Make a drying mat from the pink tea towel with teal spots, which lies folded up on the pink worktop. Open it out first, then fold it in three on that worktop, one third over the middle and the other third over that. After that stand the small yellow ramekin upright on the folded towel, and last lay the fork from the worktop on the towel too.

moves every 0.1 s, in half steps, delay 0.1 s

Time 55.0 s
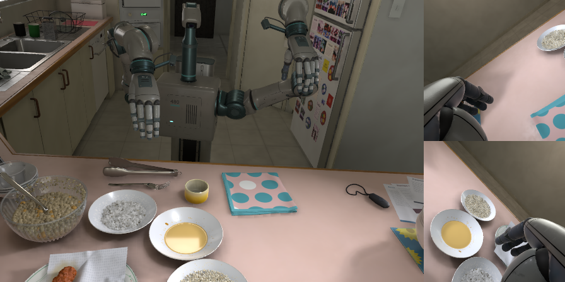C528 R465600448500600500524500403093t515490622i521603619m504605623r487605619l472601598e426567551 L566575485499600500476500597093t515510622i521397619m504395623r487394619l472398598e595595549

hold
R500494500 L500494500
R500482500e500482500 L500482500e500482500
R500466500e500464500 L500466500e500464500
R500452500e500456500 L500452500e498454500
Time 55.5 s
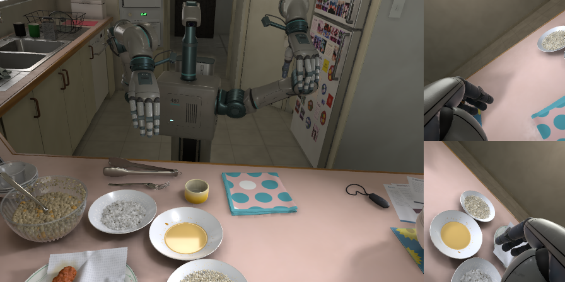C528 R465596448500600501524501403093t515490622i521603619m504605623r487605619l472601598e426563550 L566571485500600500476500597093t515510622i521397619m504395623r487394619l472398598e595591549

R500448502e502458498 L500450502e496452500
R500452500e502458500 L500452500e498454500
R500460500e500460500 L500460500e500460500
R500466500e498460500 L500466500e502464500
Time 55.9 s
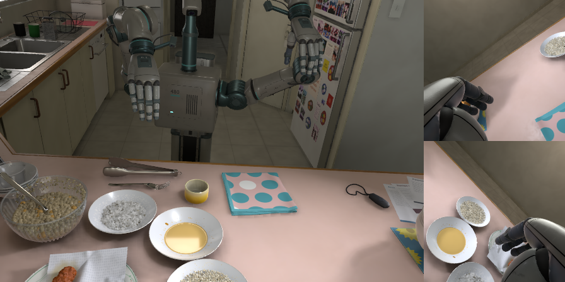C528 R465585448500600500524500403093t515490622i521603619m504605623r487605619l472601598e426554550 L566560485499600500476500597093t515510622i521397619m504395623r487394619l472398598e594581549

R500478500e498462502 L500478500e506474500
hold
hold
hold
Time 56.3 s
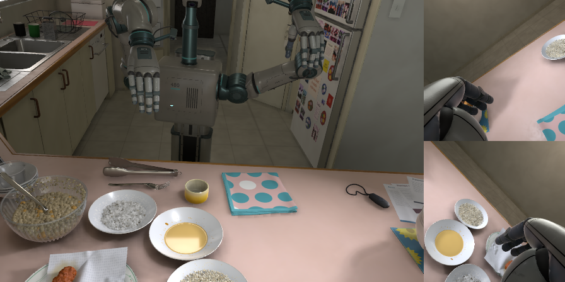C528 R465583448500600500524500403093t515490622i521603619m504605623r487605619l472601598e426549551 L566558485499600500476500597093t515510622i521397619m504395623r487394619l472398598e595578549

hold
hold
L490522490500508500500t500490500i500509503m500511500r500511500l500507504
L480550476500516500500t500488500i500511503m500512500r500512500l500508504
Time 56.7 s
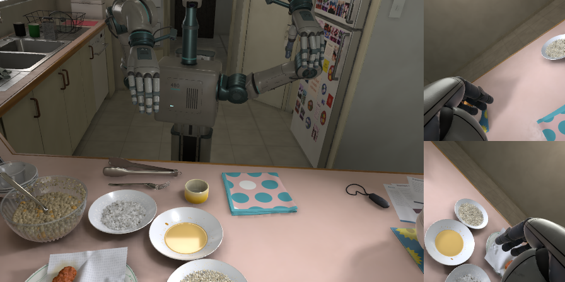C528 R465582448500600500524500403093t515490622i521603619m504605623r487605619l472601598e426549551 L565559484500600500479500598093t515507622i521399620m504398623r488397620l472400599e595579548

L473572467500520500500t500489500i500511503m500511500r500511499l500509504
L469582463500524500500t500489500i500511502m500512500r500510500l501509503
L465588461502526500500t500489500i500510501m500512500r500512500
L463586463500526500500t500490500i500513501m500512500r500512500l500505502
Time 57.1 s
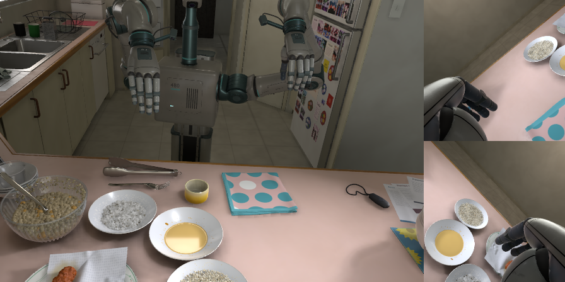C528 R465582448500600500524500403093t515490622i521603619m504605623r487605619l472601598e426549551 L558577476500600500495500600063t515492622i521414623m504415623r488413620l473412604e599590545

L465586463500526500500t500493500i500511500m500512500r500511500l500503501
L465588461500526502500t500495500i500509500m500511500r500511500l500505502
L465588461500526502500t500495500m500506500r500505500l500508502
L465590461500528500500t500494500i500504500m500503500r500504500l500507502
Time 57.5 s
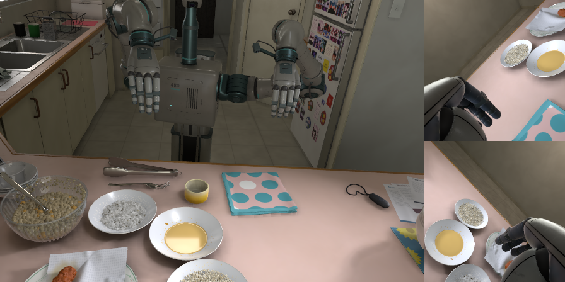C528 R465582448500600500524500403093t515490622i521603619m504605623r487605619l472601598e426549551 L549598467501600501518499598041t515483622i521426623m504428623r488426620l472420607e601597545

L465588461500526500500t500492500l500509501
L465586463500526502500t500496499i500507499m500503499l500506501
L465588463500526502500t500497500i500501500m500501500
L467588463500526500500e496520482
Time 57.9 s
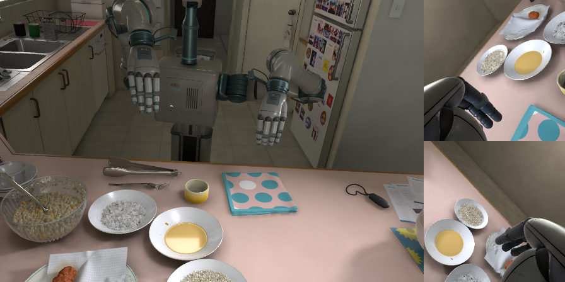C528 R465582448500600500524500403093t515490622i521603619m504605623r487605619l472601598e426549551 L543614459501600501534499594032t515477622i521431623m504430623r488428620l472426608e601601543

L465590461500526500500t500499500m500499500
L465588461500524502500
L465586461500524502500
L467584465500524500500
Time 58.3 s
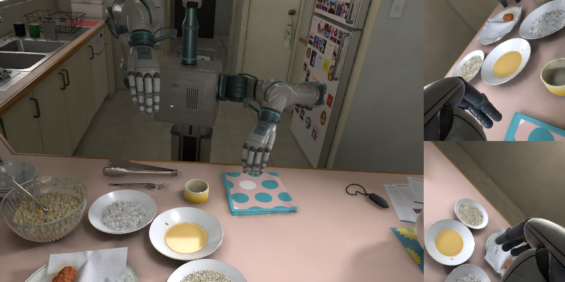C528 R465582448500600500524500403093t515490622i521603619m504605623r487605619l472601598e426549551 L534636450501600502554498584032t515476622i521429623m504429623r488428620l473427608e599603537

L471572469500522500500
L480554476500516500500
L488528488
L496508496
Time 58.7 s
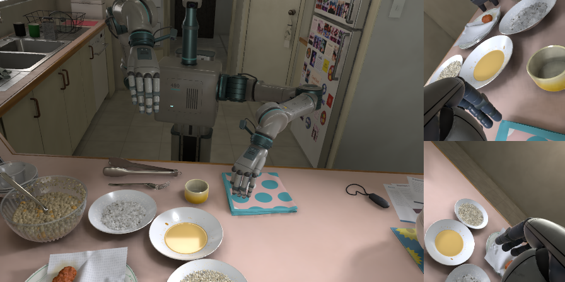C528 R465583448500600500524501403093t515490622i521603619m504605623r487605619l472601598e426549551 L531645445502600502562498579032t515476622i521429623m504429623r488428620l473427608e596604532

L500500500
hold
L500504500
L500526496500502502500
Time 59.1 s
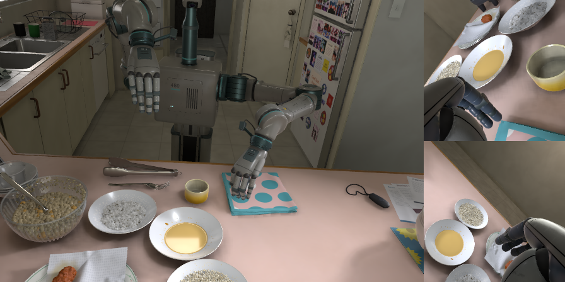C528 R465582448500600500524500403093t515490622i521603619m504605623r487605619l472601598e426549551 L531646445501600501562498579032t515476622i521429623m504429623r488428620l473427608e596604532

L502548494
L504546496
L502534498
L500524500
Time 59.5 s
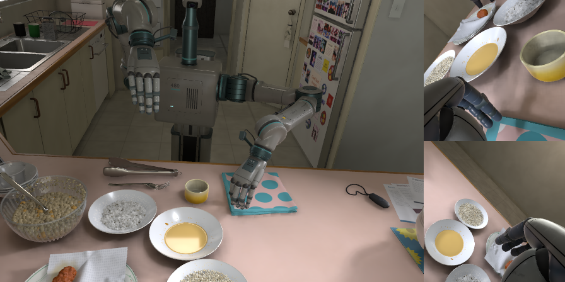C528 R465582448500600500524500403093t515490622i521603619m504605623r487605619l472601598e426549551 L531654444501600502562498578032t515476622i521429623m504429623r488428620l473427608e596606532

L500520500
L500512500
hold
hold
L500502500
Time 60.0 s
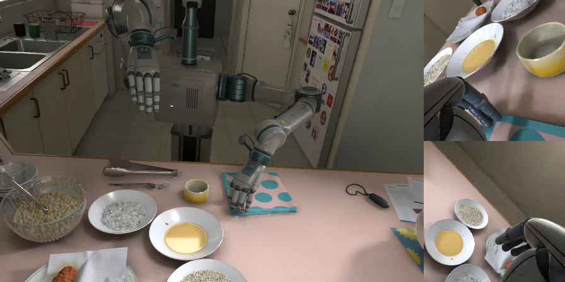C528 R465582448500600500524500403093t515490622i521603619m504605623r487605619l472601598e426549551 L531657444500600501562499578032t515476622i521429623m504429622r488428620l473427608e596607532

L500500500m500499501
Li500499499
hold
hold
hold
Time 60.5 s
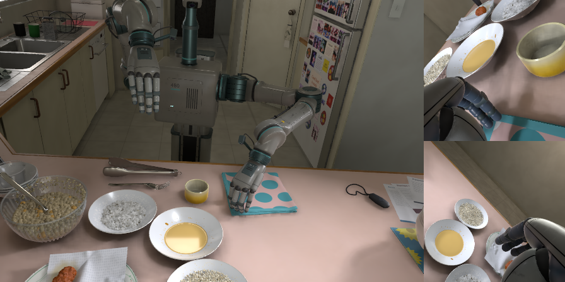C528 R465582448500600500524500403093t515490622i521603619m504605623r487605619l472601598e426549551 L531656444501600501562499578033t515476622i521429622m504429623r488428620l473427608e596607532

Lt500495500i500501501m500505500r500506500l500503500
hold
Lt500495500i500503500m500506500r500506500l500503500
Lt500496500i500507500m500506500r500506500l500504500
Lt500496500m500506500r500506500l500504500
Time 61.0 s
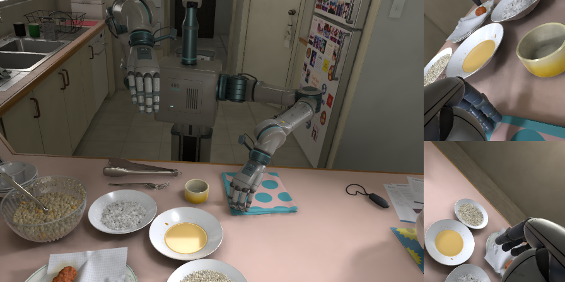C528 R465582448500600500524500403093t515490622i521603619m504605623r487605619l472601598e426549551 L531656444501600501562499578022t515471622i521432623m504436623r488436620l473431608e596607532

Lt500496500i500506500m500506500r500506500l500504500
Lt499496500i500506499m500506500r500506500l500506500
Lt499496500i500505499m500506500r500506500
Lt500496500i500505499m500506500r500506500l500506500
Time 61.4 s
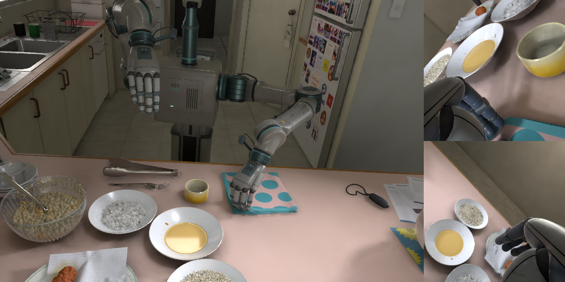C528 R465582448500600500524500403093t515490622i521603619m504605623r487605619l472601598e426549551 L531656444501600501562499578009t515466622i521440622m504443623r488444620l473437608e596607532

Lt500496500m500506500r500506500l500506499
Lt500495500m500506500r500506500l500506499
Lt500495500i500504499m500506500r500505500l500504499
Lt500495500i500504499l500501500
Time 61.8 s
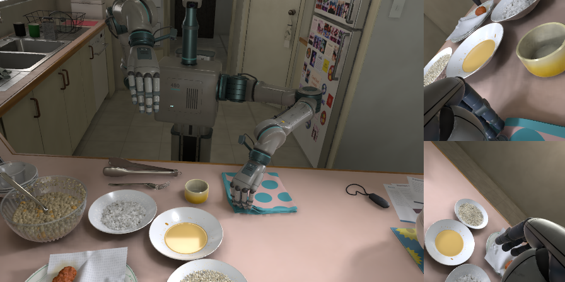C528 R465582448500600500524500403093t515490622i521603619m504605623r487605619l472601598e426549551 L531656444501600501562499578000t515462622i521444621m504450624r487451620l473444607e596607532

Lt500494499i500504498
Lt500492499i500505499
Lt500492499i500502500l500501500
Lt500497499i500494502l499500500
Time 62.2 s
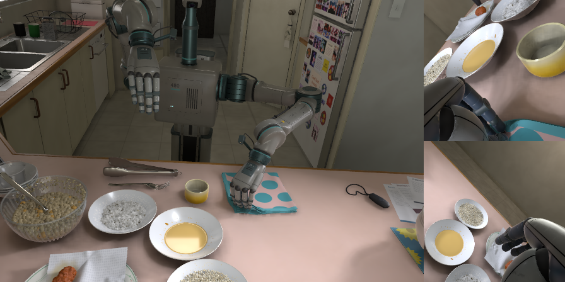C528 R465582448500600500524500403093t515490622i521603619m504605623r487605619l472601598e426549551 L531656444501600501562499578000t515460624i521447620m504450624r487452620l473444607e596607532

Li500503499l500496501
hold
Li500504499
Li500503499
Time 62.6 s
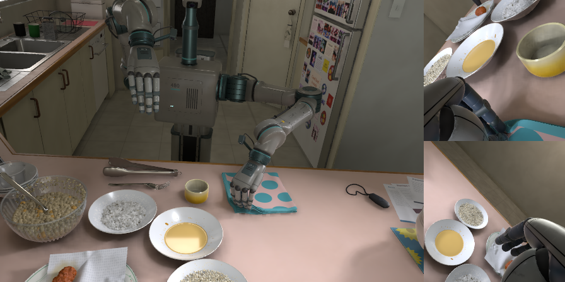C528 R465582448500600500524500403093t515490622i521603619m504605623r487605619l472601598e426549551 L531656444501600501562499578000t515461623i522449620m504451624r487452620l473440608e596607532

Lt501488496i499503499m500504498l500502500
Lt503475488i499510496m501508495l500503500
Lt505464478i498516492m502512493
Lt505463477i498517492m502513493l500502500
Ll500502500
L502500500
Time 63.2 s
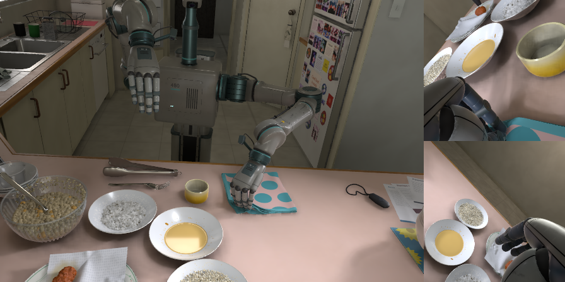C528 R465582448500600500524500403093t515490622i521603619m504605623r487605619l472601598e426549551 L531656444501600501562498578000t515455622i521450620m502451624r488452620l472444607e596607532

Li498518491l500502500
hold
Ll500502500
hold
Ll500502500
hold
Ll501502500
hold
L500494500
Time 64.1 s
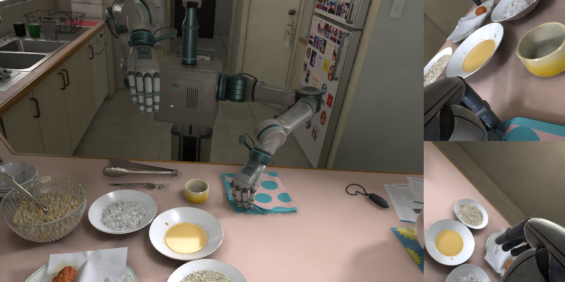C528 R465582448500600500524500403093t515490622i521603619m504605623r487605619l472601598e426549551 L531656444501600501562498578000t515455622i521450620m502451624r488452620l473448606e596607532

L500480500l500501500
L500470502
L504466506
L510464512
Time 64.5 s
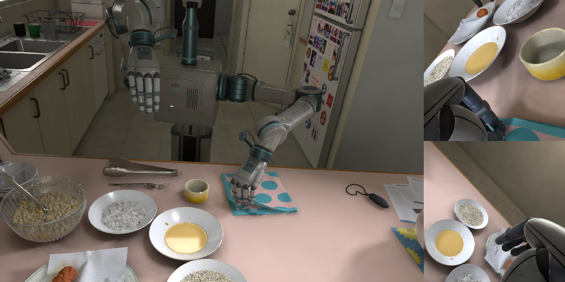C528 R465582448500600500524500403093t515490622i521603619m504605623r487605619l472601598e426549551 L531652445501600501562499578000t515455622i521450620m502451624r488452620l473450606e597605533

L518462520l500501500
L522460526t506466478
R500500500 L523462528
L518470522l500501500
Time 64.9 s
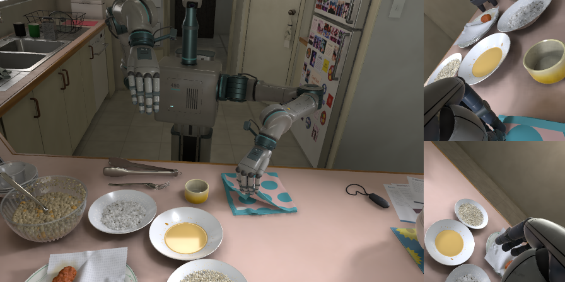C528 R465582448500600500524500403093t515490622i521603619m504605623r487605619l472601598e426550551 L535644449501600501562499578000t515455622i521450620m502451624r488452620l473450606e600605538

hold
L502498502
hold
hold
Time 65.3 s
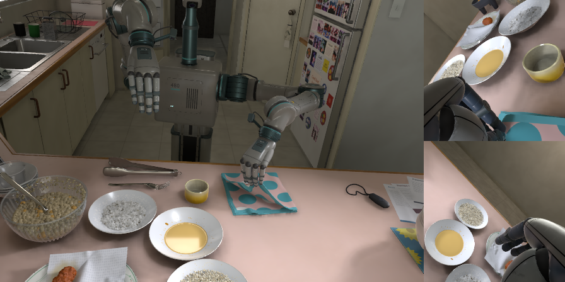C528 R465582448500600500524500403093t515490622i521603619m504605623r487605619l472601598e426550551 L537641452501600501562499578000t515455622i521449620m502451624r488452620l473451606e600605539

hold
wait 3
Re490502496
Re474508488 Le500506498
Re464514483
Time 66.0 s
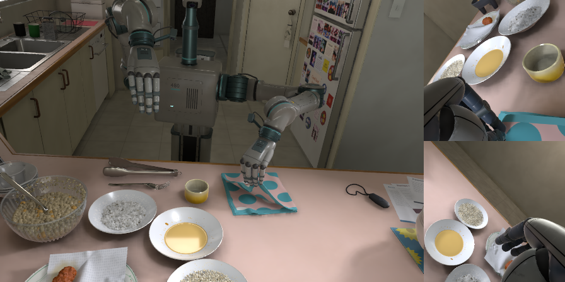C528 R465582448500600500524500403093t515490622i521603619m504605623r487605619l472601598e424550549 L537641451501600501562499578000t515455622i521449620m502451624r488452620l473451606e600606539

Re464520479
Re466522477
R500498500e468524477
R504502500t500506500i500495502m500494500r500494500l500496502e470524477 L504498504
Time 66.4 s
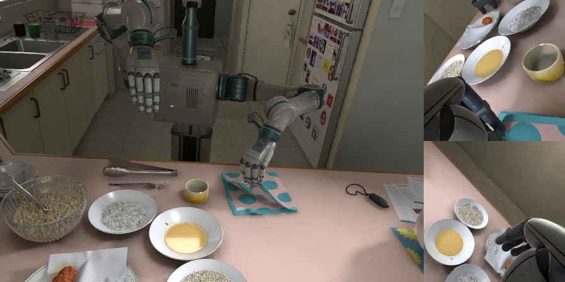C528 R465582448500600501524501403093t515490622i521603619m504605623r487605619l472601598e416555545 L537641451501600501562499578000t515455622i521449620m502451624r488452620l473451606e600606539

R520522500500494500500t500512500i500489503m500488500r500488500l500492504e482518480 L520486520496498502500
R542544501500486500500t500511500i500489503m500488500r500489500e496514484 L541474539494498504500
R562560505500480500500t500511500i500490502m500488500r500490500l501495503 L557468555492500506500
R570570503500478500500t500511500i500490501m500488500r500489500l501494502 L565470565492500508500
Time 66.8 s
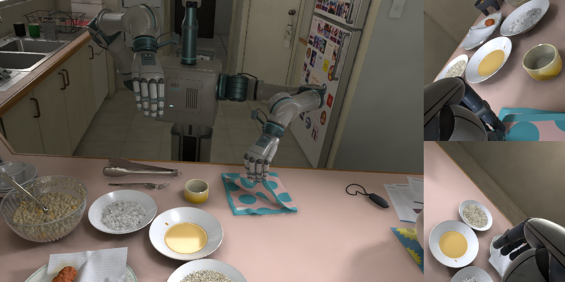C528 R471589448500600500530500405076t515501622i521593622m504593623r488594620l472594602e414558540 L543637457499600498561502579000t515455622i521449620m502451624r488452620l473451606e605610550

R570572501500476500500t500510500i500487501m500488500r500489500l500493503 L567484567494500506500
R568574501500476500500t500508500i500486500m500488500r500490500l500493503 L567500569496500504500
R570572501500478498500t500506500i500488500m500488500r500489500l500494502 L565514569
R570572501498478498500t500505500i500495500m500494500r500490500l500490502e519528466 L565524569500502502500
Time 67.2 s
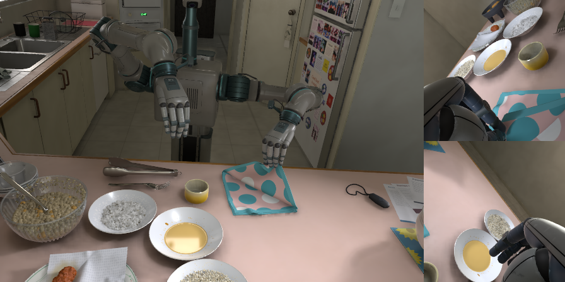C528 R486605448500600501547501412049t515513622i521577623m504578623r488580620l472586605e418562534 L557635472495600493561509579000t515455622i521449620m502451624r488452620l473451606e607619570

R572570501498480500500t500506500i500496500m500496500l500489502e523532464 L557524559498502502500
R572570499500482498500t500507500m500498500l500491501e533532465 L545520547
R572566495502486498500t500499500i500497500e543530469 L525512528
R576566493502492498500t501511497i500492499m500495499e553532471
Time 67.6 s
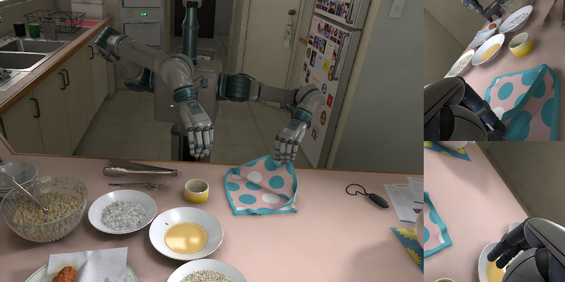C528 R504622448500600501560501420036t515520622i521571623m504571623r488572620l472574607e426569527 L568640484494599491561511578000t515455622i521449620m502451624r488452620l473451606e605625583

R578564493502496496500t500504499i500498500m500499500e557536473
R578562493502496496500t501514497i500495499m500497499
R578562493502496496500t499498501i500504500m500502500l501498500e560550475
R574560495502496498500e560554477
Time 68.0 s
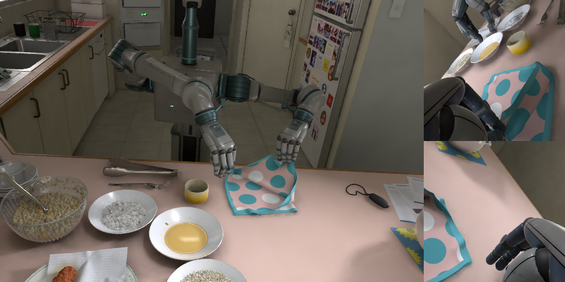C528 R521636447502600503563501422023t516530620i521566622m504569622r488572620l472573607e439579521 L568640484494599492561510578000t515455622i521449620m502451624r488452620l473451606e605625583

R566552495502496498500
R552540495
R530524497500500498500
hold
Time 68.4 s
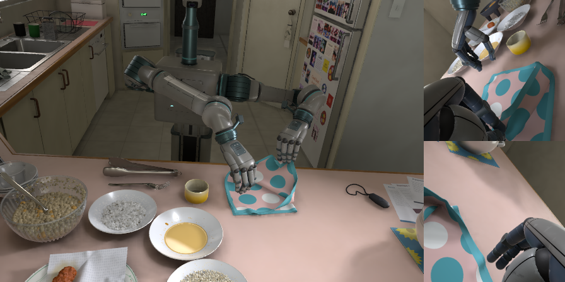C528 R533644446503600505565502424031t515524622i521570623m504571623r488572620l473571607e450588519 L568640484494599492561510578000t515455622i521449620m502451624r488452620l473451606e605625583

hold
L500500500
hold
hold
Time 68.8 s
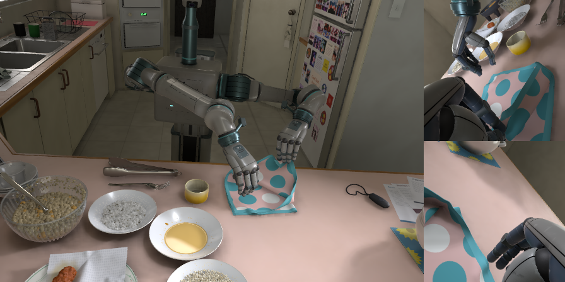C528 R533645446503600504564501423032t515524622i521570623m504571623r488572620l473571607e450588519 L568640484494599492561510578000t515455622i521449620m502451624r488452620l473451606e605625583

hold
hold
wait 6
R500528498
R500552498
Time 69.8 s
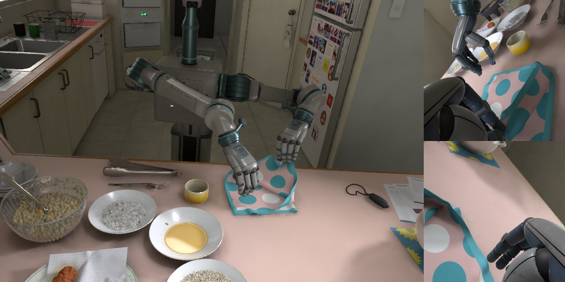C528 R533645446504600504564501423032t515524622i521570623m504571623r488572620l473571607e450588519 L568640484494599492561510578000t515455622i521449620m502451624r488452620l473451606e605625583

R500552500
R500534498
R500524500
R498520500
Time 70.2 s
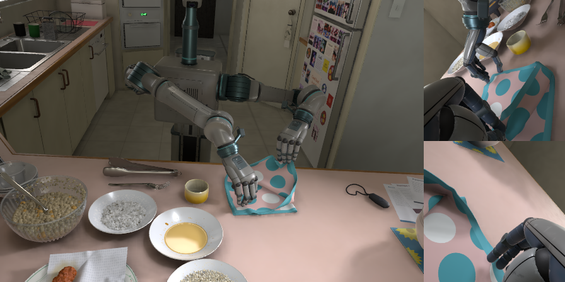C528 R533655446503600504564501424032t515524622i521570623m504571623r488572620l473571607e450591518 L568640484494599492561510578000t515455622i521449620m502451624r488452620l473451606e605625583

R500514500
hold
hold
hold
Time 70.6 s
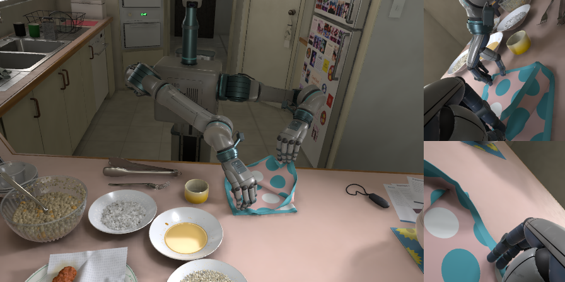C528 R533657446503600504564501423032t515524622i521570623m504571623r488572620l473571607e450592518 L568640484494599492561510578000t515455622i521449620m502451624r488452620l473451606e605625583

hold
R498502500
R498504500
R500504500
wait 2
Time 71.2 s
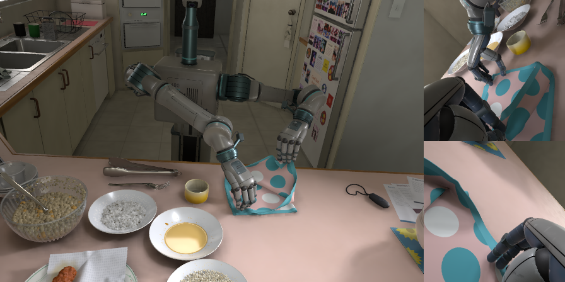C528 R533658446503600504564501423032t515524622i521570623m504571623r488572620l473571607e450592518 L568640484494599492561510578000t515455622i521449620m502451624r488452620l473451606e605625583

hold
hold
R500502500
R500506500
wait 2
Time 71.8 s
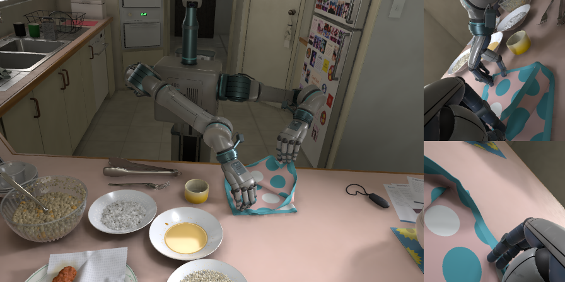C528 R533659446503600504564501423032t515524622i521570623m504571623r488572620l473571607e450592518 L568640484494599492561510578000t515455622i521449620m502451624r488452620l473451606e605625583

hold
hold
R500502498
R500506498
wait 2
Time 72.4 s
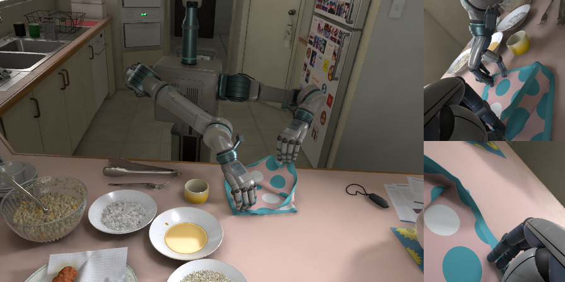C528 R533659446503600504564501423032t515524622i521570623m504570623r488572620l473571607e450593517 L568640484494599492561510578000t515455622i521449620m502451624r488452620l473451606e605625583

hold
R500502500m500501501
Rt501501500
R500500500
hold
R500502500m500502500
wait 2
Rt500504500i500498500m500496500r500494500l500493500
Rt500505500
Ri500497500m500496500r500493500
Rt499504500i500497500m500496500r500494500l500496500
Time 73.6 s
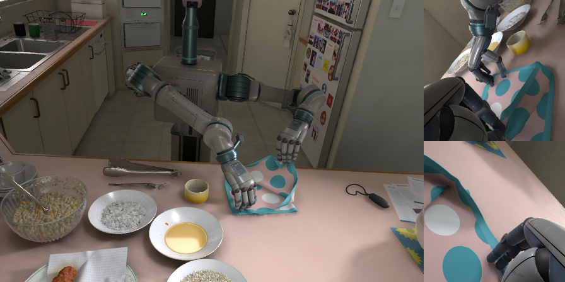C528 R533659446503600504564501423025t516528622i521569623m504568623r488567620l473565607e450593518 L568640484494599492561510578000t515455622i521449620m502451624r488452620l473451606e605625583

Rt499504500m500496500r500494500
Rt500504500i500497500m500496500r500493499l500497500
Rt500504500i500497500m500496500r500494499
Rt500504500i500497500m500496500r500494500l500498500
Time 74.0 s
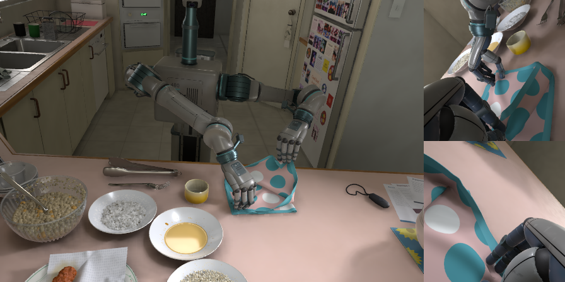C528 R533659446503600504564501423017t515532622i521565623m504564623r488558619l473562607e450593518 L568640484494599492561510578000t515455622i521449620m502451624r488452620l473451606e605625583

Rt500504500i500497500m500496500l500498500
Rt500504500i500497500m500496500r500495500l500498500
Rt500505500i500497499m500496500r500495500l500498500
Rt500505500i500496499m500496500r500495500l500501500
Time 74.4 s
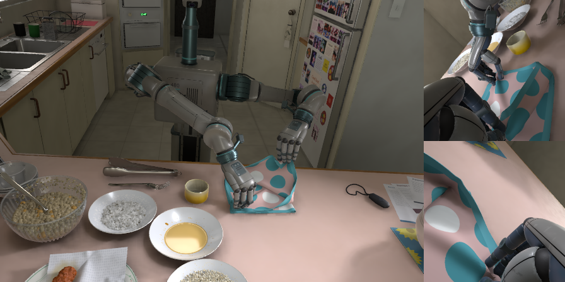C528 R533659446503600504564501423009t515536622i521561623m504559623r488552620l473559607e450593518 L568640484494599492561510578000t515455622i521449620m502451624r488452620l473451606e605625583

Rt500505500i500498500m500496500l500503500
Rt500505499i500501500m500495500r500498500
Rt500506499i500501500m500495500l500503500
Ri500496499m500495500
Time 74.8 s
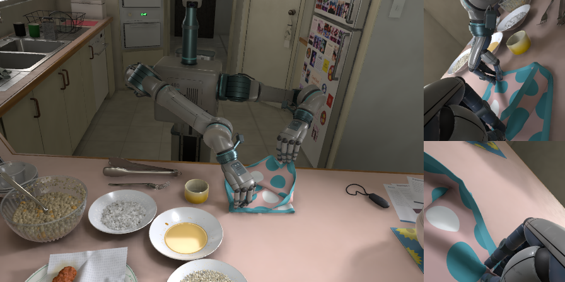C528 R533659446503600504564501423001t516541622i521560622m504554623r487548620l472562607e450593518 L568640484494599492561510578000t515455622i521449620m502451624r488452620l473451606e605625583

Rt499505500i500498500m500494500l500503500
Rt499506499i500499500m500497499
Rt500502499m500499499
Ri500496499l500502500
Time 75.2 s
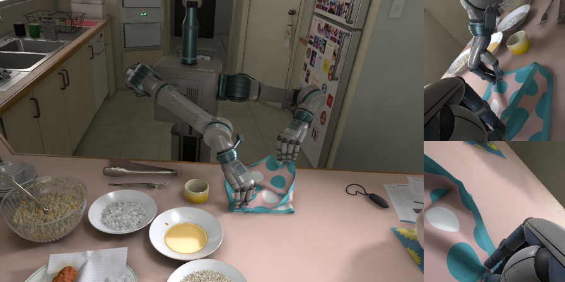C528 R533659446503600504564501423000t515541623i521559622m504553624r487548620l472565607e450592518 L568640484494599492561510578000t515455622i521449620m502451624r488452620l473451606e605625583

Ri500495499
hold
Ri500496499l500501500
Ri500495499
Ri500495499
Ri500495498
Ri500495498
Ri499496499
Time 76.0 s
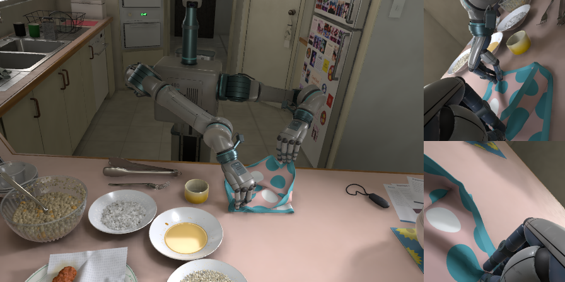C528 R533659446503600504564501423000t516539623i522554621m504553624r487548620l472567607e450593518 L568640484494599492561510578000t515455622i521449620m502451624r488452620l473451606e605625583

Ri499505501
Ri499504501
Ri500496499
Ri500497499
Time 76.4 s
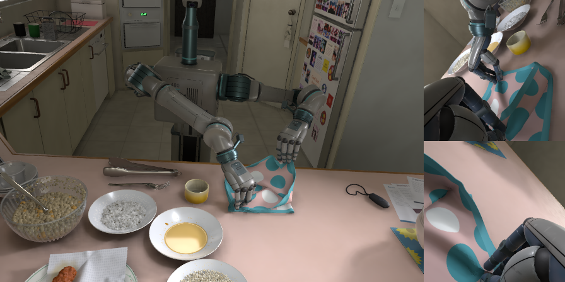C528 R533659446503600504564501423000t516540623i521556621m504553624r487548620l472567607e450593518 L568640484494599492561510578000t515455622i521449620m502451624r488452620l473451606e605625583

Ri500497499
Ri500495499
Ri500496499
Ri500497499
Ri500495498
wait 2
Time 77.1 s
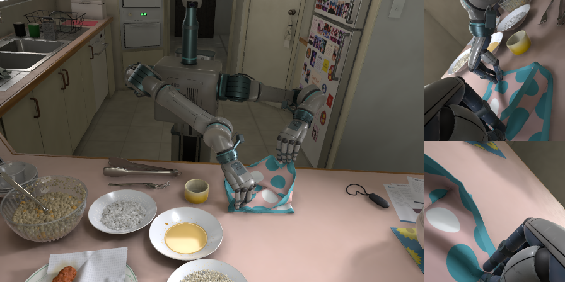C528 R533659446503600504564501423000t516540623i522554621m504553624r487548620l472567607e450593518 L568640484494599492561510578000t515455622i521449620m502451624r488452620l473451606e605625583

Ri499499500
Ri499506502
Ri499504501
Ri500496499
Ri500497499
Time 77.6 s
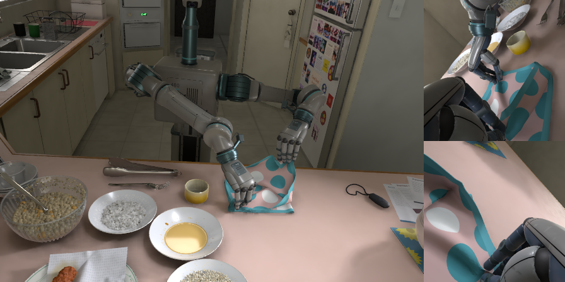C528 R533659446503600504564501423000t516540623i521557622m504553624r487548620l472567607e450593518 L568640484494599492561510578000t515455622i521449620m502451624r488452620l473451606e605625583

Ri500497499
Ri500495498
Ri500496499
Ri499504501
Ri499504501
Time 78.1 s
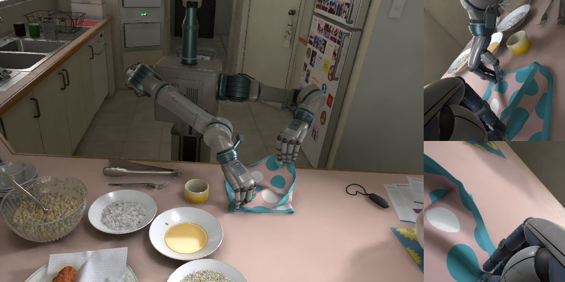C528 R533659446503600504564501423000t516540623i522554621m504553624r487548620l472567607e450593518 L568640484494599492561510578000t515455622i521449620m502451624r488452620l473451606e605625583

Ri500496499
Ri500496499
hold
Ri500495498
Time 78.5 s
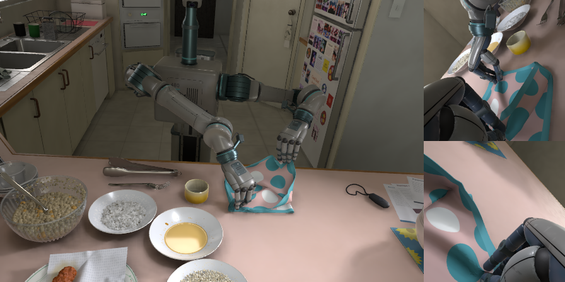C528 R533659446503600504564501423000t516540623i521555621m504553624r487548620l472567607e450593518 L568640484494599492561510578000t515455622i521449620m502451624r488452620l473451606e605625583

hold
Ri500496499
Ri499505502
Ri499504501
Ri499496499
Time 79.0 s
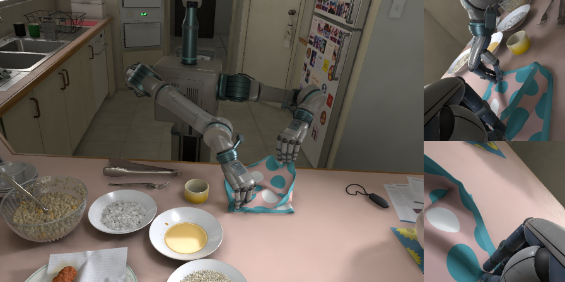C528 R533659446503600504564501423000t516540623i521557622m504553624r487548620l472567607e450593518 L568640484494599492561510578000t515455622i521449620m502451624r488452620l473451606e605625583

Ri500497499
hold
Ri500496499
Ri500495499
hold
R500494500i500495499
R500478500i500495498
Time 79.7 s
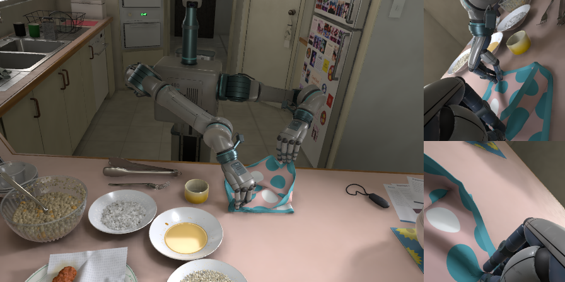C528 R533659446503600504564501423000t516539623i522554621m504553624r487548620l472567607e450592518 L568640484494599492561510578000t515455622i521449620m502451624r488452620l473451606e605625583

R500460504t500509497i499496499m500496499e490486502
R502450510t502523489i498490496m501492496
R506446516t505535479i498483492m501489494l500499500
R510444524t506538476i498480491m501488493
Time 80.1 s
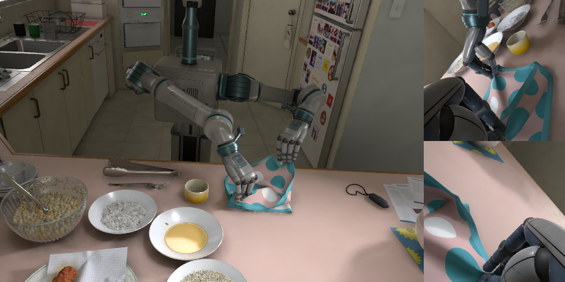C528 R533650447503600504564501423000t515540623i521553621m504552624r487548620l472567607e449588519 L568640484494599492561510578000t515455622i521449620m502451624r488452620l473451606e605625583

R508454520i499480491
R504476510
hold
hold
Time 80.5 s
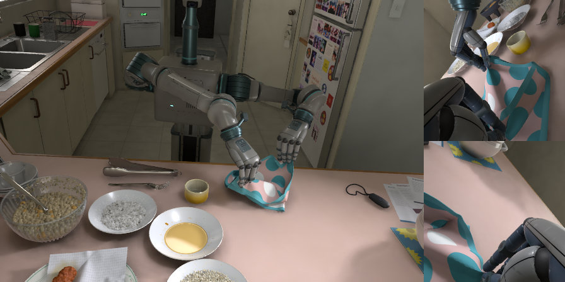C528 R534642451503600504564501423000t515542622i521553621m502550622r487548620l472566607e449584520 L568640484494599492561511578000t515455622i521449620m502451624r488452620l473451606e605625583

hold
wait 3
R500500500
hold
hold
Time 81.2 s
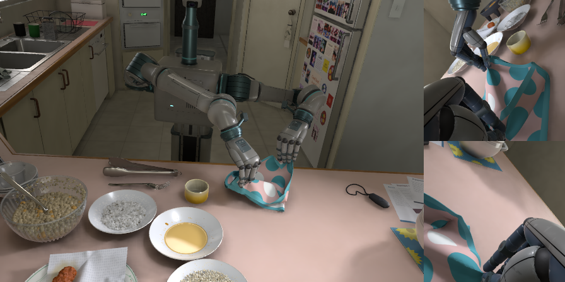C528 R535642451503600504564501423000t515542622i521553621m502550622r487548620l472566607e449584520 L568640484494599492561510578000t515455622i521449620m502451624r488452620l473451606e605625583

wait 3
R494522492
R490544482
R490552478
R490550478
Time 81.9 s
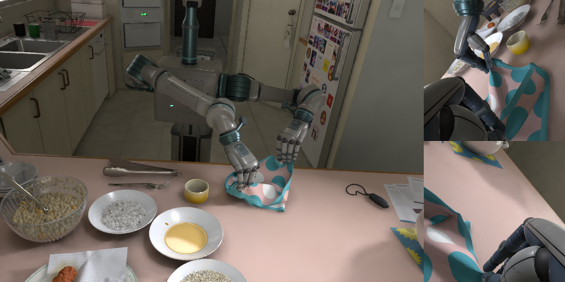C528 R533648448503600504564501423000t515542622i521553621m502550622r487548620l472566607e449588519 L568640484494599492561510578000t515455622i521449620m502451624r488452620l473451606e605625583

R492540486
R494530494
R498524498
R500522498
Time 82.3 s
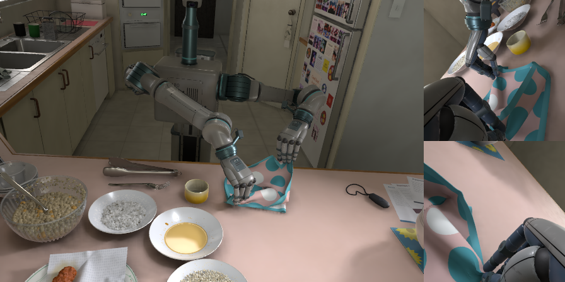C528 R531656446503600504564501423000t515542622i521553621m502550622r487548620l472566607e449592517 L568640484494599492561510578000t515455621i521449620m502451624r488452620l473451606e605625583

R500514498
R500506500498500500500
Rm503490495
hold
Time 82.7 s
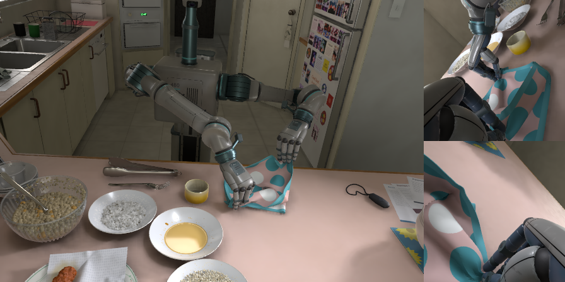C528 R532658446504600503564500423000t515542622i521553621m502550622r487548620l472566607e449592517 L568640484494599492561510578000t515455621i521449620m502451624r488452620l473451606e605625583

hold
Rt506536477
Rt504527485i499487495m502496498r499506501l500502500
Rt501502496i500508501m501514501r499515502l501506500
Rt500478500i501523503m501524501r500525501l500512500
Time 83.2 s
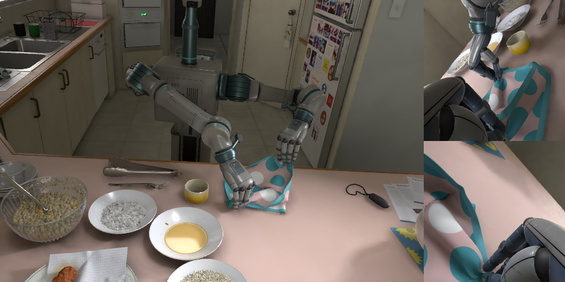C528 R532658445504600503564500423000t515543621i522558622m503557623r487558621l473570608e449592517 L568640484494599492561510578000t515455621i521449620m502451624r488452620l473451606e605625583

R500504500t500473500i501527502m500527500r500522499l499512499
Rt499469500i499518500m501517499r501516498l500507499
Rt500477499m501508499r501509498l500505499
Rt500484499
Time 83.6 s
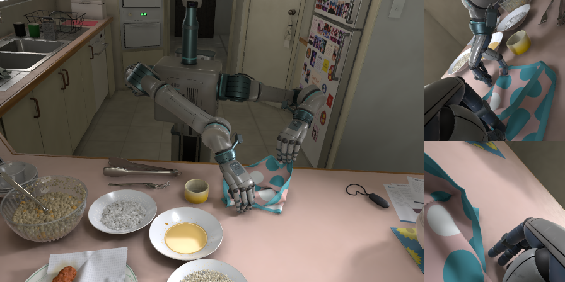C528 R532658446503600504564500423056t515509621i521580623m504579623r488579619l472581607e449592517 L568640484494599492561510578000t515455621i521449620m502451624r488452620l473451606e605625583

Rt500493499
Rr500501500
Rt499502500
Rt500504500
Rt500506499
hold
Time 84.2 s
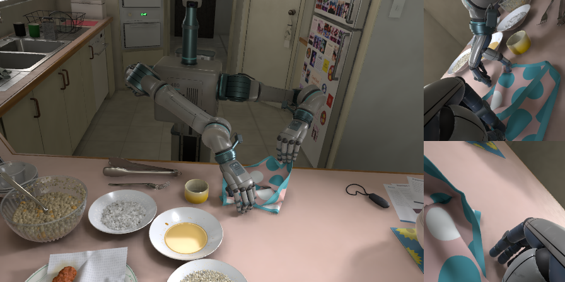C528 R532658446503600504564500423057t515508620i521580623m504580623r488580619l472582606e449592517 L568640484494599492561510578000t515455621i521449620m502451624r488452620l473451606e605625583

Rt499504500
Rt500504502
hold
hold
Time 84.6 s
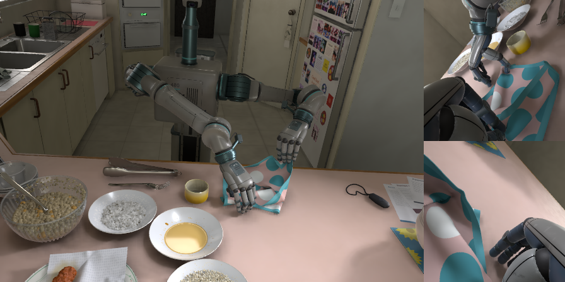C528 R532658446503600504564500423052t515513621i521580623m504580623r488580619l472582606e449592517 L568640484494599492561510578000t515455621i521449620m502451624r488452620l473451606e605625583

Rt500502501
hold
hold
Rt499502500
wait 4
R498490500502498498500 L500472500498500502500
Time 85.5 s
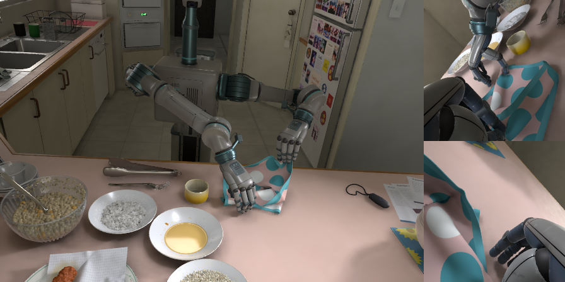C528 R532658446503600504564501423050t515515622i521580623m504580623r488580619l472582606e449592517 L568640484494599492561510578000t514455621i521449620m502451624r488452620l473451606e605625583

R496480500502494498500 L500444498
R492472500500494498500e482500496 L498426496496498504500
R492466500502494498500t500499500 L496414496496498504500
R492464500502492498500 L498410498496500504500
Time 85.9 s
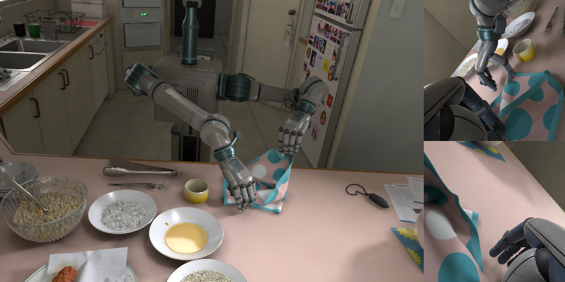C528 R531654446505600505567500426049t514516622i521580623m504580623r488580619l472582606e446592517 L568627484491599489560514578000t514455621i521449620m502451624r488452620l473451606e607623578

R492464502502492496500 L498410498494500504500
R492466502502492496500 L498412498494500504500
R494466502502492498500 L498414498496500504500
R494472500502494498500 L498426496496500504500
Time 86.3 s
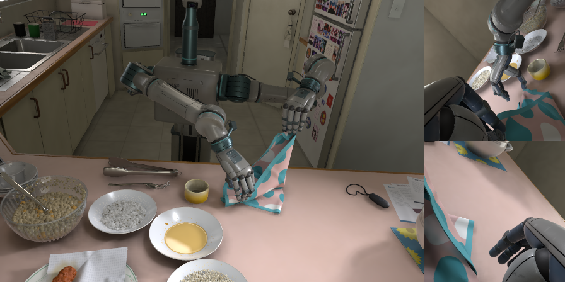C528 R529646446507600506571500430050t514515622i521580623m504580623r488580619l472582606e443590517 L567607483489598485560519578000t514455621i521449620m502451624r488452620l473451606e608618570

R496478500502496498500 L498444498
R496488500 L500468500
hold
hold
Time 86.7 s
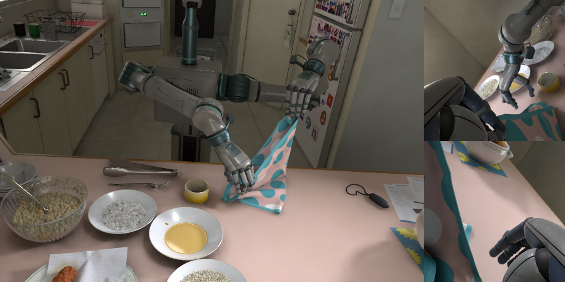C528 R528642446507599507573500432050t514515622i521580623m504580623r488580619l472582606e442590517 L567597483487598484560520577000t514455621i521449620m502451624r487452620l473451606e608615566

hold
hold
hold
hold
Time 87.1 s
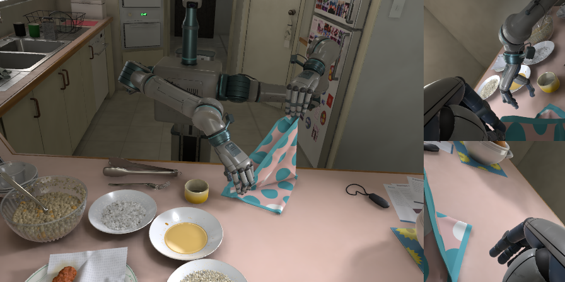C528 R528642446507599507573500432050t514515622i521580623m504580623r488580619l472582606e442590517 L567597483487598484560521577000t514455621i521449620m502451624r487452620l473451606e608615566

hold
hold
hold
hold
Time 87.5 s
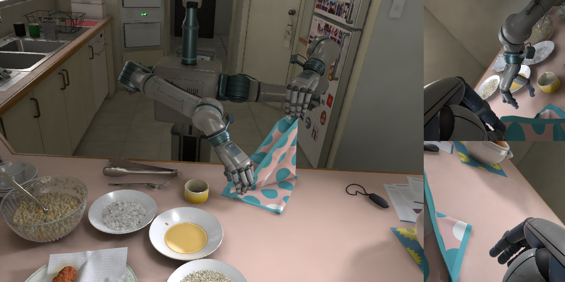C528 R528642446507599507573500432050t514515622i521580623m504580623r488580619l472582606e442590517 L567597483487598484560521577000t514455621i521449620m502451624r487452620l473451606e608615566

hold
hold
hold
R498514512502502498500t501502500i500497500m500498500r500498500l500499500 L502494514498500502500
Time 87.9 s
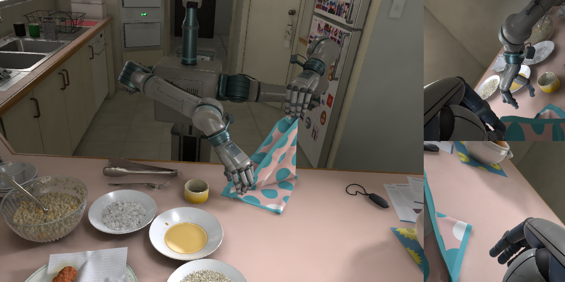C528 R528642446507599507573500432050t514515622i521580623m504580623r488580619l472582606e442590517 L567597483487598484560521577000t514455621i521449620m502451624r487452620l473451606e608615566

R496528526502504498500t501505500i500495500m500496500r500495500l501497501 L507488528496500504500
R493534532502506498500i500495500m500496500 L507482536
R493530530504506496500t500499499i501500500m500501500l500497501 L505484534496500502500
R494520518504504498500t500506499i500497500m500499500 L502492520
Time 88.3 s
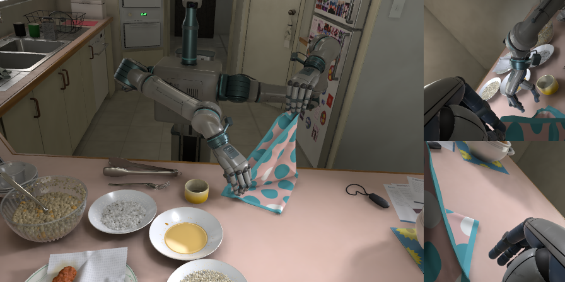C528 R527648452509599509571500429042t515519622i521576623m504576622r488576619l473579607e437587517 L568595489486597482560523577000t514455621i521449620m502451624r487452620l473451606e608617570

Rt500501500i500499500
Rl500499500
R502502500500500500500t500504499i500496500m500497500
R500500500t500499500i500501500m500499500
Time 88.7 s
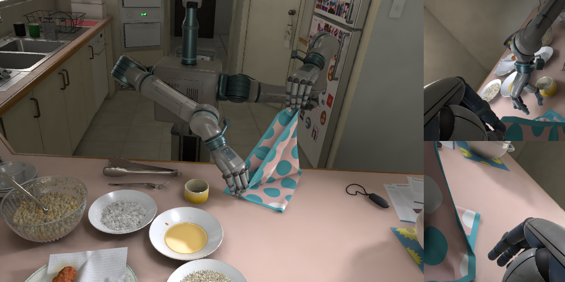C528 R527649453510599510570500428039t515521622i521575623m504575622r488576619l472577607e437586518 L568594490485597481559525577000t514455621i521449620m502451624r487452620l473451606e608618571

Ri500501500
hold
hold
hold
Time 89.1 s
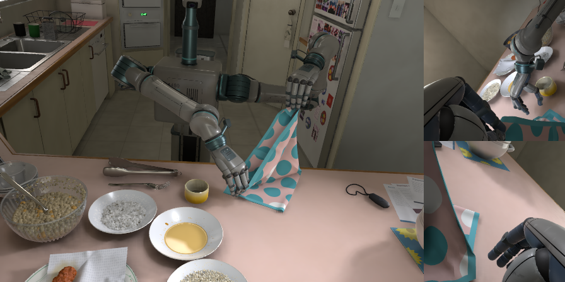C528 R527649453510599510570500428039t515520622i521575623m504575622r488576619l472577607e437586518 L568594490485597481559524577000t514455621i521449620m502451624r487452620l473451606e608618571

hold
hold
hold
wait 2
R522510504500496500500t500497500i500503500m500503500r500503500l500502500
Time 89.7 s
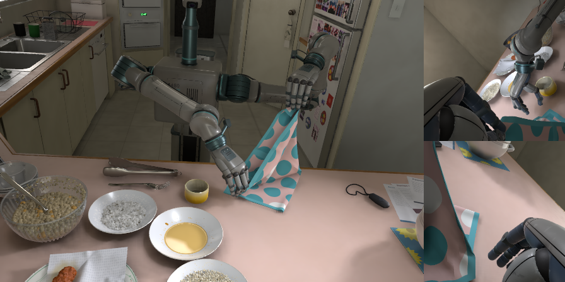C528 R527649453510599510570500428039t515520622i521575623m504575622r488576619l472577607e437586518 L568594490485597481559524577000t514455621i521449620m502451624r487452620l473451606e608618571

R542518505500492500500
R546524507500490500500m500503500l500502500 L502500500
R540524509500492500500
R530524511e520520498
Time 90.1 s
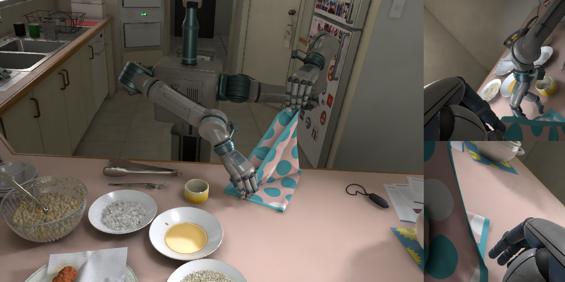C528 R536654455509599511574500433045t515517622i521578623m504578623r488578619l472579607e444591517 L569594490485597481559524577000t514455621i521449620m502451624r487452620l473451606e608618571

R522522512e514514498
R512514508
hold
hold
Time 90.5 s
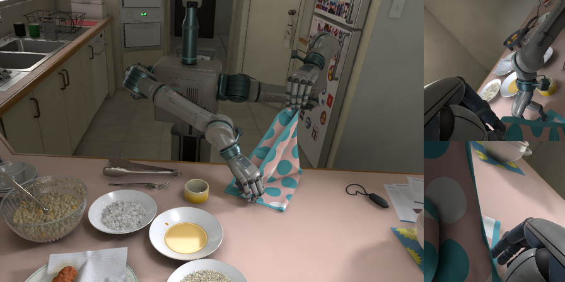C528 R539657456509599511574500433045t515517622i521578623m504578623r488578619l472579607e446593516 L568594490485597481559524577000t514455621i521449620m502451624r487452620l473451606e608617571

R498500500
hold
R500500500
hold
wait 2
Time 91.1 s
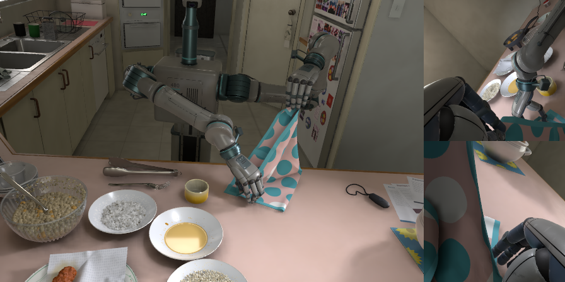C528 R539657456509599511574500433043t515519622i521576623m504577623r488577619l472578607e446593516 L568594490485597481559524577000t514455621i521449620m502451624r487452620l473451606e608618571

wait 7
Rt500503500i500498500m500498500r500498500l500498500
Rt500506500i500495500m500496500r500495500l501495501
Rm500496500l500494501
Rt500504500i500496500m500496500r500495500l500490501
Rt500503500i500496500m500496500r500495500l500495500
Rt500503500i500496500m500496500r500495500
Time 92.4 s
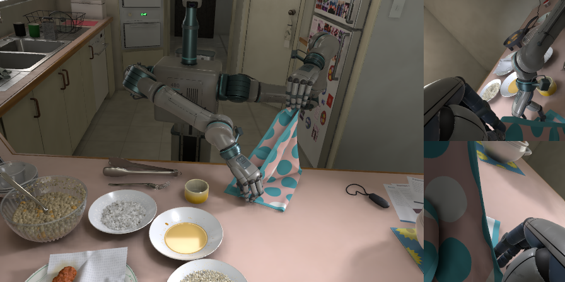C528 R539657456509599511574500433033t515524622i521571623m504572623r488571619l472569608e446593516 L568594490485597481559524577000t514455621i521449620m502451624r487452620l473451606e608618571

Rt500504500i500496500m500496500r500495500
Rt500504500i500496500m500496500r500496500
Rt500504500i500496500m500496500r500496500
Rt500504500i500496500m500496500r500496500l500505500
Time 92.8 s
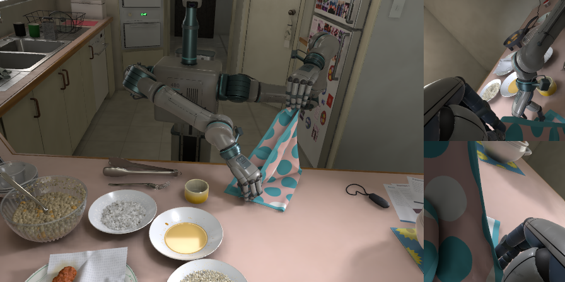C528 R539657456509599511574500433022t515529622i521566623m504567623r488565619l472570608e446593516 L568594490485597481559524577000t514455621i521449620m502451624r487452620l473451606e608618571

Rt500504500i500496500m500496500r500496500
Rt500504500i500495499m500496500r500496500
Rt500504500i500495499m500496500r500495500
Rt500504500m500496500r500496500
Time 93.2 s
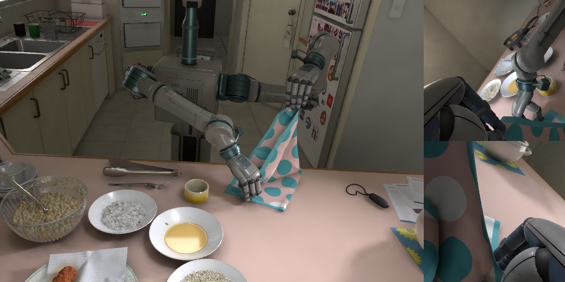C528 R539657456509599511574500433012t515533622i521560622m504562623r488559619l472575608e446593516 L568594490485597481559524577000t514455621i521449620m502451624r487452620l473451606e608618571

Rt500504500i500499500m500496500r500495500
Rt500504500m500496500r500495500
Rt500504500m500496500r500495500
Rt499504500i500496499m500496500r500495500
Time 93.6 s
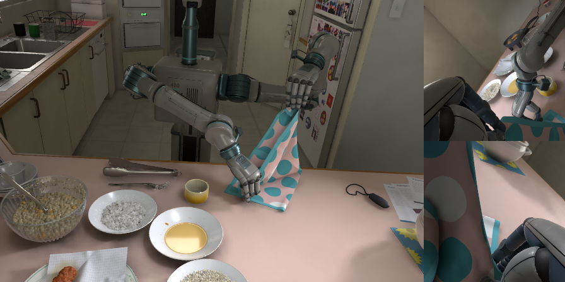C528 R539657456509599511574500433005t516538622i521559622m504556623r488553619l472575608e446593516 L568594490485597481559524577000t514455621i521449620m502451624r487452620l473451606e608618571

Rt499504500m500496500r500495500
Rt500504500i500496499m500496500r500495500
Rt500504500m500496500
Rt500504500i500498499m500495500
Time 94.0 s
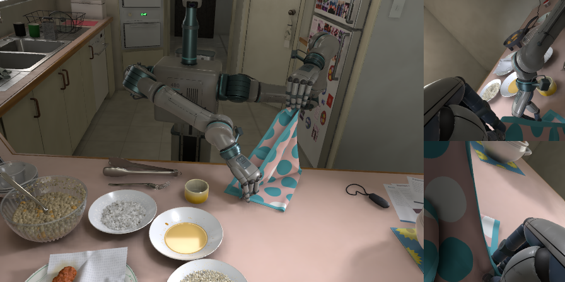C528 R539657456509599511574500433000t515541623i521555621m504552623r488548619l472575608e446593516 L568594490485597481559524577000t514455621i521449620m502451624r487452620l473451606e608618571

Rt500505499i500497499m500495500
Rt500506499i500498500m500495500
Rt500507499i500505501
Rt500503499i500502501
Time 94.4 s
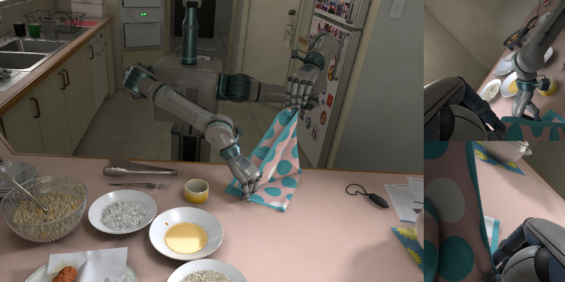C528 R539657456509599511574500433000t515542624i521557622m503551625r488548619l472575608e446593516 L568594490485597481559524577000t514455621i521449620m502451624r487452620l473451606e608618571

Ri500496499
Ri500495499
Ri500495498
Ri500495498
Ri500497499
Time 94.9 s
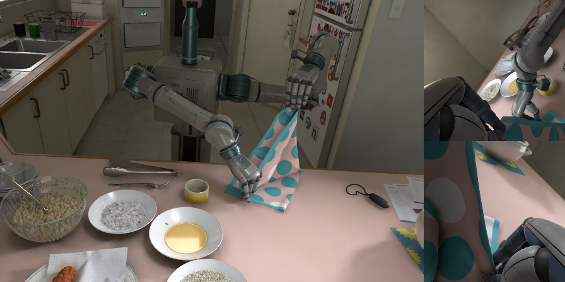C528 R539657456509599511574500433000t515541623i522553620m504549624r488548619l472575608e446593516 L568594490485597481559524577000t514455621i521449620m502451624r487452620l473451606e608618571

Ri500506502
hold
Ri500498500
Ri500496499
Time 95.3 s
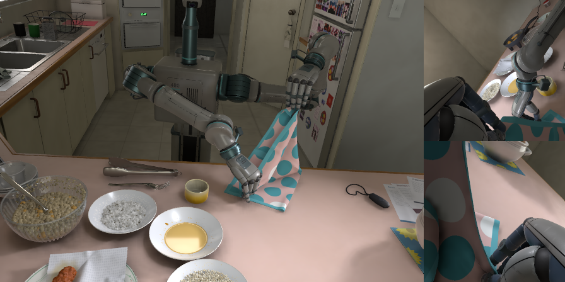C528 R539657456509599511574500433000t515541623i522558622m504549624r488548619l472575608e446593516 L568594490485597481559524577000t514455621i521449620m502451624r487452620l473451606e608618571

Ri500495499
Ri500495498
Ri500495498
hold
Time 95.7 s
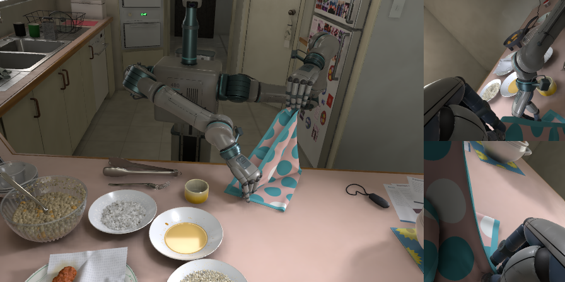C528 R539657456509599511574500433000t515541623i522553620m504549624r488548619l472575608e446593516 L568594490485597481559524577000t514455621i521449620m502451624r487452620l473451606e608618571

Ri499502501
Ri499507502
Ri499505501
Ri500496499
Ri500498500
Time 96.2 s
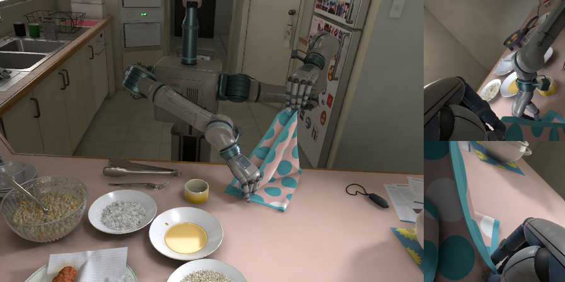C528 R539657456509599511574500433000t515541623i521557621m504549624r488548619l472575608e446593516 L568594490485597481559524577000t514455621i521449620m502451624r487452620l473451606e608618571

Ri500502501
Ri500496499
hold
hold
Ri500495498
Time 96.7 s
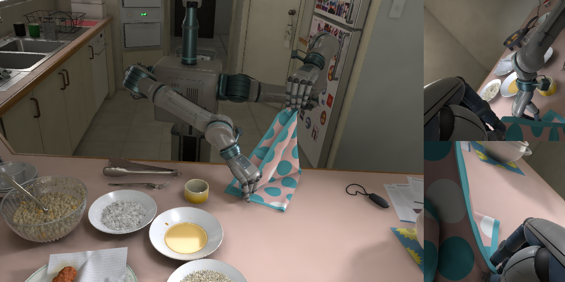C528 R539657456509599511574500433000t515541623i522553621m504549624r488548619l472575608e446593516 L568594490485597481559524577000t514455621i521449620m502451624r487452620l473451606e608618571

Rt501513494i499494498m501495497
Rt503526486i498488495m501491495
Rt505537477i498481492m502487493l500499500
Rt506537476i498481491
Rl500498500
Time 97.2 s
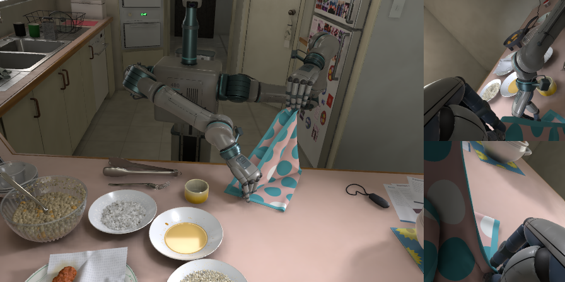C528 R539657456509599511574500433000t515543622i521552620m503548623r488548619l472573608e446593516 L568594490485597481559524577000t514455621i521449620m502451624r487452620l473451606e608618571

Rt506536477l500497500
hold
Rt506536477i497481491l500497500
Rl500497500
Rl501497500
Rl501497500
R498484504498498500500
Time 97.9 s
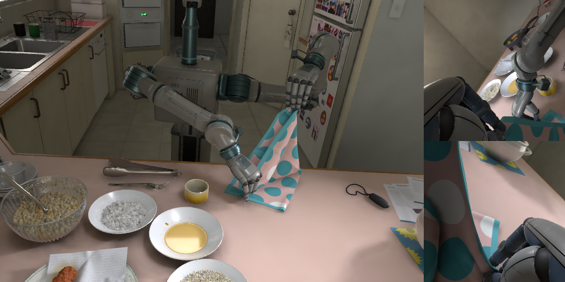C528 R539657456509599511574500433000t515543622i522553620m503547623r488548619l473567608e446593516 L568594490485597481559524577000t514455621i521449620m502451624r487452620l473451606e608618571

R496454514496498498500l500498500
R494430520494498498500
R494424522494496498500
R494426522494496496500l500498500
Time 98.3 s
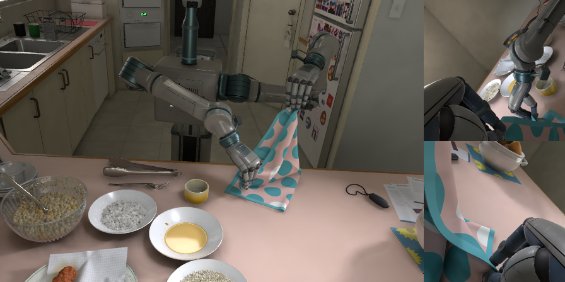C528 R538642460511599506576495435000t515544622i522553621m503547623r488548619l473566608e442584519 L568594491485597481559524577000t514455621i521449620m502451624r487452620l473451606e608618571

R494428520494496496500e474464514
R494446514496498498500e482476510
R496476506l500498500e494490504
Re500498500
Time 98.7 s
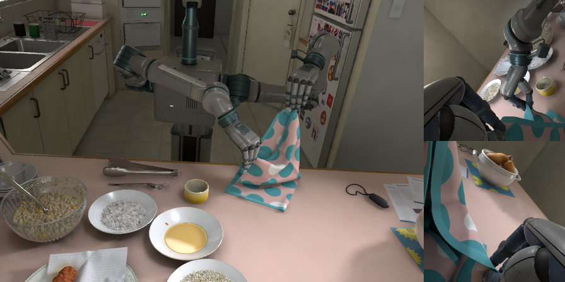C528 R537633463512599504577493436000t515544622i522553621m503547623r488548619l472563608e438578521 L568594491485597481559524577000t514455621i521449620m502451624r487452620l473451606e608618571

hold
Rl500498500
R500500500
hold
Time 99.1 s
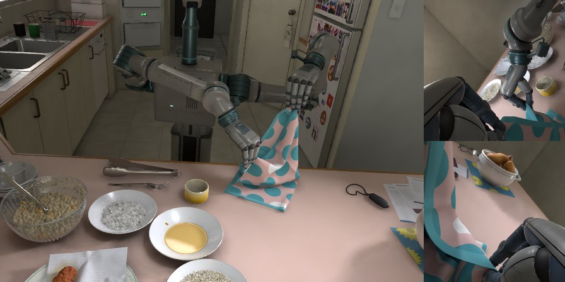C528 R537633463512599504577493436000t515544622i522553621m503547623r488548619l472561608e438578521 L568594490485597481559524577000t514455621i521449620m502451624r487452620l473451606e608618571

Rl500498500
hold
Rl500498500
Rl501498500
Rl501497500
hold
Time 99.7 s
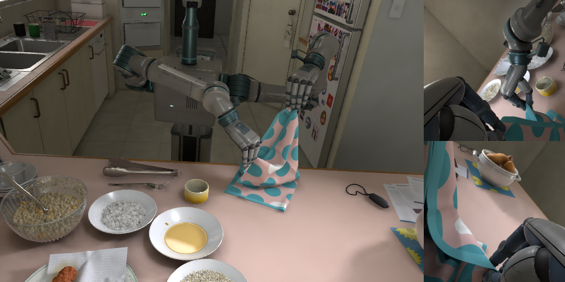C528 R537633463512599504577493436000t515544622i522553621m503547623r488548619l473556607e438578521 L568594490485597481559524577000t514455621i521449620m502451624r487452620l473451606e608618571

Rl500498500
hold
Rl500499500
Rl500499500
Rl500499500
Rl500499500
Rl500499500
Rl500499500
Rl500499500
Rl500499500
Rl500499500
Rl500498500
hold
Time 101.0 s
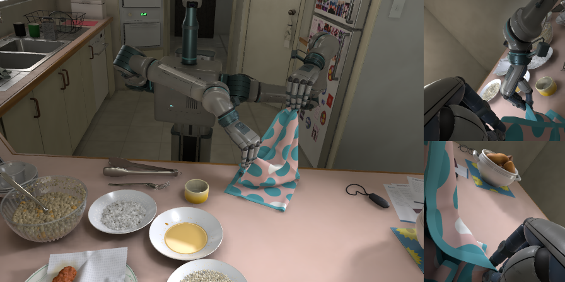C528 R537633463512599504577493436000t515544622i522553621m503547623r488548619l472553607e438578521 L568594490485597481559524577000t514455621i521449620m502451624r487452620l473451606e608618571

hold
Rl501498500
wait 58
R500470510496502500500 L516486500496502504500
R498440520494502500500 L532472497490506508500
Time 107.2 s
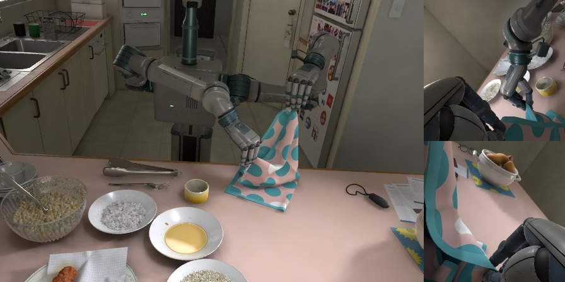C528 R537633463512599504576493436000t515544622i522553621m503547623r488548619l473550606e438577522 L569594490485597480560525576000t514455621i521449620m502451624r487452620l473451606e608618571

R499420528492502498500 L542462499488508512500
R499416532492502498500e485456530 L544460499488506512500
R497414530490504498500e485458532 L544458497486506512500
R497414528490504498500 L546460495486508512500
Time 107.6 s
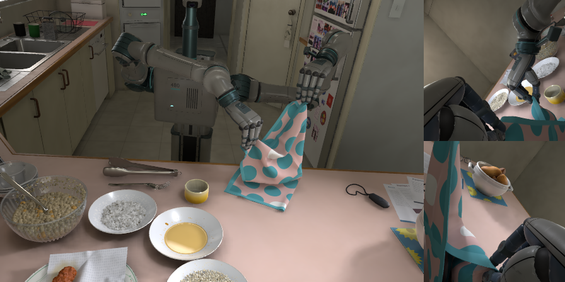C528 R536615468514599497575488435000t515544622i522553621m503547623r488548619l473550606e435567529 L577585490475593473561537571000t514455621i521449620m502451624r487452620l473451606e608617569

R497414530492504498500 L546460495486508512500
R497414530492504498500 L546460499486506512500
R499414532492502498500 L546460501486506512500
R499416534492502498500e495472532 L544460503486506512500
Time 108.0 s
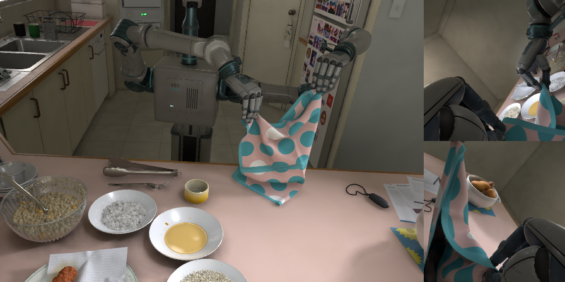C528 R536596474515598489573482434000t515544622i522553621m503547623r488548619l473550606e433558537 L587576489465587465560550563000t514455621i521449620m502451624r487452620l473451606e608615566

R499424534492504498500e495476530 L540462505488508512500
R499430534494504496500 L538466509490508512500
R499434538496504494500 L538466513490508512500
R499436538496506496500 L536466515490510510500
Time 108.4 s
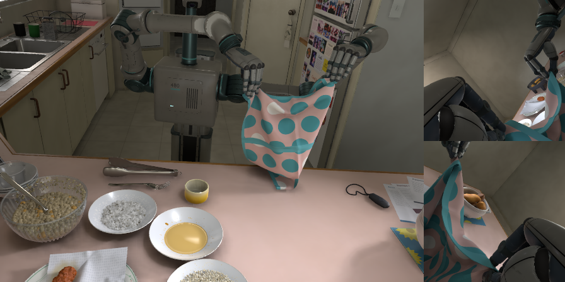C528 R535580482517597483570476433000t515544622i522553621m503547623r488548619l473550606e432553545 L596568491455580460558561554000t514455621i521449620m502451624r487452620l473451606e607612563

R499436540494506496500 L534466517490510510500
R499438540494504494500 L536468519490510512500
R499438542494504494500 L536468519490510512500
R499438540496504494500e499486528 L534468519490508512500
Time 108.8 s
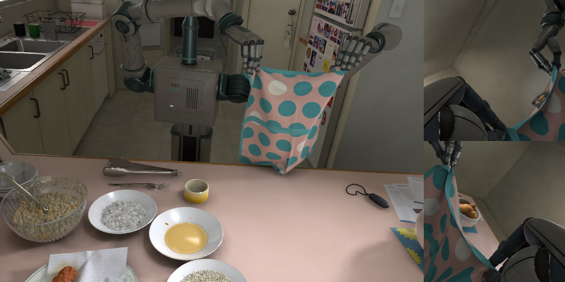C528 R535566490521596479566470431000t515544622i522553621m503547623r488548619l473550606e431548553 L604560495445572458557570544000t514455621i521449620m502451624r487452620l473451606e607608559

R499440538496504496500e500488524 L532470517492508512500
R499448532496504496500 L528474515492508510500
R500472518 L516484508
R500490506
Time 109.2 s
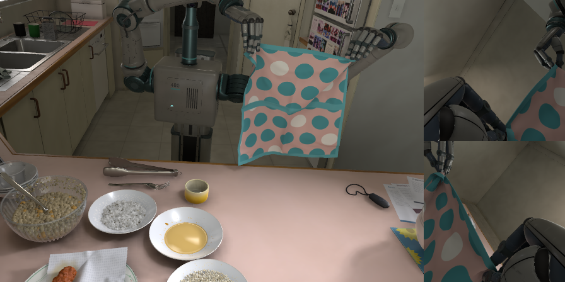C528 R535553498523594475563466430000t515544622i522553621m503547623r488548619l473550606e432546558 L610554499437564457553577536000t514454621i521449620m502451624r487452620l473451606e605603555

R500500500500500500500
hold
hold
L500500502
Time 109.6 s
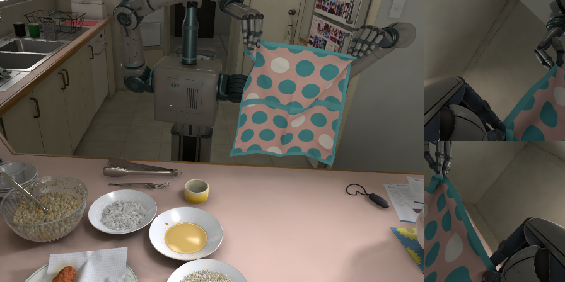C528 R535554498523594475563466430000t515544622i522553621m503547623r488548619l473550606e432546558 L610554498437564457553577536000t514454621i521449620m502451624r487452620l473451606e605603555

hold
hold
hold
hold
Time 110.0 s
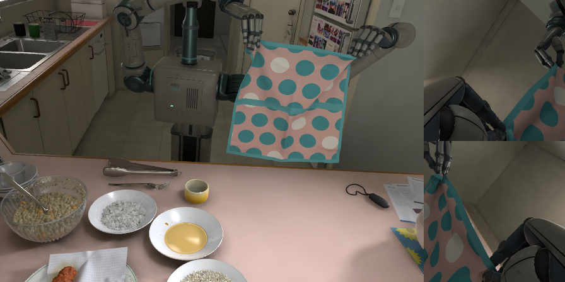C528 R535554498523594475563466430000t515544622i522553621m503547623r488548619l473550606e432546558 L610554498437564457553577536000t514454621i521449620m502451624r487452620l473451606e605603555

hold
hold
hold
hold
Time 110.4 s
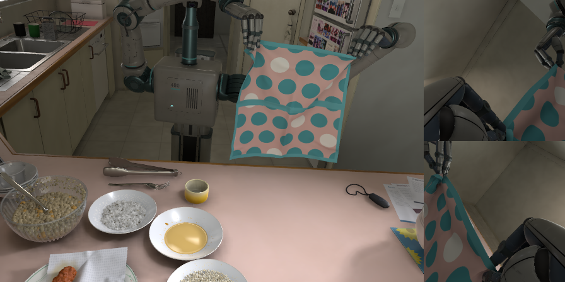C528 R535554498523594475563466430000t515544622i522553621m503547623r488548619l473550606e432546558 L610554498437564457553577536000t514454621i521449620m502451624r487452620l473451606e605603555

hold
hold
hold
hold
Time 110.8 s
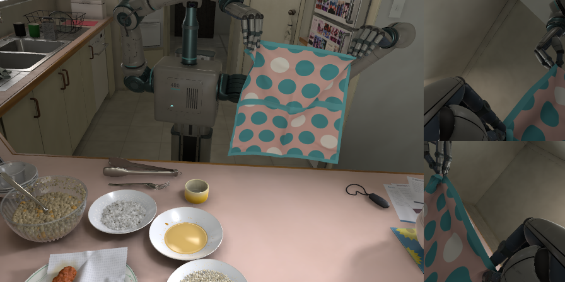C528 R535554498523594475563466430000t515544622i522553621m503547623r488548619l473550606e432546558 L610554498437564457553577536000t514454621i521449620m502451624r487452620l473451606e605603555

hold
hold
hold
hold
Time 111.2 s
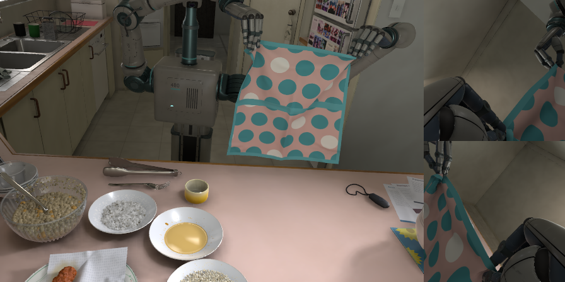C528 R535554498523594475563466430000t515544622i522553621m503547623r488548619l473550606e432546558 L610554498437564457553577536000t514454621i521449620m502451624r487452620l473451606e605603555

hold
hold
hold
hold
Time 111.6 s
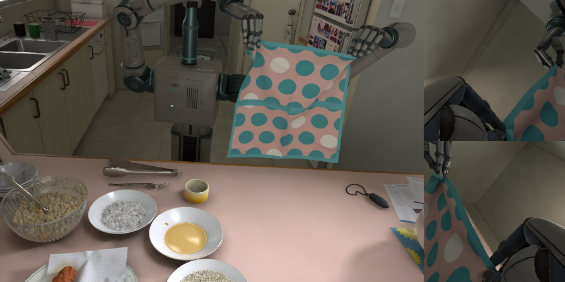C528 R535554498523594475563466430000t515544622i522553621m503547623r488548619l473550606e432546558 L610554498437564457553577536000t514454621i521449620m502451624r487452620l473451606e605603555

hold
hold
hold
hold
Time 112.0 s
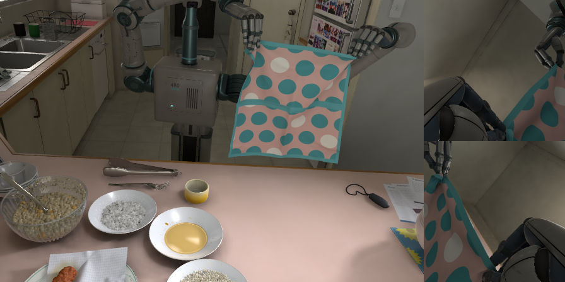C528 R535554498523594475563466430000t515544622i522553621m503547623r488548619l473550606e432546558 L610554498437564457553577536000t514454621i521449620m502451624r487452620l473451606e605603555

hold
hold
hold
hold
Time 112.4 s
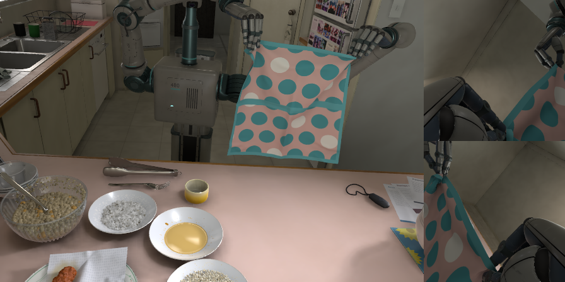C528 R535554498523594475563466430000t515544622i522553621m503547623r488548619l473550606e432546558 L610554498437564457553577536000t514454621i521449620m502451624r487452620l473451606e605603555

hold
hold
hold
hold
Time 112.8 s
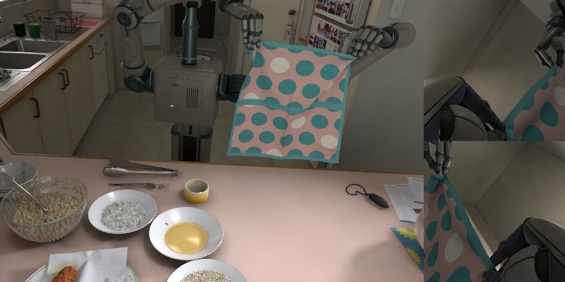C528 R535554498523594475563466430000t515544622i522553621m503547623r488548619l473550606e432546558 L610554498437564457553577536000t514454621i521449620m502451624r487452620l473451606e605603555

hold
hold
hold
R499510530502494502500e484504490 L499512530500502500500
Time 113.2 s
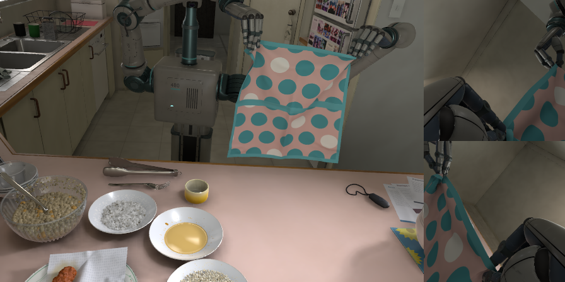C528 R535554498523594475563466430000t515544622i522553621m503547623r488548619l473550606e432546558 L610554498437564457553577536000t514454621i521449620m502451624r487452620l473451606e605603555

R497522558506486506500e470506491 L497526562500504500500
R493532570506482508500e468504497 L499536576500504502500
R495542570506482510500e470502499 L499546572500506502500
R497562548506488506500 L499566550500508500500
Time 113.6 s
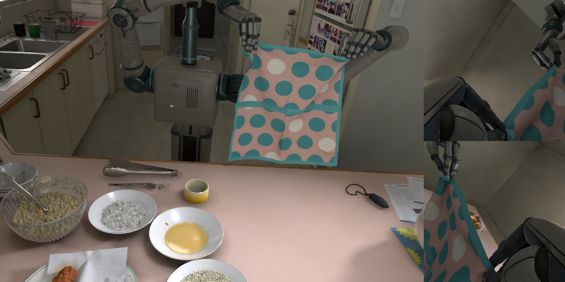C528 R534559510521596480571471436000t515544622i522553621m503547623r488548619l473550606e425546557 L609560511435564458554577535000t514454621i521449620m502451624r487452620l473451606e608614565

R498578526504492504500 L499586528502510500500
R500588512 L500596514502510500500
R500590502502498502500e486506494 L502596504500508500500
R500590490502498500500 L502596492500508500500
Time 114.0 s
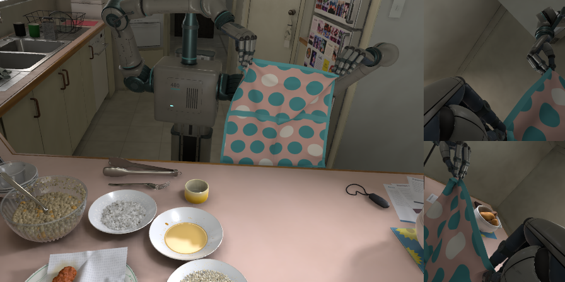C528 R534579516519597484576475440000t515544622i522553621m503547623r488548619l473550606e421547557 L609581517433564462556577531000t514454621i521449620m502451624r487452620l473451606e606626576

R500586474 L500592476502506498500
R499576452498500498500 L499580454504500496500
R499566434496504496500 L499566436504494494500
R499556422496506496500e516510474 L499558426504492494500
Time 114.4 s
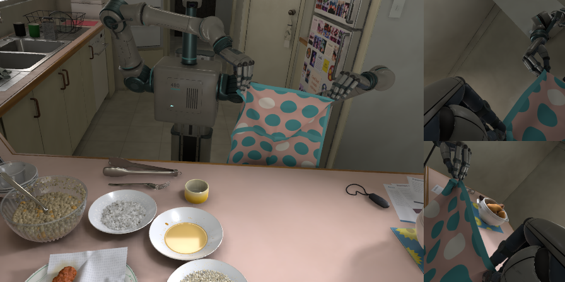C528 R534594509520596483575474440000t515544622i522553621m503547623r488548619l473550606e422548554 L609597510433565464557576532000t514454621i521449620m502451624r487452620l473451606e605631578

R498554420496506494500e517514470 L499554422504492494500
R498550418496508494500e521512474 L498552420502492494500
R498550418496508494500 L498552420502490492500
R500550418494506494500 L499552422504490494500
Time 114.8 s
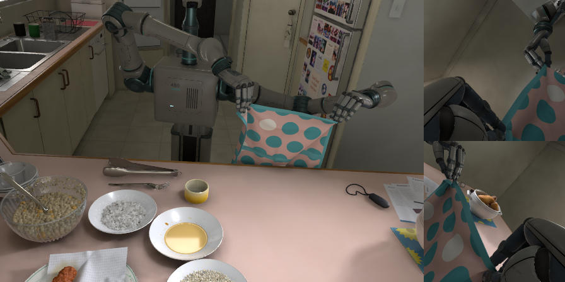C528 R534606491523595480571469436000t515544622i522553621m503547623r488548619l473550606e426551547 L608609492438569463559572537000t514454621i521449620m502451624r487452620l473451606e605631573

R500548418494506494500 L499550422504490494500
R498550416496508494500e540516475 L498550420502490494500
R498548416496508494500e542518475 L500550420502490494500
R498546416492508494500e550516481 L500546420504486492500
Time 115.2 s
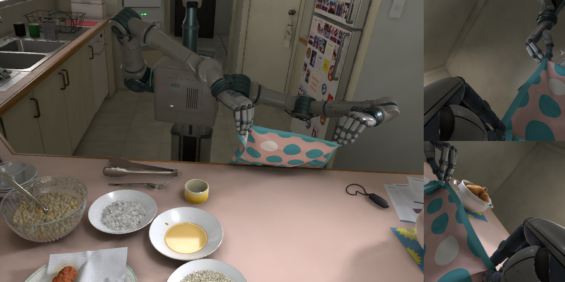C528 R534617473525594476567465434000t515544622i522553621m503547623r488548619l473550606e435555541 L608620475443572461559569542000t514454621i521449620m502451624r487452620l473451606e606626567

R498538418490508492500e529530465 L499540422504482492500
R498532416490510490500e501552442 L498538420504478490500
R496526412488512490500e485570428 L496534418504474490500
R496524412486512490500e481578430 L496532418506472490500
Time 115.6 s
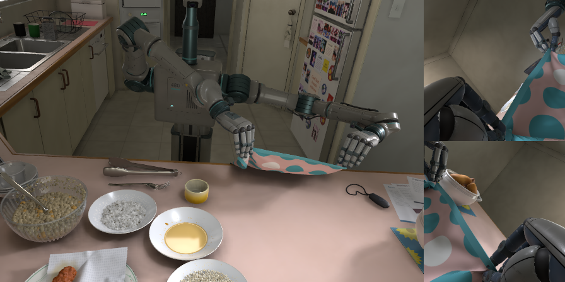C528 R534626456528591468561458433000t515544622i522553621m503547623r488548619l473550606e437565531 L608629458453577457557564552000t514454621i521449620m502451624r487452620l473451606e607621561

R498524414486512488500e487582438 L496530420506472490500
R498522416486512488500 L498528420504472488500
R498524416486512490500 L498530420504472488500
R496526414486512488500 L496532418506472490500
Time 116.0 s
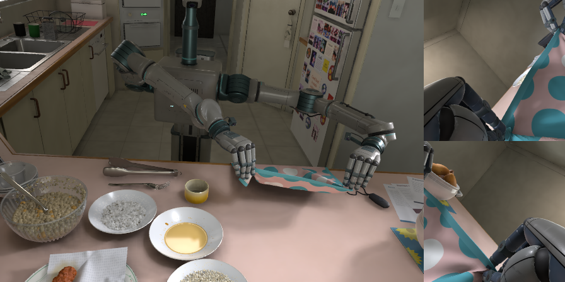C528 R534633435532584457551446433000t515544622i522553621m503547623r488548619l473550606e437582520 L608637438470583453549556567000t514454621i521449620m502451624r487452620l473451606e606613554

R496528416488512488500 L496532420506474490500
R495530422490510490500 L497534426504476492500
R497532434490508492500 L499534436502480494500
R497534444492508494500 L499534444502484498500
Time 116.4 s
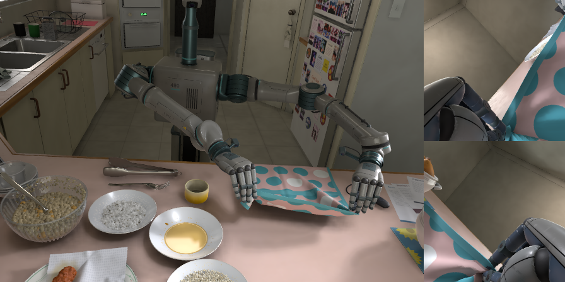C528 R534639421534580450544439434000t515544622i522553621m503547623r488548619l473550606e442599514 L608644424481586453540550576000t514454621i521449620m502451624r487452620l473451606e602606542

R497536448492506496500 L499536448502486500500
R497538450494504496500 L499536452502488498500
R495536456494504496500 L497534458502490498500
R495522472 L498520474500492500500
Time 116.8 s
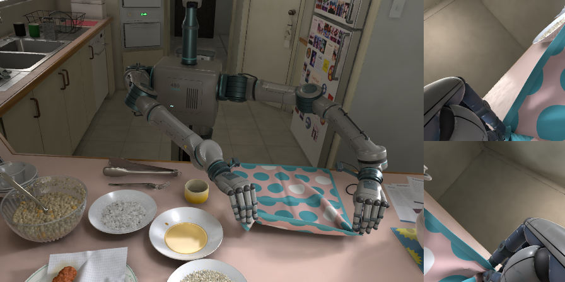C528 R534647410534576445541436435000t515544622i522553621m503547623r488548619l473550606e451612515 L608651413486587453534548581000t514454621i521449620m502451624r487452620l473451606e596606531

R496506488498504498500 L500506492500496500500
hold
R498496500
hold
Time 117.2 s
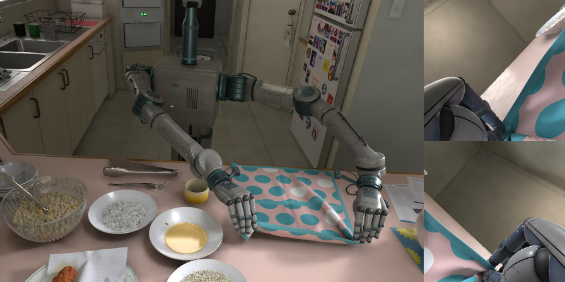C528 R534649408534575444539434436000t515544622i522553621m503547623r488548619l473550606e452614515 L607653411487587453532548582000t514454621i521449620m502451624r487452620l473451606e595606530

hold
L502500500
R498498498 L504500500
hold
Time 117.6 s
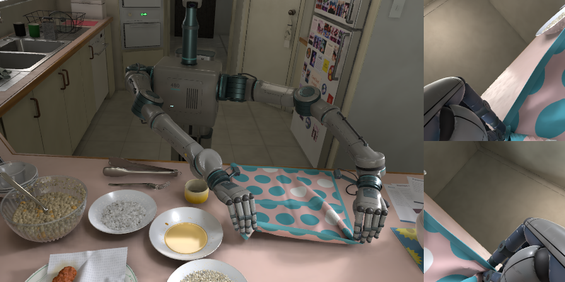C528 R533649408534575444539434435000t515544622i522553621m503547623r488548619l473550606e452614515 L608653411487587453532548582000t514454621i521449620m502451624r487452620l473451606e595606530

hold
hold
hold
Rt505531481i497483493m502494496r499502501l499502501 Lt505471482i499515493m503509495r500497500l499498501
Rt502510493i499498499m500506500r499509501l498507502 Lt503492494i500500499m501496499r499487501l497490502
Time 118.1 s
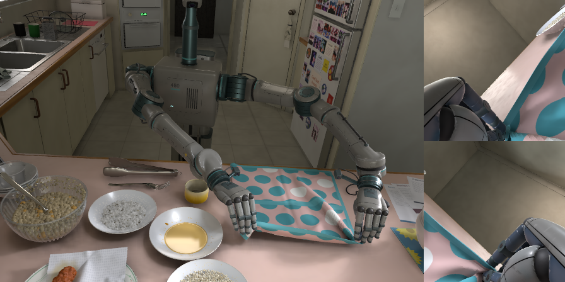C528 R533649407534575444539434435000t516544622i522553621m503547623r488548619l473550606e453614515 L608653410487587453532548582000t515454621i521449620m503451624r488452620l473451606e595607530

Rt499485500i499515502m500521500r499522501l498520502 Lt500516500i500481503m499483500r499477500l498478502
Rt499476501i499518503m499526502r499523499l500523501 Lt498524501i500480502m499480499r500480500l500480501
Rt500474501i498519501m501523500r501516499 Lt499527502i500482501m500483499l502483499
Rt500486500i499511500m501510499r501508499l501508499 Lt499515501i500492500m500489499r501493499
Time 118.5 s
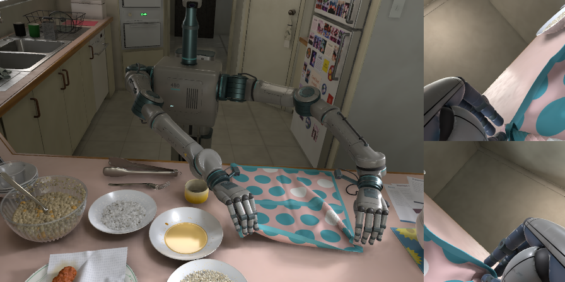C528 R533649407534575444539434435026t515528622i522568624m503570625r486570620l471571608e452614515 L608653410487587453532548582025t515471622i521429623m504433624r487430620l471430608e595607530

Ri499505499m501502498l501504499 Lt500506500i500498500l501495499
Rt499500500i500501499 Lt500501500
Rt500501500 Lm500499500
Lr500499500
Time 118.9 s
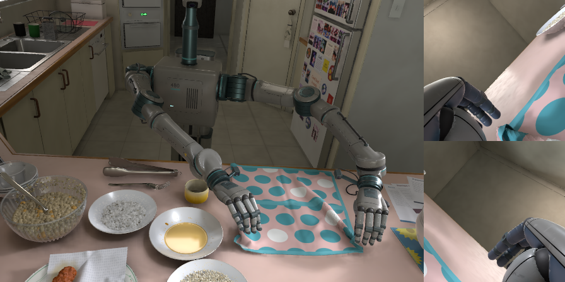C528 R533649407534575444539434435040t515520622i521575623m504575623r487575620l473577607e452614515 L608653410487587453532548582040t515480622i521425623m504425623r488424619l472423607e595607530

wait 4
R502500502 L498500500
hold
hold
hold
R500468516506498506500t500487500i500512500m500512500r500513500l500511497 L500466512t500512500i500488500m500488500r500488500l500489497
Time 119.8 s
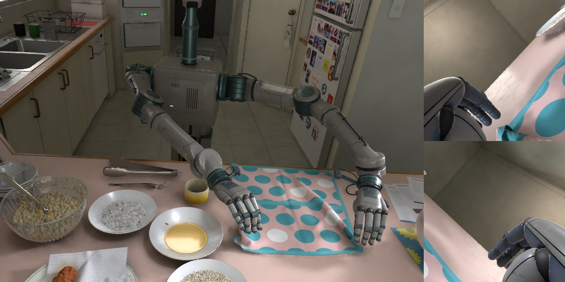C528 R534649408534575444539434436040t515520622i521575623m504575623r487575620l473577607e452614515 L608653410487588453532548582040t515480622i521425623m504425623r488424619l472423607e595606530

R499436536514498510500t500479501i500521499m500523501r500524500l500517495 L502434524t500523500i500477498m500478500r500476500l500483495
R495426556520504512500t500475500i500525496m500527500r500527500l500519493e488366520 L501420540504496500500t500523501i500474496m500475500r500473500l500481493e527476553
R497436570524506512500t500481499i500517496e486388526 L499424550512492498500t500518499m500482499e529482561
R502448580526508514500t500489499l499507496e476410524 L497434556518490498500t500510499l499493496e527494563
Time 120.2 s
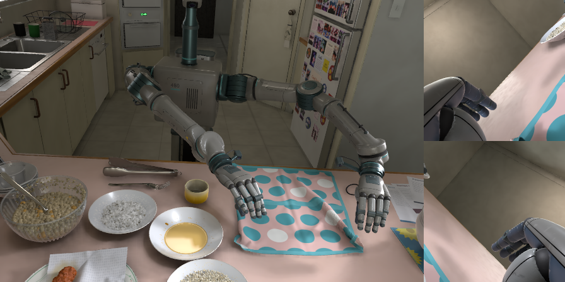C528 R533637416529583452542444429087t515497623i521599621m504600623r487602620l473596601e449590518 L607640417488589455530546583087t515503623i521400620m504401623r487398620l472404602e600601541

R508462590526508514500l499504498e478428524 L495446560522488498500l499496498e525512558
R512466598526508514500e484438526 L493450566526486498500e521528548
R514464598526508514500 L493448568526484498500e515534532
R514462598528508513500 L495448568526484496500e510528520
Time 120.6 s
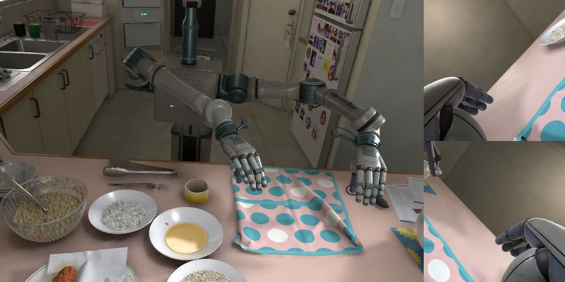C528 R534628436518593467541462417093t515490622i521603619m504605623r487605620l472601599e445576524 L606629431493595470523531592093t515510622i521396619m504395622r487394620l472399599e605607551

R514464598528508513500 L495448568528484495500e504514514
R512464596526508514500 L495450568528484497500e502502508
R512466596526508514500 L495448566528486497500e502492502
R512468586524508512500 L495456560524488498500e500488498
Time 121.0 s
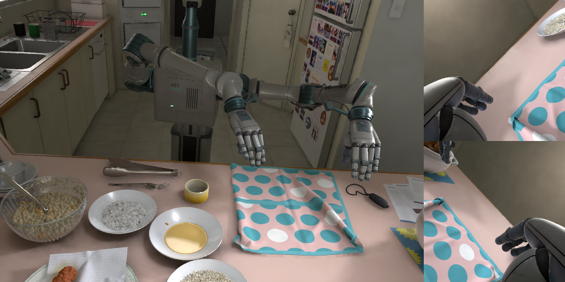C528 R536621457507599484538483409093t515490622i521604619m504605623r487605620l472601599e446568530 L605617446498599487511513599093t515510622i521396619m504395622r487394620l472399599e606609554

R509474568520506510500 L495464550520490498500e498486498
R507484540514504506500 L497478530514494498500e500488496
R504494514 L498492510e500492496
hold
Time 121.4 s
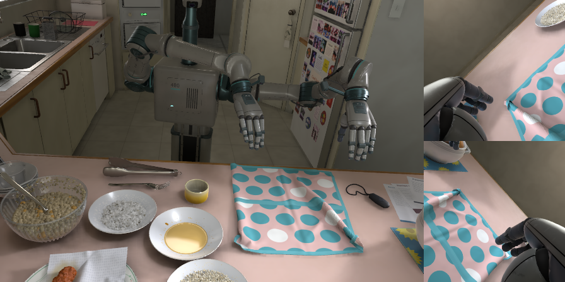C528 R537616470501600496534496406093t515490622i521604619m504605623r487605620l472601599e448565533 L604611456500600499505501600093t515510622i521396619m504395622r487394620l472399599e605608554

hold
L502530492502504500500
L504560486502506500500
R500500500 L506578480500508502500
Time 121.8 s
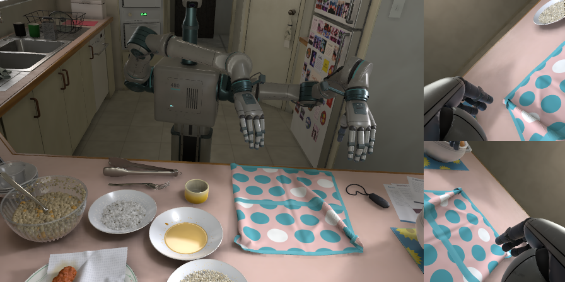C528 R537616470501600497534497406093t515490622i521604619m504605623r487605620l472601599e448565532 L605615455500600500507500600093t515510622i521396619m504395622r487394620l472399599e606609554

L506586478500508500500
L506586478500508500500
L506586478500510500500
L508586478500510500500
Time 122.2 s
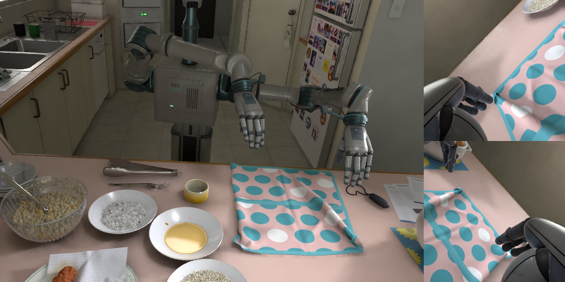C528 R537616470501600497534497406093t515490622i521604619m504605623r487605620l472601599e448565532 L606633450500600501513499599093t515510622i521396619m504395622r487394620l472399599e606612554

L508584478500508500500
L506578480498508500500
L504566484498506500500
L502546490
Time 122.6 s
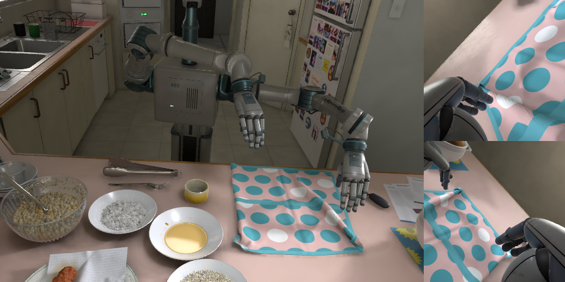C528 R537616470501600497534497406093t515490622i521604619m504605623r487605620l472601599e448565532 L607651445500600501519499598093t515510622i521396619m504395622r487394620l472399599e606612553

L502528496
L500520500
L500520500
L500512500
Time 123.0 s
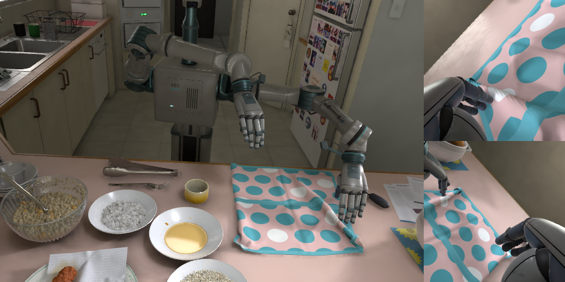C528 R537616470501600497534497406093t515490622i521604619m504605623r487605620l472601599e448565532 L607657444500600500520500598093t515510622i521396619m504395622r487394620l472399599e605612553

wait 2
Lm501500501
hold
L500504500
L500508500
hold
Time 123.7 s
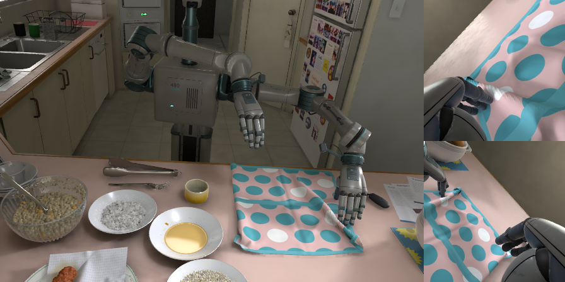C528 R537616470501600497534497406093t515490622i521604619m504605623r487605620l472601599e448565532 L607658444500600500520500598093t515510622i521396619m504395623r487394620l472399599e606613553

L500508500
hold
hold
L516508500502498500500
L532508499502494500500
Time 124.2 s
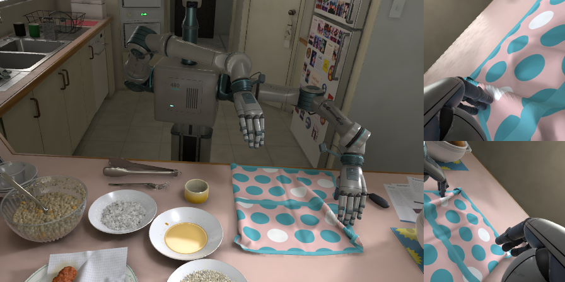C528 R537616470501600497534497406093t515490622i521604619m504605623r487605620l472601599e448565532 L608658444500600499519501598093t515510622i521396619m505394623r487394620l472399599e606613553

L540508499502490500500
L542508499502490500500m499501500
L542508499502490500500t500499501
L540508499502490500500m498501500
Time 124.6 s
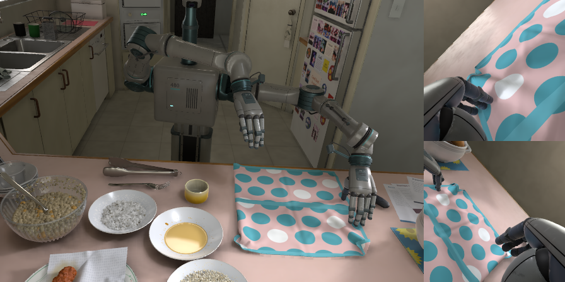C528 R537616470501600497534496406093t515490622i521604619m504605623r487605620l472601599e448565532 L616658444500600500512501599093t516510622i521396619m505394623r487394620l472399599e605611552

L540508499502490500500
L542508499502490498500t498499500
L544508499502490498500
L540508499500492500500
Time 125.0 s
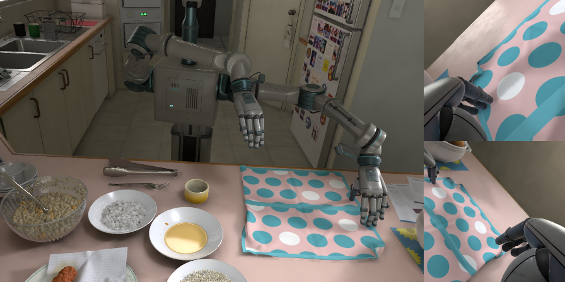C528 R537616470501600497534497406093t515490622i521604619m504605623r487605620l472601599e448565532 L624658444500600500505500600093t515510622i521396619m504394623r487394620l472399599e605610550

L526506500500496500500m499502501
hold
hold
Lt499499500
R504502500500498500500t500507500i500495502m500494500r500494500l500496502 Lt499494500i500505502m500507500r500506500l500504502
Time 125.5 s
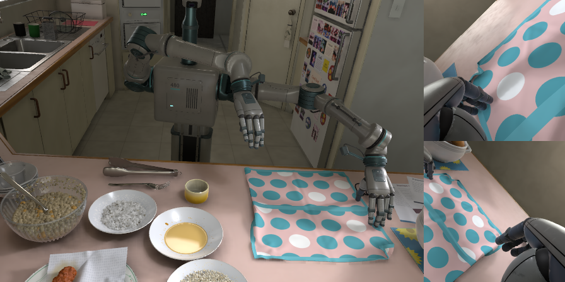C528 R537616470501600497534497406093t515490622i521604619m504605623r487605620l472601599e448565532 L627658444500600500503500600093t515510622i521396619m504395623r487394620l472399599e604609549

R508512506500488500500t500513500i500489503m500488500r500488500l500492504 L502498502t500488500i500511503m500512500r500512500l501509504
R514524514500478502500t500512500i500489503m500488500r500490499 L502488502t500488500i500511503m500512500
R518532518502470502500t500512500i500490502m500488500r500491499l501494503 L500478498t500489500i500510502m500512500r500509499
R518532522502466500500t500511500i500490501m500488500r500490500l501494502 L500470498t500488500i500509501m500511500r500510500l500503502
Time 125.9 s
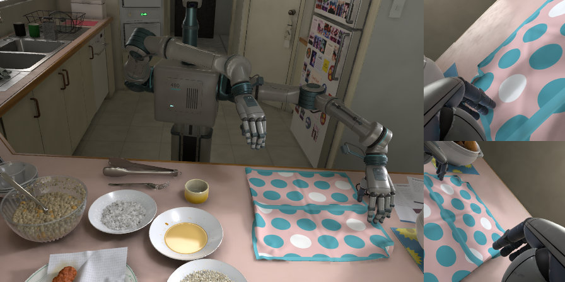C528 R540620473501600497548497412072t515504622i521591622m504591623r487593620l472593603e446567530 L628656444500600500503500600074t515497622i521408622m504408623r488407620l473408603e605609549

R518534524502464500500t500510500i500487501m500488500r500488500l501493503 L500468500t500489500i500513501m500512500r500511500l500503502
R520536524502464502500t500507500i500486500m500488500r500489500l500492503 L500472504t500492500i500514500m500512500r500511500l500505502
R520538524502464502500t500505500i500488500m500488500r500489500l500493502e491538472 L500476506500498500500t500494500i500512500m500512500r500511500l500509503
R520536522502466500500t500505500i500491500m500495500r500489500l500490502e491540472 L500478512500500500500t500495500i500506500m500506500r500511500l500510503
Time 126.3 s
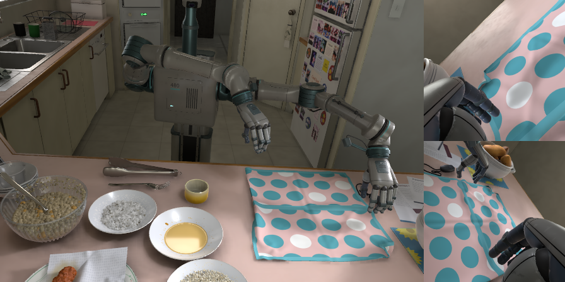C528 R544628479500600499570499429046t515514622i521575623m504575623r487578620l472584606e444574525 L628650444500600500502500600047t515486622i521425623m504423623r488421620l472414605e605609550

R516530518502470500500t500506500m500495500r500495500l500490502e496534478 L501478532502514500500t500495500i500504500m500505500r500505500l500511502
R514526518502472500500t500507500r500496500l500492501e500530482 L499476554502528500500t500494500m500503500r500504500l500505501
R514526518500474502500t500503500m500499500e500532484 L499480570502534500500t500501500m500501500l500506501
R514524518500476502500t500506498i500495499m500496499l500498500 L501486578502536500500t501490498i500509499m500505499e507544540
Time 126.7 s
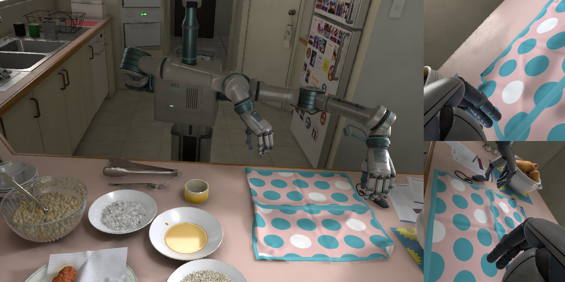C528 R548635483499600500585500448034t515522622i521570623m504571623r487571620l472573608e443581521 L628644457501600500522500597037t515481622i521429623m504428623r488429620l472425608e606616556

R512524516502476500500t500504500i500500499m500499500 L500490580502536502500t500496500i500501500m500501500e503542538
R510526516502476500500t500507498i500497499m500498499 L500490582504536502500t501489498i500504499m500503499
R512524516500476500500t501513497i500494499m500497499 L500488582502536502500t500501500i500496500m500498500
R514524516500476500500t500502500i500502501m500499500 L500488582502538500500
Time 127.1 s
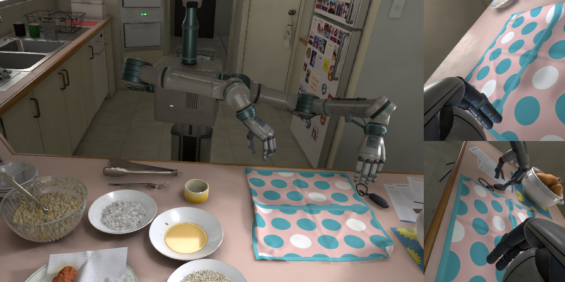C528 R550640486499600500593501462022t516530620i521566622m504568622r487571620l472573608e444588518 L627642473501600500545500590026t516472621i521432622m504431622r488429620l472427608e606625564

R512524516500476502500t500504499i500501500m500499500 L500488582504538500500t499504501
R510524516500476502500t499493502i500505501m500503501 L500490580504536502500
R510522512500480500500t499494502 L497492568504530502500
R508516510500484500500 L499492554504524502500
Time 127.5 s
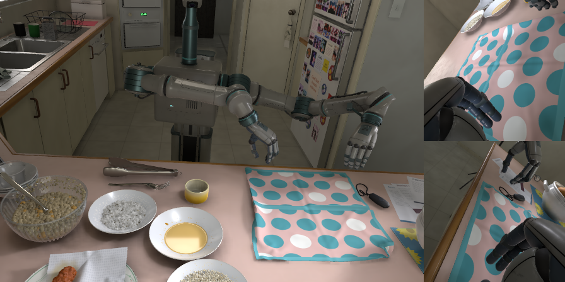C528 R552645489498600500598501479027t515528621i521569623m504569623r487571620l472573608e446594516 L627640489501600500566499575032t515476622i521429623m504429623r488429620l472427608e606630569

R504510506500490500500 L499494530502516500500
L500500510502506500500
R500500500
hold
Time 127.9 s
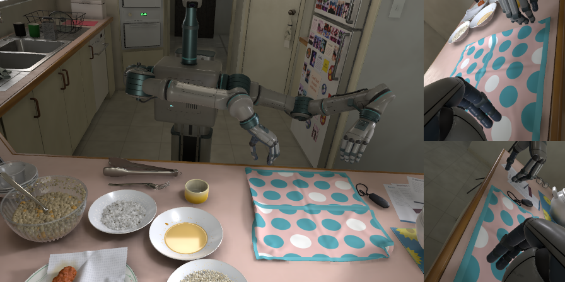C528 R553646490498600500599501483029t515526622i521570623m504570623r487571620l472573608e446595516 L627640493502600501571498571032t515476622i521429623m504429623r488429620l472427608e606630571

R500504500
R502524500
R504544502e504526494
R504546502
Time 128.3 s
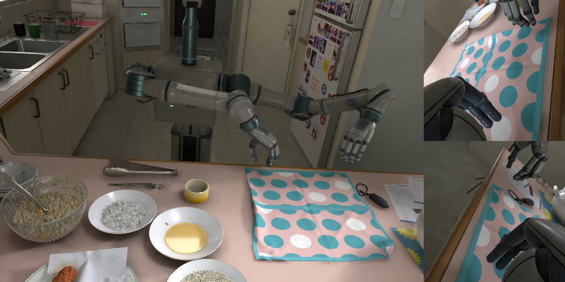C528 R554652491498600500599502483029t515526622i521570623m504570623r487571620l472573608e447598515 L627640493502600501571498571032t515476622i521429623m504429623r488429620l472427608e606630570

R502536502502500500500
R500526502
R500520500
R500518500
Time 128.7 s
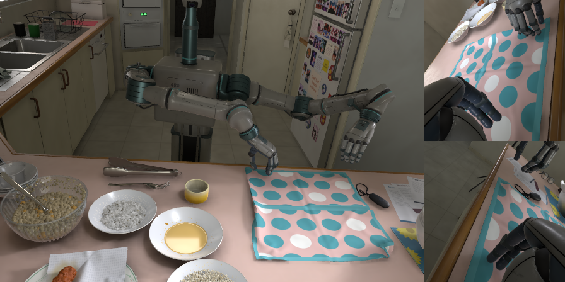C528 R554657491498600501599502483029t515526622i521570623m504570623r487571620l472573608e447601515 L627640493502600501571498571032t515476622i521429623m504429623r488429620l472427608e606630570

R500516500
R500510500
hold
R500504500
hold
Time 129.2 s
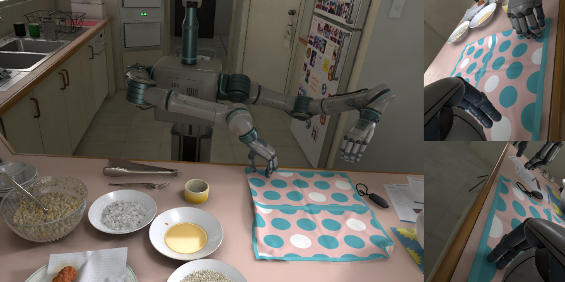C528 R554659491498600501599502483029t515525622i521570623m504570623r487571620l472573608e447601515 L627640494502600501571498571032t515476622i521429623m504429623r488429620l472427608e606630571

Rt500506500i500493500m500495500r500494500l500493500
hold
Ri500493499m500495500r500494500l500494500
Rt501505500i500494499m500495500r500494500l500495500
Rt501505500m500495500r500494500l500496500
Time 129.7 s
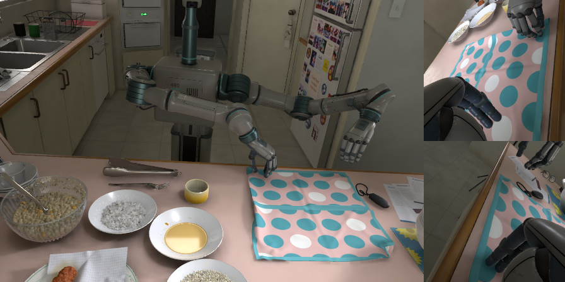C528 R554659491498600501599502483017t515531622i521561622m504564623r487563620l472565608e447601515 L627640494502600501571498571032t515476622i521429623m504429623r488429620l472427608e606630571

Rt500505500m500495500r500494500l501496500
Rt500505500i500497499m500495500r500494500l501496500
Rt500505500i500496499m500495500r500494500l500496500
Rt500505500m500495500r500494500l500495500
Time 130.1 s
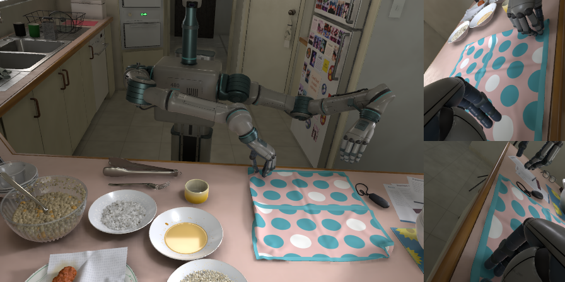C528 R554659491498600501599502483007t515535622i521557622m504558623r487556620l473560608e447601515 L627640494502600501571498571032t515476622i521429623m504429623r488429620l472427608e606630571

Rt500505500i500502501m500495500r500494500l500495499
Rt500505500i500501500m500495500r500494499l500495499
Rt500505500i500497500m500495500
Rt500506500i500498500m500494500l500500501
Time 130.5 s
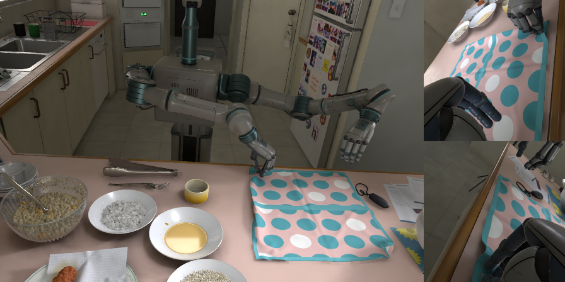C528 R554659491498600501599502483000t515541622i521556621m504551623r487548619l472553607e447601515 L627640494502600501571498571032t515476622i521429623m504429623r488429620l472427608e606630571

Rt500506500i500503501
Ri500496499l500496499
hold
hold
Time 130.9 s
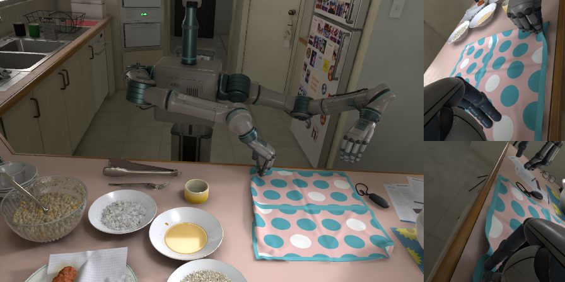C528 R554659491498600501599502483000t514543624i521555621m503550624r487547619l472551606e447601515 L627640494502600501571498571032t515476622i521429623m504429623r488429620l472427608e606630571

Rt501505498i500495498
Rt501510496i499496499m501496498
Rt503524488i499490496m501492495
Rt506535479i498483493m502488493
Rt507537476i498481491m502487493
Rt507534477
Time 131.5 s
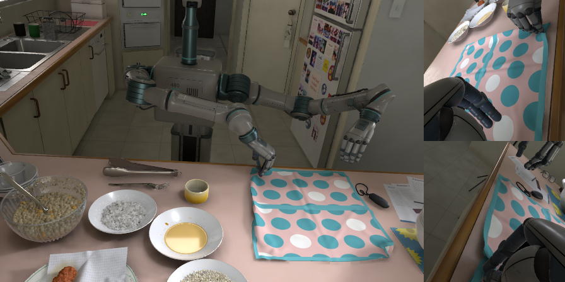C528 R554659491498600501599502483000t514549621i522553621m502547623r487547619l472549606e447601515 L627640494501600501571498571032t515476622i521429623m504429623r488429620l472427608e606630571

hold
hold
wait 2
R502478498
R502454496
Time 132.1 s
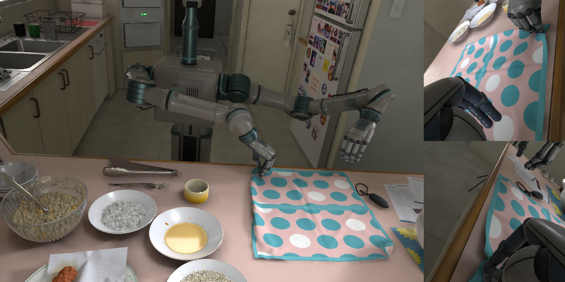C528 R554658490498600501599502483000t514550621i522553621m503547623r487547619l472549606e447601515 L627640493501600501571498571032t515476622i521429623m504429623r488429620l472427608e606630571

R504442496e506482504
R504440496
R502444496
R502448494
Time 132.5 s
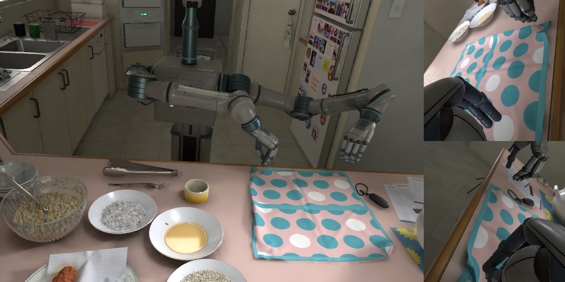C528 R555644489498600501599502483000t514550621i522553621m503547623r487547619l472549606e448596516 L627640493502600501571498571032t515476622i521429623m504429623r488429620l472427608e606630570

R502466498t501494501i499499500m501504500r500504500l500504501
hold
hold
Rt502510495i499492497m501499499
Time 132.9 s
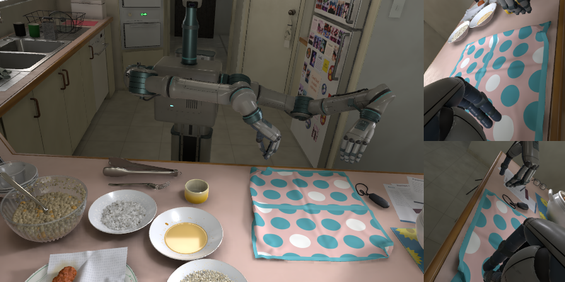C528 R555641489498600501599502483000t514544622i521554621m504550623r487551619l472553607e449594517 L627640493501600501571498571032t515476622i521429623m504429623r488429620l472427608e606630571

Ri499493498
Rt501505498i500497499m500499500
Rt501502499i500498499m499500500
Rt500501499i500499499
Rt500501499
Rm501500500
Rt501503499
Ri500499499
hold
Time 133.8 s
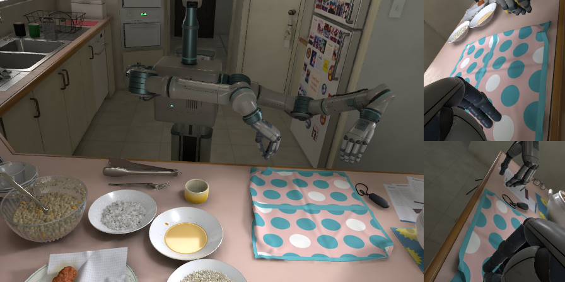C528 R555641489498600501599502483000t514544621i522553621m504551623r487551619l472553607e449594517 L627640493501600501571498571032t515476622i521429623m504429623r488429620l472427608e606630571

R502502500500502500500l500501500
R504508496500506500500t500495500i500505501m500506501r500507501l499507501
R506516494502510498500t500481501i501517503m499518501r500516502l499517501
R506520494504512498500t500473501i501520503m500527501r500526501l501523500
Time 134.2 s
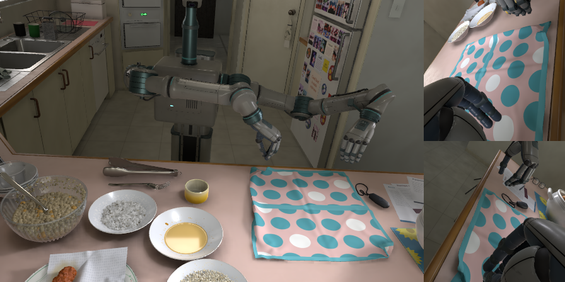C528 R555642488499600501598502480000t515542621i522557621m504554623r487556620l471558607e449594517 L627640493501600501571498571032t515476622i521429623m504429623r488429620l472427608e606630571

R506522496504512498500t500477500i499520501m500518499r501517499l502515500
R506522494502512498500i499511500m500511499l501511499e504510498
R508520494502514498500t500495500r500504499
R508520494504514498500t500499500
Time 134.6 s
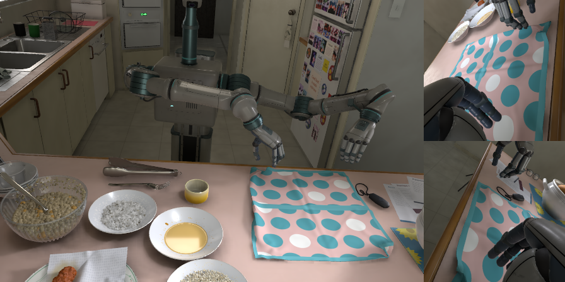C528 R557647487500600504596501471047t515516622i522579623m504577623r488576619l472578607e450595517 L627640493501600501571498571032t515476622i521429623m504429623r488429620l472427608e606630571

R506520494504512498500i499500500
R506520494502512498500
R506518494502512498500
R504512498502508498500
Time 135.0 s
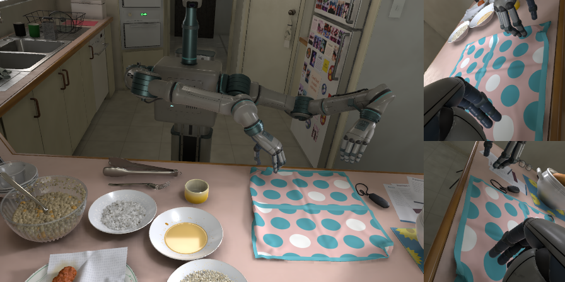C528 R558651486502600506592500462048t515516622i521579623m504579623r487579619l472580607e452596517 L627640493502600501571498571032t515476622i521429623m504429623r488429620l472427608e606630570

R502504500
hold
hold
R500514500
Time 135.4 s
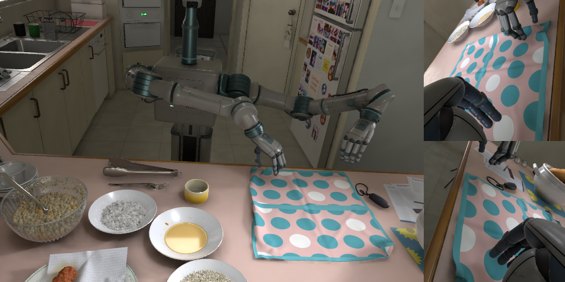C528 R559652486503600507591500459048t515516622i521579623m504579623r487579619l472580607e452596517 L627640493501600501571498571032t515476622i521429623m504429623r488429620l472427608e606630570

R500528500
R500528500
R500520500
R500518500
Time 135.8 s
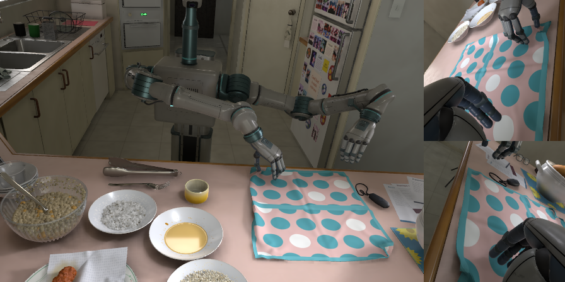C528 R558657486503600507591500460048t515516622i521579623m504579623r487579619l472580607e452597517 L627640493501600501571498571032t515476622i521429623m504429623r488429620l472427608e606630570

R500516500
R500510500
hold
hold
Rt500505500i500495500m500494500r500495500l500495501
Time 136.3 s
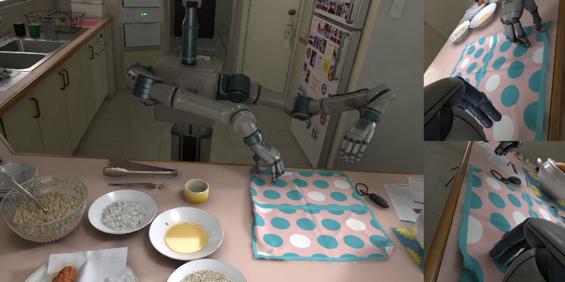C528 R558659486503600506591500460047t515516622i521579623m504579623r487578619l472580607e452598517 L627640494502600501571498571032t515476622i521429623m504429623r488429620l472427608e606630571

hold
Ri500495500m500494500r500495500l500495501
Rt500504500i500494500m500494500r500495500l500494500
Ri500494500m500494500r500495500
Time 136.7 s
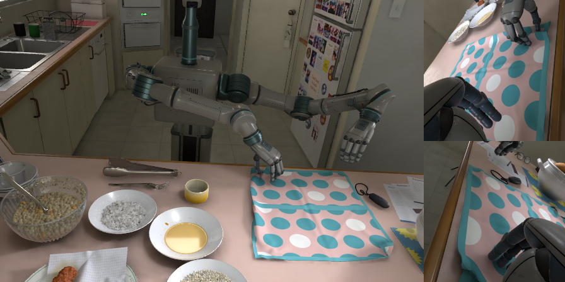C528 R559659486503600506591500460037t515520622i521572623m504572623r488572619l472573608e452598517 L627640494502600501571498571032t515476622i521429623m504429623r488429620l472427608e606630571

R500504500500500502500t500504500i500494500m500494500r500495500l500495500
Rt500504500i500494500m500494500r500495500l500493500
Rt500505500i500494500m500494500r500495500
Rt500505500i500494499m500494500r500495500l501494500
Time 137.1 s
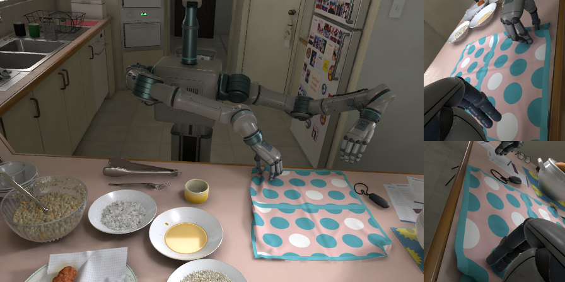C528 R559659486503600506591500460024t515525622i521564623m504564623r488565619l472565608e453598517 L627640494501600501571498571032t515476622i521429623m504429623r488429620l472427608e606630571

Rt500505500i500494499m500494500r500495500l501495500
Rt500505500m500494500r500495500
Rt500505500m500494500r500495500l500496500
Rt500505500i500497499m500494500r500495500l500495500
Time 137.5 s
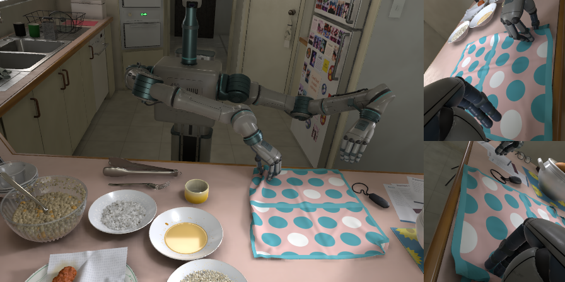C528 R559659486503600506591500460013t515530622i521559622m504558623r488559619l473560608e453598517 L627640494502600501571498571032t515476622i521429623m504429623r488429620l472427608e606630570

Rt500506500i500496499m500494500r500495500l500495499
Rt500506500i500498500m500495500r500495500l500495499
Rt500506500i500503501m500495500r500495500
Rt500506500i500498500m500495500r500495500l500500501
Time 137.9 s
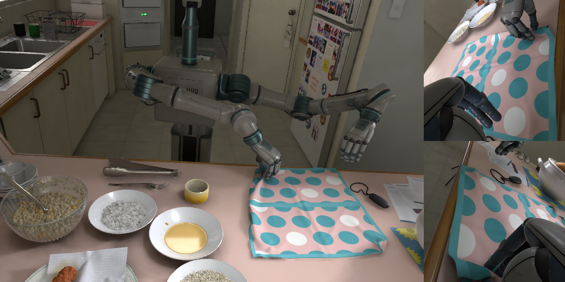C528 R559659486502600506591500460002t515536622i521557622m504551623r487553620l472554607e453598517 L627640494502600501571498571032t515476622i521429623m504429623r488429620l472427608e606630570

Rt500506500i500496499r500495500
Rt500506500l500499500
Rt500503499i500496499l500496499
Rt500502499i500496499l500495499
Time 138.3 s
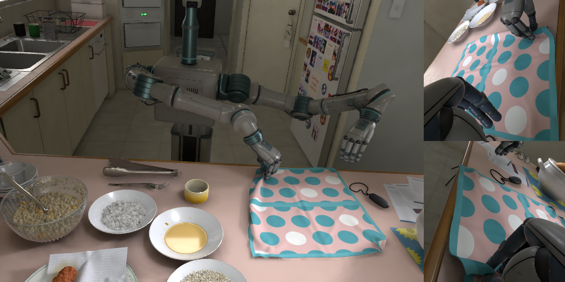C528 R558659486502600506591500460000t515538623i521554621m503549624r487548620l472553607e453598517 L627640494502600501571498571032t515476622i521429623m504429623r488429620l472427608e606630570

hold
Ri500496499
hold
Rt500505499i501500500
Rt502518493i499493498m501494497
Rt504530485i499486494m502490495
Rt506538477i498481491m502488493
Rt506538477i497481491
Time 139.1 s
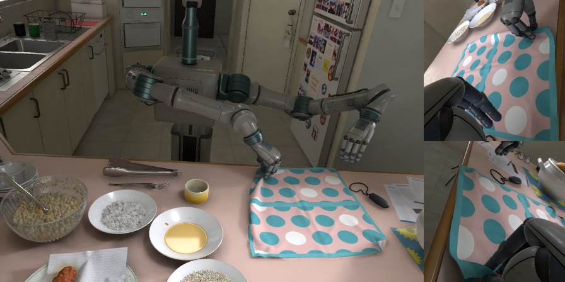C528 R559659486503600506591500460000t516539622i524552620m504549624r487548620l472550606e453598517 L627640494502600501571498571032t515476622i521429623m504429623r488429620l472427608e606630570

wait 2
Ri498480490
hold
R498500498
R494482500498496500500e490496498
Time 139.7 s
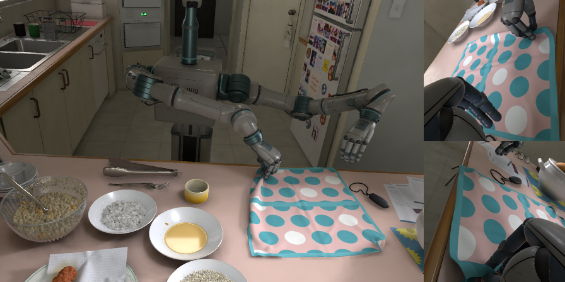C528 R558659486502600506591500460000t515540622i522553621m503549623r487548620l472550606e453598517 L627640494501600501571498571032t515476622i521429623m504429623r488429620l472427608e606630570

R492462500496494500500e488490498
R490452502496494502500e490484500
R492452504496492502500
R492454502496492502500
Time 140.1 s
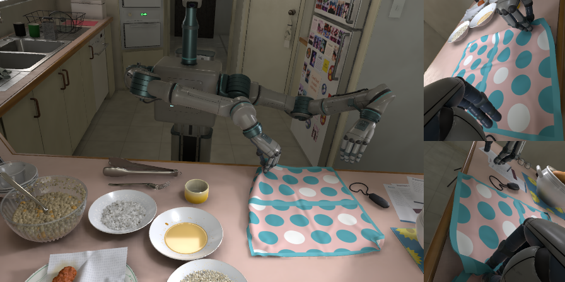C528 R556648486501600503594500465000t515541622i522553621m503549624r487548620l472550606e450595517 L627640494501600501571498571032t515476622i521429623m504429623r488429620l472427608e606630570

R492454502496494502500
R492454502496494502500
R492460502496494502500
R496478500
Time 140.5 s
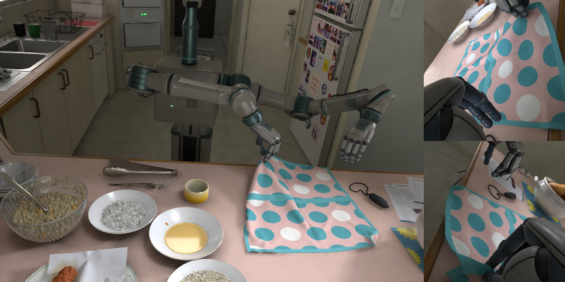C528 R555640487500600500595500469000t515541622i522553621m503549624r487548620l472550606e449590518 L627640494501600501571498571032t515476622i521429623m504429623r488429620l472427608e606630570

R500494500500498500500
hold
hold
hold
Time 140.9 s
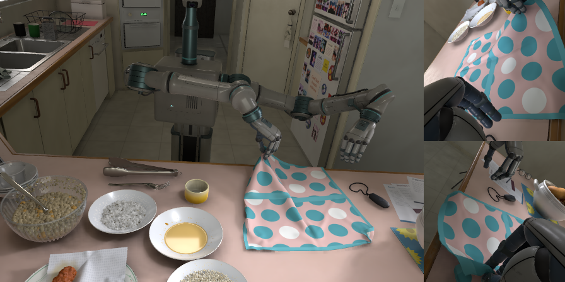C528 R555640486500600500595500469000t515541622i522553621m503549624r487548620l472550606e449590518 L627640493501600501571498571032t515476622i521429623m504429623r488429620l472427608e606630570

hold
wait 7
R508514496498496494500
R518528492496494488500e498532490
R522534490496492486500e500542488
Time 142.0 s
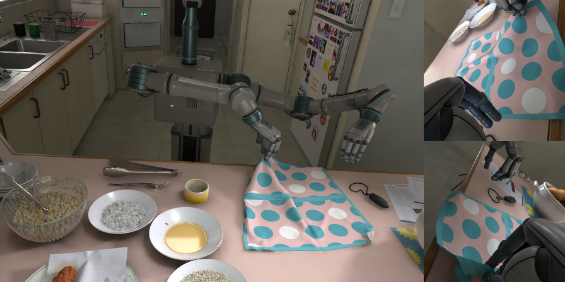C528 R558643485505600498596494472000t515541622i522553621m503549624r487548620l472550606e448593517 L627640494501600501571498571032t515476622i521429623m504429623r488429620l472427608e606630571

R522534490496492486500
R522532490496496486500
R522530492496502486500
R522528494496506488500
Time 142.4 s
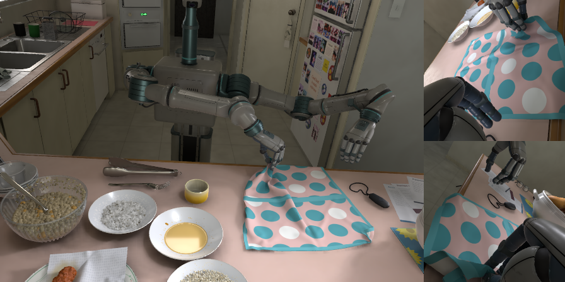C528 R563650483515599496595484474000t515541622i522553621m503549624r487548620l472550606e449600515 L627640493502600501571498571032t515476622i521429623m504429623r488429620l472427608e606630571

R520530496498506488500
R516528496498508492500
R506526496498508496500
R494520496500508504500
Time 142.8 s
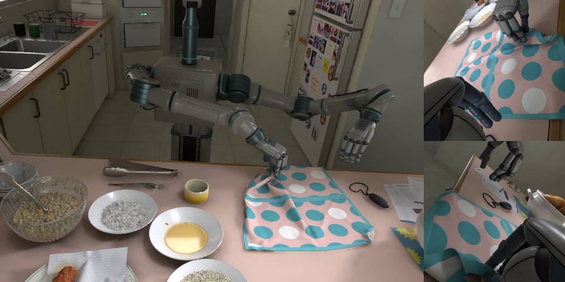C528 R566656483520598494593479470000t515541622i522553621m503549624r487548620l472550606e451601516 L627640493501600501571498571032t515476622i521429623m504429623r488429620l472427608e606630571

R484514498504508510500
R486508500
R494502500
R498500498500500502500
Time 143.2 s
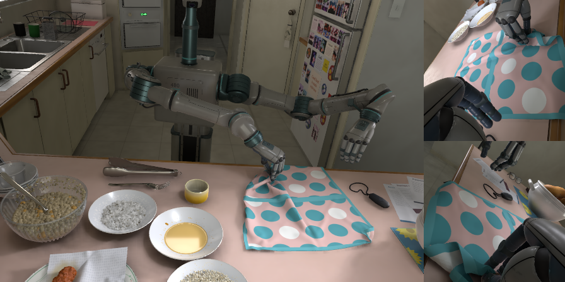C528 R563658482515599495593484466000t515541622i522553621m503549624r487548620l472550606e451600516 L627640493501600501571498571032t515476622i521429623m504429623r488429620l472427608e606630571

hold
hold
hold
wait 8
R486500506500494504500e486510494
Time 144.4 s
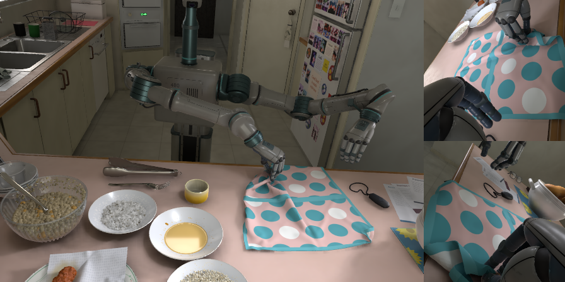C528 R563657482514599495593485466000t515541622i522553621m503549624r487548620l472550606e451600516 L627640493501600501571498571032t515476622i521429623m504429623r488429620l472427608e606630571

R472500511502488506500e472510493
R464500511502486508500e472506493
R464500513502486510500e474504494
R466502515502486510500
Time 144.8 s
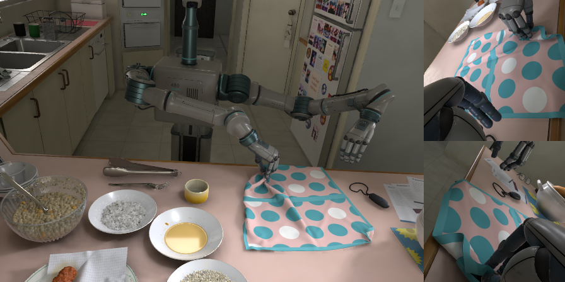C528 R556657485509600497596490475000t515541622i522553621m503549624r487548620l472550606e445601514 L627640493502600501571498571032t515476622i521429623m504429623r488429620l472427608e606630570

R466502513502486508500 L500500500
R464500511504486508500
R464502513504486510500
R468502513502488510500
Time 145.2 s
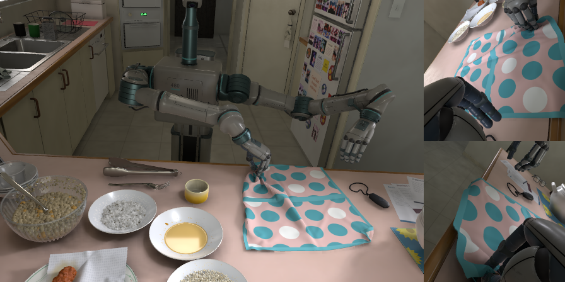C528 R548658488503600499599497486000t515541622i522553621m503549624r487548620l472550606e440602513 L627640493501600501571498571032t515476622i521429623m504429623r488429620l472427608e606630570

R472504511502488508500
R478506510500490506500
R482508508500492504500
hold
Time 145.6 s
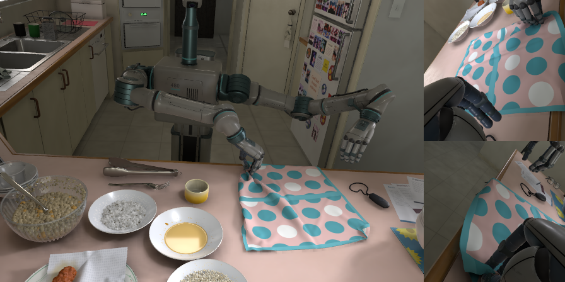C528 R543659490499600500600501493000t515541622i522553621m503549624r487548620l472550606e436602513 L627640493501600501571498571032t515476622i521429623m504429623r488429620l472427608e606630570

R496504502
hold
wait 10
L496502500500498500500
L472518499500492500500
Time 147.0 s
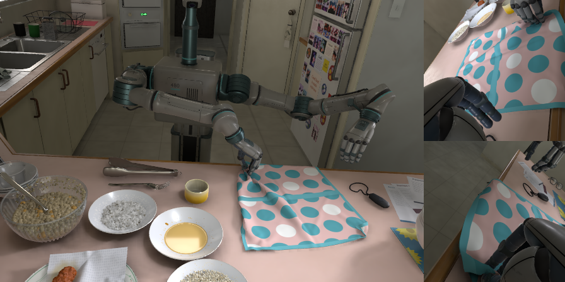C528 R542659490498600500600502493000t515541622i522553621m503549624r487548620l472550606e436602513 L627640493501600501570498571032t515476622i521429623m504429623r488429620l472427608e606630571

L446534499500484500500
L430542497500478502500
L426546497500476502500e475558534
Re502508498 L432544497500476500500e473556531
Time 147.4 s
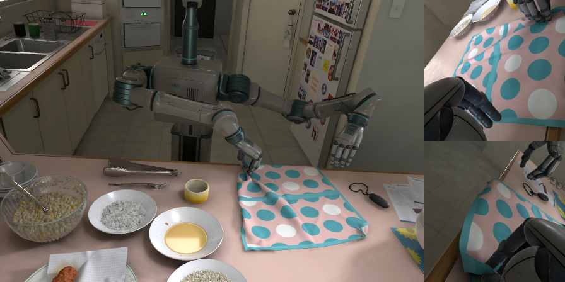C528 R542659490498600500600502493000t515541622i522553621m503549624r487548620l472550606e436602513 L615647493501600502561498580032t515476622i521429623m504429623r488429620l472427608e602641578

L440540497498480500500
L460532499498488502500
L480524500
L494522500
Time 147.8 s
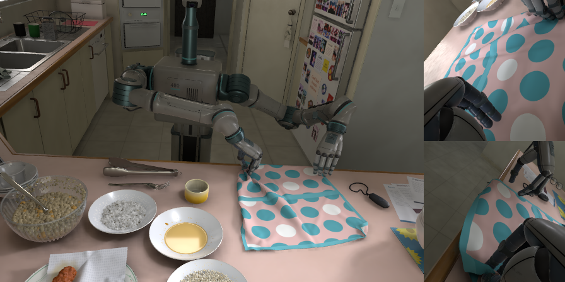C528 R542659490498600500600502493000t515541622i522553621m503549624r487548620l472550606e436602513 L604655493501600502550498587032t515476622i521429623m504429623r488429620l472427608e598648583

L500520500500500500500
L500512500
hold
hold
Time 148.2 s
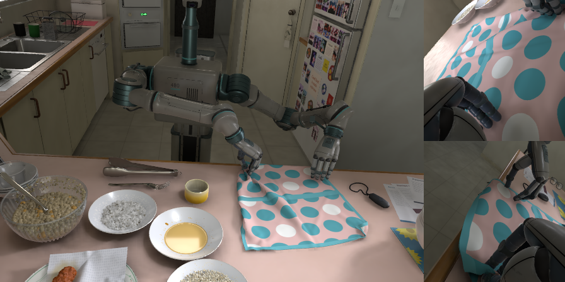C528 R542659490498600500600502493000t515541622i522553621m503549624r487548620l472550606e436602513 L604658493501600501550498587032t515476622i521429623m504429622r488429620l472427608e597649583

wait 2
R498486496 L494502492m500500501
R492470492500498500500 L486502484502504500500
R490460490 L480502480
R490460490 L480502478500504500500m500497501
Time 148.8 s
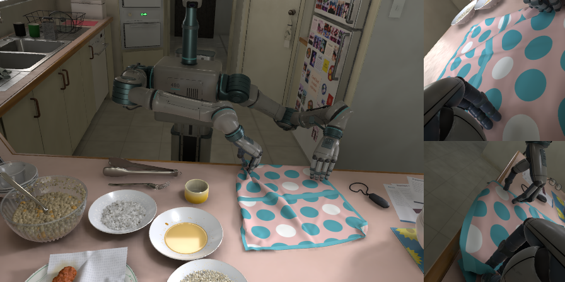C528 R541654489498600500600502494000t515541622i522553621m503549624r487548620l472550606e435600513 L601658490501600502551498586031t515477622i521429623m504432622r488429620l472427608e598648582

R490458490500498498500 L482502478500506500500m500496501e504500484
R492460490 L482502480500506500500m500495501
R490462490502498500500 L482502480500504500500
R490460490502498500500e498494500 L480502480500504500500m500495501
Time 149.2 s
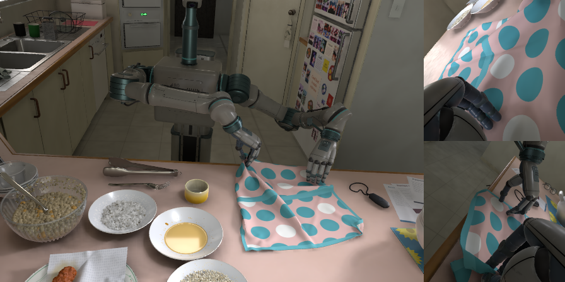C528 R539646487499600500600501495000t515541622i522553621m503549624r487548620l472550606e433597514 L598658486501600502554498584032t515476622i521429623m504430622r488429620l472427608e599647579

R490460490e498496500 L480502480500504500500
R492464490500498500500 L482504480500504500500
R494476494 L490504488m500497501
R498492498
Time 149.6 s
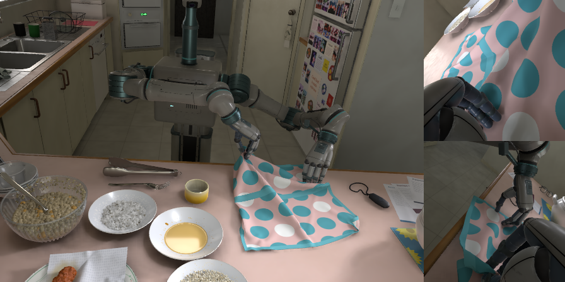C528 R537637485499600500600501497000t515541622i522553621m503549624r487548620l472550606e433596514 L594658482501600502557498582032t515476622i521429623m504429622r488429620l472427608e600645576

Lm500496502
hold
hold
hold
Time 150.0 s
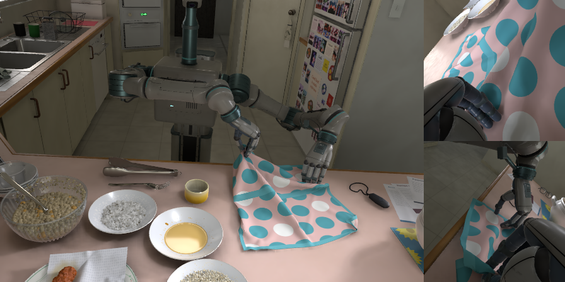C528 R537637485499600500600501497000t515541622i522553621m503549624r487548620l472550606e433596514 L593658482501600501557498582032t515476622i521429623m504429623r488429620l472427608e600645576

hold
R502502498
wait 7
Lm499495501
hold
hold
hold
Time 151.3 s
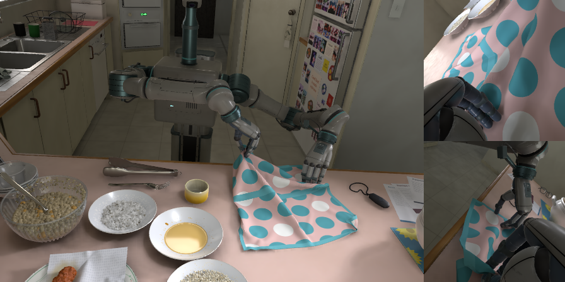C528 R537638485499600500600501497000t515541622i522553621m503549624r487548620l472550606e433596514 L593658482501600501557498582033t515476622i521429623m504429623r488429620l472427608e600645576

Lm500496501
R504508498 L508504496502502500500
R512522498 L520504490502504500500
R520536498500498498500 L530504485502506500500m500497501
R524540500 L534504485500506500500
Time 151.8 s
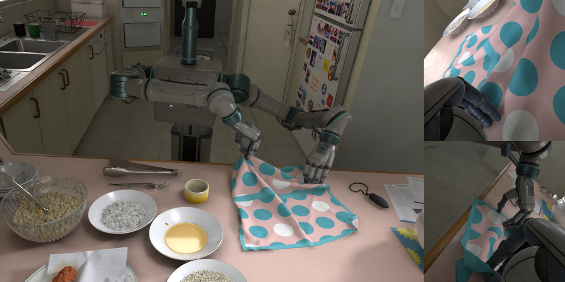C528 R539642485500600500600500498000t515541622i522553621m503549624r487548620l472550606e435598514 L597658481501600502559498581034t515476622i521429623m504427623r488429620l472427608e601643574

R528536499500498498500 L536506485500504500500
R530530499500498496500 L540504485502506500500m500499500e512472488
R534528499500500494500 L542504485502506500500m500500501
R536526499500500492500 L542506485502506500500m500501500
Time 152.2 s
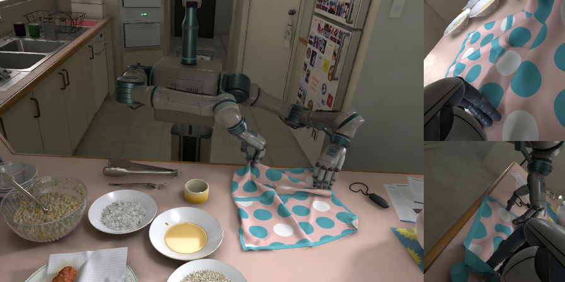C528 R545649485503600500600497498000t515541622i522553621m503549624r487548620l472550606e440602513 L604658477500600502563499578034t515476622i521429623m504426623r488429620l472427608e603639571

R534526499500502492500 L540506487500506498500m500501500
R532526499500504492500e516522500 L538506487500504498500m500501500
R530526499498504492500e514526500 L536504489502504500500e508470486
R530526499498504492500 L536504489502504500500m499501500e510464488
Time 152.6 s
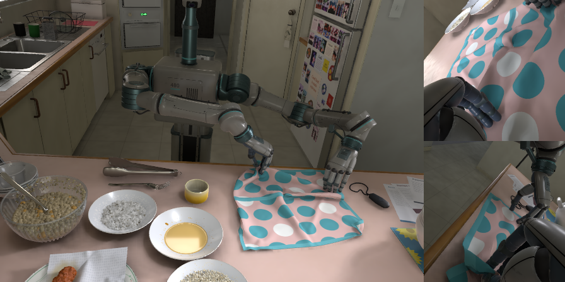C528 R554655485509600499600491496000t515541622i522553621m503549624r487548620l472550606e444607513 L613658475500600502566499575033t515476622i521429623m504428623r488429620l472427608e605633567

R524520500500504492500 L530504491
R512510500 L516504496
L504504498500500498500
hold
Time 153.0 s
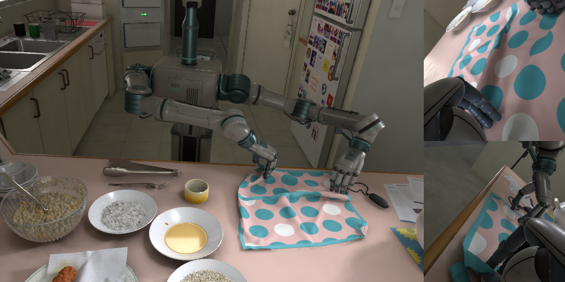C528 R556657485512599499599488495000t515541622i522553621m503549624r487548620l472550606e445609513 L616658474500600501567499575032t515476622i521429623m504429623r488429620l472427608e605630566

L502504500
Lm500499501
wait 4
Lm500498501
hold
hold
Rt505534480i498481491m502489494r500501500l500502500
Rt502517491i499494498m501502499r499510502l498510502
Rt501492499i500513502m500518500r499520501l498521502 Lm500498500
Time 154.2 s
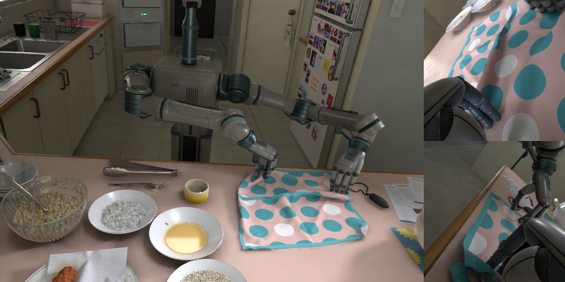C528 R556657485512599499599488495000t515541622i521554621m504550624r487551620l472553607e445609513 L616658474501600501567499575032t515476622i521429623m504429623r488429620l472427608e605630566

Rt500478500i500520502m500527501r500524500l500523501
Rt500474501i499518501m501521499r501515499
Rt499484501i500512501m501511499r501507499l501509499
Rt500495500i500505500r500505499l501505499
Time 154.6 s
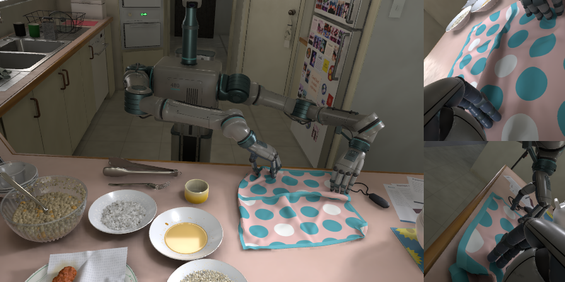C528 R556657485512599499599488495040t515519622i521574623m504575623r487573620l471576608e445609513 L616658474501600501567499575032t515476622i521429623m504429622r488429620l472427608e605630566

hold
Rl501501500
Lm500498501
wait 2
R498470502500510504500 L502468506t500504500i500496500m499493501r500496500l500496499
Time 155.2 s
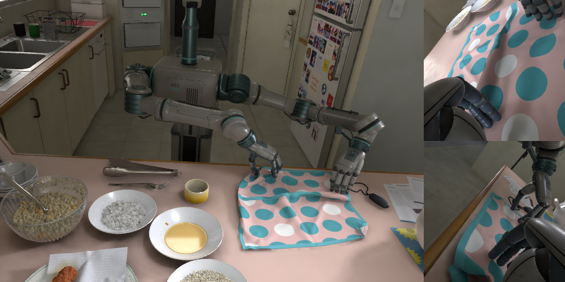C528 R556657485512599499599488495042t515519622i521576623m504576623r487577619l472578607e445609513 L616658474501600501567499575032t515476622i521429623m504429623r488429620l472427608e605630566

R494444504500520508500 L502436514m499492501
R490450506502528508500 L500440522500502500500t500503500m500497500
R488476508502534506500 L503466530502504500500m500501499l501500500
R486490506502536506500 L505484536502504500500l501502501
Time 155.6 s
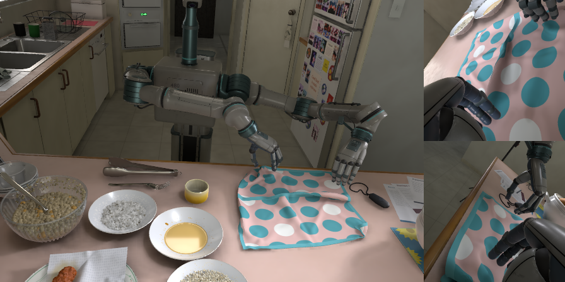C528 R554648486507600499597493475042t515519622i521576623m504576623r487577619l472578607e444595515 L616647478501600502568498574041t515480622i521425623m504423623r488425620l473423607e606629567

R486494506502538506500e498442518 L505488540500504502500
R484494508502538506500 L505488544500504502500l499499500
R482494510502536506500 L505486546l499498500
R482496510502532506500 L505488540502504500500
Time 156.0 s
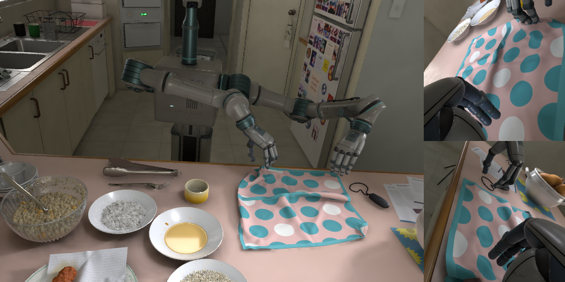C528 R550647487502600499588497452042t515519622i521576623m504576623r487577619l472578607e445582520 L617645486501600501569499572040t515480622i521425623m503424623r488425620l473424607e605633572

R486498506502526504500 L503492530
R494500502502514502500 L500496516
hold
R500500500
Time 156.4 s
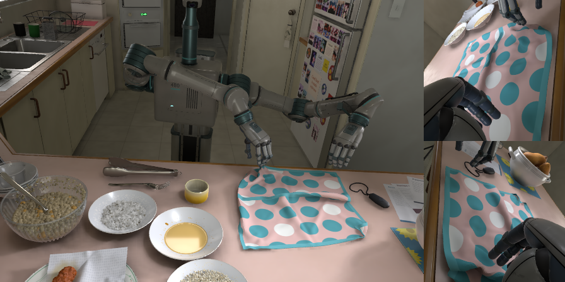C528 R548646489500600500579500439042t515519622i521576623m504576623r487577619l472578607e446577523 L618643492501600502570498571040t515480622i521425623m503424623r488425620l472423607e605634574

R500498500500500500500
hold
L502504502
L504526504
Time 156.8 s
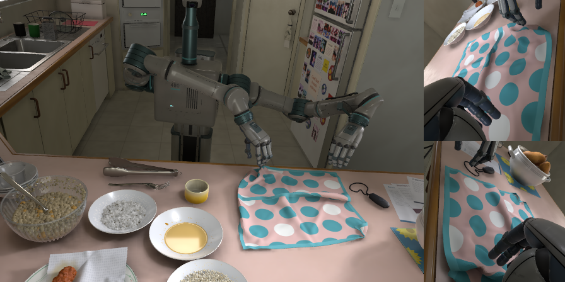C528 R548646489500600500579500439042t515519622i521576623m504576623r487577619l472578607e446577523 L618643492501600502570498571040t515480622i521425623m503424623r488425620l472423607e605634574

L506550506e490530508
L506552506e488534508
L506540506
R500500500 L504530504
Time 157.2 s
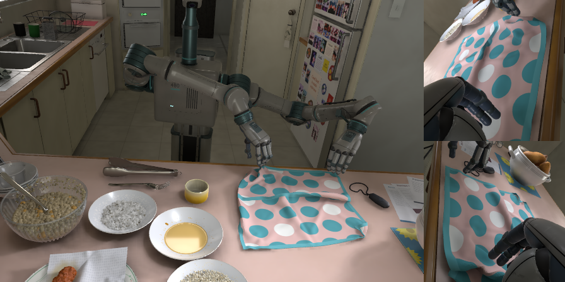C528 R548646489500600500579500439042t515519622i521576623m504576623r487577619l472578607e446577523 L619653493501600502570498571040t515480622i521425623m503424623r488425620l472423607e603639576

L500522502
L500518500
L500516500
L500510500
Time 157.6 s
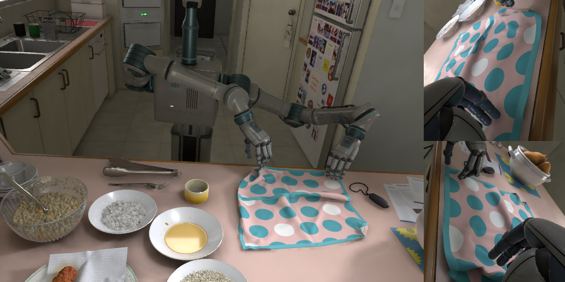C528 R548646489500600500579500439042t515519622i521576623m504576623r487577619l472578607e446577523 L619657494501600502570498571040t515480622i521425623m503424623r488425620l472423607e602641577

L500504500
Lm501500501
L500504500500500500500
Lt500495500i500503501m501504501r500506500l500506500
Lm500504500
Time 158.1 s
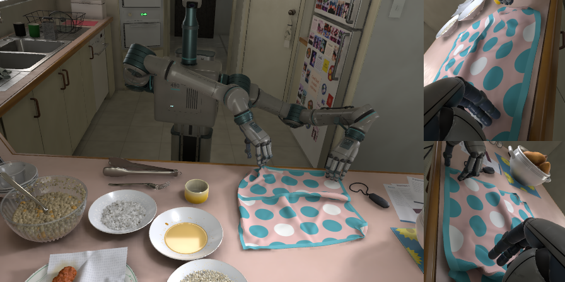C528 R548646489500600500579500439042t515519622i521576623m504576623r487577619l472578607e446577523 L619658493501600501570499571038t515479622i521426623m504426623r488426620l472424607e602641577

L502504502t500495500i500505500m500505500r500506500l500506500
Lt500496500i500510499m500505500r500506500l500508500
Lt500496500m500505500r500506500
Lt500496500m500504500r500506500l500506500
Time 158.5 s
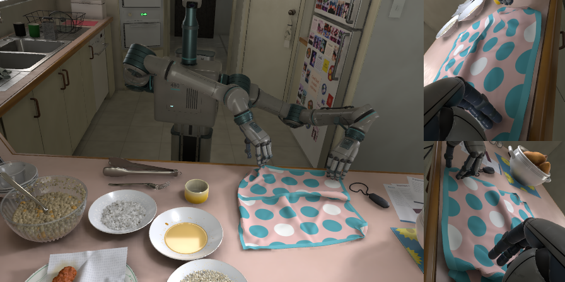C528 R548646489500600500579500439042t515519622i521576623m504576623r487577619l472578607e446577523 L619658494501600501570499571025t515473622i521436623m504432623r488435620l472434608e602642577

Lt500496500i500503500m500504500r500506500l500504500
Lt500495500i500502500m500504500r500506500l500504500
Lt500495500i500503500m500504500r500506500
Lt500495500i500503499m500504500r500506500l500503500
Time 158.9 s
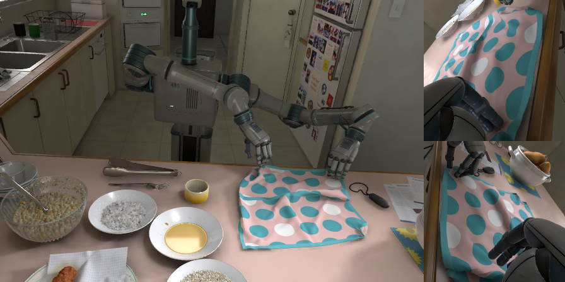C528 R548646489500600500579500439042t515519622i521576623m504576623r487577619l472578607e446577523 L619658494501600501570499571014t515468622i521439622m504437622r488443620l472439608e602641577

Lt500495500i500504499m500504500r500506500l500503500
Lt500495500i500501500m500504501r500506499l500503500
Lt500495500i500499501m500504501r500506499l500503500
Lt500495500i500499500m500505500l500504499
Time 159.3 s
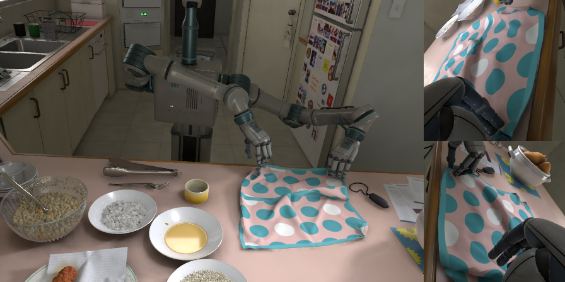C528 R548646489500600500579500439042t515519622i521576623m504576623r487577619l472578607e446577523 L619658494501600501570498571006t515463622i521441622m504442623r488450619l472443608e602641577

Lt500495500i500503499m500505500l500504499
Lt500495500i500502500m500505500l500503499
Lt500495500i500499501m500505500l500499500
Lt500494500m500505500
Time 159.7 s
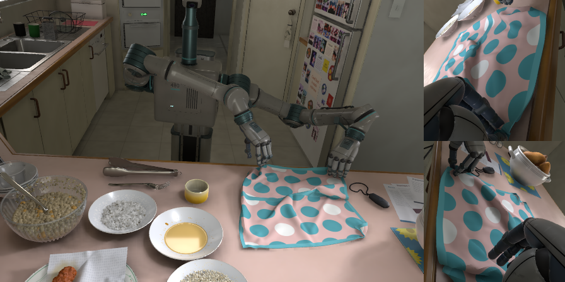C528 R548646489500600500579500439042t515519622i521576623m504576623r487577619l472578607e446577523 L619658494501600501570498571000t515458623i521441622m504447624r488452619l472446607e602641577

Lt500494499i500503499m500506499
Lt500498499m500502499l500499501
Ll500497501
Li500497501l500495501
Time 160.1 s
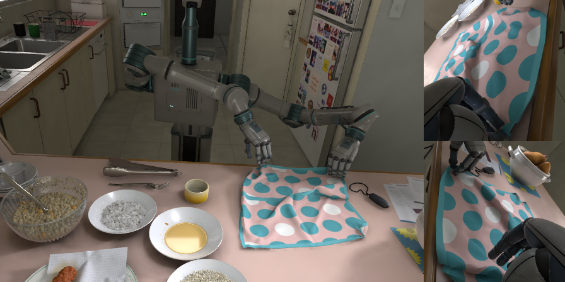C528 R548646489500600500579500439042t515519622i521576623m504576623r487577619l472578607e446577523 L619658494501600501571498571000t515458623i521444621m504448624r488452619l472443608e602641577

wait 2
Li500503499
Li500504499
hold
Li500498501
hold
Li500502499
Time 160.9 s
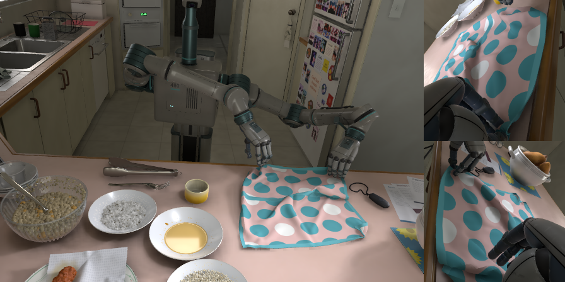C528 R548646489500600500579500439042t515519622i521576623m504576623r487577619l472578607e446577523 L619658494501600501570498571000t515458623i521441622m504448624r488452619l472440608e602641577

Li500504499
Li500502500
Li500498501
Li500501500
Li500504499
hold
Li500505499
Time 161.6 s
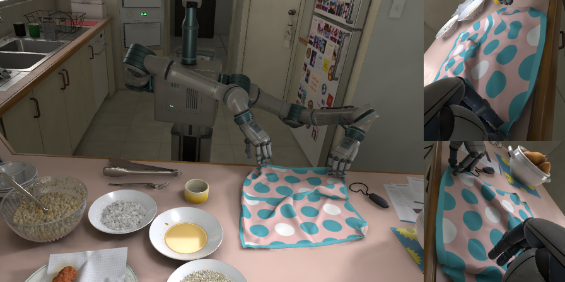C528 R548646489500600500579500439042t515519622i521576623m504576623r487577619l472578607e446577523 L619658494501600501570498571000t515459623i522445621m504448624r488452619l472440608e602641577

Li500505499
hold
Li500505498
Lt500496498i499502499m500502499l500502500
Lt502483492i499508497m500506497l501503500
Lt504471484i498515494m501510495l501503500
Lt506463477i498520491m501512494l501503500
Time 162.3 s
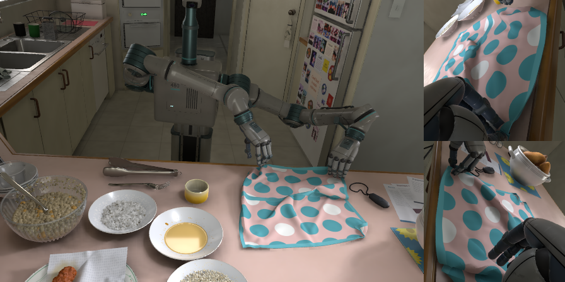C528 R548646489500600500579500439042t515519622i521576623m504576623r487577619l472578607e446577523 L619658494501600501570498571000t515458622i521445621m504448623r488452619l473442608e602641577

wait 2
Ll500501500
hold
Ll500501500
Ll500501500
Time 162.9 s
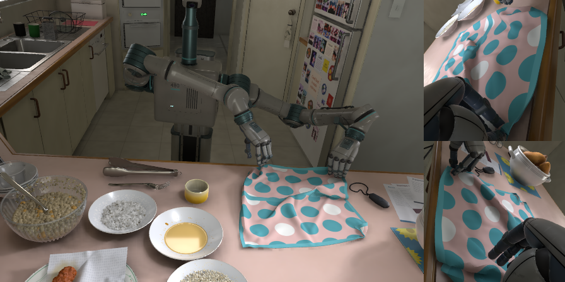C528 R548646489500600500579500439042t515519622i521576623m504576623r487577619l472578607e446577523 L619658494501600501570498571000t514456622i522445621m502450623r488452619l473445607e602641577

Ll500501500
L500502500l500501500
L500490500l500501500
L500474500l500501500
L502462498l500501500
L504456496498502500500l500501500
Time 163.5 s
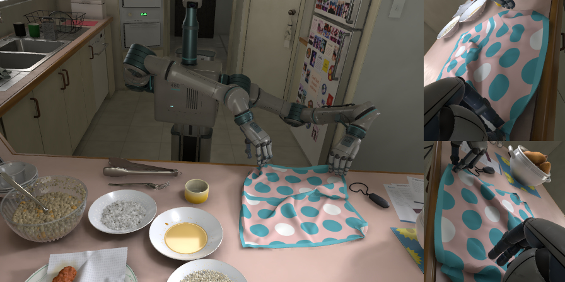C528 R548646489500600500579500439042t515519622i521576623m504576623r487577619l472578607e446577523 L619653494501600501570498571000t514456622i522445621m502450623r488452619l473447607e603639576

L508452492498506504500l500501500
L514446488496510506500l500501500
L520442486494512506500l500501500
L520442486494512506500l500501500
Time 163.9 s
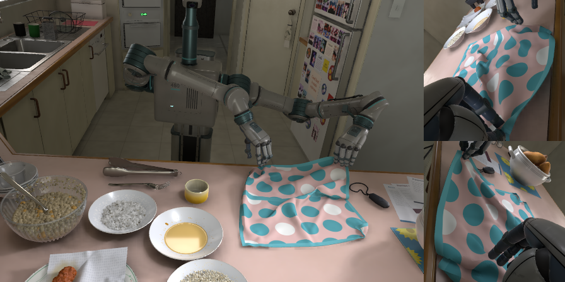C528 R548646489500600500579500439042t515519622i521576623m504576623r487577619l472578607e446577523 L622642491497600498575503566000t514456622i522445621m502450623r488452619l473448607e606631571

L518444486494512506500l500501500
L516448486496510506500l500501500
L512466490498506504500l500501500
L506486496l501501500
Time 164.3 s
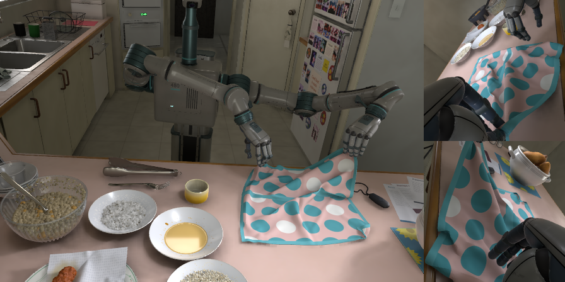C528 R548646489500600500579500439042t515519622i521576623m504576623r487577619l472578607e446577523 L625631488493600495579509560000t514456622i522445621m502450623r488452619l472449606e607622565

Ll501501500
Ll500501500
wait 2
Ll500501500
hold
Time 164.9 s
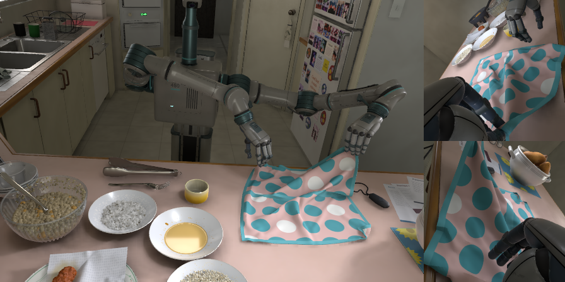C528 R548646489500600500579500439042t515519622i521576623m504576623r487577619l472578607e446577523 L626631488493600495579509560000t514455622i522445621m502450623r488452619l472452606e607622565

hold
Ll500501500
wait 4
Re496512492
Re488534478
Re483550470
Re485556472
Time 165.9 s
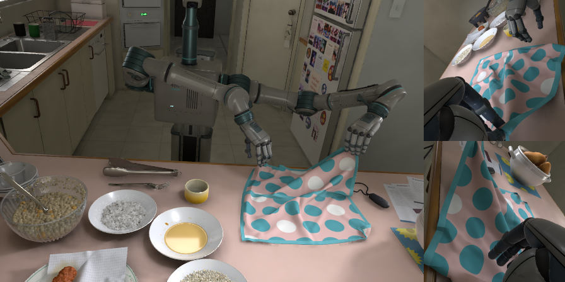C528 R548646489500600500579500439042t515519622i521576623m504576623r487577619l472578607e444583519 L626631488493600495579509560000t514455622i522445621m502450623r488452619l472452606e607621565

Re488562474
Re492562478 L500500500
R500500498e494564482
R504504504500506498500e502550488
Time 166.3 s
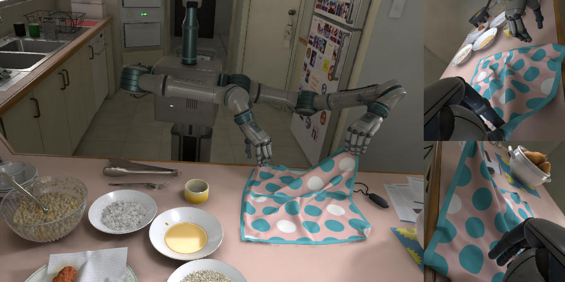C528 R548646489500600500579500439042t515519622i521576623m504576623r487577619l472578607e442597515 L626631488493600495579509560000t514455622i522445621m502450623r488452619l472452606e607622565

R514512518502514496500e508518498
R527518529506522492500e520498504
R533522535506526490500e526494506
R533524537506528490500e532492507
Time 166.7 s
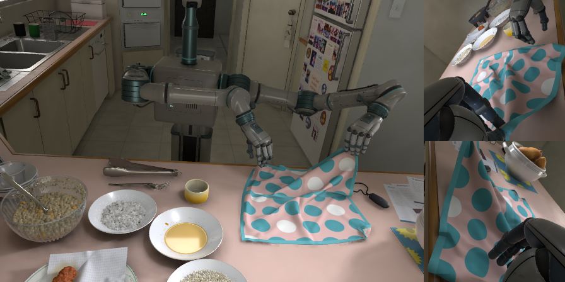C528 R552649493505600503571499429042t515519622i521576623m504576623r487577619l472578607e445599515 L626631488493600495579509560000t514455622i522445621m502450623r488452619l472452606e607621565

R531526537508530490500e534492509
R529522533506528490500e532494509
R522520526506522492500e528498507
R514516518504514496500e520500506
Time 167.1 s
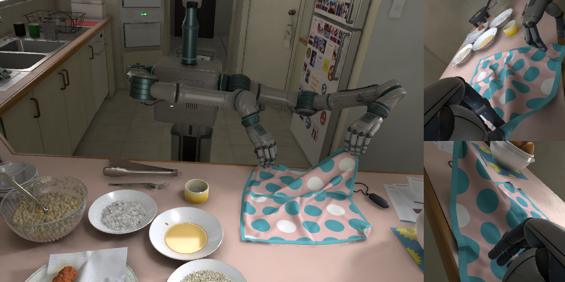C528 R559654501513599506553498415042t515519622i521576623m504576623r487577619l472578607e452598517 L626631488493600495579509560000t514455622i522445621m502450623r488452619l472452606e607621565

R508516510502508498500e514502504
R504518506e504508500
R502518502
R500514500
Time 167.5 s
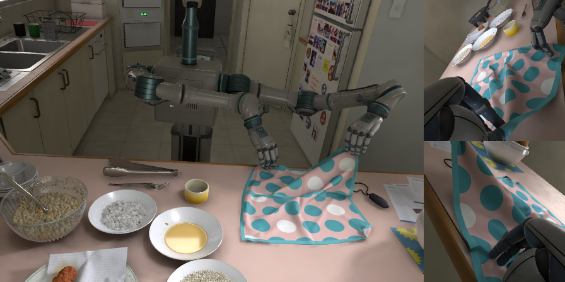C528 R561658503514599506550498413042t515519622i521576623m504576623r487577619l472578607e454599517 L626631488493600495579509560000t514455622i522445621m502450623r488452619l472452606e607621565

R500508500
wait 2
Rm499500500
R500504500
hold
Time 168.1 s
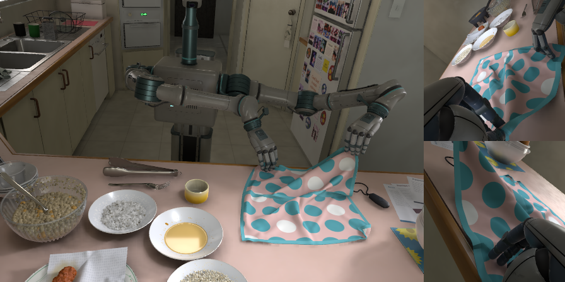C528 R561659503515599506550498413042t515519622i521576623m504576623r487577619l472578607e454599517 L626631488493600495579509560000t514455622i522445621m502450623r488452619l472452606e607622565

hold
R498504488
R494504478m500499500
R492504474
R491504472m500501501
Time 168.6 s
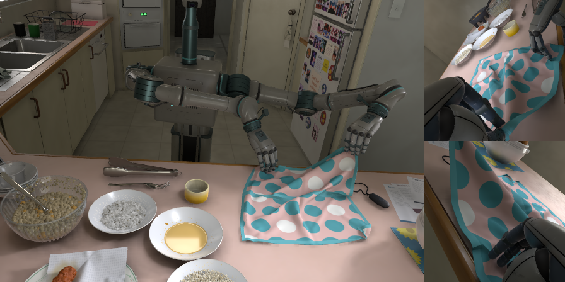C528 R560659500515599506550498413041t515519622i521576623m504574622r487577619l472578607e453600517 L626631488493600495579509560000t514455622i522445621m502450623r488452619l472452606e607622565

R491504472m499503501
R494504474 Li497521491
R496504482
Rm500504501
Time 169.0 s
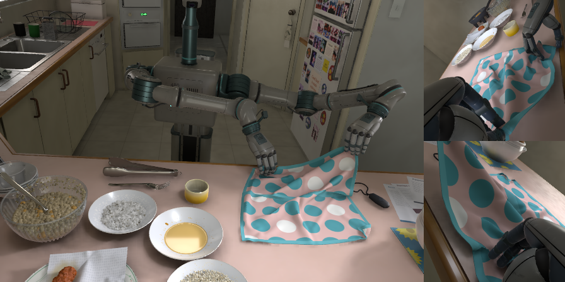C528 R559659495515599506550498413041t516518622i521576623m504574622r487577619l472578607e452600516 L625631488493600495579509560000t514455622i523445621m502450623r488452619l472452606e607622565

Rm500505501 Lt507465477i497522490m503512494
Rt499501500
hold
Rm500504501 Li497522490m499513493
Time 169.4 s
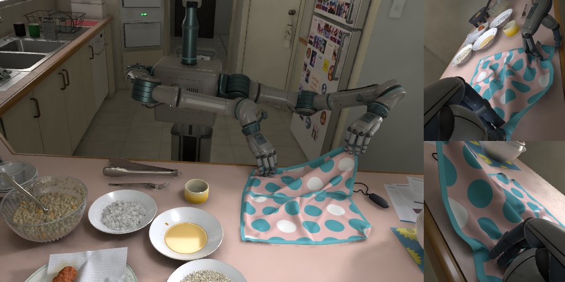C528 R558659495515599506550498413042t516518622i521576623m504575622r487577619l472578607e452600516 L625631488493600495579509560000t517455622i522444622m507448624r488452619l472452606e607622565

hold
Ri500496500m500498501r500495500l500495501
Rm500496501
Ri500496500m500496500r500495500l500494500
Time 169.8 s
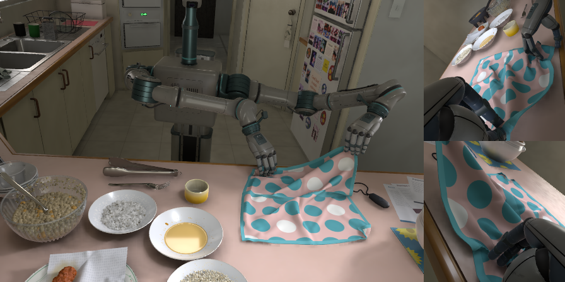C528 R558659495515599506550498413040t515518622i521572623m504574623r487573619l472574608e452600516 L625631488493600495579509560000t516455622i522443622m502450623r488452619l472452606e607621565

Ri500497500m500495500r500495500l500496500
Ri500497500m500495500r500495500l500496500
Ri500497500m500495500r500495500l500493500
Ri500497500m500495500r500495500
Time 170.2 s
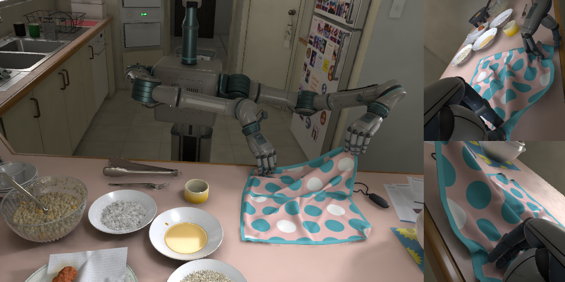C528 R558659495515599506550498413035t515519622i521569623m504569623r487567619l472568608e452600516 L625631488493600495579509560000t516455622i522443622m502450623r488452619l472452606e607622565

Ri500497500m500495500r500495500l500495500
Ri500497500m500496500r500495500l500495500
Ri500496500m500496500r500495500
Rm500496500r500495500l500495500
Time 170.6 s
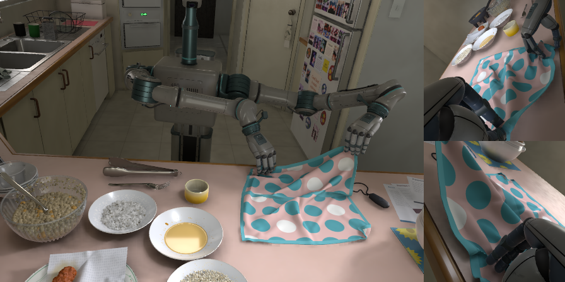C528 R558659495515599506550498413030t515519622i521564623m504563622r487560619l472561608e452600516 L625631488493600495579509560000t516455622i522443622m502450623r488452619l472452606e607622565

Ri500496500m500496501r500495500l500496500
Ri500496500m500496501r500495500l500495499
Rm500496501r500495500l500495499
Ri500496499m499495500r500495500
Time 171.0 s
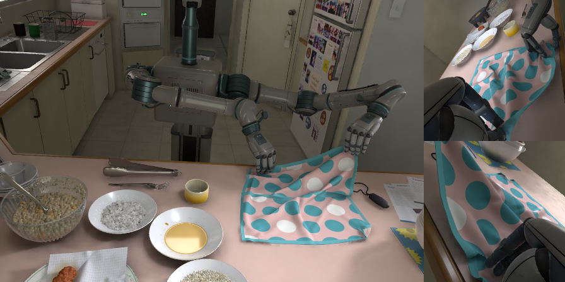C528 R558659494515599506550498413024t515519622i521560622m505558623r487554620l472555607e452600516 L625631488493600495579509560000t516455622i522443622m502450623r488452619l472452606e607621565

Ri500495499m499495500r500494500l501500500
Ri500497499m500495500r500494500
Ri500499500m500496501
Ri500496499m500496501
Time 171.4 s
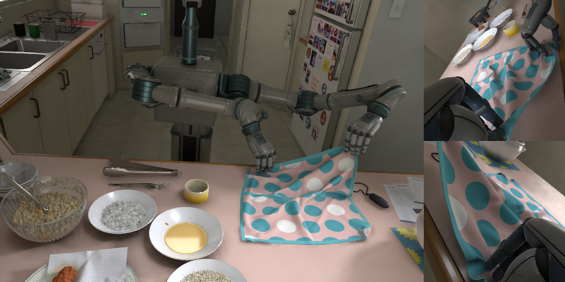C528 R558659494515599506550498413019t515519622i521556621m504551622r487548620l473555607e452600516 L625631488493600495579509560000t516455622i522443622m502450623r488452619l472452606e607622565

Rm500496501l500504501
Ri500496499
Ri500496499
Rt500508499i500499500l500499500
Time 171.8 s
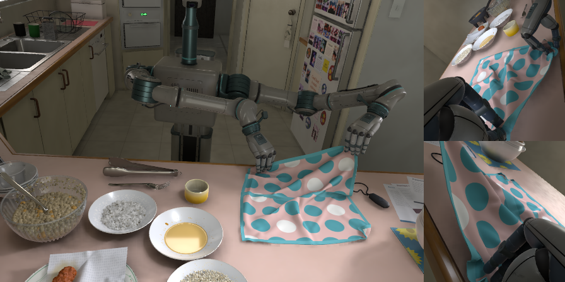C528 R558659494514599506550498413014t515519622i521551620m504546622r487547620l472559608e452600516 L625631488493600495579509560000t516455622i522443622m502450623r488452619l472452606e607622565

Rt502524494i499493497m500497498
Rt503535488i499487494m501493496l500498500
Rt504535484i499483492m501492495l501498500
hold
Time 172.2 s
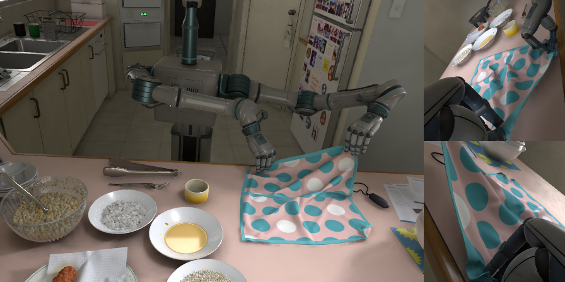C528 R558659495514599506550498413000t515535620i519548619m504544622r487547619l473557607e452600516 L626631488493600495579509560000t516455622i522443622m502450623r488452619l472452606e607622565

Rt504530485i500482491l500498500
Rt504531484
hold
Rt504532483i498482490l501498500
hold
R498498504500496502500 L498504504
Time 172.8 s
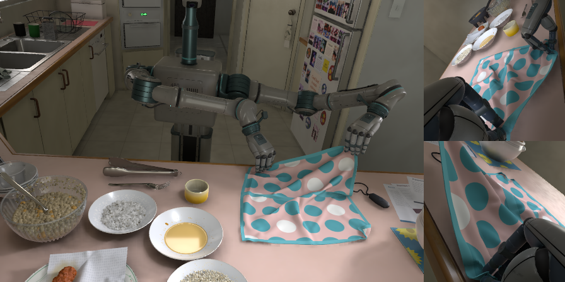C528 R558659495514599506550498413000t516536620i521549619m504545622r487547619l473554607e452600516 L625631488493600495579509560000t516455622i522443622m502450623r488452619l472452606e607621565

R486478518498490504500l500499500e482494496 L490510518500498498500
R477460530496484506500 L485516532502496496500
R469450537496482508500 L479518538504494496500e493544532
R465452539496480510500l500499500 L477520540504494496500
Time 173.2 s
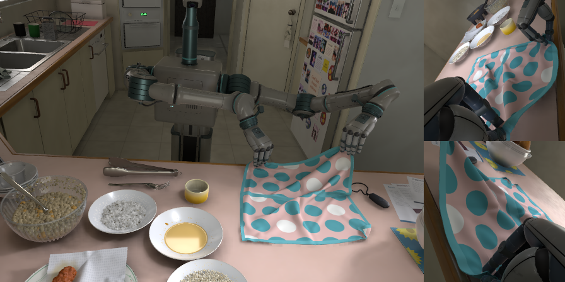C528 R554652500510599505558499419000t516537620i521550619m504545622r487547620l473553607e447596516 L622634494496600496578506563000t516455622i522443622m502450623r488452619l472452606e606628570

R459464537496478510500 L475524540504494496500
R453476537498478510500l500499500e454486497 L473528545504494498500
R447488537498480510500l500499500e450498495 L471528545504496498500
R443498535498480508500l500499500e448498497 L471528545504496498500
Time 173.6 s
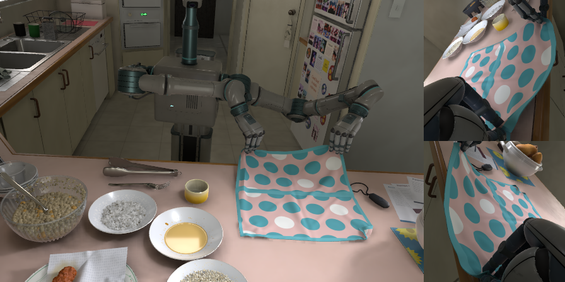C528 R542646509501600503572501431000t516537620i521550619m504545622r487547620l472552607e437593515 L616640505499600499575501566000t516455622i522443622m502450623r488452619l472452606e603637580

R447504535498478508500l501499500e448500499 L473526545502496498500
R453508537500480508500l501498500 L475528544502496500500
R463512537502488508500 L481526542502496500500
R473516537502494506500 L485526542502496500500
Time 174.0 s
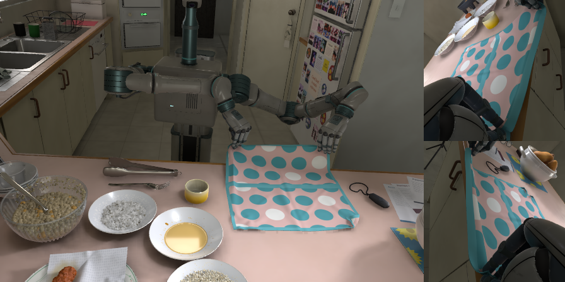C528 R533648516497600502579504439000t516537620i521550619m504545622r487547620l473550606e428592515 L611646513500600500573500569000t516455622i522443622m502450623r488452619l472452606e598644589

R481520536504496504500 L489524542500496502500
R485520532504496504500e494506498 L491522536500496502500
R490512518 L496512520
hold
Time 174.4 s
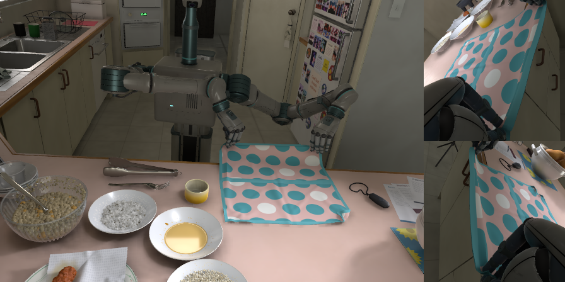C528 R529651523495600504581507441000t516537620i521550620m504546622r487547620l473550606e426593515 L609650521500600500571500571000t516455622i522443622m502450623r488452619l472452606e593649596

hold
R500500500
L502500500
R500492494 L502494494502498500500
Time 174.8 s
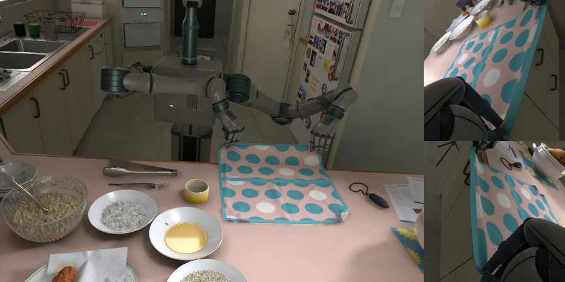C528 R529651523494600504581507441000t516537620i521550620m504546622r487547620l473550606e426593515 L609650521500600500571500571000t516455622i522443622m502450623r488452619l472452606e593648596

R500470476506500498500 L502472478508494500500
R499452456512500496500 L503454460514492498500
R497452442518500498500e482516498 L501452446520494498500e547436449
R499458434522500498500e492526494 L501460438524496500500
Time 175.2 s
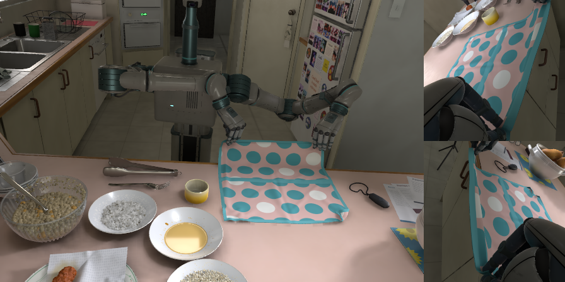C528 R529643515496599512581510442000t516537620i521550620m504546622r487547620l473550606e423594515 L609642514500599510567493573000t516455622i522443622m502450623r488452619l472452606e600638589

R501468426526500500500e502524494 L501472430526498500500
R501480422528500499500e514526492 L501482426528500499500
R500492418528500499500e522530492 L501494424528500499500
R500502416530500499500e534532491 L499504422528500497500
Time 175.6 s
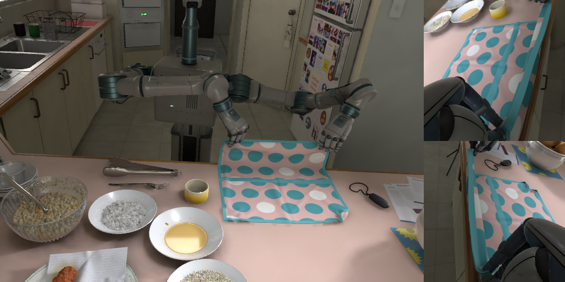C528 R530638499497595532581521445000t516537620i521550620m504546622r487547620l473550606e426599514 L609637499499595531567478571000t516455622i522443622m502450623r488452619l472452606e607622572

R500516418530500501500e544536493 L501518424528500497500
R501528422528500501500e552538495 L501528428526500500500
R501538428524500500500 L501538436524500500500
R501546434520500500500 L501546442520500498500
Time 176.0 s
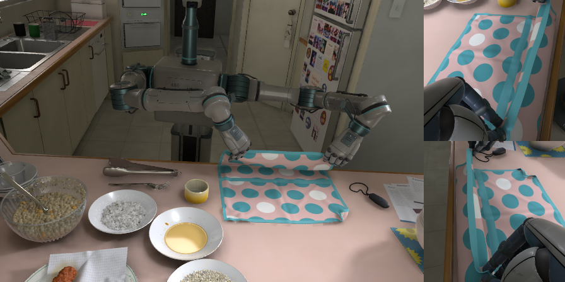C528 R530644481496585553581534452000t516537620i521550620m504546622r487547620l473550606e437607513 L609643482499585552567462563000t516455622i522443622m502450623r488452619l472452606e605611552

R501552442518500500500 L499552448518500498500
R501548456514500500500 L499546460514500500500
R500530476 L502528480
R500508494500502502500 L502508496
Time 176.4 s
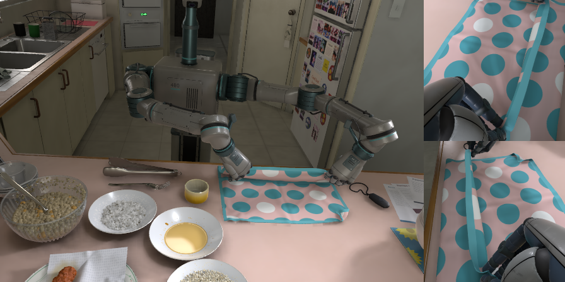C528 R530652474496580561581538456000t516537620i521550620m504546622r487547620l473550606e449612514 L609651475499580560567456560000t516455622i522443622m502450623r488452619l472452606e600607539

L500498504498500498500
R498498502500500500500
hold
R500502498
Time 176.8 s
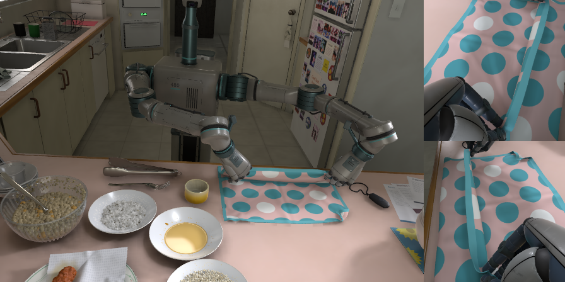C528 R530652474496580560581538455000t516537620i521550620m504546622r487547620l473550606e449612514 L609651475500581559567456560000t516455622i522443622m502450623r488452619l472452606e601607540

hold
hold
hold
hold
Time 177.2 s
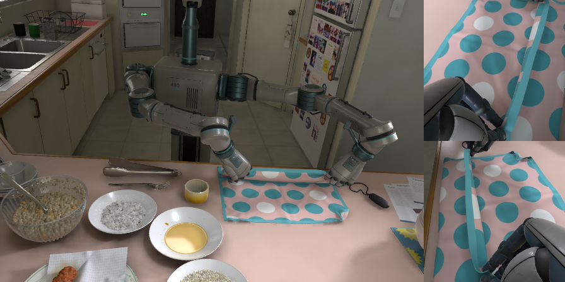C528 R530652474496580560581538455000t516537620i521550620m504546622r487547620l473550606e449612514 L609651475500581559567456560000t516455622i522443622m502450623r488452619l472452606e601607540

R500502486 L500502486
R500504478 L500504478
R500502484 L500504484
L502502494
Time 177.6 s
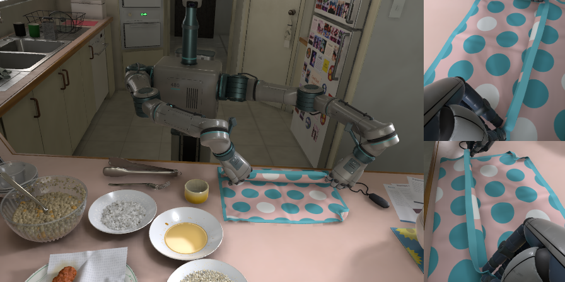C528 R530652471496579561581538455000t516537620i521550620m504546622r487547620l473550606e453611515 L609652472500581559567456560000t516455622i522443622m502450623r488452619l472452606e599606536

hold
R500500502
hold
hold
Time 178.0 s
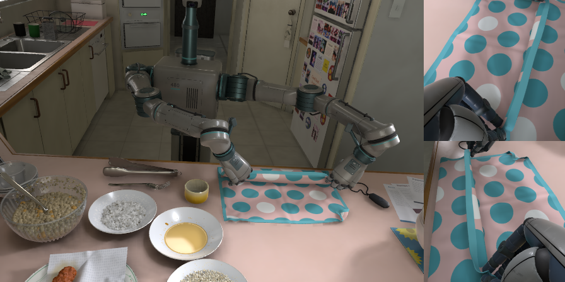C528 R530652471496580560581538455000t516537620i521550620m504546622r487547620l473550606e453611515 L609651472500581559567456560000t516455622i522443622m502450623r488452619l472452606e599606536

hold
R500500498498500500500t503530485i497481490 L500498498t505466478i498522491
R500500496t502523489i498488494m500498497r500505501l498504501 L500498496498500500500t504475484i498517493m502505496r499495502l499495501
R500498494494500500500t500504498i500506501m499517503r499516502l497515502 L500498494494500500500t501499496i499499500m502490500r499485502l498485503
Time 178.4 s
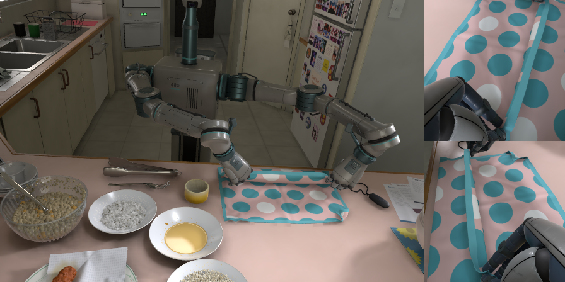C528 R530652470496580559581537454000t517539620i525550620m504548622r487550620l472552607e454611516 L609651472500581558567457561000t515454621i520442622m502449623r487449620l472449607e598606536

R500496490492500500500t498484502i499521503m500528503r500522500l498522502 L502498490492500500500t500522501i500487501m501478501r499474501l499477502
R500494486488500500500t499478502i498524503m501524500r500519499l501522500 L500496486488500500500t500526501i501482501m501480500r500477499l501478500
R500494482484500500500i498520501r501511499 L500496482484500500500t500525501i501483500m501488499r501487498
R500490480480500500500t500491500i498508500m500506498r501508499l502507499 L500492480480500500500t500511500i501492500m501492499r501495499l501492499
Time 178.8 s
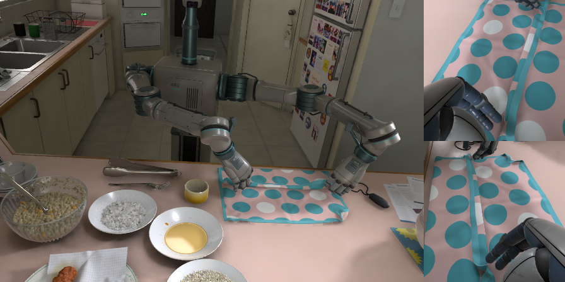C528 R530651467496585552581533452038t515521622i522574623m504574623r487571620l472576608e452610515 L609651469499586551567462564036t515478622i521426623m503429623r487425620l472425608e599606537

R500488478478502500500t500498500e484496494 L500488478478498498500i500498500
R500486480480510500500m500501500e476494492 L498486480480492496500
R498484480484520500500 L494486484484482494500
R496480478482526500500 L490482482484476492500
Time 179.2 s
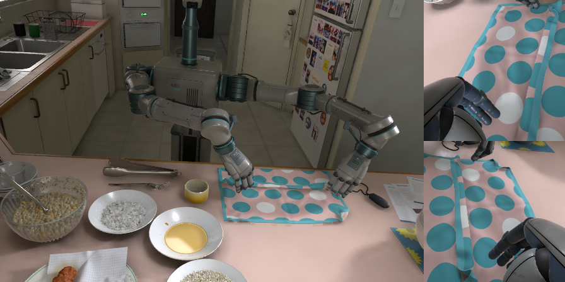C528 R530649462499592540577526441042t515519621i521576623m504576623r488576619l473578607e447607514 L609648464499592538561470573043t515482622i521424623m504424623r487424620l472421607e602607542

R496478476480528502500 L490482482482472492500t500499500
R498478476480530502500 L490484482482472490500
R498482474480530502500 L490486482482472490500
R497486472480530500500 L488488482480472492500
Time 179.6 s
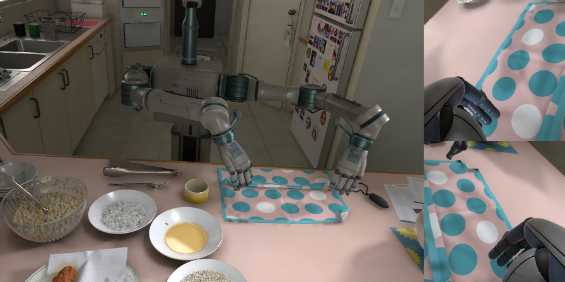C528 R529644455505597523559516421042t515519621i521576623m504576623r488576619l473578607e442601514 L606644459499597524539478589042t515481622i521424623m504424623r487424620l472421607e604609549

R497488470482532498500e492480502 L486488482482472492500
R497492470488532496500 L486490484484470494500
R497496468490534494500 L486494484488468496500
R497500466492534492500 L488498486490466496500
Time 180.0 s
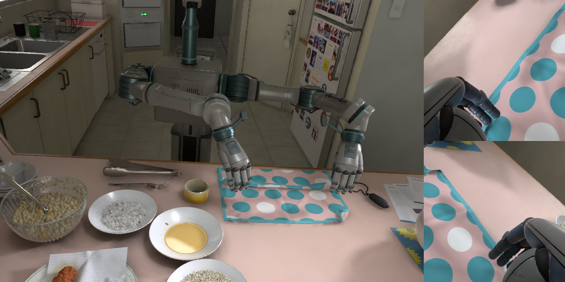C528 R529643449511599513540507409042t515519621i521576623m504576623r488576619l473578607e441597515 L603643455499599514519486597042t515481622i521424623m504424623r487424620l472421607e606612554

R497502466492534490500 L488498486490466496500
R495502466492536490500 L486498486490468496500
R497502468492534492500e514494504 L484500486490468496500
R497502470492530494500e516502502 L484502488490466498500
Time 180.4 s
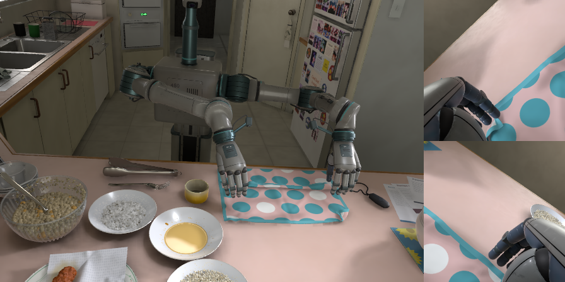C528 R528643440521598502512499401042t515519621i521576623m504576623r488576619l473578607e443595515 L600642451499600506490494599042t515481622i521424623m504424623r487424620l472421607e606613556

R500504476494524494500 L484502488490468498500
R500502486496514496500 L486500490492472498500
R500500496 L488500492494478498500
L494500496496488498500
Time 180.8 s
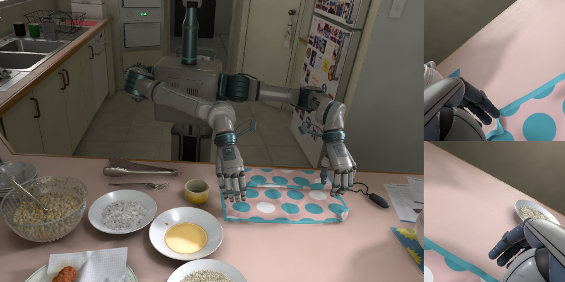C528 R528643437523597497503496400042t515519621i521576623m504576623r488576619l473578607e445595516 L597642449500600500471500596042t515481622i521424623m504424623r487424620l472421607e606613556

L498500498
hold
hold
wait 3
R498500502
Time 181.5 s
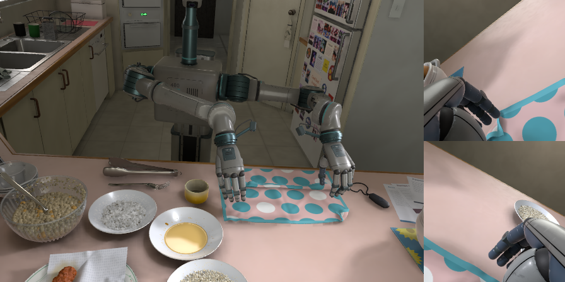C528 R528643437523597497504496400042t515519621i521576623m504576623r488576619l473578607e445595516 L597642449500600500471500596042t515481622i521424623m504424623r487424620l472421607e606613556

hold
hold
hold
R492494516500490504500 L506502518502504500500
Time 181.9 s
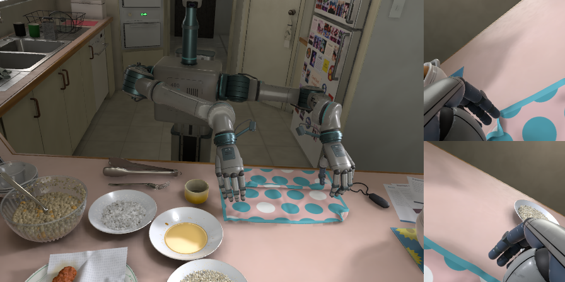C528 R528643438523597497504496400042t515519621i521576623m504576623r488576619l473578607e445595516 L597642449500600500471500596042t515481622i521424623m504424623r487424620l472421607e606613556

R485488534498480508500 L513504536506510500500
R479482546498472510500 L517502548506514502500
R479482554498468512500 L519502552506516502500
R477482554498468512500e444488503 L519504554508516500500
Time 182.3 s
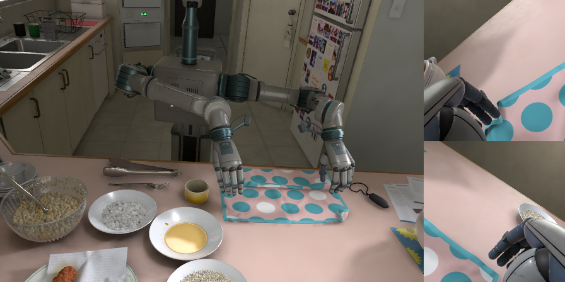C528 R524640447516599499523495403042t515519621i521576623m504576623r488576619l473578607e435590516 L600643459499600504480496598042t515481622i521424623m504424623r487423620l472421607e607617564

R477484554498468512500 L519504554508516500500e503512540
R475484554500468512500 L519504554508518502500e501510542
R475482556500468512500 L519504556508518502500e499514538
R475480556498466512500 L519502556508518502500e497518534
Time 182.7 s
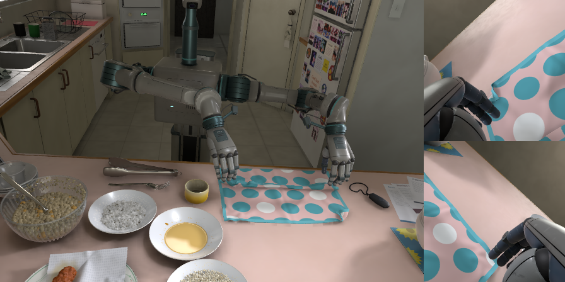C528 R518637459508600500546497411042t515519621i521576623m504576623r488576619l473578607e423588517 L604644471500600509493491599042t515481622i521424623m504424623r487423620l472421607e607621573

R477484554498468512500 L519504554508516502500
R481486544500474510500 L517504544506514500500
R485490536500478508500 L513502534506510500500
R490494520 L506502518
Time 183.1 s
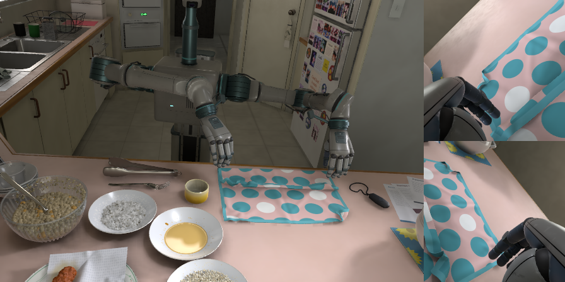C528 R514634468501600500562499421042t515519622i521576623m504576623r488576619l473578607e416586519 L608645480501599513503487599042t515481622i521424623m504424623r487423620l472421607e606624579

L502502506502502500500
hold
hold
hold
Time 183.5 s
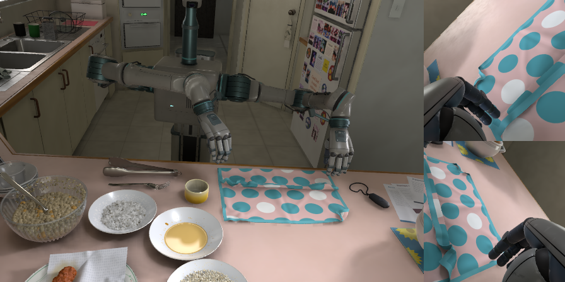C528 R513633470500600500564500423042t515519621i521576623m504576623r488576619l473578607e415586520 L608645482501599514505486599042t515481622i521424623m504424623r487423620l472421607e606624579

hold
R470492497500506500500 L466498497496500500500
R440482491500514500500e454490519 L430496491492500502500
R418476488500520500500e446488525 L406494490488498500500
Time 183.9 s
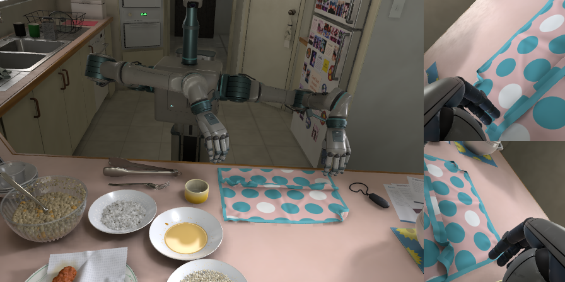C528 R507631469500600500560500420042t515519622i521576623m504576623r488576619l473578607e410585521 L601645481500599511505489599042t515481622i521424623m504424623r487423620l472421607e606624580

R408474488502524500500e443488529 L396496490486498500500
R408472488500524500500e443488533 L394498490486500502500
R410474486500524500500e447490535 L394498490486500502500
R422478487500520502500e459492531 L396500488486498502500
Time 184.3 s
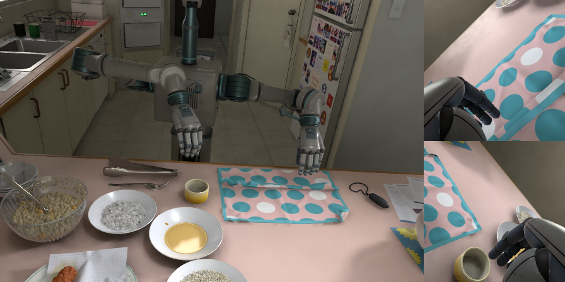C528 R487626466500600500545499411042t515519622i521576623m504576623r488576619l473578607e398582529 L578644478500600501503499600042t515481622i521424623m504424623r487423620l472421607e606624579

R436482491502516502500 L394504488486498502500
R464490495 L394508488486498502500
R488498498500504500500 L394512488486498500500
R500500498 L396514488484498500500
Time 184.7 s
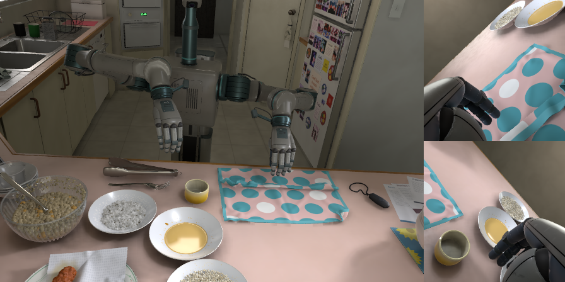C528 R478623465500600500538500407042t515519622i521576623m504576623r488576619l473578607e393582532 L555645474500600490501510600042t515481622i521424623m504424623r487423620l472421607e607620571

L400512490484498502500
L408510490488498502500
L424510491490498502500
L458506497
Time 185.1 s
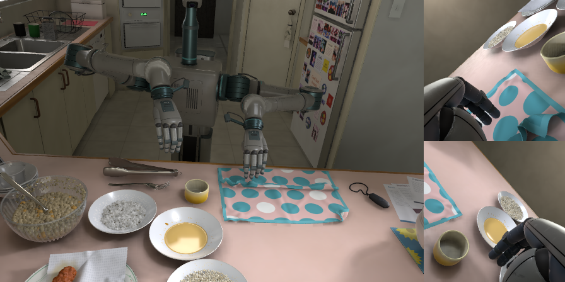C528 R478623465500600500537500407042t515519622i521576623m504576623r488576619l473578607e393581532 L535648471500598481499519598042t515481622i521424623m504424623r487423620l472421607e606614556

L488502500498500500500
hold
hold
L502518498
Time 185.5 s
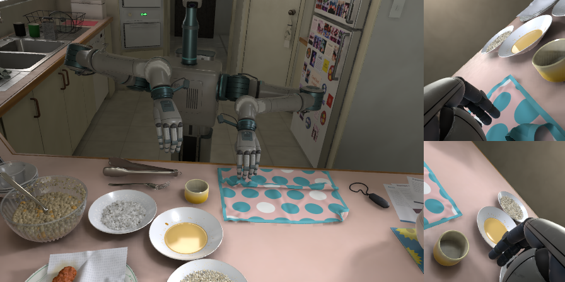C528 R478623465500600500538500407042t515519622i521576623m504576623r488576619l473578607e393581532 L534648472500598480499520598042t515481622i521424623m504424623r487423620l472421607e606613555

L502536496
L504534498
L502524500
L500520500
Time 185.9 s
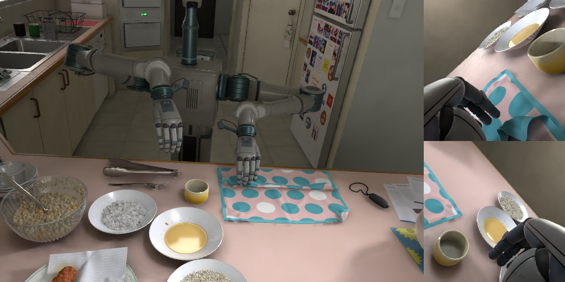C528 R478623465500600500538500407042t515519622i521576623m504576623r488576619l473578607e393581532 L534655471500598480499520598042t515481622i521424623m504424623r487423620l472421607e606614555

L498516500
L500510500
hold
hold
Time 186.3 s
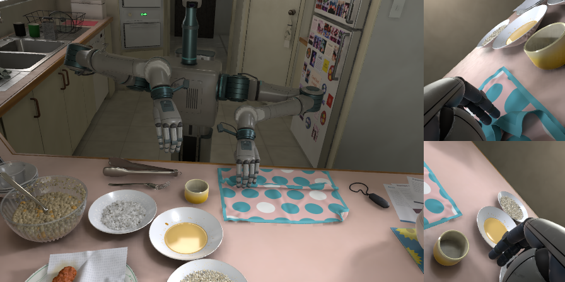C528 R478623465500600500538500407042t515519622i521576623m504576623r488576619l473578607e393581532 L534656471500598480499520598041t515480621i521424623m504424623r487423620l472421607e606614555

Lt500502500
L500504498
L500500490t500502501
L500494480t500502501
L501496472
L501498470
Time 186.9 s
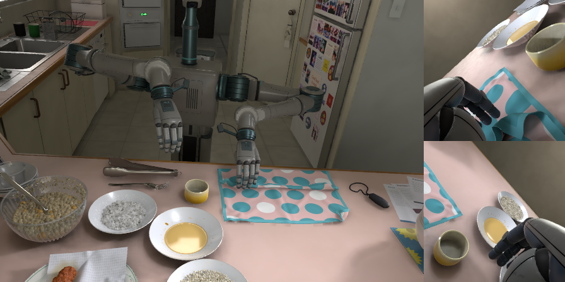C528 R478623465500600500538500407042t515519622i521576623m504576623r488576619l473578607e393581532 L534655468500598480499520598043t515482622i521424623m504424623r487423620l472421607e605613553

L499498470t500499500
L501500470498500500500
L503500468
L505500470500498500500
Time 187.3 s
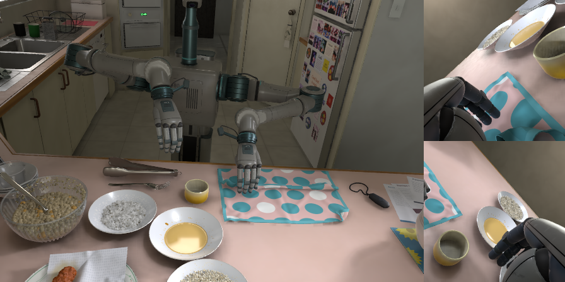C528 R478623465500600500538500407042t515519622i521576623m504576623r488576619l473578607e393581532 L534655462500598479499521598043t515482622i521424623m504424623r487423620l472421607e604611548

L514500476500496500500
L522500484500494500500
L528500493
L530500499498496500500
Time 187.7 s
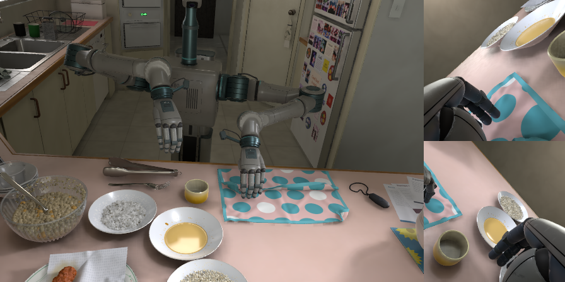C528 R478623465500600500538500407042t515519622i521576623m504576623r488576619l473578607e393581532 L539655457501598480496520598043t515481622i521424623m504424623r487423620l472421607e604611548

L532500499498494500500
L530500499500494500500
L530500501500494500500
L530498501500494500500
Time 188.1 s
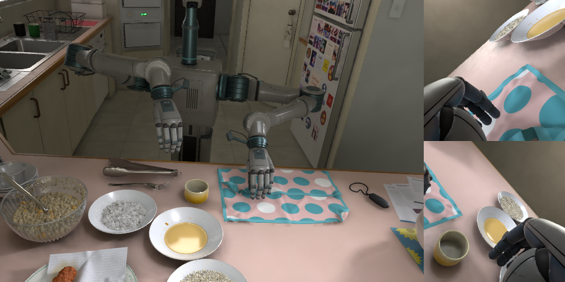C528 R478623465500600500538500407042t515519622i521576623m504576623r488576619l473578607e393581532 L545655457501598479493521598043t515481622i521424623m504424623r487423620l472421607e606613553

L532498501500494500500
L532500501500494500500
L532500501500494500500
L532500499500494500500
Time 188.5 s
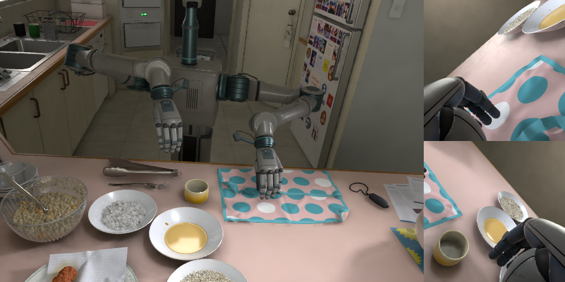C528 R478623465500600500538500407042t515519622i521576623m504576623r488576619l473578607e393581532 L551655457502598479488521597043t515481622i521424623m504424623r487423620l472421607e606615557

L530500499500496498500
L528500501500496498500
L518500500500496500500
hold
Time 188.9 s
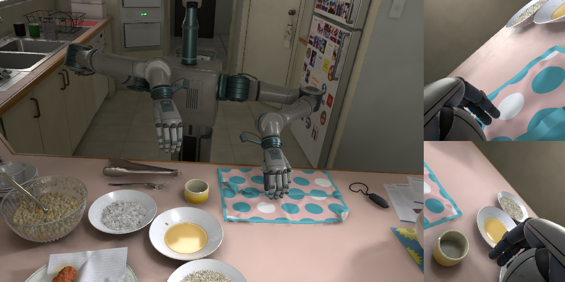C528 R478623465500600500538500407042t515519622i521576623m504576623r488576619l473578607e393581532 L558655458503598479485521597043t515481622i521424623m504424623r487423620l472421607e607616560

hold
hold
R534508501498492498500 L524500502500498500500
R570516505494484498500e533508471 L548500503500496500500
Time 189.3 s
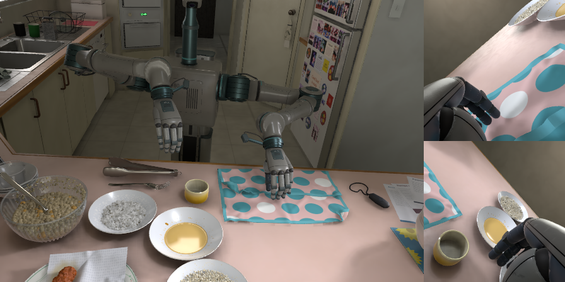C528 R481624465501600499540499408042t515519622i521576623m504576623r488576619l473578607e395581531 L560655458503598479484521596043t515481622i521424623m504424623r487423620l472421607e607617562

R596522506492480496500e547512463 L560502501500496500500
R604526504492478494500e555514463 L560502501500496500500
R604526504492478494500e559514465 L556500501500496500500
R604526504492478494500e561520465 L554500501500494500500
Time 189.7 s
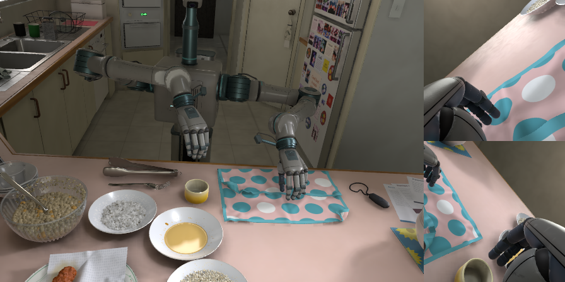C528 R505630466505600494555492417042t515519622i521576623m504576623r488576619l473578607e406584523 L574655458504598480481521596043t515481622i521424623m504424623r487423620l472421607e607619569

R604530506490478494500e563524467 L556500501500494500500
R602538504490478494500e561528471 L558500501500496500500
R592550504492480492500e558532475 L558500501500496500500
R582564504492484492500e552542477 L556500501500494500500
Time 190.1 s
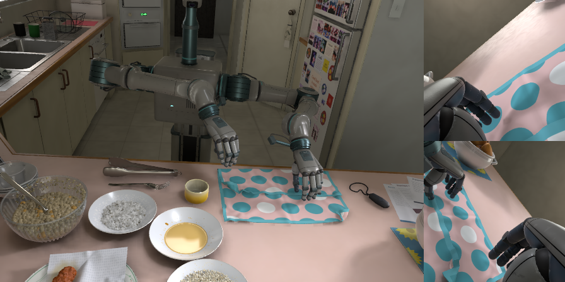C528 R525637467509599489566486426042t515519622i521576623m504576623r488576619l473578607e420590517 L585656458504598480477520595043t515481622i521424623m504424623r487423620l472421607e607621573

R570570505492486492500e546550479 L554500501
R558568503494486494500 L554500501500498500500
R538558501496490496500 L558500503500496500500
R514542498 L556498503
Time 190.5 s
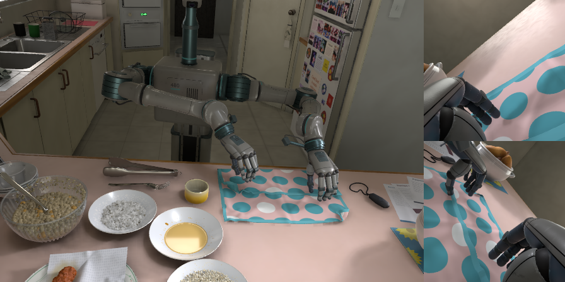C528 R537651468514598486572481434042t515519622i521576623m504576623r488576619l473578607e429599514 L597656459505598480475520595043t515481622i521424623m504424623r487423620l472421607e607622577

R496534494 L556498503500496498500
R488528488500500498500 L556500501
R482516482 L556500501500498500500
R476506476 L554498501500496500500
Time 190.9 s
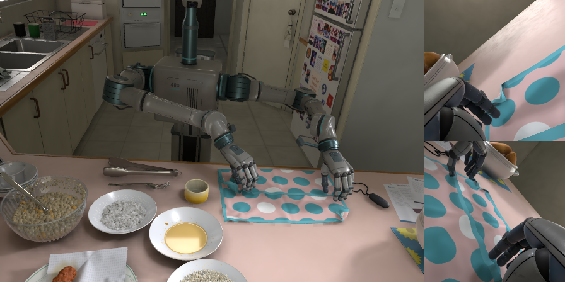C528 R535657465515598486572480434042t515519622i521576623m504576623r488576619l473578607e428602513 L610656460505598481473520594043t515481622i521424623m504424623r487423620l472421607e606623578

R474500475 L534488503502490502500
R474500475e482510500 L510474504506484502500
R473500473 L484462504510480504500
R474500475 L466454505514478504500
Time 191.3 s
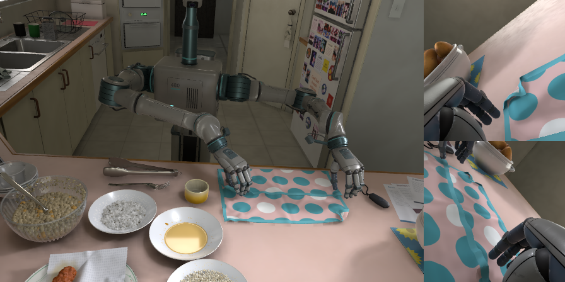C528 R530657460515598486572480434042t515519622i521576623m504576623r488576619l473578607e424603513 L613651461505599485463516591043t515481622i521424623m504424623r487423620l472421607e607622576

R476498474 L462454505514478504500
R476498474 L466458505512480504500
R476500474 L480474502506488502500
R476498474500502500500 L492492500
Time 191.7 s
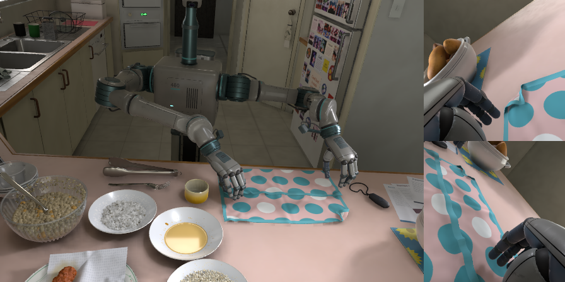C528 R524657454515598486572480434042t515519622i521576623m504576623r488576619l473578607e421604514 L606642462504600493450508586043t515481622i521424623m504424623r487423620l472421607e607618570

R486490478504506500500
R496478484508510500500e508494500 L500502500502500500500
R508462488514520502500e526482500
R516450490518526502500e540468501
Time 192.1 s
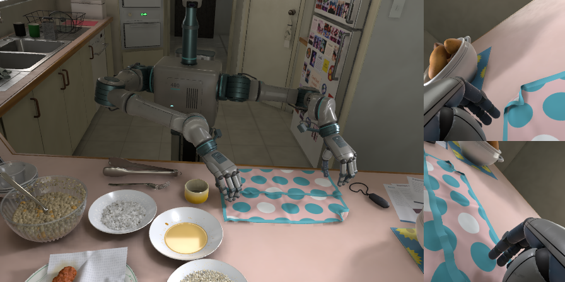C528 R523653450514599491566484426042t515519622i521576623m504576623r488576619l473578607e423602513 L606642462504600494450507586043t515481622i521424623m504424623r487423620l472421607e607618569

R518448492518526502500e542468503 L502500500
R514458494514522502500
R508476496508514500500
hold
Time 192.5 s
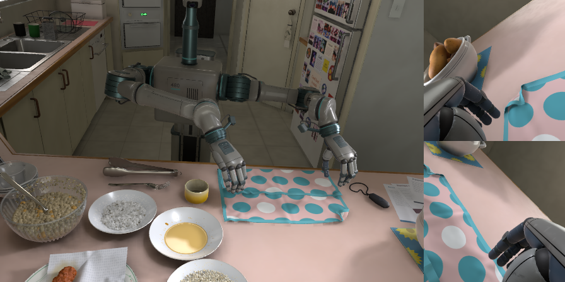C528 R526644449513599500553493416042t515519622i521576623m504576623r488576619l473578607e431596514 L606642462504600494450507586043t515481622i521424623m504424623r487423620l472421607e607618569

R500498498500500500500
hold
R500500500 L500500500
hold
L500502494498498500500
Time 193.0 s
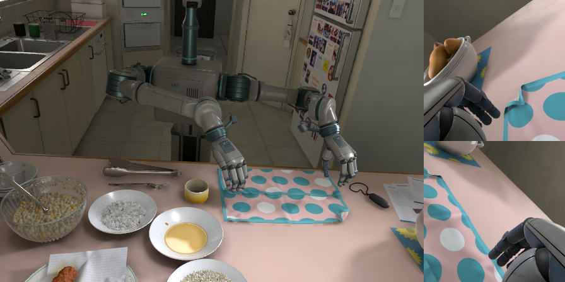C528 R526643449513599500553493416042t515519622i521576623m504576623r488576619l473578607e431596514 L606642462504600494450507586043t515481622i521424623m504424623r487423620l472421607e607618569

R500502498500504500500 L497516468494492498500
R502502494500510500500 L497530440490484494500
R502504490502514498500 L497538424488480490500
R502504490502516498500 L497540422486480490500
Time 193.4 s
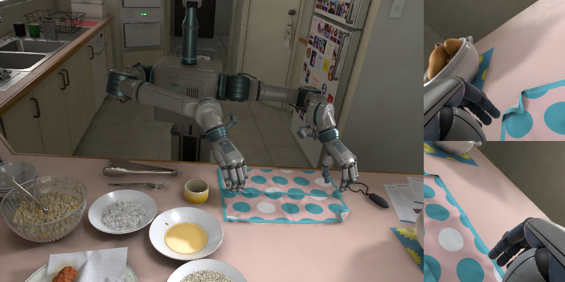C528 R526644448513599499549493413042t515519622i521576623m504576623r488576619l473578607e432595514 L606646453507599490443513581043t515481622i521424623m504424623r487423620l472421607e607615561

R504502490500516498500 L499538442488486492500
R504500490500518498500 L503532466494492496500
R504502492500518498500 L510524480
R504502492500516498500 L516518484
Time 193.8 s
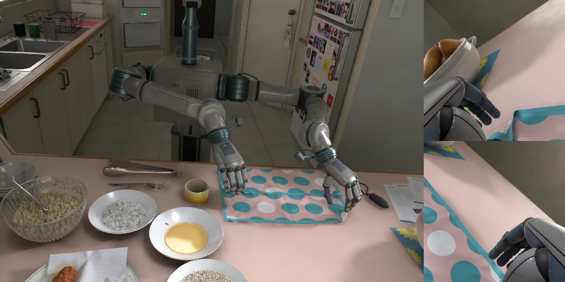C528 R527644446514599498536493407042t515519622i521576623m504576623r488576619l473578607e436593515 L607654441513598485437520575043t515481622i521424623m504424623r487423620l472421607e605613552

R502502490502516498500e514504500 L520512482
R502502490502516498500 L522504478
R502504490500516498500 L524500476
R502504490500518500500 L526500476
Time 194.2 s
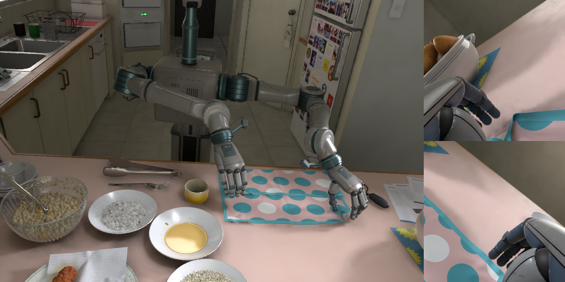C528 R527645443516599497524493403042t515519622i521576623m504576623r488576619l473578607e439593515 L612656437513598485437520575043t515481622i521424623m504424623r487423620l472421607e604612549

R504502492502518500500 L525500474
R504502490502516498500 L526500476
R504504490500516498500 L524500476498500498500
R502504490500516498500 L524500476
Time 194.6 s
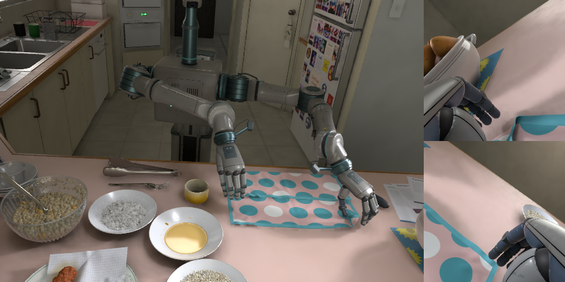C528 R528645441516599496513494401042t515519622i521576623m504576623r488576619l473578607e444593516 L616656432513598485437520575043t515481622i521424623m504424623r487423620l472421607e603611544

R502502492500516498500 L524500476
R502502490502516498500 L526500476
R504502494502514500500 L524500476
R502502494500510500500 L524498476
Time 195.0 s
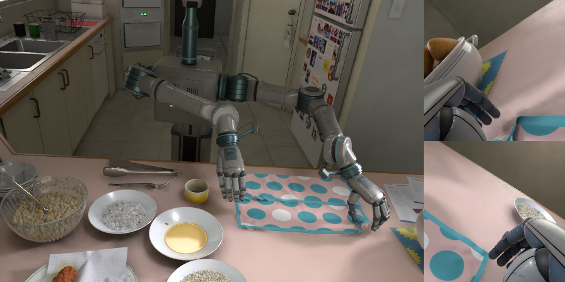C528 R528646439517598495500495400042t515519622i521576623m504576623r488576619l473578607e448593517 L622656426513598484437520575043t515481622i521424623m504424623r487423620l472421607e601609539

L522488480
L516476486500500500500
L498462502502500502500
L478458522508498506500
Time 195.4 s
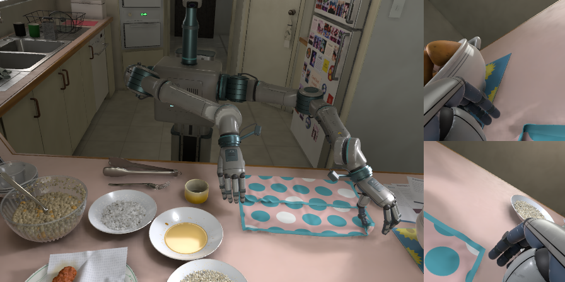C528 R529646439517598495497495400042t515519622i521576623m504576623r488576619l473578607e449593517 L626653423513598485437520575043t515481622i521424623m504424623r487423620l472421607e599608537

L455470547514496512500
L439484563516496516500
L439490563516496514500
L449492553516496512500
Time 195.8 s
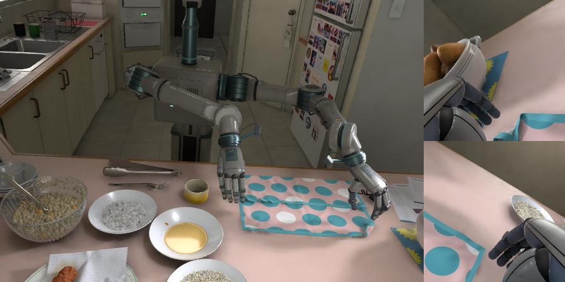C528 R528646439517598495497495400042t515519622i521576623m504576623r488576619l473578607e449593517 L615647434504600494434507575043t515481622i521424623m504424623r487423620l472421607e602608543

L469496531510498508500
L488500510
hold
hold
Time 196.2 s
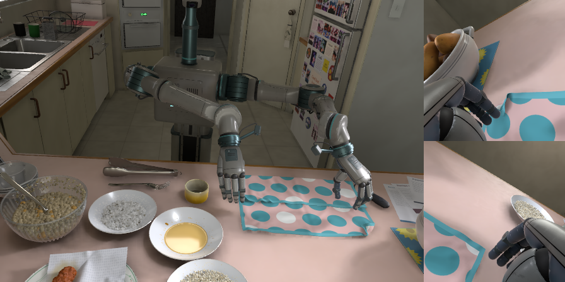C528 R528646439517598495497495400042t515519622i521576623m504576623r488576619l473578607e449593517 L609646439500600499433501574043t515481622i521424623m504424623r487423620l472421607e603608545

R515504534500492504500e494494500 L512504488496502496500
R529506567502484508500e492486502 L524506476490502490500
R540508587502478512500e496478506 L529508469486504486500
R544510595500476514500e504478508 L531510467484504486500
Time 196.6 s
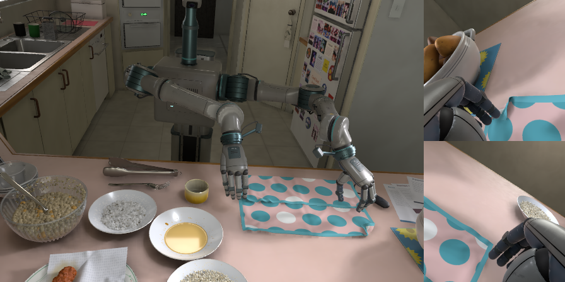C528 R532647448513599496505496400042t515519622i521576623m504576623r488576619l473578607e448590518 L613647436505600495434507575043t515481622i521424623m504424623r487423620l472421607e602608544

R542516591500478512500e508484508 L529512471484504488500
R533522577502482510500 L522514476488504490500
R527528563 L516520484
R521534550 L508524490496500498500
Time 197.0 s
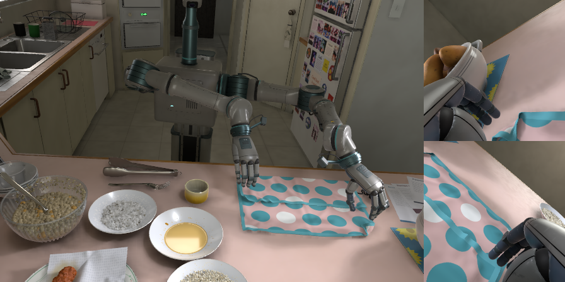C528 R540651467506600498520497402042t515519622i521576623m504576623r488576619l473578607e450587519 L619649429512598485437519575043t515481622i521424623m504424623r487423620l472421607e602609542

R517532534 L506522494
R510526518e508512498 L504518498
R504524506 L502518498
R500522502 L500516498
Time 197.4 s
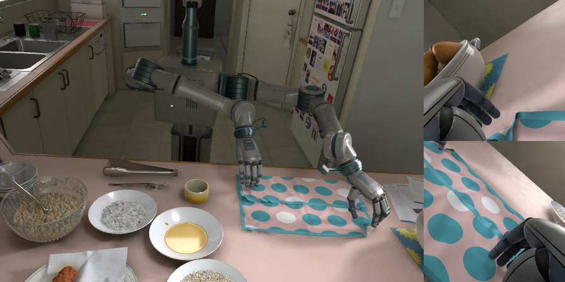C528 R543657473506600498520497402042t515519622i521576623m504576623r488576619l473578607e452589520 L620654428513598484437520575043t515481622i521424623m504424623r487423620l472421607e602609542

L500510500
hold
R500504500t499500501
Rt499499501
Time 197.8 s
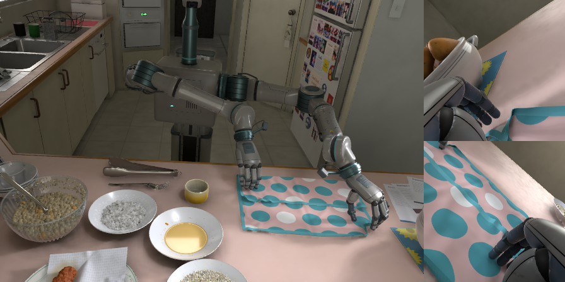C528 R543659474506600499520497402041t515520622i521576623m504576623r488576619l473578607e453589519 L620656428513598484437521575043t515481622i521424623m504424623r487423620l472421607e602610542

R498504500 L500500498
R494506506 L504500494
R488506514 L508500492e498504492
R484504516t498497501 L508500492e498506490
R482504518t498495501 L508500492
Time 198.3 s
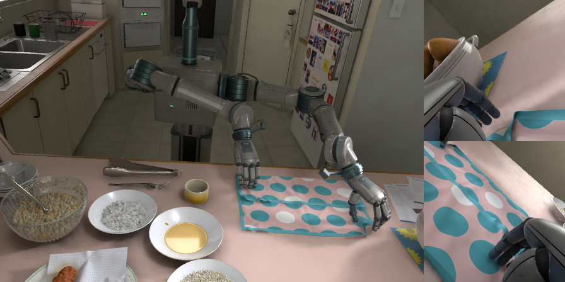C528 R541659476506600499520497402038t516523621i521576623m504576623r488576619l473578607e450587519 L621656427513598484437520575043t515481622i521424623m504424623r487423620l472421607e601610541

R482504518t498494501 L508500490
R482506518t498494501 L510502490
R484506518t498493501 L508502492
R484506518t497493501 L508500492
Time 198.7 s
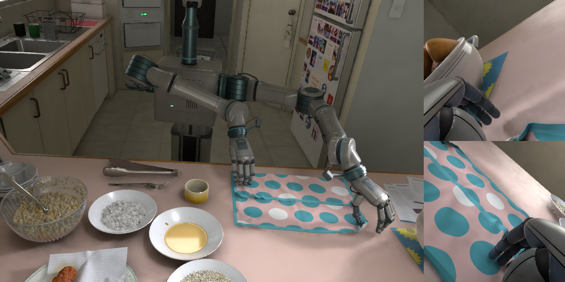C528 R538659480506600499520497402039t516522622i521576623m504576623r488576619l473578607e447584520 L623656425513598484437520575043t515481622i521424623m504424623r487423620l472421607e600610539

R482506518t497492501 L508500492
R482506518e482496498 L510500490
R484506518t497492501 L508500490
R484506516 L508500492
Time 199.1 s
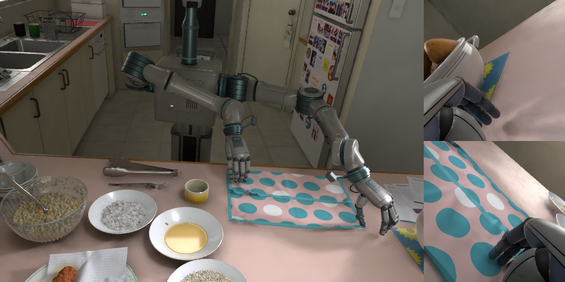C528 R534659484506600499520497402041t515520622i521576623m504576623r488576619l473578607e444582520 L625656423513598484437520575043t515481622i521424623m504424623r487423620l472421607e599609537

R490506510
R496506506
R498506502
L502500498
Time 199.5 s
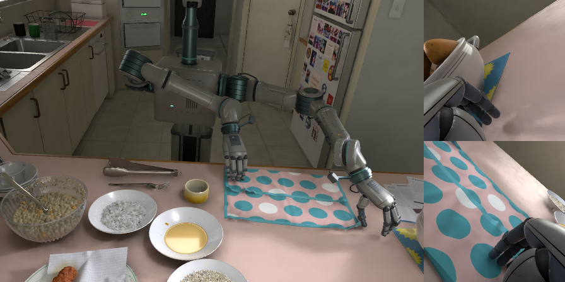C528 R533659485506600499520498402042t514519622i521576623m504576623r488576619l473578607e443581520 L625656423513598484437520575043t515481622i521424623m504424623r487423620l472421607e599609536

Rt498494501
hold
R500502502 L500498500
R500484502t499495501 L500484500
R500464500t500499500r500497500l500497501 L500468500
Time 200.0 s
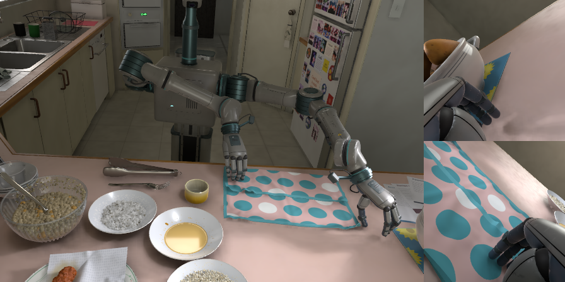C528 R533658485506600499520498402046t513514623i521576623m504576623r488576619l473578607e443581521 L626654423513598484437520575043t515481622i521424623m504424623r487423620l472421607e599609536

R498452492t502509499i500498500m500499500r500495500l500495501 L496462504
R496456484500502500500t502514497i500495500m500497499e490492502 L492468508502498500500
R497470472500506498500t501504499i500499500m500499500r500497500l500497500 L490480508504498502500
R497486460500510496500t500497500i500502500m500501500r500505500l500504499 L488492508506498504500
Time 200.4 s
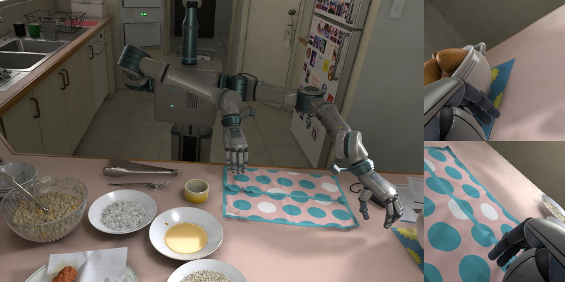C528 R532649483506600499519497402034t515524621i521573623m504574622r488572619l473573608e441578521 L624648424513598485436520574043t515481622i521424623m504424623r487423620l472421607e599608537

R495496456500512496500 L488496508506496506500
R495498458498512496500 L488496510504496504500
R495498458498510496500r500501500l501500500e504514494 L488498512504498504500
R495498458498510496500e504518492 L488500512504498504500
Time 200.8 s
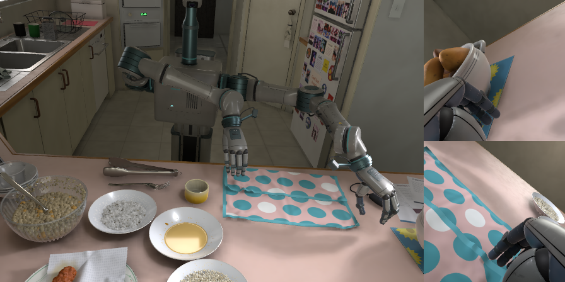C528 R532648473509600497511496401041t515520622i521576623m504576622r488577619l472578607e442580521 L622647426510599489434515574043t515481622i521424623m504424623r487423620l472421607e600607538

R495500456500510496500 L486502510504496504500
R495500456500510496500 L488502512506496504500
R495498456498512496500 L488500512506498504500
R495498458498512496500 L486500512504498504500
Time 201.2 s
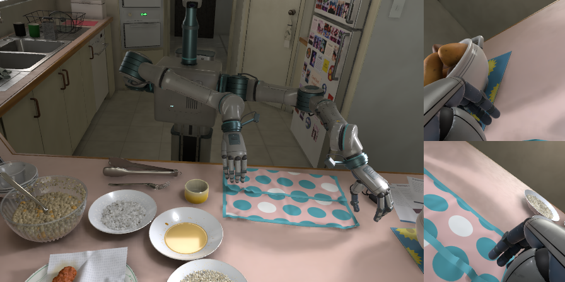C528 R531648464511599497503496400041t515519622i521576623m504576622r488577619l473576607e444583520 L619647429507599492432510573043t515481622i521424623m504424623r487423620l472421607e600607538

R495500460500510498500 L486500512504496504500
R495500458500510498500e510520494 L488500512504496504500
R495500456498510496500 L488500512504498504500
R495500458498510496500 L488502512506498504500
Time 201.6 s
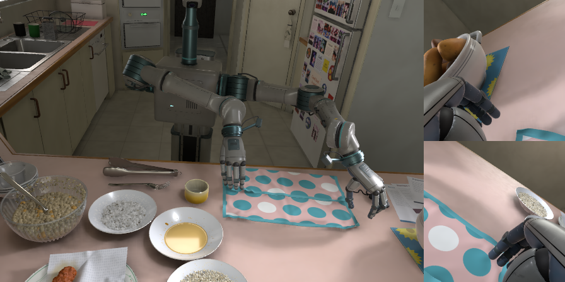C528 R530648454513599495495496400041t515519622i521576623m504576622r488577619l473576607e447587519 L616647432504600495430507571043t515481622i521424623m504424623r487423620l472421607e600607539

R495498458498512496500 L486500512506498504500
R495498458498512496500 L486500512504496506500
R495500456498510496500 L486500512504496504500
R495500460500510496500 L488500510504498504500
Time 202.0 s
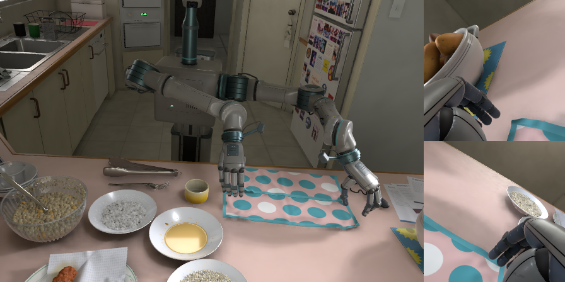C528 R529647445515599493486495401041t515519622i521576623m504576622r488577619l473576607e451590518 L613647435501600499428502570043t515481622i521424623m504424623r487423620l472421607e601607540

R498500476 L492500506
hold
R500498500498500500500
hold
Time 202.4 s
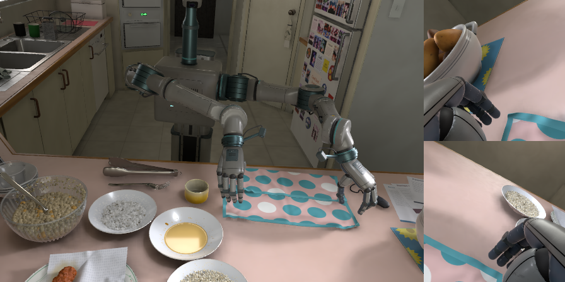C528 R529648441516598493483496402041t515519622i521576623m504576622r488577619l473576607e453592519 L611647436500600500428500570043t515481622i521424623m504424623r487423620l472421607e601607540

R498502498498502500500 L500504498
R496516496498512496500e502508498 L500514496
R494528494496522492500e508514496 L502526492500500498500
R494534492496528492500 L502532490498500496500
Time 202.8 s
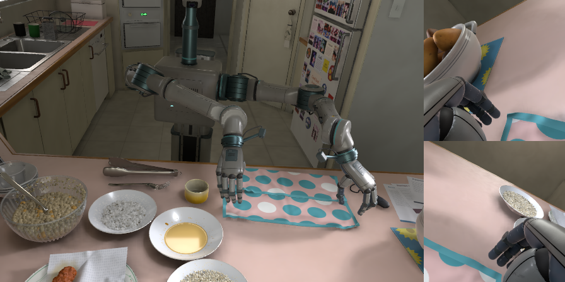C528 R528649440518598490477495403041t515519622i521576623m504576622r488577619l473576607e453593518 L611649435500600500428500570043t515481622i521424623m504424623r487423620l472421607e601607539

R496532492496526492500 L500530492
R496528496496518494500 L498526494
R496522498 L500520496498500500500
R498522498 L500520498
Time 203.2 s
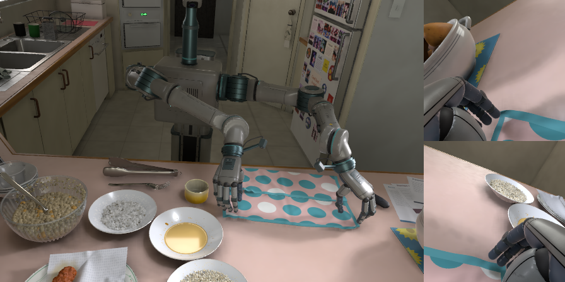C528 R527656438521597484461493408041t515519622i521576623m504576622r488577619l473576607e456595518 L612656433501600499428502570043t515481622i521424623m504424623r487423620l472421607e600608539

R500520498 L500520500
R502514500 L500514500
hold
L502510500
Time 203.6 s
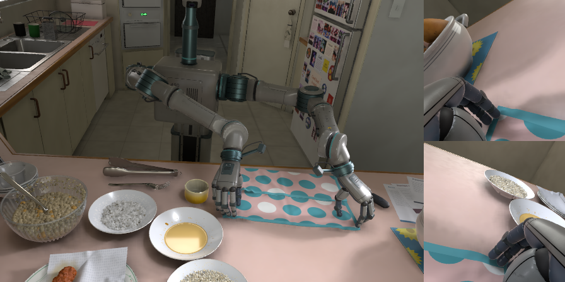C528 R527659438521597484461493408041t515520621i521576623m504576622r488577619l473576607e456596518 L611657433501600498428502569042t514480622i521424623m504424623r487423620l472421607e600608539

Lt501501500
Rt500503500i500496500m500496500r500495500l499490501 Lt501496500i500504500m500504500r500505500l501505501
L504506500
Rt500504500m500496500r500495500 Lm500504500r500506500l500506500
Ri500497500m500496500r500495500 L502504498t500496500i500503500m500504500r500506500l500504500
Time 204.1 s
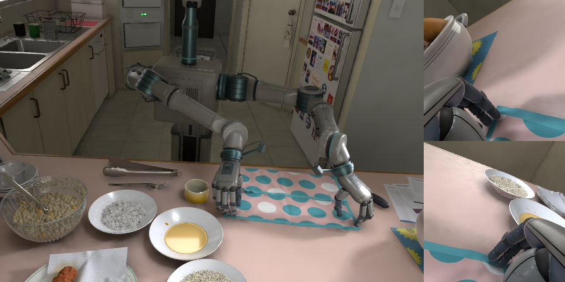C528 R527659439521597484461493408034t515522621i521572623m504572622r488572619l472567608e456596518 L611657433501600499428502570036t515478622i521427623m504427623r487429620l473427608e600608539

Rm500496500r500495500l500493500 Lm500504500r500506500l500505500
Rt499503500i500497500m500496500r500495500l500492500 Lt500496500i500503500m500504500r500506500l500507500
Rt499498500i500497500m500496500r500495500l500491499 Lt500496500i500503500m500504500r500506500
Ri500497500m500496500r500495500l500493499 Lt500495500m500504500r500506500l500505500
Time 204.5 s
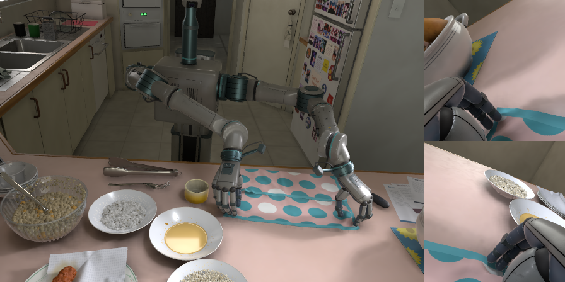C528 R527659438520597484461493408029t515525621i521569623m504567623r488568620l472560608e456596518 L611657433501600499428502569030t515476622i521430623m504432623r487435620l472433608e600608539

Ri500497500m500496500r500494500l500495499 Lt500495500i500503500m500504500r500506500l500504500
Ri500497500m500496500r500494500l500498500 Lt500495500i500503500m500504500r500506500l500504500
Ri500497500m500496500r499494500 Lt500495500i500503500m500504500r500506500l500504500
Ri500497500m500496500r499494500 Lt500494500i500503500m500504500r500506500l500504500
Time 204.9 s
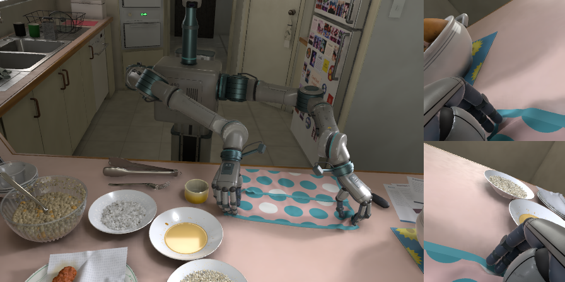C528 R527659438520597484461492408027t515522621i521565623m504562623r488563620l472554607e456596518 L611657433501600498428502569022t515472622i521434623m504437623r487443620l472439608e600608539

Ri500497500m500496501r500493499l501495499 Lt500494500i500503500m500504500r500506500l500504500
Ri500496499m500496500r500493499 Lt500494500i500503500m500504500r500506500l500505499
Ri500496499m500495500r500494500 Lt501494500i500504500m500504501l500505499
Rm500495500r500495500 Lt501494499i500504499m500504500
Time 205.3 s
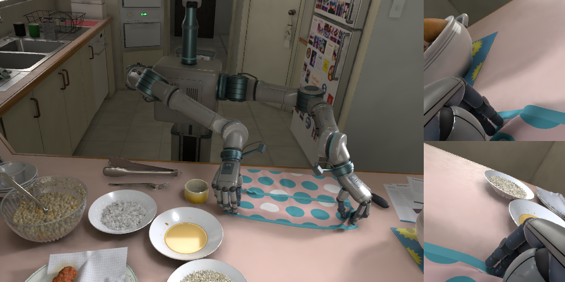C528 R527659438520597484461492408021t515522621i521560622m504556623r487554619l473550606e456596518 L611657433501600498428502569011t515466622i521438623m504443623r487451620l472445607e600608539

Ri501500500m500495500r500495500 Lt500493499i500504499m500505500l501500500
Rm500495500r500494500 Lt500494500i500502500m500506500l500499500
Rm500495500r500496500 Lt500495500i500499500m500505500
Rm500496500 Lt500495500m500505500
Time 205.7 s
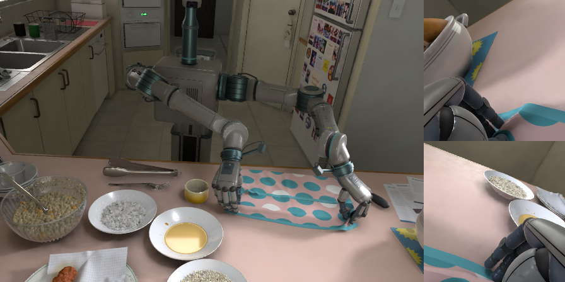C528 R527658438520597484461492408018t515522621i522560622m504551623r487549620l473549606e456596518 L611657433501600498428502569001t515461622i521442622m504448623r487452620l472446607e600608539

Rt501507500i499504501m500499500r500504500l500503501 Lt500494499i500503499l500495501
Rt502521495i499496499m500496497r500504500l500504501 Lt500493499m500504499l500494501
Rt504533488i499487496m501492495r500503500 Lt500494499
Rt504535484i499481494m501490495r500501501l499500500 Lt500497499i500498501
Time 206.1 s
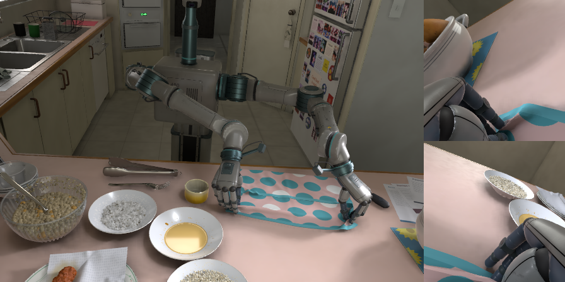C528 R527659438520597484461493408003t516535619i521559622m504547622r488549619l473552607e456596518 L611657433501600498428502569000t515460623i521443621m504449624r487452620l472441608e600608539

Rt503524488m500490495r500500501l500498500
Rt502523488i499486495r499499501l500497499
Rt502525486i500483493 Li500503500
Rt503526486m500489494 Li500504499
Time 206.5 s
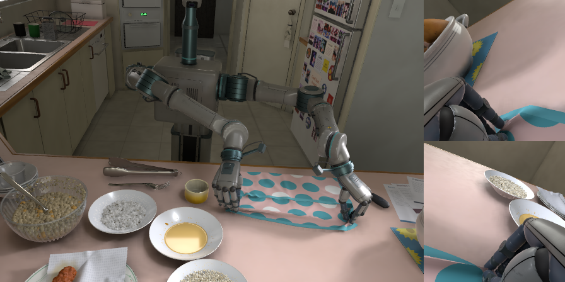C528 R527659438520597484461493408000t517542618i519554621m505547623r488547619l472550606e456596518 L611657433501600498428502569000t515460623i521441622m504450624r487452620l472440608e600608539

Li500504499
Li500504499
hold
Li500503499
Li500504499
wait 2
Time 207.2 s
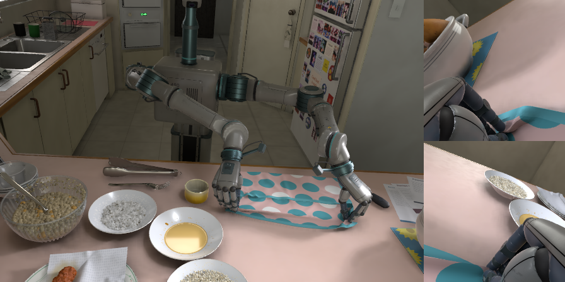C528 R527658438520597484461493408000t517543618i517556621m504547623r487547619l472550606e456596518 L611657433501600498428502569000t515461623i521447621m504450624r487452620l472440608e600608539

R502496504 L500496502i500504499
R502484508 L498486506i500504499
R502476508 L498476508t500495498i500501500
R502472510e494490500 L496470510t502481492i499507498m501507497l501500500
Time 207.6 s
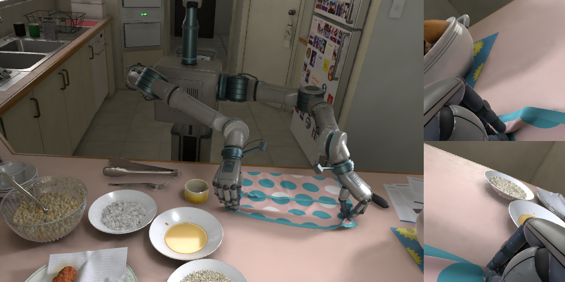C528 R527655440520597484461493408000t517543618i517556621m504548623r487548620l472550606e456594519 L611654435501600498428502569000t515461623i521448620m504451624r487452620l472440608e601608540

R504474510 L494472510t504469483i499514494m501510494l501501500
R502476508 L496478508t506461476i498519491m502513493l501502500
R502484504 L498486504l500503500
Ll500503500
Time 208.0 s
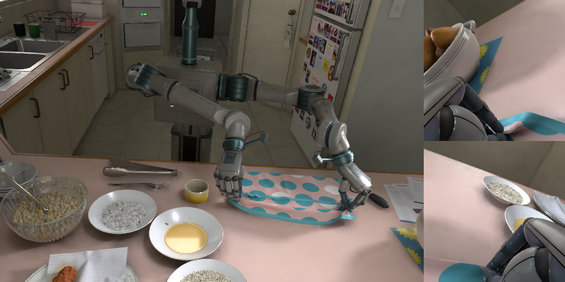C528 R528651441520597484461493408000t517543618i517556621m504548623r487548620l472550606e455592519 L610650436501600499428502570000t514459623i521448620m502452623r487452620l473441608e601608541

Ll500503500
hold
L500500500l500502500
hold
Ll500502500
Re490520490
Re482542482 Ll500502500
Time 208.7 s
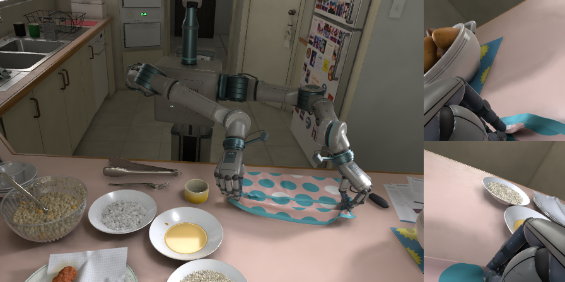C528 R528651441520597484461493408000t517543618i517556621m504548623r487548620l472550606e454593518 L610650436501600499428502570000t515458622i522448620m502452623r487452620l472446607e601608541

Re480552482
Re486558484 Ll500502500
Re492558488
R500500500e496562492 Ll501502500
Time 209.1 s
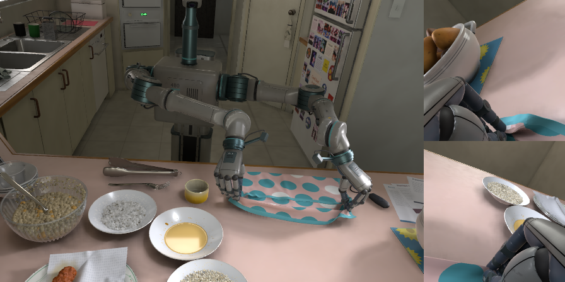C528 R528651441520597485461493408000t517543618i517556621m504548623r487548620l472550606e451605515 L610650436501600499428502570000t515458622i522448620m502452623r487452620l472448607e601608541

R498500498e498562496
Re504562500 Le502504500
Re512564506 Ll500501500
R500496506496502500500e512552506 L500494506498498500500
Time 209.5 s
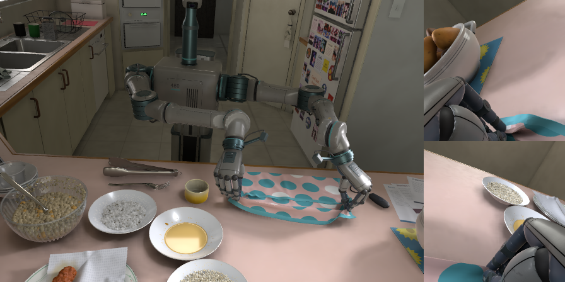C528 R528651441520597485462493408000t517543618i517556621m504547623r487548620l472550606e452619515 L610649436501600499428502570000t515458622i522448620m502452623r487452620l473449606e601608541

R500482520488502500500e492536502 L500476524490498500500
R503466534482500500500 L501460544480500500500l500501500
R503464546478502500500 L499458558476500500500
R503470554476504502500 L499466564476500500500
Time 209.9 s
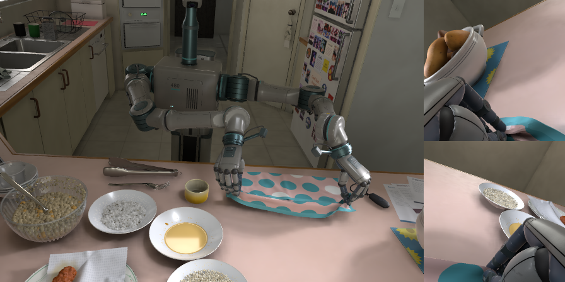C528 R528645447520594473460483410000t517543618i517556621m504547623r487548620l472550606e449624515 L610643444502599486428511568000t515457622i522448620m502452623r487452620l473451606e606612553

R503484560476506502500e490520500 L499480566476500500500l500501500
R503498562476508502500e496528504 L501494566476502500500
R503510564476510502500e502536508 L501508568474502500500
R501520562476510502500e508542512 L501518568472500501500
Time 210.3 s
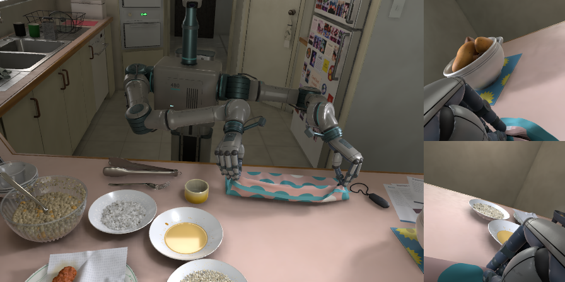C528 R528643460517588455456466417000t517543618i517556621m504547623r487548620l472550606e447630516 L610640458502594467428524565000t515457622i522448620m502452624r487452620l473451606e607621574

R501528556476510500500e508544514 L499528560474500500500
R503532548478510500500 L499532550476500502500
R503532538484508502500 L501534542480500502500
R503530530490506502500e514544522 L501532534482502500500
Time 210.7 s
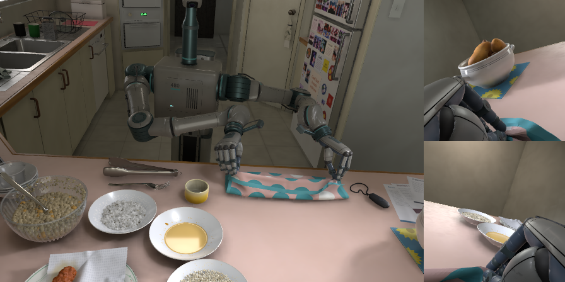C528 R528648469514580441451454426000t517543618i517556621m504547623r487548620l472550606e448638519 L610646468502588452427535559000t515457622i522448620m502452624r487452620l473451606e602629593

R503532528492506500500e515552528 L501534530482502500500
R502528524492506500500e512546526 L500530524484500500500
Re506524514 L498518514
R500506502 L500506504
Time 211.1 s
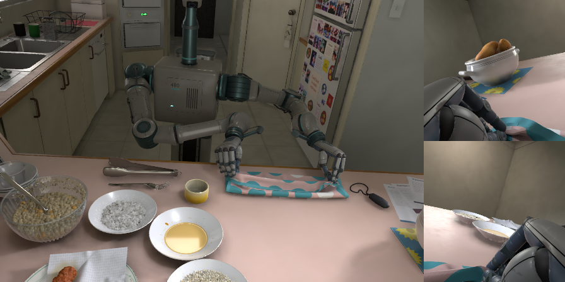C528 R529653475511576436449449431000t517543618i517556621m504547623r487548620l472550606e450647523 L610652474503581442428542555000t515457622i522448620m502452624r487452620l473451606e597635602

hold
hold
hold
Rt503523487m501490494l501499500 Lt506466479i498518492m503511494l500499500
Rt501511494i503492497m500501498r500507501l499506502 Lt503481489i499506497m502502497r499491501l497493502
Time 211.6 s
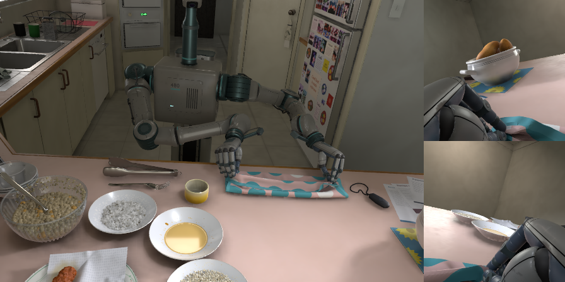C528 R528654475511576436449449431000t517543618i517556621m504548623r487548620l473550606e451647523 L610652474502581442428542555000t514457622i521448620m503451624r487452620l473451606e597634602

Rt499490502i504509501m500514501r499518501l498518502 Lt501506498i500489502m500484501r499483501l498481502
Rt498478504i501517502m500522501r500523500l500523501 Lt500521500i501483502m500477499r499479500l499478502
Rt497476504i502518502m500524501r501515499l501518500 Lt500527502i500479502m501481500r501486499l501484500
Rt499485502i501511501m500514499 Lt500518501i499487501m501488498l501492500
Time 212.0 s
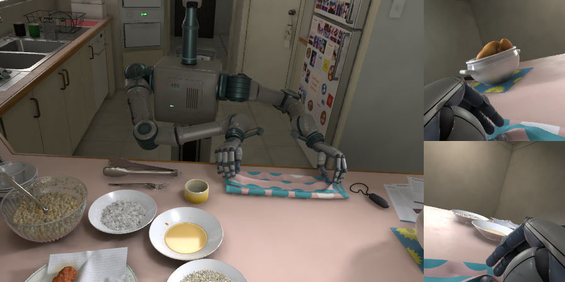C528 R529654475511576436449449431034t515523622i521573623m504572624r487570620l472573608e451647523 L610652474502581442428542555033t515477622i522428623m504429623r487430620l471428608e597634602

Rt500495500i501503500r501505499l501505499 Lt500506500m501495499r501494499l502494499
Lm500498500
Rr500503500l500501500
hold
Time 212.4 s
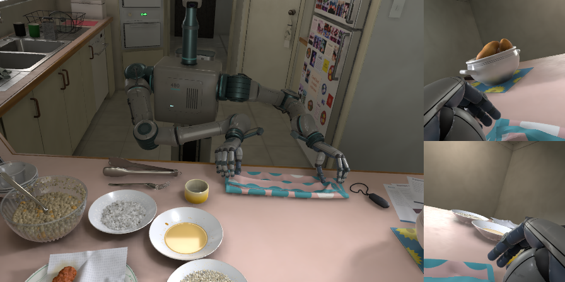C528 R528654475511576436449449431039t515520622i521574623m504574623r488575619l472576607e451647523 L610652474502581442428542555038t515479622i521426623m504426623r487425619l473424607e597634602

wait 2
R498490514t500501500 L502490514
R496480526502498502500e504522514 L504480526502500500500
R496476522508492506500e500518512 L504476522510500500500
R498476510518486508500e496502500 L502476508520500500500
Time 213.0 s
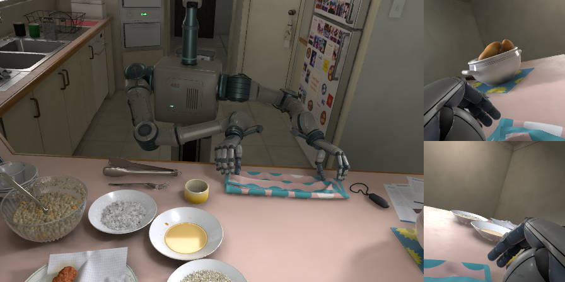C528 R528651478511577437450450429038t515521622i521574623m504574623r488575620l472576607e451650525 L611649477502582443428541556038t515479622i521426623m504426623r487425619l473424607e596632605

R500476500524480512500e492486490 L500476498528500499500
R500474496526478514500 L500474496530500499500
R500476494526480512500 L498476494530506497500
R500482492526482510500e498474484 L496482494528512495500
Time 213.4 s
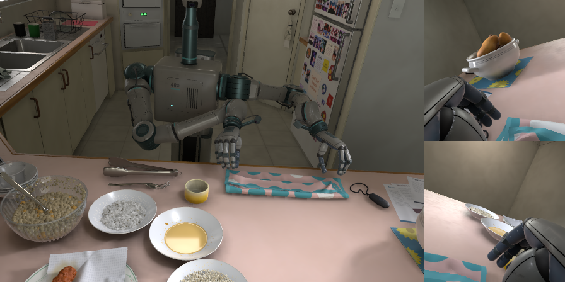C528 R528646479512588454466460415038t515521622i521574623m504574623r488575620l472576607e450647523 L611644478502592460428529563038t515479622i521426623m504426623r487425619l473424607e601625597

R502488490528484509500e500474486 L494490490526518496500
R500492486528486509500 L494494486526524494500
R502496486528488507500e504474490 L494496486526526494500
R502498486526488508500e500464484 L494498488524526494500
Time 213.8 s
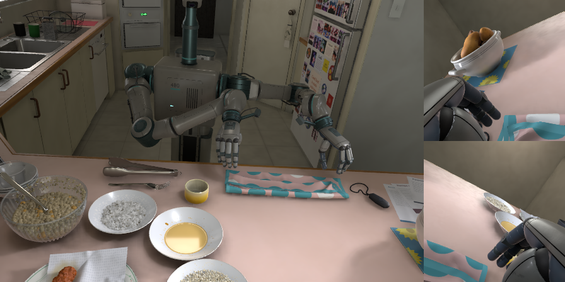C528 R528644477509596475478477405038t515521622i521574623m504574623r488575620l472576607e450641520 L609642476501598479440517578038t515479622i521426623m504426623r487425619l473424607e605621589

R500496486524490508500e496458482 L494500488522522494500
R500498488520492506500e494464486 L496498490518518496500
R500498494512494502500e496478492 L498498494510510498500
R500500498 L500500498
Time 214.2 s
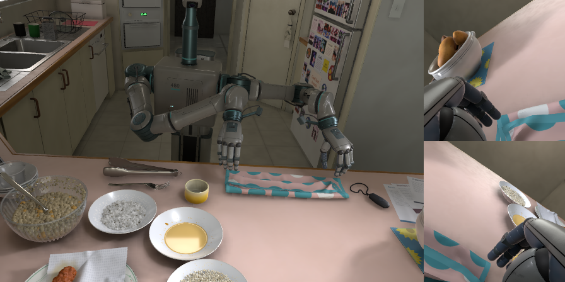C528 R528644475506599491486492401038t515521622i521574623m504574623r488575620l472576607e450634517 L608642474503600494454507589038t515479622i521426623m504426623r487425619l473424607e606619583

hold
hold
R502504494500498502500t500505500i500495500m500495500r500495500l500495500e498490496 L502504492502510500500t500494500i500505500m500506500r500506500l500506500
R506508486502496502500t500510500m500490500e496482494 L502508486502520500500t500488500i500511500m500512500r500512500l500512500
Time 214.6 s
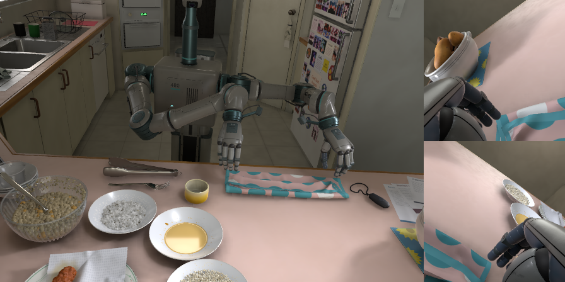C528 R528644475505600492487493401035t515522622i521573623m504573623r488573620l472575608e449633517 L608642474503600495457506590036t515478622i521427623m504427623r487427619l473425608e606619582

R508510482504494502500t500504500i500494500m500494500r500495500l500494500e496482494 L502512482502524502500t500488500i500512500m500512500r500512500l500511500
R508512484504492504500t500504500i500494500m500496500r500495500l500494500e496480494 L504514482504526502500t500495499i500503499m500502499r500506500l500505500
R506512484504490504500i500498500m500499500r500495500e496482494 L504512480504526500500t501484495i500508498m500504498r500503500l500503500
R506512482504492504500t501512496i500494498m500497499e498484496 L504512480504526500500t500498499i500503499m500502499r500501500
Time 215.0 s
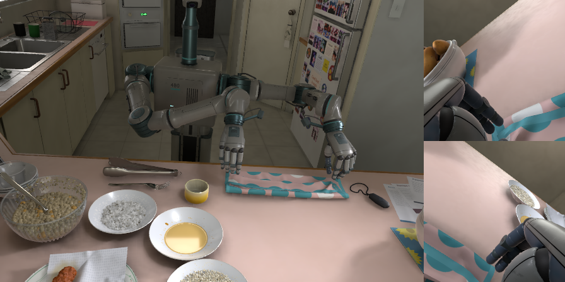C528 R530646472503600495492495400022t515528622i521566623m504566623r488567620l472568608e449628516 L609645471501600497472503596016t515467621i521436623m504436623r487438619l473435608e607619579

R506512482504492504500t500503499i500496499m500499500e500482496 L502512480504526502500t501490496i500508498m500506499l500501500
R508510482504492502500t501509497i500492499m500497499e498486498 L504512482502526502500t502485492i500510497m501507498
R508510484504492502500t500498501i500503500m500501500e502492500 L504512484502524500500t500503502i500495501m500498501
R506510488502494502500t500507498i500499499m500498499 L502510486502520500500t500499501i500498501m500499501
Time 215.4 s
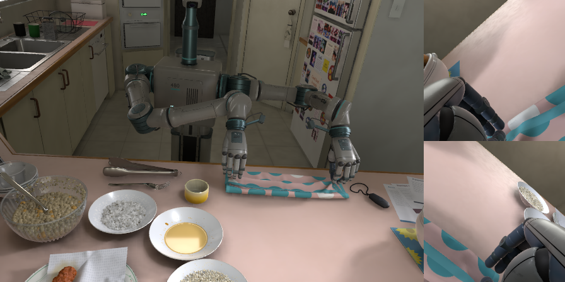C528 R531649468501600499498499400010t516537619i521560622m504564622r488565620l472566608e449625515 L609648466500600499492501600000t516454616i521445621m504443621r487438619l472437608e607618575

Rt499494503i500504501m500500501 L500506492502512502500t499510505i500493502m500497502
R500502498m500500501 L500502498t500500501i500501500m500501500
Lt499508502i500499500m500498500
R500500500 Lt500505501
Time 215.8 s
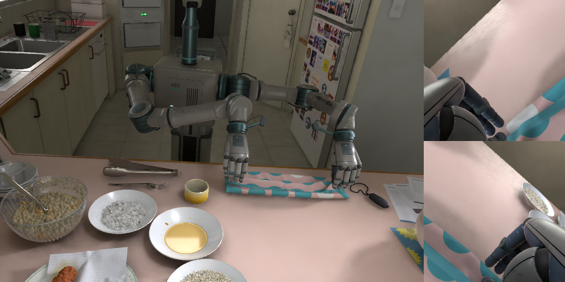C528 R531650466500600499500499400016t515532622i521564623m504564623r488565620l472566608e450625515 L609649465499600500500500600005t515460620i521440622m504441622r487438619l472437608e607618573

R500504500t500499500 L502504500
R500520502 L508520498t500502501
R500536504502500500500 L514534498500500498500
R498534502 L512532498
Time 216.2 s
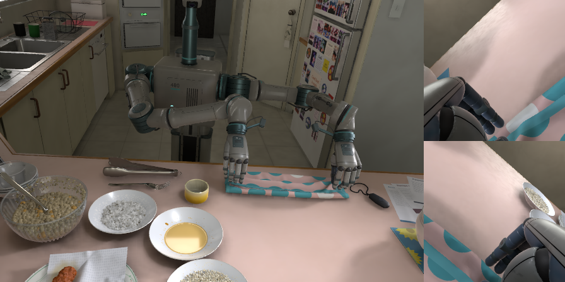C528 R531653467500600499500499400018t515531622i521564623m504564623r488565620l472566608e449627515 L610651465500600500499500600012t515466622i521439622m504439622r487438619l472437608e607618573

R498524500 L506526498
R498520500e498514502 L502520500
R500518500e500516504 L500518502
R500512500 L500512500
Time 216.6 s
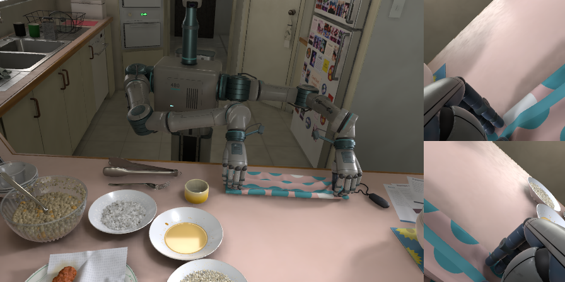C528 R531658467500600500500500400018t515531622i521564623m504564623r488565620l472566608e448630516 L612657464500600500499500600012t515466622i521439622m504439622r487438619l472437608e607618574

Lm500499501
L502506500i500499500
Lm500499502
hold
Rt500493500i500505500m500506500r500505500l500506500 Lt500506500i500493501m499492501r500494500l500494500
R502504500t500480499i500514500m500514500r500513500l500514499 L502504500506500500500t500520499i501479500m499478500r500484500l500486500
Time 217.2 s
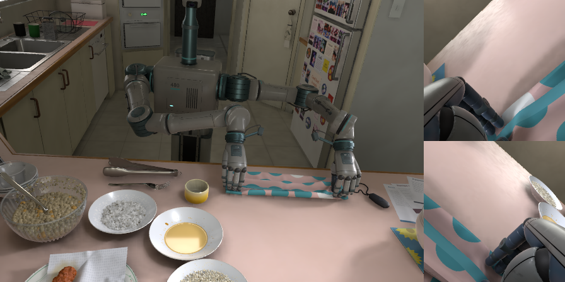C528 R531659467500600500500500400018t515531622i521564623m504564623r488565620l472566608e448630516 L612657464500600500499500600012t515466622i521439622m504440623r487438619l472436608e607618574

Rt500477499i500514500m500514500 L502504502512498500500t500523499i501476499m499476499
R502504504t500479499i500512499m500514500r500511500l501508499 Li500480498m500480499r500489500l501491499
R500504504t500486499i500508498m500510500l500504499 L502506502t500504500i500488498m500488499l500495499
R500502504t500494499i500506498m500508500l500503499 L502504506t500495500i500505500m500502500r500504500l500502500
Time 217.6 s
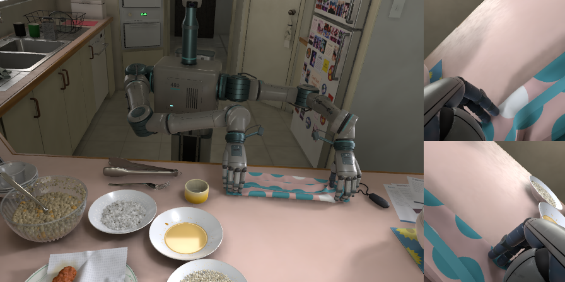C528 R531659468500600500500500400055t515509621i521579624m504579622r488579620l473580607e448630516 L612657465501600504499496600057t515488621i521416622m504416622r487422619l473422607e607618572

R500502506t500505501i500504500m500497500r500498500l500499500 L500504508498500500500t501480497i499517500m500511500r500505500
R500502506498500500500t501524499i499493501m500490499 L500504506t503469492i499525499m500516499
R500502506t502537494i499483500m500485498 L502504508498500500500t503473492i499520498m500513499r500503500l500502500
R500502504t502532492i500483499m500488498r500498500l500498501 L502502508498500500500t501488496i500513498m500510499r500505500l500505500
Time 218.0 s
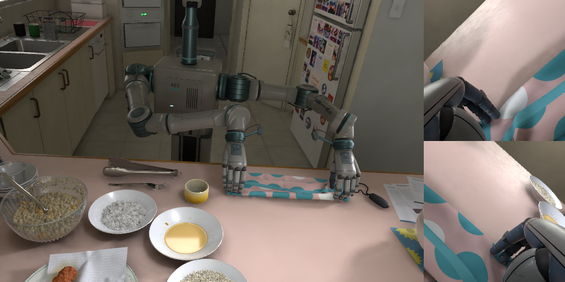C528 R531659470500600499500499400032t516527620i520575624m504573622r488579620l473580606e447630516 L612657467501600502499498600011t517459615i520437621m504429621r487427619l473425607e607618575

R500502504t502521493i500484497m500487498r500492500l500493501 L500502506496500502500t499502502i500505500m500507500r500509500l500509501
R500500506t500502500i500493498m500492500r500489500l500490501 L500502506t498509505i500501501r500509500l500509500
R500500508t499495504i500497499m500492501r500486500l500486501 L500500508498500500500t499509504i500499501m500502501r500507500l500507500
R500500506t499491504i500501500r500489500l500489500 L500500506t499507503m500502501r500506500l500506500
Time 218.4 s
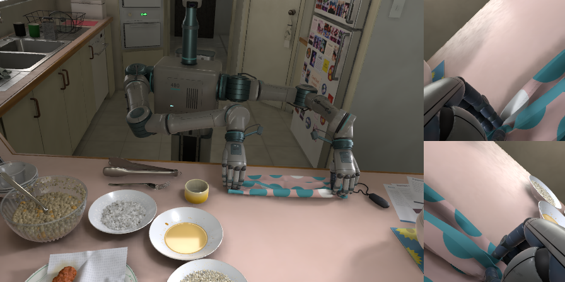C528 R531659471500600499500499400004t517543615i520562621m504561620r488569620l472571608e447630516 L612657468500600500499500600009t516462618i520441621m504435621r487436619l472434608e607619577

R500500504t499492504i500502501m500496501r500492500l500492500 L500502504498500500500t499505502i500499501
Rt499493503r500495500l500495500 L500502502t499504502r500503500l500503500
Rt499494502r500497500l500497500 Lt500503501r500502500l500502500
Rm500498500r500497500l500497500 Lm500502500r500502500l500502500
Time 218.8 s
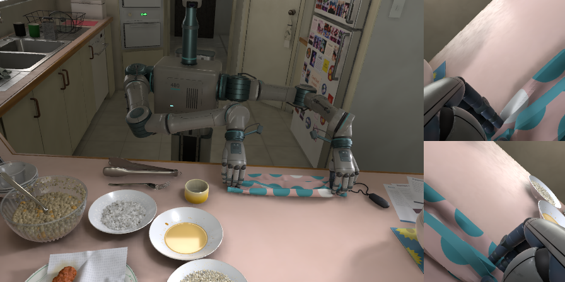C528 R531659471500600499500499400012t516534620i520564622m504557622r488559620l472561608e447630516 L612657469500600499499501600015t515468621i520440622m504437622r487441620l472439608e607620578

Rt500497501 Lt500502501r500503500l500502500
Rt500497501
R502500500i500501501m500500501 L500500500i501500500l500501500
R502488500r500499500l501499500 L500488500l500501500
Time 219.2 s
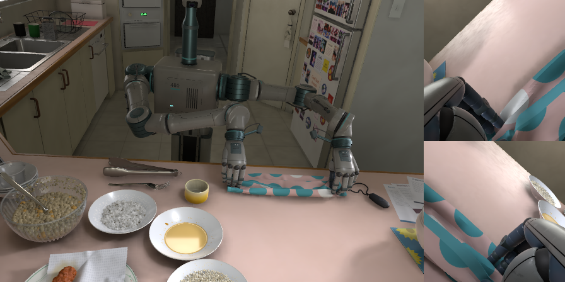C528 R531659471500600499500499400014t516531621i520564622m504556622r488557620l472559608e447630516 L612657469500600499499501600015t515469621i520440622m504438622r487444620l472441608e607620578

R500476500 L500476500m500501500
R500468502t500500501i500498500m500498500r500498500l500498500e504494500 L500468500
R498468502t500498501i501502500m500508500r500507500l499506500 L500468502t500510501i500485501m500487501r500483500l500484500
R498472502t500486501i500514500m500525501r500527500l498521500 L498472502500492500500t500513501i500484501m500486501r500477500l500479499
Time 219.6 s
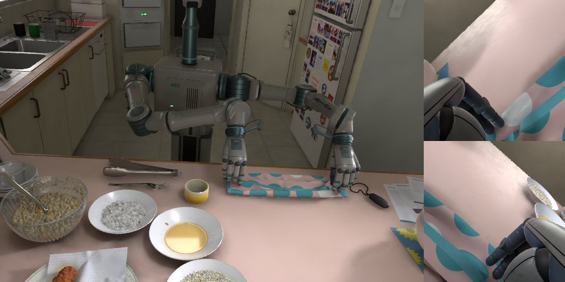C528 R531654472500600499500499400015t515529622i521565623m504555623r488555620l472557608e448628516 L612652469500600499499501600017t515471622i521439622m504438622r487444620l472442608e607619578

R498474502t500485500i500516500m500523500r500524500l500520500 L498474502500482500500t500511500i500485500m500486500r500482500
R496472504m500515499r500514499 L496474504500474500500r500491499l501490499
R494468504r500505499l501509498 L496470506500470500500l501498500
R494472502502498500500m500502500e494472494 L496474508502472500500l501499500
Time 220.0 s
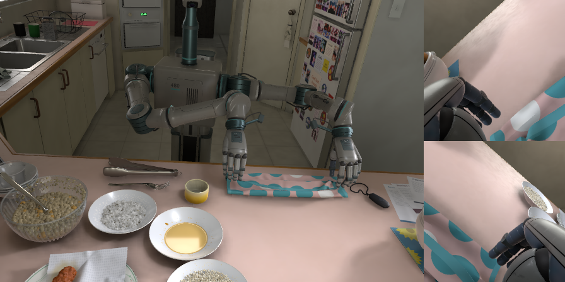C528 R530648472500600499500499400050t515515622i521580623m504580623r488580620l472578607e447625515 L611646470500600499484501599046t515483622i521422623m504422623r487422619l472420607e607618578

R494478502e490472494 L498478506502476500500l500499500
R496488502e496482496 L498488502
L500496500500496500500
hold
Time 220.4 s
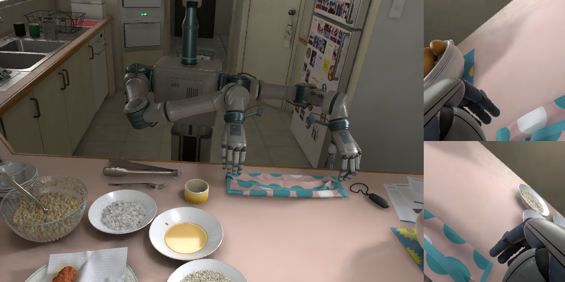C528 R529644473500600500501500400051t515514622i521581623m504581623r488582619l472583606e446621514 L611642471500600500470500595047t515483622i521421623m504422623r487421619l472419607e607618578

R500500498
R500502500502502500500
R502512502512504500500
R502524502524504500500
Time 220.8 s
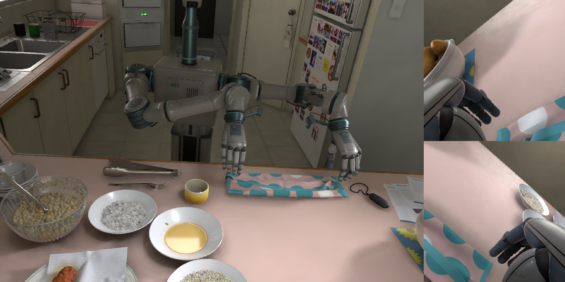C528 R529645473500600504499504400051t515514622i521581623m504581623r488582619l472583606e447621514 L611642471500600500470500595047t515483622i521421623m504422623r487421619l472419607e607618578

R502532504530506499500
R502534504532506499500e514490502
R502530506522504500500
R502524508510504500500
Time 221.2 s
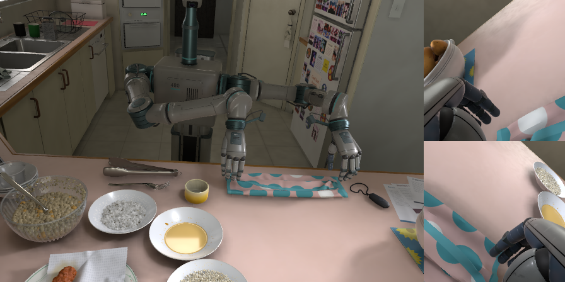C528 R530651474501597523496523403051t515514622i521581623m504581623r488582619l472583606e449620515 L611642471500600500470500595047t515483622i521421623m504422623r487421619l472419607e607617578

R502524512504502500500
R502522516
R504514522
R507504528
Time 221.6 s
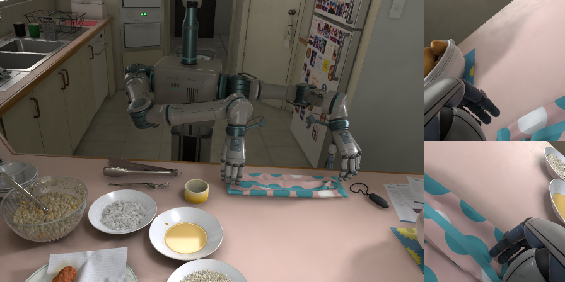C528 R530656478501597526495526404051t515514622i521581623m504581623r488582619l472583606e449622515 L611642471500600500470500595047t515483622i521421623m504422623r487421619l472419607e607617578

R505500530e498504500
R505500530e500504500
R507500532
R509500530
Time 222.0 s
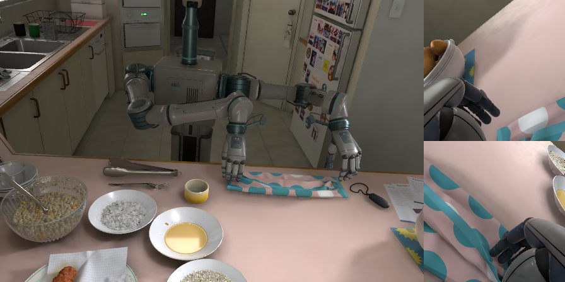C528 R532656484501597526495526404052t515514622i521581623m504581623r488582619l472583606e448622515 L611642471500600500470500595047t515483622i521421623m504422623r487421619l472419607e607618578

R509500532
R511498534e506500502
R511498534
R513496534
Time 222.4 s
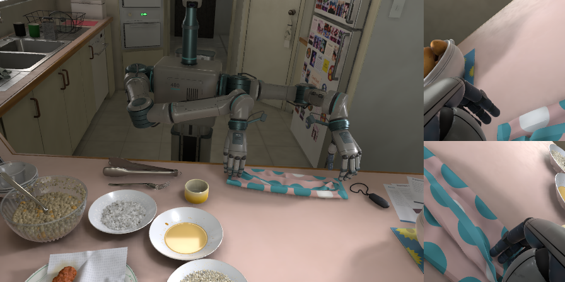C528 R534655491501597526495526404052t515514622i521581623m504581623r488582619l472583606e449621515 L611642471500600500470500595047t515483622i521421623m504422623r487421619l472419607e607617578

R511484532
R507468528
R500456510494496500500e496454496
R494452488488494500500
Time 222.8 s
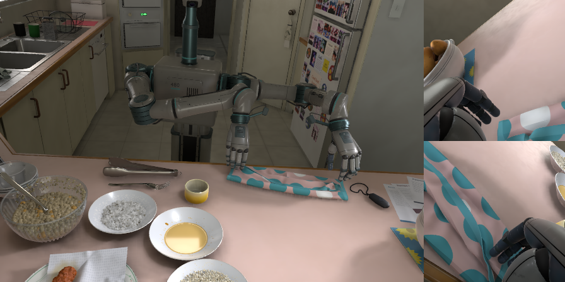C528 R535651498501597525495525403052t515514622i521581623m504581623r488582619l472583606e449614514 L611642471500600500470500595047t515483622i521421623m504422623r487421619l472419607e607617578

R489456458480490500500
R487464434474488500500e484504496
R487472430472488501500e484514496
R489478440476490500500e484512496
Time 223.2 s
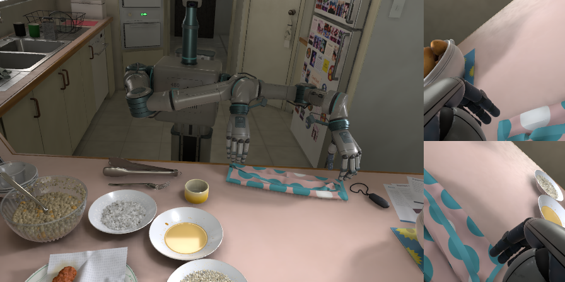C528 R533642487500600509503509400052t515514622i521581623m504581623r488582619l472583606e447612514 L611642471500600500470500595047t515483622i521421623m504422623r487421619l472419607e607617578

R493486464486494498500
hold
R500502500498500500500
hold
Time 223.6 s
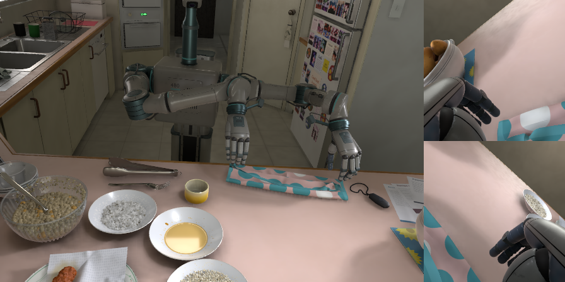C528 R532640480500600500507500400052t515514622i521581623m504581623r488582619l472583606e445613513 L611642471500600500470500595047t515483622i521421623m504422623r487421619l472419607e607618578

R500500500500498500500t500493500i500507500m500507500r500506500l500505498
R504504498500488500500t500481500i500518497m500518499r500517500l500513495 L498500498504504500500
R510508496500478500500m500517500r500515500 L496500498508508500500
R512510494500470500500m500511500l500508497e492528500 L496500496510510502500
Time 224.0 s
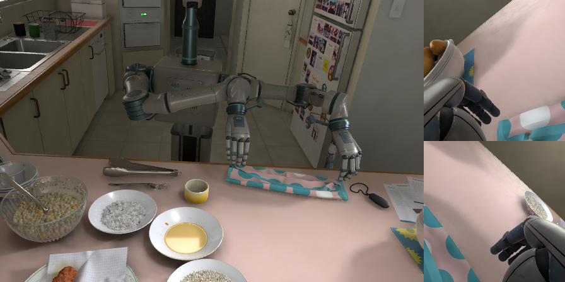C528 R533640480500600500513500401076t515502622i521593622m504593623r487593620l472592603e444615513 L610642471500600502472498596047t515483622i521421623m504422623r487421619l472419607e607617576

R514510494500464500500r500505500l500504498e490532500 L496502496510512502500
R516512494500462498500r500503500e490528500 L494502496510512502500
R516512494500464498500e490522500 L496500496510512502500
R516512494500462500500e492524502 L496500494510512502500
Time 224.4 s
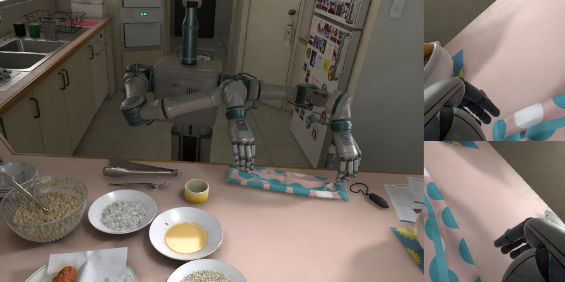C528 R536643478500600500542500409089t515496622i521599621m504600623r487601620l472598600e443621513 L609642470499599510482490598047t515483622i521421623m504422623r487421619l472419607e608616572

R514512494498462500500e494524502 L496502496512512502500
R516512494498462498500e496520502 L496500496512512502500
R516512494500462498500e500518502 L496500496510512502500
R514512494500464500500e504520504 L494500496510512500500
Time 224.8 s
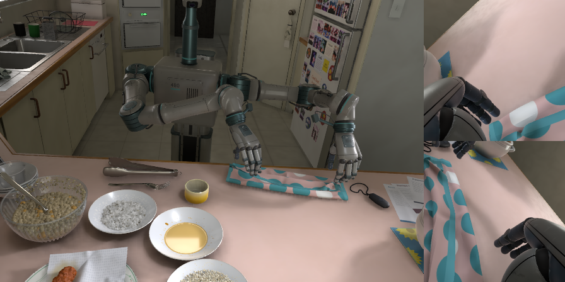C528 R539645477500600500563500423089t515496622i521599621m504600623r487601620l472598600e442625514 L608642469499598518490482598047t515483622i521421623m504422623r487421619l472419607e608614567

R514512494500462500500 L494500496512510500500
R516512494500462500500 L496500496510510502500
R516512492500462500500 L498502496506508502500
R516512494500462498500e516514506
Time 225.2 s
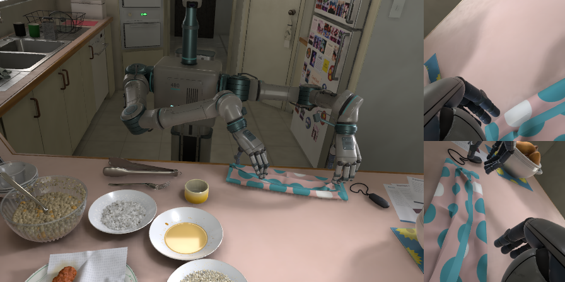C528 R543648475500600500585500447089t515496622i521599621m504600623r487601620l472598600e444627515 L607642469500597525499475597047t515483622i521421623m504422623r487421619l472419607e607613563

R514512496500464498500e512506504 L500500500502500500500
R514516496498466500500e510490500
R510522494498470500500
R506530496500484500500
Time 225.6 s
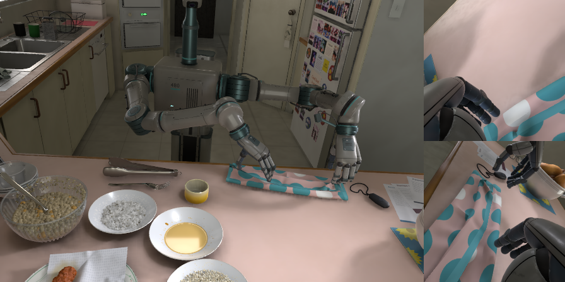C528 R546651474500600499595499468089t515496622i521599621m504600623r487601620l472598600e447627515 L607642469500597526499474597047t515483622i521421623m504422623r487421619l472419607e607613562

R504538498
R502536498500500500500
R500526500
hold
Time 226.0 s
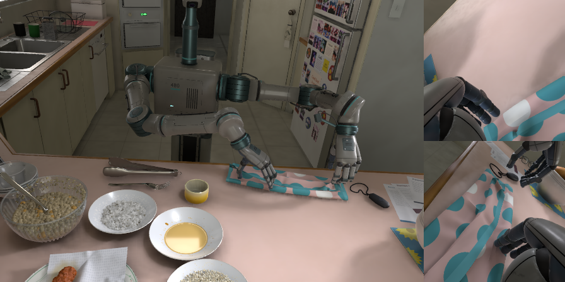C528 R547658474500600500596500472089t515496622i521599621m504600623r487601620l472598600e447630516 L607642469500597526499474597047t515483622i521421623m504422623r487421619l472419607e607613562

R500504500
hold
hold
R498504492500498500500e506506502
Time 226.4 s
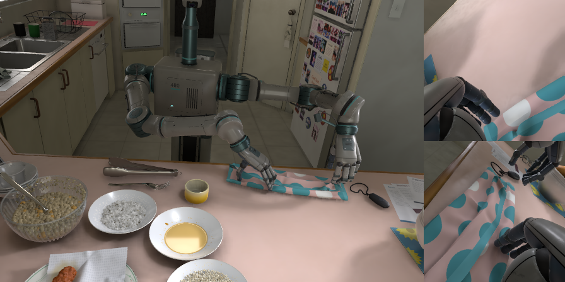C528 R547659474501600500596499473089t515495622i521599621m504600623r487601620l472598600e447630516 L607642469500597526499474597047t515483622i521421623m504422623r487421619l472419607e607613562

R496504482500496500500e508506504
R494504474500492500500t499499501
R491506468500488500500
R491506464500488500500e512478498
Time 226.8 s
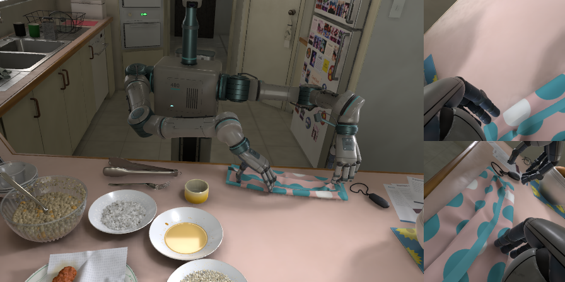C528 R546659469501600500598499479091t516493622i521599621m504600623r487601620l472598600e450630516 L607642469500597526499474597047t515483622i521421623m504422623r487421619l472419607e607613562

R491506464500488500500t498501500e514474498
R489506462500488500500t499503501i500498501r500494500l500496502e518474500
R491506466500488500500t499508501i500496501m500498500e520478504
R494506478t499512501i500494501m500497500e512488502
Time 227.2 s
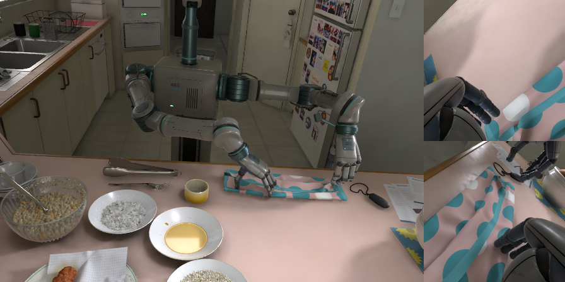C528 R544659462501600500599499487088t517495623i521597621m504600623r488596620l472595602e454623516 L607642469500597526499474597047t515483622i521421623m504422623r487421619l472419607e607613562

Ri500496501e502498500
Rt498510500i500496501m500494500r500498500l500498501
R500506496t499507500r500495500l500496502
Rt499504500r500495500
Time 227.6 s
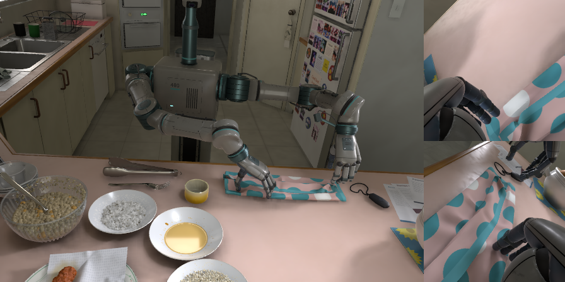C528 R544659462500600500599500488076t516502623i521591622m504596623r488592620l472592603e454622516 L607642469500597526499474597047t515483622i521421623m504422623r487421619l472419607e607613562

Rt499502500r500496500l500497501
Rt499501500r500497500l500498501
hold
Rm500498500l500499501
Rr500499500
Rr500499500 L498510496
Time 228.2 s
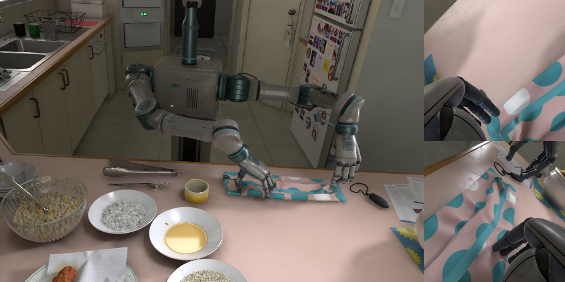C528 R544659462501600500599499488076t516501622i521591622m504594623r488588620l472588605e454623516 L607642469500597526499474597047t515483622i521421623m504422623r487421619l472419607e607613562

Rm500498500l500499500 L490534492
Rr500499500 L484550488
Rm500497500r500499500 L490544492
Ri500499500 L494536498
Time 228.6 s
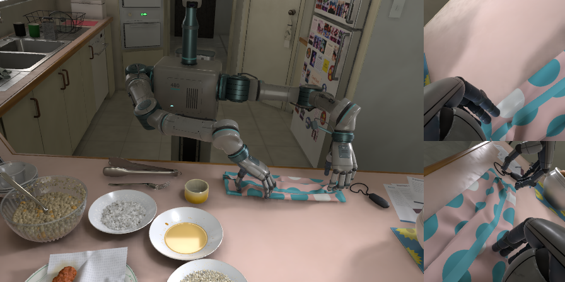C528 R544659461501600500599499488076t516501622i521591622m505593623r488586620l472587605e454623516 L605651467500596526499474596047t515483622i521421623m504422623r487421619l472419607e607614562

Rr500499500 L498528502
Rr500498500l500499501 L500520504
Rt499503499i500499500m500497500 L500510508
Rl501498501 L500504512
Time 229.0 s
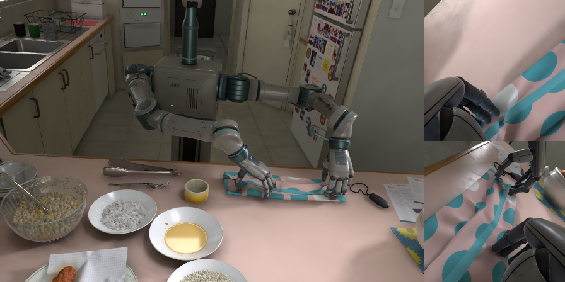C528 R544659461501600500599499488074t516502622i521589622m505592623r488585620l472586605e454623516 L605655468500597526499474597047t515483622i521421623m504422623r487421619l472419607e607614564

L500502516
Rt500501500 L500500520
L500500522
L500500522
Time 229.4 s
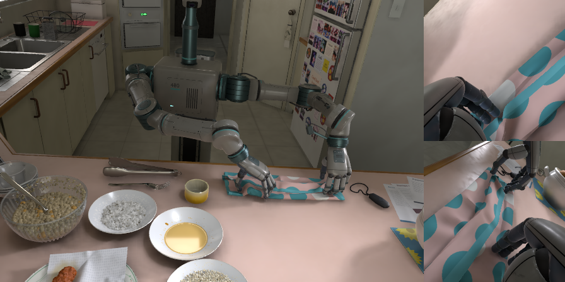C528 R544659461501600500599499488071t515503622i521589623m505591623r488584620l473585606e454623516 L604655473500597526499474597047t515483622i521421623m504422623r487421619l472419607e608615568

L500500522
Rr500499500 L500500518
hold
hold
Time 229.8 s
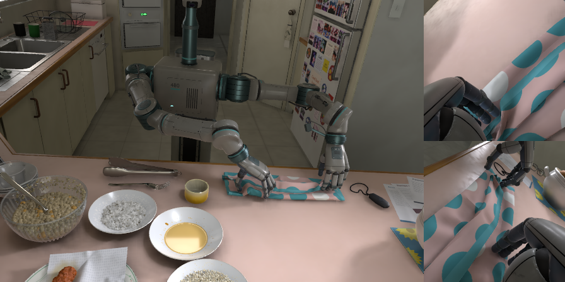C528 R544659461501600500599499488071t515503622i521589623m505591623r488584620l473585606e454623516 L604655476500597526499474597047t515483622i521421623m504422623r487421619l472419607e608616572

hold
hold
L502498510
L504494520
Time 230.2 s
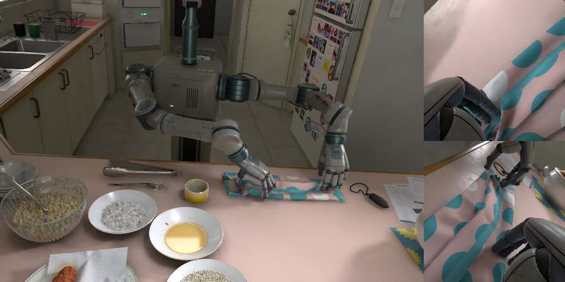C528 R544659461501600500599499488071t515503622i521589623m505591623r488584620l473585606e454623516 L605655477500597526499474597047t515483622i521421623m504422623r487421619l472419607e608616573

L504492522
L502494522
L502496524
L502498524
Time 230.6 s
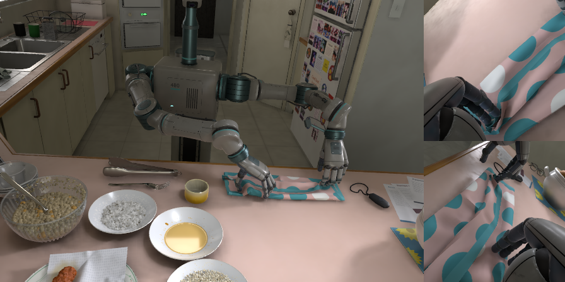C528 R544659461501600500599499488071t515503622i521589623m505591623r488584620l473585606e454623516 L605653482500597526499474597047t515483622i521421623m504422623r487421619l472419607e607617578

L500498522
L500498522
L502500524
L502500522
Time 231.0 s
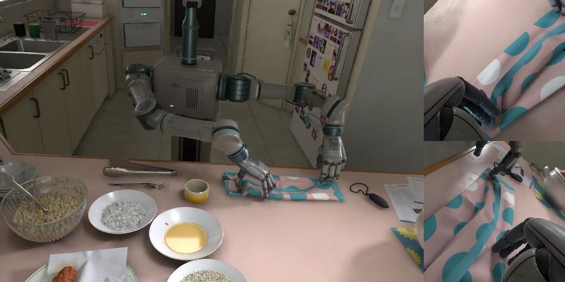C528 R544659461501600500599499488071t515504622i521589623m505591623r488584620l473585606e454623516 L605653488500597526499474597047t515483622i521421623m504422623r487421619l472419607e606618583

L502500514
hold
hold
hold
hold
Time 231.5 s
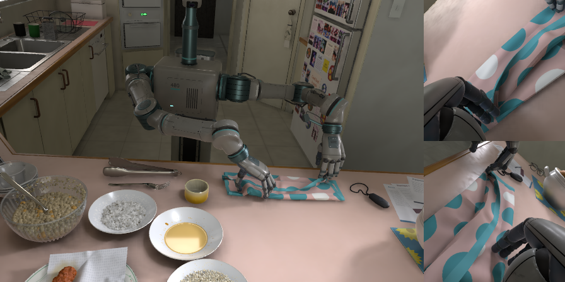C528 R544659461501600500599499488071t515503622i521589623m505591623r488584620l473585606e454623516 L606652490500597526499474597047t515483622i521421623m504422623r487421619l472419607e606618584

L500504508
L502508518
L504508524
L502506524
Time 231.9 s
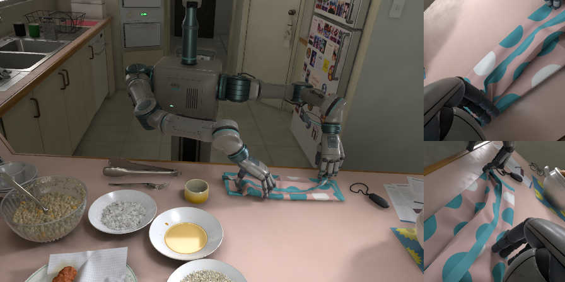C528 R544659461501600500599499488071t515503622i521589623m505591623r488584620l473585606e454623516 L606654493500597526499474597047t515483622i521421623m504422623r487421619l472419607e605619588

L504506526
L504502526
L504490522
L502474516
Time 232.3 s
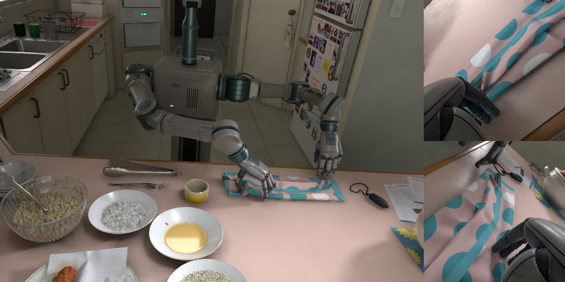C528 R544659461501600500599499488071t515503622i521589623m505591623r488584620l473585606e454623516 L607653499500597526499474597047t515483622i521421623m504422623r487421619l472419607e604620593

L500458504
L498450488
L495460458
L493476430
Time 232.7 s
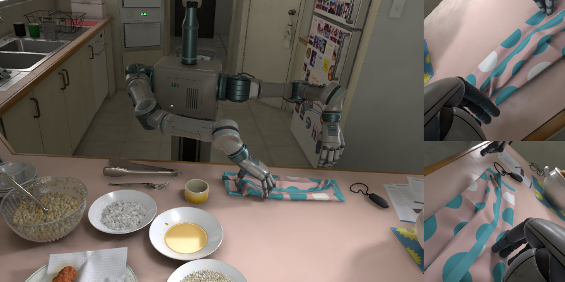C528 R544659462501600500599499488071t515504622i521589623m505591623r488584620l473585606e454623516 L606644496500597526499474597047t515483622i521421623m504422623r487421619l472419607e605618588

Rt500501500i500499500 L490488414
L488492410
L488494420
L493496432
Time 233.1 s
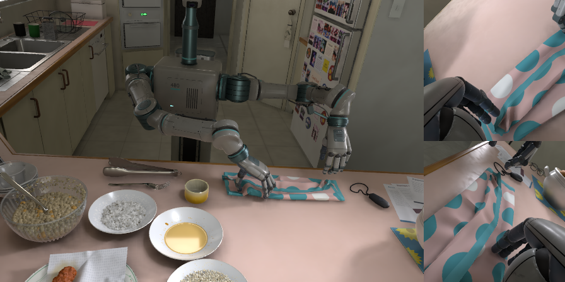C528 R544659461501600500599499488070t515504622i521588623m505591623r488584620l473585606e454623516 L604641478500596527499473596047t515483622i521421623m504422623r487421619l472419607e608614570

L497498460
Rm499498500
L500500500
hold
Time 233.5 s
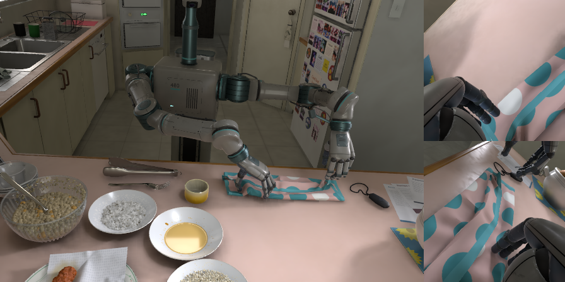C528 R544659461501600500599499488070t515504622i521588623m504591622r488584620l473585606e454623516 L604641473500596526499474596047t515483622i521421623m504422623r487421619l472419607e608613565

Rl500499500
Rr500499500
hold
Rt500501500 L508502502498498500500t500495500i500505500m500505500r500505500l500505501
L524504512492488498500
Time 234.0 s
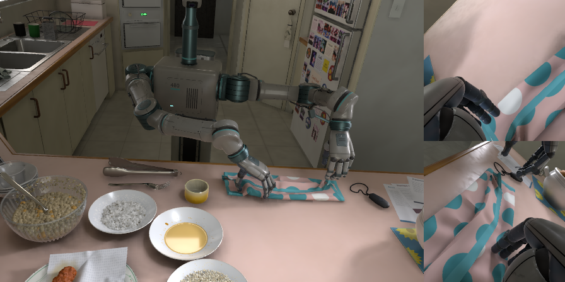C528 R544659461501600500599499488070t515504622i521588623m504590622r488583620l473584606e454623516 L604641473500597526498474597045t515482622i521422623m504423623r487422619l472420607e608613566

L540504523486480498500i500505500m500505500r500505500l500505501
L553504529482474496500t500496500i500504500m500505500r500504500l500506500
L559506531480470496500i500504500m500504500r500504500l500504500
L557508533482468496500t500496500i500504500m500503500r500503500
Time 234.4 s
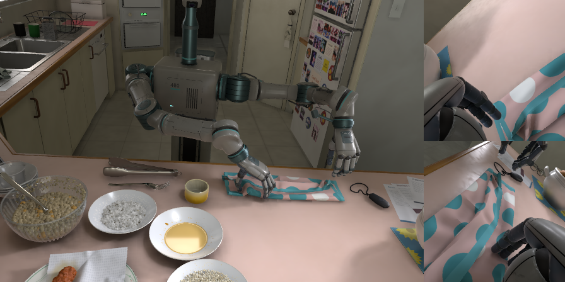C528 R544659461501600500599499488070t515504622i521588623m504590622r488583620l473584606e454623516 L614642478499599513480487597033t515477622i521429623m504430623r487428619l472428608e607616578

L557508533482470496500t500497499i500501500m500501500
L549506527484474496500t500499500
L538504521486480496500t500496499i500502500m500501500
L520502510t499500500i499500500m500501500
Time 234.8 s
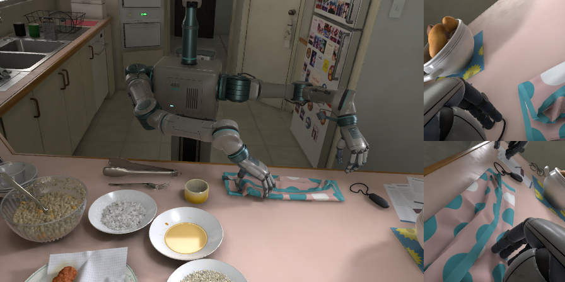C528 R544659461501600500599499488070t515504622i521588623m504590622r488583620l473584606e454623516 L624643484500600502462498592029t515475622i521430623m504431623r487430619l472428608e605619589

L504502502t500496499i500502500m500501500
Rt500501500 Lt500501501i500499500m500499500
Li501500500m500499500
Li500499500
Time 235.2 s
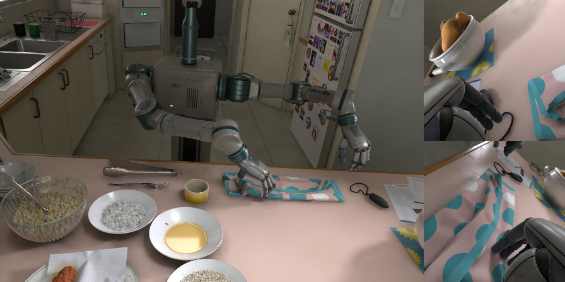C528 R544659461501600500599499488070t515504622i521588623m504590622r488583620l473584606e454623516 L625643485500600500460500592028t515474622i521431623m504431623r487430619l472428608e605619590

Rm500498500
L502502498500498500500
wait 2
L476502486500496500500t500497500i500502500m500502500r500501500l500504500
Ri500499500 L449504473500490500500t500496500i500504500m500504500r500504500
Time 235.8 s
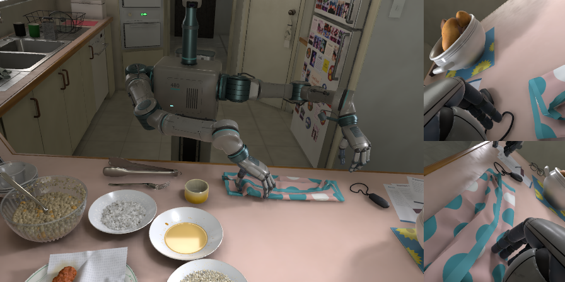C528 R544659461501600500599499488069t515504622i521588623m504590622r488583620l473584606e454623516 L625644484500600500458500591028t515474622i521431623m504431623r487430619l472428608e605619589

L439504467500486500500t500498499i500501500m500499500
L441504467500486500500t500492498i500503500m500502500
Rt500501500r500499500 L447506471500488500500t499500500i500501500m500499500
L458512479500490500500t500494498i500504499m500503499
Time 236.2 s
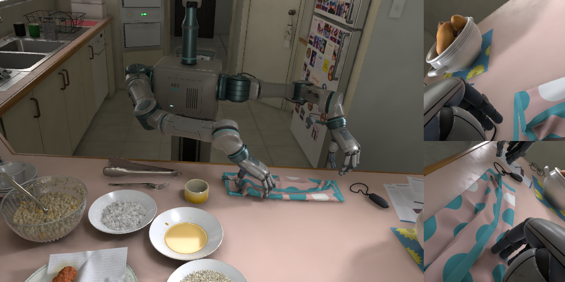C528 R544659461501600500599499488068t515505622i521587623m504590622r488583620l473584606e454623516 L611645477500600500449500586019t515468621i521434623m504433623r487434619l472432608e606616583

L476520488t501489496i500507498m500504499
L492524494t500499500i500501500m500501500
Rt500501500 L500528498t500498500i500501500m501500500
L502528500t501495499i500503500m500501500
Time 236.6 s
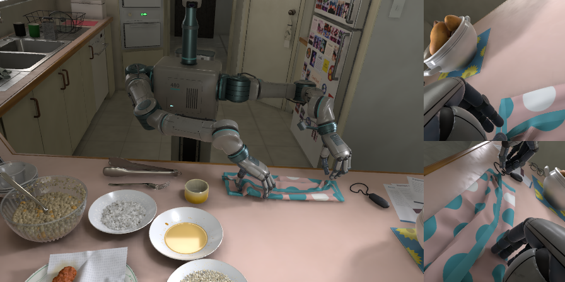C528 R544659461501600500599499488068t515505622i521587623m504590622r488582620l473584606e454623516 L608649475501600500447500585011t515463620i521438622m504435622r487434619l472432608e607616582

Rl500499500 L500528500t500507502i500497501m500500501
Rm500498500 L500526500i500496501
L500518500
hold
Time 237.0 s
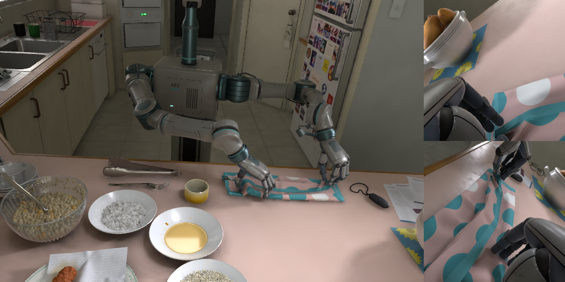C528 R544659461501600500599499488068t515505622i521587623m504589622r488582620l473583606e454623516 L608654475500600500447500585018t515468622i521436623m504435623r487434619l472432608e607616583

Lt500501500
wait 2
L500502498
L500504498
hold
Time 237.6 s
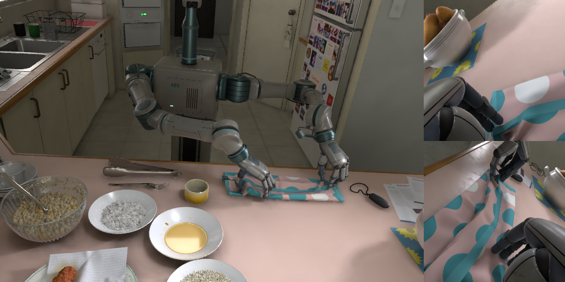C528 R544659461501600500599499488068t515505622i521587623m504589622r488582620l473583606e454623516 L608655475500600500447500585020t515470622i521435623m504435623r487434619l472432608e607616582

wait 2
Lt500496500i500506499m500506500r500504500l500505500
hold
Lt500496500m500506499r500504500
Lt500496500i500504499m500506500r500504500l500504500
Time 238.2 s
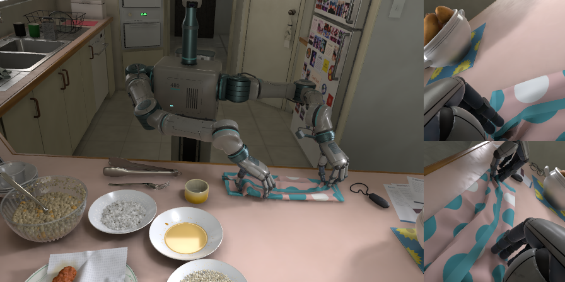C528 R544659461501600500599499488068t515505622i521587623m504589622r488582620l473583606e454623516 L608655475500600500447500585012t515467622i521440622m504440623r487437619l472437608e607616582

Li500504499m500505500r500504500
Lt500497500m500505500r500504500l500503500
Lt500496500m500505500r500504500l500503500
Lt500496500i500501500m500505500r500504500l500503500
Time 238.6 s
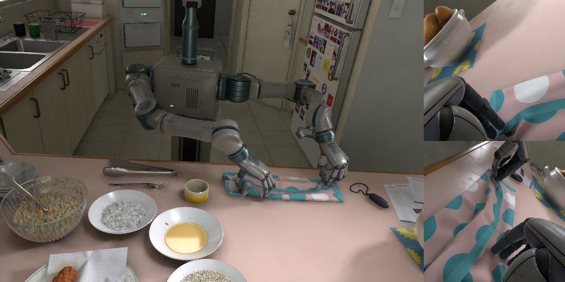C528 R544659461501600500599499488068t515505622i521587623m504589622r488582620l473583606e454623516 L608655475500600500447500585003t515463622i521444621m504446623r487442619l472440608e607616582

Lt500496500i500502500m500505500r500504500l501503500
Lt500496500i500502499r500504500l501504499
Lt499495500i500504499r500504500l500504499
Lt499495500r500504500
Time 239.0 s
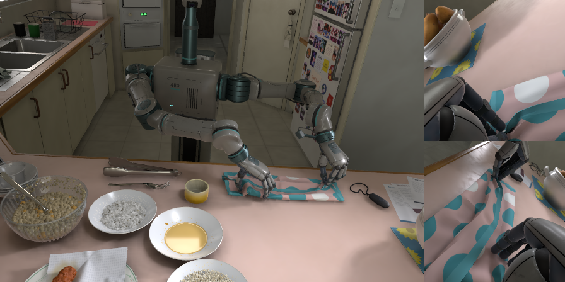C528 R544659461501600500599499488068t515505622i521587623m504589622r488582620l473583606e454623516 L608655475500600500447500585000t515459623i521447621m504450624r487448619l473446607e607616582

Lt500494499i500501500m500503499r500504500l500499500
Lt500493499i500504499m500503499
Lt500491496m500505498r500502500l500504499
Lt502477489i499511496m501509496
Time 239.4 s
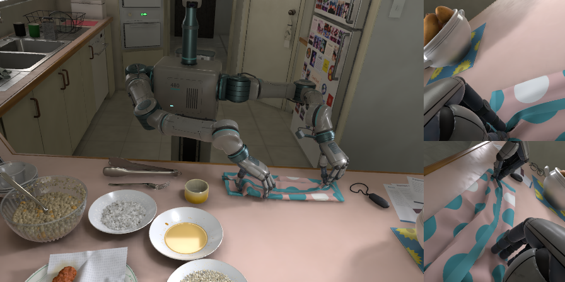C528 R544659461501600500599499488068t515505622i521587623m504589622r488582620l473583606e454623516 L608655475500600500447500585000t515458623i522448620m504450624r487452619l472445607e607616582

Lt505466479i498517492m502512493
Lt506464477i498519491m502512493
hold
hold
hold
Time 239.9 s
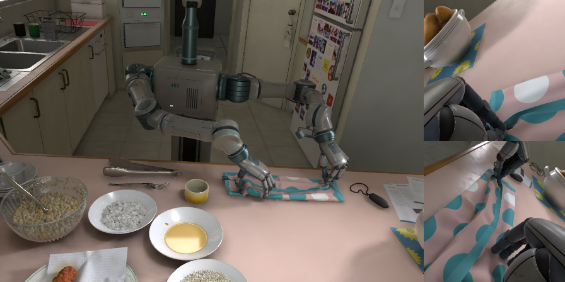C528 R544659461501600500599499488068t515505622i521587623m504589622r488582620l473583606e454623516 L608655475500600500447500585000t514454622i521448620m504452623r487452619l472450606e607616582

L506490496500506500500
L510478494500514500500
L510474494500516500500
L510474496500514502500
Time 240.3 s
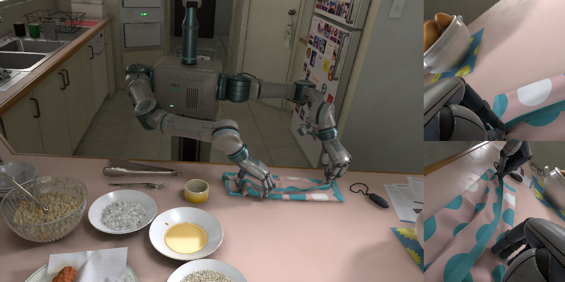C528 R544659461501600500599499488068t515505622i521587623m504589622r488582620l473583606e454623516 L609651474501600500454501589000t514454622i521448620m504452623r487452619l472450606e607616582

L510474494500514502500
L510476494500514500500
L506486496
L504496498500504500500
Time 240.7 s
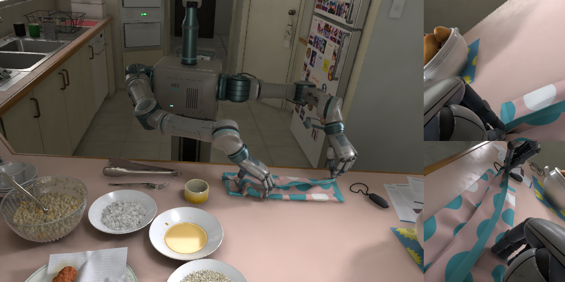C528 R544659461501600500599499488068t515505622i521587623m504589622r488582620l473583606e454623516 L611646474500600500462500593000t514454622i521448620m504452623r487452619l472450606e607616581

hold
hold
hold
L504484486500508500500
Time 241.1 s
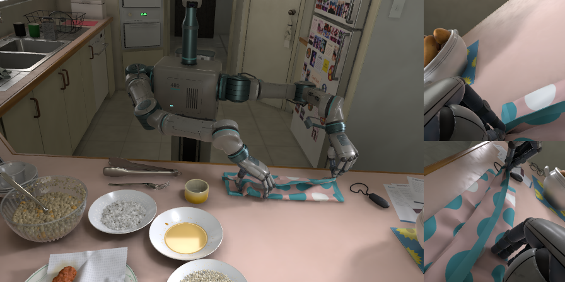C528 R544659461501600500599499488068t515505622i521587623m504589622r488582620l473583606e454623516 L611646474500600500463500593000t514454622i521448620m504452623r487452619l472450606e607616581

L509468470502520500500
Rt500501500 L511466462502524500500
L511470458500524500500
L509476454500524500500
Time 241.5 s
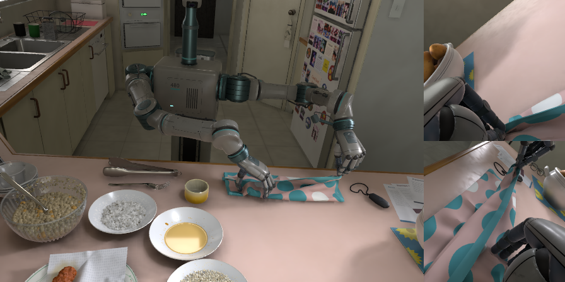C528 R544659461501600500599499488068t515505622i521587623m504589622r488582620l473583606e454623516 L613639466500600500479500598000t514454622i521448620m504452623r487452619l472450606e608615573

L507482450500522500500
L507488448500520498500
L507492452498518498500
L503496470498512500500
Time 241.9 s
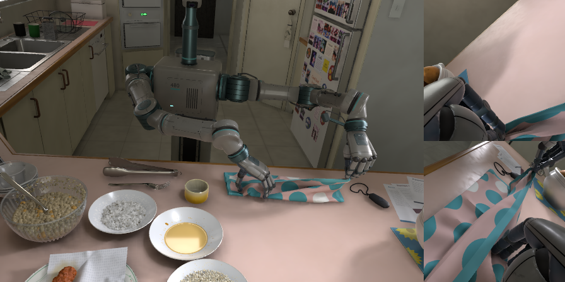C528 R544659461501600500599499488067t515505622i521587623m504589622r488582620l473583606e454623516 L615636456500600500494500600000t514454622i521448620m504452623r487452619l472450606e607613561

hold
hold
hold
Rt500501500
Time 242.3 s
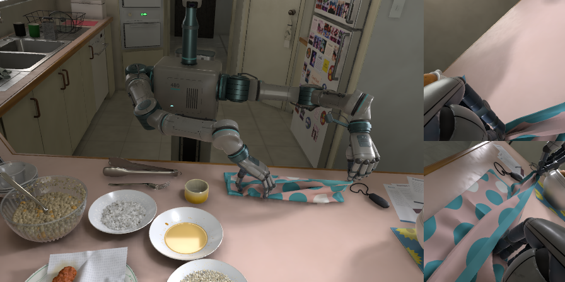C528 R544659461501600500599499488067t515505622i521587623m504589622r488582620l473583606e454623516 L615636454500600500496500600000t514454622i521448620m504452623r487452619l472450606e607613560

hold
L502502498
Ri500499500r500499500 L500504484
L495508468
Rt500501500l500500501 L493512460
L493514460502500500500
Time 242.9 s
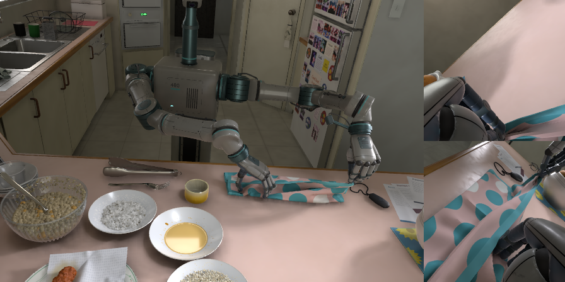C528 R544659461501600500599499488067t515506622i520586623m504589622r488581620l473583606e454623516 L614637449500600500497500600000t514454622i521448620m504452623r487452619l472450606e606612555

L495518462508500500500
Rm500498500 L495524462514500500500
Rt500501500 L495526462516500500500
L495526466516500500500
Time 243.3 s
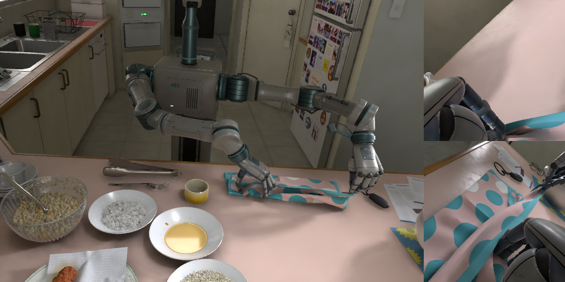C528 R544659461501600500599499488066t515506622i520586623m504588622r488581620l473583606e454623516 L613641441499600509497491600000t514454622i521448620m504452623r487452619l472450606e603609544

L498518478512500500500
Rt500502500l500499500 L500508490
hold
Rr500499500
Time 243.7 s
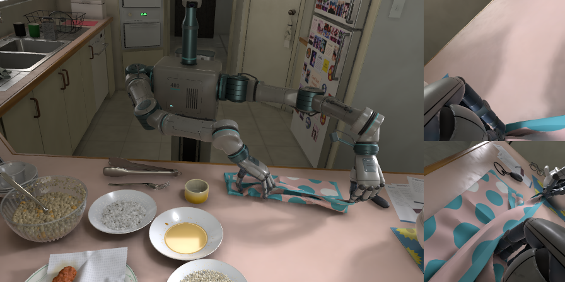C528 R544659461501600500599499488065t515507622i520586623m504588622r488581620l473582606e454623516 L612644438499599514497486599000t514454622i521448620m504452623r487452619l472450606e600608539

Ri500499500m500498500
hold
R498494496t500511499i500494500m500495500 L502494506496500500500
R494476492t501524497i500487501m500491500r500499500l500499500 L502484518490500498500
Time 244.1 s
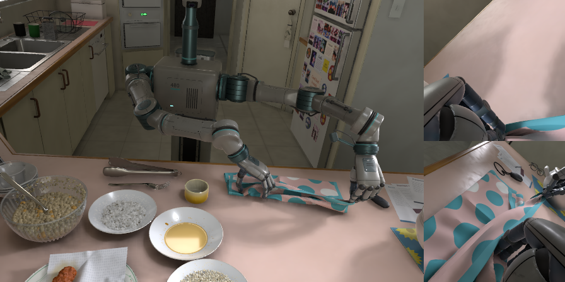C528 R544658461500600500599500488060t515510622i520584623m504586622r488581620l473582606e454622516 L613643439499599513497487599000t514454622i521448620m504452623r487452619l472450606e601609540

R494466494502504500500t502536491i500480499m501487499r500498500l500498501 L504478526486500500500
R494468498502510500500t503532490i500481497m501488498r500496500l500497501 L505476528486500500500
R494476500506518502500t502522492i500484496m500488498r500493500l500493501 L505478530488500500500
R496482498510528502500t501512495i500486496m500488498r500490500l500491501 L503482528490500500500
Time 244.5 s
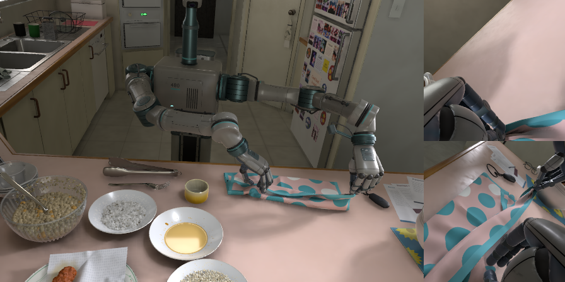C528 R542652460500600503598500480003t518548612i520561620m504571621r488576620l473578607e453618516 L613638445500600503496497600000t514454622i521448620m504452623r487452619l472450606e605610550

R498484502512534504500t497474509i501513502m500502502r500497500l500498500 L505484528494500500500
R498486502512536504500l500501500e490488498 L507486532
R498488502510528502500e498496498 L504490526
Rt499491502i500504501e498500500 L502496512
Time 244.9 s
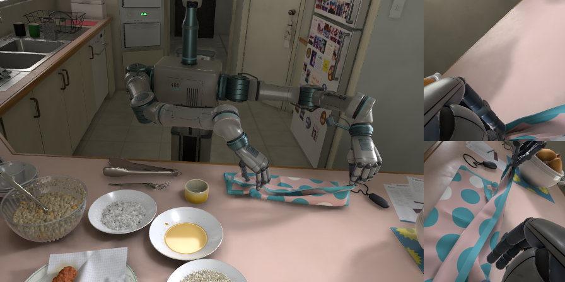C528 R542649461500599511590505457032t515525621i521572622m504572623r488573620l472575607e451616515 L614635451500600500496500600000t514454622i521448620m504452623r487452619l472450606e606612557

L500500502
R500500500500500500500
hold
hold
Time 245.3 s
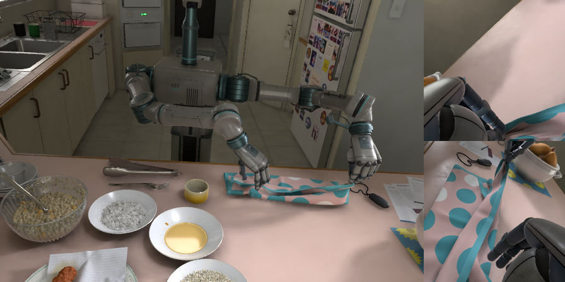C528 R542649461500599512590506456036t515522622i521573623m504572623r488573620l472575607e451616515 L614635451500600500496500600000t514454622i521448620m504452623r487452619l472450606e606612557

hold
R500500500504508498500
R500498500506518498500
R500496498508526496500
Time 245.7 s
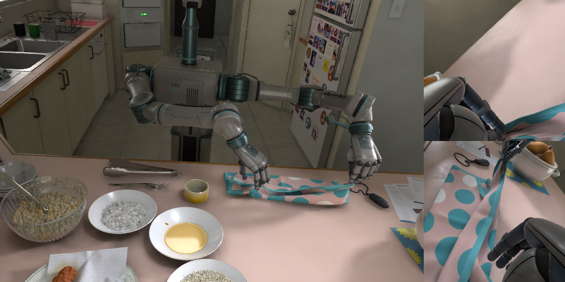C528 R542649461501599514587506451036t515522622i521573623m504572623r488573620l472575607e450616515 L614635451500600500496500600000t514454622i521448620m504452623r487452619l472450606e606612557

R500496500512532494500
R498498500512534494500
R498498500512532496500e488502498
R500498500512532494500
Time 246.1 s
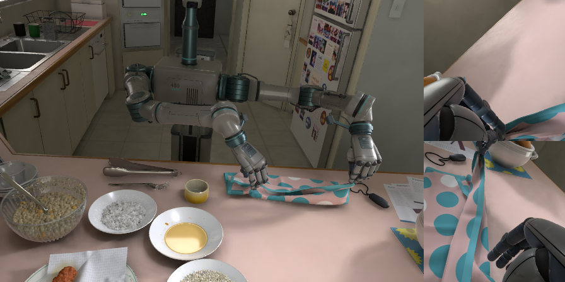C528 R541648461509597521572508431036t515522622i521573623m504573623r488573620l472575607e447615514 L614635451500600500496500600000t514454622i521448620m504452623r487452619l472450606e606612557

R500498500512532494500
R498496500512532496500
R498496500512532496500
R500498500512532494500
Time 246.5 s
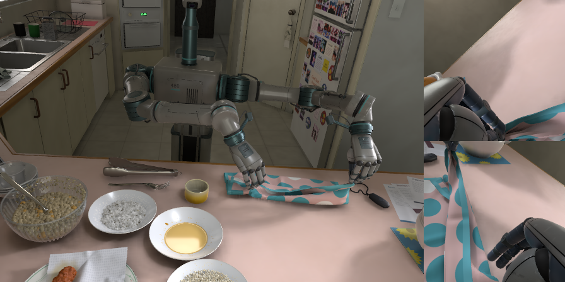C528 R542647461520594527551513415036t515522622i521573623m504573623r488573620l472575607e445613513 L614635451500600500496500600000t514454622i521448620m504452623r487452619l472450606e606612557

R500498500512534494500e492498498
R498498500512534496500
R498498502512532496500
R500496502512532494500
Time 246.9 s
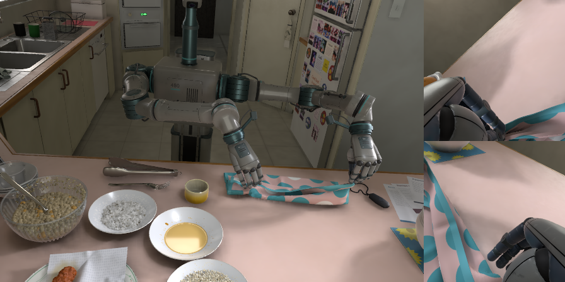C528 R542647462530591528532519407036t515522622i521573623m504573623r488573620l472575607e443612513 L614635451500600500496500600000t514454622i521448620m504452623r487452619l472450606e606612557

R500496502512532494500e496496500
R500498502512532496500
R500498500512532496500
R500496502512532496500
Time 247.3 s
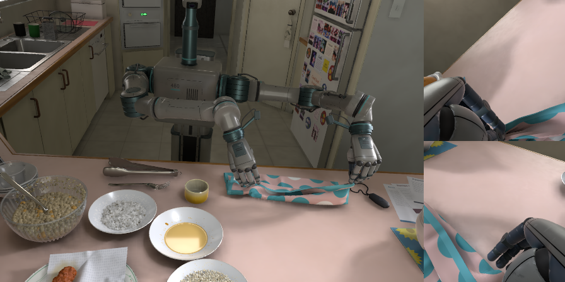C528 R542646462542587527506527404036t515522622i521573623m504573623r488573620l472575607e443610513 L614635451500600500496500600000t514454622i521448620m504452623r487452619l472450606e606612557

R498498502510532496500
R498498502510532496500e504494500
R500498502512532494500
R500500502510526496500
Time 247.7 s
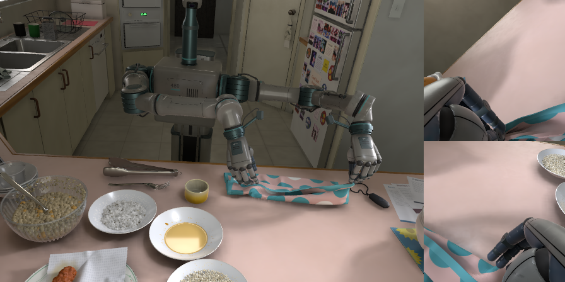C528 R542645462550583524487534407036t515522622i521573623m504573623r488573620l472575607e443608513 L614635451500600500496500600000t514454622i521448620m504452623r487452619l472450606e606612557

R500498502506518498500
hold
R500500500502502500500
hold
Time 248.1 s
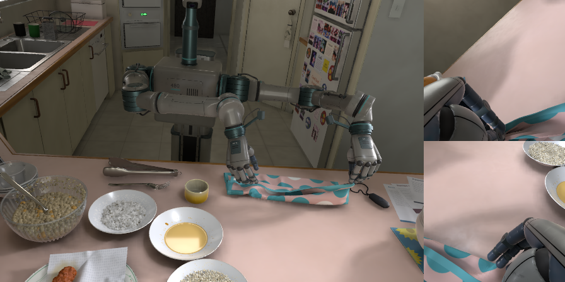C528 R542645462553582522479537410036t515522622i521573623m504573623r488573620l472575607e444607513 L614635451500600500496500600000t514454622i521448620m504452623r487452619l472450606e606612557

R500500500500500500500
hold
R500500500498498500500
R506502508492492504500
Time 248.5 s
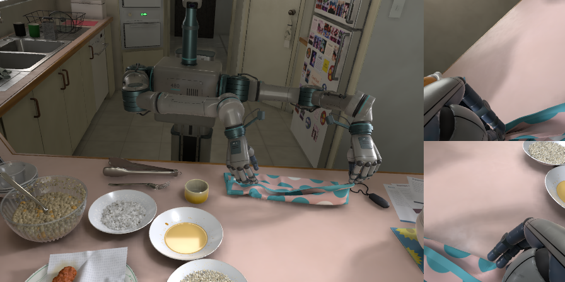C528 R543645462553582522480537409036t515522622i521573623m504573623r488573620l472575607e444607513 L614635451500600500496500600000t514454622i521448620m504452623r487452619l472450606e606612557

R514506520486482508500
R523508528482476512500
R523510532480474514500e508506502
R525512534480472514500e510506502
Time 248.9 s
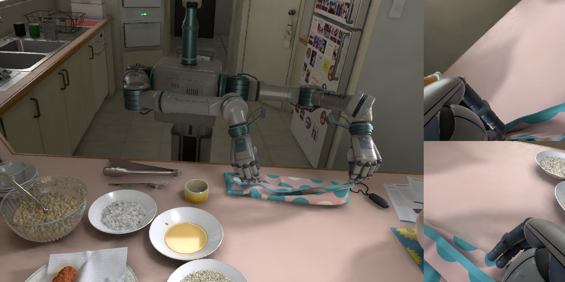C528 R546647468542589519493524403036t515522622i521573623m504573623r488573620l472575607e445607514 L615635451500600500496500600000t514454622i521448620m504452623r487452619l472450606e606612557

R525512532480470512500
R525512532478470512500
R523510532478472512500
R523510534478472514500
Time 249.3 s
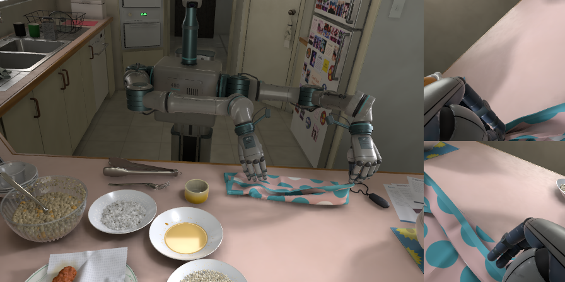C528 R551649474530595512513509401036t515522622i521573623m504573623r488573620l472575607e447606514 L614635451500600500496500600000t514454622i521448620m504452623r487452619l472450606e606612557

R523512534478472514500e512500504
R521514530480474512500e512508502
R516514522482476510500
R512524516490484506500
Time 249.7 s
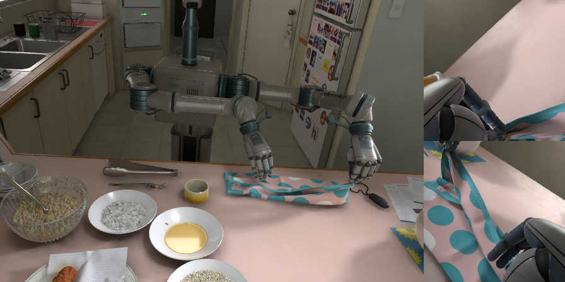C528 R555652480519598502532496405036t515522622i521573623m504573623r488573620l472575607e450606515 L614635451500600500496500600000t514454622i521448620m504452623r487452619l472450606e606612557

R506536510
R502536504500500500500
R500526500
R500514500
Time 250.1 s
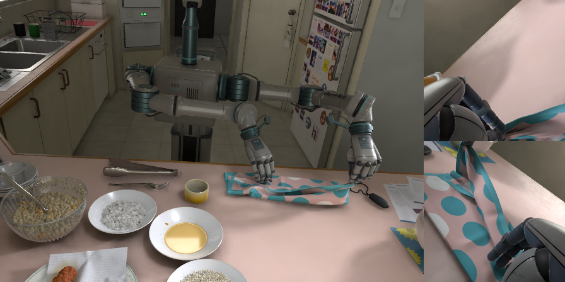C528 R555659481518598501535495406036t515522622i521573623m504573623r488573620l472575607e450608515 L614635451500600500496500600000t514454622i521448620m504452623r487452619l472450606e606612557

hold
hold
Rr499500500
Rm499501500 L500502496
L498512476500496500500
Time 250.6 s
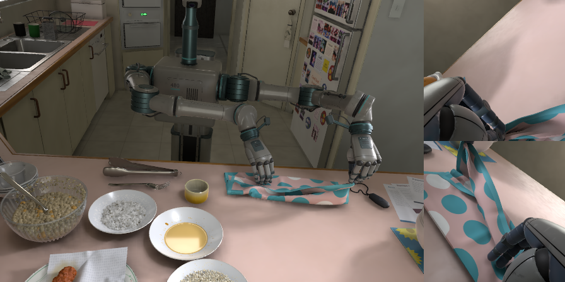C528 R555659482518598501535495406036t515522621i521573623m504573623r487574620l472575607e450608515 L614635450500600500496500600000t514454622i521448620m504452623r487452619l472450606e606612557

L495524454500492500500
Rt501499501r500500499 L493530444500492500500
L493532446500492500500
L493532456498490500500
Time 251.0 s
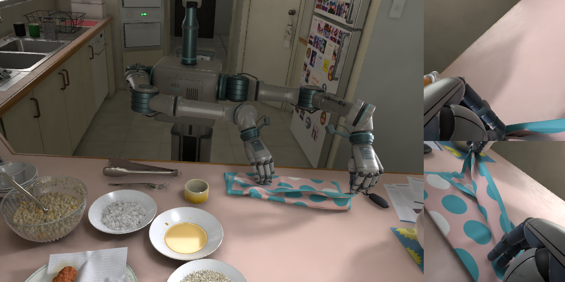C528 R555659482518598501535495406036t515522622i521573623m504573623r487574619l472575607e450608515 L613642439500600500490499599000t514454622i521448620m504452623r487452619l472450606e604610548

L493534464498490500500
Rr500500501 L493534470498490500500
L495536472500490498500
Rm501499501 L494538474500492500500
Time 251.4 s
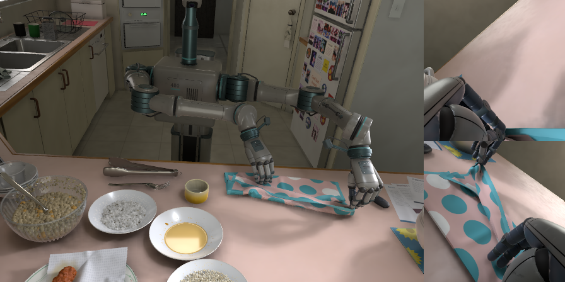C528 R555659482518598502535495406036t515522622i521573623m504574623r487574620l472575607e450608515 L612648433500600500483500599000t514454622i521448620m504452623r487452619l472450606e602610543

L496536476500492500500
L498522486
L500506494498498500500
hold
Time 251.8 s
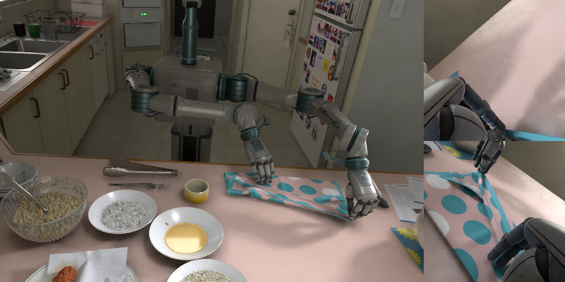C528 R555659482518598501535495406036t515522622i521573623m504573624r487574620l472575607e450608515 L611653430500600500479500598000t514454622i521448620m504452623r487452619l472450606e601610540

Rm500500499r501499499
Lt506467478l501501500
Lt504478486i499512495m501503498r500495501l500497501
Rr500501500 L500502500t502500497i500497501m500491499r500489501l498488502
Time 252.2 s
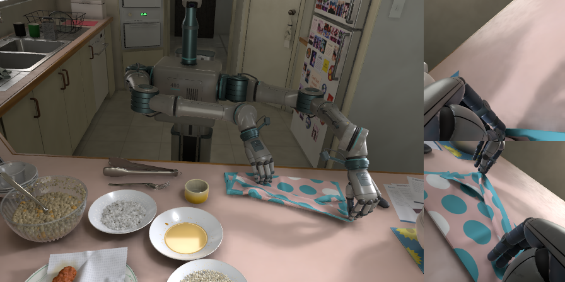C528 R555659482518598502535495406035t515522622i521573623m504573623r488573619l472575607e450608515 L611653430500600500479500598000t515454622i520447620m504452623r487451619l472450606e601610540

Lt501517500i501486502m499484499r500482500l499482502
Lt500520501i501486502m500482500r501488500l501485501
Rt501498501 Li500490501m500487500r501493499l501491500
Lt500507501i500497500m501495500r500496500l501496500
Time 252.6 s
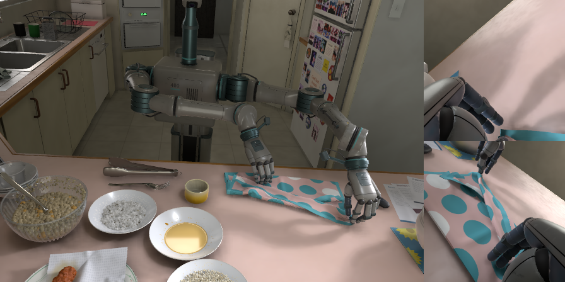C528 R555659482518598502535495406035t515522622i521573623m504573623r488574619l472575607e450608515 L611653430500600500479500598025t515472622i521433623m504432623r488435620l472431608e601611540

Lt500501500m500499500
hold
hold
hold
L502478498t500506500i500494500m500494500r500493500l500494500
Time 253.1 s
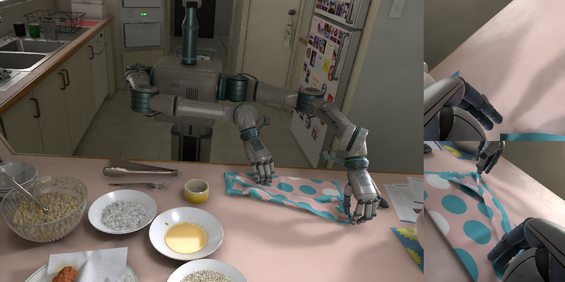C528 R555659482518598502535495406035t515522622i521573623m504573623r488574619l472575607e450608515 L611652430500600500479500598025t515473622i521433623m504432623r487432620l472430608e601611540

Rt500498500 L502456502t500509500i500491500m500491500r500490500l500491499
L498454520496500498500i500492500m500493500l500493499
L499466544492500498500
L499482568488500498500
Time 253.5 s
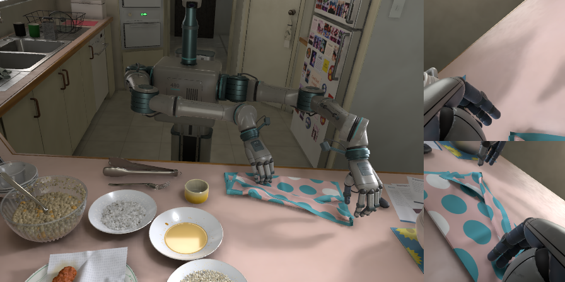C528 R555659482518598502535495406036t515522622i521573623m504573623r488574619l472575607e450608515 L611644435501600496479504598042t515481622i521424623m504424623r487423620l472422607e603610546

L498496584486500498500
L496502594484500498500
L496502590484500498500
L497502578488500498500e502516596
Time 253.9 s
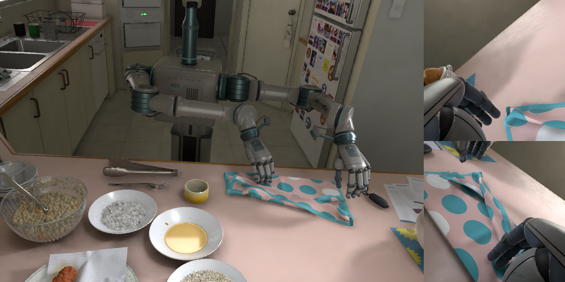C528 R555659482518598502535495406035t515522622i521573623m504573623r488574619l472575607e450608515 L610643454504599484479516596043t515481622i521424623m504424623r487423620l472422607e608617570

L497502562490502498500e495510576
L499502534
L500502510
Rt501497501
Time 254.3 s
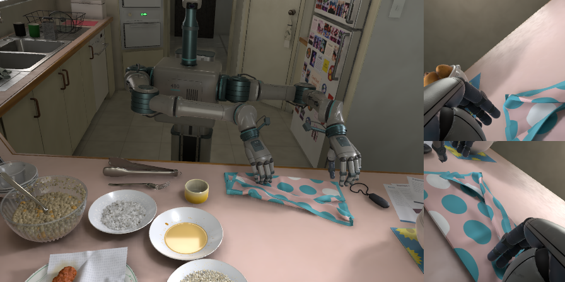C528 R555659482518598502535495406035t515522622i521573623m504573623r488574619l472575607e450609515 L609643462505598479480521596043t515481622i521424623m504424623r487423620l472422607e607618580

hold
L500502498500498500500
L490510498498488500500
L480518496494476498500
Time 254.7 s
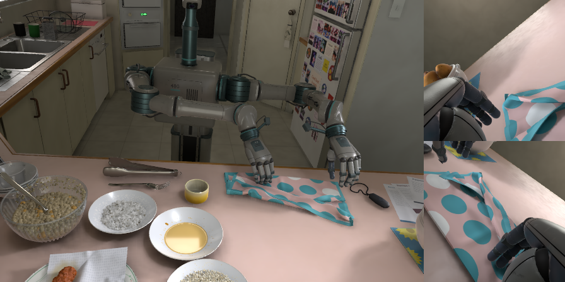C528 R555659482518598502535495406036t515522622i521573623m504573623r488574619l472575607e450609515 L608644462506598479476522595043t515481622i521424623m504424623r487423620l472422607e607618580

L472522495492468496500
L468522493492466496500
L470522491492466498500
L476522492492470498500
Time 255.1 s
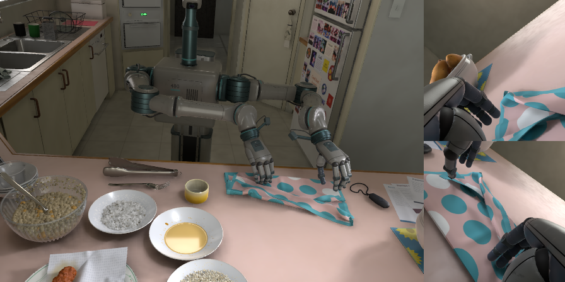C528 R555659482518598502535495406036t515522622i521573623m504573623r488574619l472575607e450609515 L602649460514596476454528584043t515481622i521424623m504424623r487423620l472422607e607617577

Rt500497501 L484522492494480498500
L494522492
L500522490500498500500
L506522486
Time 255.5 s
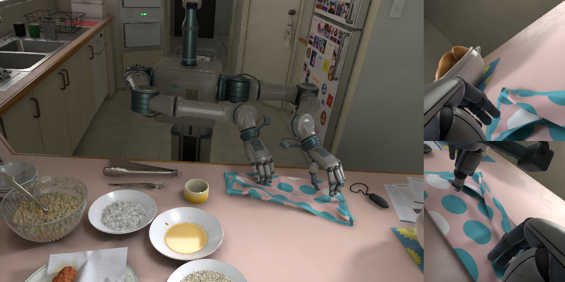C528 R555659482518598502535495406036t515522622i521573623m504573623r488574619l472575607e450609515 L600653459517595474447531579043t515481622i521424623m504424623r487423620l472422607e608617574

L508514480
L512504476
L512500476
L512500476
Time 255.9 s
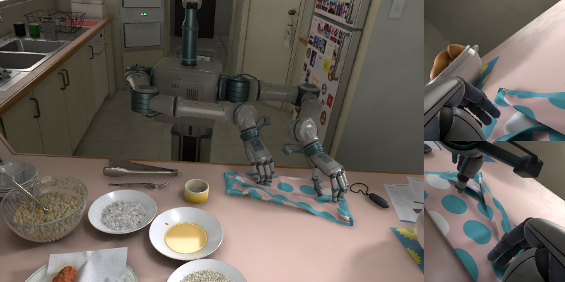C528 R555659482518598502535495406036t515522622i521573623m504573623r488574619l472575607e450609515 L603655453517595475447531579043t515481622i521424623m504424623r487423620l472422607e608616569

L516500478
L520502478
L524502482
L528502485
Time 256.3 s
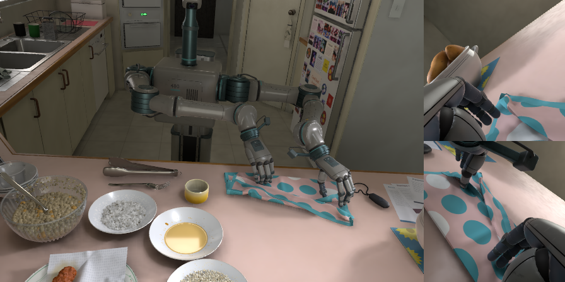C528 R555659482518598502535495406036t515522622i521573623m504573623r488574619l472575607e450609515 L607655449517595475447531579043t515481622i521424623m504424623r487423620l472422607e608616566

L530500489
L532500489
L530500489
L530502487
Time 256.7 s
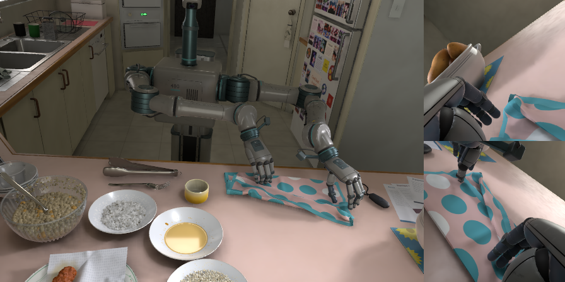C528 R555659482518598502535495406036t515522622i521573623m504573623r488574619l472575607e450609515 L613655447517595475447531579043t515481622i521424623m504424623r487423620l472421607e607616565

L530502485
L528500483
L526500482
L528498481
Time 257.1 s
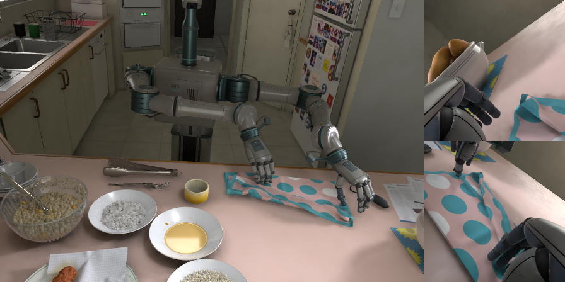C528 R555659482518598502535495406036t515522622i521573623m504573623r488574619l472575607e450609515 L619655444517595475447530579043t515481622i521424623m504424623r487423620l472421607e607616563

L528494483
L524484488
L518466496
L512452508504502502500
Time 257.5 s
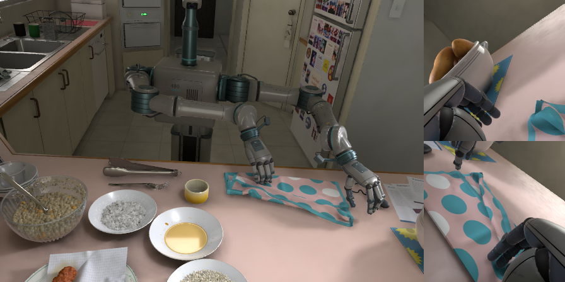C528 R555659482518598502535495406036t515522622i521573623m504573623r488574619l472575607e450609515 L624651442517595474447531579043t515481622i521424623m504424623r487423620l472422607e607615561

L502458524514506508500
L493470536522512512500
Rt500497501 L487480540524514514500
L485484536522514514500
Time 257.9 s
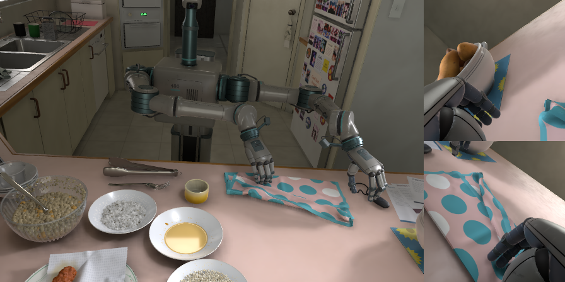C528 R555659482518598502535495406036t515522622i521573623m504573623r488574619l472575607e450609515 L622643449508599486451516586043t515481622i521423623m504424623r487423620l472421607e607615563

L490492520514508508500
L498498506
hold
hold
L498506476502494502500t500488500i500512500m500512500r500513500l500512501
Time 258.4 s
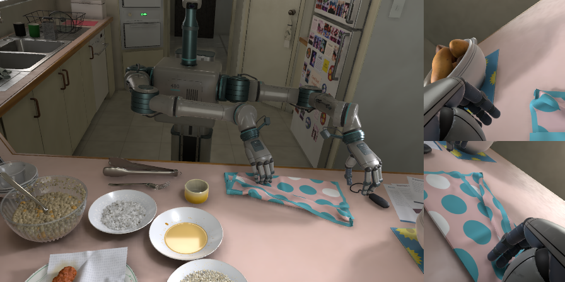C528 R555659482518598502535495406036t515522622i521573623m504573623r488574619l472575607e450609515 L621642452504600492454509588043t515481622i521423623m504424623r487423620l472421607e607615563

L495508454504488502500
L495510442506486502500t500489500m500508500r500507499
L495510442506484504500t500497500i500505499m500504500r500504499l501504500
L495508444504484504500i500502500m500501500
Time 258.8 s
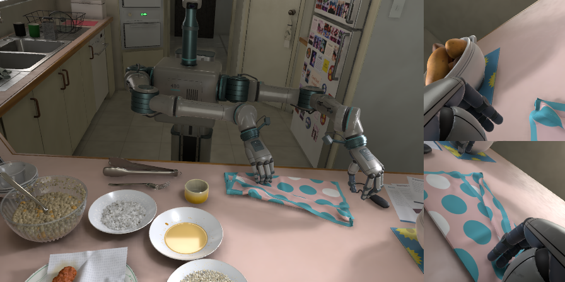C528 R555659482518598502535495406036t515522622i521573623m504573623r488574619l472575607e450609515 L620644443502600496447505585020t515469622i521435623m504435623r487434619l472433608e605612550

L495508444504484502500t500497498i500504499m500502499l500501500
L495508446504486502500t500498500i500501500m500501500
Rt500497500 L495508450504488502500t501496499i500502500m500502500
L499506470502492500500t501491497i500504499m500503499
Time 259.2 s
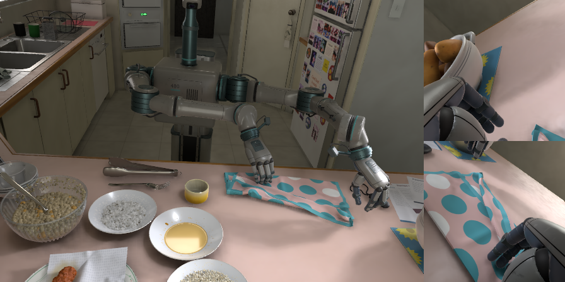C528 R555659482518598502535495406036t515522622i521573623m504573623r488574619l472575607e451609515 L619645431499600500437500578015t515467621i521438623m504437623r487436619l472435608e599609535

Lt500501501i500499500m501500500
Lm500499501
Lm500498501
hold
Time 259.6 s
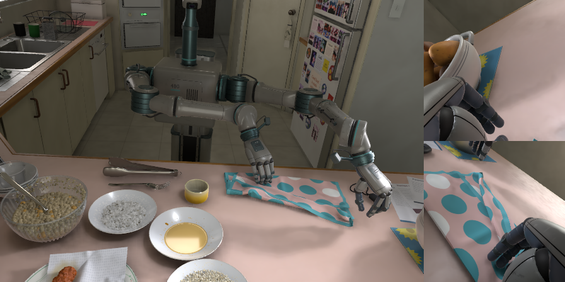C528 R555659482518598502535495406036t515522622i521573623m504573623r488574619l472575607e450609515 L619646429500600500436499576014t515467622i521438622m504437623r487436619l472435608e598609534

Rm499501501 Lt500505501i500493501m500497500r500501500
Lt499517503i501480501m500487502r501509496l501504499
Lt500529502i502469499m501473502r502520485l505517493
Rt500497501 Lt500535499i502470496m502466500r503527473l509528478
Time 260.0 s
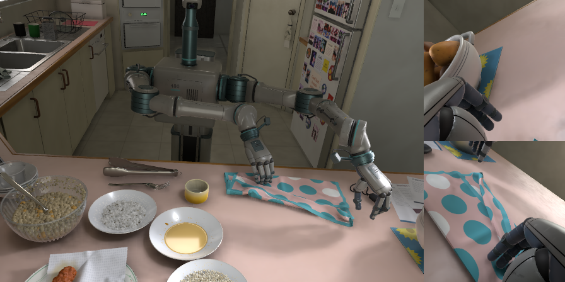C528 R555659482518598501535495406036t515522622i521573623m504573623r488574619l472575607e450609515 L619646429500600500436500576048t515483625i522418624m504423625r489447614l474441606e598609534

Rm500501500 Lt501526497i502479495m502472497r502522466l508526467
Lm501484497r501510479l504513476
Lr501502491l502504485
Rt500497501 Lr500501497l502501493
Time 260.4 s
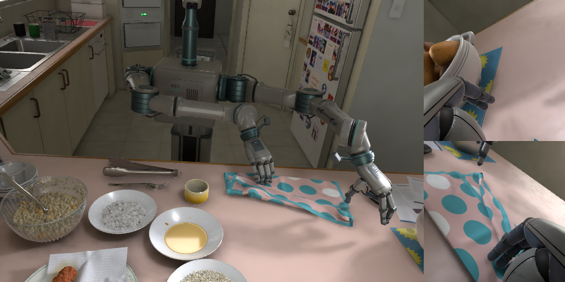C528 R555659482518598501535495406036t515522622i521573623m504573623r488574619l472575607e450609515 L619646429500600500436500576093t515509622i524397619m506395623r491468583l480467576e598609534

L498500500t500494500i500505502m500507500r500501495l502501495
L490500502504508502500t500487500i500511503m500513500r500501496
L480502506508518502500t499488500i500511503m500513500
L470502509512526504500t499488500i500511502m500513500
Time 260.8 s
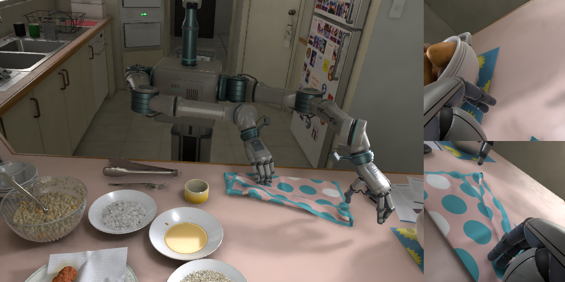C528 R555659482518598502535495406036t515522622i521573623m504573623r488574619l472575607e450609515 L616646430499600503441497580077t515498622i524406622m506406623r491469579l482468571e598608535

Rt500497501 L466500511514530504500t500489500i500510501m500511500
L464500511514530504500t500495500i500502500m500503500r500500498
L464502511514530504500t501485499i499506501m500507500r500501496l501501497
L466502511514532504500t500501500i500503500m500502500r500500499l500500501
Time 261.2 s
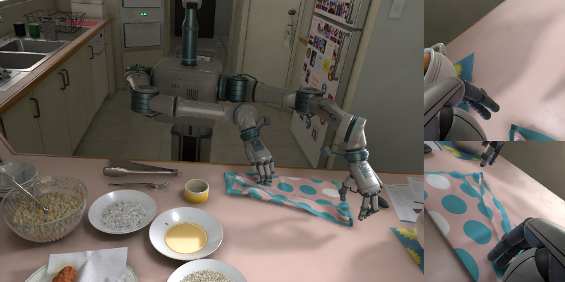C528 R555659482518598502535495406036t515522622i521573623m504573623r488574619l472575607e450609515 L608646433499599514461487591057t515487622i524414623m506416623r491469578l482468570e598608534

L466500511514532506500t500502500i500503500l500500501
L464500511514530506500t500504500i500499499l500499502
L464502511514530504500i500498499
L464502513514530504500i500500499
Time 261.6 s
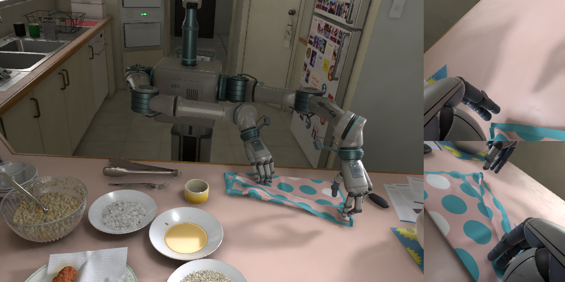C528 R555659482518598502535495406036t515522622i521573623m504573623r488574619l472575607e450609515 L601645436500597524484477596056t515488622i523416623m506417623r491469578l481468570e597607533

Rm501501500 L464502513516530504500t500492499i500502500m500504499r500500499l501500500
L464502511516530504500t499500500i500502500m501500500
L464502511514530504500t500502500
Rm500499500 L470502511512526504500l500500501
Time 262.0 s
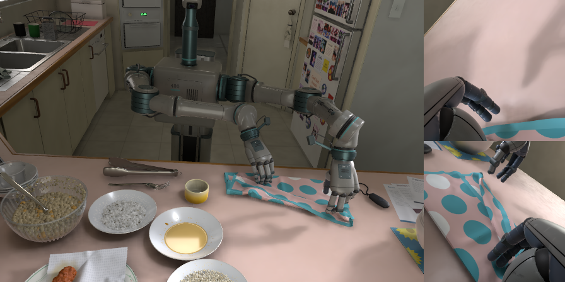C528 R555659482518598502535495406036t515522622i521573623m505574623r488574619l472575607e450609515 L592646439505594534509465593054t515487622i523418623m507418623r491468578l482468570e595606530

Rt500497501m499499500 L478502506510518504500m500499500
L488502502506510502500
hold
hold
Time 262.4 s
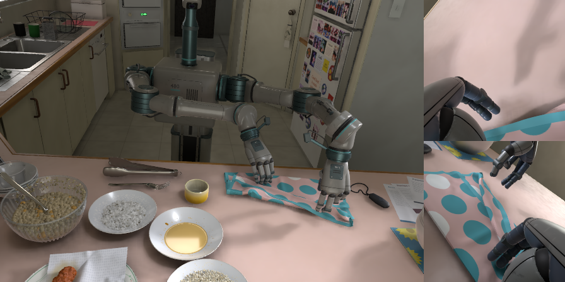C528 R555659482518598502535495406036t515522622i521573623m504573623r488574619l472575607e450609515 L589646440507593537516462591055t515488622i523418623m507417623r491468578l481468570e594606528

L484514512
L466526523
L466528523
L474524516
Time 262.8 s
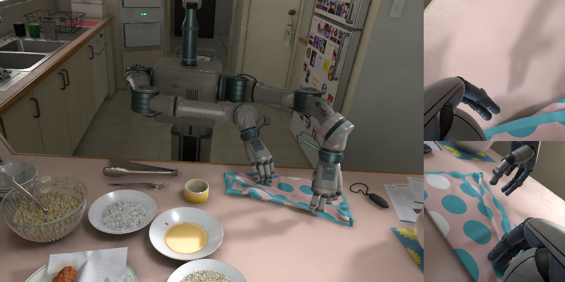C528 R555659482518598502535495406036t515522622i521573623m504573623r488574619l472575607e450609515 L584650443507593537516463591055t515488622i523418623m507417623r491468578l481468570e596607532

L484522510e508514510
L494520504
Rt500497500 L500520502
L500516500
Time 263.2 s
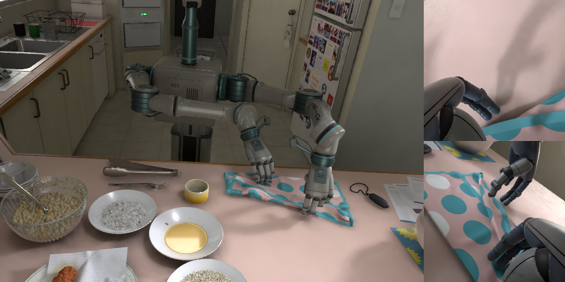C528 R555659482518598502535495406036t515522622i521573623m504573623r488574619l472575607e450608515 L582654445506593537516462591055t515488622i523418623m507417623r491468578l481468570e597609533

L500510498
hold
Li501498500m500499501
hold
Lm500498501
L502504500
L502502500i500498500
Rt500497501m501500500 Li500498500
Lm500497500
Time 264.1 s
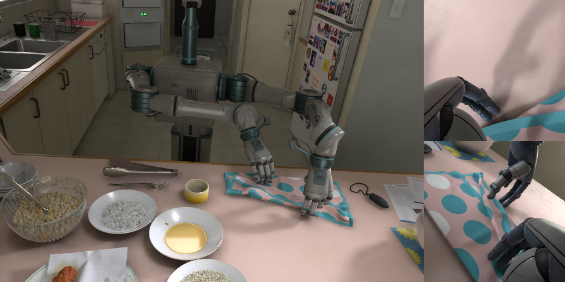C528 R555659482518598501535495406036t515522622i521573623m505573623r488574619l472575607e450608515 L582654445506593537516463591055t515488622i524417623m506418623r491468578l481468570e597609533

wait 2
L504502506
Rm499500500 L506502514
L506504518i500501500
L506504516
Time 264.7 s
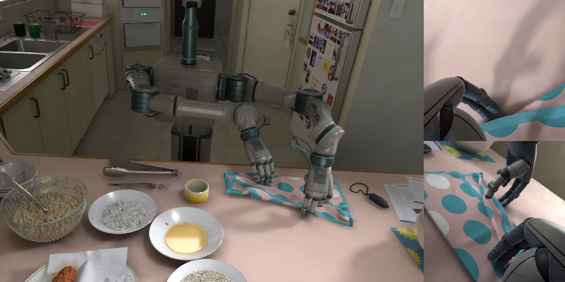C528 R555659482518598502535495406036t515522622i521573623m504573623r488574619l472575607e450608515 L583654448507593536516463592056t515488622i524417623m506416623r491468578l481468570e599610536

L508502516
L508502516m500500501
L508502516
L506502516
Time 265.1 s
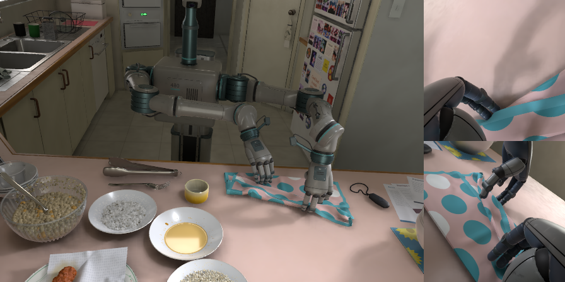C528 R555659482518598502535495406036t515522622i521573623m504573623r488574619l472575607e450608515 L584654451507593537516463592056t515488622i524417623m506416623r491468578l481468570e600610539

L504504510m500501500
hold
hold
Rm500501500
hold
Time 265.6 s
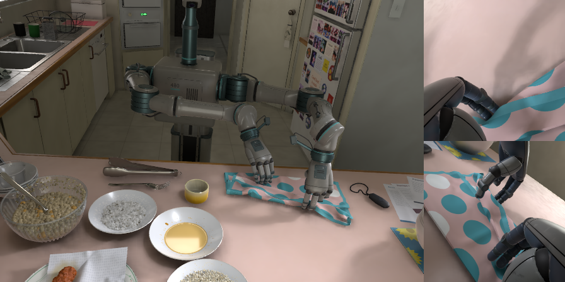C528 R555659482518598502535495406036t515522622i521573623m504573623r488574619l472575607e450608515 L584654452507593537516463591055t515488622i524417623m506417623r491468578l481468570e601610540

L502502500500502500500
L504500498500512500500
L506500496502524502500
L508498494502532502500
L510496492500536500500
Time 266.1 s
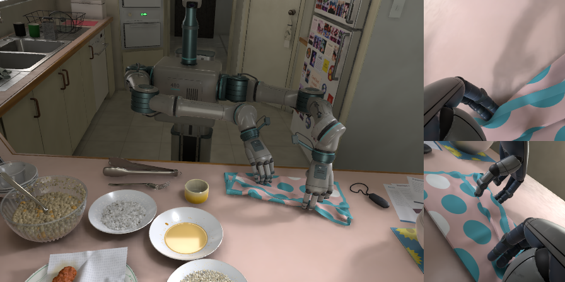C528 R555659482518598502535495406036t515522622i521573623m504574623r488574619l472575607e450608515 L585654452510593536527462589055t515488622i524417623m506417623r491468578l481468570e600610539

L508496492500536500500
Rm501500500 L508498494500536500500
L508498494500536500500
Rt499498501 L508500494500536500500
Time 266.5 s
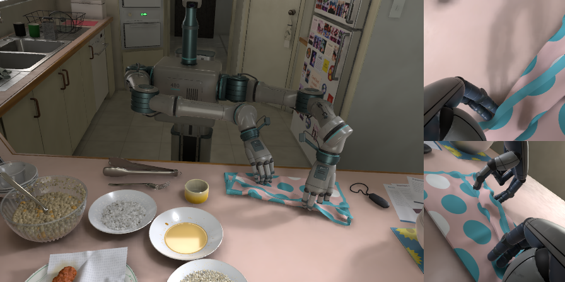C528 R555659482518598502535495406036t515522622i521573623m505574623r488574619l472575607e450608515 L588653450521593531553463576055t515488622i524417623m506417623r491468578l481468570e599609536

L508500494500532500500
Rm499500500 L508500494500524500500
L512500494500514500500
L518502494
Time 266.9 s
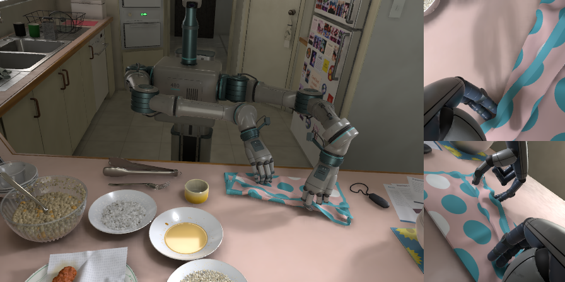C528 R555659482518598502535495406036t515522622i521573623m504574623r488574619l472575607e451608515 L589653449526593526566463566055t515488622i524417623m506417623r491468578l481468570e598609534

L520502494
Rt500497500 L522502494
L522502494
L522502494
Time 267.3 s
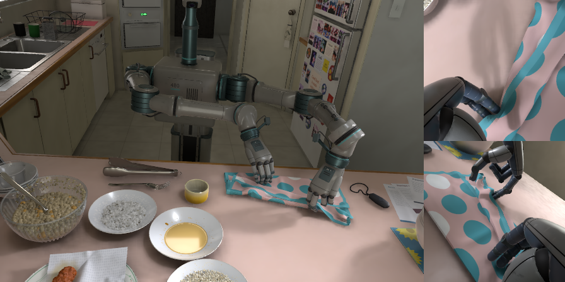C528 R555659482518598502535495406036t515522622i521573623m504574623r488574619l472575607e451608515 L594653448526593526566463565055t515488622i524417623m506417623r491468578l481468570e597609533

L522502494
L520502494
L512502496
Rt500498501m500499500
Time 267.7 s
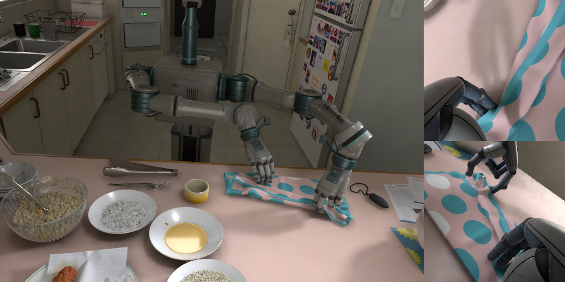C528 R555659482518598502535495406036t515522622i521573623m504573623r488574619l472575607e451608515 L598654446526593526566463565055t515488622i524417623m506417623r491468578l481468570e596609531

hold
hold
L510502496500498500500e498508494
L520500494500494500500
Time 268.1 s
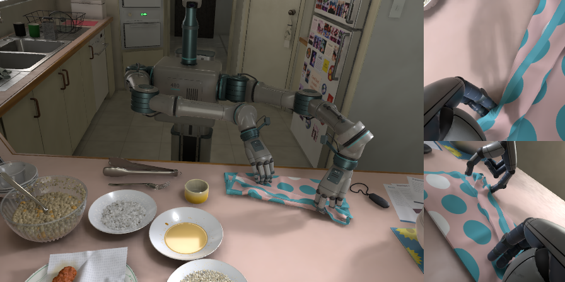C528 R555659482518598502535495406035t515522622i521573623m504573623r488574619l472575607e450608515 L599653446526593526566463565055t515488622i524417623m506417623r491468578l481468570e596610531

L522502492502492500500
L522500492500492500500
L522500492500492500500
Rm501500501 L522498492500490500500
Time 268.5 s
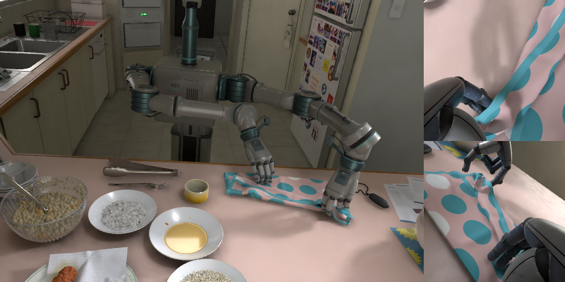C528 R555659482518598502535495406036t515522622i521573623m504573623r488574619l472575607e450608515 L603653445524593528562463569055t515488622i524417623m506417623r491468578l481468570e594609529

L520498492500488500500
L522500494498486500500
Rm500501500 L522500494496484500500
L524500492496480500500
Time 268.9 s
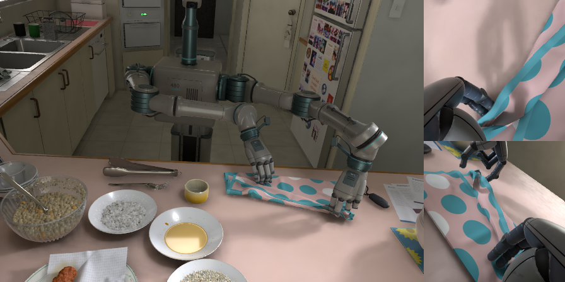C528 R555659482518598501535495406036t515522622i521573623m505573623r488574619l472575607e450608515 L608653443521593529554464576055t515488622i524417623m506417623r491468578l481468570e594609528

L522500492498478502500
L520500494498480502500
Rm499501500 L512500496498488500500
hold
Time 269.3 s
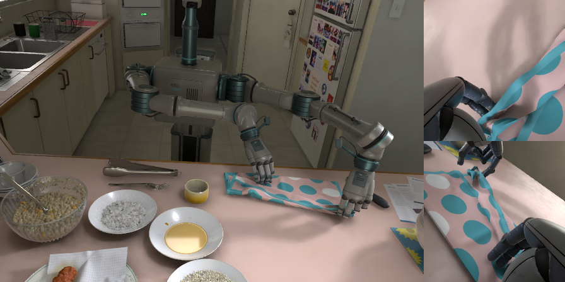C528 R555659482518598502535495406036t515522622i521573623m504573623r488574619l472575607e450608515 L612653442516594531544466583055t515488622i524417623m506417623r491468578l481468570e593609527

hold
hold
L498498498504496498500t500495500i500508500m500507499
Rm500500499 L494494496508492496500t500489500i500514500m500513499
L492492494508492496500i500513500m500512500
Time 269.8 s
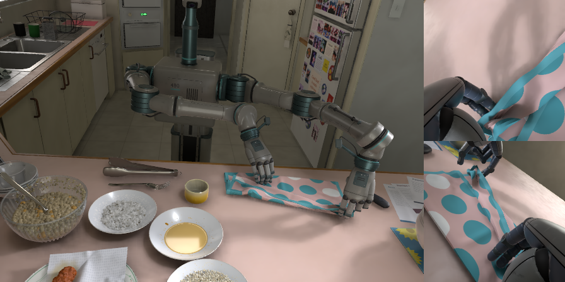C528 R555659482518598502535495406036t515522622i521573623m504573623r488574619l472575607e450608515 L611652442516593533542464583049t515485622i524422623m506421623r491468578l481468570e592608526

L494494496510492496500t500493500i500511500m500511500
L496494496510490496500t500496500i500505500m500504500
Rm500500501 L498494494510490496500t500496500i500504500m500505500
L498494494510492496500t500499500m500502500
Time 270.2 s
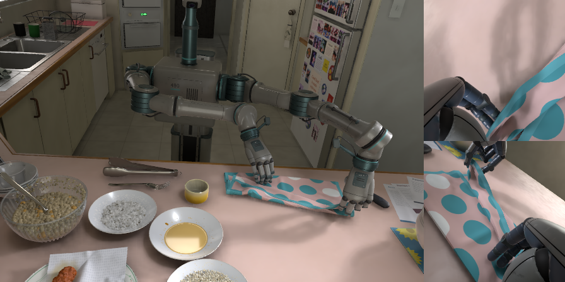C528 R555659482518598502535495406036t515522622i521573623m504573622r488574619l472575607e451608515 L610651442516590540535457583027t516476622i524435623m506433623r491468578l481468570e588607521

L496496494510492496500t501487496i499509498m500508497r500501497l501500498
L496498494t499495500i499500500m500501500r500501500l501499500
L498502494t499497501r500500501
Rt500498500 L500504494t500496499i500501500m500502500r500500499l501500501
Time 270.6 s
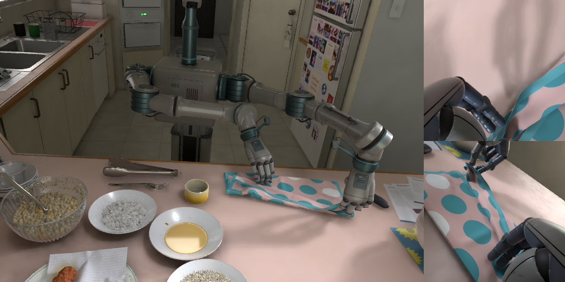C528 R555659482518598502535495406036t515522622i521573623m504573623r488574619l472575607e451608515 L609650441516587546530452582015t515468621i523439622m506438622r491469578l482468569e584606518

L500504494t502483494i499511498m499510497r500501496l501501497
L498504494t500501500i501499500m500499500r500500499l500500501
L498504494t499507503i501494501m500495502r500500501
Rm501500500 Lr500499502
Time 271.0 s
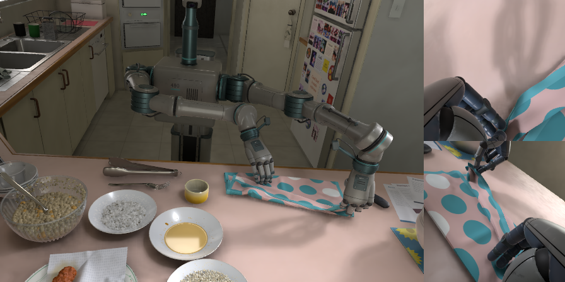C528 R555659482518598501535495406036t515522622i521573623m504573623r488574619l472575607e450608515 L609650440516588546530452582007t516462620i523441622m506440621r491469577l482468569e583606516

hold
Lt500501500m500499500
Rt500499501
L502500498498498500500
L504490498490494502500
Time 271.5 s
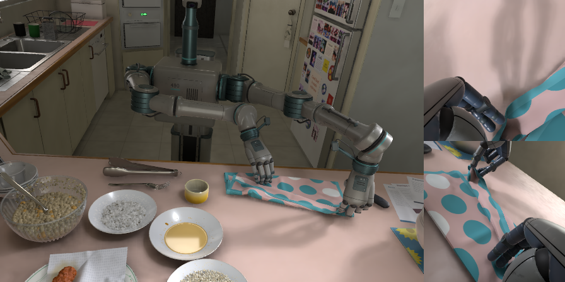C528 R555659482518598501535495406036t515522622i521573623m505573623r488574619l472575607e450608515 L608650439516588545530452582018t515469622i524436623m506436623r491468579l482468570e583606516

Rm499500500 L506480500480490506500
L512482504472488509500
L516490506468486509500
L516492506466484509500
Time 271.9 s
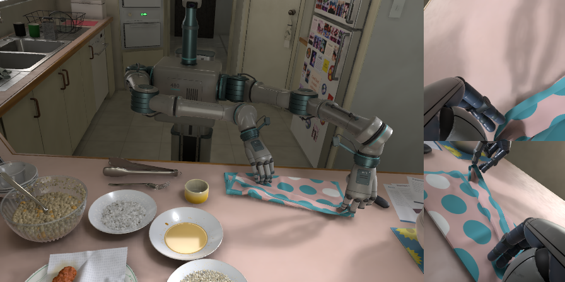C528 R555659482518598502535495406035t515522622i521573623m504573623r488574619l472575607e450608515 L610647439510594532525467591018t515469622i524436623m506436623r491468579l482468570e594606529

L516494508468484509500
L516494508472486509500
L512496506478488506500
L506498502488494504500
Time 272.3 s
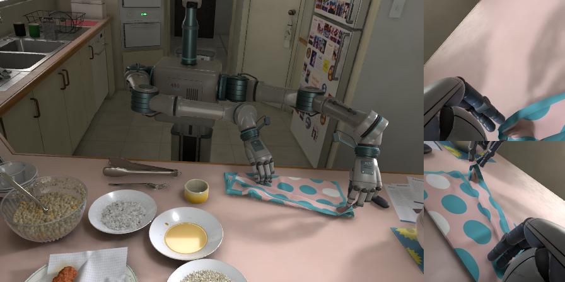C528 R555659482518598502535495406035t515522622i521573623m504573623r488574619l472575607e450608515 L613646440502599511515489598018t515469622i524436623m506436623r491468579l482468570e602609542

hold
hold
L502502498500500500500
hold
L500502500
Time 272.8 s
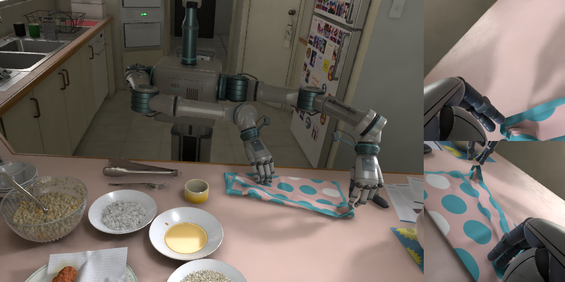C528 R555659482518598502535495406035t515522622i521573623m504573623r488574619l472575607e450608515 L613645440501600507514493599018t515469622i524436623m506436623r491468579l482468570e602610543

hold
Rt500498500
hold
hold
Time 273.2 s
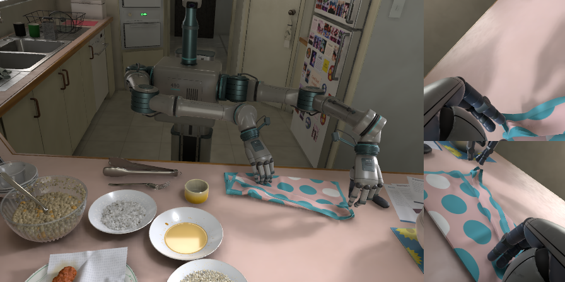C528 R555659482518598502535495406036t515522622i521573623m504573623r488574619l472575607e450608515 L613645440501600507514493599018t515469622i524436623m506436623r491468579l482468570e602610543

Rm501500500
L502502498500496500500
L508502492502488500500
Rm500501500 L514504488504478500500
L516504484504470500500
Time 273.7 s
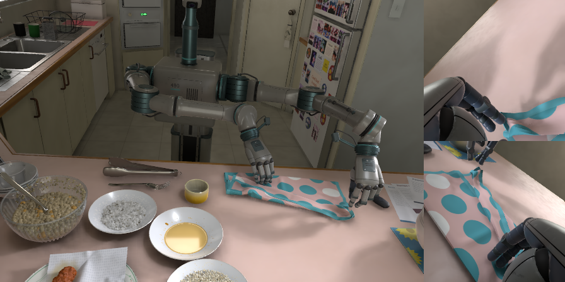C528 R555659482518598501535495406036t515522622i521573623m505573623r488574619l472575607e450608515 L614646439500600508507492599018t515469622i524436623m506436623r491468579l482468570e602609542

L518504484504468500500
Rt500499501 L518502484504468500500e492502474
Rm499500500 L518502484506468500500
L514506486506472500500
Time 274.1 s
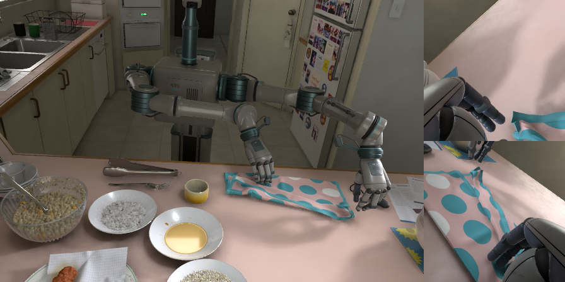C528 R555659482518598502535495406036t515522622i521573623m504573623r488574619l472575607e450608515 L618646436497599512484488598018t515469622i524436623m506436623r491468579l482468570e599609537

L512502488502478498500
L508502494500488498500
hold
hold
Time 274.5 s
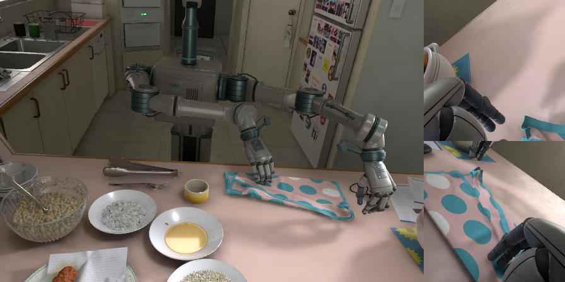C528 R555659482518598502535495406036t515522622i521573623m504573623r488574619l472575607e450608515 L620647435496599513470486594018t515469622i524436623m506436623r491468579l482468570e598608535

L492502498504512500500t500502500i500499500m500499500
Rm501500500 L484504498508522498500
L478506496508528496500t500501500m500499500
L476508498510532496500
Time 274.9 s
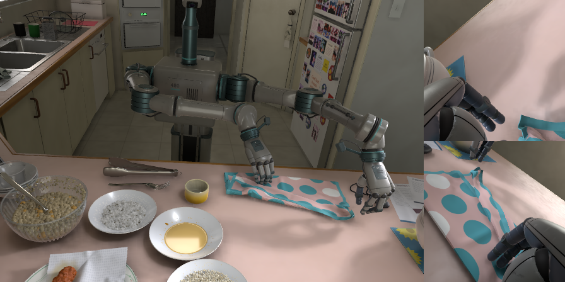C528 R555659482518598502535495406036t515522622i521573623m504573623r488574619l472575607e450608515 L618647434499599517480483597020t515470622i524435623m506435623r491468579l482468570e597608533

L474508498510536498500
Rt500498501 L474508498512536496500
Rm499500500 L476506498512534496500
L474506496510534498500
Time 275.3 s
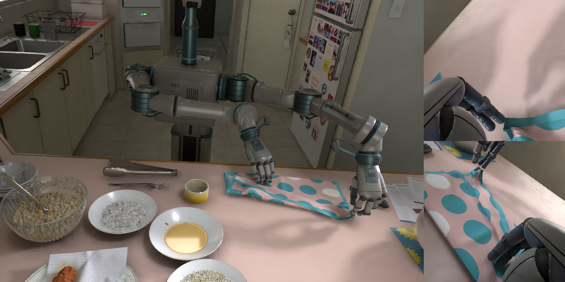C528 R555659482518598502535495406036t515522622i521573623m505573623r488574619l472575607e450608515 L612648434507597524506476597021t515470622i524435623m506435623r491468579l482468570e594608529

L474506498510534498500
L476508498510534496500
Rt500498500 L476508498510534496500
L476508498510534496500
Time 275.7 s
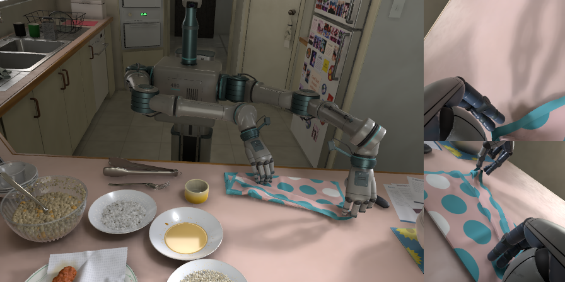C528 R555659482518598502535495406036t515522622i521573623m504573623r488574619l472575607e451608515 L607649434517595527530469590021t515470622i524435623m506435623r491468579l482468570e591607524

L480508500510528496500
L484510500508522498500
L492516500504512500500
L496520500
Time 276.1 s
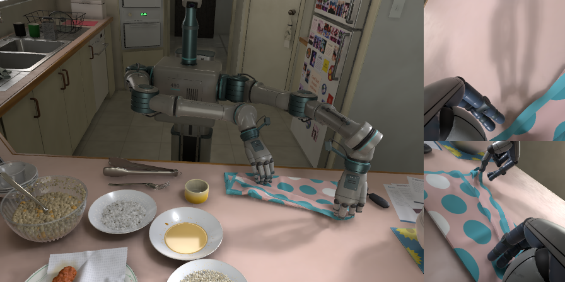C528 R555659482518598502535495406036t515522622i521573623m504573623r488574619l472575607e451608515 L603652434524593529546463580021t515470622i524435623m506435623r491468579l482468570e588607521

L500522500
Rm501500501 L500522500
L502514502
L504506506
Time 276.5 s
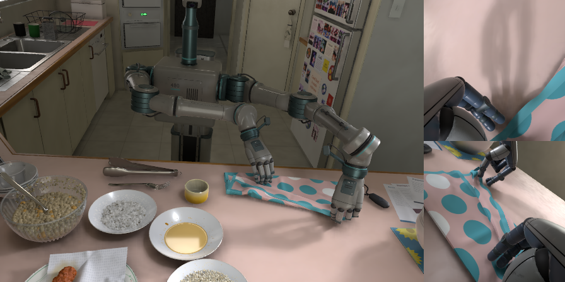C528 R555659482518598502535495406036t515522622i521573623m504573623r488574619l472575607e450608515 L603656435524593529546463581021t515470622i524435623m506435623r491468579l482468570e589609522

L506502510e510508508
L508502512
L510502514
Rm500500499 L510500514
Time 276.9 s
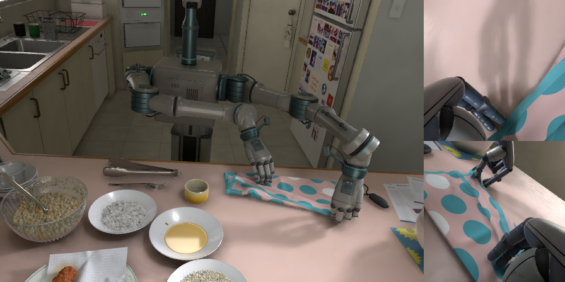C528 R555659482518598501535495406036t515522622i521573623m505573623r488574619l472575607e450608515 L604656437524593529546463581021t515470622i524435623m506435623r491468579l482468570e592610525

L510500514
L508502512
L506502508
hold
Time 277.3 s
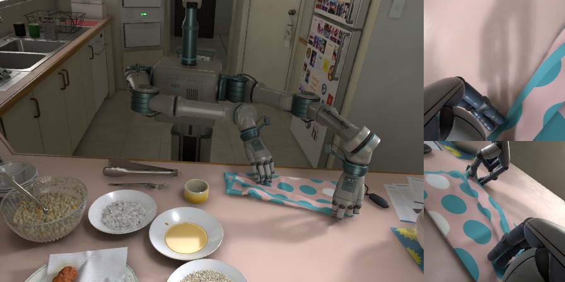C528 R555659482518598502535495406036t515522622i521573623m505573622r488574619l472575607e450608515 L606656440524593529546463581021t515470622i524435623m506435623r491468579l482468570e594610528

hold
hold
L500502500492498508500
L502504502480498516500
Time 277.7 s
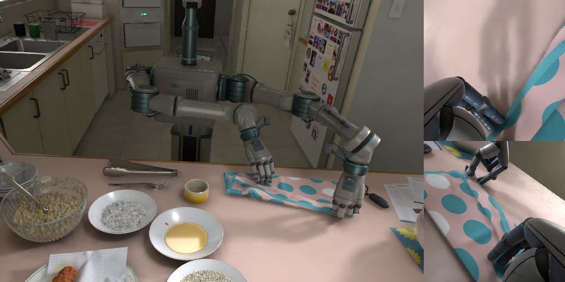C528 R555659482518598502535495406036t515522622i521573623m505573622r488574619l472575607e450608515 L606656440520595525547468583021t515470622i524435623m506435623r491468579l482468570e595610529

Rt500499501 L506506504474496520500
L504508504474494522500
L504510504476496522500
L504510504478496518500i500499500
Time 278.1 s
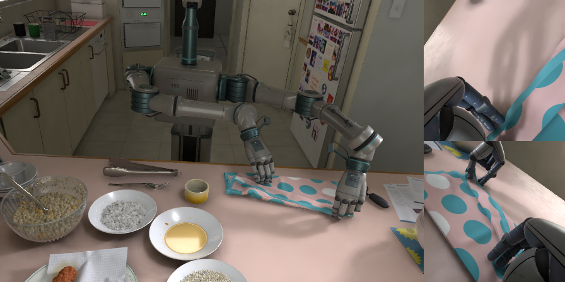C528 R555659482518598502535495406035t515523622i521573623m505573622r488574619l472575607e450608515 L606657440506599509547489587020t515470622i524435623m506435623r491468579l482468570e601612539

Rt500498501 L504508502488498510500i500499499m500499500
hold
L500506498500500502500
Li500500501
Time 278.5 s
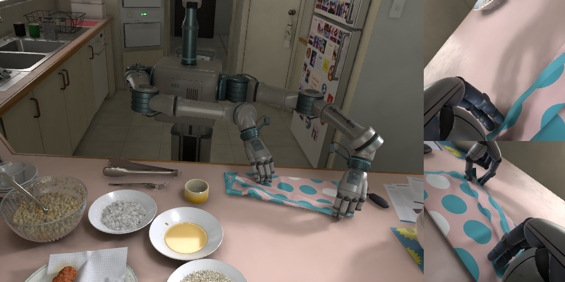C528 R555659482518598502535495406035t515523622i521573623m505573622r488574619l472575607e450608515 L606657441501600503547497588021t514470622i524434622m506435623r491468579l482468570e602613542

Li500497501
Lt501494499i499500500m500503500r500501498l501500499
Rt500497500 Lt502487496i499505498m500507498r500501496l501501497
Lt502481494i499509498m500510497l502501496
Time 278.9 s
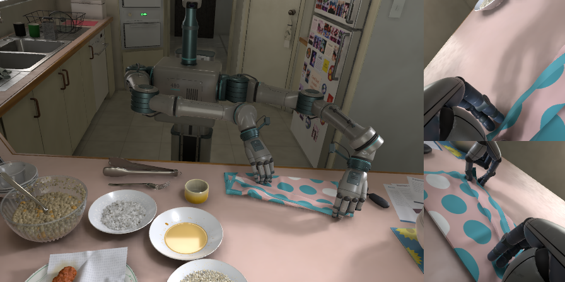C528 R555659482518598502535495406035t515523622i521573623m505573622r488574619l472575607e450608515 L606657441501600503547497588013t515465620i523435623m506438622r491469577l482468569e602613542

Lr500501496l502501496
Li499505499r500501496l502500496
Li499505499m499504499r500501496l501501496
Rt499497501 Lt501493497m499505498r500501496l501501496
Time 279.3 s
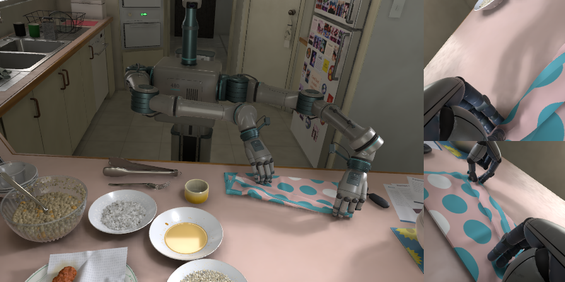C528 R555659482518598502535495406035t515522622i521573623m505573622r488574619l472575607e450608515 L606658441501600503547497588001t516456618i523439622m506442621r492470573l484469563e602613542

Li500506499r500501496l501501496
Lt501492497m500506498r500501496
Lr500501496l500500498
Lt501491497i499506498r500501496
Li499507498r500500496l500499499
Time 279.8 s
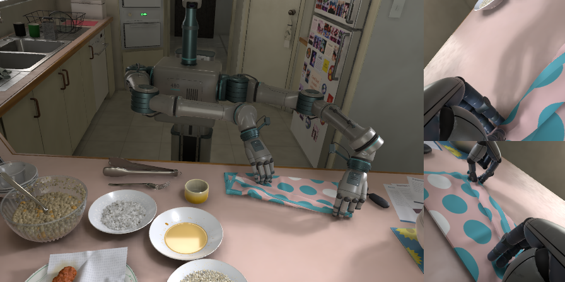C528 R555659482518598502535495406035t515522622i521573623m505573622r488574619l472575607e451608515 L606658441501600503547497588000t516456619i523440622m506443621r492472567l483470558e602613542

Lm500506497l500499499
Lt501491496r500500497l500499499
Lr500500497
L500498500500498500500
L502488502498496500500r500499498
L502476502496492502500
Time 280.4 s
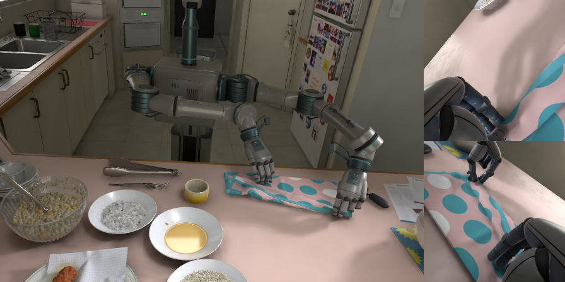C528 R555659482518598502535495406036t515522622i521573623m505573622r488574619l472575607e451608515 L606656441501600502545497589000t516456619i524440622m506443621r492472564l483469556e602613543

L500472504496492502500
L500470506498492502500
Rt500497500 L500466508498490502500
L502462510500488500500
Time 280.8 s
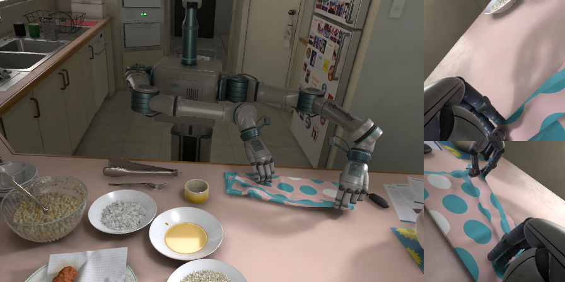C528 R555659482518598502535495406036t515522622i521573623m505573622r488574619l472575607e450608515 L606650442500600500539500592000t516456619i524440622m506443621r492471564l483469556e604612547

L502458514500490500500
L500458516500488500500
L500460518500486500500
Rt500498501m499500501 L500462520500486500500
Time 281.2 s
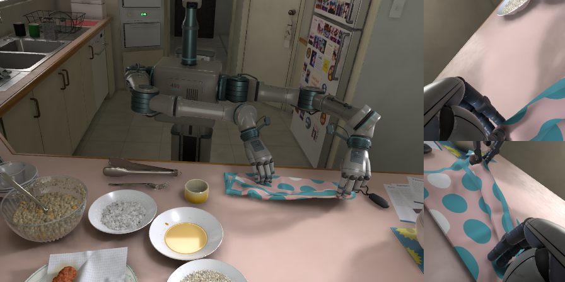C528 R555659482518598502535495406036t515522621i521573623m505573622r488574619l472575607e450608515 L606639446500600500529500596000t516456619i524440622m506443621r492471564l483469556e605611551

L500468524500486500500
L500478520500488500500
Rm500501500 L502490510
hold
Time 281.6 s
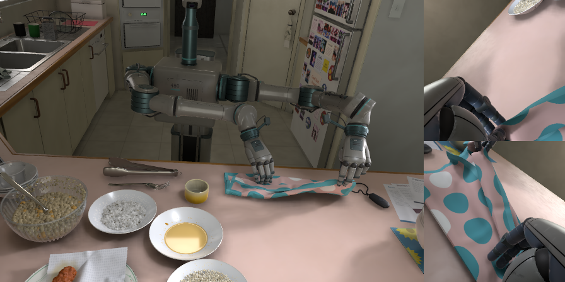C528 R555659482518598501535495406036t515522622i521573623m504573623r488574619l472575607e450608515 L606635450500600500522500598000t516456619i524440622m506443621r492471564l483469556e606612555

Rt500498501
hold
hold
hold
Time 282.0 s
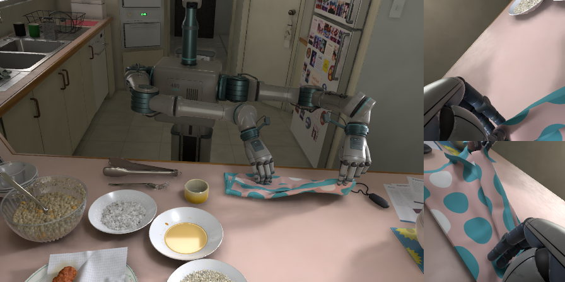C528 R555659482518598502535495406036t515522622i521573623m504573623r488574619l472575607e450608515 L606635450500600500522500597000t516456619i524440622m506443621r492471564l483469556e606612555

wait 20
Rm500500501
hold
hold
hold
hold
hold
Rm500500499
Rt500498500
hold
hold
hold
hold
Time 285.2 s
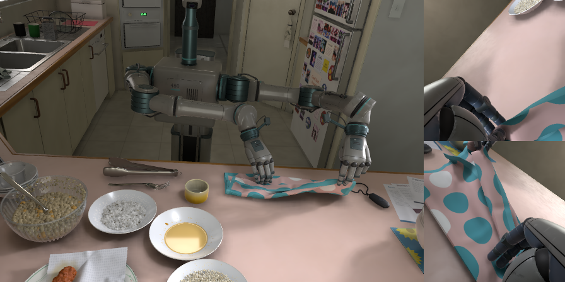C528 R555659482518598501535495406036t515522622i521573623m504573623r488574619l472575607e450608515 L606635450500600500522500597000t516456619i524440622m506443621r492471564l483469556e606612555

hold
hold
hold
Rm500501501
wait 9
Rm500501500
hold
Rt500499501
hold
hold
hold
Rm499500500
hold
hold
hold
hold
Rm501500500
hold
Rt500498501
hold
hold
Rt500498500
hold
hold
L502506514492500500500
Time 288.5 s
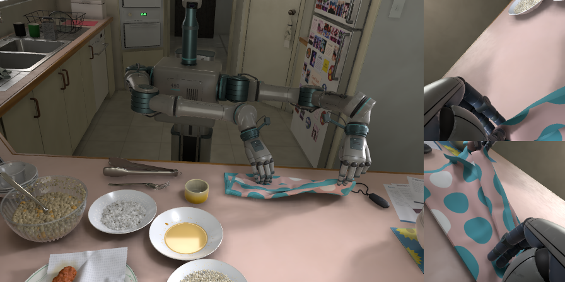C528 R555659482518598502535495406036t515522622i521573623m504573623r488574619l472575607e450608515 L606635450500600500522500597000t516456619i524440622m506443621r492471564l483469556e606612555

L503512530482500500500
L503516542476500500500e512510586
R500500500e500504500 L503518544474500502500e504506588
R500478498e500496500 L503518540476500502500
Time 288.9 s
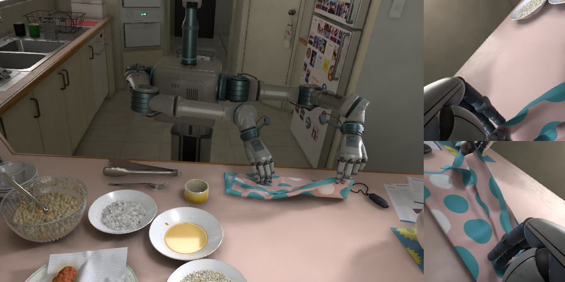C528 R555659482518598502535495406036t515522622i521573623m504573623r488574619l472575607e450608515 L607638457500599483522516596000t516456619i524440622m506443621r492471564l483469556e608614571

R500454492e498484502 L501514532480500500500
R498452474506500492500t500501500e492492498 L500506518488500500500
R497462454516498484500e484512496
R497474434522496478500e484524496
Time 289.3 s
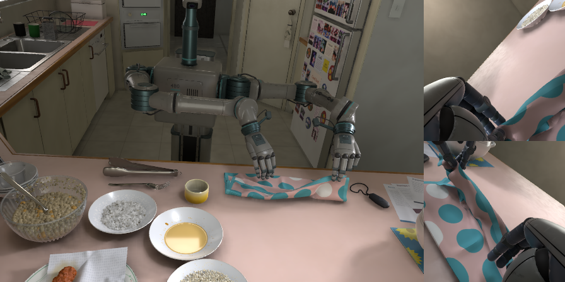C528 R555650477524597507535498406036t515521622i521573623m504573623r488574619l472575607e449608514 L607640462500596474522526594000t516456619i524440622m506443621r492471564l483469556e607616580

R497480424521496474500e494532496
R497484432520498476500e502530498
R495488444518498480500
R497494470510498488500
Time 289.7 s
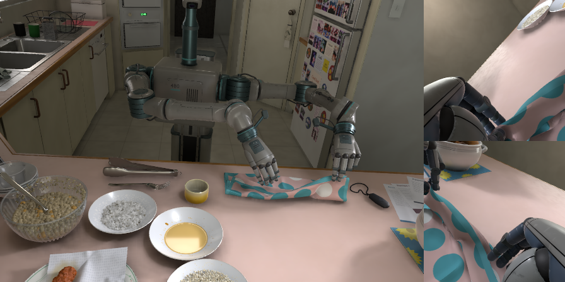C528 R555646464538590521537506407036t515522622i521573623m504573623r488574619l472575607e449614514 L607640461500597474522525594000t516456619i524440622m506443621r492471564l483469556e607615580

R500498488
hold
hold
hold
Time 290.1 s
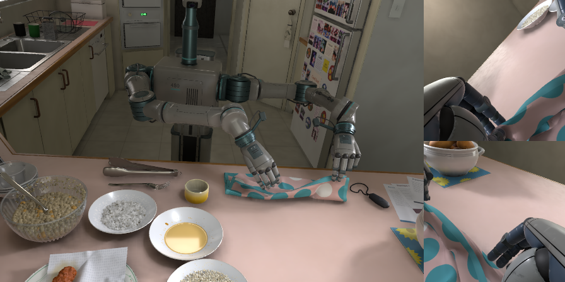C528 R555646461541588524538507408036t515522622i521573623m504573623r488574619l472575607e450614514 L607640461500597474522525594000t516456619i524440622m506443621r492471564l483469556e607615580

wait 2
Ri500501500
Rt500495501i500507500m500504501r500497500
Rt500484502i501518500m500513502r500487496l502491500
Rt500475501i502525497m501523501r501468480l506472493
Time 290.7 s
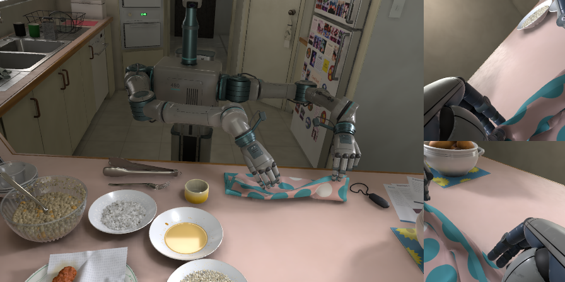C528 R555646461541588523538507408042t515519623i521577623m504576624r488572619l472575608e450614514 L607640461500597474522525594000t516456619i524440622m506443621r492471564l483469556e607615580

Rt500475499i502522496m502526499r503465470l507465479
Rt500483498m502519498r502474467l506472470
Rr501491481l504485474
Rr501497493l502494483
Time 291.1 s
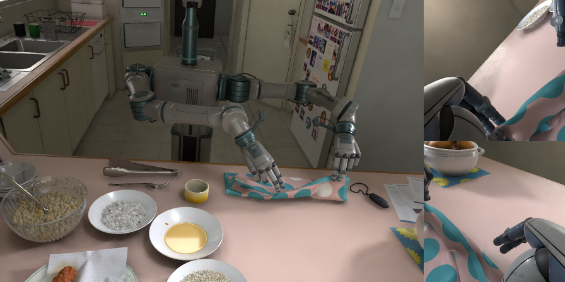C528 R555646461541588523538507408093t515491622i523603619m506604623r491533583l480535580e450614514 L607640461500597474522525594000t516456619i524440622m506443621r492471564l483469556e607615580

Rr501499497l502499493
Rl502499496
Rr500499496l501499498
Rr500499498
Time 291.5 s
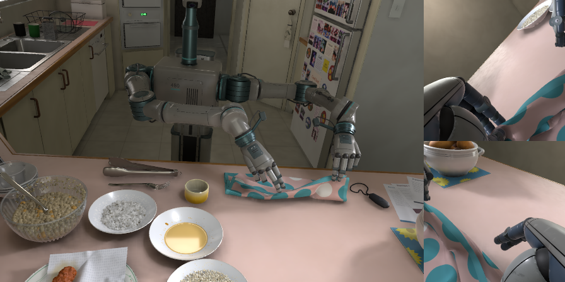C528 R555646461541588523538507408093t515490622i523603619m506605623r492532578l481532571e450614514 L607640461500597474522525594000t516456619i524440622m506443621r492471564l483469556e607615580

Rr500500498
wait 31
Rt500507500i500494502m500493500 L504502514494500500500
Rt500512500i500489503m500488500 L511506530488500500500
Rt500511500i500489503m500488500 L513506536486500500500
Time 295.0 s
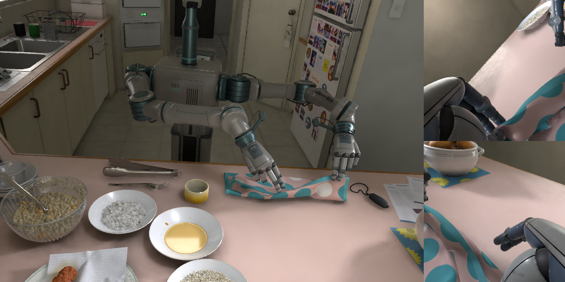C528 R555646461541588523538507408086t515497622i523597621m506599623r492532578l481532571e450614514 L608641464500595470522529593000t516456619i524440622m506443621r492471564l483469556e606616584

Rt500511500i500489502m500488500 L511508534486500500500
R500500500t500511500i500489501m500488500 L511512532486500500500
Rt500506500i500499500m500498500 L509518532488502500500
Rt501513499i500495500m500494499r500499497l501500498 L507518532488502500500
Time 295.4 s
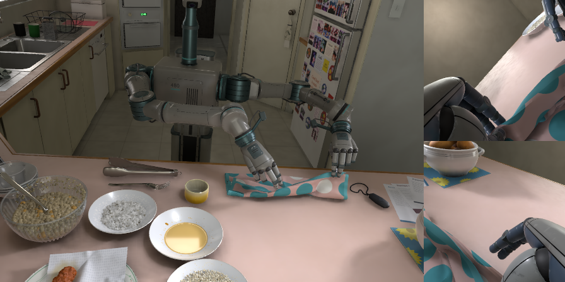C528 R555646461541588523538507408061t515509622i523585623m506586623r492532578l481532571e450614514 L610643471500592460522539590000t516456619i524440622m506443621r492471564l483469556e603621594

Rt500499500i500497500m500497500r500500499l501500500 L505518528488500500500
Rt500499500 L504512518492500500500
Rt500498500m500498500r500500501
Rt501515498i500492500m500491499r500499497l501500498
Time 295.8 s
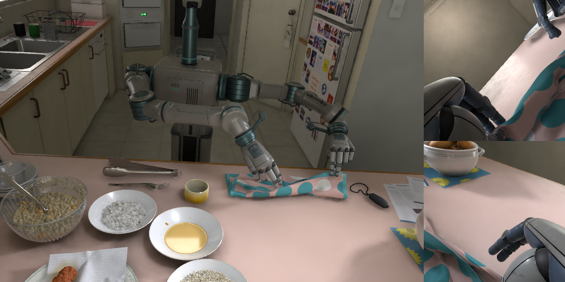C528 R555645461541588523538507408056t515511622i523582623m506582623r492531578l482532570e450614514 L611645475500589455522544587000t516456619i524440622m506443621r492471564l483469556e600624600

Rt500501500i501500500m500499500r499500500l500501500
Ri500502500m500503500
Ri500504500r500500501
Rl501500501
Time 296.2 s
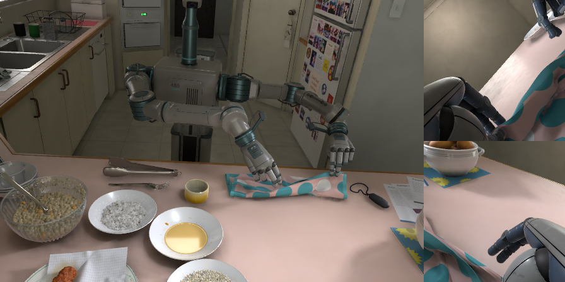C528 R555646461541588523538507408054t515513622i524582623m506582623r491531578l481533570e450614514 L611645475500589455522544587000t516456619i524440622m506443621r492471564l483469556e601624600

L500498502
hold
hold
hold
hold
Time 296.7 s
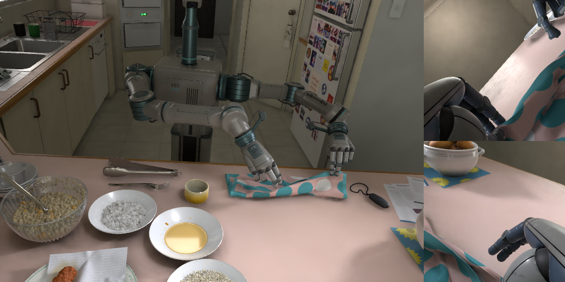C528 R555646461541588523538507408055t515512622i524582623m506583623r491531578l482532570e450614514 L611645475500589455522544587000t516456619i524440622m506443621r492471564l483469556e600624600

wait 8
L498486478512500500500
L493472454524500500500
L491468440530500499500
L491470434532498499500
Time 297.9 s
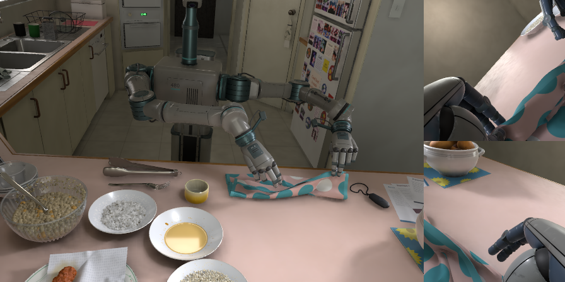C528 R555646461541588523538507408055t515512622i524582623m506583623r491531578l482532570e450614514 L610641467500595469523531592000t516456619i524440622m506443621r492471564l483469556e605617588

L493476436530498499500
L495482436528500499500
L495488436528500499500
L495494434528500499500
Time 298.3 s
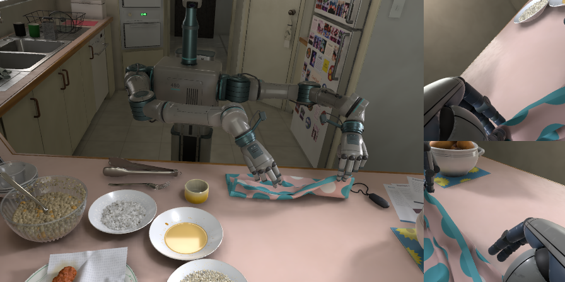C528 R555645461541588523538507408055t515512622i524582623m506583623r491531578l482532570e450614514 L609637454499600491522509597000t516456619i524440622m506443621r492471564l483469556e607612564

L497496438526498498500
L497496448522498498500
L497496470514500498500
hold
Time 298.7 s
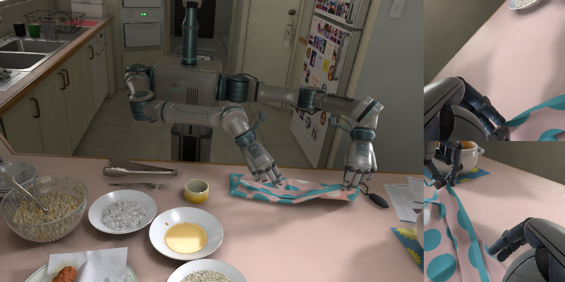C528 R555646461541588523538507408055t515512622i524582623m506583623r491531578l482532570e450614514 L608636444500600508522492597000t516456619i524440622m506443621r492471564l483469556e603610545

L502498500
hold
hold
hold
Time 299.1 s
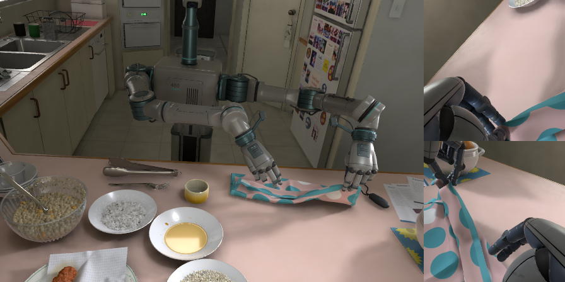C528 R555646461541588523538507408055t515512622i524582623m506583623r491531578l482532570e450614514 L608636444500600507522493597000t516456619i524440622m506443621r492471564l483469556e603610544

hold
hold
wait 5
Rt500498500i499504500m500496500
Rt500491501i497511499m499485495
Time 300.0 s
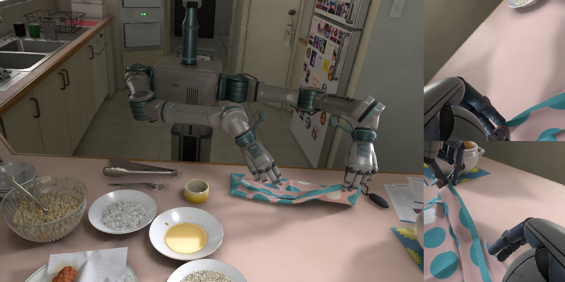C528 R555646461541588523538507408055t515512622i523583623m506582623r491531578l482532570e450614514 L608636444500600507522493597000t516456619i524440622m506443621r492471564l483469556e603610545

Rt500484501i495516497m499465481
Rt500481500i494516496m500464474
Rt500486499i495510497m500473473
Ri497505498m501490487
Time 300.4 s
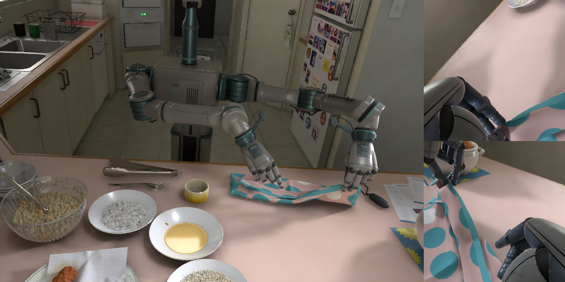C528 R555646461541588523538507408064t515492623i517602619m505542597r491531578l482532570e450614514 L608636444500600507522493597000t516456619i524440622m506443621r492471564l483469556e603610545

Rm501495492
Rm500497494
Rm500498495
hold
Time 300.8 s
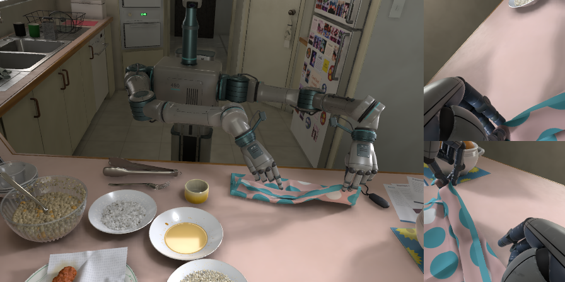C528 R555646461541588523538507408065t515490622i516603619m506537587r491531578l482532570e450614514 L608636444500600507522493597000t516456619i524440622m506443621r492471564l483469556e603610545

Rt500503500i500498501
R496500502496494502500t500512500i499489503 L498502502498500500500
R492502504492486506500 L496504506496500500500
R488502506490480508500t500510499i500489502 L496506508494500500500
R486502508488474510500t500510500i500488502 L494508506492500502500
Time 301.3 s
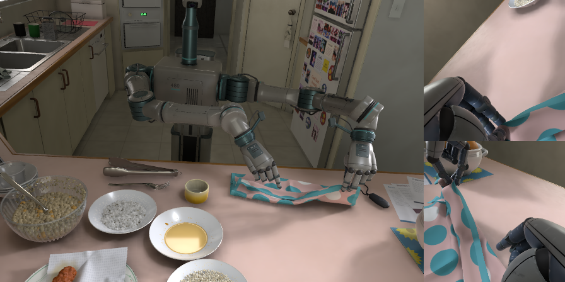C528 R554646462537590523544504410049t515501622i515593621m506537587r491531578l482532570e448614514 L607637445500600505522495597000t516456619i524440622m506443621r492471564l483469556e604611547

R484504510486472510500t500511500 L494508506494500502500
R484504510484470512500t500510500i500488501e488510498 L496508506494500500500e502500510
R484504508484470512500t500507500i500490500 L496506504
R484504508486472512500t500505500i500492500
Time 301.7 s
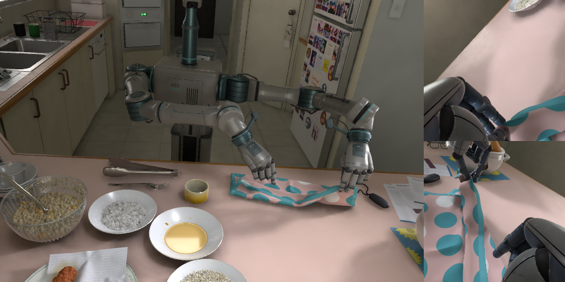C528 R550647464525595519562499422030t515513622i515579623m506537587r491531578l482532570e446615514 L606638446500600501522499597000t516456619i524440622m506443621r492471564l483469556e605611551

R484504510486472510500t500505500i500500499
R484504510486472510500t500506500i500499500
R482504510486470512500t500500499i500492499r500500499
R484504510486470512500t500494500i500501500e492504500
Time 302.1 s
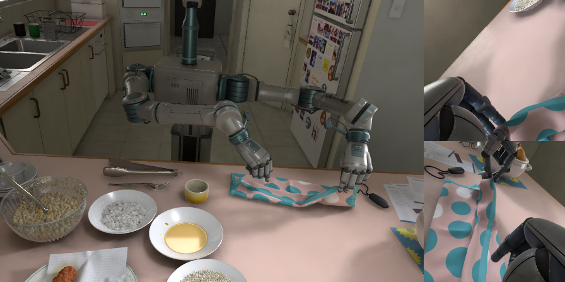C528 R546648466512599512580498440020t515519622i515573623m506537587r491531578l482532570e444615513 L606638446500600500522500597000t516456619i524440622m506443621r492471564l483469556e605611551

R484504510486472512500t500499500i500501500e492506500
R484504510486472510500t501515497i501490498m500499498r500499498l501500499e494506498
R486502510488474510500t500504500i499500500m500499500r499500500l500500501e494506500
R488502508490480508500t500502500i500499500r499500500l500500501
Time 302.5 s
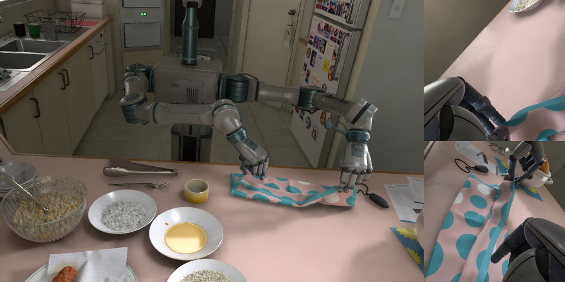C528 R542649468502600503591499458011t515525621i516567622m506536586r491531578l482532570e442617513 L606638446500600500522500597000t516456619i524440622m506443621r492471564l483469556e605611551

R494502504494488504500i499506501m500500501
R498502502498496502500t500499500
Rr501500500
Ri500501500
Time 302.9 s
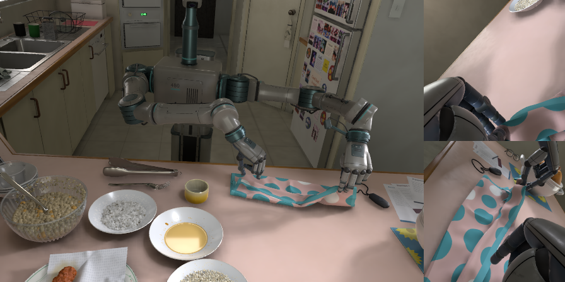C528 R541649469500600500593500463018t515522621i515573623m506536587r492531578l482532571e442617513 L606638446500600500522500598000t516456619i524440622m506443621r492471564l483469556e605611551

hold
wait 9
R500522502500494498500
R500542504498490496500
R500540504498492498500
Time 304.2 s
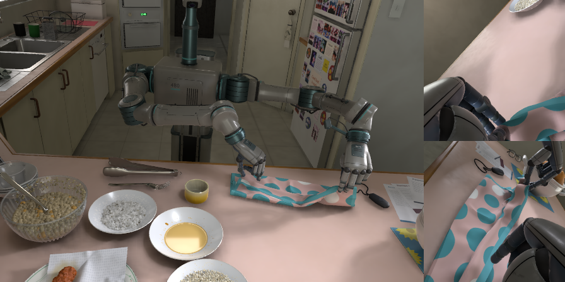C528 R541654469501600499594498466018t515522621i515573623m506536587r492531578l482532571e441620513 L606638446500600500522500597000t516456619i524440622m506443621r492471564l483469556e605611551

R502526502
R502520502
R500518502e500518502
R500512500e500514502
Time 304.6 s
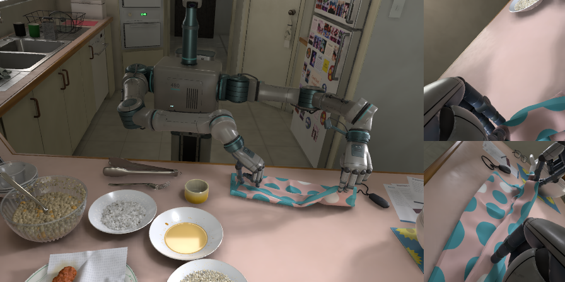C528 R541659469501600499595498468018t515522621i515573623m506536587r492531578l482532571e440623513 L606638446500600500522500598000t516456619i524440622m506443621r492471564l483469556e605611551

hold
Rt500500501
hold
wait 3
Rt500505500i500496500
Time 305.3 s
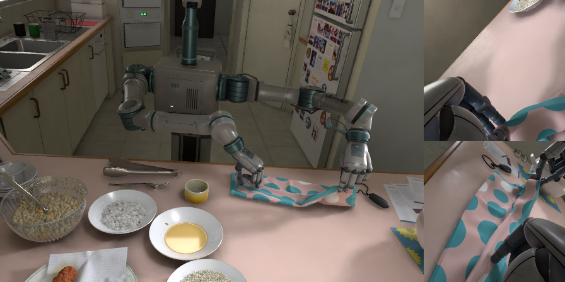C528 R541659470501600499595498468017t515522622i515573623m506536587r492531578l482532571e441623513 L606638446500600500522500597000t516456619i524440622m506443621r492471564l483469556e605611551

hold
Rt500505500i500496500
Rt500505500i500495500
Ri500495500
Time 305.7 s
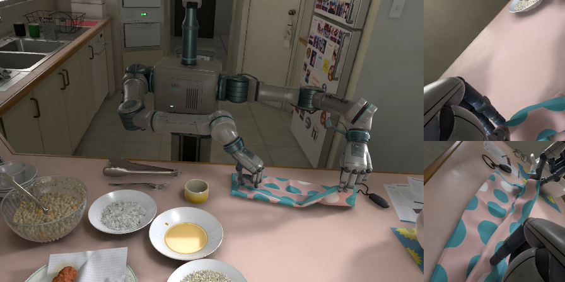C528 R541659470501600499595498468011t515526622i515568623m506536587r492531578l482532571e441623513 L606638446500600500522500597000t516456619i524440622m506443621r492471564l483469556e605611551

Rt500505500i500495500
Rt501505500i501495499
Rt501505500i501495499
Rt500505500i500498500
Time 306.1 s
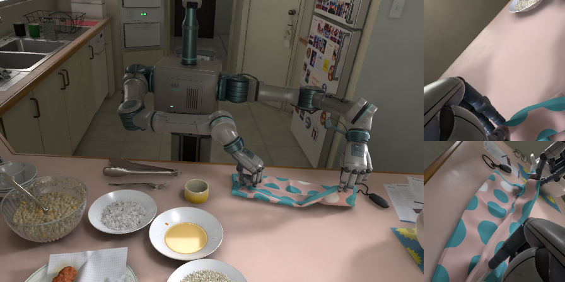C528 R541659470501600499595498468003t515531622i516561622m506536587r492531578l482532571e441623513 L606638446500600500522500597000t516456619i524440622m506443621r492471564l483469556e605611551

Rt500505500i499502501
Rt500506500
Ri500496499
Rt501506499
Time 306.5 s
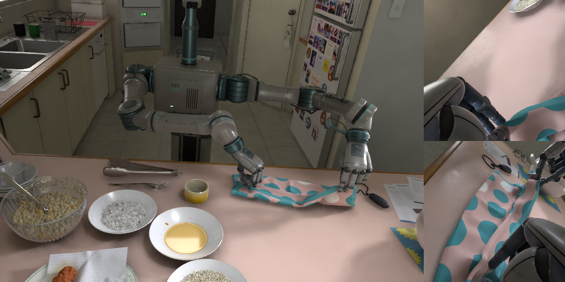C528 R541659470501600499595498468000t515535623i516563622m506536587r492531578l482532571e440623513 L606638446500600500522500597000t516456619i524440622m506443621r492471564l483469556e605611551

Rt501506499i501497499
Ri499503501
Rt500505500i499504501
hold
Rt500505500i500498500
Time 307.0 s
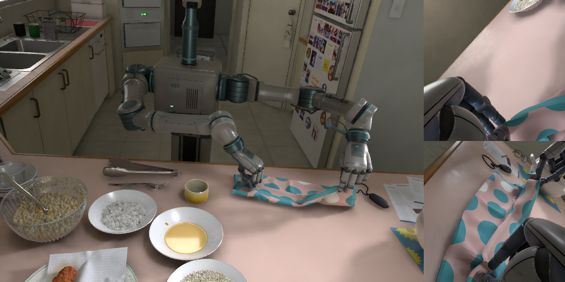C528 R541659470502600499595498468000t515539623i516562622m506537587r492531578l482532571e440623513 L606638446500600500522500597000t516456619i524440622m506443621r492471564l483469556e605611551

Rt500506499i501496499
Rt500507499i501495499
hold
Rt500507499i499503501
Rt500508499m500499499
Rt500508498
Rt500504498i501496500
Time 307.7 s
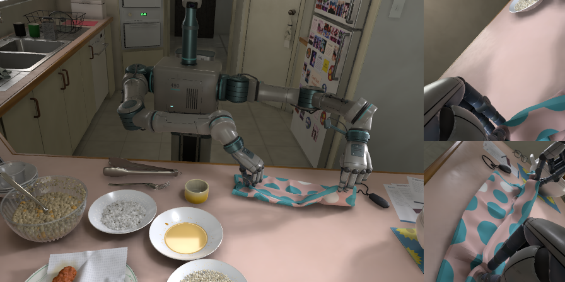C528 R541658470502600499595498468000t515541624i516563622m506538588r492531578l482532571e440623513 L606638446500600500522500597000t516456619i524440622m506443621r492471564l483469556e605611551

hold
Ri501495499
Rt499503499i500495499
hold
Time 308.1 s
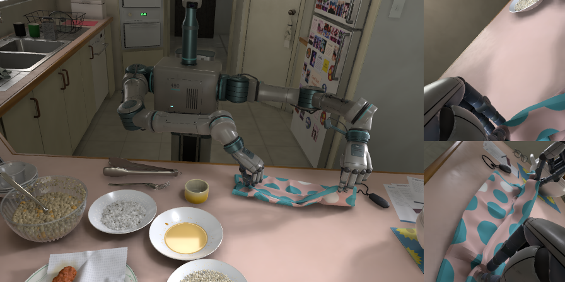C528 R541658470502600499595498468000t515540623i517558621m506537587r492531578l482532571e440623513 L606638446500600500522500598000t516456619i524440622m506443621r492471564l483469556e605611551

hold
Rt500503499i501496499
Ri501496499
Ri501496499
Ri500497499
Ri500496499
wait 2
Ri500499500
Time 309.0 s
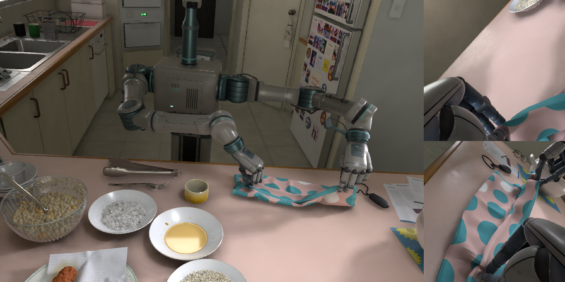C528 R541658469502600499595498468000t515540623i517552620m506537587r492531578l482532571e440623513 L606638446500600500522500597000t516456619i524440622m506443621r492471564l483469556e605611551

Rt500511496i501493498m500499498r500500498l501500499
Rt501517493i502487495m501498496r500499496l501499496
Rt502522490i503483493l502499496
Rt502522490i503484493m500498496r500499496l502499496
Rt502523490i503485493m500498496r500499496l502500496
Ri503485493m500498496r500499496l501499496
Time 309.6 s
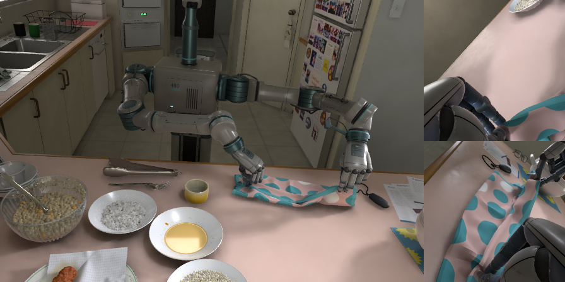C528 R541659470502600499595498468000t515541623i518549619m506537585r492530574l483531565e440623513 L606638446500600500522500597000t516456619i524440622m506443621r492471564l483469556e605611551

Rm500498496r500499496l501499496
Rr500499496l501499496
Rm500498496r500499496
Rm501498496r500499496
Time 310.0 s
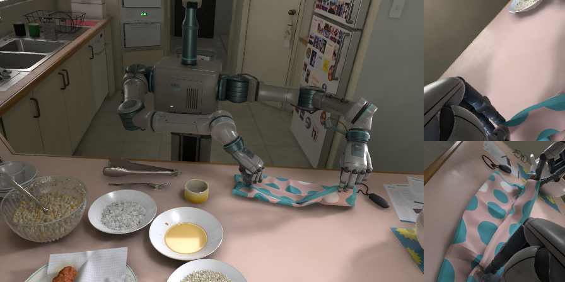C528 R541659470502600499595498468000t515541623i518548619m506537583r492529569l484530559e440623513 L606638446500600500522500597000t516456619i524440622m506443621r492471564l483469556e605611551

Rm501498496r500499496l500501499
Rm501498496r500500496l500501499
R500500498l500501499
R500494498m500498496l500501499
R500488500r499500497
R500482502
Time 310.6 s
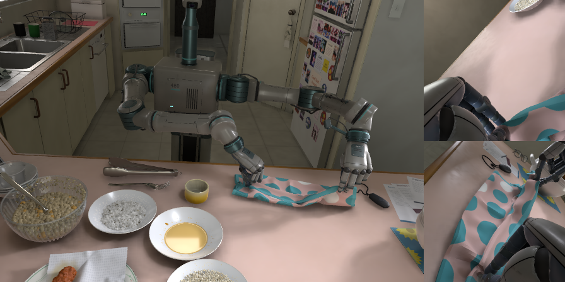C528 R541657469501600499595498468000t515541623i518548619m506536582r492528565l483531557e440622513 L606639446500600500522500598000t516456619i524440622m506443621r492471564l483469556e605611551

R500482500m500499496
R500482500
R500488500m500499496
R500494500t503523490m501499496
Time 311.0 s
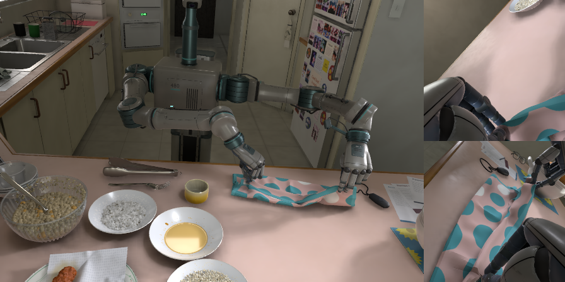C528 R541654469501600499595498468000t514541623i518549619m506536580r492528564l483531556e440620513 L606638446500600500522500597000t516456619i524440622m506443621r492471564l483469556e605611551

Rt501503499i500504501m501498497r500501503l501500505
Rm500498501r500502507l500500509
Rt501505498i500499500m500499504r500502509l500501510
Rt501509496i501494498m500498497r500500499l500500501
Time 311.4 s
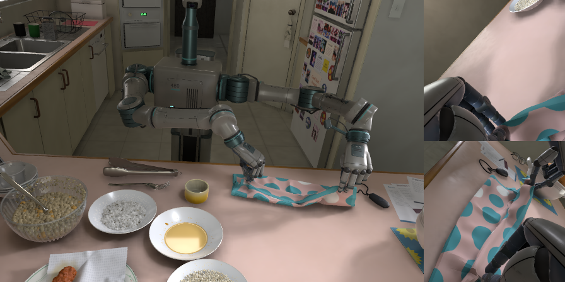C528 R541654469501600499595498468000t515541623i518553620m506535580r492530570l483531562e440620513 L606638446500600500522500597000t516456619i524440622m506443621r492471564l483469556e605611551

Rt500508497i500495499m500498497r500499496l501500499
Rr500499496
Rl501500501
Rt500506498i500498499m501499500r499500500l500500502
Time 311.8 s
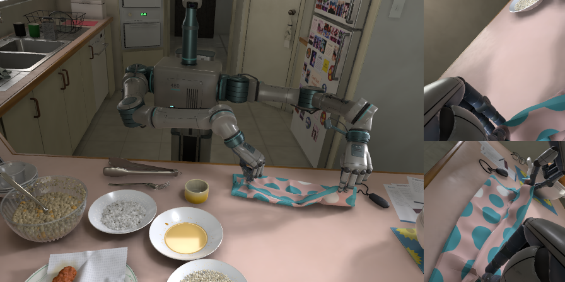C528 R541654469501600499595498468000t515541623i517551620m506534580r492529570l483531563e441620513 L606638446500600500522500597000t516456619i524440622m506443621r492471564l483469556e605611551

Rt500505498i500499499m500500501r499501502l500501504
Rm500500502r500501503l500501504
Rt500506498i501499499m500500502l500501504
Ri501498499r500500501
R502492500502502500500t500502499i500502500m500500502
R506474500502508498500t499483503i498520503m500501502r500500501l500500502
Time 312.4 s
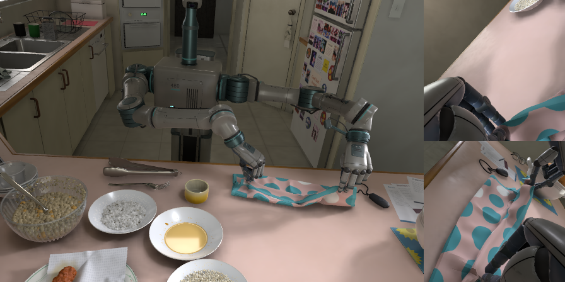C528 R542652469502600500594498466000t515540623i518554620m506535581r492530574l482532566e441619513 L606638446500600500522500597000t516456619i524440622m506443621r492471564l483469556e605611551

R510468498502518496500t499461502i497539502m500501503r500501503l500501502e504486500
R508480498504528496500t500455499i499546497m500501503l500501502
R506494500506534494500t500465496m500501503r500501502l500501502
R506498498504536494500i500515496m500501503
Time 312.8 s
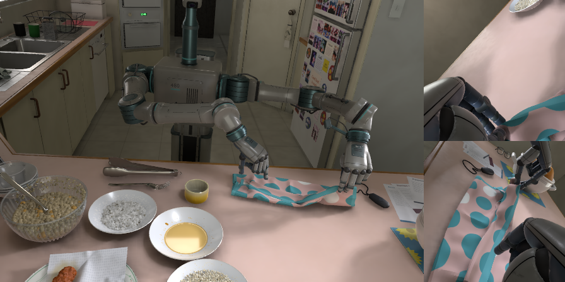C528 R544648469506600502584496447061t515493623i516602619m506536585r492532577l482532569e441616513 L606638446500600500522500597000t516456619i524440622m506443621r492471564l483469556e605611551

R508500498504536494500t501493498l500500502e500490500
R510500498506538492500t501499500i500501500e502490500
R510502500506538492500e504488500
R510502498504536494500t499500500e510490500
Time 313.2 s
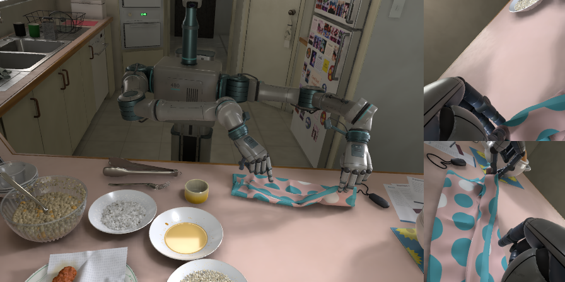C528 R545649469511599504568495427065t516490622i516604618m506537586r492532578l482532570e441613513 L606639446500600500522500598000t516456619i524440622m506443621r492471564l483469556e605611551

R510502498504536494500
R510502498506536494500
R510500498506538494500
R510500500506538494500
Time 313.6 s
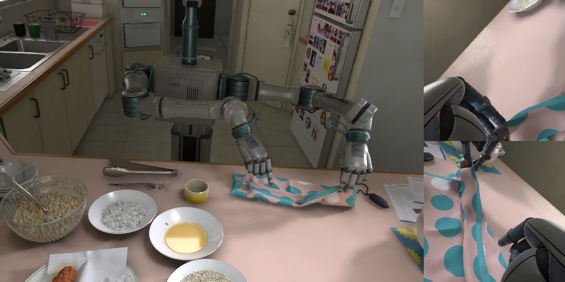C528 R548649468516599504545496411065t515490622i516604618m506537586r492532578l482532570e444610513 L606638446500600500522500598000t516456619i524440622m506443621r492471564l483469556e605611551

R510500500504534494500e518494506
R508502500504528496500
R504500498502520496500
hold
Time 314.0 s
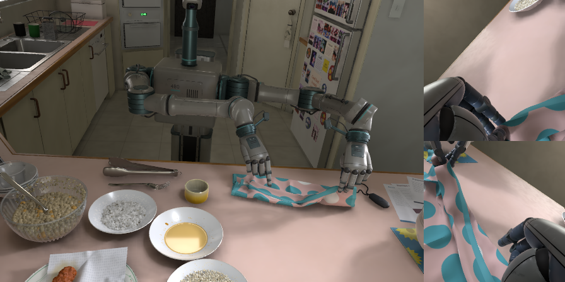C528 R550649468521598502525497403065t515490622i516604618m506537586r492532578l482532570e448608514 L606638446500600500522500597000t516456619i524440622m506443621r492471564l483469556e605612551

R500500500500502500500
hold
hold
hold
hold
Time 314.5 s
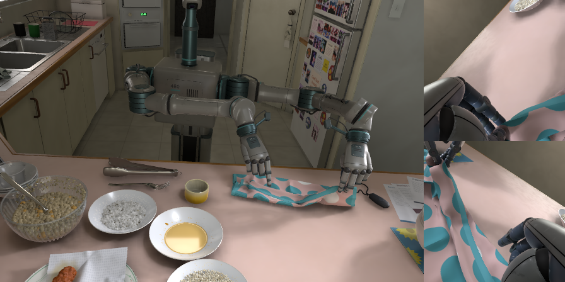C528 R550649468521598502524497403065t515490622i516604618m506537586r492532578l482532570e448608514 L606638446500600500522500597000t516456619i524440622m506443621r492471564l483469556e605612551

Ri502500500m500503507
Ri505500500m499519525
Ri506500501m499540535
Ri506500500m501557527
Rm501542512
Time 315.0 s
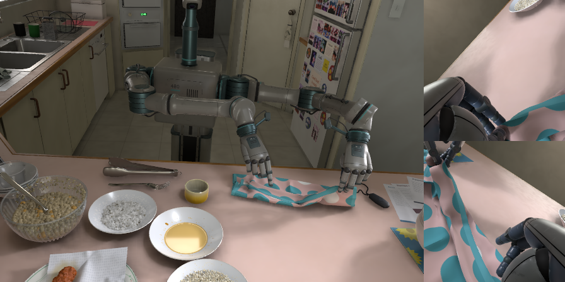C528 R550649468521598502524497403090t515490622i523604619m506586624r492532578l482532570e448608514 L606638446500600500522500597000t516456619i524440622m506443621r492471564l483469556e605612551

Rm501529501
hold
hold
hold
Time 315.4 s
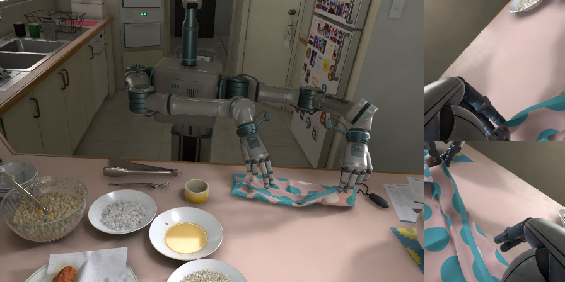C528 R550649468521598502524497403093t515490622i524604619m506604623r492532578l482532570e448608514 L606638446500600500522500597000t516456619i524440622m506443621r492471564l483469556e605612551

hold
R500524500
R502544500
R502542500e502524498
R500528500
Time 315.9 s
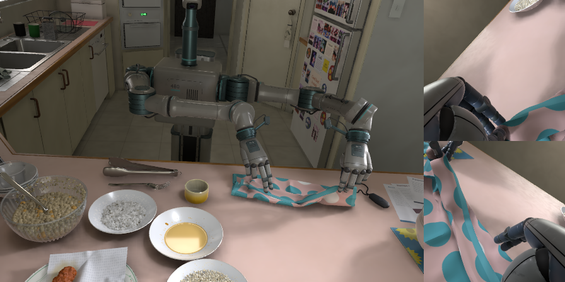C528 R550655468521598502524497403093t515490622i524604619m506604623r492532578l482532570e449611514 L606638446500600500522500597000t516456619i524440622m506443621r492471564l483469556e605611551

R498522502
R498520502
R500512500
L500500500
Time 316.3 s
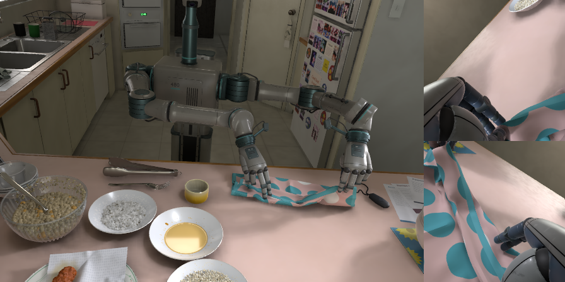C528 R550659468521598502524497403093t515489622i524604619m506604623r492532578l482532570e448613514 L606638446500600500522500597000t516456619i524440622m506443621r492471564l483469556e605611551

Rm500501499
Rt500501500
hold
hold
R502504500
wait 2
R500506498t501501500
hold
Rt501502501m500500501
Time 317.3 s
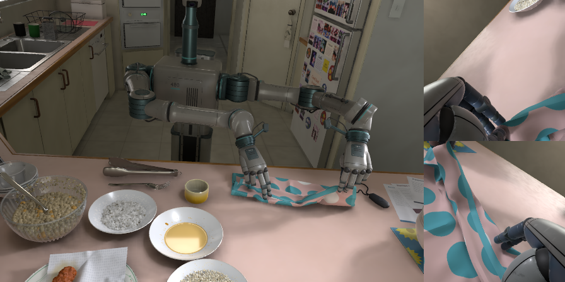C528 R550659468521598503524498403093t515489622i524604619m507605623r492532578l482532570e448613514 L606638446500600500522500598000t516456619i524440622m506443621r492471564l483469556e605611551

hold
R502504500t500502501
Rm499500500
R502506500
hold
Rt500503500
hold
L504506514492496500500
L507512534478492500500
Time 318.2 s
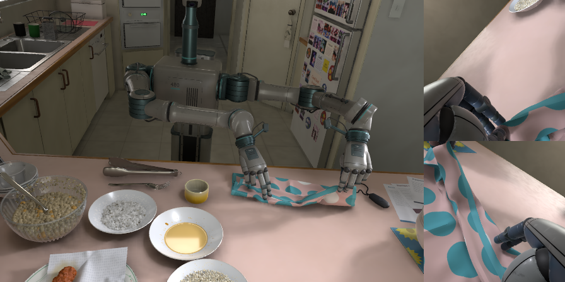C528 R550659468521598503525498403093t515490622i524604619m506605623r492532578l482532570e448613514 L607639448500600496520504598000t516456619i524440622m506443621r492471564l483469556e606611554

L511516552470490503500
L511520558468490503500
L509526556468492503500
Rt500501501 L507528552470496503500
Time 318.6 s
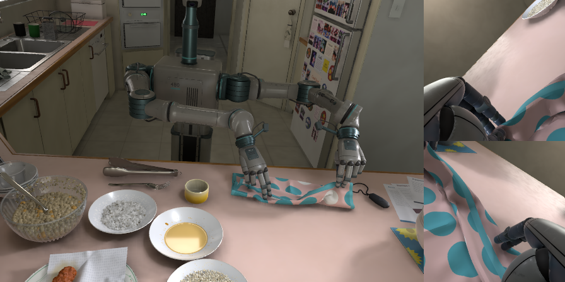C528 R550659468521598503525498403093t515491622i524604619m506606623r492532578l482532570e448613514 L608643459501596472513528595000t516456619i524440622m506443621r492471564l483469556e607614578

L507530544474500500500
L507532540476500500500
Rm500499499 L507532534480500502500
L507530528484500502500
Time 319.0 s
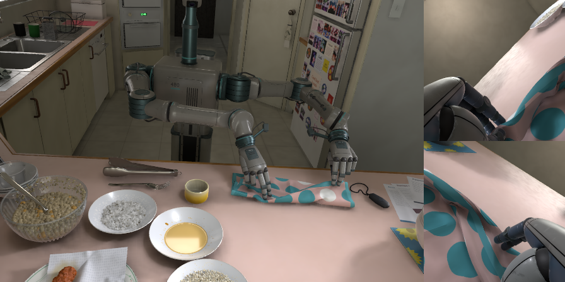C528 R550659468521598503524498403093t515490622i524604619m506605623r492532578l482532570e448613514 L610650467500590456513543589000t516456619i524440622m506443621r492471564l483469556e604618593

L506530522488500500500
L504532520490502500500
Rm500501501 L502524514
Rt499501500 L502510504498500500500
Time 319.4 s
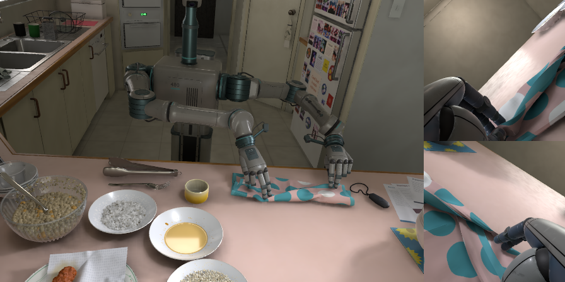C528 R550659468521598503524498403093t515490622i524604619m506605622r492532578l482532570e448613514 L610655471500587451514549586000t516456619i524440622m506443621r492471564l483469556e601623599

L502502500
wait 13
Rt499500500
Rm500500499
hold
hold
hold
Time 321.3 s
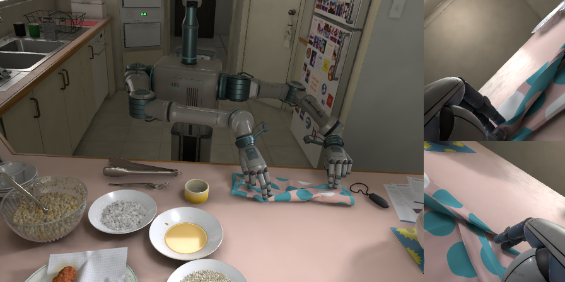C528 R550659468521598503524498403093t515490622i524604619m506605623r492532578l482532570e448613514 L610655471500587450514549586000t516456619i524440622m506443621r492471564l483469556e601623599

hold
hold
Rm500500501
hold
Rt499501500
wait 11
Rm500500499
Rt499500500
hold
R500506500m499501500 L498494496502500500500
R496506502500498500500 L494480488508498502500
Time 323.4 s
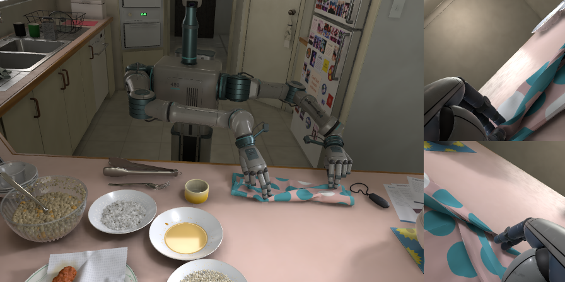C528 R550659468521598503524498403093t515490622i524604619m506605622r492532578l482532570e448613514 L610654470501587451514549586000t516456619i524440622m506443621r492471564l483469556e601623599

R492504504 L490470484514498502500
R488504506498498500500m500500501 L488464482516498502500
R486504506 L486464482516498502500
R484504508498496500500m500499501 L484466484518498504500
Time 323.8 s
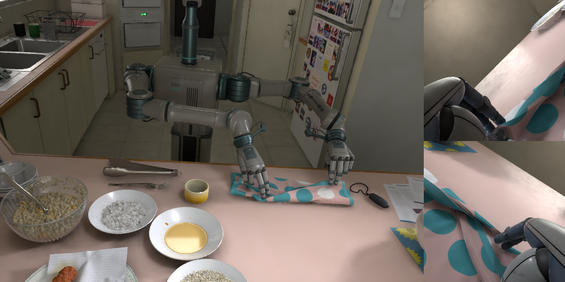C528 R547659470521598503526498403093t516490622i524604619m506606623r492532578l482532570e445613513 L607646467500593462511537592000t516456619i524440622m506443621r492471564l483469556e604616593

R482506510498494502500 L480468488518500506500
R478506512500494502500t497500500 L478468488520500508500
R476506514500494500500m500499500e468508495 L476468490520498510500
R474506512500492500500t496500500e466510497 L474472492520498510500e506498480
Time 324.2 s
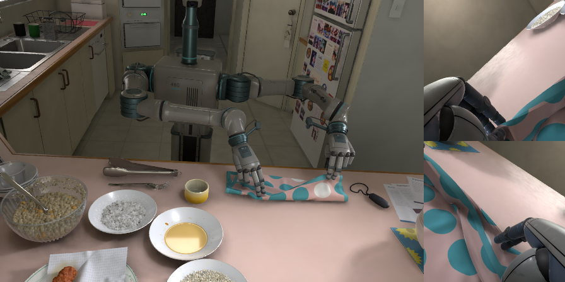C528 R543659473521598504530498405093t517490622i524604619m506606623r492532578l482532570e440613513 L602640465494597476509524597000t516456619i524440622m506443621r492471564l483469556e606612586

R472506515500492502500m500498500e466506497 L476476494520500510500e505486464
R472506517498494500500 L478482496520500510500
R472506517498492500500t496500500 L480488498520498510500
R470506517500492502500 L480488500518498512500
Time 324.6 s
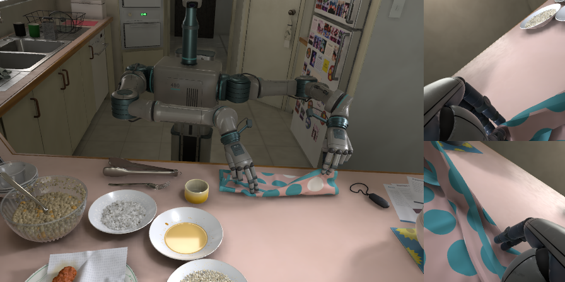C528 R538659476521598505534497406093t516491622i524604619m506604623r492532578l482532570e432613512 L598636465487599489507512599000t516456619i524440622m506443621r492471564l483469556e607610579

R470506515500492502500t495500500m500500499 L478490500516498512500
R472506515498492500500t495500499m500501500 L478492502516498510500
R478506512e472508501 L484494502514498508500
Rt495499499e488508500
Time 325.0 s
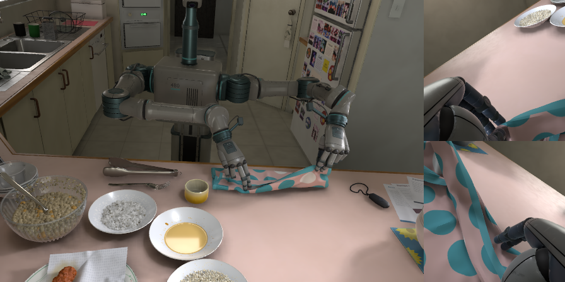C528 R532659479520598506539497408093t515491622i524604619m507605623r492532578l482532570e426613512 L593634466479598501505500600000t516456619i523440622m506443621r492471564l483469556e608610574

L498500498
hold
R498506502500498500500
hold
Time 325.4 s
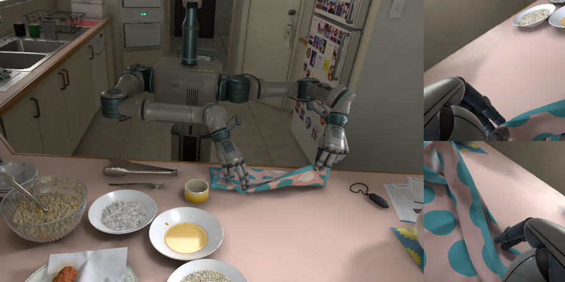C528 R532659479520598506539498408093t514490621i524604619m507606623r492532578l482532570e425613512 L593634466479598501505500600000t516456619i523440622m506443621r492471564l483469556e608610573

hold
Rt497499500
Rm499499500
Rt498499500
R500506500 L500500498
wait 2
Rt499500500
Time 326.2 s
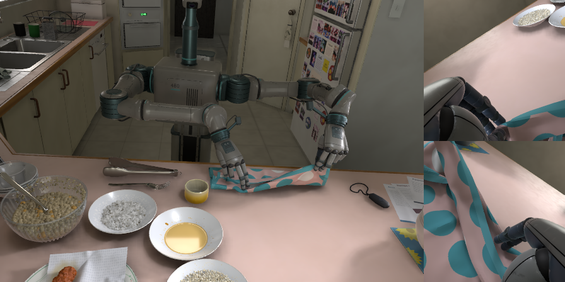C528 R532659479520598507539498408093t514490622i524604619m506605622r492532578l482532570e425613512 L593634466479598501505500600000t516456619i523440622m506443621r492471564l483469556e608610573

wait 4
Rm500500499
Rt499499500
Rt500499500
hold
Rm500500501
R500504500
R502486500
R502460500
R516446494502504496500e514478500
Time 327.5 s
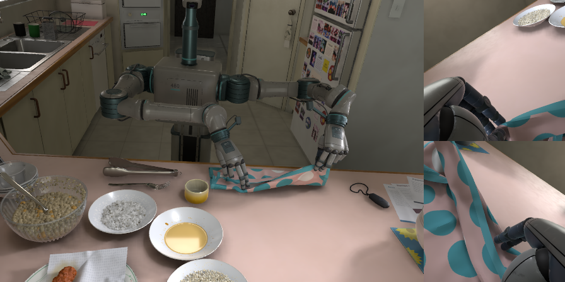C528 R532657479520598506539498408093t514489622i524604619m506605623r492532578l482532570e425611512 L593634466479598501505500600000t516456619i523440622m506443621r492471564l483469556e608610573

R536452483506510492500t500501500e536492497
R555464471510516486500
R567478465514518482500t501501500
R571486463514518482500e568504505
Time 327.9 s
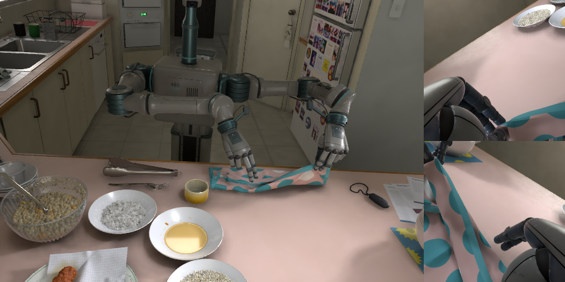C528 R543647473530595511530502404093t515490622i524604619m506605623r492532578l482532570e436609512 L593634466479598501505500600000t516456619i523440622m506443621r492471564l483469556e608609573

R571484463514520482500e574508509 L500500500
R563484469512518482500e564506511
R553486473510516484500e552502513
R534492481506510490500
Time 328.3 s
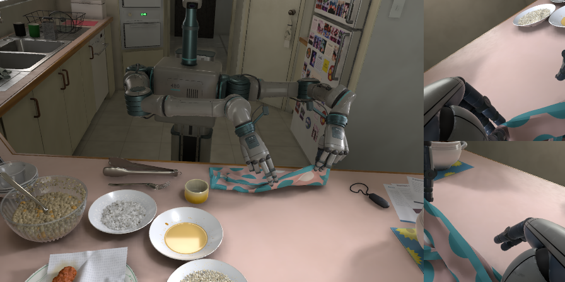C528 R556644467541590515519508402093t515490622i524604619m506605623r492532578l482532570e450610515 L593634466479598501505500600000t516456619i523440622m506443621r492471564l483469556e608610573

hold
hold
hold
hold
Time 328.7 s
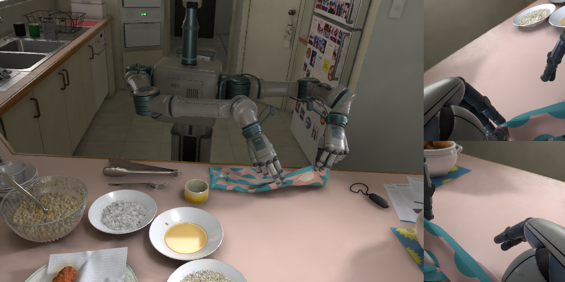C528 R559643466545588515516509402093t515490622i524604619m506605623r492532578l482532570e452610515 L593634466479598501505500600000t516456619i523440622m506443621r492471564l483469556e608610573

hold
hold
R502500498
hold
hold
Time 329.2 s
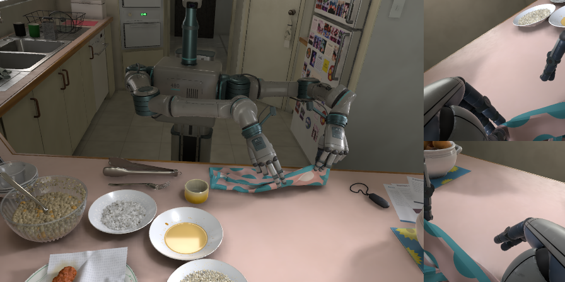C528 R559643465545588515516509402093t515490622i524604619m506605623r492532578l482532570e453610515 L593634466479598501505500600000t516456619i523440622m506443621r492471564l483469556e608610573

hold
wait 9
R502502502500500498500t500507500i500495502m500494500
R504506502t500513500i500489503m500488500
R504508502498502498500t500513500i500489503m500489500
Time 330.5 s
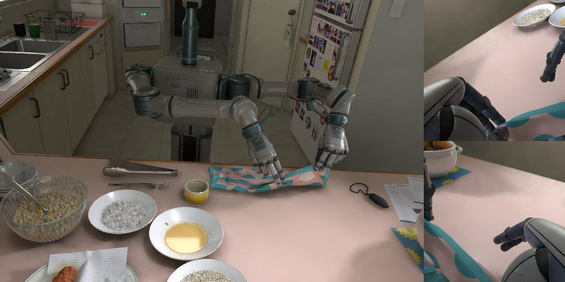C528 R560644466545588515516509402087t515497622i524598621m506599623r492532578l482532570e452611515 L593634466479598501505500600000t516456619i523440622m506443621r492471564l483469556e608610573

R506508502t500512500i500490502m500489500
R504508502t500511500i500490501m500489500
R504508502500500498500t500510500i500486501m500488500
R504506502i500487500m500488500
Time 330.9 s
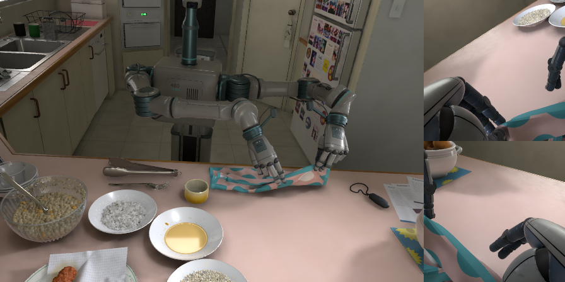C528 R561646466546587514515508401057t515511622i524584623m506584623r492532578l482532570e453611515 L593634466479598501505500600000t516456619i523440622m506443621r492471564l483469556e608610573

R504506502498500498500t500505500i500496500m500495500
R506506502t500505500i500497500m500495500
R504508502498500498500m500499500
R504508502t500503499i499492499m500493498r500499499l501500499
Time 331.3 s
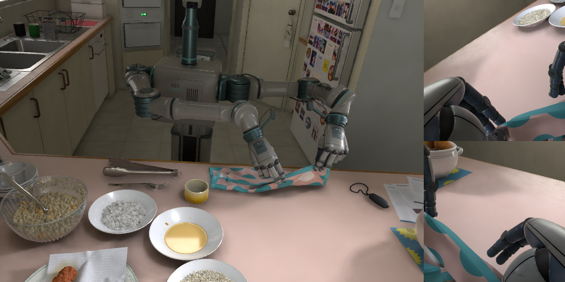C528 R562647466548587513516506401043t516518622i524576623m506577623r492532578l482532570e453612515 L593634466479598501505500600000t516456619i523440622m506443621r492471564l483469556e608610573

R504508502t499500500i500498500m500498500r499500500l501500501
R504508502500500498500t500499500i500499500m500499500l500500501
R504506502498500498500t501512498i499493499m500494499r500499498l501500499
R502504500t500502500i500501500m500501500r500499500l500501500
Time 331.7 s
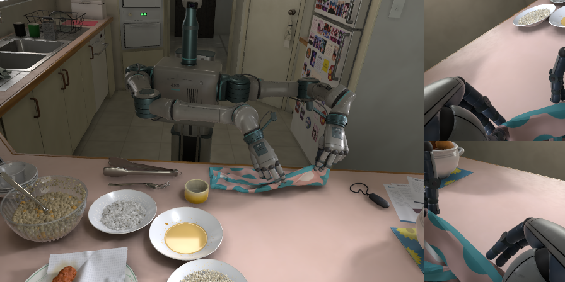C528 R563649467549587512516505401036t516521621i524572623m506573622r491531578l482532570e453612515 L593634466479598501505500600000t516456619i523440622m506443621r492471564l483469556e608610573

hold
Rr500500501l500500501
R500500502i500502500
R498504508
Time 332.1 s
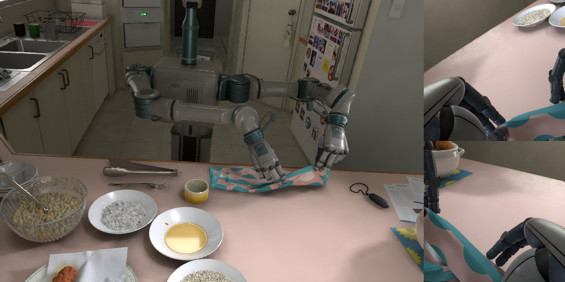C528 R563649467549587512516505401039t515521622i524575623m506575623r491531578l481532570e453613515 L593634466479598501505500600000t516456619i523440622m506443621r492471564l483469556e608610573

R496508514
R496512518e490508494
R496512518e490512498
R494510516502500500500
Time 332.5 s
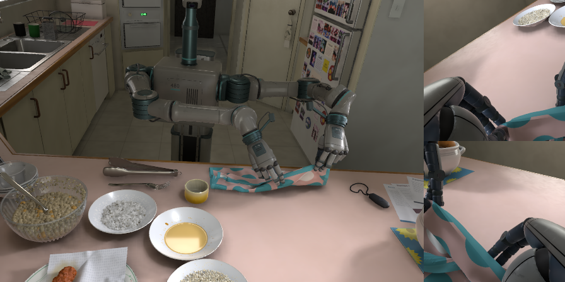C528 R562651470549586512516505401039t515521622i524575623m506575623r491531578l482532570e451614515 L593634466479598501505500600000t516456619i523440622m506443621r492471564l483469556e608610573

R492508516502502502500
R488510516504504506500
R484508516506504508500
R482508516508504510500
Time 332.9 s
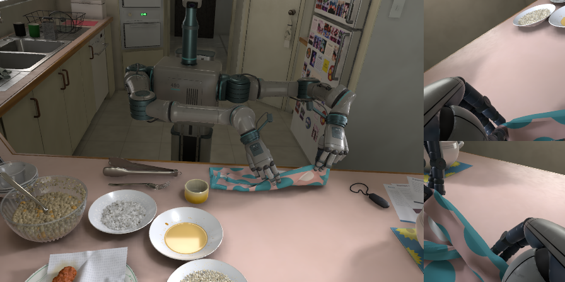C528 R559653474546588514513508401039t515521622i524575623m506575623r491531578l482532570e449613514 L593634466479598501505500600000t516456619i523440622m506443621r492471564l483469556e608610573

R480508512506504510500
R480506512506506510500
R476504512506506512500
R474504512504506512500e496496498
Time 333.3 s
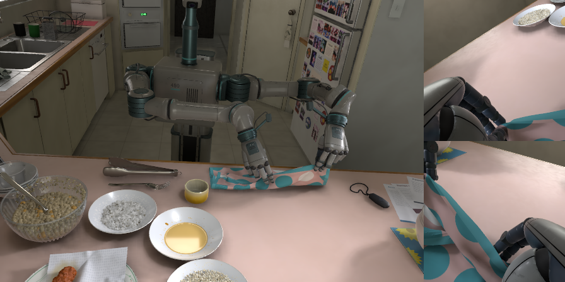C528 R554654477540590516508514401039t515521622i524575623m506575623r491531578l482532570e447611514 L593634466479598501505500600000t516456619i523440622m506443621r492471564l483469556e608610573

R474504512504506512500
R474504510504506512500
R476502508504504510500
R486502506502502506500
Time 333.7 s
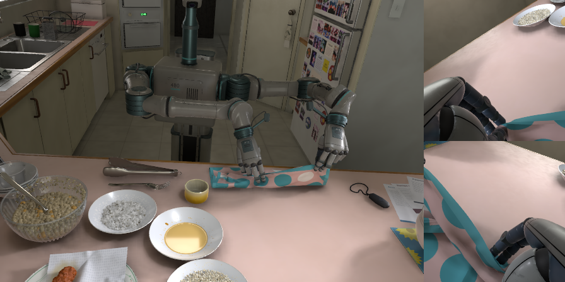C528 R548655479533593517502517402039t515521622i524575623m506575623r491531578l482532570e445609513 L593634466479598501505500600000t516456619i524440622m506443621r492471564l483469556e608609573

R496500502
hold
R500500500
hold
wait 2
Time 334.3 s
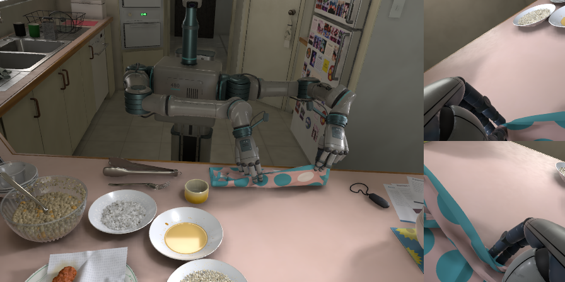C528 R548655479533593517502517401039t515521622i524575623m506575623r491531578l482532570e445609513 L593634466479598501505500600000t516456619i523440622m506443621r492471564l483469556e608609573

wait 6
R502488488498498494500t500496500i500504500m500503500
R504476478496494486500t500494500i500505500m500505500
R504472474494490484500t500495500
R508472474494490484500
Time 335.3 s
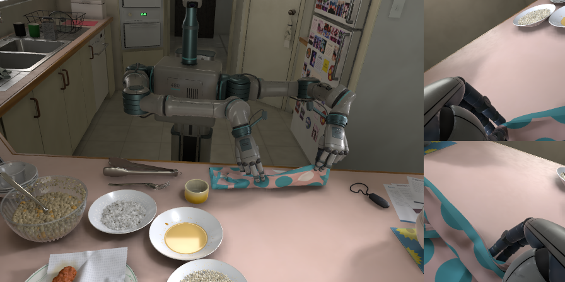C528 R549651476539591516508514401049t515516622i524579623m506579623r491531578l482532570e443609513 L593634466479598501505500600000t516456619i523440622m506443621r492471564l483469556e608609573

R520478476494492486500e500514500
R532482475492494488500e516518502
R538486481492494488500
R540490485492494488500
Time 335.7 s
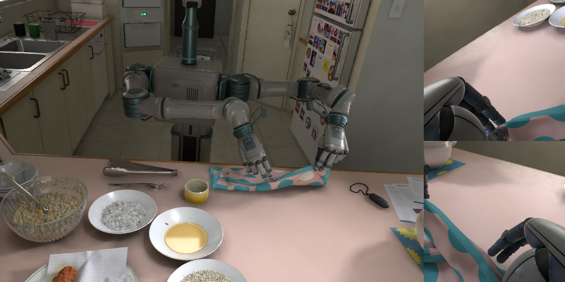C528 R555647471546588514514508401050t515515622i524580623m506580623r491531578l482532570e445612513 L593634466479598501505500600000t516456619i523440622m506443621r492471564l483469556e608609573

R536496491494496490500
R532500497496496494500
R532502501496496494500
R532504503496496494500
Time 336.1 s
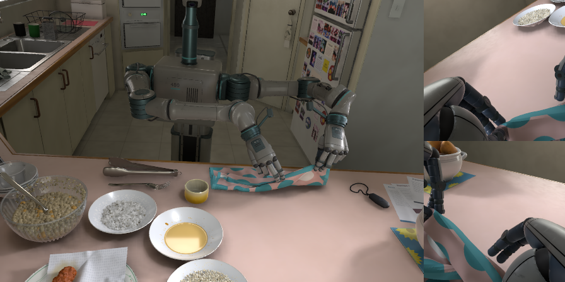C528 R563646470551585512518503402050t515515622i524580623m506580623r491531578l482532570e450613515 L593634466479598501505500600000t516456619i523440622m506443621r492471564l483469556e608609573

R530506505496496494500e520514506
R528506505496496494500
R518504504
hold
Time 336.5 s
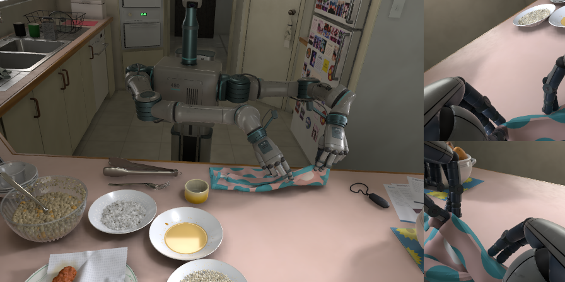C528 R569647470553584512521500402050t515515622i524580623m506580623r491531578l482532570e454615516 L593634466479598501505500600000t516456619i523440622m506443621r492471564l483469556e608609573

hold
hold
hold
hold
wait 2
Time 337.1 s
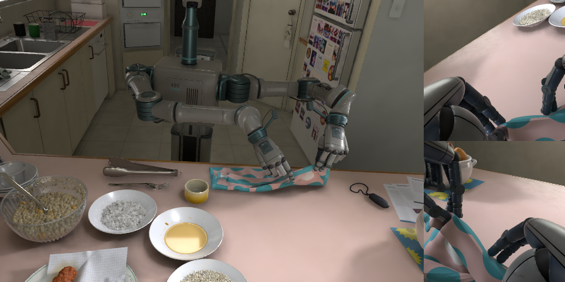C528 R569647470553584512521500402050t515515622i524580623m506580623r491531578l482532570e454615516 L593634466479598501505500600000t516456619i523440622m506443621r492471564l483469556e608609573

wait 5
R500500496t500495500i500505500m500505500
R498502492t500487500i500513499m500513500
R498502494
hold
hold
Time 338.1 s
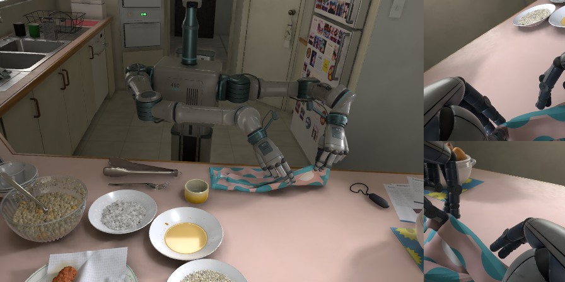C528 R568648469553584512521500402073t515503622i524592622m506592623r491531578l482532570e454615516 L593634466479598501505500600000t516456619i523440622m506443621r492471564l483469556e608609573

hold
hold
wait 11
R502490502 L492494510492500502500
R504480504 L484488522486500504500
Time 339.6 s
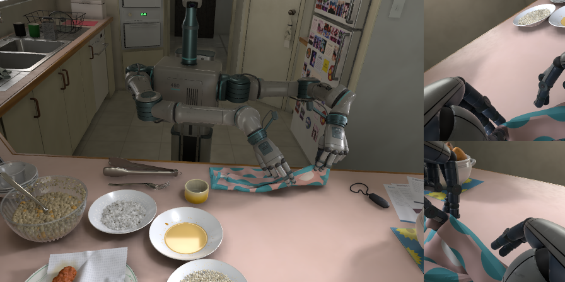C528 R569647469553584512521500402075t515502622i524593622m506593623r491531578l482532570e454614516 L592634467479598499505502600000t516456619i523440622m506443621r492471564l483469556e607609575

R506476508 L483484528482500506500
R504478508 L484486524482500506500
R502486502 L490494514
hold
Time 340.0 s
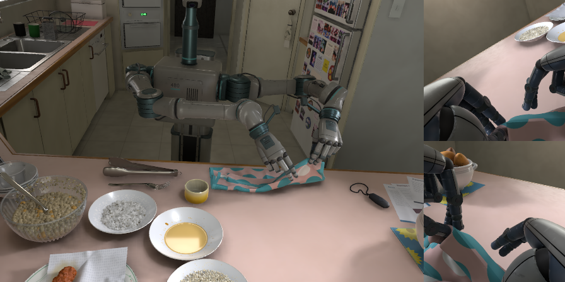C528 R569642471553584511521500402075t515502622i524593622m506593623r491531578l482532570e455612516 L589631471476596488504514599000t516456619i524440622m506443621r492471564l483469556e606610584

hold
L500500498
hold
hold
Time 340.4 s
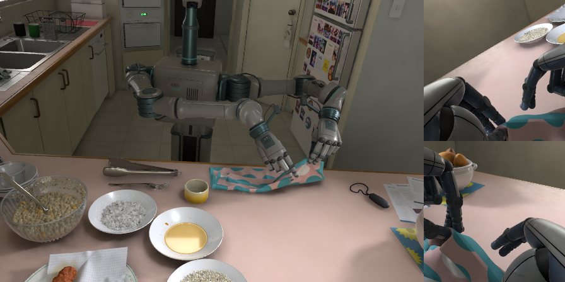C528 R569643470553584512521500402075t515502622i524593622m506593623r491531578l482532570e455612516 L589631471476596488505513599000t516456619i524440622m506443621r492471564l483469556e606610584

hold
L500500500
hold
hold
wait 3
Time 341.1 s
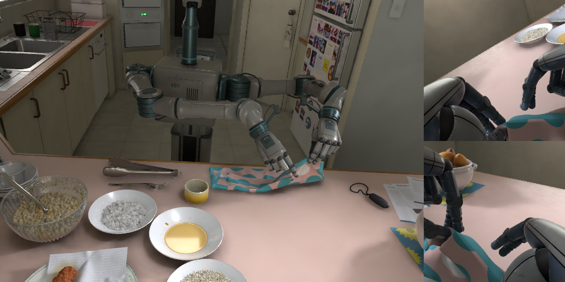C528 R569643470553584512521500402075t515502622i524593622m506593623r491531578l482532570e455612516 L589631471476596488505513599000t516456619i524440622m506443621r492471564l483469556e606610584

R506502500500500494500 L498496500
R510502500502502486500 L496492500
R512504502504502484500 L494490500
R512502502504502486500e496518500 L494492500
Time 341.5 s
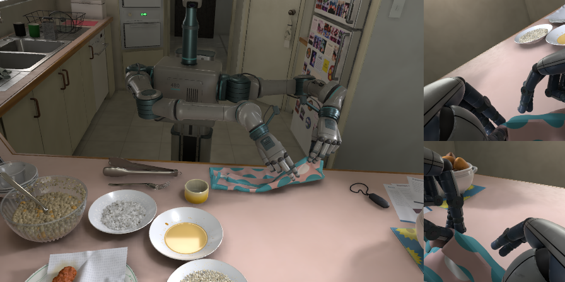C528 R571643470560579512520500402075t515502622i524593622m506593623r491531578l482532570e454614516 L588630471476596488505513599000t516456619i524440622m506443621r492471564l483469556e606610584

R508502502502502490500e498518500 L496494500
Re498510500
hold
L500502500
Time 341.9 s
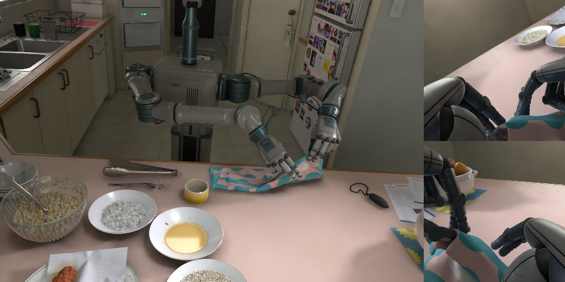C528 R573643471563576512519500402075t515502622i524593622m506593623r491531578l482532570e454616516 L587629471476596488505513599000t516456619i524440622m506443621r492471564l483469556e606610583

hold
Rt500503500i500493501m500496500
Rt500505500i500488501m500495500 L500500500498500500500
Rm500495500
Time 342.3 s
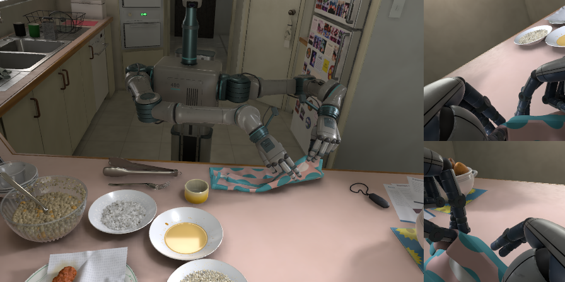C528 R572643471563576512519500402068t515505622i524586623m506590623r491531578l482532570e454616516 L587629471476596488505514599000t516456619i524440622m506443621r492471564l483469556e606610584

Rt500504500i500494500m500495500
Rt500503500i500495500m500495500
Rt500503500i500495500m500495500
Rt500503500i500495500m500495500
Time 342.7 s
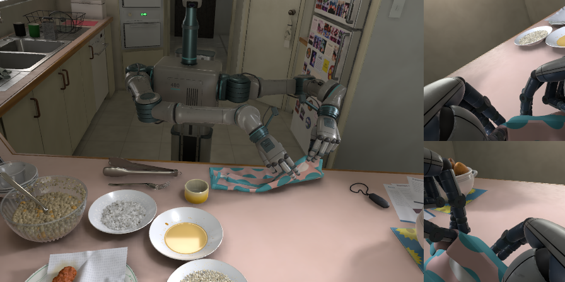C528 R572643471563576512519500402055t515510622i524577623m506583623r491531578l482532570e454616516 L587629471476596487505514599000t516456619i524440622m506443621r492471564l483469556e606610584

Rt500504500i500495500m500495500
Rt500505500i500495500m500495500
Rt500505500i500495500m500495500
Rt500505500i500495500m500495500
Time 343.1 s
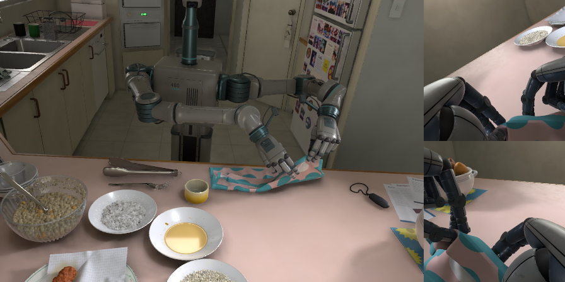C528 R572643471563576512519500402043t515515622i524571623m506577623r491531578l482532570e454616516 L587629471476596487505514599000t516456619i524440622m506443621r492471564l483469556e606610584

Ri500495500m500495500
Rt500504500i500495500m500495500
Rt500504500i500495500m500495500
Rt499505500i500495500m500495500
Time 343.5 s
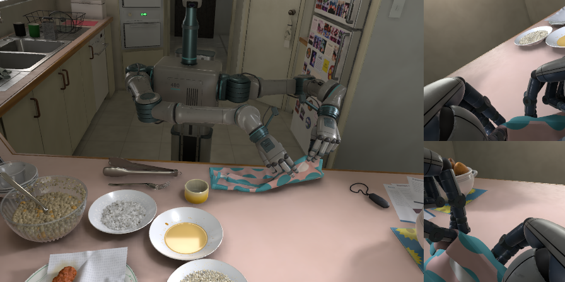C528 R572643471563576512519500402034t516519622i524565623m506571623r491531578l482532570e454616516 L587629471476596487505514599000t516456619i524440622m506443621r492471564l483469556e606610584

Rt499505500i500495499m500495500
Rt500505500i500495499m500495500
Rt500505500m500495500
Rt500505500i500499500m500495500
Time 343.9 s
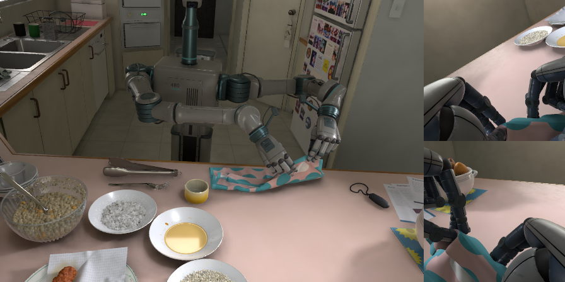C528 R573643471563576512519500402022t515525622i524559622m506565623r491531578l482532570e454616516 L587629471476596487505514599000t516456619i524440622m506443621r492471564l483469556e606610584

Rt500505500m500495500
Rt500506500m500495500
Rt500506500i500497500m500495500
Rt500506500i500496499m500495500
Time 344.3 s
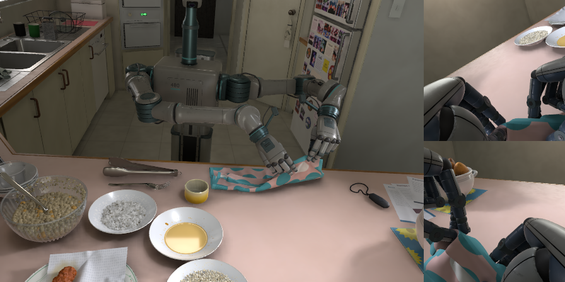C528 R572643471563576512519500402011t515532622i524559622m506558623r491531578l482532570e454616516 L587629471476596487505514599000t516456619i524440622m506443621r492471564l483469556e606610584

Rt500505500i500496499m500495500
Rt500505500i500496499m500495500
Rt500505500i500497499m500495500
Rt500505500i500496499m500495500
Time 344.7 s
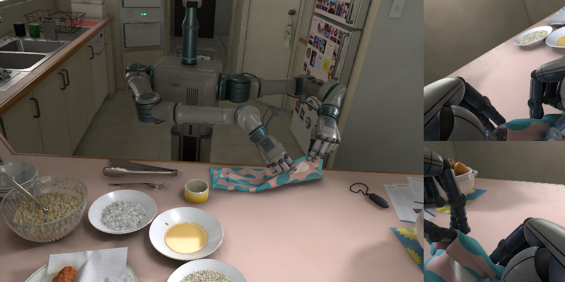C528 R572643471563576512519500402000t515538623i524553621m506552623r491531578l482532570e454616516 L587629471476596487505514599000t516456619i524440622m506443621r492471564l483469556e606610584

Rt500506500i500496499m500495500
Rt500507499
Rt500505498m500496498
Rt501512495i499496498m499492496r500500498l501500499
Rt502518493i498493498m499489495r500499496l502499496
Rt502521491i497492497m499488494r500499496
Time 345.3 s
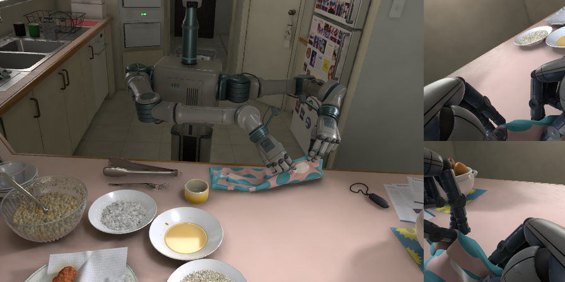C528 R572643471563576512519500402000t515538623i524551620m506551624r491531578l482532570e454616516 L587629471476596487505514599000t516456619i524440622m506443621r492471564l483469556e606610584

Rr500499496l502499496
Rr500499496l501499496
Rr500499496l501499496
Rr500499496l501499496
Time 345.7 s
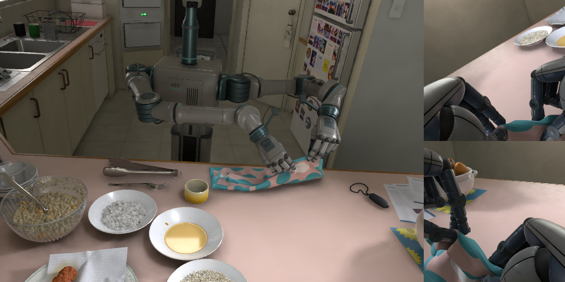C528 R572643471563576512519500402000t516538623i524550620m508551625r492529572l483530563e454616516 L587629471476596487505514599000t516456619i524440622m506443621r492471564l483469556e606610584

Rr500499496l501500497
Rr500499496l501500498
Rr500499496l500500498
Rr500499496l500501498
Rr500500496
Rl500501499
hold
Rr500501498
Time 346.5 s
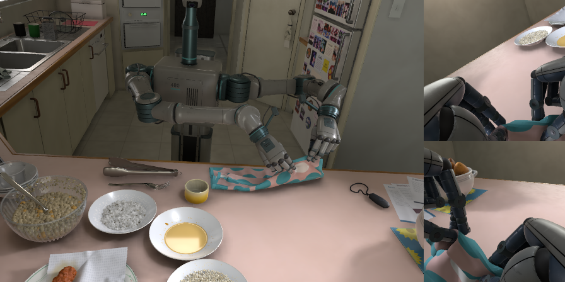C528 R572643471563577512519500402000t516538623i524550620m509551624r492529564l483531556e454616516 L587629471476596487505514599000t516456619i524440622m506443621r492471564l483469556e606610584

Rr500501498
Rt501520492m497489494r500501497
Rt501516494i499495498m497491495
Rt500513495i499496498m497492496
Rt500512496i499497499m497493497r500500499l501500502
Rt500510496i499497499m499493497r499500500l501500503
R492498496500500504500t500509497i499497499r499500502l501500504
R482498492500502508500i499498499m499494497r499501503l500500505
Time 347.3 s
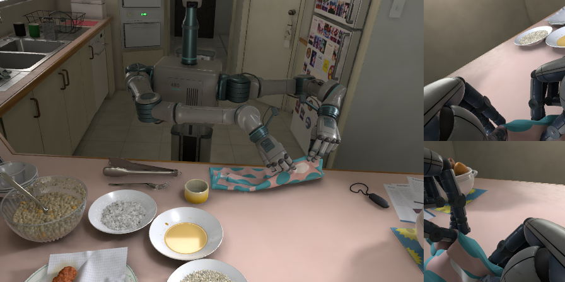C528 R572643471563577512519500402000t515538623i524551620m507551625r492529565l483531558e454616516 L587629471476596487505514599000t516456619i524440622m506443621r492471564l483469556e606610584

R474496490500504510500t500509497r500501503l500500505
R472496493500504512500r500501503l500500505
R472498493500504512500t500508497r500500502l500501504
R472498493500504512500m500495498r500500502l500501504 Lt500490496
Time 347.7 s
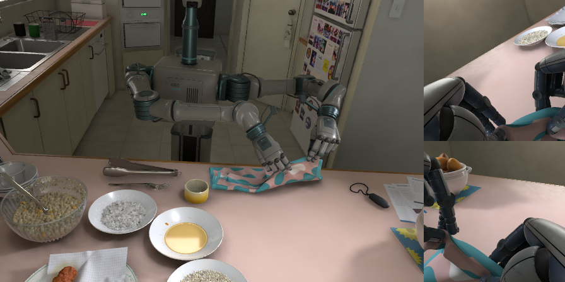C528 R567642469557581511516501401000t516538623i524553620m506551624r492530571l483531563e452613515 L587630471475596488505514599000t518456619i523441622m506444621r492471564l483469556e606610584

R472498491500504514500
R472498491500504514500t498507498i499496499r500500501
R470498491500504512500 Lm500505499
R470498489500504512500e492496498
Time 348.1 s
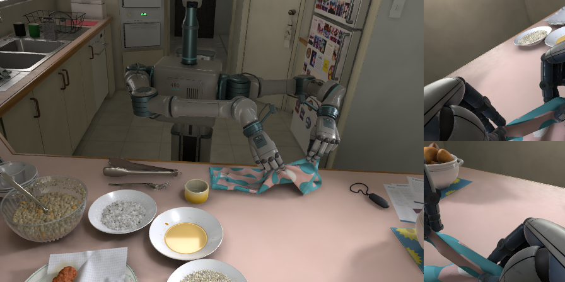C528 R561642467550586509513503401000t519539623i524553621m506549624r492530573l482531565e450609514 L587630471475596488505514599000t518455619i523441622m506446620r492471564l483469556e606610584

R470498489500504512500l501500501 Lt499491496
R472500491500504512500 Li499507498m499505498
R470498491500504514500 Lt498491496
R470498491500504514500l500500501
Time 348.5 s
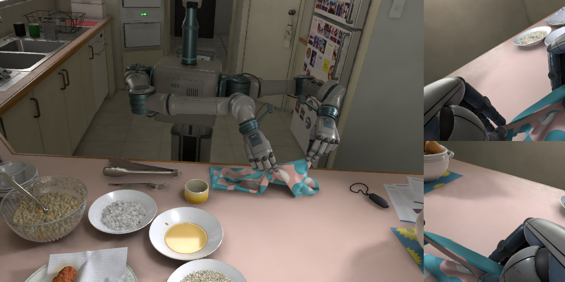C528 R555642465543590508510504401000t519538623i524553621m506548623r492530573l482531566e449608514 L587630471475596488505514599000t519455619i524441622m506447621r492471564l483469556e606610584

R468498489500504512500r499500500 Lt498491495
R470498489500504512500
R476500490500502510500
hold
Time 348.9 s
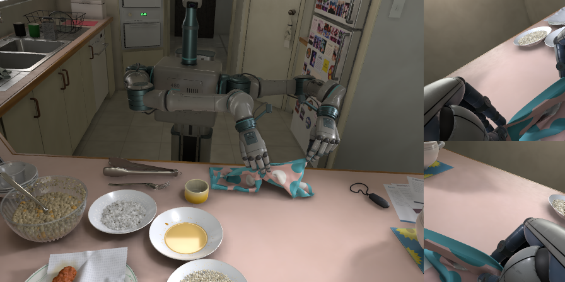C528 R549641464535593507507505400000t519538624i524553621m506548623r491530574l482531566e448605514 L587630471475596488505514599000t519454619i524441622m505447621r492471564l483469556e606610584

hold
hold
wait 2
R492500496500502502500 L514504492504500498500
R488500494500504506500 L524508486508500496500
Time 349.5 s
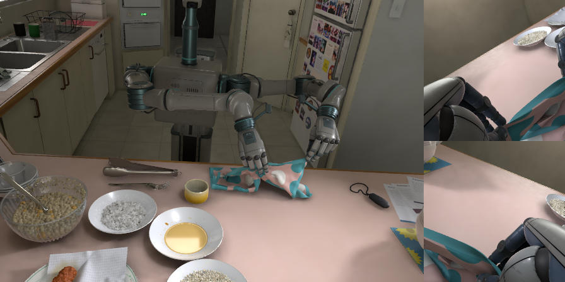C528 R548641464534594508507505400000t519538624i524552621m506548623r491530574l482531566e448605514 L587630471475596488505514599000t519454619i524441622m505447621r492471564l483469556e607610583

R488500494 L526512482508500496500
R488500494500502506500e498504500 L526512482508498496500
R484500494500502506500 L528512481508498496500
R486500494500502506500 L528512481508498496500
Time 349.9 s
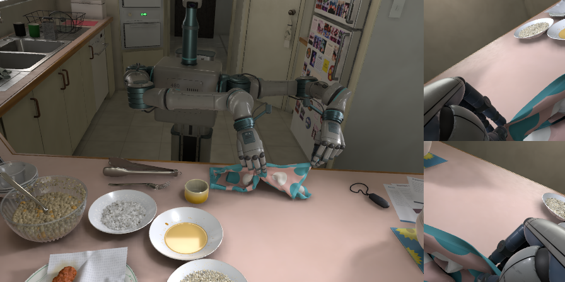C528 R546641463530595507505506400000t520538624i524553621m506548623r491530574l482531566e448605514 L592633467478597495505507600000t520454619i524441622m505448621r492471564l483469556e607610576

R486500492500502506500 L528512481508500496500
R486500494500502506500 L528512481508500496500
R484498494500504506500 L528512481508498496500
R486498494500504506500 L526514482508498496500
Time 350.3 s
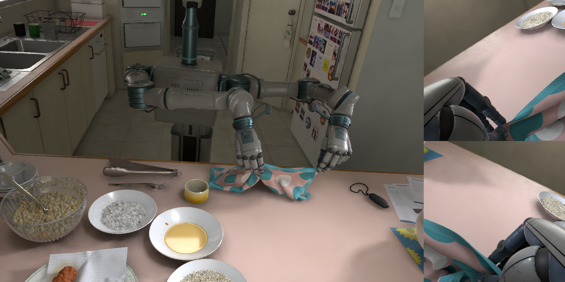C528 R544641462527596507503506400000t520538624i524553621m506548623r491530574l482531566e448604515 L596635463479598500506501600000t520454619i524441622m505448621r492471564l483469556e608610570

R488500496500502506500 L526514482508498496500
R488500496500502506500 L526514482508500496500
R486498494500502506500 L526512482508500496500
R488498496500502506500 L522512484506500496500
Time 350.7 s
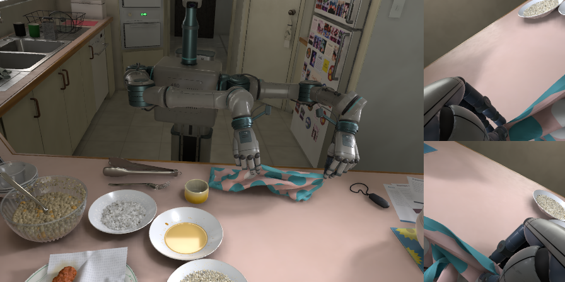C528 R541641461523597507501507400000t518539623i524552620m506548623r491530574l482531566e448603515 L601638459481598506505495600000t520454619i524441622m505448621r492471564l483469556e607611563

L516508490
L508502496502498498500
L506500500
hold
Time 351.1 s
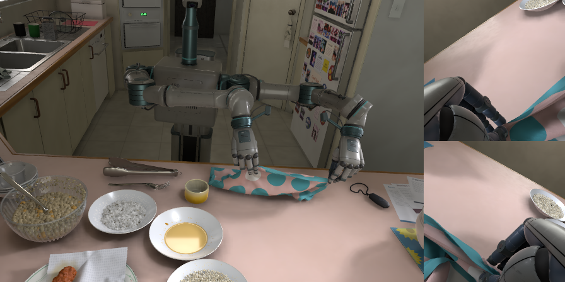C528 R540641461521598507500507400000t518539623i524552620m506548623r491530574l482531566e448602515 L603639457482598508505493600000t520454619i524441622m505448621r492471564l483469556e607611561

R498500498
hold
hold
R500506492500490498500 L506506490502500500500
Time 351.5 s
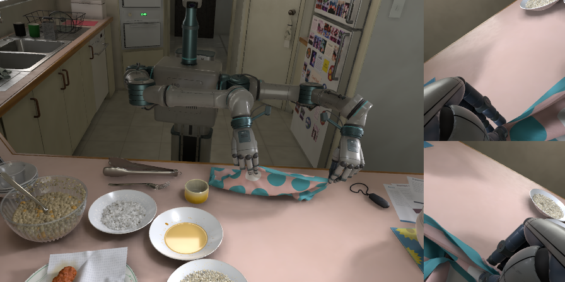C528 R540641461521598507500507400000t518539623i524552620m506548623r491530574l482531566e448602515 L603639457482598508505493600000t520454619i524441622m505448621r492471564l483469556e607611561

R502514484498478494500 L506514480504500498500
R504520478498472492500e482532492 L505520470506500498500
R504522476498468492500e482538494 L505520466508500498500
R504522476496466492500e486538494 L505520464508500498500
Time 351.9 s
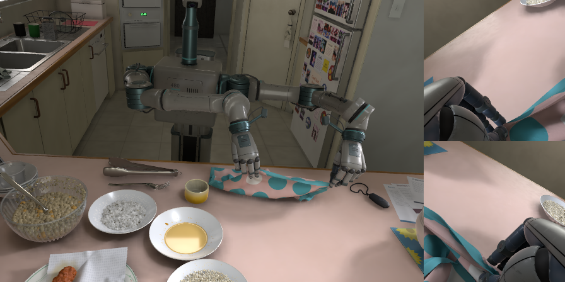C528 R541644457524597510520505402000t518539623i524552620m506548623r491530574l482531566e446608514 L603643452483598512505489599000t520454619i524441622m505448621r492471564l483469556e606612553

R504522476496466490500e492536494 L505520464506500496500
R506522476498466490500e494536500 L505522466506500496500
R504522476496464490500e500536500 L507522466506500498500
R506524476496464490500e510534502 L507522464506500498500
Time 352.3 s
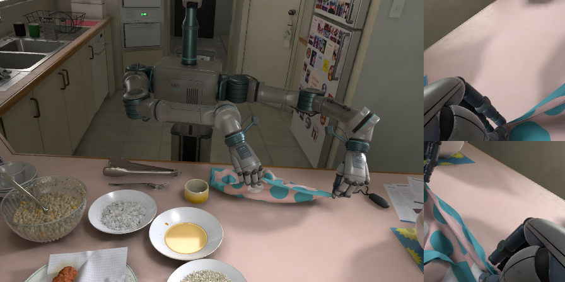C528 R543648453526595514541502409000t518540623i524553621m506548623r491530574l482531566e445615513 L604646445484597516505484599000t520455619i524441622m505448621r492471564l483469556e603613543

R506522476498466492500 L505522466508500496500
R504520480498470492500 L505520470
R504516484498478492500 L506514476504500498500
R502510492498488496500 L506506488
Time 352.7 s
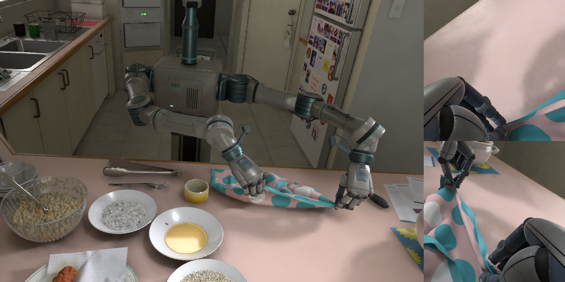C528 R544653448528594520563497422000t518540623i525554621m506548623r491530574l482531566e450619515 L605651438485597521506479598000t520455619i524441622m505448621r492471564l483469556e598613534

L504502496
hold
hold
Ri499496499m500498499
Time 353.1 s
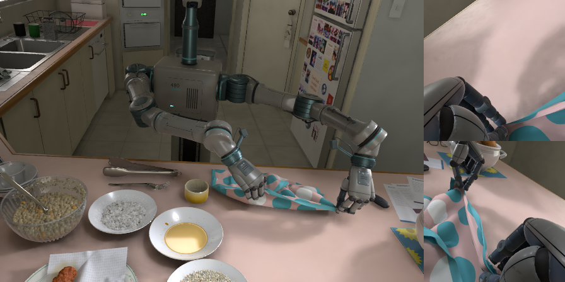C528 R544654448528594520564497423000t518540623i525554621m506548623r491530574l482531566e450620515 L605651437485597521506479598000t520455619i524441622m505448621r492471564l483469556e598613534

Rt497498499i500502500m501506500r500500501l501501502
Rt497487499i501514502m501518501r500501503
Rt497479499i499520502m500524500r500501503l500501504
Rt499481499i499515501m499522499r500501502l500501502
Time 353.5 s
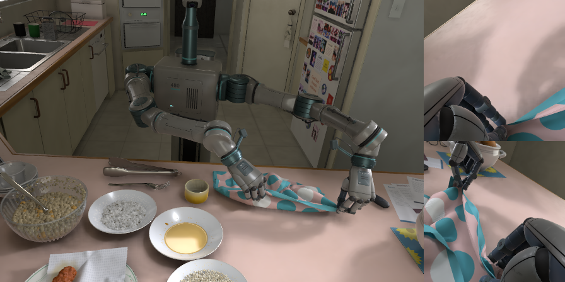C528 R544654448528594519564497423021t515529622i525566623m507565624r491531577l482532568e450620515 L605651438485597521505479598000t519454619i524441622m505448620r492471564l483469556e598613534

Rt500488500i499513500l500501502
Rt500495500i499506499 Lt498491496
hold
hold
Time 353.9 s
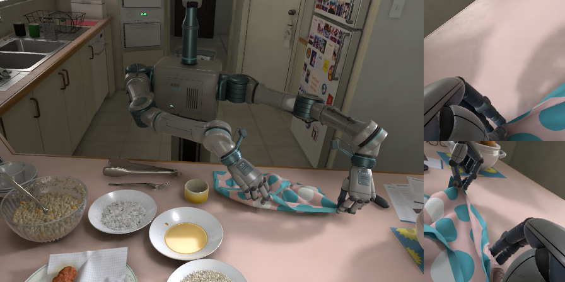C528 R544654448528594519564497423045t515518622i523578623m506577623r491532578l482533570e450620515 L605651437485597521505479598000t519454619i524441622m505448620r492471564l483469556e598613534

hold
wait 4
R498474500t500492500i500508500m500508500
R496450506t500482500i500516499m500520500
R485446530498508504500t500482500i500518498m500521500e458482489
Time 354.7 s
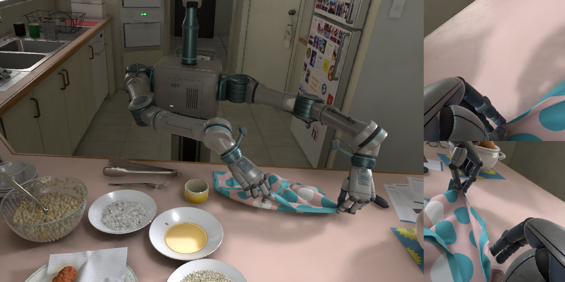C528 R544648449528594519564497423061t515509622i523586623m506586623r491532578l482533570e449617514 L605651437485597521505479598000t519454619i524441622m505448620r492471564l483469556e598613534

R473454555496516510500t500486500i500514498e430484487
R463460571496522512500e422474487
R459464579496522514500e430460495
R463470571496520514500e446458501
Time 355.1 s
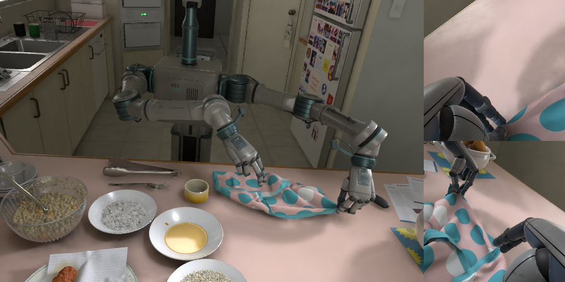C528 R536639462523597512552498415089t515496622i523599620m506600623r491532578l482533570e434612512 L605651437485597521505479598000t519454619i524441622m505448620r492471564l483469556e598614534

R471476559498516510500e464460503
R485488532500508506500e482480502
R494496510
R500500500502500502500
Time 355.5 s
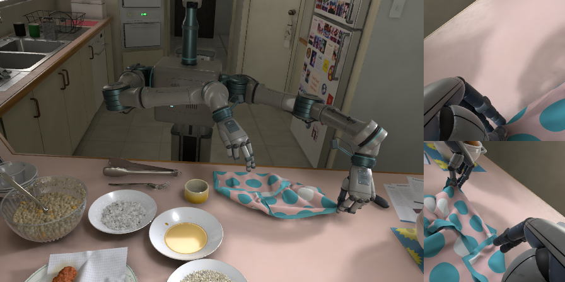C528 R532636470519598509546499411089t515495622i523600620m506600623r491532578l482533570e428607512 L605651438485597521505479598000t519454619i524441622m505448620r492471564l483469556e598614534

hold
hold
hold
hold
hold
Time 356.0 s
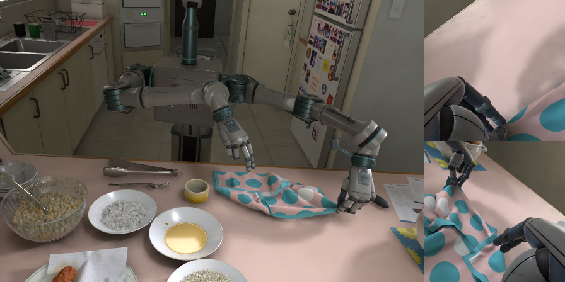C528 R532636470519598509546500411089t515495622i523600620m506600623r491532578l482533570e429606513 L605651438485597521505479598000t519454619i524441622m505448620r492471564l483469556e598614534

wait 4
Lt498492496
Lt497501500i499500500m501495501r500500503l500500502
Lt496517503i500489501m501483502r500501506l500500509
Lt496527503i500484501m501478502r499498508l500500511
Lt498524502i500484500m500481501r499499506l499499510
Li500491500r499499505
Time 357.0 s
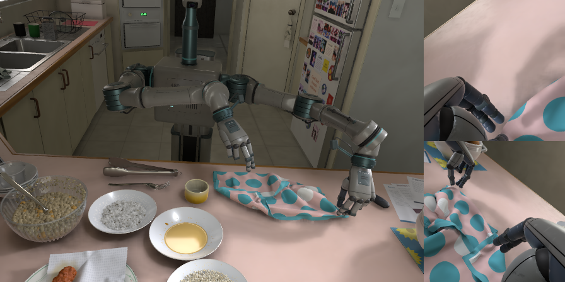C528 R532636470519598509546500411089t515495622i523600620m506600623r491532578l482533570e429606512 L605651438485597521505479598029t515473622i524428623m506429623r492470572l482469565e598614534

Lt500506500r500499503l500498505
Lr500499503l501499502
Ll501499502
hold
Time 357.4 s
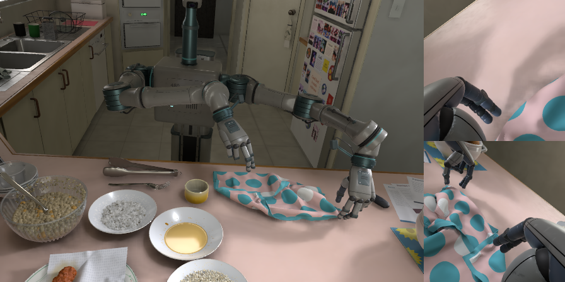C528 R532636470519598509546500411089t515495622i523600620m506600623r491532578l482533570e429606513 L605651437485597521505479598045t515483622i524422623m506423623r491469578l482468570e598614534

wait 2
R466494517502510498500t500506500i500494502m500493500 L500466500
R433490531502520494500t500511500i500489503m500488500e426490509 L496436500
R419486536502524494500t500511500i500489502m500488500e420490514 L482434504496508498500
R429490531504520494500t500510500i500488501m500489500e436490515 L472456509492518498500
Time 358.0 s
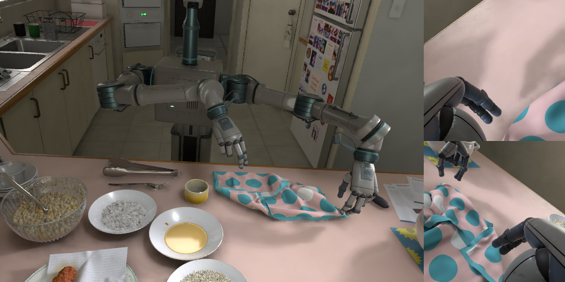C528 R523635474522597508537499407073t515503622i523592622m506591623r491532578l482533570e417605514 L605643438486597521506480598046t515483622i524422623m506423623r491469578l482468570e597611533

R460494519502512498500t500508500i500488500m500488500 L470478511488526500500
Rt500507500i500495500m500495500 L466490511486532502500
Rt500506500i500495500m500495500 L462496513486534500500
R500500500502500500500t500503500i500499500m500499500 L458496513486534500500e512508520
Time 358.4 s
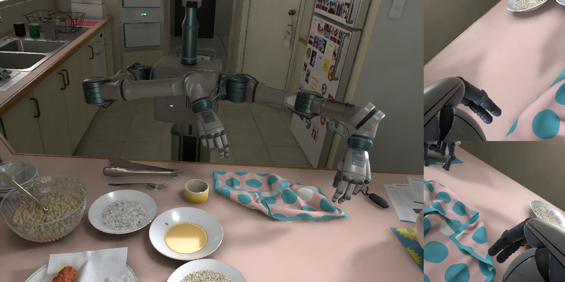C528 R516633477524597507529500404052t515513622i523580623m506580623r491532578l482533570e412603516 L598638440490598514526489596046t515483622i524422623m506423623r491469578l482468570e600611538

Rt500504499i500493500m500493499r500499498l501500500 L456496515486534500500e510508518
Rt500500499i500499500m500499500r500499500l501500501 L456496515486534500500e510506516
Rt500504499i500497500m500497499 L460496513486532502500
Rt500501500i500502500m500502500l500500501 L458498513488534502500
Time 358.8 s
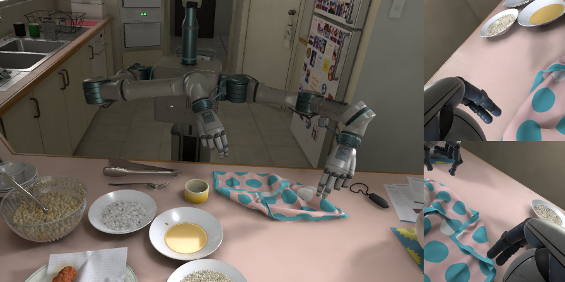C528 R515633477525597508529500404044t515517622i523576623m506576623r491531578l482532570e411603516 L588637442493600505550499587046t515483622i524422623m506423623r491469578l482468570e602613542

L460500513488534500500
Rr500500499 L458502513486532500500
L454504511488532502500
L452508511490534504500
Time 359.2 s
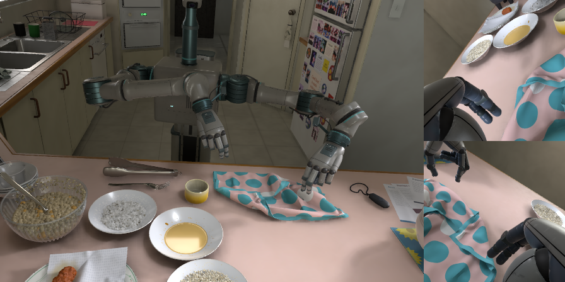C528 R516633477525597508529500404044t515518622i523577623m506577623r491531578l482532570e412603516 L579637445494600496570507571046t515483622i524422623m506423623r491469578l482468570e603613544

L448514509494534506500
L444518507496536508500
L442520505498536508500
L440524505498536508500
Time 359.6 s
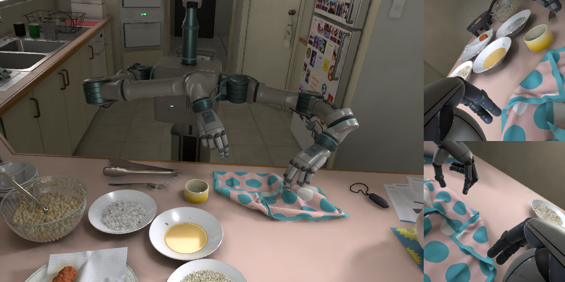C528 R516633478525597508529500404044t515518622i523577623m506577623r491531578l482532570e412603516 L567640446488599494586513550046t515483622i524422623m506423623r491469578l482468570e601614540

L442524505498534508500
L444522505496534508500e483516470
L450520503496530506500e483518470
L460518503498524506500
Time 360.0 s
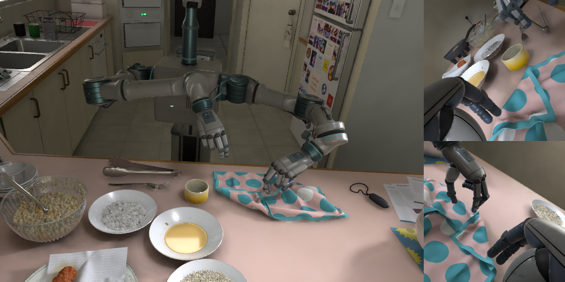C528 R516633478525597508529500404044t515518622i523577623m506577623r491531578l482532570e412603516 L554645447481598495595519525046t515483622i524422623m506423623r491469578l482468570e598617534

L478508502500514504500
hold
hold
L500500500
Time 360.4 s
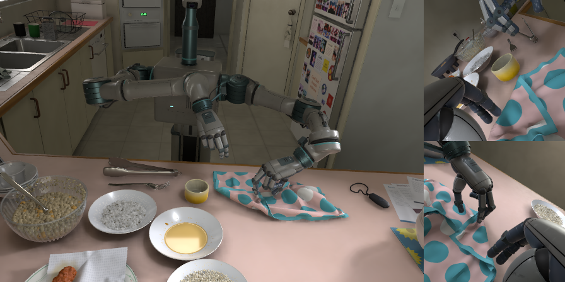C528 R516633477525597508529500404044t515518622i523577623m506577623r491531578l482532570e412604516 L550646447479598496596521517046t515483622i524422623m506423623r491469578l482468570e597618532

L500502500500500502500
L502512500498502510500
L504522500496506518500
L506526498496508524500
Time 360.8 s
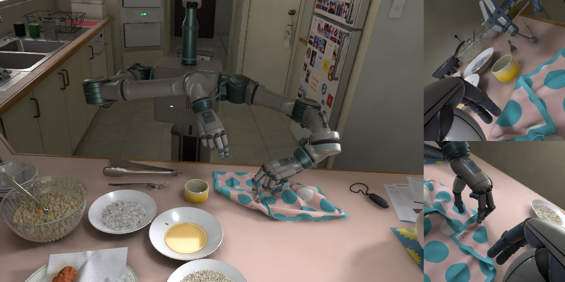C528 R515633478525597508529500404044t515518622i523577623m506577623r491531578l482532570e412604516 L550648448474597496595526516046t515483622i524422623m506423623r491469578l482468570e597619533

L504526498498508524500
L502524500498506516500
L500520500498502508500
L494512500
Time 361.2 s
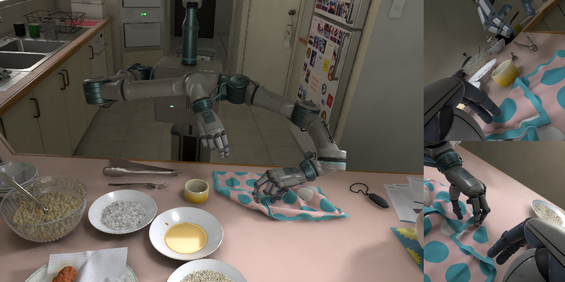C528 R516633477525597508529500404044t515518622i523577623m506577623r491531578l482532570e412604516 L551653447460592495591540510046t515483622i524422623m506423623r491469578l482468570e597622532

L490508500
L486504500
L484504500
hold
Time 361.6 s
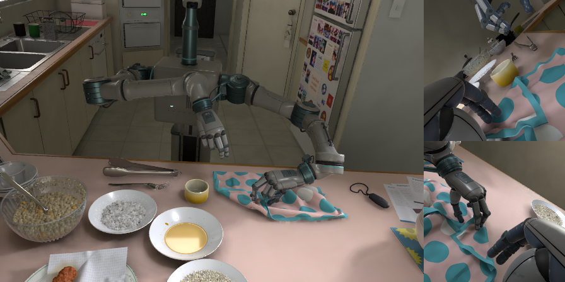C528 R516633478525597508529500404044t515518622i523577623m506577623r491531578l482532570e412604516 L548654447460591495591540510045t515482622i524422623m506423623r491469578l482468570e596622532

L496502500t500500501
hold
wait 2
Lt500496500i500505500m500504500
hold
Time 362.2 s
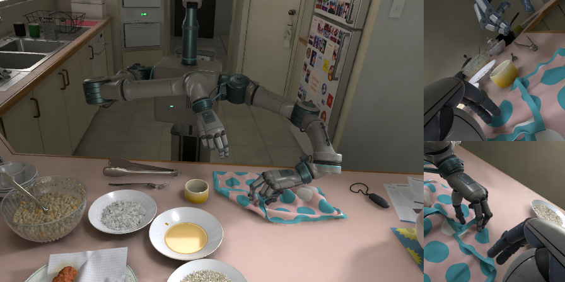C528 R516633478525597508529500404044t515518622i523577623m506577623r491531578l482532570e412604516 L548654447460592495591540510043t515481622i524423623m506423623r491469578l482468570e596622532

Lt500495500i500506500m500504500
Lt500496500i500506500m500504500
Lt500496500i500506500m500504500
Lt500496500i500506500m500504500
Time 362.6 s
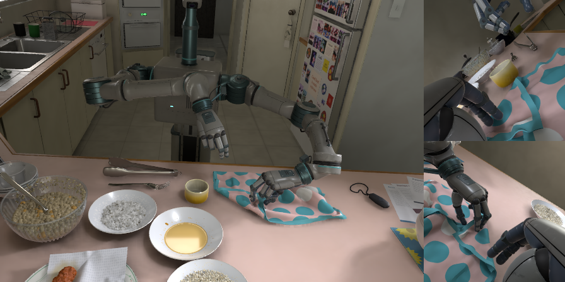C528 R516633478525597508529500404044t515518622i523577623m506577623r491531578l482532570e412604516 L547654447460592495591540510032t515476622i524430623m506428623r491469578l482468570e596622532

L500500500t500495500i500506500m500504501
Lt500495499i500506499m500504500
Lt500495500i500506499m500505500
Lt500495500m500506500
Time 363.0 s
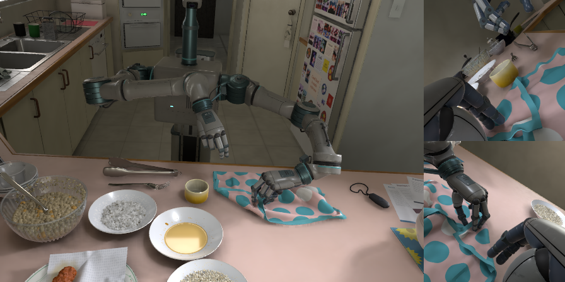C528 R516633477525597508529500404044t515518622i523577623m506577623r491531578l482532570e412604516 L547654447460591495591540510020t515471622i524438623m506434623r491469578l482468570e596622532

Lm500505500
Lt500495500i500502500m500505500
Lt500495500i500502500m500505500
Lt500495500i500504499m500505500
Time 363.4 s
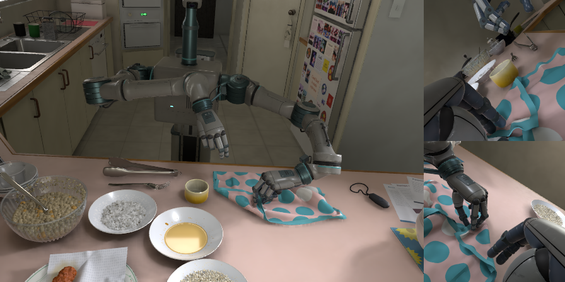C528 R516633478525597508529500404044t515518622i523577623m506577623r491531578l482532570e412604516 L547654447460591495591540510008t515465622i524442622m506441623r491469578l482468570e596622532

Lt500495500i500504499m500505500
Lt499495500i500504499m500505500
Lt499495500i500504499m500505500
Lt500495500i500504499m500506500
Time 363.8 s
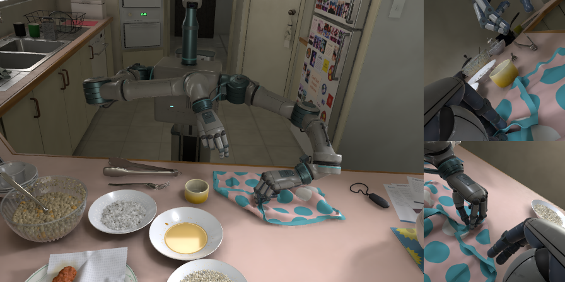C528 R516633478525597508529500404044t515518622i523577623m506577623r491531578l482532570e412604516 L547654447460591495591540510000t515460623i524446621m506446623r491469578l482468570e596622532

Lt500494499i500505498m500506499
Lt500492499
Lt501491496m500506497
Lt502484493i498505498m499510495r500501496l501501497
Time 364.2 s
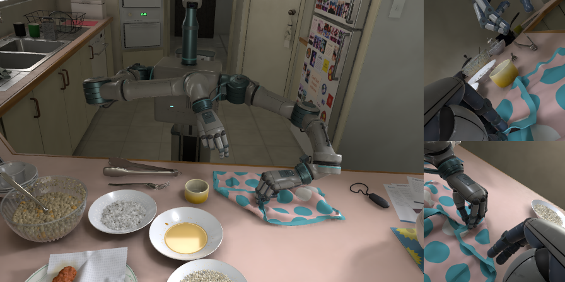C528 R516633478525597508529500404044t515518622i523577623m506577623r491531578l482532570e412604516 L547654447460591495591540510000t515460624i525449620m507447625r491469578l482468570e596622532

Lt502478489i497509497m498514493l501501496
Lt502477489i497508497r500501496l502501496
Lr500501496l502500496
Lr500501496l502500496
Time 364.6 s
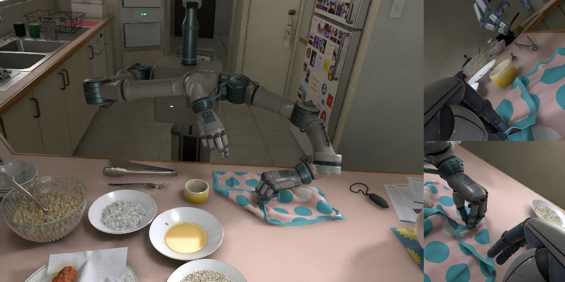C528 R516633478525597508529500404044t515518622i523577623m506577623r491531578l482532570e412604516 L547654447460591495591540510000t515460623i524451620m508448624r492470574l483469565e596622532

Lr500501496l501501496
Lr500501496l500501496
Lr500501496l500500497
Lr500501496l500500497
Lr500501496
Lr500500496l500499498
L498492498502496496500
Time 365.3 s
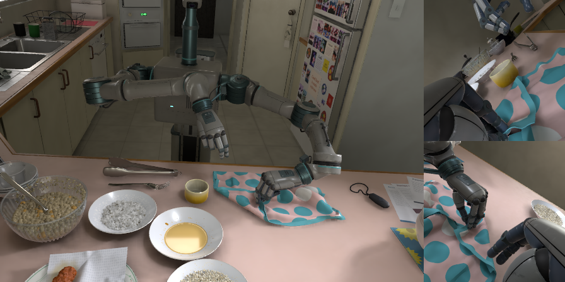C528 R516633478525597508529500404044t515518622i523577623m506577623r491531578l482532570e412604516 L547654447460591495591540510000t515460623i524451620m508448624r492472567l483470558e596622532

L494482498502490492500r500500497
L492476498502486488500r500499497
L492472496502484486500
L492472496502484486500
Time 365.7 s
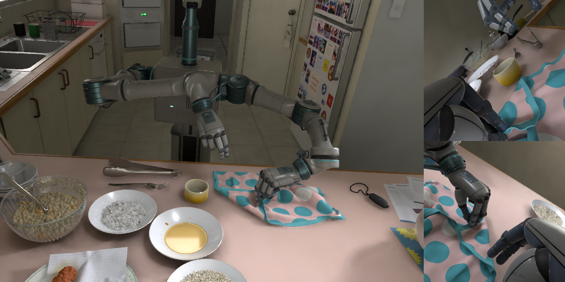C528 R516633478525597508529500404044t515518622i523577623m506577623r491531578l482532570e412604516 L546651447467594494592534518000t515460623i524451620m508448624r492471564l483469556e598619534

L492476496502486486500
L494486496502490490500
L498494498
hold
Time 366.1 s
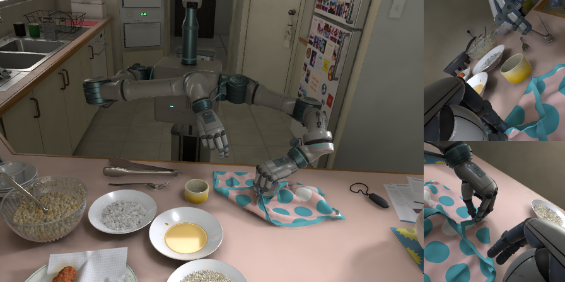C528 R515633478525597508529500404044t515518622i523577623m506577623r491531578l482532570e412604516 L545647446475597493593526527000t515460623i524451620m508448624r492471564l483469556e598617535

hold
hold
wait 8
R500500498 L500500500500498500500
R502500492500502500500 L500498500504490502500
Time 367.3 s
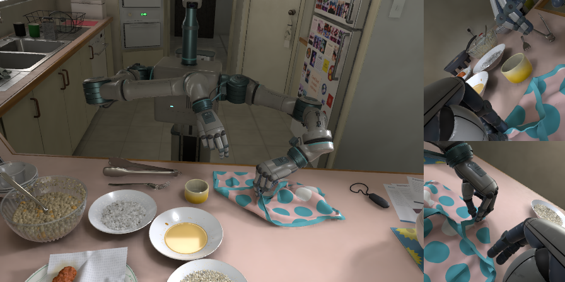C528 R516633477525597508529500404044t515518622i523577623m506577623r491531578l482532570e412604516 L545647446475597493593526527000t515460623i524451620m508448624r492471564l483469556e598617535

R504500484500504500500 L502496502508480504500
R506500478500504500500 L506492502510472504500
R507498472500506500500 L506490502512468504500
R507498472500506500500 L504490502512466506500
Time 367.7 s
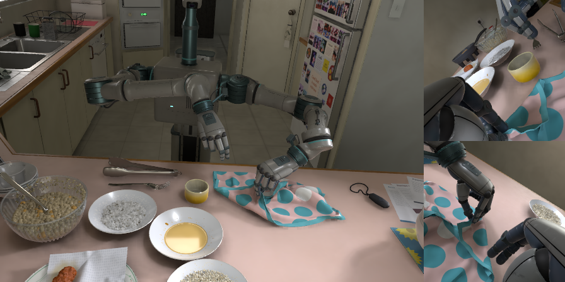C528 R517633473525597507526500403044t515518622i523577623m506577623r491531578l482532570e414603515 L546645446474596495585525547000t516460623i524451620m508448624r492471564l483469556e601616539

R507500472500506500500 L504492502512466506500
R505500472498506500500e516504496 L506492502514466506500
R507498472498506500500e516506496 L506490502514466506500
R505498470500506500500e518502496 L504490502512466504500
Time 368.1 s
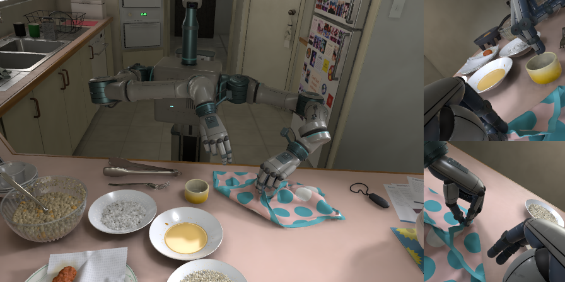C528 R518633467525597506522500403044t515518622i523577623m506577623r491531578l482532570e418603514 L547643447471596498571523567000t516460623i524451620m508448624r492471564l483469556e603614544

R507498472500506500500e516500498 L504492502512466504500
R507498472500508500500e518502498 L504492502512466506500
R507498472500508500500e520500498 L506490502514466506500
R507500472500506500500 L506490502514468504500
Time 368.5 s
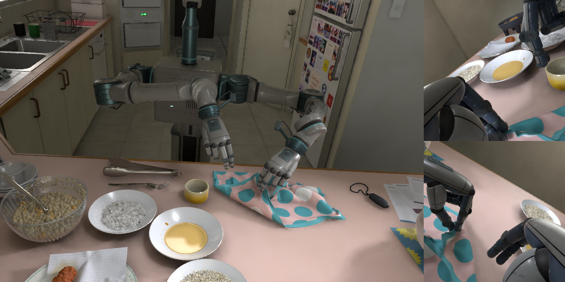C528 R520633460525597505517501401044t515518622i523577623m506577623r491531578l482532570e423603513 L548641447467594500547517586000t516459623i524451620m508448624r492471564l483469556e604613548

R507500470498506500500 L504492502512466504500
R505498470498506498500 L504490504512466504500
R506498474500506498500 L504490504514468506500
R506498478500506500500 L504492502512472504500
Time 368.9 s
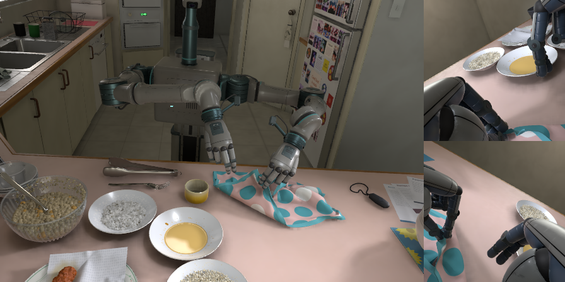C528 R521632454526597504513500401044t515518622i523577623m506577623r491531578l482532570e427602513 L549639448464593500527510596000t516459623i524451620m508448624r492471564l483469556e605613550

R506500482 L502496500508478502500
R502500490 L502498500504488502500
hold
hold
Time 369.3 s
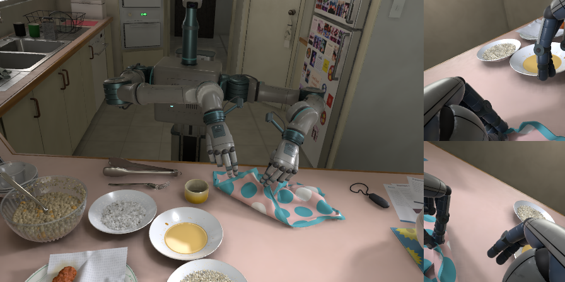C528 R522632451526597503511500401044t515518622i523577623m506577623r491531578l482532570e429602513 L549639448462593500513505599000t516459623i524451620m508448624r492471564l483469556e605612550

hold
hold
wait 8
R520502504500510496500t500502500i500498500m500498500
R540504509500520492500t500504500e534498499
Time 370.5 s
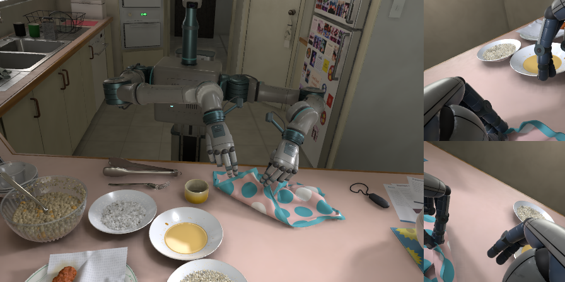C528 R523633451527596502508500400044t515518622i523577623m506577623r491531578l482532570e430601513 L549639448462593500514505599000t516459623i524451620m508448624r492471564l483469556e605612550

R552506513500524490500t500510498i500495499m500495499r500499497l501500498e540500501
R550508513500524490500t500503500i500498500m500499500r500500499l501500500
R540512509500518492500t500498500i500501500l500500501
R528516503500510496500r500501501
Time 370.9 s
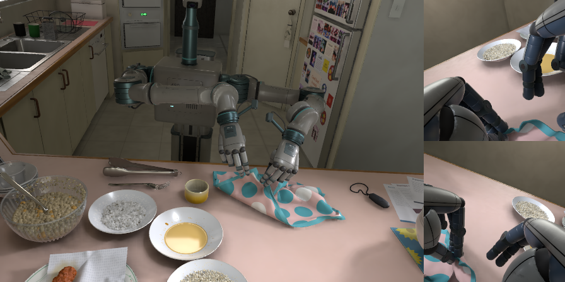C528 R534635454534594497491500400037t515522621i523575623m506575623r491531578l482532570e439601514 L549639448462593500514505599000t516459623i524451620m508448624r492471564l483469556e605612550

R520518500500504498500i500501500
R516522498
R516526500
R514522500
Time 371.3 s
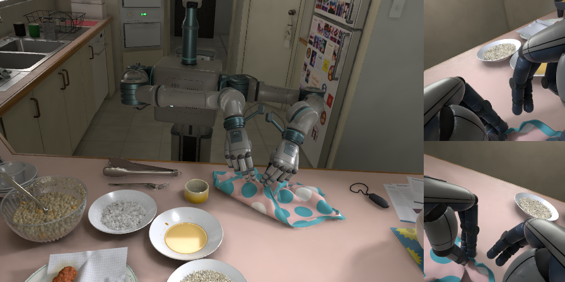C528 R538639454534594497490500401039t515520621i523575623m506575623r491532578l481532570e443602514 L549639448462593500514505599000t516459623i524451620m508448624r492471564l483469556e605612550

R508512500e506512500
hold
R500502498
hold
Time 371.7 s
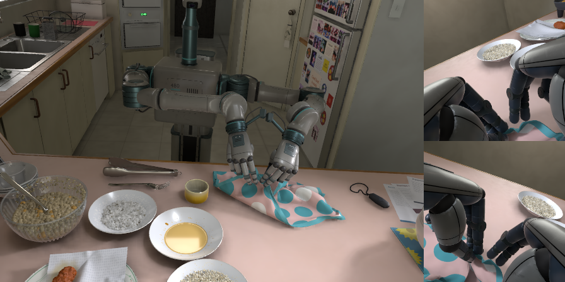C528 R539641454534594497490500400039t515520621i523575623m506575623r491532578l481532570e444604514 L549639448462592500514505599000t516459623i524451620m508448624r492471564l483469556e605612550

R500500500
hold
hold
hold
R498500500
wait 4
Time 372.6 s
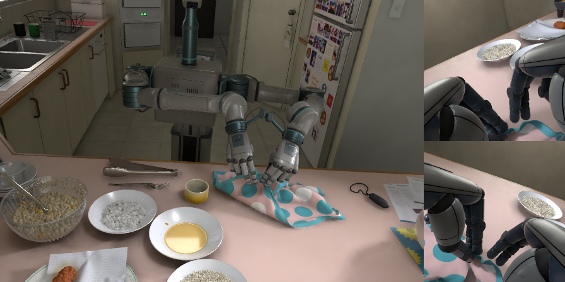C528 R539641454534594497490500401039t515520621i523575623m506575623r491532578l481532570e443604514 L549639448462593500514505599000t516459623i524451620m508448624r492471564l483469556e605612550

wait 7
R502490500t500504500i500496500m500496500
R502484500
R502486500i500496500m500496500
Rt500503500i500496500m500496500
Rt500503500i500496500m500496500
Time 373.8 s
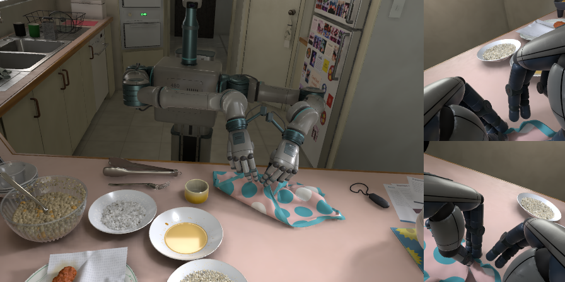C528 R539638454534594497490500401031t515524621i523571623m506570623r491532578l481532570e444602514 L549639448462593500514505599000t516459623i524451620m508448624r492471564l483469556e605612550

Ri500496500m500496500
Rt500503500i500496500m500496500
Rt499503500i500496500m500496500
Rt499503500i500496500m500496500
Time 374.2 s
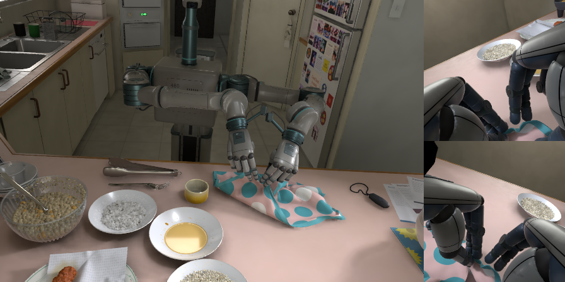C528 R539638454534594497490500401023t516527621i523566623m506565623r491532578l481532570e444602514 L549639448462593500514505599000t516459623i524451620m508448624r492471564l483469556e605612550

Rt500503500i500496499m500496500
Rt500503500i500496499m500496500
Rt500504500i500497499m500496500
Rt500504500i500499500m500496500
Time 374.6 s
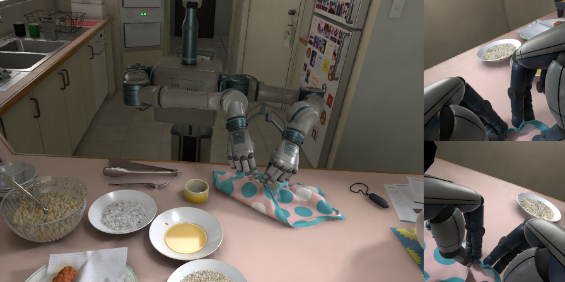C528 R539638454534594497490500401014t515531622i523560622m506560623r491532578l481532570e444602514 L549639448462593500514505599000t516459623i524451620m508448624r492471564l483469556e605612550

Rt500504500m500496500
Rt500504500m500496500
Rt500504500m500496500
Rt500504500i500504501m500495500
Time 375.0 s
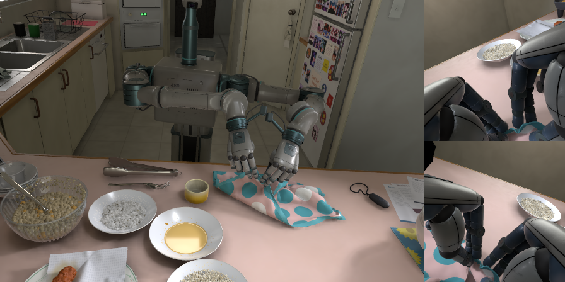C528 R539638454534594497490500401006t515536622i523560622m506555623r491532578l481532570e444602514 L549639448462593500514505599000t516459623i524451620m508448624r492471564l483469556e605612550

Rt500504500m500495500
Rt500504500m500495500
Rt500504500m500496500
Rt500505500
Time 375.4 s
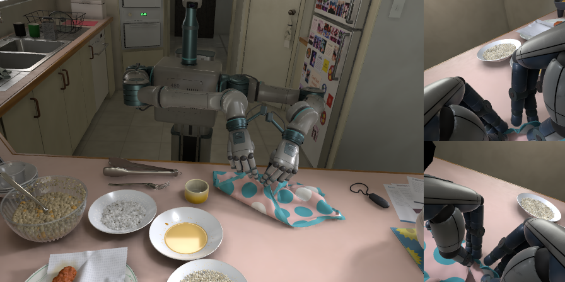C528 R539638454534594497490500401003t515539622i523564623m506551624r491532578l481532570e444602514 L549639448462593500514505599000t516459623i524451620m508448624r492471564l483469556e605612550

Rt500506500
Rt500507499
Rt499507499
Rt500506497i500496499m499493497
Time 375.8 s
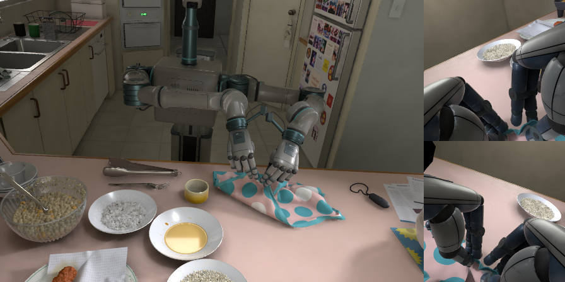C528 R539638454534594497490500401002t516541623i523564623m507552625r491532578l481532570e444602514 L549639448462593500514505599000t516459623i524451620m508448624r492471564l483469556e605612550

Rt501513494i499492498m499490495r500499496l501500498
Rt502520490i499490498m498486493l502499496
Rt501521490m498486493r500499496
Rr500499496l502500496
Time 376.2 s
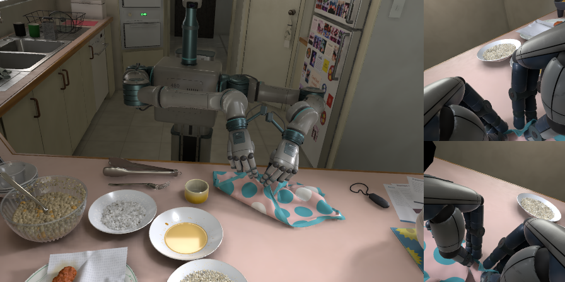C528 R539638454534594497490500401000t517543623i523556622m508551625r492531575l482531567e444602514 L549639448462593500514505599000t516459623i524451620m508448624r492471564l483469556e605612550

Ri499496499r500499496l502500496
Ri499495499r500499496l501499496
Rr500499496l501499496
Rr500499496l500499496
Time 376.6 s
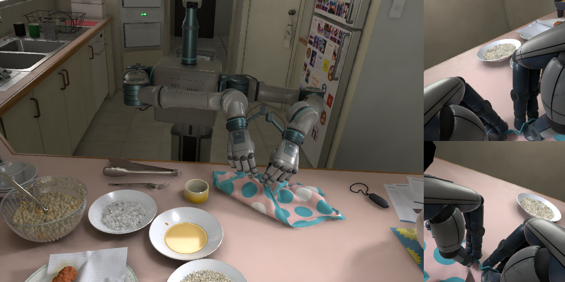C528 R539638454534594497490500401000t517544622i523556622m506550624r492530571l483530562e444602514 L549639448462593500514505599000t516459623i524451620m508448624r492471564l483469556e605612550

Rr500499496
Rr500499496l500500498
Rr500500496
Rr500500496l501501499
hold
Rr500500497
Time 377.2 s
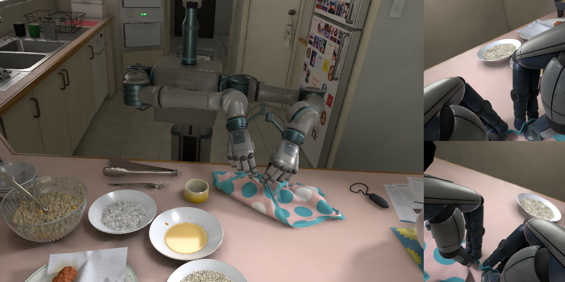C528 R539638454534594497490500401000t517544622i523556622m506550624r492528565l483531557e444602514 L549639448462593500514505599000t516459623i524451620m508448624r492471564l483469556e605612550

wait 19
Lt502480491i498505498m497511494r499500500l501500502
Lt500493495i499497500m498501497r499499504l501501505
Lt500508498i500488503m499489499r500499506l500500511
Lt500513499i500483503m500485500r499498511l499499509
Lt500514500i500484502m499485499l500499506
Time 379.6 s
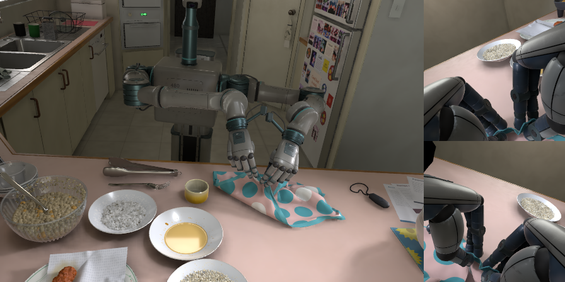C528 R539638454534594497490500401000t517544622i523556622m506550624r492528565l483531557e444602514 L549639448462593500514505599011t516465621i524440622m507439624r492470572l482469565e605612550

Lt499508500i499492500m499493499r500500505
Li500498500r500499503l500499502
Ll500499502
Ll500499504
Ll500500503
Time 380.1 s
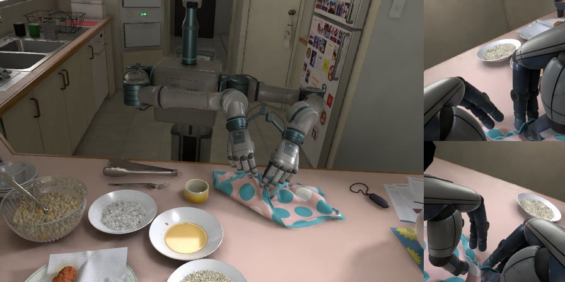C528 R539638454534594497490500401000t517544622i523556622m506550624r492528565l483531557e444602514 L549639448462593500514505599026t515473621i524432623m506432623r491468579l482468570e605612550

hold
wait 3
L520482500t500509500i500490500m500491500
L544466499
L568472493500500494500
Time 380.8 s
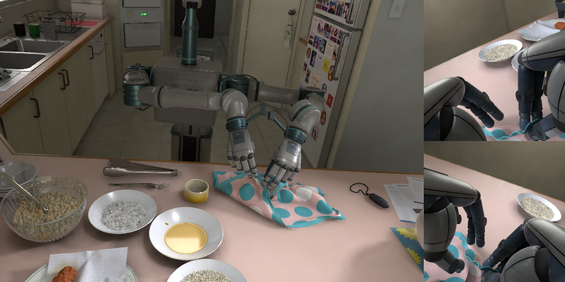C528 R539638453534594497490500401000t517544622i523556622m506550624r492528565l483531557e444602514 L554635448462593500513505599040t515479621i524425623m506425623r491468579l482468570e605612551

L582490484500502488500
L592506478502504484500m500499500
L598514476502506482500
L600516476500506482500
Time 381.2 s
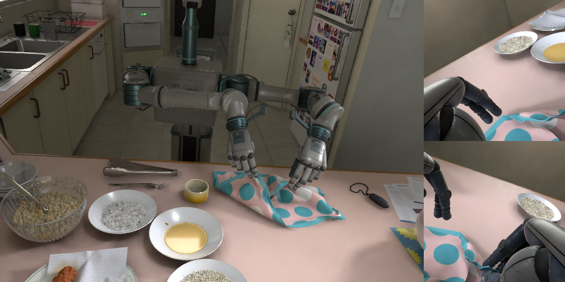C528 R539638453534594497490500401000t517544622i523556622m506550624r492528565l483531557e444602514 L573635444472596502517503598045t515482621i524422623m506423623r491468579l482468570e605612550

L604514476500504480500t500500501
Re498500500 L604514476500504480500e491508472
L600514474500504482500
L588516478500504484500
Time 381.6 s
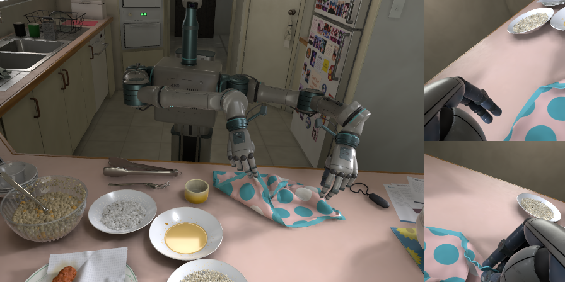C528 R539638454534594497490500401000t517544622i523556622m506550624r492528565l483531557e444602514 L599639439486599502521501598045t515482622i524422623m506423623r491468579l482468570e603613544

L568510483498502486500
L538506491
L512500498500500496500
hold
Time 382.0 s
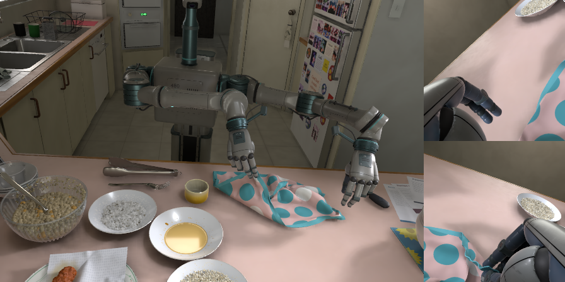C528 R539638454534594497490500401000t517544622i523556622m506550624r492528565l483531557e444602514 L606640437491600502522500598045t515482622i524422623m506423623r491468579l482468570e601613540

hold
L500500500
hold
hold
L500502500500490500500t501497499i499502500m500501500
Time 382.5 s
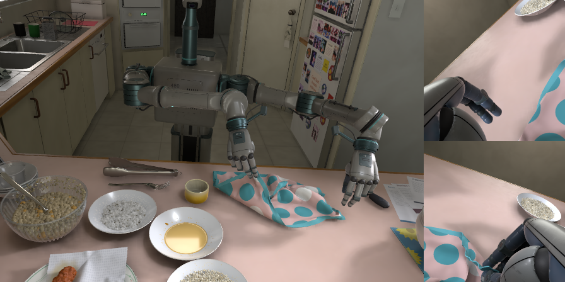C528 R539638454534594497490500401000t517544622i523556622m506550624r492528565l483531557e444602514 L606640437491600502521500598045t515482622i524422623m506423623r491468579l482468570e601613540

L500504500500478500500t501488497i499506499m500505499r500501497l501500498
L500506502500468500500t501496499i500502500m500502500r500501499l501500500
R500500500 L500506504500464500500t501489498i500506500m500506499r500501496l501500498
L498506502498462500500t500500501i500501500m500501500r500500499l500500501
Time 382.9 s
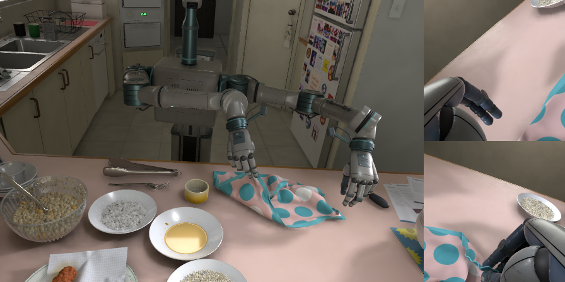C528 R539638454534594497490500401000t517544622i523556622m506550624r492528565l483531557e444602514 L606641437491600501501500600033t516474620i524427623m506426622r491469577l482468569e603613544

L498508502498462500500t499505501i500499500m500500501r500500501l500499502
L500508502500464500500m500498501r500500501
L500508502500462500500
L498506502500462500500l500500501
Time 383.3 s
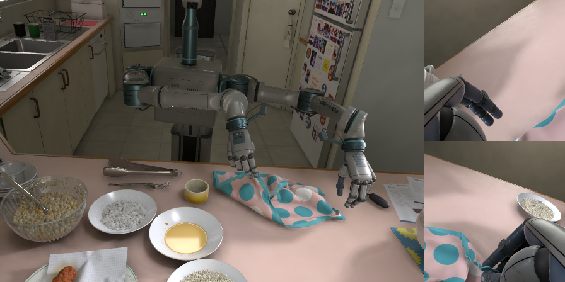C528 R539638454534594497490500401000t517544622i523556622m506550624r492528565l483531557e444602514 L606643438491600497472500596037t515478621i524426623m506426623r491469578l482467570e604613547

L498506502500462500500
L500508502500464498500
L500508502500464500500
L498506500500462500500
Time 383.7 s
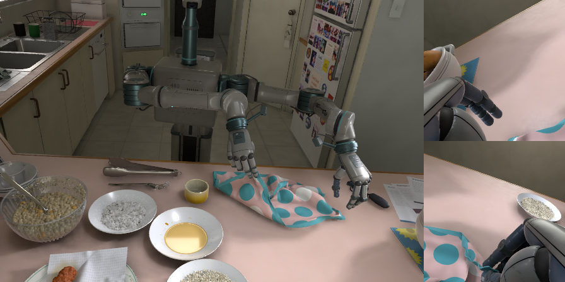C528 R539638454534594497490500401000t517544622i523556622m506550624r492528565l483531557e444602514 L606644438492600495446500584038t515479621i524426623m506426623r491469578l482468571e604613547

L498506500500464500500
L498506500500470500500
L500504502500476500500
L500502502500486500500
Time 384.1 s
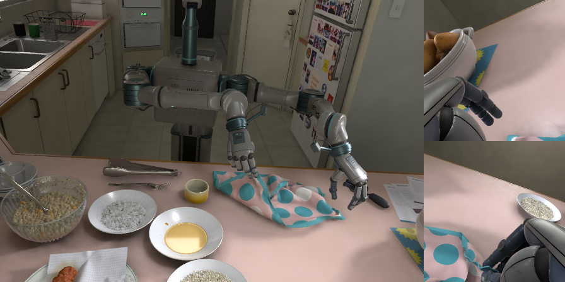C528 R539638453534594497490500401000t517544622i523556622m506550624r492528565l483531557e444602514 L606645438494600493428500569038t515479621i524426623m506426623r491469578l482468571e603613544

L500502500
hold
hold
hold
L500528500502500500500
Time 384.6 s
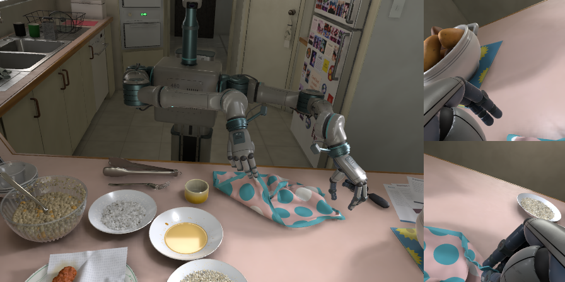C528 R539638454534594497490500401000t517544622i523556622m506550624r492528565l483531557e444602514 L606646438494600493427500568038t515479621i524426623m506426623r491469578l482468571e603613544

L502554500
L502550500
L500534500
L500524500
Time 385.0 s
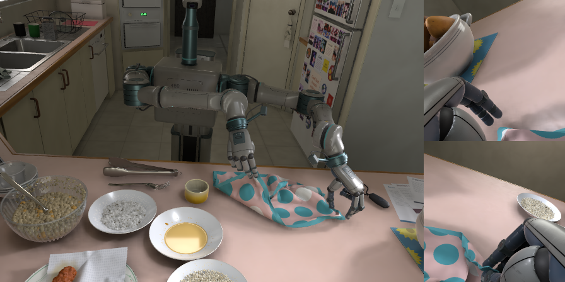C528 R539638453534594497490500401000t517544622i523556622m506550624r492528565l483531557e444602514 L606655438494600494427499568038t515479621i524426623m506426623r491469578l482468571e603614545

L500520500
L500514500
hold
hold
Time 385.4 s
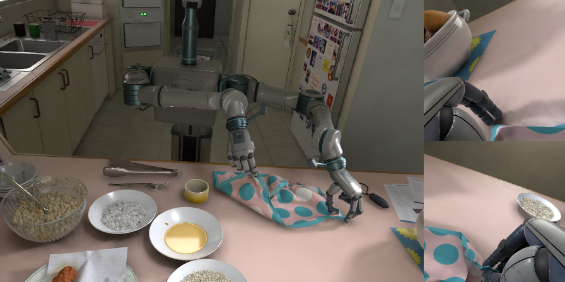C528 R539638454534594497490500401000t517544622i523556622m506550624r492528565l483531557e444602514 L606657438494600493427500568038t515479621i524426623m506426622r491469578l482468571e603614545

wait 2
Lt500496500i500504500m500504500
hold
Lt500496500i500504500
Lt500497500i500504500m500505500
Lt500497500i500504500
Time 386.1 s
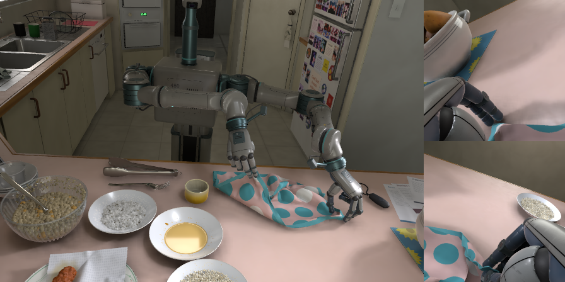C528 R539638454534594497490500401000t517544622i523556622m506550624r492528565l483531557e444602514 L606657438494600493427500568029t515474622i524432623m507428623r491469578l482468571e603614545

Lt500497500i500504500m500499500
Lt500497500i500504500m500499500
Lt500497500i500504500
Lt500497501i500504500
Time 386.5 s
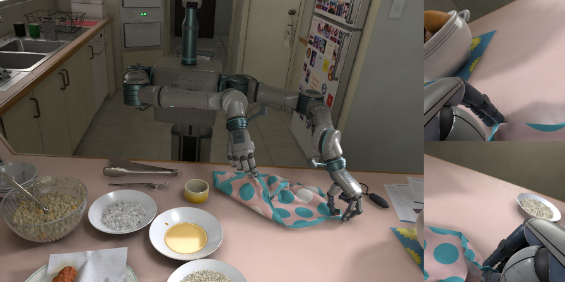C528 R539638454534594497490500401000t517544622i523556622m506550624r492528565l483531557e444602514 L606657438494600493427500568025t515472622i524436623m507428622r491469578l482468571e603614545

Lt500502500i500505499
Li500505499
hold
Li500501500
hold
Li500503499
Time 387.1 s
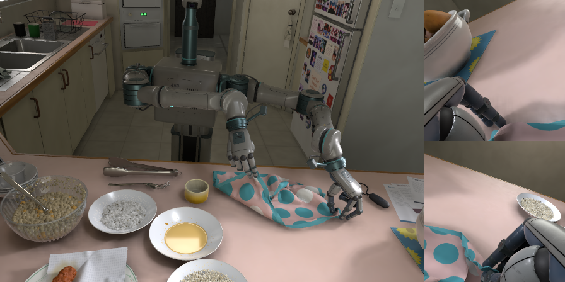C528 R539638454534594497490500401000t517544622i523556622m506550624r492528565l483531557e444602514 L606657438494600493427500568022t515473621i524444622m507428622r491469578l482468571e603614545

Li500504499
hold
Li500498501
Li500503499
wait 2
Li500503499
hold
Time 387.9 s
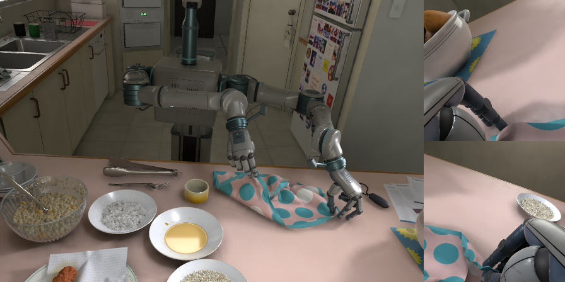C528 R539638454534594497490500401000t517544622i523556622m506550624r492528565l483531557e444602514 L606657438494600493427500568019t515473621i524450620m507428622r491469578l482468571e603614545

Li500503499
Lt501494499i499501500m500502500
Lt502480494i497507498m499510498r500501496l501500497
Lt504468486i496512494m499517494l502501496
Lt504470485i496514493m499518494r500501496
Li495517492r500501496l502501496
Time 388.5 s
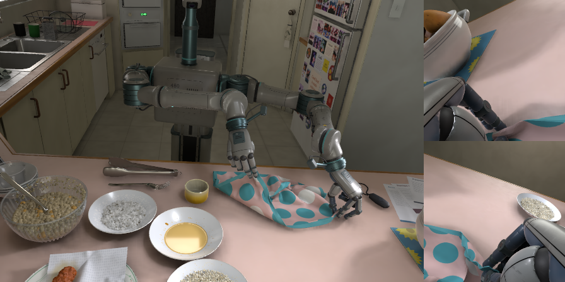C528 R539638454534594497490500401000t517544622i523556622m506550624r492528565l483531557e444602514 L606658438494600494427500568001t514461619i523450620m506441619r491470576l483468567e603614545

Lt506476487m500506498r500501496l501501496
Lt506476487i493518491m500506498r500501496l501501496
Lt506475487m500507498r500501496l501500496
Lt506474486m499508497r500501496l501500497
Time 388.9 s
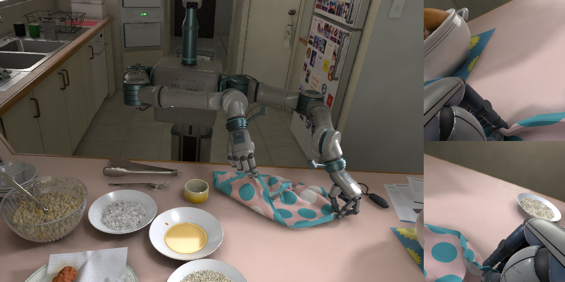C528 R539638454534594497490500401000t517544622i523556622m506550624r492528565l483531557e444602514 L606658438494600494427500568000t513457618i525450620m506444619r492471571l483470561e603614545

Lr500501496l501500497
Lt507474485m499509496r500501496l500500498
Lm500510496r500500496
L500494500l500499499
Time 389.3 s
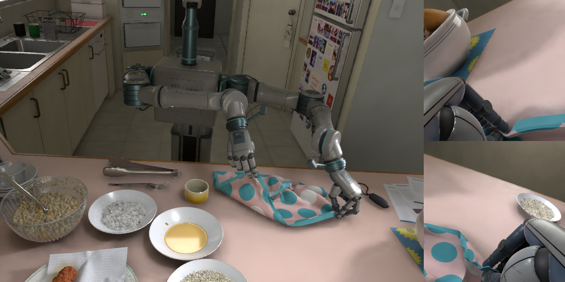C528 R539638454534594497490500401000t517544622i523556622m506550624r492528565l483531557e444602514 L606658438494600494427500568000t512456618i525451619m505444619r492472566l483470558e603614545

L500480500r500500497
L500468500t507474485r500500497
L500464500
L500466500r500499498
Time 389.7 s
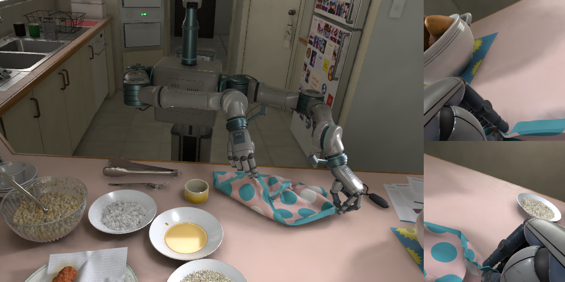C528 R539638454534594497490500401000t517544622i523556622m506550624r492528565l483531557e444602514 L606652438494600494427500568000t512456618i525451620m506444620r492472565l483469557e603613545

L500464498t507473485
L500474498m499511495
L500488500
Lt508473484
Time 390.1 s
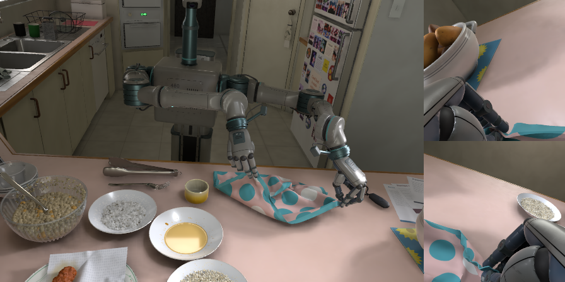C528 R539638454534594497490500401000t517544622i523556622m506550624r492528565l483531557e444602514 L606647438494600494427500568000t512456619i525451619m504444620r492471564l483469557e603613544

L502500500i493516492
hold
L500500500
hold
hold
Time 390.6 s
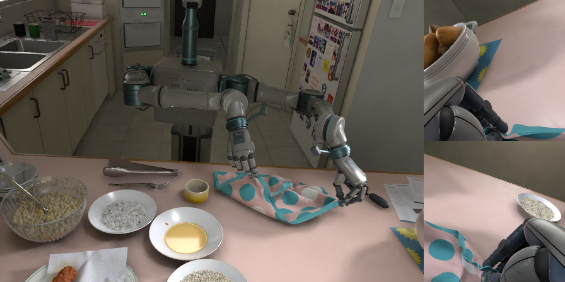C528 R539638454534594497490500401000t517544622i523556622m506550624r492528565l483531557e444602514 L606647438494600494427500568000t511455619i524451619m504444620r492471564l483469557e603613544

hold
R494478502494496500500 L500470512494502496500
R486456506490492498500 L500438524488506494500
R480440510488490498500e466484499 L499418532486508494500
R478438510486488498500 L499414534486510494500
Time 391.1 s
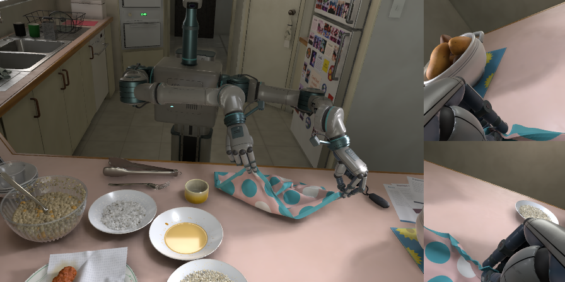C528 R536630454535593492495494400000t517544622i523556622m506550624r492528565l483531557e439599514 L606636442497599487429507570000t511455619i524451619m504444620r492471564l483469557e605612550

R480440508486488498500 L501414532486510492500
R480440508486488498500 L503416532484508492500
R482438510486488498500e466482505 L501414534484508494500
R482436514486488498500e468486505 L501412538484508494500
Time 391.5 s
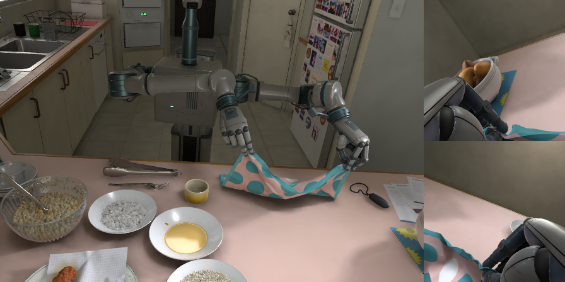C528 R532617456537592486503483402000t517544622i523556622m506550624r492528565l483531557e431595515 L606617449501597475435519573000t511455619i524451619m504444620r492471564l483469557e607611558

R484430520488488496500e470482507 L501414540484508494500
R484424526488488496500e470478509 L501416540484508496500
R487420532486488496500e472478509 L501418542484506496500
R489418534486488494500e474476510 L503418544486506496500
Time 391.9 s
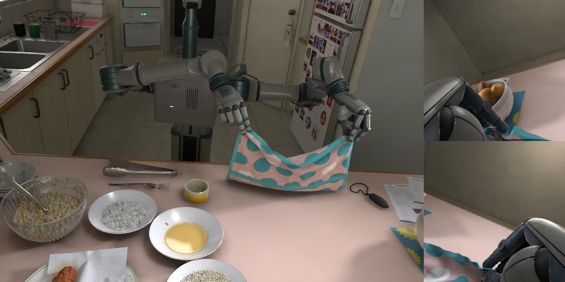C528 R529598462542588479513472405000t517544622i523556622m506550624r492528565l483531557e425591516 L607596459504592462440532573000t511455619i524451619m504444620r492471564l483469557e607611564

R491420536486488494500e476474512 L501420544486506498500
R491420536486488496500e480478512 L501420544484506498500
R491420536486488496500e482482510 L501418544484506496500
R491420536486488494500e484480510 L501420544484506496500
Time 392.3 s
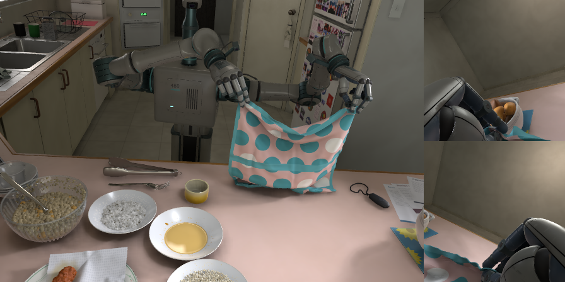C528 R527580470547584474520461410000t517544622i523556622m506550624r492528565l483531557e420586519 L607578468504587451445543572000t511456619i524451619m504444620r492471564l483469557e608612566

R489418536486488494500e484478512 L501418544484506498500
R489420536486490494500e488480512 L501420544484506498500
R491430532488490496500e492484510 L501428540486504496500
R494446524490492496500 L503444530488504496500
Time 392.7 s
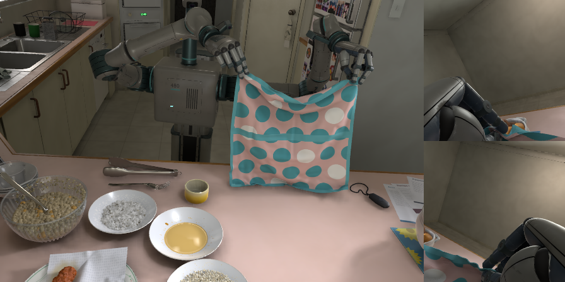C528 R525565476552580470524452416000t517544622i523556622m506550624r492528565l483531557e417581521 L607564476503582442448551569000t511456619i524451619m504444620r492471564l483469557e607611565

R496468512 L500466516
hold
R500498498500498500500
hold
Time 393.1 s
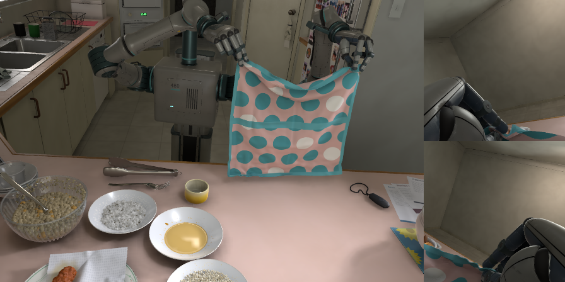C528 R525561478554579469526450417000t517544622i523556622m506550624r492528565l483531557e417580522 L607559478503580440449553568000t511456619i524451619m504444620r492471564l483469557e607610564

hold
hold
hold
hold
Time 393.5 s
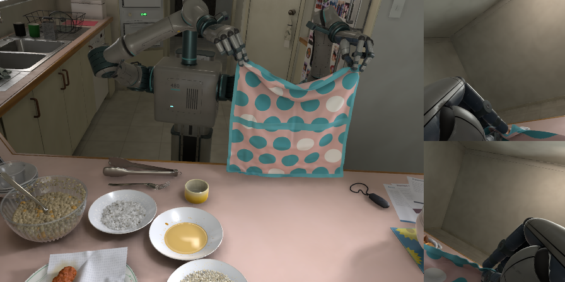C528 R525561478554579469526450417000t517544622i523556622m506550624r492528565l483531557e417580522 L607559478503580440449553568000t511456619i524451619m504444620r492471564l483469557e607610564

hold
hold
hold
hold
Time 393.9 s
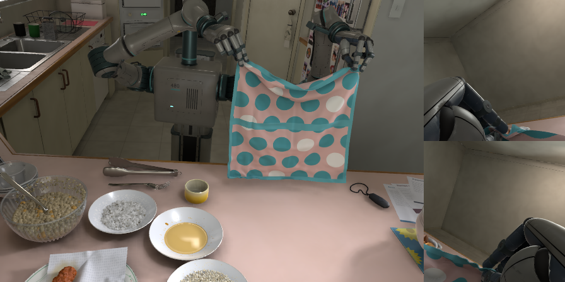C528 R525561478554579469526450417000t517544622i523556622m506550624r492528565l483531557e417580522 L607559478503580440449553568000t511456619i524451619m504444620r492471564l483469557e607610564

hold
hold
R499510534504496502500 L503508534500500502500
R499518568506490504500e482500504 L505516570502500502500e503528538
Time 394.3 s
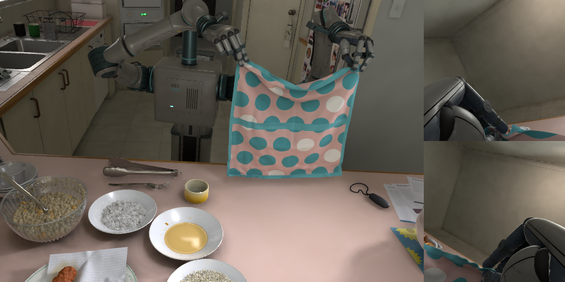C528 R525562480554579471527451417000t517544622i523556622m506550624r492528565l483531557e416580522 L607560481503580440449553568000t511455619i524451619m504444620r492471564l483469557e608611566

R500520590508486504500e480502504 L508518592504500504500
R500522594510484504500e480500506 L508522596504500504500
R498524592510484504500e480496510 L508524594506500504500
R498528588510484504500e482496508 L508526592506500504500
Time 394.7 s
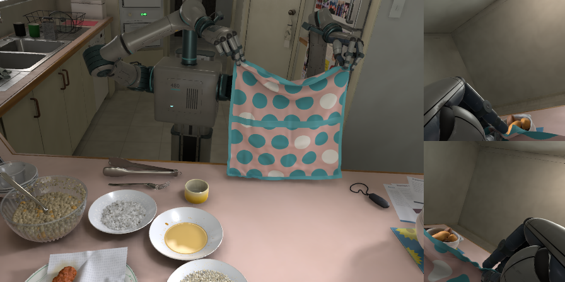C528 R524568503555582483538458418000t517544622i523556622m506550624r492528565l483531557e411580524 L608566503501582442447550569000t511455619i524451619m504444620r492471564l483469557e607619577

R500538582510484506500e484500504 L506538586506500504500
R501554572512486508500e486508500 L505552576508500504500
R501574546514490508500e488520494 L505572548514498502500
R500590516514496508500e490530488 L502590518518498502500
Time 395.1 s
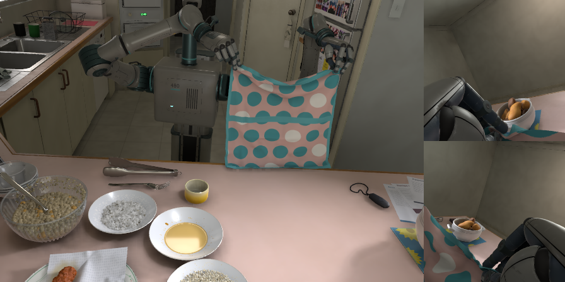C528 R524579516552585494547466419000t517544622i523556622m506550624r492528565l483531557e408582524 L609577517500584446446545571000t511455619i524451619m504444620r492471564l483469557e603629589

R502598498512500506500e490536486 L502598500518498504500
R502598494512500506500e492538486 L502598496516498504500
R502596492512500508500e494540486 L502596492516496502500
R500594484510500508500e498540488 L500592484516498502500
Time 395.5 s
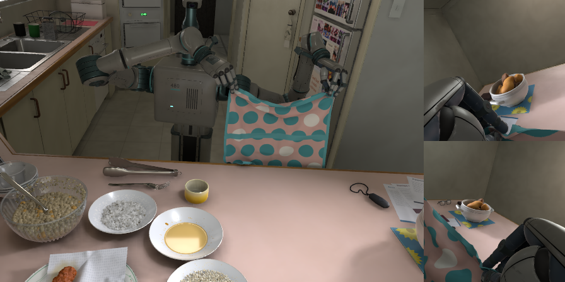C528 R524600516548588502548476416000t517544622i523556622m506550624r492528565l483531557e406590521 L609599517499590457443535575000t511455619i524451619m504444620r492471564l483469557e597640597

R499584466506506508500e500538488 L499582468514500502500
R501574450502512508500e506532488 L499574450512502500500
R503566440498516506500 L501566438512504500500
R501560436496516506500 L501562432510504500500
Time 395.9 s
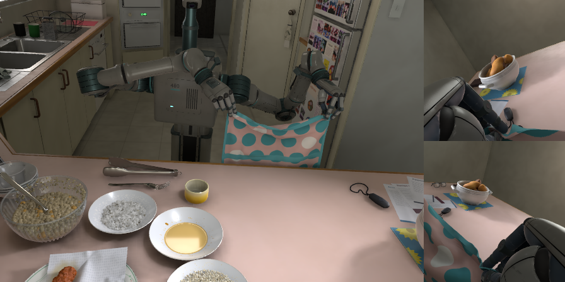C528 R524617506543590501543480412000t517544622i523556622m506550624r492528565l483531557e407597518 L609615507498594466444527578000t511455619i524451619m504444620r492471564l483469557e595644597

R501556434496514506500e512522490 L501558430510502498500e512496476
R501558432496514506500e516526490 L501556430510502498500e513494472
R501556430496516506500e518524490 L499556428510504500500
R501552430496516506500e522524490 L501554428508504500500
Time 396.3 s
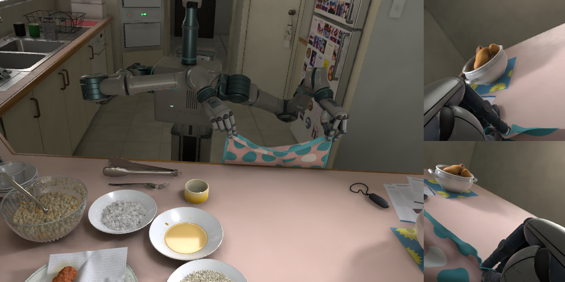C528 R524630491538592494534480408000t517544622i523556622m506550624r492528565l483531557e410602516 L609628492497597474446520582000t511455619i524451619m504444620r492471564l483469557e598642592

R501542428494514504500 L501542426504504498500
R501530426492510502500 L501528424500502496500
R499516426488506500500 L499516424496502494500
R499506426486504498500e510520496 L499506424492502492500
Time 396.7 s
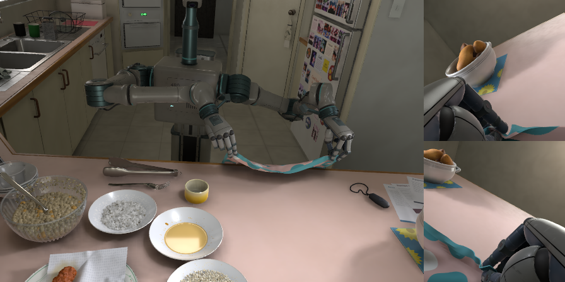C528 R525637473536592484527474407000t517544622i523556622m506550624r492528565l483531557e413606515 L610636474499597476449521584000t511455619i524451619m504444620r492471564l483469557e602637583

R499502426486504498500e510520496 L499500424492502492500
R501500426486504498500e512518496 L499498422492502494500
R501500426486504496500 L501498424490502494500
R499500426486506496500 L501498424490502494500
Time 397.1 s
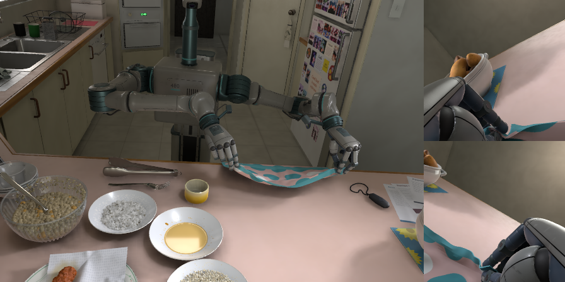C528 R525638458536590476525466409000t517544622i523556622m506550624r492528565l483531557e416610514 L610636459503596471451527583000t511455619i524451619m504444620r492471564l483469557e606630573

R499498426484504498500 L499498424490502492500
R499500426484504498500 L499498424490502492500
R501500426486504496500e522514496 L501498424490504494500
R501500426486504496500e526518496 L501498422492504494500e498478474
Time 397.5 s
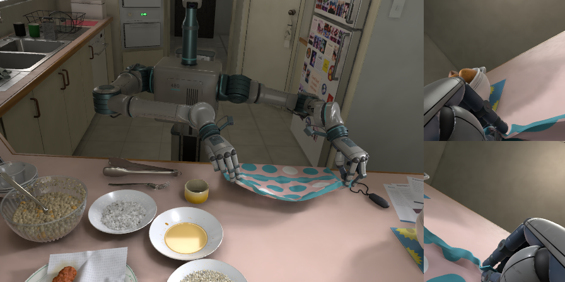C528 R525638442536586465522456413000t517544622i523556622m506550624r492528565l483531557e421611513 L610636442507594466455534582000t511455619i524451619m504444620r492471564l483469557e607621563

R501500426486504496500e528516495 L499498422492502494500e495454444
R499500426486504498500 L499492424490502494500e491442444
R499500432486504498500 L499498430492502494500e489450448
R501498440488504496500 L499496438492502494500e487462452
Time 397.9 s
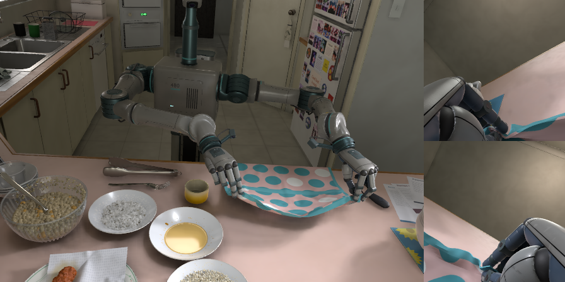C528 R525638425536582456519447417000t517544622i523556622m506550624r492528565l483531557e428614512 L610636426510591461458540582000t511455619i524451619m504444620r492471564l483469557e605611551

R501498464492502498500 L497496460e489478468
R500500488
hold
hold
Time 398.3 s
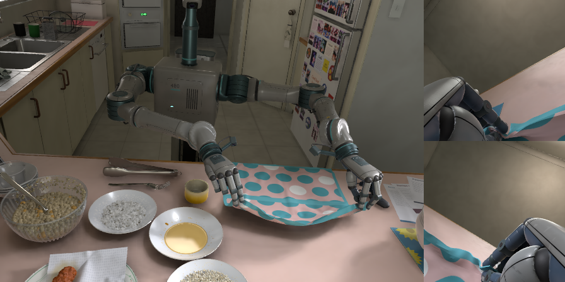C528 R525638421536580453518444419000t517544622i523556622m506550624r492528565l483531557e430614512 L610636421511590459459542581000t511455619i524451619m504444620r492471564l483469557e604608547

hold
R500500500
hold
hold
hold
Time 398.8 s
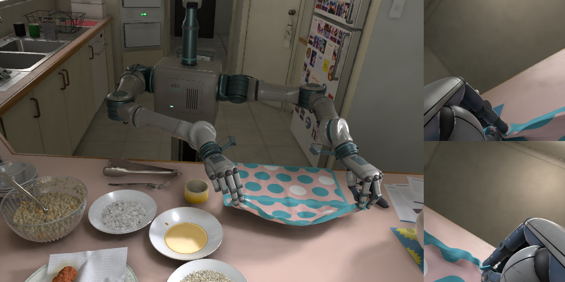C528 R525638421536580453518444419000t517544622i523556622m506550624r492528565l483531557e430614512 L610636421511590459459542581000t511455619i524451619m504444620r492471564l483469557e604608547

R502500490498500498500 L504502490498508498500
R502502480496500498500 L506502478496516498500
R502504474494500498500 L505504472496522498500
R501504472492500498500 L505504470496524498500
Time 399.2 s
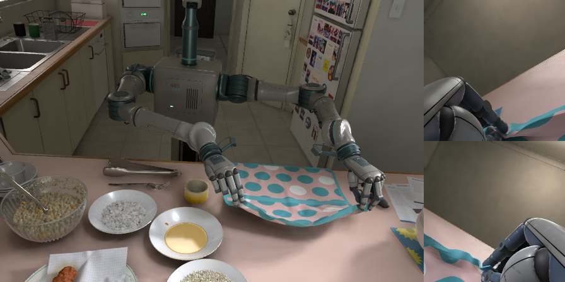C528 R525638417537579451517442420000t517544622i523556622m506550624r492528565l483531557e432615512 L611636417508589456468544584000t511455619i524451619m504444620r492471564l483469557e603607546

R502504474492500498500 L506504474494520498500
R502502480 L504502480494516500500
R502500490496502500500 L504500488
R500498500498502500500 L502498498498506500500
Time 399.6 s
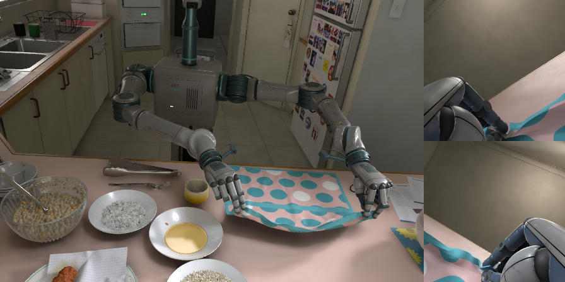C528 R526638413538576448517439423000t517544622i523556622m506550624r492528565l483531557e436616512 L611636413503588452478547585000t511455619i524451619m504444620r492471564l483469557e602606542

R498494520 L502496520498512498500
R499488538502500502500 L503492540498522500500
R501486554504502504500 L503490552496530500500
R503490560 L503492558494534500500
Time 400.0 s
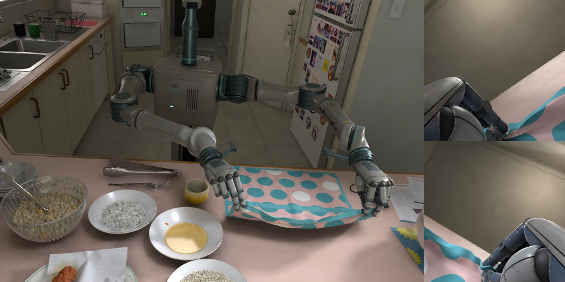C528 R525637418537577448517439422000t517544622i523556622m506550624r492528565l483531557e431615512 L611635418498587451488548587000t511455619i524451619m504444620r492471564l483469557e605610550

R501496562502502504500 L503498562492532500500
R499504564502502504500 L501504564492528502500
R501506562502502504500 L501508562492524502500
R501508554500502504500 L501508556492522502500
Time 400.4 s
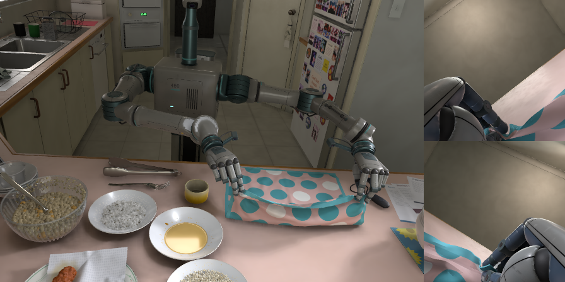C528 R525636432534578448516441421000t517544622i523556622m506550624r492528565l483531557e424616513 L612635431487584447508554584000t511455619i524451619m504444620r492471564l483469557e607620561

R501506534 L501506534496514502500
L498504512
hold
hold
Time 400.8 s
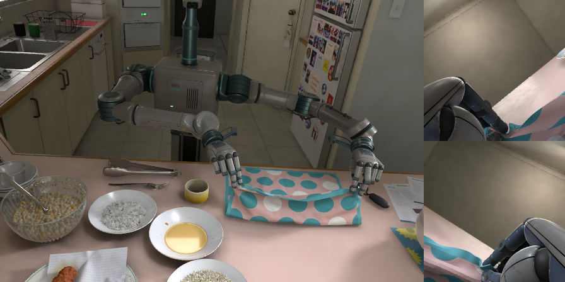C528 R525637438533579448517441421000t517544622i523556622m506550624r492528565l483531557e423616513 L611636437482582446514557581000t511455619i524451619m504444620r492471564l483469557e607623564

hold
hold
R502500500
R502500500 L500500502
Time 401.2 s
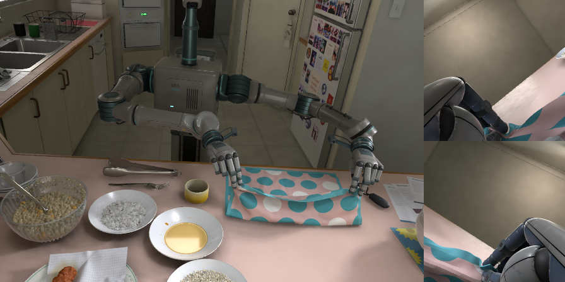C528 R525637438533579448517441421000t517544622i523556622m506550624r492528565l483531557e423616513 L611636437482582446514556581000t511455619i524451619m504444620r492471564l483469557e607623564

hold
hold
hold
hold
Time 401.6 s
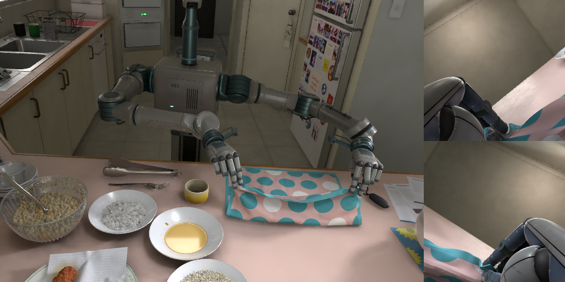C528 R526637438533579448517441421000t517544622i523556622m506550624r492528565l483531557e423616513 L611636437482582446514556581000t511455619i524451619m504444620r492471564l483469557e607623565

hold
R498508514492500500500e492518502 L506506512494506500500
R497514528484500500500e484530504 L510514524486512502500
R497516532482500500500 L513518530482514504500
R499516528484498500500 L508516526484514504500
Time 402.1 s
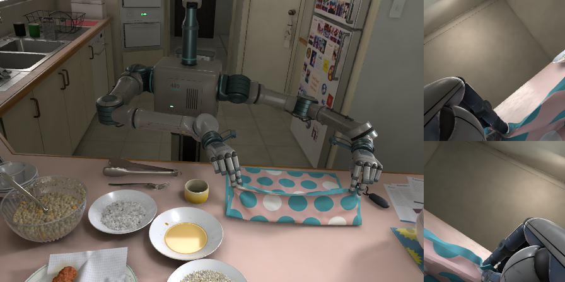C528 R525639442533574441517434427000t517544622i523556622m506550624r492528565l483531557e421621513 L613638441477577441518563575000t511455619i524451619m504444620r492471564l483469557e606629568

R498512516490498500500 L504510514490508504500
R498504504
hold
hold
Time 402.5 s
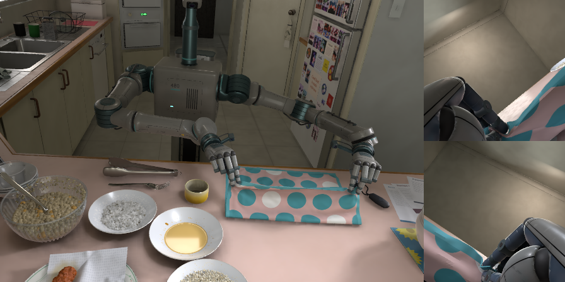C528 R525640444533571438518431430000t517544622i523556622m506550624r492528565l483531557e419622514 L613639443474574438520567571000t511455619i524451619m504444620r492471564l483469557e605632569

hold
hold
hold
hold
R500510518498502498500 L502510516498502500500
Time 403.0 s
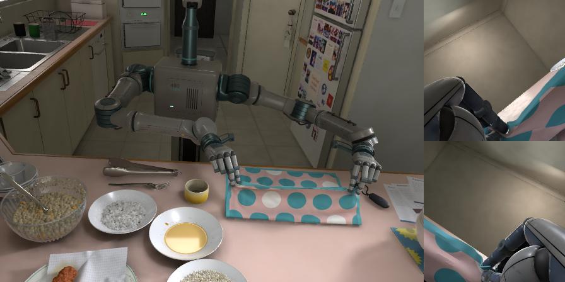C528 R525640444533571438518431430000t517544622i523556622m506550624r492528565l483531557e419622514 L613639443474574438520567572000t511455619i524451619m504444620r492471564l483469557e605632569

R501520536498504498500 L505520532496504500500
R503526542498504500500 L505526538496506502500
R503528540498504500500e502514502 L503526536496506502500
R503526532e504494498 L503524528
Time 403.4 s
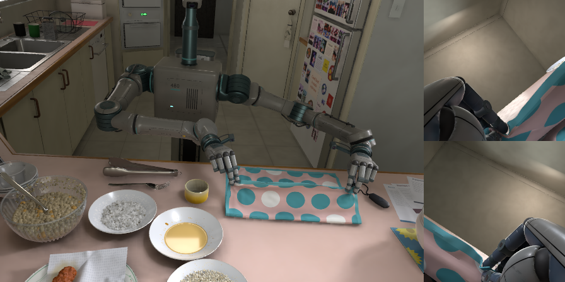C528 R525645452532570436515430431000t517544622i523556622m506550624r492528565l483531557e419627514 L614644449471572437522569569000t511455619i524451619m504444620r492471564l483469557e603638574

R500524526e504482496 L502524522498502500500
R500524522e504480496 L502524520
R500524520e502484498 L500524520
R500524520e504484498 L500526520
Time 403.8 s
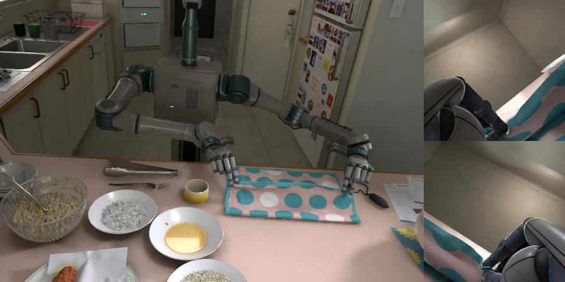C528 R525651458532570436515429431000t517544622i523556622m506550624r492528565l483531557e419623514 L614649455471571436522570568000t511455619i524451619m504444620r492471564l483469557e601642578

R500524518e510478496 L500526518498500502500
R500516512 L500516510
hold
hold
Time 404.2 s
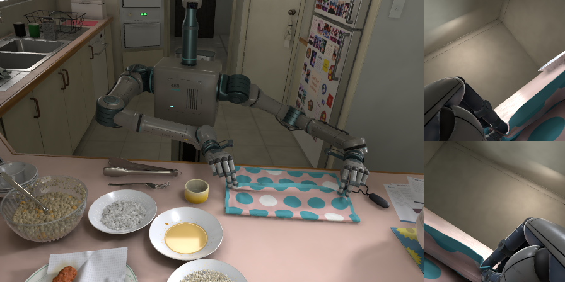C528 R525654460532570436515429431000t517544622i523556622m506550624r492528565l483531557e420620513 L614653457470570435522571567000t511455619i524451619m504444620r492471564l483469557e600645580

L500500500
hold
hold
R500502498 L500500500
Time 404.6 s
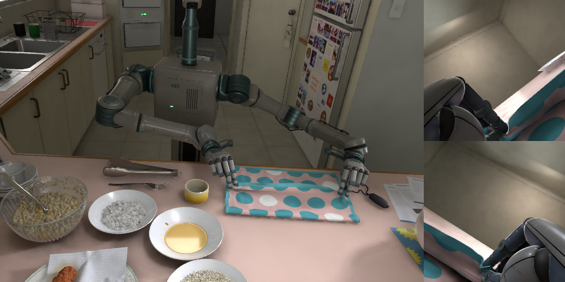C528 R525654460532570436515429431000t517544622i523556622m506550624r492528565l483531557e420620513 L614653457470570436522571567000t511455619i524451619m504444620r492471564l483469557e600645579

hold
hold
hold
R500482486e502474498 L500484482
R499464472e506448496 L499468464
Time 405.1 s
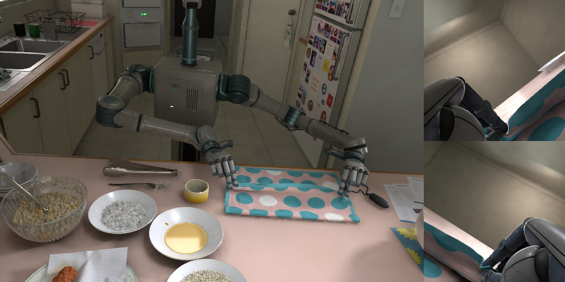C528 R525653459532570436515429431000t517544622i523556622m506550624r492528565l483531557e420619513 L614652456470570436522571567000t511455619i524451619m504444620r492471564l483469557e601644578

R499460466e504452498 L501462456
R499462464e502466500 L501464456
R499462464 L501464456
R497466462 L499468456
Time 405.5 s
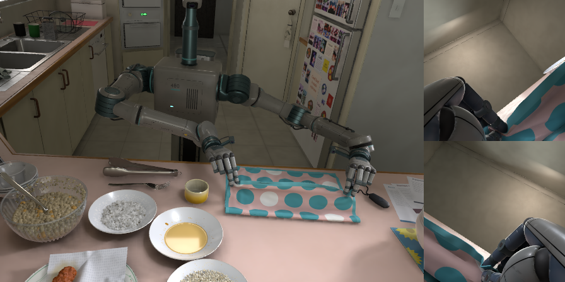C528 R525645452532570436515430431000t517544622i523556622m506550624r492528565l483531557e421610513 L614645447470570436522571567000t511455619i524451619m504444620r492471564l483469557e604637570

R499472458 L499474456500500498500
R499474456 L501478456
R499478456 L501480456e507450464
R499480460498500500500 L501482460e505444468
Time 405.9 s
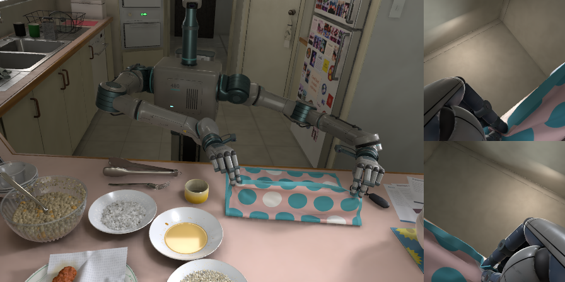C528 R525639443532570436515430430000t517544622i523556622m506550624r492528565l483531557e423606513 L614639437470571436522570567000t511455619i524451619m504444620r492471564l483469557e606628561

R500488476 L502490476e502466480
R500498496 L500498494e500492496
R500514518 L500514516e500516516
R501528534 L501526534e499532536
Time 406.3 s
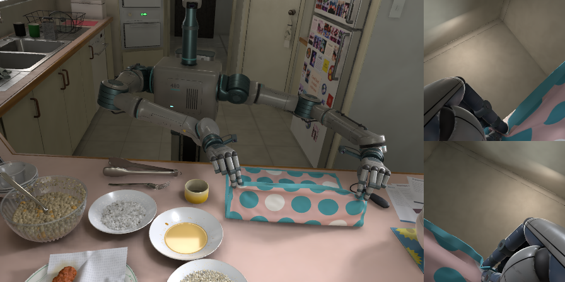C528 R525637439532569435515429431000t517544622i523556622m506550624r492528565l483531557e424606513 L614637434470571436522571567000t511455619i524451619m504444620r492471564l483469557e606625560

R499534540 L501532540
R499532538 L501530538
R501532534 L499530534
R501532528 L499528528
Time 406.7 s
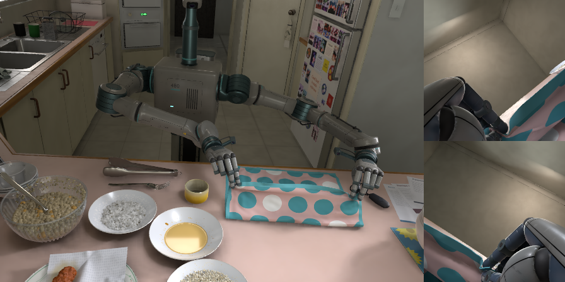C528 R525644447532569435515429431000t517544622i523556622m506550624r492528565l483531557e422610513 L614644442470571436522571567000t511455619i524451619m504444620r492471564l483469557e605632568

R500532524 L500528524
R500530520 L500530520
R500530518 L500530516
R500528516 L500528514
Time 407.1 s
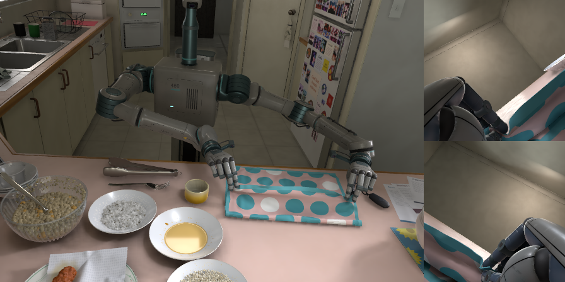C528 R525651453532569435515429431000t517544622i523556622m506550624r492528565l483531557e422614513 L614651447470571436522571567000t511455619i524451619m504444620r492471564l483469557e604636572

R500516510 L500516510
L500506504
hold
hold
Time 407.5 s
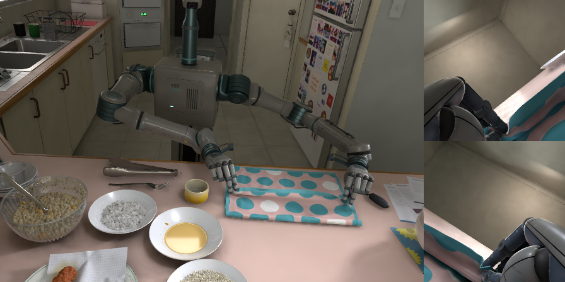C528 R525654454532569435515429431000t517544622i523556622m506550624r492528565l483531557e422616513 L614653448470571436522571567000t511455619i524451619m504444620r492471564l483469557e604637573

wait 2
Rt500516492i499497499m499491494r499500499l500500502 Lt508477486i495514493m501510494r499500500l500500502
R500498502t499504496i500502500m500501497r499501504l500500505 L500498502t506492495i499502499m501503498r499500503l500500506
Rt498489499i501509501m501512500r499501506l500501511 Lt505510502i501489502m501493501r499498510l500499510
R498498504t498483501i501509501m502516500r500502511l500501508 L500498502t504517503i501484503m501490502r500499507l500499508
R498496504t497481502i500508501m502517500r500502508 L500498502t504518504i500482503m502489503
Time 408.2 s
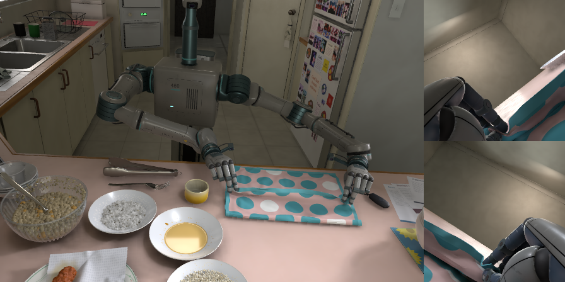C528 R525654455532569435515429431004t516540620i524562623m505556623r492529571l483531563e422616513 L614653449470571436522571567002t514459619i524445621m505440621r491470572l483469564e604637573

R500496502t499491501i500503500m501508500r500501503l500500502 L500498504t501510502i499490502m502495502r500499503l500500502
Rt500498500r500501502l499501505 L500496504i499497501l500499502
R500498502m500499500 Lt500499500r500499503l500499502
Ll500499504
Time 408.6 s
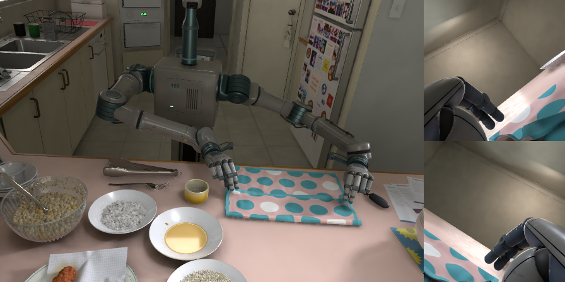C528 R525653455532569435515429431025t515528622i524567623m507568623r492531577l482532568e422615513 L614652449470571436522571567026t515473622i524432623m507433623r492469576l482468567e604637574

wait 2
Ll500500501
hold
Ll500500501
hold
L498500498
hold
L500500500
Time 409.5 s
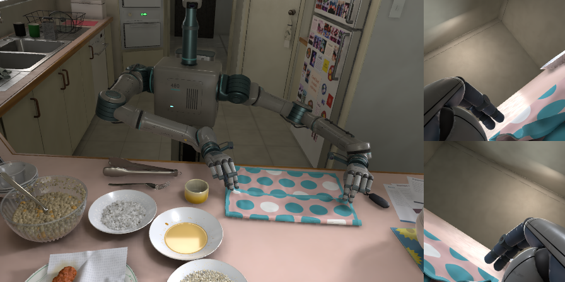C528 R525653455532569435515429431024t515528622i524567623m507567623r492532578l482532570e422615513 L614653449470571436522571567024t515472622i524433623m507433623r492469578l482468570e604637573

hold
R502500502t500494500i500506500m500506500 L500500502t500505500i500496500m500495500
R500498514502500502500t500493500i500507500m500507500 L500496514502500500500t500507500i500493500m500493500
R501496528504500502500 L500494526504500500500
R501494534506502500500 L501494534504500500500
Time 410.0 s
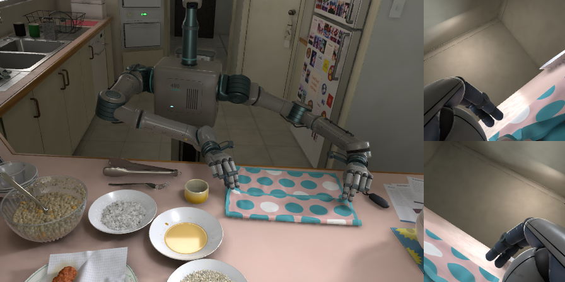C528 R525653458531571436515430430036t515522622i524573623m507573623r492532578l482532570e421615513 L614652452470572437522569568036t515478622i524427623m507426623r492469578l482468570e603637576

R501494534506500502500 L499494534506500498500
R501492530508498504500 L499490530508500498500
R500486526510496504500 L500486526508500498500
R502480526516492506500 L502478524514502496500
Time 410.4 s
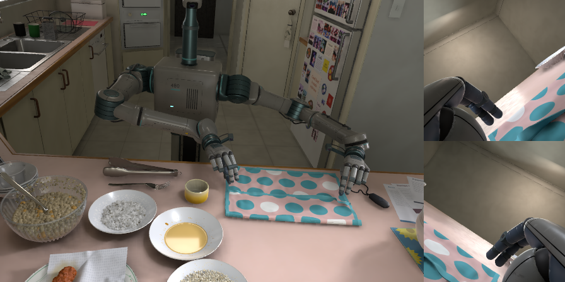C528 R525651465531575441517435426037t515521622i524574623m507574623r492532578l482532570e420614513 L614650459472575440523566572038t515478622i524426623m507426623r492469578l482468570e603636582

R504472526524486510500 L500470524522504492500
R504466526528484513500 L500464524526506490500
R504462526528482513500 L500462524528506491500
R504462526528482513500 L502460524528504491500
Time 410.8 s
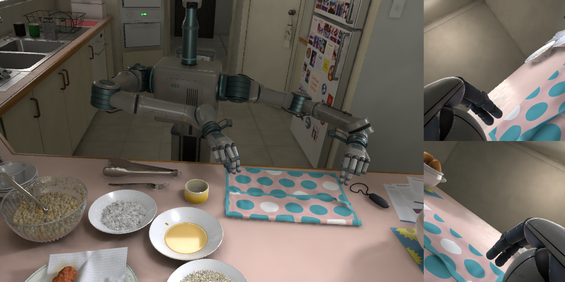C528 R526643472529588463533454417038t515521622i524574623m507574623r492532578l482532570e417603514 L615642466476588458530548583038t515479622i524426623m507426623r492469578l482468570e605627583

R504464524528482513500 L502462524528504489500
R504468522526484512500 L500466520524504490500
R504474518522488508500e496478506 L500474516520504494500
R502486510512492504500e500494502 L502486510512502496500
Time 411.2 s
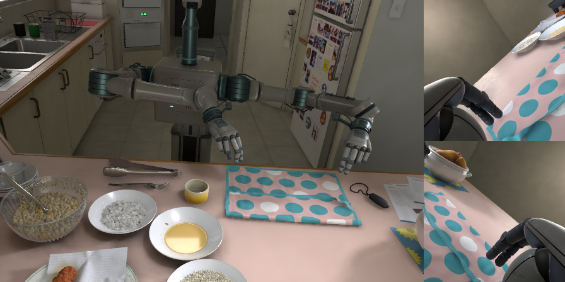C528 R527637477525595482544472415038t515521622i524574623m507574623r492532578l482532570e416595516 L615636471480594474535532588038t515479622i524426623m507426623r492469578l482468570e606622580

hold
R500500500
hold
R500500502502500502500 L498500498502502500500
R502504514504494506500 L490504486508504494500
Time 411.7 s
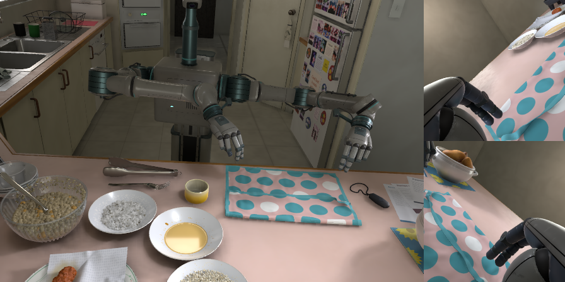C528 R527637478524596483546474415038t515521622i524574623m507574623r492532578l482532570e416595516 L615636471481595476536529589038t515479622i524426623m507426623r492469578l482468570e607621580

R504508524508486510500 L482510474518508488500
R505512534512482514500 L473516465524510482500
R505512538514480516500 L471518461526510480500
R505512542514478518500e512498498 L469516461528512479500
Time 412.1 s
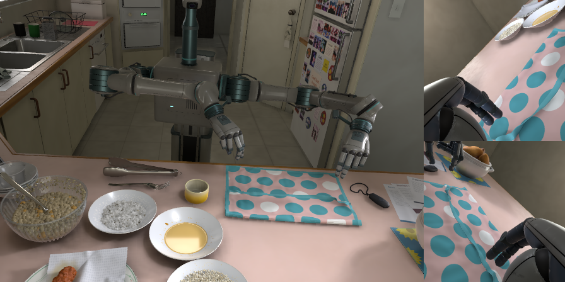C528 R527640485517598493558485420038t515521622i524574623m507574623r492532578l482532570e417593517 L610639464491599492544511589038t515479622i524426623m507426623r492469578l482468570e608616568

R505512538514478518500e514504496 L471516463528512479500
R505512534512480516500e514504496 L471518461528512477500
R505510528510484512500 L471520461528510477500
R502506516506492506500 L473524467522508482500
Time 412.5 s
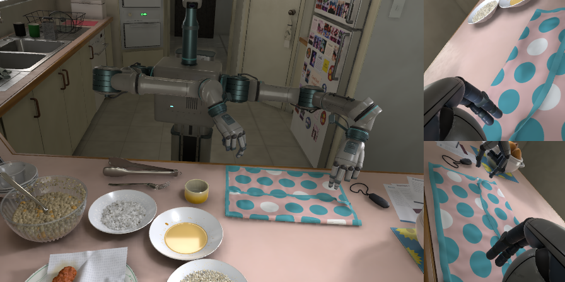C528 R528642493506600504570499429038t515521622i524574623m507574623r492532578l482532570e420594516 L605643457507599513551485585038t515479622i524426623m507426623r492469578l482468570e605611551

L479528472516506488500
L486534478508504494500
L490540484
L500536496
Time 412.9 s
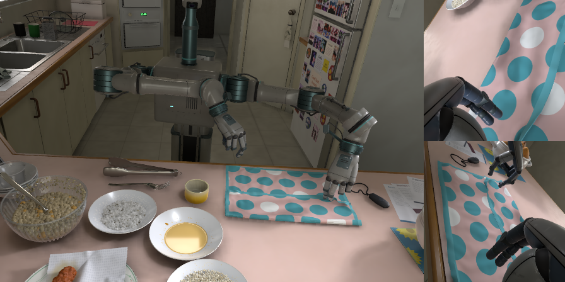C528 R528642494505600505571500429038t515521622i524574623m507574623r492532578l482532570e420594516 L601650452513597521553475581038t515479622i524426623m507426623r492469578l482468570e603610544

L508522508
L512512518
L514504520
L516502520
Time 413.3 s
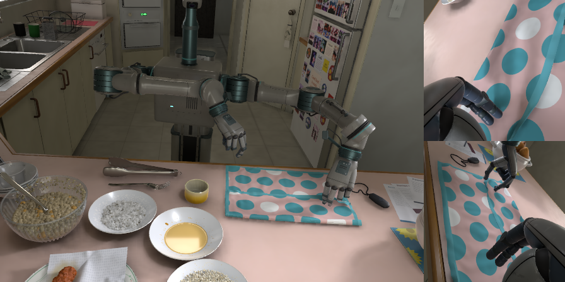C528 R528642494505600505571500429038t515521622i524574623m507574623r492532578l482532570e420594516 L604653455513597520553476581038t515479622i524426623m507426623r492469578l482468570e604611547

L516500520
L518500520
L520500518
L522500514
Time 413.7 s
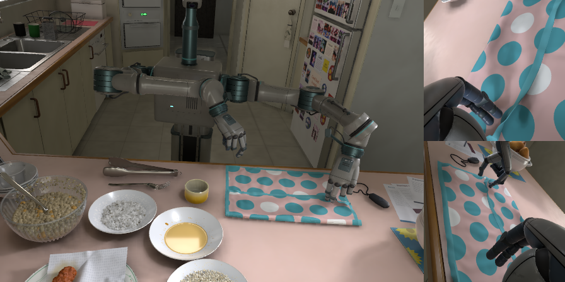C528 R528642494505600505571500429038t515521622i524574623m507574623r492532578l482532570e420594516 L608654459513597520553476581038t515479622i524426623m507426623r492469578l482468570e605612551

L524500510
L524500506
L524500506
L524500508
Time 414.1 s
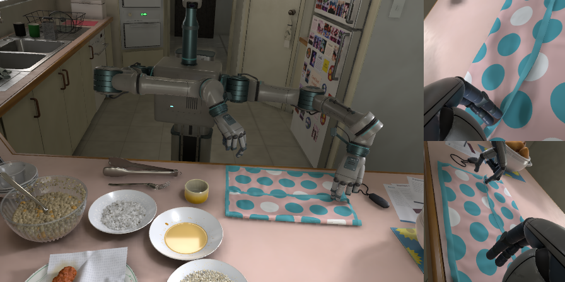C528 R528642494505600505571500429038t515521622i524574623m507574623r492532578l482532570e420594516 L613654461513597520553476581038t515479622i524426623m507426623r492469578l482468570e605612552

L524500510
L524500514
L522500516
L520500516
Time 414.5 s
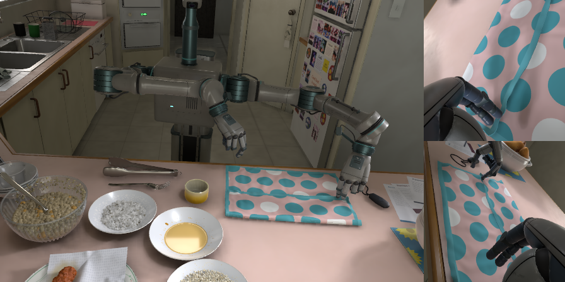C528 R528642494505600505571500429038t515521622i524574623m507574623r492532578l482532570e420594516 L619654464513597520553476581038t515479622i524426623m507426623r492469578l482468570e606612553

L520498516
L520498518
L518496520
L516492522
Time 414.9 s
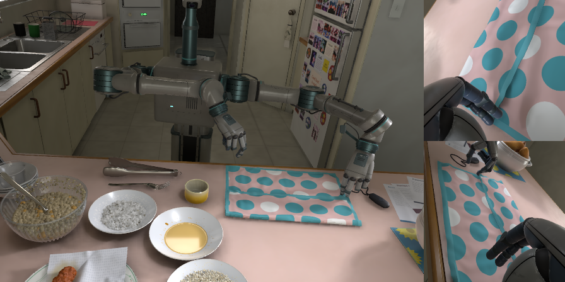C528 R528642494505600505571500429038t515521622i524574623m507574623r492532578l482532570e420594516 L622653467513597520553476581038t515479622i524426623m507426623r492469578l482468570e606613556

L514486524
L508478522498498502500
L498470516494496506500
L486456508486494514500
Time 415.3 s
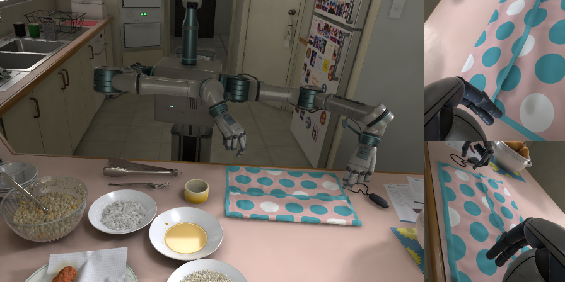C528 R528642494505600505571500429038t515521622i524574623m507574623r492532578l482532570e420594516 L624649472511598518552479583038t515479622i524426623m507426623r492469578l482468570e607614560

L474444498480490518500
L470444495480490520500
L474452496482492518500
L486474498490494510500
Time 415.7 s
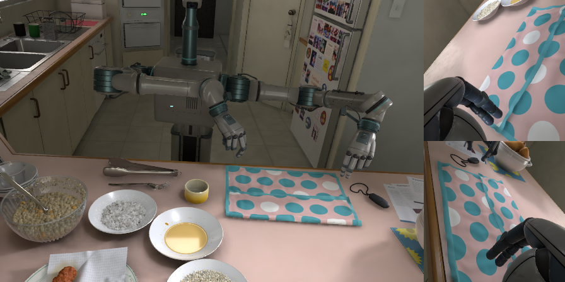C528 R528642494505600505571500429038t515521622i524574623m507574623r492532578l482532570e420594516 L618637471497600504548498588038t515479622i524426623m507426623r492469578l482468570e607615565

hold
hold
L500500500
L500500504500502500500
L503506528498510498500
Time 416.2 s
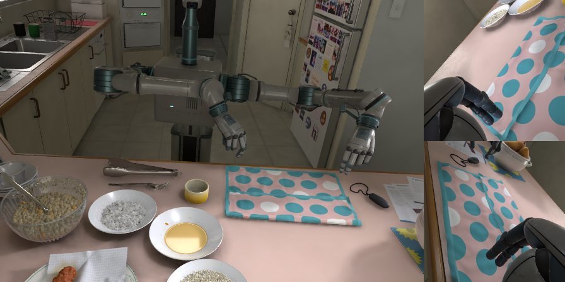C528 R528642494505600505571500429038t515521622i524574623m507574623r492532578l482532570e420594516 L617636471495600503547500588038t515479622i524426623m507426623r492469578l482468570e608615566

L509516556498516498500
L513520574498520496500
L511520578498524496500
L511520572498524498500
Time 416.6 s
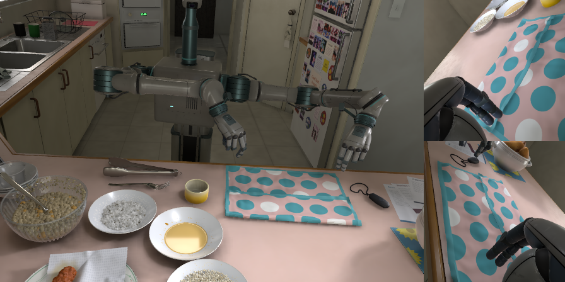C528 R528642494505600505571500429038t515521622i524574623m507574623r492532578l482532570e420594516 L619639483498600501558500582038t515479622i524426623m507426623r492469578l482468570e607619577

L509516562500520498500
L507510536500512498500
L502504512
hold
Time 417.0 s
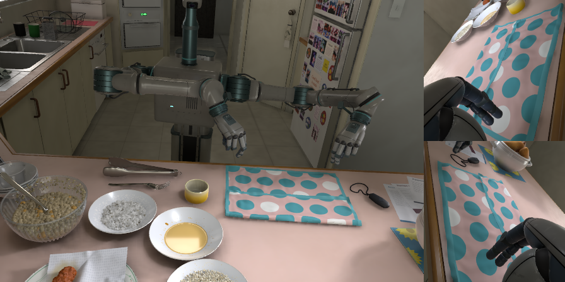C528 R528642494505600505571500429038t515521622i524574623m507574623r492532578l482532570e420594516 L620642494500600499567500574038t515479622i524426623m507426623r492469578l482468570e606622582

hold
R498522506494502500500t500501500m500499500 L500520502498500504500t500498500i500503500m500503500
R494546512490502500500t501506499i500497500m500497499r500499499l501500500 L500540506494500506500
R494554514488502500500t500501500i500499500m500499500r499500500e496518496 L502548506494498506500
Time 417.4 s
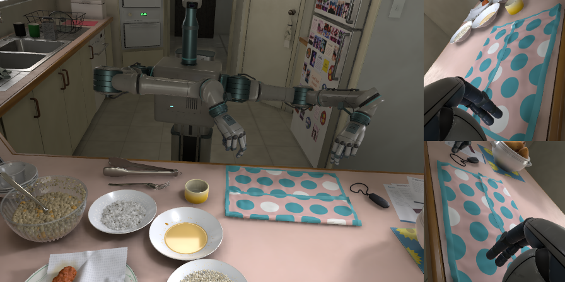C528 R528646495505600502570498429037t515522622i524574623m507574623r492532578l482532570e420594516 L620645494498600499567502574036t515478622i524427623m507427623r492469578l482468570e606623584

R494550512488502500500t501506499i500497500m500497499r500500499 L502544504494498506500
R496532508t500498500i500499500m500501500r499500500l500500501 L500528502
Rt500504500i500497500m500498500r500500499l501500500
Rt500498501i500501500m500500501r500499500l500500501
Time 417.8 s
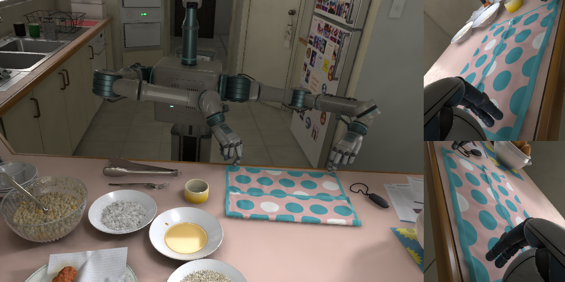C528 R527654497505600496569493428031t515525621i524571623m507572622r491531578l482532570e420597515 L620653494495600495566507575033t516477622i524429623m507429623r492469578l482468570e605625586

Ri500501500r501500500
R500502498r500500499 L500502500
R500512498498500500500r500500499 L500512500
R500522500 L500522502
R500526502 L500524502
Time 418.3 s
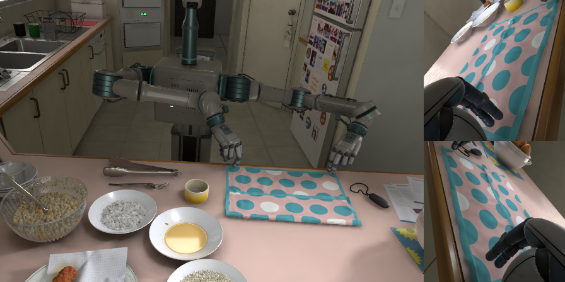C528 R527656496505600495569493428032t515524622i524572623m507572623r492531578l482532571e420597515 L620654495495600495566507575033t516477622i524429623m507429623r492469578l482468570e605626587

R500522500 L500520500
R500512500 L500512500
L500506500
hold
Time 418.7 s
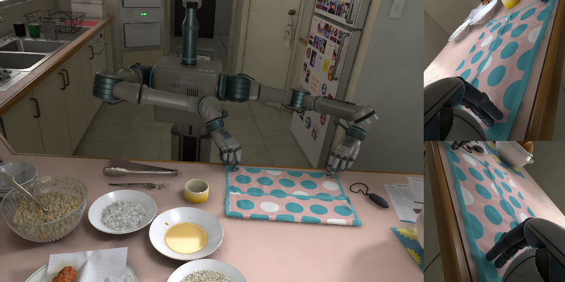C528 R527659497505600495569493428032t515525622i524572623m507571623r492531578l482532571e420598515 L620657495495600495566507575033t515477622i524429623m507429623r492469578l482468570e604626587

hold
R502504496t500504500i500495500m500494500 L500506498t500496500i500509499m500506499
R504504494 L498506496
R506504492i500495500m500494500 L496506492m500506500
R508506492t500504500i500495500m500494500 L494506492t500495500i500504500m500504500
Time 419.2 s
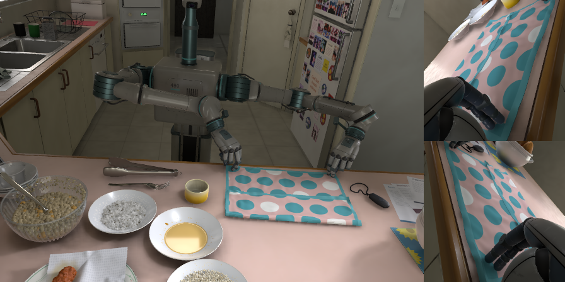C528 R527659496505600495569493428024t515527622i524567623m507566623r492531578l482532571e421599515 L620657494495600495566507575025t515475622i524437623m507434623r492469578l482468570e605626587

R506504494t500504500i500495500m500494500 L494506492t500495500m500504500
R506504494i500494499m500494499 L496506492t500494500i500503500m500505500
R506504492t500505500i500495499m500494500 L496506492t500494499i500503499m500505500
R506504492t500504500i500496499m500495500 L496506494t500493500i500505499m500505500
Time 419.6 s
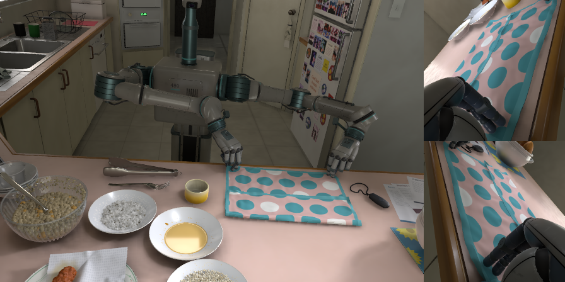C528 R528659495505600495569493428013t515530622i524560622m507558623r492531578l482532571e422599514 L619657493495600495566507575016t515472622i524441622m507440623r492469578l482468570e605626586

R506504494t500505500i500499500m500495500 L496506494i500502500m500505500
R504504494t500505500m500494500 L496504494t500495500i500499500m500505500
R504504496t500505500m500495500 L496506494t500494499i500504499m500505500
R504504496t500505500i500496499m500495500 Lt500493500m500505500
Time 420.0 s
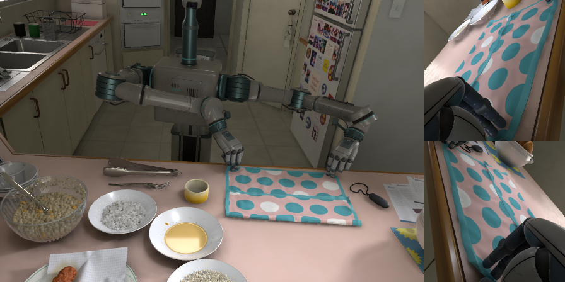C528 R529659494505600495569493428004t515536622i524559622m507551623r492531578l482532571e422599514 L618657492495600495566507575005t515466622i524445621m507447623r492469578l482468570e605626586

Rt500505500i500495499m500496500 Lt500494500i500505499m500505500
Rt500506500 Lt500495500i500505499m499505500
Rt500507499i500496499 Lt500493500i500505499
Rt500508499i500495499 Lt500493499
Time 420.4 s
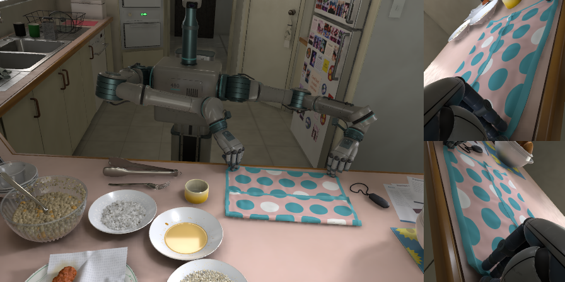C528 R529659494505600495569493428000t515537623i524554621m507551625r492531578l482532571e423599514 L618657492495600495566507575000t515462623i524451619m506450624r492469578l482468570e605626586

Rt500504498i500495498 L500506498500502500500t500492499
Rt500510497i499496499m499493497 Lt500491499
Rt502524489i497491496m498487492r500499497l501500498
Rt505536480i495486494m496481488r500499496l502499496 Lt501487494i498504498m499508496
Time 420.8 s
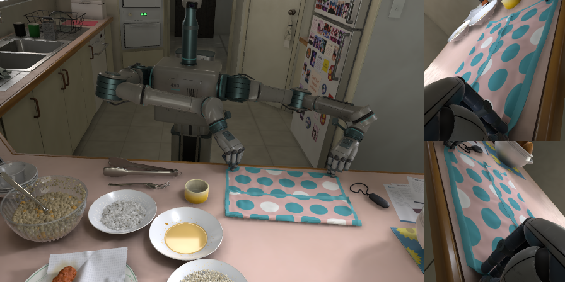C528 R529659494505600495569493428000t515538623i524550619m506550624r492531577l482532570e423599514 L618657492496600495567507574000t515460624i524451619m506449625r492469578l482468570e605626586

Rt506539476i495485493m497478486r500499496 L500508496t503473486i496510496m498515492r500501496l501501497
Rt505536478i496488494r500499496l502500496 Lt506462476i494515492m497521487
Ri496488494r500499496l502500496 Lt506463476i494516492m497521487r500501496l502501496
Rr500499496l501499496 Lr500501496l502500496
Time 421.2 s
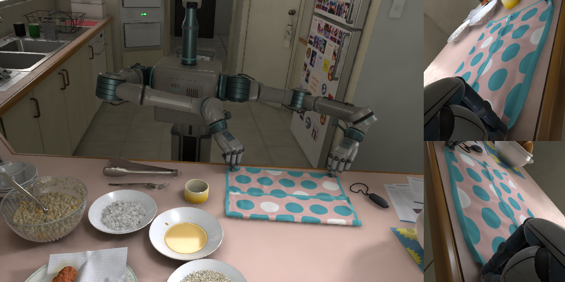C528 R529659494505600495569493428000t516541622i522547619m506550624r492530573l483531564e423599514 L617657492495600495567507574000t515456622i524453619m506452623r492470575l482469567e605626586

Rt505536477r500499496l501499496 Li494515492r500501496l502500496
R500500498r500499496l501500496 L502502500r500501496l501501496
R500490496r500499496e498502500 L502490496r500501496l501501496
R498476492r500499496l500500498e496494502 L504478492m497518488r500501496l500501496
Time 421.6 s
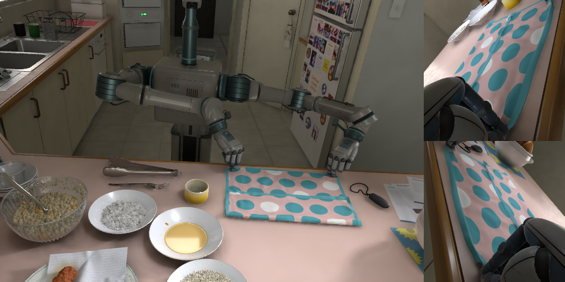C528 R529658493505600495569493428000t516541622i522547619m506550624r492528569l484530559e422599514 L618657492495600495567507574000t515455622i523453619m506453623r492471570l484470561e605626586

R498470490r500500496l500500498e496486504 L502470490r500501496
R498468490l500501499e498486504 L502468490r500501496l500500498
R498470492r500500497l500501499e498490502 L502470490r500500496
R498472492r500500497e498490502 L502474492l500499499
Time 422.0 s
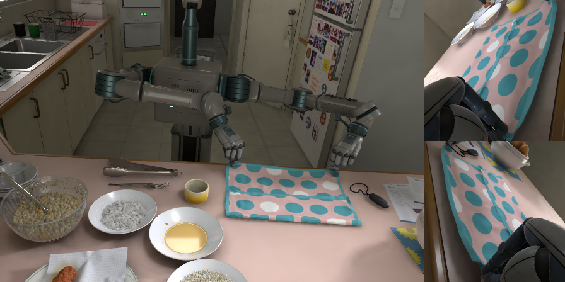C528 R529652491505600495569493428000t516541622i522547619m506550624r492528565l483531557e422596515 L618650489495600495567507574000t515455622i523453619m506454623r492472566l483470558e606624582

R498484494e498494502 L500484494
Rr500501498e500496502 Lr500500497
L502500500
hold
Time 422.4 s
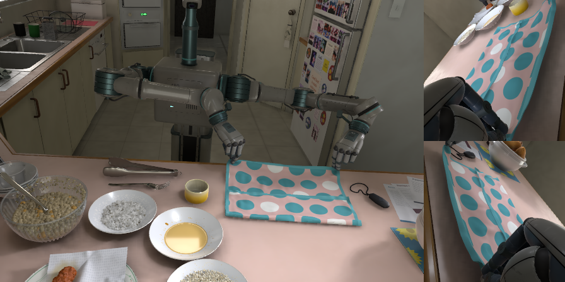C528 R528649491505600495569493428000t516541622i522547619m506550624r492529564l483531556e421595515 L618648489495600495567507574000t515455622i523453619m506454623r492472564l483469557e606623581

hold
Lr499499499
R500498500500502500500 L500498498500498500500
R500488490504510498500 L500488488502488500500
R498476478506522496500 L500476476504478502500
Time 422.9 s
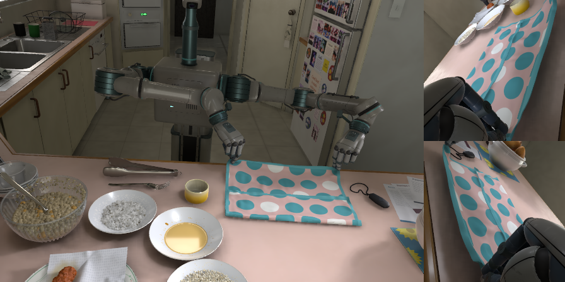C528 R528648490505600496567493426000t516541622i522547619m506550624r492529564l483531556e422594516 L619647488495600496564506577000t515455622i523453619m506454623r492471564l483469557e606623581

R497468470508528494500e508482504 L499468466504472502500
R497466466510532494500e512482504 L499466462504468502500
R497468464510534494500e514482504 L499468460504466502500
R497470464508534494500e516482504 L499472458504466502500
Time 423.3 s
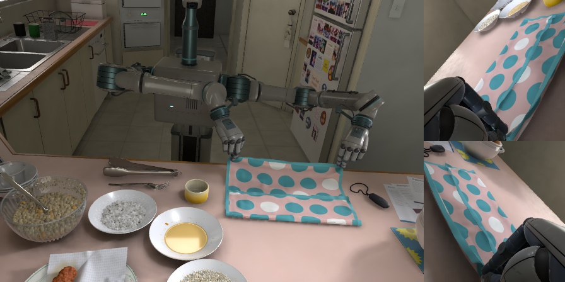C528 R528641482510599501545497411000t516542622i522547619m506550624r492529564l483531556e424590516 L619639479494600498542504591000t515455622i523453619m506454623r492471564l483469557e607620577

R495474460506534494500 L499476458504466502500
R495480458504534494500 L499480458504464500500
R495486458504532494500 L497486456502466500500
R497488454504534494500 L497490454502466500500
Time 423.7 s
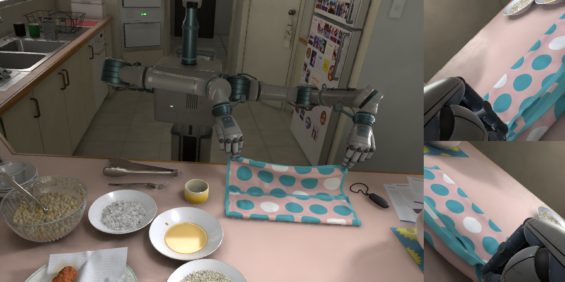C528 R527637474515599502523498403000t516542622i522547619m506550624r492529564l483531556e428586517 L618635470493600500519502598000t515455622i523453619m506454623r492471564l483469557e608617571

R495496450506534494500e526500500 L497494452504466500500
R495500448506532492500e524508498 L497500448504466500500
R495506446504530492500e526508498 L497506444504466500500
R495508446504530492500e528508497 L497508444504466502500
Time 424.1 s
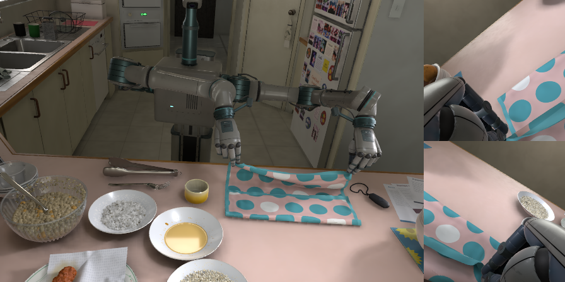C528 R527637462520598502499502400000t516542622i522547619m506550624r492529564l483531556e434587517 L618635459492600502493498600000t515455622i523453619m506454623r492471564l483469557e607614563

R495510452504526494500e526510498 L497510452504470502500
R495508460502522496500e524510498 L499510460504476500500
R498506478502514498500 L500504478502486500500
R500502492500504498500
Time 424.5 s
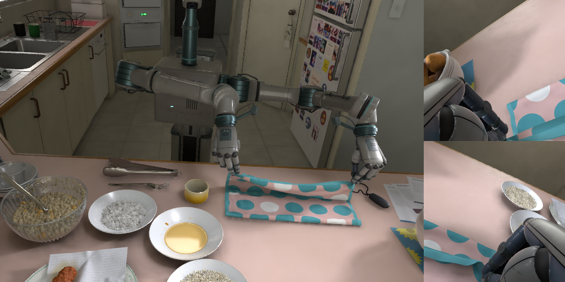C528 R526638454524597501483505402000t516542622i522547619m506550624r492529564l483531556e439589517 L618637451490599503476494597000t515455622i523453619m506454623r492471564l483469557e606612555

L500500502
hold
hold
hold
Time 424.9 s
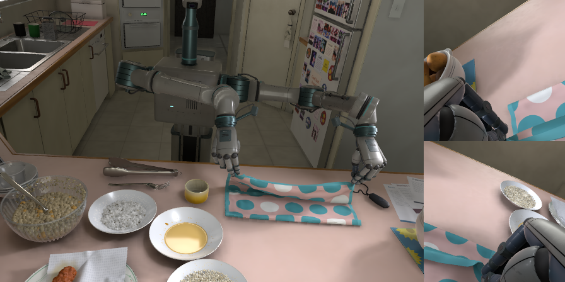C528 R526638454524597501483505402000t516542622i522547619m506550624r492529564l483531556e439589517 L618637451490599503476495597000t515455622i523453619m506454623r492471564l483469557e606612555

hold
L500500500
R498502498502502500500 L500502498
R498508490504502498500 L500508488504498500500
R498514480506504496500 L502514478506494500500
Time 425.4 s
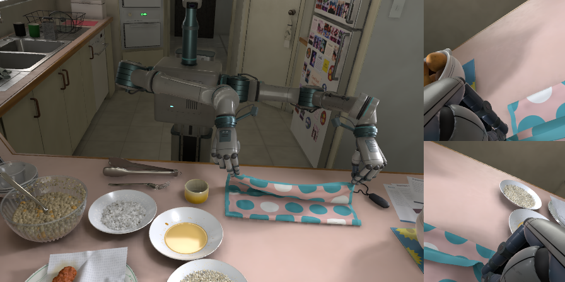C528 R526639453525597502482506402000t516542622i522547619m506550624r492529564l483531556e439589517 L618637450490599504475494597000t515455622i523453619m506454623r492471564l483469557e606612554

R496516476506506496500 L502516474506494502500
R494516476506504496500 L502516476506494502500
R496514476508504494500 L502514476508494502500
R496512478506504494500 L502512478506494502500
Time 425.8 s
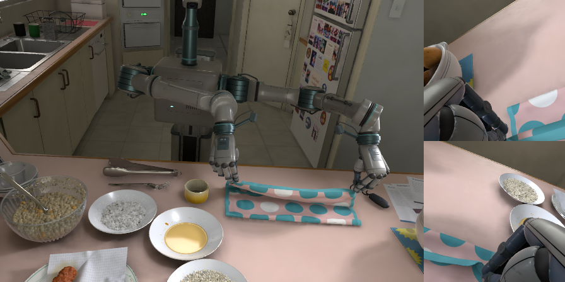C528 R525642448528596506479512403000t516542622i522547619m506550624r492529564l483531556e441593516 L618641445488599509471488595000t515455622i523453619m506454623r492471564l483469557e604610547

R498508488 L500508486504496500500
R500502496500502500500
hold
R500500502500500500500
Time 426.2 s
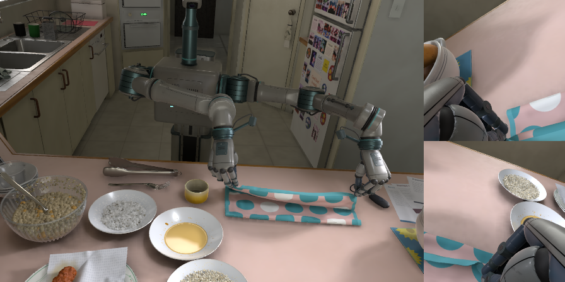C528 R525643447530595507478514403000t516542622i522547619m506550624r492529564l483531556e442594516 L618642443488599511469486594000t515455622i523453619m506454623r492471564l483469557e603610544

hold
hold
hold
R498500500
hold
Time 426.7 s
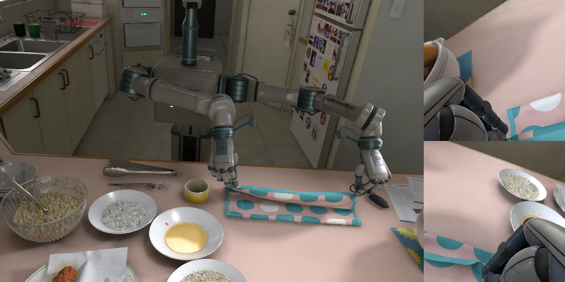C528 R525643447530595507478514403000t516542622i522547619m506550624r492529564l483531556e441594515 L618642443488599510469486594000t515455622i523453619m506454623r492471564l483469557e603610544

hold
hold
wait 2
R500512488502500500500 L500514490502498500500
R500526478504500500500 L500526480504496502500
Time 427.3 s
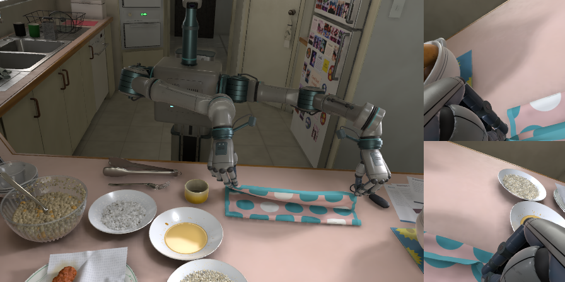C528 R524644446530595507478514403000t516542622i522547619m506550624r492529564l483531556e442595515 L618643442488599511468486594000t515455622i523453619m506454623r492471564l483469557e602610543

R498534474506500498500 L500534474504496502500
R498532474504500498500e512530496 L500534476504496502500
R498528480502500500500e514530496 L500528482
R500524486502498500500 L500522486502498500500
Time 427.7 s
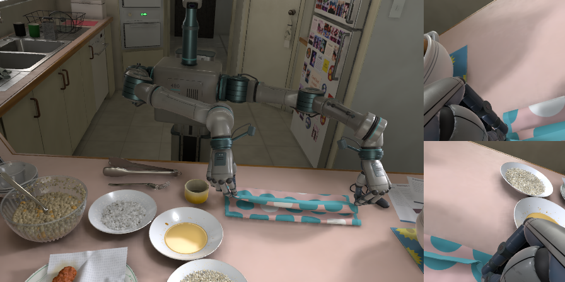C528 R524650441530595510478518404000t516542622i522547619m506550624r492529564l483531556e446601515 L618649438485598514466482592000t515455622i523453619m506454623r492471564l483469557e600610538

R500522488 L502522488504500500500
R498522488502498498500 L502522488504500502500
R500514492 L500516494
R500506498500500500500
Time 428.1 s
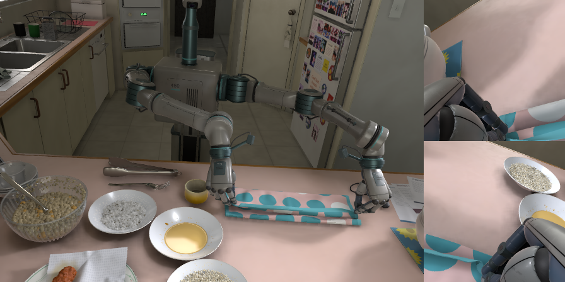C528 R524655438531594513480519404000t516542622i522547619m506550624r492529564l483531556e447604514 L618654435484597516466479592000t515455622i523453619m506454623r492471564l483469557e598610534

hold
hold
hold
L500500498
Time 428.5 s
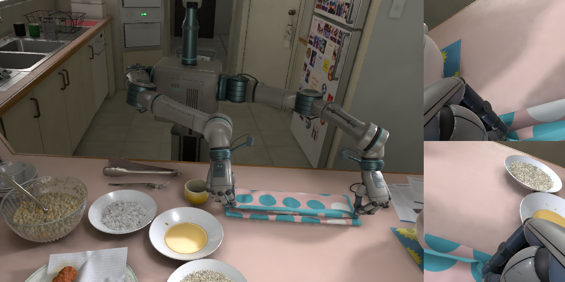C528 R524655439531594512480519404000t516542622i522547619m506550624r492529564l483531556e447604514 L618654436485598516466480592000t515455622i523453619m506454623r492471564l483469557e598610534

R502498500
R502498500
hold
hold
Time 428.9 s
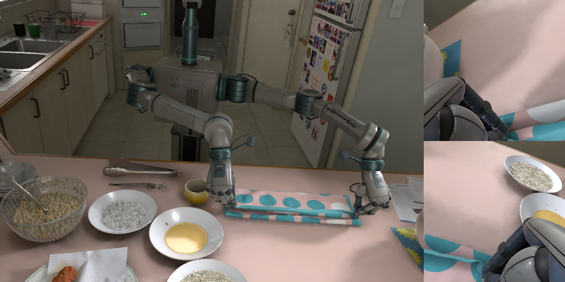C528 R524655438531594512480519404000t516542622i522547619m506550624r492529564l483531556e448604515 L618654435485598516466480592000t515455622i523453619m506454623r492471564l483469557e598610534

hold
R502498496494496504500t505536478 L500498494494500496500
R502498492488492510500t504528483i498492496m498485490r499500502l500500502 L498498490488500494500t504473483i496510495m498511492r500500501l500500502
R502498496490494508500t501509495i501505502m500501498r499500503l500500504 L498498492t501493495i500497501m500494500r500499505l501501506
Rt499490500i502514504m500512500r499502508l500501512 Lt500512500i501486503m501484501r500499506l500499511
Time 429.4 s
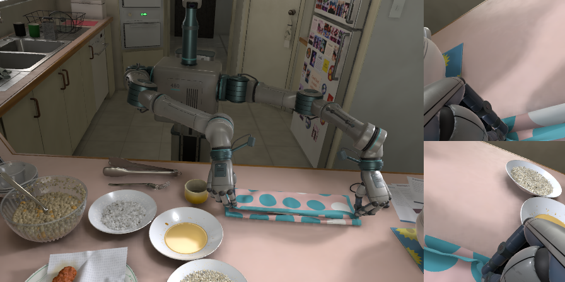C528 R524655437526596508483513402000t516542622i523548619m506551624r492529565l483531557e449603515 L618654434487599511466485593000t515455621i524452619m506452623r492471565l482469558e599610536

Rt498486500i501515503m500516500r500501507l500501512 Lt500516501i499488503m501484500r499498511l500499507
R498500498t498484501i500512502m500514498 Li500487503m500489500l500499504
Rt500493501m500506499r500501503l500501505 Li499493501m499494499l500499502
Rm500500499r499501503 Lr500499502l500499505
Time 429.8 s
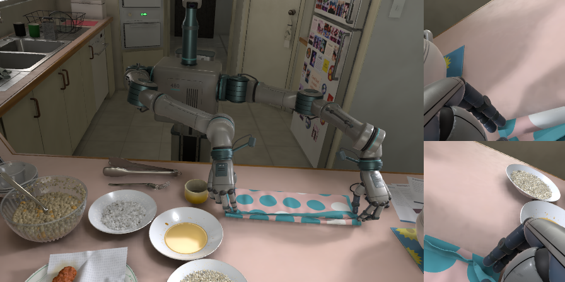C528 R524655437526596508483512402022t515529622i524564623m506567623r492530574l482531568e448603515 L618654434487599511466486593018t515470622i524437623m507436623r491469577l482469566e599610536

Rr499501503
Rt500501500m500499500 Li500499500
Rr500500501
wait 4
R502498490492496502500 L500500488494504498500
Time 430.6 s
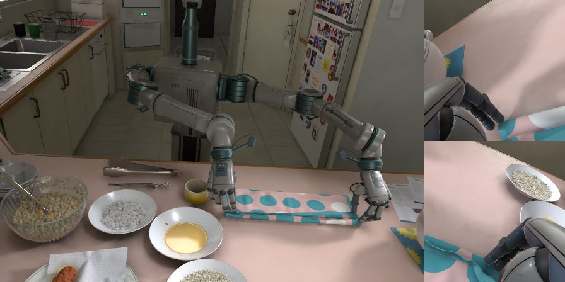C528 R524655437526596508483512402022t515529622i524566623m506566623r491531578l482532570e448603515 L618654434487599511466486593022t515471622i523434623m506434622r491468578l482468570e599610536

R502498480484490506500 L500500476488506494500
R502498474480488508500 L499500472486506494500
R502498474480488508500 L497498472486506494500
R504496476478488508500 L500496474484506494500
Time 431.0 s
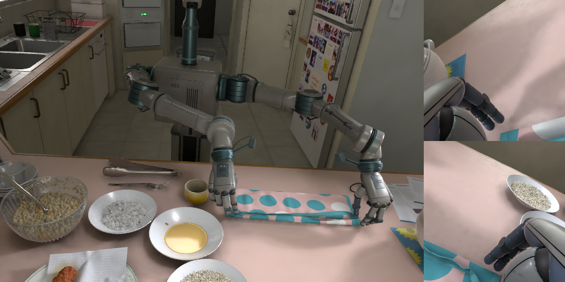C528 R524655432521598498489500401022t515529622i524566623m506566623r491531578l482532570e450603515 L618653428491600503469494595022t515471622i523434623m506434622r491468578l482468570e598610535

R504490480476488508500 L500490476484508494500
R500472490478486504500e478486496 L502472488484518496500
R496454502480486500500e460472497 L504452502482528496500
R494442512480488498500e454464499 L506440512482530498500
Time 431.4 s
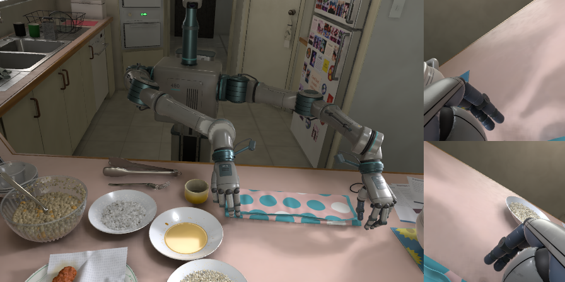C528 R524650428517597484500484401022t515529622i524566623m506566623r491531578l482532570e445599515 L618649424494599492480507598022t515471622i523434623m506434622r491468578l482468570e599611537

R494438516482486500500 L506436514484532498500
R496446514484488500500 L508444514486528498500
R496458510488490498500 L506456510488522500500
R498476504494494498500 L504476506494514500500
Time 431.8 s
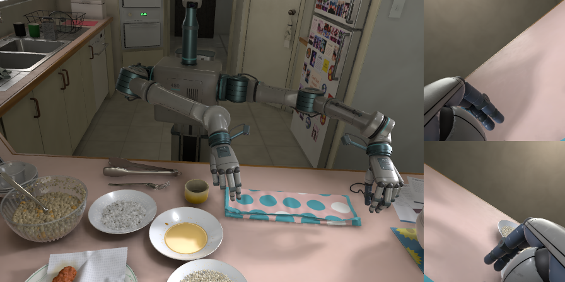C528 R524638431520594473509471405022t515529622i524566623m506566623r491531578l482532570e437592516 L620636427493598481501519598022t515471622i523434623m506434622r491468578l482468570e601609540

R500492500498498500500 L500492502498504500500
R502500500
hold
R502504502
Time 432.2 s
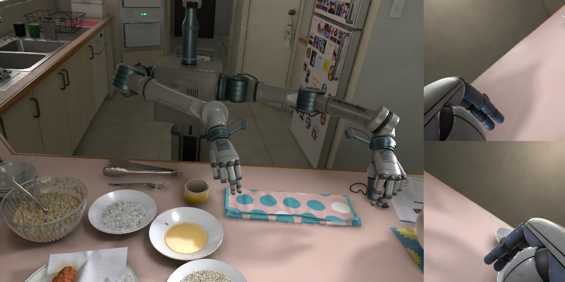C528 R523636431521594472510469405022t515529622i524566623m506566623r491531578l482532570e437591516 L620634427492598479505521598022t515471622i523434623m506434622r491468578l482468570e601609540

R520518514502504498500
R540536525504506494500
R551544529506508494500e534522499
R547544527504508494500
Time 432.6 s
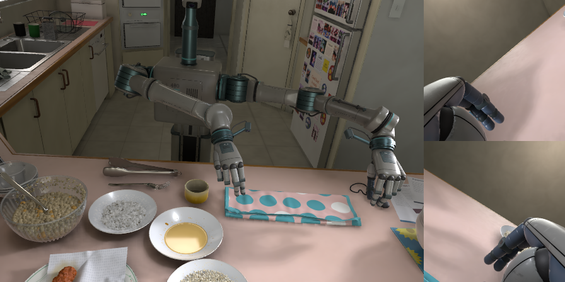C528 R530642436522594473506471404022t515529622i524566623m506566623r491531578l482532570e442594516 L620634427492598479505521598022t515471622i523434623m506434622r491468578l482468570e601609540

R532544517502504496500
R516542506
R504538496
R498532490
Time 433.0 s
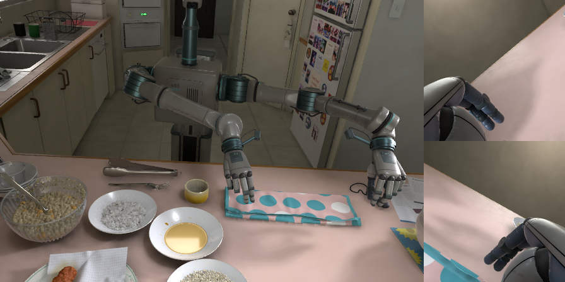C528 R535650438524594474503472404022t515529622i524566623m506566623r491531578l482532570e447598515 L620634427492598479505521598022t515471622i523434623m506434622r491468578l482468570e601609540

R494522486
R490512484
R486504484 L500500500
R484500486
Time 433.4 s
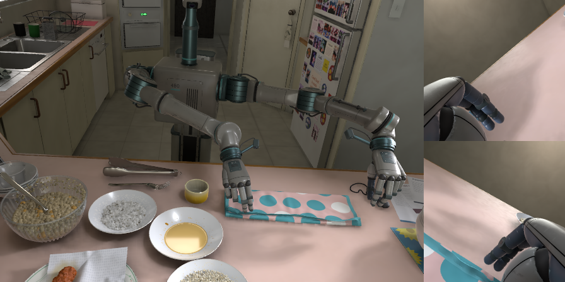C528 R534655435524594474504472404022t515529622i524566623m506566623r491531578l482532570e446600515 L620634427492598479505521598022t515471622i523434623m506434622r491468578l482468570e601609540

R482500486
R482500486e486508496
R482500488
R480500490
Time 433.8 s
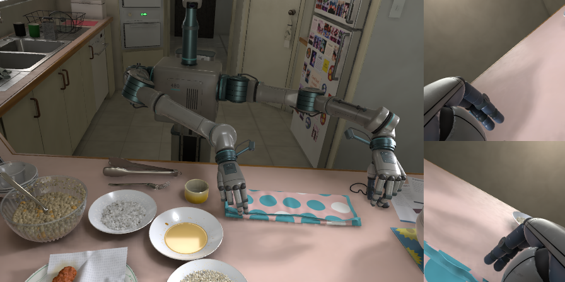C528 R530655432524594474504472404022t515529622i524566623m506566623r491531578l482532570e444601514 L620634427492598479505521598022t515471622i523434623m506434622r491468578l482468570e601610540

R480500492
R480500494
R480498492
R480498490
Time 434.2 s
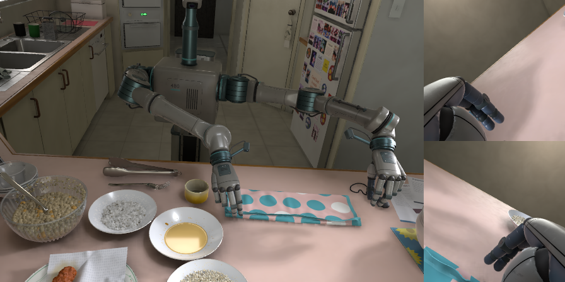C528 R525655430524593473503472404022t515529622i524566623m506566623r491531578l482532570e440600514 L620634427492598479505521598022t515471622i523434623m506434622r491468578l482468570e601610540

R482500488
R482498486
R482496488
R484490492
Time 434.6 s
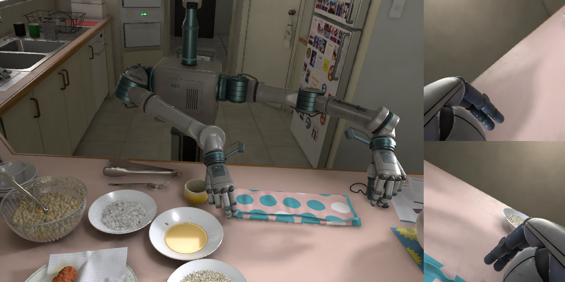C528 R521654428524594474503472404022t515529622i524566623m506566623r491531578l482532570e438600514 L620634427492598479505521598022t515471622i523434623m506434622r491468578l482468570e601610540

R488478506
R490466522
R491458536504496502500e468470507
R491452544506492506500e464470509
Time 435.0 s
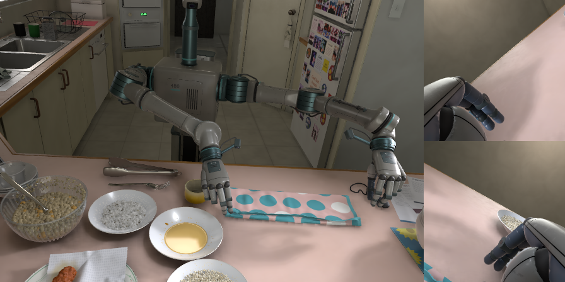C528 R519649430524594474504472404022t515529622i524566623m506566623r491531578l482532570e433594515 L620634427492598479505521598022t515471622i523434623m506434622r491468578l482468570e601610540

R489448550508488510500
R487444558510484510500
R487446558510484510500
R489452550510486510500
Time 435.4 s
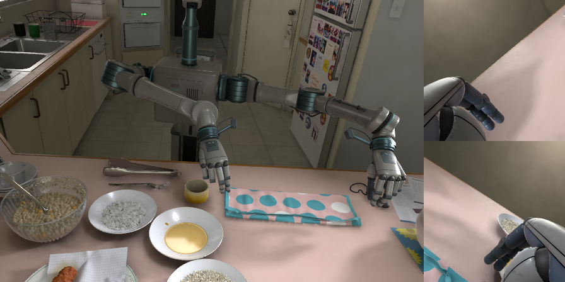C528 R516637442520596481514478403022t515529622i524566623m506566623r491531578l482532570e425586518 L620634427492598479505521598022t515471622i523434623m506434622r491468578l482468570e601610540

R495470530506490508500e484488506
R500490510e494502500
Re500502500
hold
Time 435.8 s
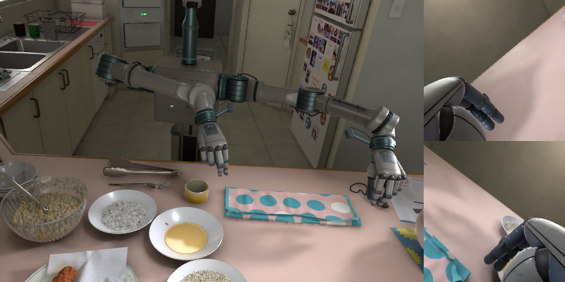C528 R515632448517597486521482404022t515529622i524566623m506566623r491531578l482532570e423585519 L620634427492598479505521598022t515471622i523434623m506434622r491468578l482468570e601610540

R504502498
R522514492498504496500
R542530481496510494500
R554538475494512492500
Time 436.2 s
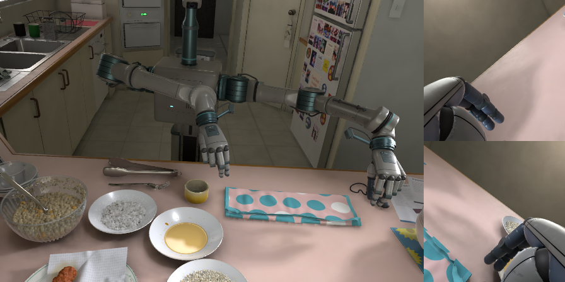C528 R518634446518597484518481404022t515529622i524566623m506566623r491531578l482532570e428586518 L620634427493598479505521598022t515471622i523434623m506434622r491468578l482468570e601609540

R559540473492512492500e564530489
R559540473492512492500e568536491
R557542473492512492500e570538495
R546538477494510492500
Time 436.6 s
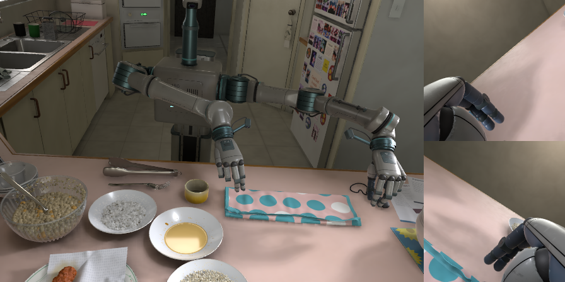C528 R530643440522595478508476403022t515529622i524566623m506566623r491531578l482532570e443593516 L620634427492598479505521598022t515471622i523434623m506434622r491468578l482468570e601610540

R532538483496506494500
R518538490496504498500
R508536496
R502522498
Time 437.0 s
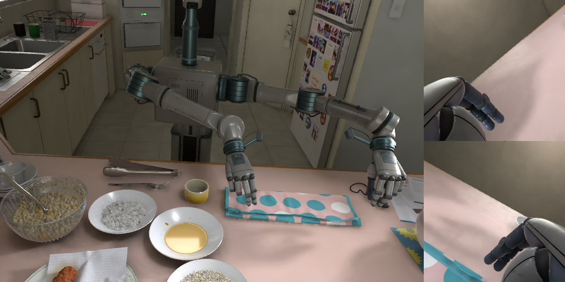C528 R537652437523594474503473404022t515529622i524566623m506566623r491531578l482532570e450598516 L620634427492598479505521598022t515471622i523434623m506434622r491468578l482468570e601610540

hold
hold
hold
hold
R500508500
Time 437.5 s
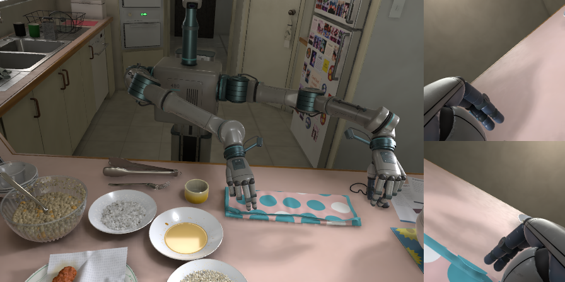C528 R537653437523594474503473404022t515529622i524566623m506566623r491531578l482532570e450598516 L620634427492598479505521598022t515471622i523434623m506434622r491468578l482468570e601610540

R500516500
R500520500
R500518500
hold
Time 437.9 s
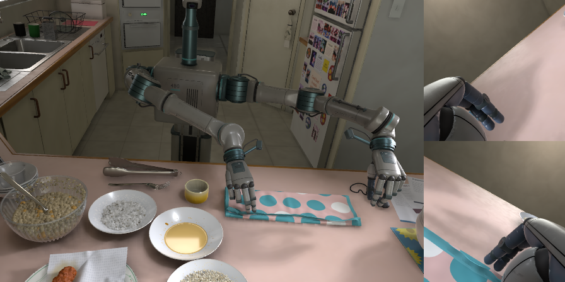C528 R537657437523594474503473404022t515529622i524566623m506566623r491531578l482532570e450600516 L620634427492598479505521598022t515471622i523434623m506434622r491468578l482468570e601610540

hold
R498500500
hold
hold
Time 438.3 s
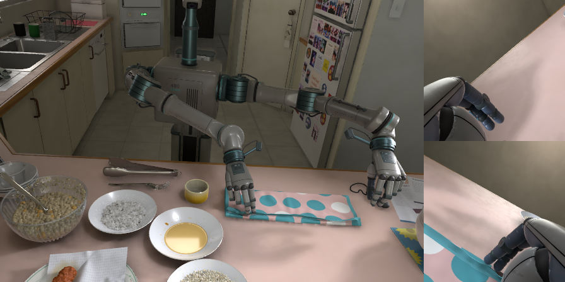C528 R537657437523594474503473404022t515529622i524566623m506566623r491531578l482532570e450600516 L620634427492598479505521598022t515471622i523434623m506434622r491468578l482468570e601610540

R500504500
R500506500
hold
hold
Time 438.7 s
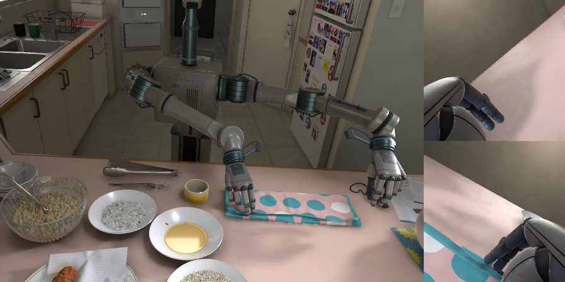C528 R537658437523594474503473404022t515529622i524566623m506566623r491531578l482532570e450600516 L620634427492598479505521598022t515471622i523434623m506434622r491468578l482468570e601610540

R500504500
R502506498
hold
R500504500
hold
Rt499498500
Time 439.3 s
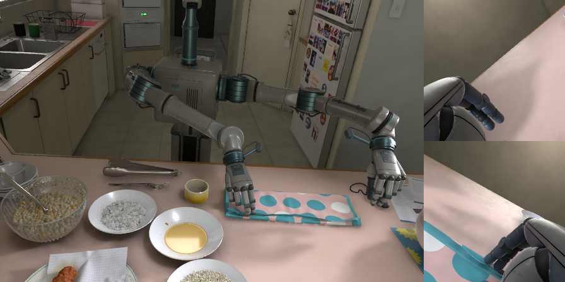C528 R537658437523594474503473404020t515530622i524566623m506566623r491531578l482532570e450600516 L620634427492598479505521598022t515471622i523434623m506434622r491468578l482468570e601610540

hold
R500498496t499497500
R498492492e496506498
R494492488
R490496484t500500501
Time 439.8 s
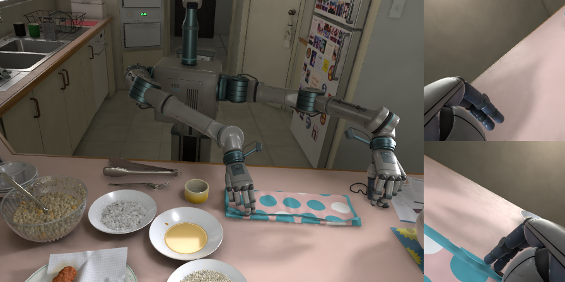C528 R536657435523594474503473404023t515528622i524566623m506566623r491531578l482532570e450601515 L620634427492598479505521598022t515471622i523434623m506434622r491468578l482468570e601609540

R490500484t500501500
R490500484
R488500486
R484500488
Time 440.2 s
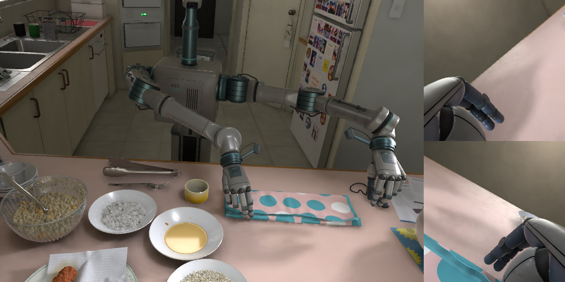C528 R533657432523594474503473404022t515529622i524566623m506566623r491531578l482532570e449602515 L620634427492598479505521598022t515471622i523434623m506434622r491468578l482468570e601609540

R482500492
R482498494
R482500496
R482500498
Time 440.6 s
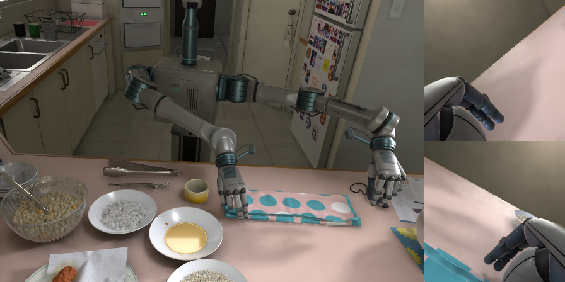C528 R530657431523594474503473404022t515529622i524566623m506566623r491531578l482532570e446601515 L620634427492598479505521598022t515471622i523434623m506434622r491468578l482468570e601609540

R480500498
R480500498
R482500498
R482498496
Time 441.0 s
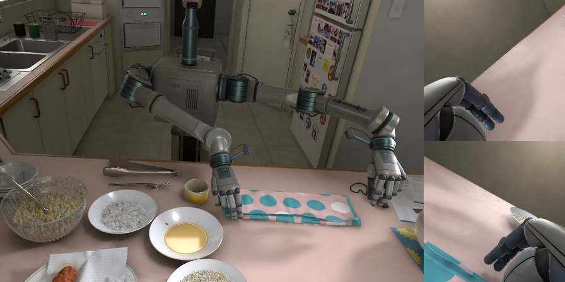C528 R525657430523594474503473404022t515529622i524566623m506566623r491531578l482532570e442599514 L620634427492598479505521598022t515471622i523434623m506434622r491468578l482468570e601609540

R482498496
R482498492
R482500492e486506496
R482498492
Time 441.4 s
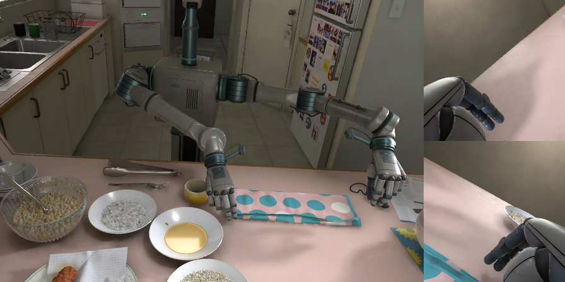C528 R522657429523594474503473404022t515529622i524566623m506566623r491531578l482532570e439599514 L620634427492598479505521598022t515471622i523434623m506434622r491468578l482468570e601609540

R484492494
R486482498
R490470508
R492458518500498500500
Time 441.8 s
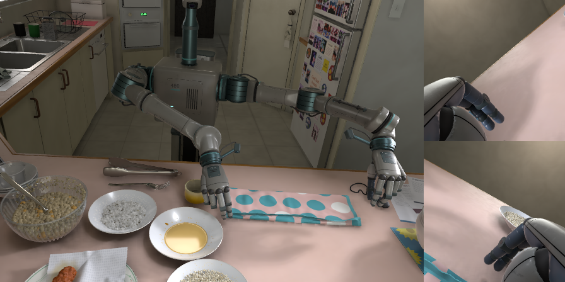C528 R518652429523594474503472404022t515529622i524566623m506566623r491531578l482532570e436597514 L620634427492598479505521598022t515471622i523434623m506434622r491468578l482468570e601610540

R491450530504494502500
R485446542506490506500e462464511
R483444552508486510500e456464515
R481446556510484510500
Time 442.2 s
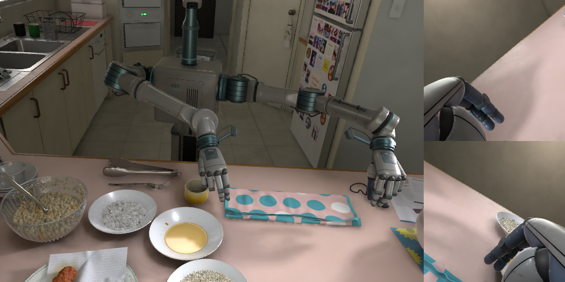C528 R516642438522595479511476403022t515529622i524566623m506566623r491531578l482532570e428589517 L620634427492598479505521598022t515471622i523434623m506434622r491468578l482468570e601610540

R481448554510486510500
R483454548508488510500
R491472528506492506500
R498492508
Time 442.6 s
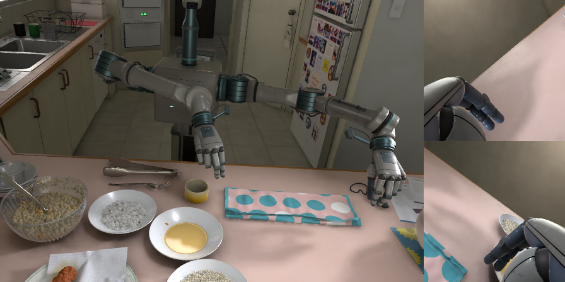C528 R512632447518597486520482404022t515529622i524566623m506566623r491531578l482532570e421582520 L620634427492598479505521598022t515471622i523434623m506434622r491468578l482468570e601610540

hold
hold
Ri500501500
Rt500496501i500506500m500502500r500500501
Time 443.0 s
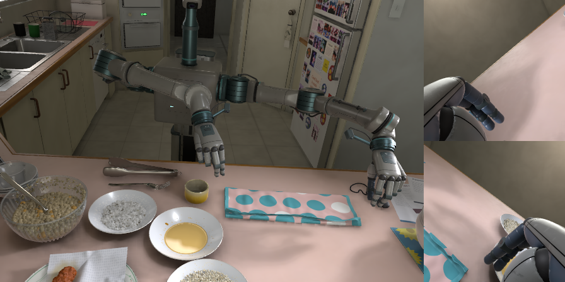C528 R512632447517597486520483404022t515529622i524566623m506566623r491531578l482532570e422582520 L620634427492598479505521598022t515471622i523434623m506434622r491468578l482468570e601610540

Rt500484503i500518500m500512502r499503513l500501505
R500500500t500474502i499529498m499525502r497520534l497513524
Rt500468499i497525497m498530501r496554541l492539534
Rt500476497i498520495m498523499r497565526l490560522
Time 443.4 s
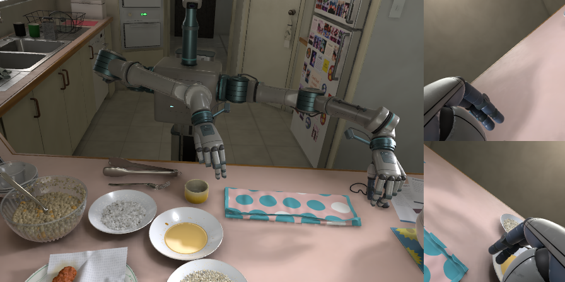C528 R512632447517598486520483404081t515499624i522596621m505595625r487567621l476557602e422582520 L620634427492598479505521598022t515471622i523434623m506434622r491468578l482468570e601610540

Rt500486498m498515498r499549506l494551505
Rr501521498
Rr500510497l500511496
R498502500500498500500l500505498 L500500502
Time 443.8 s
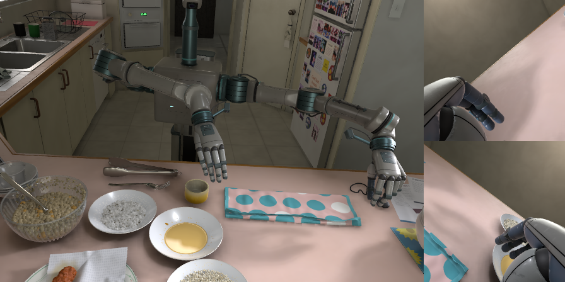C528 R512632447517598486520483404093t515490622i522604619m504605623r488602621l472597601e422582520 L620634427492598479505521598022t515471622i523434623m506434622r491468578l482468570e601610540

R492504502500490502500l500504498 L500498516502502500500
R486508506500480506500r500501500 L501496532504502498500
R482510508500472506500l500502499e466522497 L499494546506504496500
R480510510500468508500e462528497 L499492554506504496500
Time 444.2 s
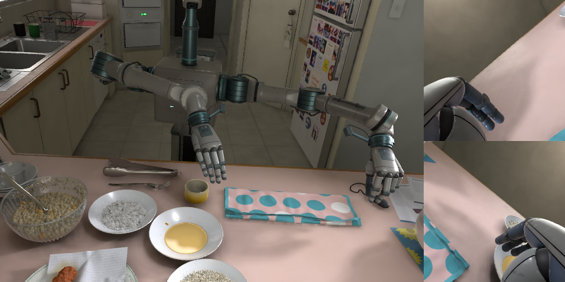C528 R509634449516598489537484408093t515490622i522604619m504605623r487606619l472601599e417585520 L620633435494598483507518598022t515471622i523434623m506434622r491468578l482468570e603610546

R478512508500466508500e466528497 L499490554508504498500
R478512508500466508500e468528499 L499492554508504498500
R478514508500468508500e472528499 L501492554508504496500
R480514510500468508500e476528498 L501492554508504496500
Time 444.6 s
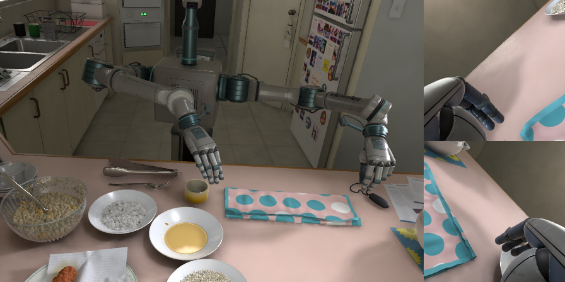C528 R505637451512599492557486419093t515490622i522604619m504605623r487605620l472602598e410591520 L620632446496599487510513599022t515471622i523434623m506434622r491468578l482468570e606612555

R478514510500466508500e478528498 L499492554508504498500
R478512508500466508500e482528498 L499492552508504498500
R482512508500472508500e488524498 L499494544506504498500
R486510506500480506500 L501496534504502498500e504500524
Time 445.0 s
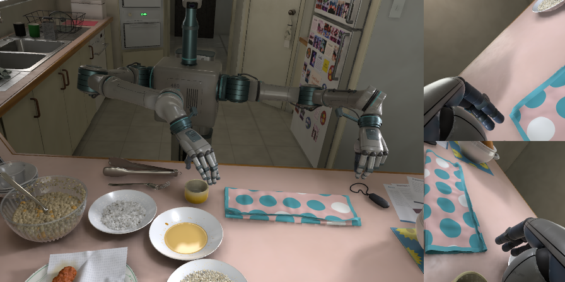C528 R500640453508600494575490435093t515490622i522604619m504605623r487605620l472602598e405596519 L619630457498600492513508599022t515471622i523434623m506434622r491468578l482468570e607614563

R492504502500488502500 L500496520e502496514
L500498508502502500500e502498504
R500502500 L500502500e500500496
Le500500496
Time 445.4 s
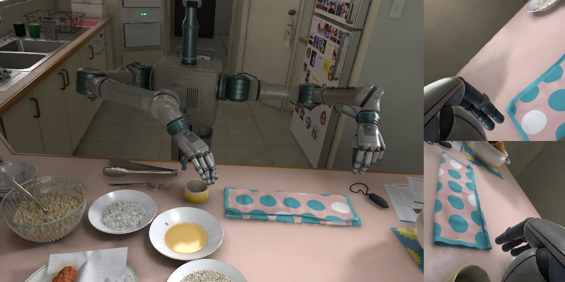C528 R499640453508600495579491439093t515490622i522604619m504605623r487605620l472602598e405598519 L620630460499600493514507599022t515471622i523434623m506434622r491468578l482468570e607613565

hold
hold
R500498502
hold
hold
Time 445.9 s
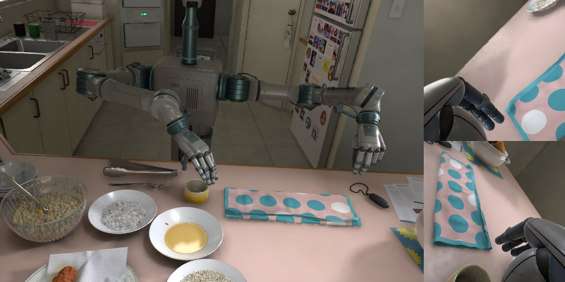C528 R499640454507600495579491439093t515490622i522604619m504605623r487605620l472602598e405597519 L620630459499600493514507599022t515471622i523434623m506434622r491468578l482468570e607613564

hold
R500520500
R500538500500500502500
R500546500e500522496
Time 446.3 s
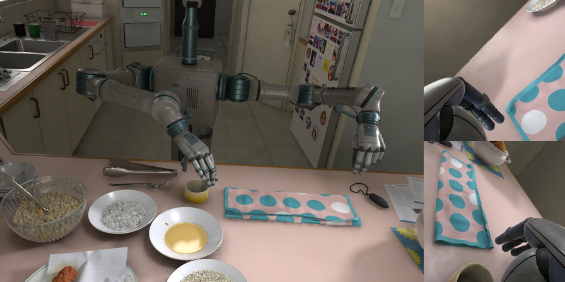C528 R499644454507600495579492439093t515490622i522604619m504605623r487605620l472602598e405599519 L620630460499600493514507599022t515471622i523434623m506434622r491468578l482468570e607613564

R502546500
R500546502
R500540502
R500524500
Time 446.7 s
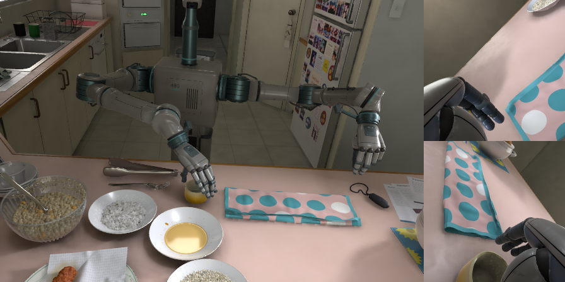C528 R499654454507600495579492439093t515490622i522604619m504605623r487605620l472602598e404603518 L620630459499600493514507599022t515471622i523434623m506434622r491468578l482468570e607614564

R500508500
L500500500
hold
Rt500505500i500496502m500495500r500495500l500497502
hold
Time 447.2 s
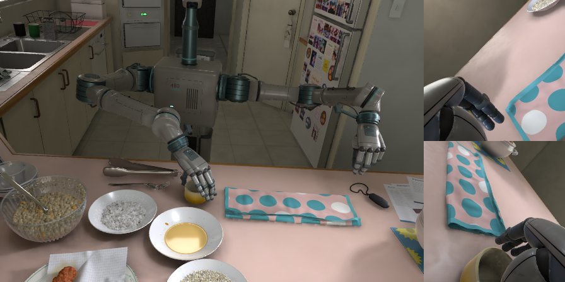C528 R499655454507600495579492439093t515491622i522603619m504604623r487604620l472601599e404603518 L620630459499600493514507599022t515471622i523434623m506434622r491468578l482468570e607614564

Ri500496502l500497502
Rt500504500i500496502m500496500r500496500l500497502
Rt500504500i500495501m500496500r500496500l500496502
Rt500504500i500495501m500496500r500496500l500496502
Rt500504500m500496500r500496500l500496502
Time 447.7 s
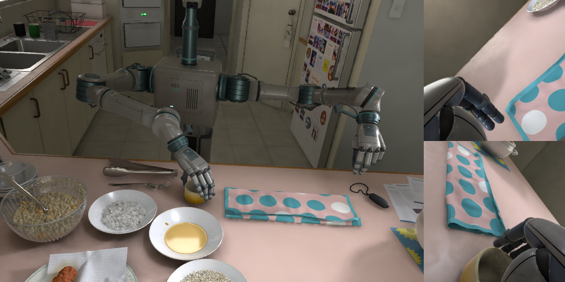C528 R499655454507600495579492439084t515497622i522595621m504597623r487597620l472596602e404603518 L620630459499600493514507599022t515471622i523434623m506434622r491468578l482468570e607614564

Rt500504500i499493502m500496500r500496500l500496502
Rt500504500i499487502m500496500r500496500l500496502
Rt500504500i500489501m500495500r500496500l501496502
Rt500504500i501500500m500496500r500496500l501496501
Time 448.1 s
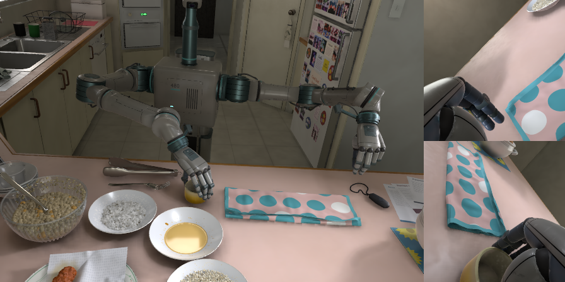C528 R499655454507600495579492439073t515501622i521586623m504592623r487592620l472590604e404603518 L620630459499600493514507599022t515471622i523434623m506434622r491468578l482468570e607614564

Rt500499500i500503500m500495500r500496500l500496501
Rm500495500r500496500
Rm500495500r500496500l500501500
Rm500495500r500496500
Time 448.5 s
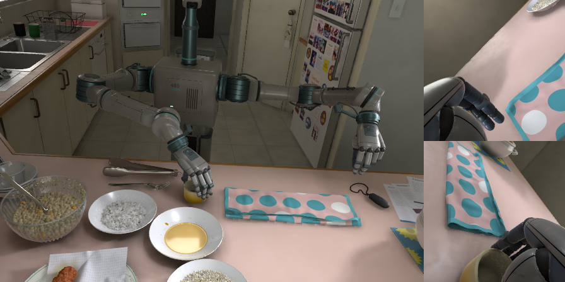C528 R499655454507600495579492439071t515501622i521588623m504585623r488586620l472587605e404603518 L620630459499600493514507599022t515471622i523434623m506434622r491468578l482468570e607614564

Rt500501500m500500499r500495500l500499500
Rt500508500i500497500m500499499l500496501
Rt500516500i500493501m500497500
Rt501519500i500491501m500494500
Rm500492499
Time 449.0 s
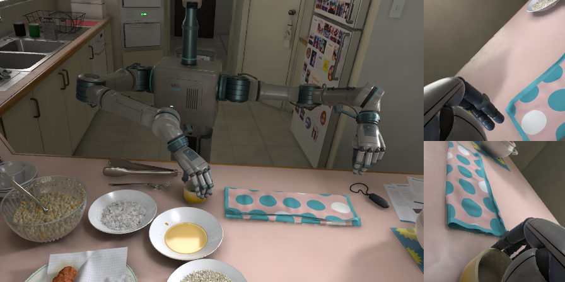C528 R499655454507600495579492439067t515504622i521587623m504586623r488582620l472584606e404603518 L619630459499600493514507599022t515471622i523434623m506434622r491468578l482468570e607614564

Rt500519498i499487500m500489499r500497500l500497501
Ri499489500
Rt500520498
Rr500497499
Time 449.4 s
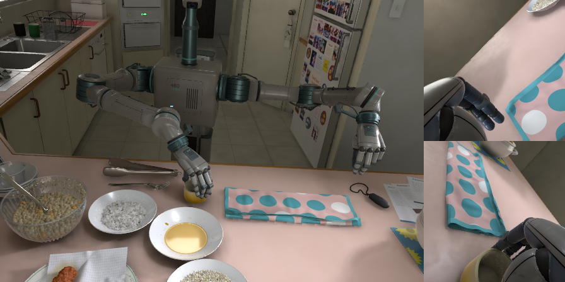C528 R499655454506600495579492439065t516505623i521585623m503585623r487581620l472581607e404603518 L619630460499600493514507599022t515471622i523434623m506434622r491468578l482468570e607614564

hold
R500502498
hold
hold
R502478500t498520497
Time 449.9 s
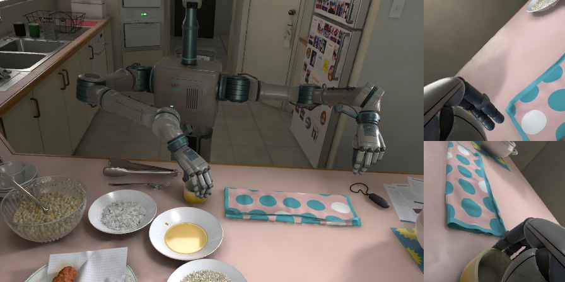C528 R499655454506600495579492439065t516505623i521585623m503584623r487580619l472581607e404603518 L619630460499600493514507599022t515471622i523434623m506434622r491468578l482468570e607614564

R504452500e502484502
R516440498e512478500
R534446497t497517497m501489498e530478493
R562466495e554484485
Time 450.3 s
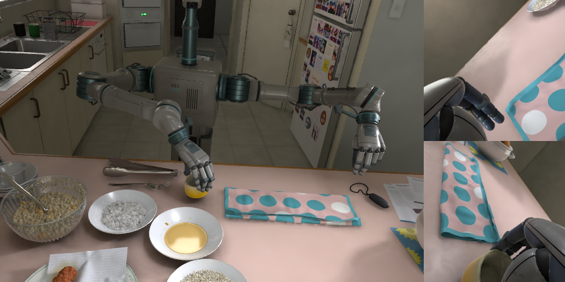C528 R501645454507600495579492439062t516506623i521583623m503585623r487581619l472581607e408599518 L619630459499600493514507599022t515471622i523434623m506434622r491468578l482468570e607614564

R584486490e574492481
R592500490e582498482
R592500490e586502486
R592500490e592506490
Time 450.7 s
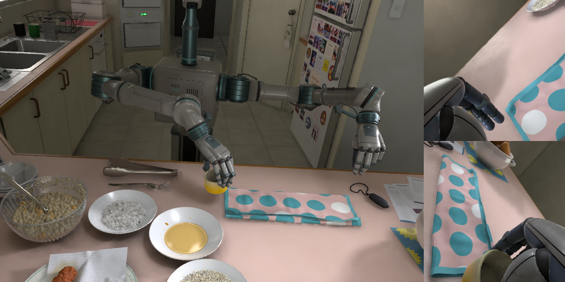C528 R522643451506600495579492439062t516507623i521583623m504585623r487581619l472581607e426598514 L620630459499600493514507599022t515471622i523434623m506434622r491468578l482468570e607614564

R588502490e592508496
R576510493t496517497r501496500e580514500
R556518493
R530528495
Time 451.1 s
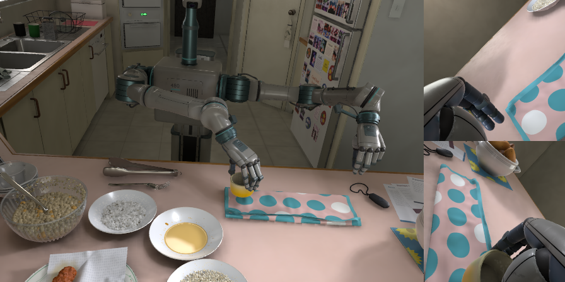C528 R537644450506600495579492439062t515507623i521583623m504585623r487582619l472581607e443601514 L620630459499600493514507599022t515471622i523434623m506434622r491468578l482468570e607614564

R510534498
R500522498
hold
hold
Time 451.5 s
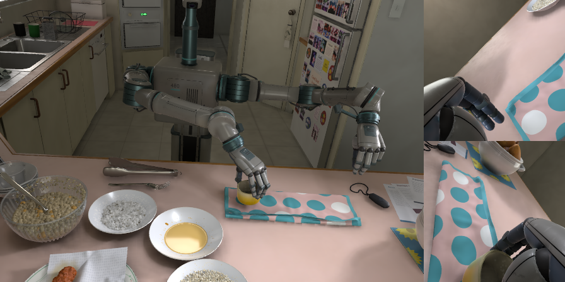C528 R539649449507600495579492439062t515507623i521583623m504585623r487582619l472581607e444603514 L619630459499600493514507599022t515471622i523434623m506434622r491468578l482468570e607614564

hold
hold
R498500500
R498498500
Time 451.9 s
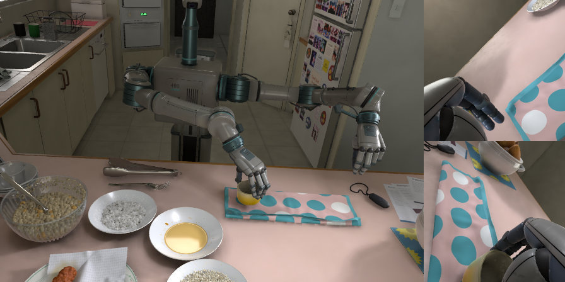C528 R539649450507600495579492439062t515507623i521583623m504585623r487582619l472581607e444603514 L620630459499600493514507599022t515471622i523434623m506434622r491468578l482468570e607614564

hold
hold
hold
R500506502
R500512502
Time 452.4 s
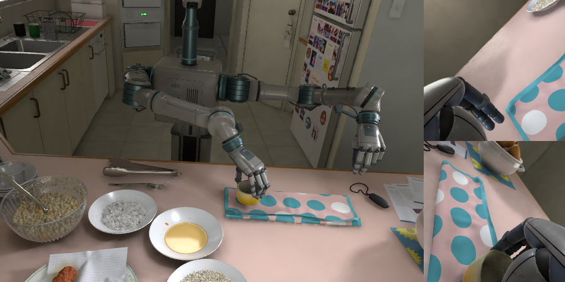C528 R539650450507600495579492439062t515507623i521583623m504585623r487582619l472581607e444603514 L620630459499600493514507599022t515471622i523434623m506434622r491468578l482468570e607614564

R500514502
R500514502
R502514502
R502512502
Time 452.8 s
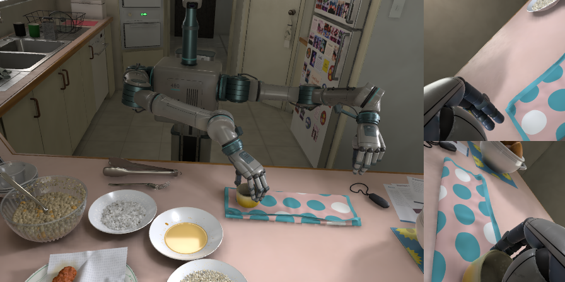C528 R539653450507600495579491439062t515507623i521583623m504585623r487582619l472581607e444604514 L620630459499600493514507599022t515471622i523434623m506434622r491468578l482468570e607614564

R502508502
hold
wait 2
Rt499508499i500496500m501494499r501498500
Rt499500500i500499500m500499500r500499500
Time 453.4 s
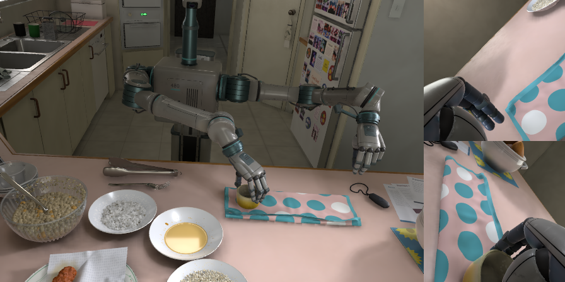C528 R540654450506600494579492439062t514507623i521583623m504585623r487582619l472581607e444604514 L620630460499600493514507599022t515471622i523434623m506434622r491468578l482468570e607614564

Rt500498500i500502500m500502500r500502500l500502499
Rt500496500i500504500m500504500r500504500l500504499
Rt500491499i500510499m500510500r500512500l500512496
Rt500483498i500520495m500517500r500520500l500515495
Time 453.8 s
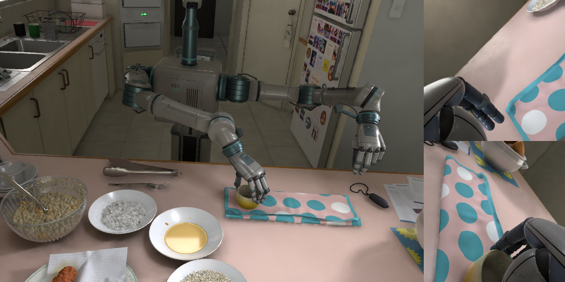C528 R540654450506600495579492439073t514501623i521589623m504591623r487588619l472586605e444604514 L620630459499600493514507599022t515471622i523434623m506434622r491468578l482468570e607614564

R498500500t501487499i500515496m500515500r500515501l500512495
Rt501494499l500510495
R500500500r501503500
Rt500501500r501502499
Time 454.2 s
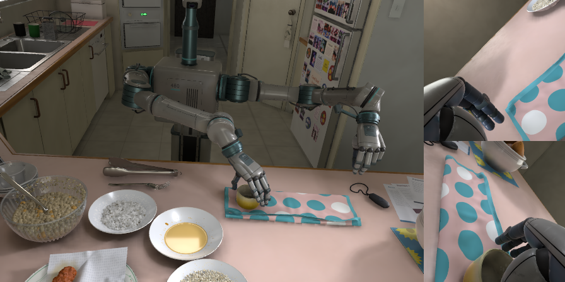C528 R539654450506600495579492439093t515490621i522604619m504606623r487604620l472601598e444604514 L620630459499600493514507599022t515471622i523434623m506434622r491468578l482468570e607614564

Rr500502499
hold
hold
R500470500
R500442500
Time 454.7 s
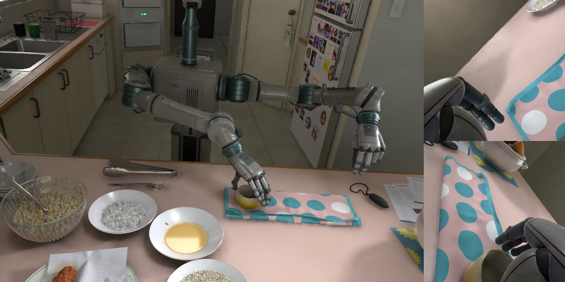C528 R539653450506600495579492439093t515490622i522604619m504606623r487606619l472602598e444603514 L620630459499600493514507599022t515471622i523434623m506434622r491468578l482468570e607614564

R498430502e502476504
R496430504e498478504
R480432506500504500500e480468504
R460438513500508498500 L494500500500498500500
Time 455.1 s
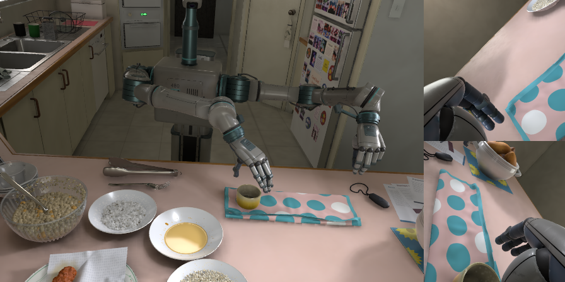C528 R539638451507600494579491439093t515490622i522604619m504606623r487606619l472602598e442597515 L620630459499600493514507599022t515471622i523434623m506434622r491468578l482468570e607614564

R430450523498514498500 L462494501500496500500
R407464534496520498500e392450516 L428488501500492500500e500494514
R397472538496520496500m500499500e388456526 L404486504
R397476538498520496500e397462534 L396490506502496500500
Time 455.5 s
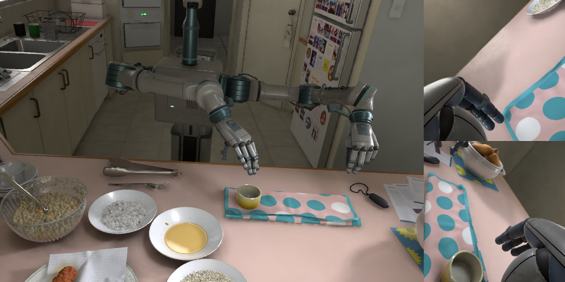C528 R523628456508599491570488430093t515490622i522604619m504606623r487606619l472602598e421586518 L609628460499600493510507599022t515471622i523434623m506434622r491468578l482468570e608613567

R399478536498520498500e405466542 L394492506
R401478536498520498500e409472548 L394494504502498500500
R399476536498522498500e415478554 L394492504502498500500
R399476536498522500500e419484558 L394492506
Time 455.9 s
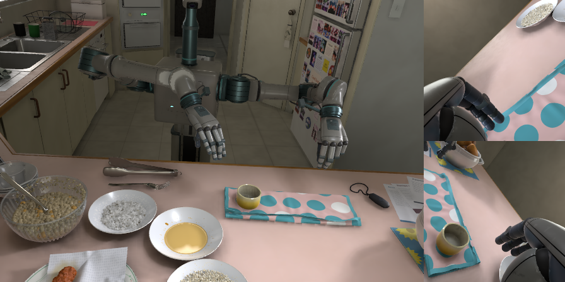C528 R501623464509599487558484420093t515490622i522604619m504605623r487606619l472602598e400580529 L586627460500600494508506600022t515471622i523434623m506434622r491468578l482468570e607612564

R397476536498520500500e421490564 L390492506502498502500
R399478536498520498500e423496567 L394492506
R397478536498522498500e427504571 L392494506502498500500
R397476536498522498500e433512573 L392494506502498500500
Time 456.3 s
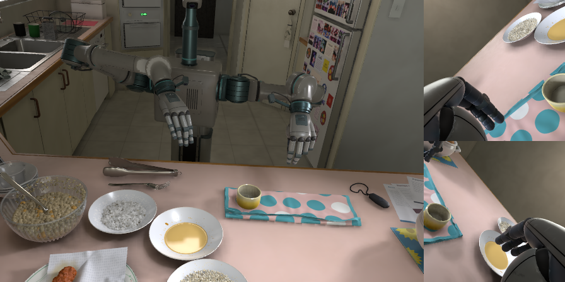C528 R476617472508598482543480412093t515490622i522604619m504605623r487606619l472602598e383579543 L560625462500600495506505600022t515471622i523434623m506434622r491468578l482468570e606611556

R397480536498522498500e437520575 L392494504502498500500
R399486534500522500500e443524575 L396498504502498500500
R397494534500522502500e449532575 L396508504
R397500534500524502500e453540575 L396516502502498500500
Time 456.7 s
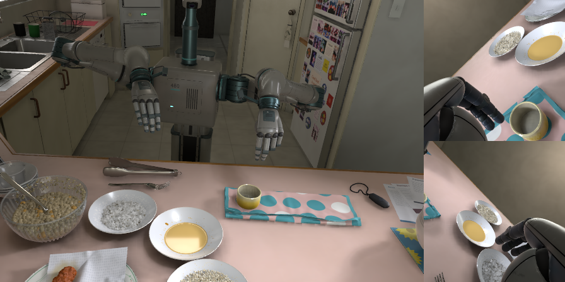C528 R453614480506598479527478406093t515490622i522604619m504605623r487606619l472602598e370585560 L536625463500600496505504600022t515471622i523434623m506434622r491468578l482468570e601608541

R397500534500526500500e457548575 L394520502
R395500534500526500500 L394522502502498502500
R395502536500526502500 L396522502
R397502536500524502500 L398522502500498500500e441488431
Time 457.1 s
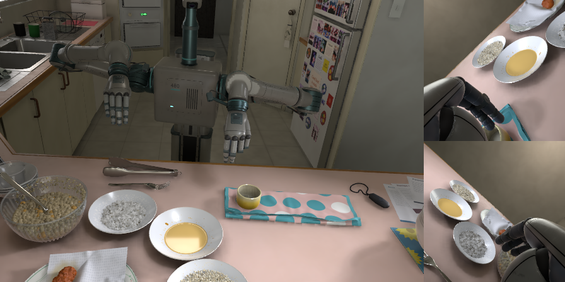C528 R433613487503597477511477403093t515490622i522604619m504605623r487606619l472602598e362597577 L516629463500600498503502600022t515471622i523434623m506434622r491468578l482468570e591605525

R395500534500524502500 L396524504e431490431
R393502534500526502500 L394524502502498500500e423492433
R395502536498526502500 L396522502
R395502536498526502500 L396522502
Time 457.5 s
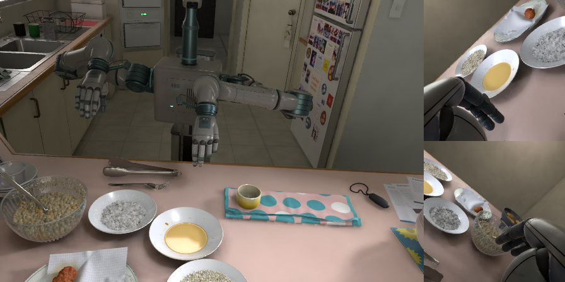C528 R410614494498597476493476403093t515490622i522604619m504605623r487606619l472602598e360612591 L493634463500600499501501600022t515471622i523434623m506434622r491468578l482468570e574602510

R397500536500526500500 L398520502500498500500e413488456
R399500534500524500500 L396522504e405496460
R411500528500520502500 L396524502500498500500e403498468
R432502521500516502500 L400522502e404500476
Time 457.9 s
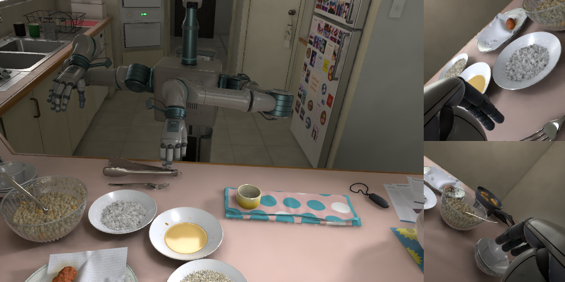C528 R388614502494597475476474406093t515490622i522604619m504605623r487606619l472602598e362624600 L470638463501600500500500600022t515471622i523434623m506434622r491468578l482468570e554600501

R462500513500510500500 L414518502500498502500e420498486
L436514501e438504491
L466506501e468504497
L490502500
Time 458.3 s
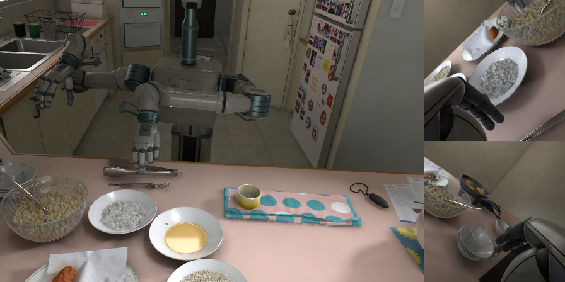C528 R381614504493597475470474408093t515490622i522604619m504605623r487606619l472602598e363626602 L453642463500600500499500600022t515471622i523434623m506434622r491468578l482468570e540601499

hold
hold
L504526500
L508554498
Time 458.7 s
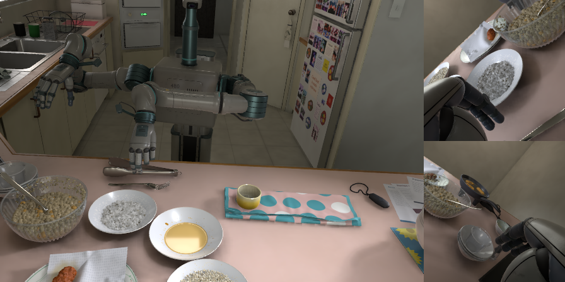C528 R382614504492597475470474408093t515490622i522604619m504605623r487606619l472602598e363626602 L453643463500600500499500600022t515471622i523434623m506434622r491468578l482468570e540601499

L506562498e508532496
L502552500e504532496
L500530502
hold
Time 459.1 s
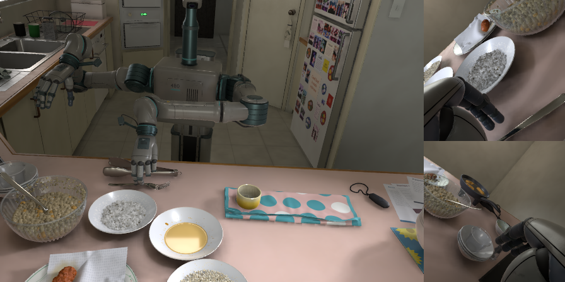C528 R382614504492597475470474408093t515490622i522604619m504605623r487606619l472602598e363626602 L454655463500600500499500600022t515471622i523434623m506434622r491468578l482468570e541607498

hold
hold
L500506500
L500510500
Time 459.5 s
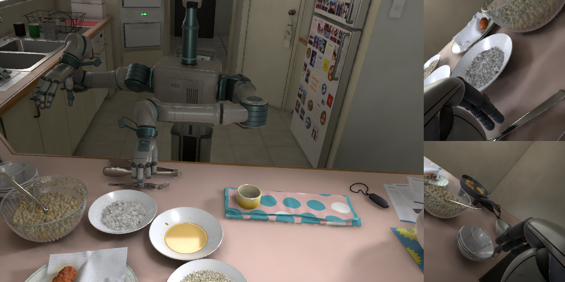C528 R382614504492597475470474408093t515490622i522604619m504605623r487606619l472602598e363626602 L454656463500600500499500600022t515471622i523434623m506434622r491468578l482468570e541607498

L500514500
L500512500
hold
L500504500
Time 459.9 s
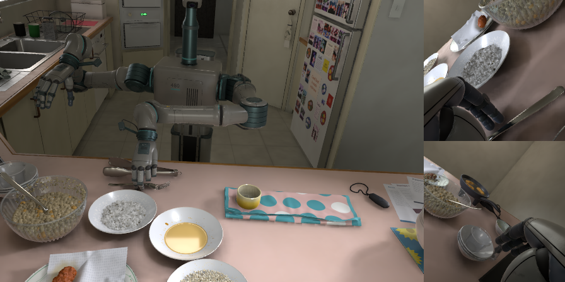C528 R382614504492597475470474408093t515490622i522604619m504605623r487606619l472602598e363626602 L454657463500600500499500600022t515471622i523434623m506434622r491468578l482468570e541608498

hold
hold
L500502498
L500500498
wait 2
L500500500t500494500i500504500m500504501
hold
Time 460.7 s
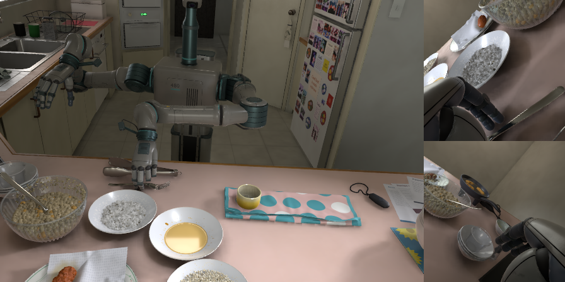C528 R382614504492597475470474408093t515490622i522604619m504605623r487606619l472602598e363626602 L454657463500600500499500600022t515471622i523434623m506434622r491468578l482468570e541608498

Lt500494499i500505499m500504500
Lt500495500i500505499m500506500
Lt500496500m500506500
Lt500497500i500501500
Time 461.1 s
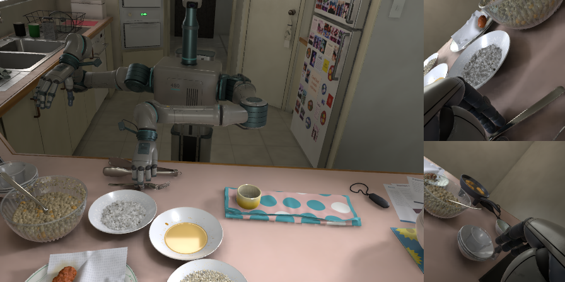C528 R382614504492597475470474408093t515490622i522604619m504605623r487606619l472602598e363626602 L454657463500600500499500600009t515464622i523441622m506441623r491468578l482468570e541608498

hold
Li500501500
Lt500497499i500499500m500503499
Lt500493497i500501500m500505498r500501497l501500498
Lt501492497i500501500r500501496l501501496
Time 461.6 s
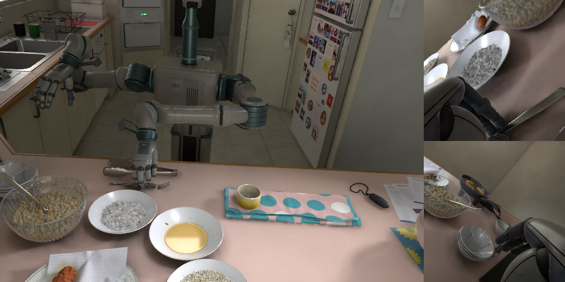C528 R382614504492597475470474408093t515490622i522604619m504605623r487606619l472602598e363626602 L454657463500600500499500600005t515462622i523441622m506443623r491468578l482468570e541608498

Li500503499m500505498r500501496
Lr500501496l501501496
Lt500494498r500501496l501501496
Lr500501496l501500496
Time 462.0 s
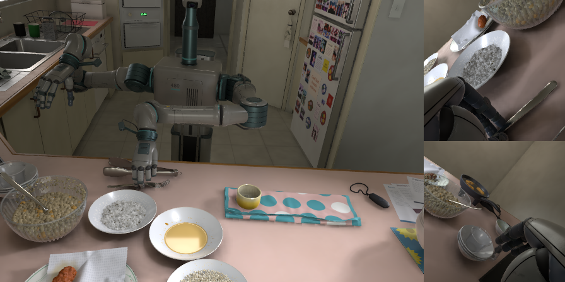C528 R382614504492597475470474408093t515490622i522604619m504605623r487606619l472602598e363626602 L454657463500600500499500600003t516461621i524441622m506444623r492470574l483469565e541608498

L500494500r500501496l501500497
L500486500r500501496l501500497
L500478500
L500476500r500501496
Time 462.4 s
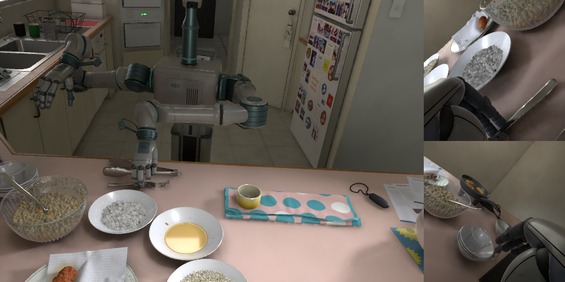C528 R382614504492597475470474408093t515490622i522604619m504605623r487606619l472602598e363626602 L454655463500600500499500600003t516461622i524442622m507444623r492471569l484469560e541606498

L500482500e498500500
Le500504500
hold
L500498500
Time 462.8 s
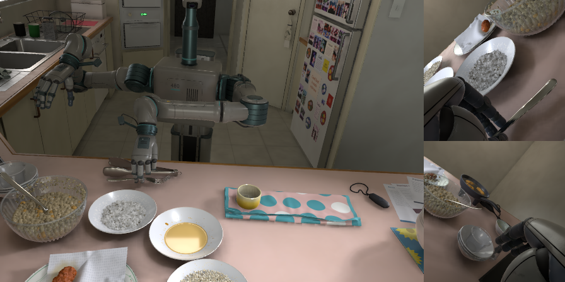C528 R382614504492597475470474408093t515490622i522604619m504605623r487606619l472602598e363626602 L454652463500600500499500600003t516461622i524442622m507444623r492472568l484470559e541606499

hold
L506486500
L518462496
L530444493
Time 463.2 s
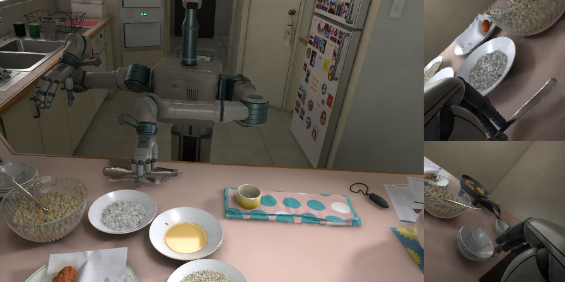C528 R381614504492597475470474408093t515490622i522604619m504605623r487606619l472602598e363626602 L456648463500600500499500600003t516461622i524442622m507444623r492472568l484470559e543603499

L536440495e532478507
L548448493e544486509
L566460491502502500500e562490515
L584474488502504500500e576502521
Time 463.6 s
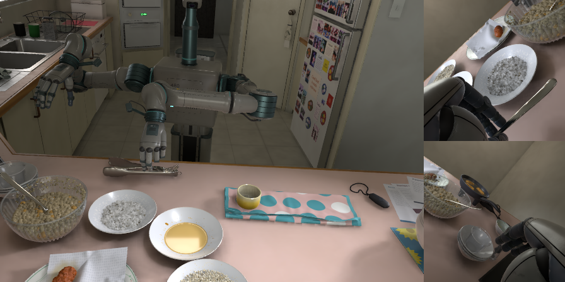C528 R381614504493597475470474408093t515490622i522604619m504605623r487606619l472602598e363626602 L465638461500600500499500600003t516461622i524442622m507444623r492472568l484470559e553600501

L592488488e580514524
L596496486500504498500e583518530
L596500486500504498500e583520536
L598500488500504500500e581518544
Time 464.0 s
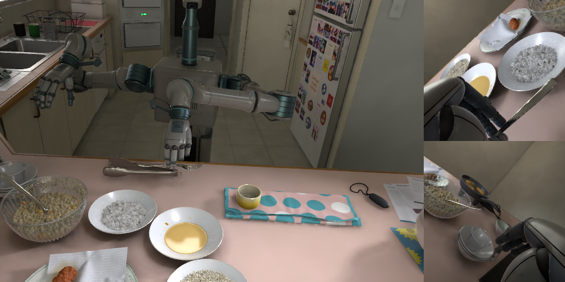C528 R382614504493597475470474408093t515490622i522604619m504605623r487606619l472602598e363626602 L488636459500600500503500600003t516461622i524442622m507444623r492472568l484470559e571603508

L596498488e573522547
L596498488502502500500
L596500488502504498500
L596498486500504498500
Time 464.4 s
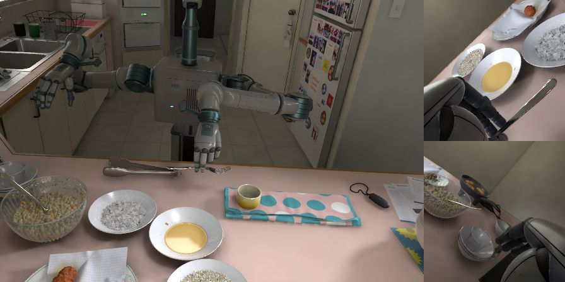C528 R382614504492597475470474408093t515490622i522604619m504605623r487606619l472602598e363626602 L506636457500600500505500600003t516461622i524442622m507444623r492472568l484470559e587607520

L596498486500504500500
L598498486
L598500488500502500500
L598500488500504500500
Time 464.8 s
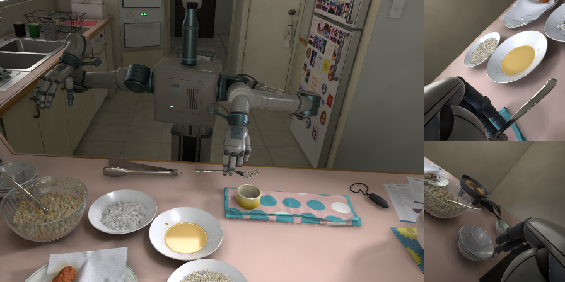C528 R382614504493597475470474408093t515490622i522604619m504605623r487606619l472602598e363626602 L530635454500600500508500600003t516461622i524442622m507444623r492472568l484470559e597609533

L596500488
L594498486500504500500
L598498486500504498500
L600500486
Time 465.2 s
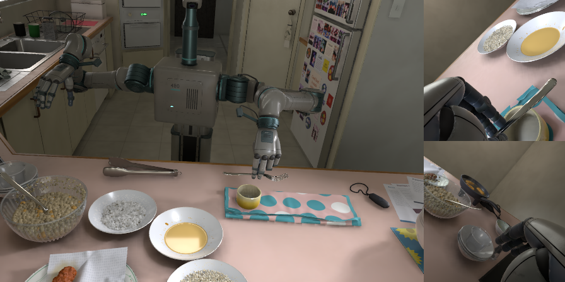C528 R382614504493597475470474408093t515490622i522604619m504605623r487606619l472602598e363626602 L551635451500600500511500599003t516461622i524442622m507444623r492472568l484470559e603610544

L596500488500502500500
L590504488500504500500
L584516488
L572528491500502500500
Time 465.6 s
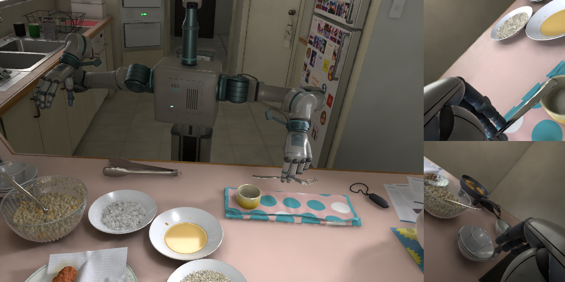C528 R382614504492597475470474408093t515490622i522604619m504605623r487606619l472602598e363626602 L569636449500600500513500599003t516461622i524442622m507444623r492472568l483470559e605611551

L556538493
L542544493
L536552493
L526548496
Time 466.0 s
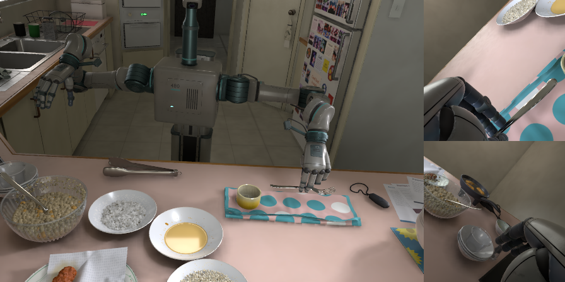C528 R382614504492597475470474408093t515490622i522604619m504605623r487606619l472602598e363626602 L581646447500600500514500599003t516461622i524442622m507444623r492472568l484470559e606612554

L518538498
L510526500
L504520500
L500518500
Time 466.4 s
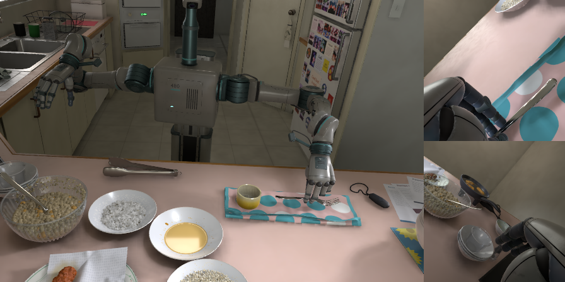C528 R382614504492597475470474408093t515490622i522604619m504605623r487606619l472602598e363626602 L584652447500600500514500599003t516461622i524442622m507444623r492472568l484470559e606613555

L500518500
L500514500
hold
hold
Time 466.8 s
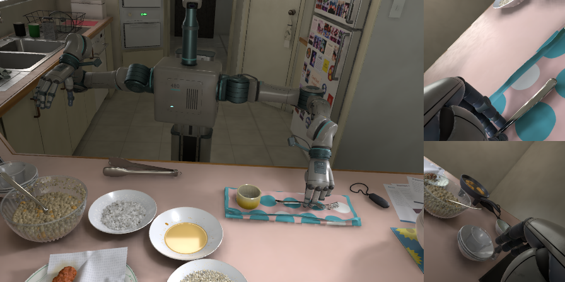C528 R382614504492597475470474408093t515490622i522604619m504605623r487606619l472602598e363626602 L584656447500600500514500599003t516461622i524442622m507444623r492472568l484470559e606613555

hold
hold
L500500500t500496499i499502500m500503499
L500502500t500499500i500501500m500501500r500500499
Lt500501500i500499500m500499500r500500499
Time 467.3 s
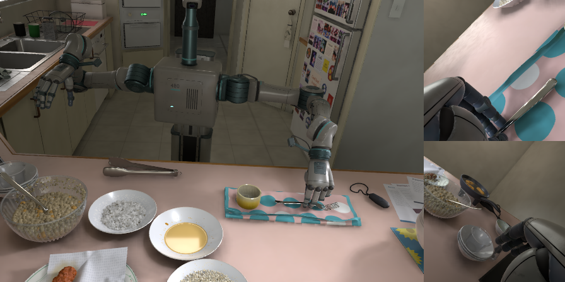C528 R382614504492597475470474408093t515490622i522604619m504605623r487606619l472602598e363626602 L584656447500600500514500599004t516462622i524441622m507444623r492472568l484470559e606613555

Lt500503500i501494501m500497500r499500500
Lt500505499i500494500m500495499r499500500
Lt500509500i500492500m500490500r500500503l500500504
Li500496500r500498506l499499508
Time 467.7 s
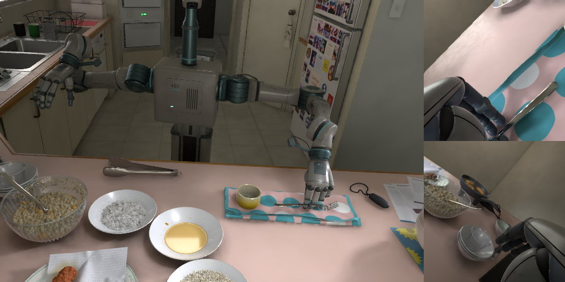C528 R382614504492597475470474408093t515490622i522604619m504605623r487606619l472602598e363626602 L584656447500600500514500599013t516466622i524436623m507440623r491472568l483470559e606613555

Li500499500r500498506
Lt499502500r500498505l500499504
L500484500r500499503l500499502
L500460500r500499502l500499502
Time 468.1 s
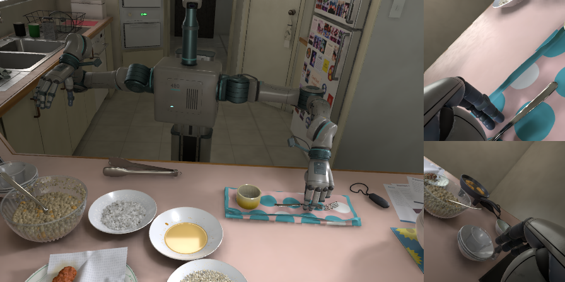C528 R382614504492597475470474408093t515490622i522604619m504605623r487606619l472602598e363626602 L584656447500600500514500599024t515472622i524434623m507433623r492469576l482469566e606613555

L502446500l500499504
L504446504r500500501
L520444516498502500500i500499499
L541440529496506500500
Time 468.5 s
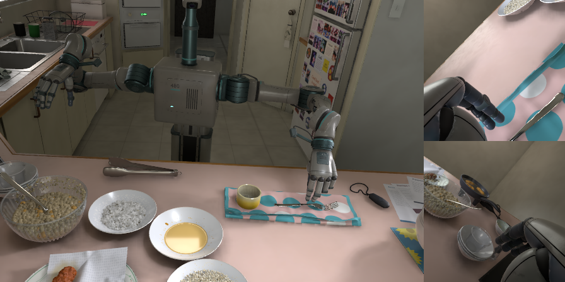C528 R381614504492597475470474408093t515490622i522604619m504605623r487606619l472602598e363626602 L585644448500600500514500599024t515472622i524434623m507433623r492469578l482468570e606612556

L555440541494508502500i500499500
L563442549494508502500
L567442551492508502500
L567442549492508502500
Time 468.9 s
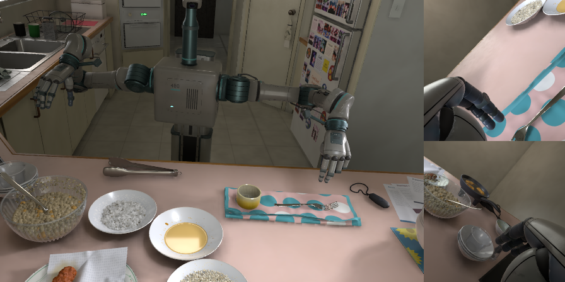C528 R382614504492597475470474408093t515490622i522604619m504605623r487606619l472602598e363626602 L597631457499600495520506598025t515472622i524433623m507433623r492469578l482468570e607614565

L567442549494506502500
L565444549494506502500
L561448547494508502500
L551454541494508500500
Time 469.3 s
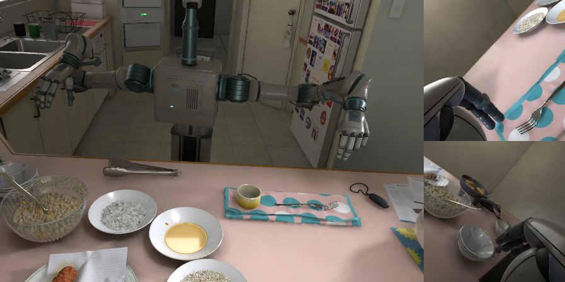C528 R382614504492597475470474408093t515490622i522604619m504605623r487606619l472602598e363626602 L611619468497599489525512596025t515472622i524433623m507433623r492469578l482468570e608615570

L534470525
L514488510
hold
hold
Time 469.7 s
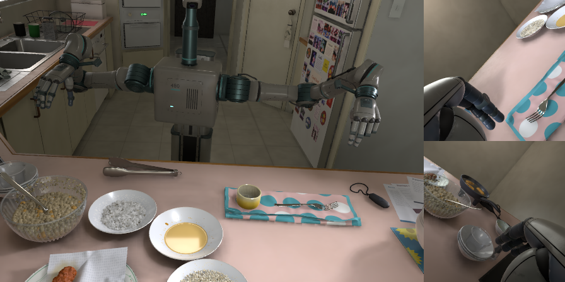C528 R382614504492597475470474408093t515490622i522604619m504605623r487606619l472602598e363626602 L617614473496599487527514595025t515472622i524433623m507433623r492469578l482468570e608615571

hold
hold
hold
hold
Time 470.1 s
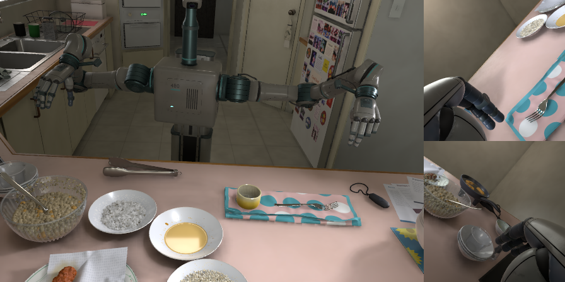C528 R382614504492597475470474408093t515490622i522604619m504605623r487606619l472602598e363626602 L617614473496599487527514595025t515472622i524433623m507433623r492469578l482468570e608615571

hold
hold
hold
hold
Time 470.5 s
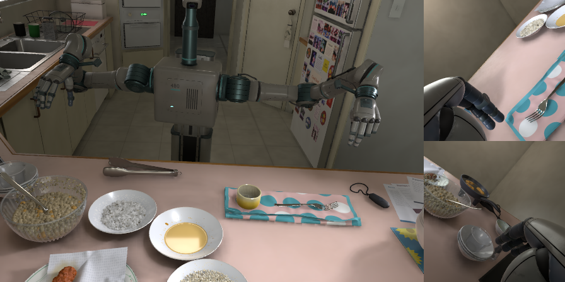C528 R382614504492597475470474408093t515490622i522604619m504605623r487606619l472602598e363626602 L617614473496599487527514595025t515472622i524433623m507433623r492469578l482468570e608615571

done
